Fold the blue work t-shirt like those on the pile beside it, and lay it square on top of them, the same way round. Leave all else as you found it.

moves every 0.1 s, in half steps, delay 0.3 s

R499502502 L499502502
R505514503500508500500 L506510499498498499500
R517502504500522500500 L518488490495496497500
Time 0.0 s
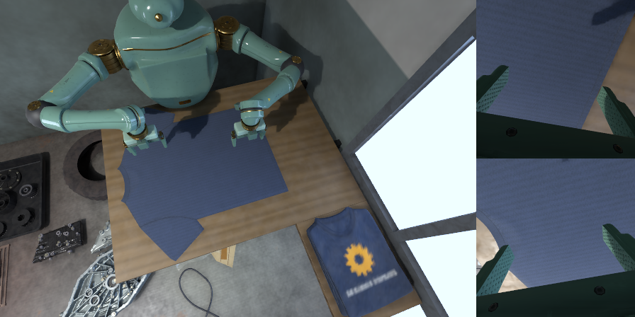C565 R420713360500600500595500531110e348667366 L518717375500600500595500531110e560677433

R523496505500530500500 L528476487491494496500
R523494505500532500500 L528474487491494496500
R526494505500530500500 L528474487492494495500
R526494505500530500500 L528474487492494495500
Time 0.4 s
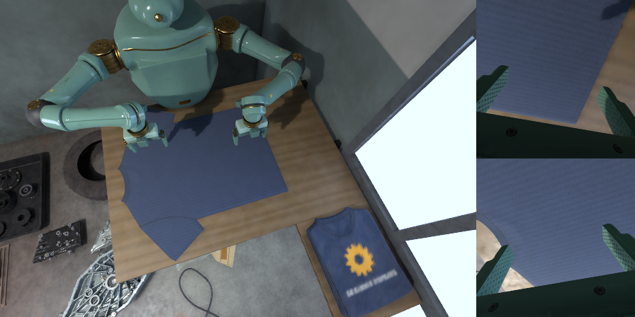C565 R421711361500600500597500524110e349666365 L519714374501600498595500532110e560674433

R525492506500532500500 L528474487492494495500
R525492506500532500500 L528474487492494495500
R525492506500530500500 L528474487491494496500
R524492503500530500500 L529474488491494496500
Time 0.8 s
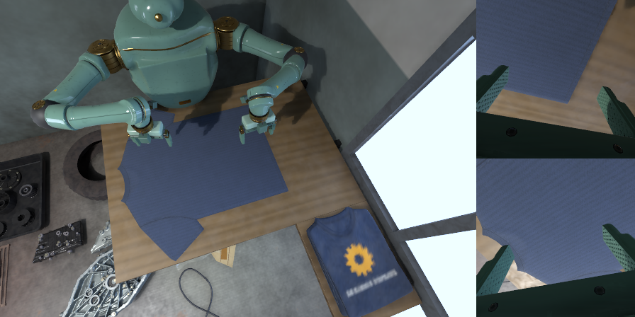C565 R427705362500600500600500497110e355663363 L526703370505599491593499537110e561668435

R526492505500530500500 L528476490492494495500
R526494505500532500500 L526476488492494495500
R523496505500532500500 L528474487490494494500
R523496505498530499500 L527472484490494494500e497488498
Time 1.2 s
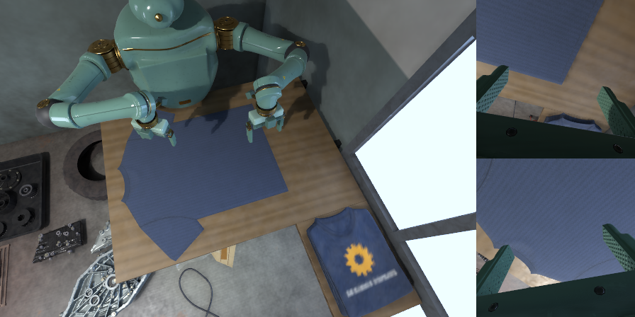C565 R433698362499600501596501473110e361661362 L533693367508598484591499542110e561664436

R523494505498530499500 L526474486491494496500
R523494505500530500500 L528476487491492496500
R525494506500530500500 L529474488492492495500
R526494507500530500500 L526472488492494495500
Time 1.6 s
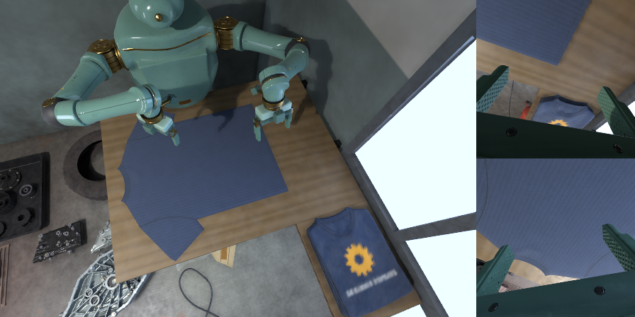C565 R438693363500600500587500450110e368658361 L539683364513597478589498546110e561660436

R526494507500530500500e533492500 L526474488492494495500
R525492506500532500500e531494501 L528476487492494495500
R524492503498532499500 L528474487490494494500
R523494505498530499500 L528472487489494495500
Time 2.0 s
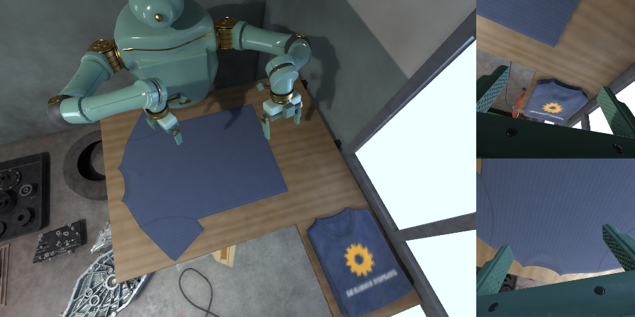C565 R444687365499600501573501431110e374655361 L545673361517595473586499551110e560656436

R523494505500530500500 L528472487491494496500
R523494505500530500500 L528476487492494495500
R524494503500530500500 L528476487490494494500
R524492503500530500500 L526474488490494494500
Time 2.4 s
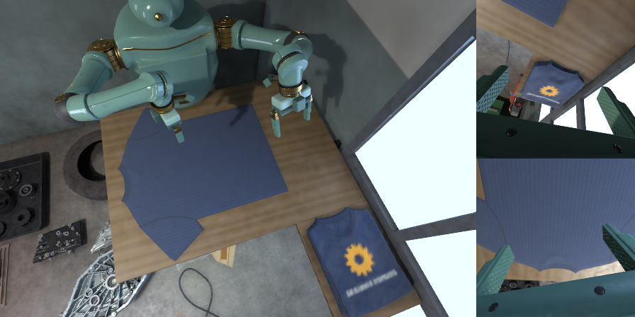C565 R449682365500600500556500417110e380653362 L550664358522592468584499554110e558652435

R518498502498522499500 L520486494493496496500
R506510502498510499500
L500516500
hold
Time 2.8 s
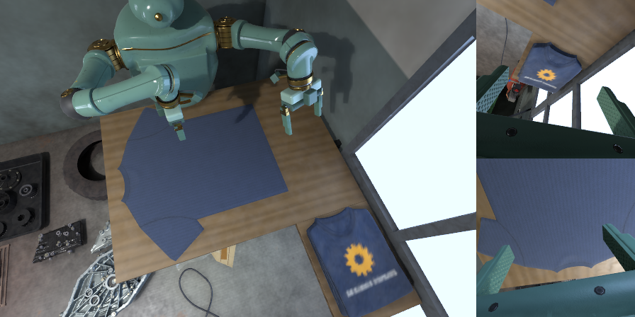C565 R454676366499600501535501406110e387649363 L557654355526589463581500558110e556648433

hold
B496501500
B485504500
R500518504500500500500 B470507500
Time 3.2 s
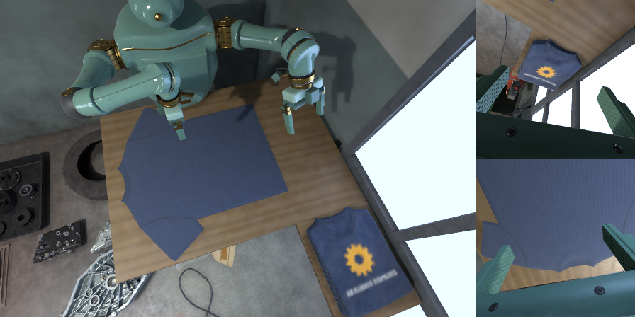C565 R455675366500600500531500405110e387648363 L558652355527588462581500559110e555648433

B458510500
B450512500
B445513500
B445512500
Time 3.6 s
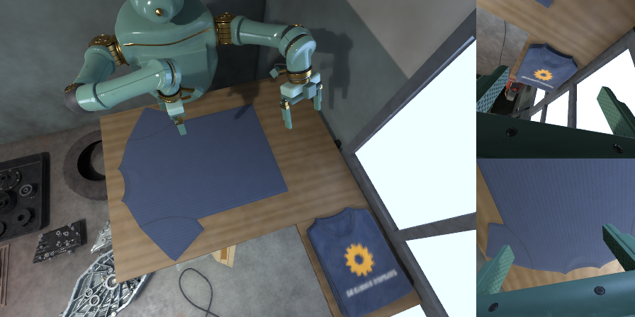C565 R454678375500600501531501405110e387649370 L557655364527589463581500559110e555648441

B451511500
B460509500
B471506500
B486503500
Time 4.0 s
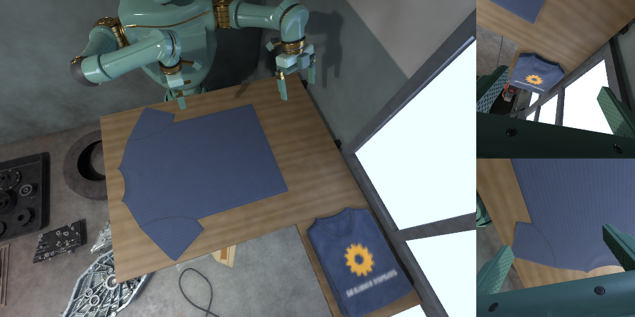C565 R452675400500600500531500405110e385648394 L555652389528588462581500559110e553648464

hold
hold
hold
hold
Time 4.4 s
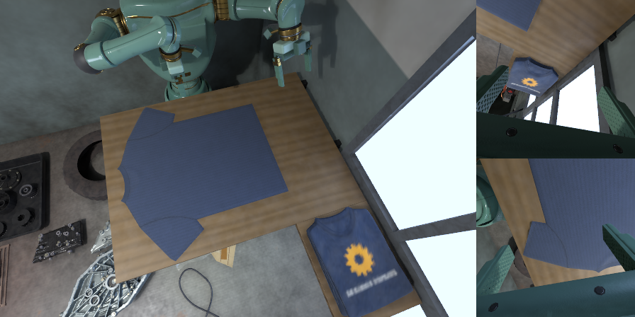C565 R451675410500600500531500405110e384648407 L554652399527588462581500559110e552648477

hold
hold
R500502500 L500502500
R498494503e495468511 L498492503e492476505
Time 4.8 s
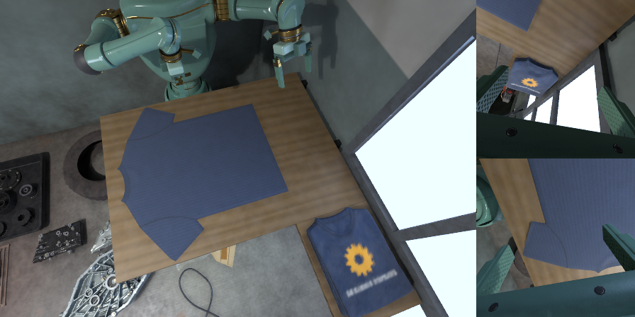C565 R451675410500600500531500405110e384648407 L554652399527588462581500559110e552648477

R497490508e488446519 L496488507498500499500e494462513
R498482506498500499500e487430525 L497478508e492450516
R498470503e489422528 L500468504e487442513
R499462502e492420531 L499462502e483440508
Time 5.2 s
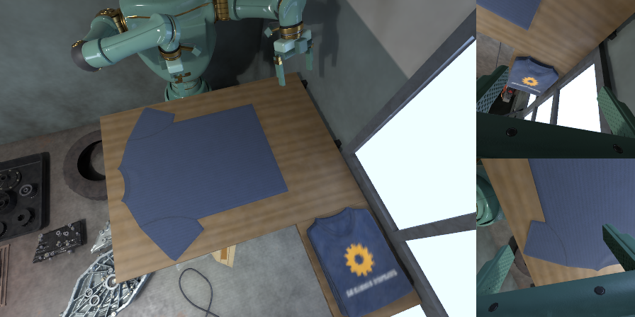C565 R451672410500600500531500405110e383645408 L554649398527588462581500559110e551645477

R500466500e496428528 L499468502e484446506
R500478500e498444522 L499478502e490456505
R500482500e498450518 L500482500e491460503
R500478500e500446519 L501478498e489456502
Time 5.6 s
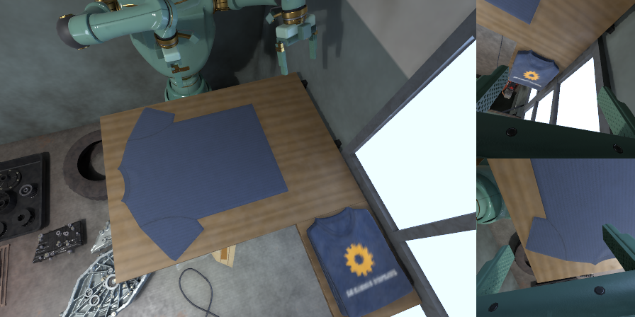C565 R451660410500600500531500405110e381628414 L554637399528588462581500559110e548632479

R500478500e499444521 L500480500e487456501
R498486499500500500500e498450518 L498488499e490464501
R499502497e498464511 L499502497500500500500e497476501
Re500482504 L502516497
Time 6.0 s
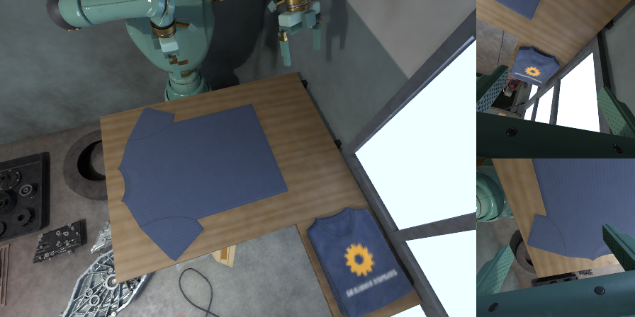C565 R451653410500600500531500405110e381615419 L554629399528588462581500559110e545623480

R500520500
hold
L499514502
hold
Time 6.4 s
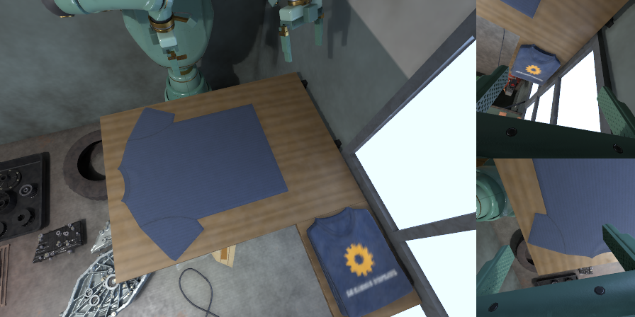C565 R451649410500600500531500405110e381607422 L554626398527588462581500559110e544617480

R492526505500500500460 L496528507503506499460
R480548509500500500460 L489556514506518499460
R471564512500500500460 L484576521507526497460
R469566516500500500483 L483578522508528498477
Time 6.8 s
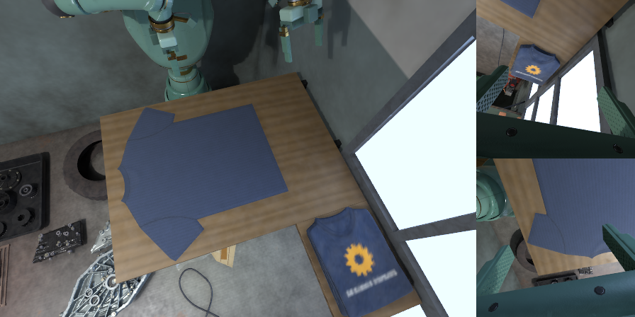C565 R451648410500600500531500405110e381608422 L554625398527588462581500558110e544617480

R468566517 L482578524508528498500
R467568514 L480578528508528498500
R467568514 L480580528508528498500
R469566516 L478580526510528499500
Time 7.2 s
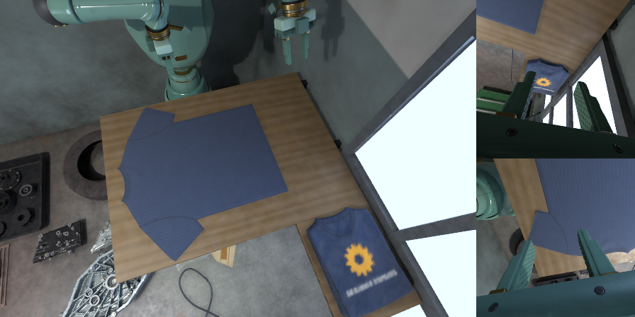C565 R445658412500600500531500405053e374612419 L551637402522590462591496542048e550624485

R469566516 L479578525510528499500
R467566514 L482578524508528498500
R468568513 L482580524509528497500
R470568514 L481580526509528497500
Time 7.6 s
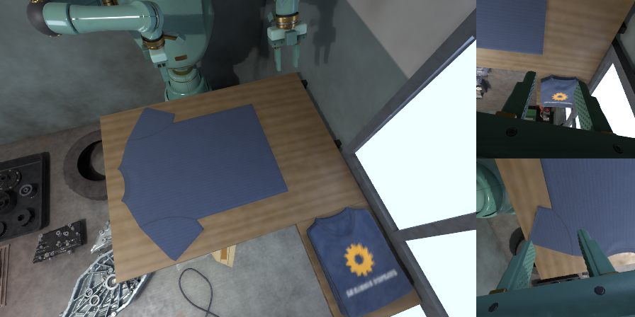C565 R438669415500600500531500405053e367618416 L546651408516592464597492521048e556632491

R470568514 L483578527508528498500
R469566516 L483578527508528498500
R469566516 L481578526510528499500
R467566514 L482580524510528499500
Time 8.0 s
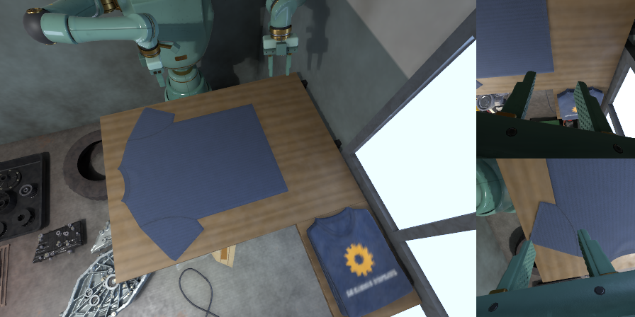C565 R431680418500600500531500405053e360625415 L542664413511594467599488499048e559639495

R467566514 L480580523508528498500
R468568517 L482580524508528498500
R469568518 L484580525508528498500
R470568517 L484580525508528498500
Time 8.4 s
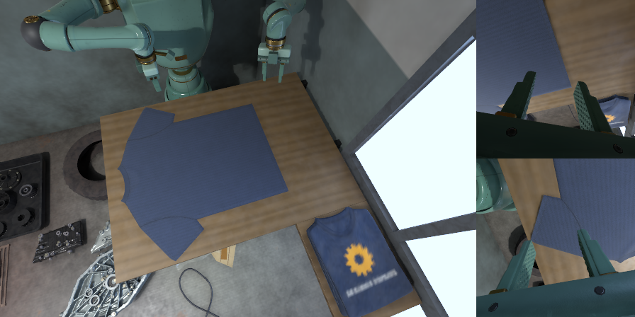C565 R424690421500600500531500405053e353631415 L539678419505596472596488477048e561646499

R471568515 L484578525509528497500
R471568515 L481578526509528497500
R470568514 L483578527508528498500
R468568513 L483578527508528498500
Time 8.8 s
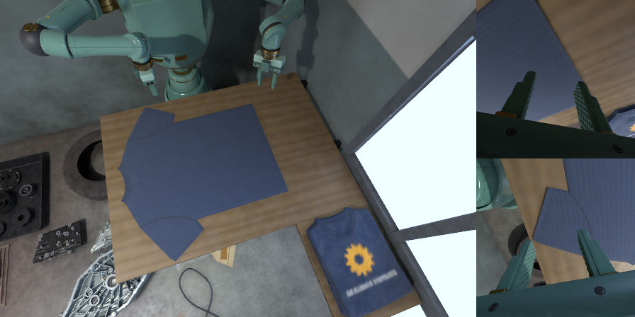C565 R417701425500600500531500405053e347637415 L535691424501597477589488456048e562652502

R468568513 L484580525508528498500
R468568513 L485580524508526498500
R468566513 L485580526507526497500
R466564512 L484578528507528497500
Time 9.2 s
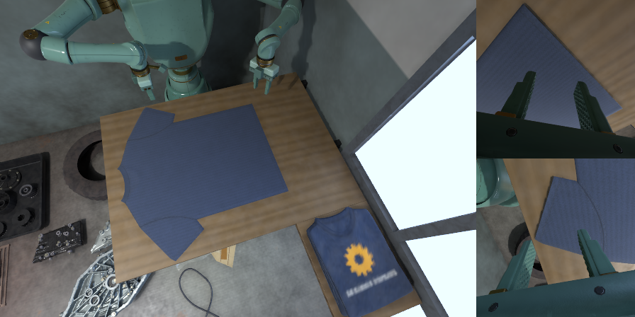C565 R411712428500600500531500405053e342643417 L531704430499599483577490437048e562657504

R468566513 L484578528509528497500
R469568516 L483580527508528498500
R469570516 L484582525508528498500
R468568513 L485580524509528497500
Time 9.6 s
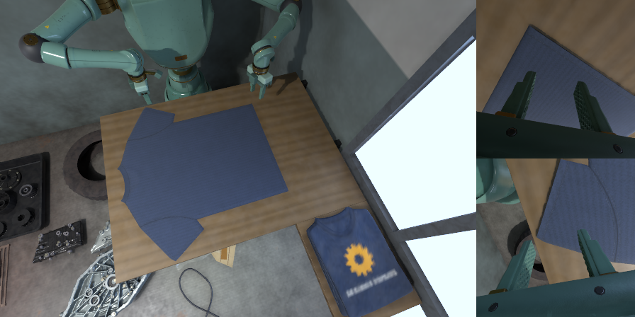C565 R403723430500600500531500405053e336649420 L528718435498599490561493421048e561663506

R468568513 L487578525508528498500
R467566514 L485576526507528497500
R474556512 L488566523507522497500
R487538506 L492542512
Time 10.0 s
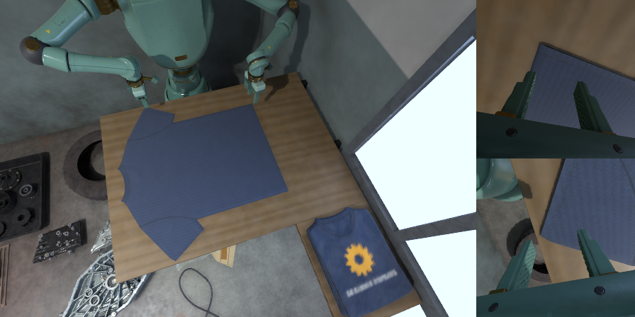C565 R397734433500600500531500405053e331655423 L525732440499600497543498410048e560668505

L499524502500502500500
hold
hold
R500532500 L499532502
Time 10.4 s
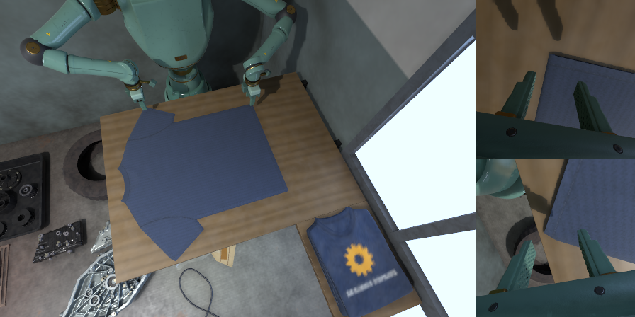C565 R392741435500600500531500405053e327658426 L523739444500600501531501405048e558673505

R500546500 L497548501
R502550501501500498500 L499554502
R501548498 L502554501
R501548498 L502554501
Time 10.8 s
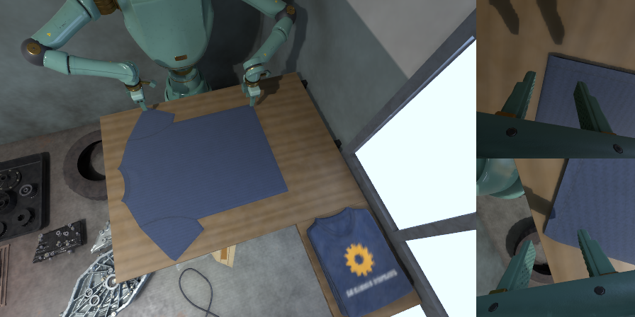C565 R392742435500600500531500405053e327659426 L523741444500600500531500405048e558673505

R501548498 L500552500498500499500
R501540498 L498540499
R500530500 L498530499
R500526500 L500526500
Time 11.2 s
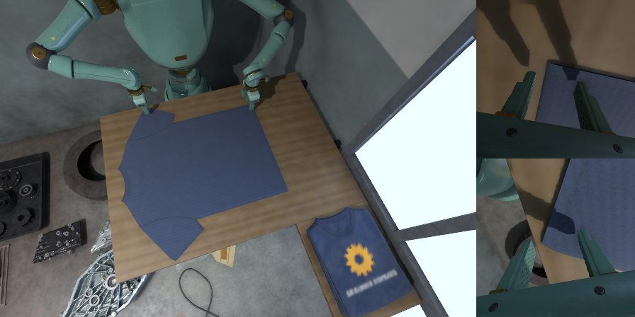C565 R393749435500600501531500405053e329663426 L523749444500600501531501405048e557677505

R499526502 L500526500
R499524502 L500526500
R500524500 L500526500
R500524500
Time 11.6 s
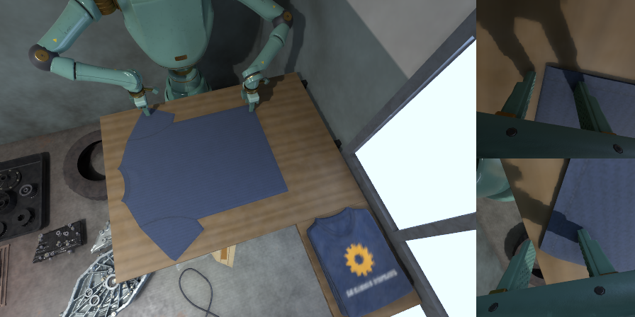C565 R393752435501600500531500405053e330664426 L523752444500600500531500405048e556679505

hold
hold
R499522502502500501497 L500526500502500501497
hold
L501526503502500501497
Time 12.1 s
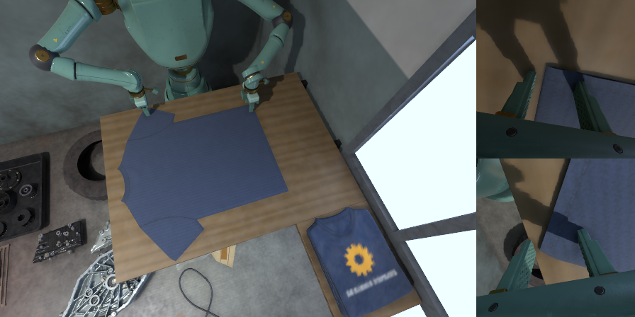C565 R393752435501600500531500405053e330665426 L523752444500600499531499405048e556679505

R499522502502500501497
L500526504502500501497
R499522502502500501497
L500526504503500499497
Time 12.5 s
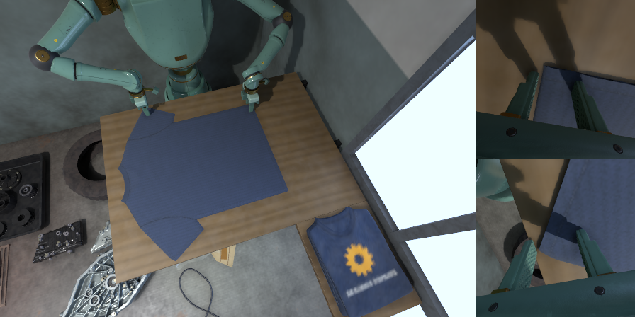C565 R393752435501600500531500405050e330665426 L523752443500600499531499405042e556679505

R499522502500500500497
L500526504502500501497
R499522502502500501497
L500526504504500500497
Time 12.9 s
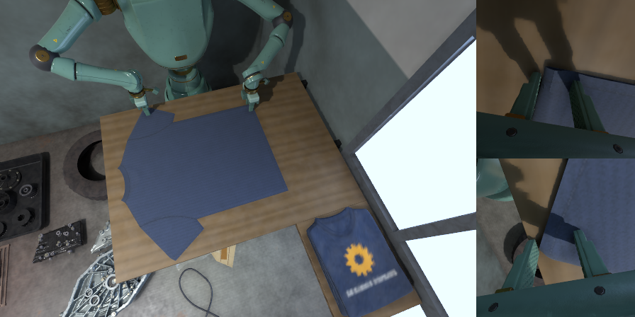C565 R393752435500600500531500405044e330665426 L523752443500600499531499405037e556679505

R499522502502500501497
L500526504502500501497
R500522504502500501497
L500526504502500501497
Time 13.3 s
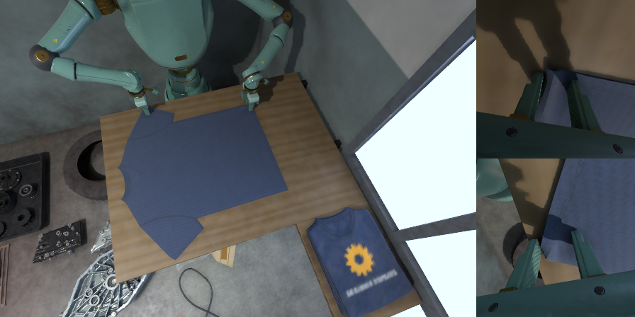C565 R393752434500600500531500405039e330665426 L523752443500600499531499405031e556679505

R499522502500500500497
R499522502 L500526504503500499497
R499522502502502501497
L500526504502498501497
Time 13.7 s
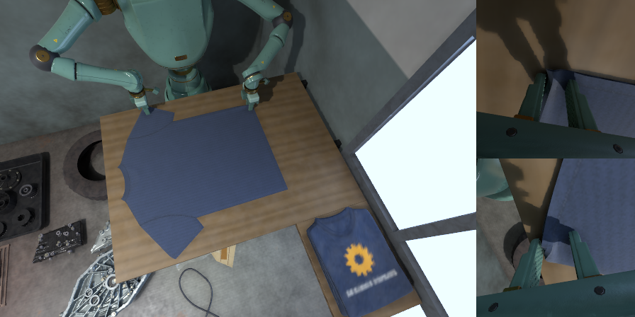C565 R393752435500600500531500405033e330665426 L523752443500600499531499405026e556679505

R499522502502500501497
L500526504502500501497
R498522503500500500497
L501526503503500499497
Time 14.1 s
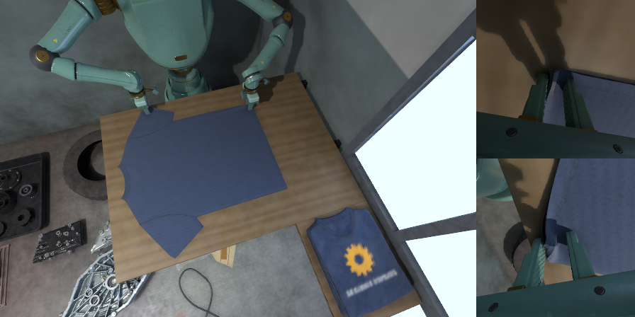C565 R393752435500600500531500405027e330665426 L523752443501600499531499405021e556679505

R499522502503500499497
L500526504502500501497
R499522502502500501497
L500526504502500501497
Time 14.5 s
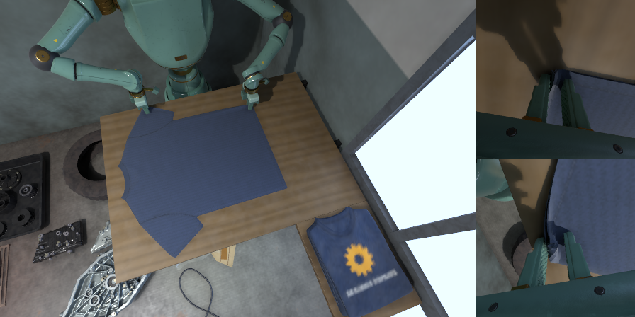C565 R393752435500600500531500405022e330665426 L523752443501600499531499405016e556679505

R499522502500500500497
L500526504503500499497
R500522504502500501497
L501526503502500501500
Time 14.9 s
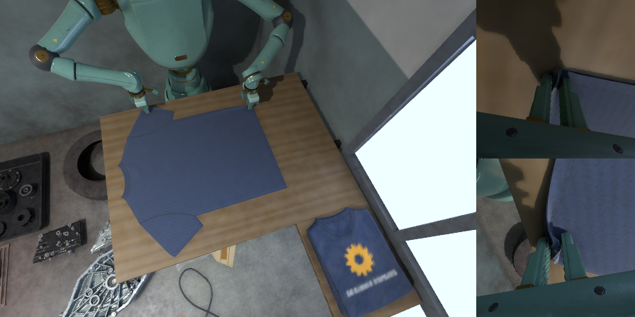C565 R393752435500600501531500405016e330665426 L523752443500600499531499405011e556679505

R499522502500500500497
hold
R499522502502500501497
hold
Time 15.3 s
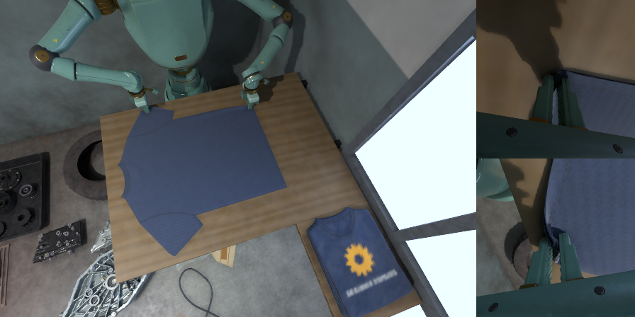C565 R393752435500600500531500405011e330665426 L523752443501600499531499405008e556679505

hold
hold
hold
R499522502500500500508
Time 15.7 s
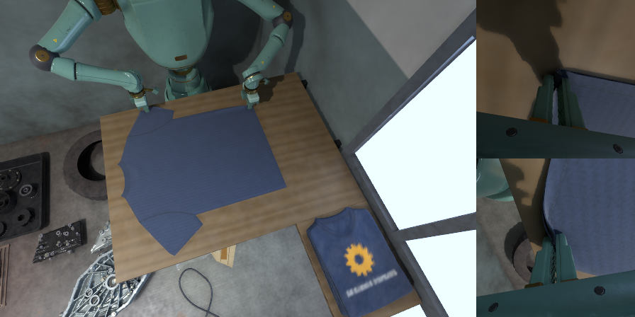C565 R393752435500600501531500405003e330665426 L523752443500600499531499405008e556679505

hold
R499522502500500500508
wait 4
R493518519507500504505e505494496 L495522523503500499497
R486514536515502507500 L490516541504500500500
R485510542517502506500 L487512546
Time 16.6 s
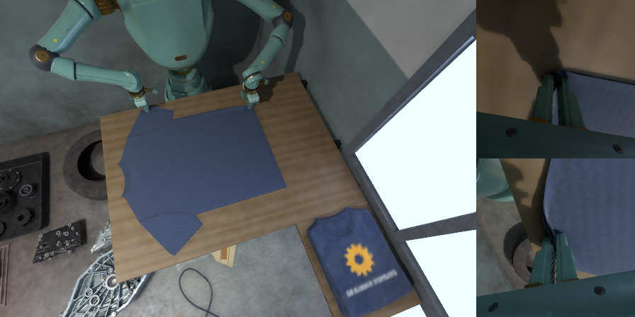C565 R393752435501600500531500405004e330665426 L523752443500600499531499405008e556679505

R485508542516500505500 L485508545
R485510542516500505500 L485510542
R485514542516500505500 L487514542
R486518544516500505500 L487518542
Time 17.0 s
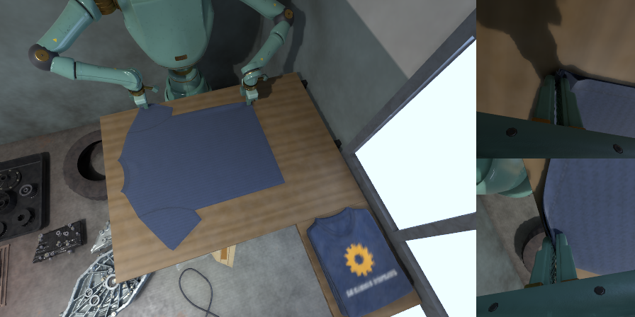C565 R390751441497600508530509405004e330664426 L521751450500600501531501405005e557677508

R486520544516500505500 L487518542
R486520544516500505500 L486520544
R486518541516500505500 L485520542
R486518541516500505500 L486520541
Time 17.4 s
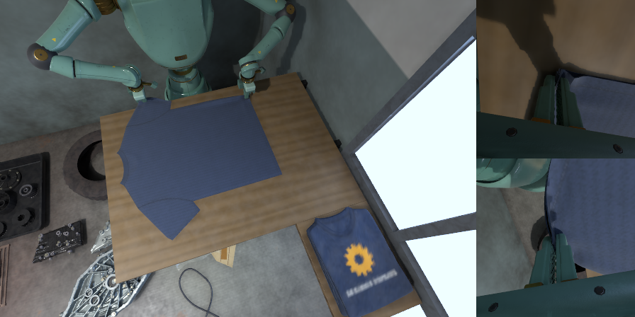C565 R387750450494598519530520407004e329664427 L518750459500600501531501405005e559676514

R487518542516500505500 L485520538
R486520544516500505500 L487522539
R486516541514500504500 L488520537
R493496522 L492508523
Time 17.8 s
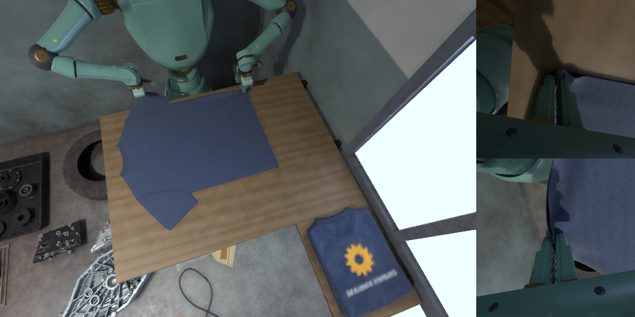C565 R384750459490595531529532410004e328666427 L515750468500600501531501405005e560675519

R499474502500500500500 L497498508
R503462488 L500494496
R507458481497500501500 L503496492
R510456473496500500500 L504496491
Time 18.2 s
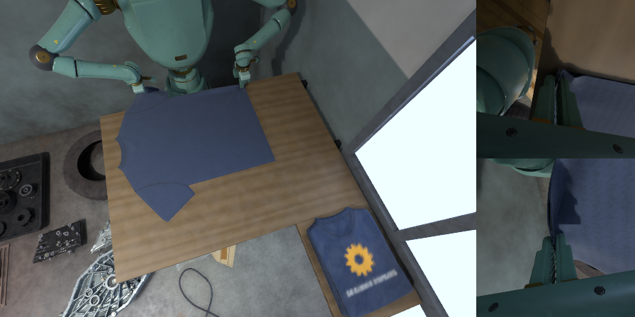C565 R382749466487591539528541413004e327666428 L513750475500600501531501405005e561673523

R510456466497498498500e493456496 L504496491
R512460460497500498500 L506498487
R514462456496500500500 L506498483
R517464451 L506500480
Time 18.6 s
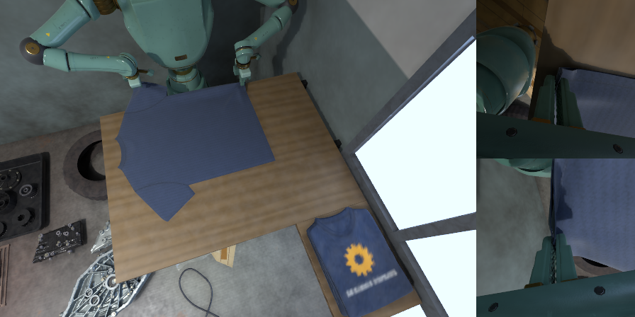C565 R383734463488592536528538412004e324659428 L513744474500600501531501405005e562671523

R518464445497500501500 L506502480
R520468439496500500500 L508504477
R522472436 L509504475
R523480431497500498500 L507506474
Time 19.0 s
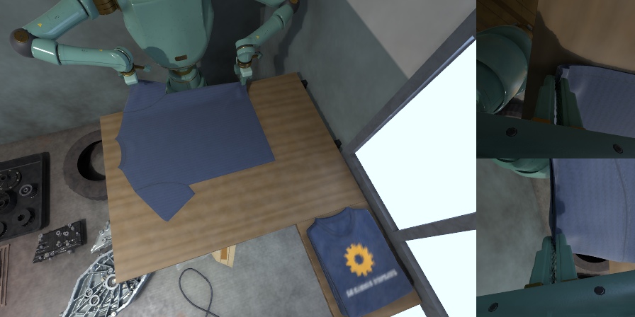C565 R386721453489593534529535411004e324650428 L514739471500600501531501405005e562670521

R522486429495500497500 L508508472
R524492425496500500500 L509510470
R527498425496500500500 L511512472
R530504424494500498500 L511516472
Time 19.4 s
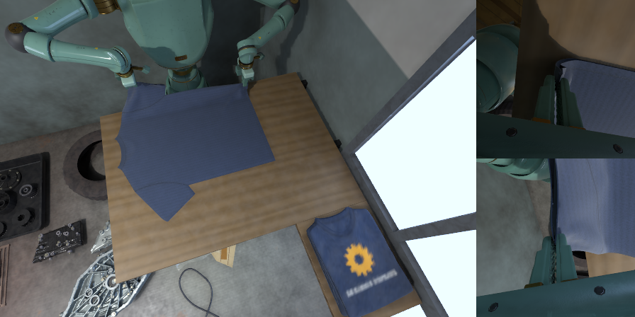C565 R391711439490594531529533410004e326644426 L516736465500600501531501405005e562669518

R524508430 L511516472
R514512456 L506518483
hold
hold
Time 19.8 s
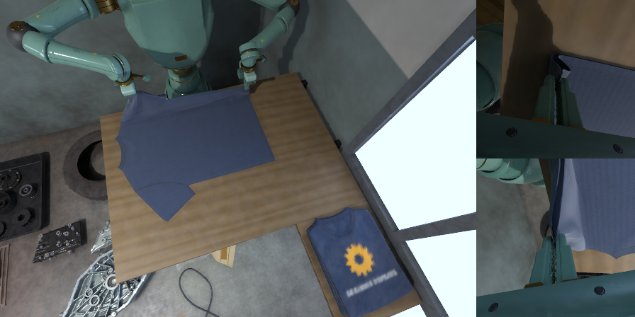C565 R396706424491595529529531409004e333640422 L518734459500600501531501405005e562669514

R499520502498500499500
hold
hold
hold
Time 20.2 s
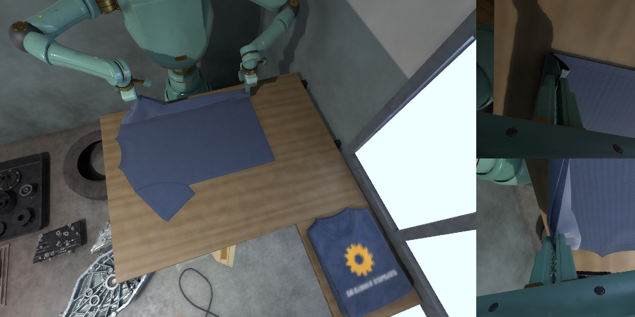C565 R398705417491596528529529409004e335639420 L519734456500600501531501405005e561670513

hold
hold
hold
hold
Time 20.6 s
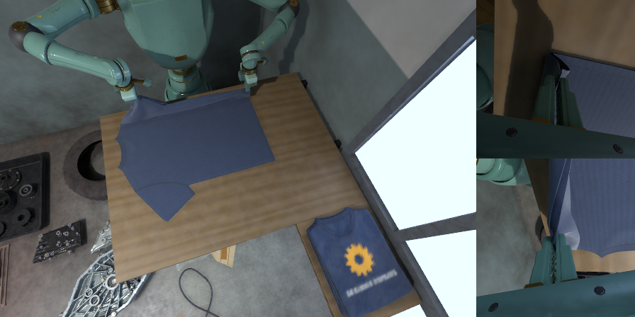C565 R398705416491596527529529409004e335640420 L519734456500600501531501405005e561670513

hold
hold
hold
hold
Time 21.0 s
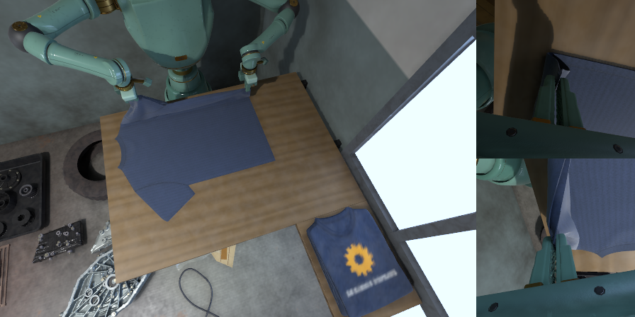C565 R398705416491596527529529409004e335640420 L519734456500600501531501405005e561670513

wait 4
R505524477498498499500 L503520495503500502500
R511528453 L506520487509500504500
R516536441497500501500e534496484 L507522481514500504500
R520542439 L506526480514500504500
R523548439 L505528482512500503500
R522556440 L506528480512500503500
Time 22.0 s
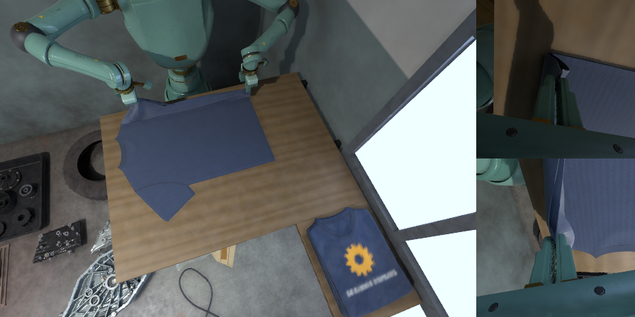C565 R399705413492596527530528409004e337640419 L519734455499600503531503405005e561670511

R519562441 L507530478514500504500
R518568443 L507534481514500504500
R516572446498500499500 L506536483511500505500
R515574450 L505536484511498505500
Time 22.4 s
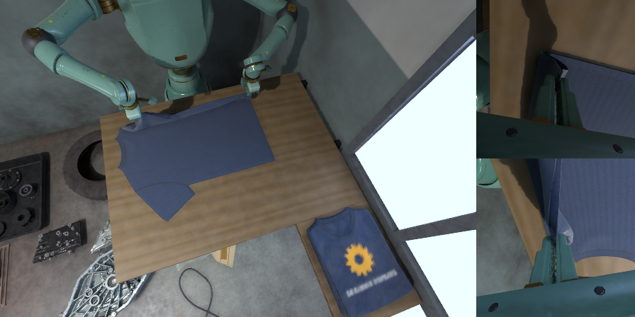C565 R404711400491596526530528409004e347641415 L521735451496599514530514406005e559671504

R515578455 L504536486514500504500
R516582456 L505536489514500504500
R513584461 L505538489512500503500
R509582470 L504540491512500503500
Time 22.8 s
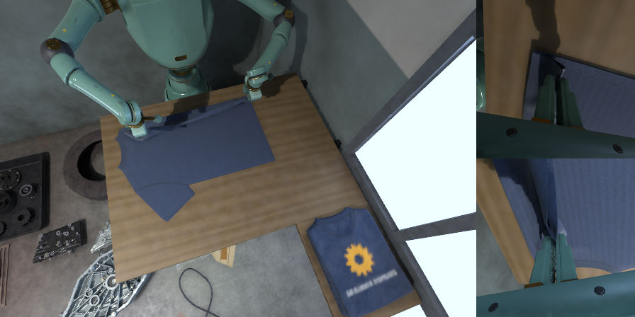C565 R408723386491596527530528409004e358648412 L522739446492597525530526408005e555674498

R508580477 L503540492514500504500
R507576481 L502538494514500504500
R506568487 L500536496512500503500
R503556492 L498534499511500505500
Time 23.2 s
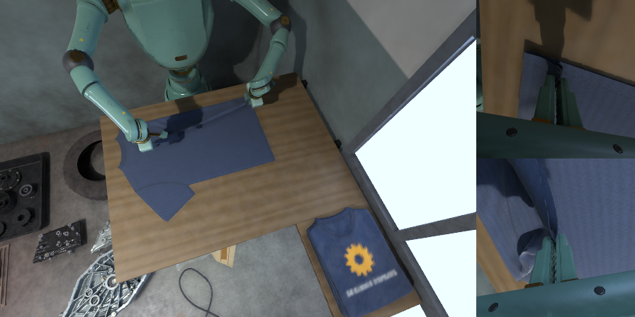C565 R411737378491596527530528409004e370658411 L523744443489593535529537412005e551676491

R499540497
R500526500 L499522502
hold
hold
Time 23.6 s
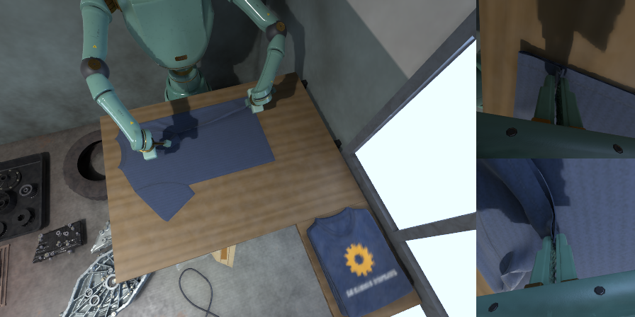C565 R412748374491596526530527409004e378666413 L523747442485589544527546416005e546678485

hold
hold
hold
R503518492497500498500 L500520496503500499500
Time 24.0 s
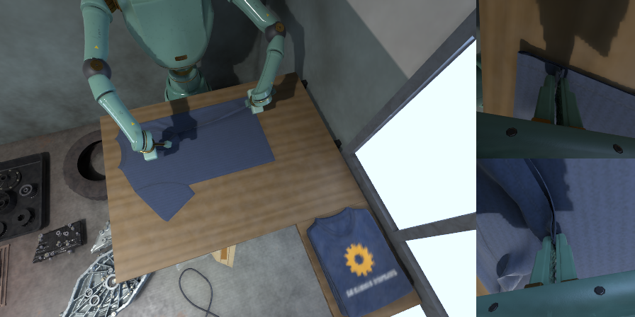C565 R412749374491596526530527408004e379667413 L523748442485588544527547416005e546678485

R506518483492500497500 L505520489504500500500
R509518479491500496500 L506522487506500502500
R509516482491500496500 L506522487504500500500
R505516489492500497500
hold
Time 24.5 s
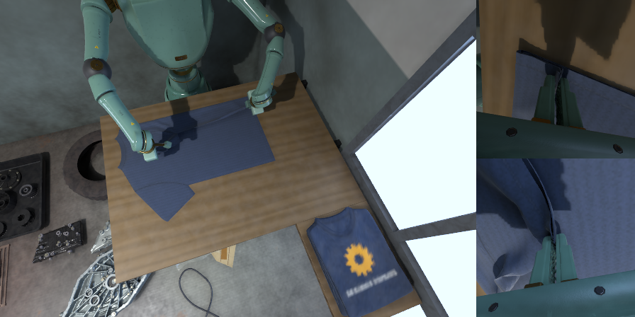C565 R413748372492597523530524408004e379667413 L524748441485587546527549417005e545679483

L499520502500500500500
L500520500
R500520500
hold
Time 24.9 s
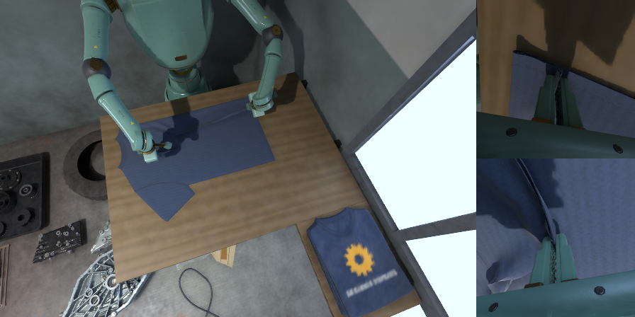C565 R414748370494598518530519407004e379667413 L525748439485586548527550418005e543679481

hold
hold
R501520503500500500529 L501518503500500500528
R501522503
L501518503
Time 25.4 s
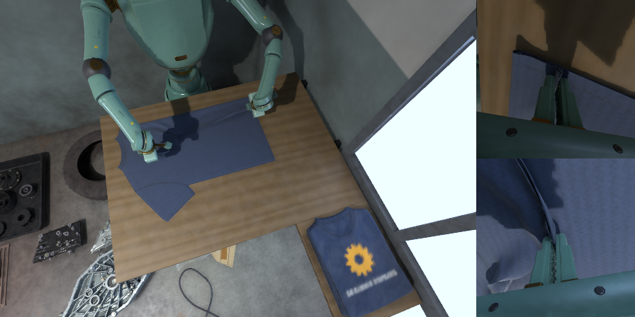C565 R414748370494598518530519407004e379667413 L525749439485586548527550418005e542679481

R501520498 L502518501499500502500
R504514493496500500500 L505512492497500501500
R506508487489500498500 L509508482497500498500
R504504483488500497500 L508504477497500498500
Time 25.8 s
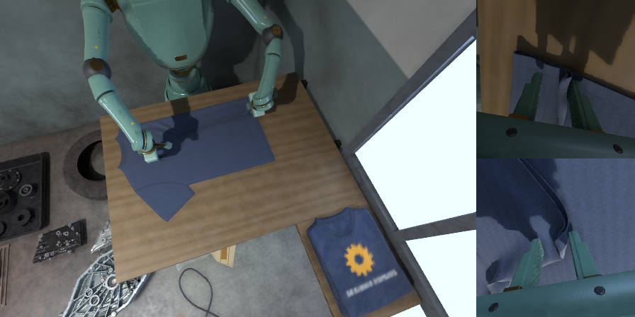C565 R414749370494598518530519407033e379667413 L525748440485586548527550418033e543679481

R504500483489500495500 L505502477494500498500
R507486485489500495500 L507488478488500497500
R508470488488500497500 L509472479481500493500
R507460493486500496500 L507464481478500493500
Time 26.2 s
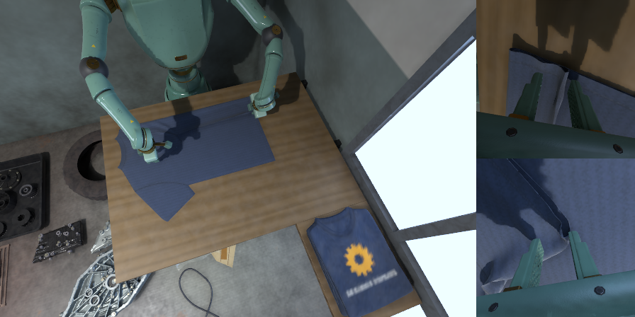C565 R415747367495599512531513406033e377665413 L526746436485587546527549417033e542678479

R509460494489500495500 L509462479478500493500
R520458499495500497500 L508462472480500494500
R534454506498500499500 L513462465480500494500
R538452510 L515464465483500494500
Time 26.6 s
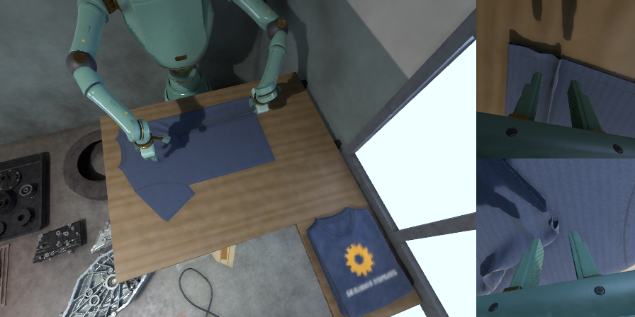C565 R417735364499600502531502405033e370658411 L528735431489594533529534411033e547673482

R537452512 L515464465481500493500
R536452511 L514462464480500494500
R537454512 L513462465480500494500
R537454512 L513462465480500494500
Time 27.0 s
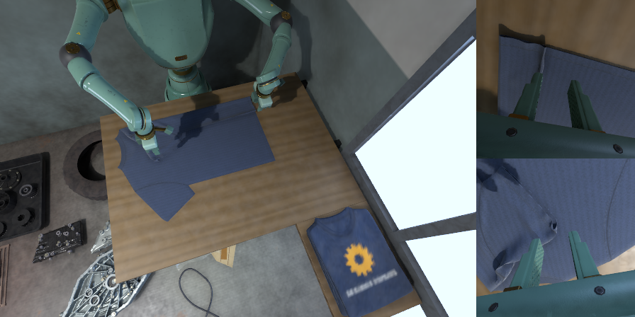C565 R424721365500600500531500405033e370650411 L531723423494598518530519407033e550667484

R534456510 L511468469483500494500
R520480506 L505486482489500495500
hold
L500518500
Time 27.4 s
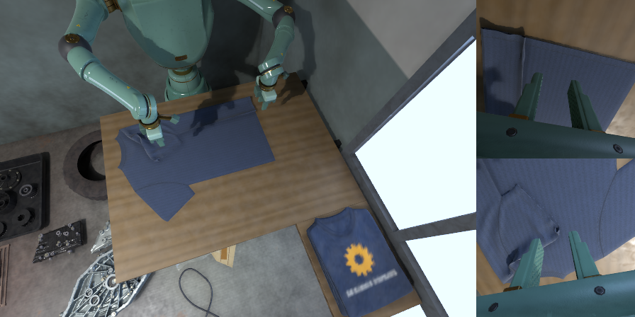C565 R432706367500600500531500405033e375642411 L534710415498600503531504405033e552662484

hold
hold
R501518503 B501500501
B503499504
B506498507
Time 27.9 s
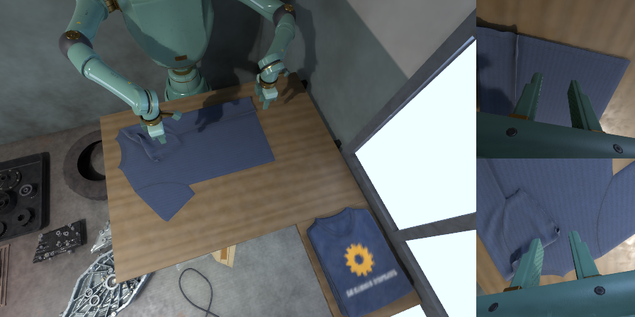C565 R434703368500600500531500405033e377639411 L534708414500600500531500405033e552660484

B509498509
B512498511
B514497513
B516496516
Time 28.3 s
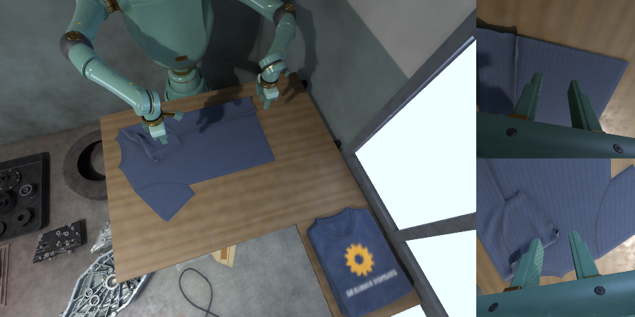C565 R435703367500600500532500405033e378639409 L536708414500600500532500405033e553660484

B518496518
B519496519
B521496520
B522495521
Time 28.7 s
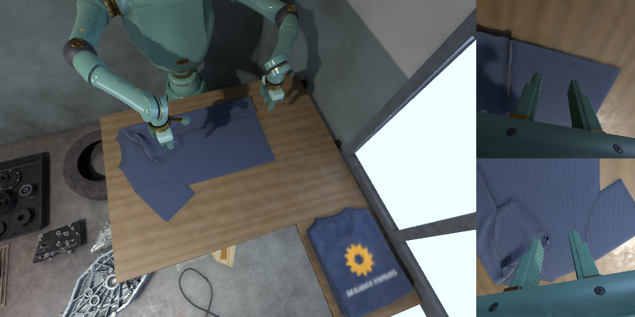C565 R441703362500600500535500406033e384639401 L540708412500600500535500406033e555660483

B522495522
B523495522
B523495522
B522495522
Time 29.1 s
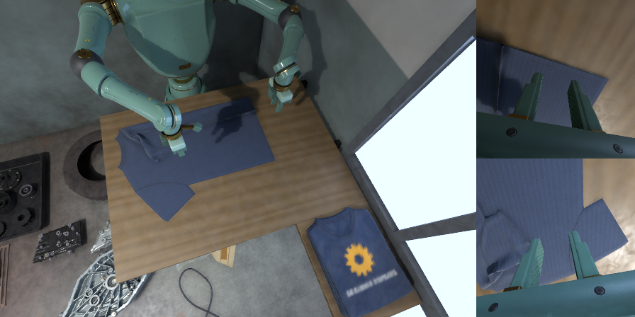C565 R453703353500600500542500409033e392639390 L548708410500600500541500409033e558660482

B521495521
B520496520
B519496519
B517496516
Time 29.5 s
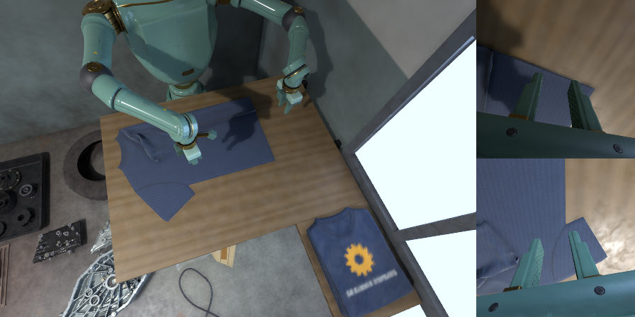C565 R466703345500600500548500412033e402639377 L557708408500600500547500412033e562660481

B515496514
B513496512
B511498512
B508499509
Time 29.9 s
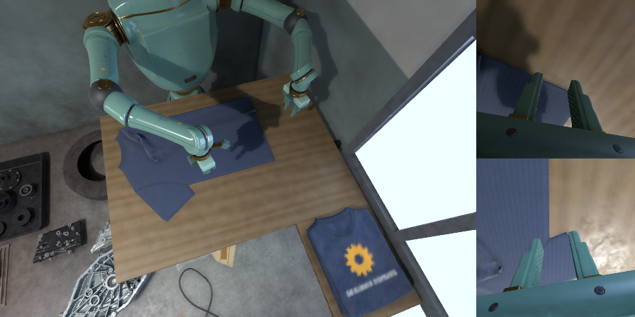C565 R477707337500600501553501415033e413640368 L563710405500600501553501415033e565661482

B506499506
B504499503
hold
hold
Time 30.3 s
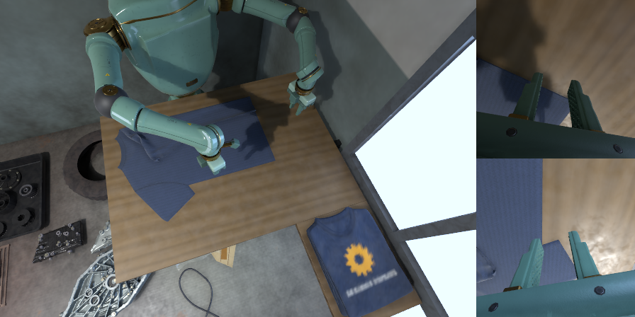C565 R484705336500600500556500417033e419638363 L569710408500600500555500417033e568661484

hold
hold
hold
hold
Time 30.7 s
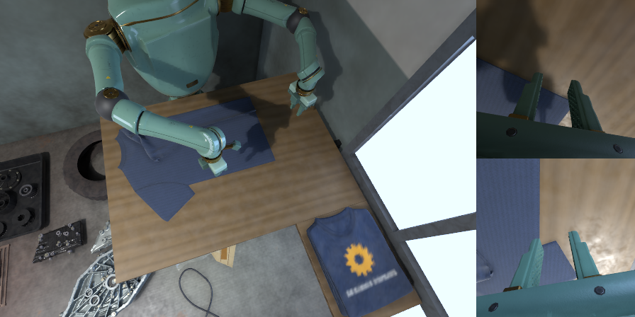C565 R485705336500600500556500417033e420638362 L569710407500600500556500417033e568661484

R473520487500504500520 L487520487500504500516
R445540467500508500500 L473538468500508500500
R434548458500510500500 L466544457500510500500
R435546461500512500500 L469544456500510500500
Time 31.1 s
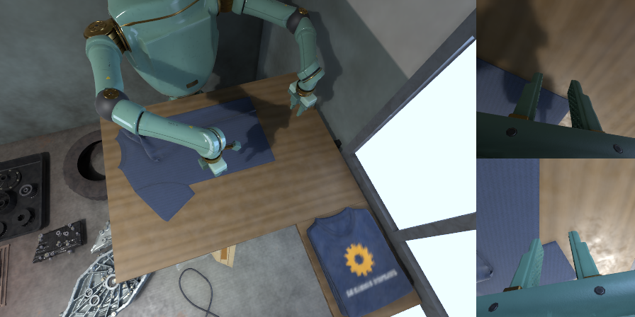C565 R485705335500600500556500417033e420638362 L569710407500600500556500417033e568661484

R436548463500512500500 L471546460498512499500
R434548462497510501500 L471546460498510499500
R435550461499510502500 L470544457498510499500
R437550462500510500500 L469542456497510501500
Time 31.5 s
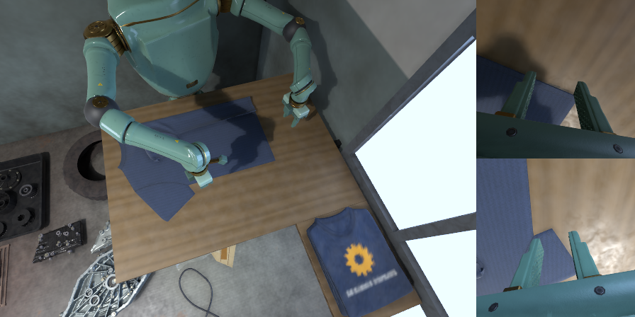C565 R474714328500600500551500414033e410643359 L563717399500600501551501414049e564666475

R436550463500510500500 L469544459499510502500
R434548465499510502500 L471544460500510500500
R435546468499510502500 L471544460498510499500
R433546467498510499500 L473546461498510499500
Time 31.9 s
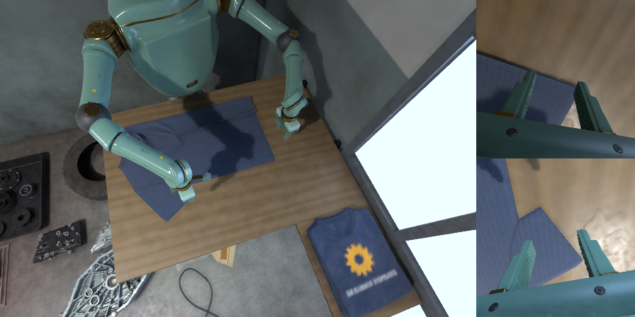C565 R458726317500600500543500410053e401649357 L556727388500600500543500410049e557671465

R434546470500512500500 L473542461498510499500
R439544473499510502500 L474536467498510499500
R462528485 L483522482
R487506501498502499500 L494506498498502499500
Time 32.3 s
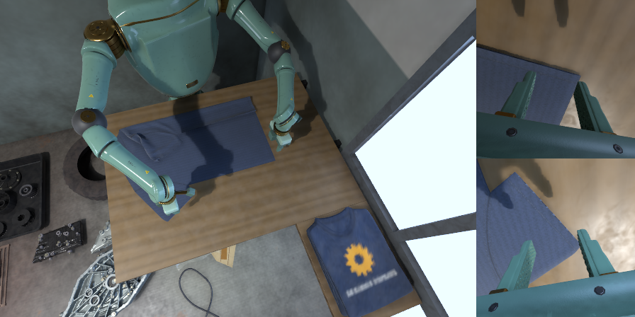C565 R443736308500600500536500407053e395655357 L550737378500600501536501407049e548675454

R499496509
hold
hold
hold
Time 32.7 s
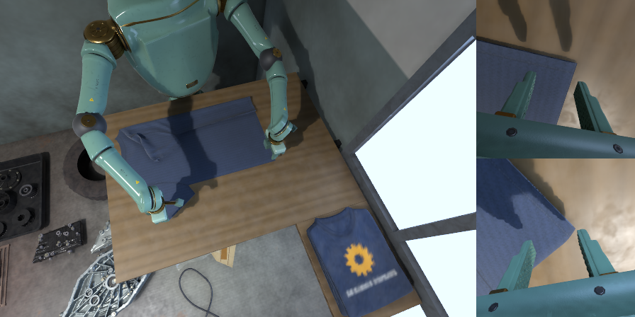C565 R435743303500600501531501405053e393659358 L546742373500600501532501405049e541676448

L500502507
R501498510
L500502507
hold
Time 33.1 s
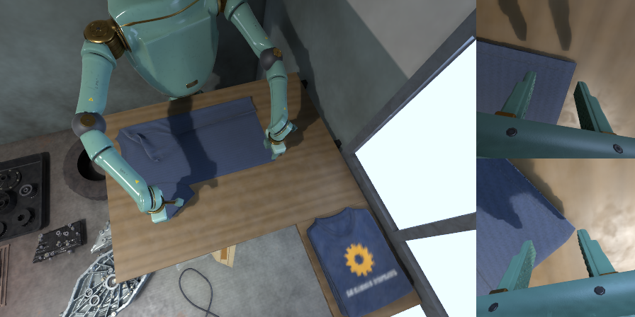C565 R435743303500600500531500405053e393659358 L546742373500600501531500405049e541676448

hold
hold
R500514504 L500516504
R500530500 L501532503
R500536500501500503500 L500538500499502502500
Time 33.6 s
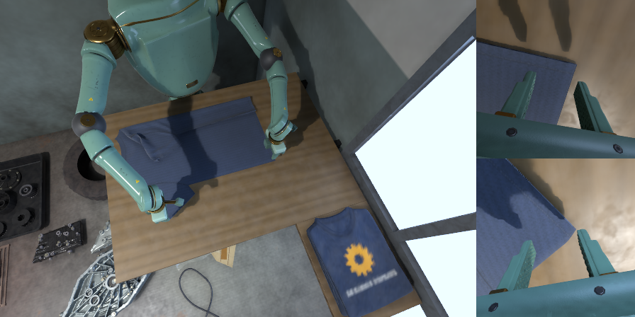C565 R435743303500600500531500405053e393659358 L546742373500600501531500405049e541676448

R499532502 L499536502
R498520506 L498524506
R498510511 L499512509
R497506512 L498508511
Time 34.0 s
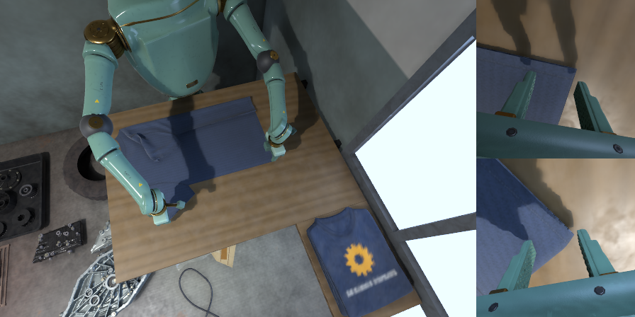C565 R435747302500600500531500405053e398663359 L547747372500600501531501405049e537678446

R497504512 L498508511
hold
R497500512
L498504511
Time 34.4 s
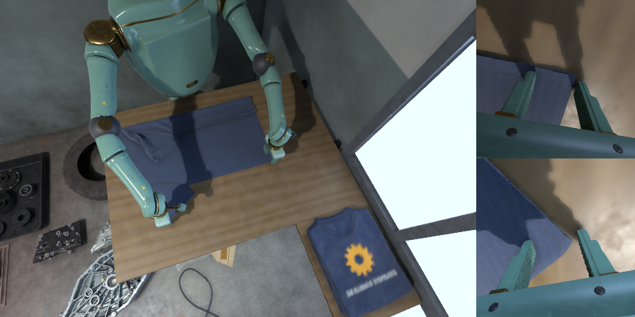C565 R435752301499600501531501405053e401667360 L547752372500600500531501405048e534678444

hold
R497500512500500500497 L498504511500500500497
L498504511500500500496
R497500512500500500497
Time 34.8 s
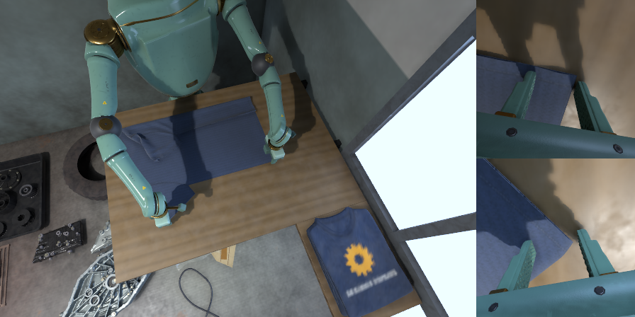C565 R435752301499600501531501405052e401667360 L547752372500600501531501405049e533678443

L496504509497500501497
R498500511497500501497
L496504509498500499497
R498500511500500500497
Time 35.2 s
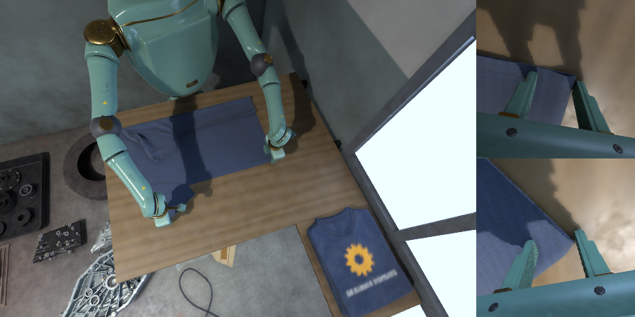C565 R435752301500600501531501405047e402667360 L547752372500600502530502405045e532678442

R498500511500500500500 L496504509497498501497
R497500512497500501497
L498504511497500501497
R498500511500500500497
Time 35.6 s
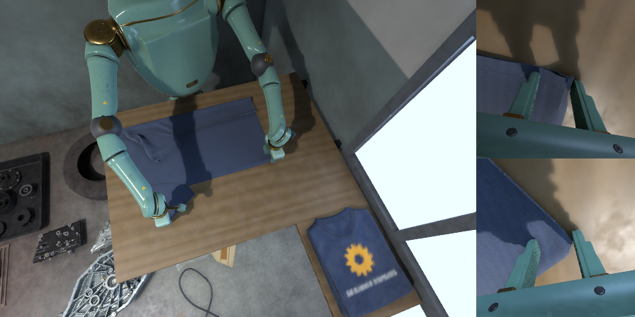C565 R435752301500600502531502405041e402667360 L547752372500600501530501405036e532678443

R498500511500500500500 L499504509500500500497
R498500511497500501497
L496504509498500499497
R498500511500500500497
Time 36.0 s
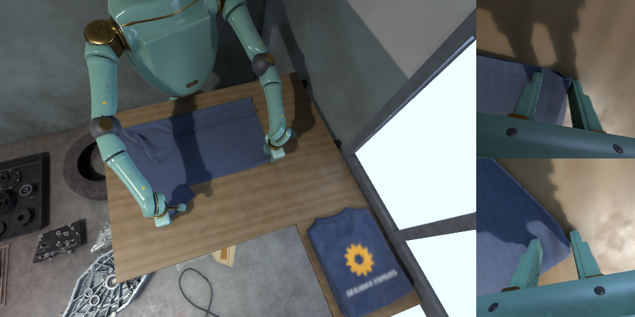C565 R435752301500600501531501405035e401667360 L547752372500600501531501405031e533679444

L498504511499500502497
R498500511499500502497
L496504509498500499497
R498500511498500499497
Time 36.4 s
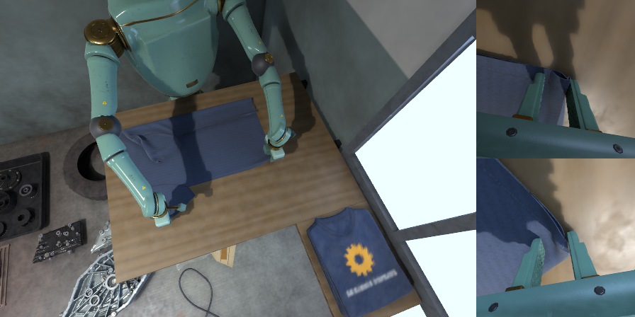C565 R435752301500600501531501405030e401667360 L547752372500600501531501405025e533678443

R498500511498500499500 L498504511497500501497
R495500511499500502497
R495500511499500502500 L499504509499500502497
R498500511500500500497
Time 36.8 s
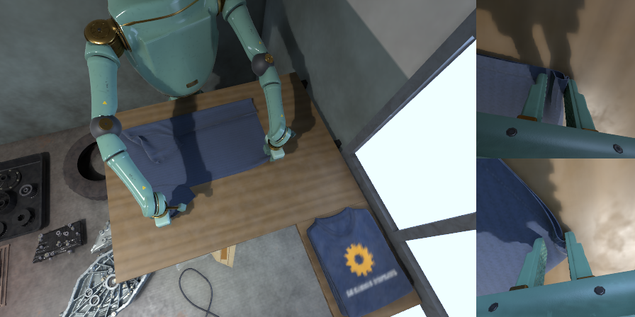C565 R435752301500600501531501405024e401667360 L547752372500600501530501405019e533678443

L496504509500500500497
R498500511497500501497
L498504511498500499497
R497500512500500500497
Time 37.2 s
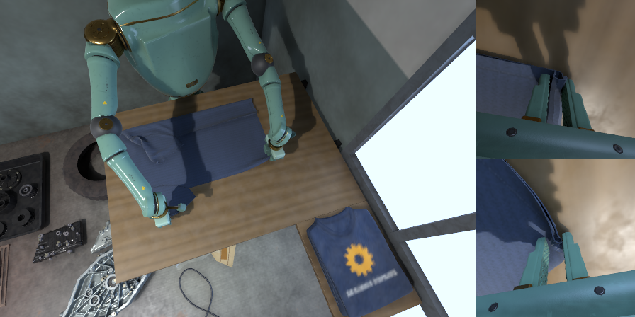C565 R435752301500600501531501405018e401667360 L547752372499600501530501405014e533678443

L498504511499498502497
R498500511499500502497
L495504511498500499500
R498500511500500500497
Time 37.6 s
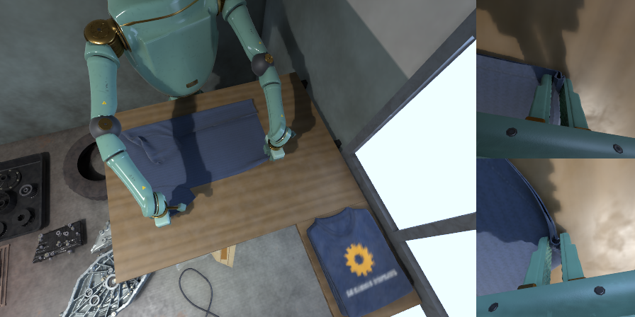C565 R435752302500600501531501405013e401667360 L547752372500600501530501405009e533678443

L498504511500500500497
hold
hold
hold
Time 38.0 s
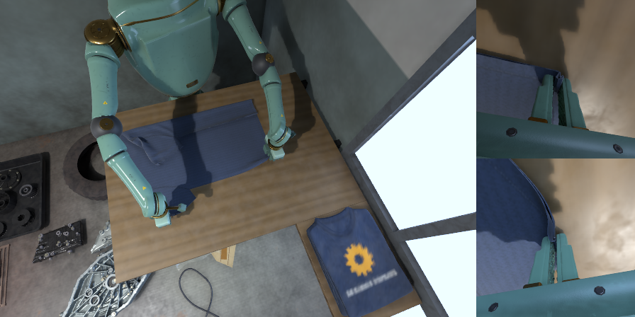C565 R435752301500600501531501405005e402667360 L547752372500600501531501405004e533679443

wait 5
R495478511491500499497 L498490511497500501497
R493454515485498497500 L498474511
R493436522486498496500 L496468514
R493434526491500496500 L493470515498500499505
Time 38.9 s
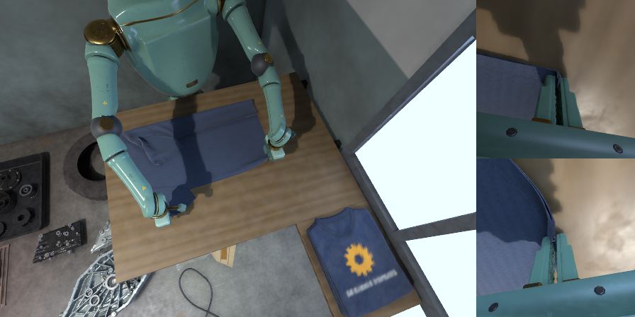C565 R435752301500600501531501405005e402667360 L547752372500600501531501405004e532678443

R492434531491500496500 L496476514
R491434537491500496505 L497478515
R487438542492500497500 L496480517
R484440547494500498500 L497482519
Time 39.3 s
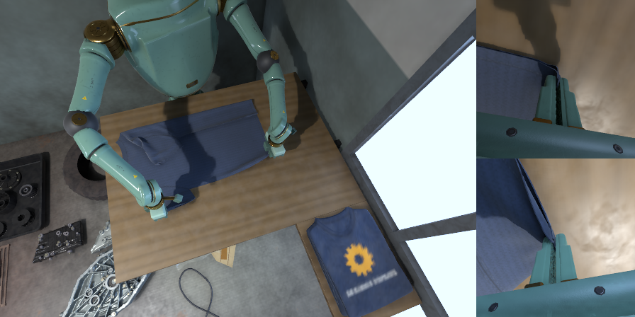C565 R434741304503600492531491405003e386656358 L546746373500600500531500405003e539678447

R484442551496502500500 L497484519497500501500
R485444557497502501500 L496484521496500500500e505484496
R483448563497500501500 L495486523494500498500e509486501
R479452565 L495488526492500497500
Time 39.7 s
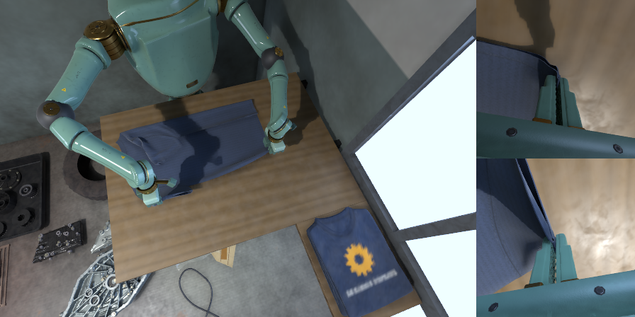C565 R432726312505599484531483406004e372648360 L546742375500600500531499405003e543678451

R477460569 L493494529492500497500
R478466571503500502500 L493494529491500499500
R480476572 L493496529491500499500
R480484572505500503500 L492496528491500499500
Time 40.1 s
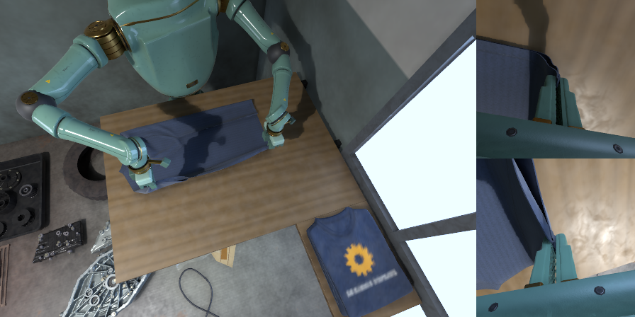C565 R428716323506598482531481407004e361643364 L545738378502600496531495405003e550677458

R479490570507500504500 L492498528492500497500
R477494569508500503500 L492502528492500497500
R480500568509500504500 L492506528491500496500
R482508569509500504500 L492506528489500498500
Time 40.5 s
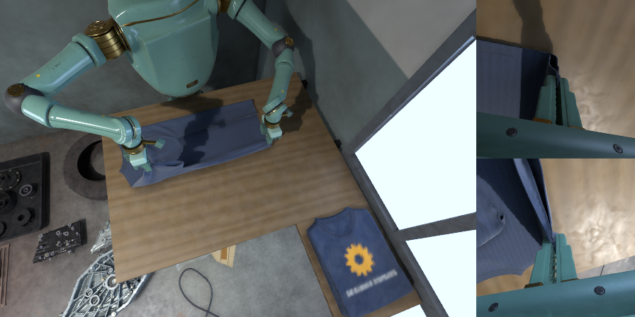C565 R423708339505598483531482407004e353641368 L543736385504599488531488406003e555678467

R481514571511500505500 L492506528491500499500
R480520572511500505500 L494506527492500497500
R479528574511500505500 L494510527491500496500
R479536574513500506500 L494512527489500498500
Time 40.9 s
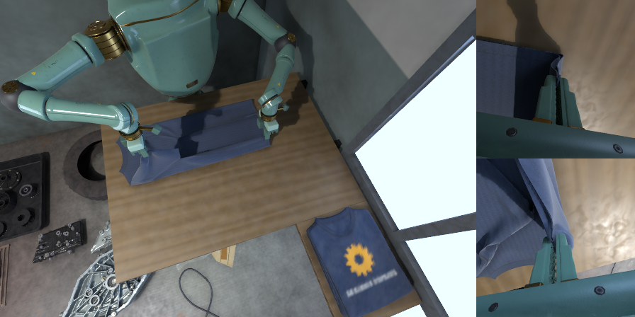C565 R418708353504599489531488406004e347643371 L541737390506598481530480407003e558679475

R480542572511500505500 L495514526491500499500
R482546569509500504500 L494518525492500497500
R483550563509500504500e481510514 L495518523491500496500
R484554559509500504500e485508512 L495518523491500496500
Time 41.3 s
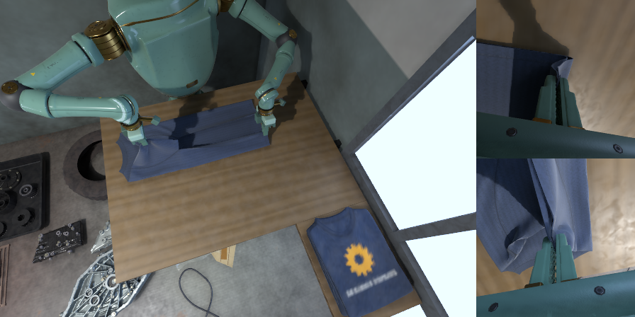C565 R413714369500600498531498405004e344645374 L539738396508596474530473408003e560681482

R484556554508500503500 L496520521492500497500
R484560551508500503500 L495522518489500498500
R487560546509500504500 L496522517489500498500
R491560540509500504500 L499520516491500496500
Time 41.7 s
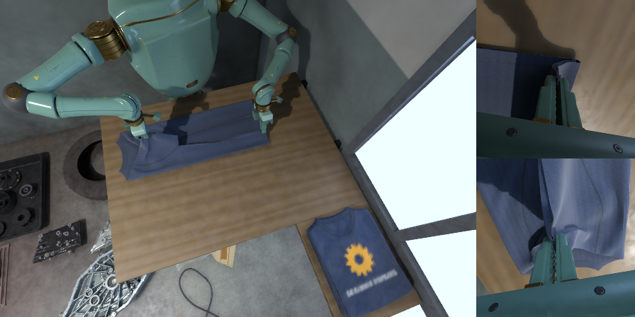C565 R409724382498600505531505405004e344648374 L537741400510594468529467410003e561683488

R495558530508500503500 L500520512491500496500
R495554526508500503500e493520507 L499522509491500499500
R497546519508500503500 L498520506489500498500
R499538513508500503500 L500518507491500496500
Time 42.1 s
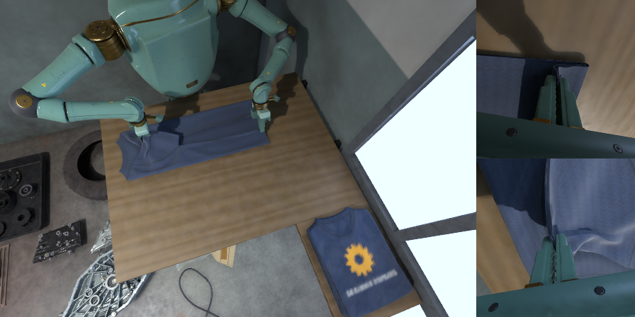C565 R406737391496599512531512406004e347653372 L537745403512592462528460413003e561686494

R501524510 L501512506494500498500
L501506503
hold
hold
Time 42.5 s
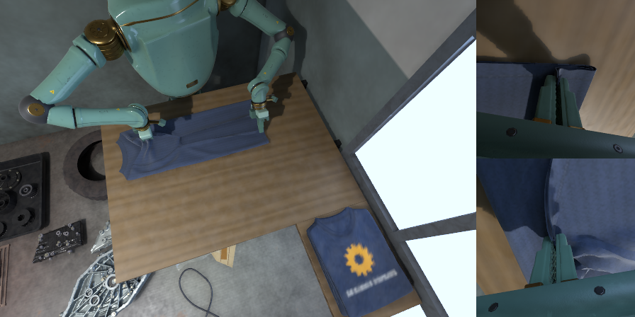C565 R405747395494598518531519407004e350658371 L536749405514589456527454416003e560688497

hold
hold
L503504502
R501504506 L503506502
R501504506502500501500
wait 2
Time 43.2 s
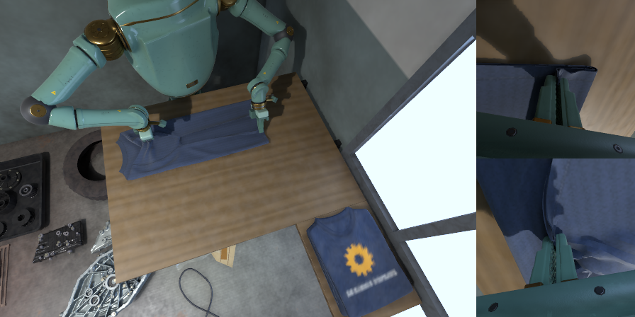C565 R405748395494598518531519407004e350659370 L536749404514588455527453416003e560688498

R501502506499500502529 L502504504500500500530
hold
hold
hold
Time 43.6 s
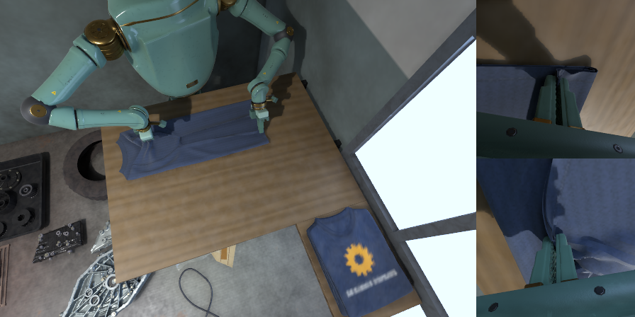C565 R405748395494598519531520407004e350659370 L536749404514588455527453416003e559688498

hold
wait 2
R500496507502500501500 L498500511
R499488513505500503500 L494492520504498500500
R498484518508500503500 L493488526506498502500
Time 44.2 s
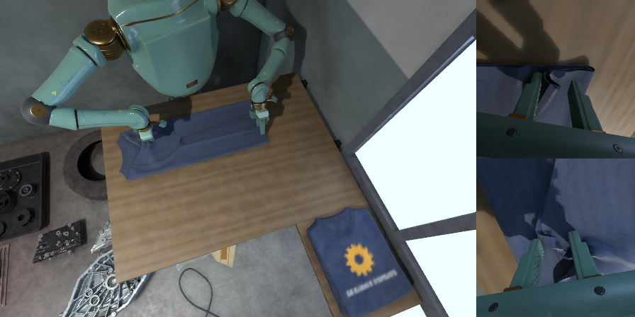C565 R405748395494598519531520407033e351659370 L536749404514588455527453416033e560688498

R498482518508500503500 L495486526504500500500
R503472507 L496474521509500504500
R510460495499500502500 L495458516517500506500
R514456490 L497452515522500507500
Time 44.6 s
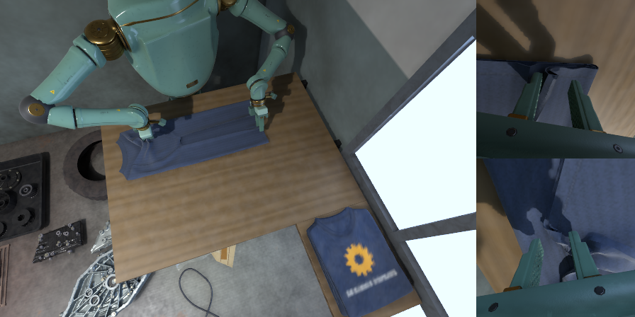C565 R404745397493597523530524408033e350658371 L535746408514590458528455415033e560687499

R518454490497500501500 L497452515523500508500
R535446482494500498500 L503442507519500507500
R559438471489500498500 L507432493516500505500
R572434465489500498500e531464477 L509430487516500505500
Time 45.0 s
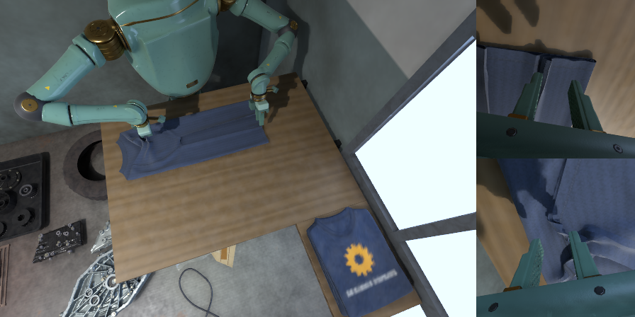C565 R406736395492597523530524408033e348655371 L534737411511595469529468410033e563682497

R576432463488500497500 L509428487516500505500
R573430464488500497500 L510426488516500505500
R570430464488500497500 L510426488515500507500
R571430463487500494500 L510428488513500506500
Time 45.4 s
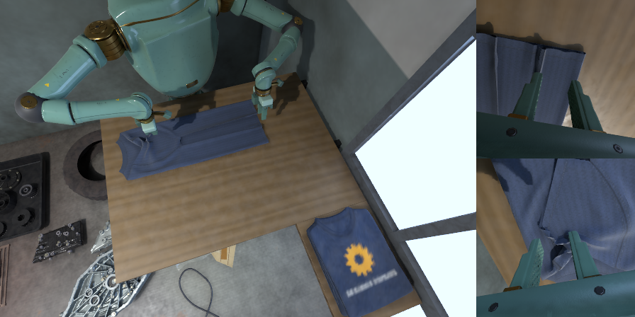C565 R418721388494599516530517406033e355649367 L535722410507598481530480407033e566674490

R573430461487500494500 L509430489514500504500
R571430463488500497500 L509428489514500504500
R572434465488500497500 L509428489514500504500
R551456480492500497500 L508454495509500504500
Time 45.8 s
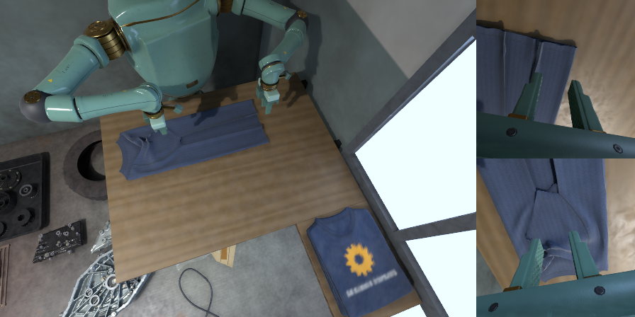C565 R434705379498600507531507405033e367641361 L537705406503600492531491405033e567663482

hold
R503500502
hold
hold
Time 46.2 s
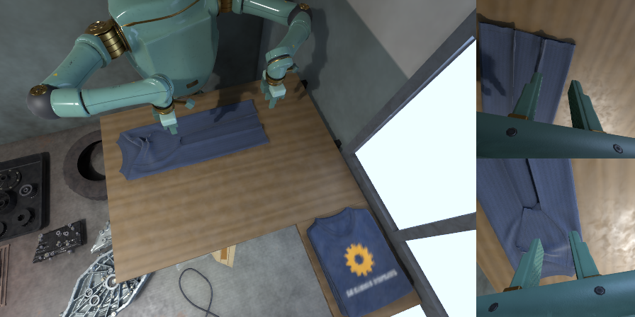C565 R445694373499600500531501405033e378633359 L538693404500600500531500405033e566651475

hold
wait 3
B500500498
B500498492
B500496483
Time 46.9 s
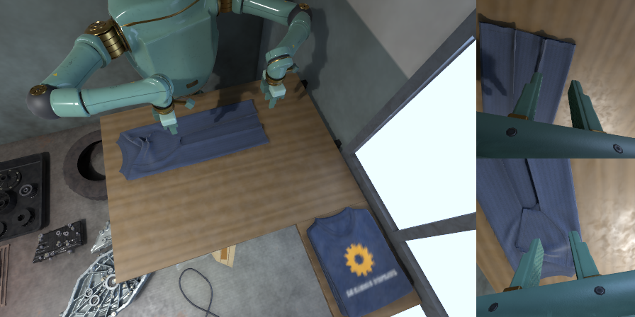C565 R446693373500600500531500405033e379633359 L538693404500600500531500405033e566651475

B499493472
B498491462
L500502504 B498489453
B498487445
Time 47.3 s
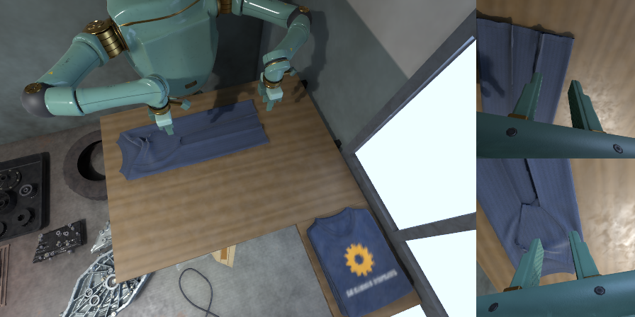C565 R441694372500600500527500404033e375633360 L534693400500600500527500404033e566651471

B495485435
B495484430
B497482426
B498482424
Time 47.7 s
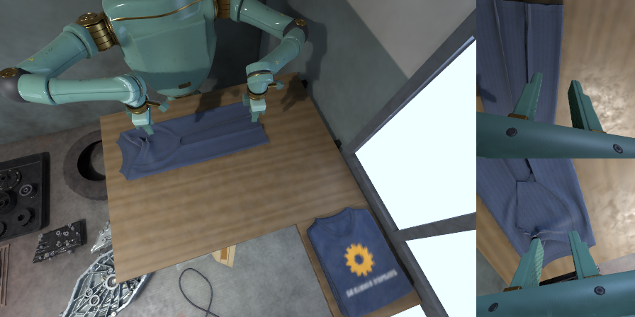C565 R422692372499600499513499401033e354633368 L519692386499600499513500401033e558651450

B498483424
B497483423
B497483423
B497483426
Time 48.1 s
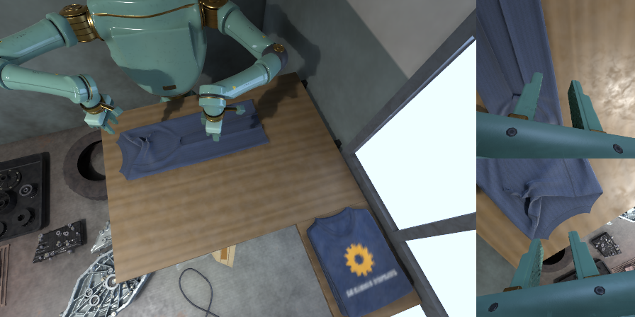C565 R386694373500600501489501401033e320634388 L484693364500600501489501401033e538651418

B497484429
B497485434
B498487441
B498488449
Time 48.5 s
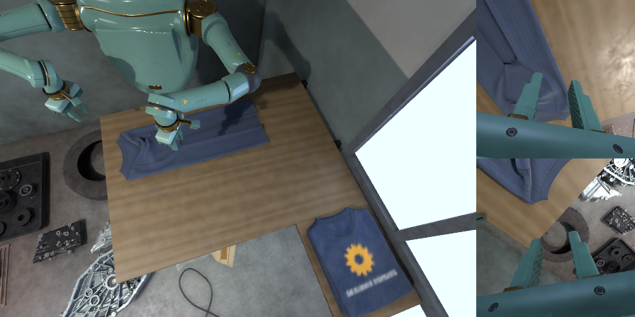C565 R356692385500600500467500406033e295633414 L448691353500600500467500406033e513650393

B499490458
B500493467
B499496477
B499498487
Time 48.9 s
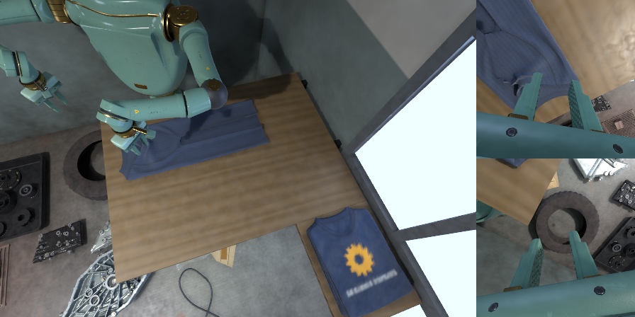C565 R331696397501600501451501413033e279634438 L416694350502600501451501413033e491651379

hold
hold
hold
R509498504499500502500
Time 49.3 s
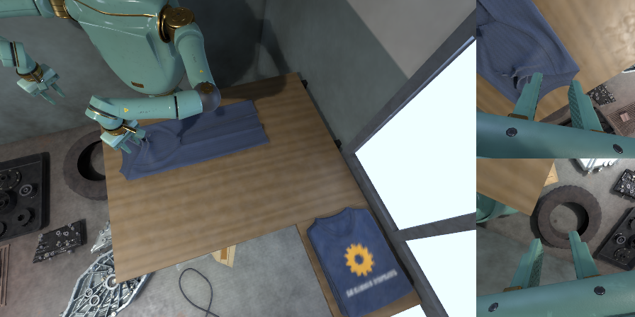C565 R328693403500600500446500416033e276633446 L411693351500600500446500416033e485651374

hold
hold
R503502499
hold
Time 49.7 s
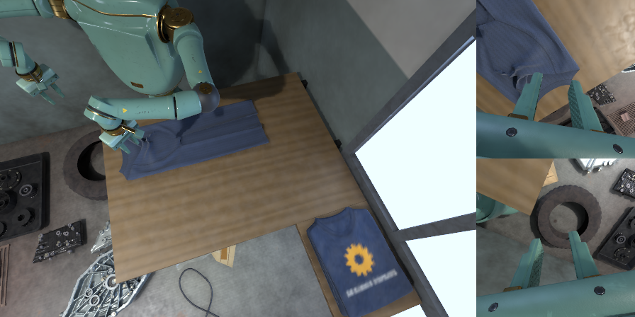C565 R329693403499600500446500416033e276633447 L411692351500600500446500416033e484651374

hold
hold
R522522502500510500520 L491522499500510500519
R542542501500520500500 L479542496500520500500
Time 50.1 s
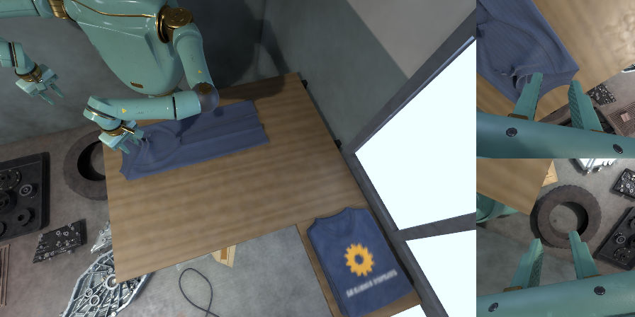C565 R328693403500600500446500416033e276633447 L411693351500600500446500416033e484651374

R550550496500522500500 L475552494500522500500
R551548495500522500500 L477550492499522502500
R553548499500522500500 L475552494499522502500
R553548499498522499500 L474552495500522500500
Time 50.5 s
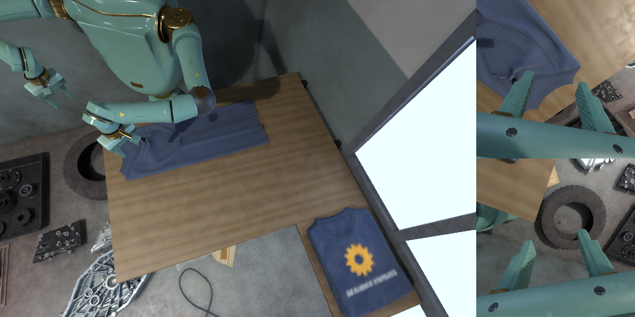C565 R332698403500600500439500420053e277635443 L408697351501600500440501420052e482654374

R553550496498522499500 L476552497500524500500
R550550496500522500500 L479550496499524502500
R550548496500522500500 L477550495499522502500
R550548496500522500500 L474550495499522502500
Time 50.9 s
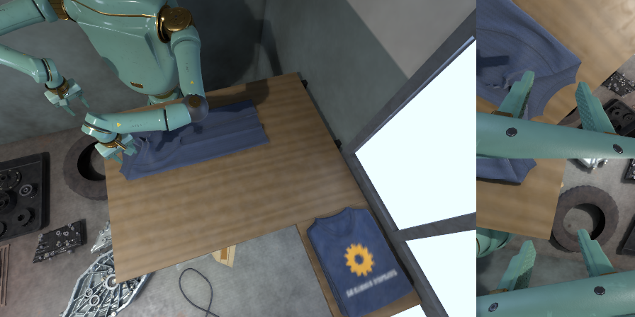C565 R344710402500600500425500433053e283642433 L401709349501600500426501433052e475663373

R550548496498522499500 L474550495499522502500
R550548496498522499500 L474550495499522502500
R548550495500522500500 L474548495499522502500
R548550495500522500500 L477548495499522502500
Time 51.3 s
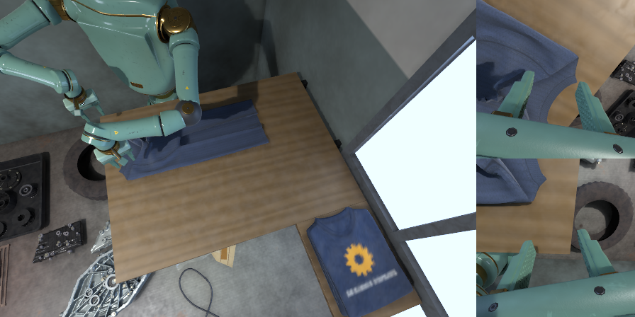C565 R355720401500600500415500447053e291651425 L395720347501600500415501448052e468671374

R548548495498522499500 L475548494497522501500
R545544496498522499500 L477544495497520501500
R529528500 L486528500500514500500
R512510500500504500500
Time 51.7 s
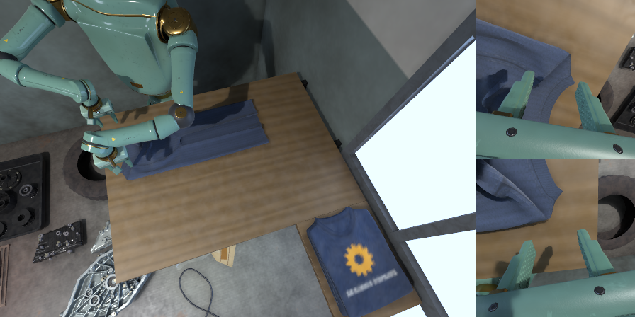C565 R364729399500600500408500461053e300661419 L390729346500600501408501461052e461677376

hold
hold
hold
hold
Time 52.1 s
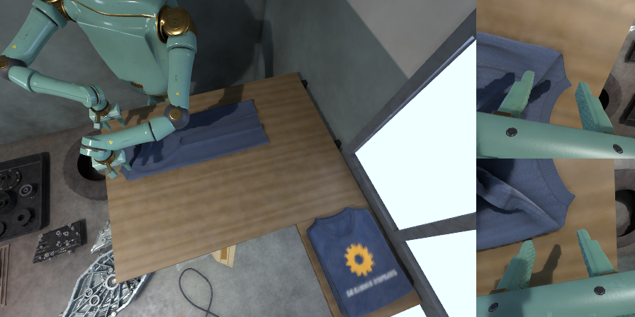C565 R370735399500600500404500471053e306666417 L386735345501600500404501471052e456680377

R502502501 L503500502
hold
R502502501
L502500501
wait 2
R503530499 L508528503
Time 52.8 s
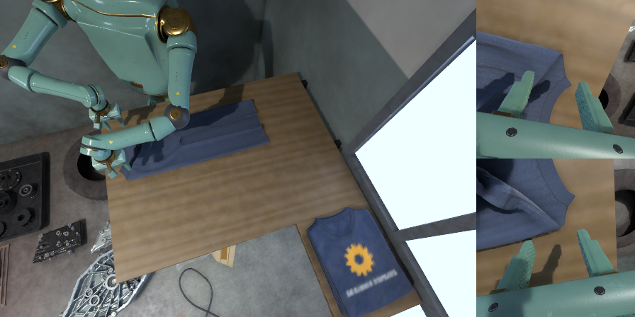C565 R369735399500600500404500470053e305666417 L386735345501600500404501470052e456680377

R503558499 L513556501499498502500
R504566500 L516568501
R504560500 L515564503
R503542502 L509544504
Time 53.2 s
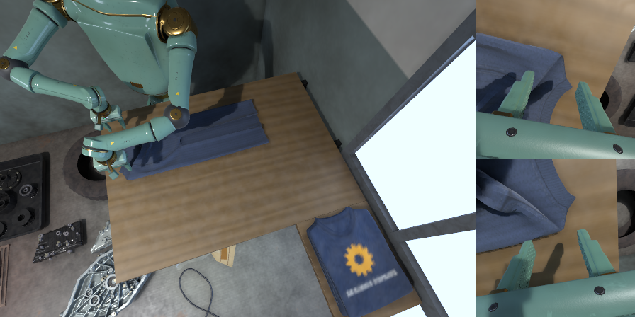C565 R369740399500600500405500470053e306667418 L387739345501600500405501470052e456681378

R503524502 L505524503
R503514502 L505514503
R503512502 L505514503
R503514502 L504514500
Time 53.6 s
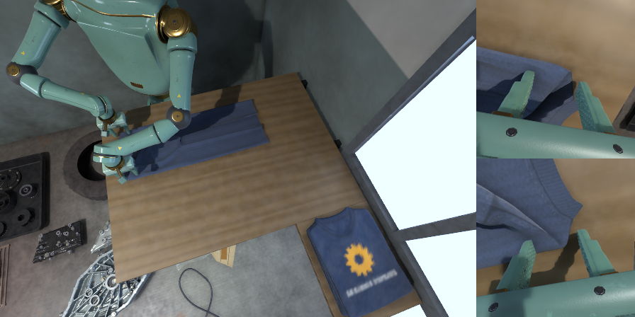C565 R370750398500600500404500470053e308675419 L388750345500600500405500470052e456687381

R502514501 L503512502
R502512501 L503512502
hold
hold
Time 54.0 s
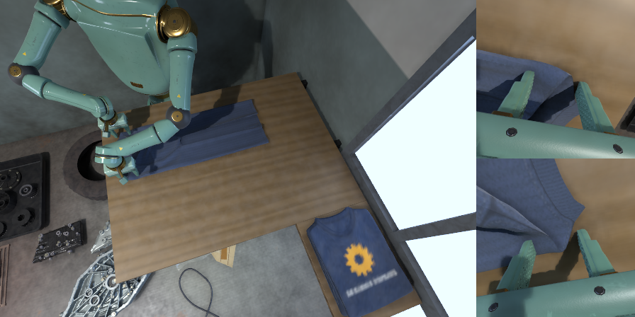C565 R370752399501600500405501470052e308676420 L389752345500600500405500470052e456688381

R502512501501500503497 L503510502499500502497
L503510502499500502508
R502512501501500503497 L502510501501500503497
hold
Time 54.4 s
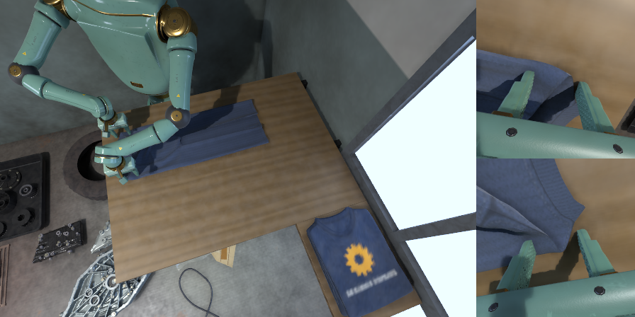C565 R370752399501600500405501470052e308676420 L389752345501600500405501470050e455688381

R499512502500500504497 L502510501501500503497
hold
R497512501501500503497 L502510501499500502497
hold
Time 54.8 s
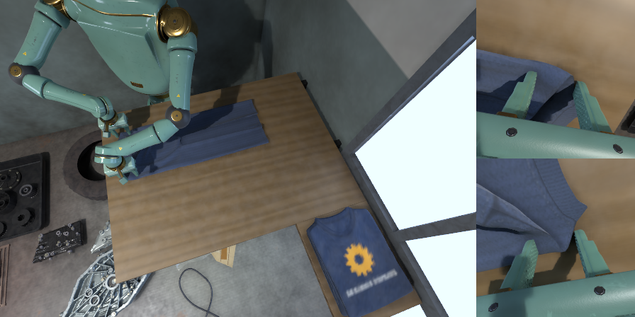C565 R370752399501600500405501470047e308676420 L389752345501600500405501470047e455688381

R497512501501500503497 L502510501501500503497
hold
R497512501500500504497 L502510501499500502497
hold
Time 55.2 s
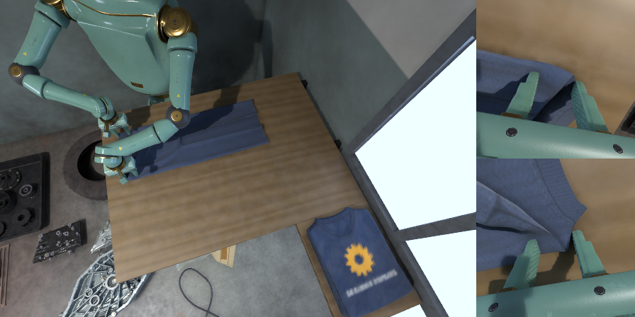C565 R371752399502600500405502470039e308676420 L389752345501600500405501470039e455688381

R497512501501500503497 L501510503501500503497
hold
R497512501500500504497 L501510503501500503497
hold
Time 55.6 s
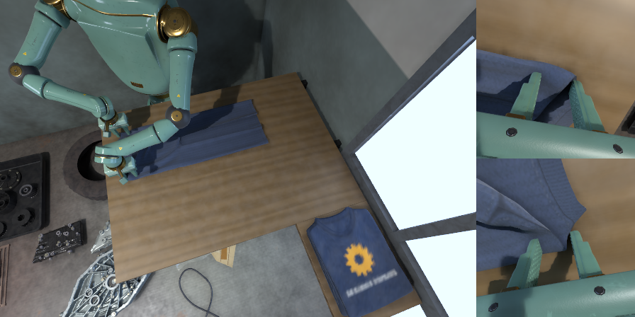C565 R371752399501600500405501470036e308676420 L389752345502600500405501470036e455688381

R497512501501502503497 L500512500499500502497
hold
R496512500501500503497 L501510503501500503497
hold
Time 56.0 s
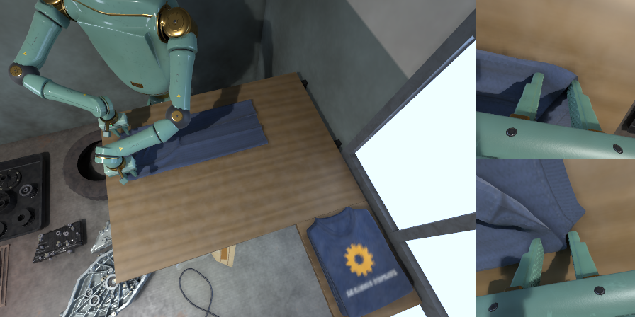C565 R371752399501600500405501470029e308676420 L389752345501600500405501470029e455688381

R498512499501500503497 L501512503501500503497
hold
R497512501500500504497 L501510503499500502497
hold
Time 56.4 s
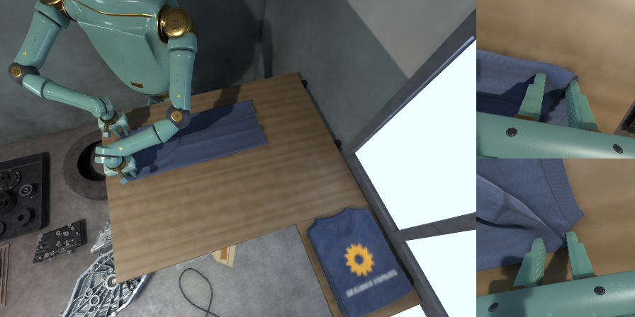C565 R370752399501600500405501470027e308676420 L389752345501600500405501470026e455688381

R497512501501500503497 L502512501501500503497
hold
R497512501501502503497 L501510503502500501497
hold
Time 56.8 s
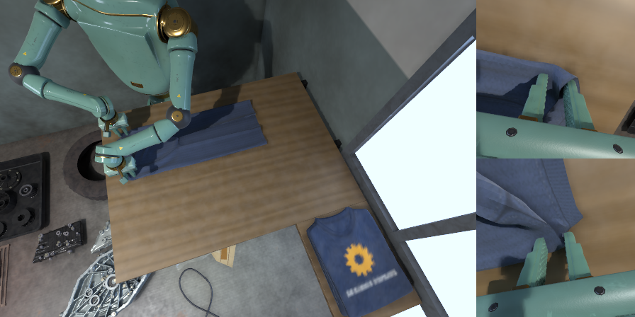C565 R371752399501600500405501470020e308676419 L389752345501600499405501470019e455688381

R498512499501500503497 L500512500499500502497
hold
R497512501499500502497 L501510503501500503497
hold
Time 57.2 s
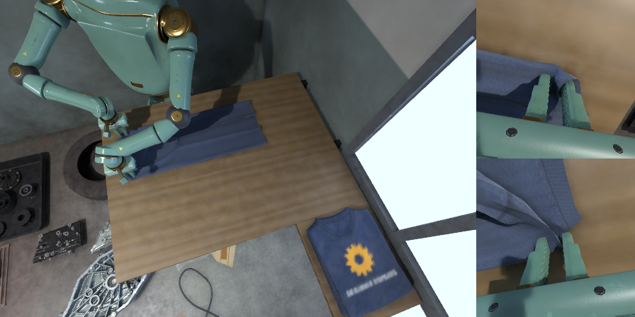C565 R370752399501600500405501470016e308676420 L389752345501600500405501470014e455688381

L502512501500500500497
L502512501500500500500
R497512501501500503497
R498512499501500503508
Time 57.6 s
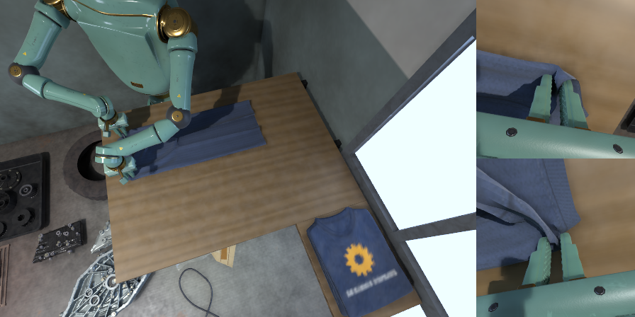C565 R370752399501600499405501470014e308676420 L389752345501600500405500470009e456688381

R500512500502500501497
hold
hold
hold
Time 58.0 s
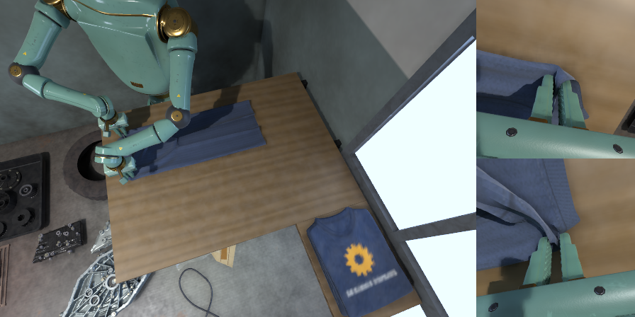C565 R370752399501600499405501470012e308676420 L389752345501600500405501470009e455688381

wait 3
R515486510501502506497 L520484506500500504497
R531458518501502510500 L538456510500500507500
R547442519499502509497 L547440511500500507497
R553442517498500506500 L548438514498500506500
R553446517500500504500 L549444517498500506500
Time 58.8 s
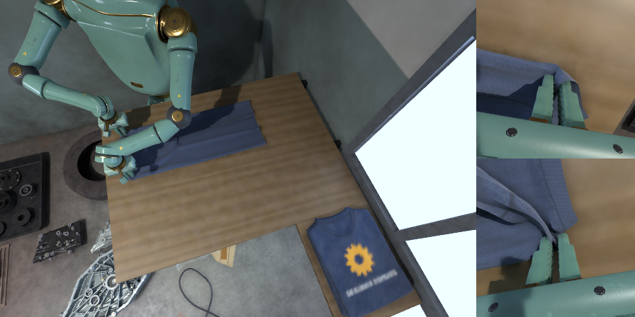C565 R371751399500600500405500470006e309676419 L390750346500600500405500470003e458688381

R554446516501500506500 L553446517500500504504
R555448514500500507504 L557446518501500506500
R557448515498500506500 L559444519501500506500
R557448518500500504500 L559446519500500504500
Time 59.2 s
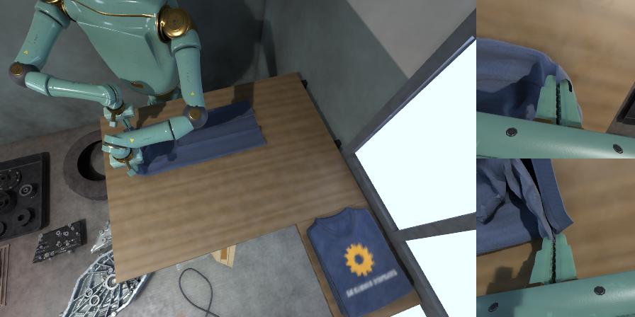C565 R381737403495600498404495471003e319669412 L400737348495600498405495470002e474683380

R557448518500500504500 L559448519500500504500
R560448517498500506500 L561448520500500504500
R563448517498500506500 L561448520500500504500
R565446518500500504500 L562446518501500506500
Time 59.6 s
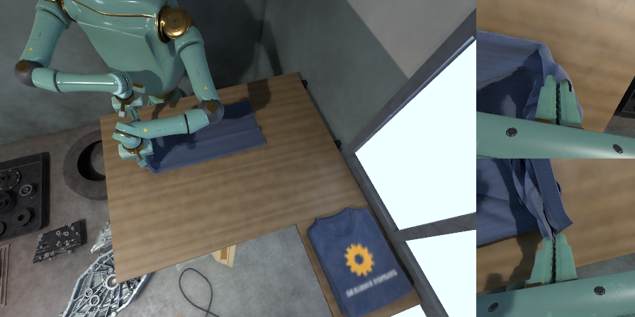C565 R392727406491600498405491471003e332661407 L410726352492600497405491470002e489677382

R561452516500500504500 L559450516501500506500
R538472510 L538470508
L517492504
hold
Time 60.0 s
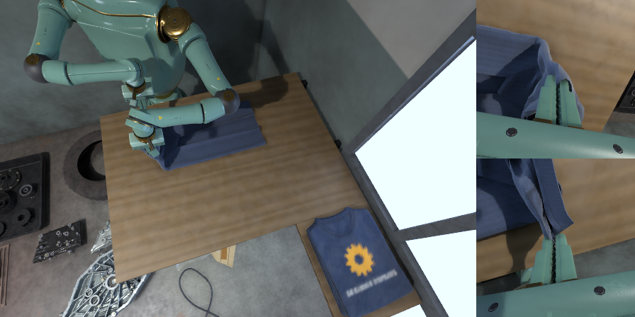C565 R406713410487599497405487471003e347653405 L424712356488599496405487471002e502669387

R501504498
hold
hold
R506504499 L504506500
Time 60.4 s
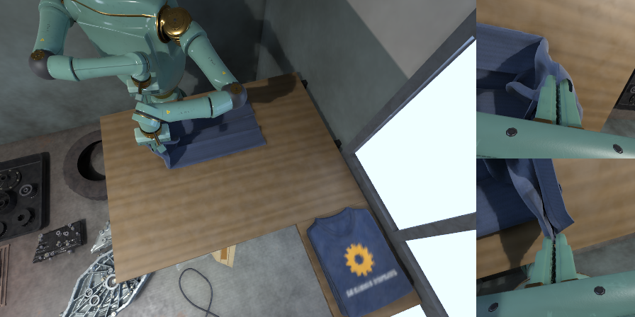C565 R411709411486599497405486471003e352650405 L428708357487599496405486471002e507666389

hold
L506506502
hold
L504504500
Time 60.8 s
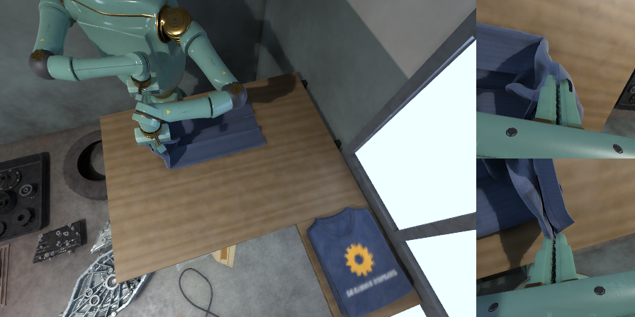C565 R411709411486599497405486471003e352650405 L429708357487599496405486471002e507666389

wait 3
L502504501
R503502499 L500504500 B500500501
R501502498 L500504500 B500500503
R498502499500502500500 L497504501 B500500504
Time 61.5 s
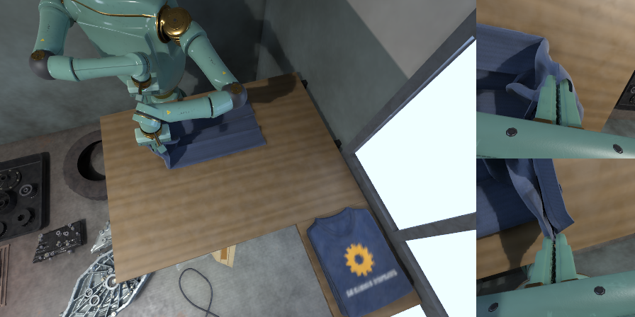C565 R411709411486599497405486471003e352650405 L429708357487599496405486471002e507666389

R498504499 L494504498499502502500 B499500505
R496504500499504502500 L489504498499504502500 B499500507
R496502500499504502500 L489504498 B500500508
R494502498500504500500 L488504497500504500500 B500501509
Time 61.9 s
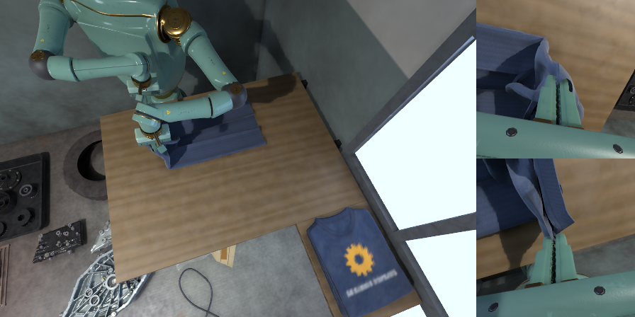C565 R411709411486599497405486471003e352650405 L429708357487599496406486470002e507666389

R492502497500504500500 L483504496 B499501510
R491502499500504500500 L483504496499504502500 B499500512
R489502498500506500500 L481502497499506502500e448506466 B499500513
R488504497502506501500 L477502495502506501500 B499500514
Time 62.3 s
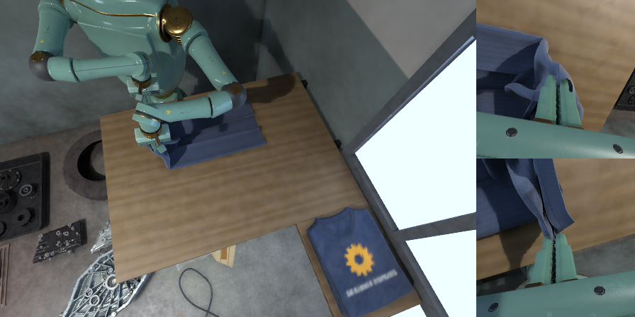C565 R411709411486599496405485471003e353651404 L428708357487599496406486470002e506667390

R488504497502506501500 L475504494502506501500 B499501515
R487502499500506500500 L474504495499506502500 B499501516
R487502499499508502500 L473504494499506502500 B499500517
R482502498499508502500 L470504495499508502500 B499500518
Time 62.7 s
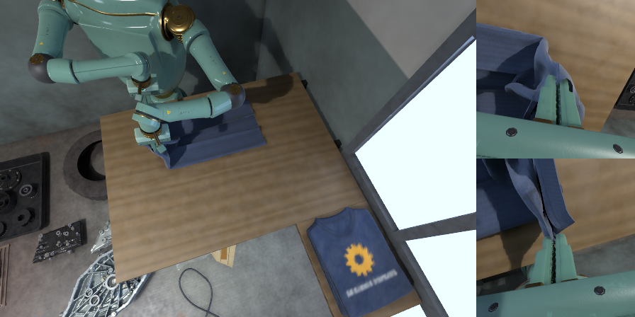C565 R411709411486599496405486471003e353651402 L428708357487599496405486471002e505669391

R481502497500508500500 L468504494500508500500 B498501519
R483502496500508500500 L468502491500508500500 B498501520
R483502496502508501500 L467502493499508502500 B499501520
R481502497502508501500 L464502493499508502500 B499501521
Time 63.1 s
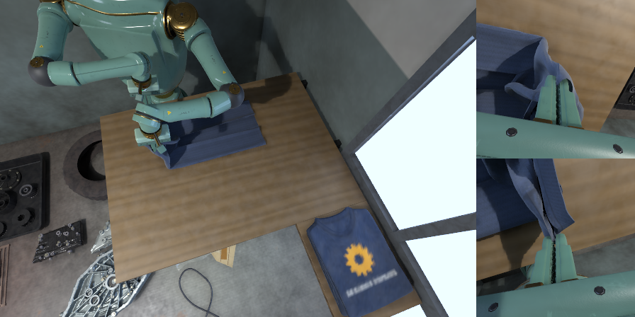C565 R411709411486599496405485471003e353651399 L428708357486599496405486471002e504670393

R478502498500508500500 L459502493499508502500 B499502524
R478504498500508500500e438504496 L459504493500508500500 B500503525
R474504495500510500500e440504497 L459504490500508500500 B500503526
R469504492500510500500e444498498 L454504487500510500500 B499503525
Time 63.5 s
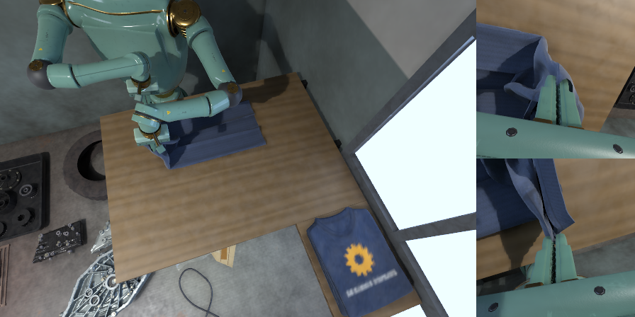C565 R410709411486599497405486472003e353651396 L427708357486599496405486471002e502670395

R465504492500510500500e453496499 L447504487498510499500 B499502524
R465504492500510500500 L445504489498510499500 B498500523
R468504494500510500500 L451504488499510502500 B497499523
R472504496500510500500 L454502490499510502500 B497499523
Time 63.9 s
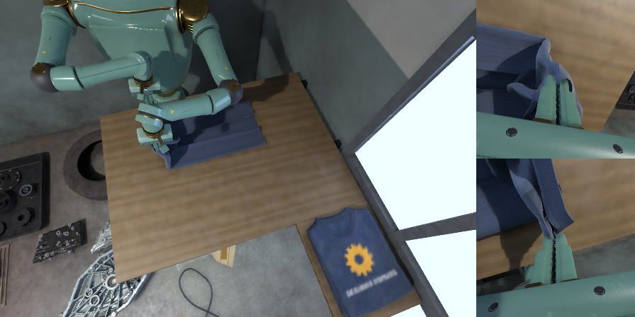C565 R413709411486599496405485471003e352653392 L430708357486599497406486470002e499671397

R476502497501510503500 L456500491499508502500 B497499523
R476514497499510502500 L457512489497510501500 B497500524
R473522497500510500500 L456522491500510500500 B498500524
R474520495500510500500 L456520491500508500500 B498500523
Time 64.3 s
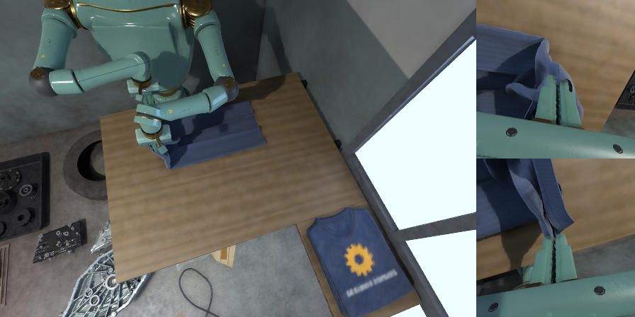C565 R411707411486599496405486471003e351653388 L429707357486599497405486471002e495670400

R473520497500510500500 L456520491498508499500 B498501523
R475518498500508500500 L458520492498510499500 B498501524
R476518497502508501500 L459520493499510502500 B498500523
R474520495502510501500 L458518492499510502500 B498500523
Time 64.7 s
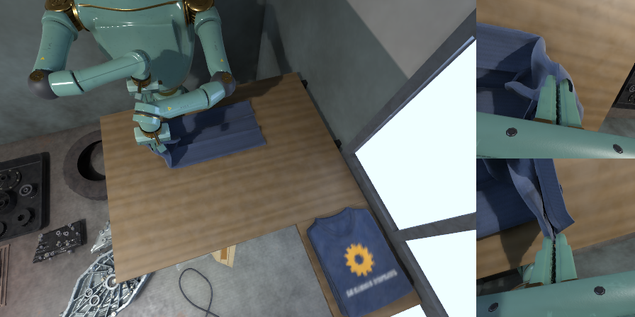C565 R411707411486599496405486472003e353653384 L429706357486599497406486470002e491669404

R475520498500510500500 L458518492500508500500e457504489 B499501523
R477518499499508502500 L460518491500508500500 B499501522
R479518496499508502500 L463520491499508502500 B498501521
R478520498500508500500 L462518492497508501500 B498501520
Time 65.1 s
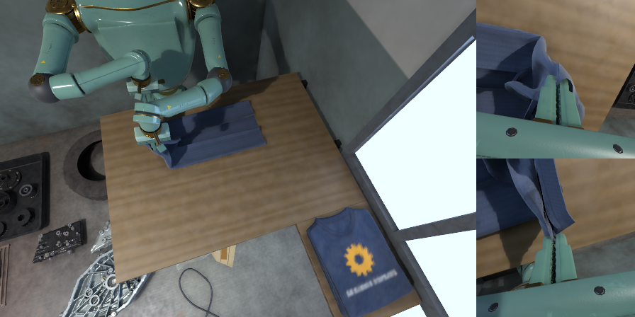C565 R411707411486599497405486471003e354654381 L428706357486599496405486471002e488668408

R477520499500508500500 L463518495498508499500 B499501519
R479518499500508500500 L467518493500506500500 B499500519
R482518495500508500500 L469518492500506500500 B499500518
R482520498500506500500 L468518494499506502500 B499501517
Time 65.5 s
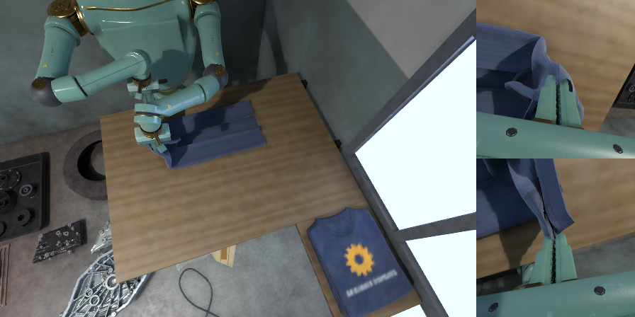C565 R412707411486599496405485471003e356655378 L429706357486599497406485471002e485668412

R484520499500506500500 L470518495497506501500 B499501515
R485518497499506502500 L474520495498506499500 B499500515
R485518497499506502500 L474520495500506500500 B499500514
R487520499500504500500 L476518497500506500500 B499500512
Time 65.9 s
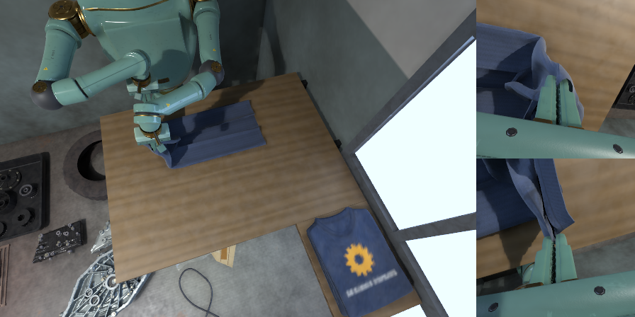C565 R411707411486599497405486471003e357655376 L429706357486599496406486470002e481667415

R488520500500504500500 L479518496 B499501511
R488518500500504500500 L482518495500504500500 B499501510
R490518501500504500500 L485518497 B499500509
R491520499 L487518499499502502500 B499500508
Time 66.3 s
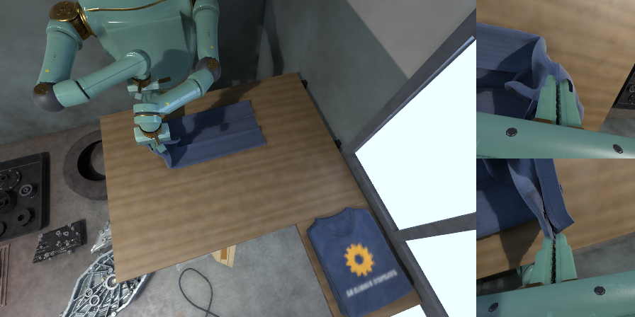C565 R411707411486599496405485471003e358655374 L429706357486599496405486471002e478666417

R493520500500502500500 L489520498498502499500 B500500506
R496520500 L491520499500502500500 B500500505
R496520500500502500500 L494518498500502500500 B500500504
L496518500
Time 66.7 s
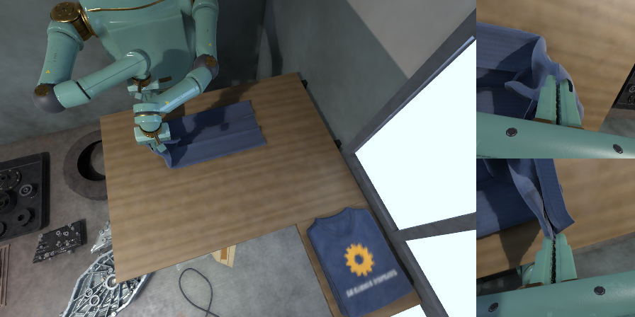C565 R411707411486599496405485471003e359655373 L429706357486599496406485470002e476665419

R499518502 L497518501
hold
hold
R499502502 L500502500
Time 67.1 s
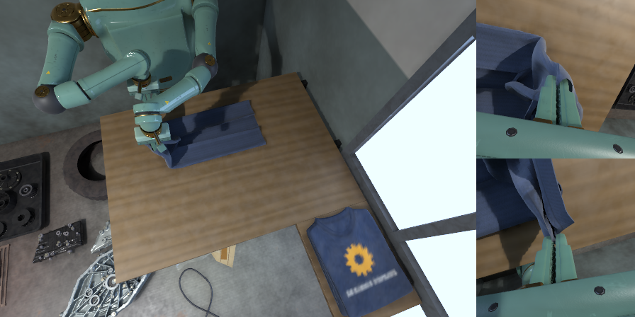C565 R411707411486599496405486471003e359656372 L429706357486599496405486471002e475665420

hold
hold
hold
hold
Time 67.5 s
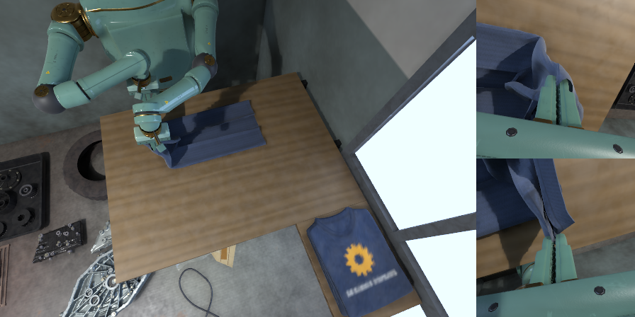C565 R411705411486599496405486471003e359655372 L429705357486599496406486471002e475664419

hold
hold
hold
hold
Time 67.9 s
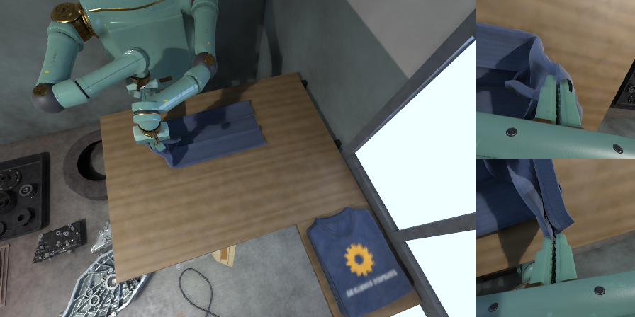C565 R411705411486599496405485471003e359654372 L429704357486599496405486471002e475663419

hold
B500504500
B501513500
B502524500
B503534500
B504543500
B504551500
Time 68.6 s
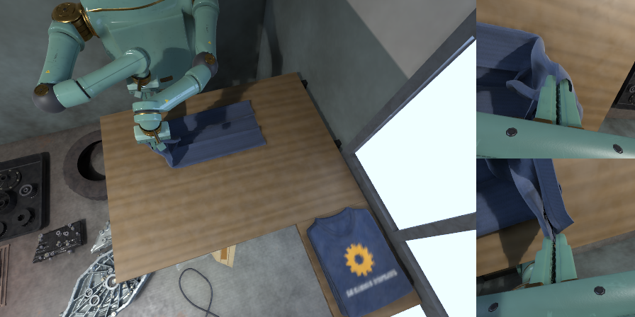C565 R413705412486599496405486471003e361654373 L430704357487599496405486471002e477663420

B504557500
B505561500
B505561500
R500520500 B505561500
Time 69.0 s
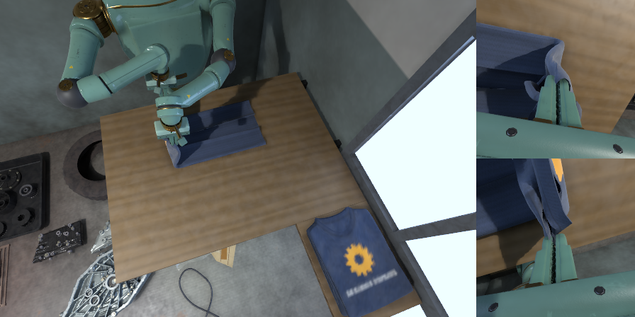C565 R431705417486599496405486471003e379654378 L448704363487599496405486471002e495663426

B505556499
B504552500
B503548503
B504547493
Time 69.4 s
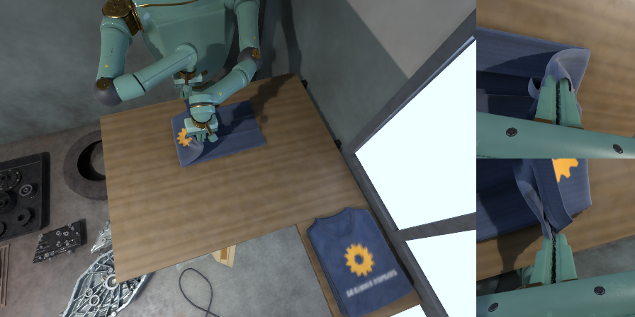C565 R452708422486599497405486471003e407655387 L470708368487599497406487470002e523665434

B504530495
B502513500
hold
hold
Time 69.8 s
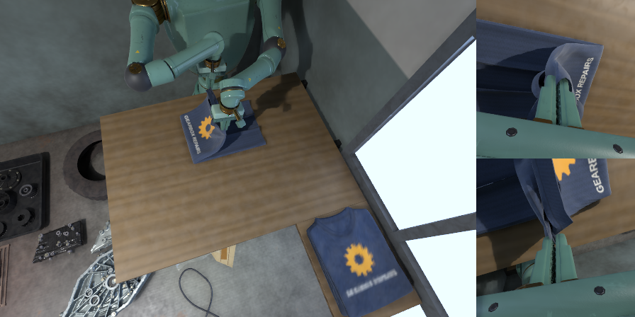C565 R477706434485599495406485471003e424655393 L494705379486599495406485471002e540665441

hold
hold
hold
hold
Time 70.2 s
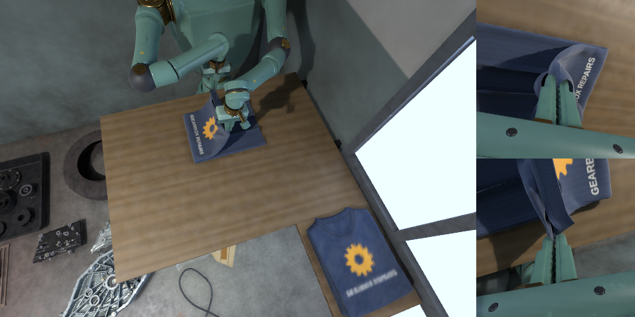C565 R479704433486599496405486471003e427654394 L496703379486599495405485471002e543663441

hold
hold
hold
hold
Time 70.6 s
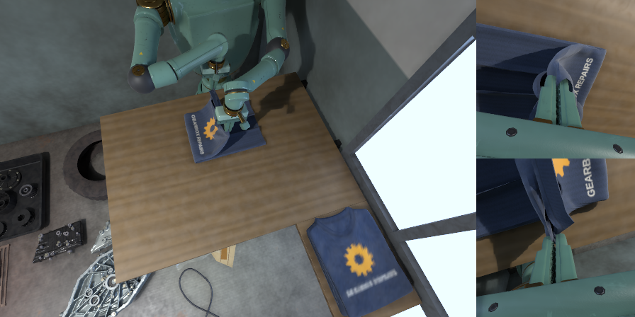C565 R479705432486599496405485471003e427654394 L496704378486599496405486471002e543663441

R499502502 L499502502
hold
R515522510498500503500 L515520507498500503500
R544544524496498509500 L546544518496500509500
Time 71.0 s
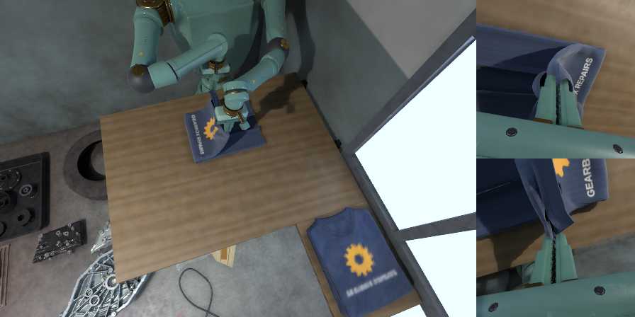C565 R479705432486599496405485471003e427654394 L496704378486599496405486471002e543663441

R567554529494498513500 L566556523496500514500
R571560527494500513500 L569564523497500515500
R561566523497500512500 L559570519496500514500
R555570521497500512500 L553570517495500516500
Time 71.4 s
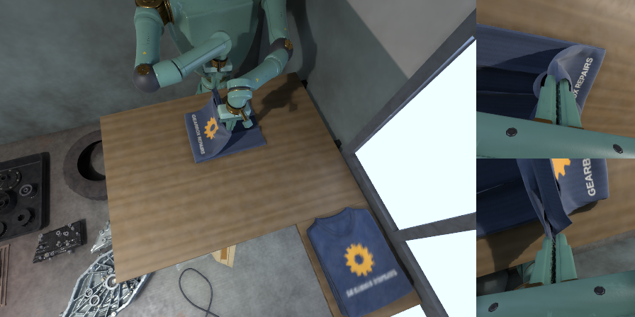C565 R483705435483598495406482471003e435654394 L500704380484599494406483471002e550666442

R558574521494500513500 L554572516495500516500
R559576519494500513500 L553574517496500514500
R554578516494500513500 L549576520496500514500
R547580516494500513500 L544578516495500516500
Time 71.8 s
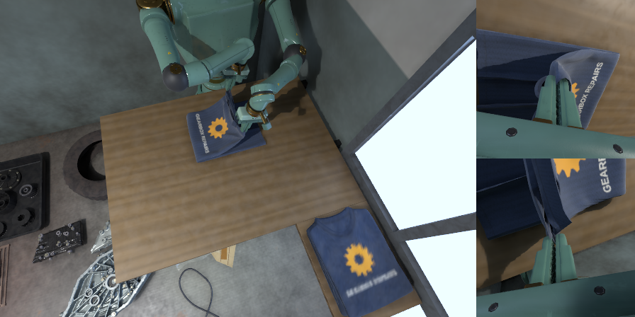C565 R497715440472596492409471471003e456658400 L514715384473596491409471472002e565678451

R542580515496500514500 L541578514495500516500
R541582514496500514500 L541580514495500516500
R537584512494500513500 L536582514494500513500
R536584511495500511500e538554567 L530584512494498513500
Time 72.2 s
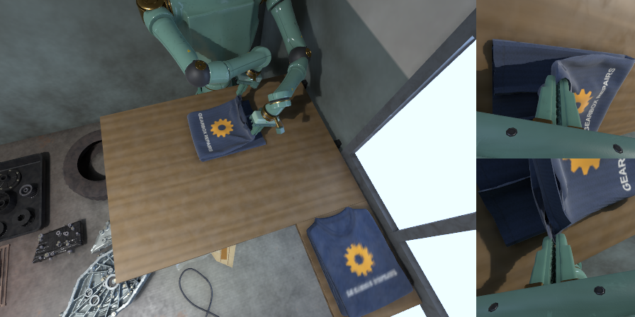C565 R509728443461591488413459473003e472663411 L525727388462592488413460473002e573689461

R525570506497500508500e518562554 L522570507495498511500
R508546503498500503500e504538527 L509544504
hold
hold
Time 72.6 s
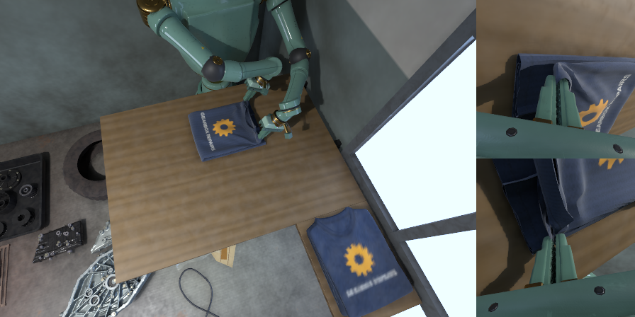C565 R518742446451586485418449475003e484672425 L533741390452586485418449474002e575697470

hold
hold
R501522503501500498500 L502524501501500498500
R501526503503498495500 L504528500502500497500
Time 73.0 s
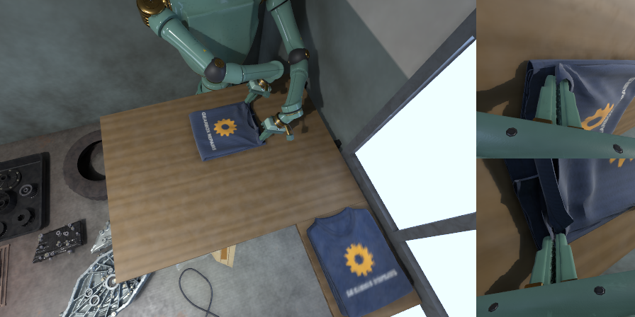C565 R519746446450585484419447475003e484677428 L534744391450585484419447475002e575698471

R501526503504498493500 L506530502502500497500
R502526501502500494500 L506530502502500497500
L503526502502500497500
R501520503501500498500
hold
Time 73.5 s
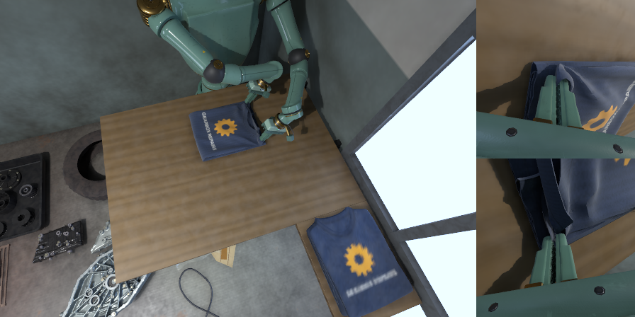C565 R519747447453587485417450474003e483678427 L535746391451586485418449474003e575698471

hold
hold
R500520500500500500516 L500520500500500500517
hold
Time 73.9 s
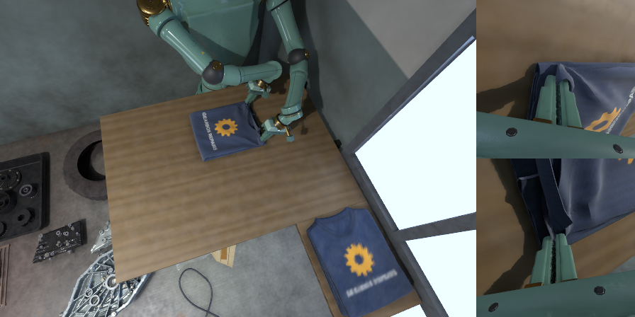C565 R519747447454588486416452473003e482678426 L536747391453587486417450474003e575698470

hold
hold
hold
hold
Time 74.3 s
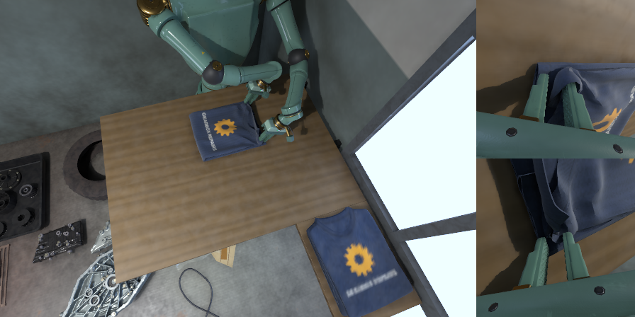C565 R519747447454588486416452473019e482678426 L536747391453587486417450474019e575698470

R502518501 L502518501
R513514506504500491500 L514512504503500492500
R526508507506500480500 L528508508505500482500
R531506508505500477500e489492484 L536506511505500477500
R530504509505500477500e489492484 L537504509507500478500
R523490505508500477500e481492474 L530490505507502478500
R516476498508500477500e476482463 L521478501507502478500
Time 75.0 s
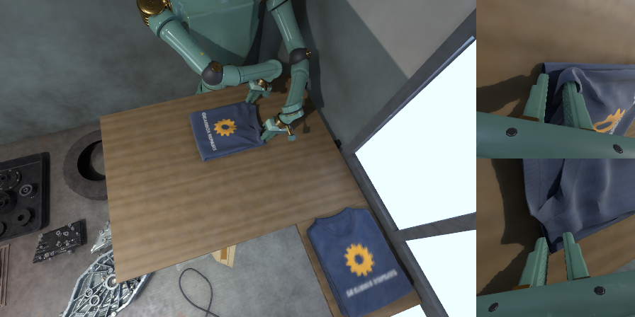C565 R522746448461591488413459472019e481678425 L539746392458590487414456473020e576696470

R511470498507502478500e477472462 L518470497507500478500
R505468496507502481500 L516466494509500479500
R476466482506500487500 L497462482507500485500
R444464462504500491500 L475456469504500491500
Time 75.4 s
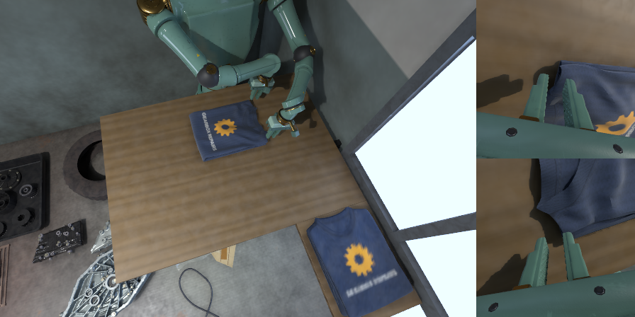C565 R528740448477597492407476471019e477675419 L546740393474596492408473472020e579691468

R428464449503500492500 L462454463502500494500
R424464444502500494500 L461450461502500494500
R424466444503500495500 L464450460502500494500
R422466443503500495500 L464450460502500494500
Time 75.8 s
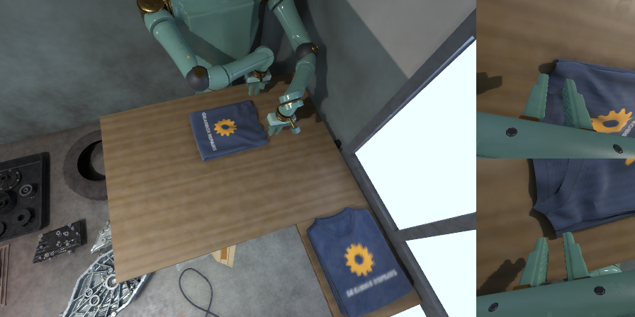C565 R523728444489599496405489471019e467670409 L545727389485599496406485471020e578682460

R422466443502500497500 L465450461
R423468446502500497500 L471456464500500496500
R425468447502500497500 L482480479
R431470451502500497500
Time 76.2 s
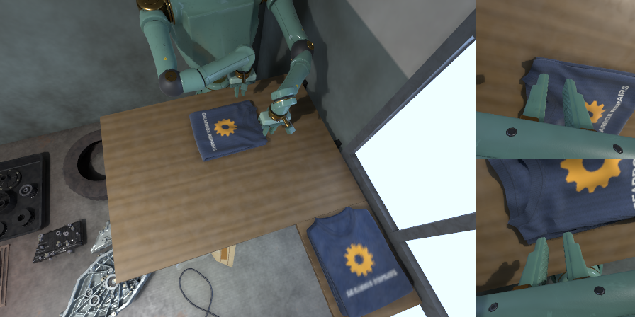C565 R507715432496600498405495470019e446662397 L537712380490599497405489470020e568671449

R457488470501500498500 L500518500500500500500
hold
hold
hold
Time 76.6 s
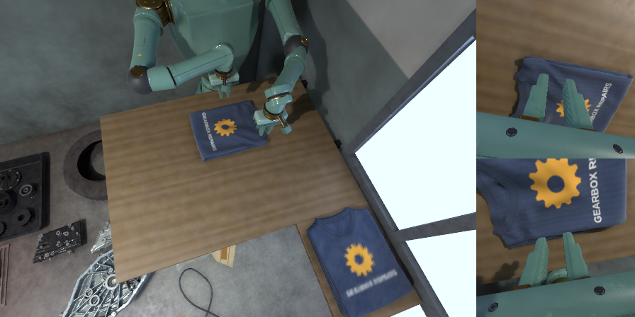C565 R490704420500600500405500470019e423655394 L533703375492600497405491470020e561663444

L499520502 B500500499
B500502490
B501505474
B501508458
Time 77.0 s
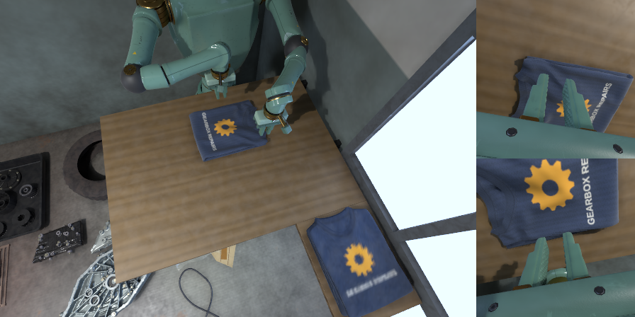C565 R489703419500600500405500470019e421654394 L533703375492600498405491470020e561663444

B502510446
B502512440
B502512440
B502510447
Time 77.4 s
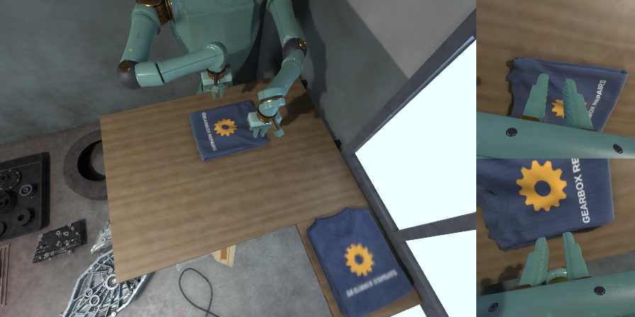C565 R485703419500600500403500476019e415654399 L527703372492600498403491476020e558663439

B501507461
B501504478
B500502492
B500501498
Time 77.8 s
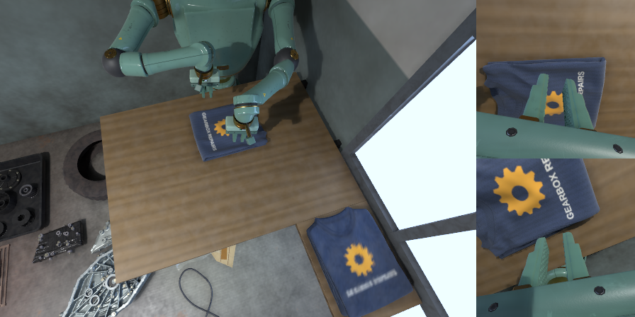C565 R474703419500600500400500493019e401654412 L507703367491600500401491493020e549663426

B500500498
B500500496
B500501494
B500502493
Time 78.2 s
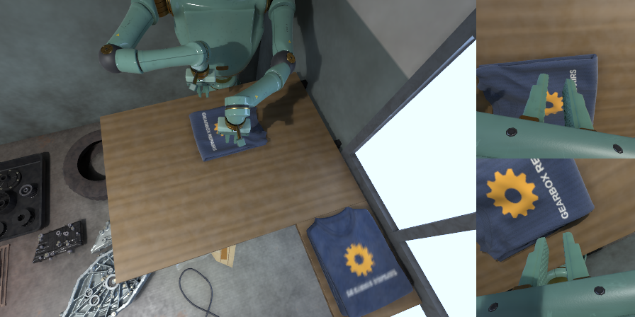C565 R470703420500600500400500499019e399654415 L500703365492600500400492499020e547663423

B500502492
B501502490
B501502489
B500502488
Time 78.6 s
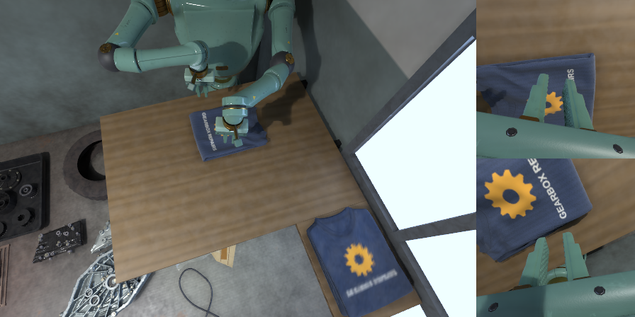C565 R469703420500600500400500501019e397654417 L498703365491600500400491501020e546663422

B500502487
B500503486
B500503485
B501503484
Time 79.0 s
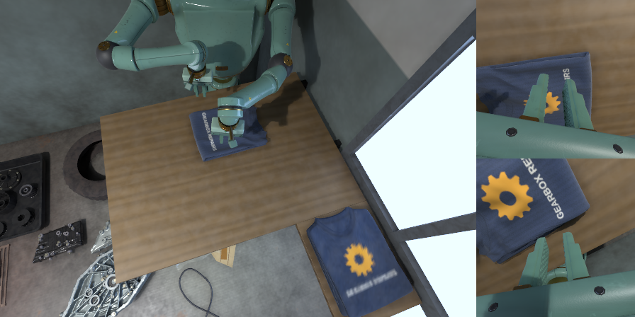C565 R467703421500600500400500504019e395654420 L494703364491600501400491504020e544663420

B501503483
B500503483
B500503483
B501504483
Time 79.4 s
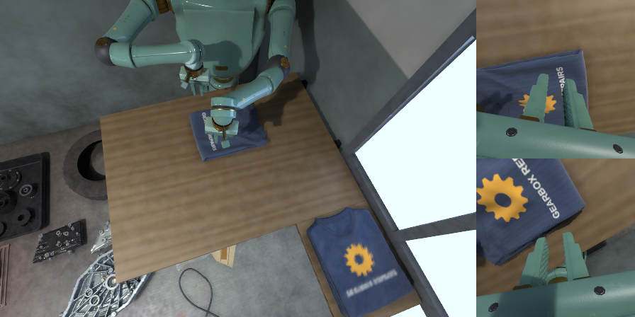C565 R464703422500600500400500509019e392654424 L489703364491600501401491509020e541663418

B501504483
B500503483
B500503483
B501503483
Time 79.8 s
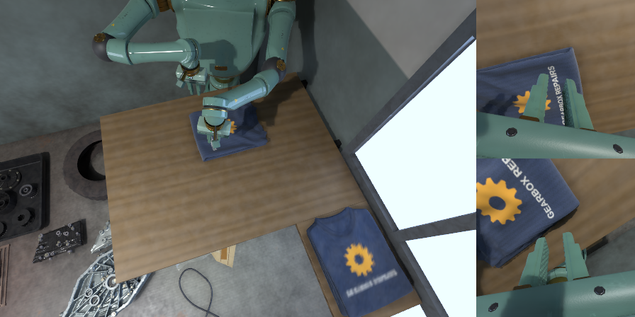C565 R462703423500600500401500513019e390654429 L483703364492600501401491513020e537663415

B501503483
R500520500 B500503484
B500503485
B500503486
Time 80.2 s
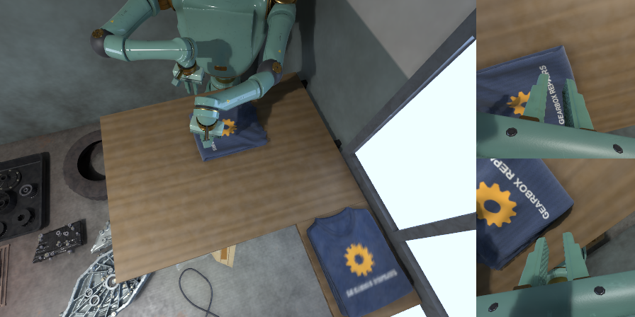C565 R458703424500600500402500519019e387654434 L476703364492600502402491519020e534663412

B500503487
B501502488
B501502489
B501502490
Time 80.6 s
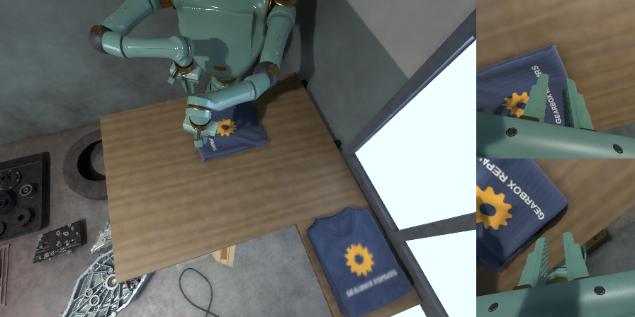C565 R455703425500600500403500524019e385654438 L471703365492600502403491524020e530663410

R502502501 L500502500 B501498509
B502496523
B501497518
hold
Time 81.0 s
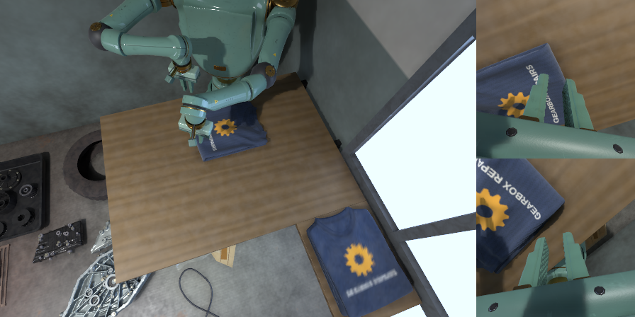C565 R454703427500600500404500527019e383654442 L467703366492600502404491527020e528663409

hold
R498518503
hold
hold
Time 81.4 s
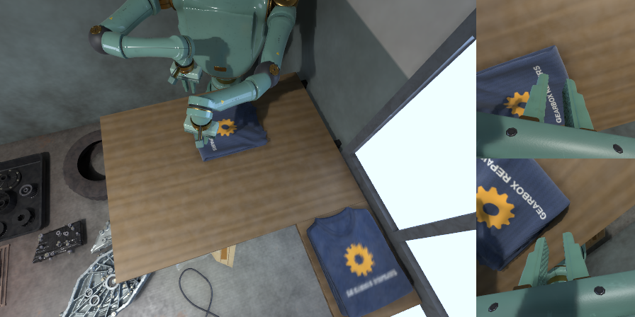C565 R456701424499600500403499522019e385653436 L472701364492600502403491522020e531662410

hold
hold
hold
hold
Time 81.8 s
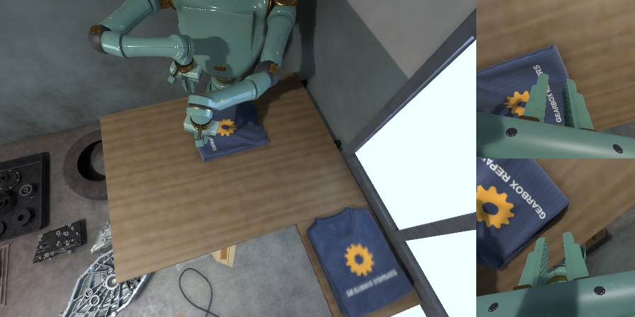C565 R456701425499600500403500522019e385653437 L472701364492600502403491522020e531662410

R500502500 L500502500
hold
R501514503
hold
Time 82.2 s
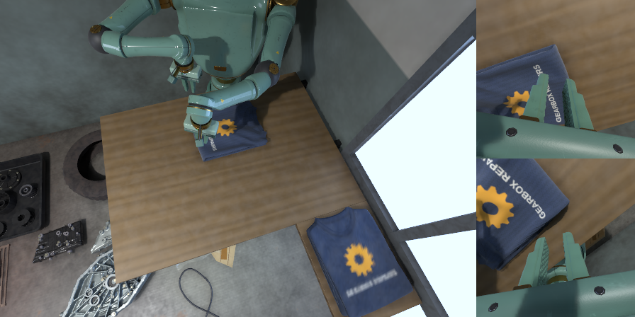C565 R456701425499600500403500522019e385653437 L472701364492600502403491522020e531662410

hold
hold
B500499503
B500499507
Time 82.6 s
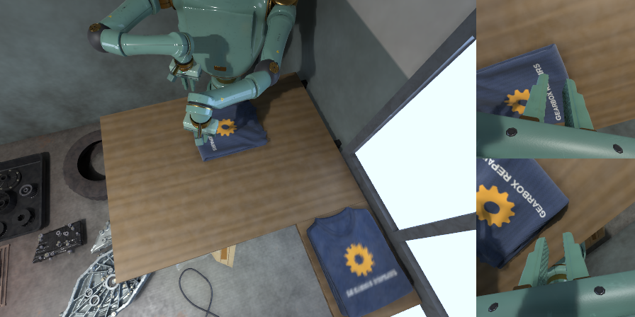C565 R456698425500600500403500522019e385651437 L472699364492600502403491522020e531661410

B500499509
B500499507
R501502503 L500502500 B500500496
R499502502 L499502502 B501499485
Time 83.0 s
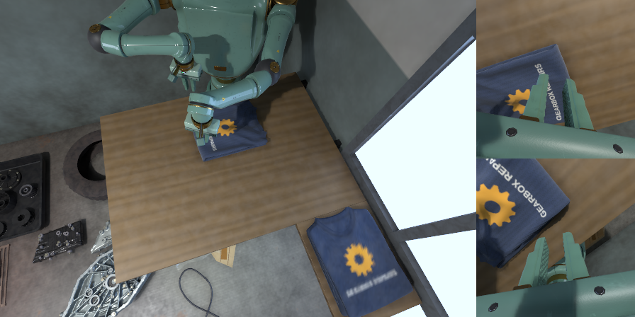C565 R457698424500600500402500521019e386651436 L473699364492600502403491521020e532661410

B502497475
B502495464
B503493452
B504492441
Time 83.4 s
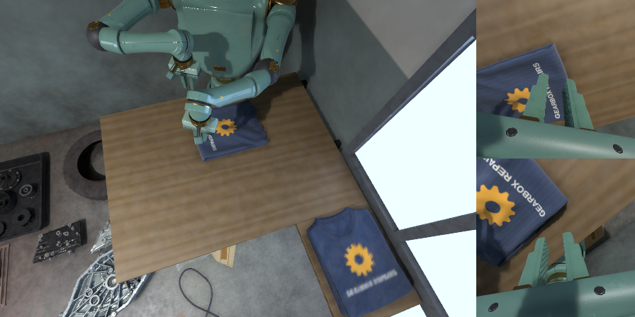C565 R456696425499600500403499522019e385650436 L472697364491600502403491522020e530659409

B504491433
B504489429
B505489428
B505490430
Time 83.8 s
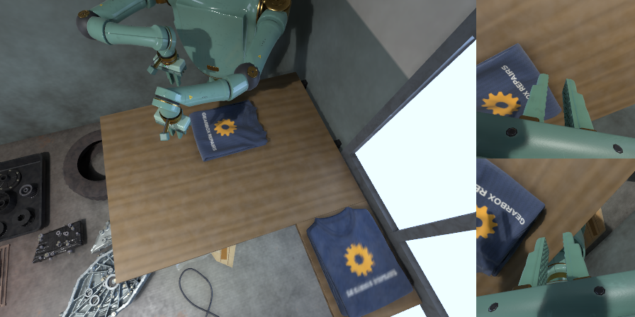C565 R438696431499600500408499538019e372650451 L444697368492600504408491538020e513659404

B504492436
B503493444
B502494453
B502494465
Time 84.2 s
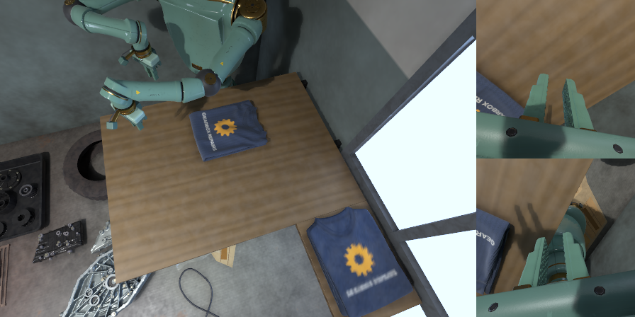C565 R414700442501600500418501557019e359651475 L406701380495600505418493557020e487661399

L502502504 B502496479
hold
hold
hold
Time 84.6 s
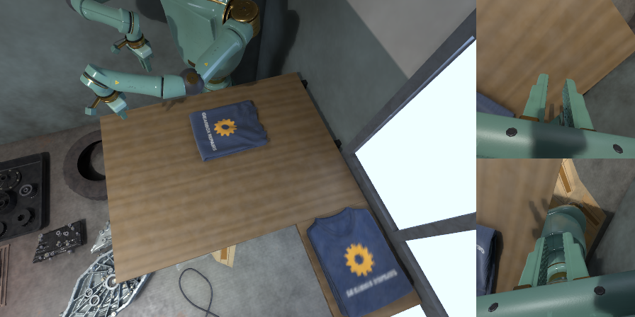C565 R406699452500600500426500567019e354650491 L390700391495600506426492567020e471662398

hold
hold
hold
hold
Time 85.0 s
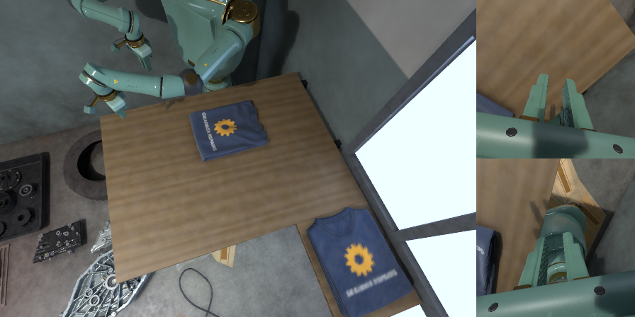C565 R407698452500600500426500568019e353650493 L391699391494600506427492567020e469662398

hold
hold
R504504500 L508504503
R504516500e478504531 L508518503e463504524
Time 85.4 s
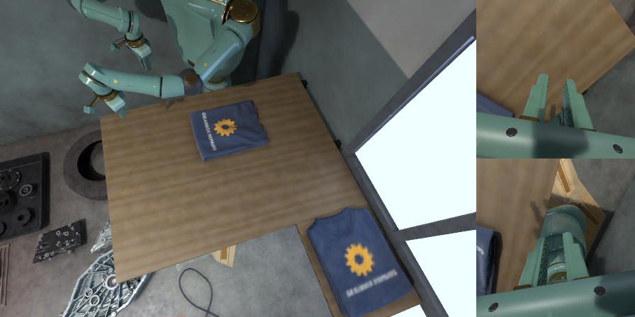C565 R407698452500600500426500568019e353650493 L391699391494600506427492567020e469662398

R503532499e475514527 L506534502e461526520
R503540499e475522524 L504540500e460532515
R504532498e475516524 L504528500e463520514
R504514500e479502529 Le466498516
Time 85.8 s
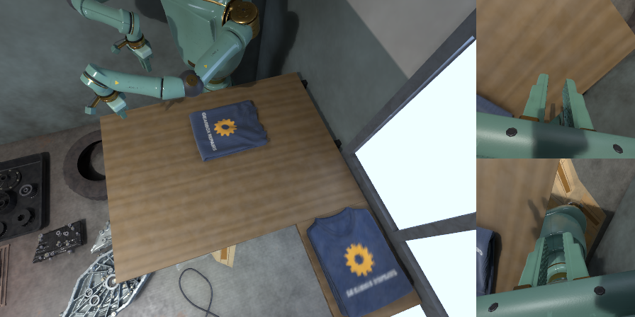C565 R407701452500600500426500568019e353651493 L391702392494600506427492567020e469664398

hold
hold
hold
hold
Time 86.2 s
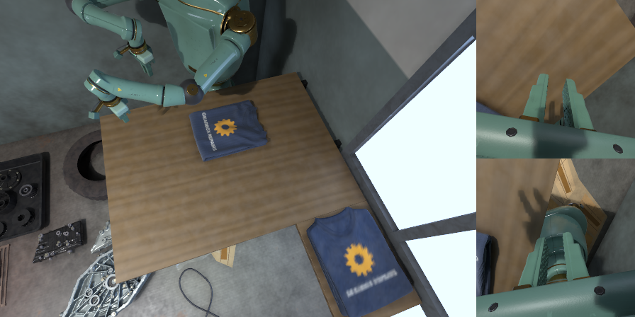C565 R406706452500600500426500568019e352654492 L391707391494600506427492567020e469672396

L527512458494494501508
L550520415487488501500
L559522400487486501500
L559520405487486501500
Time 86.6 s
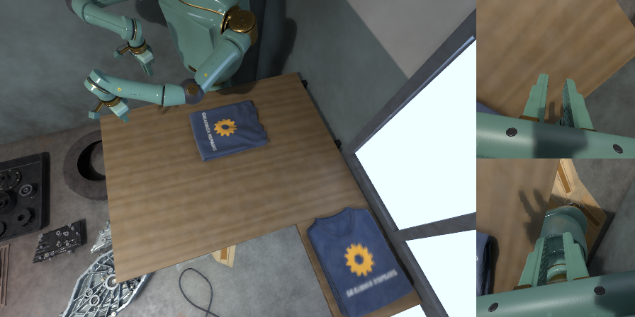C565 R406706452500600500426500568019e352654492 L391707391494600506427492567020e469672396

L559520407484486502500
L561520409484486502500
L563520412486486500500
L567520415486486500500
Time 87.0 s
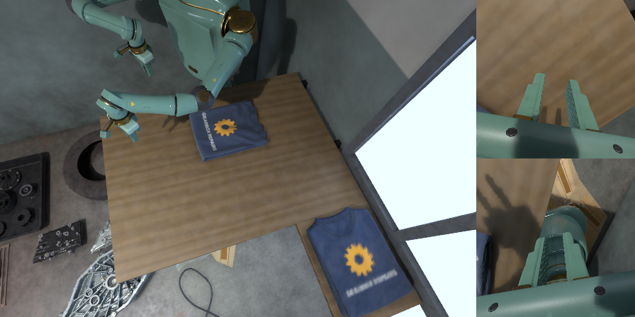C565 R406706452500600500426500568019e352654492 L403711368493600494420498559028e478674391

L569516418484486502500
L572514421486484503500
L576516423486484503500
L580516423486486500500
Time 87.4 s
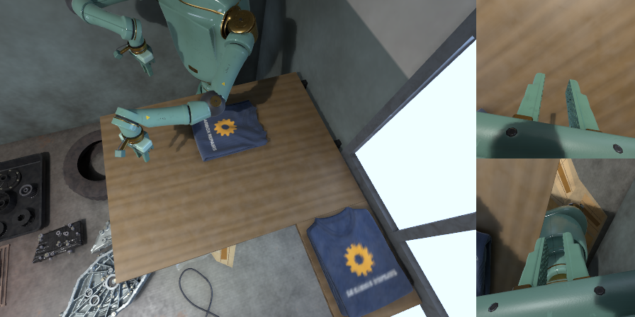C565 R406706452500600500426500568019e352654492 L416715349494598483414504550028e488676387

L581514429486488500500
L584516433484486502500
L585516434484486502500
L587516435486486500500
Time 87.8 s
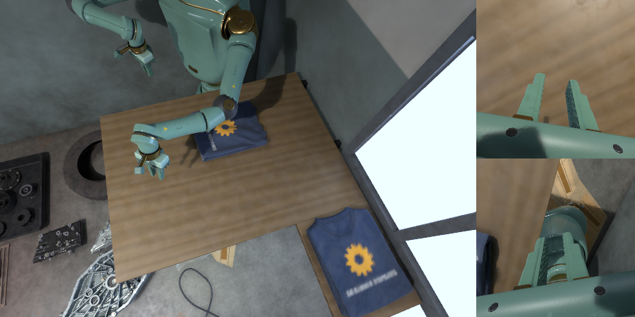C565 R406706452500600500426500568019e352654492 L432718331496596472409508540028e499678384

L588516437486486500500
L590514441486486503500
L593516448486486503500
L593516451486486500500
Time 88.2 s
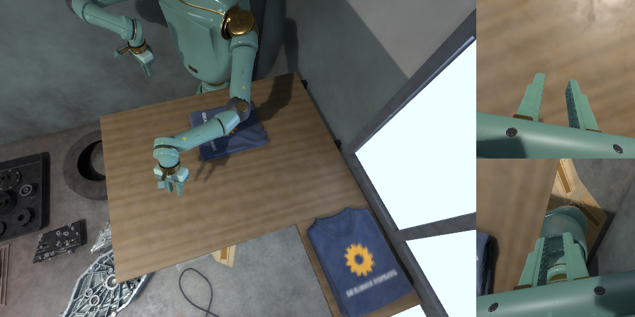C565 R407706452500600500426500568019e352654492 L450721316499592462405511529028e511679383

L596514455486486500500
L598510458486486500500
L600510462486486500500
L600508462486486503500
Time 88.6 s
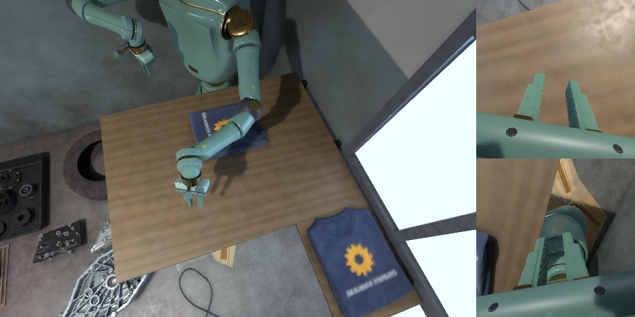C565 R407706452500600500426500568019e352654492 L470724304503588452402512517028e522680383

L600508467486486503500
L599508471486486500500
L603508473486486500500
L603508476486486500500
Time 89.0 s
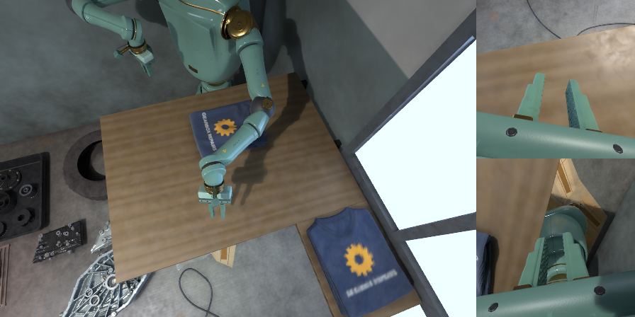C565 R407706452500600500426500568019e352654492 L492725296507582444401512505028e533680385

L602510482487486501500
L601510487487486501500
L604508490486486500500
L604506493486486500500
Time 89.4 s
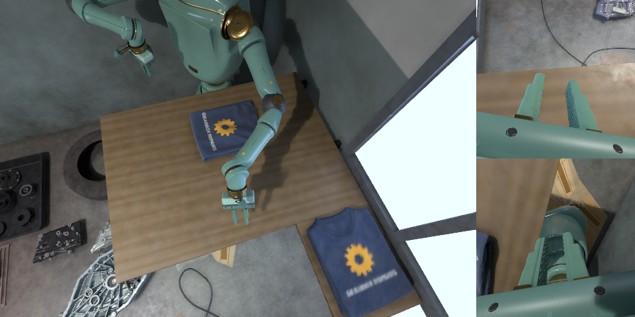C565 R407706452500600500426500568019e352654492 L514726290514576436401512493028e544679388

L604508498487486501500
L606508502487486501500
L607510504486486503500
L603510509487486501500
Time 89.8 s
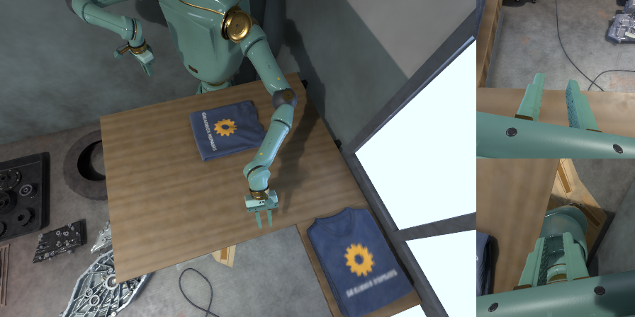C565 R407706452500600500426500568019e352654492 L533726288520569431402511483028e553677392

L600508512486486500500
L598506513486486500500
L598506518487486501500
L599506521487486501500
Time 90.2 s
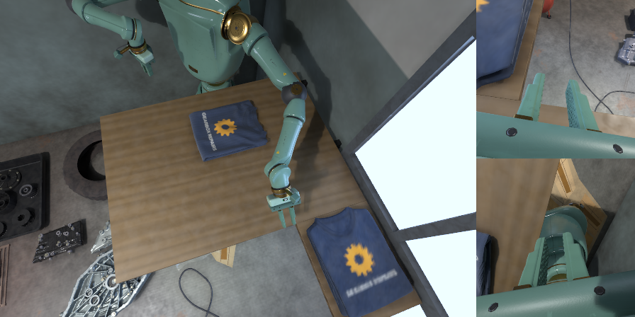C565 R407706452500600500426500568019e352654492 L559727290528561426405507470028e562674397

L599508523487486501500
L593510522487486501500
L559508512
L523506501
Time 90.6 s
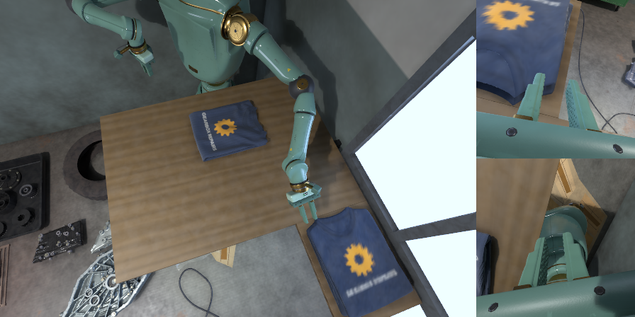C565 R407706452500600500426500568019e352654492 L580728295535553423409502460028e568670401

hold
hold
hold
hold
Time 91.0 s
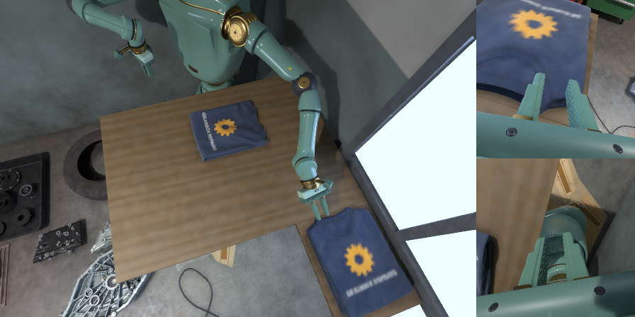C565 R406706452500600500426500568019e352654492 L589728298539550423411500455028e570669403

L503506495
L502506494
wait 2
L505506496
hold
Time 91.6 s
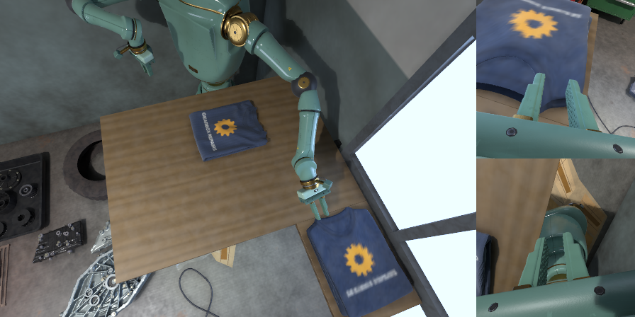C565 R406706452500600500426500568019e352654492 L589728298539550423411500455028e570669403

L510514492498498499500
L516530486
L522542481497500501500
L523544479
L525544480497500501500e476518485
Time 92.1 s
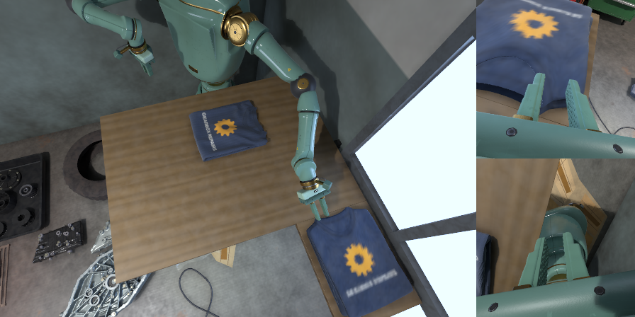C565 R406706452500600500426500568019e352654492 L590730297540550423411501454028e570670403

L526544478
L522538481498498499500
L514524485
hold
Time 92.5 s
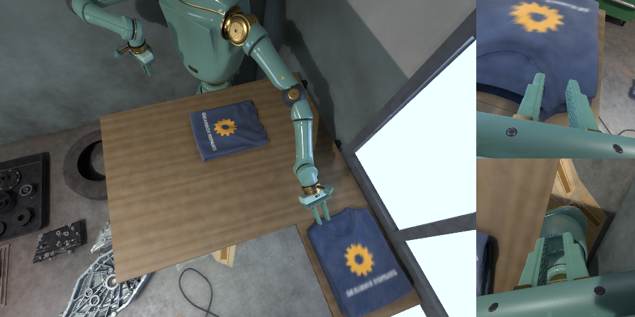C565 R407706452500600500426500568019e352654492 L594738295539548422411500455028e563680400

hold
hold
L510518485
L511522486
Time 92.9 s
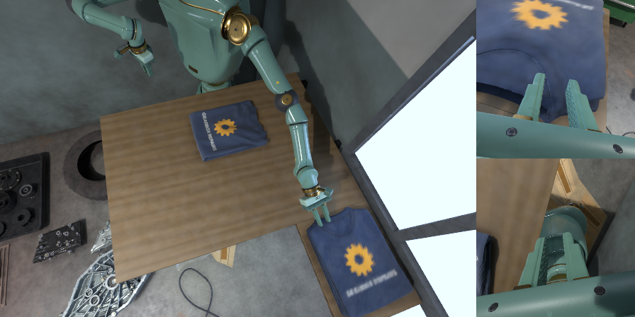C565 R407706452500600500426500568019e352654492 L595740294540548422411500454028e557684397

L510520488
hold
hold
hold
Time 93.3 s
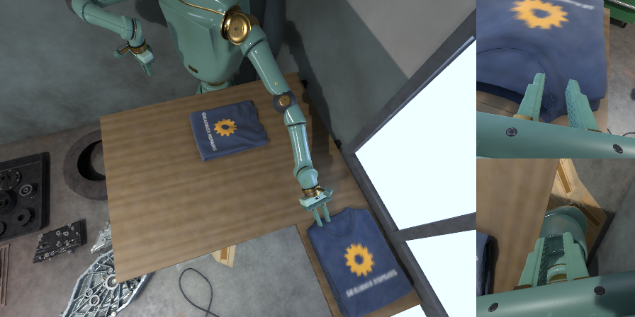C565 R406706452500600500426500568019e352654492 L595741294541547422411500454027e555686397

L510520485
L510524485
hold
L508524484
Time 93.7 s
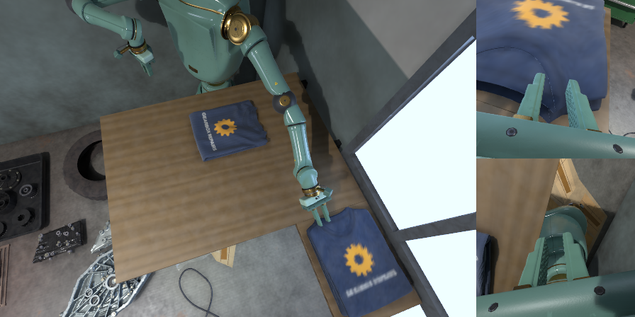C565 R406706452500600500426500568019e352654492 L595741294541547422411500454028e555686397

hold
hold
L508522488
L507522493
L505520496
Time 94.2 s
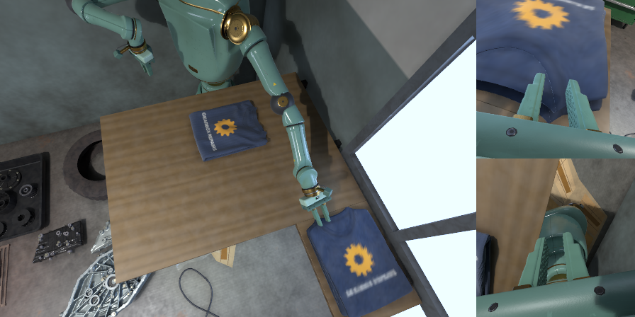C565 R406706453500600500426500568019e352654492 L595742294541547422411500454028e553687396

L502520497
L502518497
L501518498
hold
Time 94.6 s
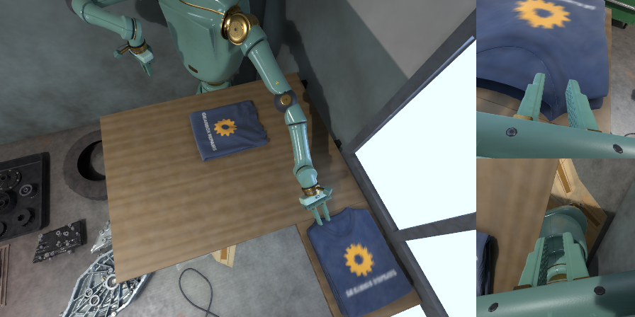C565 R406706453500600500426500568019e352654492 L595742295541547422411500454028e557686398

hold
hold
L504504498
L502492508
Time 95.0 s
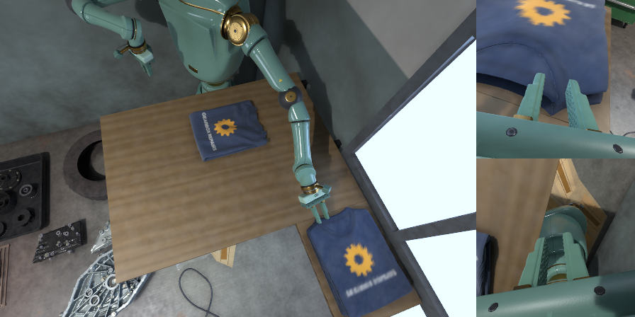C565 R406706452500600500426500568019e352654492 L595742297541547422411500454028e561684400

L500492522
L495500537
L491506544
L491512540
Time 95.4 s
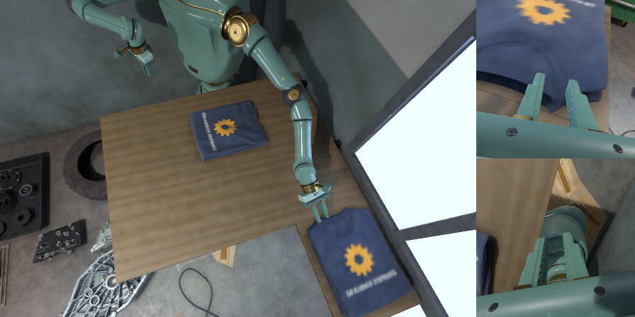C565 R407706452500600500426500568019e352654492 L594740299541548422411500454028e565680402

L498522522
L501532506
L504538498
L506534494
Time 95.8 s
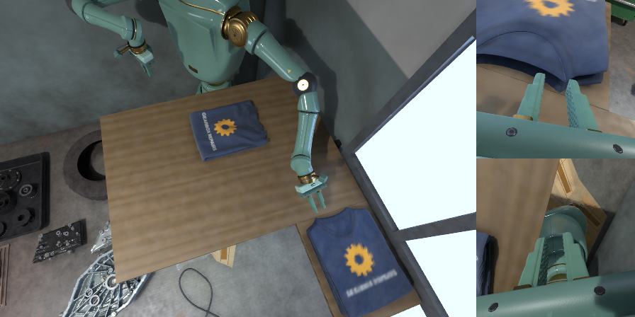C565 R406706452500600500426500568019e352654492 L591740308540548422411500454028e572671405

L508522488
L508510484
L507506485
L505506492
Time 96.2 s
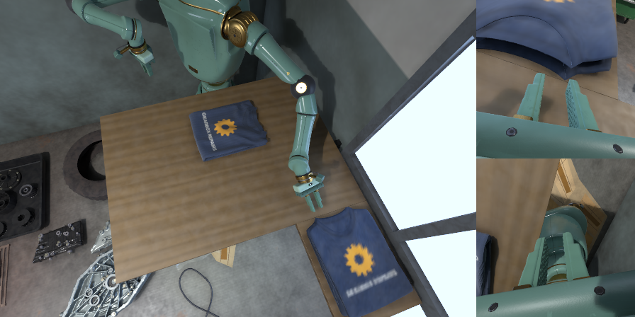C565 R407706452500600500426500568019e352654492 L591746310541548422411500454028e571675405

hold
hold
hold
L506506490
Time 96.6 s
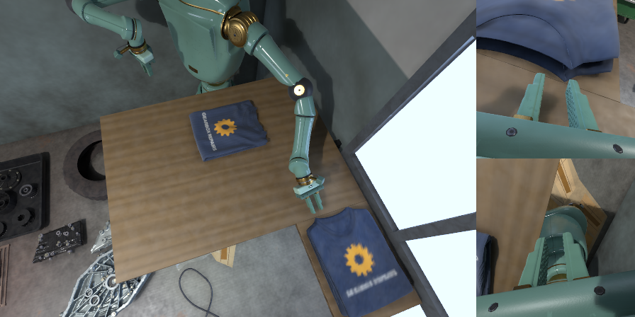C565 R406706452500600500426500568019e352654492 L592747308540548422411500454028e569678405

L509506487
hold
hold
hold
hold
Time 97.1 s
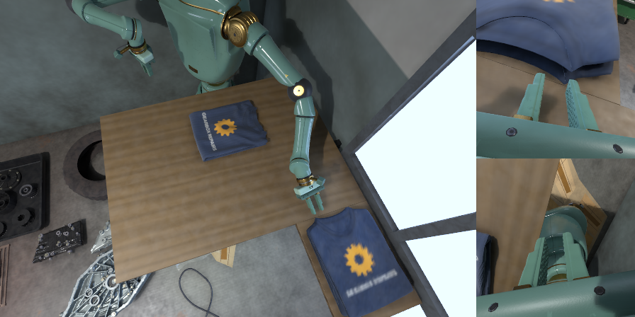C565 R406706452500600500426500568019e352654492 L592747307541548422411500454028e569678405

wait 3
L505506492
L508506488
hold
L505506492
hold
hold
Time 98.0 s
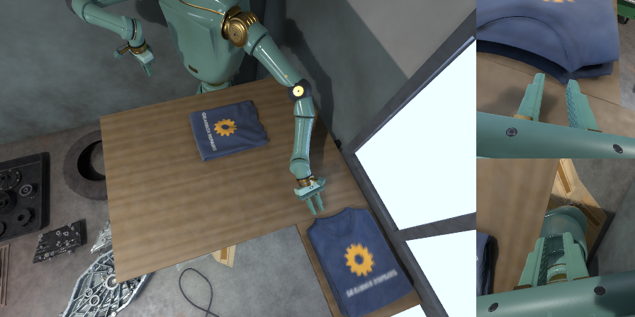C565 R407706452500600500426500568019e352654492 L592747307540548422411500454028e568679405

L506506490
L507506485
hold
hold
hold
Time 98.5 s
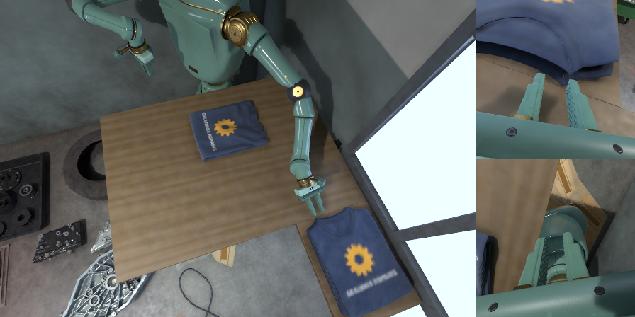C565 R406706452500600500426500568019e352654492 L592747306540548422411500454028e568680404

L508506491
L509506487
hold
hold
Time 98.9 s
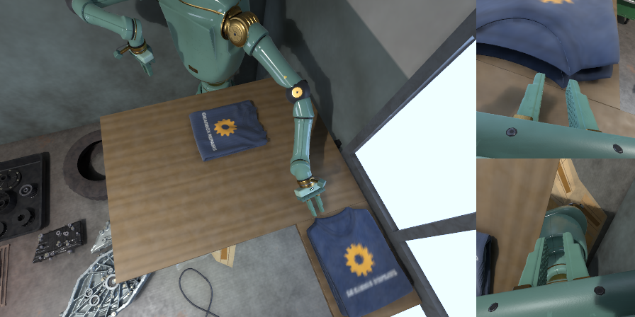C565 R407706452500600500426500568019e352654492 L593747305540548422411500454028e567680404

hold
L509506489
L509506487
L508506488
L506506490
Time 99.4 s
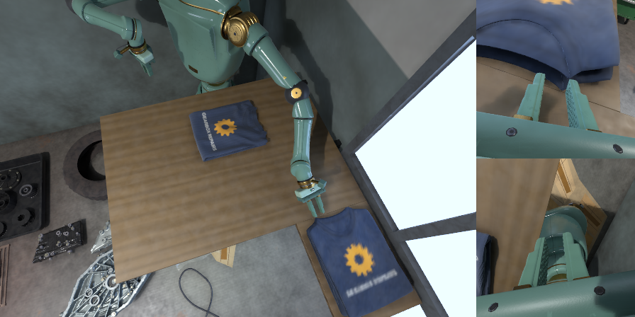C565 R407706452500600500426500568019e352654492 L593747304540548422411500454028e567681404

hold
hold
L508506488
L509506487
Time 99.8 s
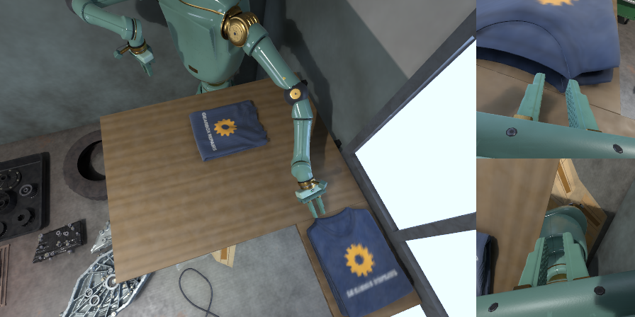C565 R406706452500600500426500568019e352654492 L593747303540548422411500454028e566682403

L508508488
hold
hold
hold
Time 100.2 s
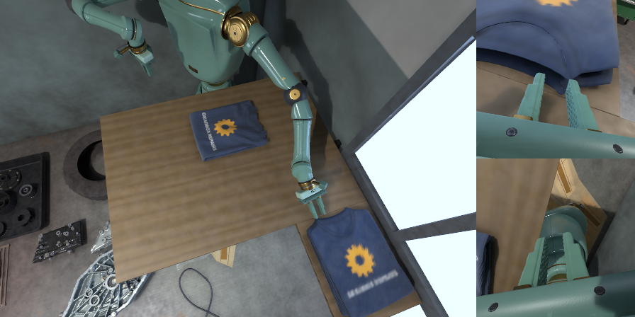C565 R406706452500600500426500568019e352654492 L594747303540548422411500454028e565682403

L508506488
L510508485
L509508487
hold
hold
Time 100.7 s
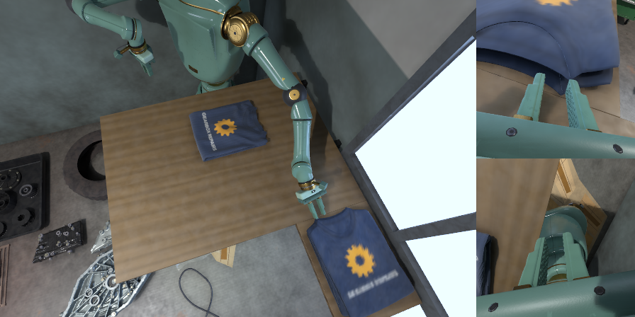C565 R406706452500600500426500568019e352654492 L594747302540548422411500454028e565683403

L509508487
L511510483
L508510484
hold
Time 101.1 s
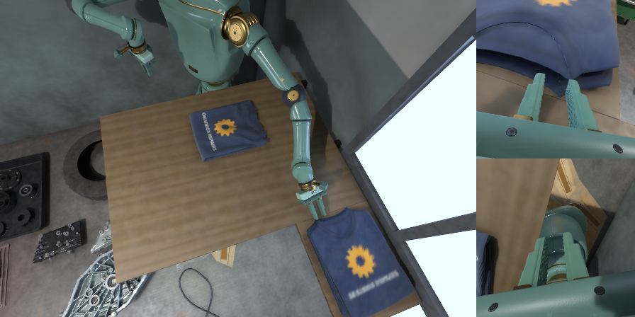C565 R406706452500600500426500568019e352654492 L594747302540548422411500454027e564683402

hold
L507510485
L509510482
hold
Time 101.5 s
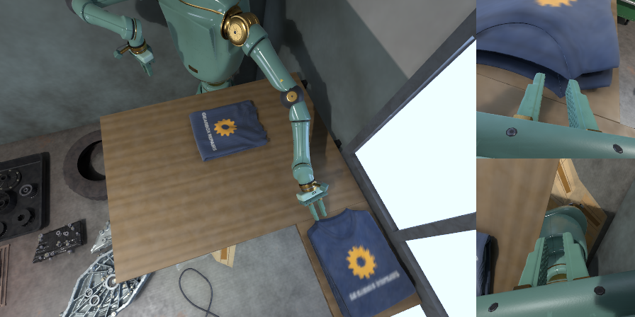C565 R406706452500600500426500568019e352654492 L594747301541548422411500454028e563684402

hold
L508512488
hold
hold
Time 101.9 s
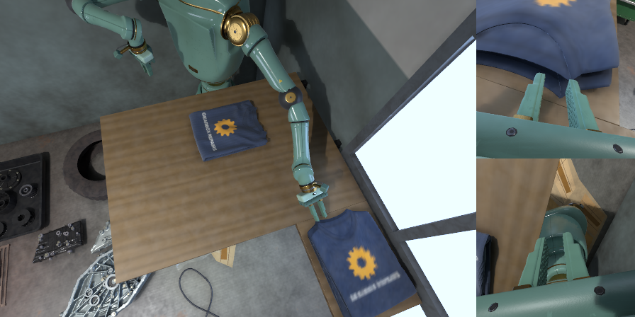C565 R406706452500600500426500568019e352654492 L594746300541548422411500454028e561685401

L508512484
L510512480
L509512482
hold
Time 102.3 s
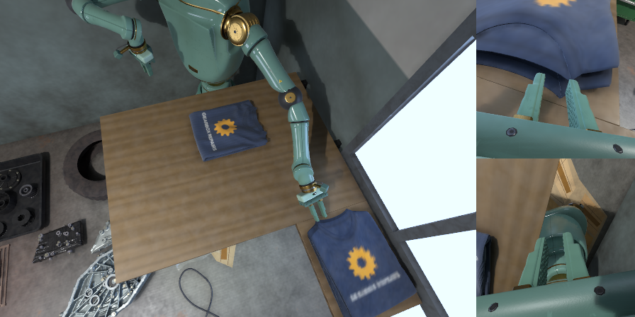C565 R406706452500600500426500568019e352654492 L594746300541548422411500454028e561685401

hold
L505508496
L501504506501502503500
L498496511
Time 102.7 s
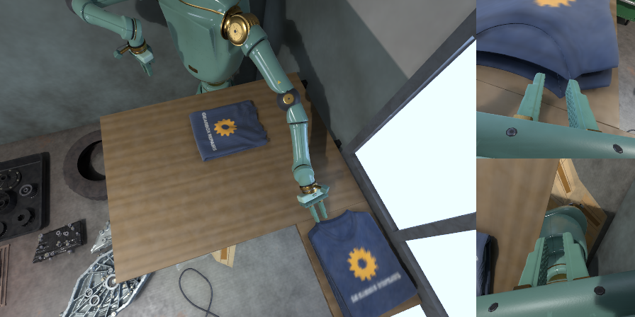C565 R406706452500600500426500568019e352654492 L595746299541548422411501454028e559686400

L495496511
L500500504
hold
hold
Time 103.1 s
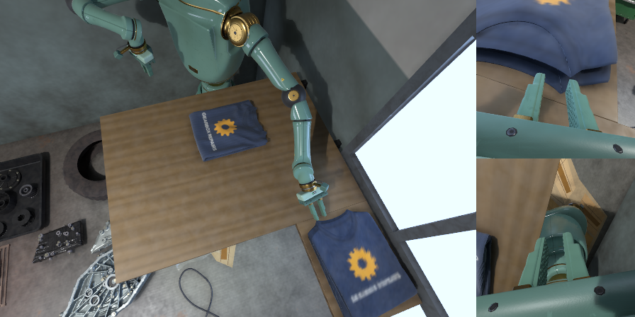C565 R407706452500600500426500568019e352654492 L594746301540549422411500455028e565682402

hold
L494498487500508493540
L485492479500516486540
L482488476500518486524
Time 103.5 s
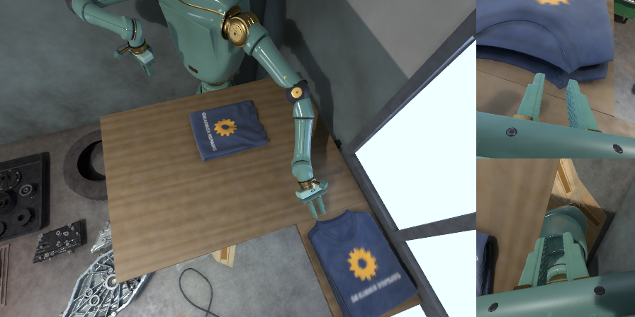C565 R407706452500600500426500568019e352654492 L593745303540549422411500455028e567680403

L482486476500520486500
L484486478498520484500
L485490476500518486500
L494502472498510492500
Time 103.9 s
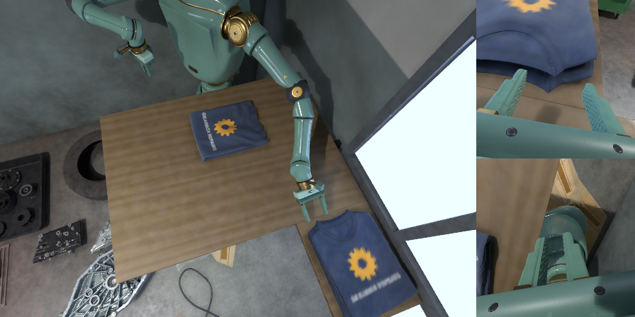C565 R406706452500600500426500568019e352654492 L588742300535546418407509465069e567679403

L505516470
L510522466
L513518465
L511514476
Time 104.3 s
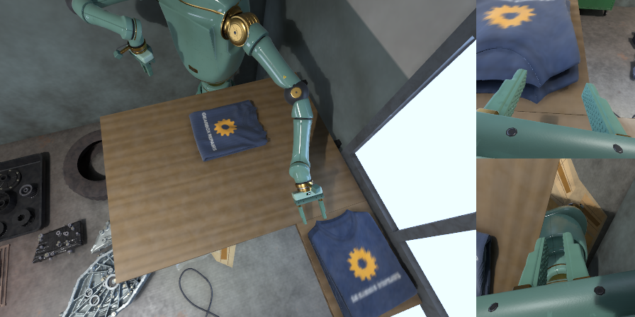C565 R406706452500600500426500568019e352654492 L585740296531543415405517474069e566680402

L510510485498500499500
hold
hold
hold
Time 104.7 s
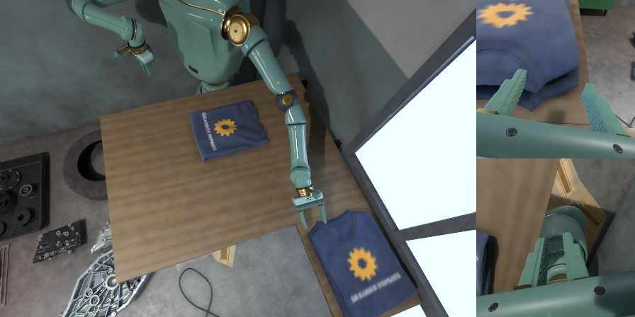C565 R406706452500600500426500568019e352654492 L586742292531543415405517474069e558686399

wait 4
L508512484
L509518482
hold
hold
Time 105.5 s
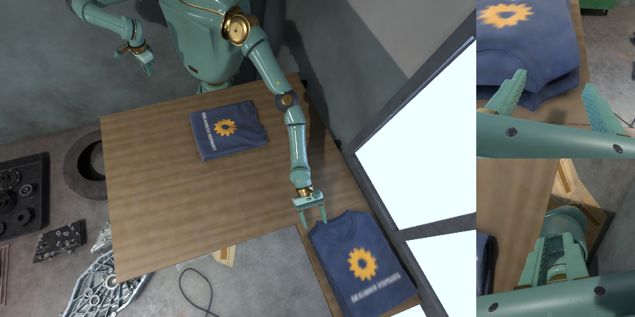C565 R407706452500600500426500568019e352654492 L586742292531543415405518474069e557687399

L507518485
L507518485501502503500
hold
hold
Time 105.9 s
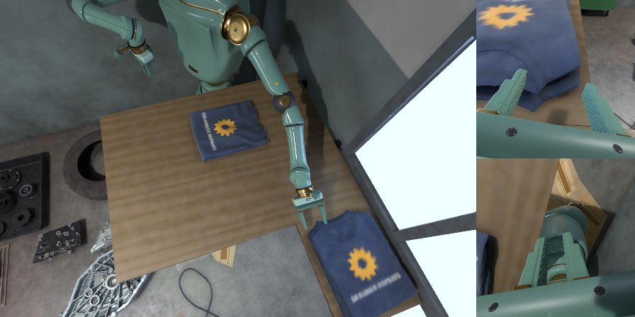C565 R406706452500600500426500568019e352654492 L586742292532542415405519473070e555688398

L508520484
L508522484
L508522484
hold
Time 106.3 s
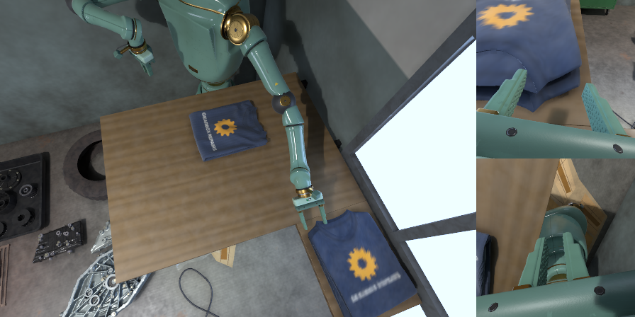C565 R406706452500600500426500568019e352654492 L586743292532543415405519474070e555688398

hold
hold
L508524484
L508526484
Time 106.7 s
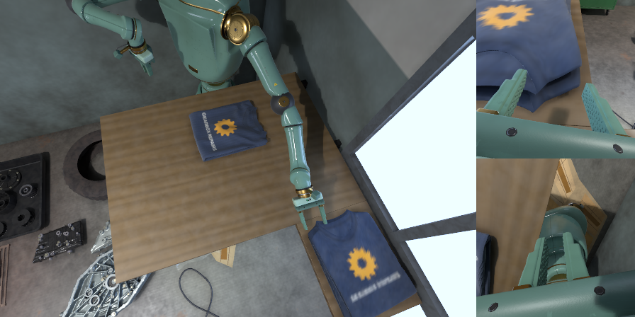C565 R406706452500600500426500568019e352654492 L586743291532542415405519474070e554689398

L508526484
hold
hold
L508524488
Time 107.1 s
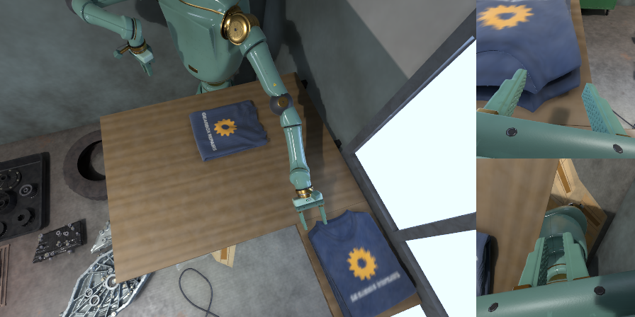C565 R406706452500600500426500568019e352654492 L586743291532542415405519474070e553689397

L504522493
L505522496
L505520496
L504516498
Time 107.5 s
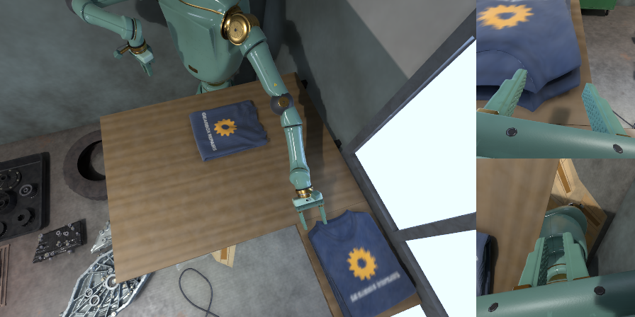C565 R406706452500600500426500568019e352654492 L586743292532542415405519474070e554689398

L505514496
L506512494
hold
hold
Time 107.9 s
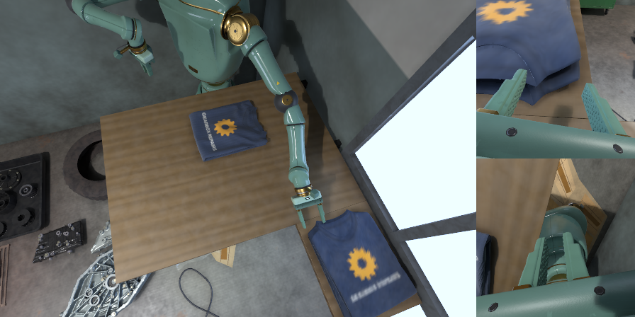C565 R406706452500600500426500568019e352654492 L585744293531543415405519474069e557688400

hold
hold
L504488491
L500474493
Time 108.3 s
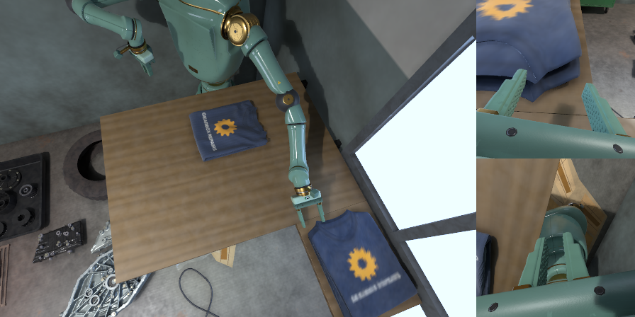C565 R406706452500600500426500568019e352654492 L585745294531543415405518474069e559687400

L505486489
L508502477
L508512469
L511512469497500501500
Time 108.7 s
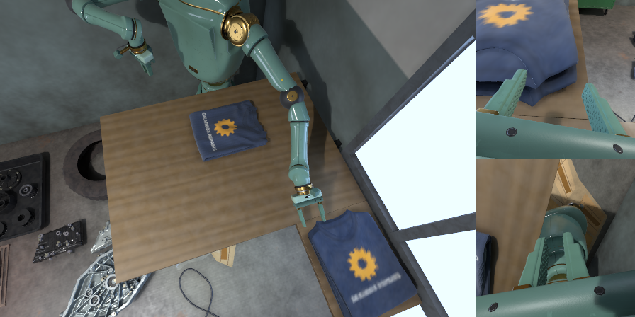C565 R407706452500600500426500568019e352654492 L585741294531543415405518474069e562683401

L510518478
L507524485
L508522488
L509518487
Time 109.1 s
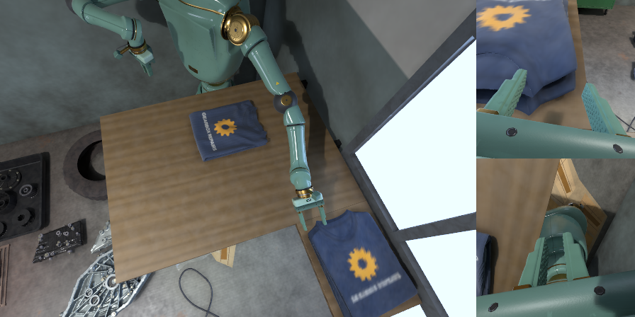C565 R406706452500600500426500568019e352654492 L585741290531543415405518474069e556686398

hold
hold
L508518488
L508522488
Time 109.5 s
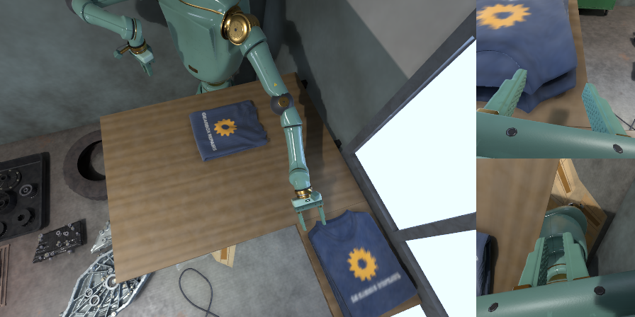C565 R406706452500600500426500568019e352654492 L585743291532543415405518474070e553689397

L506524487
hold
hold
hold
L508526488
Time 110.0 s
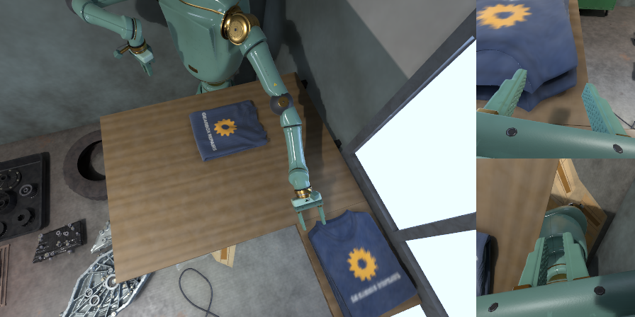C565 R406706452500600500426500568019e352654492 L585743291532542415405519474070e553689398

L506530490
hold
hold
hold
hold
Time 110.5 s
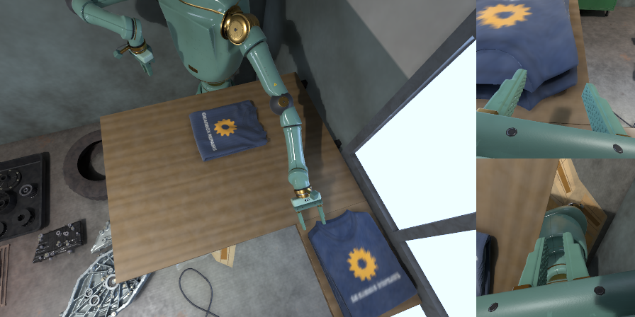C565 R406706453500600500426500568019e352654492 L585744292532542415406519474070e553690398

hold
hold
hold
L506528487
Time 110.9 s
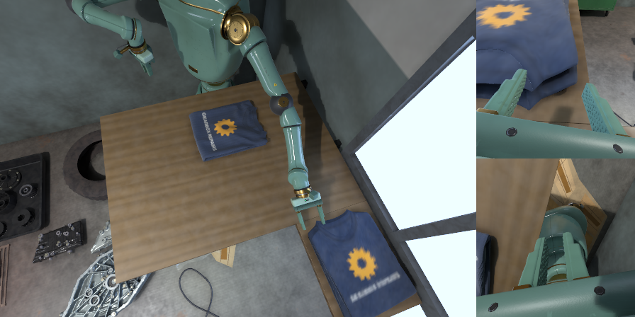C565 R406706452500600500426500568019e352654492 L585744291532541415405519474070e553690398

L505532489
L505532489
hold
hold
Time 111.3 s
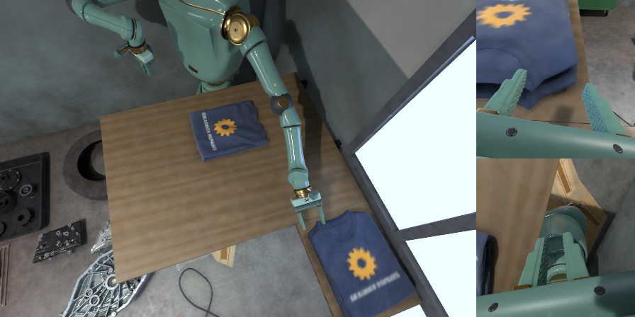C565 R406706452500600500426500568019e352654492 L585744292532542415405519474070e553690398

hold
hold
hold
hold
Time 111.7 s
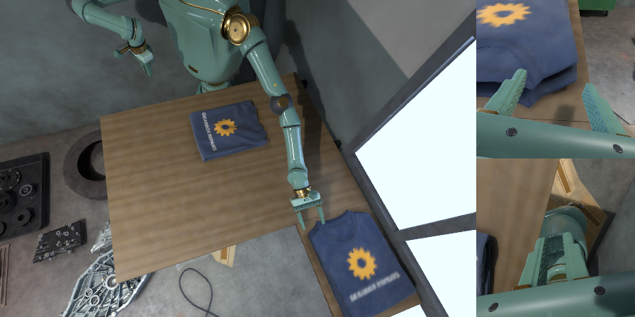C565 R406706452500600500426500568019e352654492 L585744292532541415406520474070e553690398

L506532490501500506500
L506536490
L506538490
hold
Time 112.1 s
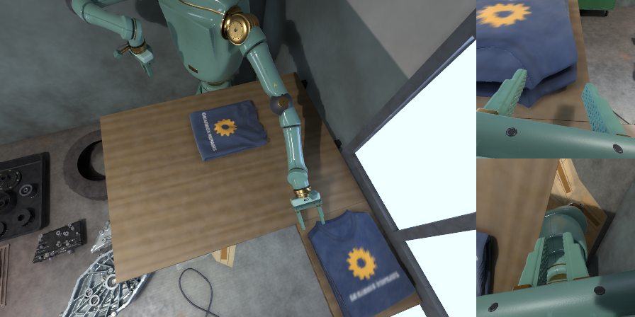C565 R406706452500600500426500568019e352654492 L585745292532541415405520474070e553690398

hold
hold
hold
hold
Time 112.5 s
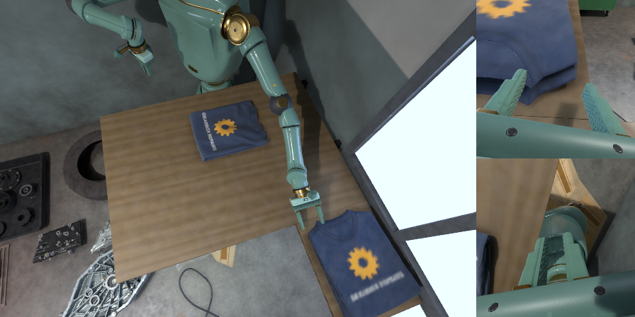C565 R406706453500600500426500568019e352654492 L584745292532541415406520474070e553691398

hold
hold
hold
hold
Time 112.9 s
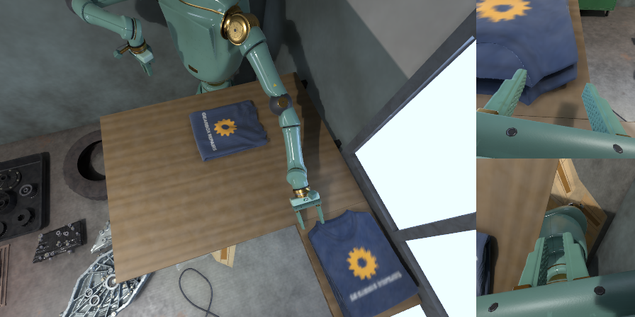C565 R406706453500600500426500568019e352654492 L585745292532541415406520474070e553691398

hold
L506530490
L505530492
L503528495
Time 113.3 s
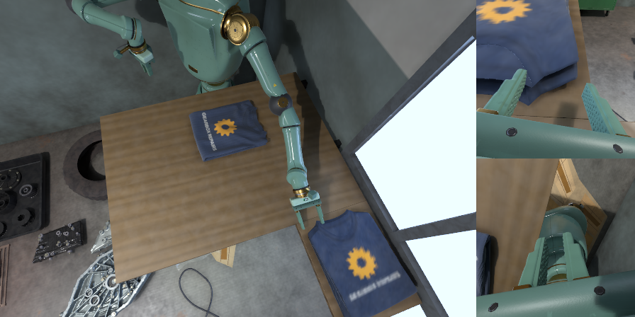C565 R406706453500600500426500568019e352654492 L585745292532541415406520474070e553691398

L502528497
L506522494
L507514493
L508512491
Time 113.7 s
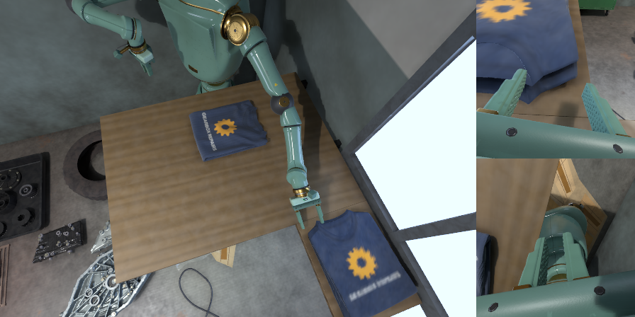C565 R406706452500600500426500568019e352654492 L584746293532542415405520474070e555690399

hold
hold
hold
hold
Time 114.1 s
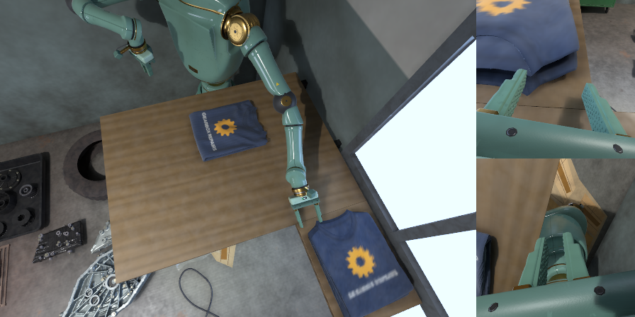C565 R406706452500600500426500568019e352654492 L584748294532543415405518474069e557690400

hold
L505494496497502501500
L502480504
L504474500
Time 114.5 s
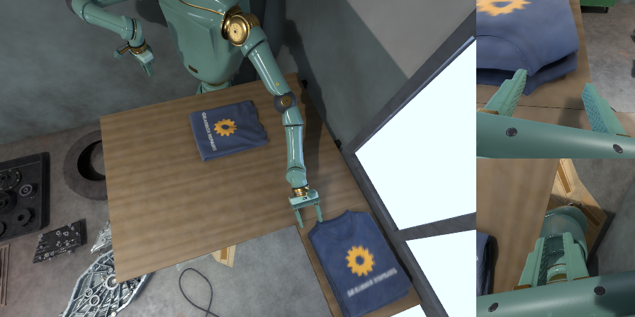C565 R406706452500600500426500568019e352654492 L584748294532543415405518474069e557690400

L507476493
L508476488
L506478490
L505488492
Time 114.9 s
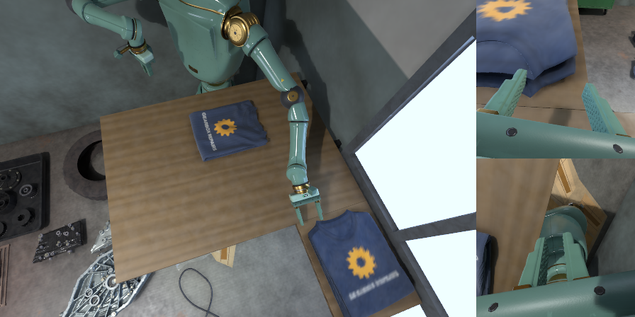C565 R407706452500600500426500568019e352654492 L583743296531542415405518474069e563684402

hold
hold
L504506493
hold
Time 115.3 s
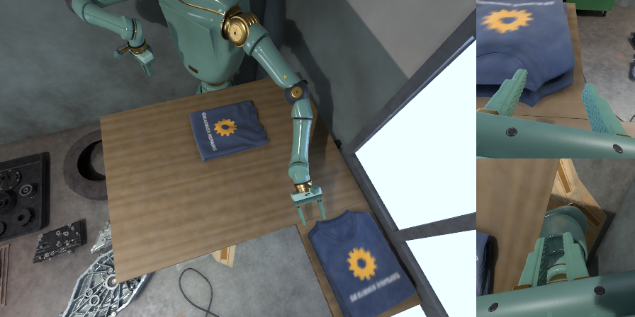C565 R407706452500600500426500568019e352654492 L584737295531542415405518474069e566679402

B503503500
B508506500
B509508500
B507506500
hold
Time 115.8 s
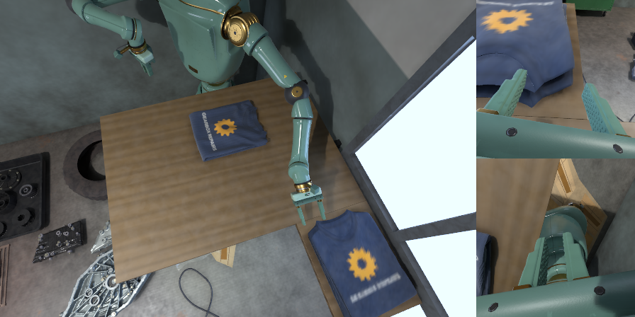C565 R407706452500600500426500568019e352654491 L583737295531542415405518474069e566679401

hold
L505502496
hold
hold
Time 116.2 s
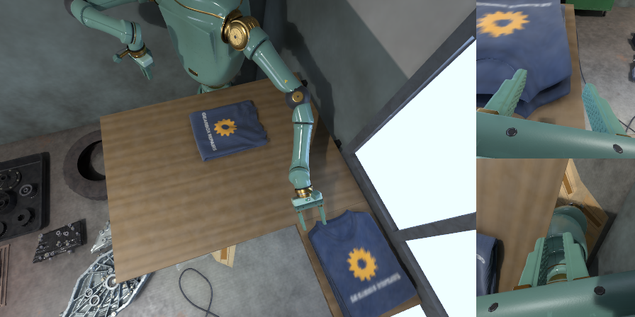C565 R407706448500600500426500568019e352654487 L584738290531543415405518474069e566679398

hold
hold
R504502500 L506510483
L507516474
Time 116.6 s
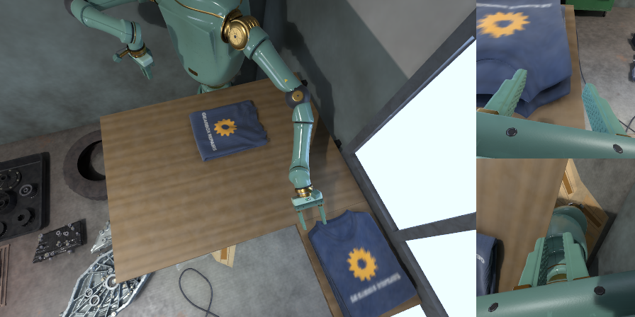C565 R407706448500600500426500568019e352654487 L584737291531543415405518474069e566679398

L508516469497500501500
L508516472
L509520479
L509522487
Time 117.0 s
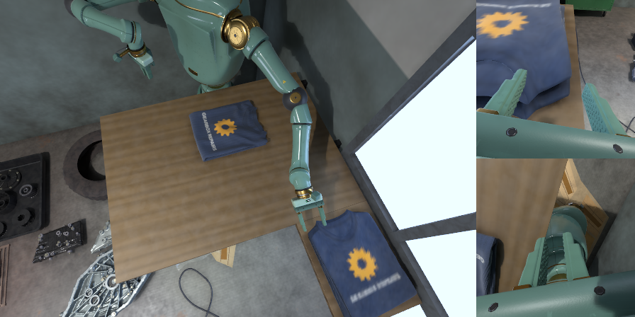C565 R407706448500600500426500568019e352654487 L584738289531543415405518474069e563682397

L508524488
L509522489
L508516488
hold
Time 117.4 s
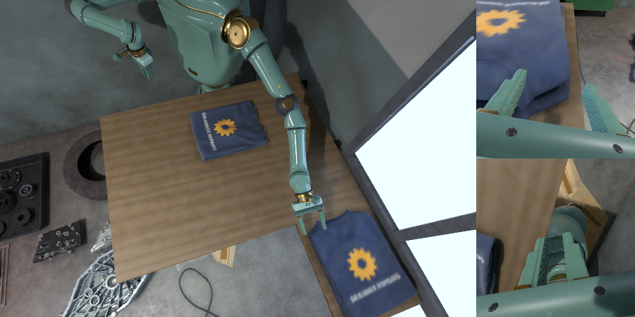C565 R407706448500600500426500568019e352654487 L584741286531542415405517474069e557687394

hold
hold
hold
hold
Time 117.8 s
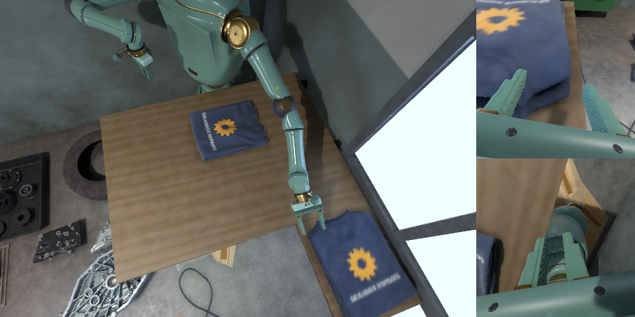C565 R407706448500600500426500568019e352654487 L584743286531542415405518474070e555689394

L509516487
L508520488
L506520487499500502500
hold
hold
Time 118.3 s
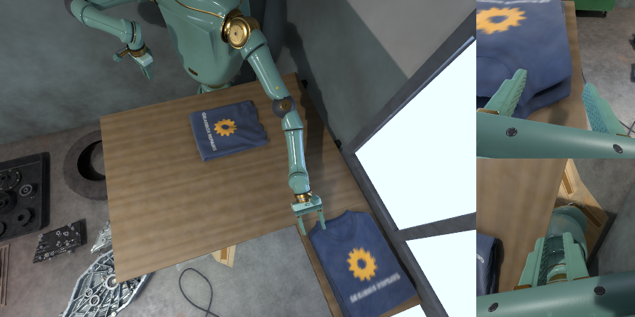C565 R407706448500600500426500568019e352654487 L584743287531542415405518474070e555689394

hold
L509522487
L508524488
L506526487
hold
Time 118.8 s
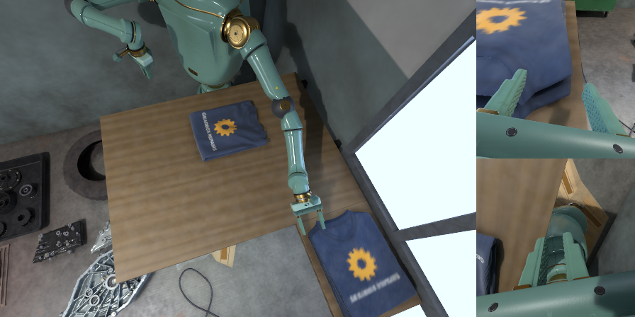C565 R407706448500600500426500568019e352654487 L584743287532542415405519474070e554689394

L505524484
hold
hold
L506528487
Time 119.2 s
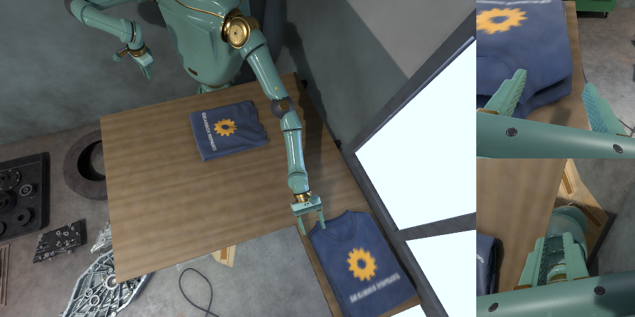C565 R407706448500600500426500568019e352654487 L584743287532541415406520473070e554690394

L508534488
hold
hold
hold
L505532489
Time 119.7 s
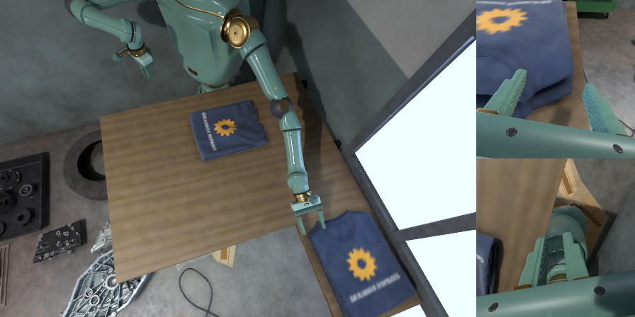C565 R406706448500600500426500568019e352654487 L584743287533540415406520473070e553691394

L504530491
L502530494
L500530496
L502530497
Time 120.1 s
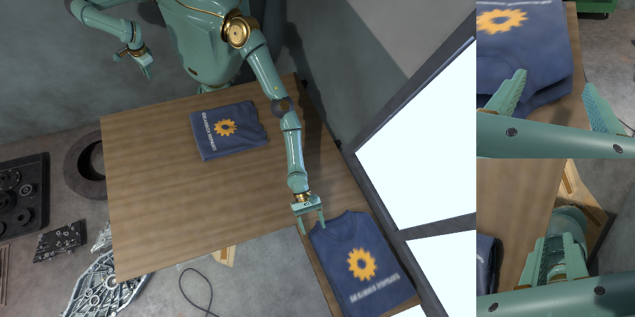C565 R406706448500600500426500568019e352654487 L584744287533540415406520473070e554691394

L502528494
L503528492
hold
hold
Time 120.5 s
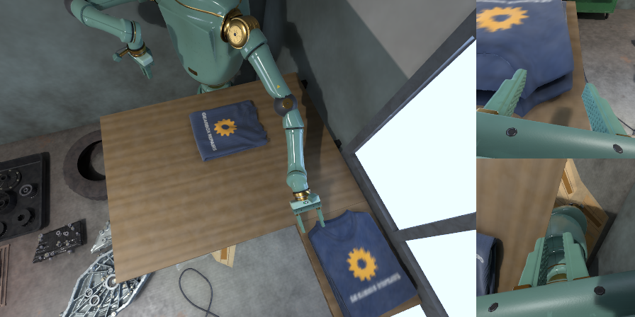C565 R406706448500600500426500568019e352654487 L584744289533540414406520473070e557689396

L504500491
L503476492
L507476493
hold
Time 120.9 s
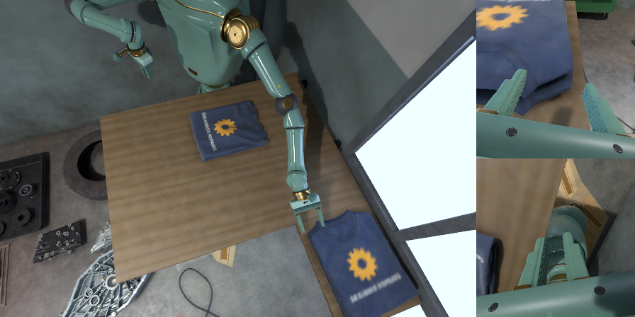C565 R406706448500600500426500568019e352654487 L584743289533540414406520473070e558689396

hold
L505506492
hold
hold
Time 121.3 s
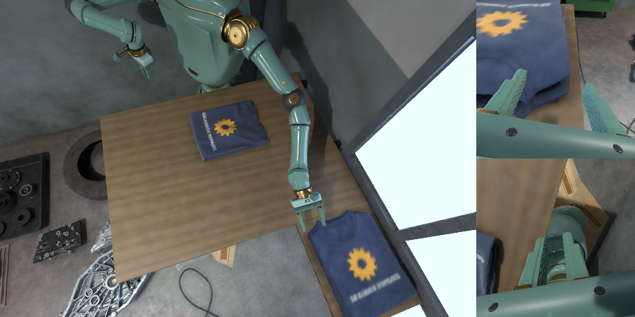C565 R407706448500600500426500568019e352654487 L583739289531542415405518474069e563683397

hold
hold
L509510487502498497500
L510512480504494493500
R503502499 L511514476504492493500
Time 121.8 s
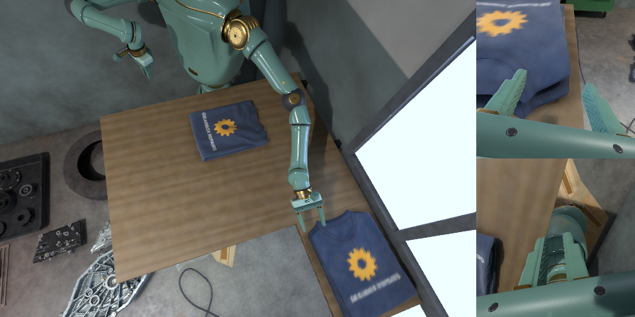C565 R407706448500600500426500568019e352654487 L583739289531542415405518474069e563683397

L511516479504492493500
L511520483503494495500
L511524490
L508520491
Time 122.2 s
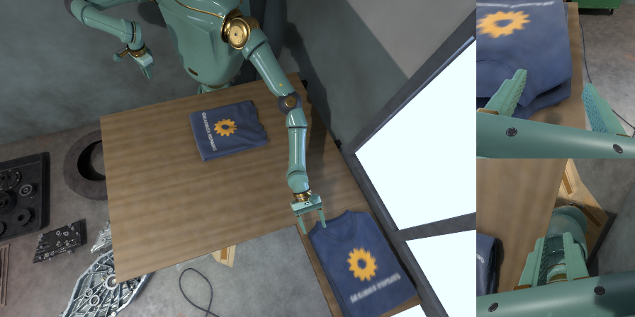C565 R407706448500600500426500568019e352654487 L584740287536543417407522471069e558685394

hold
hold
L508510488
hold
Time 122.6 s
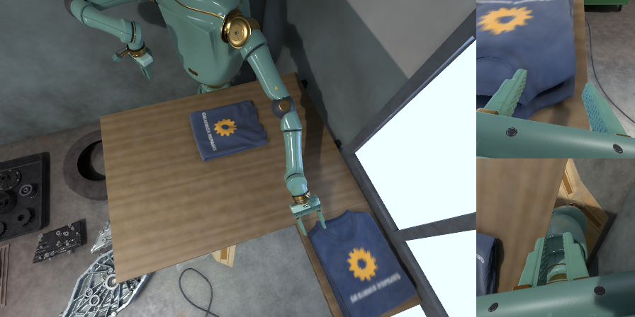C565 R407706448500600500426500568019e352654487 L585743287539544419408525469069e554688393

hold
L513508491
L519508493
L520508494
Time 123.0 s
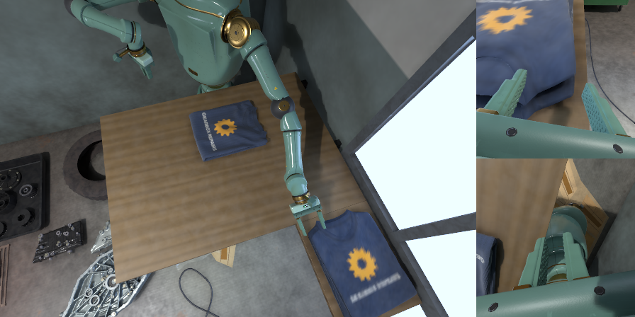C565 R407706448500600500426500568019e352654487 L585743287539544419408525469069e553688392

L520510494
L519510493
L519508493
L520508494
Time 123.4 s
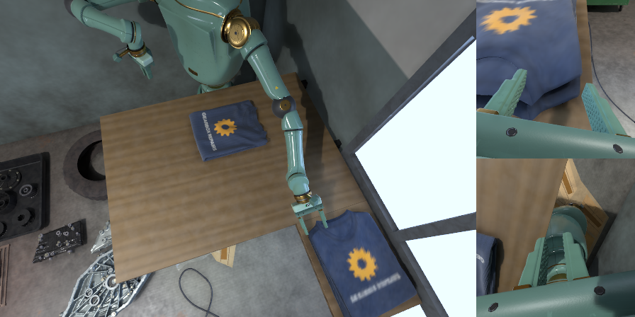C565 R407706448500600500426500568019e352654487 L587743288539544419408525469069e555687393

L520510494
hold
hold
L509508489
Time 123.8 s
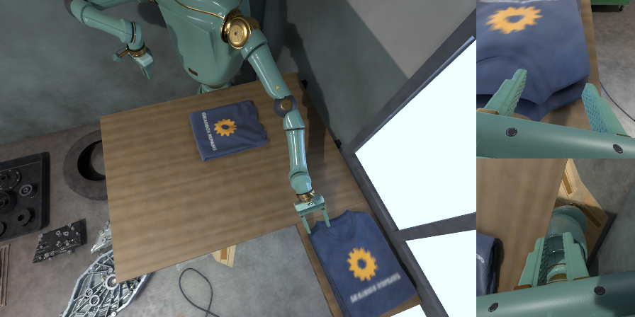C565 R407706448500600500426500568019e352654487 L589743289539544419408525469069e556687394

hold
hold
L500488507497500501494
L494470525498502499500
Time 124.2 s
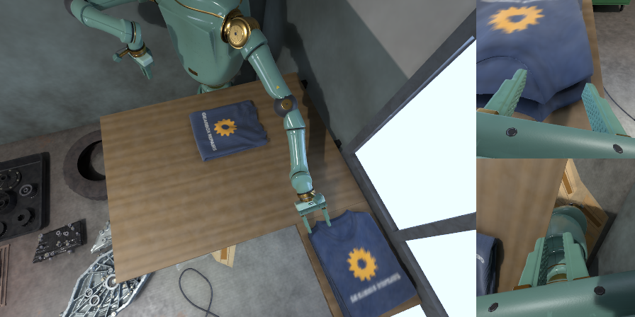C565 R407706448500600500426500568019e352654487 L590743289539544419408525469069e556687394

L497478524506510490494
L501502513513516480500
L507514504513518475494
L509516504513520475500
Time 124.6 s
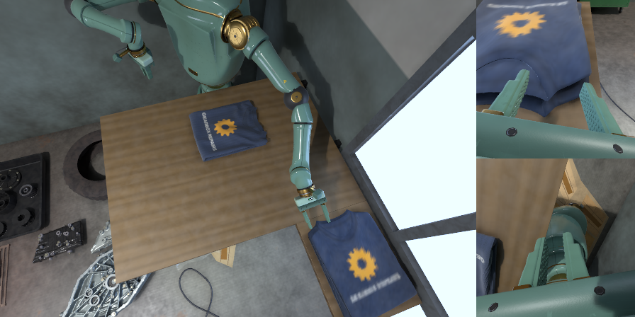C565 R407706448500600500426500568019e352654487 L589738293539543418408526470057e565680398

L509514504515520474494
L508512505515520474500
L507514504513520475494
L508516503513520475500
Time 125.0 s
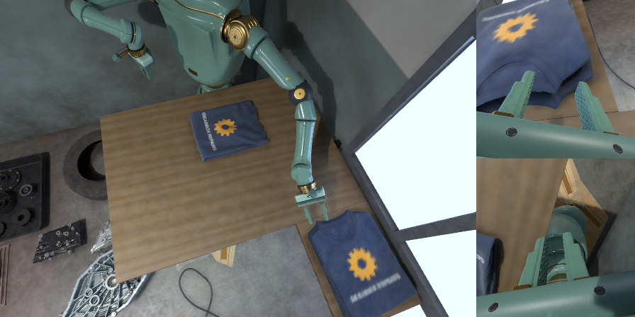C565 R407706448500600500426500568019e352654487 L589739296536545418412546487045e568676399

L508514503513520475494
L508512505513518475500
L508514505513518475494
L508514505513520475500
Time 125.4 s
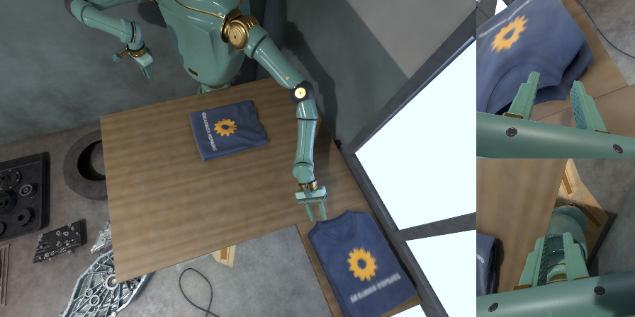C565 R407706448500600500426500568019e352654487 L590741298533547418423563506033e569675399

L510516506513520475494
L510516506515520476500
L510514506515520476494
L510512506513520475500
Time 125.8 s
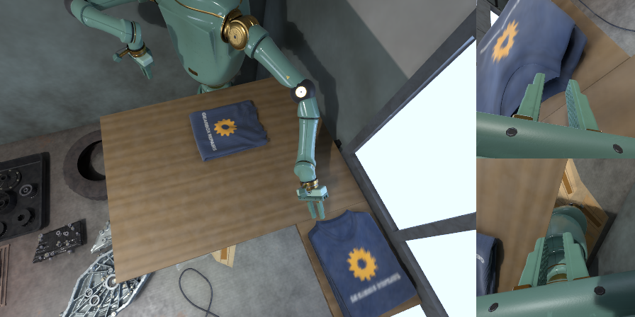C565 R407706448500600500426500568019e352654487 L590743300531550419437574522027e570674400

L510514506513520475500
L510516506513520475500
L510516506512518477500
L508514505511518479500
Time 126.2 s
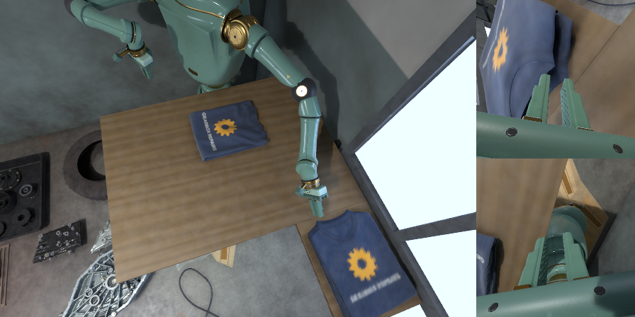C565 R407706448500600500426500568019e352654487 L591745303528554421459582541015e571672400

L506512502507512485500
L506508499
hold
hold
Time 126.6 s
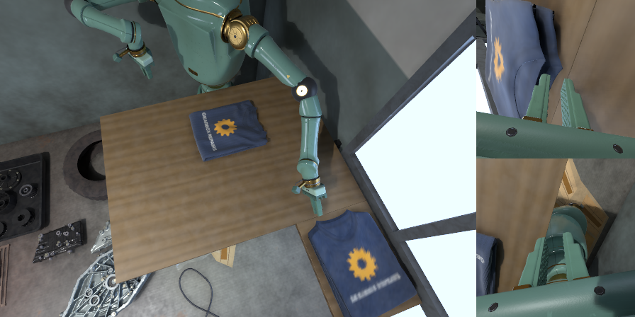C565 R407706448500600500426500568019e352654487 L592747305528557422480582553015e571672400

hold
hold
hold
L506506499
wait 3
L510496488499500502515
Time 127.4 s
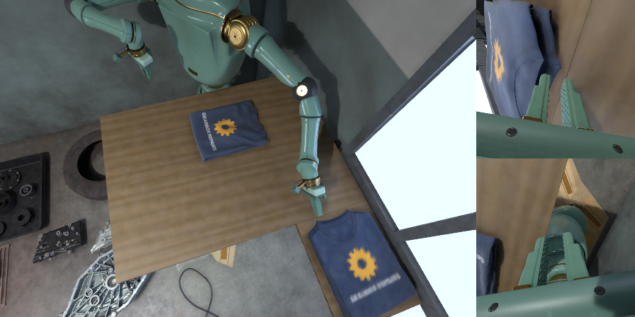C565 R407706448500600500426500568019e352654487 L592747305528557423481582554015e571671400

L516486479497500501500
L520484480
L517486480497502501500
L516494479
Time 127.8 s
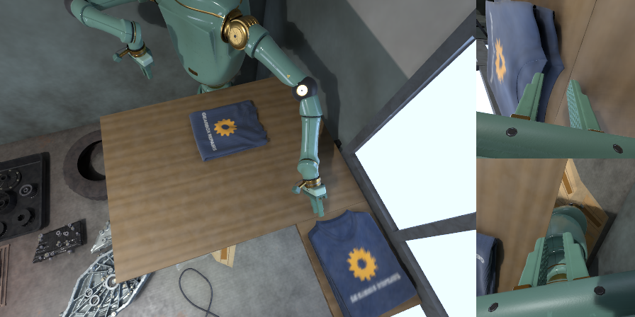C565 R407706448500600500426500568019e352654487 L593745304528557423481582553030e571671400

L511506476
L511512476
L511510476
L509508482
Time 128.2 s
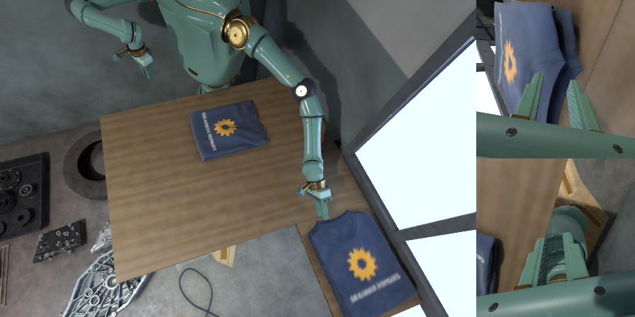C565 R407706448500600500426500568019e352654487 L595742300527556422481583553030e570672399

hold
hold
L507510493498500499500
L507514493
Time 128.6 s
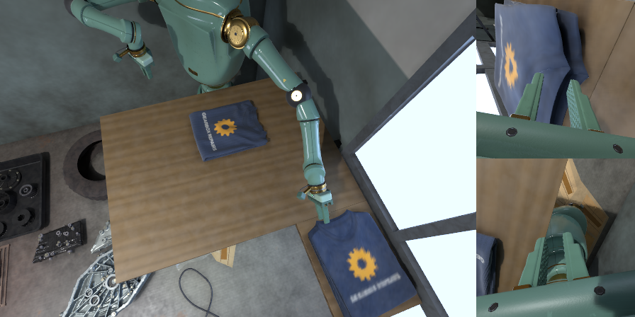C565 R407706448500600500426500568019e352654487 L596743297527556422481583553030e566676397

hold
hold
hold
hold
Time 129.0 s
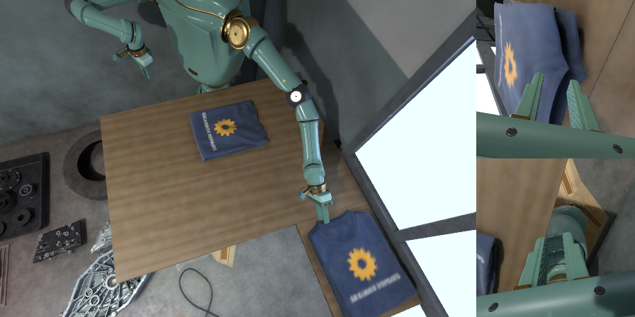C565 R407706448500600500426500568019e352654487 L596743297528555422482583552030e566677397

L505510492
hold
hold
L505514492
L506516490
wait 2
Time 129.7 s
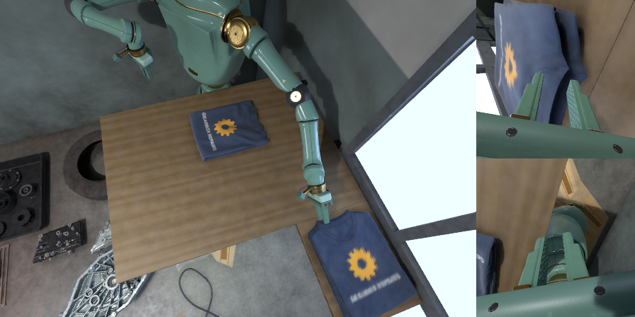C565 R407706448500600500426500568019e352654487 L596743297528555422482583552030e566677397

L500502496
L496488502
L499488502
hold
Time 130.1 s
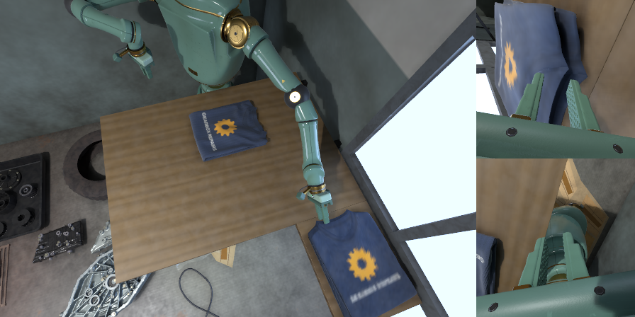C565 R407706448500600500426500568019e352654487 L596744297528555421482583552030e565678397

hold
hold
L479512489496498500495
L452516486493496500500
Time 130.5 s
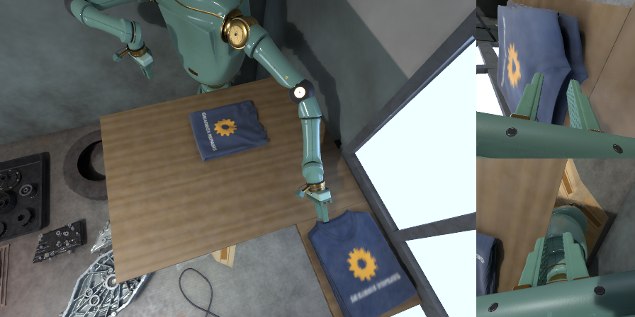C565 R407706448500600500426500568019e352654487 L594741298528555422482583552030e569673398

L440516485491496499500
L444514483492496497500
L463514472
L485516457497498501500
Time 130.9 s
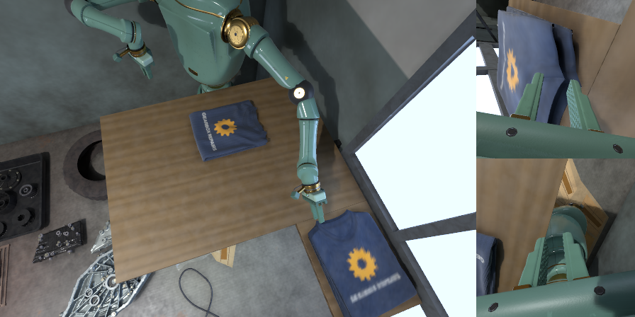C565 R407706448500600500426500568019e352654487 L588742297529554421481584550030e568674397

L496516450497500501495
L499516450
L510514462500500500495
L520512477
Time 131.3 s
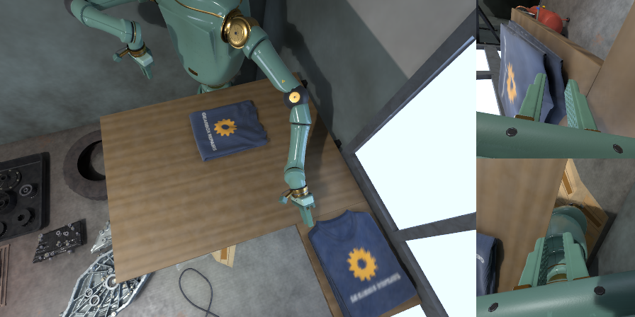C565 R407706448500600500426500568019e352654487 L579744292532550420481586547025e563679395

L519512486500500500495
hold
L508510488500500500497
hold
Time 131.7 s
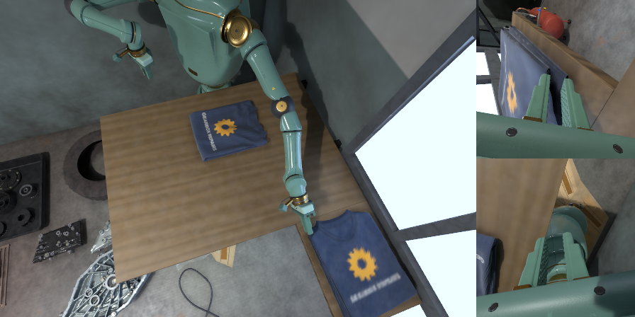C565 R407706448500600500426500568019e352654487 L580745286532550419481587547015e552685390

L509510489499498502497
L512512489
L515510491500500500500
L517510492
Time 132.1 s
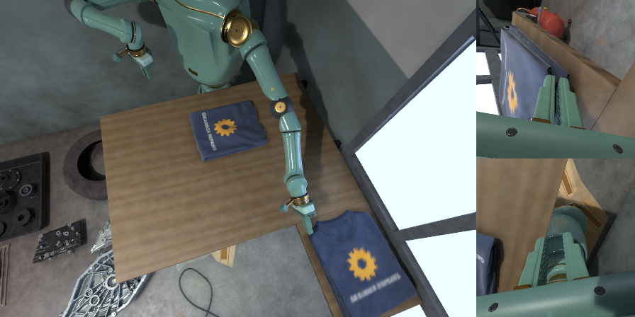C565 R407706448500600500426500568019e352654487 L580745285532550419482587546005e552686390

L519510493
L519510493
L517510492
hold
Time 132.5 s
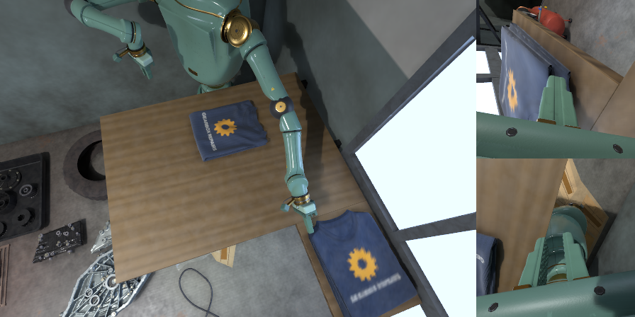C565 R407706448500600500426500568019e352654487 L581745286532550419481587546000e552686391

hold
hold
L514510490
L517510492
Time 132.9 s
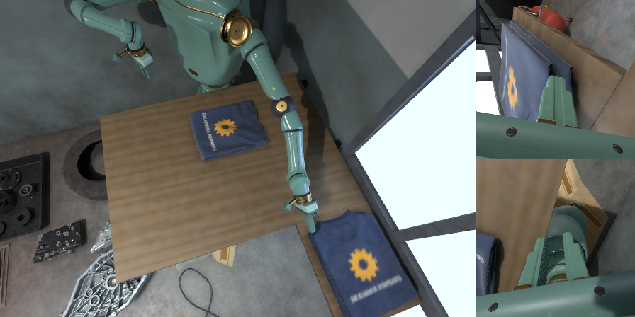C565 R407706448500600500426500568019e352654487 L583745287532550419481587546000e553685391

L517512492
L516512489
L516512489
L516512489
L514512490
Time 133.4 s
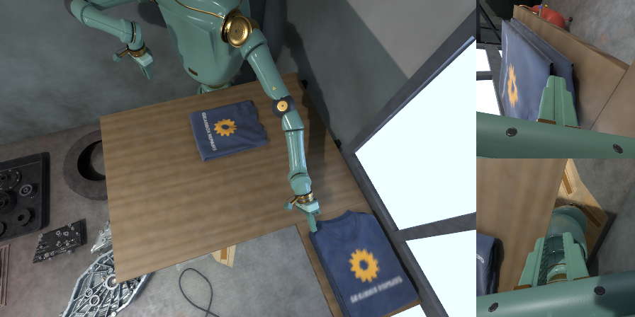C565 R407706448500600500426500568019e352654487 L585745287532550419481587546000e554685391

hold
hold
L514512490
L517512492
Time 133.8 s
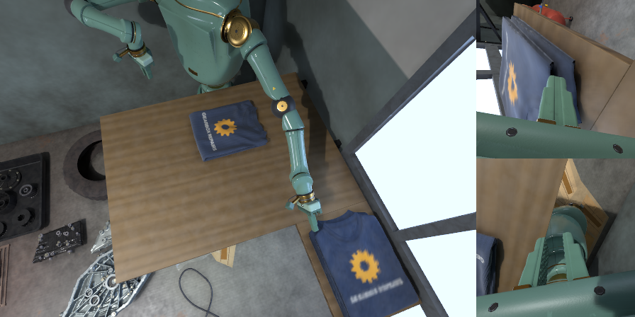C565 R407706448500600500426500568019e352654487 L586745288532550419481587546000e554685391

L520512491
L519512493
L519512493
L519512493
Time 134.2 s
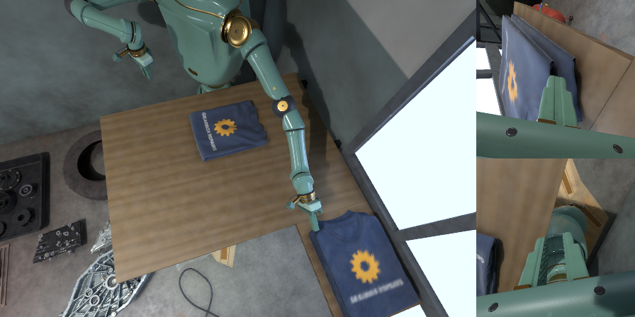C565 R407706448500600500426500568019e352654487 L587745288532550419481587546000e554685392

hold
L510512488
hold
hold
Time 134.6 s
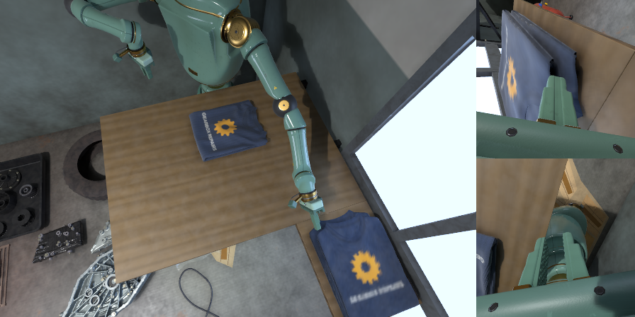C565 R407706448500600500426500568019e352654487 L589745289532550419481587546000e555685392

L512512489
L515512491
L519512493
L518512495
L518512495
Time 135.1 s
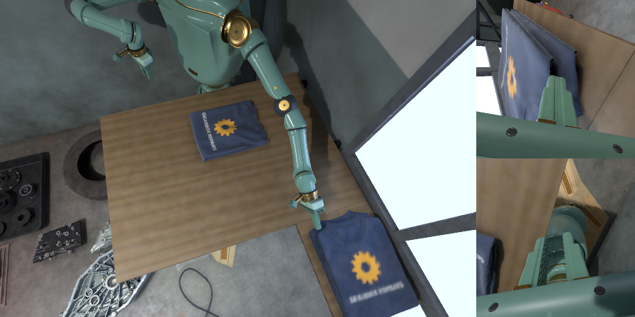C565 R407706448500600500426500568019e352654487 L590745290532550419481587546000e556685393

L519510493
hold
hold
hold
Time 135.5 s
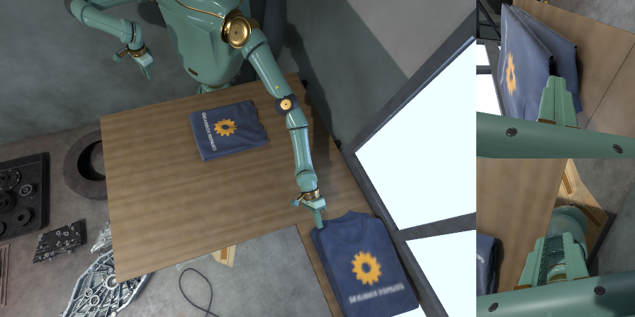C565 R407706448500600500426500568019e352654487 L592745291532550420481587546000e557685394

hold
hold
L510512488
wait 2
L493504486
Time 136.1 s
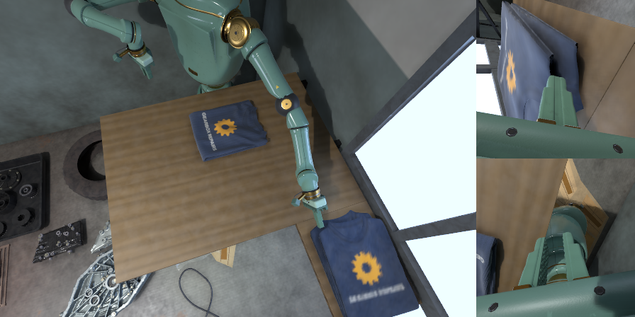C565 R407706448500600500426500568019e352654487 L592745291532550420481587546000e558685394

L473498487e538442503
L464494489
L467496493
L479500491
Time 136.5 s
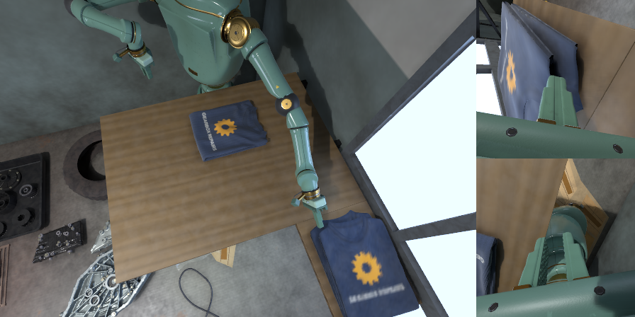C565 R407706448500600500426500568019e352654487 L592745291532550420481587546000e558684394

hold
hold
hold
hold
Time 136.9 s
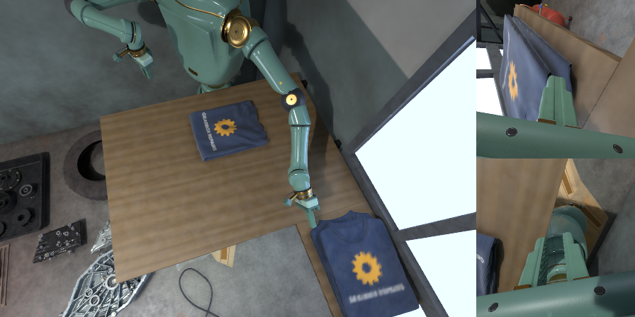C565 R407706448500600500426500568019e352654487 L583742291532550420481587546000e562679394

hold
L503506495
hold
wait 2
L500494486492500497540
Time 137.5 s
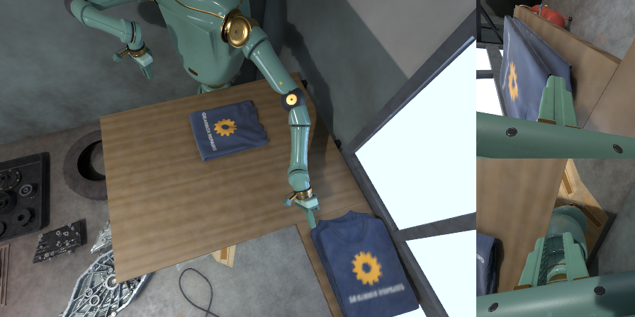C565 R407706448500600500426500568019e352654488 L583742291532550420481587546000e562679394

L494480480486500496540
L490476479483500494540
L490476479481498493540
L490476479483498494540
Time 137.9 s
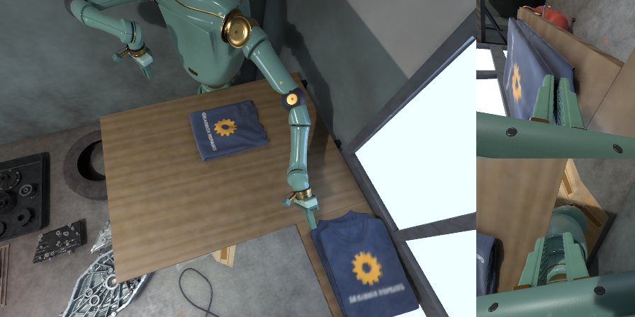C565 R407706448500600500426500568019e352654488 L583741290533548419482588545007e562679394

L491474480483500494534
L491476480482500495500
L492480483483500494500
L497490486489500495500
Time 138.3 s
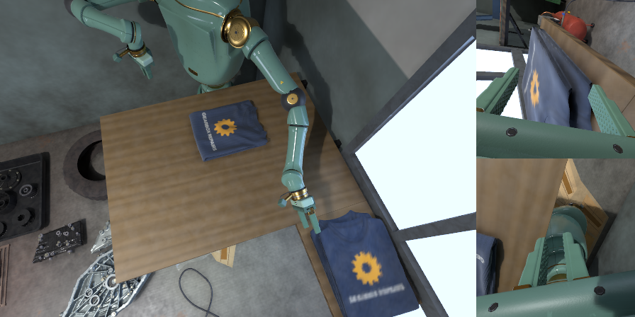C565 R407706448500600500426500568019e352654488 L579734287536536414486593533087e562679394

L501500491
hold
L506506494
L506508494
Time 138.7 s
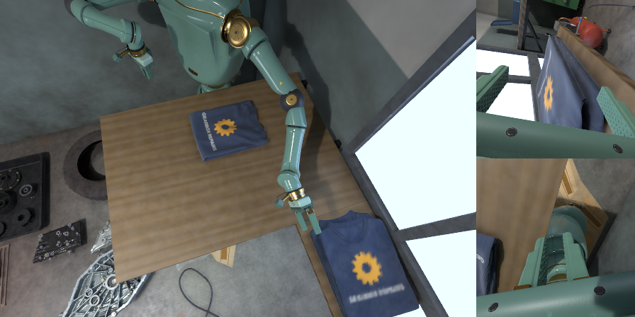C565 R407706448500600500426500568019e352654488 L577729284537525410490597523110e561680394

R503510499e481504530 L503518495e509494501
R503520499e479510529 L503526495e512506503
R504520500e478510526 L502524494e514508504
Re482502529 Le514496504
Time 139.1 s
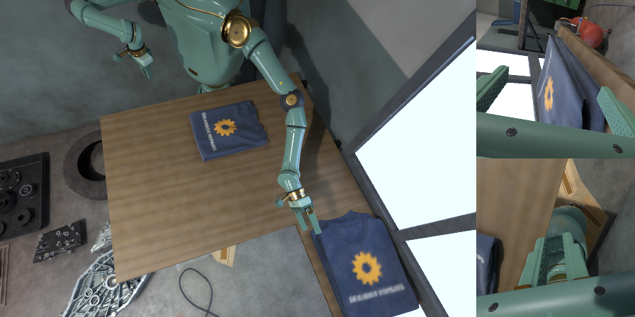C565 R407706448500600500426500568019e352654488 L577729284537524410491597523110e561680394

L506504494
hold
hold
hold
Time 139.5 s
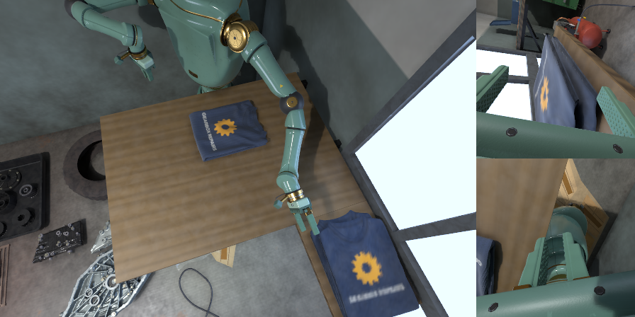C565 R407709448500600500426500568019e351656487 L576732284537525410491597523110e562684394

L508512484
L513518473
L512524467
L513524465
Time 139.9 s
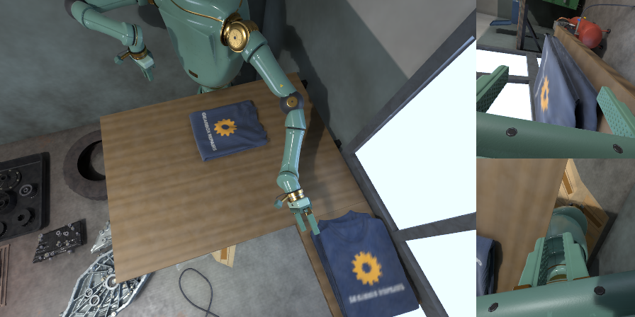C565 R407709448500600500426500568019e351656487 L577732284537525410491597523110e562684395

L514520466498498499500
L516518472500498500500
L511516479
hold
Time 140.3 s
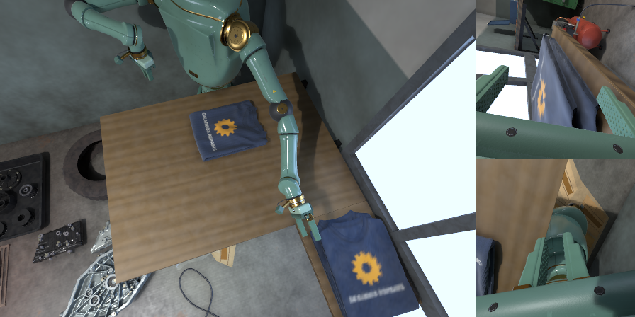C565 R407709448500600500426500568019e351656487 L578735279537525411490597523110e552690391

hold
L511514483
hold
hold
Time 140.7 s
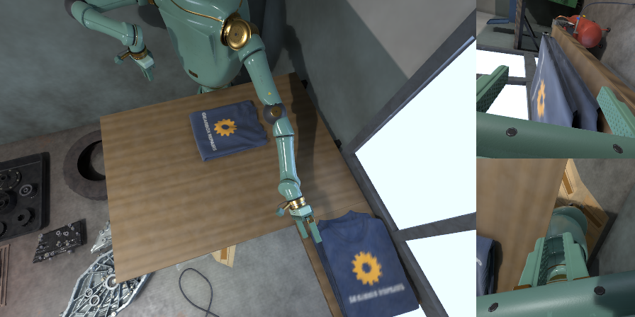C565 R407709448500600500426500568019e351656487 L579736278538525411490597523110e546692389

L516514486
L521514490
L524514489
L522516488
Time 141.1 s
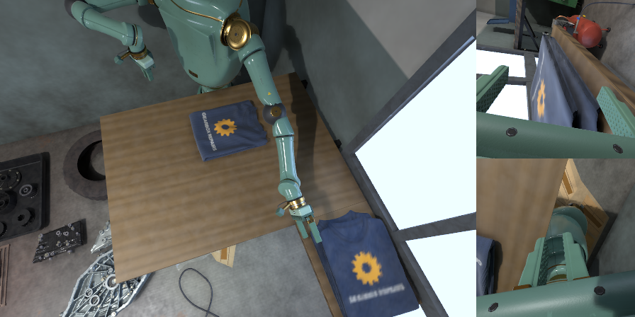C565 R407709448500600500426500568019e351656487 L579736278538525411490597523110e546692388

L518516487
hold
hold
hold
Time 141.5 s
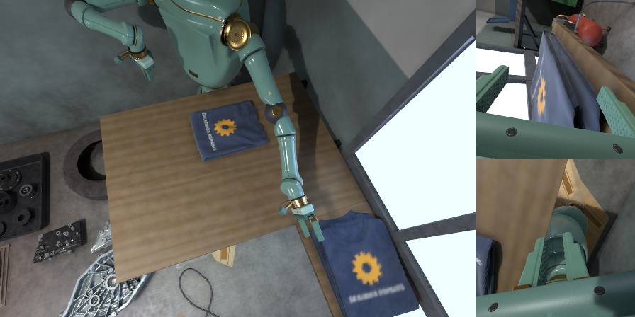C565 R407709448500600500426500568019e351656487 L581736279538525411490597523110e548692389

L516514486
L520514491
L522514492
L522512492498500499500
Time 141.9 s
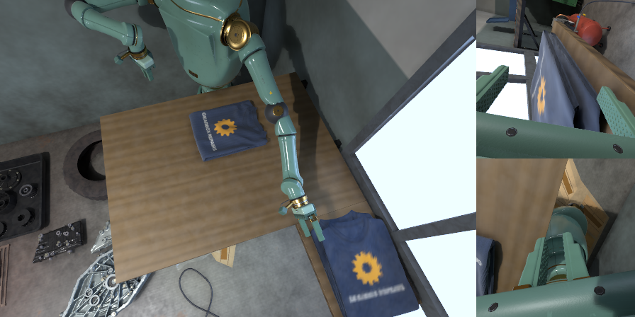C565 R407709448500600500426500568019e351656487 L581736279538525411490597523110e548692389

L520510494
L519512496
L521512497
L519510496
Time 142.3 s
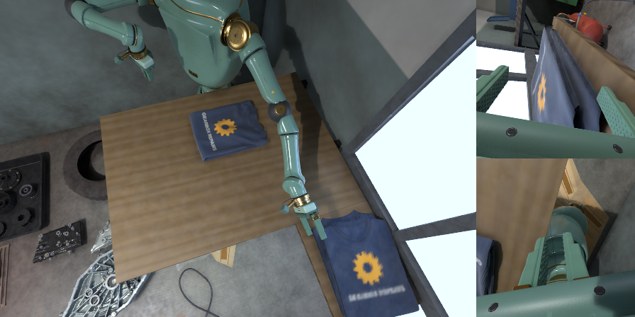C565 R407709448500600500426500568019e351656487 L584736281538525411490597523110e551691391

hold
L512510489
hold
L510510488497502501500
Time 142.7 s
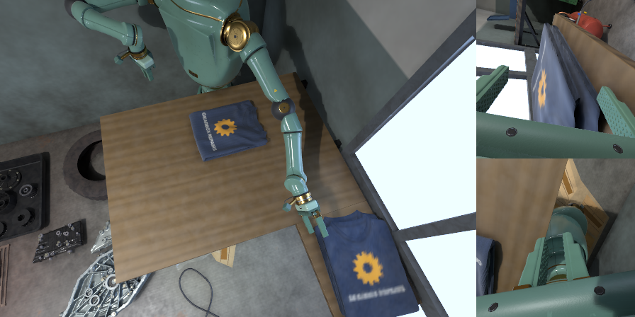C565 R407709448500600500426500568019e351656487 L586736283538525411490597523110e554690392

hold
hold
hold
hold
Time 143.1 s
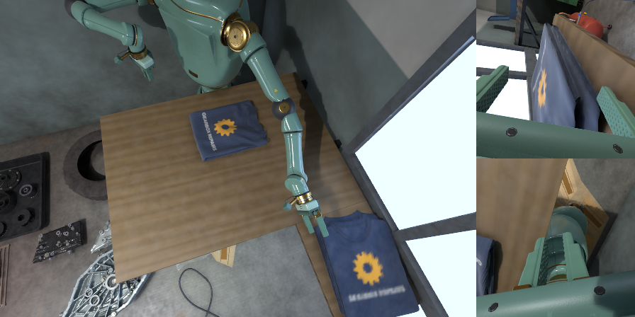C565 R407709448500600500426500568019e351656487 L586736283538525411490597523110e555690393

L511512486
hold
L511512486
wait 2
L513510491
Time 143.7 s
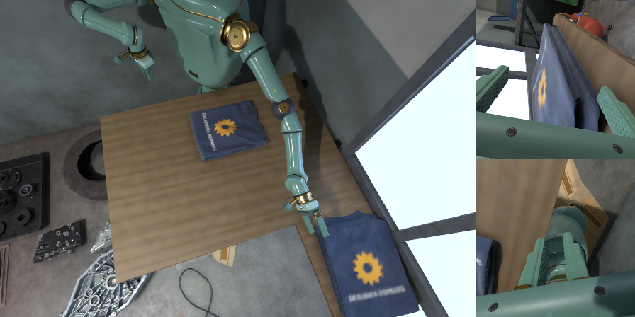C565 R407709448500600500426500568019e351656487 L586736283538525411490597523110e554690392

L517510496
L518510497
L516512498
L517510499
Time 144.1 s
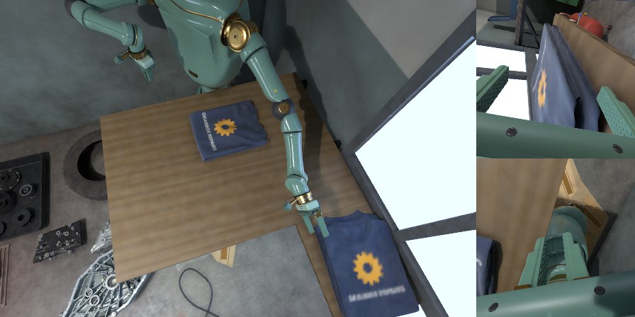C565 R407709448500600500426500568019e351656487 L586736283538525411490597523110e555690393

L514508500
L512508496
hold
hold
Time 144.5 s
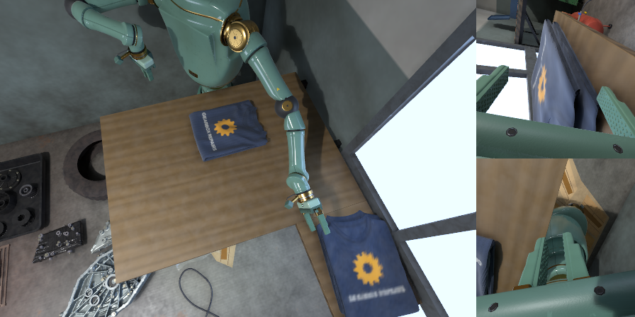C565 R407709448500600500426500568019e351656487 L588736285538525411490597522110e558689394

L513508494
L514508500
L517506504
L517506504
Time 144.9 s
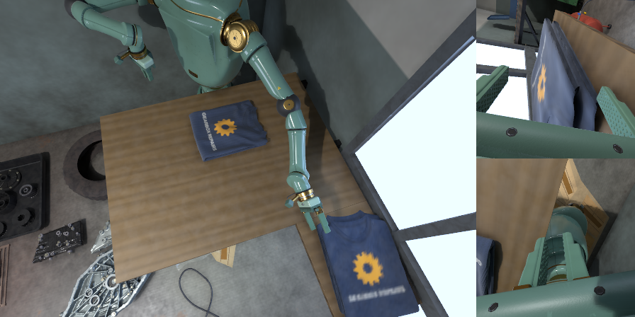C565 R407709448500600500426500568019e351656487 L588736286537525411490597522110e559688395

L517506499
hold
hold
L503504488
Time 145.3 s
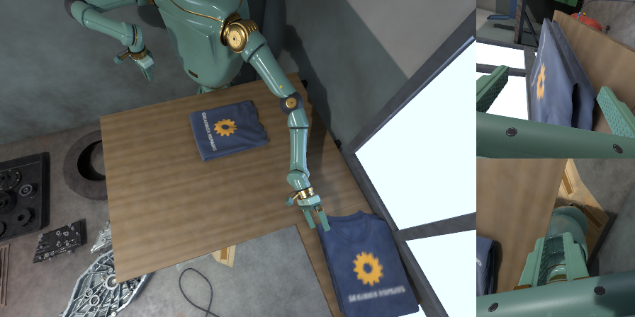C565 R406709448500600500426500568019e351656487 L588736288537525410489597522110e562686396

L493502481
L496504473
L504508467
L510508462
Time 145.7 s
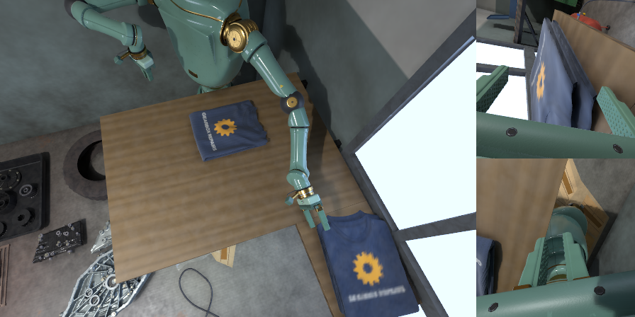C565 R406709448500600500426500568019e351656487 L588736288537525410488597522110e563686397

L514510464
L519510474500500500500
L522510484
L526512488
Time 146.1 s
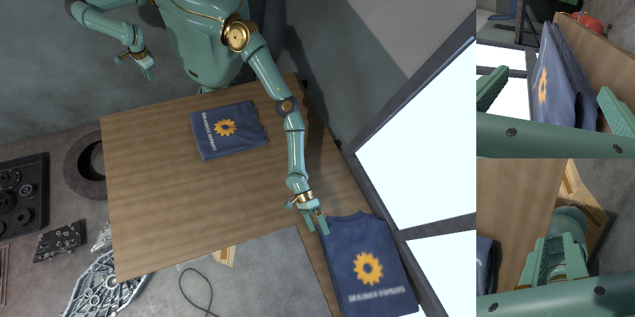C565 R407709448500600500426500568019e351656487 L587736284538525411490597523110e556690393

L528514490
L529514488
L532514487499498497500
L532516487
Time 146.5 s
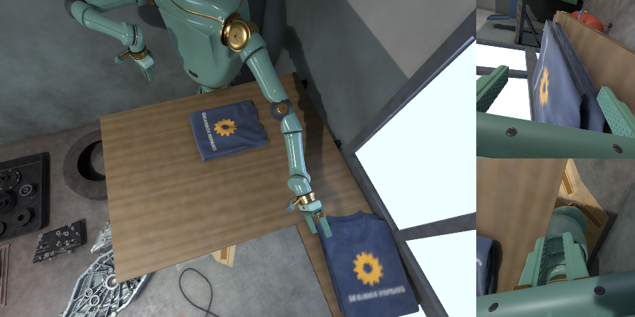C565 R407709448500600500426500568019e351656487 L588735283538525411490597523110e553691392

hold
hold
hold
L528514497
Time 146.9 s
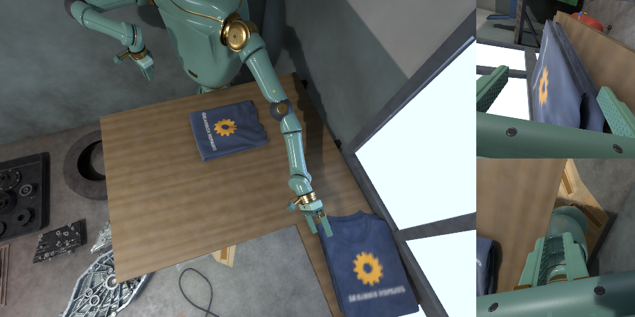C565 R406709448500600500427500568019e351656487 L589735283537525411489597523110e553691392

L526512507500500493500
L526512515
L525512516
L526512507
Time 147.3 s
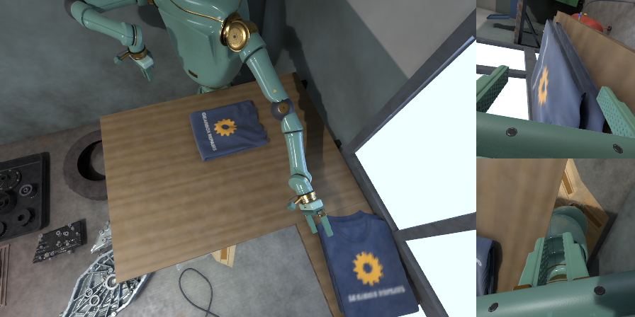C565 R406709448500600500426500568019e351656487 L589735283537525410488597522110e555690393

hold
L528512497
hold
L527512496
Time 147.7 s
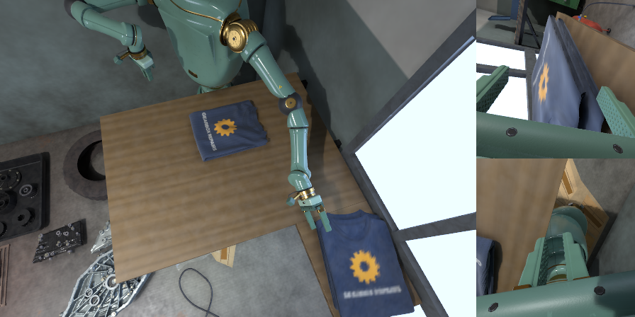C565 R406709448500600500426500568019e351656487 L588735287536524410487597521109e561687396

L517510492
L508508488
L500508486
L495506482
L498500473499500497500
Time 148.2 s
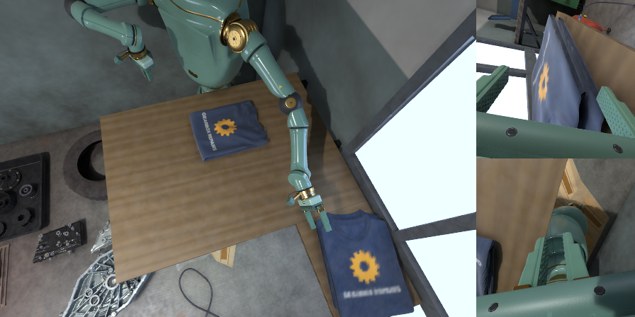C565 R406709448500600500426500568019e351656487 L588735287536524410487597521109e562687396

L507496464
L512494460
L516494460500500500500
L522500474
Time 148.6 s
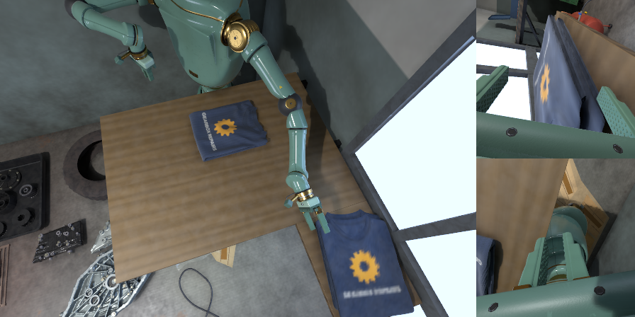C565 R407709448500600500426500567019e351656486 L587734285538524411490597522110e560687395

L527510484
L531514489
L528514490
hold
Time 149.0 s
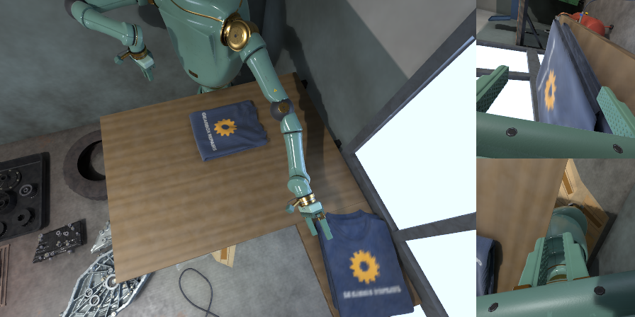C565 R407709448500600500426500568019e351656487 L587731280538525411490597523110e553689391

L520514484
hold
hold
L526514488499498497500
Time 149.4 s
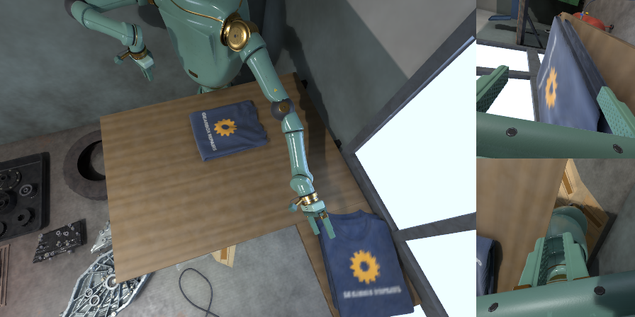C565 R407709448500600500426500568019e351656487 L590731281537525411490597523110e554689391

L535514494
L534514491
hold
hold
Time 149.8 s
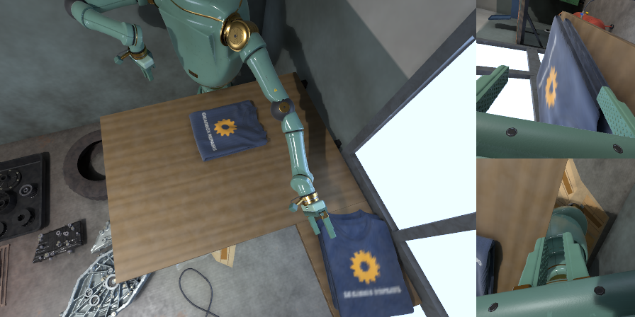C565 R407709448500600500426500568019e351656487 L590731281538525411489597523110e554689391

hold
hold
hold
hold
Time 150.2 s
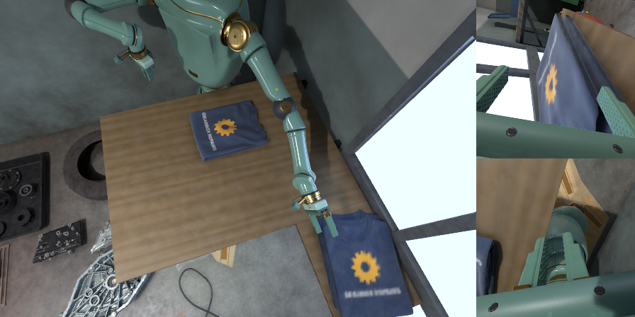C565 R407709448500600500426500568019e351656487 L592731282537526411488597523110e555689392

hold
L515514491
L513512499498502499500
L511512505
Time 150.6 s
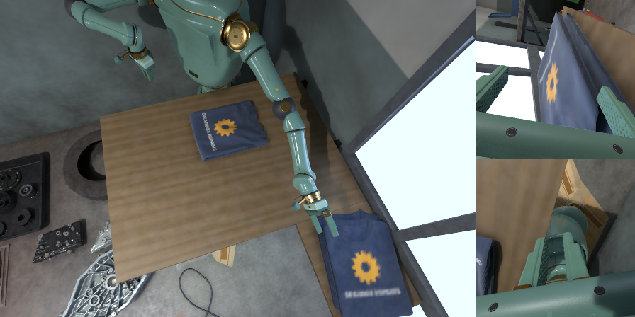C565 R407709448500600500426500568019e351656487 L593731282538525411490597523110e555689392

L507510507
L508508510498500499500
L507508512
L508508505
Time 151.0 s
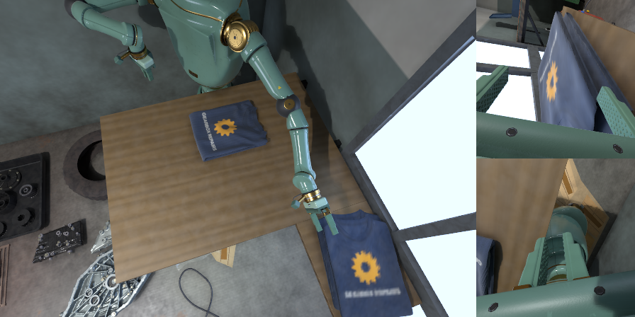C565 R407709448500600500426500568019e351656487 L593731285538525411490597523110e560687394

hold
hold
hold
hold
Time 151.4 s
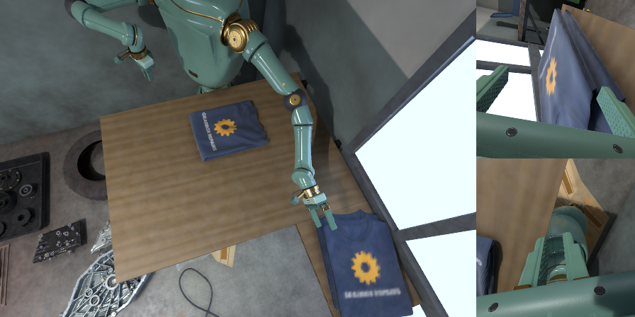C565 R407709448500600500426500568019e351656487 L592731288538524411490597522110e565683397

hold
L507506493
hold
L507506493
hold
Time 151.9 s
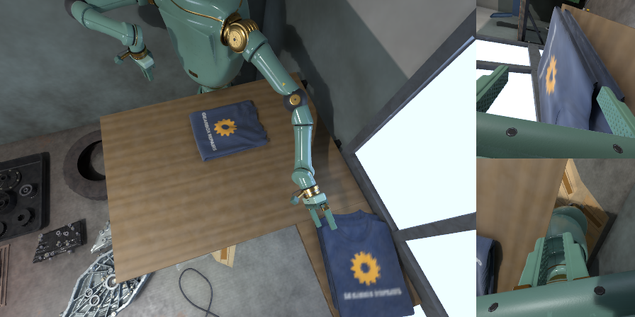C565 R407709448500600500426500568019e351656487 L592732288538524411490597522110e565683397

hold
L482510479
L462516466
L480526457
L508534455
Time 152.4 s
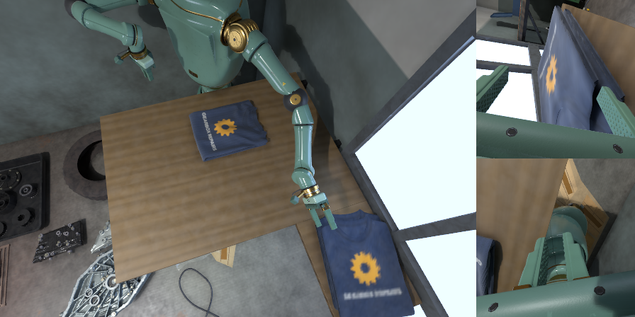C565 R407709448500600500426500568019e351656487 L593731289538524411491597522110e565683397

L523528472500500500500
L530516486
L539512492
L543514492
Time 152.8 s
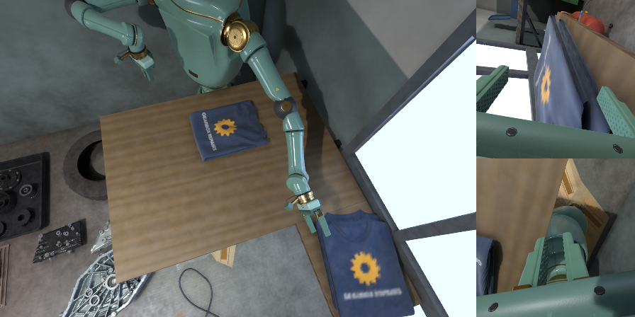C565 R407709448500600500426500568019e351656487 L587735282538525411490597523110e554691392

L540518490
L538516489
hold
L536516488503496492500
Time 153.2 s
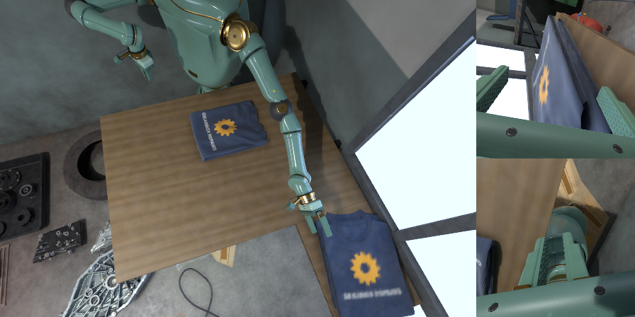C565 R406709448500600500427500568019e351656487 L589735283537525410488597523110e553691392

hold
hold
L535516497502498489500
L533514507500498488500
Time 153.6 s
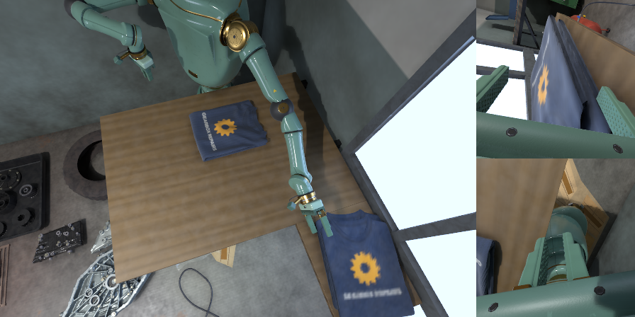C565 R406709448500600500426500568019e351656487 L589735283536526410486597522110e554691392

R507500500 L531514515500498488500
L528512523
L527512529502498489500
L525512531
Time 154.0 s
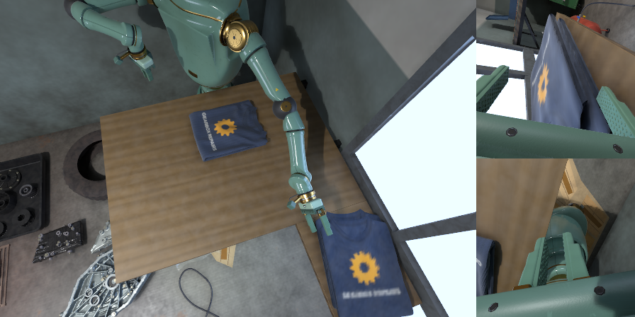C565 R406709448500600500426500568019e351656487 L589735284536525410486597522110e557690394

L526512533
L526512533
L527512529
L527512525
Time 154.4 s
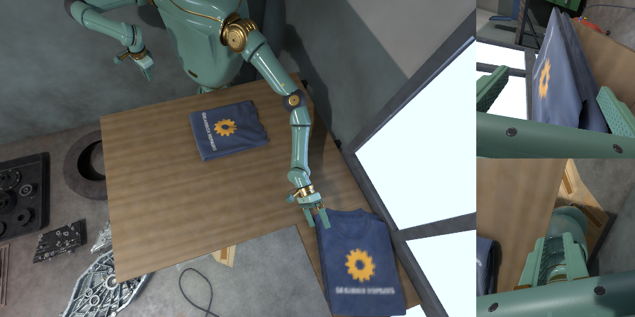C565 R406709448500600500426500568019e351656487 L587735290535524409486597520109e566684398

L528512516
hold
hold
L529514500
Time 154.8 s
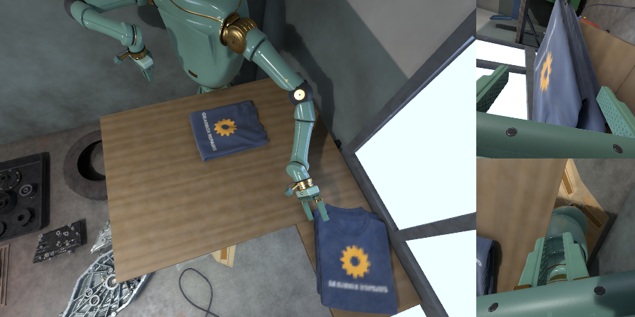C565 R406709448500600500426500568019e351656487 L587735297535523409486597520109e570679401

L527512498
L510512495
L497510491504496491500
L502510489501494506500
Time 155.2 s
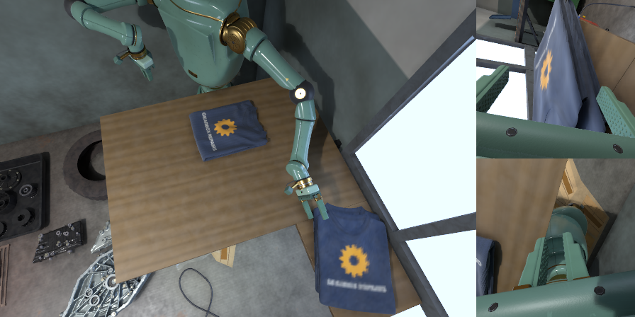C565 R406709448500600500426500568019e351656487 L587735298535524409486597520109e571678401

L514510490496490521500
L519510489494488527500
L520508487493488529500
L519508489492488531500
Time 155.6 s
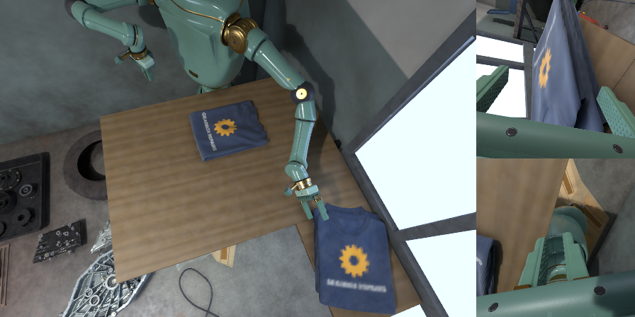C565 R407709448500600500426500567019e351656486 L587735297538526411482596520110e571678401

L519510489491488532500
L519514489493488533500
L519514489494488532500
L520512491494488532500
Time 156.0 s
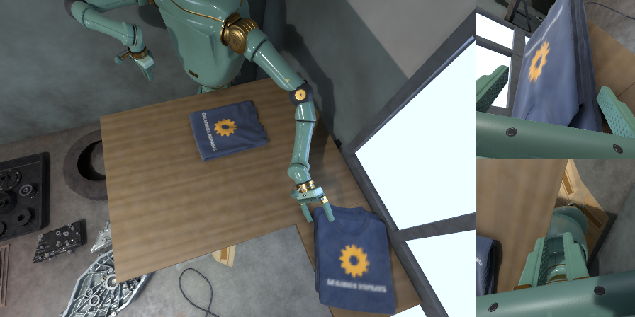C565 R407709448500600500426500568019e351656487 L590736295539531413458590513110e570679400

L520514491494488532500
L518516490491488532500
L516518489491488532500
L518518490492490531500
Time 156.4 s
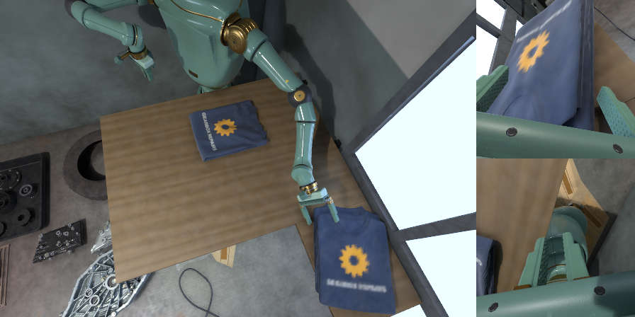C565 R407709448500600500426500568019e351656487 L592738294539536415439579506110e569681400

L518516490494488532500
L516518489494488532500
L518520487492490531500
L518518487495494518500
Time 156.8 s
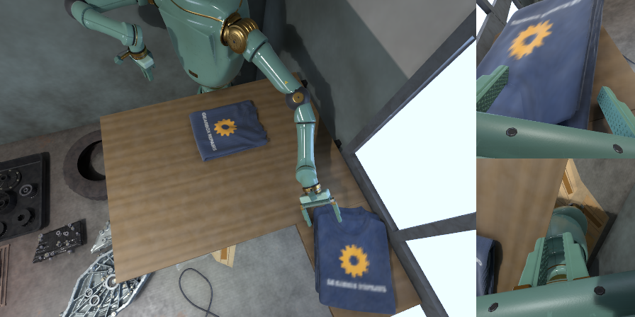C565 R407709448500600500426500568019e351656487 L595741294537542417420560494110e567683399

L519516489
L524512489
L531510492
L540510490
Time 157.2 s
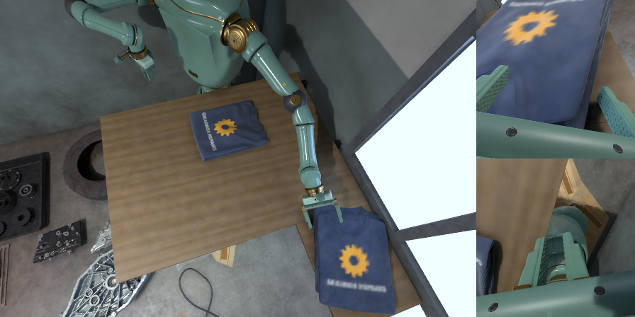C565 R407709448500600500426500568019e351656487 L597743293535546418411544487110e565686398

L545510489499498494500
L545508489
hold
hold
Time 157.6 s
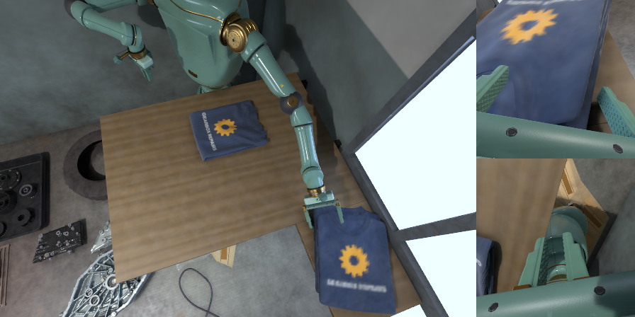C565 R406709448500600500427500568019e351656487 L598744293531546417409541489110e563688397

hold
L534494484509508463500
L524484477518520438500
L518480476520526428500
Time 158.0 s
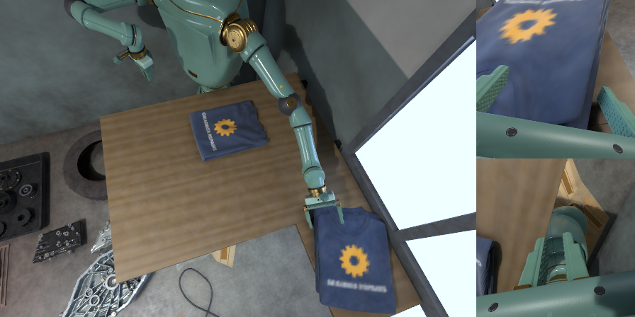C565 R406709448500600500427500568019e351656487 L598744293530547417409539489110e561689397

L513480480521528426500
L510482480523530424500
L507486481524530425500
L505488484523530424500
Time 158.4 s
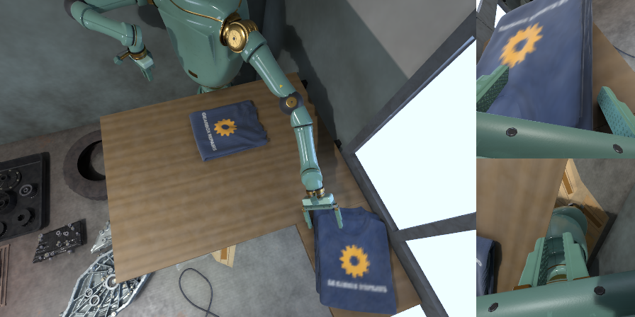C565 R406709448500600500426500568019e351656487 L594740290531546417428568511110e562685395

L503492488521530423500
L502498489522530421500
L498506492523530424500
L495514492522530429500
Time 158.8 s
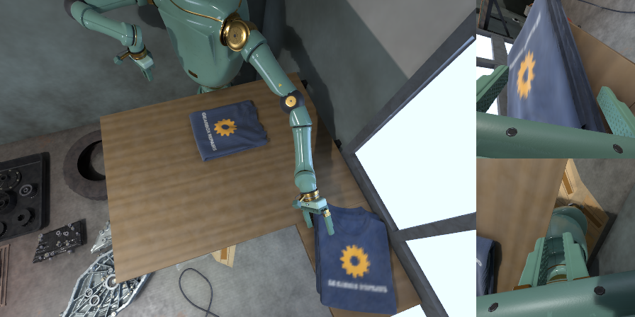C565 R406709448500600500426500568019e351656487 L588737287532544416472589536110e562681393

L499514494521530430500
L504512498519526434500
L510512499516522439500
L513514501516520446500
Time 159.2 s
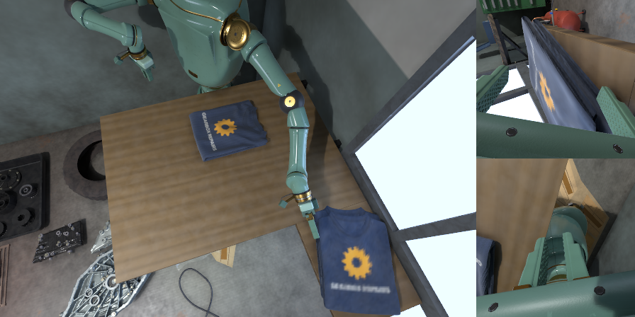C565 R406709448500600500426500568019e351656487 L582738286534542416519585549109e561680392

L518516502514518452500
L525514502511510464500
L531512501506504480500
hold
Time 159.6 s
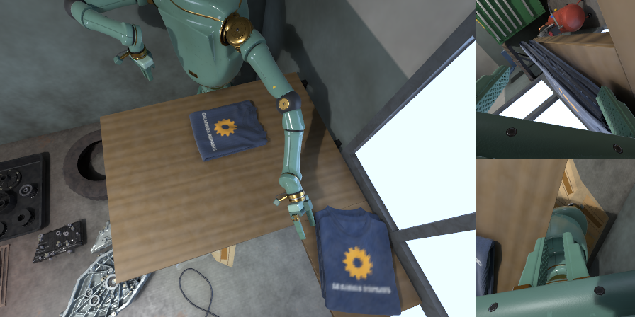C565 R406709448500600500426500568019e351656487 L577739286534538414561561551108e557677389

hold
L536508499499498494500
L537504498495492504500
L541502495493488515500
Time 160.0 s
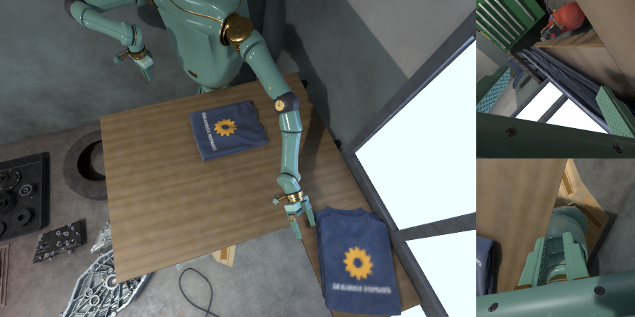C565 R406709448500600500426500568019e351656487 L576740286534538414568553550108e555676387

L541502495493486519500
L540502497490486520500
L537502498490486520500
L537502498490486520500
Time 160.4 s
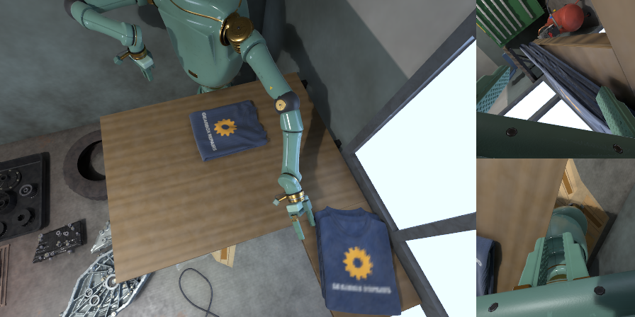C565 R406709448500600500426500568019e351656487 L577739285534540415558562552108e555675387

L537500498489486521500
L535502497490486520500
L533504497490486520500
L533508497489486521500
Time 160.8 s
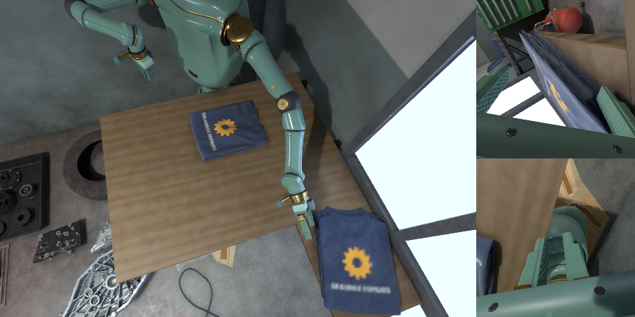C565 R407709448500600500426500568019e351656487 L580738285534541415539576552109e556675388

L528510497490486522500
L522512495489486524500
L517514496488486526500
L512516496490488527500
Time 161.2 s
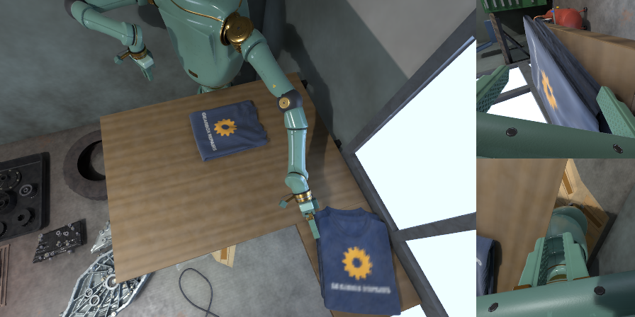C565 R407709448500600500426500568019e351656487 L583736286535541416517586549109e558675389

L510518495490488527500
L515512495487486527500
L517508504489486528500
L519508507489486528500
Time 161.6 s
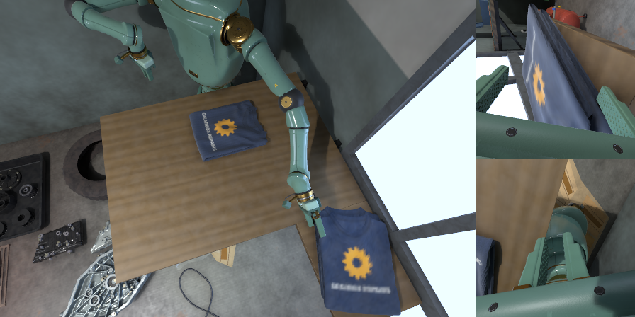C565 R407709448500600500426500568019e351656487 L585737286535542416494590543110e559675389

L522512507489486528500
L525514506487484527500
L522514507487484527500
L521514509489486528500
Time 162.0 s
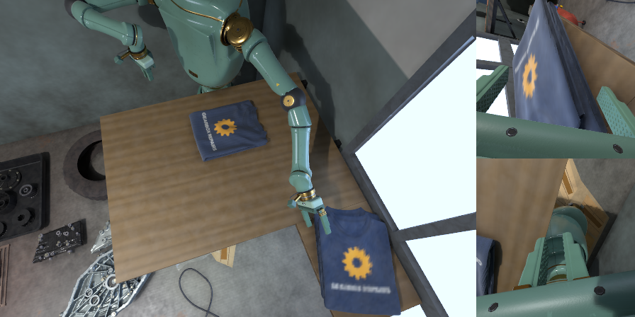C565 R407709448500600500426500568019e351656487 L587737288535543417471589534110e560675390

L522514510489486528500
L522514510486486529500
L521516509486486529500
L520518510489486528500
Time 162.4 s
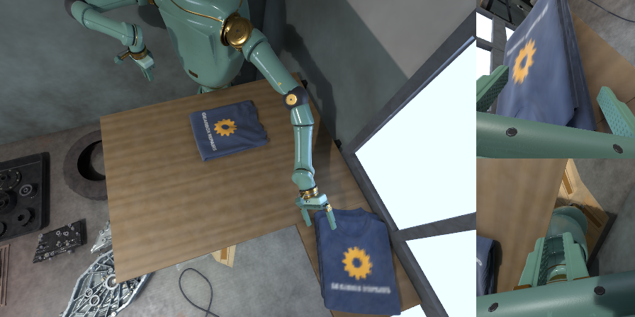C565 R407709448500600500426500568019e351656487 L590738290536544417451584523110e563675392

L520518510489486528500
L520518510487486527500
L520520510489486528500
L518522509489486528500
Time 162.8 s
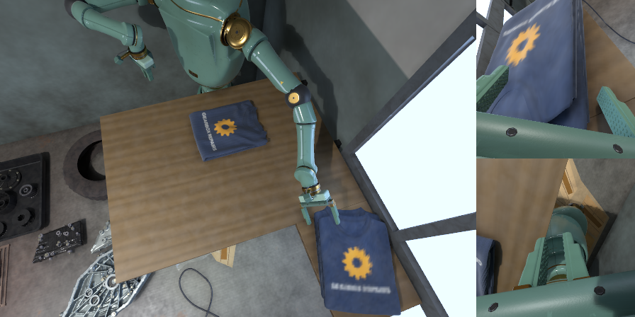C565 R407709448500600500426500568019e351656487 L593739294536544418430571508110e565674394

L518522509486486529500
L518522509487486527500
L518518502494492517500
L518516497
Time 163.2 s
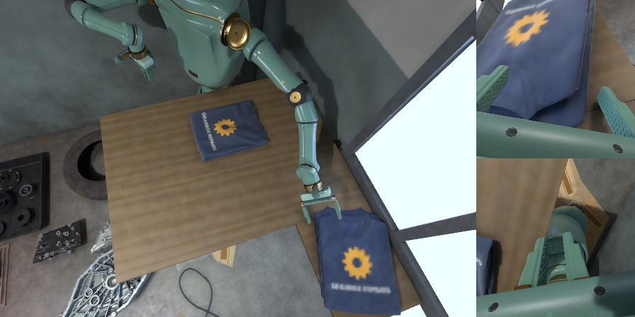C565 R407709448500600500426500568019e351656487 L596742297535545418416554493110e566675395

L527512496e507476497
L537512495498500499500e506480499
L542512494
L552512493
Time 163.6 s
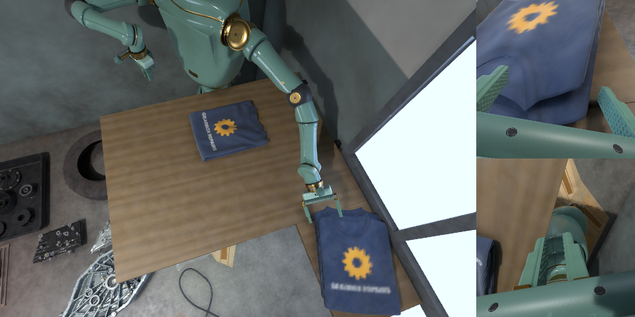C565 R407709448500600500426500568019e351656487 L598744299535546418411545487110e567676396

L552512493
hold
hold
hold
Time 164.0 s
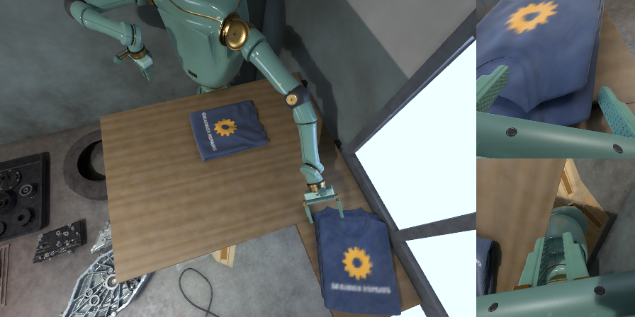C565 R406709449500600500427500568019e351656487 L599744298533547418410543489110e565677395

L544504488503502481500
L539498484506510468500
L532496483509512468500
L527498484511512469500
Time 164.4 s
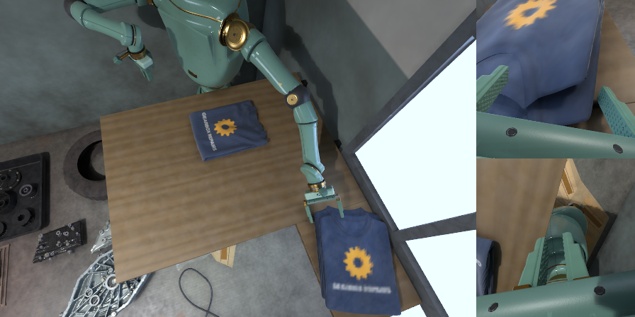C565 R406709448500600500426500568019e351656487 L599744299533547418411544490110e566677395

L520500484509512470500
L511502483509514470500
L504500483509516470500
L500500486509516470500
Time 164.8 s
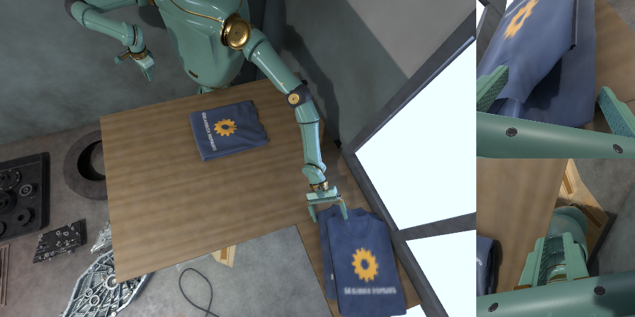C565 R407709448500600500426500567019e351656486 L602741297535545418423564502110e566675395

L500500486509516470500
L499502487510516473500
L497504486510516473500
L495506485511516472500
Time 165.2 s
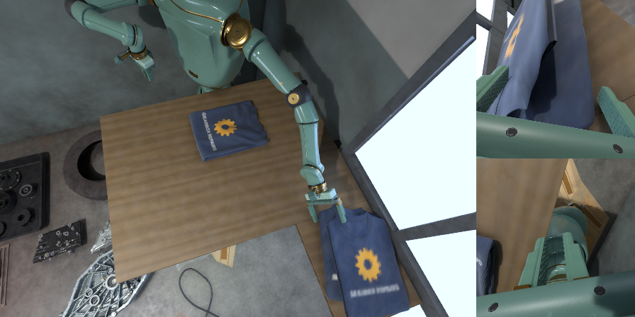C565 R407709448500600500426500568019e351656486 L599739295536544418438577514110e565674394

L494508487511516472500
L493506488508516472500
L493506488508516472500
L495508490507514474500
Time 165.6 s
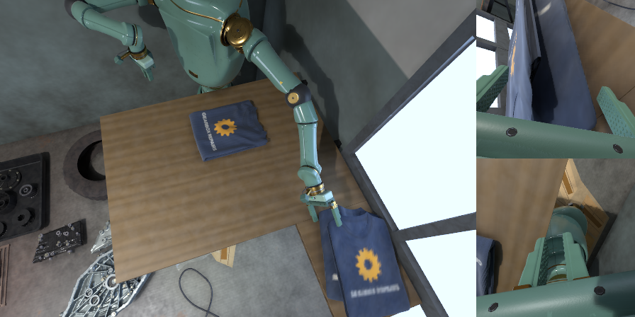C565 R407709448500600500426500568019e351656487 L596737293536544418461587530110e565673393

L501510491504510483500
hold
hold
L513498506491492511500
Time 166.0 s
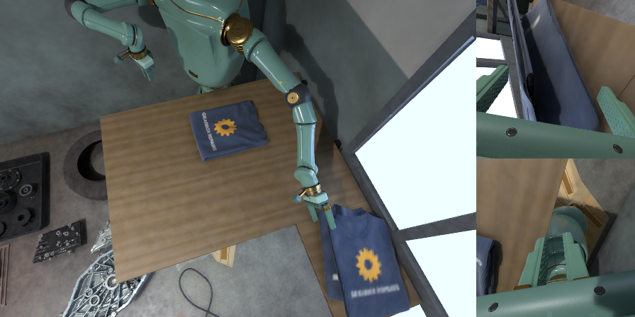C565 R407709448500600500426500568019e351656487 L592737292536543417483590539110e564672393

L515488517484486518500
L518486524482484521500
L518488524482482521500
L518488524483482522500
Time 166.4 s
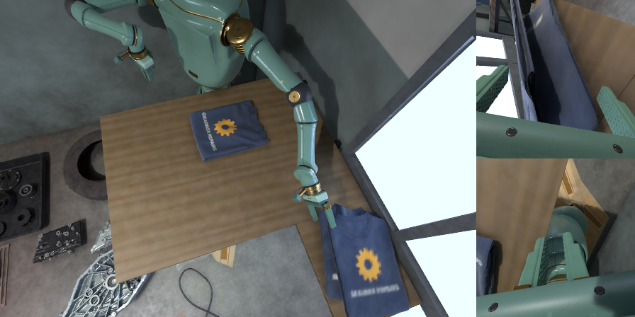C565 R407709448500600500426500568019e351656487 L593736294537541416478591535110e565671393

L517490525484482521500
L516488527483482520500
L517488525482482521500
L525490521482484524500
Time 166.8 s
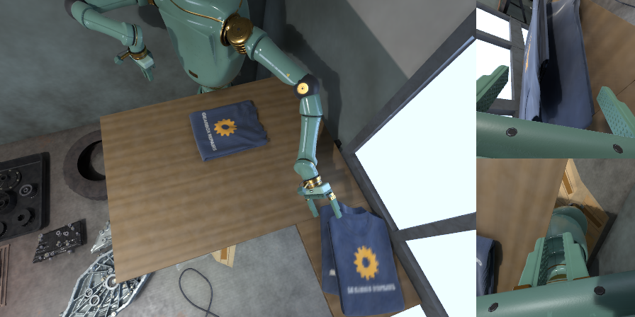C565 R407709448500600500426500568019e351656487 L595731300541537417459589519110e571666398

L532494516482484524500
L536494514480482523500
L536494514480482523500
L535496515479482525500
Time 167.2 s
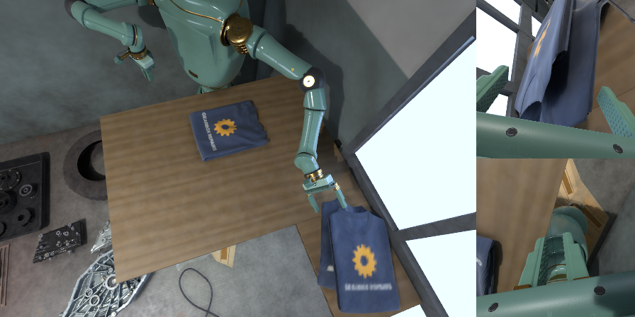C565 R407709448500600500426500568019e351656487 L599727305546534418443582502110e575663402

L532498516481484526500
L531498515482484524500
L532496516480482523500
L530498517480482523500
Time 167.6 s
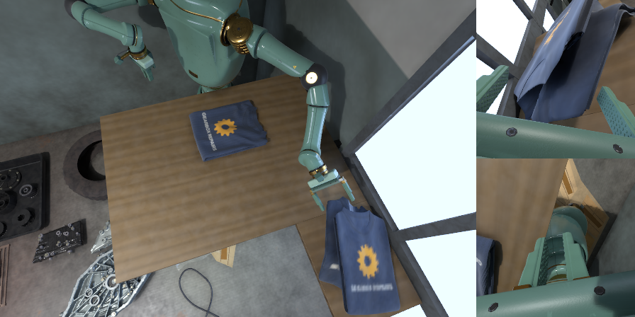C565 R407709448500600500426500568019e351656487 L605724309550531419429568482110e577661405

L530500517482484524500
L529502514481484526500
L527502513481482526500e519490529
L527502513482482524500e520492532
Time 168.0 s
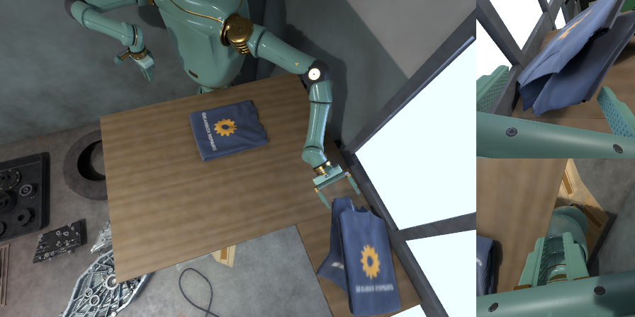C565 R407709448500600500426500568019e351656487 L610721313555530422422550464110e579659407

L526502515482482524500
L525504513479482525500
L523504512479482525500
L522504510482484524500
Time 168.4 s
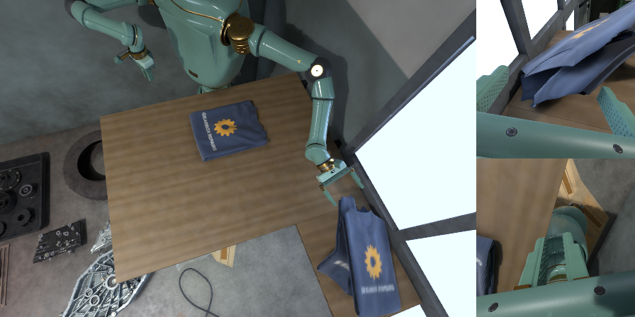C565 R407709448500600500426500568019e351656487 L615720316559530425419529448110e581659410

L521504509483484522500
L516506505489490514500
L509510501
hold
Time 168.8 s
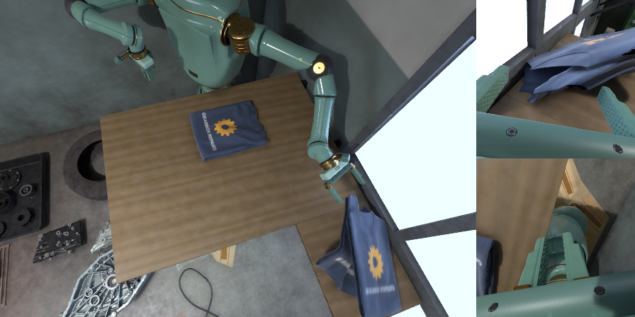C565 R407709448500600500426500568019e351656487 L619718319563531428424505436110e583659413

hold
L507514497491498503500
L505518496481496504500
L503520495476496504500
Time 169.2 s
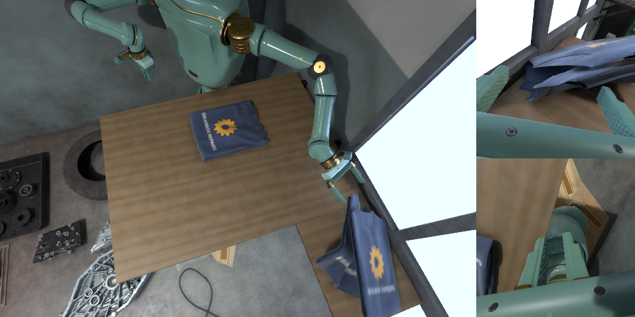C565 R407709448500600500426500568019e351656487 L619718320563531429425500434110e583659414

L503522495475496503500
L506522494476496501500
L506522494477496502500
L505522496478496505500
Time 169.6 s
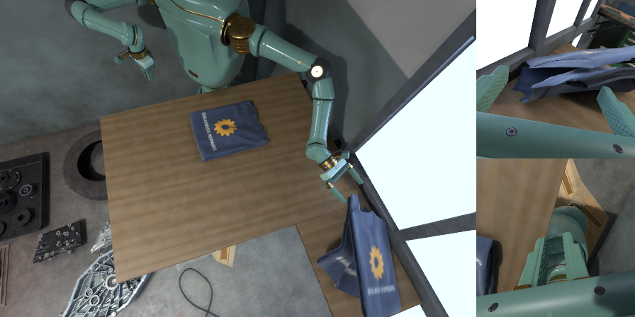C565 R407709448500600500426500568019e351656487 L619719320564524427426491433110e582660411

L506522494476496504500
L506522494476496504500
L506522494479496503500
L508518495487496501500
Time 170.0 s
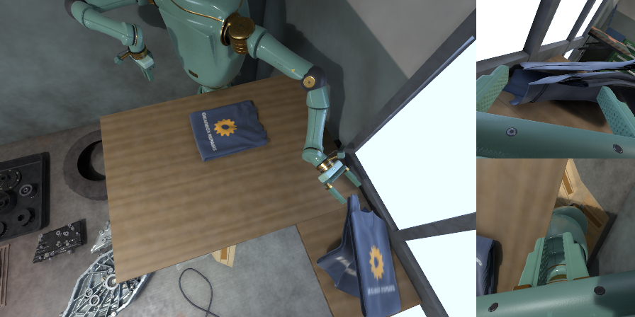C565 R407709448500600500426500568019e351656487 L619721319565509425428475435110e577663404

hold
hold
hold
hold
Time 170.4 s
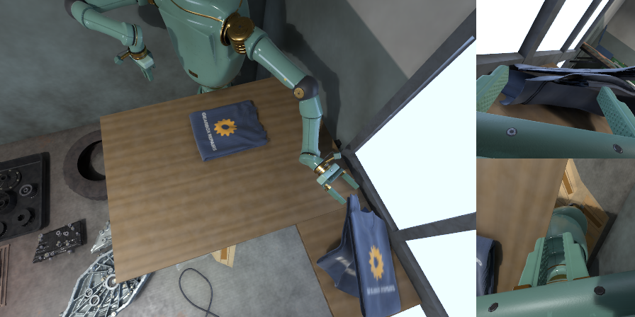C565 R407709448500600500426500568019e351656487 L619723318566500425430466438110e571668398

L508514498
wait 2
L508522495490500512500
L505528492479500525500
L504530491476500530500
L502528489476500530500e515494514
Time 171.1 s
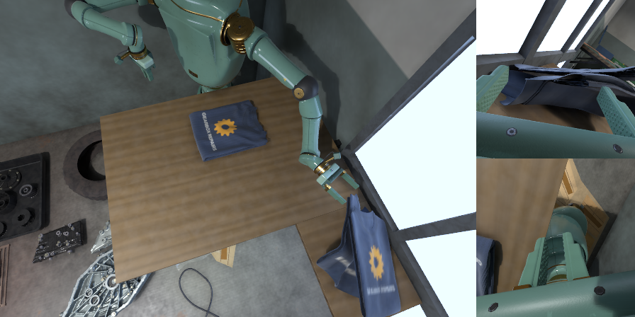C565 R407709448500600500426500568019e351656487 L619723318566500425430464438110e570668397

L502526489476500530500e520496517
L503522488475502527500
L503522485479510525500
L505522484483516522500
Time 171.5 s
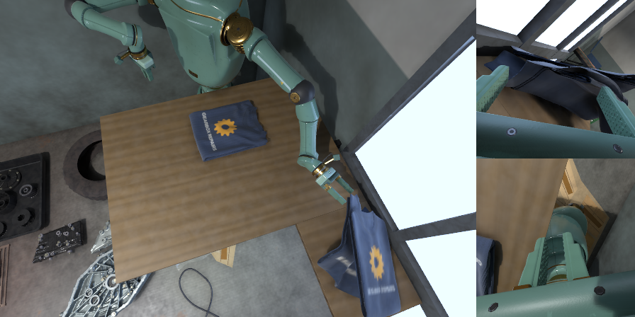C565 R407709448500600500426500568019e351656487 L617727317566501425440439447110e568671396

L506518483484518521500
L506518483484520521500
L506518483483520520500
L507520481483520520500
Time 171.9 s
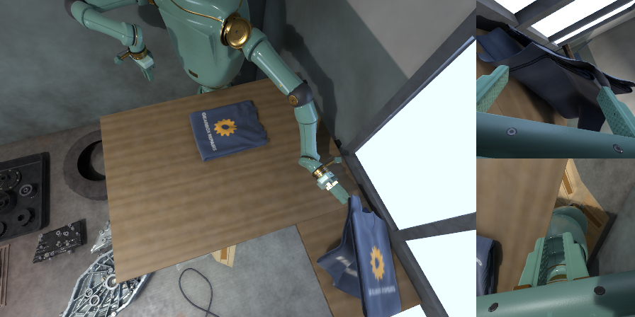C565 R407709448500600500426500568019e351656487 L616729315558500419449422464110e567675396

L509518479484520521500
L507518481485518519500
L510516488491510511500
hold
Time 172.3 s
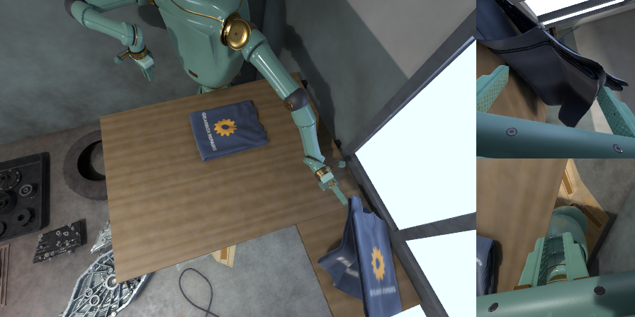C565 R407709448500600500426500568019e351656487 L615730311545496411458411483110e565682396

hold
L505510492501498503500
L498510489501500506500
L493508488502500504500
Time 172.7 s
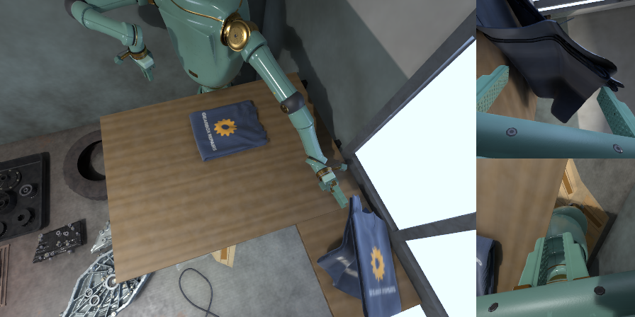C565 R407709448500600500426500568019e351656487 L615731310539494408463407491110e563688398

L490508489502500504500
L490510489503500507500
L492510490501500506500
L489510491501500506500
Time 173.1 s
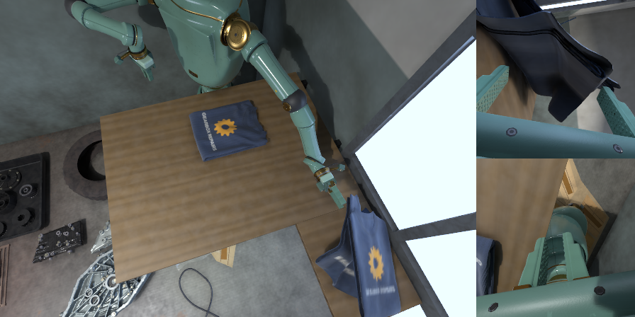C565 R407709448500600500426500568019e351656487 L611731309539496408466406490110e564684397

L489508491501500506500
L497508493
hold
hold
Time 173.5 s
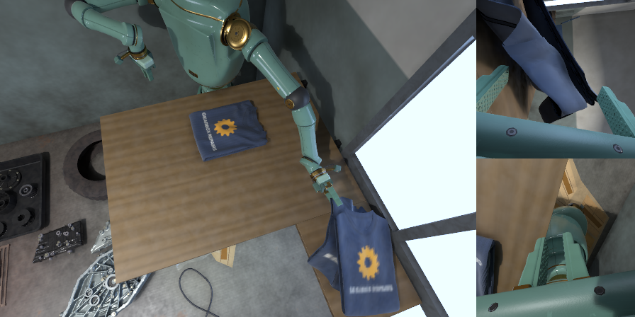C565 R407709448500600500426500568019e351656487 L608730308539498408470405489110e565679396

hold
hold
hold
hold
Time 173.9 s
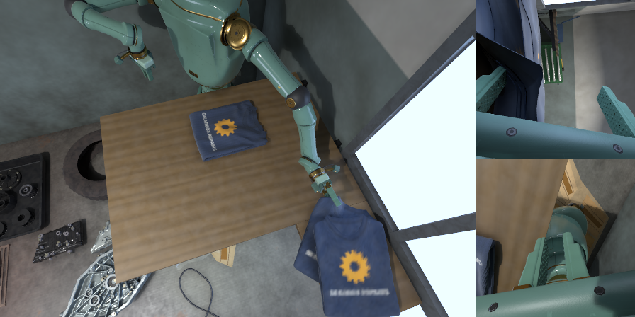C565 R407709448500600500426500568019e351656487 L606730308539499408471405489110e566678396

L508508498
hold
hold
L508510495
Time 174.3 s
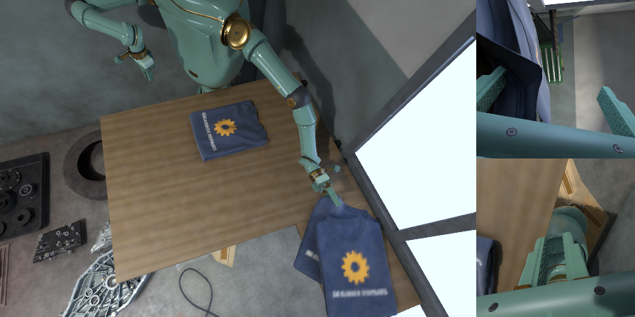C565 R407709448500600500426500568019e351656487 L606730308539499408471405489110e566678396

hold
L508512495502500504496
L508514495505500508500
L509514494506500509496
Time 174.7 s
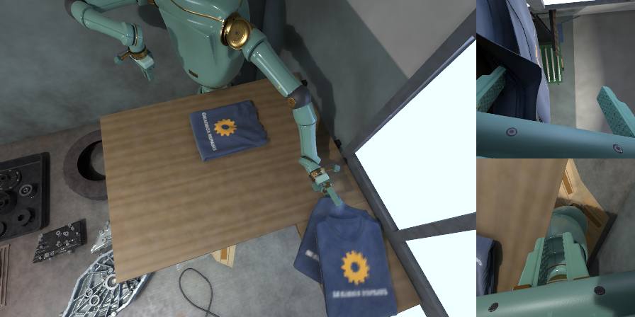C565 R407709448500600500426500568019e351656487 L606730308539498408471405489110e566678396

L510514495506500509500
L509514497506500509496
L509514497506500509500
L509516497507500507496
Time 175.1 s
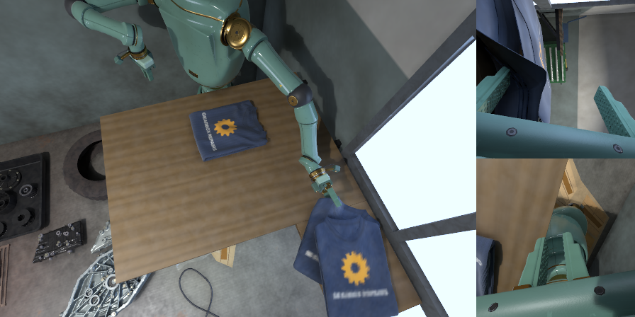C565 R407709448500600500426500568019e351656487 L606731308539504408476404486102e567676396

L509516497509498508500
L509516497509498508496
L508514495507500507500
L508514495507500507496
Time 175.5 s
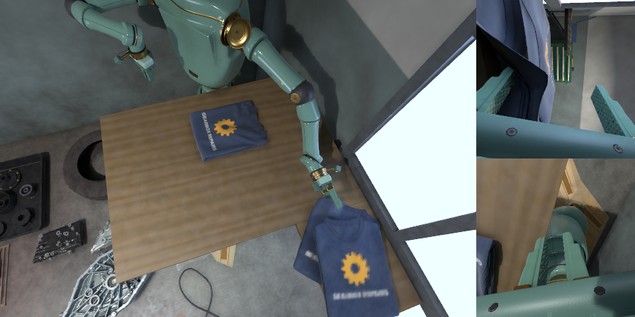C565 R407709448500600500426500568019e351656487 L606732308539511408482404481094e569674397

L508516495509500508500
L507516497507500507496
hold
L511510498500500500496
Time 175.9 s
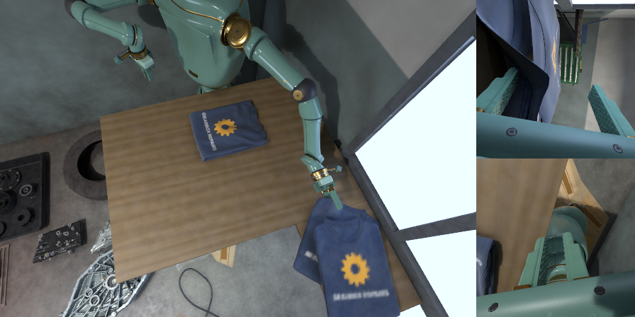C565 R407709448500600500426500568019e351656487 L606733307538519410487404475086e570671398

L511510498
L509510497500500500496
hold
L508510498500500500496
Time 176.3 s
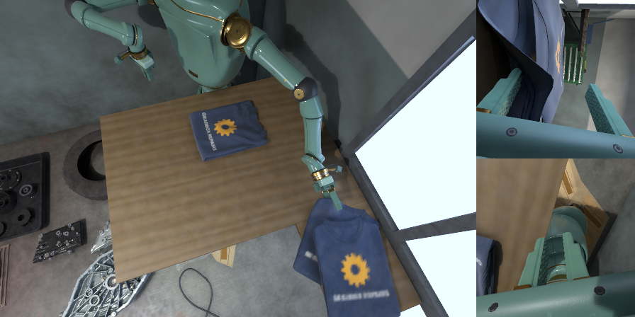C565 R407709448500600500426500568019e351656487 L606733307538521410489404473078e571670398

hold
L508510498500498500496
hold
L509510497499500502496
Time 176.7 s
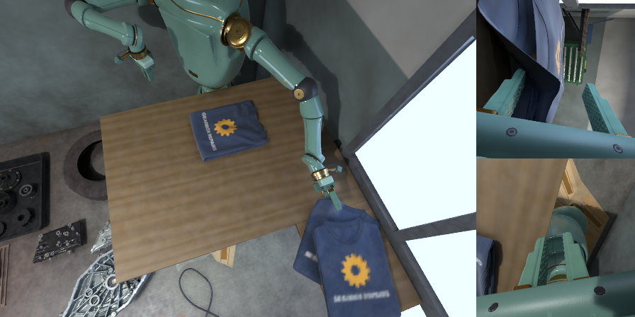C565 R407709448500600500426500568019e351656487 L606733307538521410489405473070e571670398

hold
L509510497500500500496
hold
L508510498500500500496
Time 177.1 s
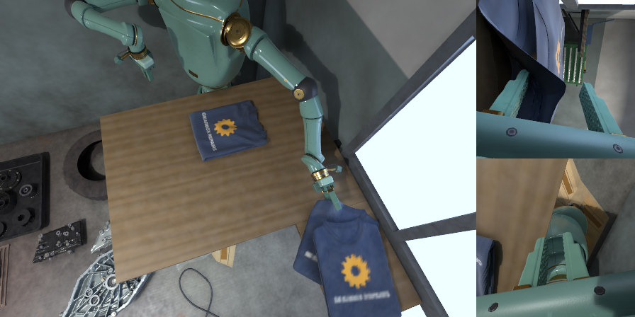C565 R407709448500600500426500568019e351656487 L606733307538521410489404473062e571670398

hold
L508510498500500500496
hold
L509510497499500502496
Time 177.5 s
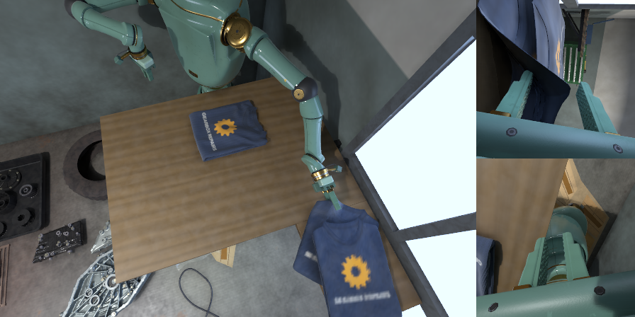C565 R407709448500600500426500568019e351656487 L606733307538521410489404473055e571670398

hold
L509510497500500500496
hold
L508510498500498500496
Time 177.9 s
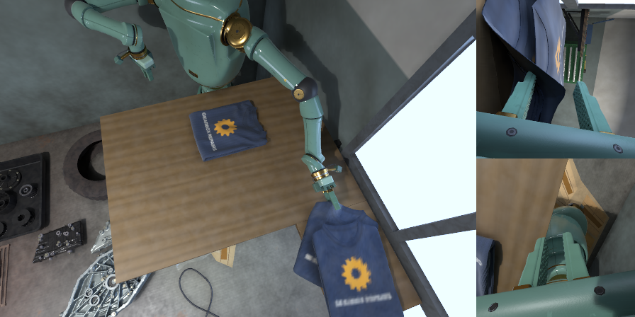C565 R407709448500600500426500568019e351656487 L606733307538521410489404473047e571670398

hold
L509510497500500500496
hold
L510510499499500502496
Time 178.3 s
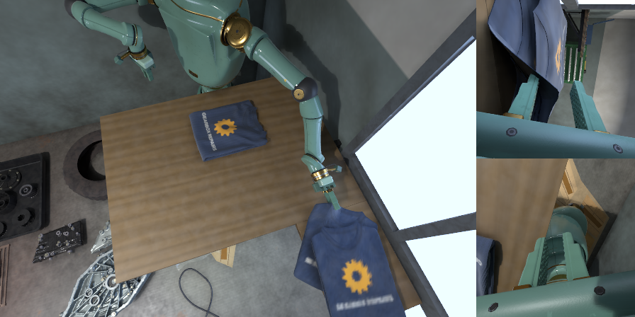C565 R407709448500600500426500568019e351656487 L606733307538521410489404473039e571670398

L505514508503500502500
L501518517509500504496
L501520520510500506500
L501520520508500505496
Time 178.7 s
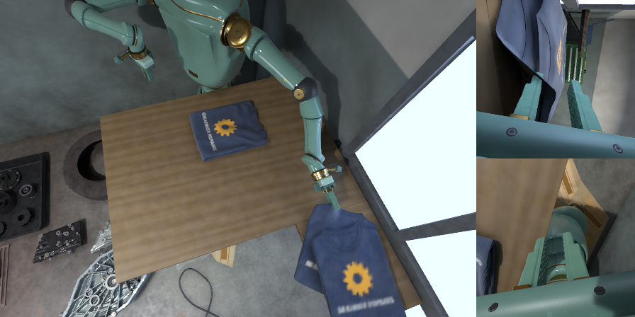C565 R407709448500600500426500568019e351656487 L606734307538522410489405472032e571670398

L500520519509500504500
L501518520511500505496
L501518520510500506500
L500518519508500505496
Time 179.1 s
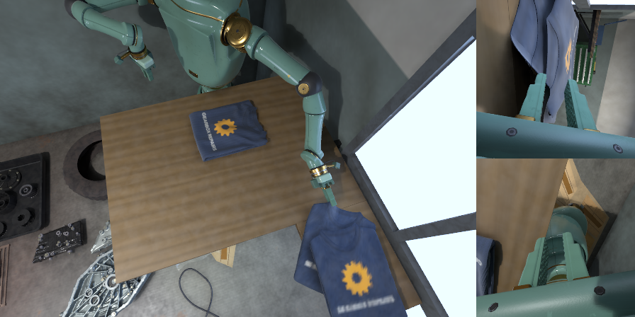C565 R407709448500600500426500568019e351656487 L604736312537530412492407465024e574667401

L502516511507500504500
L507512504503500502496
L507510500
L507510500500500500496
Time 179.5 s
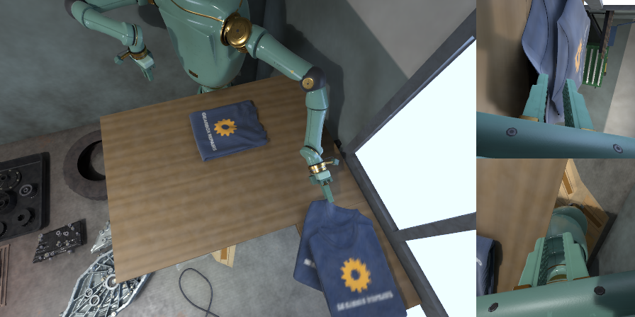C565 R407709448500600500426500568019e351656487 L603738316536537415495409458020e576663403

hold
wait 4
L505510508500500504500
L501512517503500507500
L500514522503500507500
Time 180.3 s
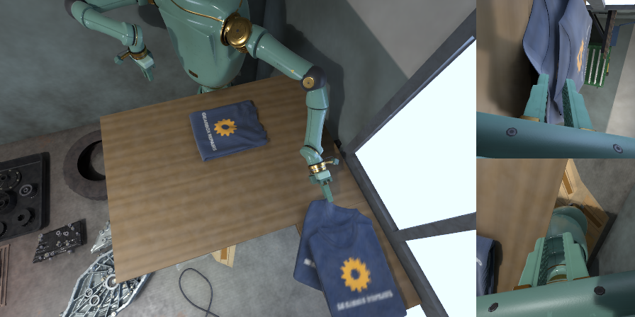C565 R407709448500600500426500568019e351656487 L603738317536538415495410457019e577663404

L502516523503498509500
L500516522503498509500
L499516523505500508500
L500516522505500508500
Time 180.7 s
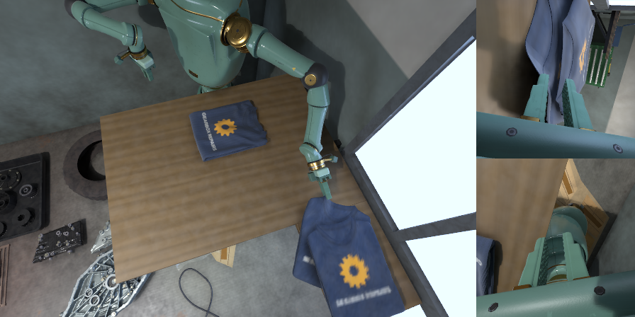C565 R407709448500600500426500568019e351656487 L602739320535540415498410456019e578661405

L500516522505500508506
L502516523506500509500
L502518523507500507500
L503516514
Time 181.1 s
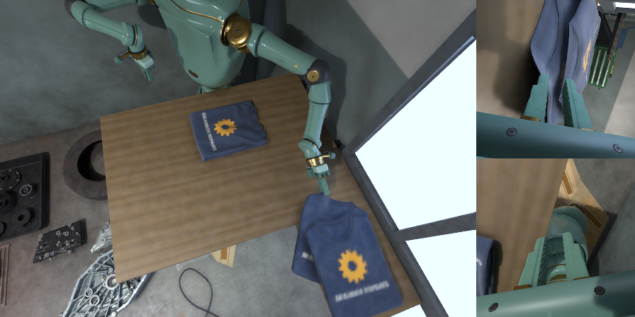C565 R407709448500600500426500568019e351656487 L600740325533543416504411455019e580659408

hold
L508514503
hold
hold
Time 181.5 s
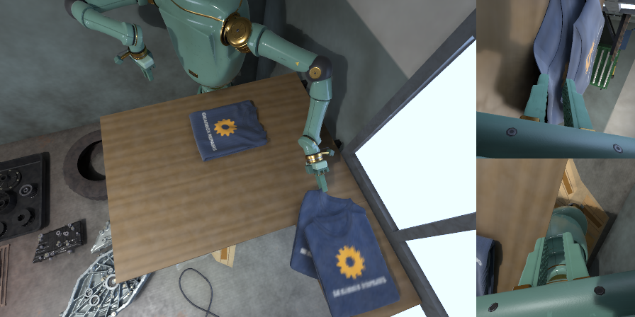C565 R407709448500600500426500568019e351656487 L599740328532545417507411454019e581657410

hold
L504516512503502502500
L502516523504502505500
L500514533504502505500
L497510541502504504500
L497508546e523470546
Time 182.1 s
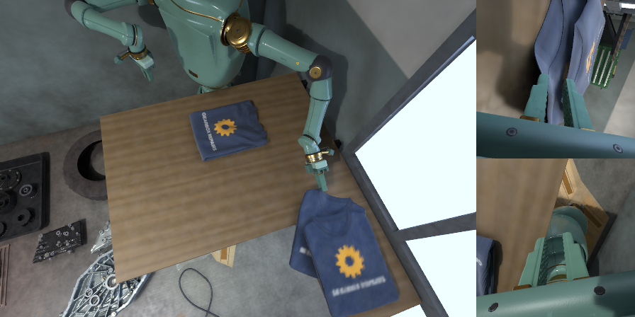C565 R407709448500600500426500568019e351656487 L599740330531546417507411454019e581657410

L497508546501504503500e521470545
L496508543501504503500
L497508541501504503500
L497508541
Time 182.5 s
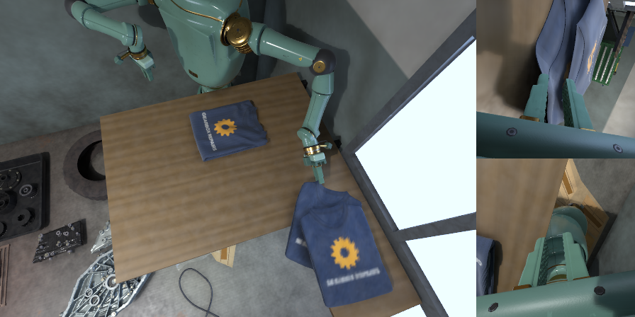C565 R407709448500600500426500568019e351656487 L597740338528547416508412453019e584654414

L498510544501504503500
L498510544501506503500
L498510544501506503500
L497510546501506503500
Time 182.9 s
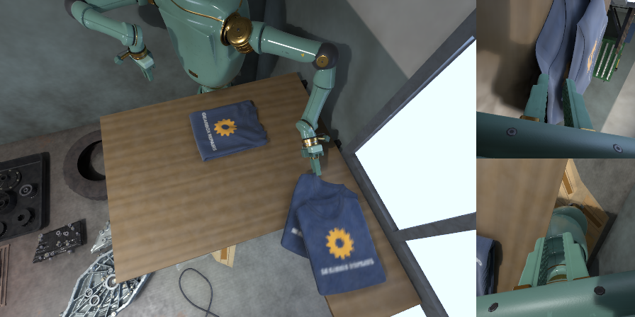C565 R407709448500600500426500568019e351656487 L595740347525547415508412454019e586652419

L499510547502508501500
L499510547502508501500
L500510545503506502500
L499510547503506502500
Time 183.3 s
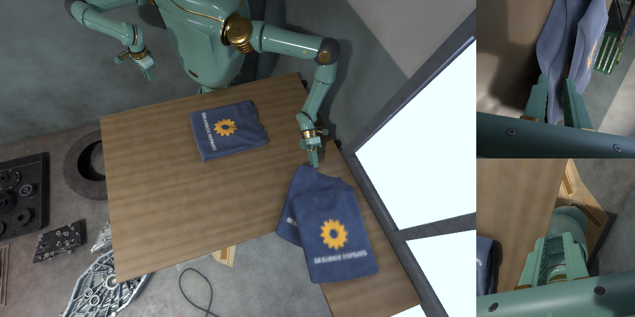C565 R407709448500600500426500568019e351656487 L593740355520546414507412454019e587650423

L499510547502508501500
L500510538502506501500
L500512529502504501500
L503510518
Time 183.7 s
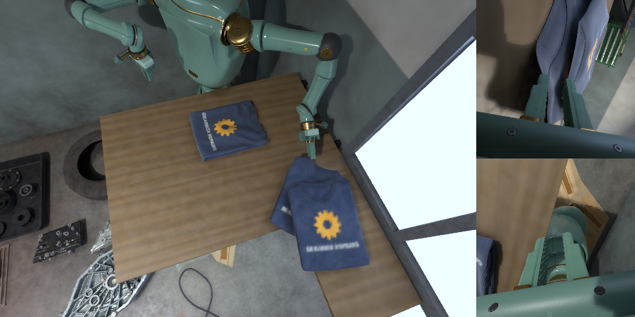C565 R407709448500600500426500568019e351656487 L591740367514546413504411454019e589648427

hold
L507510504
hold
hold
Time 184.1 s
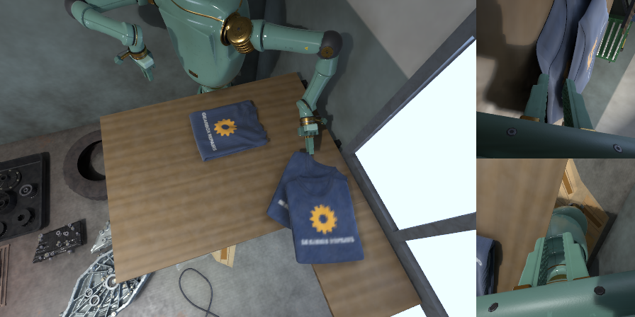C565 R407709448500600500426500568019e351656487 L590741371512546412503411454019e589648429

B496495500
B490486500
B484478500
B479471500
B475466498
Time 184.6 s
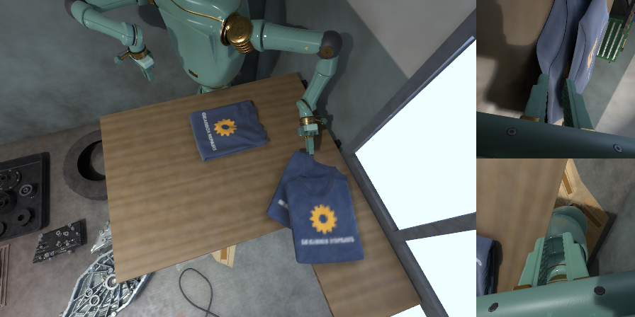C565 R407709449500600500426499568019e351656488 L590741372512546412503411454019e589648430

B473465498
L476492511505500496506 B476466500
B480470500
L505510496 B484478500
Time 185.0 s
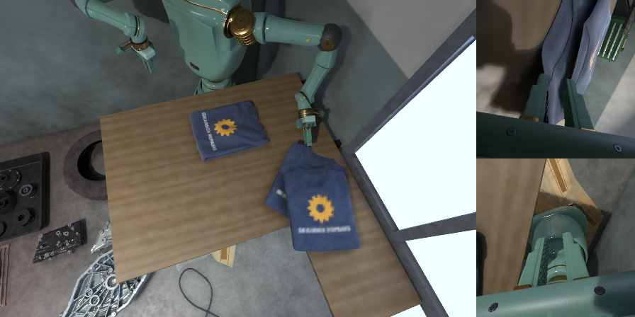C565 R406708460498600500426499567019e345656504 L590742383511546412504411454020e585648445

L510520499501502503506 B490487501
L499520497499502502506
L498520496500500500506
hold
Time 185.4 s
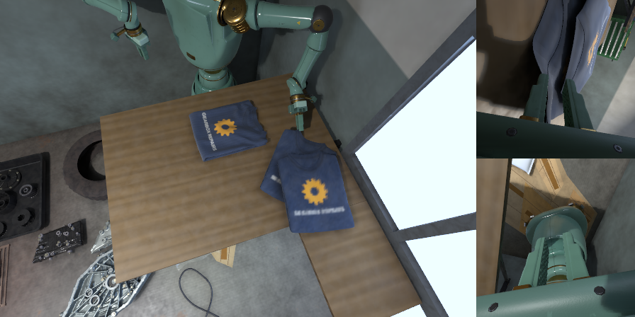C565 R398706479500600500427500568019e340655522 L582739402512547413503412453020e580644461

L502520501500500500506
hold
hold
hold
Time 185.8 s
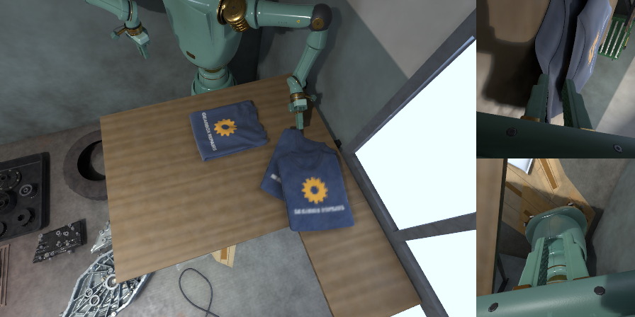C565 R397707480500600500426500568019e340656523 L581739403511547413503412453018e580644463

L500520500
hold
hold
hold
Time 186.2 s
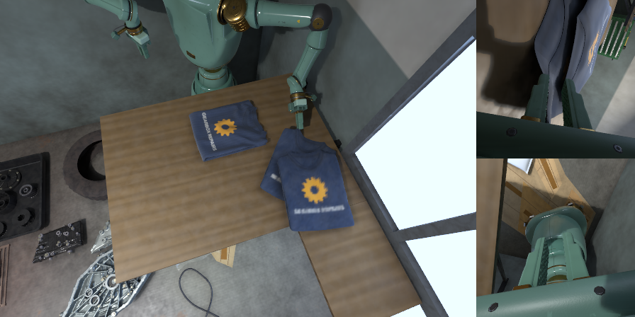C565 R398707480499600500426500568019e340656523 L581739403511547413503412453018e580644463

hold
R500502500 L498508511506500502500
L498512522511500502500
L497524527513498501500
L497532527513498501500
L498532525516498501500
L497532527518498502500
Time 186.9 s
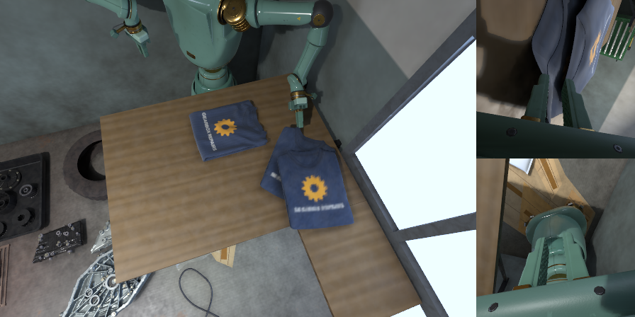C565 R398704479499600500426499568019e340654523 L581738405511551414503414449017e580641464

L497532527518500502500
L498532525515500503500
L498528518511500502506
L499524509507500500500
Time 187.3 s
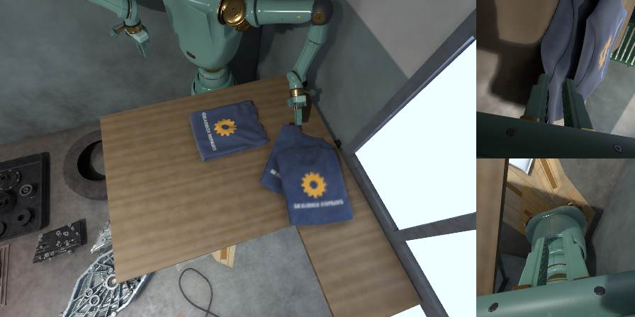C565 R398705480499600500426499568019e340654523 L580740410512558420505419442019e579639463

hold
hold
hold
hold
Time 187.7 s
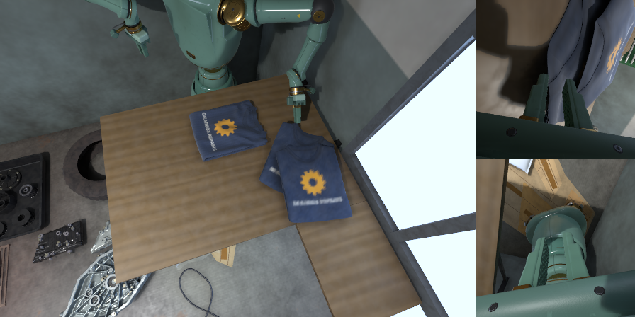C565 R398705480499600500426500568019e340654523 L580741413511563423506422437019e578637463

L501522503503500499525
hold
hold
hold
hold
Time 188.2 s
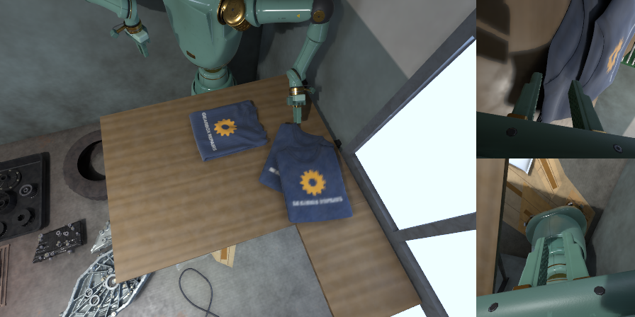C565 R398705480499600500426500568019e340654523 L580742414512564424506423436044e578638463

hold
L500518507502498501500
L499518521503498499500
L498520529504496498500
L497520534506496499500
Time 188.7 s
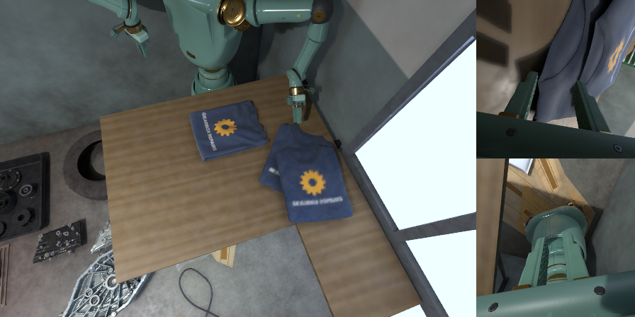C565 R398704480499600500426500568019e340654523 L580742414512564424506423436044e578637463

L496518536506496499500
L494518534506496499500
L497518527
L499520513
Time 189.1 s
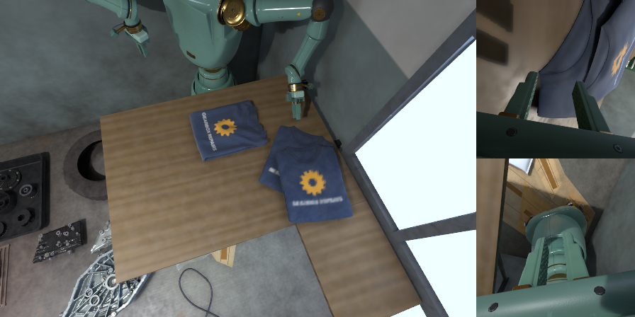C565 R398705480499600500426500568019e340654523 L580742420514567427507426434044e578636464

hold
hold
hold
L500494481503506492460
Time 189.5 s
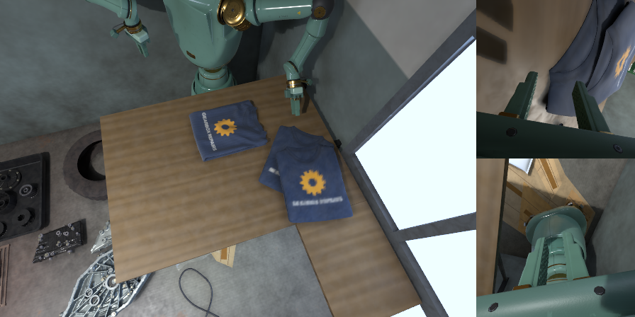C565 R398704480499600500426500568019e340654523 L579741425516568429508427432044e578635466

L502466461507512485460
L502456456508514484465
L500456455506516483500
L503462452507520481500
L501468446511524479500
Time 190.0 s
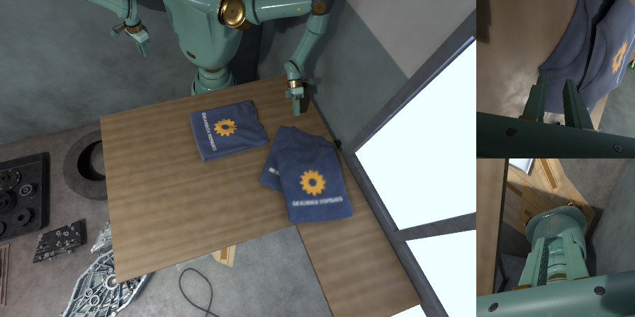C565 R398704480499600500426499568019e340654523 L579736421517569430501429430005e576629465

L502470442511526479500
L500472441511526479500
L502472442512526477500
L505472441512526477500
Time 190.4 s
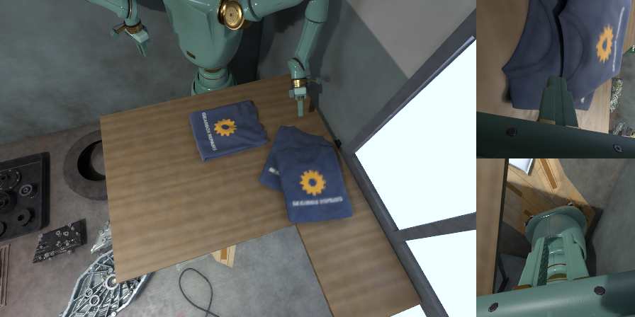C565 R398704480499600500426499568019e340654523 L579723410517572432480435426000e568616462

L502470442512526477500
L502468442512526477500
L503468443511526479500
L503470443511526479500
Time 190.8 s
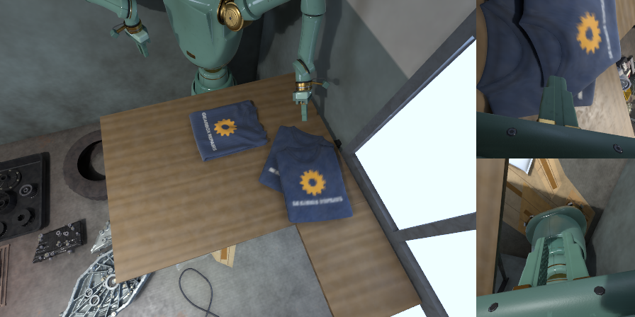C565 R398705480499600500426499568019e340654523 L579713397516575436455448427000e559607456

L503470440511526479500
L503472440512526477500
L503470440512526477500
L502472442512526477500e520516506
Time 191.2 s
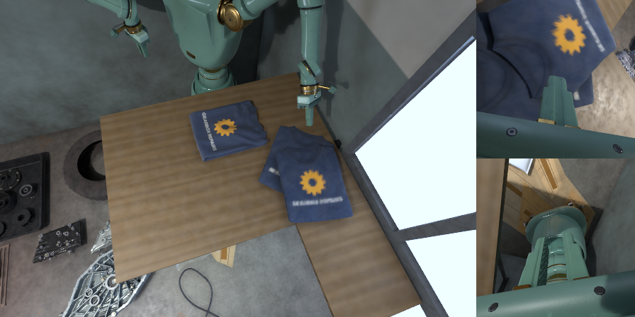C565 R398705480499600500426499568019e340654523 L580703385517578440436462433000e553602455

L501472443511526479500e520520499
L502478449510522480500e512516489
L501494469508514488500e505508489
Le500502496
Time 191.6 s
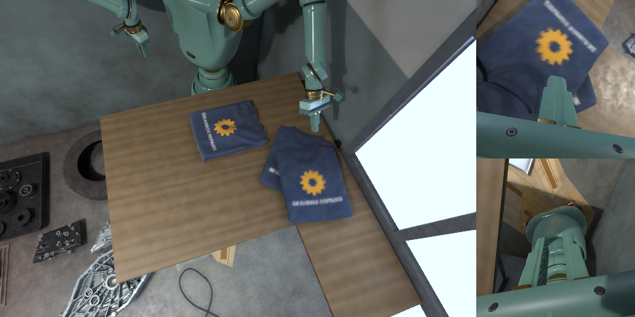C565 R398705480500600500426500568019e340654523 L580691370519581445417484447000e555604456

hold
hold
hold
B504506500
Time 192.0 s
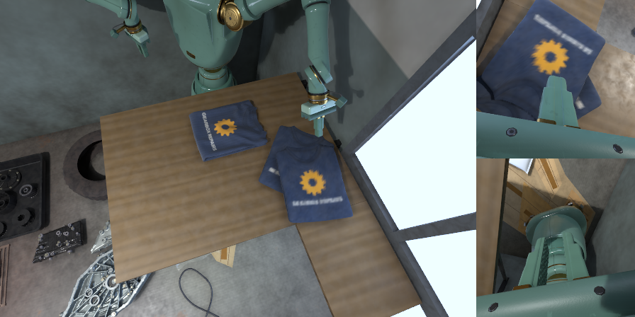C565 R398705479499600500426500568019e340654523 L580685363521582447410495457000e557606454

B510515500
B515524500
B520531499
B523535499
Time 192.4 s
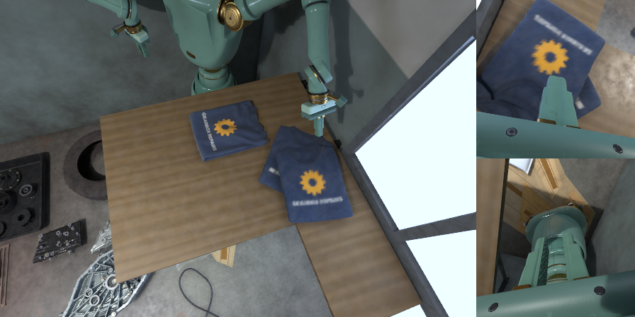C565 R398704479500600500426500568019e340654521 L580685363521582447410495456000e557606453

B524536500
B522533500
B518527499
B513519499
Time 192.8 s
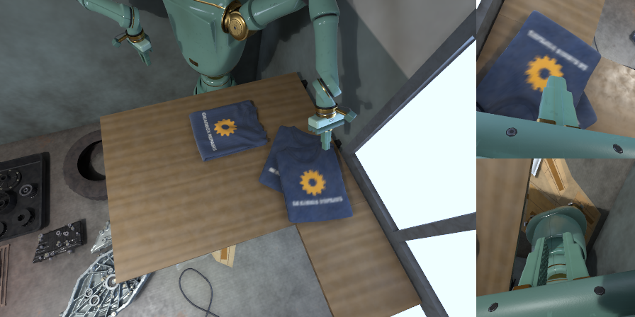C565 R403705464499600500427500568019e345654507 L585685347521582447410495456000e562606438

L523506498499500502500 B506509498
hold
hold
hold
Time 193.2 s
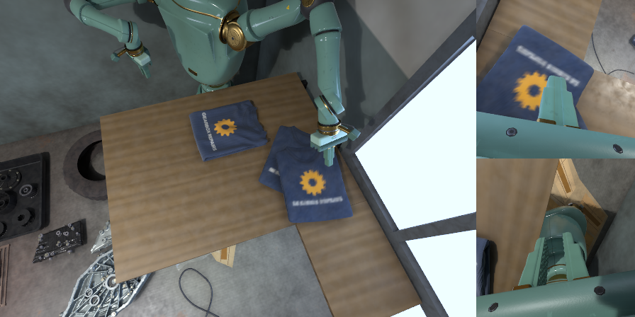C565 R403708451501600500427501568019e351655492 L585686333522582447410496457000e568609424

L502498497
hold
R509500501
hold
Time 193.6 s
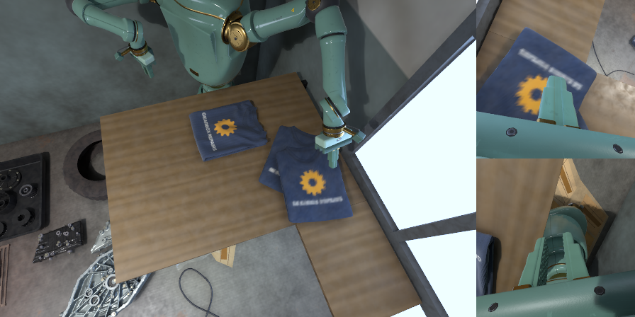C565 R408707450499600500427500568019e352654489 L589687333521582447410495457000e570610423

hold
hold
R506500502 L507504500
Le484476511
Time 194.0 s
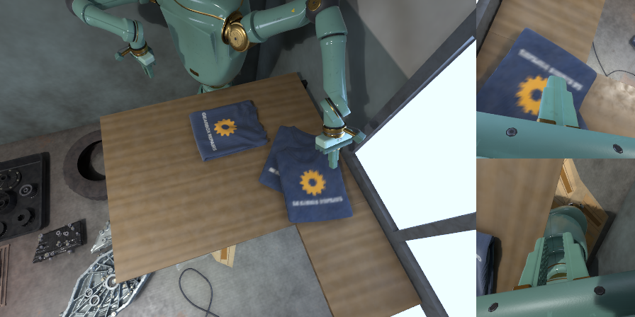C565 R408707450500600500427500568019e352654489 L589687333521582447410495457000e570610423

R503502499 L506502499e499488521
Le508494524
Le513498525
Le514504526
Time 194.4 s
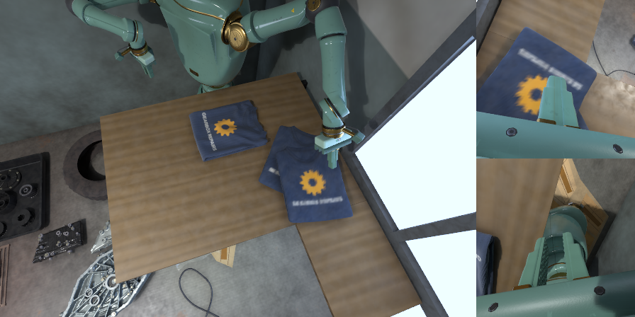C565 R408707450500600500427500568019e352654489 L589688333521582447410495457000e571611423

Le517510525
L504512491500500500500e511512512
L499538468497502498500e499512480
L493562448493502496500e489514455
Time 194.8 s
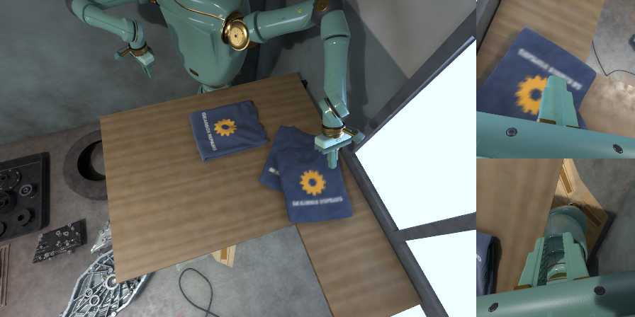C565 R408707450500600500427500568019e352654489 L589688333521582447410495457000e577617427

L490570439493502496500e485520445
L490572439493504496500e485530445
L490572441492504495500e487540449
L490572441492502495500
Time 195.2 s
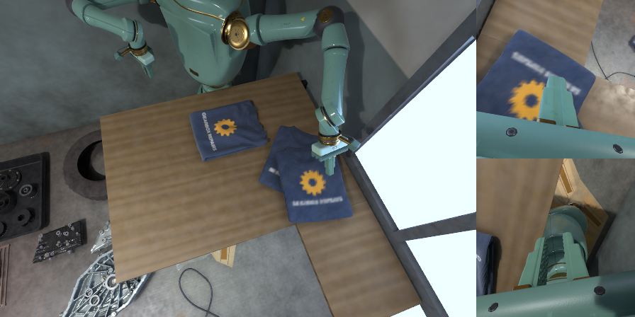C565 R407707450500600500427500568019e352654489 L587695327522580445409496458000e580625423

L491574440492502495500
L494576439493502496500
L493576441493502496500
L489576443492504495500
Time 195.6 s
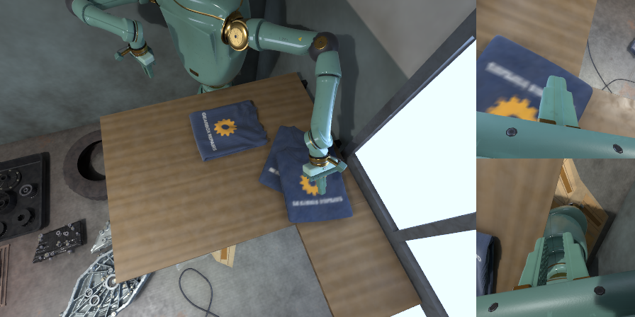C565 R408707450500600500427500568019e352654489 L584710314524576440408498460000e578638411

L488574440492504495500
L491570444495502497500
L493566460
L497560475503500499500
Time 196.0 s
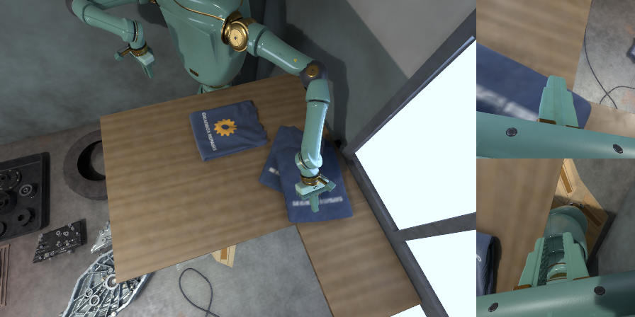C565 R408707450500600500427500568019e352654489 L581724303526573436408499462000e574658402

L500556481504500500500
L499550483
L501530487
hold
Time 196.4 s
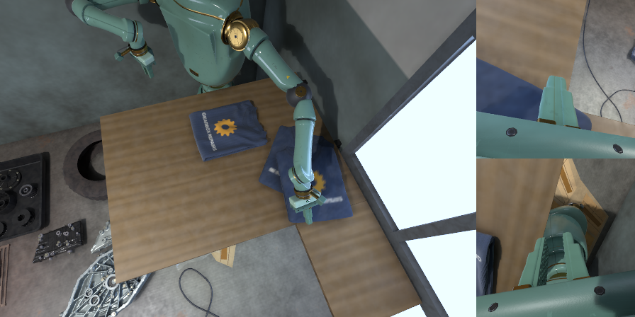C565 R407707450500600500427500568019e352654489 L578737294527571434407500463000e565677396

hold
hold
hold
L505520492
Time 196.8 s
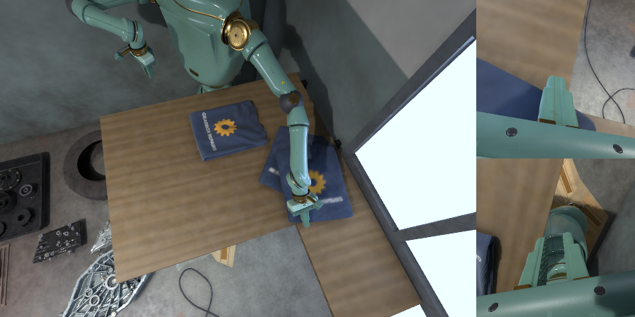C565 R407707450500600500427500568019e352654489 L578744292527571435407501463000e561682394

L506530490
L506534490
L505530492503502502500
L499520502507502504500
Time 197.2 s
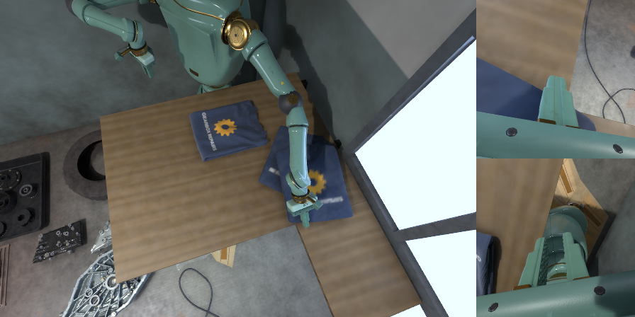C565 R407707450500600500427500568019e352654489 L577746292527571435407501463000e560683394

L491514513513504506500
L486510522516508505500
L480510528517510506500
L478510531518510505500
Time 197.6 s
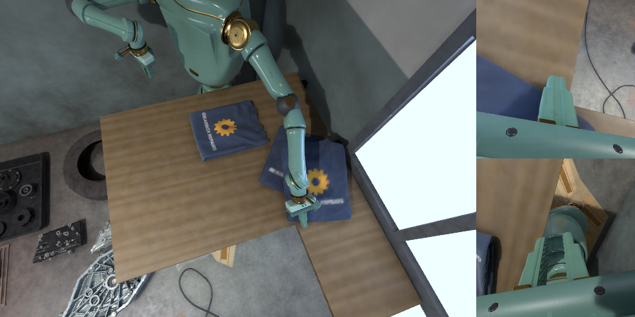C565 R407707450500600500427500568019e352654489 L576749294525573437407500464000e558685394

L478508531518512505500
L479508532517512506500
L478510534517512506500
L478508534517512506500
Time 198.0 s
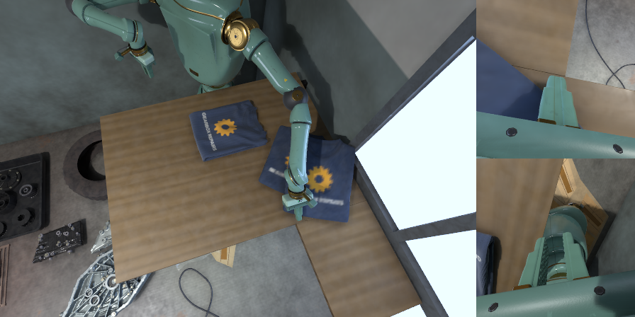C565 R407707450500600500427500568019e352654489 L571749301519581445405502470000e564680396

L481506533517510506500
L481506533517510504500
L479506536517512504500
L476506537517512506500
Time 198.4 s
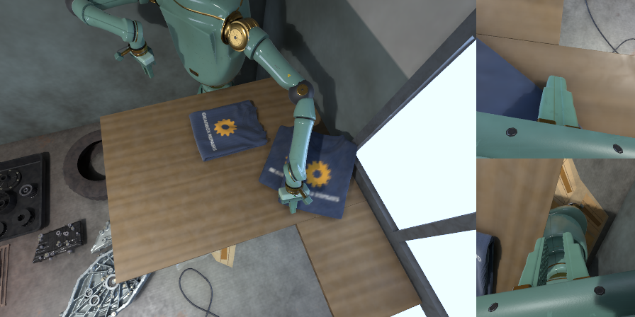C565 R407707450500600500427500568019e352654489 L566750308512588453402502479000e569674398

L478506534516510505500
L490506520509506504500
hold
L504506500503500502500
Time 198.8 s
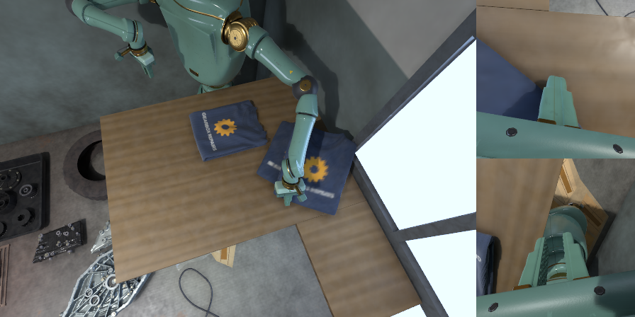C565 R407707450500600500427500568019e352654489 L560750316506593463401501487000e571669399

hold
hold
L504500498
L504496498
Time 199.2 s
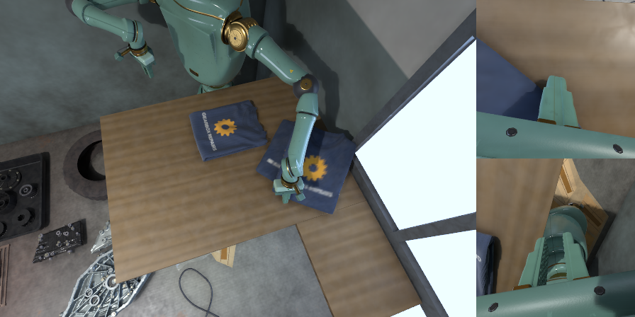C565 R407707450500600500427500568019e352654489 L559750318504594466401500489000e571668400

L504494498
L505492496
L505492496
L506494499
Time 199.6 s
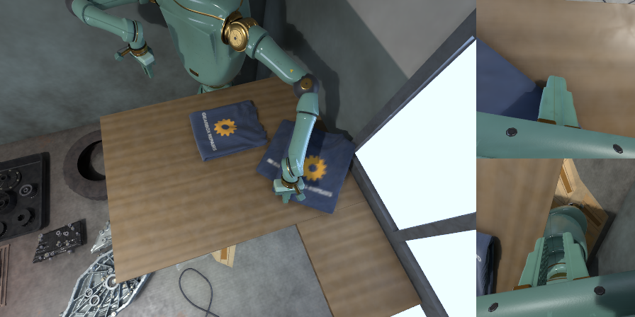C565 R407707450500600500427500568019e352654489 L559749318504594466401500488000e572668400

L504494498
L504494498
hold
hold
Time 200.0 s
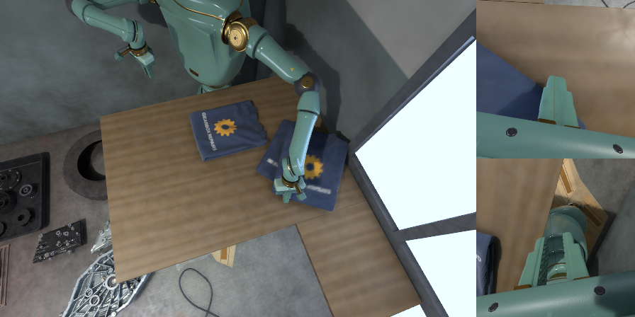C565 R407707450500600500427500568019e352654489 L559746318504594466401500488000e572666400

hold
L503480495500496500540
L503456492500492500540
L504446493500488500540
L508446498502486501540
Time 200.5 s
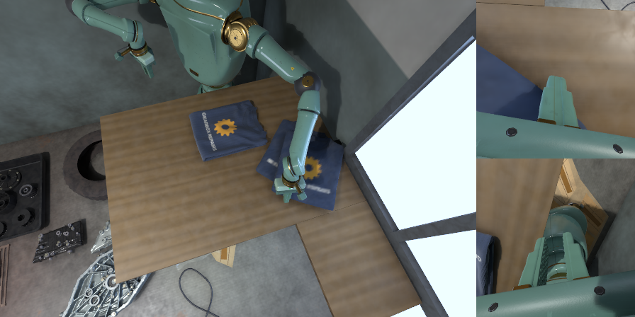C565 R408707450500600500427500568019e352654489 L559745318504594466401500488000e572666400

L519440519500480500540
L529434544498470499537e525414535
L534430558497466498500e522404543
L537432557497464498500e517412547
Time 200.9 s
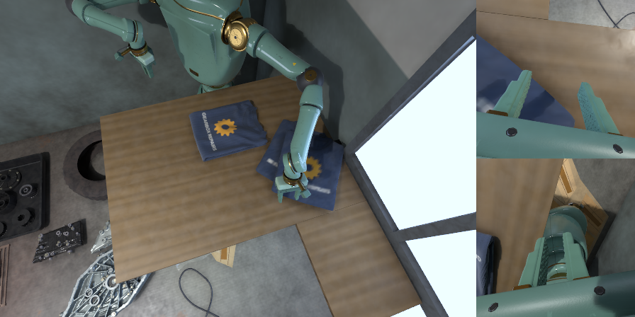C565 R407707450500600500427500568019e352654489 L559734316508594467402501480073e573660401

L535434556498464499500e510418544
L534432555498464499500e504422545
L536428559499464497500e501424550
L536426559499464497500
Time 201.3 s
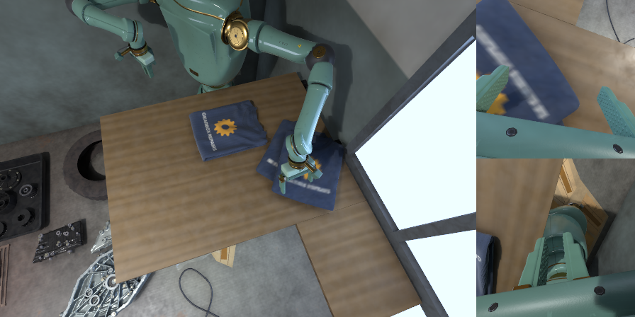C565 R407707450500600500427500568019e352654489 L565719326517593466409502459110e578642409

L535428560498464499500
L533432559497466498500
L534432558498466496500
L535430556498464499500
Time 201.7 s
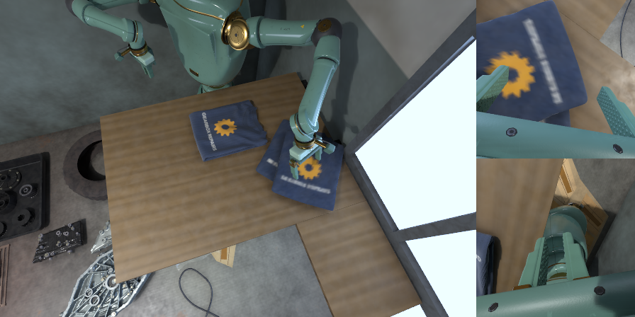C565 R407707450500600500427500568019e352654489 L572703338527591470423502436110e580628420

L536428554498462499500
L537436550498466499500
L524462530498480499500
L511490509
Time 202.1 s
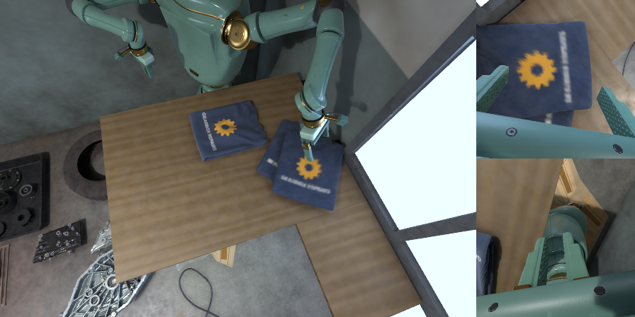C565 R407707450500600500427500568019e352654489 L579685352537590477446501416110e579617432

L506502499
hold
hold
hold
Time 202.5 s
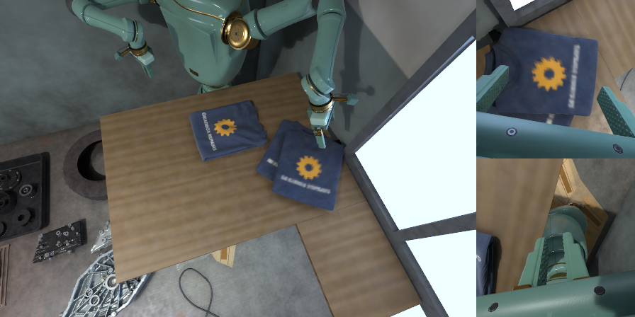C565 R407707451500600500427500568019e352654489 L584675359542589482460500408110e577612438

hold
L506502499
hold
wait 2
L526534488502498501500
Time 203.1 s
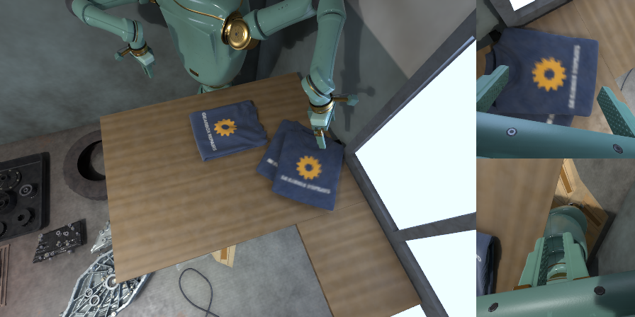C565 R407707450500600500427500568019e352654489 L584675359542589482460500408110e577612438

L550566478501496503500
L558578473500494504500
L557574475
L556574476499496502500
L554578475500496504500
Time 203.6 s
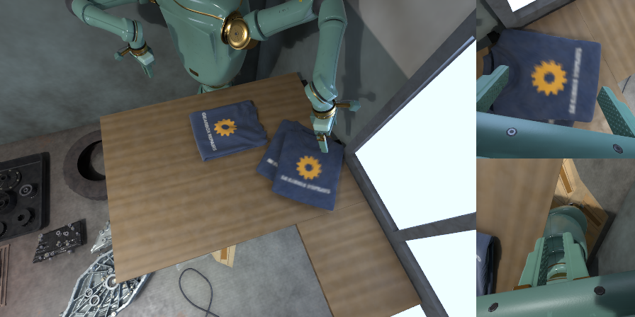C565 R407707450500600500427500568019e352654489 L588682357541590483461501408110e579615435

L555580474500496504500
L558580473499496502500
L557580475499496502500
L557580477498496503500
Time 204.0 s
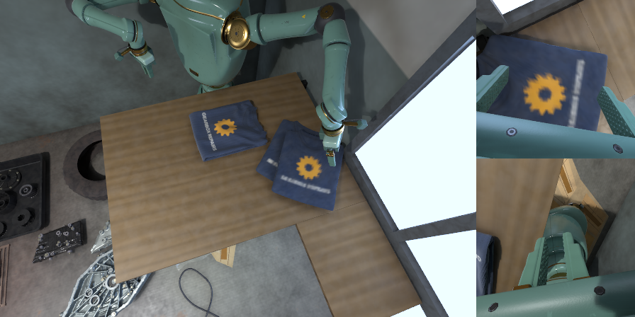C565 R407707450500600500427500568019e352654489 L600698352539591485464500407110e582625427

L556580476500496504500
L557582475501494503500
L558586473501494503500
L558584476501496503500
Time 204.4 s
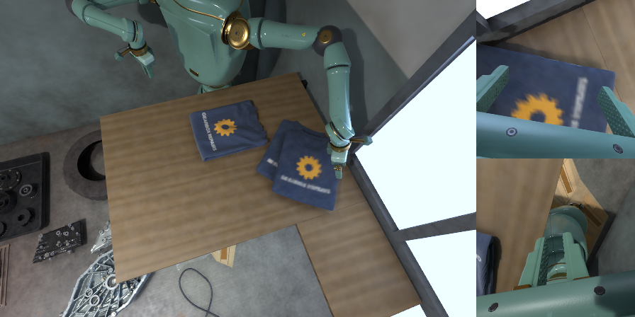C565 R407707450500600500427500568019e352654489 L611714346538591485467499406110e583638418

L543572485
L526558493
L519550496
L518546495
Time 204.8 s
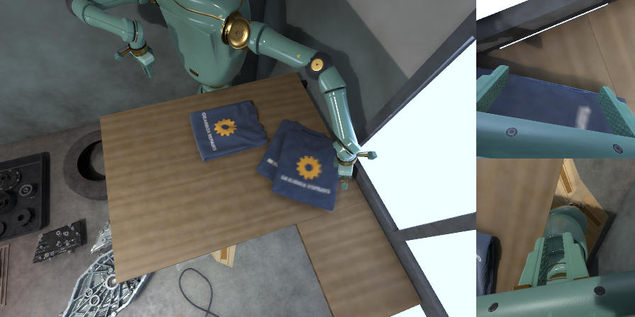C565 R407707450500600500427500568019e352654489 L621729341537592487470499405110e579654407

L517534496
L514520497
hold
hold
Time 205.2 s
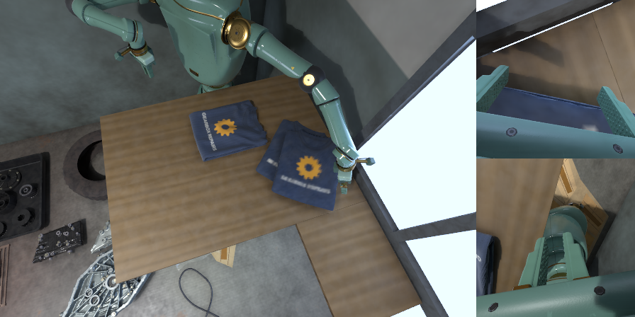C565 R407707450500600500427500568019e352654489 L624740340537592487470498405110e575663403

hold
hold
L512512496
hold
hold
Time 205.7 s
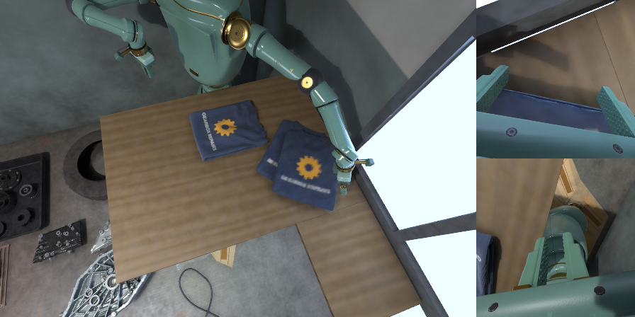C565 R407707450500600500427500568019e352654489 L624741340537592487470498405110e575664402

hold
L514526497
L514538497
L514542497
L512538496
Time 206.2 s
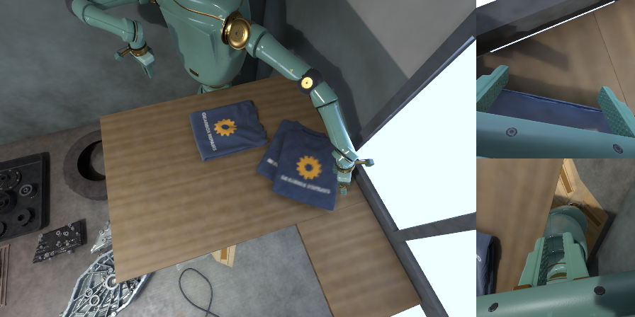C565 R407707450500600500427500568019e352654489 L624741339537592487470498405110e574664402

L499528502
L488518507
L483512508503502507500
L481512504505506510500
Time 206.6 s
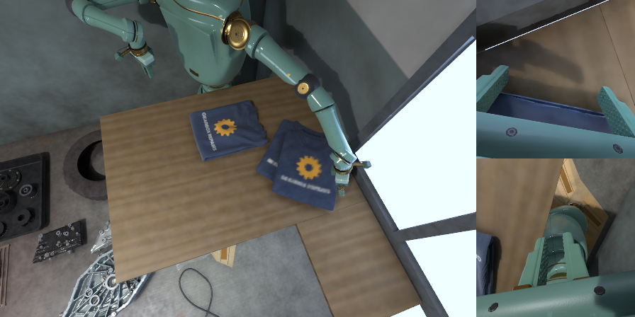C565 R408707450500600500427500568019e352654489 L624747339537592487470498405110e572669401

L482512505507508512500
L482510505506508513500
L484508506506508513500
L486508507507508512500
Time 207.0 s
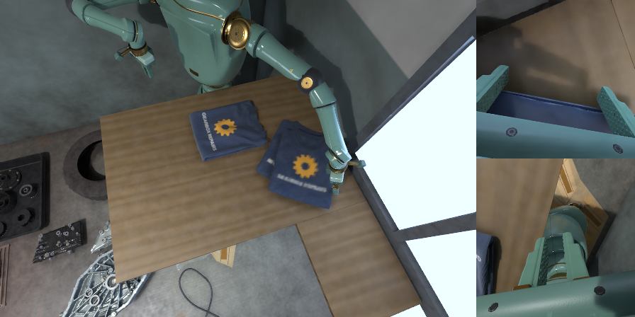C565 R407707450500600500427500568019e352654489 L619748341534593487468499405110e575664403

L484508506509508513500
L481506507509508513500
L481506507507508512500
L481508507506508513500
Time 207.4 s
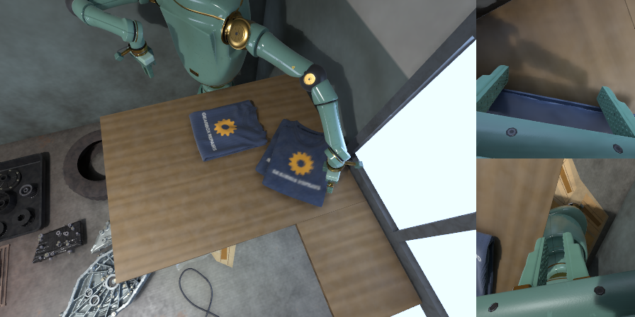C565 R408707450500600500427500568019e352654489 L613748343526596489462500408110e576661404

L481508507506508513500
L484508506505508510500
L494508506505504508500
L503508502
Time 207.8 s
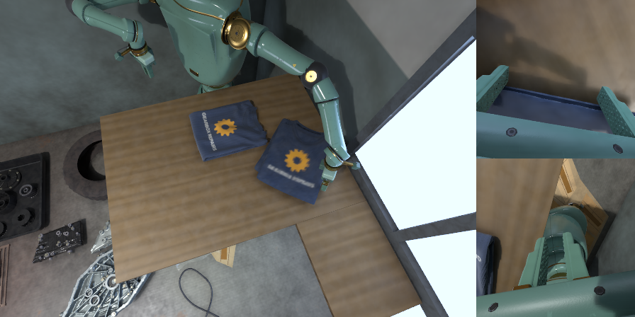C565 R407707450500600500427500568019e352654489 L607747345517598492456501410110e577659405

hold
hold
L511484498500500500500e519462526
L514458497499502497500
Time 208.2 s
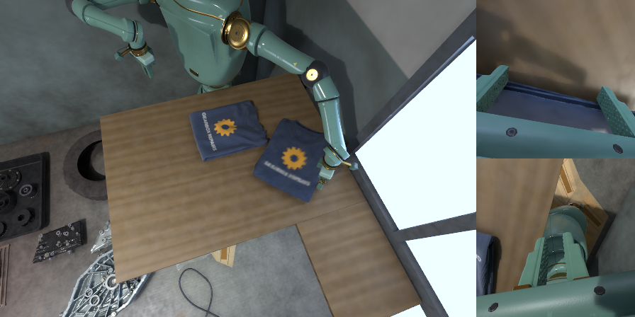C565 R407707450500600500427500568019e352654489 L604747346513599494452501412110e577658405

L517448499498502496500
L511448502498502496500
L487442513498504496500
L463436528496506495500
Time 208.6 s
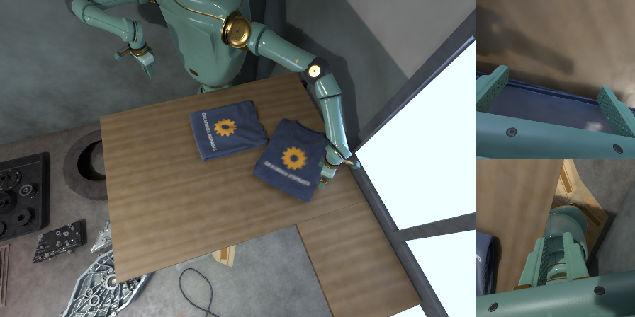C565 R408707450500600500427500568019e352654489 L604741346514599493452501412110e579655408

L455434537496506495500
L454438539496506495500
L456442538496506495500e499420564
L457440537496506495500e494428561
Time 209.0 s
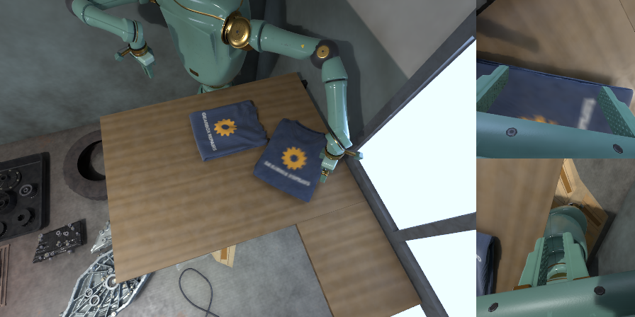C565 R408707450500600500427500568019e352654489 L602729348518598491450501414110e583643416

L456436538496506495500
L458434540496504495500
L459434538496504495500
L459436538497506493500
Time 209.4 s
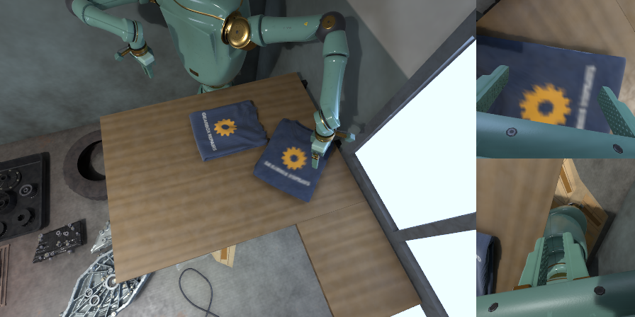C565 R408707450500600500427500568019e352654489 L590712357523596485445500417110e584629429

L456436538497506493500e473442554
L454436539496506495500e485466557
L454436539496506495500e498488556
L461440535496504495500e501498543
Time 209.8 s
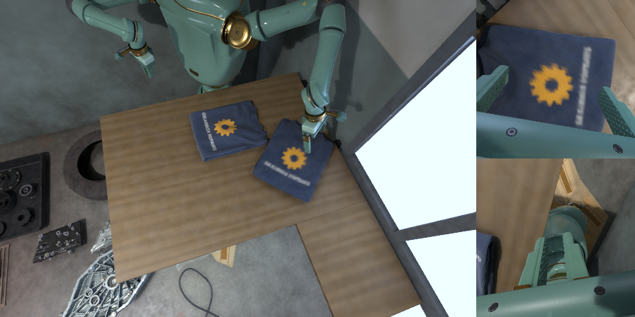C565 R408707450500600500427500568019e352654489 L580696366528594480441500419110e581617441

L479466522e498496522
L496492507e493490500
Le491486492
L504504498502500501500
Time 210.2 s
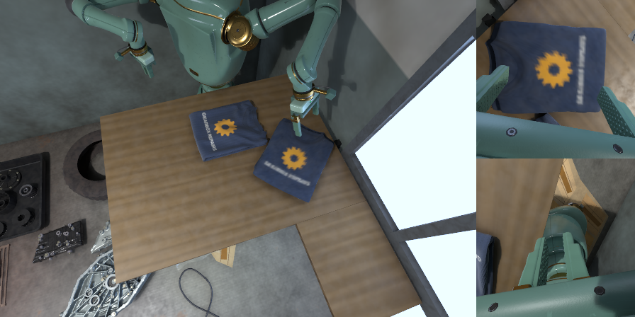C565 R407707450500600500427500568019e352654489 L570683373532592475438500421110e582616453

hold
L503510502502502501460
L506540509504514505460e511520502
L511572516509526508460e521538509
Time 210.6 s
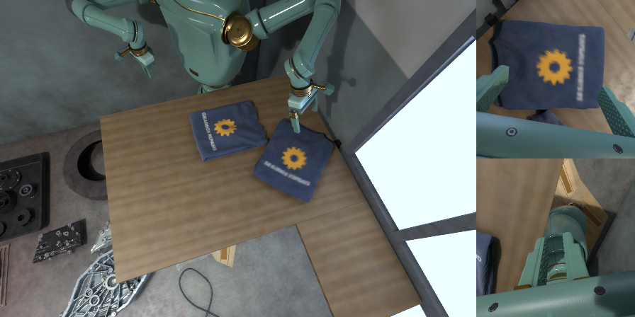C565 R408707450500600500427500568019e352654489 L568680375532591475438501422110e582616454

L513584520511530509477e515528507
L513586520513532509500e509518504
L510588521513532509500
L509588520511532509500
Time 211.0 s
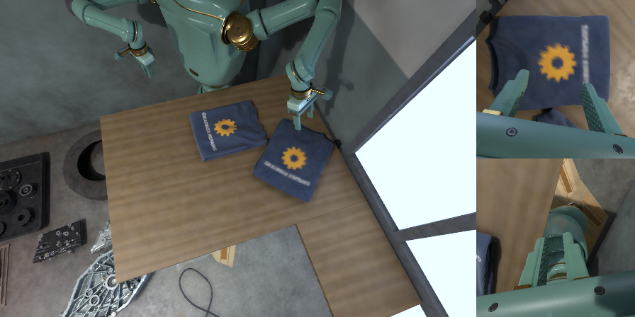C565 R407707450500600500427500568019e352654489 L568686377528593475432501426064e586623455

L509586523511530509500
L508588524512530510500e501502487
L508588522512532510500
L509584523512530508500
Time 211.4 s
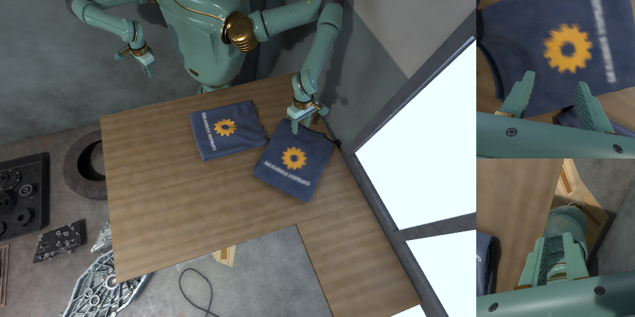C565 R407707450500600500427500568019e352654489 L571707382516597479415503448051e589629456

L510560544508528505500
L509534568508524503500
L507522581506524502500
L507522581506524502500
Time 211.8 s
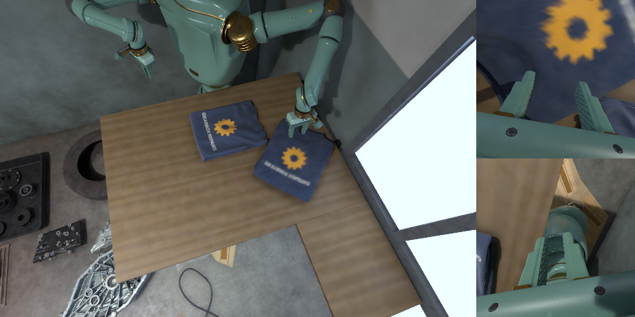C565 R407707450500600500427500568019e352654489 L572726387505599486405501470051e590634451

L510522578506522502500e480454539
L512520577506522502500e473440520
L511520579506524502500e469434504
L511522579506522502500e468436494
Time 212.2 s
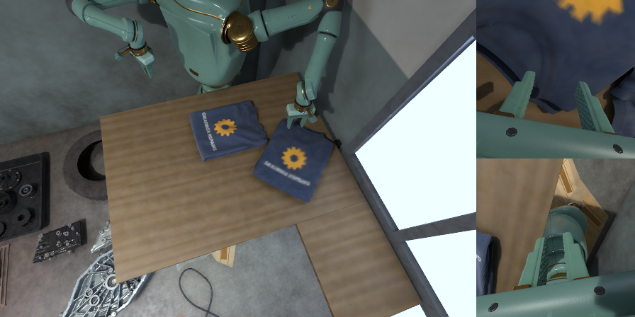C565 R407707450500600500427500568019e352654489 L573731402502599490401501486051e589631459

L509528579503512502500e474450493
L505536577e485472505
L503540547e497496512
L503540514502500501500e504512512
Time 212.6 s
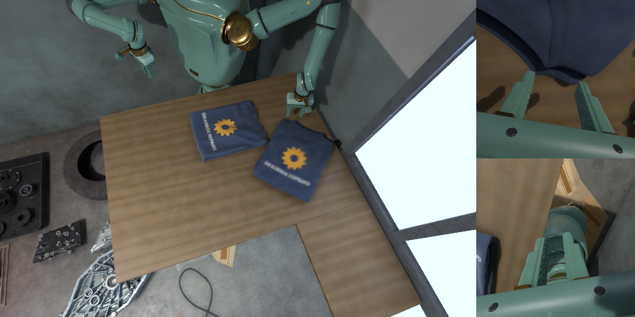C565 R407707450500600500427500568019e352654489 L574735419501600494400501504051e585622459

L504526500e500502514
hold
hold
hold
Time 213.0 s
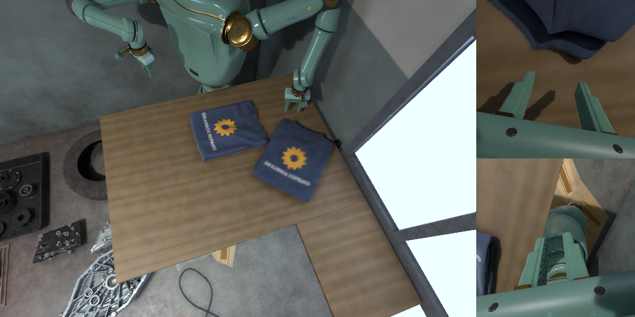C565 R408707450500600500427500568019e352654489 L574744432500600494400501508051e586624456

hold
hold
L504516500
L504528500e501506520
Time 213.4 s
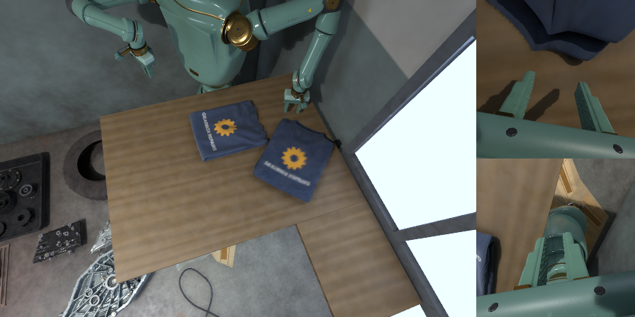C565 R407707450500600500427500568019e352654489 L574745432500600495400501508051e587625456

L506532499e503508514
L504528498e503506514
L505518489
L507508478
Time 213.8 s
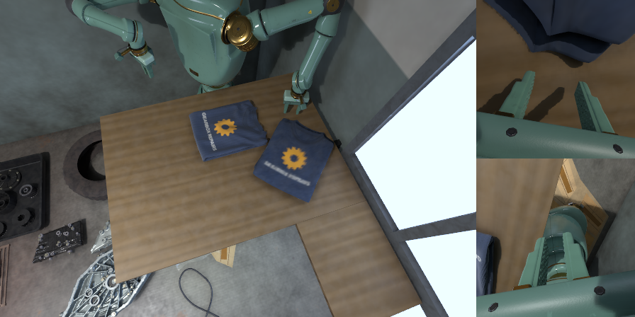C565 R407707450500600500427500568019e352654489 L574747432500600495400501508051e588628456

L508504472
L509504470
L511504469
L508506469
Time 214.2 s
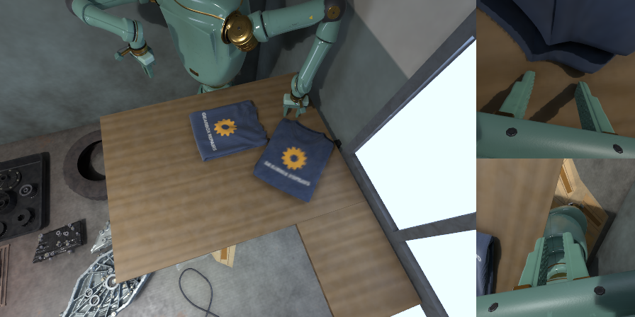C565 R408707450500600500427500568019e352654489 L575751429500600495400501508051e590631452

L509506470
L509506470
L507504471
L506502473
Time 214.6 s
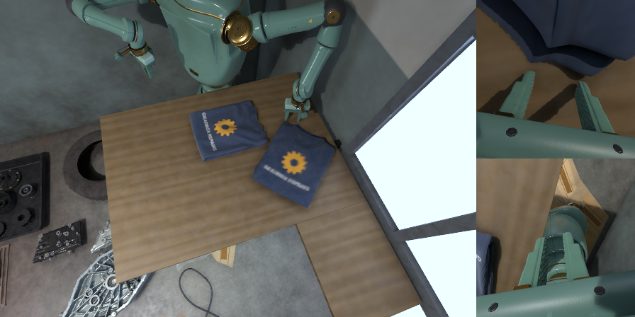C565 R407707450500600500427500568019e352654489 L576751423500600495400501508051e589631446

L503496488
L498486506
L497462508
L498440499
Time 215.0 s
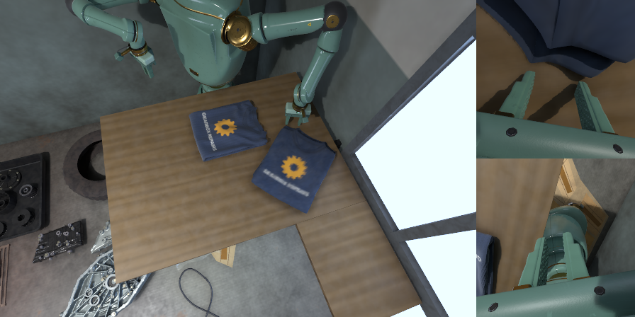C565 R408707450500600500427500568019e352654489 L576751417501600495400501508051e588631441

L499430494
L497432493
L500460496
L506488499
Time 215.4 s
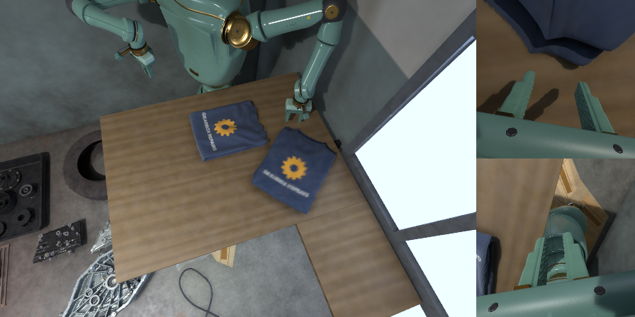C565 R408707450500600500427500568019e352654489 L575742418501600495400501508051e585623443

hold
hold
hold
hold
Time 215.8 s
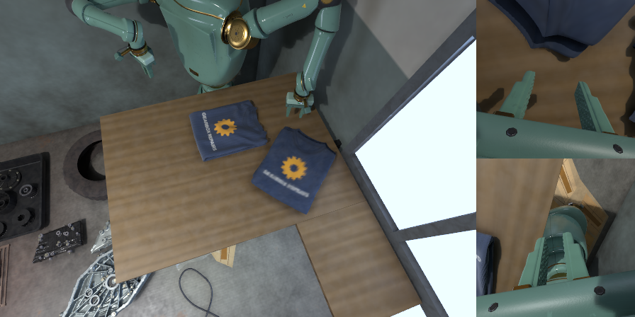C565 R407707450500600500427500568019e352654489 L573733417501600495400501508051e580614444

L507500500
hold
L507498500
hold
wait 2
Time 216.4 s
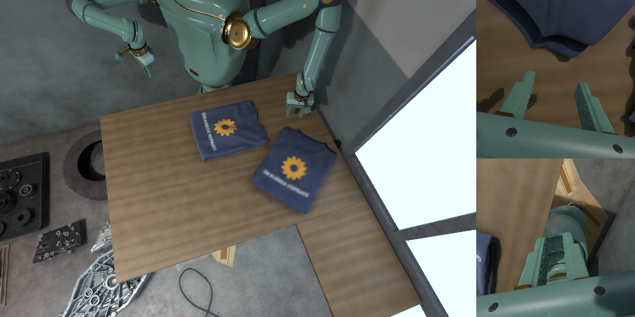C565 R408707450500600500427500568019e352654489 L573733417500600495400501508051e580614444

L478486479502492501511
L450470459502484501500
L441464451502480501500
L441464451503480502500
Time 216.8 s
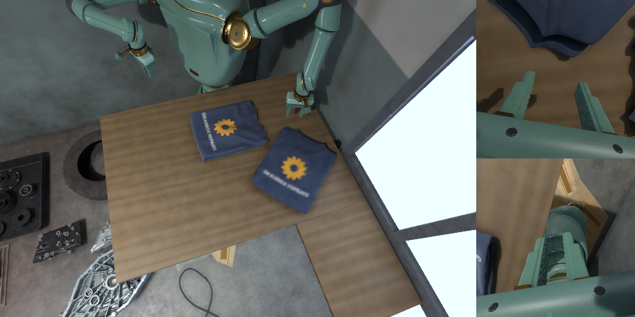C565 R408707450500600500427500568019e352654489 L573732417500600495400501507051e580614444

L441466451503480502500
L440468449502482501500
L440468449502482501500
L438466448502480504500
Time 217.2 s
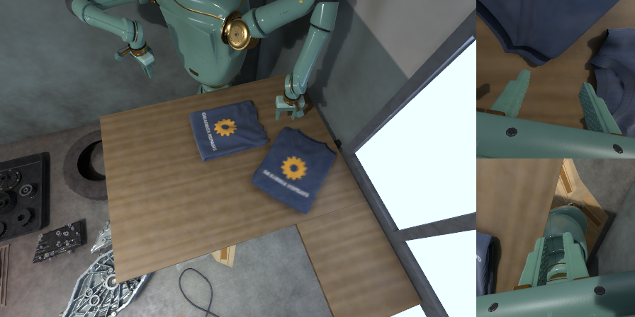C565 R407707450500600500427500568019e352654489 L558724406501600497400501492062e577610441

L438466448502480504500
L444470450502482501500
L466484468501490503500
L490496489
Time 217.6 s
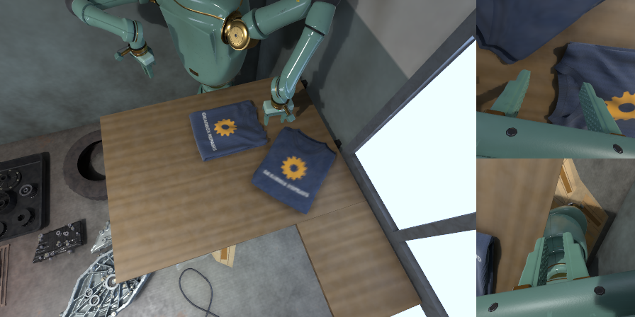C565 R407707450500600500427500568019e352654489 L544716395501600500403501478062e575609436

hold
hold
hold
hold
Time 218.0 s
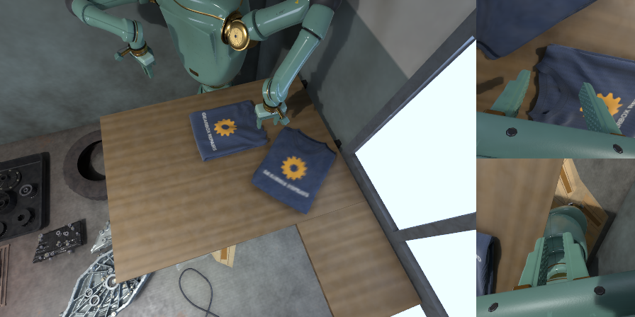C565 R407707450500600500427500568019e352654489 L537712390500600500404500471062e574610431

L505504496
hold
hold
L504502498
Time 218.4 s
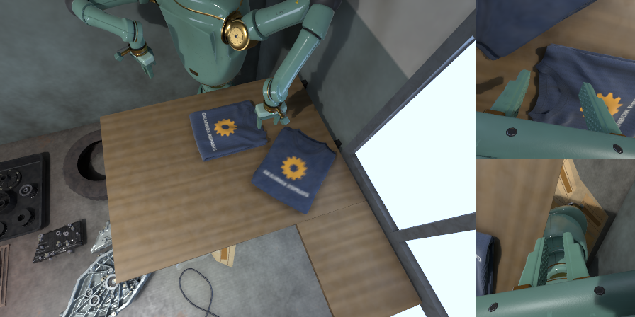C565 R407707450500600500427500568019e352654489 L537712390500600500404500472062e574610431

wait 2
R504498500 L504504498
R504490500e485486535 Le489484488
R504482500e487474539 L504504500e493478481
R504474500e488466540 L504504500e496478476
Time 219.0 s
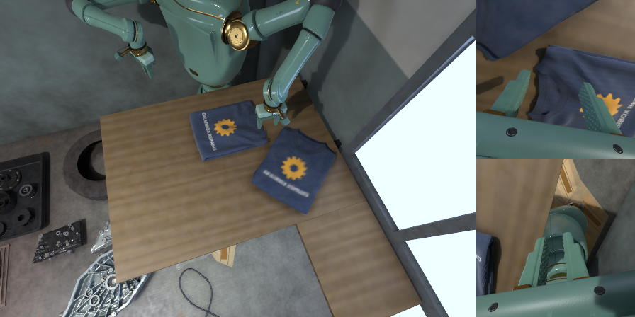C565 R407707450500600500427500568019e352654489 L538712390500600500404500472062e574610431

R504472500e488464540 Le498480473
R504472498e488464540 Le499480476
R504476498e488468540 L504500498e499482480
R503482499e485476538 Le497484486
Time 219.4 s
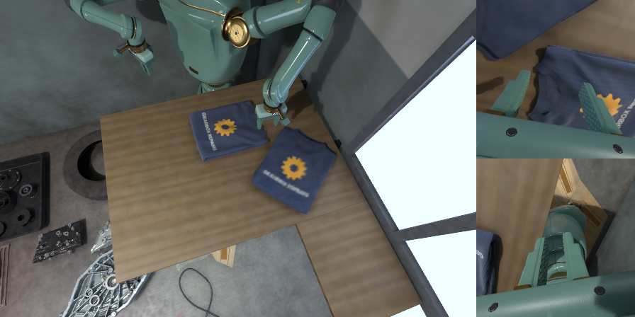C565 R408702451500600500427500568019e353649490 L538713390500600500404500472062e575609428

R503490499e483484537 L504500500500500500500
hold
L503502499
hold
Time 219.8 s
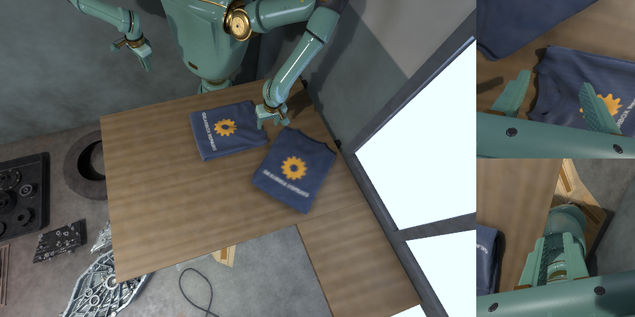C565 R408697450500600500427500568019e354643492 L538712390500600500404500472062e576607424

hold
hold
L499502497 B500500502
L494502494502502501500 B500500505
L489502491502504501500 B500500509
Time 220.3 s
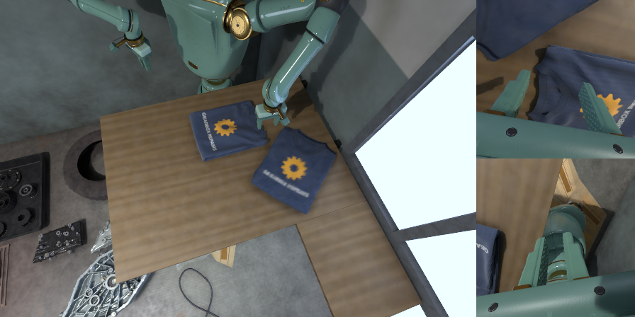C565 R407696450500600500427500568019e354642492 L538712390500600500404500472062e576606423

L484502488500506500500 B500500512
L479504484499506502500 B500499515
L476504485499506502500 B499499517
L473502483500508500500 B499499519
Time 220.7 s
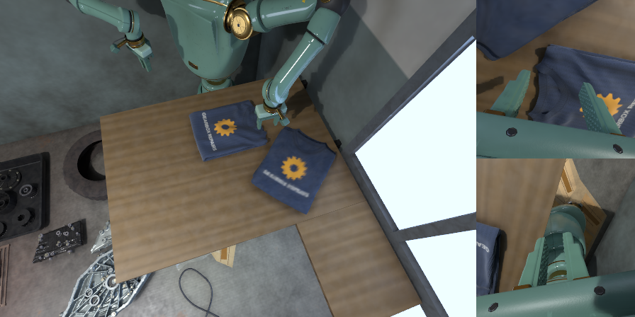C565 R409696449500600500425500566019e354642490 L537712390501600501404501472062e577607423

L473502483500508500500 B500499521
L470502481501508503500 B500500522
L470502481501510503500 B500500521
L473502483500508500500 B500499520
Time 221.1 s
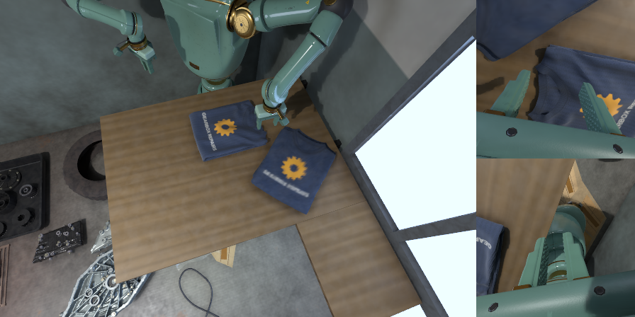C565 R411696446500600500422500563019e355642484 L537712389501600500404501472062e580610424

L475502487500508500500 B500499519
L479502489500508500500 B499499518
L483502489500506500500 B499500515
L488502492499504502500 B500500512
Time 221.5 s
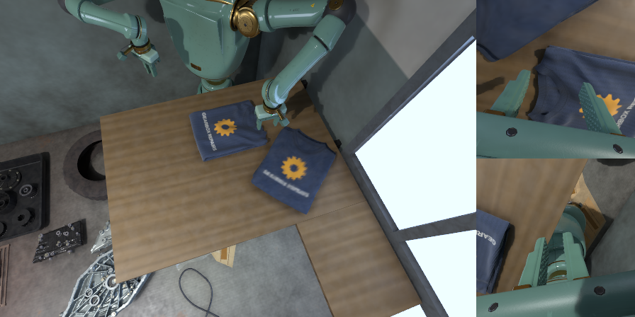C565 R415696442500600500418500558019e357642476 L537712389501600500404501472062e585615426

L494502494 B500500508
L499502497500502500500 B500500505
hold
hold
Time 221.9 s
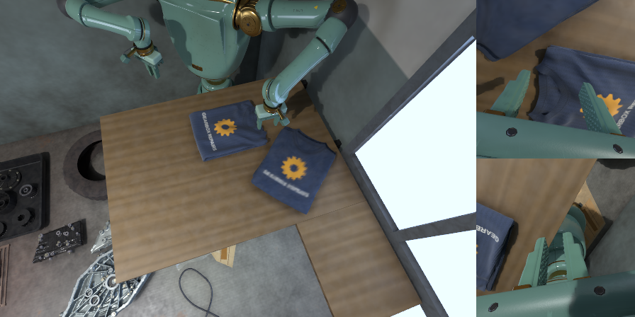C565 R418696439500600500416500554019e358642471 L538712389501600500404501472062e588619427

L494504458493510500500e485518464
R503502502 L480504416485518497500e474534441
L477502399482520498500e466528438
L475500406482520498500e458512440
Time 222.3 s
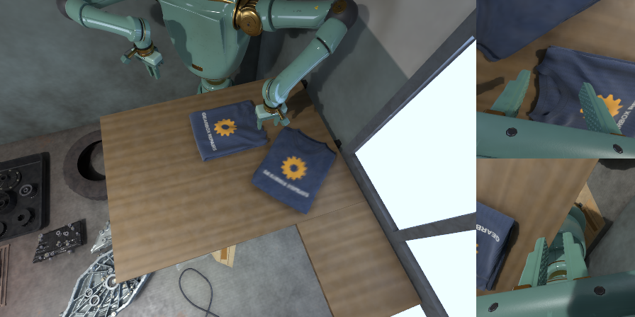C565 R419696439500600500415500553019e358642469 L537712388501600499404501473062e589619428

L484500447488514500500e462492456
L496500483
hold
L507498500497500501500
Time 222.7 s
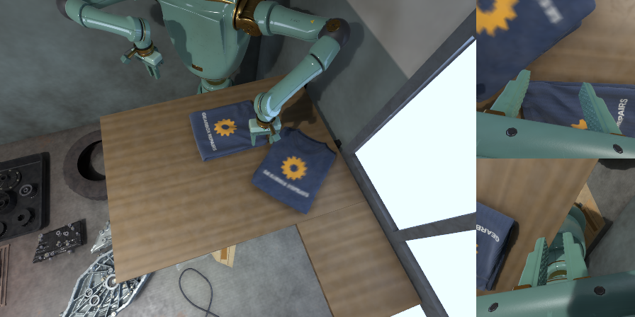C565 R418696439500600500415500553019e358642470 L531713368503599488401501487062e585628417

hold
hold
hold
hold
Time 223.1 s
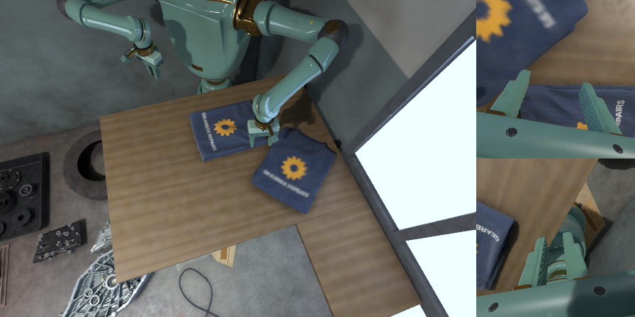C565 R419696439500600500415500553019e358642470 L530713367502599486401500489062e584628416

L509498504
L511498505
hold
hold
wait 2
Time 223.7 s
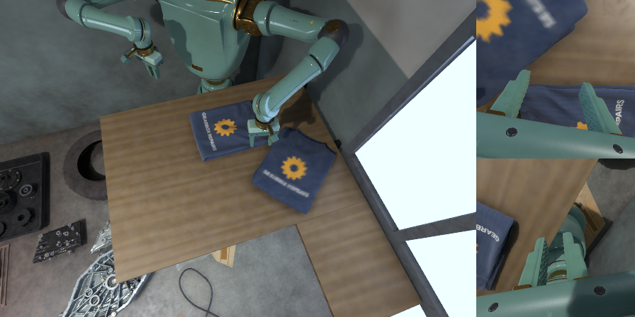C565 R418696439500600500415500553019e358642470 L530712367502599486401500489062e584628417

L504498500 B500500502
L499498497 B500500504
L496500495500502500500 B500500506
L492500495499504502500 B500500508
L488500492499504502500 B500499510
L485500493500504500500 B500499511
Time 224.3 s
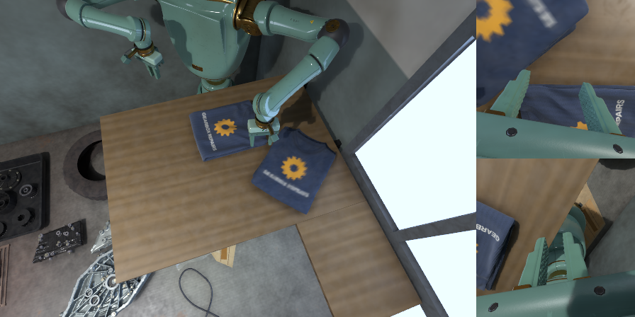C565 R419696439500600500415500553019e359642469 L530712367502599486401501488062e584628416

L479500491500506500500 B499500513
L477502488499506502500 B499500515
L477502488499506502500 B500499517
L471500486500508500500 B500499518
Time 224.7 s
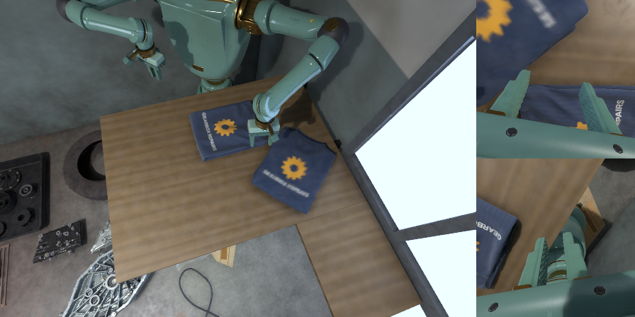C565 R421696437500600500414500550019e359642466 L530712367502599486401500488062e583626416

R503502499 L466500486500508500500 B499500519
L466500486499508502500 B499500520
L468500484499508502500 B500499521
L463500483500508500500 B500499523
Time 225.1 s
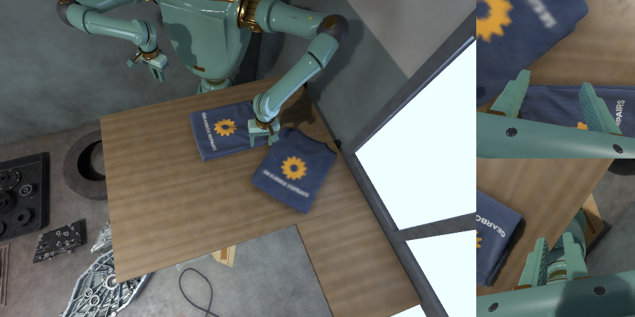C565 R424696434500600500411500546019e362642460 L530712367502599486401500489062e581624416

L459500483500510500500 B499499523
L460500484499510502500 B500499524
L460502484499510502500 B502498525
L457502482500510500500 B503498527
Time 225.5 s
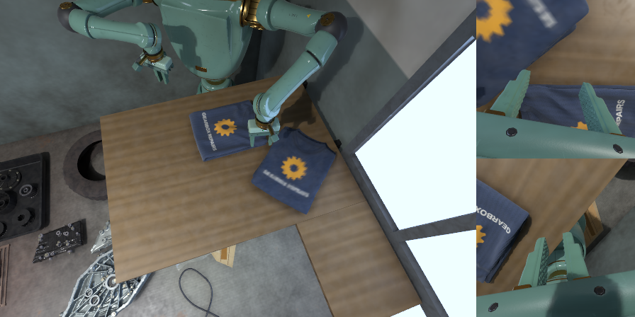C565 R429696431500600500408500540019e365642453 L530712367502599487401501489062e579622417

L453502481500508500500 B503500527
L453502481499508502500 B503500526
L458502480499510502500 B501499524
L460502481500510500500 B498498521
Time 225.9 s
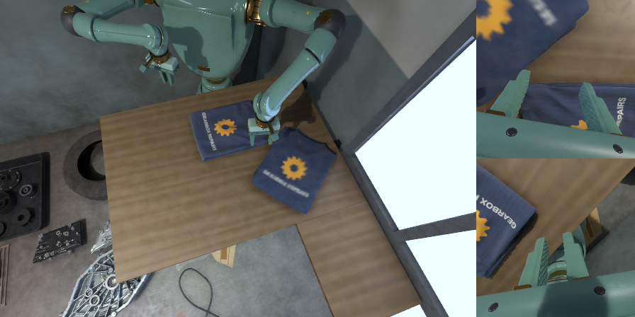C565 R435696430499600500406499534019e368642447 L530712368502599486401500489062e576620419

L461500487500508500500 B497497518
L469500489499508502500 B496497517
L472500489497508501500 B497498517
L472502489497506501500 B498499517
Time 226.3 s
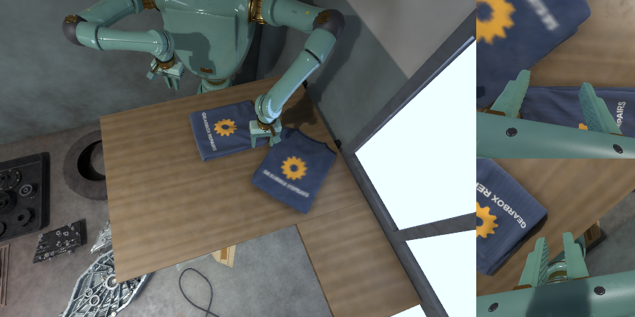C565 R440696424500600500403500526019e373642437 L532713366502599487401500488062e576620420

L472502489500506500500 B498501516
L475502491500506500500 B499502516
L480502494499506502500 B500502515
L484502492499506502500e468506479 B500503514
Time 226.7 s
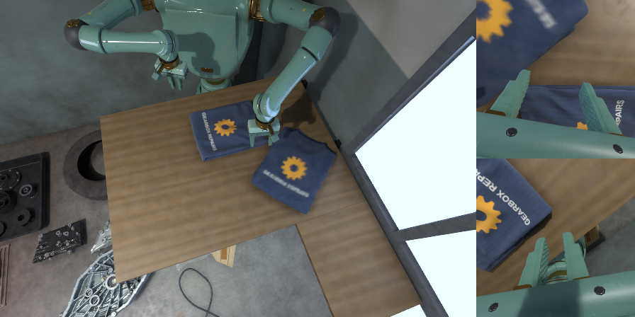C565 R444696424500600500402500521019e376642432 L530712367502599486401500488062e574621422

L485502493500504500500e469502482 B500504512
L489502495500502500500e470502483 B500504510
L491502496500502500500e478504486 B500502508
L491504496e480498490
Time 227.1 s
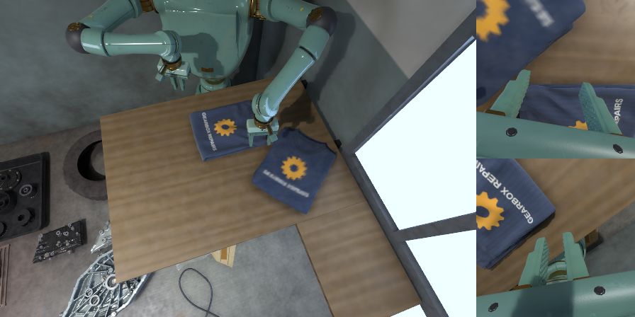C565 R446696423500600500401500517019e378642428 L529712367501599486401500489062e573622424

L489502498e482496491 B500500501
hold
hold
hold
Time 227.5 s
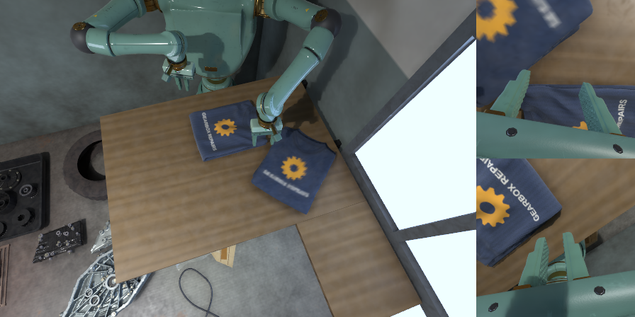C565 R450696422499600500401499514019e380642427 L532712368501599486401500488062e573623424

hold
hold
B499499494
B496496480
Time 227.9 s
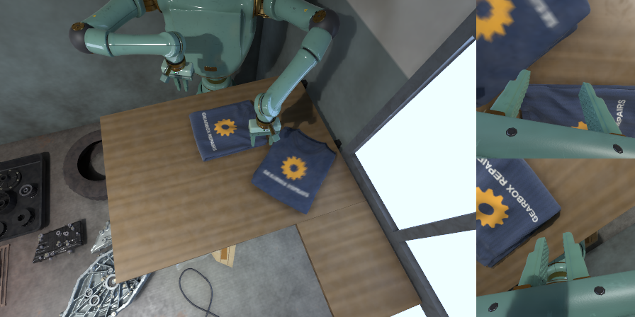C565 R450696422500600500401500514019e379642427 L531712368502599486401500488062e573624424

B493493464
B491491450
B488487437
B487484433
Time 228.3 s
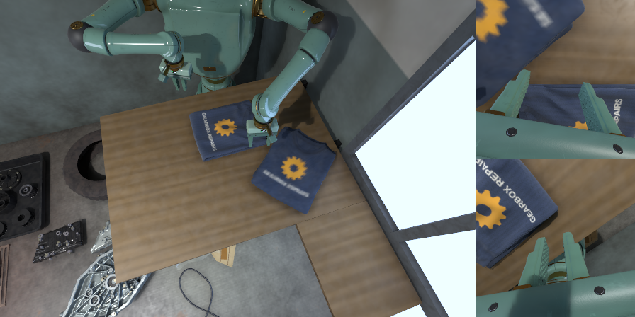C565 R446696423500600500401500517019e377642431 L526713366501599487400500491062e570624422

L483500501 B489485435
B489487440
B491492456
B494499468
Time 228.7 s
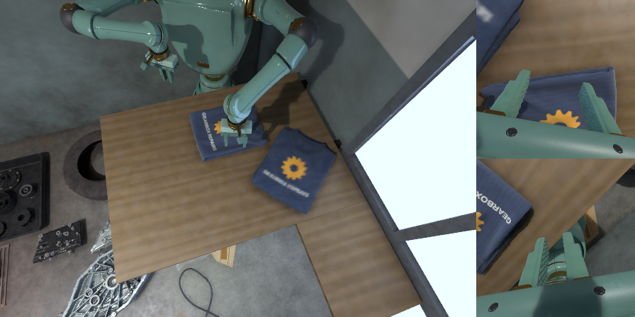C565 R428696435500600500406500533019e362642453 L498712365499599486400500508062e552624413

hold
hold
hold
hold
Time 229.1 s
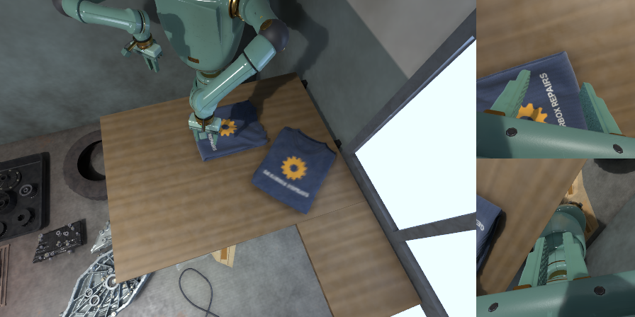C565 R416695448499600499412500547019e353642473 L474712369497599486403500522062e535623408

hold
hold
hold
hold
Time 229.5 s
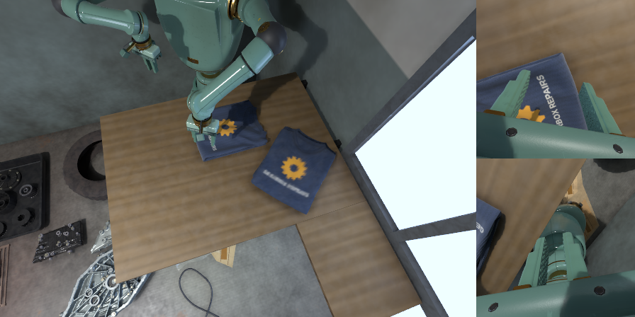C565 R415696447500600500412500547019e353642473 L473712368497599487403500523062e535623407

hold
hold
R503502502 L502502504
L506500502
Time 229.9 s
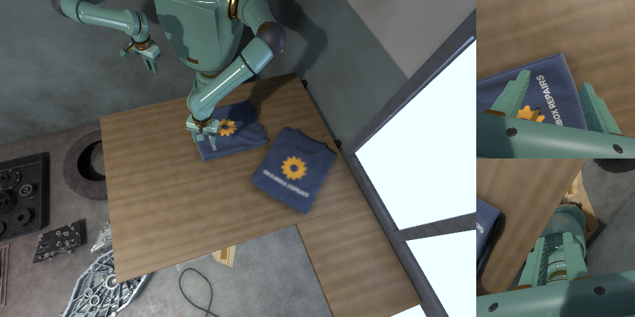C565 R415696447500600500412500547019e353642473 L473712368497599487403500522062e535624407

L517494496499498502500
L529488492501494503500
L541480488501492503500
L552474486501490503500e503476509
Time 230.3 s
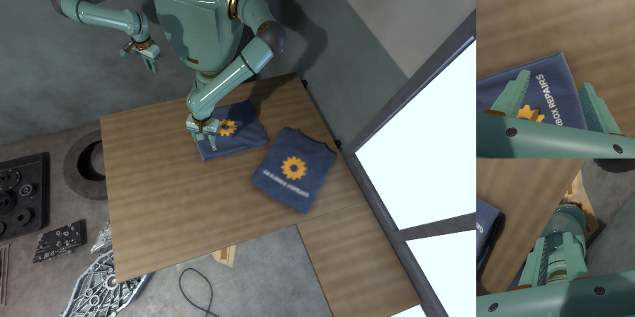C565 R415696447500600500412500547019e353642473 L473712369497599487403500522062e535623408

L562468485500488504500e512470515
L571464489500486507500e523470520
L579460491502484511500e533474523
L583460496505484515500e541478529
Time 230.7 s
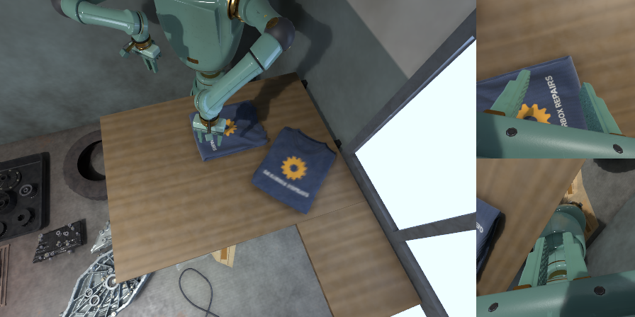C565 R415696447500600500412500547019e353642473 L481708366495599487401498517062e542621410

L583462504505482518500e547482535
L580464513508482522500e551488540
L572468520508484529500e555496545
L560474529509486534500e556510546
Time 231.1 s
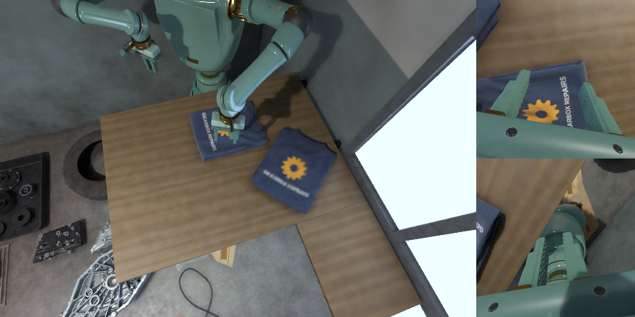C565 R415696447500600500412500547019e353642473 L497699364488598487401489505062e556618418

L544478538510488540500e555522547
L527480543510492547500e552536548
L511482550510496551500e547554545
L502488549511498550500e532546535
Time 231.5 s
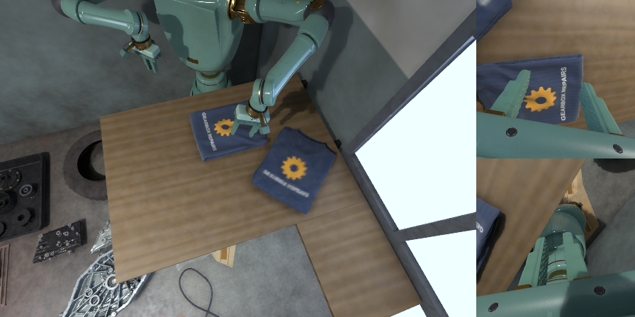C565 R415696447500600500412500547019e353642473 L511692368468594490406468492062e575622431

L517514532510496533500e509502515
R503502499 L525536523515492521500e505504508
L515552524518492516500e505554503
L497562524517496514500e498598496
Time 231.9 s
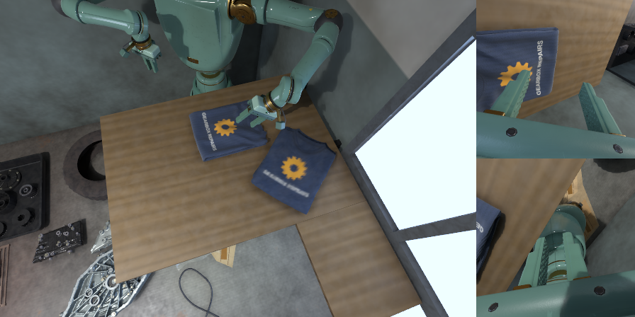C565 R415696447500600500412500547019e353642473 L512688377440580495421440486062e588639443

L477566521517500511500e485612486
L451564521518506509500e468612472
L426558519515512507500e449602453
L412550519512518503500e436582440
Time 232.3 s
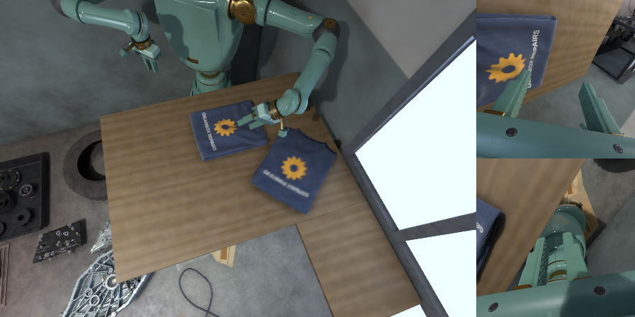C565 R415696447500600500412500547019e353642473 L513698380426568500434429474062e589649444

L403540521511524498500e427560432
L401530522506526494500e418542424
L402522523502528489500e412524422
L407516523500530486500e406508421
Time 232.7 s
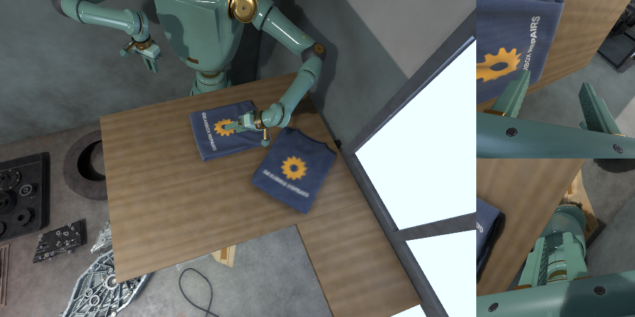C565 R415696447500600500412500547019e353642473 L497711383424563514436429471062e581668437

L413510520495530482500e400494422
L424506515490528479500e399482428
L437504509486524474500e398466432
L450504501482520472500e400456438
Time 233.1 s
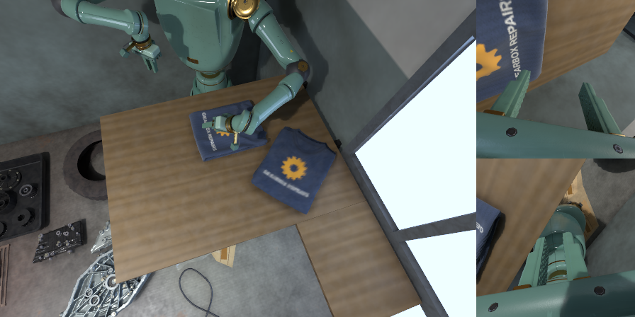C565 R415696447500600500412500547019e353642473 L475716388434568532425435484062e566674423

L460500491481518471500e400448445
L472496484476516470500e403444455
L480490480475514472500e408440462
L487488475475510472500e412438470
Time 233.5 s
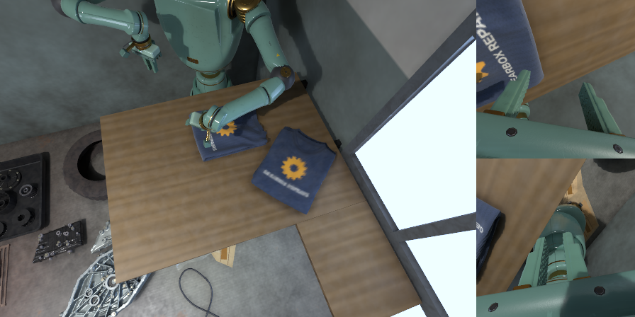C565 R415696447500600500412500547019e353642473 L460717390455582535413451505062e549668411

L494484472477508473500e417440478
L497482472476506478500e423444484
L501482472477504480500e427450488
L505482474480504483500e433454493
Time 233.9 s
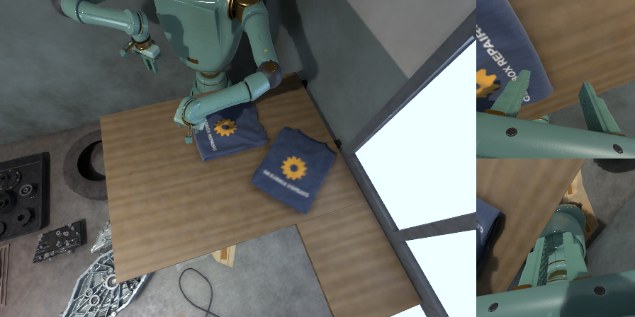C565 R415696447500600500412500547019e353642473 L454715385478595523406473521062e536656405

L504484479484502485500e438460496
L505486484488502490500e443470497
L505490489490502494500e453476499
L505496496495500497500
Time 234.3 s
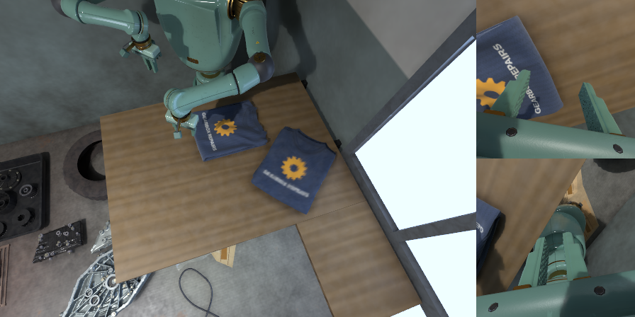C565 R415696447500600500412500547019e353642473 L453710379494600507404492528062e528646403

hold
hold
hold
hold
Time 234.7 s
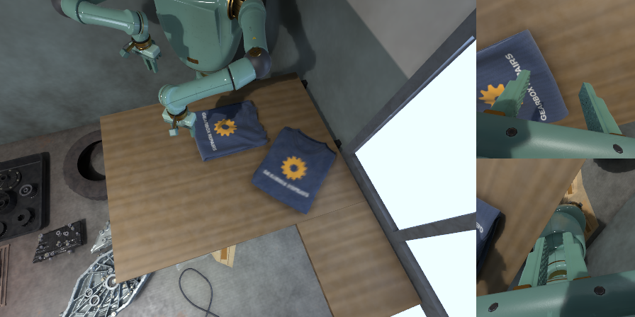C565 R415696447500600500412500547019e353642473 L453708376500600500404500529062e526642403

hold
L502504501
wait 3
B500500504
B500501514
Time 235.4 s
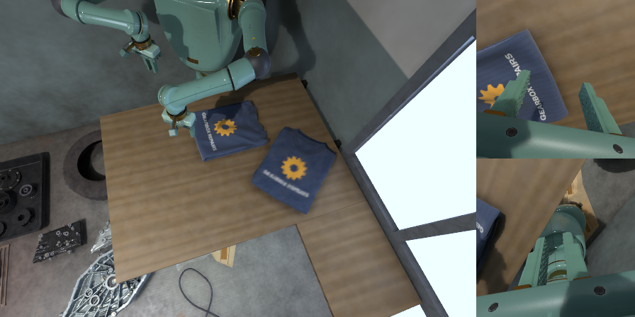C565 R415696447500600500412500547019e353642473 L453708376500600500404500529062e525643403

B499501527
B499502540
B498502552
B498502561
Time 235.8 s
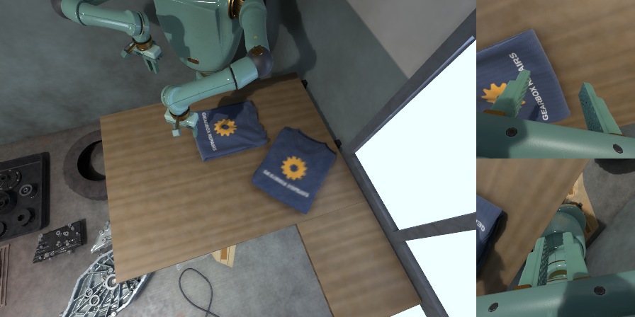C565 R417696446500600500410500544019e354642471 L457708376500600500403500526062e527643404

B498503568
B498503572
B498503573
B498503571
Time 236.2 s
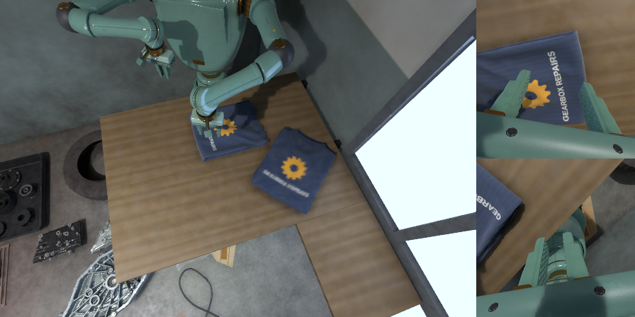C565 R431696438500600500404500529019e363642454 L483708376500600500400500510062e545643414

B499503569
B501502565
B502501554
B500503541
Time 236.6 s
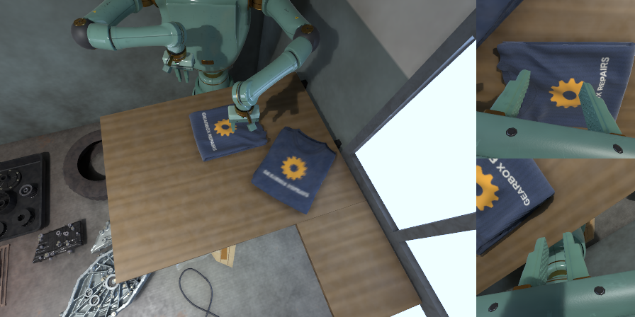C565 R452696434499600500400499508019e381642434 L515707384500600500401500488062e567643434

B499505528
B499505514
hold
hold
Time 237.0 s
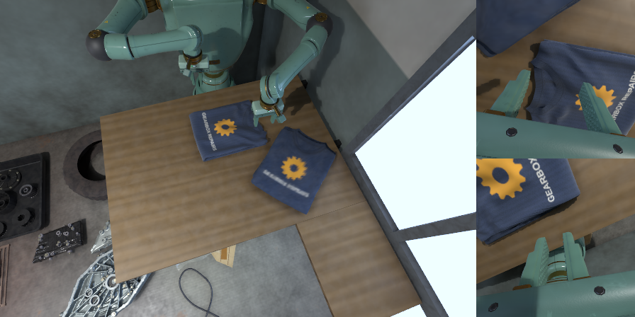C565 R464696430499600500400499494019e395642420 L534708390500600500403500474062e579643449

hold
hold
hold
hold
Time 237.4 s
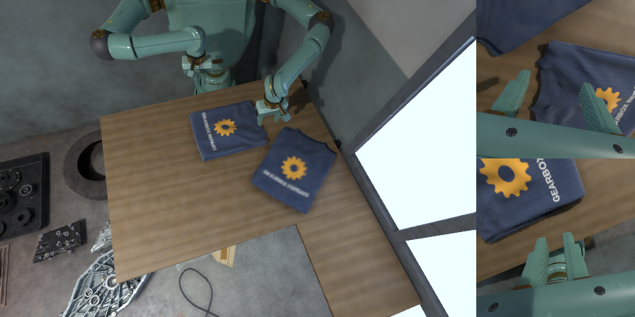C565 R467696430500600500400500491019e396643419 L538708391500600500404500472062e580643450

hold
hold
hold
R531514511500496500540 L505526503500500500505
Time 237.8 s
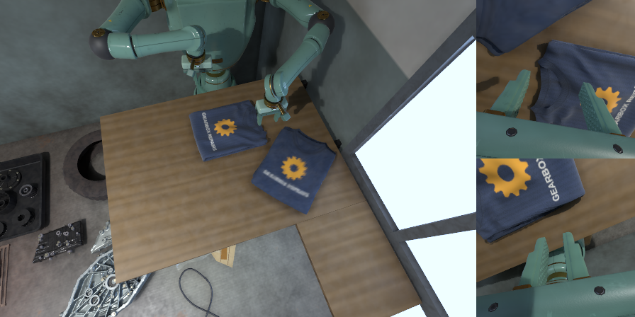C565 R467696430500600500400500491019e396643419 L537708391500600500404500472062e579643450

R559528519500494500540 L508552505500498500500
R572534520500492500526 L510560506
R574532519498492499500 L510552506498498499497
R571532522500492500500 L507532504
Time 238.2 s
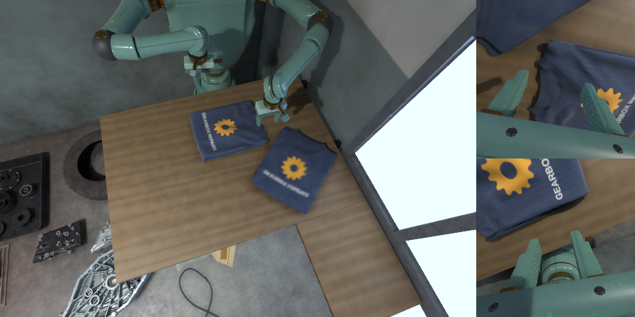C565 R471698432500600500401500489053e398643419 L537711392500600501404501472067e579644450

R570532521500492500500
R570534521499492497500
R570534521499494497500
R570532521498494499500
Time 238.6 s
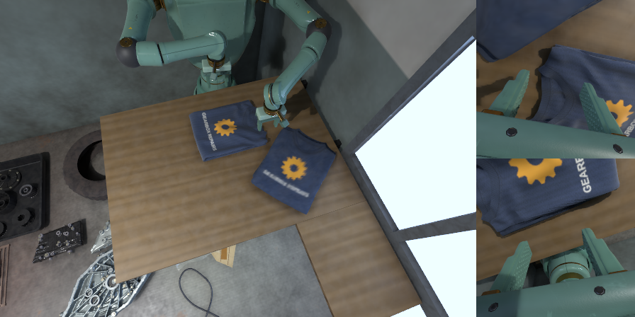C565 R486705436499600500401499483063e415648416 L539720392501600500404501471064e580650450

R571530522498492499500
R572532520501492498500
R572534520501492498500 L501502503
R574534519498492499500
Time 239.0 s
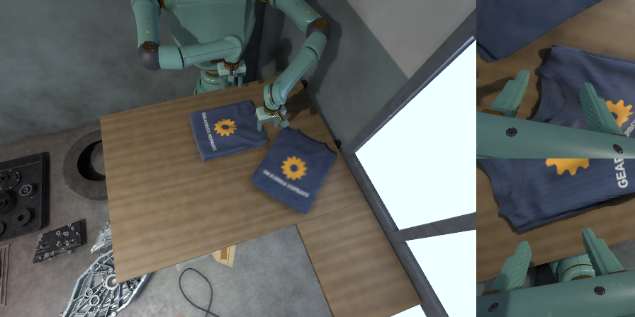C565 R501712440499600500402499478063e431652418 L539720392501600500404501471064e580650450

R567530514498492499500
R541518510
hold
R502502501
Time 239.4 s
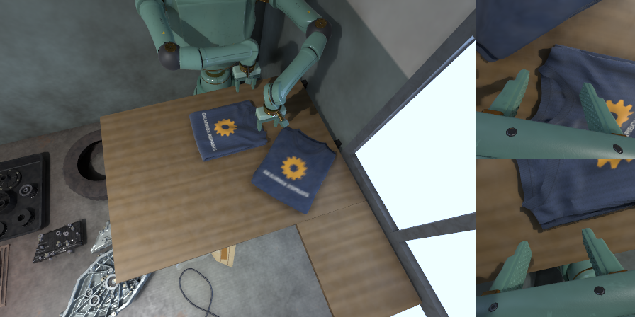C565 R517719443499600500404499472063e447656423 L539720393501600500404501471064e580650450

R502502501
hold
hold
hold
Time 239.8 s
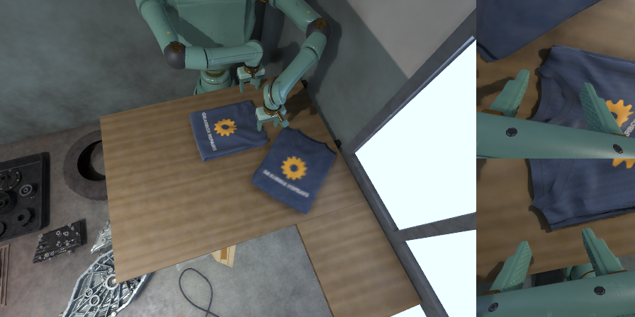C565 R520720444500600500404500471063e451658425 L539720393501600500404501471064e580650450

R500502500 L503500499
hold
hold
L501502503
hold
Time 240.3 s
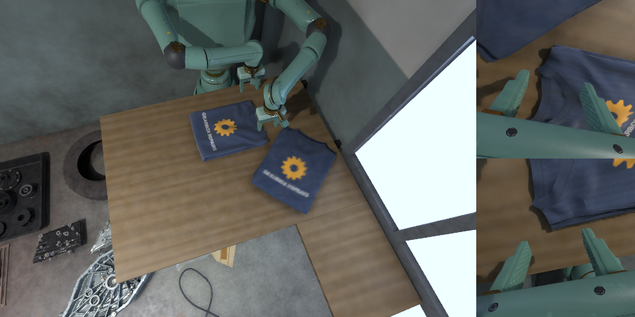C565 R520720444500600500404500471063e451658425 L539720392501600500404501471064e580650450

R501522503499500502500 L498522503501500503500
R501560503498500503500 L494560506498500506500
R499588502498500506500 L492584505497500508500
R498596503498500506500 L493590503497500508500
R498582503497500505500 L493578503497500505500
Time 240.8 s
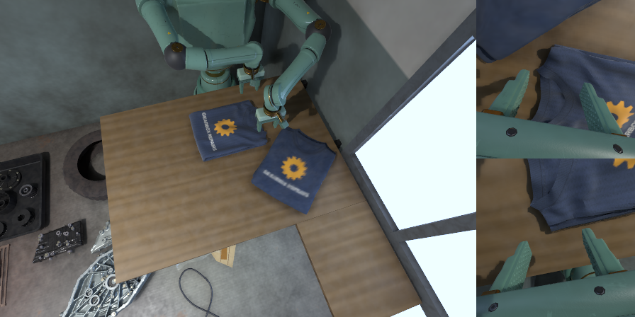C565 R520724444499600499404499471063e451659425 L538724393499600500404500471064e579651450

R500556504 L496554502
R501538506 L500536500
R502534504 L502534501
R503536502 L502536501
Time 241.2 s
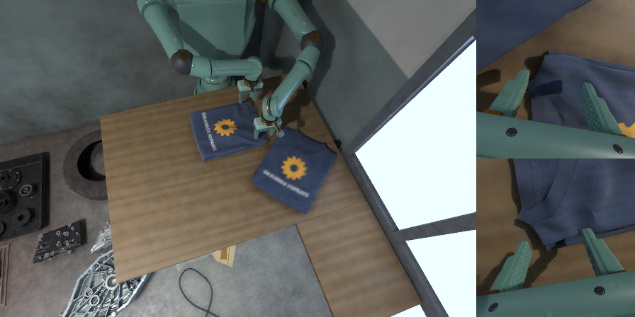C565 R519742444495600498404494471063e454669429 L537741393495600499404495471064e578662451

R503534502 L502536501
R501526503 L502526501
L499512502
R502506501
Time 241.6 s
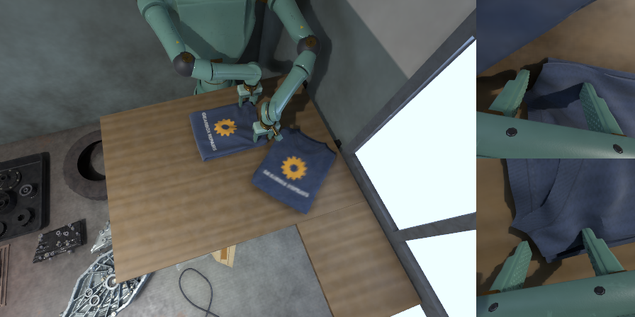C565 R519749445495600498404494471063e455673431 L537748393495600499404495471064e575667451

L502504501
hold
hold
hold
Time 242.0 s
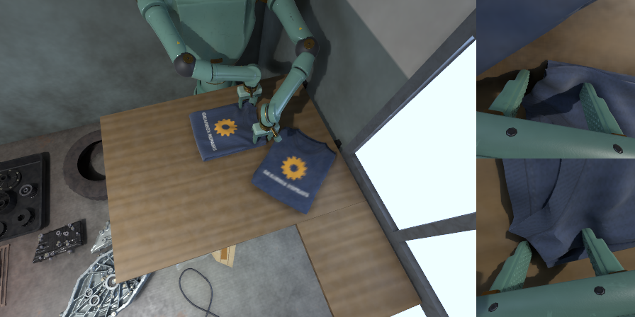C565 R519751445495600498404494471063e455675432 L536751393495600498404495471064e574669451

R502508501 L502508501
R503512499 L503514499
R503512499
hold
hold
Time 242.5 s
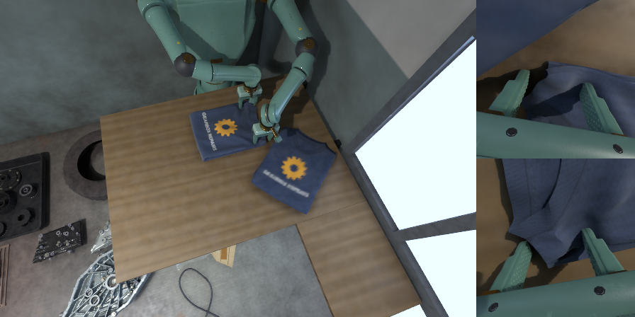C565 R519752445495600498404494471063e456675433 L537751393495600498404495471064e574669451

hold
hold
R498510499501500498497 L502510501501500498497
R497510498501500498496 L500510500
R497512498 L498510499
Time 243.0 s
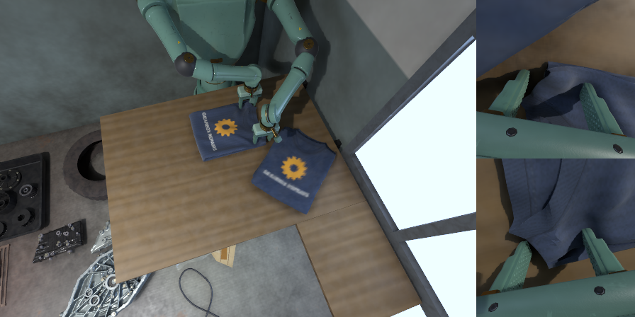C565 R519752445494600497404494471063e456675433 L537751393494600498404494471063e574670451

R497512498501500498497 L498510499500498500497
R496512500 L496510500
R497512498501500498497 L496510500501500498497
R497512498 L496510500
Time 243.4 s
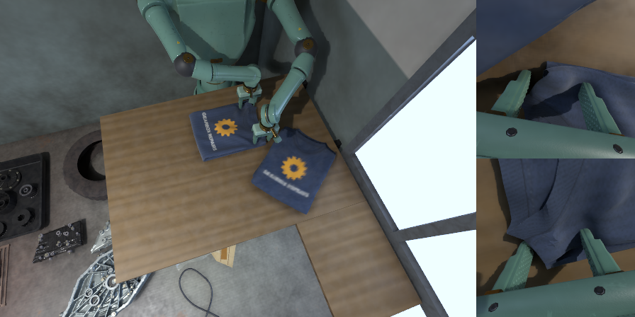C565 R519752444494600498404493471057e455675432 L536751393494600498404494471057e574670451

R497512498501500498497 L497510498501500498497
R495512497 L496510500
R497512498501500498497 L496510500501500498497
R494512498 L496510500
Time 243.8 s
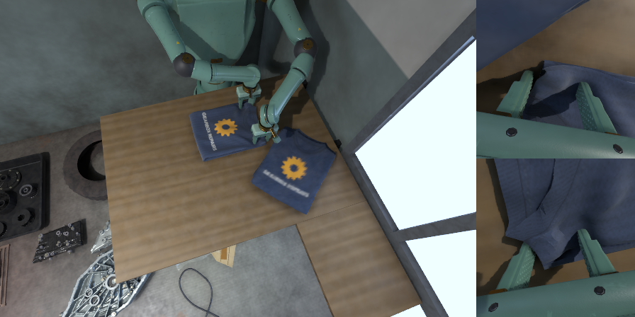C565 R518752444494600498404493471050e455675432 L535751392494600498405494471051e573670450

R495512497501500498497 L496510500501500498497
R495512497
R495512497501500498497 L497510501501500498497
hold
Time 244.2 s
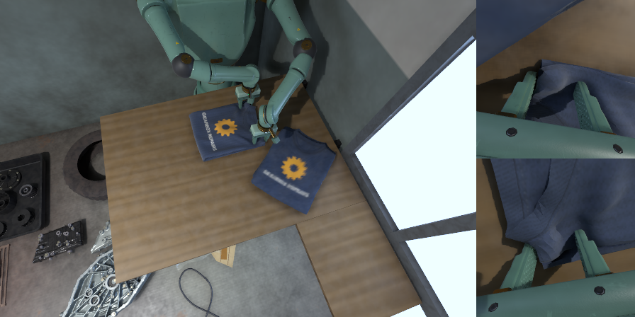C565 R517752444494600498404494471044e454675431 L534751392494600498405494471045e572670450

R498514499500500500497 L500512500500500500497
hold
R500514500501500498497 L503510502501500498497
hold
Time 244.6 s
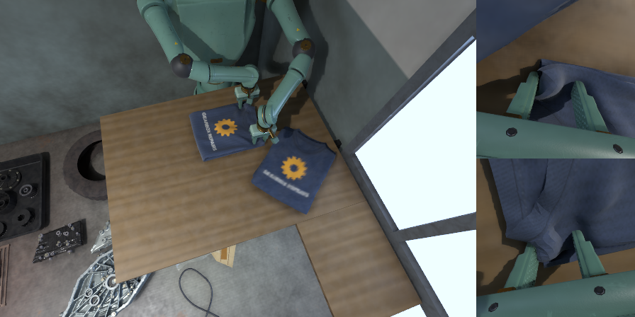C565 R516752444495600498404494471039e453675431 L533751392494600498405494471039e571670449

R500514500501500498497 L503512502501500498497
hold
R503514499500500500497 L503512502501500498497
hold
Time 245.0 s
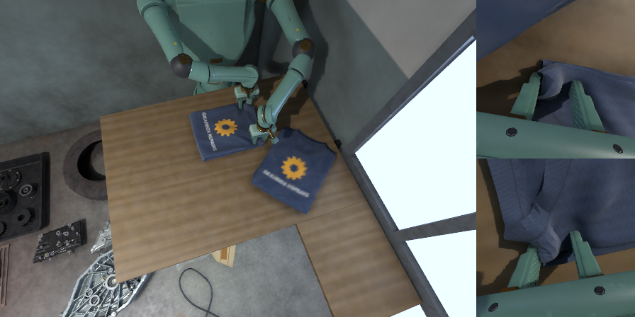C565 R516752444495600498404494471036e453675431 L533751392494600498405494471036e571670449

R503514502501500498497 L505512503501500498497
hold
L505512503501500498497
hold
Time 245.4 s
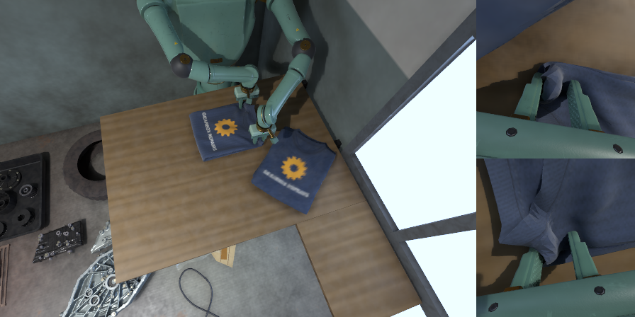C565 R516752443494600497404493471030e453675431 L532751392494600498405494471029e571670449

L506512502501500498497
hold
hold
L505512503501500498497
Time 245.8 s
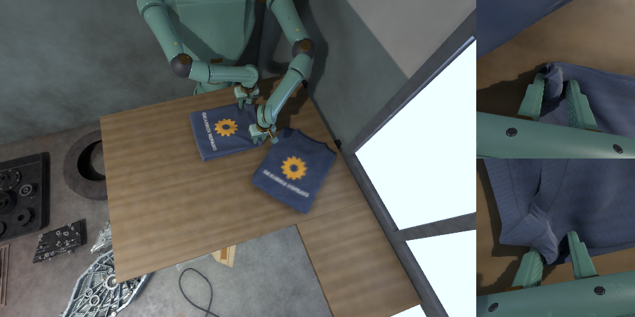C565 R516752443494600497404494471030e453675431 L532751392494600498405494471027e571670449

hold
hold
hold
hold
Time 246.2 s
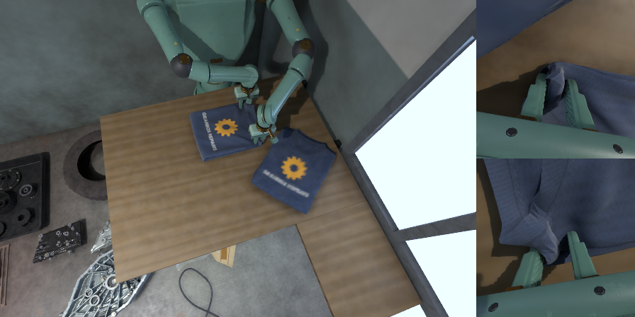C565 R516752443494600497404494471030e453675431 L532751392494600498405494471023e571670449

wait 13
R504514500501500498496 L506512502501500498496
hold
R503514502501498498496 L506512502500500500496
hold
R503514502502500497496 L503514502501500498496
hold
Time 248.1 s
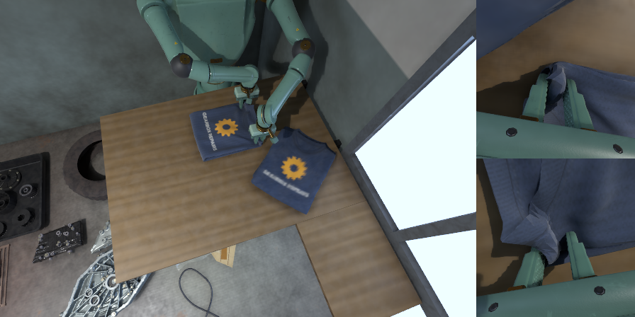C565 R516751443494600497404493471027e453675431 L533751392495600498405494471020e571670449

R503514502503500499496 L506512502501500498496
hold
R506514502501500498496 L506514502501500498496
hold
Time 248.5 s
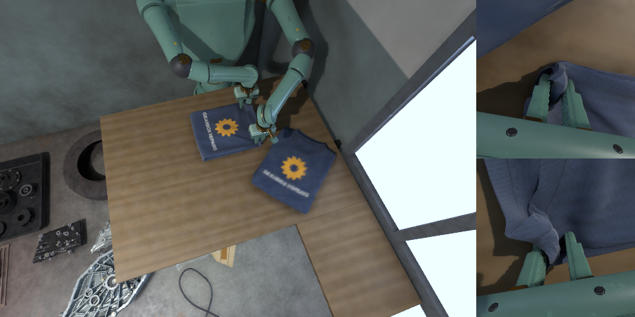C565 R516751443495600497404494471021e452675431 L532751392494600498405494471013e571670449

R503514502501500498496 L506514502500500500497
hold
R503514502501498498496
hold
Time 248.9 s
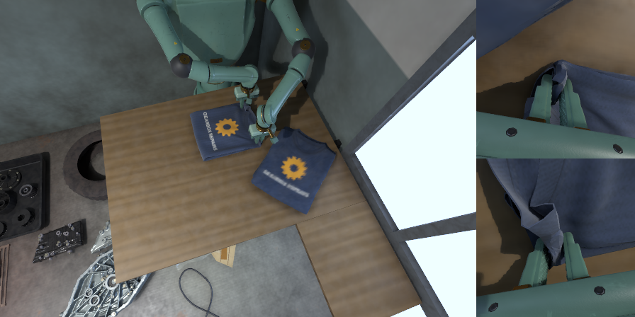C565 R516751443494600497404494471019e453675431 L532751392495600498404494471011e571670449

L506514502501500498497
hold
R503514502503500499496
hold
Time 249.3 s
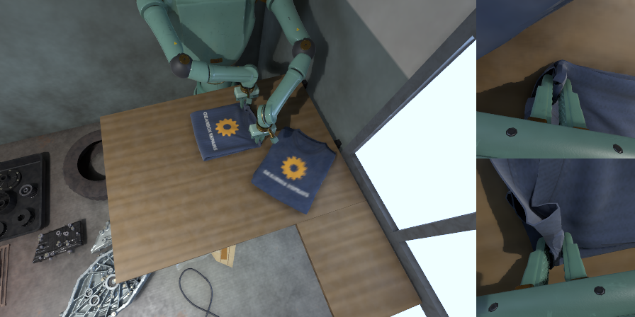C565 R516751443495600497405494471016e452675431 L533751392494600498405494471008e571670450

R503516502501500498506
hold
R503514502501500498506
hold
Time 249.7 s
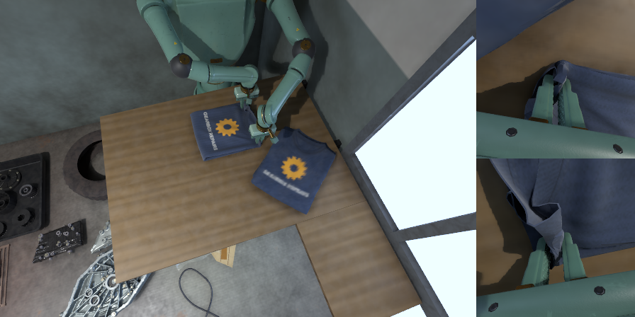C565 R516751443495600498405494471015e452675431 L533751392494600498405494471008e571670450

R503516502502500501506
R503512502e496502500 L505510503
R503502502 L503500502
R503492502501500498506 L503490502
R501484503501500498506 L502482501
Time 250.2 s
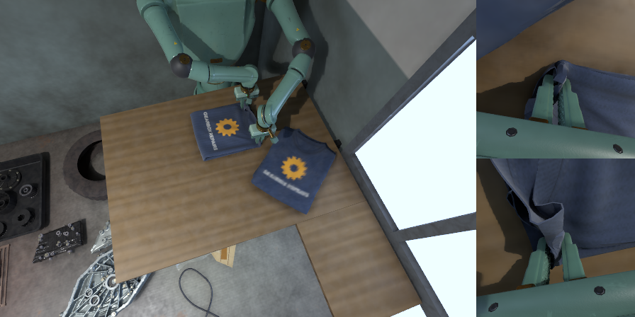C565 R516751443494600497405494471014e453675431 L533751392494600498404494471008e571670450

R501480503500500500506 L502476501
R501478503500500500506 L500476500
R502476504500500500506 L500478500
R501476503500500500506 L500478500
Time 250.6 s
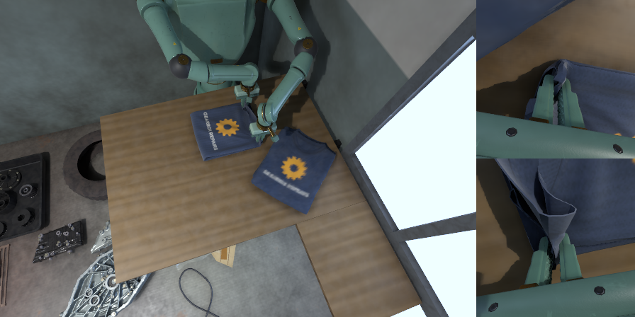C565 R516748443495600498405495471009e452674430 L533747392495600498404494471007e573668449

R501480503502500501506 L501482503
R501492503502500501506 L501492503
hold
hold
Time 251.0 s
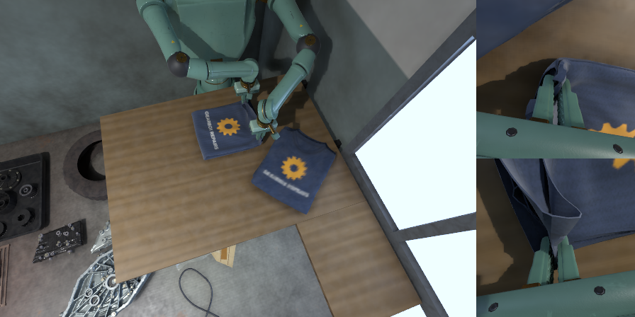C565 R516742444496600498404495471007e451671428 L533742392495600498404494471007e574665449

hold
hold
R503502502
L500502500
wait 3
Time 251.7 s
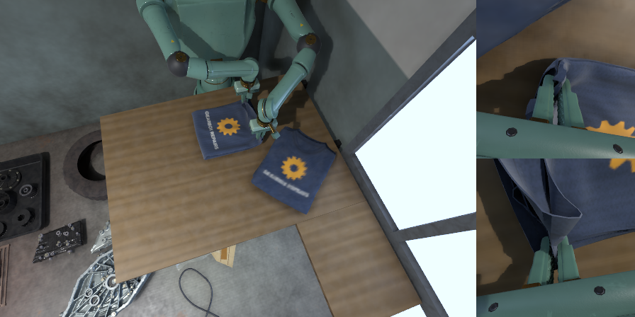C565 R516742444495600498405495471007e451670428 L532741392495600498404495471007e574664449

R497478501 L497478501501498498500
R491454499499498497500 L492454497502496497500
R489446498500496496500 L491446496500498496500
R489448498502496497500 L492446497500498496500
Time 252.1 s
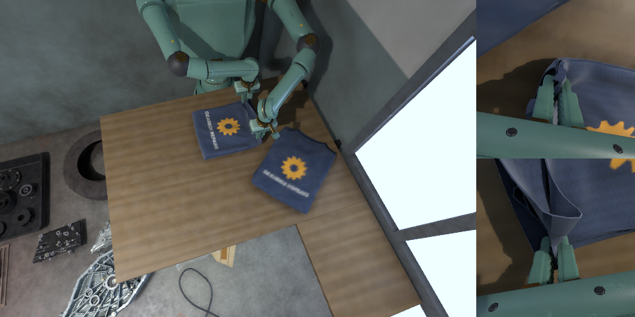C565 R516742444495600498405495471007e451670428 L532741392495600498404495471007e574664449

R493448500502496497500 L492446497502496497500
R494446501502498497500 L492446497502496497500
R489446498501498498500 L491446496
R485446493 L489446495501498498500
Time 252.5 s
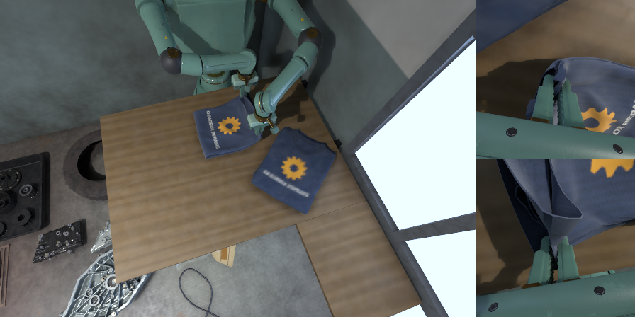C565 R514730443498600499405498469007e447663424 L530730391498600499405498469007e574657447

R484446492502498501500 L487446494
R487446491502496501500 L487446494500498500500
R485448490 L489444495
R484448492 L491444496500498500500
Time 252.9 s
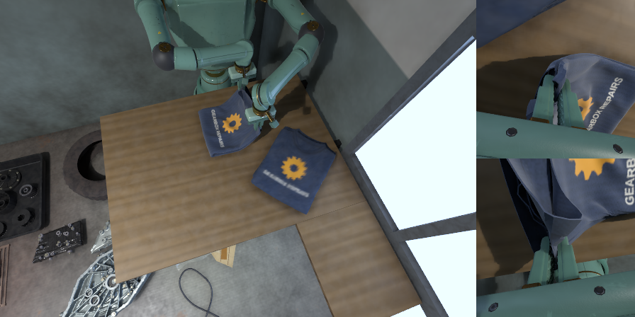C565 R510716441501600499406500467007e442655421 L527716389500600500406500466007e572649446

R484446492499498502500 L489444495500496500500
R487446491500496500500 L490446494
R486450489500496500500 L492448490497496501500
R485452483499494502500 L493450488496494500500
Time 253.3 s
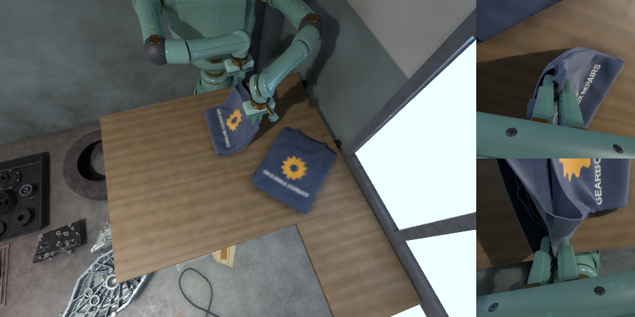C565 R507704439500600500406500465007e438647419 L525703388500600500406500465007e570642445

R484452480501492503500 L497450486494492498500
R484450480502492501500 L500452486494492498500
R484452480500494500500 L500452486496494500500
R484452480500494500500e479464503 L498450484494494498500
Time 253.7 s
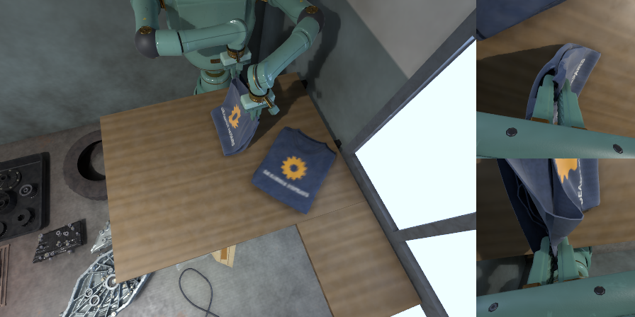C565 R503694436500600499407500462007e434639418 L523693385500600498407500462007e567636444

R486452481500494500500 L497450486494492498500
R486454481499492502500 L497452486494492498500
R491456477497490501500 L506456483494490498500
R494460472497490498500 L514460483493490500500
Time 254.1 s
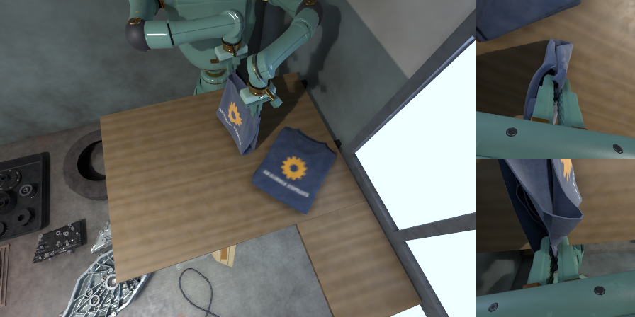C565 R499681431501600500410501457007e428632419 L522680381502600494410499457007e564630444

R495462471497488498500 L516460482491488499500
R495460471496488500500 L518460483491488499500
R495460471494488498500 L515458484491488499500
R496462473495488497500 L512462484491488499500
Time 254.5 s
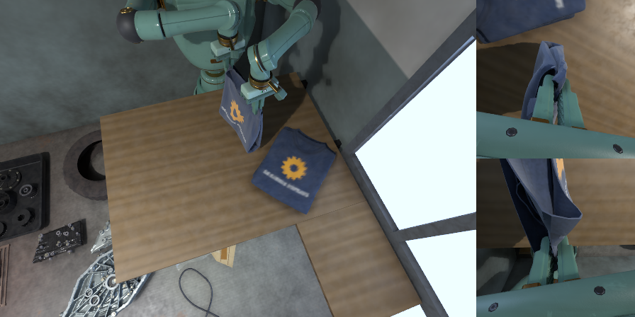C565 R497671425502600499413501450006e425625420 L523670377503599489413497450007e561624445

R497478486 L508478491
R501494498500498500506
hold
hold
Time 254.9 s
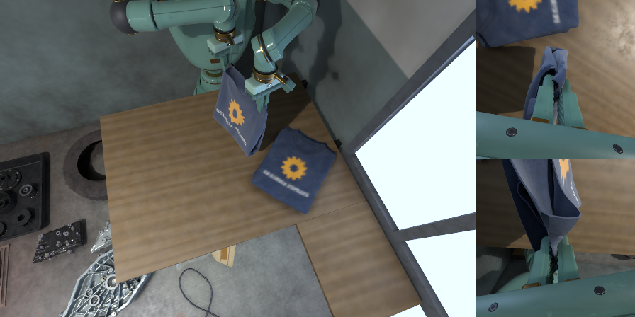C565 R495662418504600496418500443006e422619422 L526661373505599484418494443007e558620445

hold
hold
R501502503
hold
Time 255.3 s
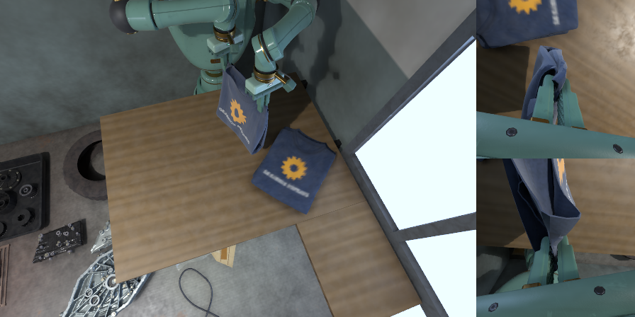C565 R495662418503600496418500443006e422619422 L526661372505599483418494443007e558620445

R501502503 L504500505
hold
hold
hold
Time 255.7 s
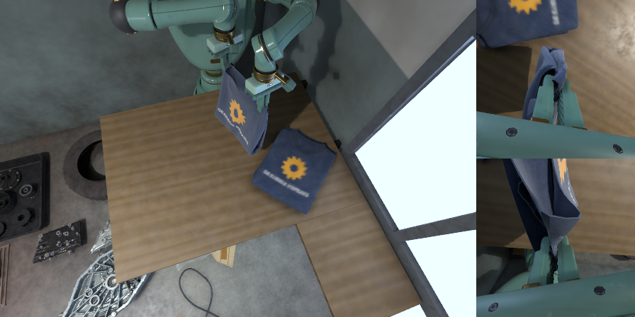C565 R495662418503600496418500443006e422619422 L526661372505599484418494443007e558620445

hold
hold
hold
hold
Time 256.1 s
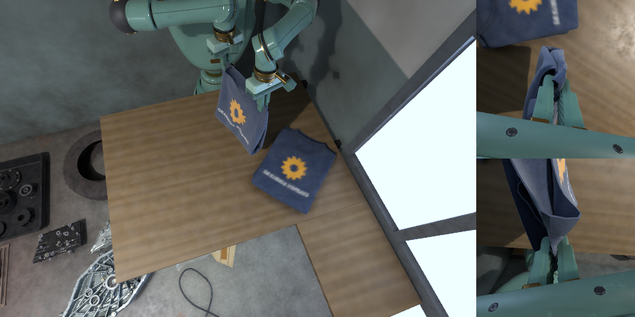C565 R495662418503600496418500443006e422619422 L526661373505599483418494443007e558620445

hold
hold
hold
hold
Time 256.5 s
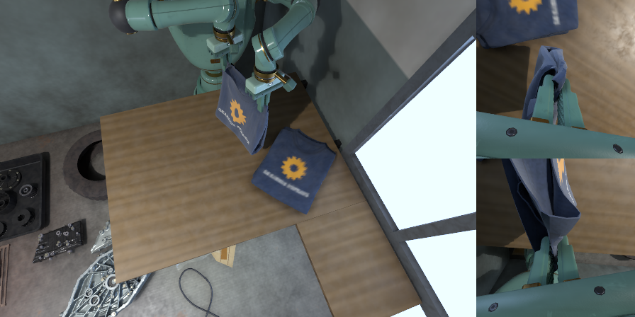C565 R495662418503600496418500443006e422619422 L526661373505599483418494443007e558620445

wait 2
B503500500
B507501500
B511501500
B515502500
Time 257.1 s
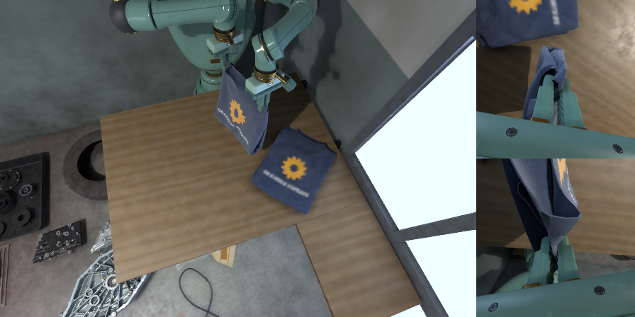C565 R495662418503600496418500443006e422619422 L526661373505599483418494443007e558620445

R499516502 B518502500
B519501500
B519501500
B518502500
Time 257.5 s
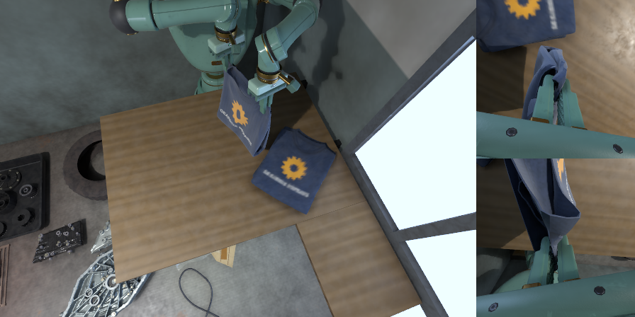C565 R497660414503600496418500443006e424617418 L528659369505598483418494443007e559619441

B516502500
L501518503 B513501500
B509500500
hold
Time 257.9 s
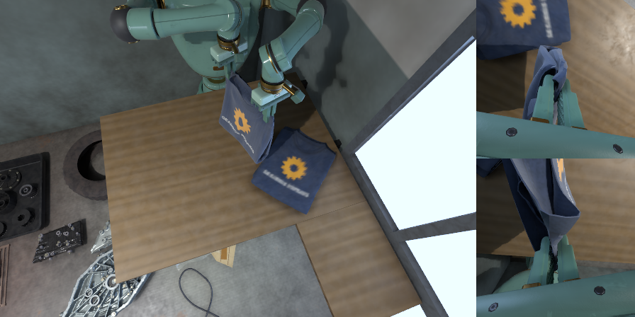C565 R499660406503600496418500443006e426617410 L530659360505599483418494443007e561619433

hold
hold
hold
hold
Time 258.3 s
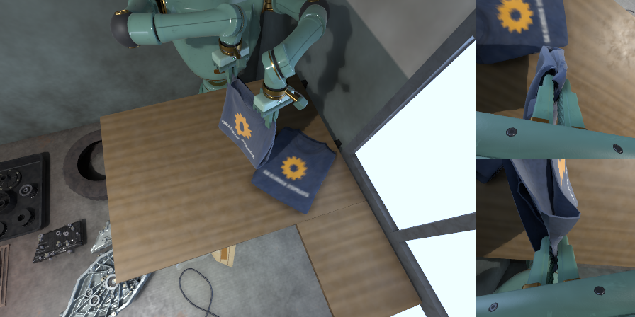C565 R500660402503600496418500442006e427617406 L531659356505599484418494443007e562619429

hold
hold
hold
hold
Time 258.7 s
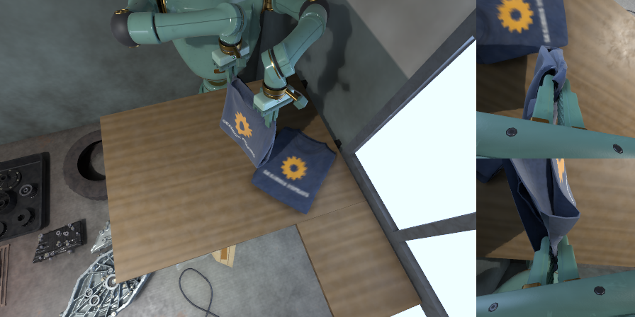C565 R500660402503600496418500442006e427617406 L531659357505599483418494443007e562619429

hold
R499502502 L499502502
hold
hold
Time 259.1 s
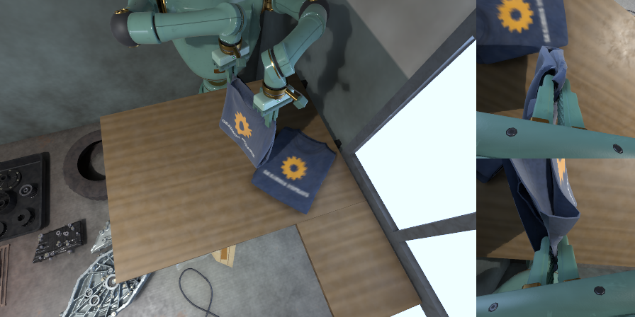C565 R500660402503600496418500442006e427617406 L531659357505599483418494443007e562619429

hold
hold
hold
hold
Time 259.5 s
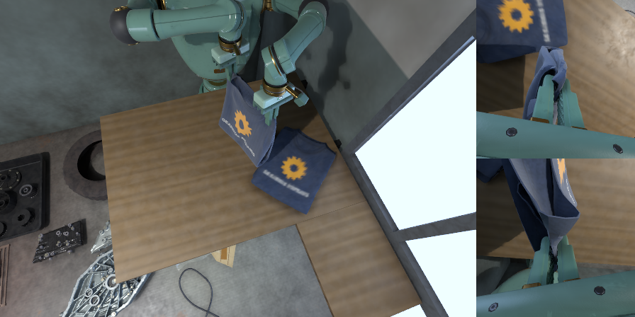C565 R500658402503600496418500442006e427616406 L531657357505598483418494443007e562618430

hold
hold
hold
hold
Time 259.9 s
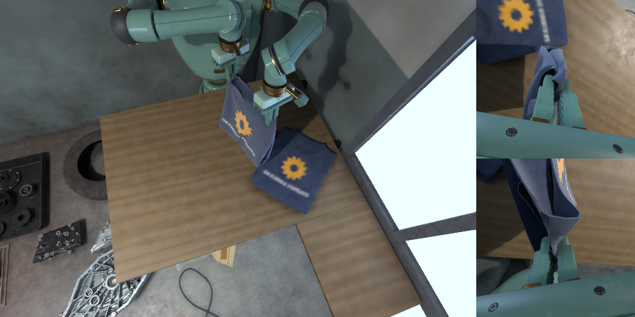C565 R500658402503600496418500442006e427616406 L531657357505599483418494443007e562618430

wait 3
R513518475495494497500 L522518481490494501500
R527518446489488495500 L544520462479488499500
R534520436487484494500 L554522454477486499500
R534518436488484492500 L554520454477486499500
R531518437487486491500 L550518456477486499500
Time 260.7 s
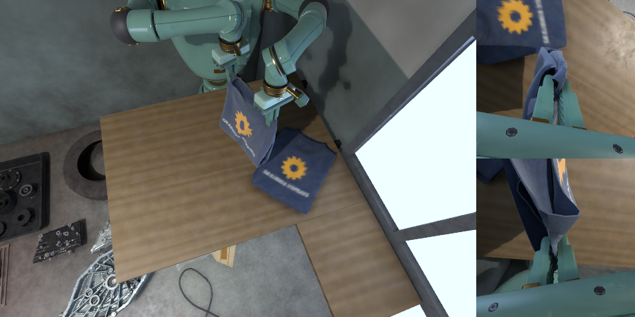C565 R500658401504600495419500442006e428616406 L532657356505598482418494443007e563618430

R530520434485486493500 L547520456475486498500
R532520435485484493500 L551522457475486498500
R532520435485484493500 L551524457474486500500
R532520435484486492500 L545522455475488503500
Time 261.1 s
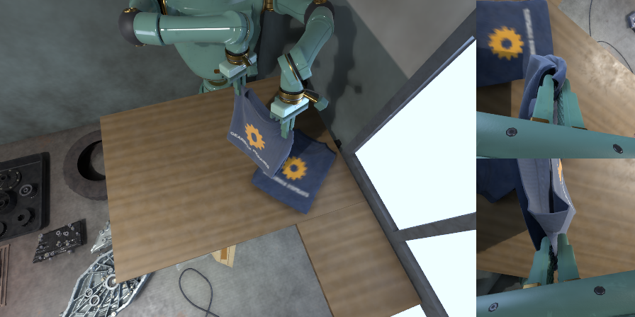C565 R507658387509599488425499433006e433617407 L543658346508594467425484436007e567621430

R529522436484490492500 L541522455476492504500
R528524437484492492500 L540522452476494504500
R529524436481490493500 L540524452476494504500
R529522436481490493500 L540522452476494504500
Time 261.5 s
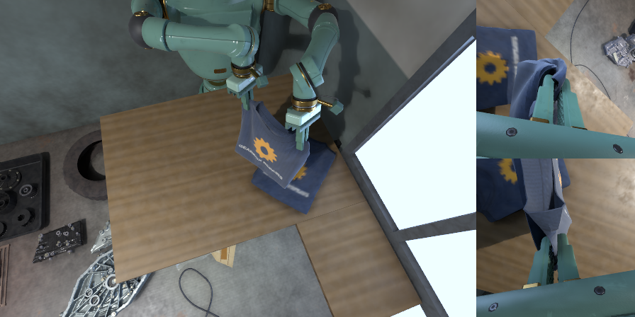C565 R515659371516596478434494425006e439620407 L555658335512585449432470433007e572626431

R528522437483490494500 L540520452475492503500
R529522436483490494500 L540520452475492503500
R532522435482492491500 L540520449476494504500
R531520441484492492500 L535522453476494504500
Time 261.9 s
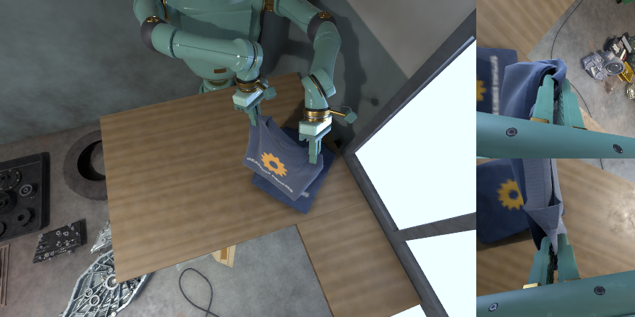C565 R521660358522593470438489422006e446624407 L563660325512577438436458436007e572631429

R526520448484492495500 L531522458479494503500
R517522459486494496500 L524522466483496501500
R505526474489498495500 L507528478487498499500
R496526483493500496500 L494528487488500497500
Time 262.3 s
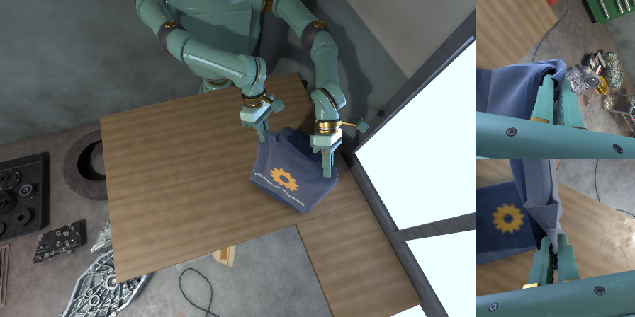C565 R528661343529587461443483419006e458629411 L573660313514565425441444441007e568637427

R491528487496500495500 L493528488488500497500
R495526492 L498526492491498499500
R497522498 L498522496
R499518502
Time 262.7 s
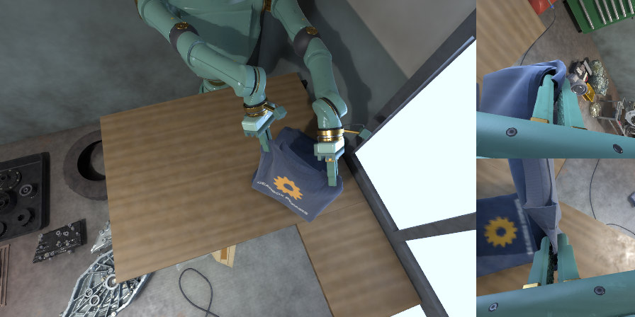C565 R530662336532583455445478420006e463632414 L576662308515557419442439446007e563641425

hold
hold
hold
hold
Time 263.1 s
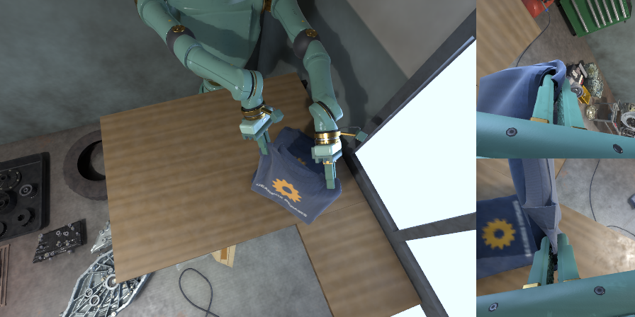C565 R529664335534582454444479420006e461633412 L575663306516553417442437449007e563642424

hold
hold
hold
hold
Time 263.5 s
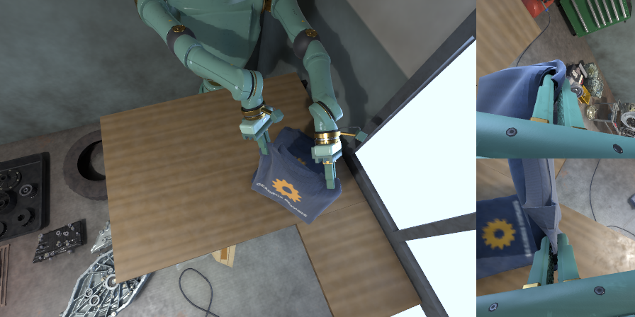C565 R529664335534582454444479420006e461633412 L575663306515553417442437448007e563642424

hold
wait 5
R495524504497500501500 L498528506500500500500
R492530509 L494536513502502501500
R488532511 L493540515504502500500
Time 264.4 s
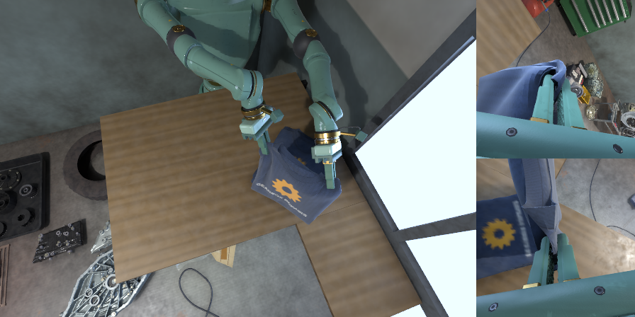C565 R529664335534582454444479420006e461633412 L575663306515553417442437448007e563642424

R490532512 L493540515504500500500
R490534512 L491538513504500500500
R490534512 L494538513
R495536511 L497540512502500501500
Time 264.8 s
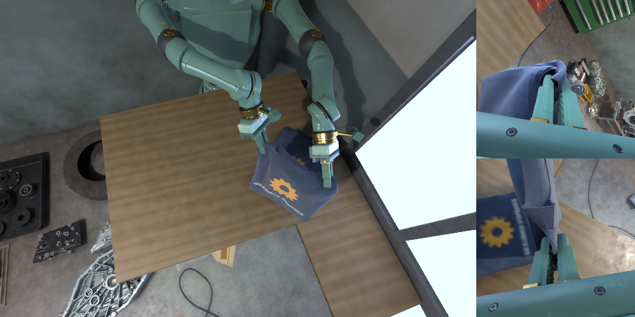C565 R527666336534582453444477420006e454633408 L573667309515555418442438447007e568643426

R499540509 L501540510503500502500
R502540508 L503540507
R503540509 L505542510503500499500
R511542519503498499500 L512542522508498498500
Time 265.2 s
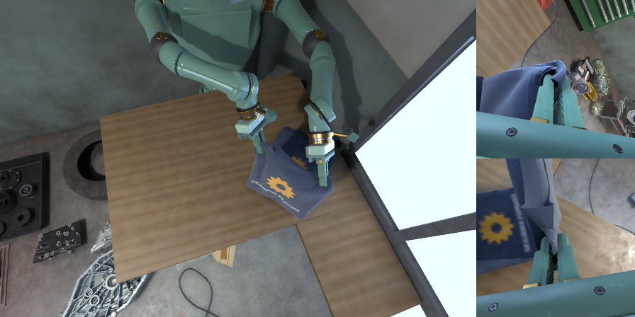C565 R526670339534582454444478420006e449634406 L572672311514557419442439446007e572645428

R520544532507498500500 L520542532514498500500
R523544538507498500500 L524544537516498501500
R522546540506498502500 L525546540514498500500
R519544536508498503500 L521544537513500499500
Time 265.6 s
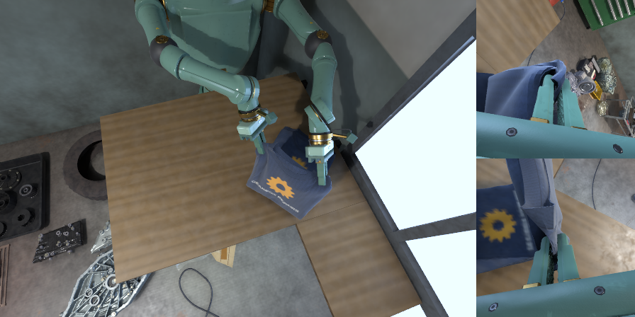C565 R528676341534583455445479419006e448637405 L574677314515562423443442442007e575646429

R521542535509498501500 L521542535510500499500
R520540532507500500500 L520542532509498501500
R519540534506500502500 L520542532509498501500
R517538532506498502500 L520540532507500500500
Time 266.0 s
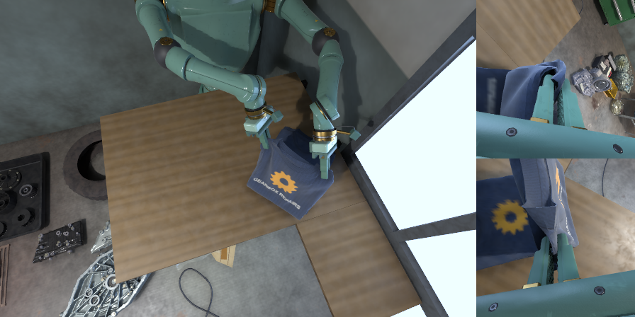C565 R533681349534586460446483418006e450639406 L579683322516569429443448436007e581646432

R517540532506498502500 L520540532507500500500
R521546535 L522546533506498499500
R524552537503500499500 L523552534504498498500
R521552537504500498500 L525552535504498498500
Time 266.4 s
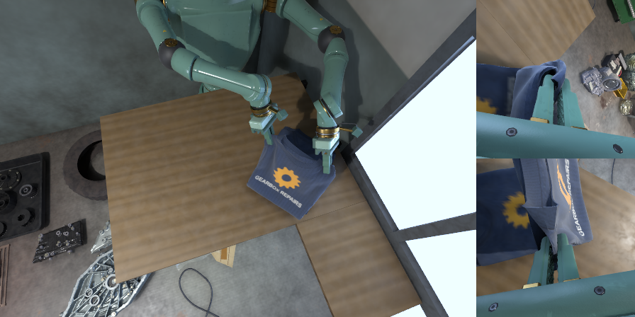C565 R537686355533587464446486417006e453640407 L583687328516573433443451433007e587647436

R521552537504498498500 L522552536504498498500
R521554537e511526505 L522552536504500498500
R521554537503498499500 L522552536504500498500
R521552537 L521552537504498498500
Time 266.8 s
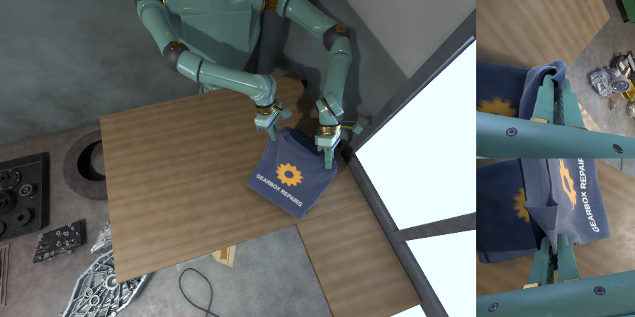C565 R542692363533588467446489416006e456644408 L589694335518575436444454431007e593649441

R519548534504500498500 L521550535
R512536522 L513538520501500498500
R503524507 L505526508501500498500
hold
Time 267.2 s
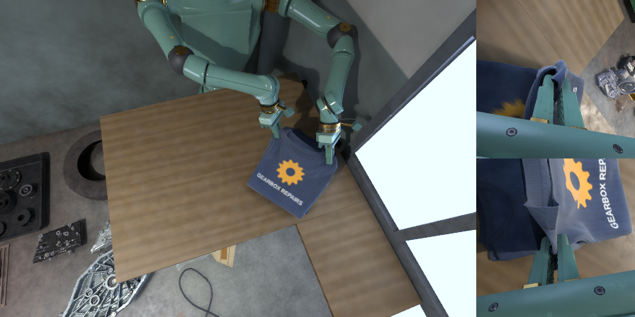C565 R547701372534589470447491416006e459649409 L594702344519576438444457429007e599651447

hold
hold
hold
hold
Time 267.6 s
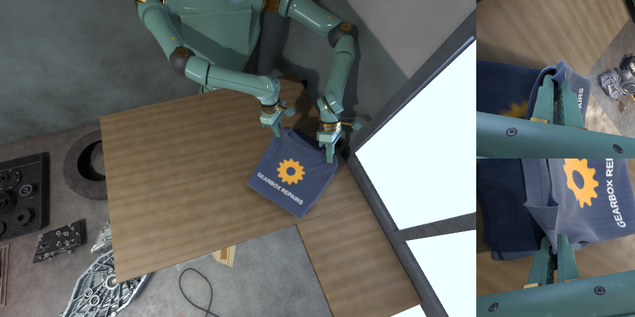C565 R548703373535589471447493416006e460650410 L595704346520577439443458429007e601652449

R499518502
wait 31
R497518501 L497518498 B500500501
R492518497 L490518494 B500500503
R487518494500502500500 L485518490500502500500 B500500507
R482518491500504500500 L480518487500504500500 B500500510
R478518490500506500500 L474518481500506500500 B500499512
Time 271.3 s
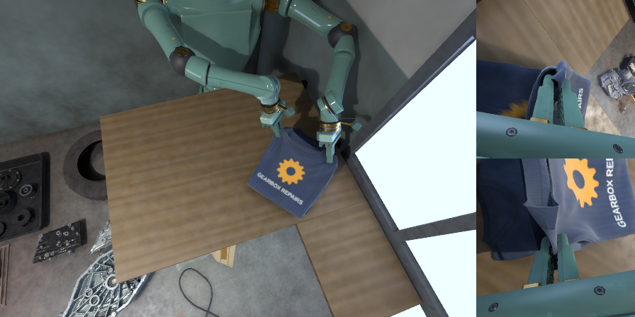C565 R548703373535589471447493416006e460650410 L595704346520577439443458429007e600652449

R473518487500506500500 L467518477500506500500 B500499515
R469518485500506500500 L462518473500506500500 B500499518
R468518484500506500500 L459518471500508500500 B500499519
R465518485500508500500 L457518470498508499500 B500500520
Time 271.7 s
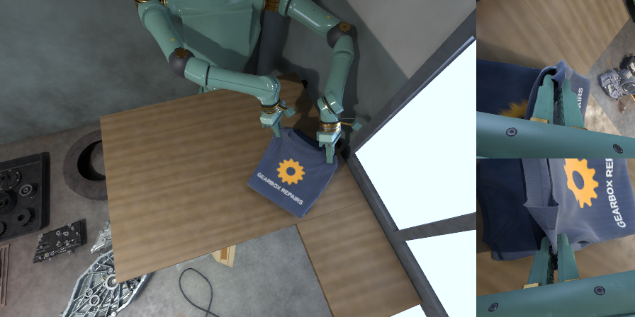C565 R548703373535589470447493416006e459650407 L595704346519577439443458429007e599652449

R461518482500508500500 L454518468498508499500 B500500522
R461520480500508500500 L454518468500508500500 B500499522
R461520480500508500500 L452518467500508500500 B500499522
R461518482500508500500 L452518467498508499500 B500499522
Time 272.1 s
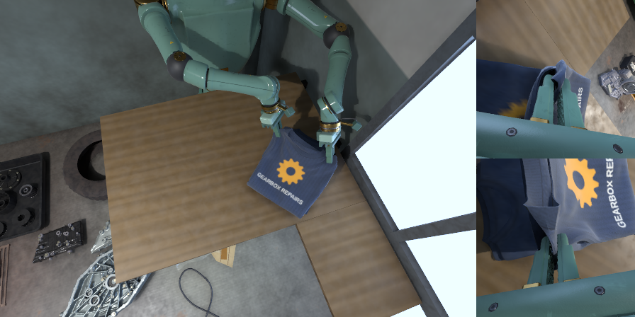C565 R548703373535589471447493415006e458649403 L595704346519577439443458429007e596653450

R465518485500508500500 L457518470498508499500 B500499521
R468518484500508500500 L461518472500508500500 B500499520
R469518485500506500500 L462518473500506500500 B500500518
R473518487500506500500 L467518477500506500500 B500500515
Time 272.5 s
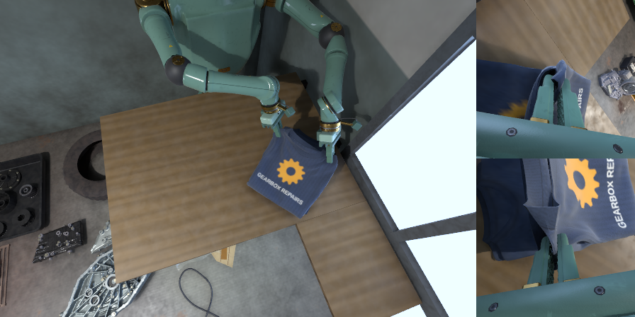C565 R548703373535589471447493415006e458649398 L595704346520577439444458429007e592654451

R478520490 L474518481 B500499513
R481518493500504500500 L479518484498502499500 B500499511
R487518494 L485518490499502497500 B500500507
R492518497 L493518496 B500500504
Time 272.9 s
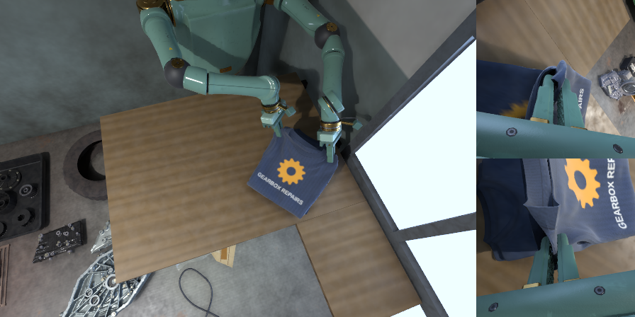C565 R549703374535589470448493415006e458648395 L596704346520577439444458429007e588655452

L498518499500502500500
R499518502500500500500
hold
hold
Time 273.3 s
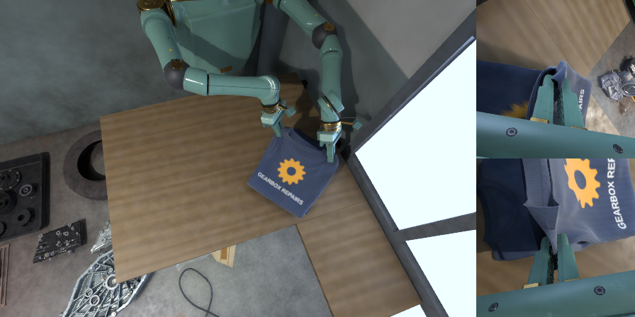C565 R549703374535589471448493415006e458648393 L596704346521577439444458428007e586655452

R499502502 L499502502
hold
hold
hold
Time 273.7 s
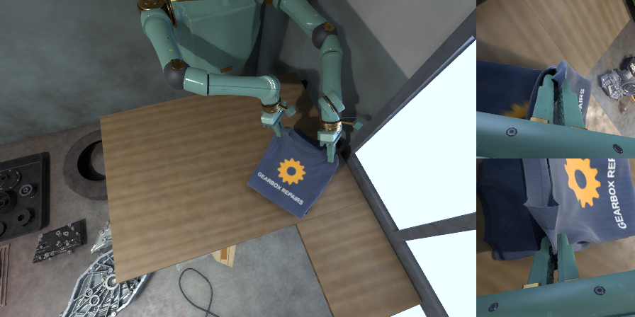C565 R549702374535589471448493415006e458648393 L596704346520577439443458429007e586655452

hold
hold
hold
hold
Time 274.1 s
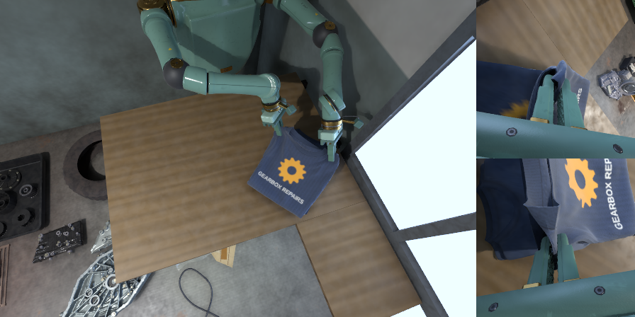C565 R549701374535589471448493415006e457647393 L596702346520577439443458429007e587654452

L500518500
R506528509503500502500 L506526509503500499500
R518546524509500508500 L515542521509500501500
R528558534512500510500 L524554530515498503500
R531562537514500511500 L527560532516498501500
R528560534513500513500 L525560531516498501500
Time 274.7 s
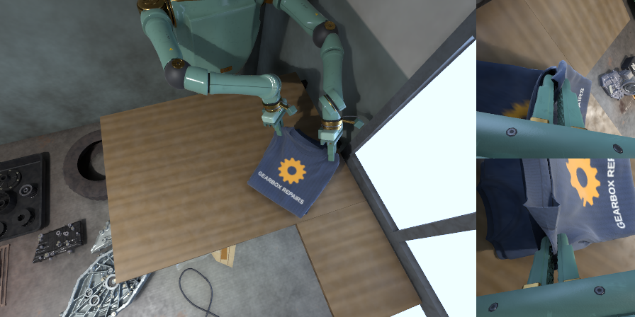C565 R550702375534590473448494415006e459647393 L597703348520578440443460428007e587654452

R526558538513500513500 L526558533515498503500
R524558537511500509500 L523556531515498503500
R518558531508500505500 L522556528515498503500
R514558526505498503500 L519554526512500503500
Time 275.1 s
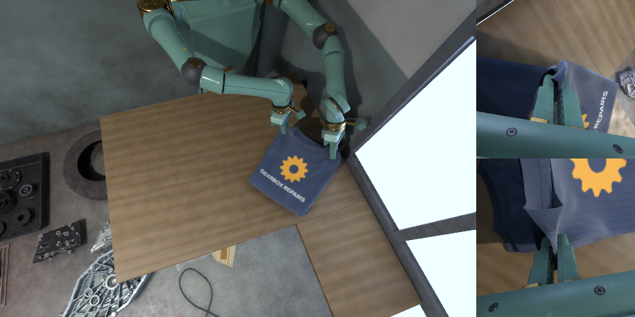C565 R556712383525595483448498414006e470651399 L603712354519585450445468423007e588656453

R514556526503498502500 L516554527512500503500
R518554528503500502500 L516554527512500503500
R517554525502500504500 L514556526512500503500
R511548519 L513546520508498503500
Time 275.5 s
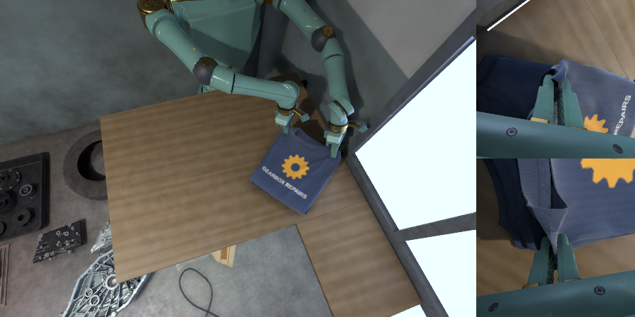C565 R561721389520597488449500414006e479656406 L607720360517590459446474420007e587659453

R505532510500500500500 L505530510
R501520503 L501520503501500498500
hold
hold
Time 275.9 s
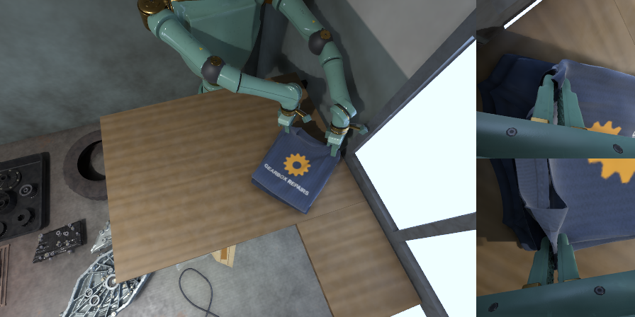C565 R564727394518598490449501414006e484661413 L611727365515593466447478418007e585662452

hold
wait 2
R500530504 L501530506502500501500
R502540508 L502540508504500500500
R503544509 L502542511506500502500
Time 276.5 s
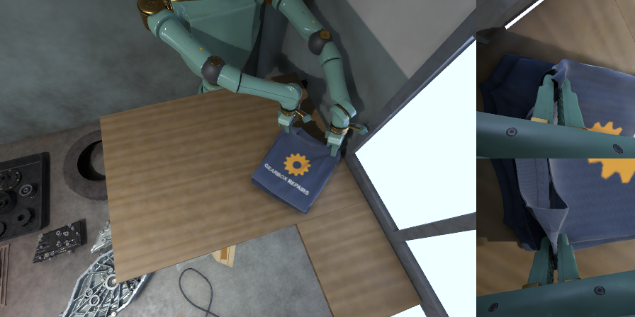C565 R564727394518598490449501414006e484661413 L611727365516593466447479418007e585662452

R502544508 L502540511
R502542508 L502542508503500502500
R503542509 L503542507504498500500
R502544508 L502542508504498500500
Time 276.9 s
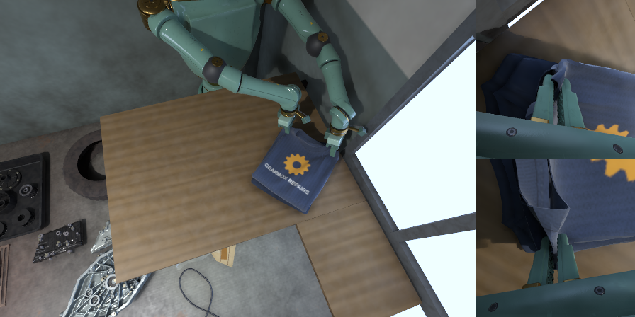C565 R564731395518598490449501414006e485663414 L611730366515594468447481418007e583664451

R502542508501500498500 L502540511504500500500e460512481
R501532506 L502532508e469508485
Le487502494
hold
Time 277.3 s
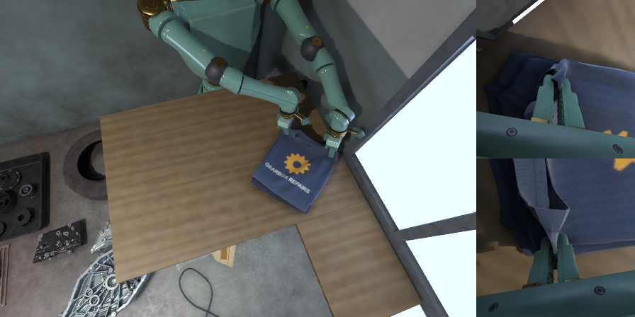C565 R565736396518598490449501414006e487666417 L612736368514595471447482417007e577667449

R499522502
hold
hold
hold
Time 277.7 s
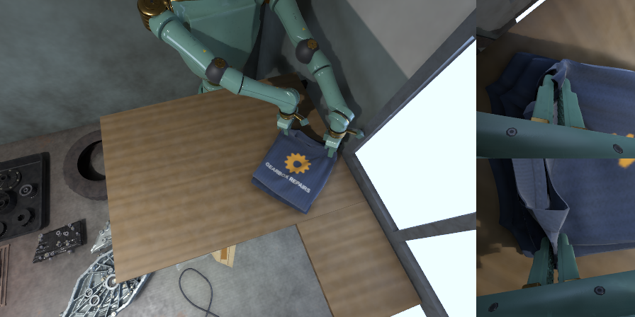C565 R565738397519598490448501414007e487667418 L612737369514595472447483417007e573668447

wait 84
R502522504 L506522502498500496500e535500520
R505526508 L507526507495500497500
R505528510 L507530512493500496500
R507528512 L505528510492500495500
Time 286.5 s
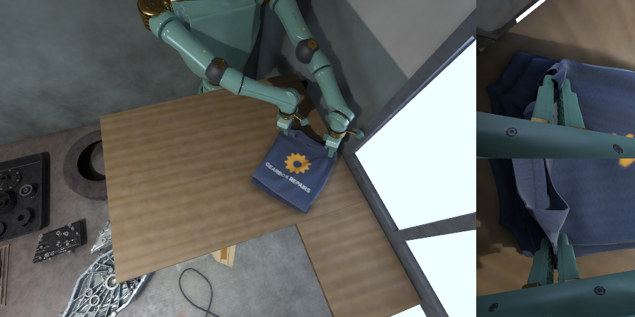C565 R565738397519598490448501414007e487667418 L612737368514595472447483417007e573668447

R507528512e505518518 L505528510493500496500
R504528512e501526513 L507528512493500496500
Re499520509
L503526507
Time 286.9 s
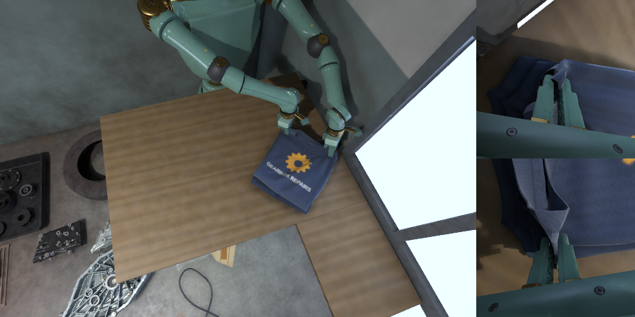C565 R566739398519598490448501414007e488668420 L613739370517593466446480418007e586668455

hold
hold
hold
R503522507503500499534 L506522506501500498535
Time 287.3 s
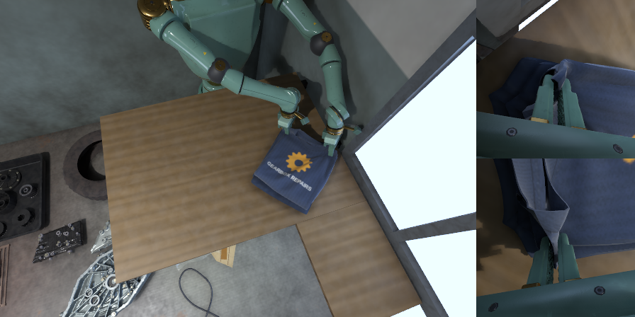C565 R566739399519598489448501414007e488671422 L613739371518591464446479419007e589668458

R503522509 L506522509
R505520510 L508522510
R503516509 L503516507
R502516508 L500514507
R500516507 L502514508
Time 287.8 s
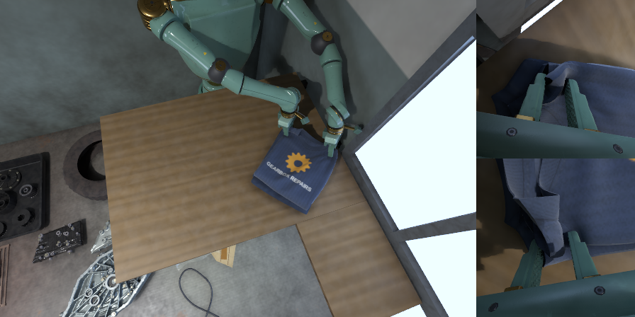C565 R567740400519598490448501414041e488672422 L614740372519591464446479419040e591668459

R501518506
hold
hold
hold
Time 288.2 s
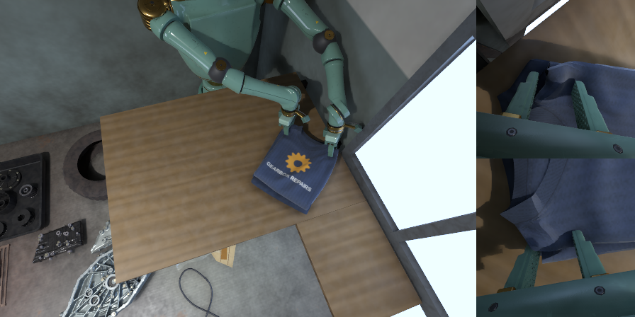C565 R568739402519598491448502414041e488671422 L615739373519591464446479419042e592667461

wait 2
R503498507 L497500505507500504500
R504476512499500497500 L495482508513500509500
R501468517498500496500 L495474508516500508500
R493470515496500495500 L491472506516500508500
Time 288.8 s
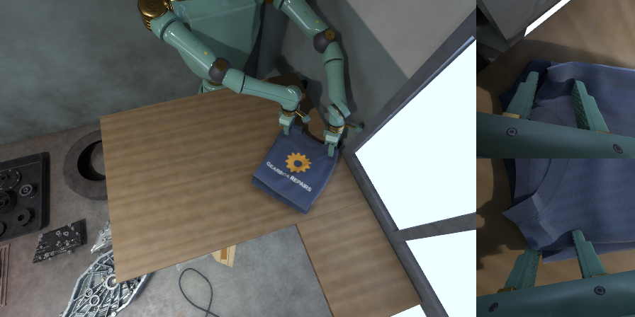C565 R568739402519598491448502414041e489671423 L615739373519591464446479419042e593667461

R473474502497500498500 L477464495512500503500
R448476488497500501500 L462458485509500497500
R436474485497500501500 L453454481509500494500
R435474487497500501500 L449452479509500494500
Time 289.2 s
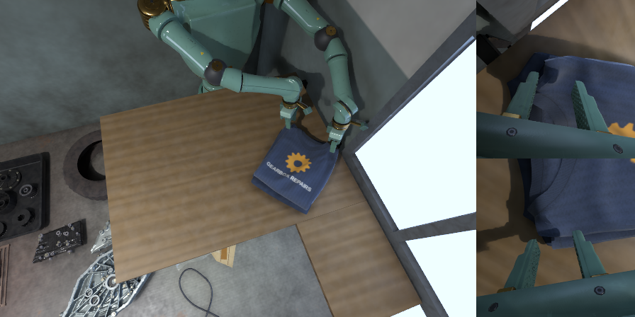C565 R568730405521597489448502414041e485667416 L614731375514595473447484417042e591661458

R437474488497500501500 L451452480509500494500
R439474487497500501500 L455454481509502497500
R439474487 L454452480509502497500
R438476486499500502500 L451454480507500493500
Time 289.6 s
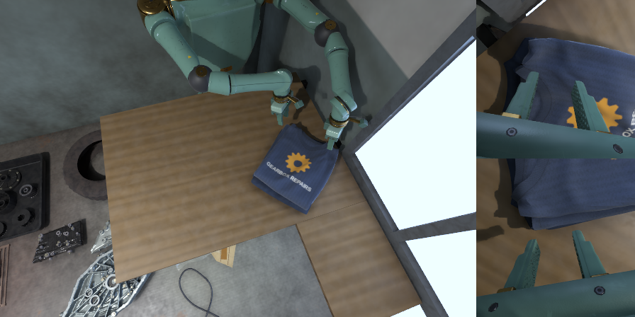C565 R556719402522596486448499414041e472662403 L604716371517597480447492416042e588652453

R427484484498502503500 L449460486501500491500
R414492483498502503500 L450464489497498491500
R409498482498500506500 L449468491495498490500
R410498480498500506500e425486480 L447470490495498490500
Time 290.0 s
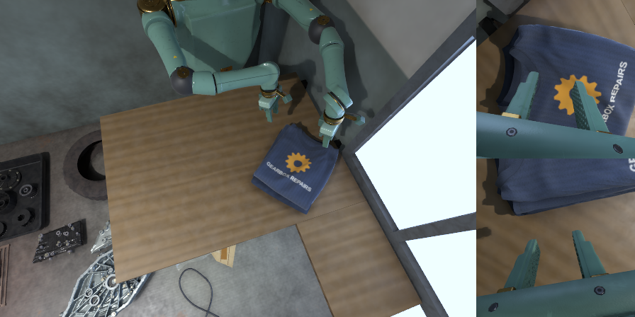C565 R542709399522596483448497414041e459656394 L594701366521597486446500416042e578644446

R411498483498500506500 L452470490494498491500
R409498482498500506500 L452470490492498490500
R409498479498502506500 L452468490493498488500
R416500479 L454472490495498490500
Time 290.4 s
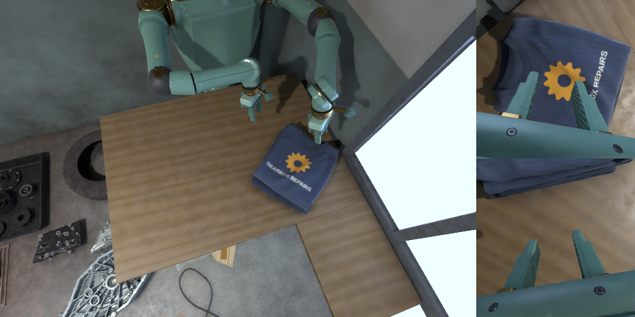C565 R523704395520596481448494415041e442652389 L583689364528594483447501415042e575636445

R448508485498500503500 L470492495
R482516495 L491512499
R500520500501500503500
hold
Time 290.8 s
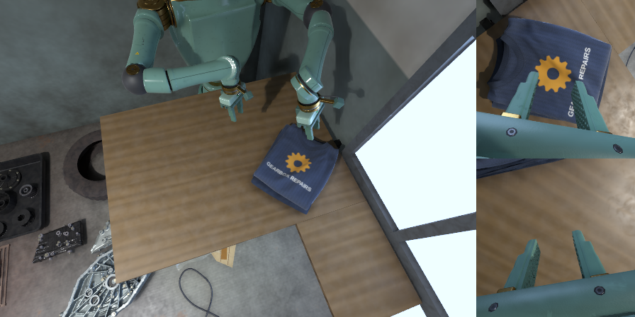C565 R504699391517596480447491415041e424648387 L572678361536591479448501414042e570629444

R494518498500502500540 L494520501500502500496
R467516493502516497540 L473532494498510499500
R439514484503528495540 L453548489498520499496
R426514481503534495540 L444554488500524500500
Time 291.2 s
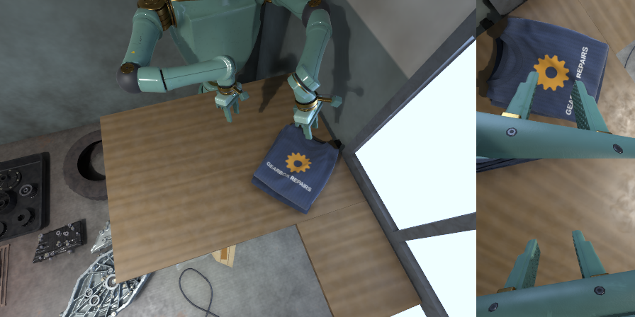C565 R502699391516597479448490415041e422647387 L572678361536591479449501414042e569629443

R424514482503536495540 L444552488500524500496
R425512480503536495532 L445552486500526500500
R425512480503536495500 L445554486499526502496
R423514479505534496500 L444552488499526502500
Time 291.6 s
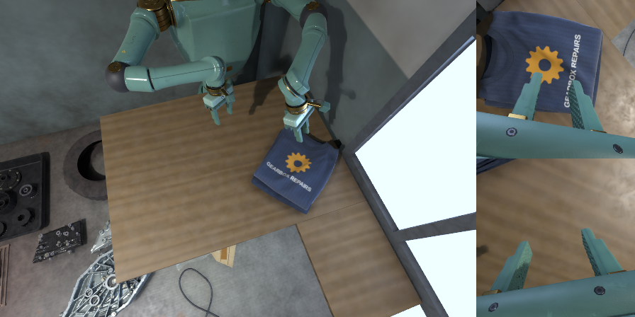C565 R491698388515596478433494426078e411647389 L563683359534590474438501421034e567632442

R425514480505532496500 L445554489500524500496
R439518484501526498500 L448560488500524500500
R454520490500518500500 L453566489500524500496
R462520492500514500500 L455568488497522501500
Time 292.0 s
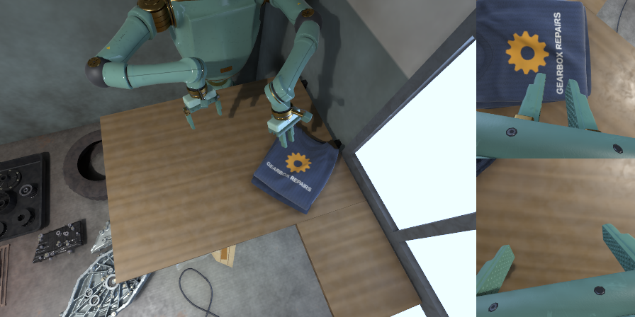C565 R474696383513596477416499446110e394648395 L551690356528591468424501435026e564636440

R462518492500514500500 L454568487497522501496
R460518491501514503500 L451568488500524500500
R459518490501514503500 L451568488500522500496
R460518491500514500500 L453568489497522501500
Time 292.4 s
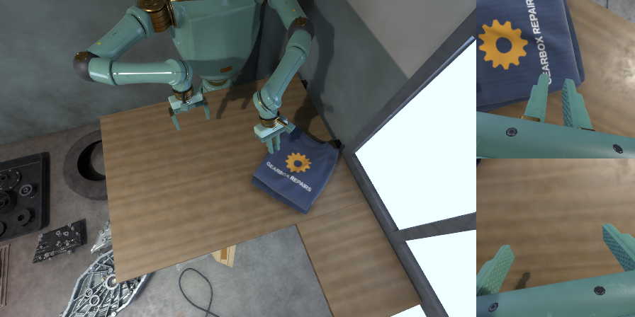C565 R463696380511596476408501461110e384648401 L540700353522590464414501449018e559643438

R460518491500512500500 L451568488497524501497
R460518491500512500500 L451568488498522499500
R463518491500514500500 L457566489498520499497
R477520495 L474548493498514499500
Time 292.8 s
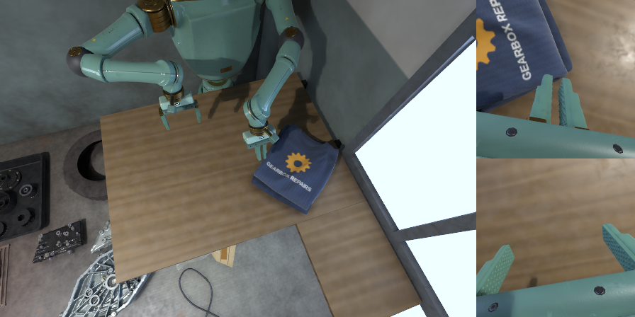C565 R454696378508597475404500471110e378648405 L529711350515590460406500465010e552651437

R494520498 L492528497
hold
hold
L502520501
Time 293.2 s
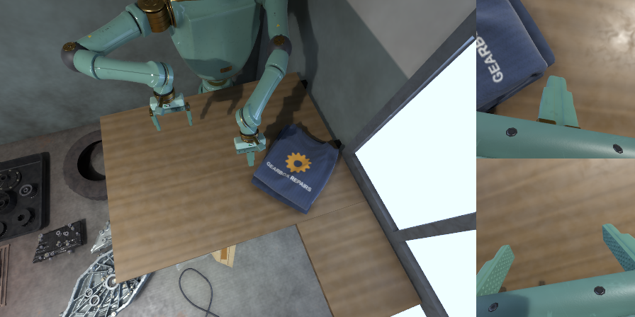C565 R447696376506597475402501479110e374648409 L520720348510590458402501478000e543658436

hold
L503518502 B500500499
L506518502500498500500 B500500498
L508518503 B500500497
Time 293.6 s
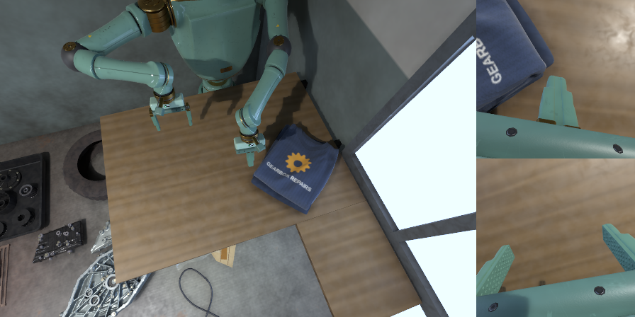C565 R446696376506597475402500479110e374648409 L520720348510590457402501479000e543658436

L508520505500498500500 B500500496
L511518505 B500500495
L514518504500498500500 B500500494
L516518505500496500500 B500500493
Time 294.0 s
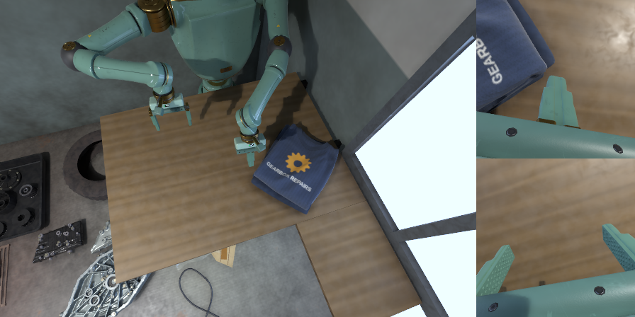C565 R446696376506597475402500479110e373648410 L521720348510590457402501479000e544658436

L516520505 B500500492
L517520506500496500500 B500500492
L522518507 B500500491
L522518507500496500500 B500500490
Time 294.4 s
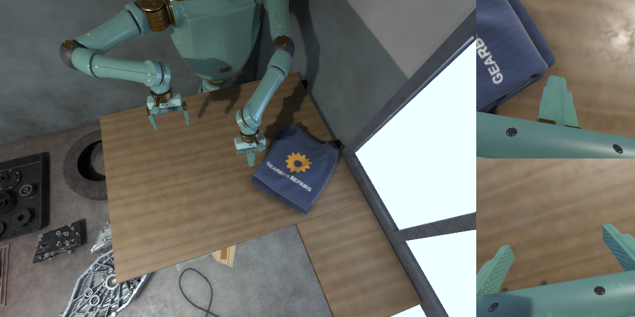C565 R443696377505597475402500481110e371648412 L521720348510590457402501479000e546657435

L523518508 B500500489
L525520509500496500500 B500500488
L528520508500494500500 B500500487
L530518509502494501500 B500500487
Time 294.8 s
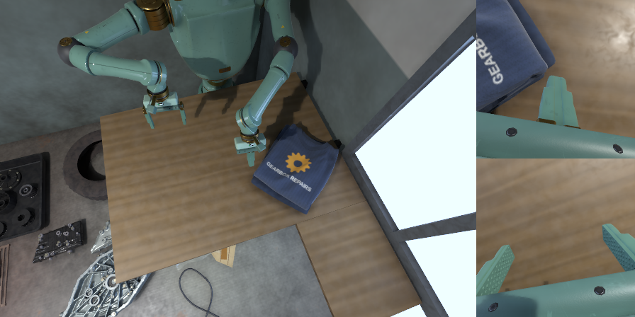C565 R440696378505597475401500484110e369648415 L521720348510590457402501479000e549656433

L531518511500494500500 B500500486
L534518510500494500500 B499500485
L534520510500494500500 B499500484
R499518502 L535520513500494500500 B500500484
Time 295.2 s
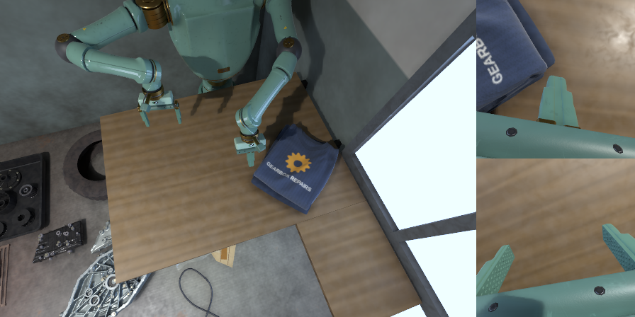C565 R435696379504597475401500488110e366648419 L521721348510590457402501479000e552655431

L537520512500492500500 B500500483
L540520512502492501500 B500500482
L539518513500492500500 B500500482
L541518514500492500500 B500500481
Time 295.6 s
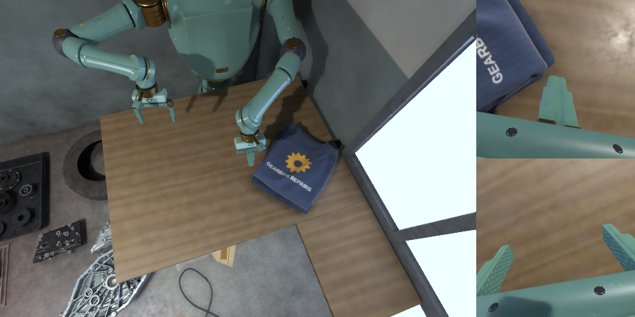C565 R429696382502597474400500492110e361648425 L521720348510590457402501479000e555654429

L542518513500492500500 B500500481
L544518514500492500500 B500500480
L545520515500492500500 B500500479
L545520515500492500500 B500500479
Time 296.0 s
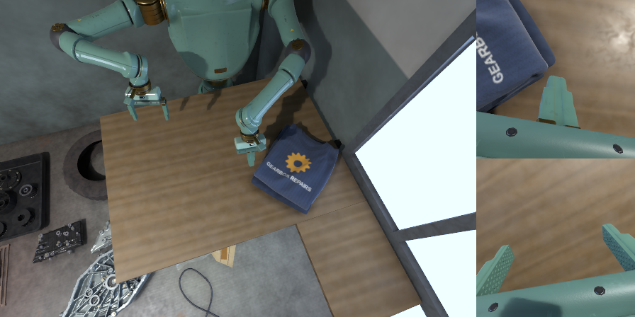C565 R422696385501597474400500498110e357648432 L521721348510590457402500478000e559653426

L546520513500492500500 B500500479
L548520514501492498500 B500501478
L550518515501490498500 B499501478
L551518516502490501500 B499500477
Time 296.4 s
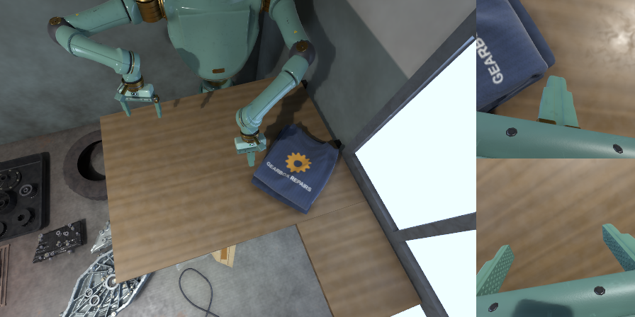C565 R415696389499597474400500504110e353648439 L521720348510590457402500478000e562652423

L550518518502490501500 B500500477
L550518515500490500500 B500500476
L552520515500490500500 B500500476
L553520517500492500500 B500500476
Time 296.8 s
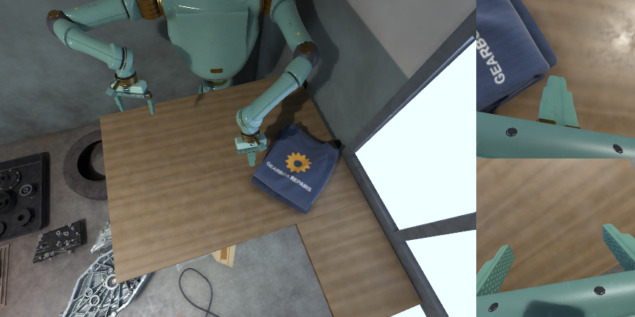C565 R407696393498597474401500511110e349648448 L521721348510590457402500478000e565651420

L552520519500490500500 B500500476
L553520517500490500500 B500500476
L556518517500490500500 B500501476
L557502518500490500500 B500501476
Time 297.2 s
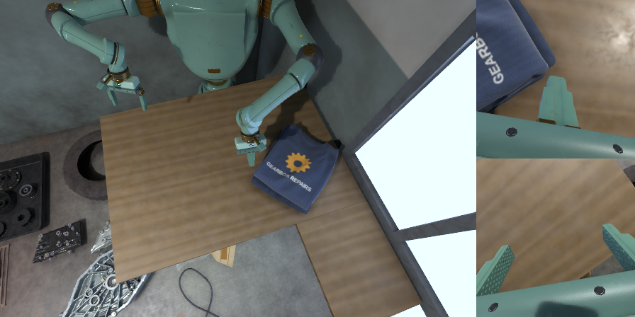C565 R399696399496597475402501519110e345648458 L521720348510590457402500479000e567650417

R508496505499500502500 L561498520500490500500 B500501476
L560500522500490500500 B500502476
L561502520500490500500 B500502476
L562502518500490500500 B500502476
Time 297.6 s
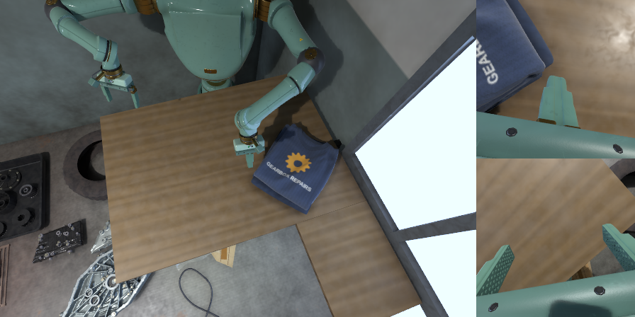C565 R390698405494597475404501526110e342648468 L520723347510590457402501478000e569650414

R508498503 L561502520500490500500 B500501476
L561500520500490500500 B500501476
L561500520500490500500 B499501476
L564504519501490503500 B499500474
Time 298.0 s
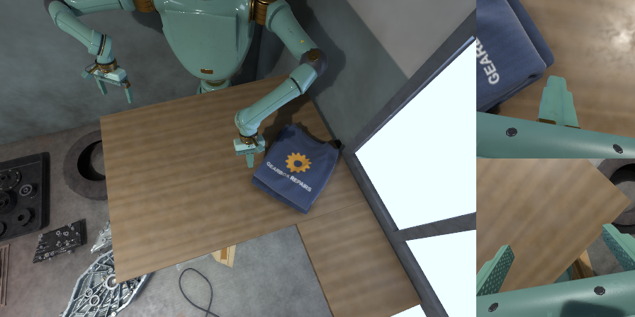C565 R383698412492597476406500534110e340648478 L520723347510590457402501479000e573649412

L557502518502490501500 B499498473
L550502515500490500500 B499496473
L550502515500490500500 B499495473
L549504517501490498500 B499496473
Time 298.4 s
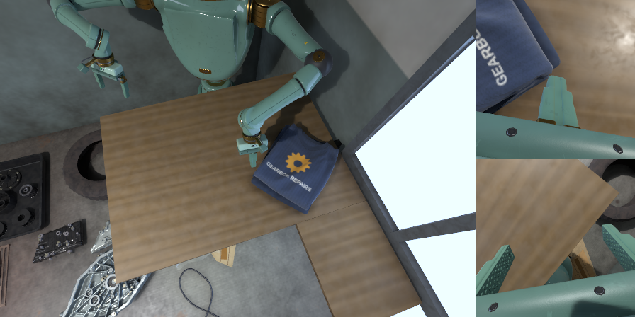C565 R379698419490597476408500540110e340648487 L524723348510590457402500478000e577649411

L546502518499490497500 B500497476
L547504516500490500500e519484515 B501499478
L551504514500490500500 B502500480
L557502515500490500500 B503501481
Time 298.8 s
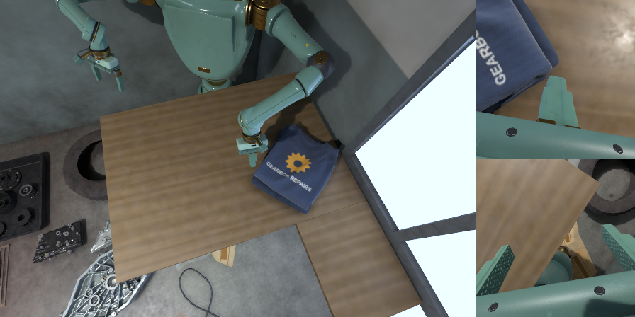C565 R372698428488597477412500547110e338648500 L522722348510590457402500478000e576648408

L559504516500492500500 B502502481
L555502514500492500500 B502502481
L555502514499490502500 B502501481
L552504512501492503500 B500501479
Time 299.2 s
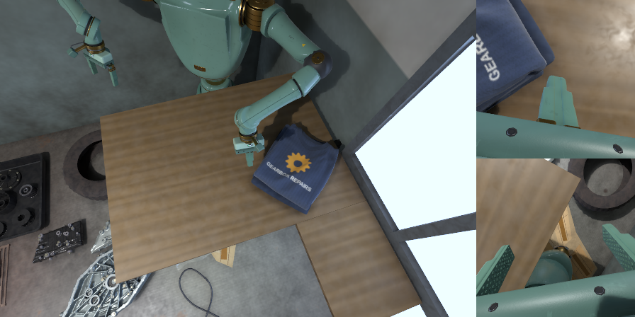C565 R365699436487597478416501554110e338648510 L520722349511590457402501478000e576647407

L548504514502492501500 B498501478
L544502516500492500500 B498501479
L544502514500492500500 B498500480
L541504510500492500500 B498500481
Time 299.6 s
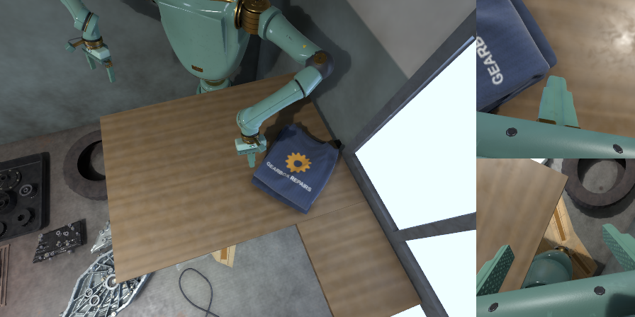C565 R361698442485597479419500559110e338647516 L522723348510590457403500478000e578648407

L538504510500494500500 B499500482
L538504510500494500500 B499500483
L540504509500494500500 B499500484
L537504509500494500500 B500500484
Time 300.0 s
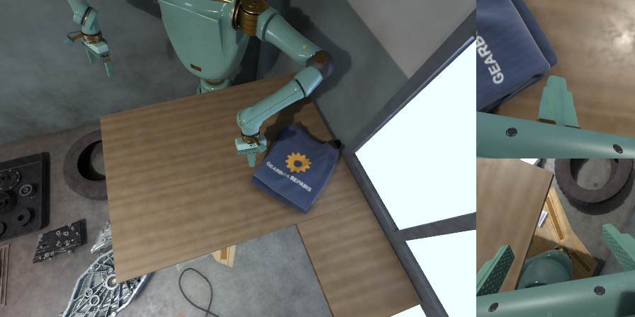C565 R358698449484597480423500563110e339647525 L521722348510590457403500478000e579648406

L534504510500494500500 B500500485
L531504508500494500500 B500500486
L531504508500494500500 B500500487
L529504507500494500500 B500500487
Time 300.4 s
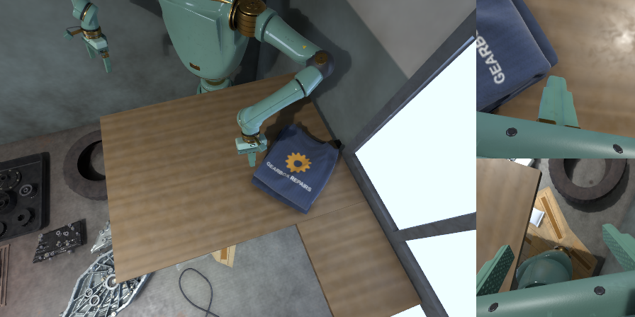C565 R356698455483597480426500567110e341647532 L522722348510590457402500478000e579648406

L527504506500496500500 B500500488
L527504506500496500500 B500500489
L525504506502496501500 B500500490
L523504505502496501500 B500500491
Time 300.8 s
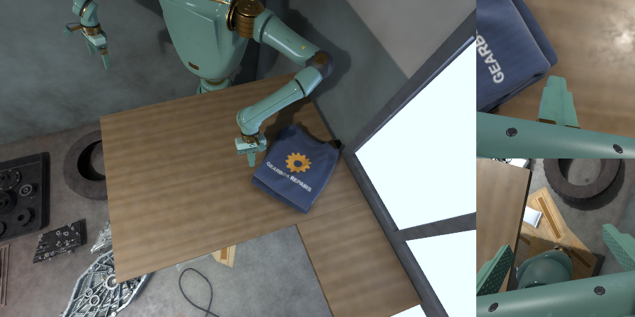C565 R354698461482597481429500570110e342647538 L521722348510590457402501478000e578648406

L519504503500496500500 B500500492
L519504503 B500500492
L517504504500498500500 B500500493
L515504503500498500500 B500500494
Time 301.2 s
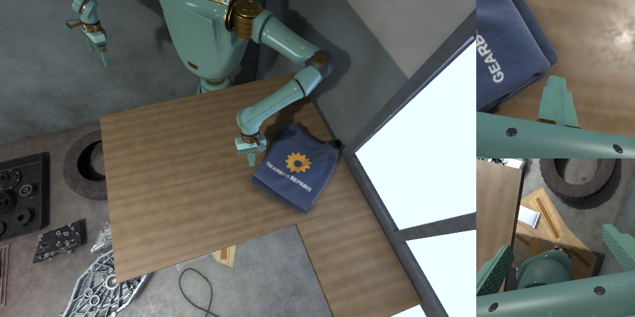C565 R353698465481597482431500572110e343647542 L521722348510590458402500478000e578649406

L513504501500498500500 B500500495
L511504502 B500500496
L509504501 B500500497
L507504500
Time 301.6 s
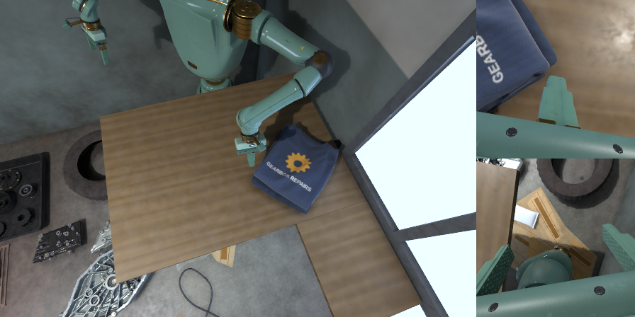C565 R352698468481597482433500574110e344647545 L521722348510590457402501478000e578649406

L506504499500498500500 B500500499
hold
hold
R503500502 L505526518502490501500
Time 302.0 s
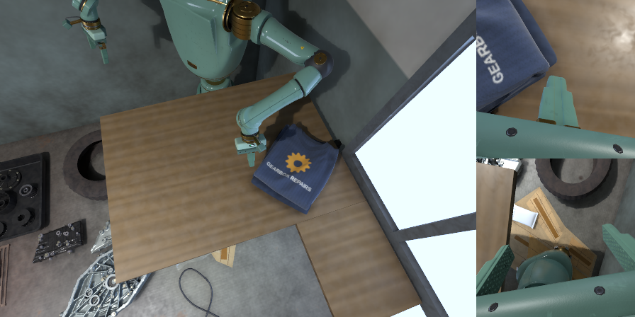C565 R351698469481597482433500575110e345647547 L521722348510590457402501479000e578649407

L507550533505480503500
L505558537505476503500
L505558537506476502500
L503558535506476502500
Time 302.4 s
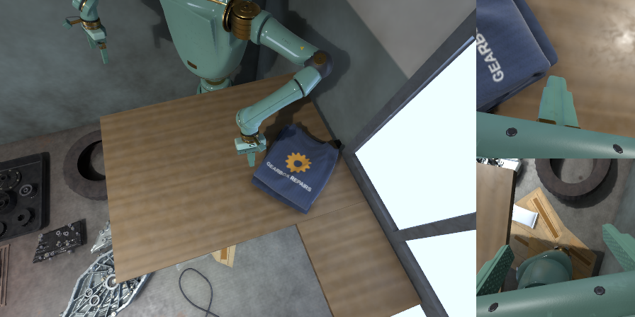C565 R351698469481597483433500575110e345647547 L521723349511590457403501477000e578649406

L504556534507476504500
L504550519505482503500
L505542503505490503500
L507540497505494503500
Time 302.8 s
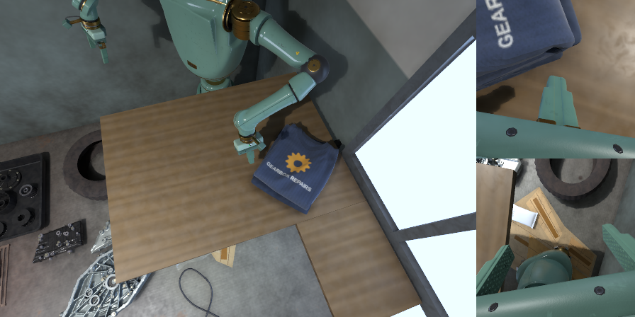C565 R351698469481597483433500575110e345647547 L522736358517592464410501457000e574650402

L507538497503494502500
L506526499
hold
hold
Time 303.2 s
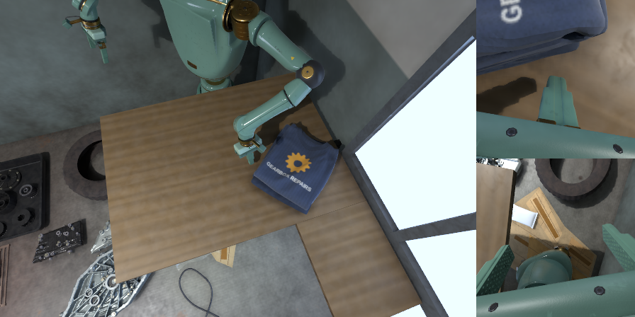C565 R351698469481597483433500575110e345647547 L523745360519594470414500449000e570652399

hold
L501504498
hold
L499506497
L499506497
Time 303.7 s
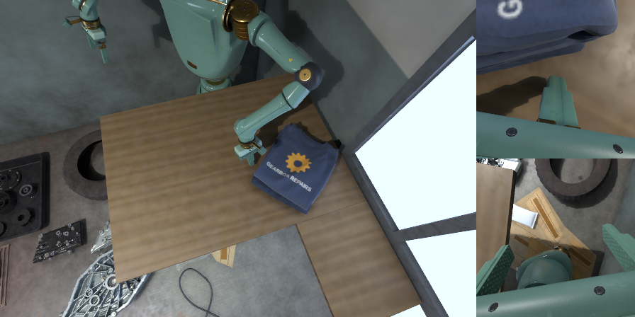C565 R351698469481597483433500575110e345647547 L524748360519594471415501447000e569653398

hold
hold
L512508493
L521512490
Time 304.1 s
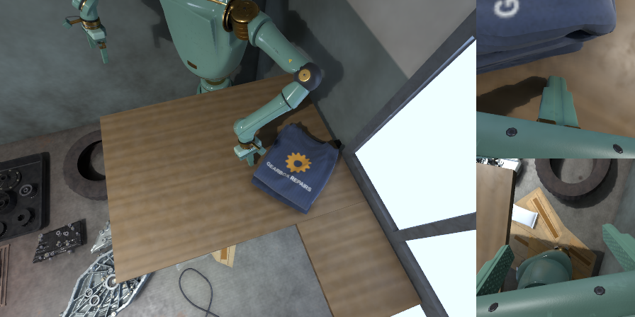C565 R351698469481597483433500575110e345647547 L523748360519594471415500447000e569653397

L525514490
L524512489
L522508481500496500500
L520506472498492499500
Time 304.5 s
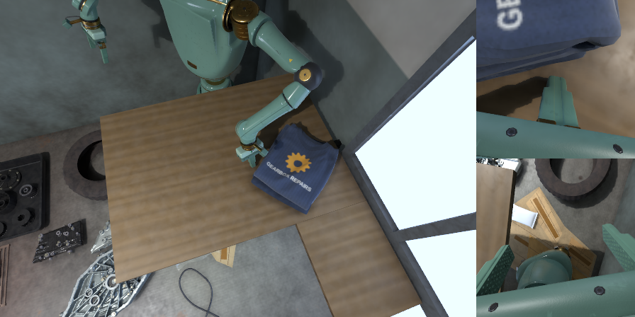C565 R351698469481597483433500575110e345647547 L526749359519594471415500447000e569653398

L522508466497490498500
L522510466497490498500
L521510468497490498500
L520510465497490498500
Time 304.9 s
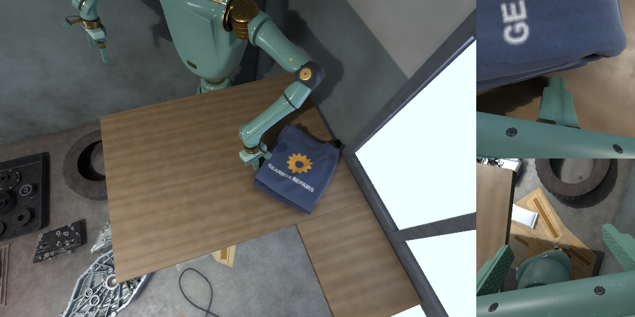C565 R351698470481597482434500575110e345647547 L529749356520594471417500445000e569653398

L521510464497490498500
L521512464497490498500e477496480
L524512466498490499500
L527512465497492498500
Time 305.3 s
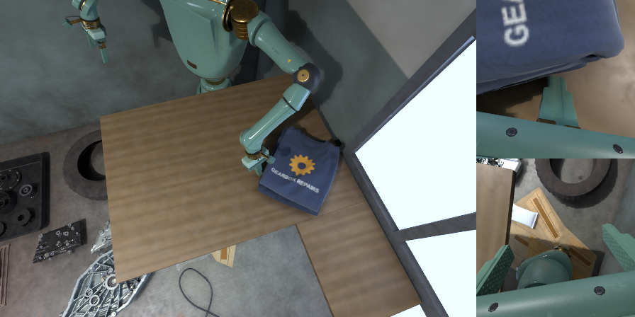C565 R351698470481597482433500575110e345647547 L533749348525592470422501438000e568654397

L528514468497490498500
L529514469498490499500
L532516468498490499500
L531516467497492498500
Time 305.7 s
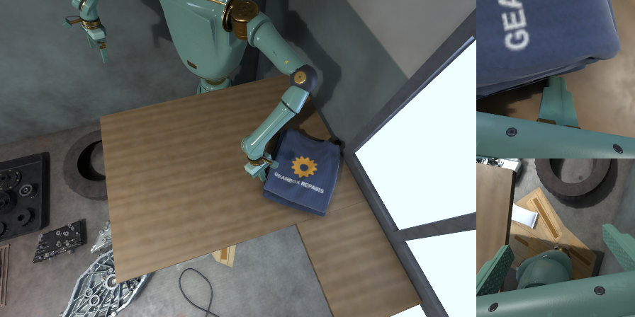C565 R351698470481597482433500575110e345647547 L537749342528591470427500432000e565654395

L529516469498492496500
L526518467498492499500
L520518477498494499500
hold
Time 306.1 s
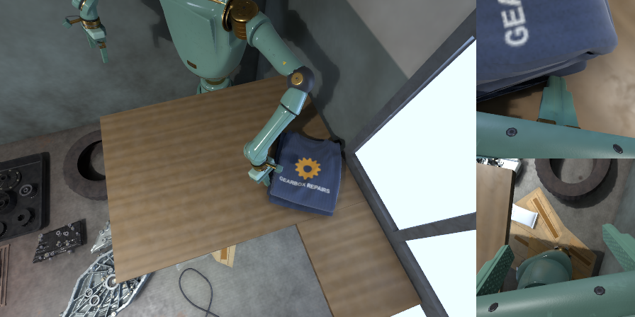C565 R351698470481597482434501575110e345647547 L541749337532590471432500427000e563655393

hold
hold
hold
hold
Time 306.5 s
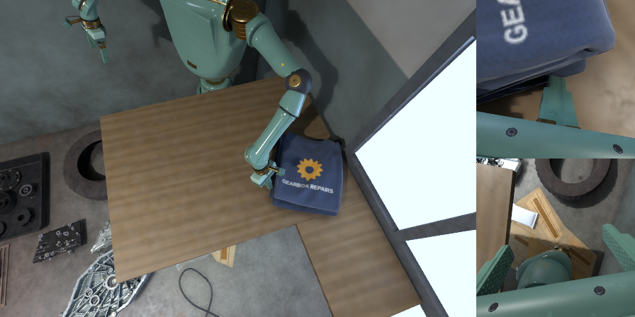C565 R351698470481597482433501575110e345647547 L544748333535589471435501424000e561655392

L520518484500498500500
L532518473498494499500
L538518470498492496500
L539518468498492496500
R508500495 L540518467497492498500
L542518465497492498500
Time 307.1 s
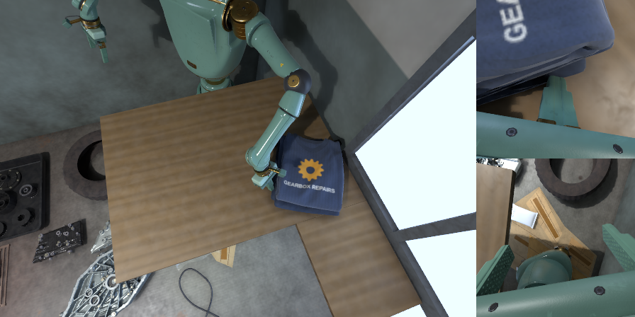C565 R351698470481597482434501575110e345647547 L546748331536589471437501422000e560656392

L540518467498492496500
L540518467498494496500
L539518473498494496500
L539518473498494496500
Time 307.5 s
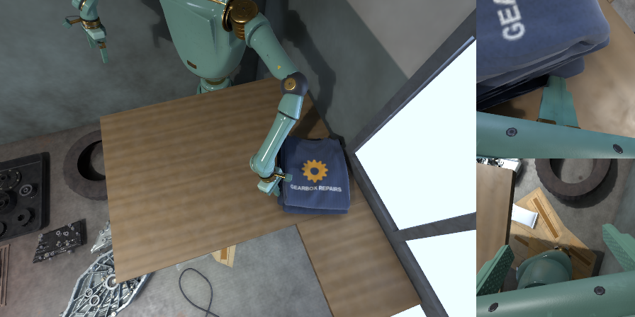C565 R351698470481597482433501575110e345647547 L551748326540587472442500419000e558658390

L540520475498496496500
L538520477498496496500
L542522475498496496500
L541522477499496494500
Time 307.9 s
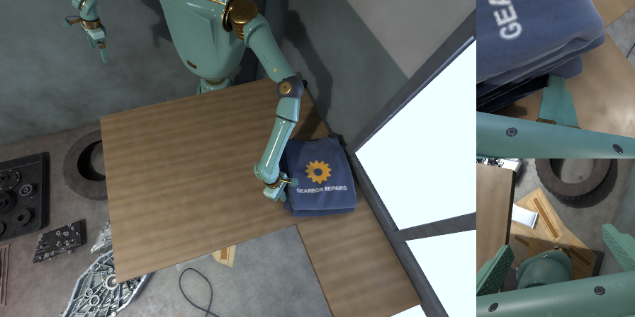C565 R351698470481597482433501575110e345647547 L558748319545585472447500415000e554660389

L540522475498494496500
L540522475498494496500
R507500497 L504510493500500500505
hold
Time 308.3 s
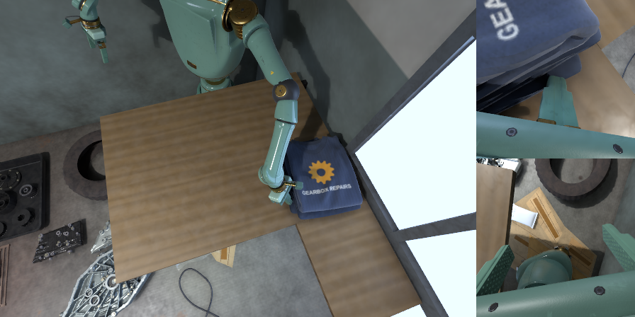C565 R351698470481597482434501575110e345647547 L564748316548583473450500413000e551663388

hold
hold
hold
hold
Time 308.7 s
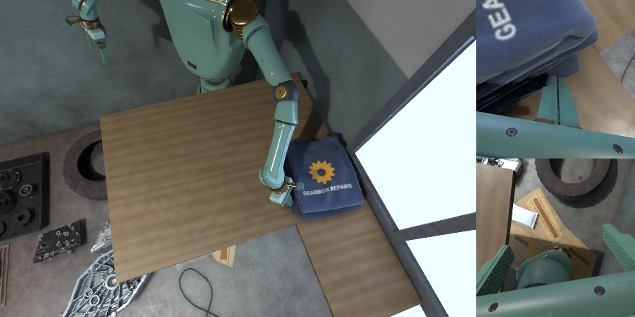C565 R351698469481597483433500575110e345647547 L565747315549583473451500413000e551663388

L501496498
L496478502502502501500
L484458511503508502500
L472444522503516502500
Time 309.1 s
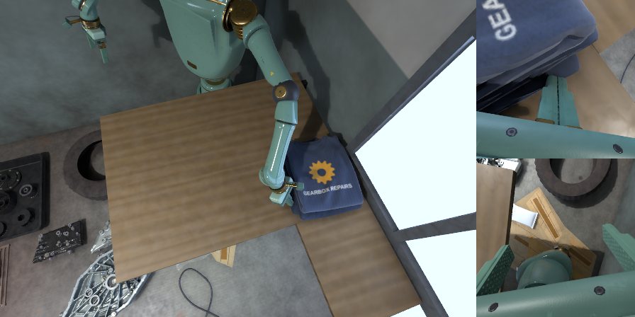C565 R351698470481597482433500575110e345647547 L565747315549583472451500413000e551663388

L466440528502518504500
L471440531504520505500
L496442543507522507500
L525442557511524509500
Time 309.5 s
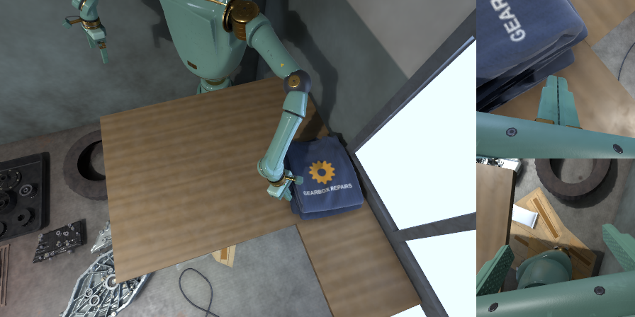C565 R351698469481597483433500575110e345647547 L560736319546584470444501417000e560655391

R506500502 L539444565510526511500
L541446566510526511500
L540446564512526510500
L541448562511526509500e542506579
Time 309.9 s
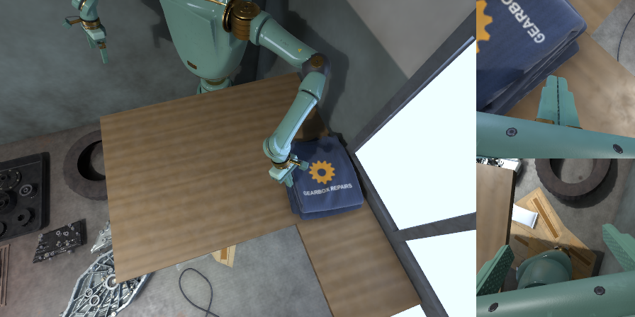C565 R351698469481597483433500575110e345647547 L560721330535588467430502428000e575649404

L543458559507524507500e532506575
L546472558507522504500e526500571
L545478560506520502500e521496568
L542476560504520500500
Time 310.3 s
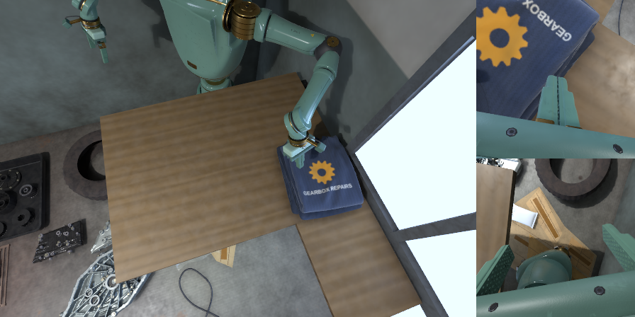C565 R351698470481597483433500575110e345647547 L568709344523592467418500443000e589650425

L544474561503522502500
L545476562505522503500
L545476560505520503500
L540478552503518502500e501482558
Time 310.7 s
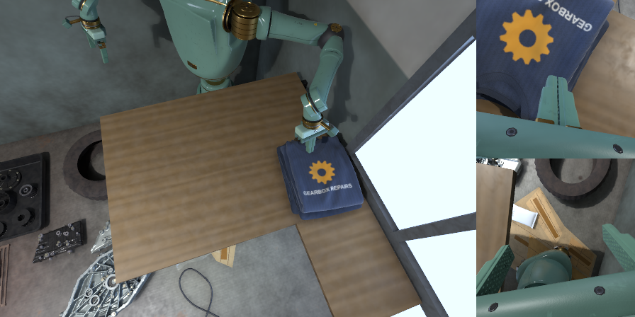C565 R351698470481597483433500575110e345647547 L577702358517593467410501457000e594651442

L527488529502512501500
L512500508
hold
hold
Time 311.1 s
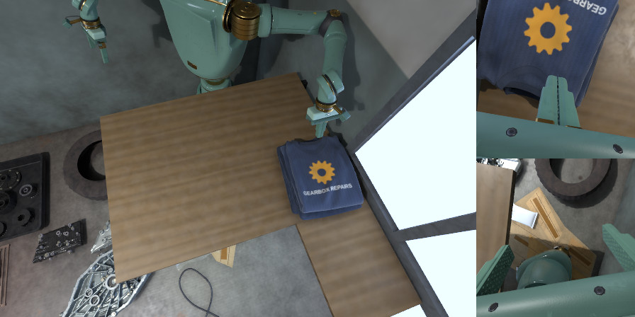C565 R351698470481597483433500575110e345648547 L586697370511594467404501470000e596649458

hold
hold
L506502499
hold
L506504499
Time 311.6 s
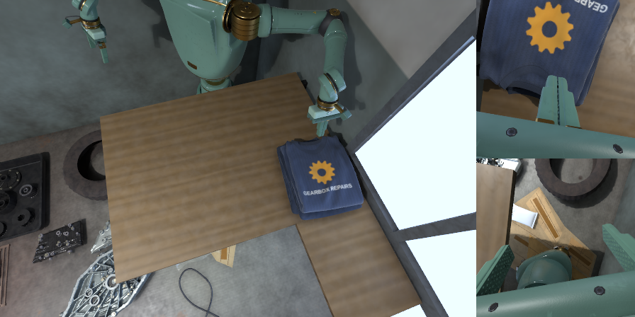C565 R351698470481597483433500575110e345648547 L586697371510594468404501471000e596649460

L506504499
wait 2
B502499500
B507495500
B512492500
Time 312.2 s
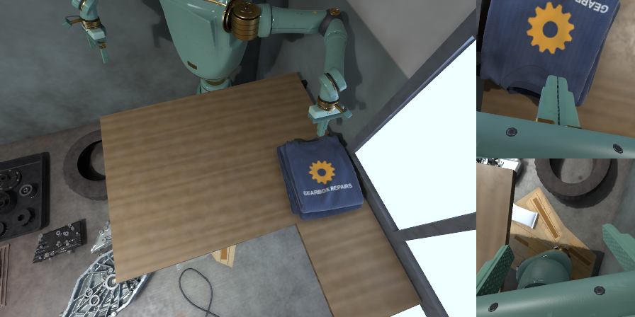C565 R351698470481597483433500575110e345648547 L586697371510594468404501471000e596649460

R499504497500500500500 B512492500
B507495500
hold
hold
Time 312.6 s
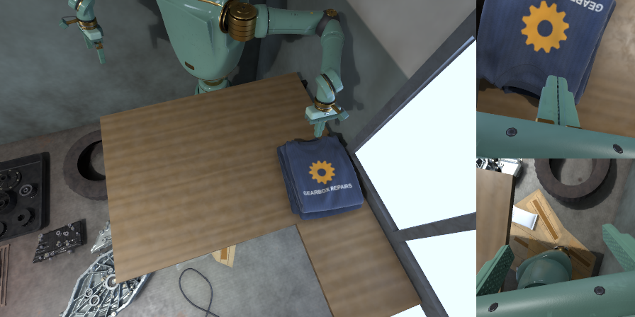C565 R348698469481597482433500575110e341648546 L583697370510594468404501471000e592649459

hold
hold
hold
hold
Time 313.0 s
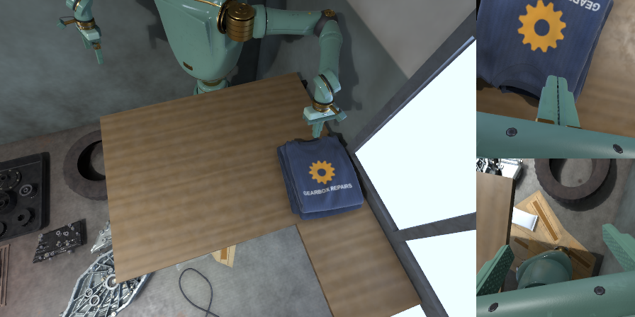C565 R346697468481596482433500575110e339648545 L582697369510594468404501471000e590649458

R506500502 L506506502
R503510499e504518517 L504514500500500500500e498448499
R503526499e501546513 L504528498e489408491
R503542499e500564512 L499540497e478406483
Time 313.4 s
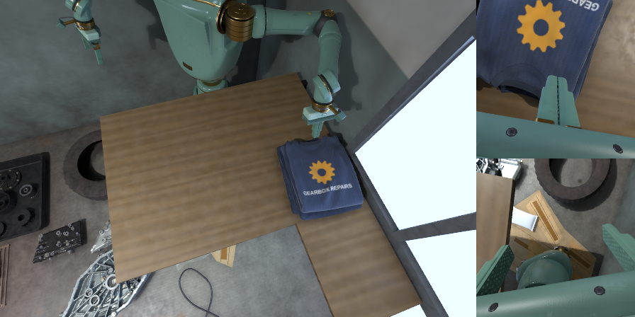C565 R346698468481597482433500575110e339648545 L581697369510594468404501471000e590649458

R504546498e500566512 L499546497e468420479
R506538499e501556513 L504540498e462430478
R506524502e503540514 L506526499e459428479
R504508500e504518517 Le466432486
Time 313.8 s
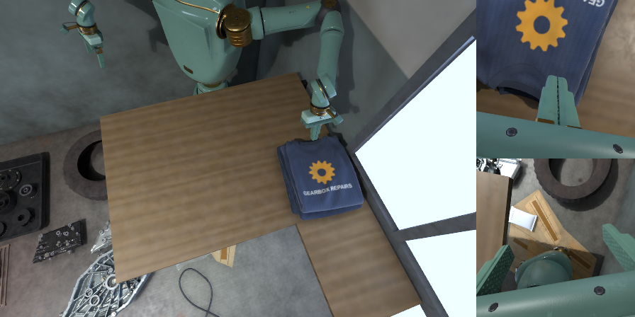C565 R346704468481597482433500575110e339657545 L581703369511594468404502471000e588637456

R504500500 L504504500
hold
hold
hold
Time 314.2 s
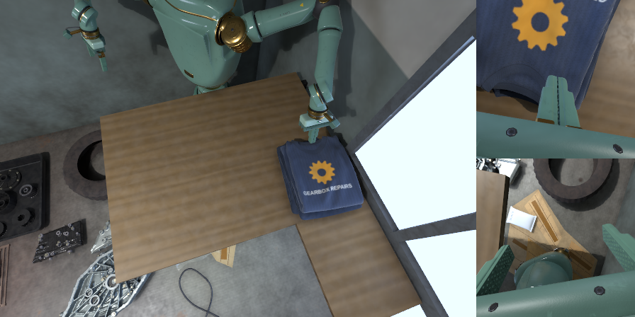C565 R346708468481597482434500575110e338666545 L581707369511594468404501471000e582626450

R504502498 L509524534508504503540
L515544569514508504540
L517552580517508506540
L516552579517508506540
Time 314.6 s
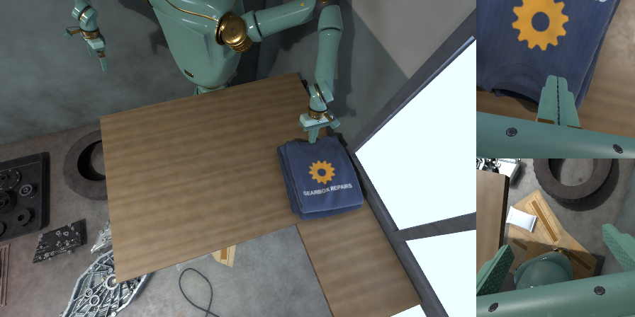C565 R346708468481597482434500575110e338666545 L581708370510594468404501472001e582626450

L516552579518508505540
L516552579518508505519
L516552579518508505500
L515552574517508506500
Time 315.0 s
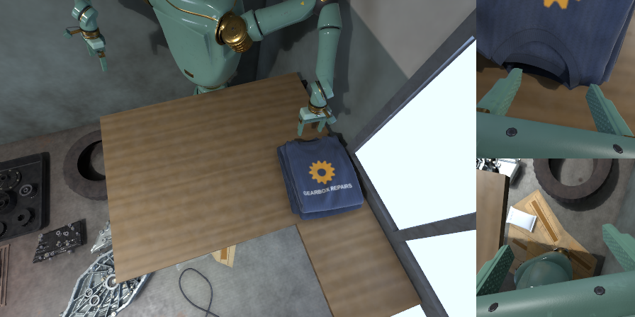C565 R346708468481597482433500575110e338666545 L584719388506598480402501478093e582626456

L511554545511504505500e497496505
L508560517506502502500e503504492
L505564503504500500500e504508479
L504564500504500500500e503508476
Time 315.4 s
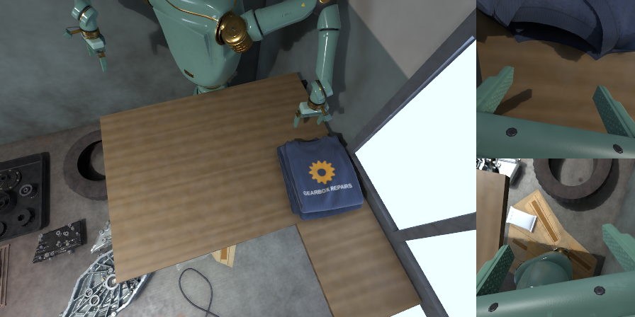C565 R346708468481597482433500575110e338666545 L586728403502600491401500484099e583628458

L503564502
L505558503502500501500
L506536502502500501500
L507514500
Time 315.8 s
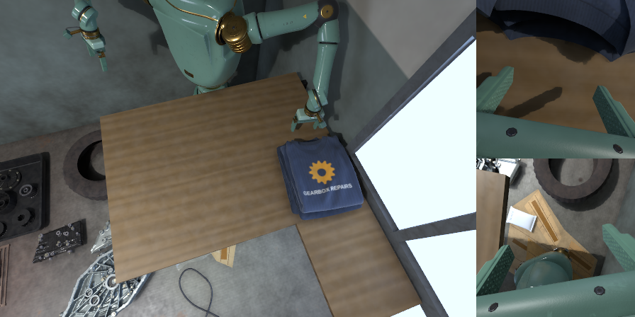C565 R346708468481597482433500575110e338666545 L586743405501600495401500485099e585635453

hold
hold
L505510489502498501500
L505514477
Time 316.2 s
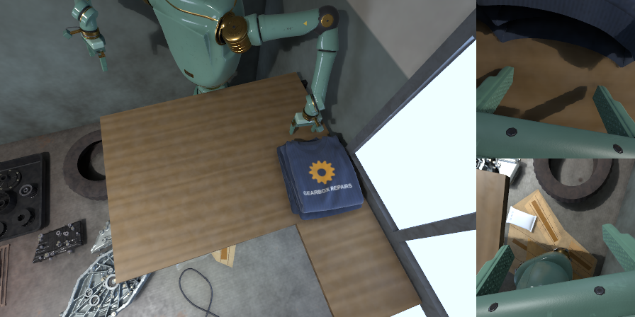C565 R346708468481597482433500575110e338666545 L586749405501600496401500485099e587640449

L504514472500496500500
L504512472
L507510471500498500500
L510508466499496502500
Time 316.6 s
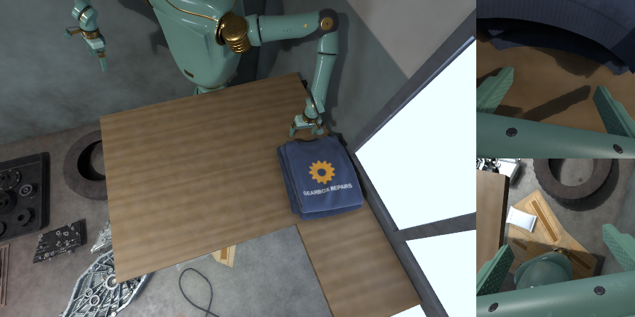C565 R346708468481597482433500575110e338666545 L586750402501600497401500484099e587641447

L511506464499496502500
L508506465
L510506466500496500500
L510504466e497490493
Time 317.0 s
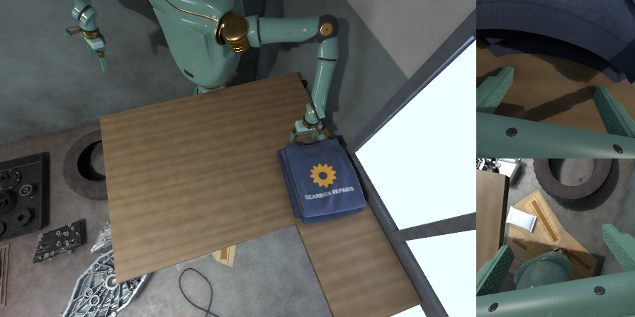C565 R346708468481597482433500575110e338666545 L586751396501600497402500482099e587643442

L510506466499496502500
L511506464
L511506464500496500500
L510506466500496500500
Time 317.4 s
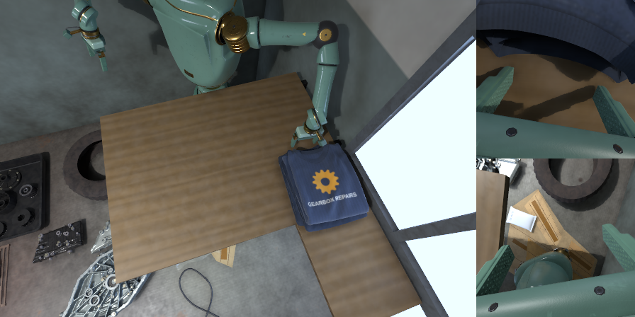C565 R346708468481597482433500575110e338666545 L586751389501600497402501479099e586645438

L511506464
L510510462499496502500
L512508463
L510506466498496499500
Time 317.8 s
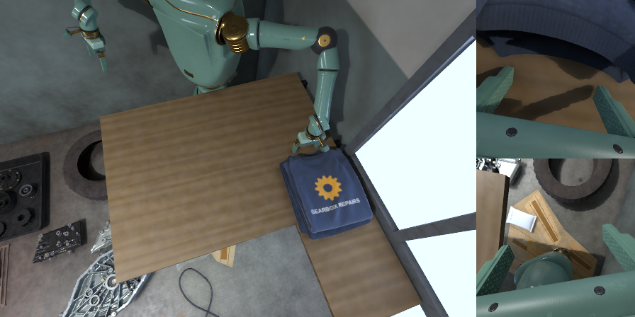C565 R346708468481597482433500575110e338666545 L587751382501600497403501477099e586648433

L509506468498496499500
L512510467497496501500
L510510466497496501500
L512510467
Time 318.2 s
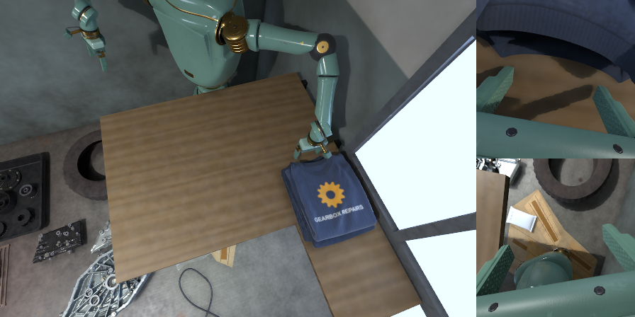C565 R346708468481597482433500575110e338666545 L588751374502600496403501474099e584650428

L513510465500496500500
L513512465497496501500
L513512465
L513512465497498501500
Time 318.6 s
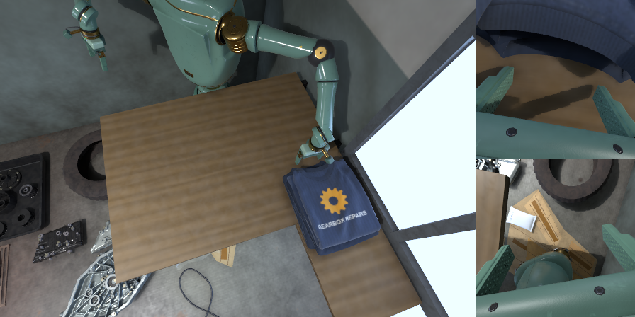C565 R346708468481597482433500575110e338666545 L589750367502600495404501472099e583652423

L513510465497498501500
L511512469497498501500
L510512480
hold
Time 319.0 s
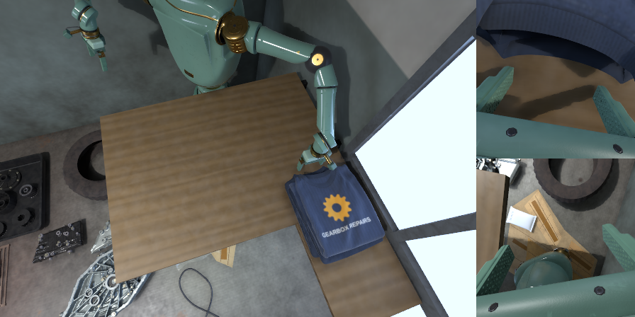C565 R346708468481596482433500575110e338666545 L591751360502600493404500471099e581655418

hold
hold
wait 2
L506512502
hold
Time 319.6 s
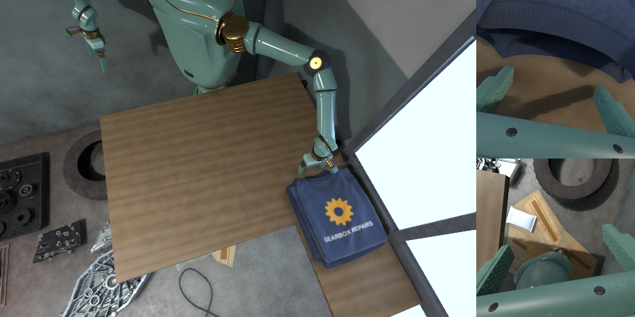C565 R346708468481597482434500575110e338666545 L591751356503600492405500470099e579656415

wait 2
L510512480
L518512461502498501500
L521516452
L521518452
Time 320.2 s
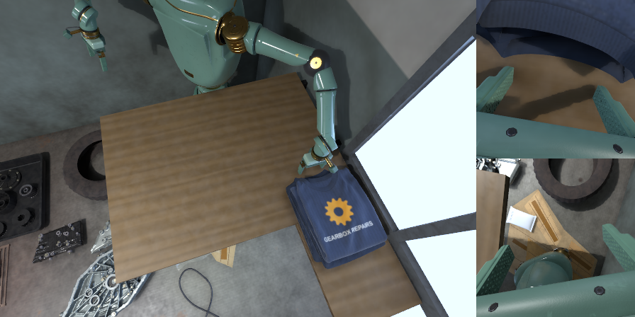C565 R346708468481597482433500575110e338666545 L591751356503600492405500470099e580656416

L516516456497498501500
L516516460494498501500
L515516462493496503500
L512518460493494503500
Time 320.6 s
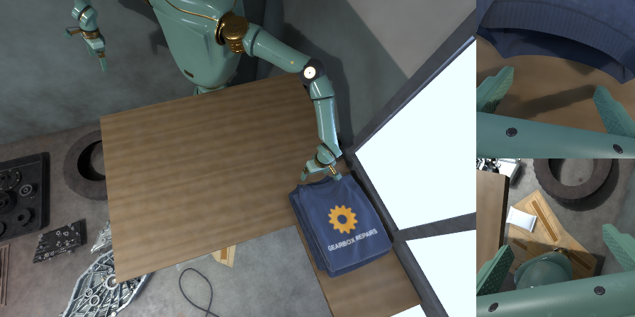C565 R346708468481597482433500575110e338666545 L594751347503600492405501469099e574660407

L513518458491494503500
L516518456491496503500
L516518456489496502500
L516518456487496501500
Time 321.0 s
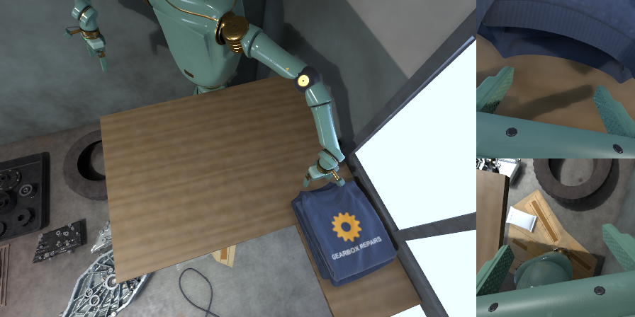C565 R346708468481596482433500575110e338666545 L596750340505599487405501469099e570663402

L518518454484496502500
L520518454484496502500
L523516453486496500500
L526518455488498497500
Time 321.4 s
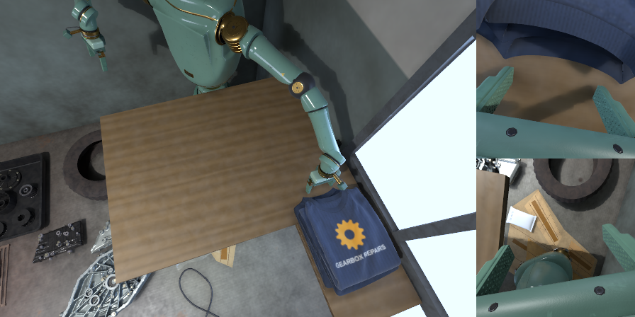C565 R346708468481597482433500575110e338666545 L598751333508598480405502469099e567666398

L522518466491498499500
L517518478
hold
hold
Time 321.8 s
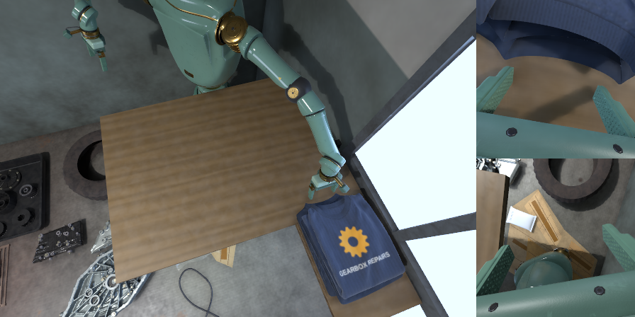C565 R346708468481597482433500575110e338666545 L600751327512595470405502468099e564669396

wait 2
L521514475494498501500
L525514464489498498500
L529516462489498495500
L527516462488498497500
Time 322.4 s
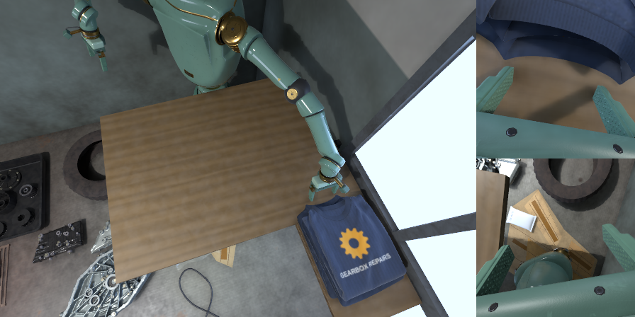C565 R346708468481597482433500575110e338666545 L601751326512594469405502468099e564670396

L527518465488500497500
L529518466488500497500
L526520467488500497500
L526522467491500496500
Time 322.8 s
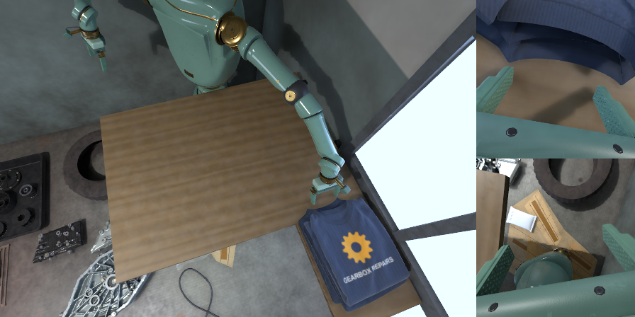C565 R346708468481597482433500575110e338666545 L602750321515591461406502467099e563672396

L524522466491500496500
L526524467491500496500
L525524473494500498500
hold
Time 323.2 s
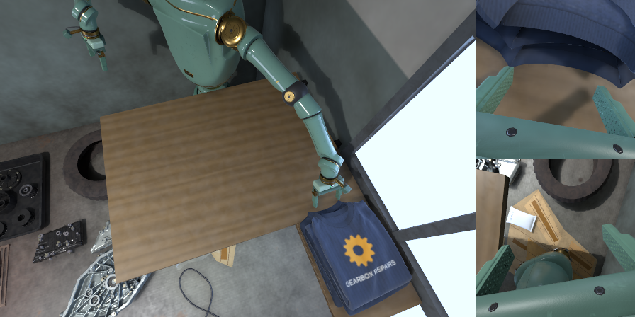C565 R346708468481596482433501575110e338666545 L604750318518586453406502467099e562674396

hold
L520526484
hold
hold
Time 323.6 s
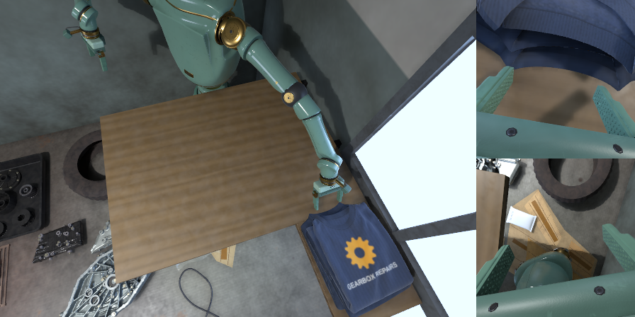C565 R346708468481596482433501575110e338666545 L605749315520583448406502467099e562675396

L520526480500500500500
L522524476496500500500
L525524473496500500500
L525524473496500500500
L523524472494500498500
L523524472494500498500
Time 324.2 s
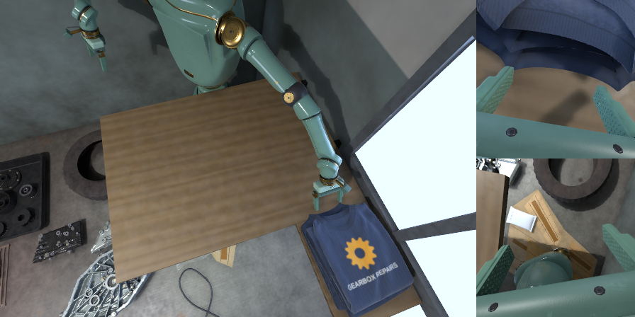C565 R346708468481597482433501575110e338666545 L605749315521582446406502467099e562675396

hold
hold
hold
L521524482502500501500
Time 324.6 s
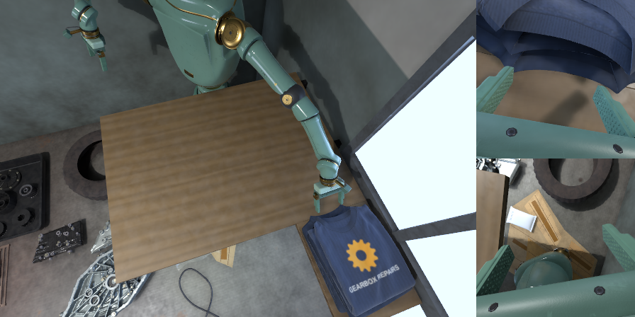C565 R345708468481596482433501575110e338666545 L606749312522578442406502466099e561678396

L521522482502500501511
L519510489503500502500
L521496497504500500500
L521478504500498500500
L516470505493496503500
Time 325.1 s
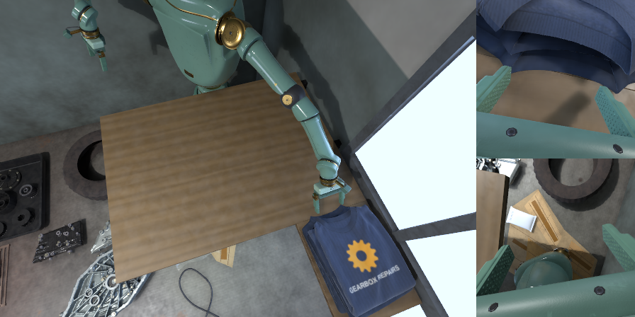C565 R346708468481597482433500575110e338666545 L606749312522578442406502466105e561677396

L512470503492498505500
L508460503492502505500
L507440507492504502500
L507422504491504499500
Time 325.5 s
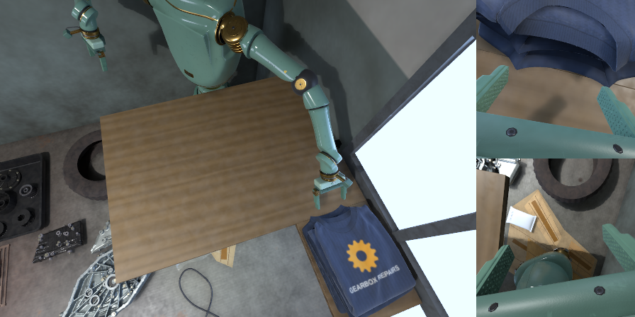C565 R346708468481596482434500575110e338666545 L605740316524577441407502465110e569664401

L508412491491502496500
L510410485491500499500
L512408484491500499500
L512410489491500499500
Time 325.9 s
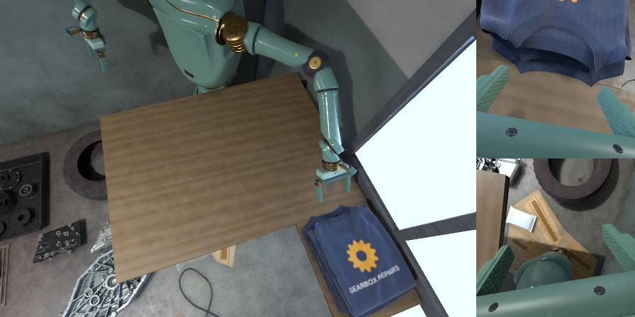C565 R346708468481596482434500575110e338666545 L603725318524573436406501466110e578655413

L511412490489500498500
L509410489489500498500
L508412491491500499500
L505412492489500498500
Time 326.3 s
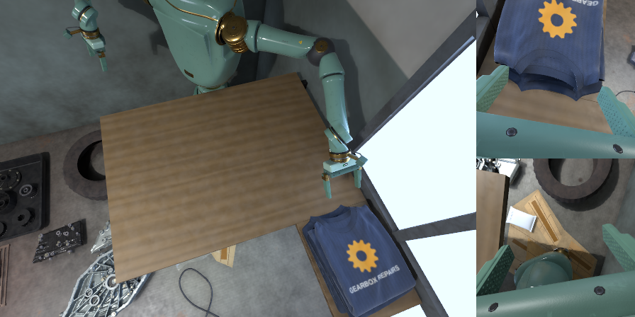C565 R346708468481597482434500575110e338666545 L603703316526567431406501466110e581648420

L505410492489500498500
L506432494492500497500
L507472497
L507498497
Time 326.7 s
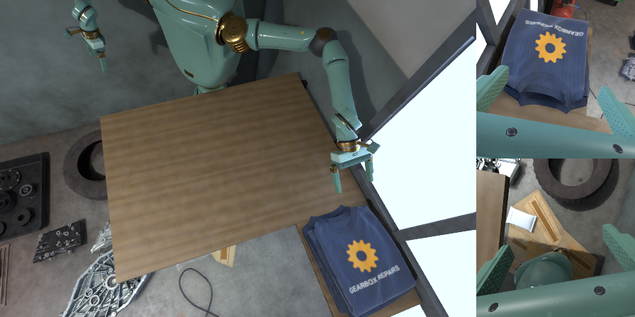C565 R346708468481597482434500575110e338666545 L603682315528561425406500465110e582642425

hold
hold
hold
hold
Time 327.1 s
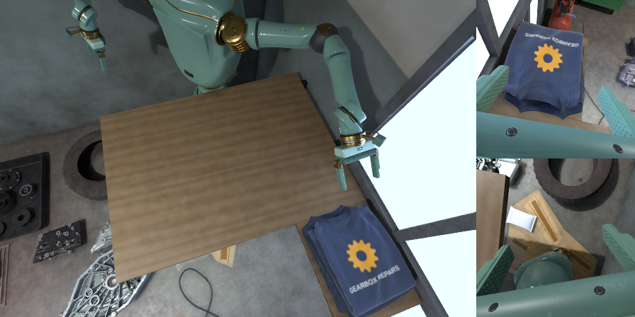C565 R346708468481597482433500575110e338666545 L603675314529558424406501465110e582640427

hold
hold
hold
hold
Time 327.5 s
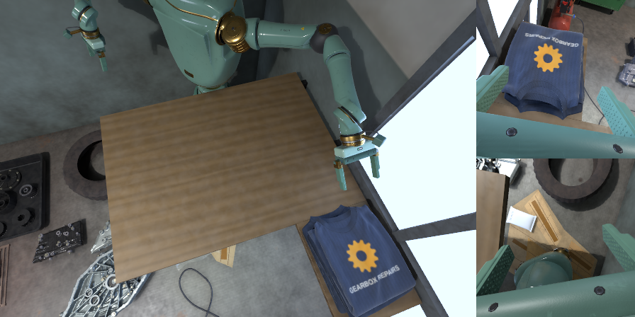C565 R346708468481597482433500575110e338666545 L603675314528558424406501465110e582640427

hold
hold
hold
hold
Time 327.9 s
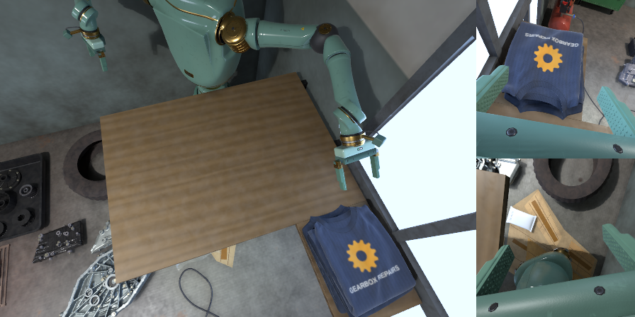C565 R346708468481597482433500575110e338666545 L603675314528558424406501465110e582640427

done
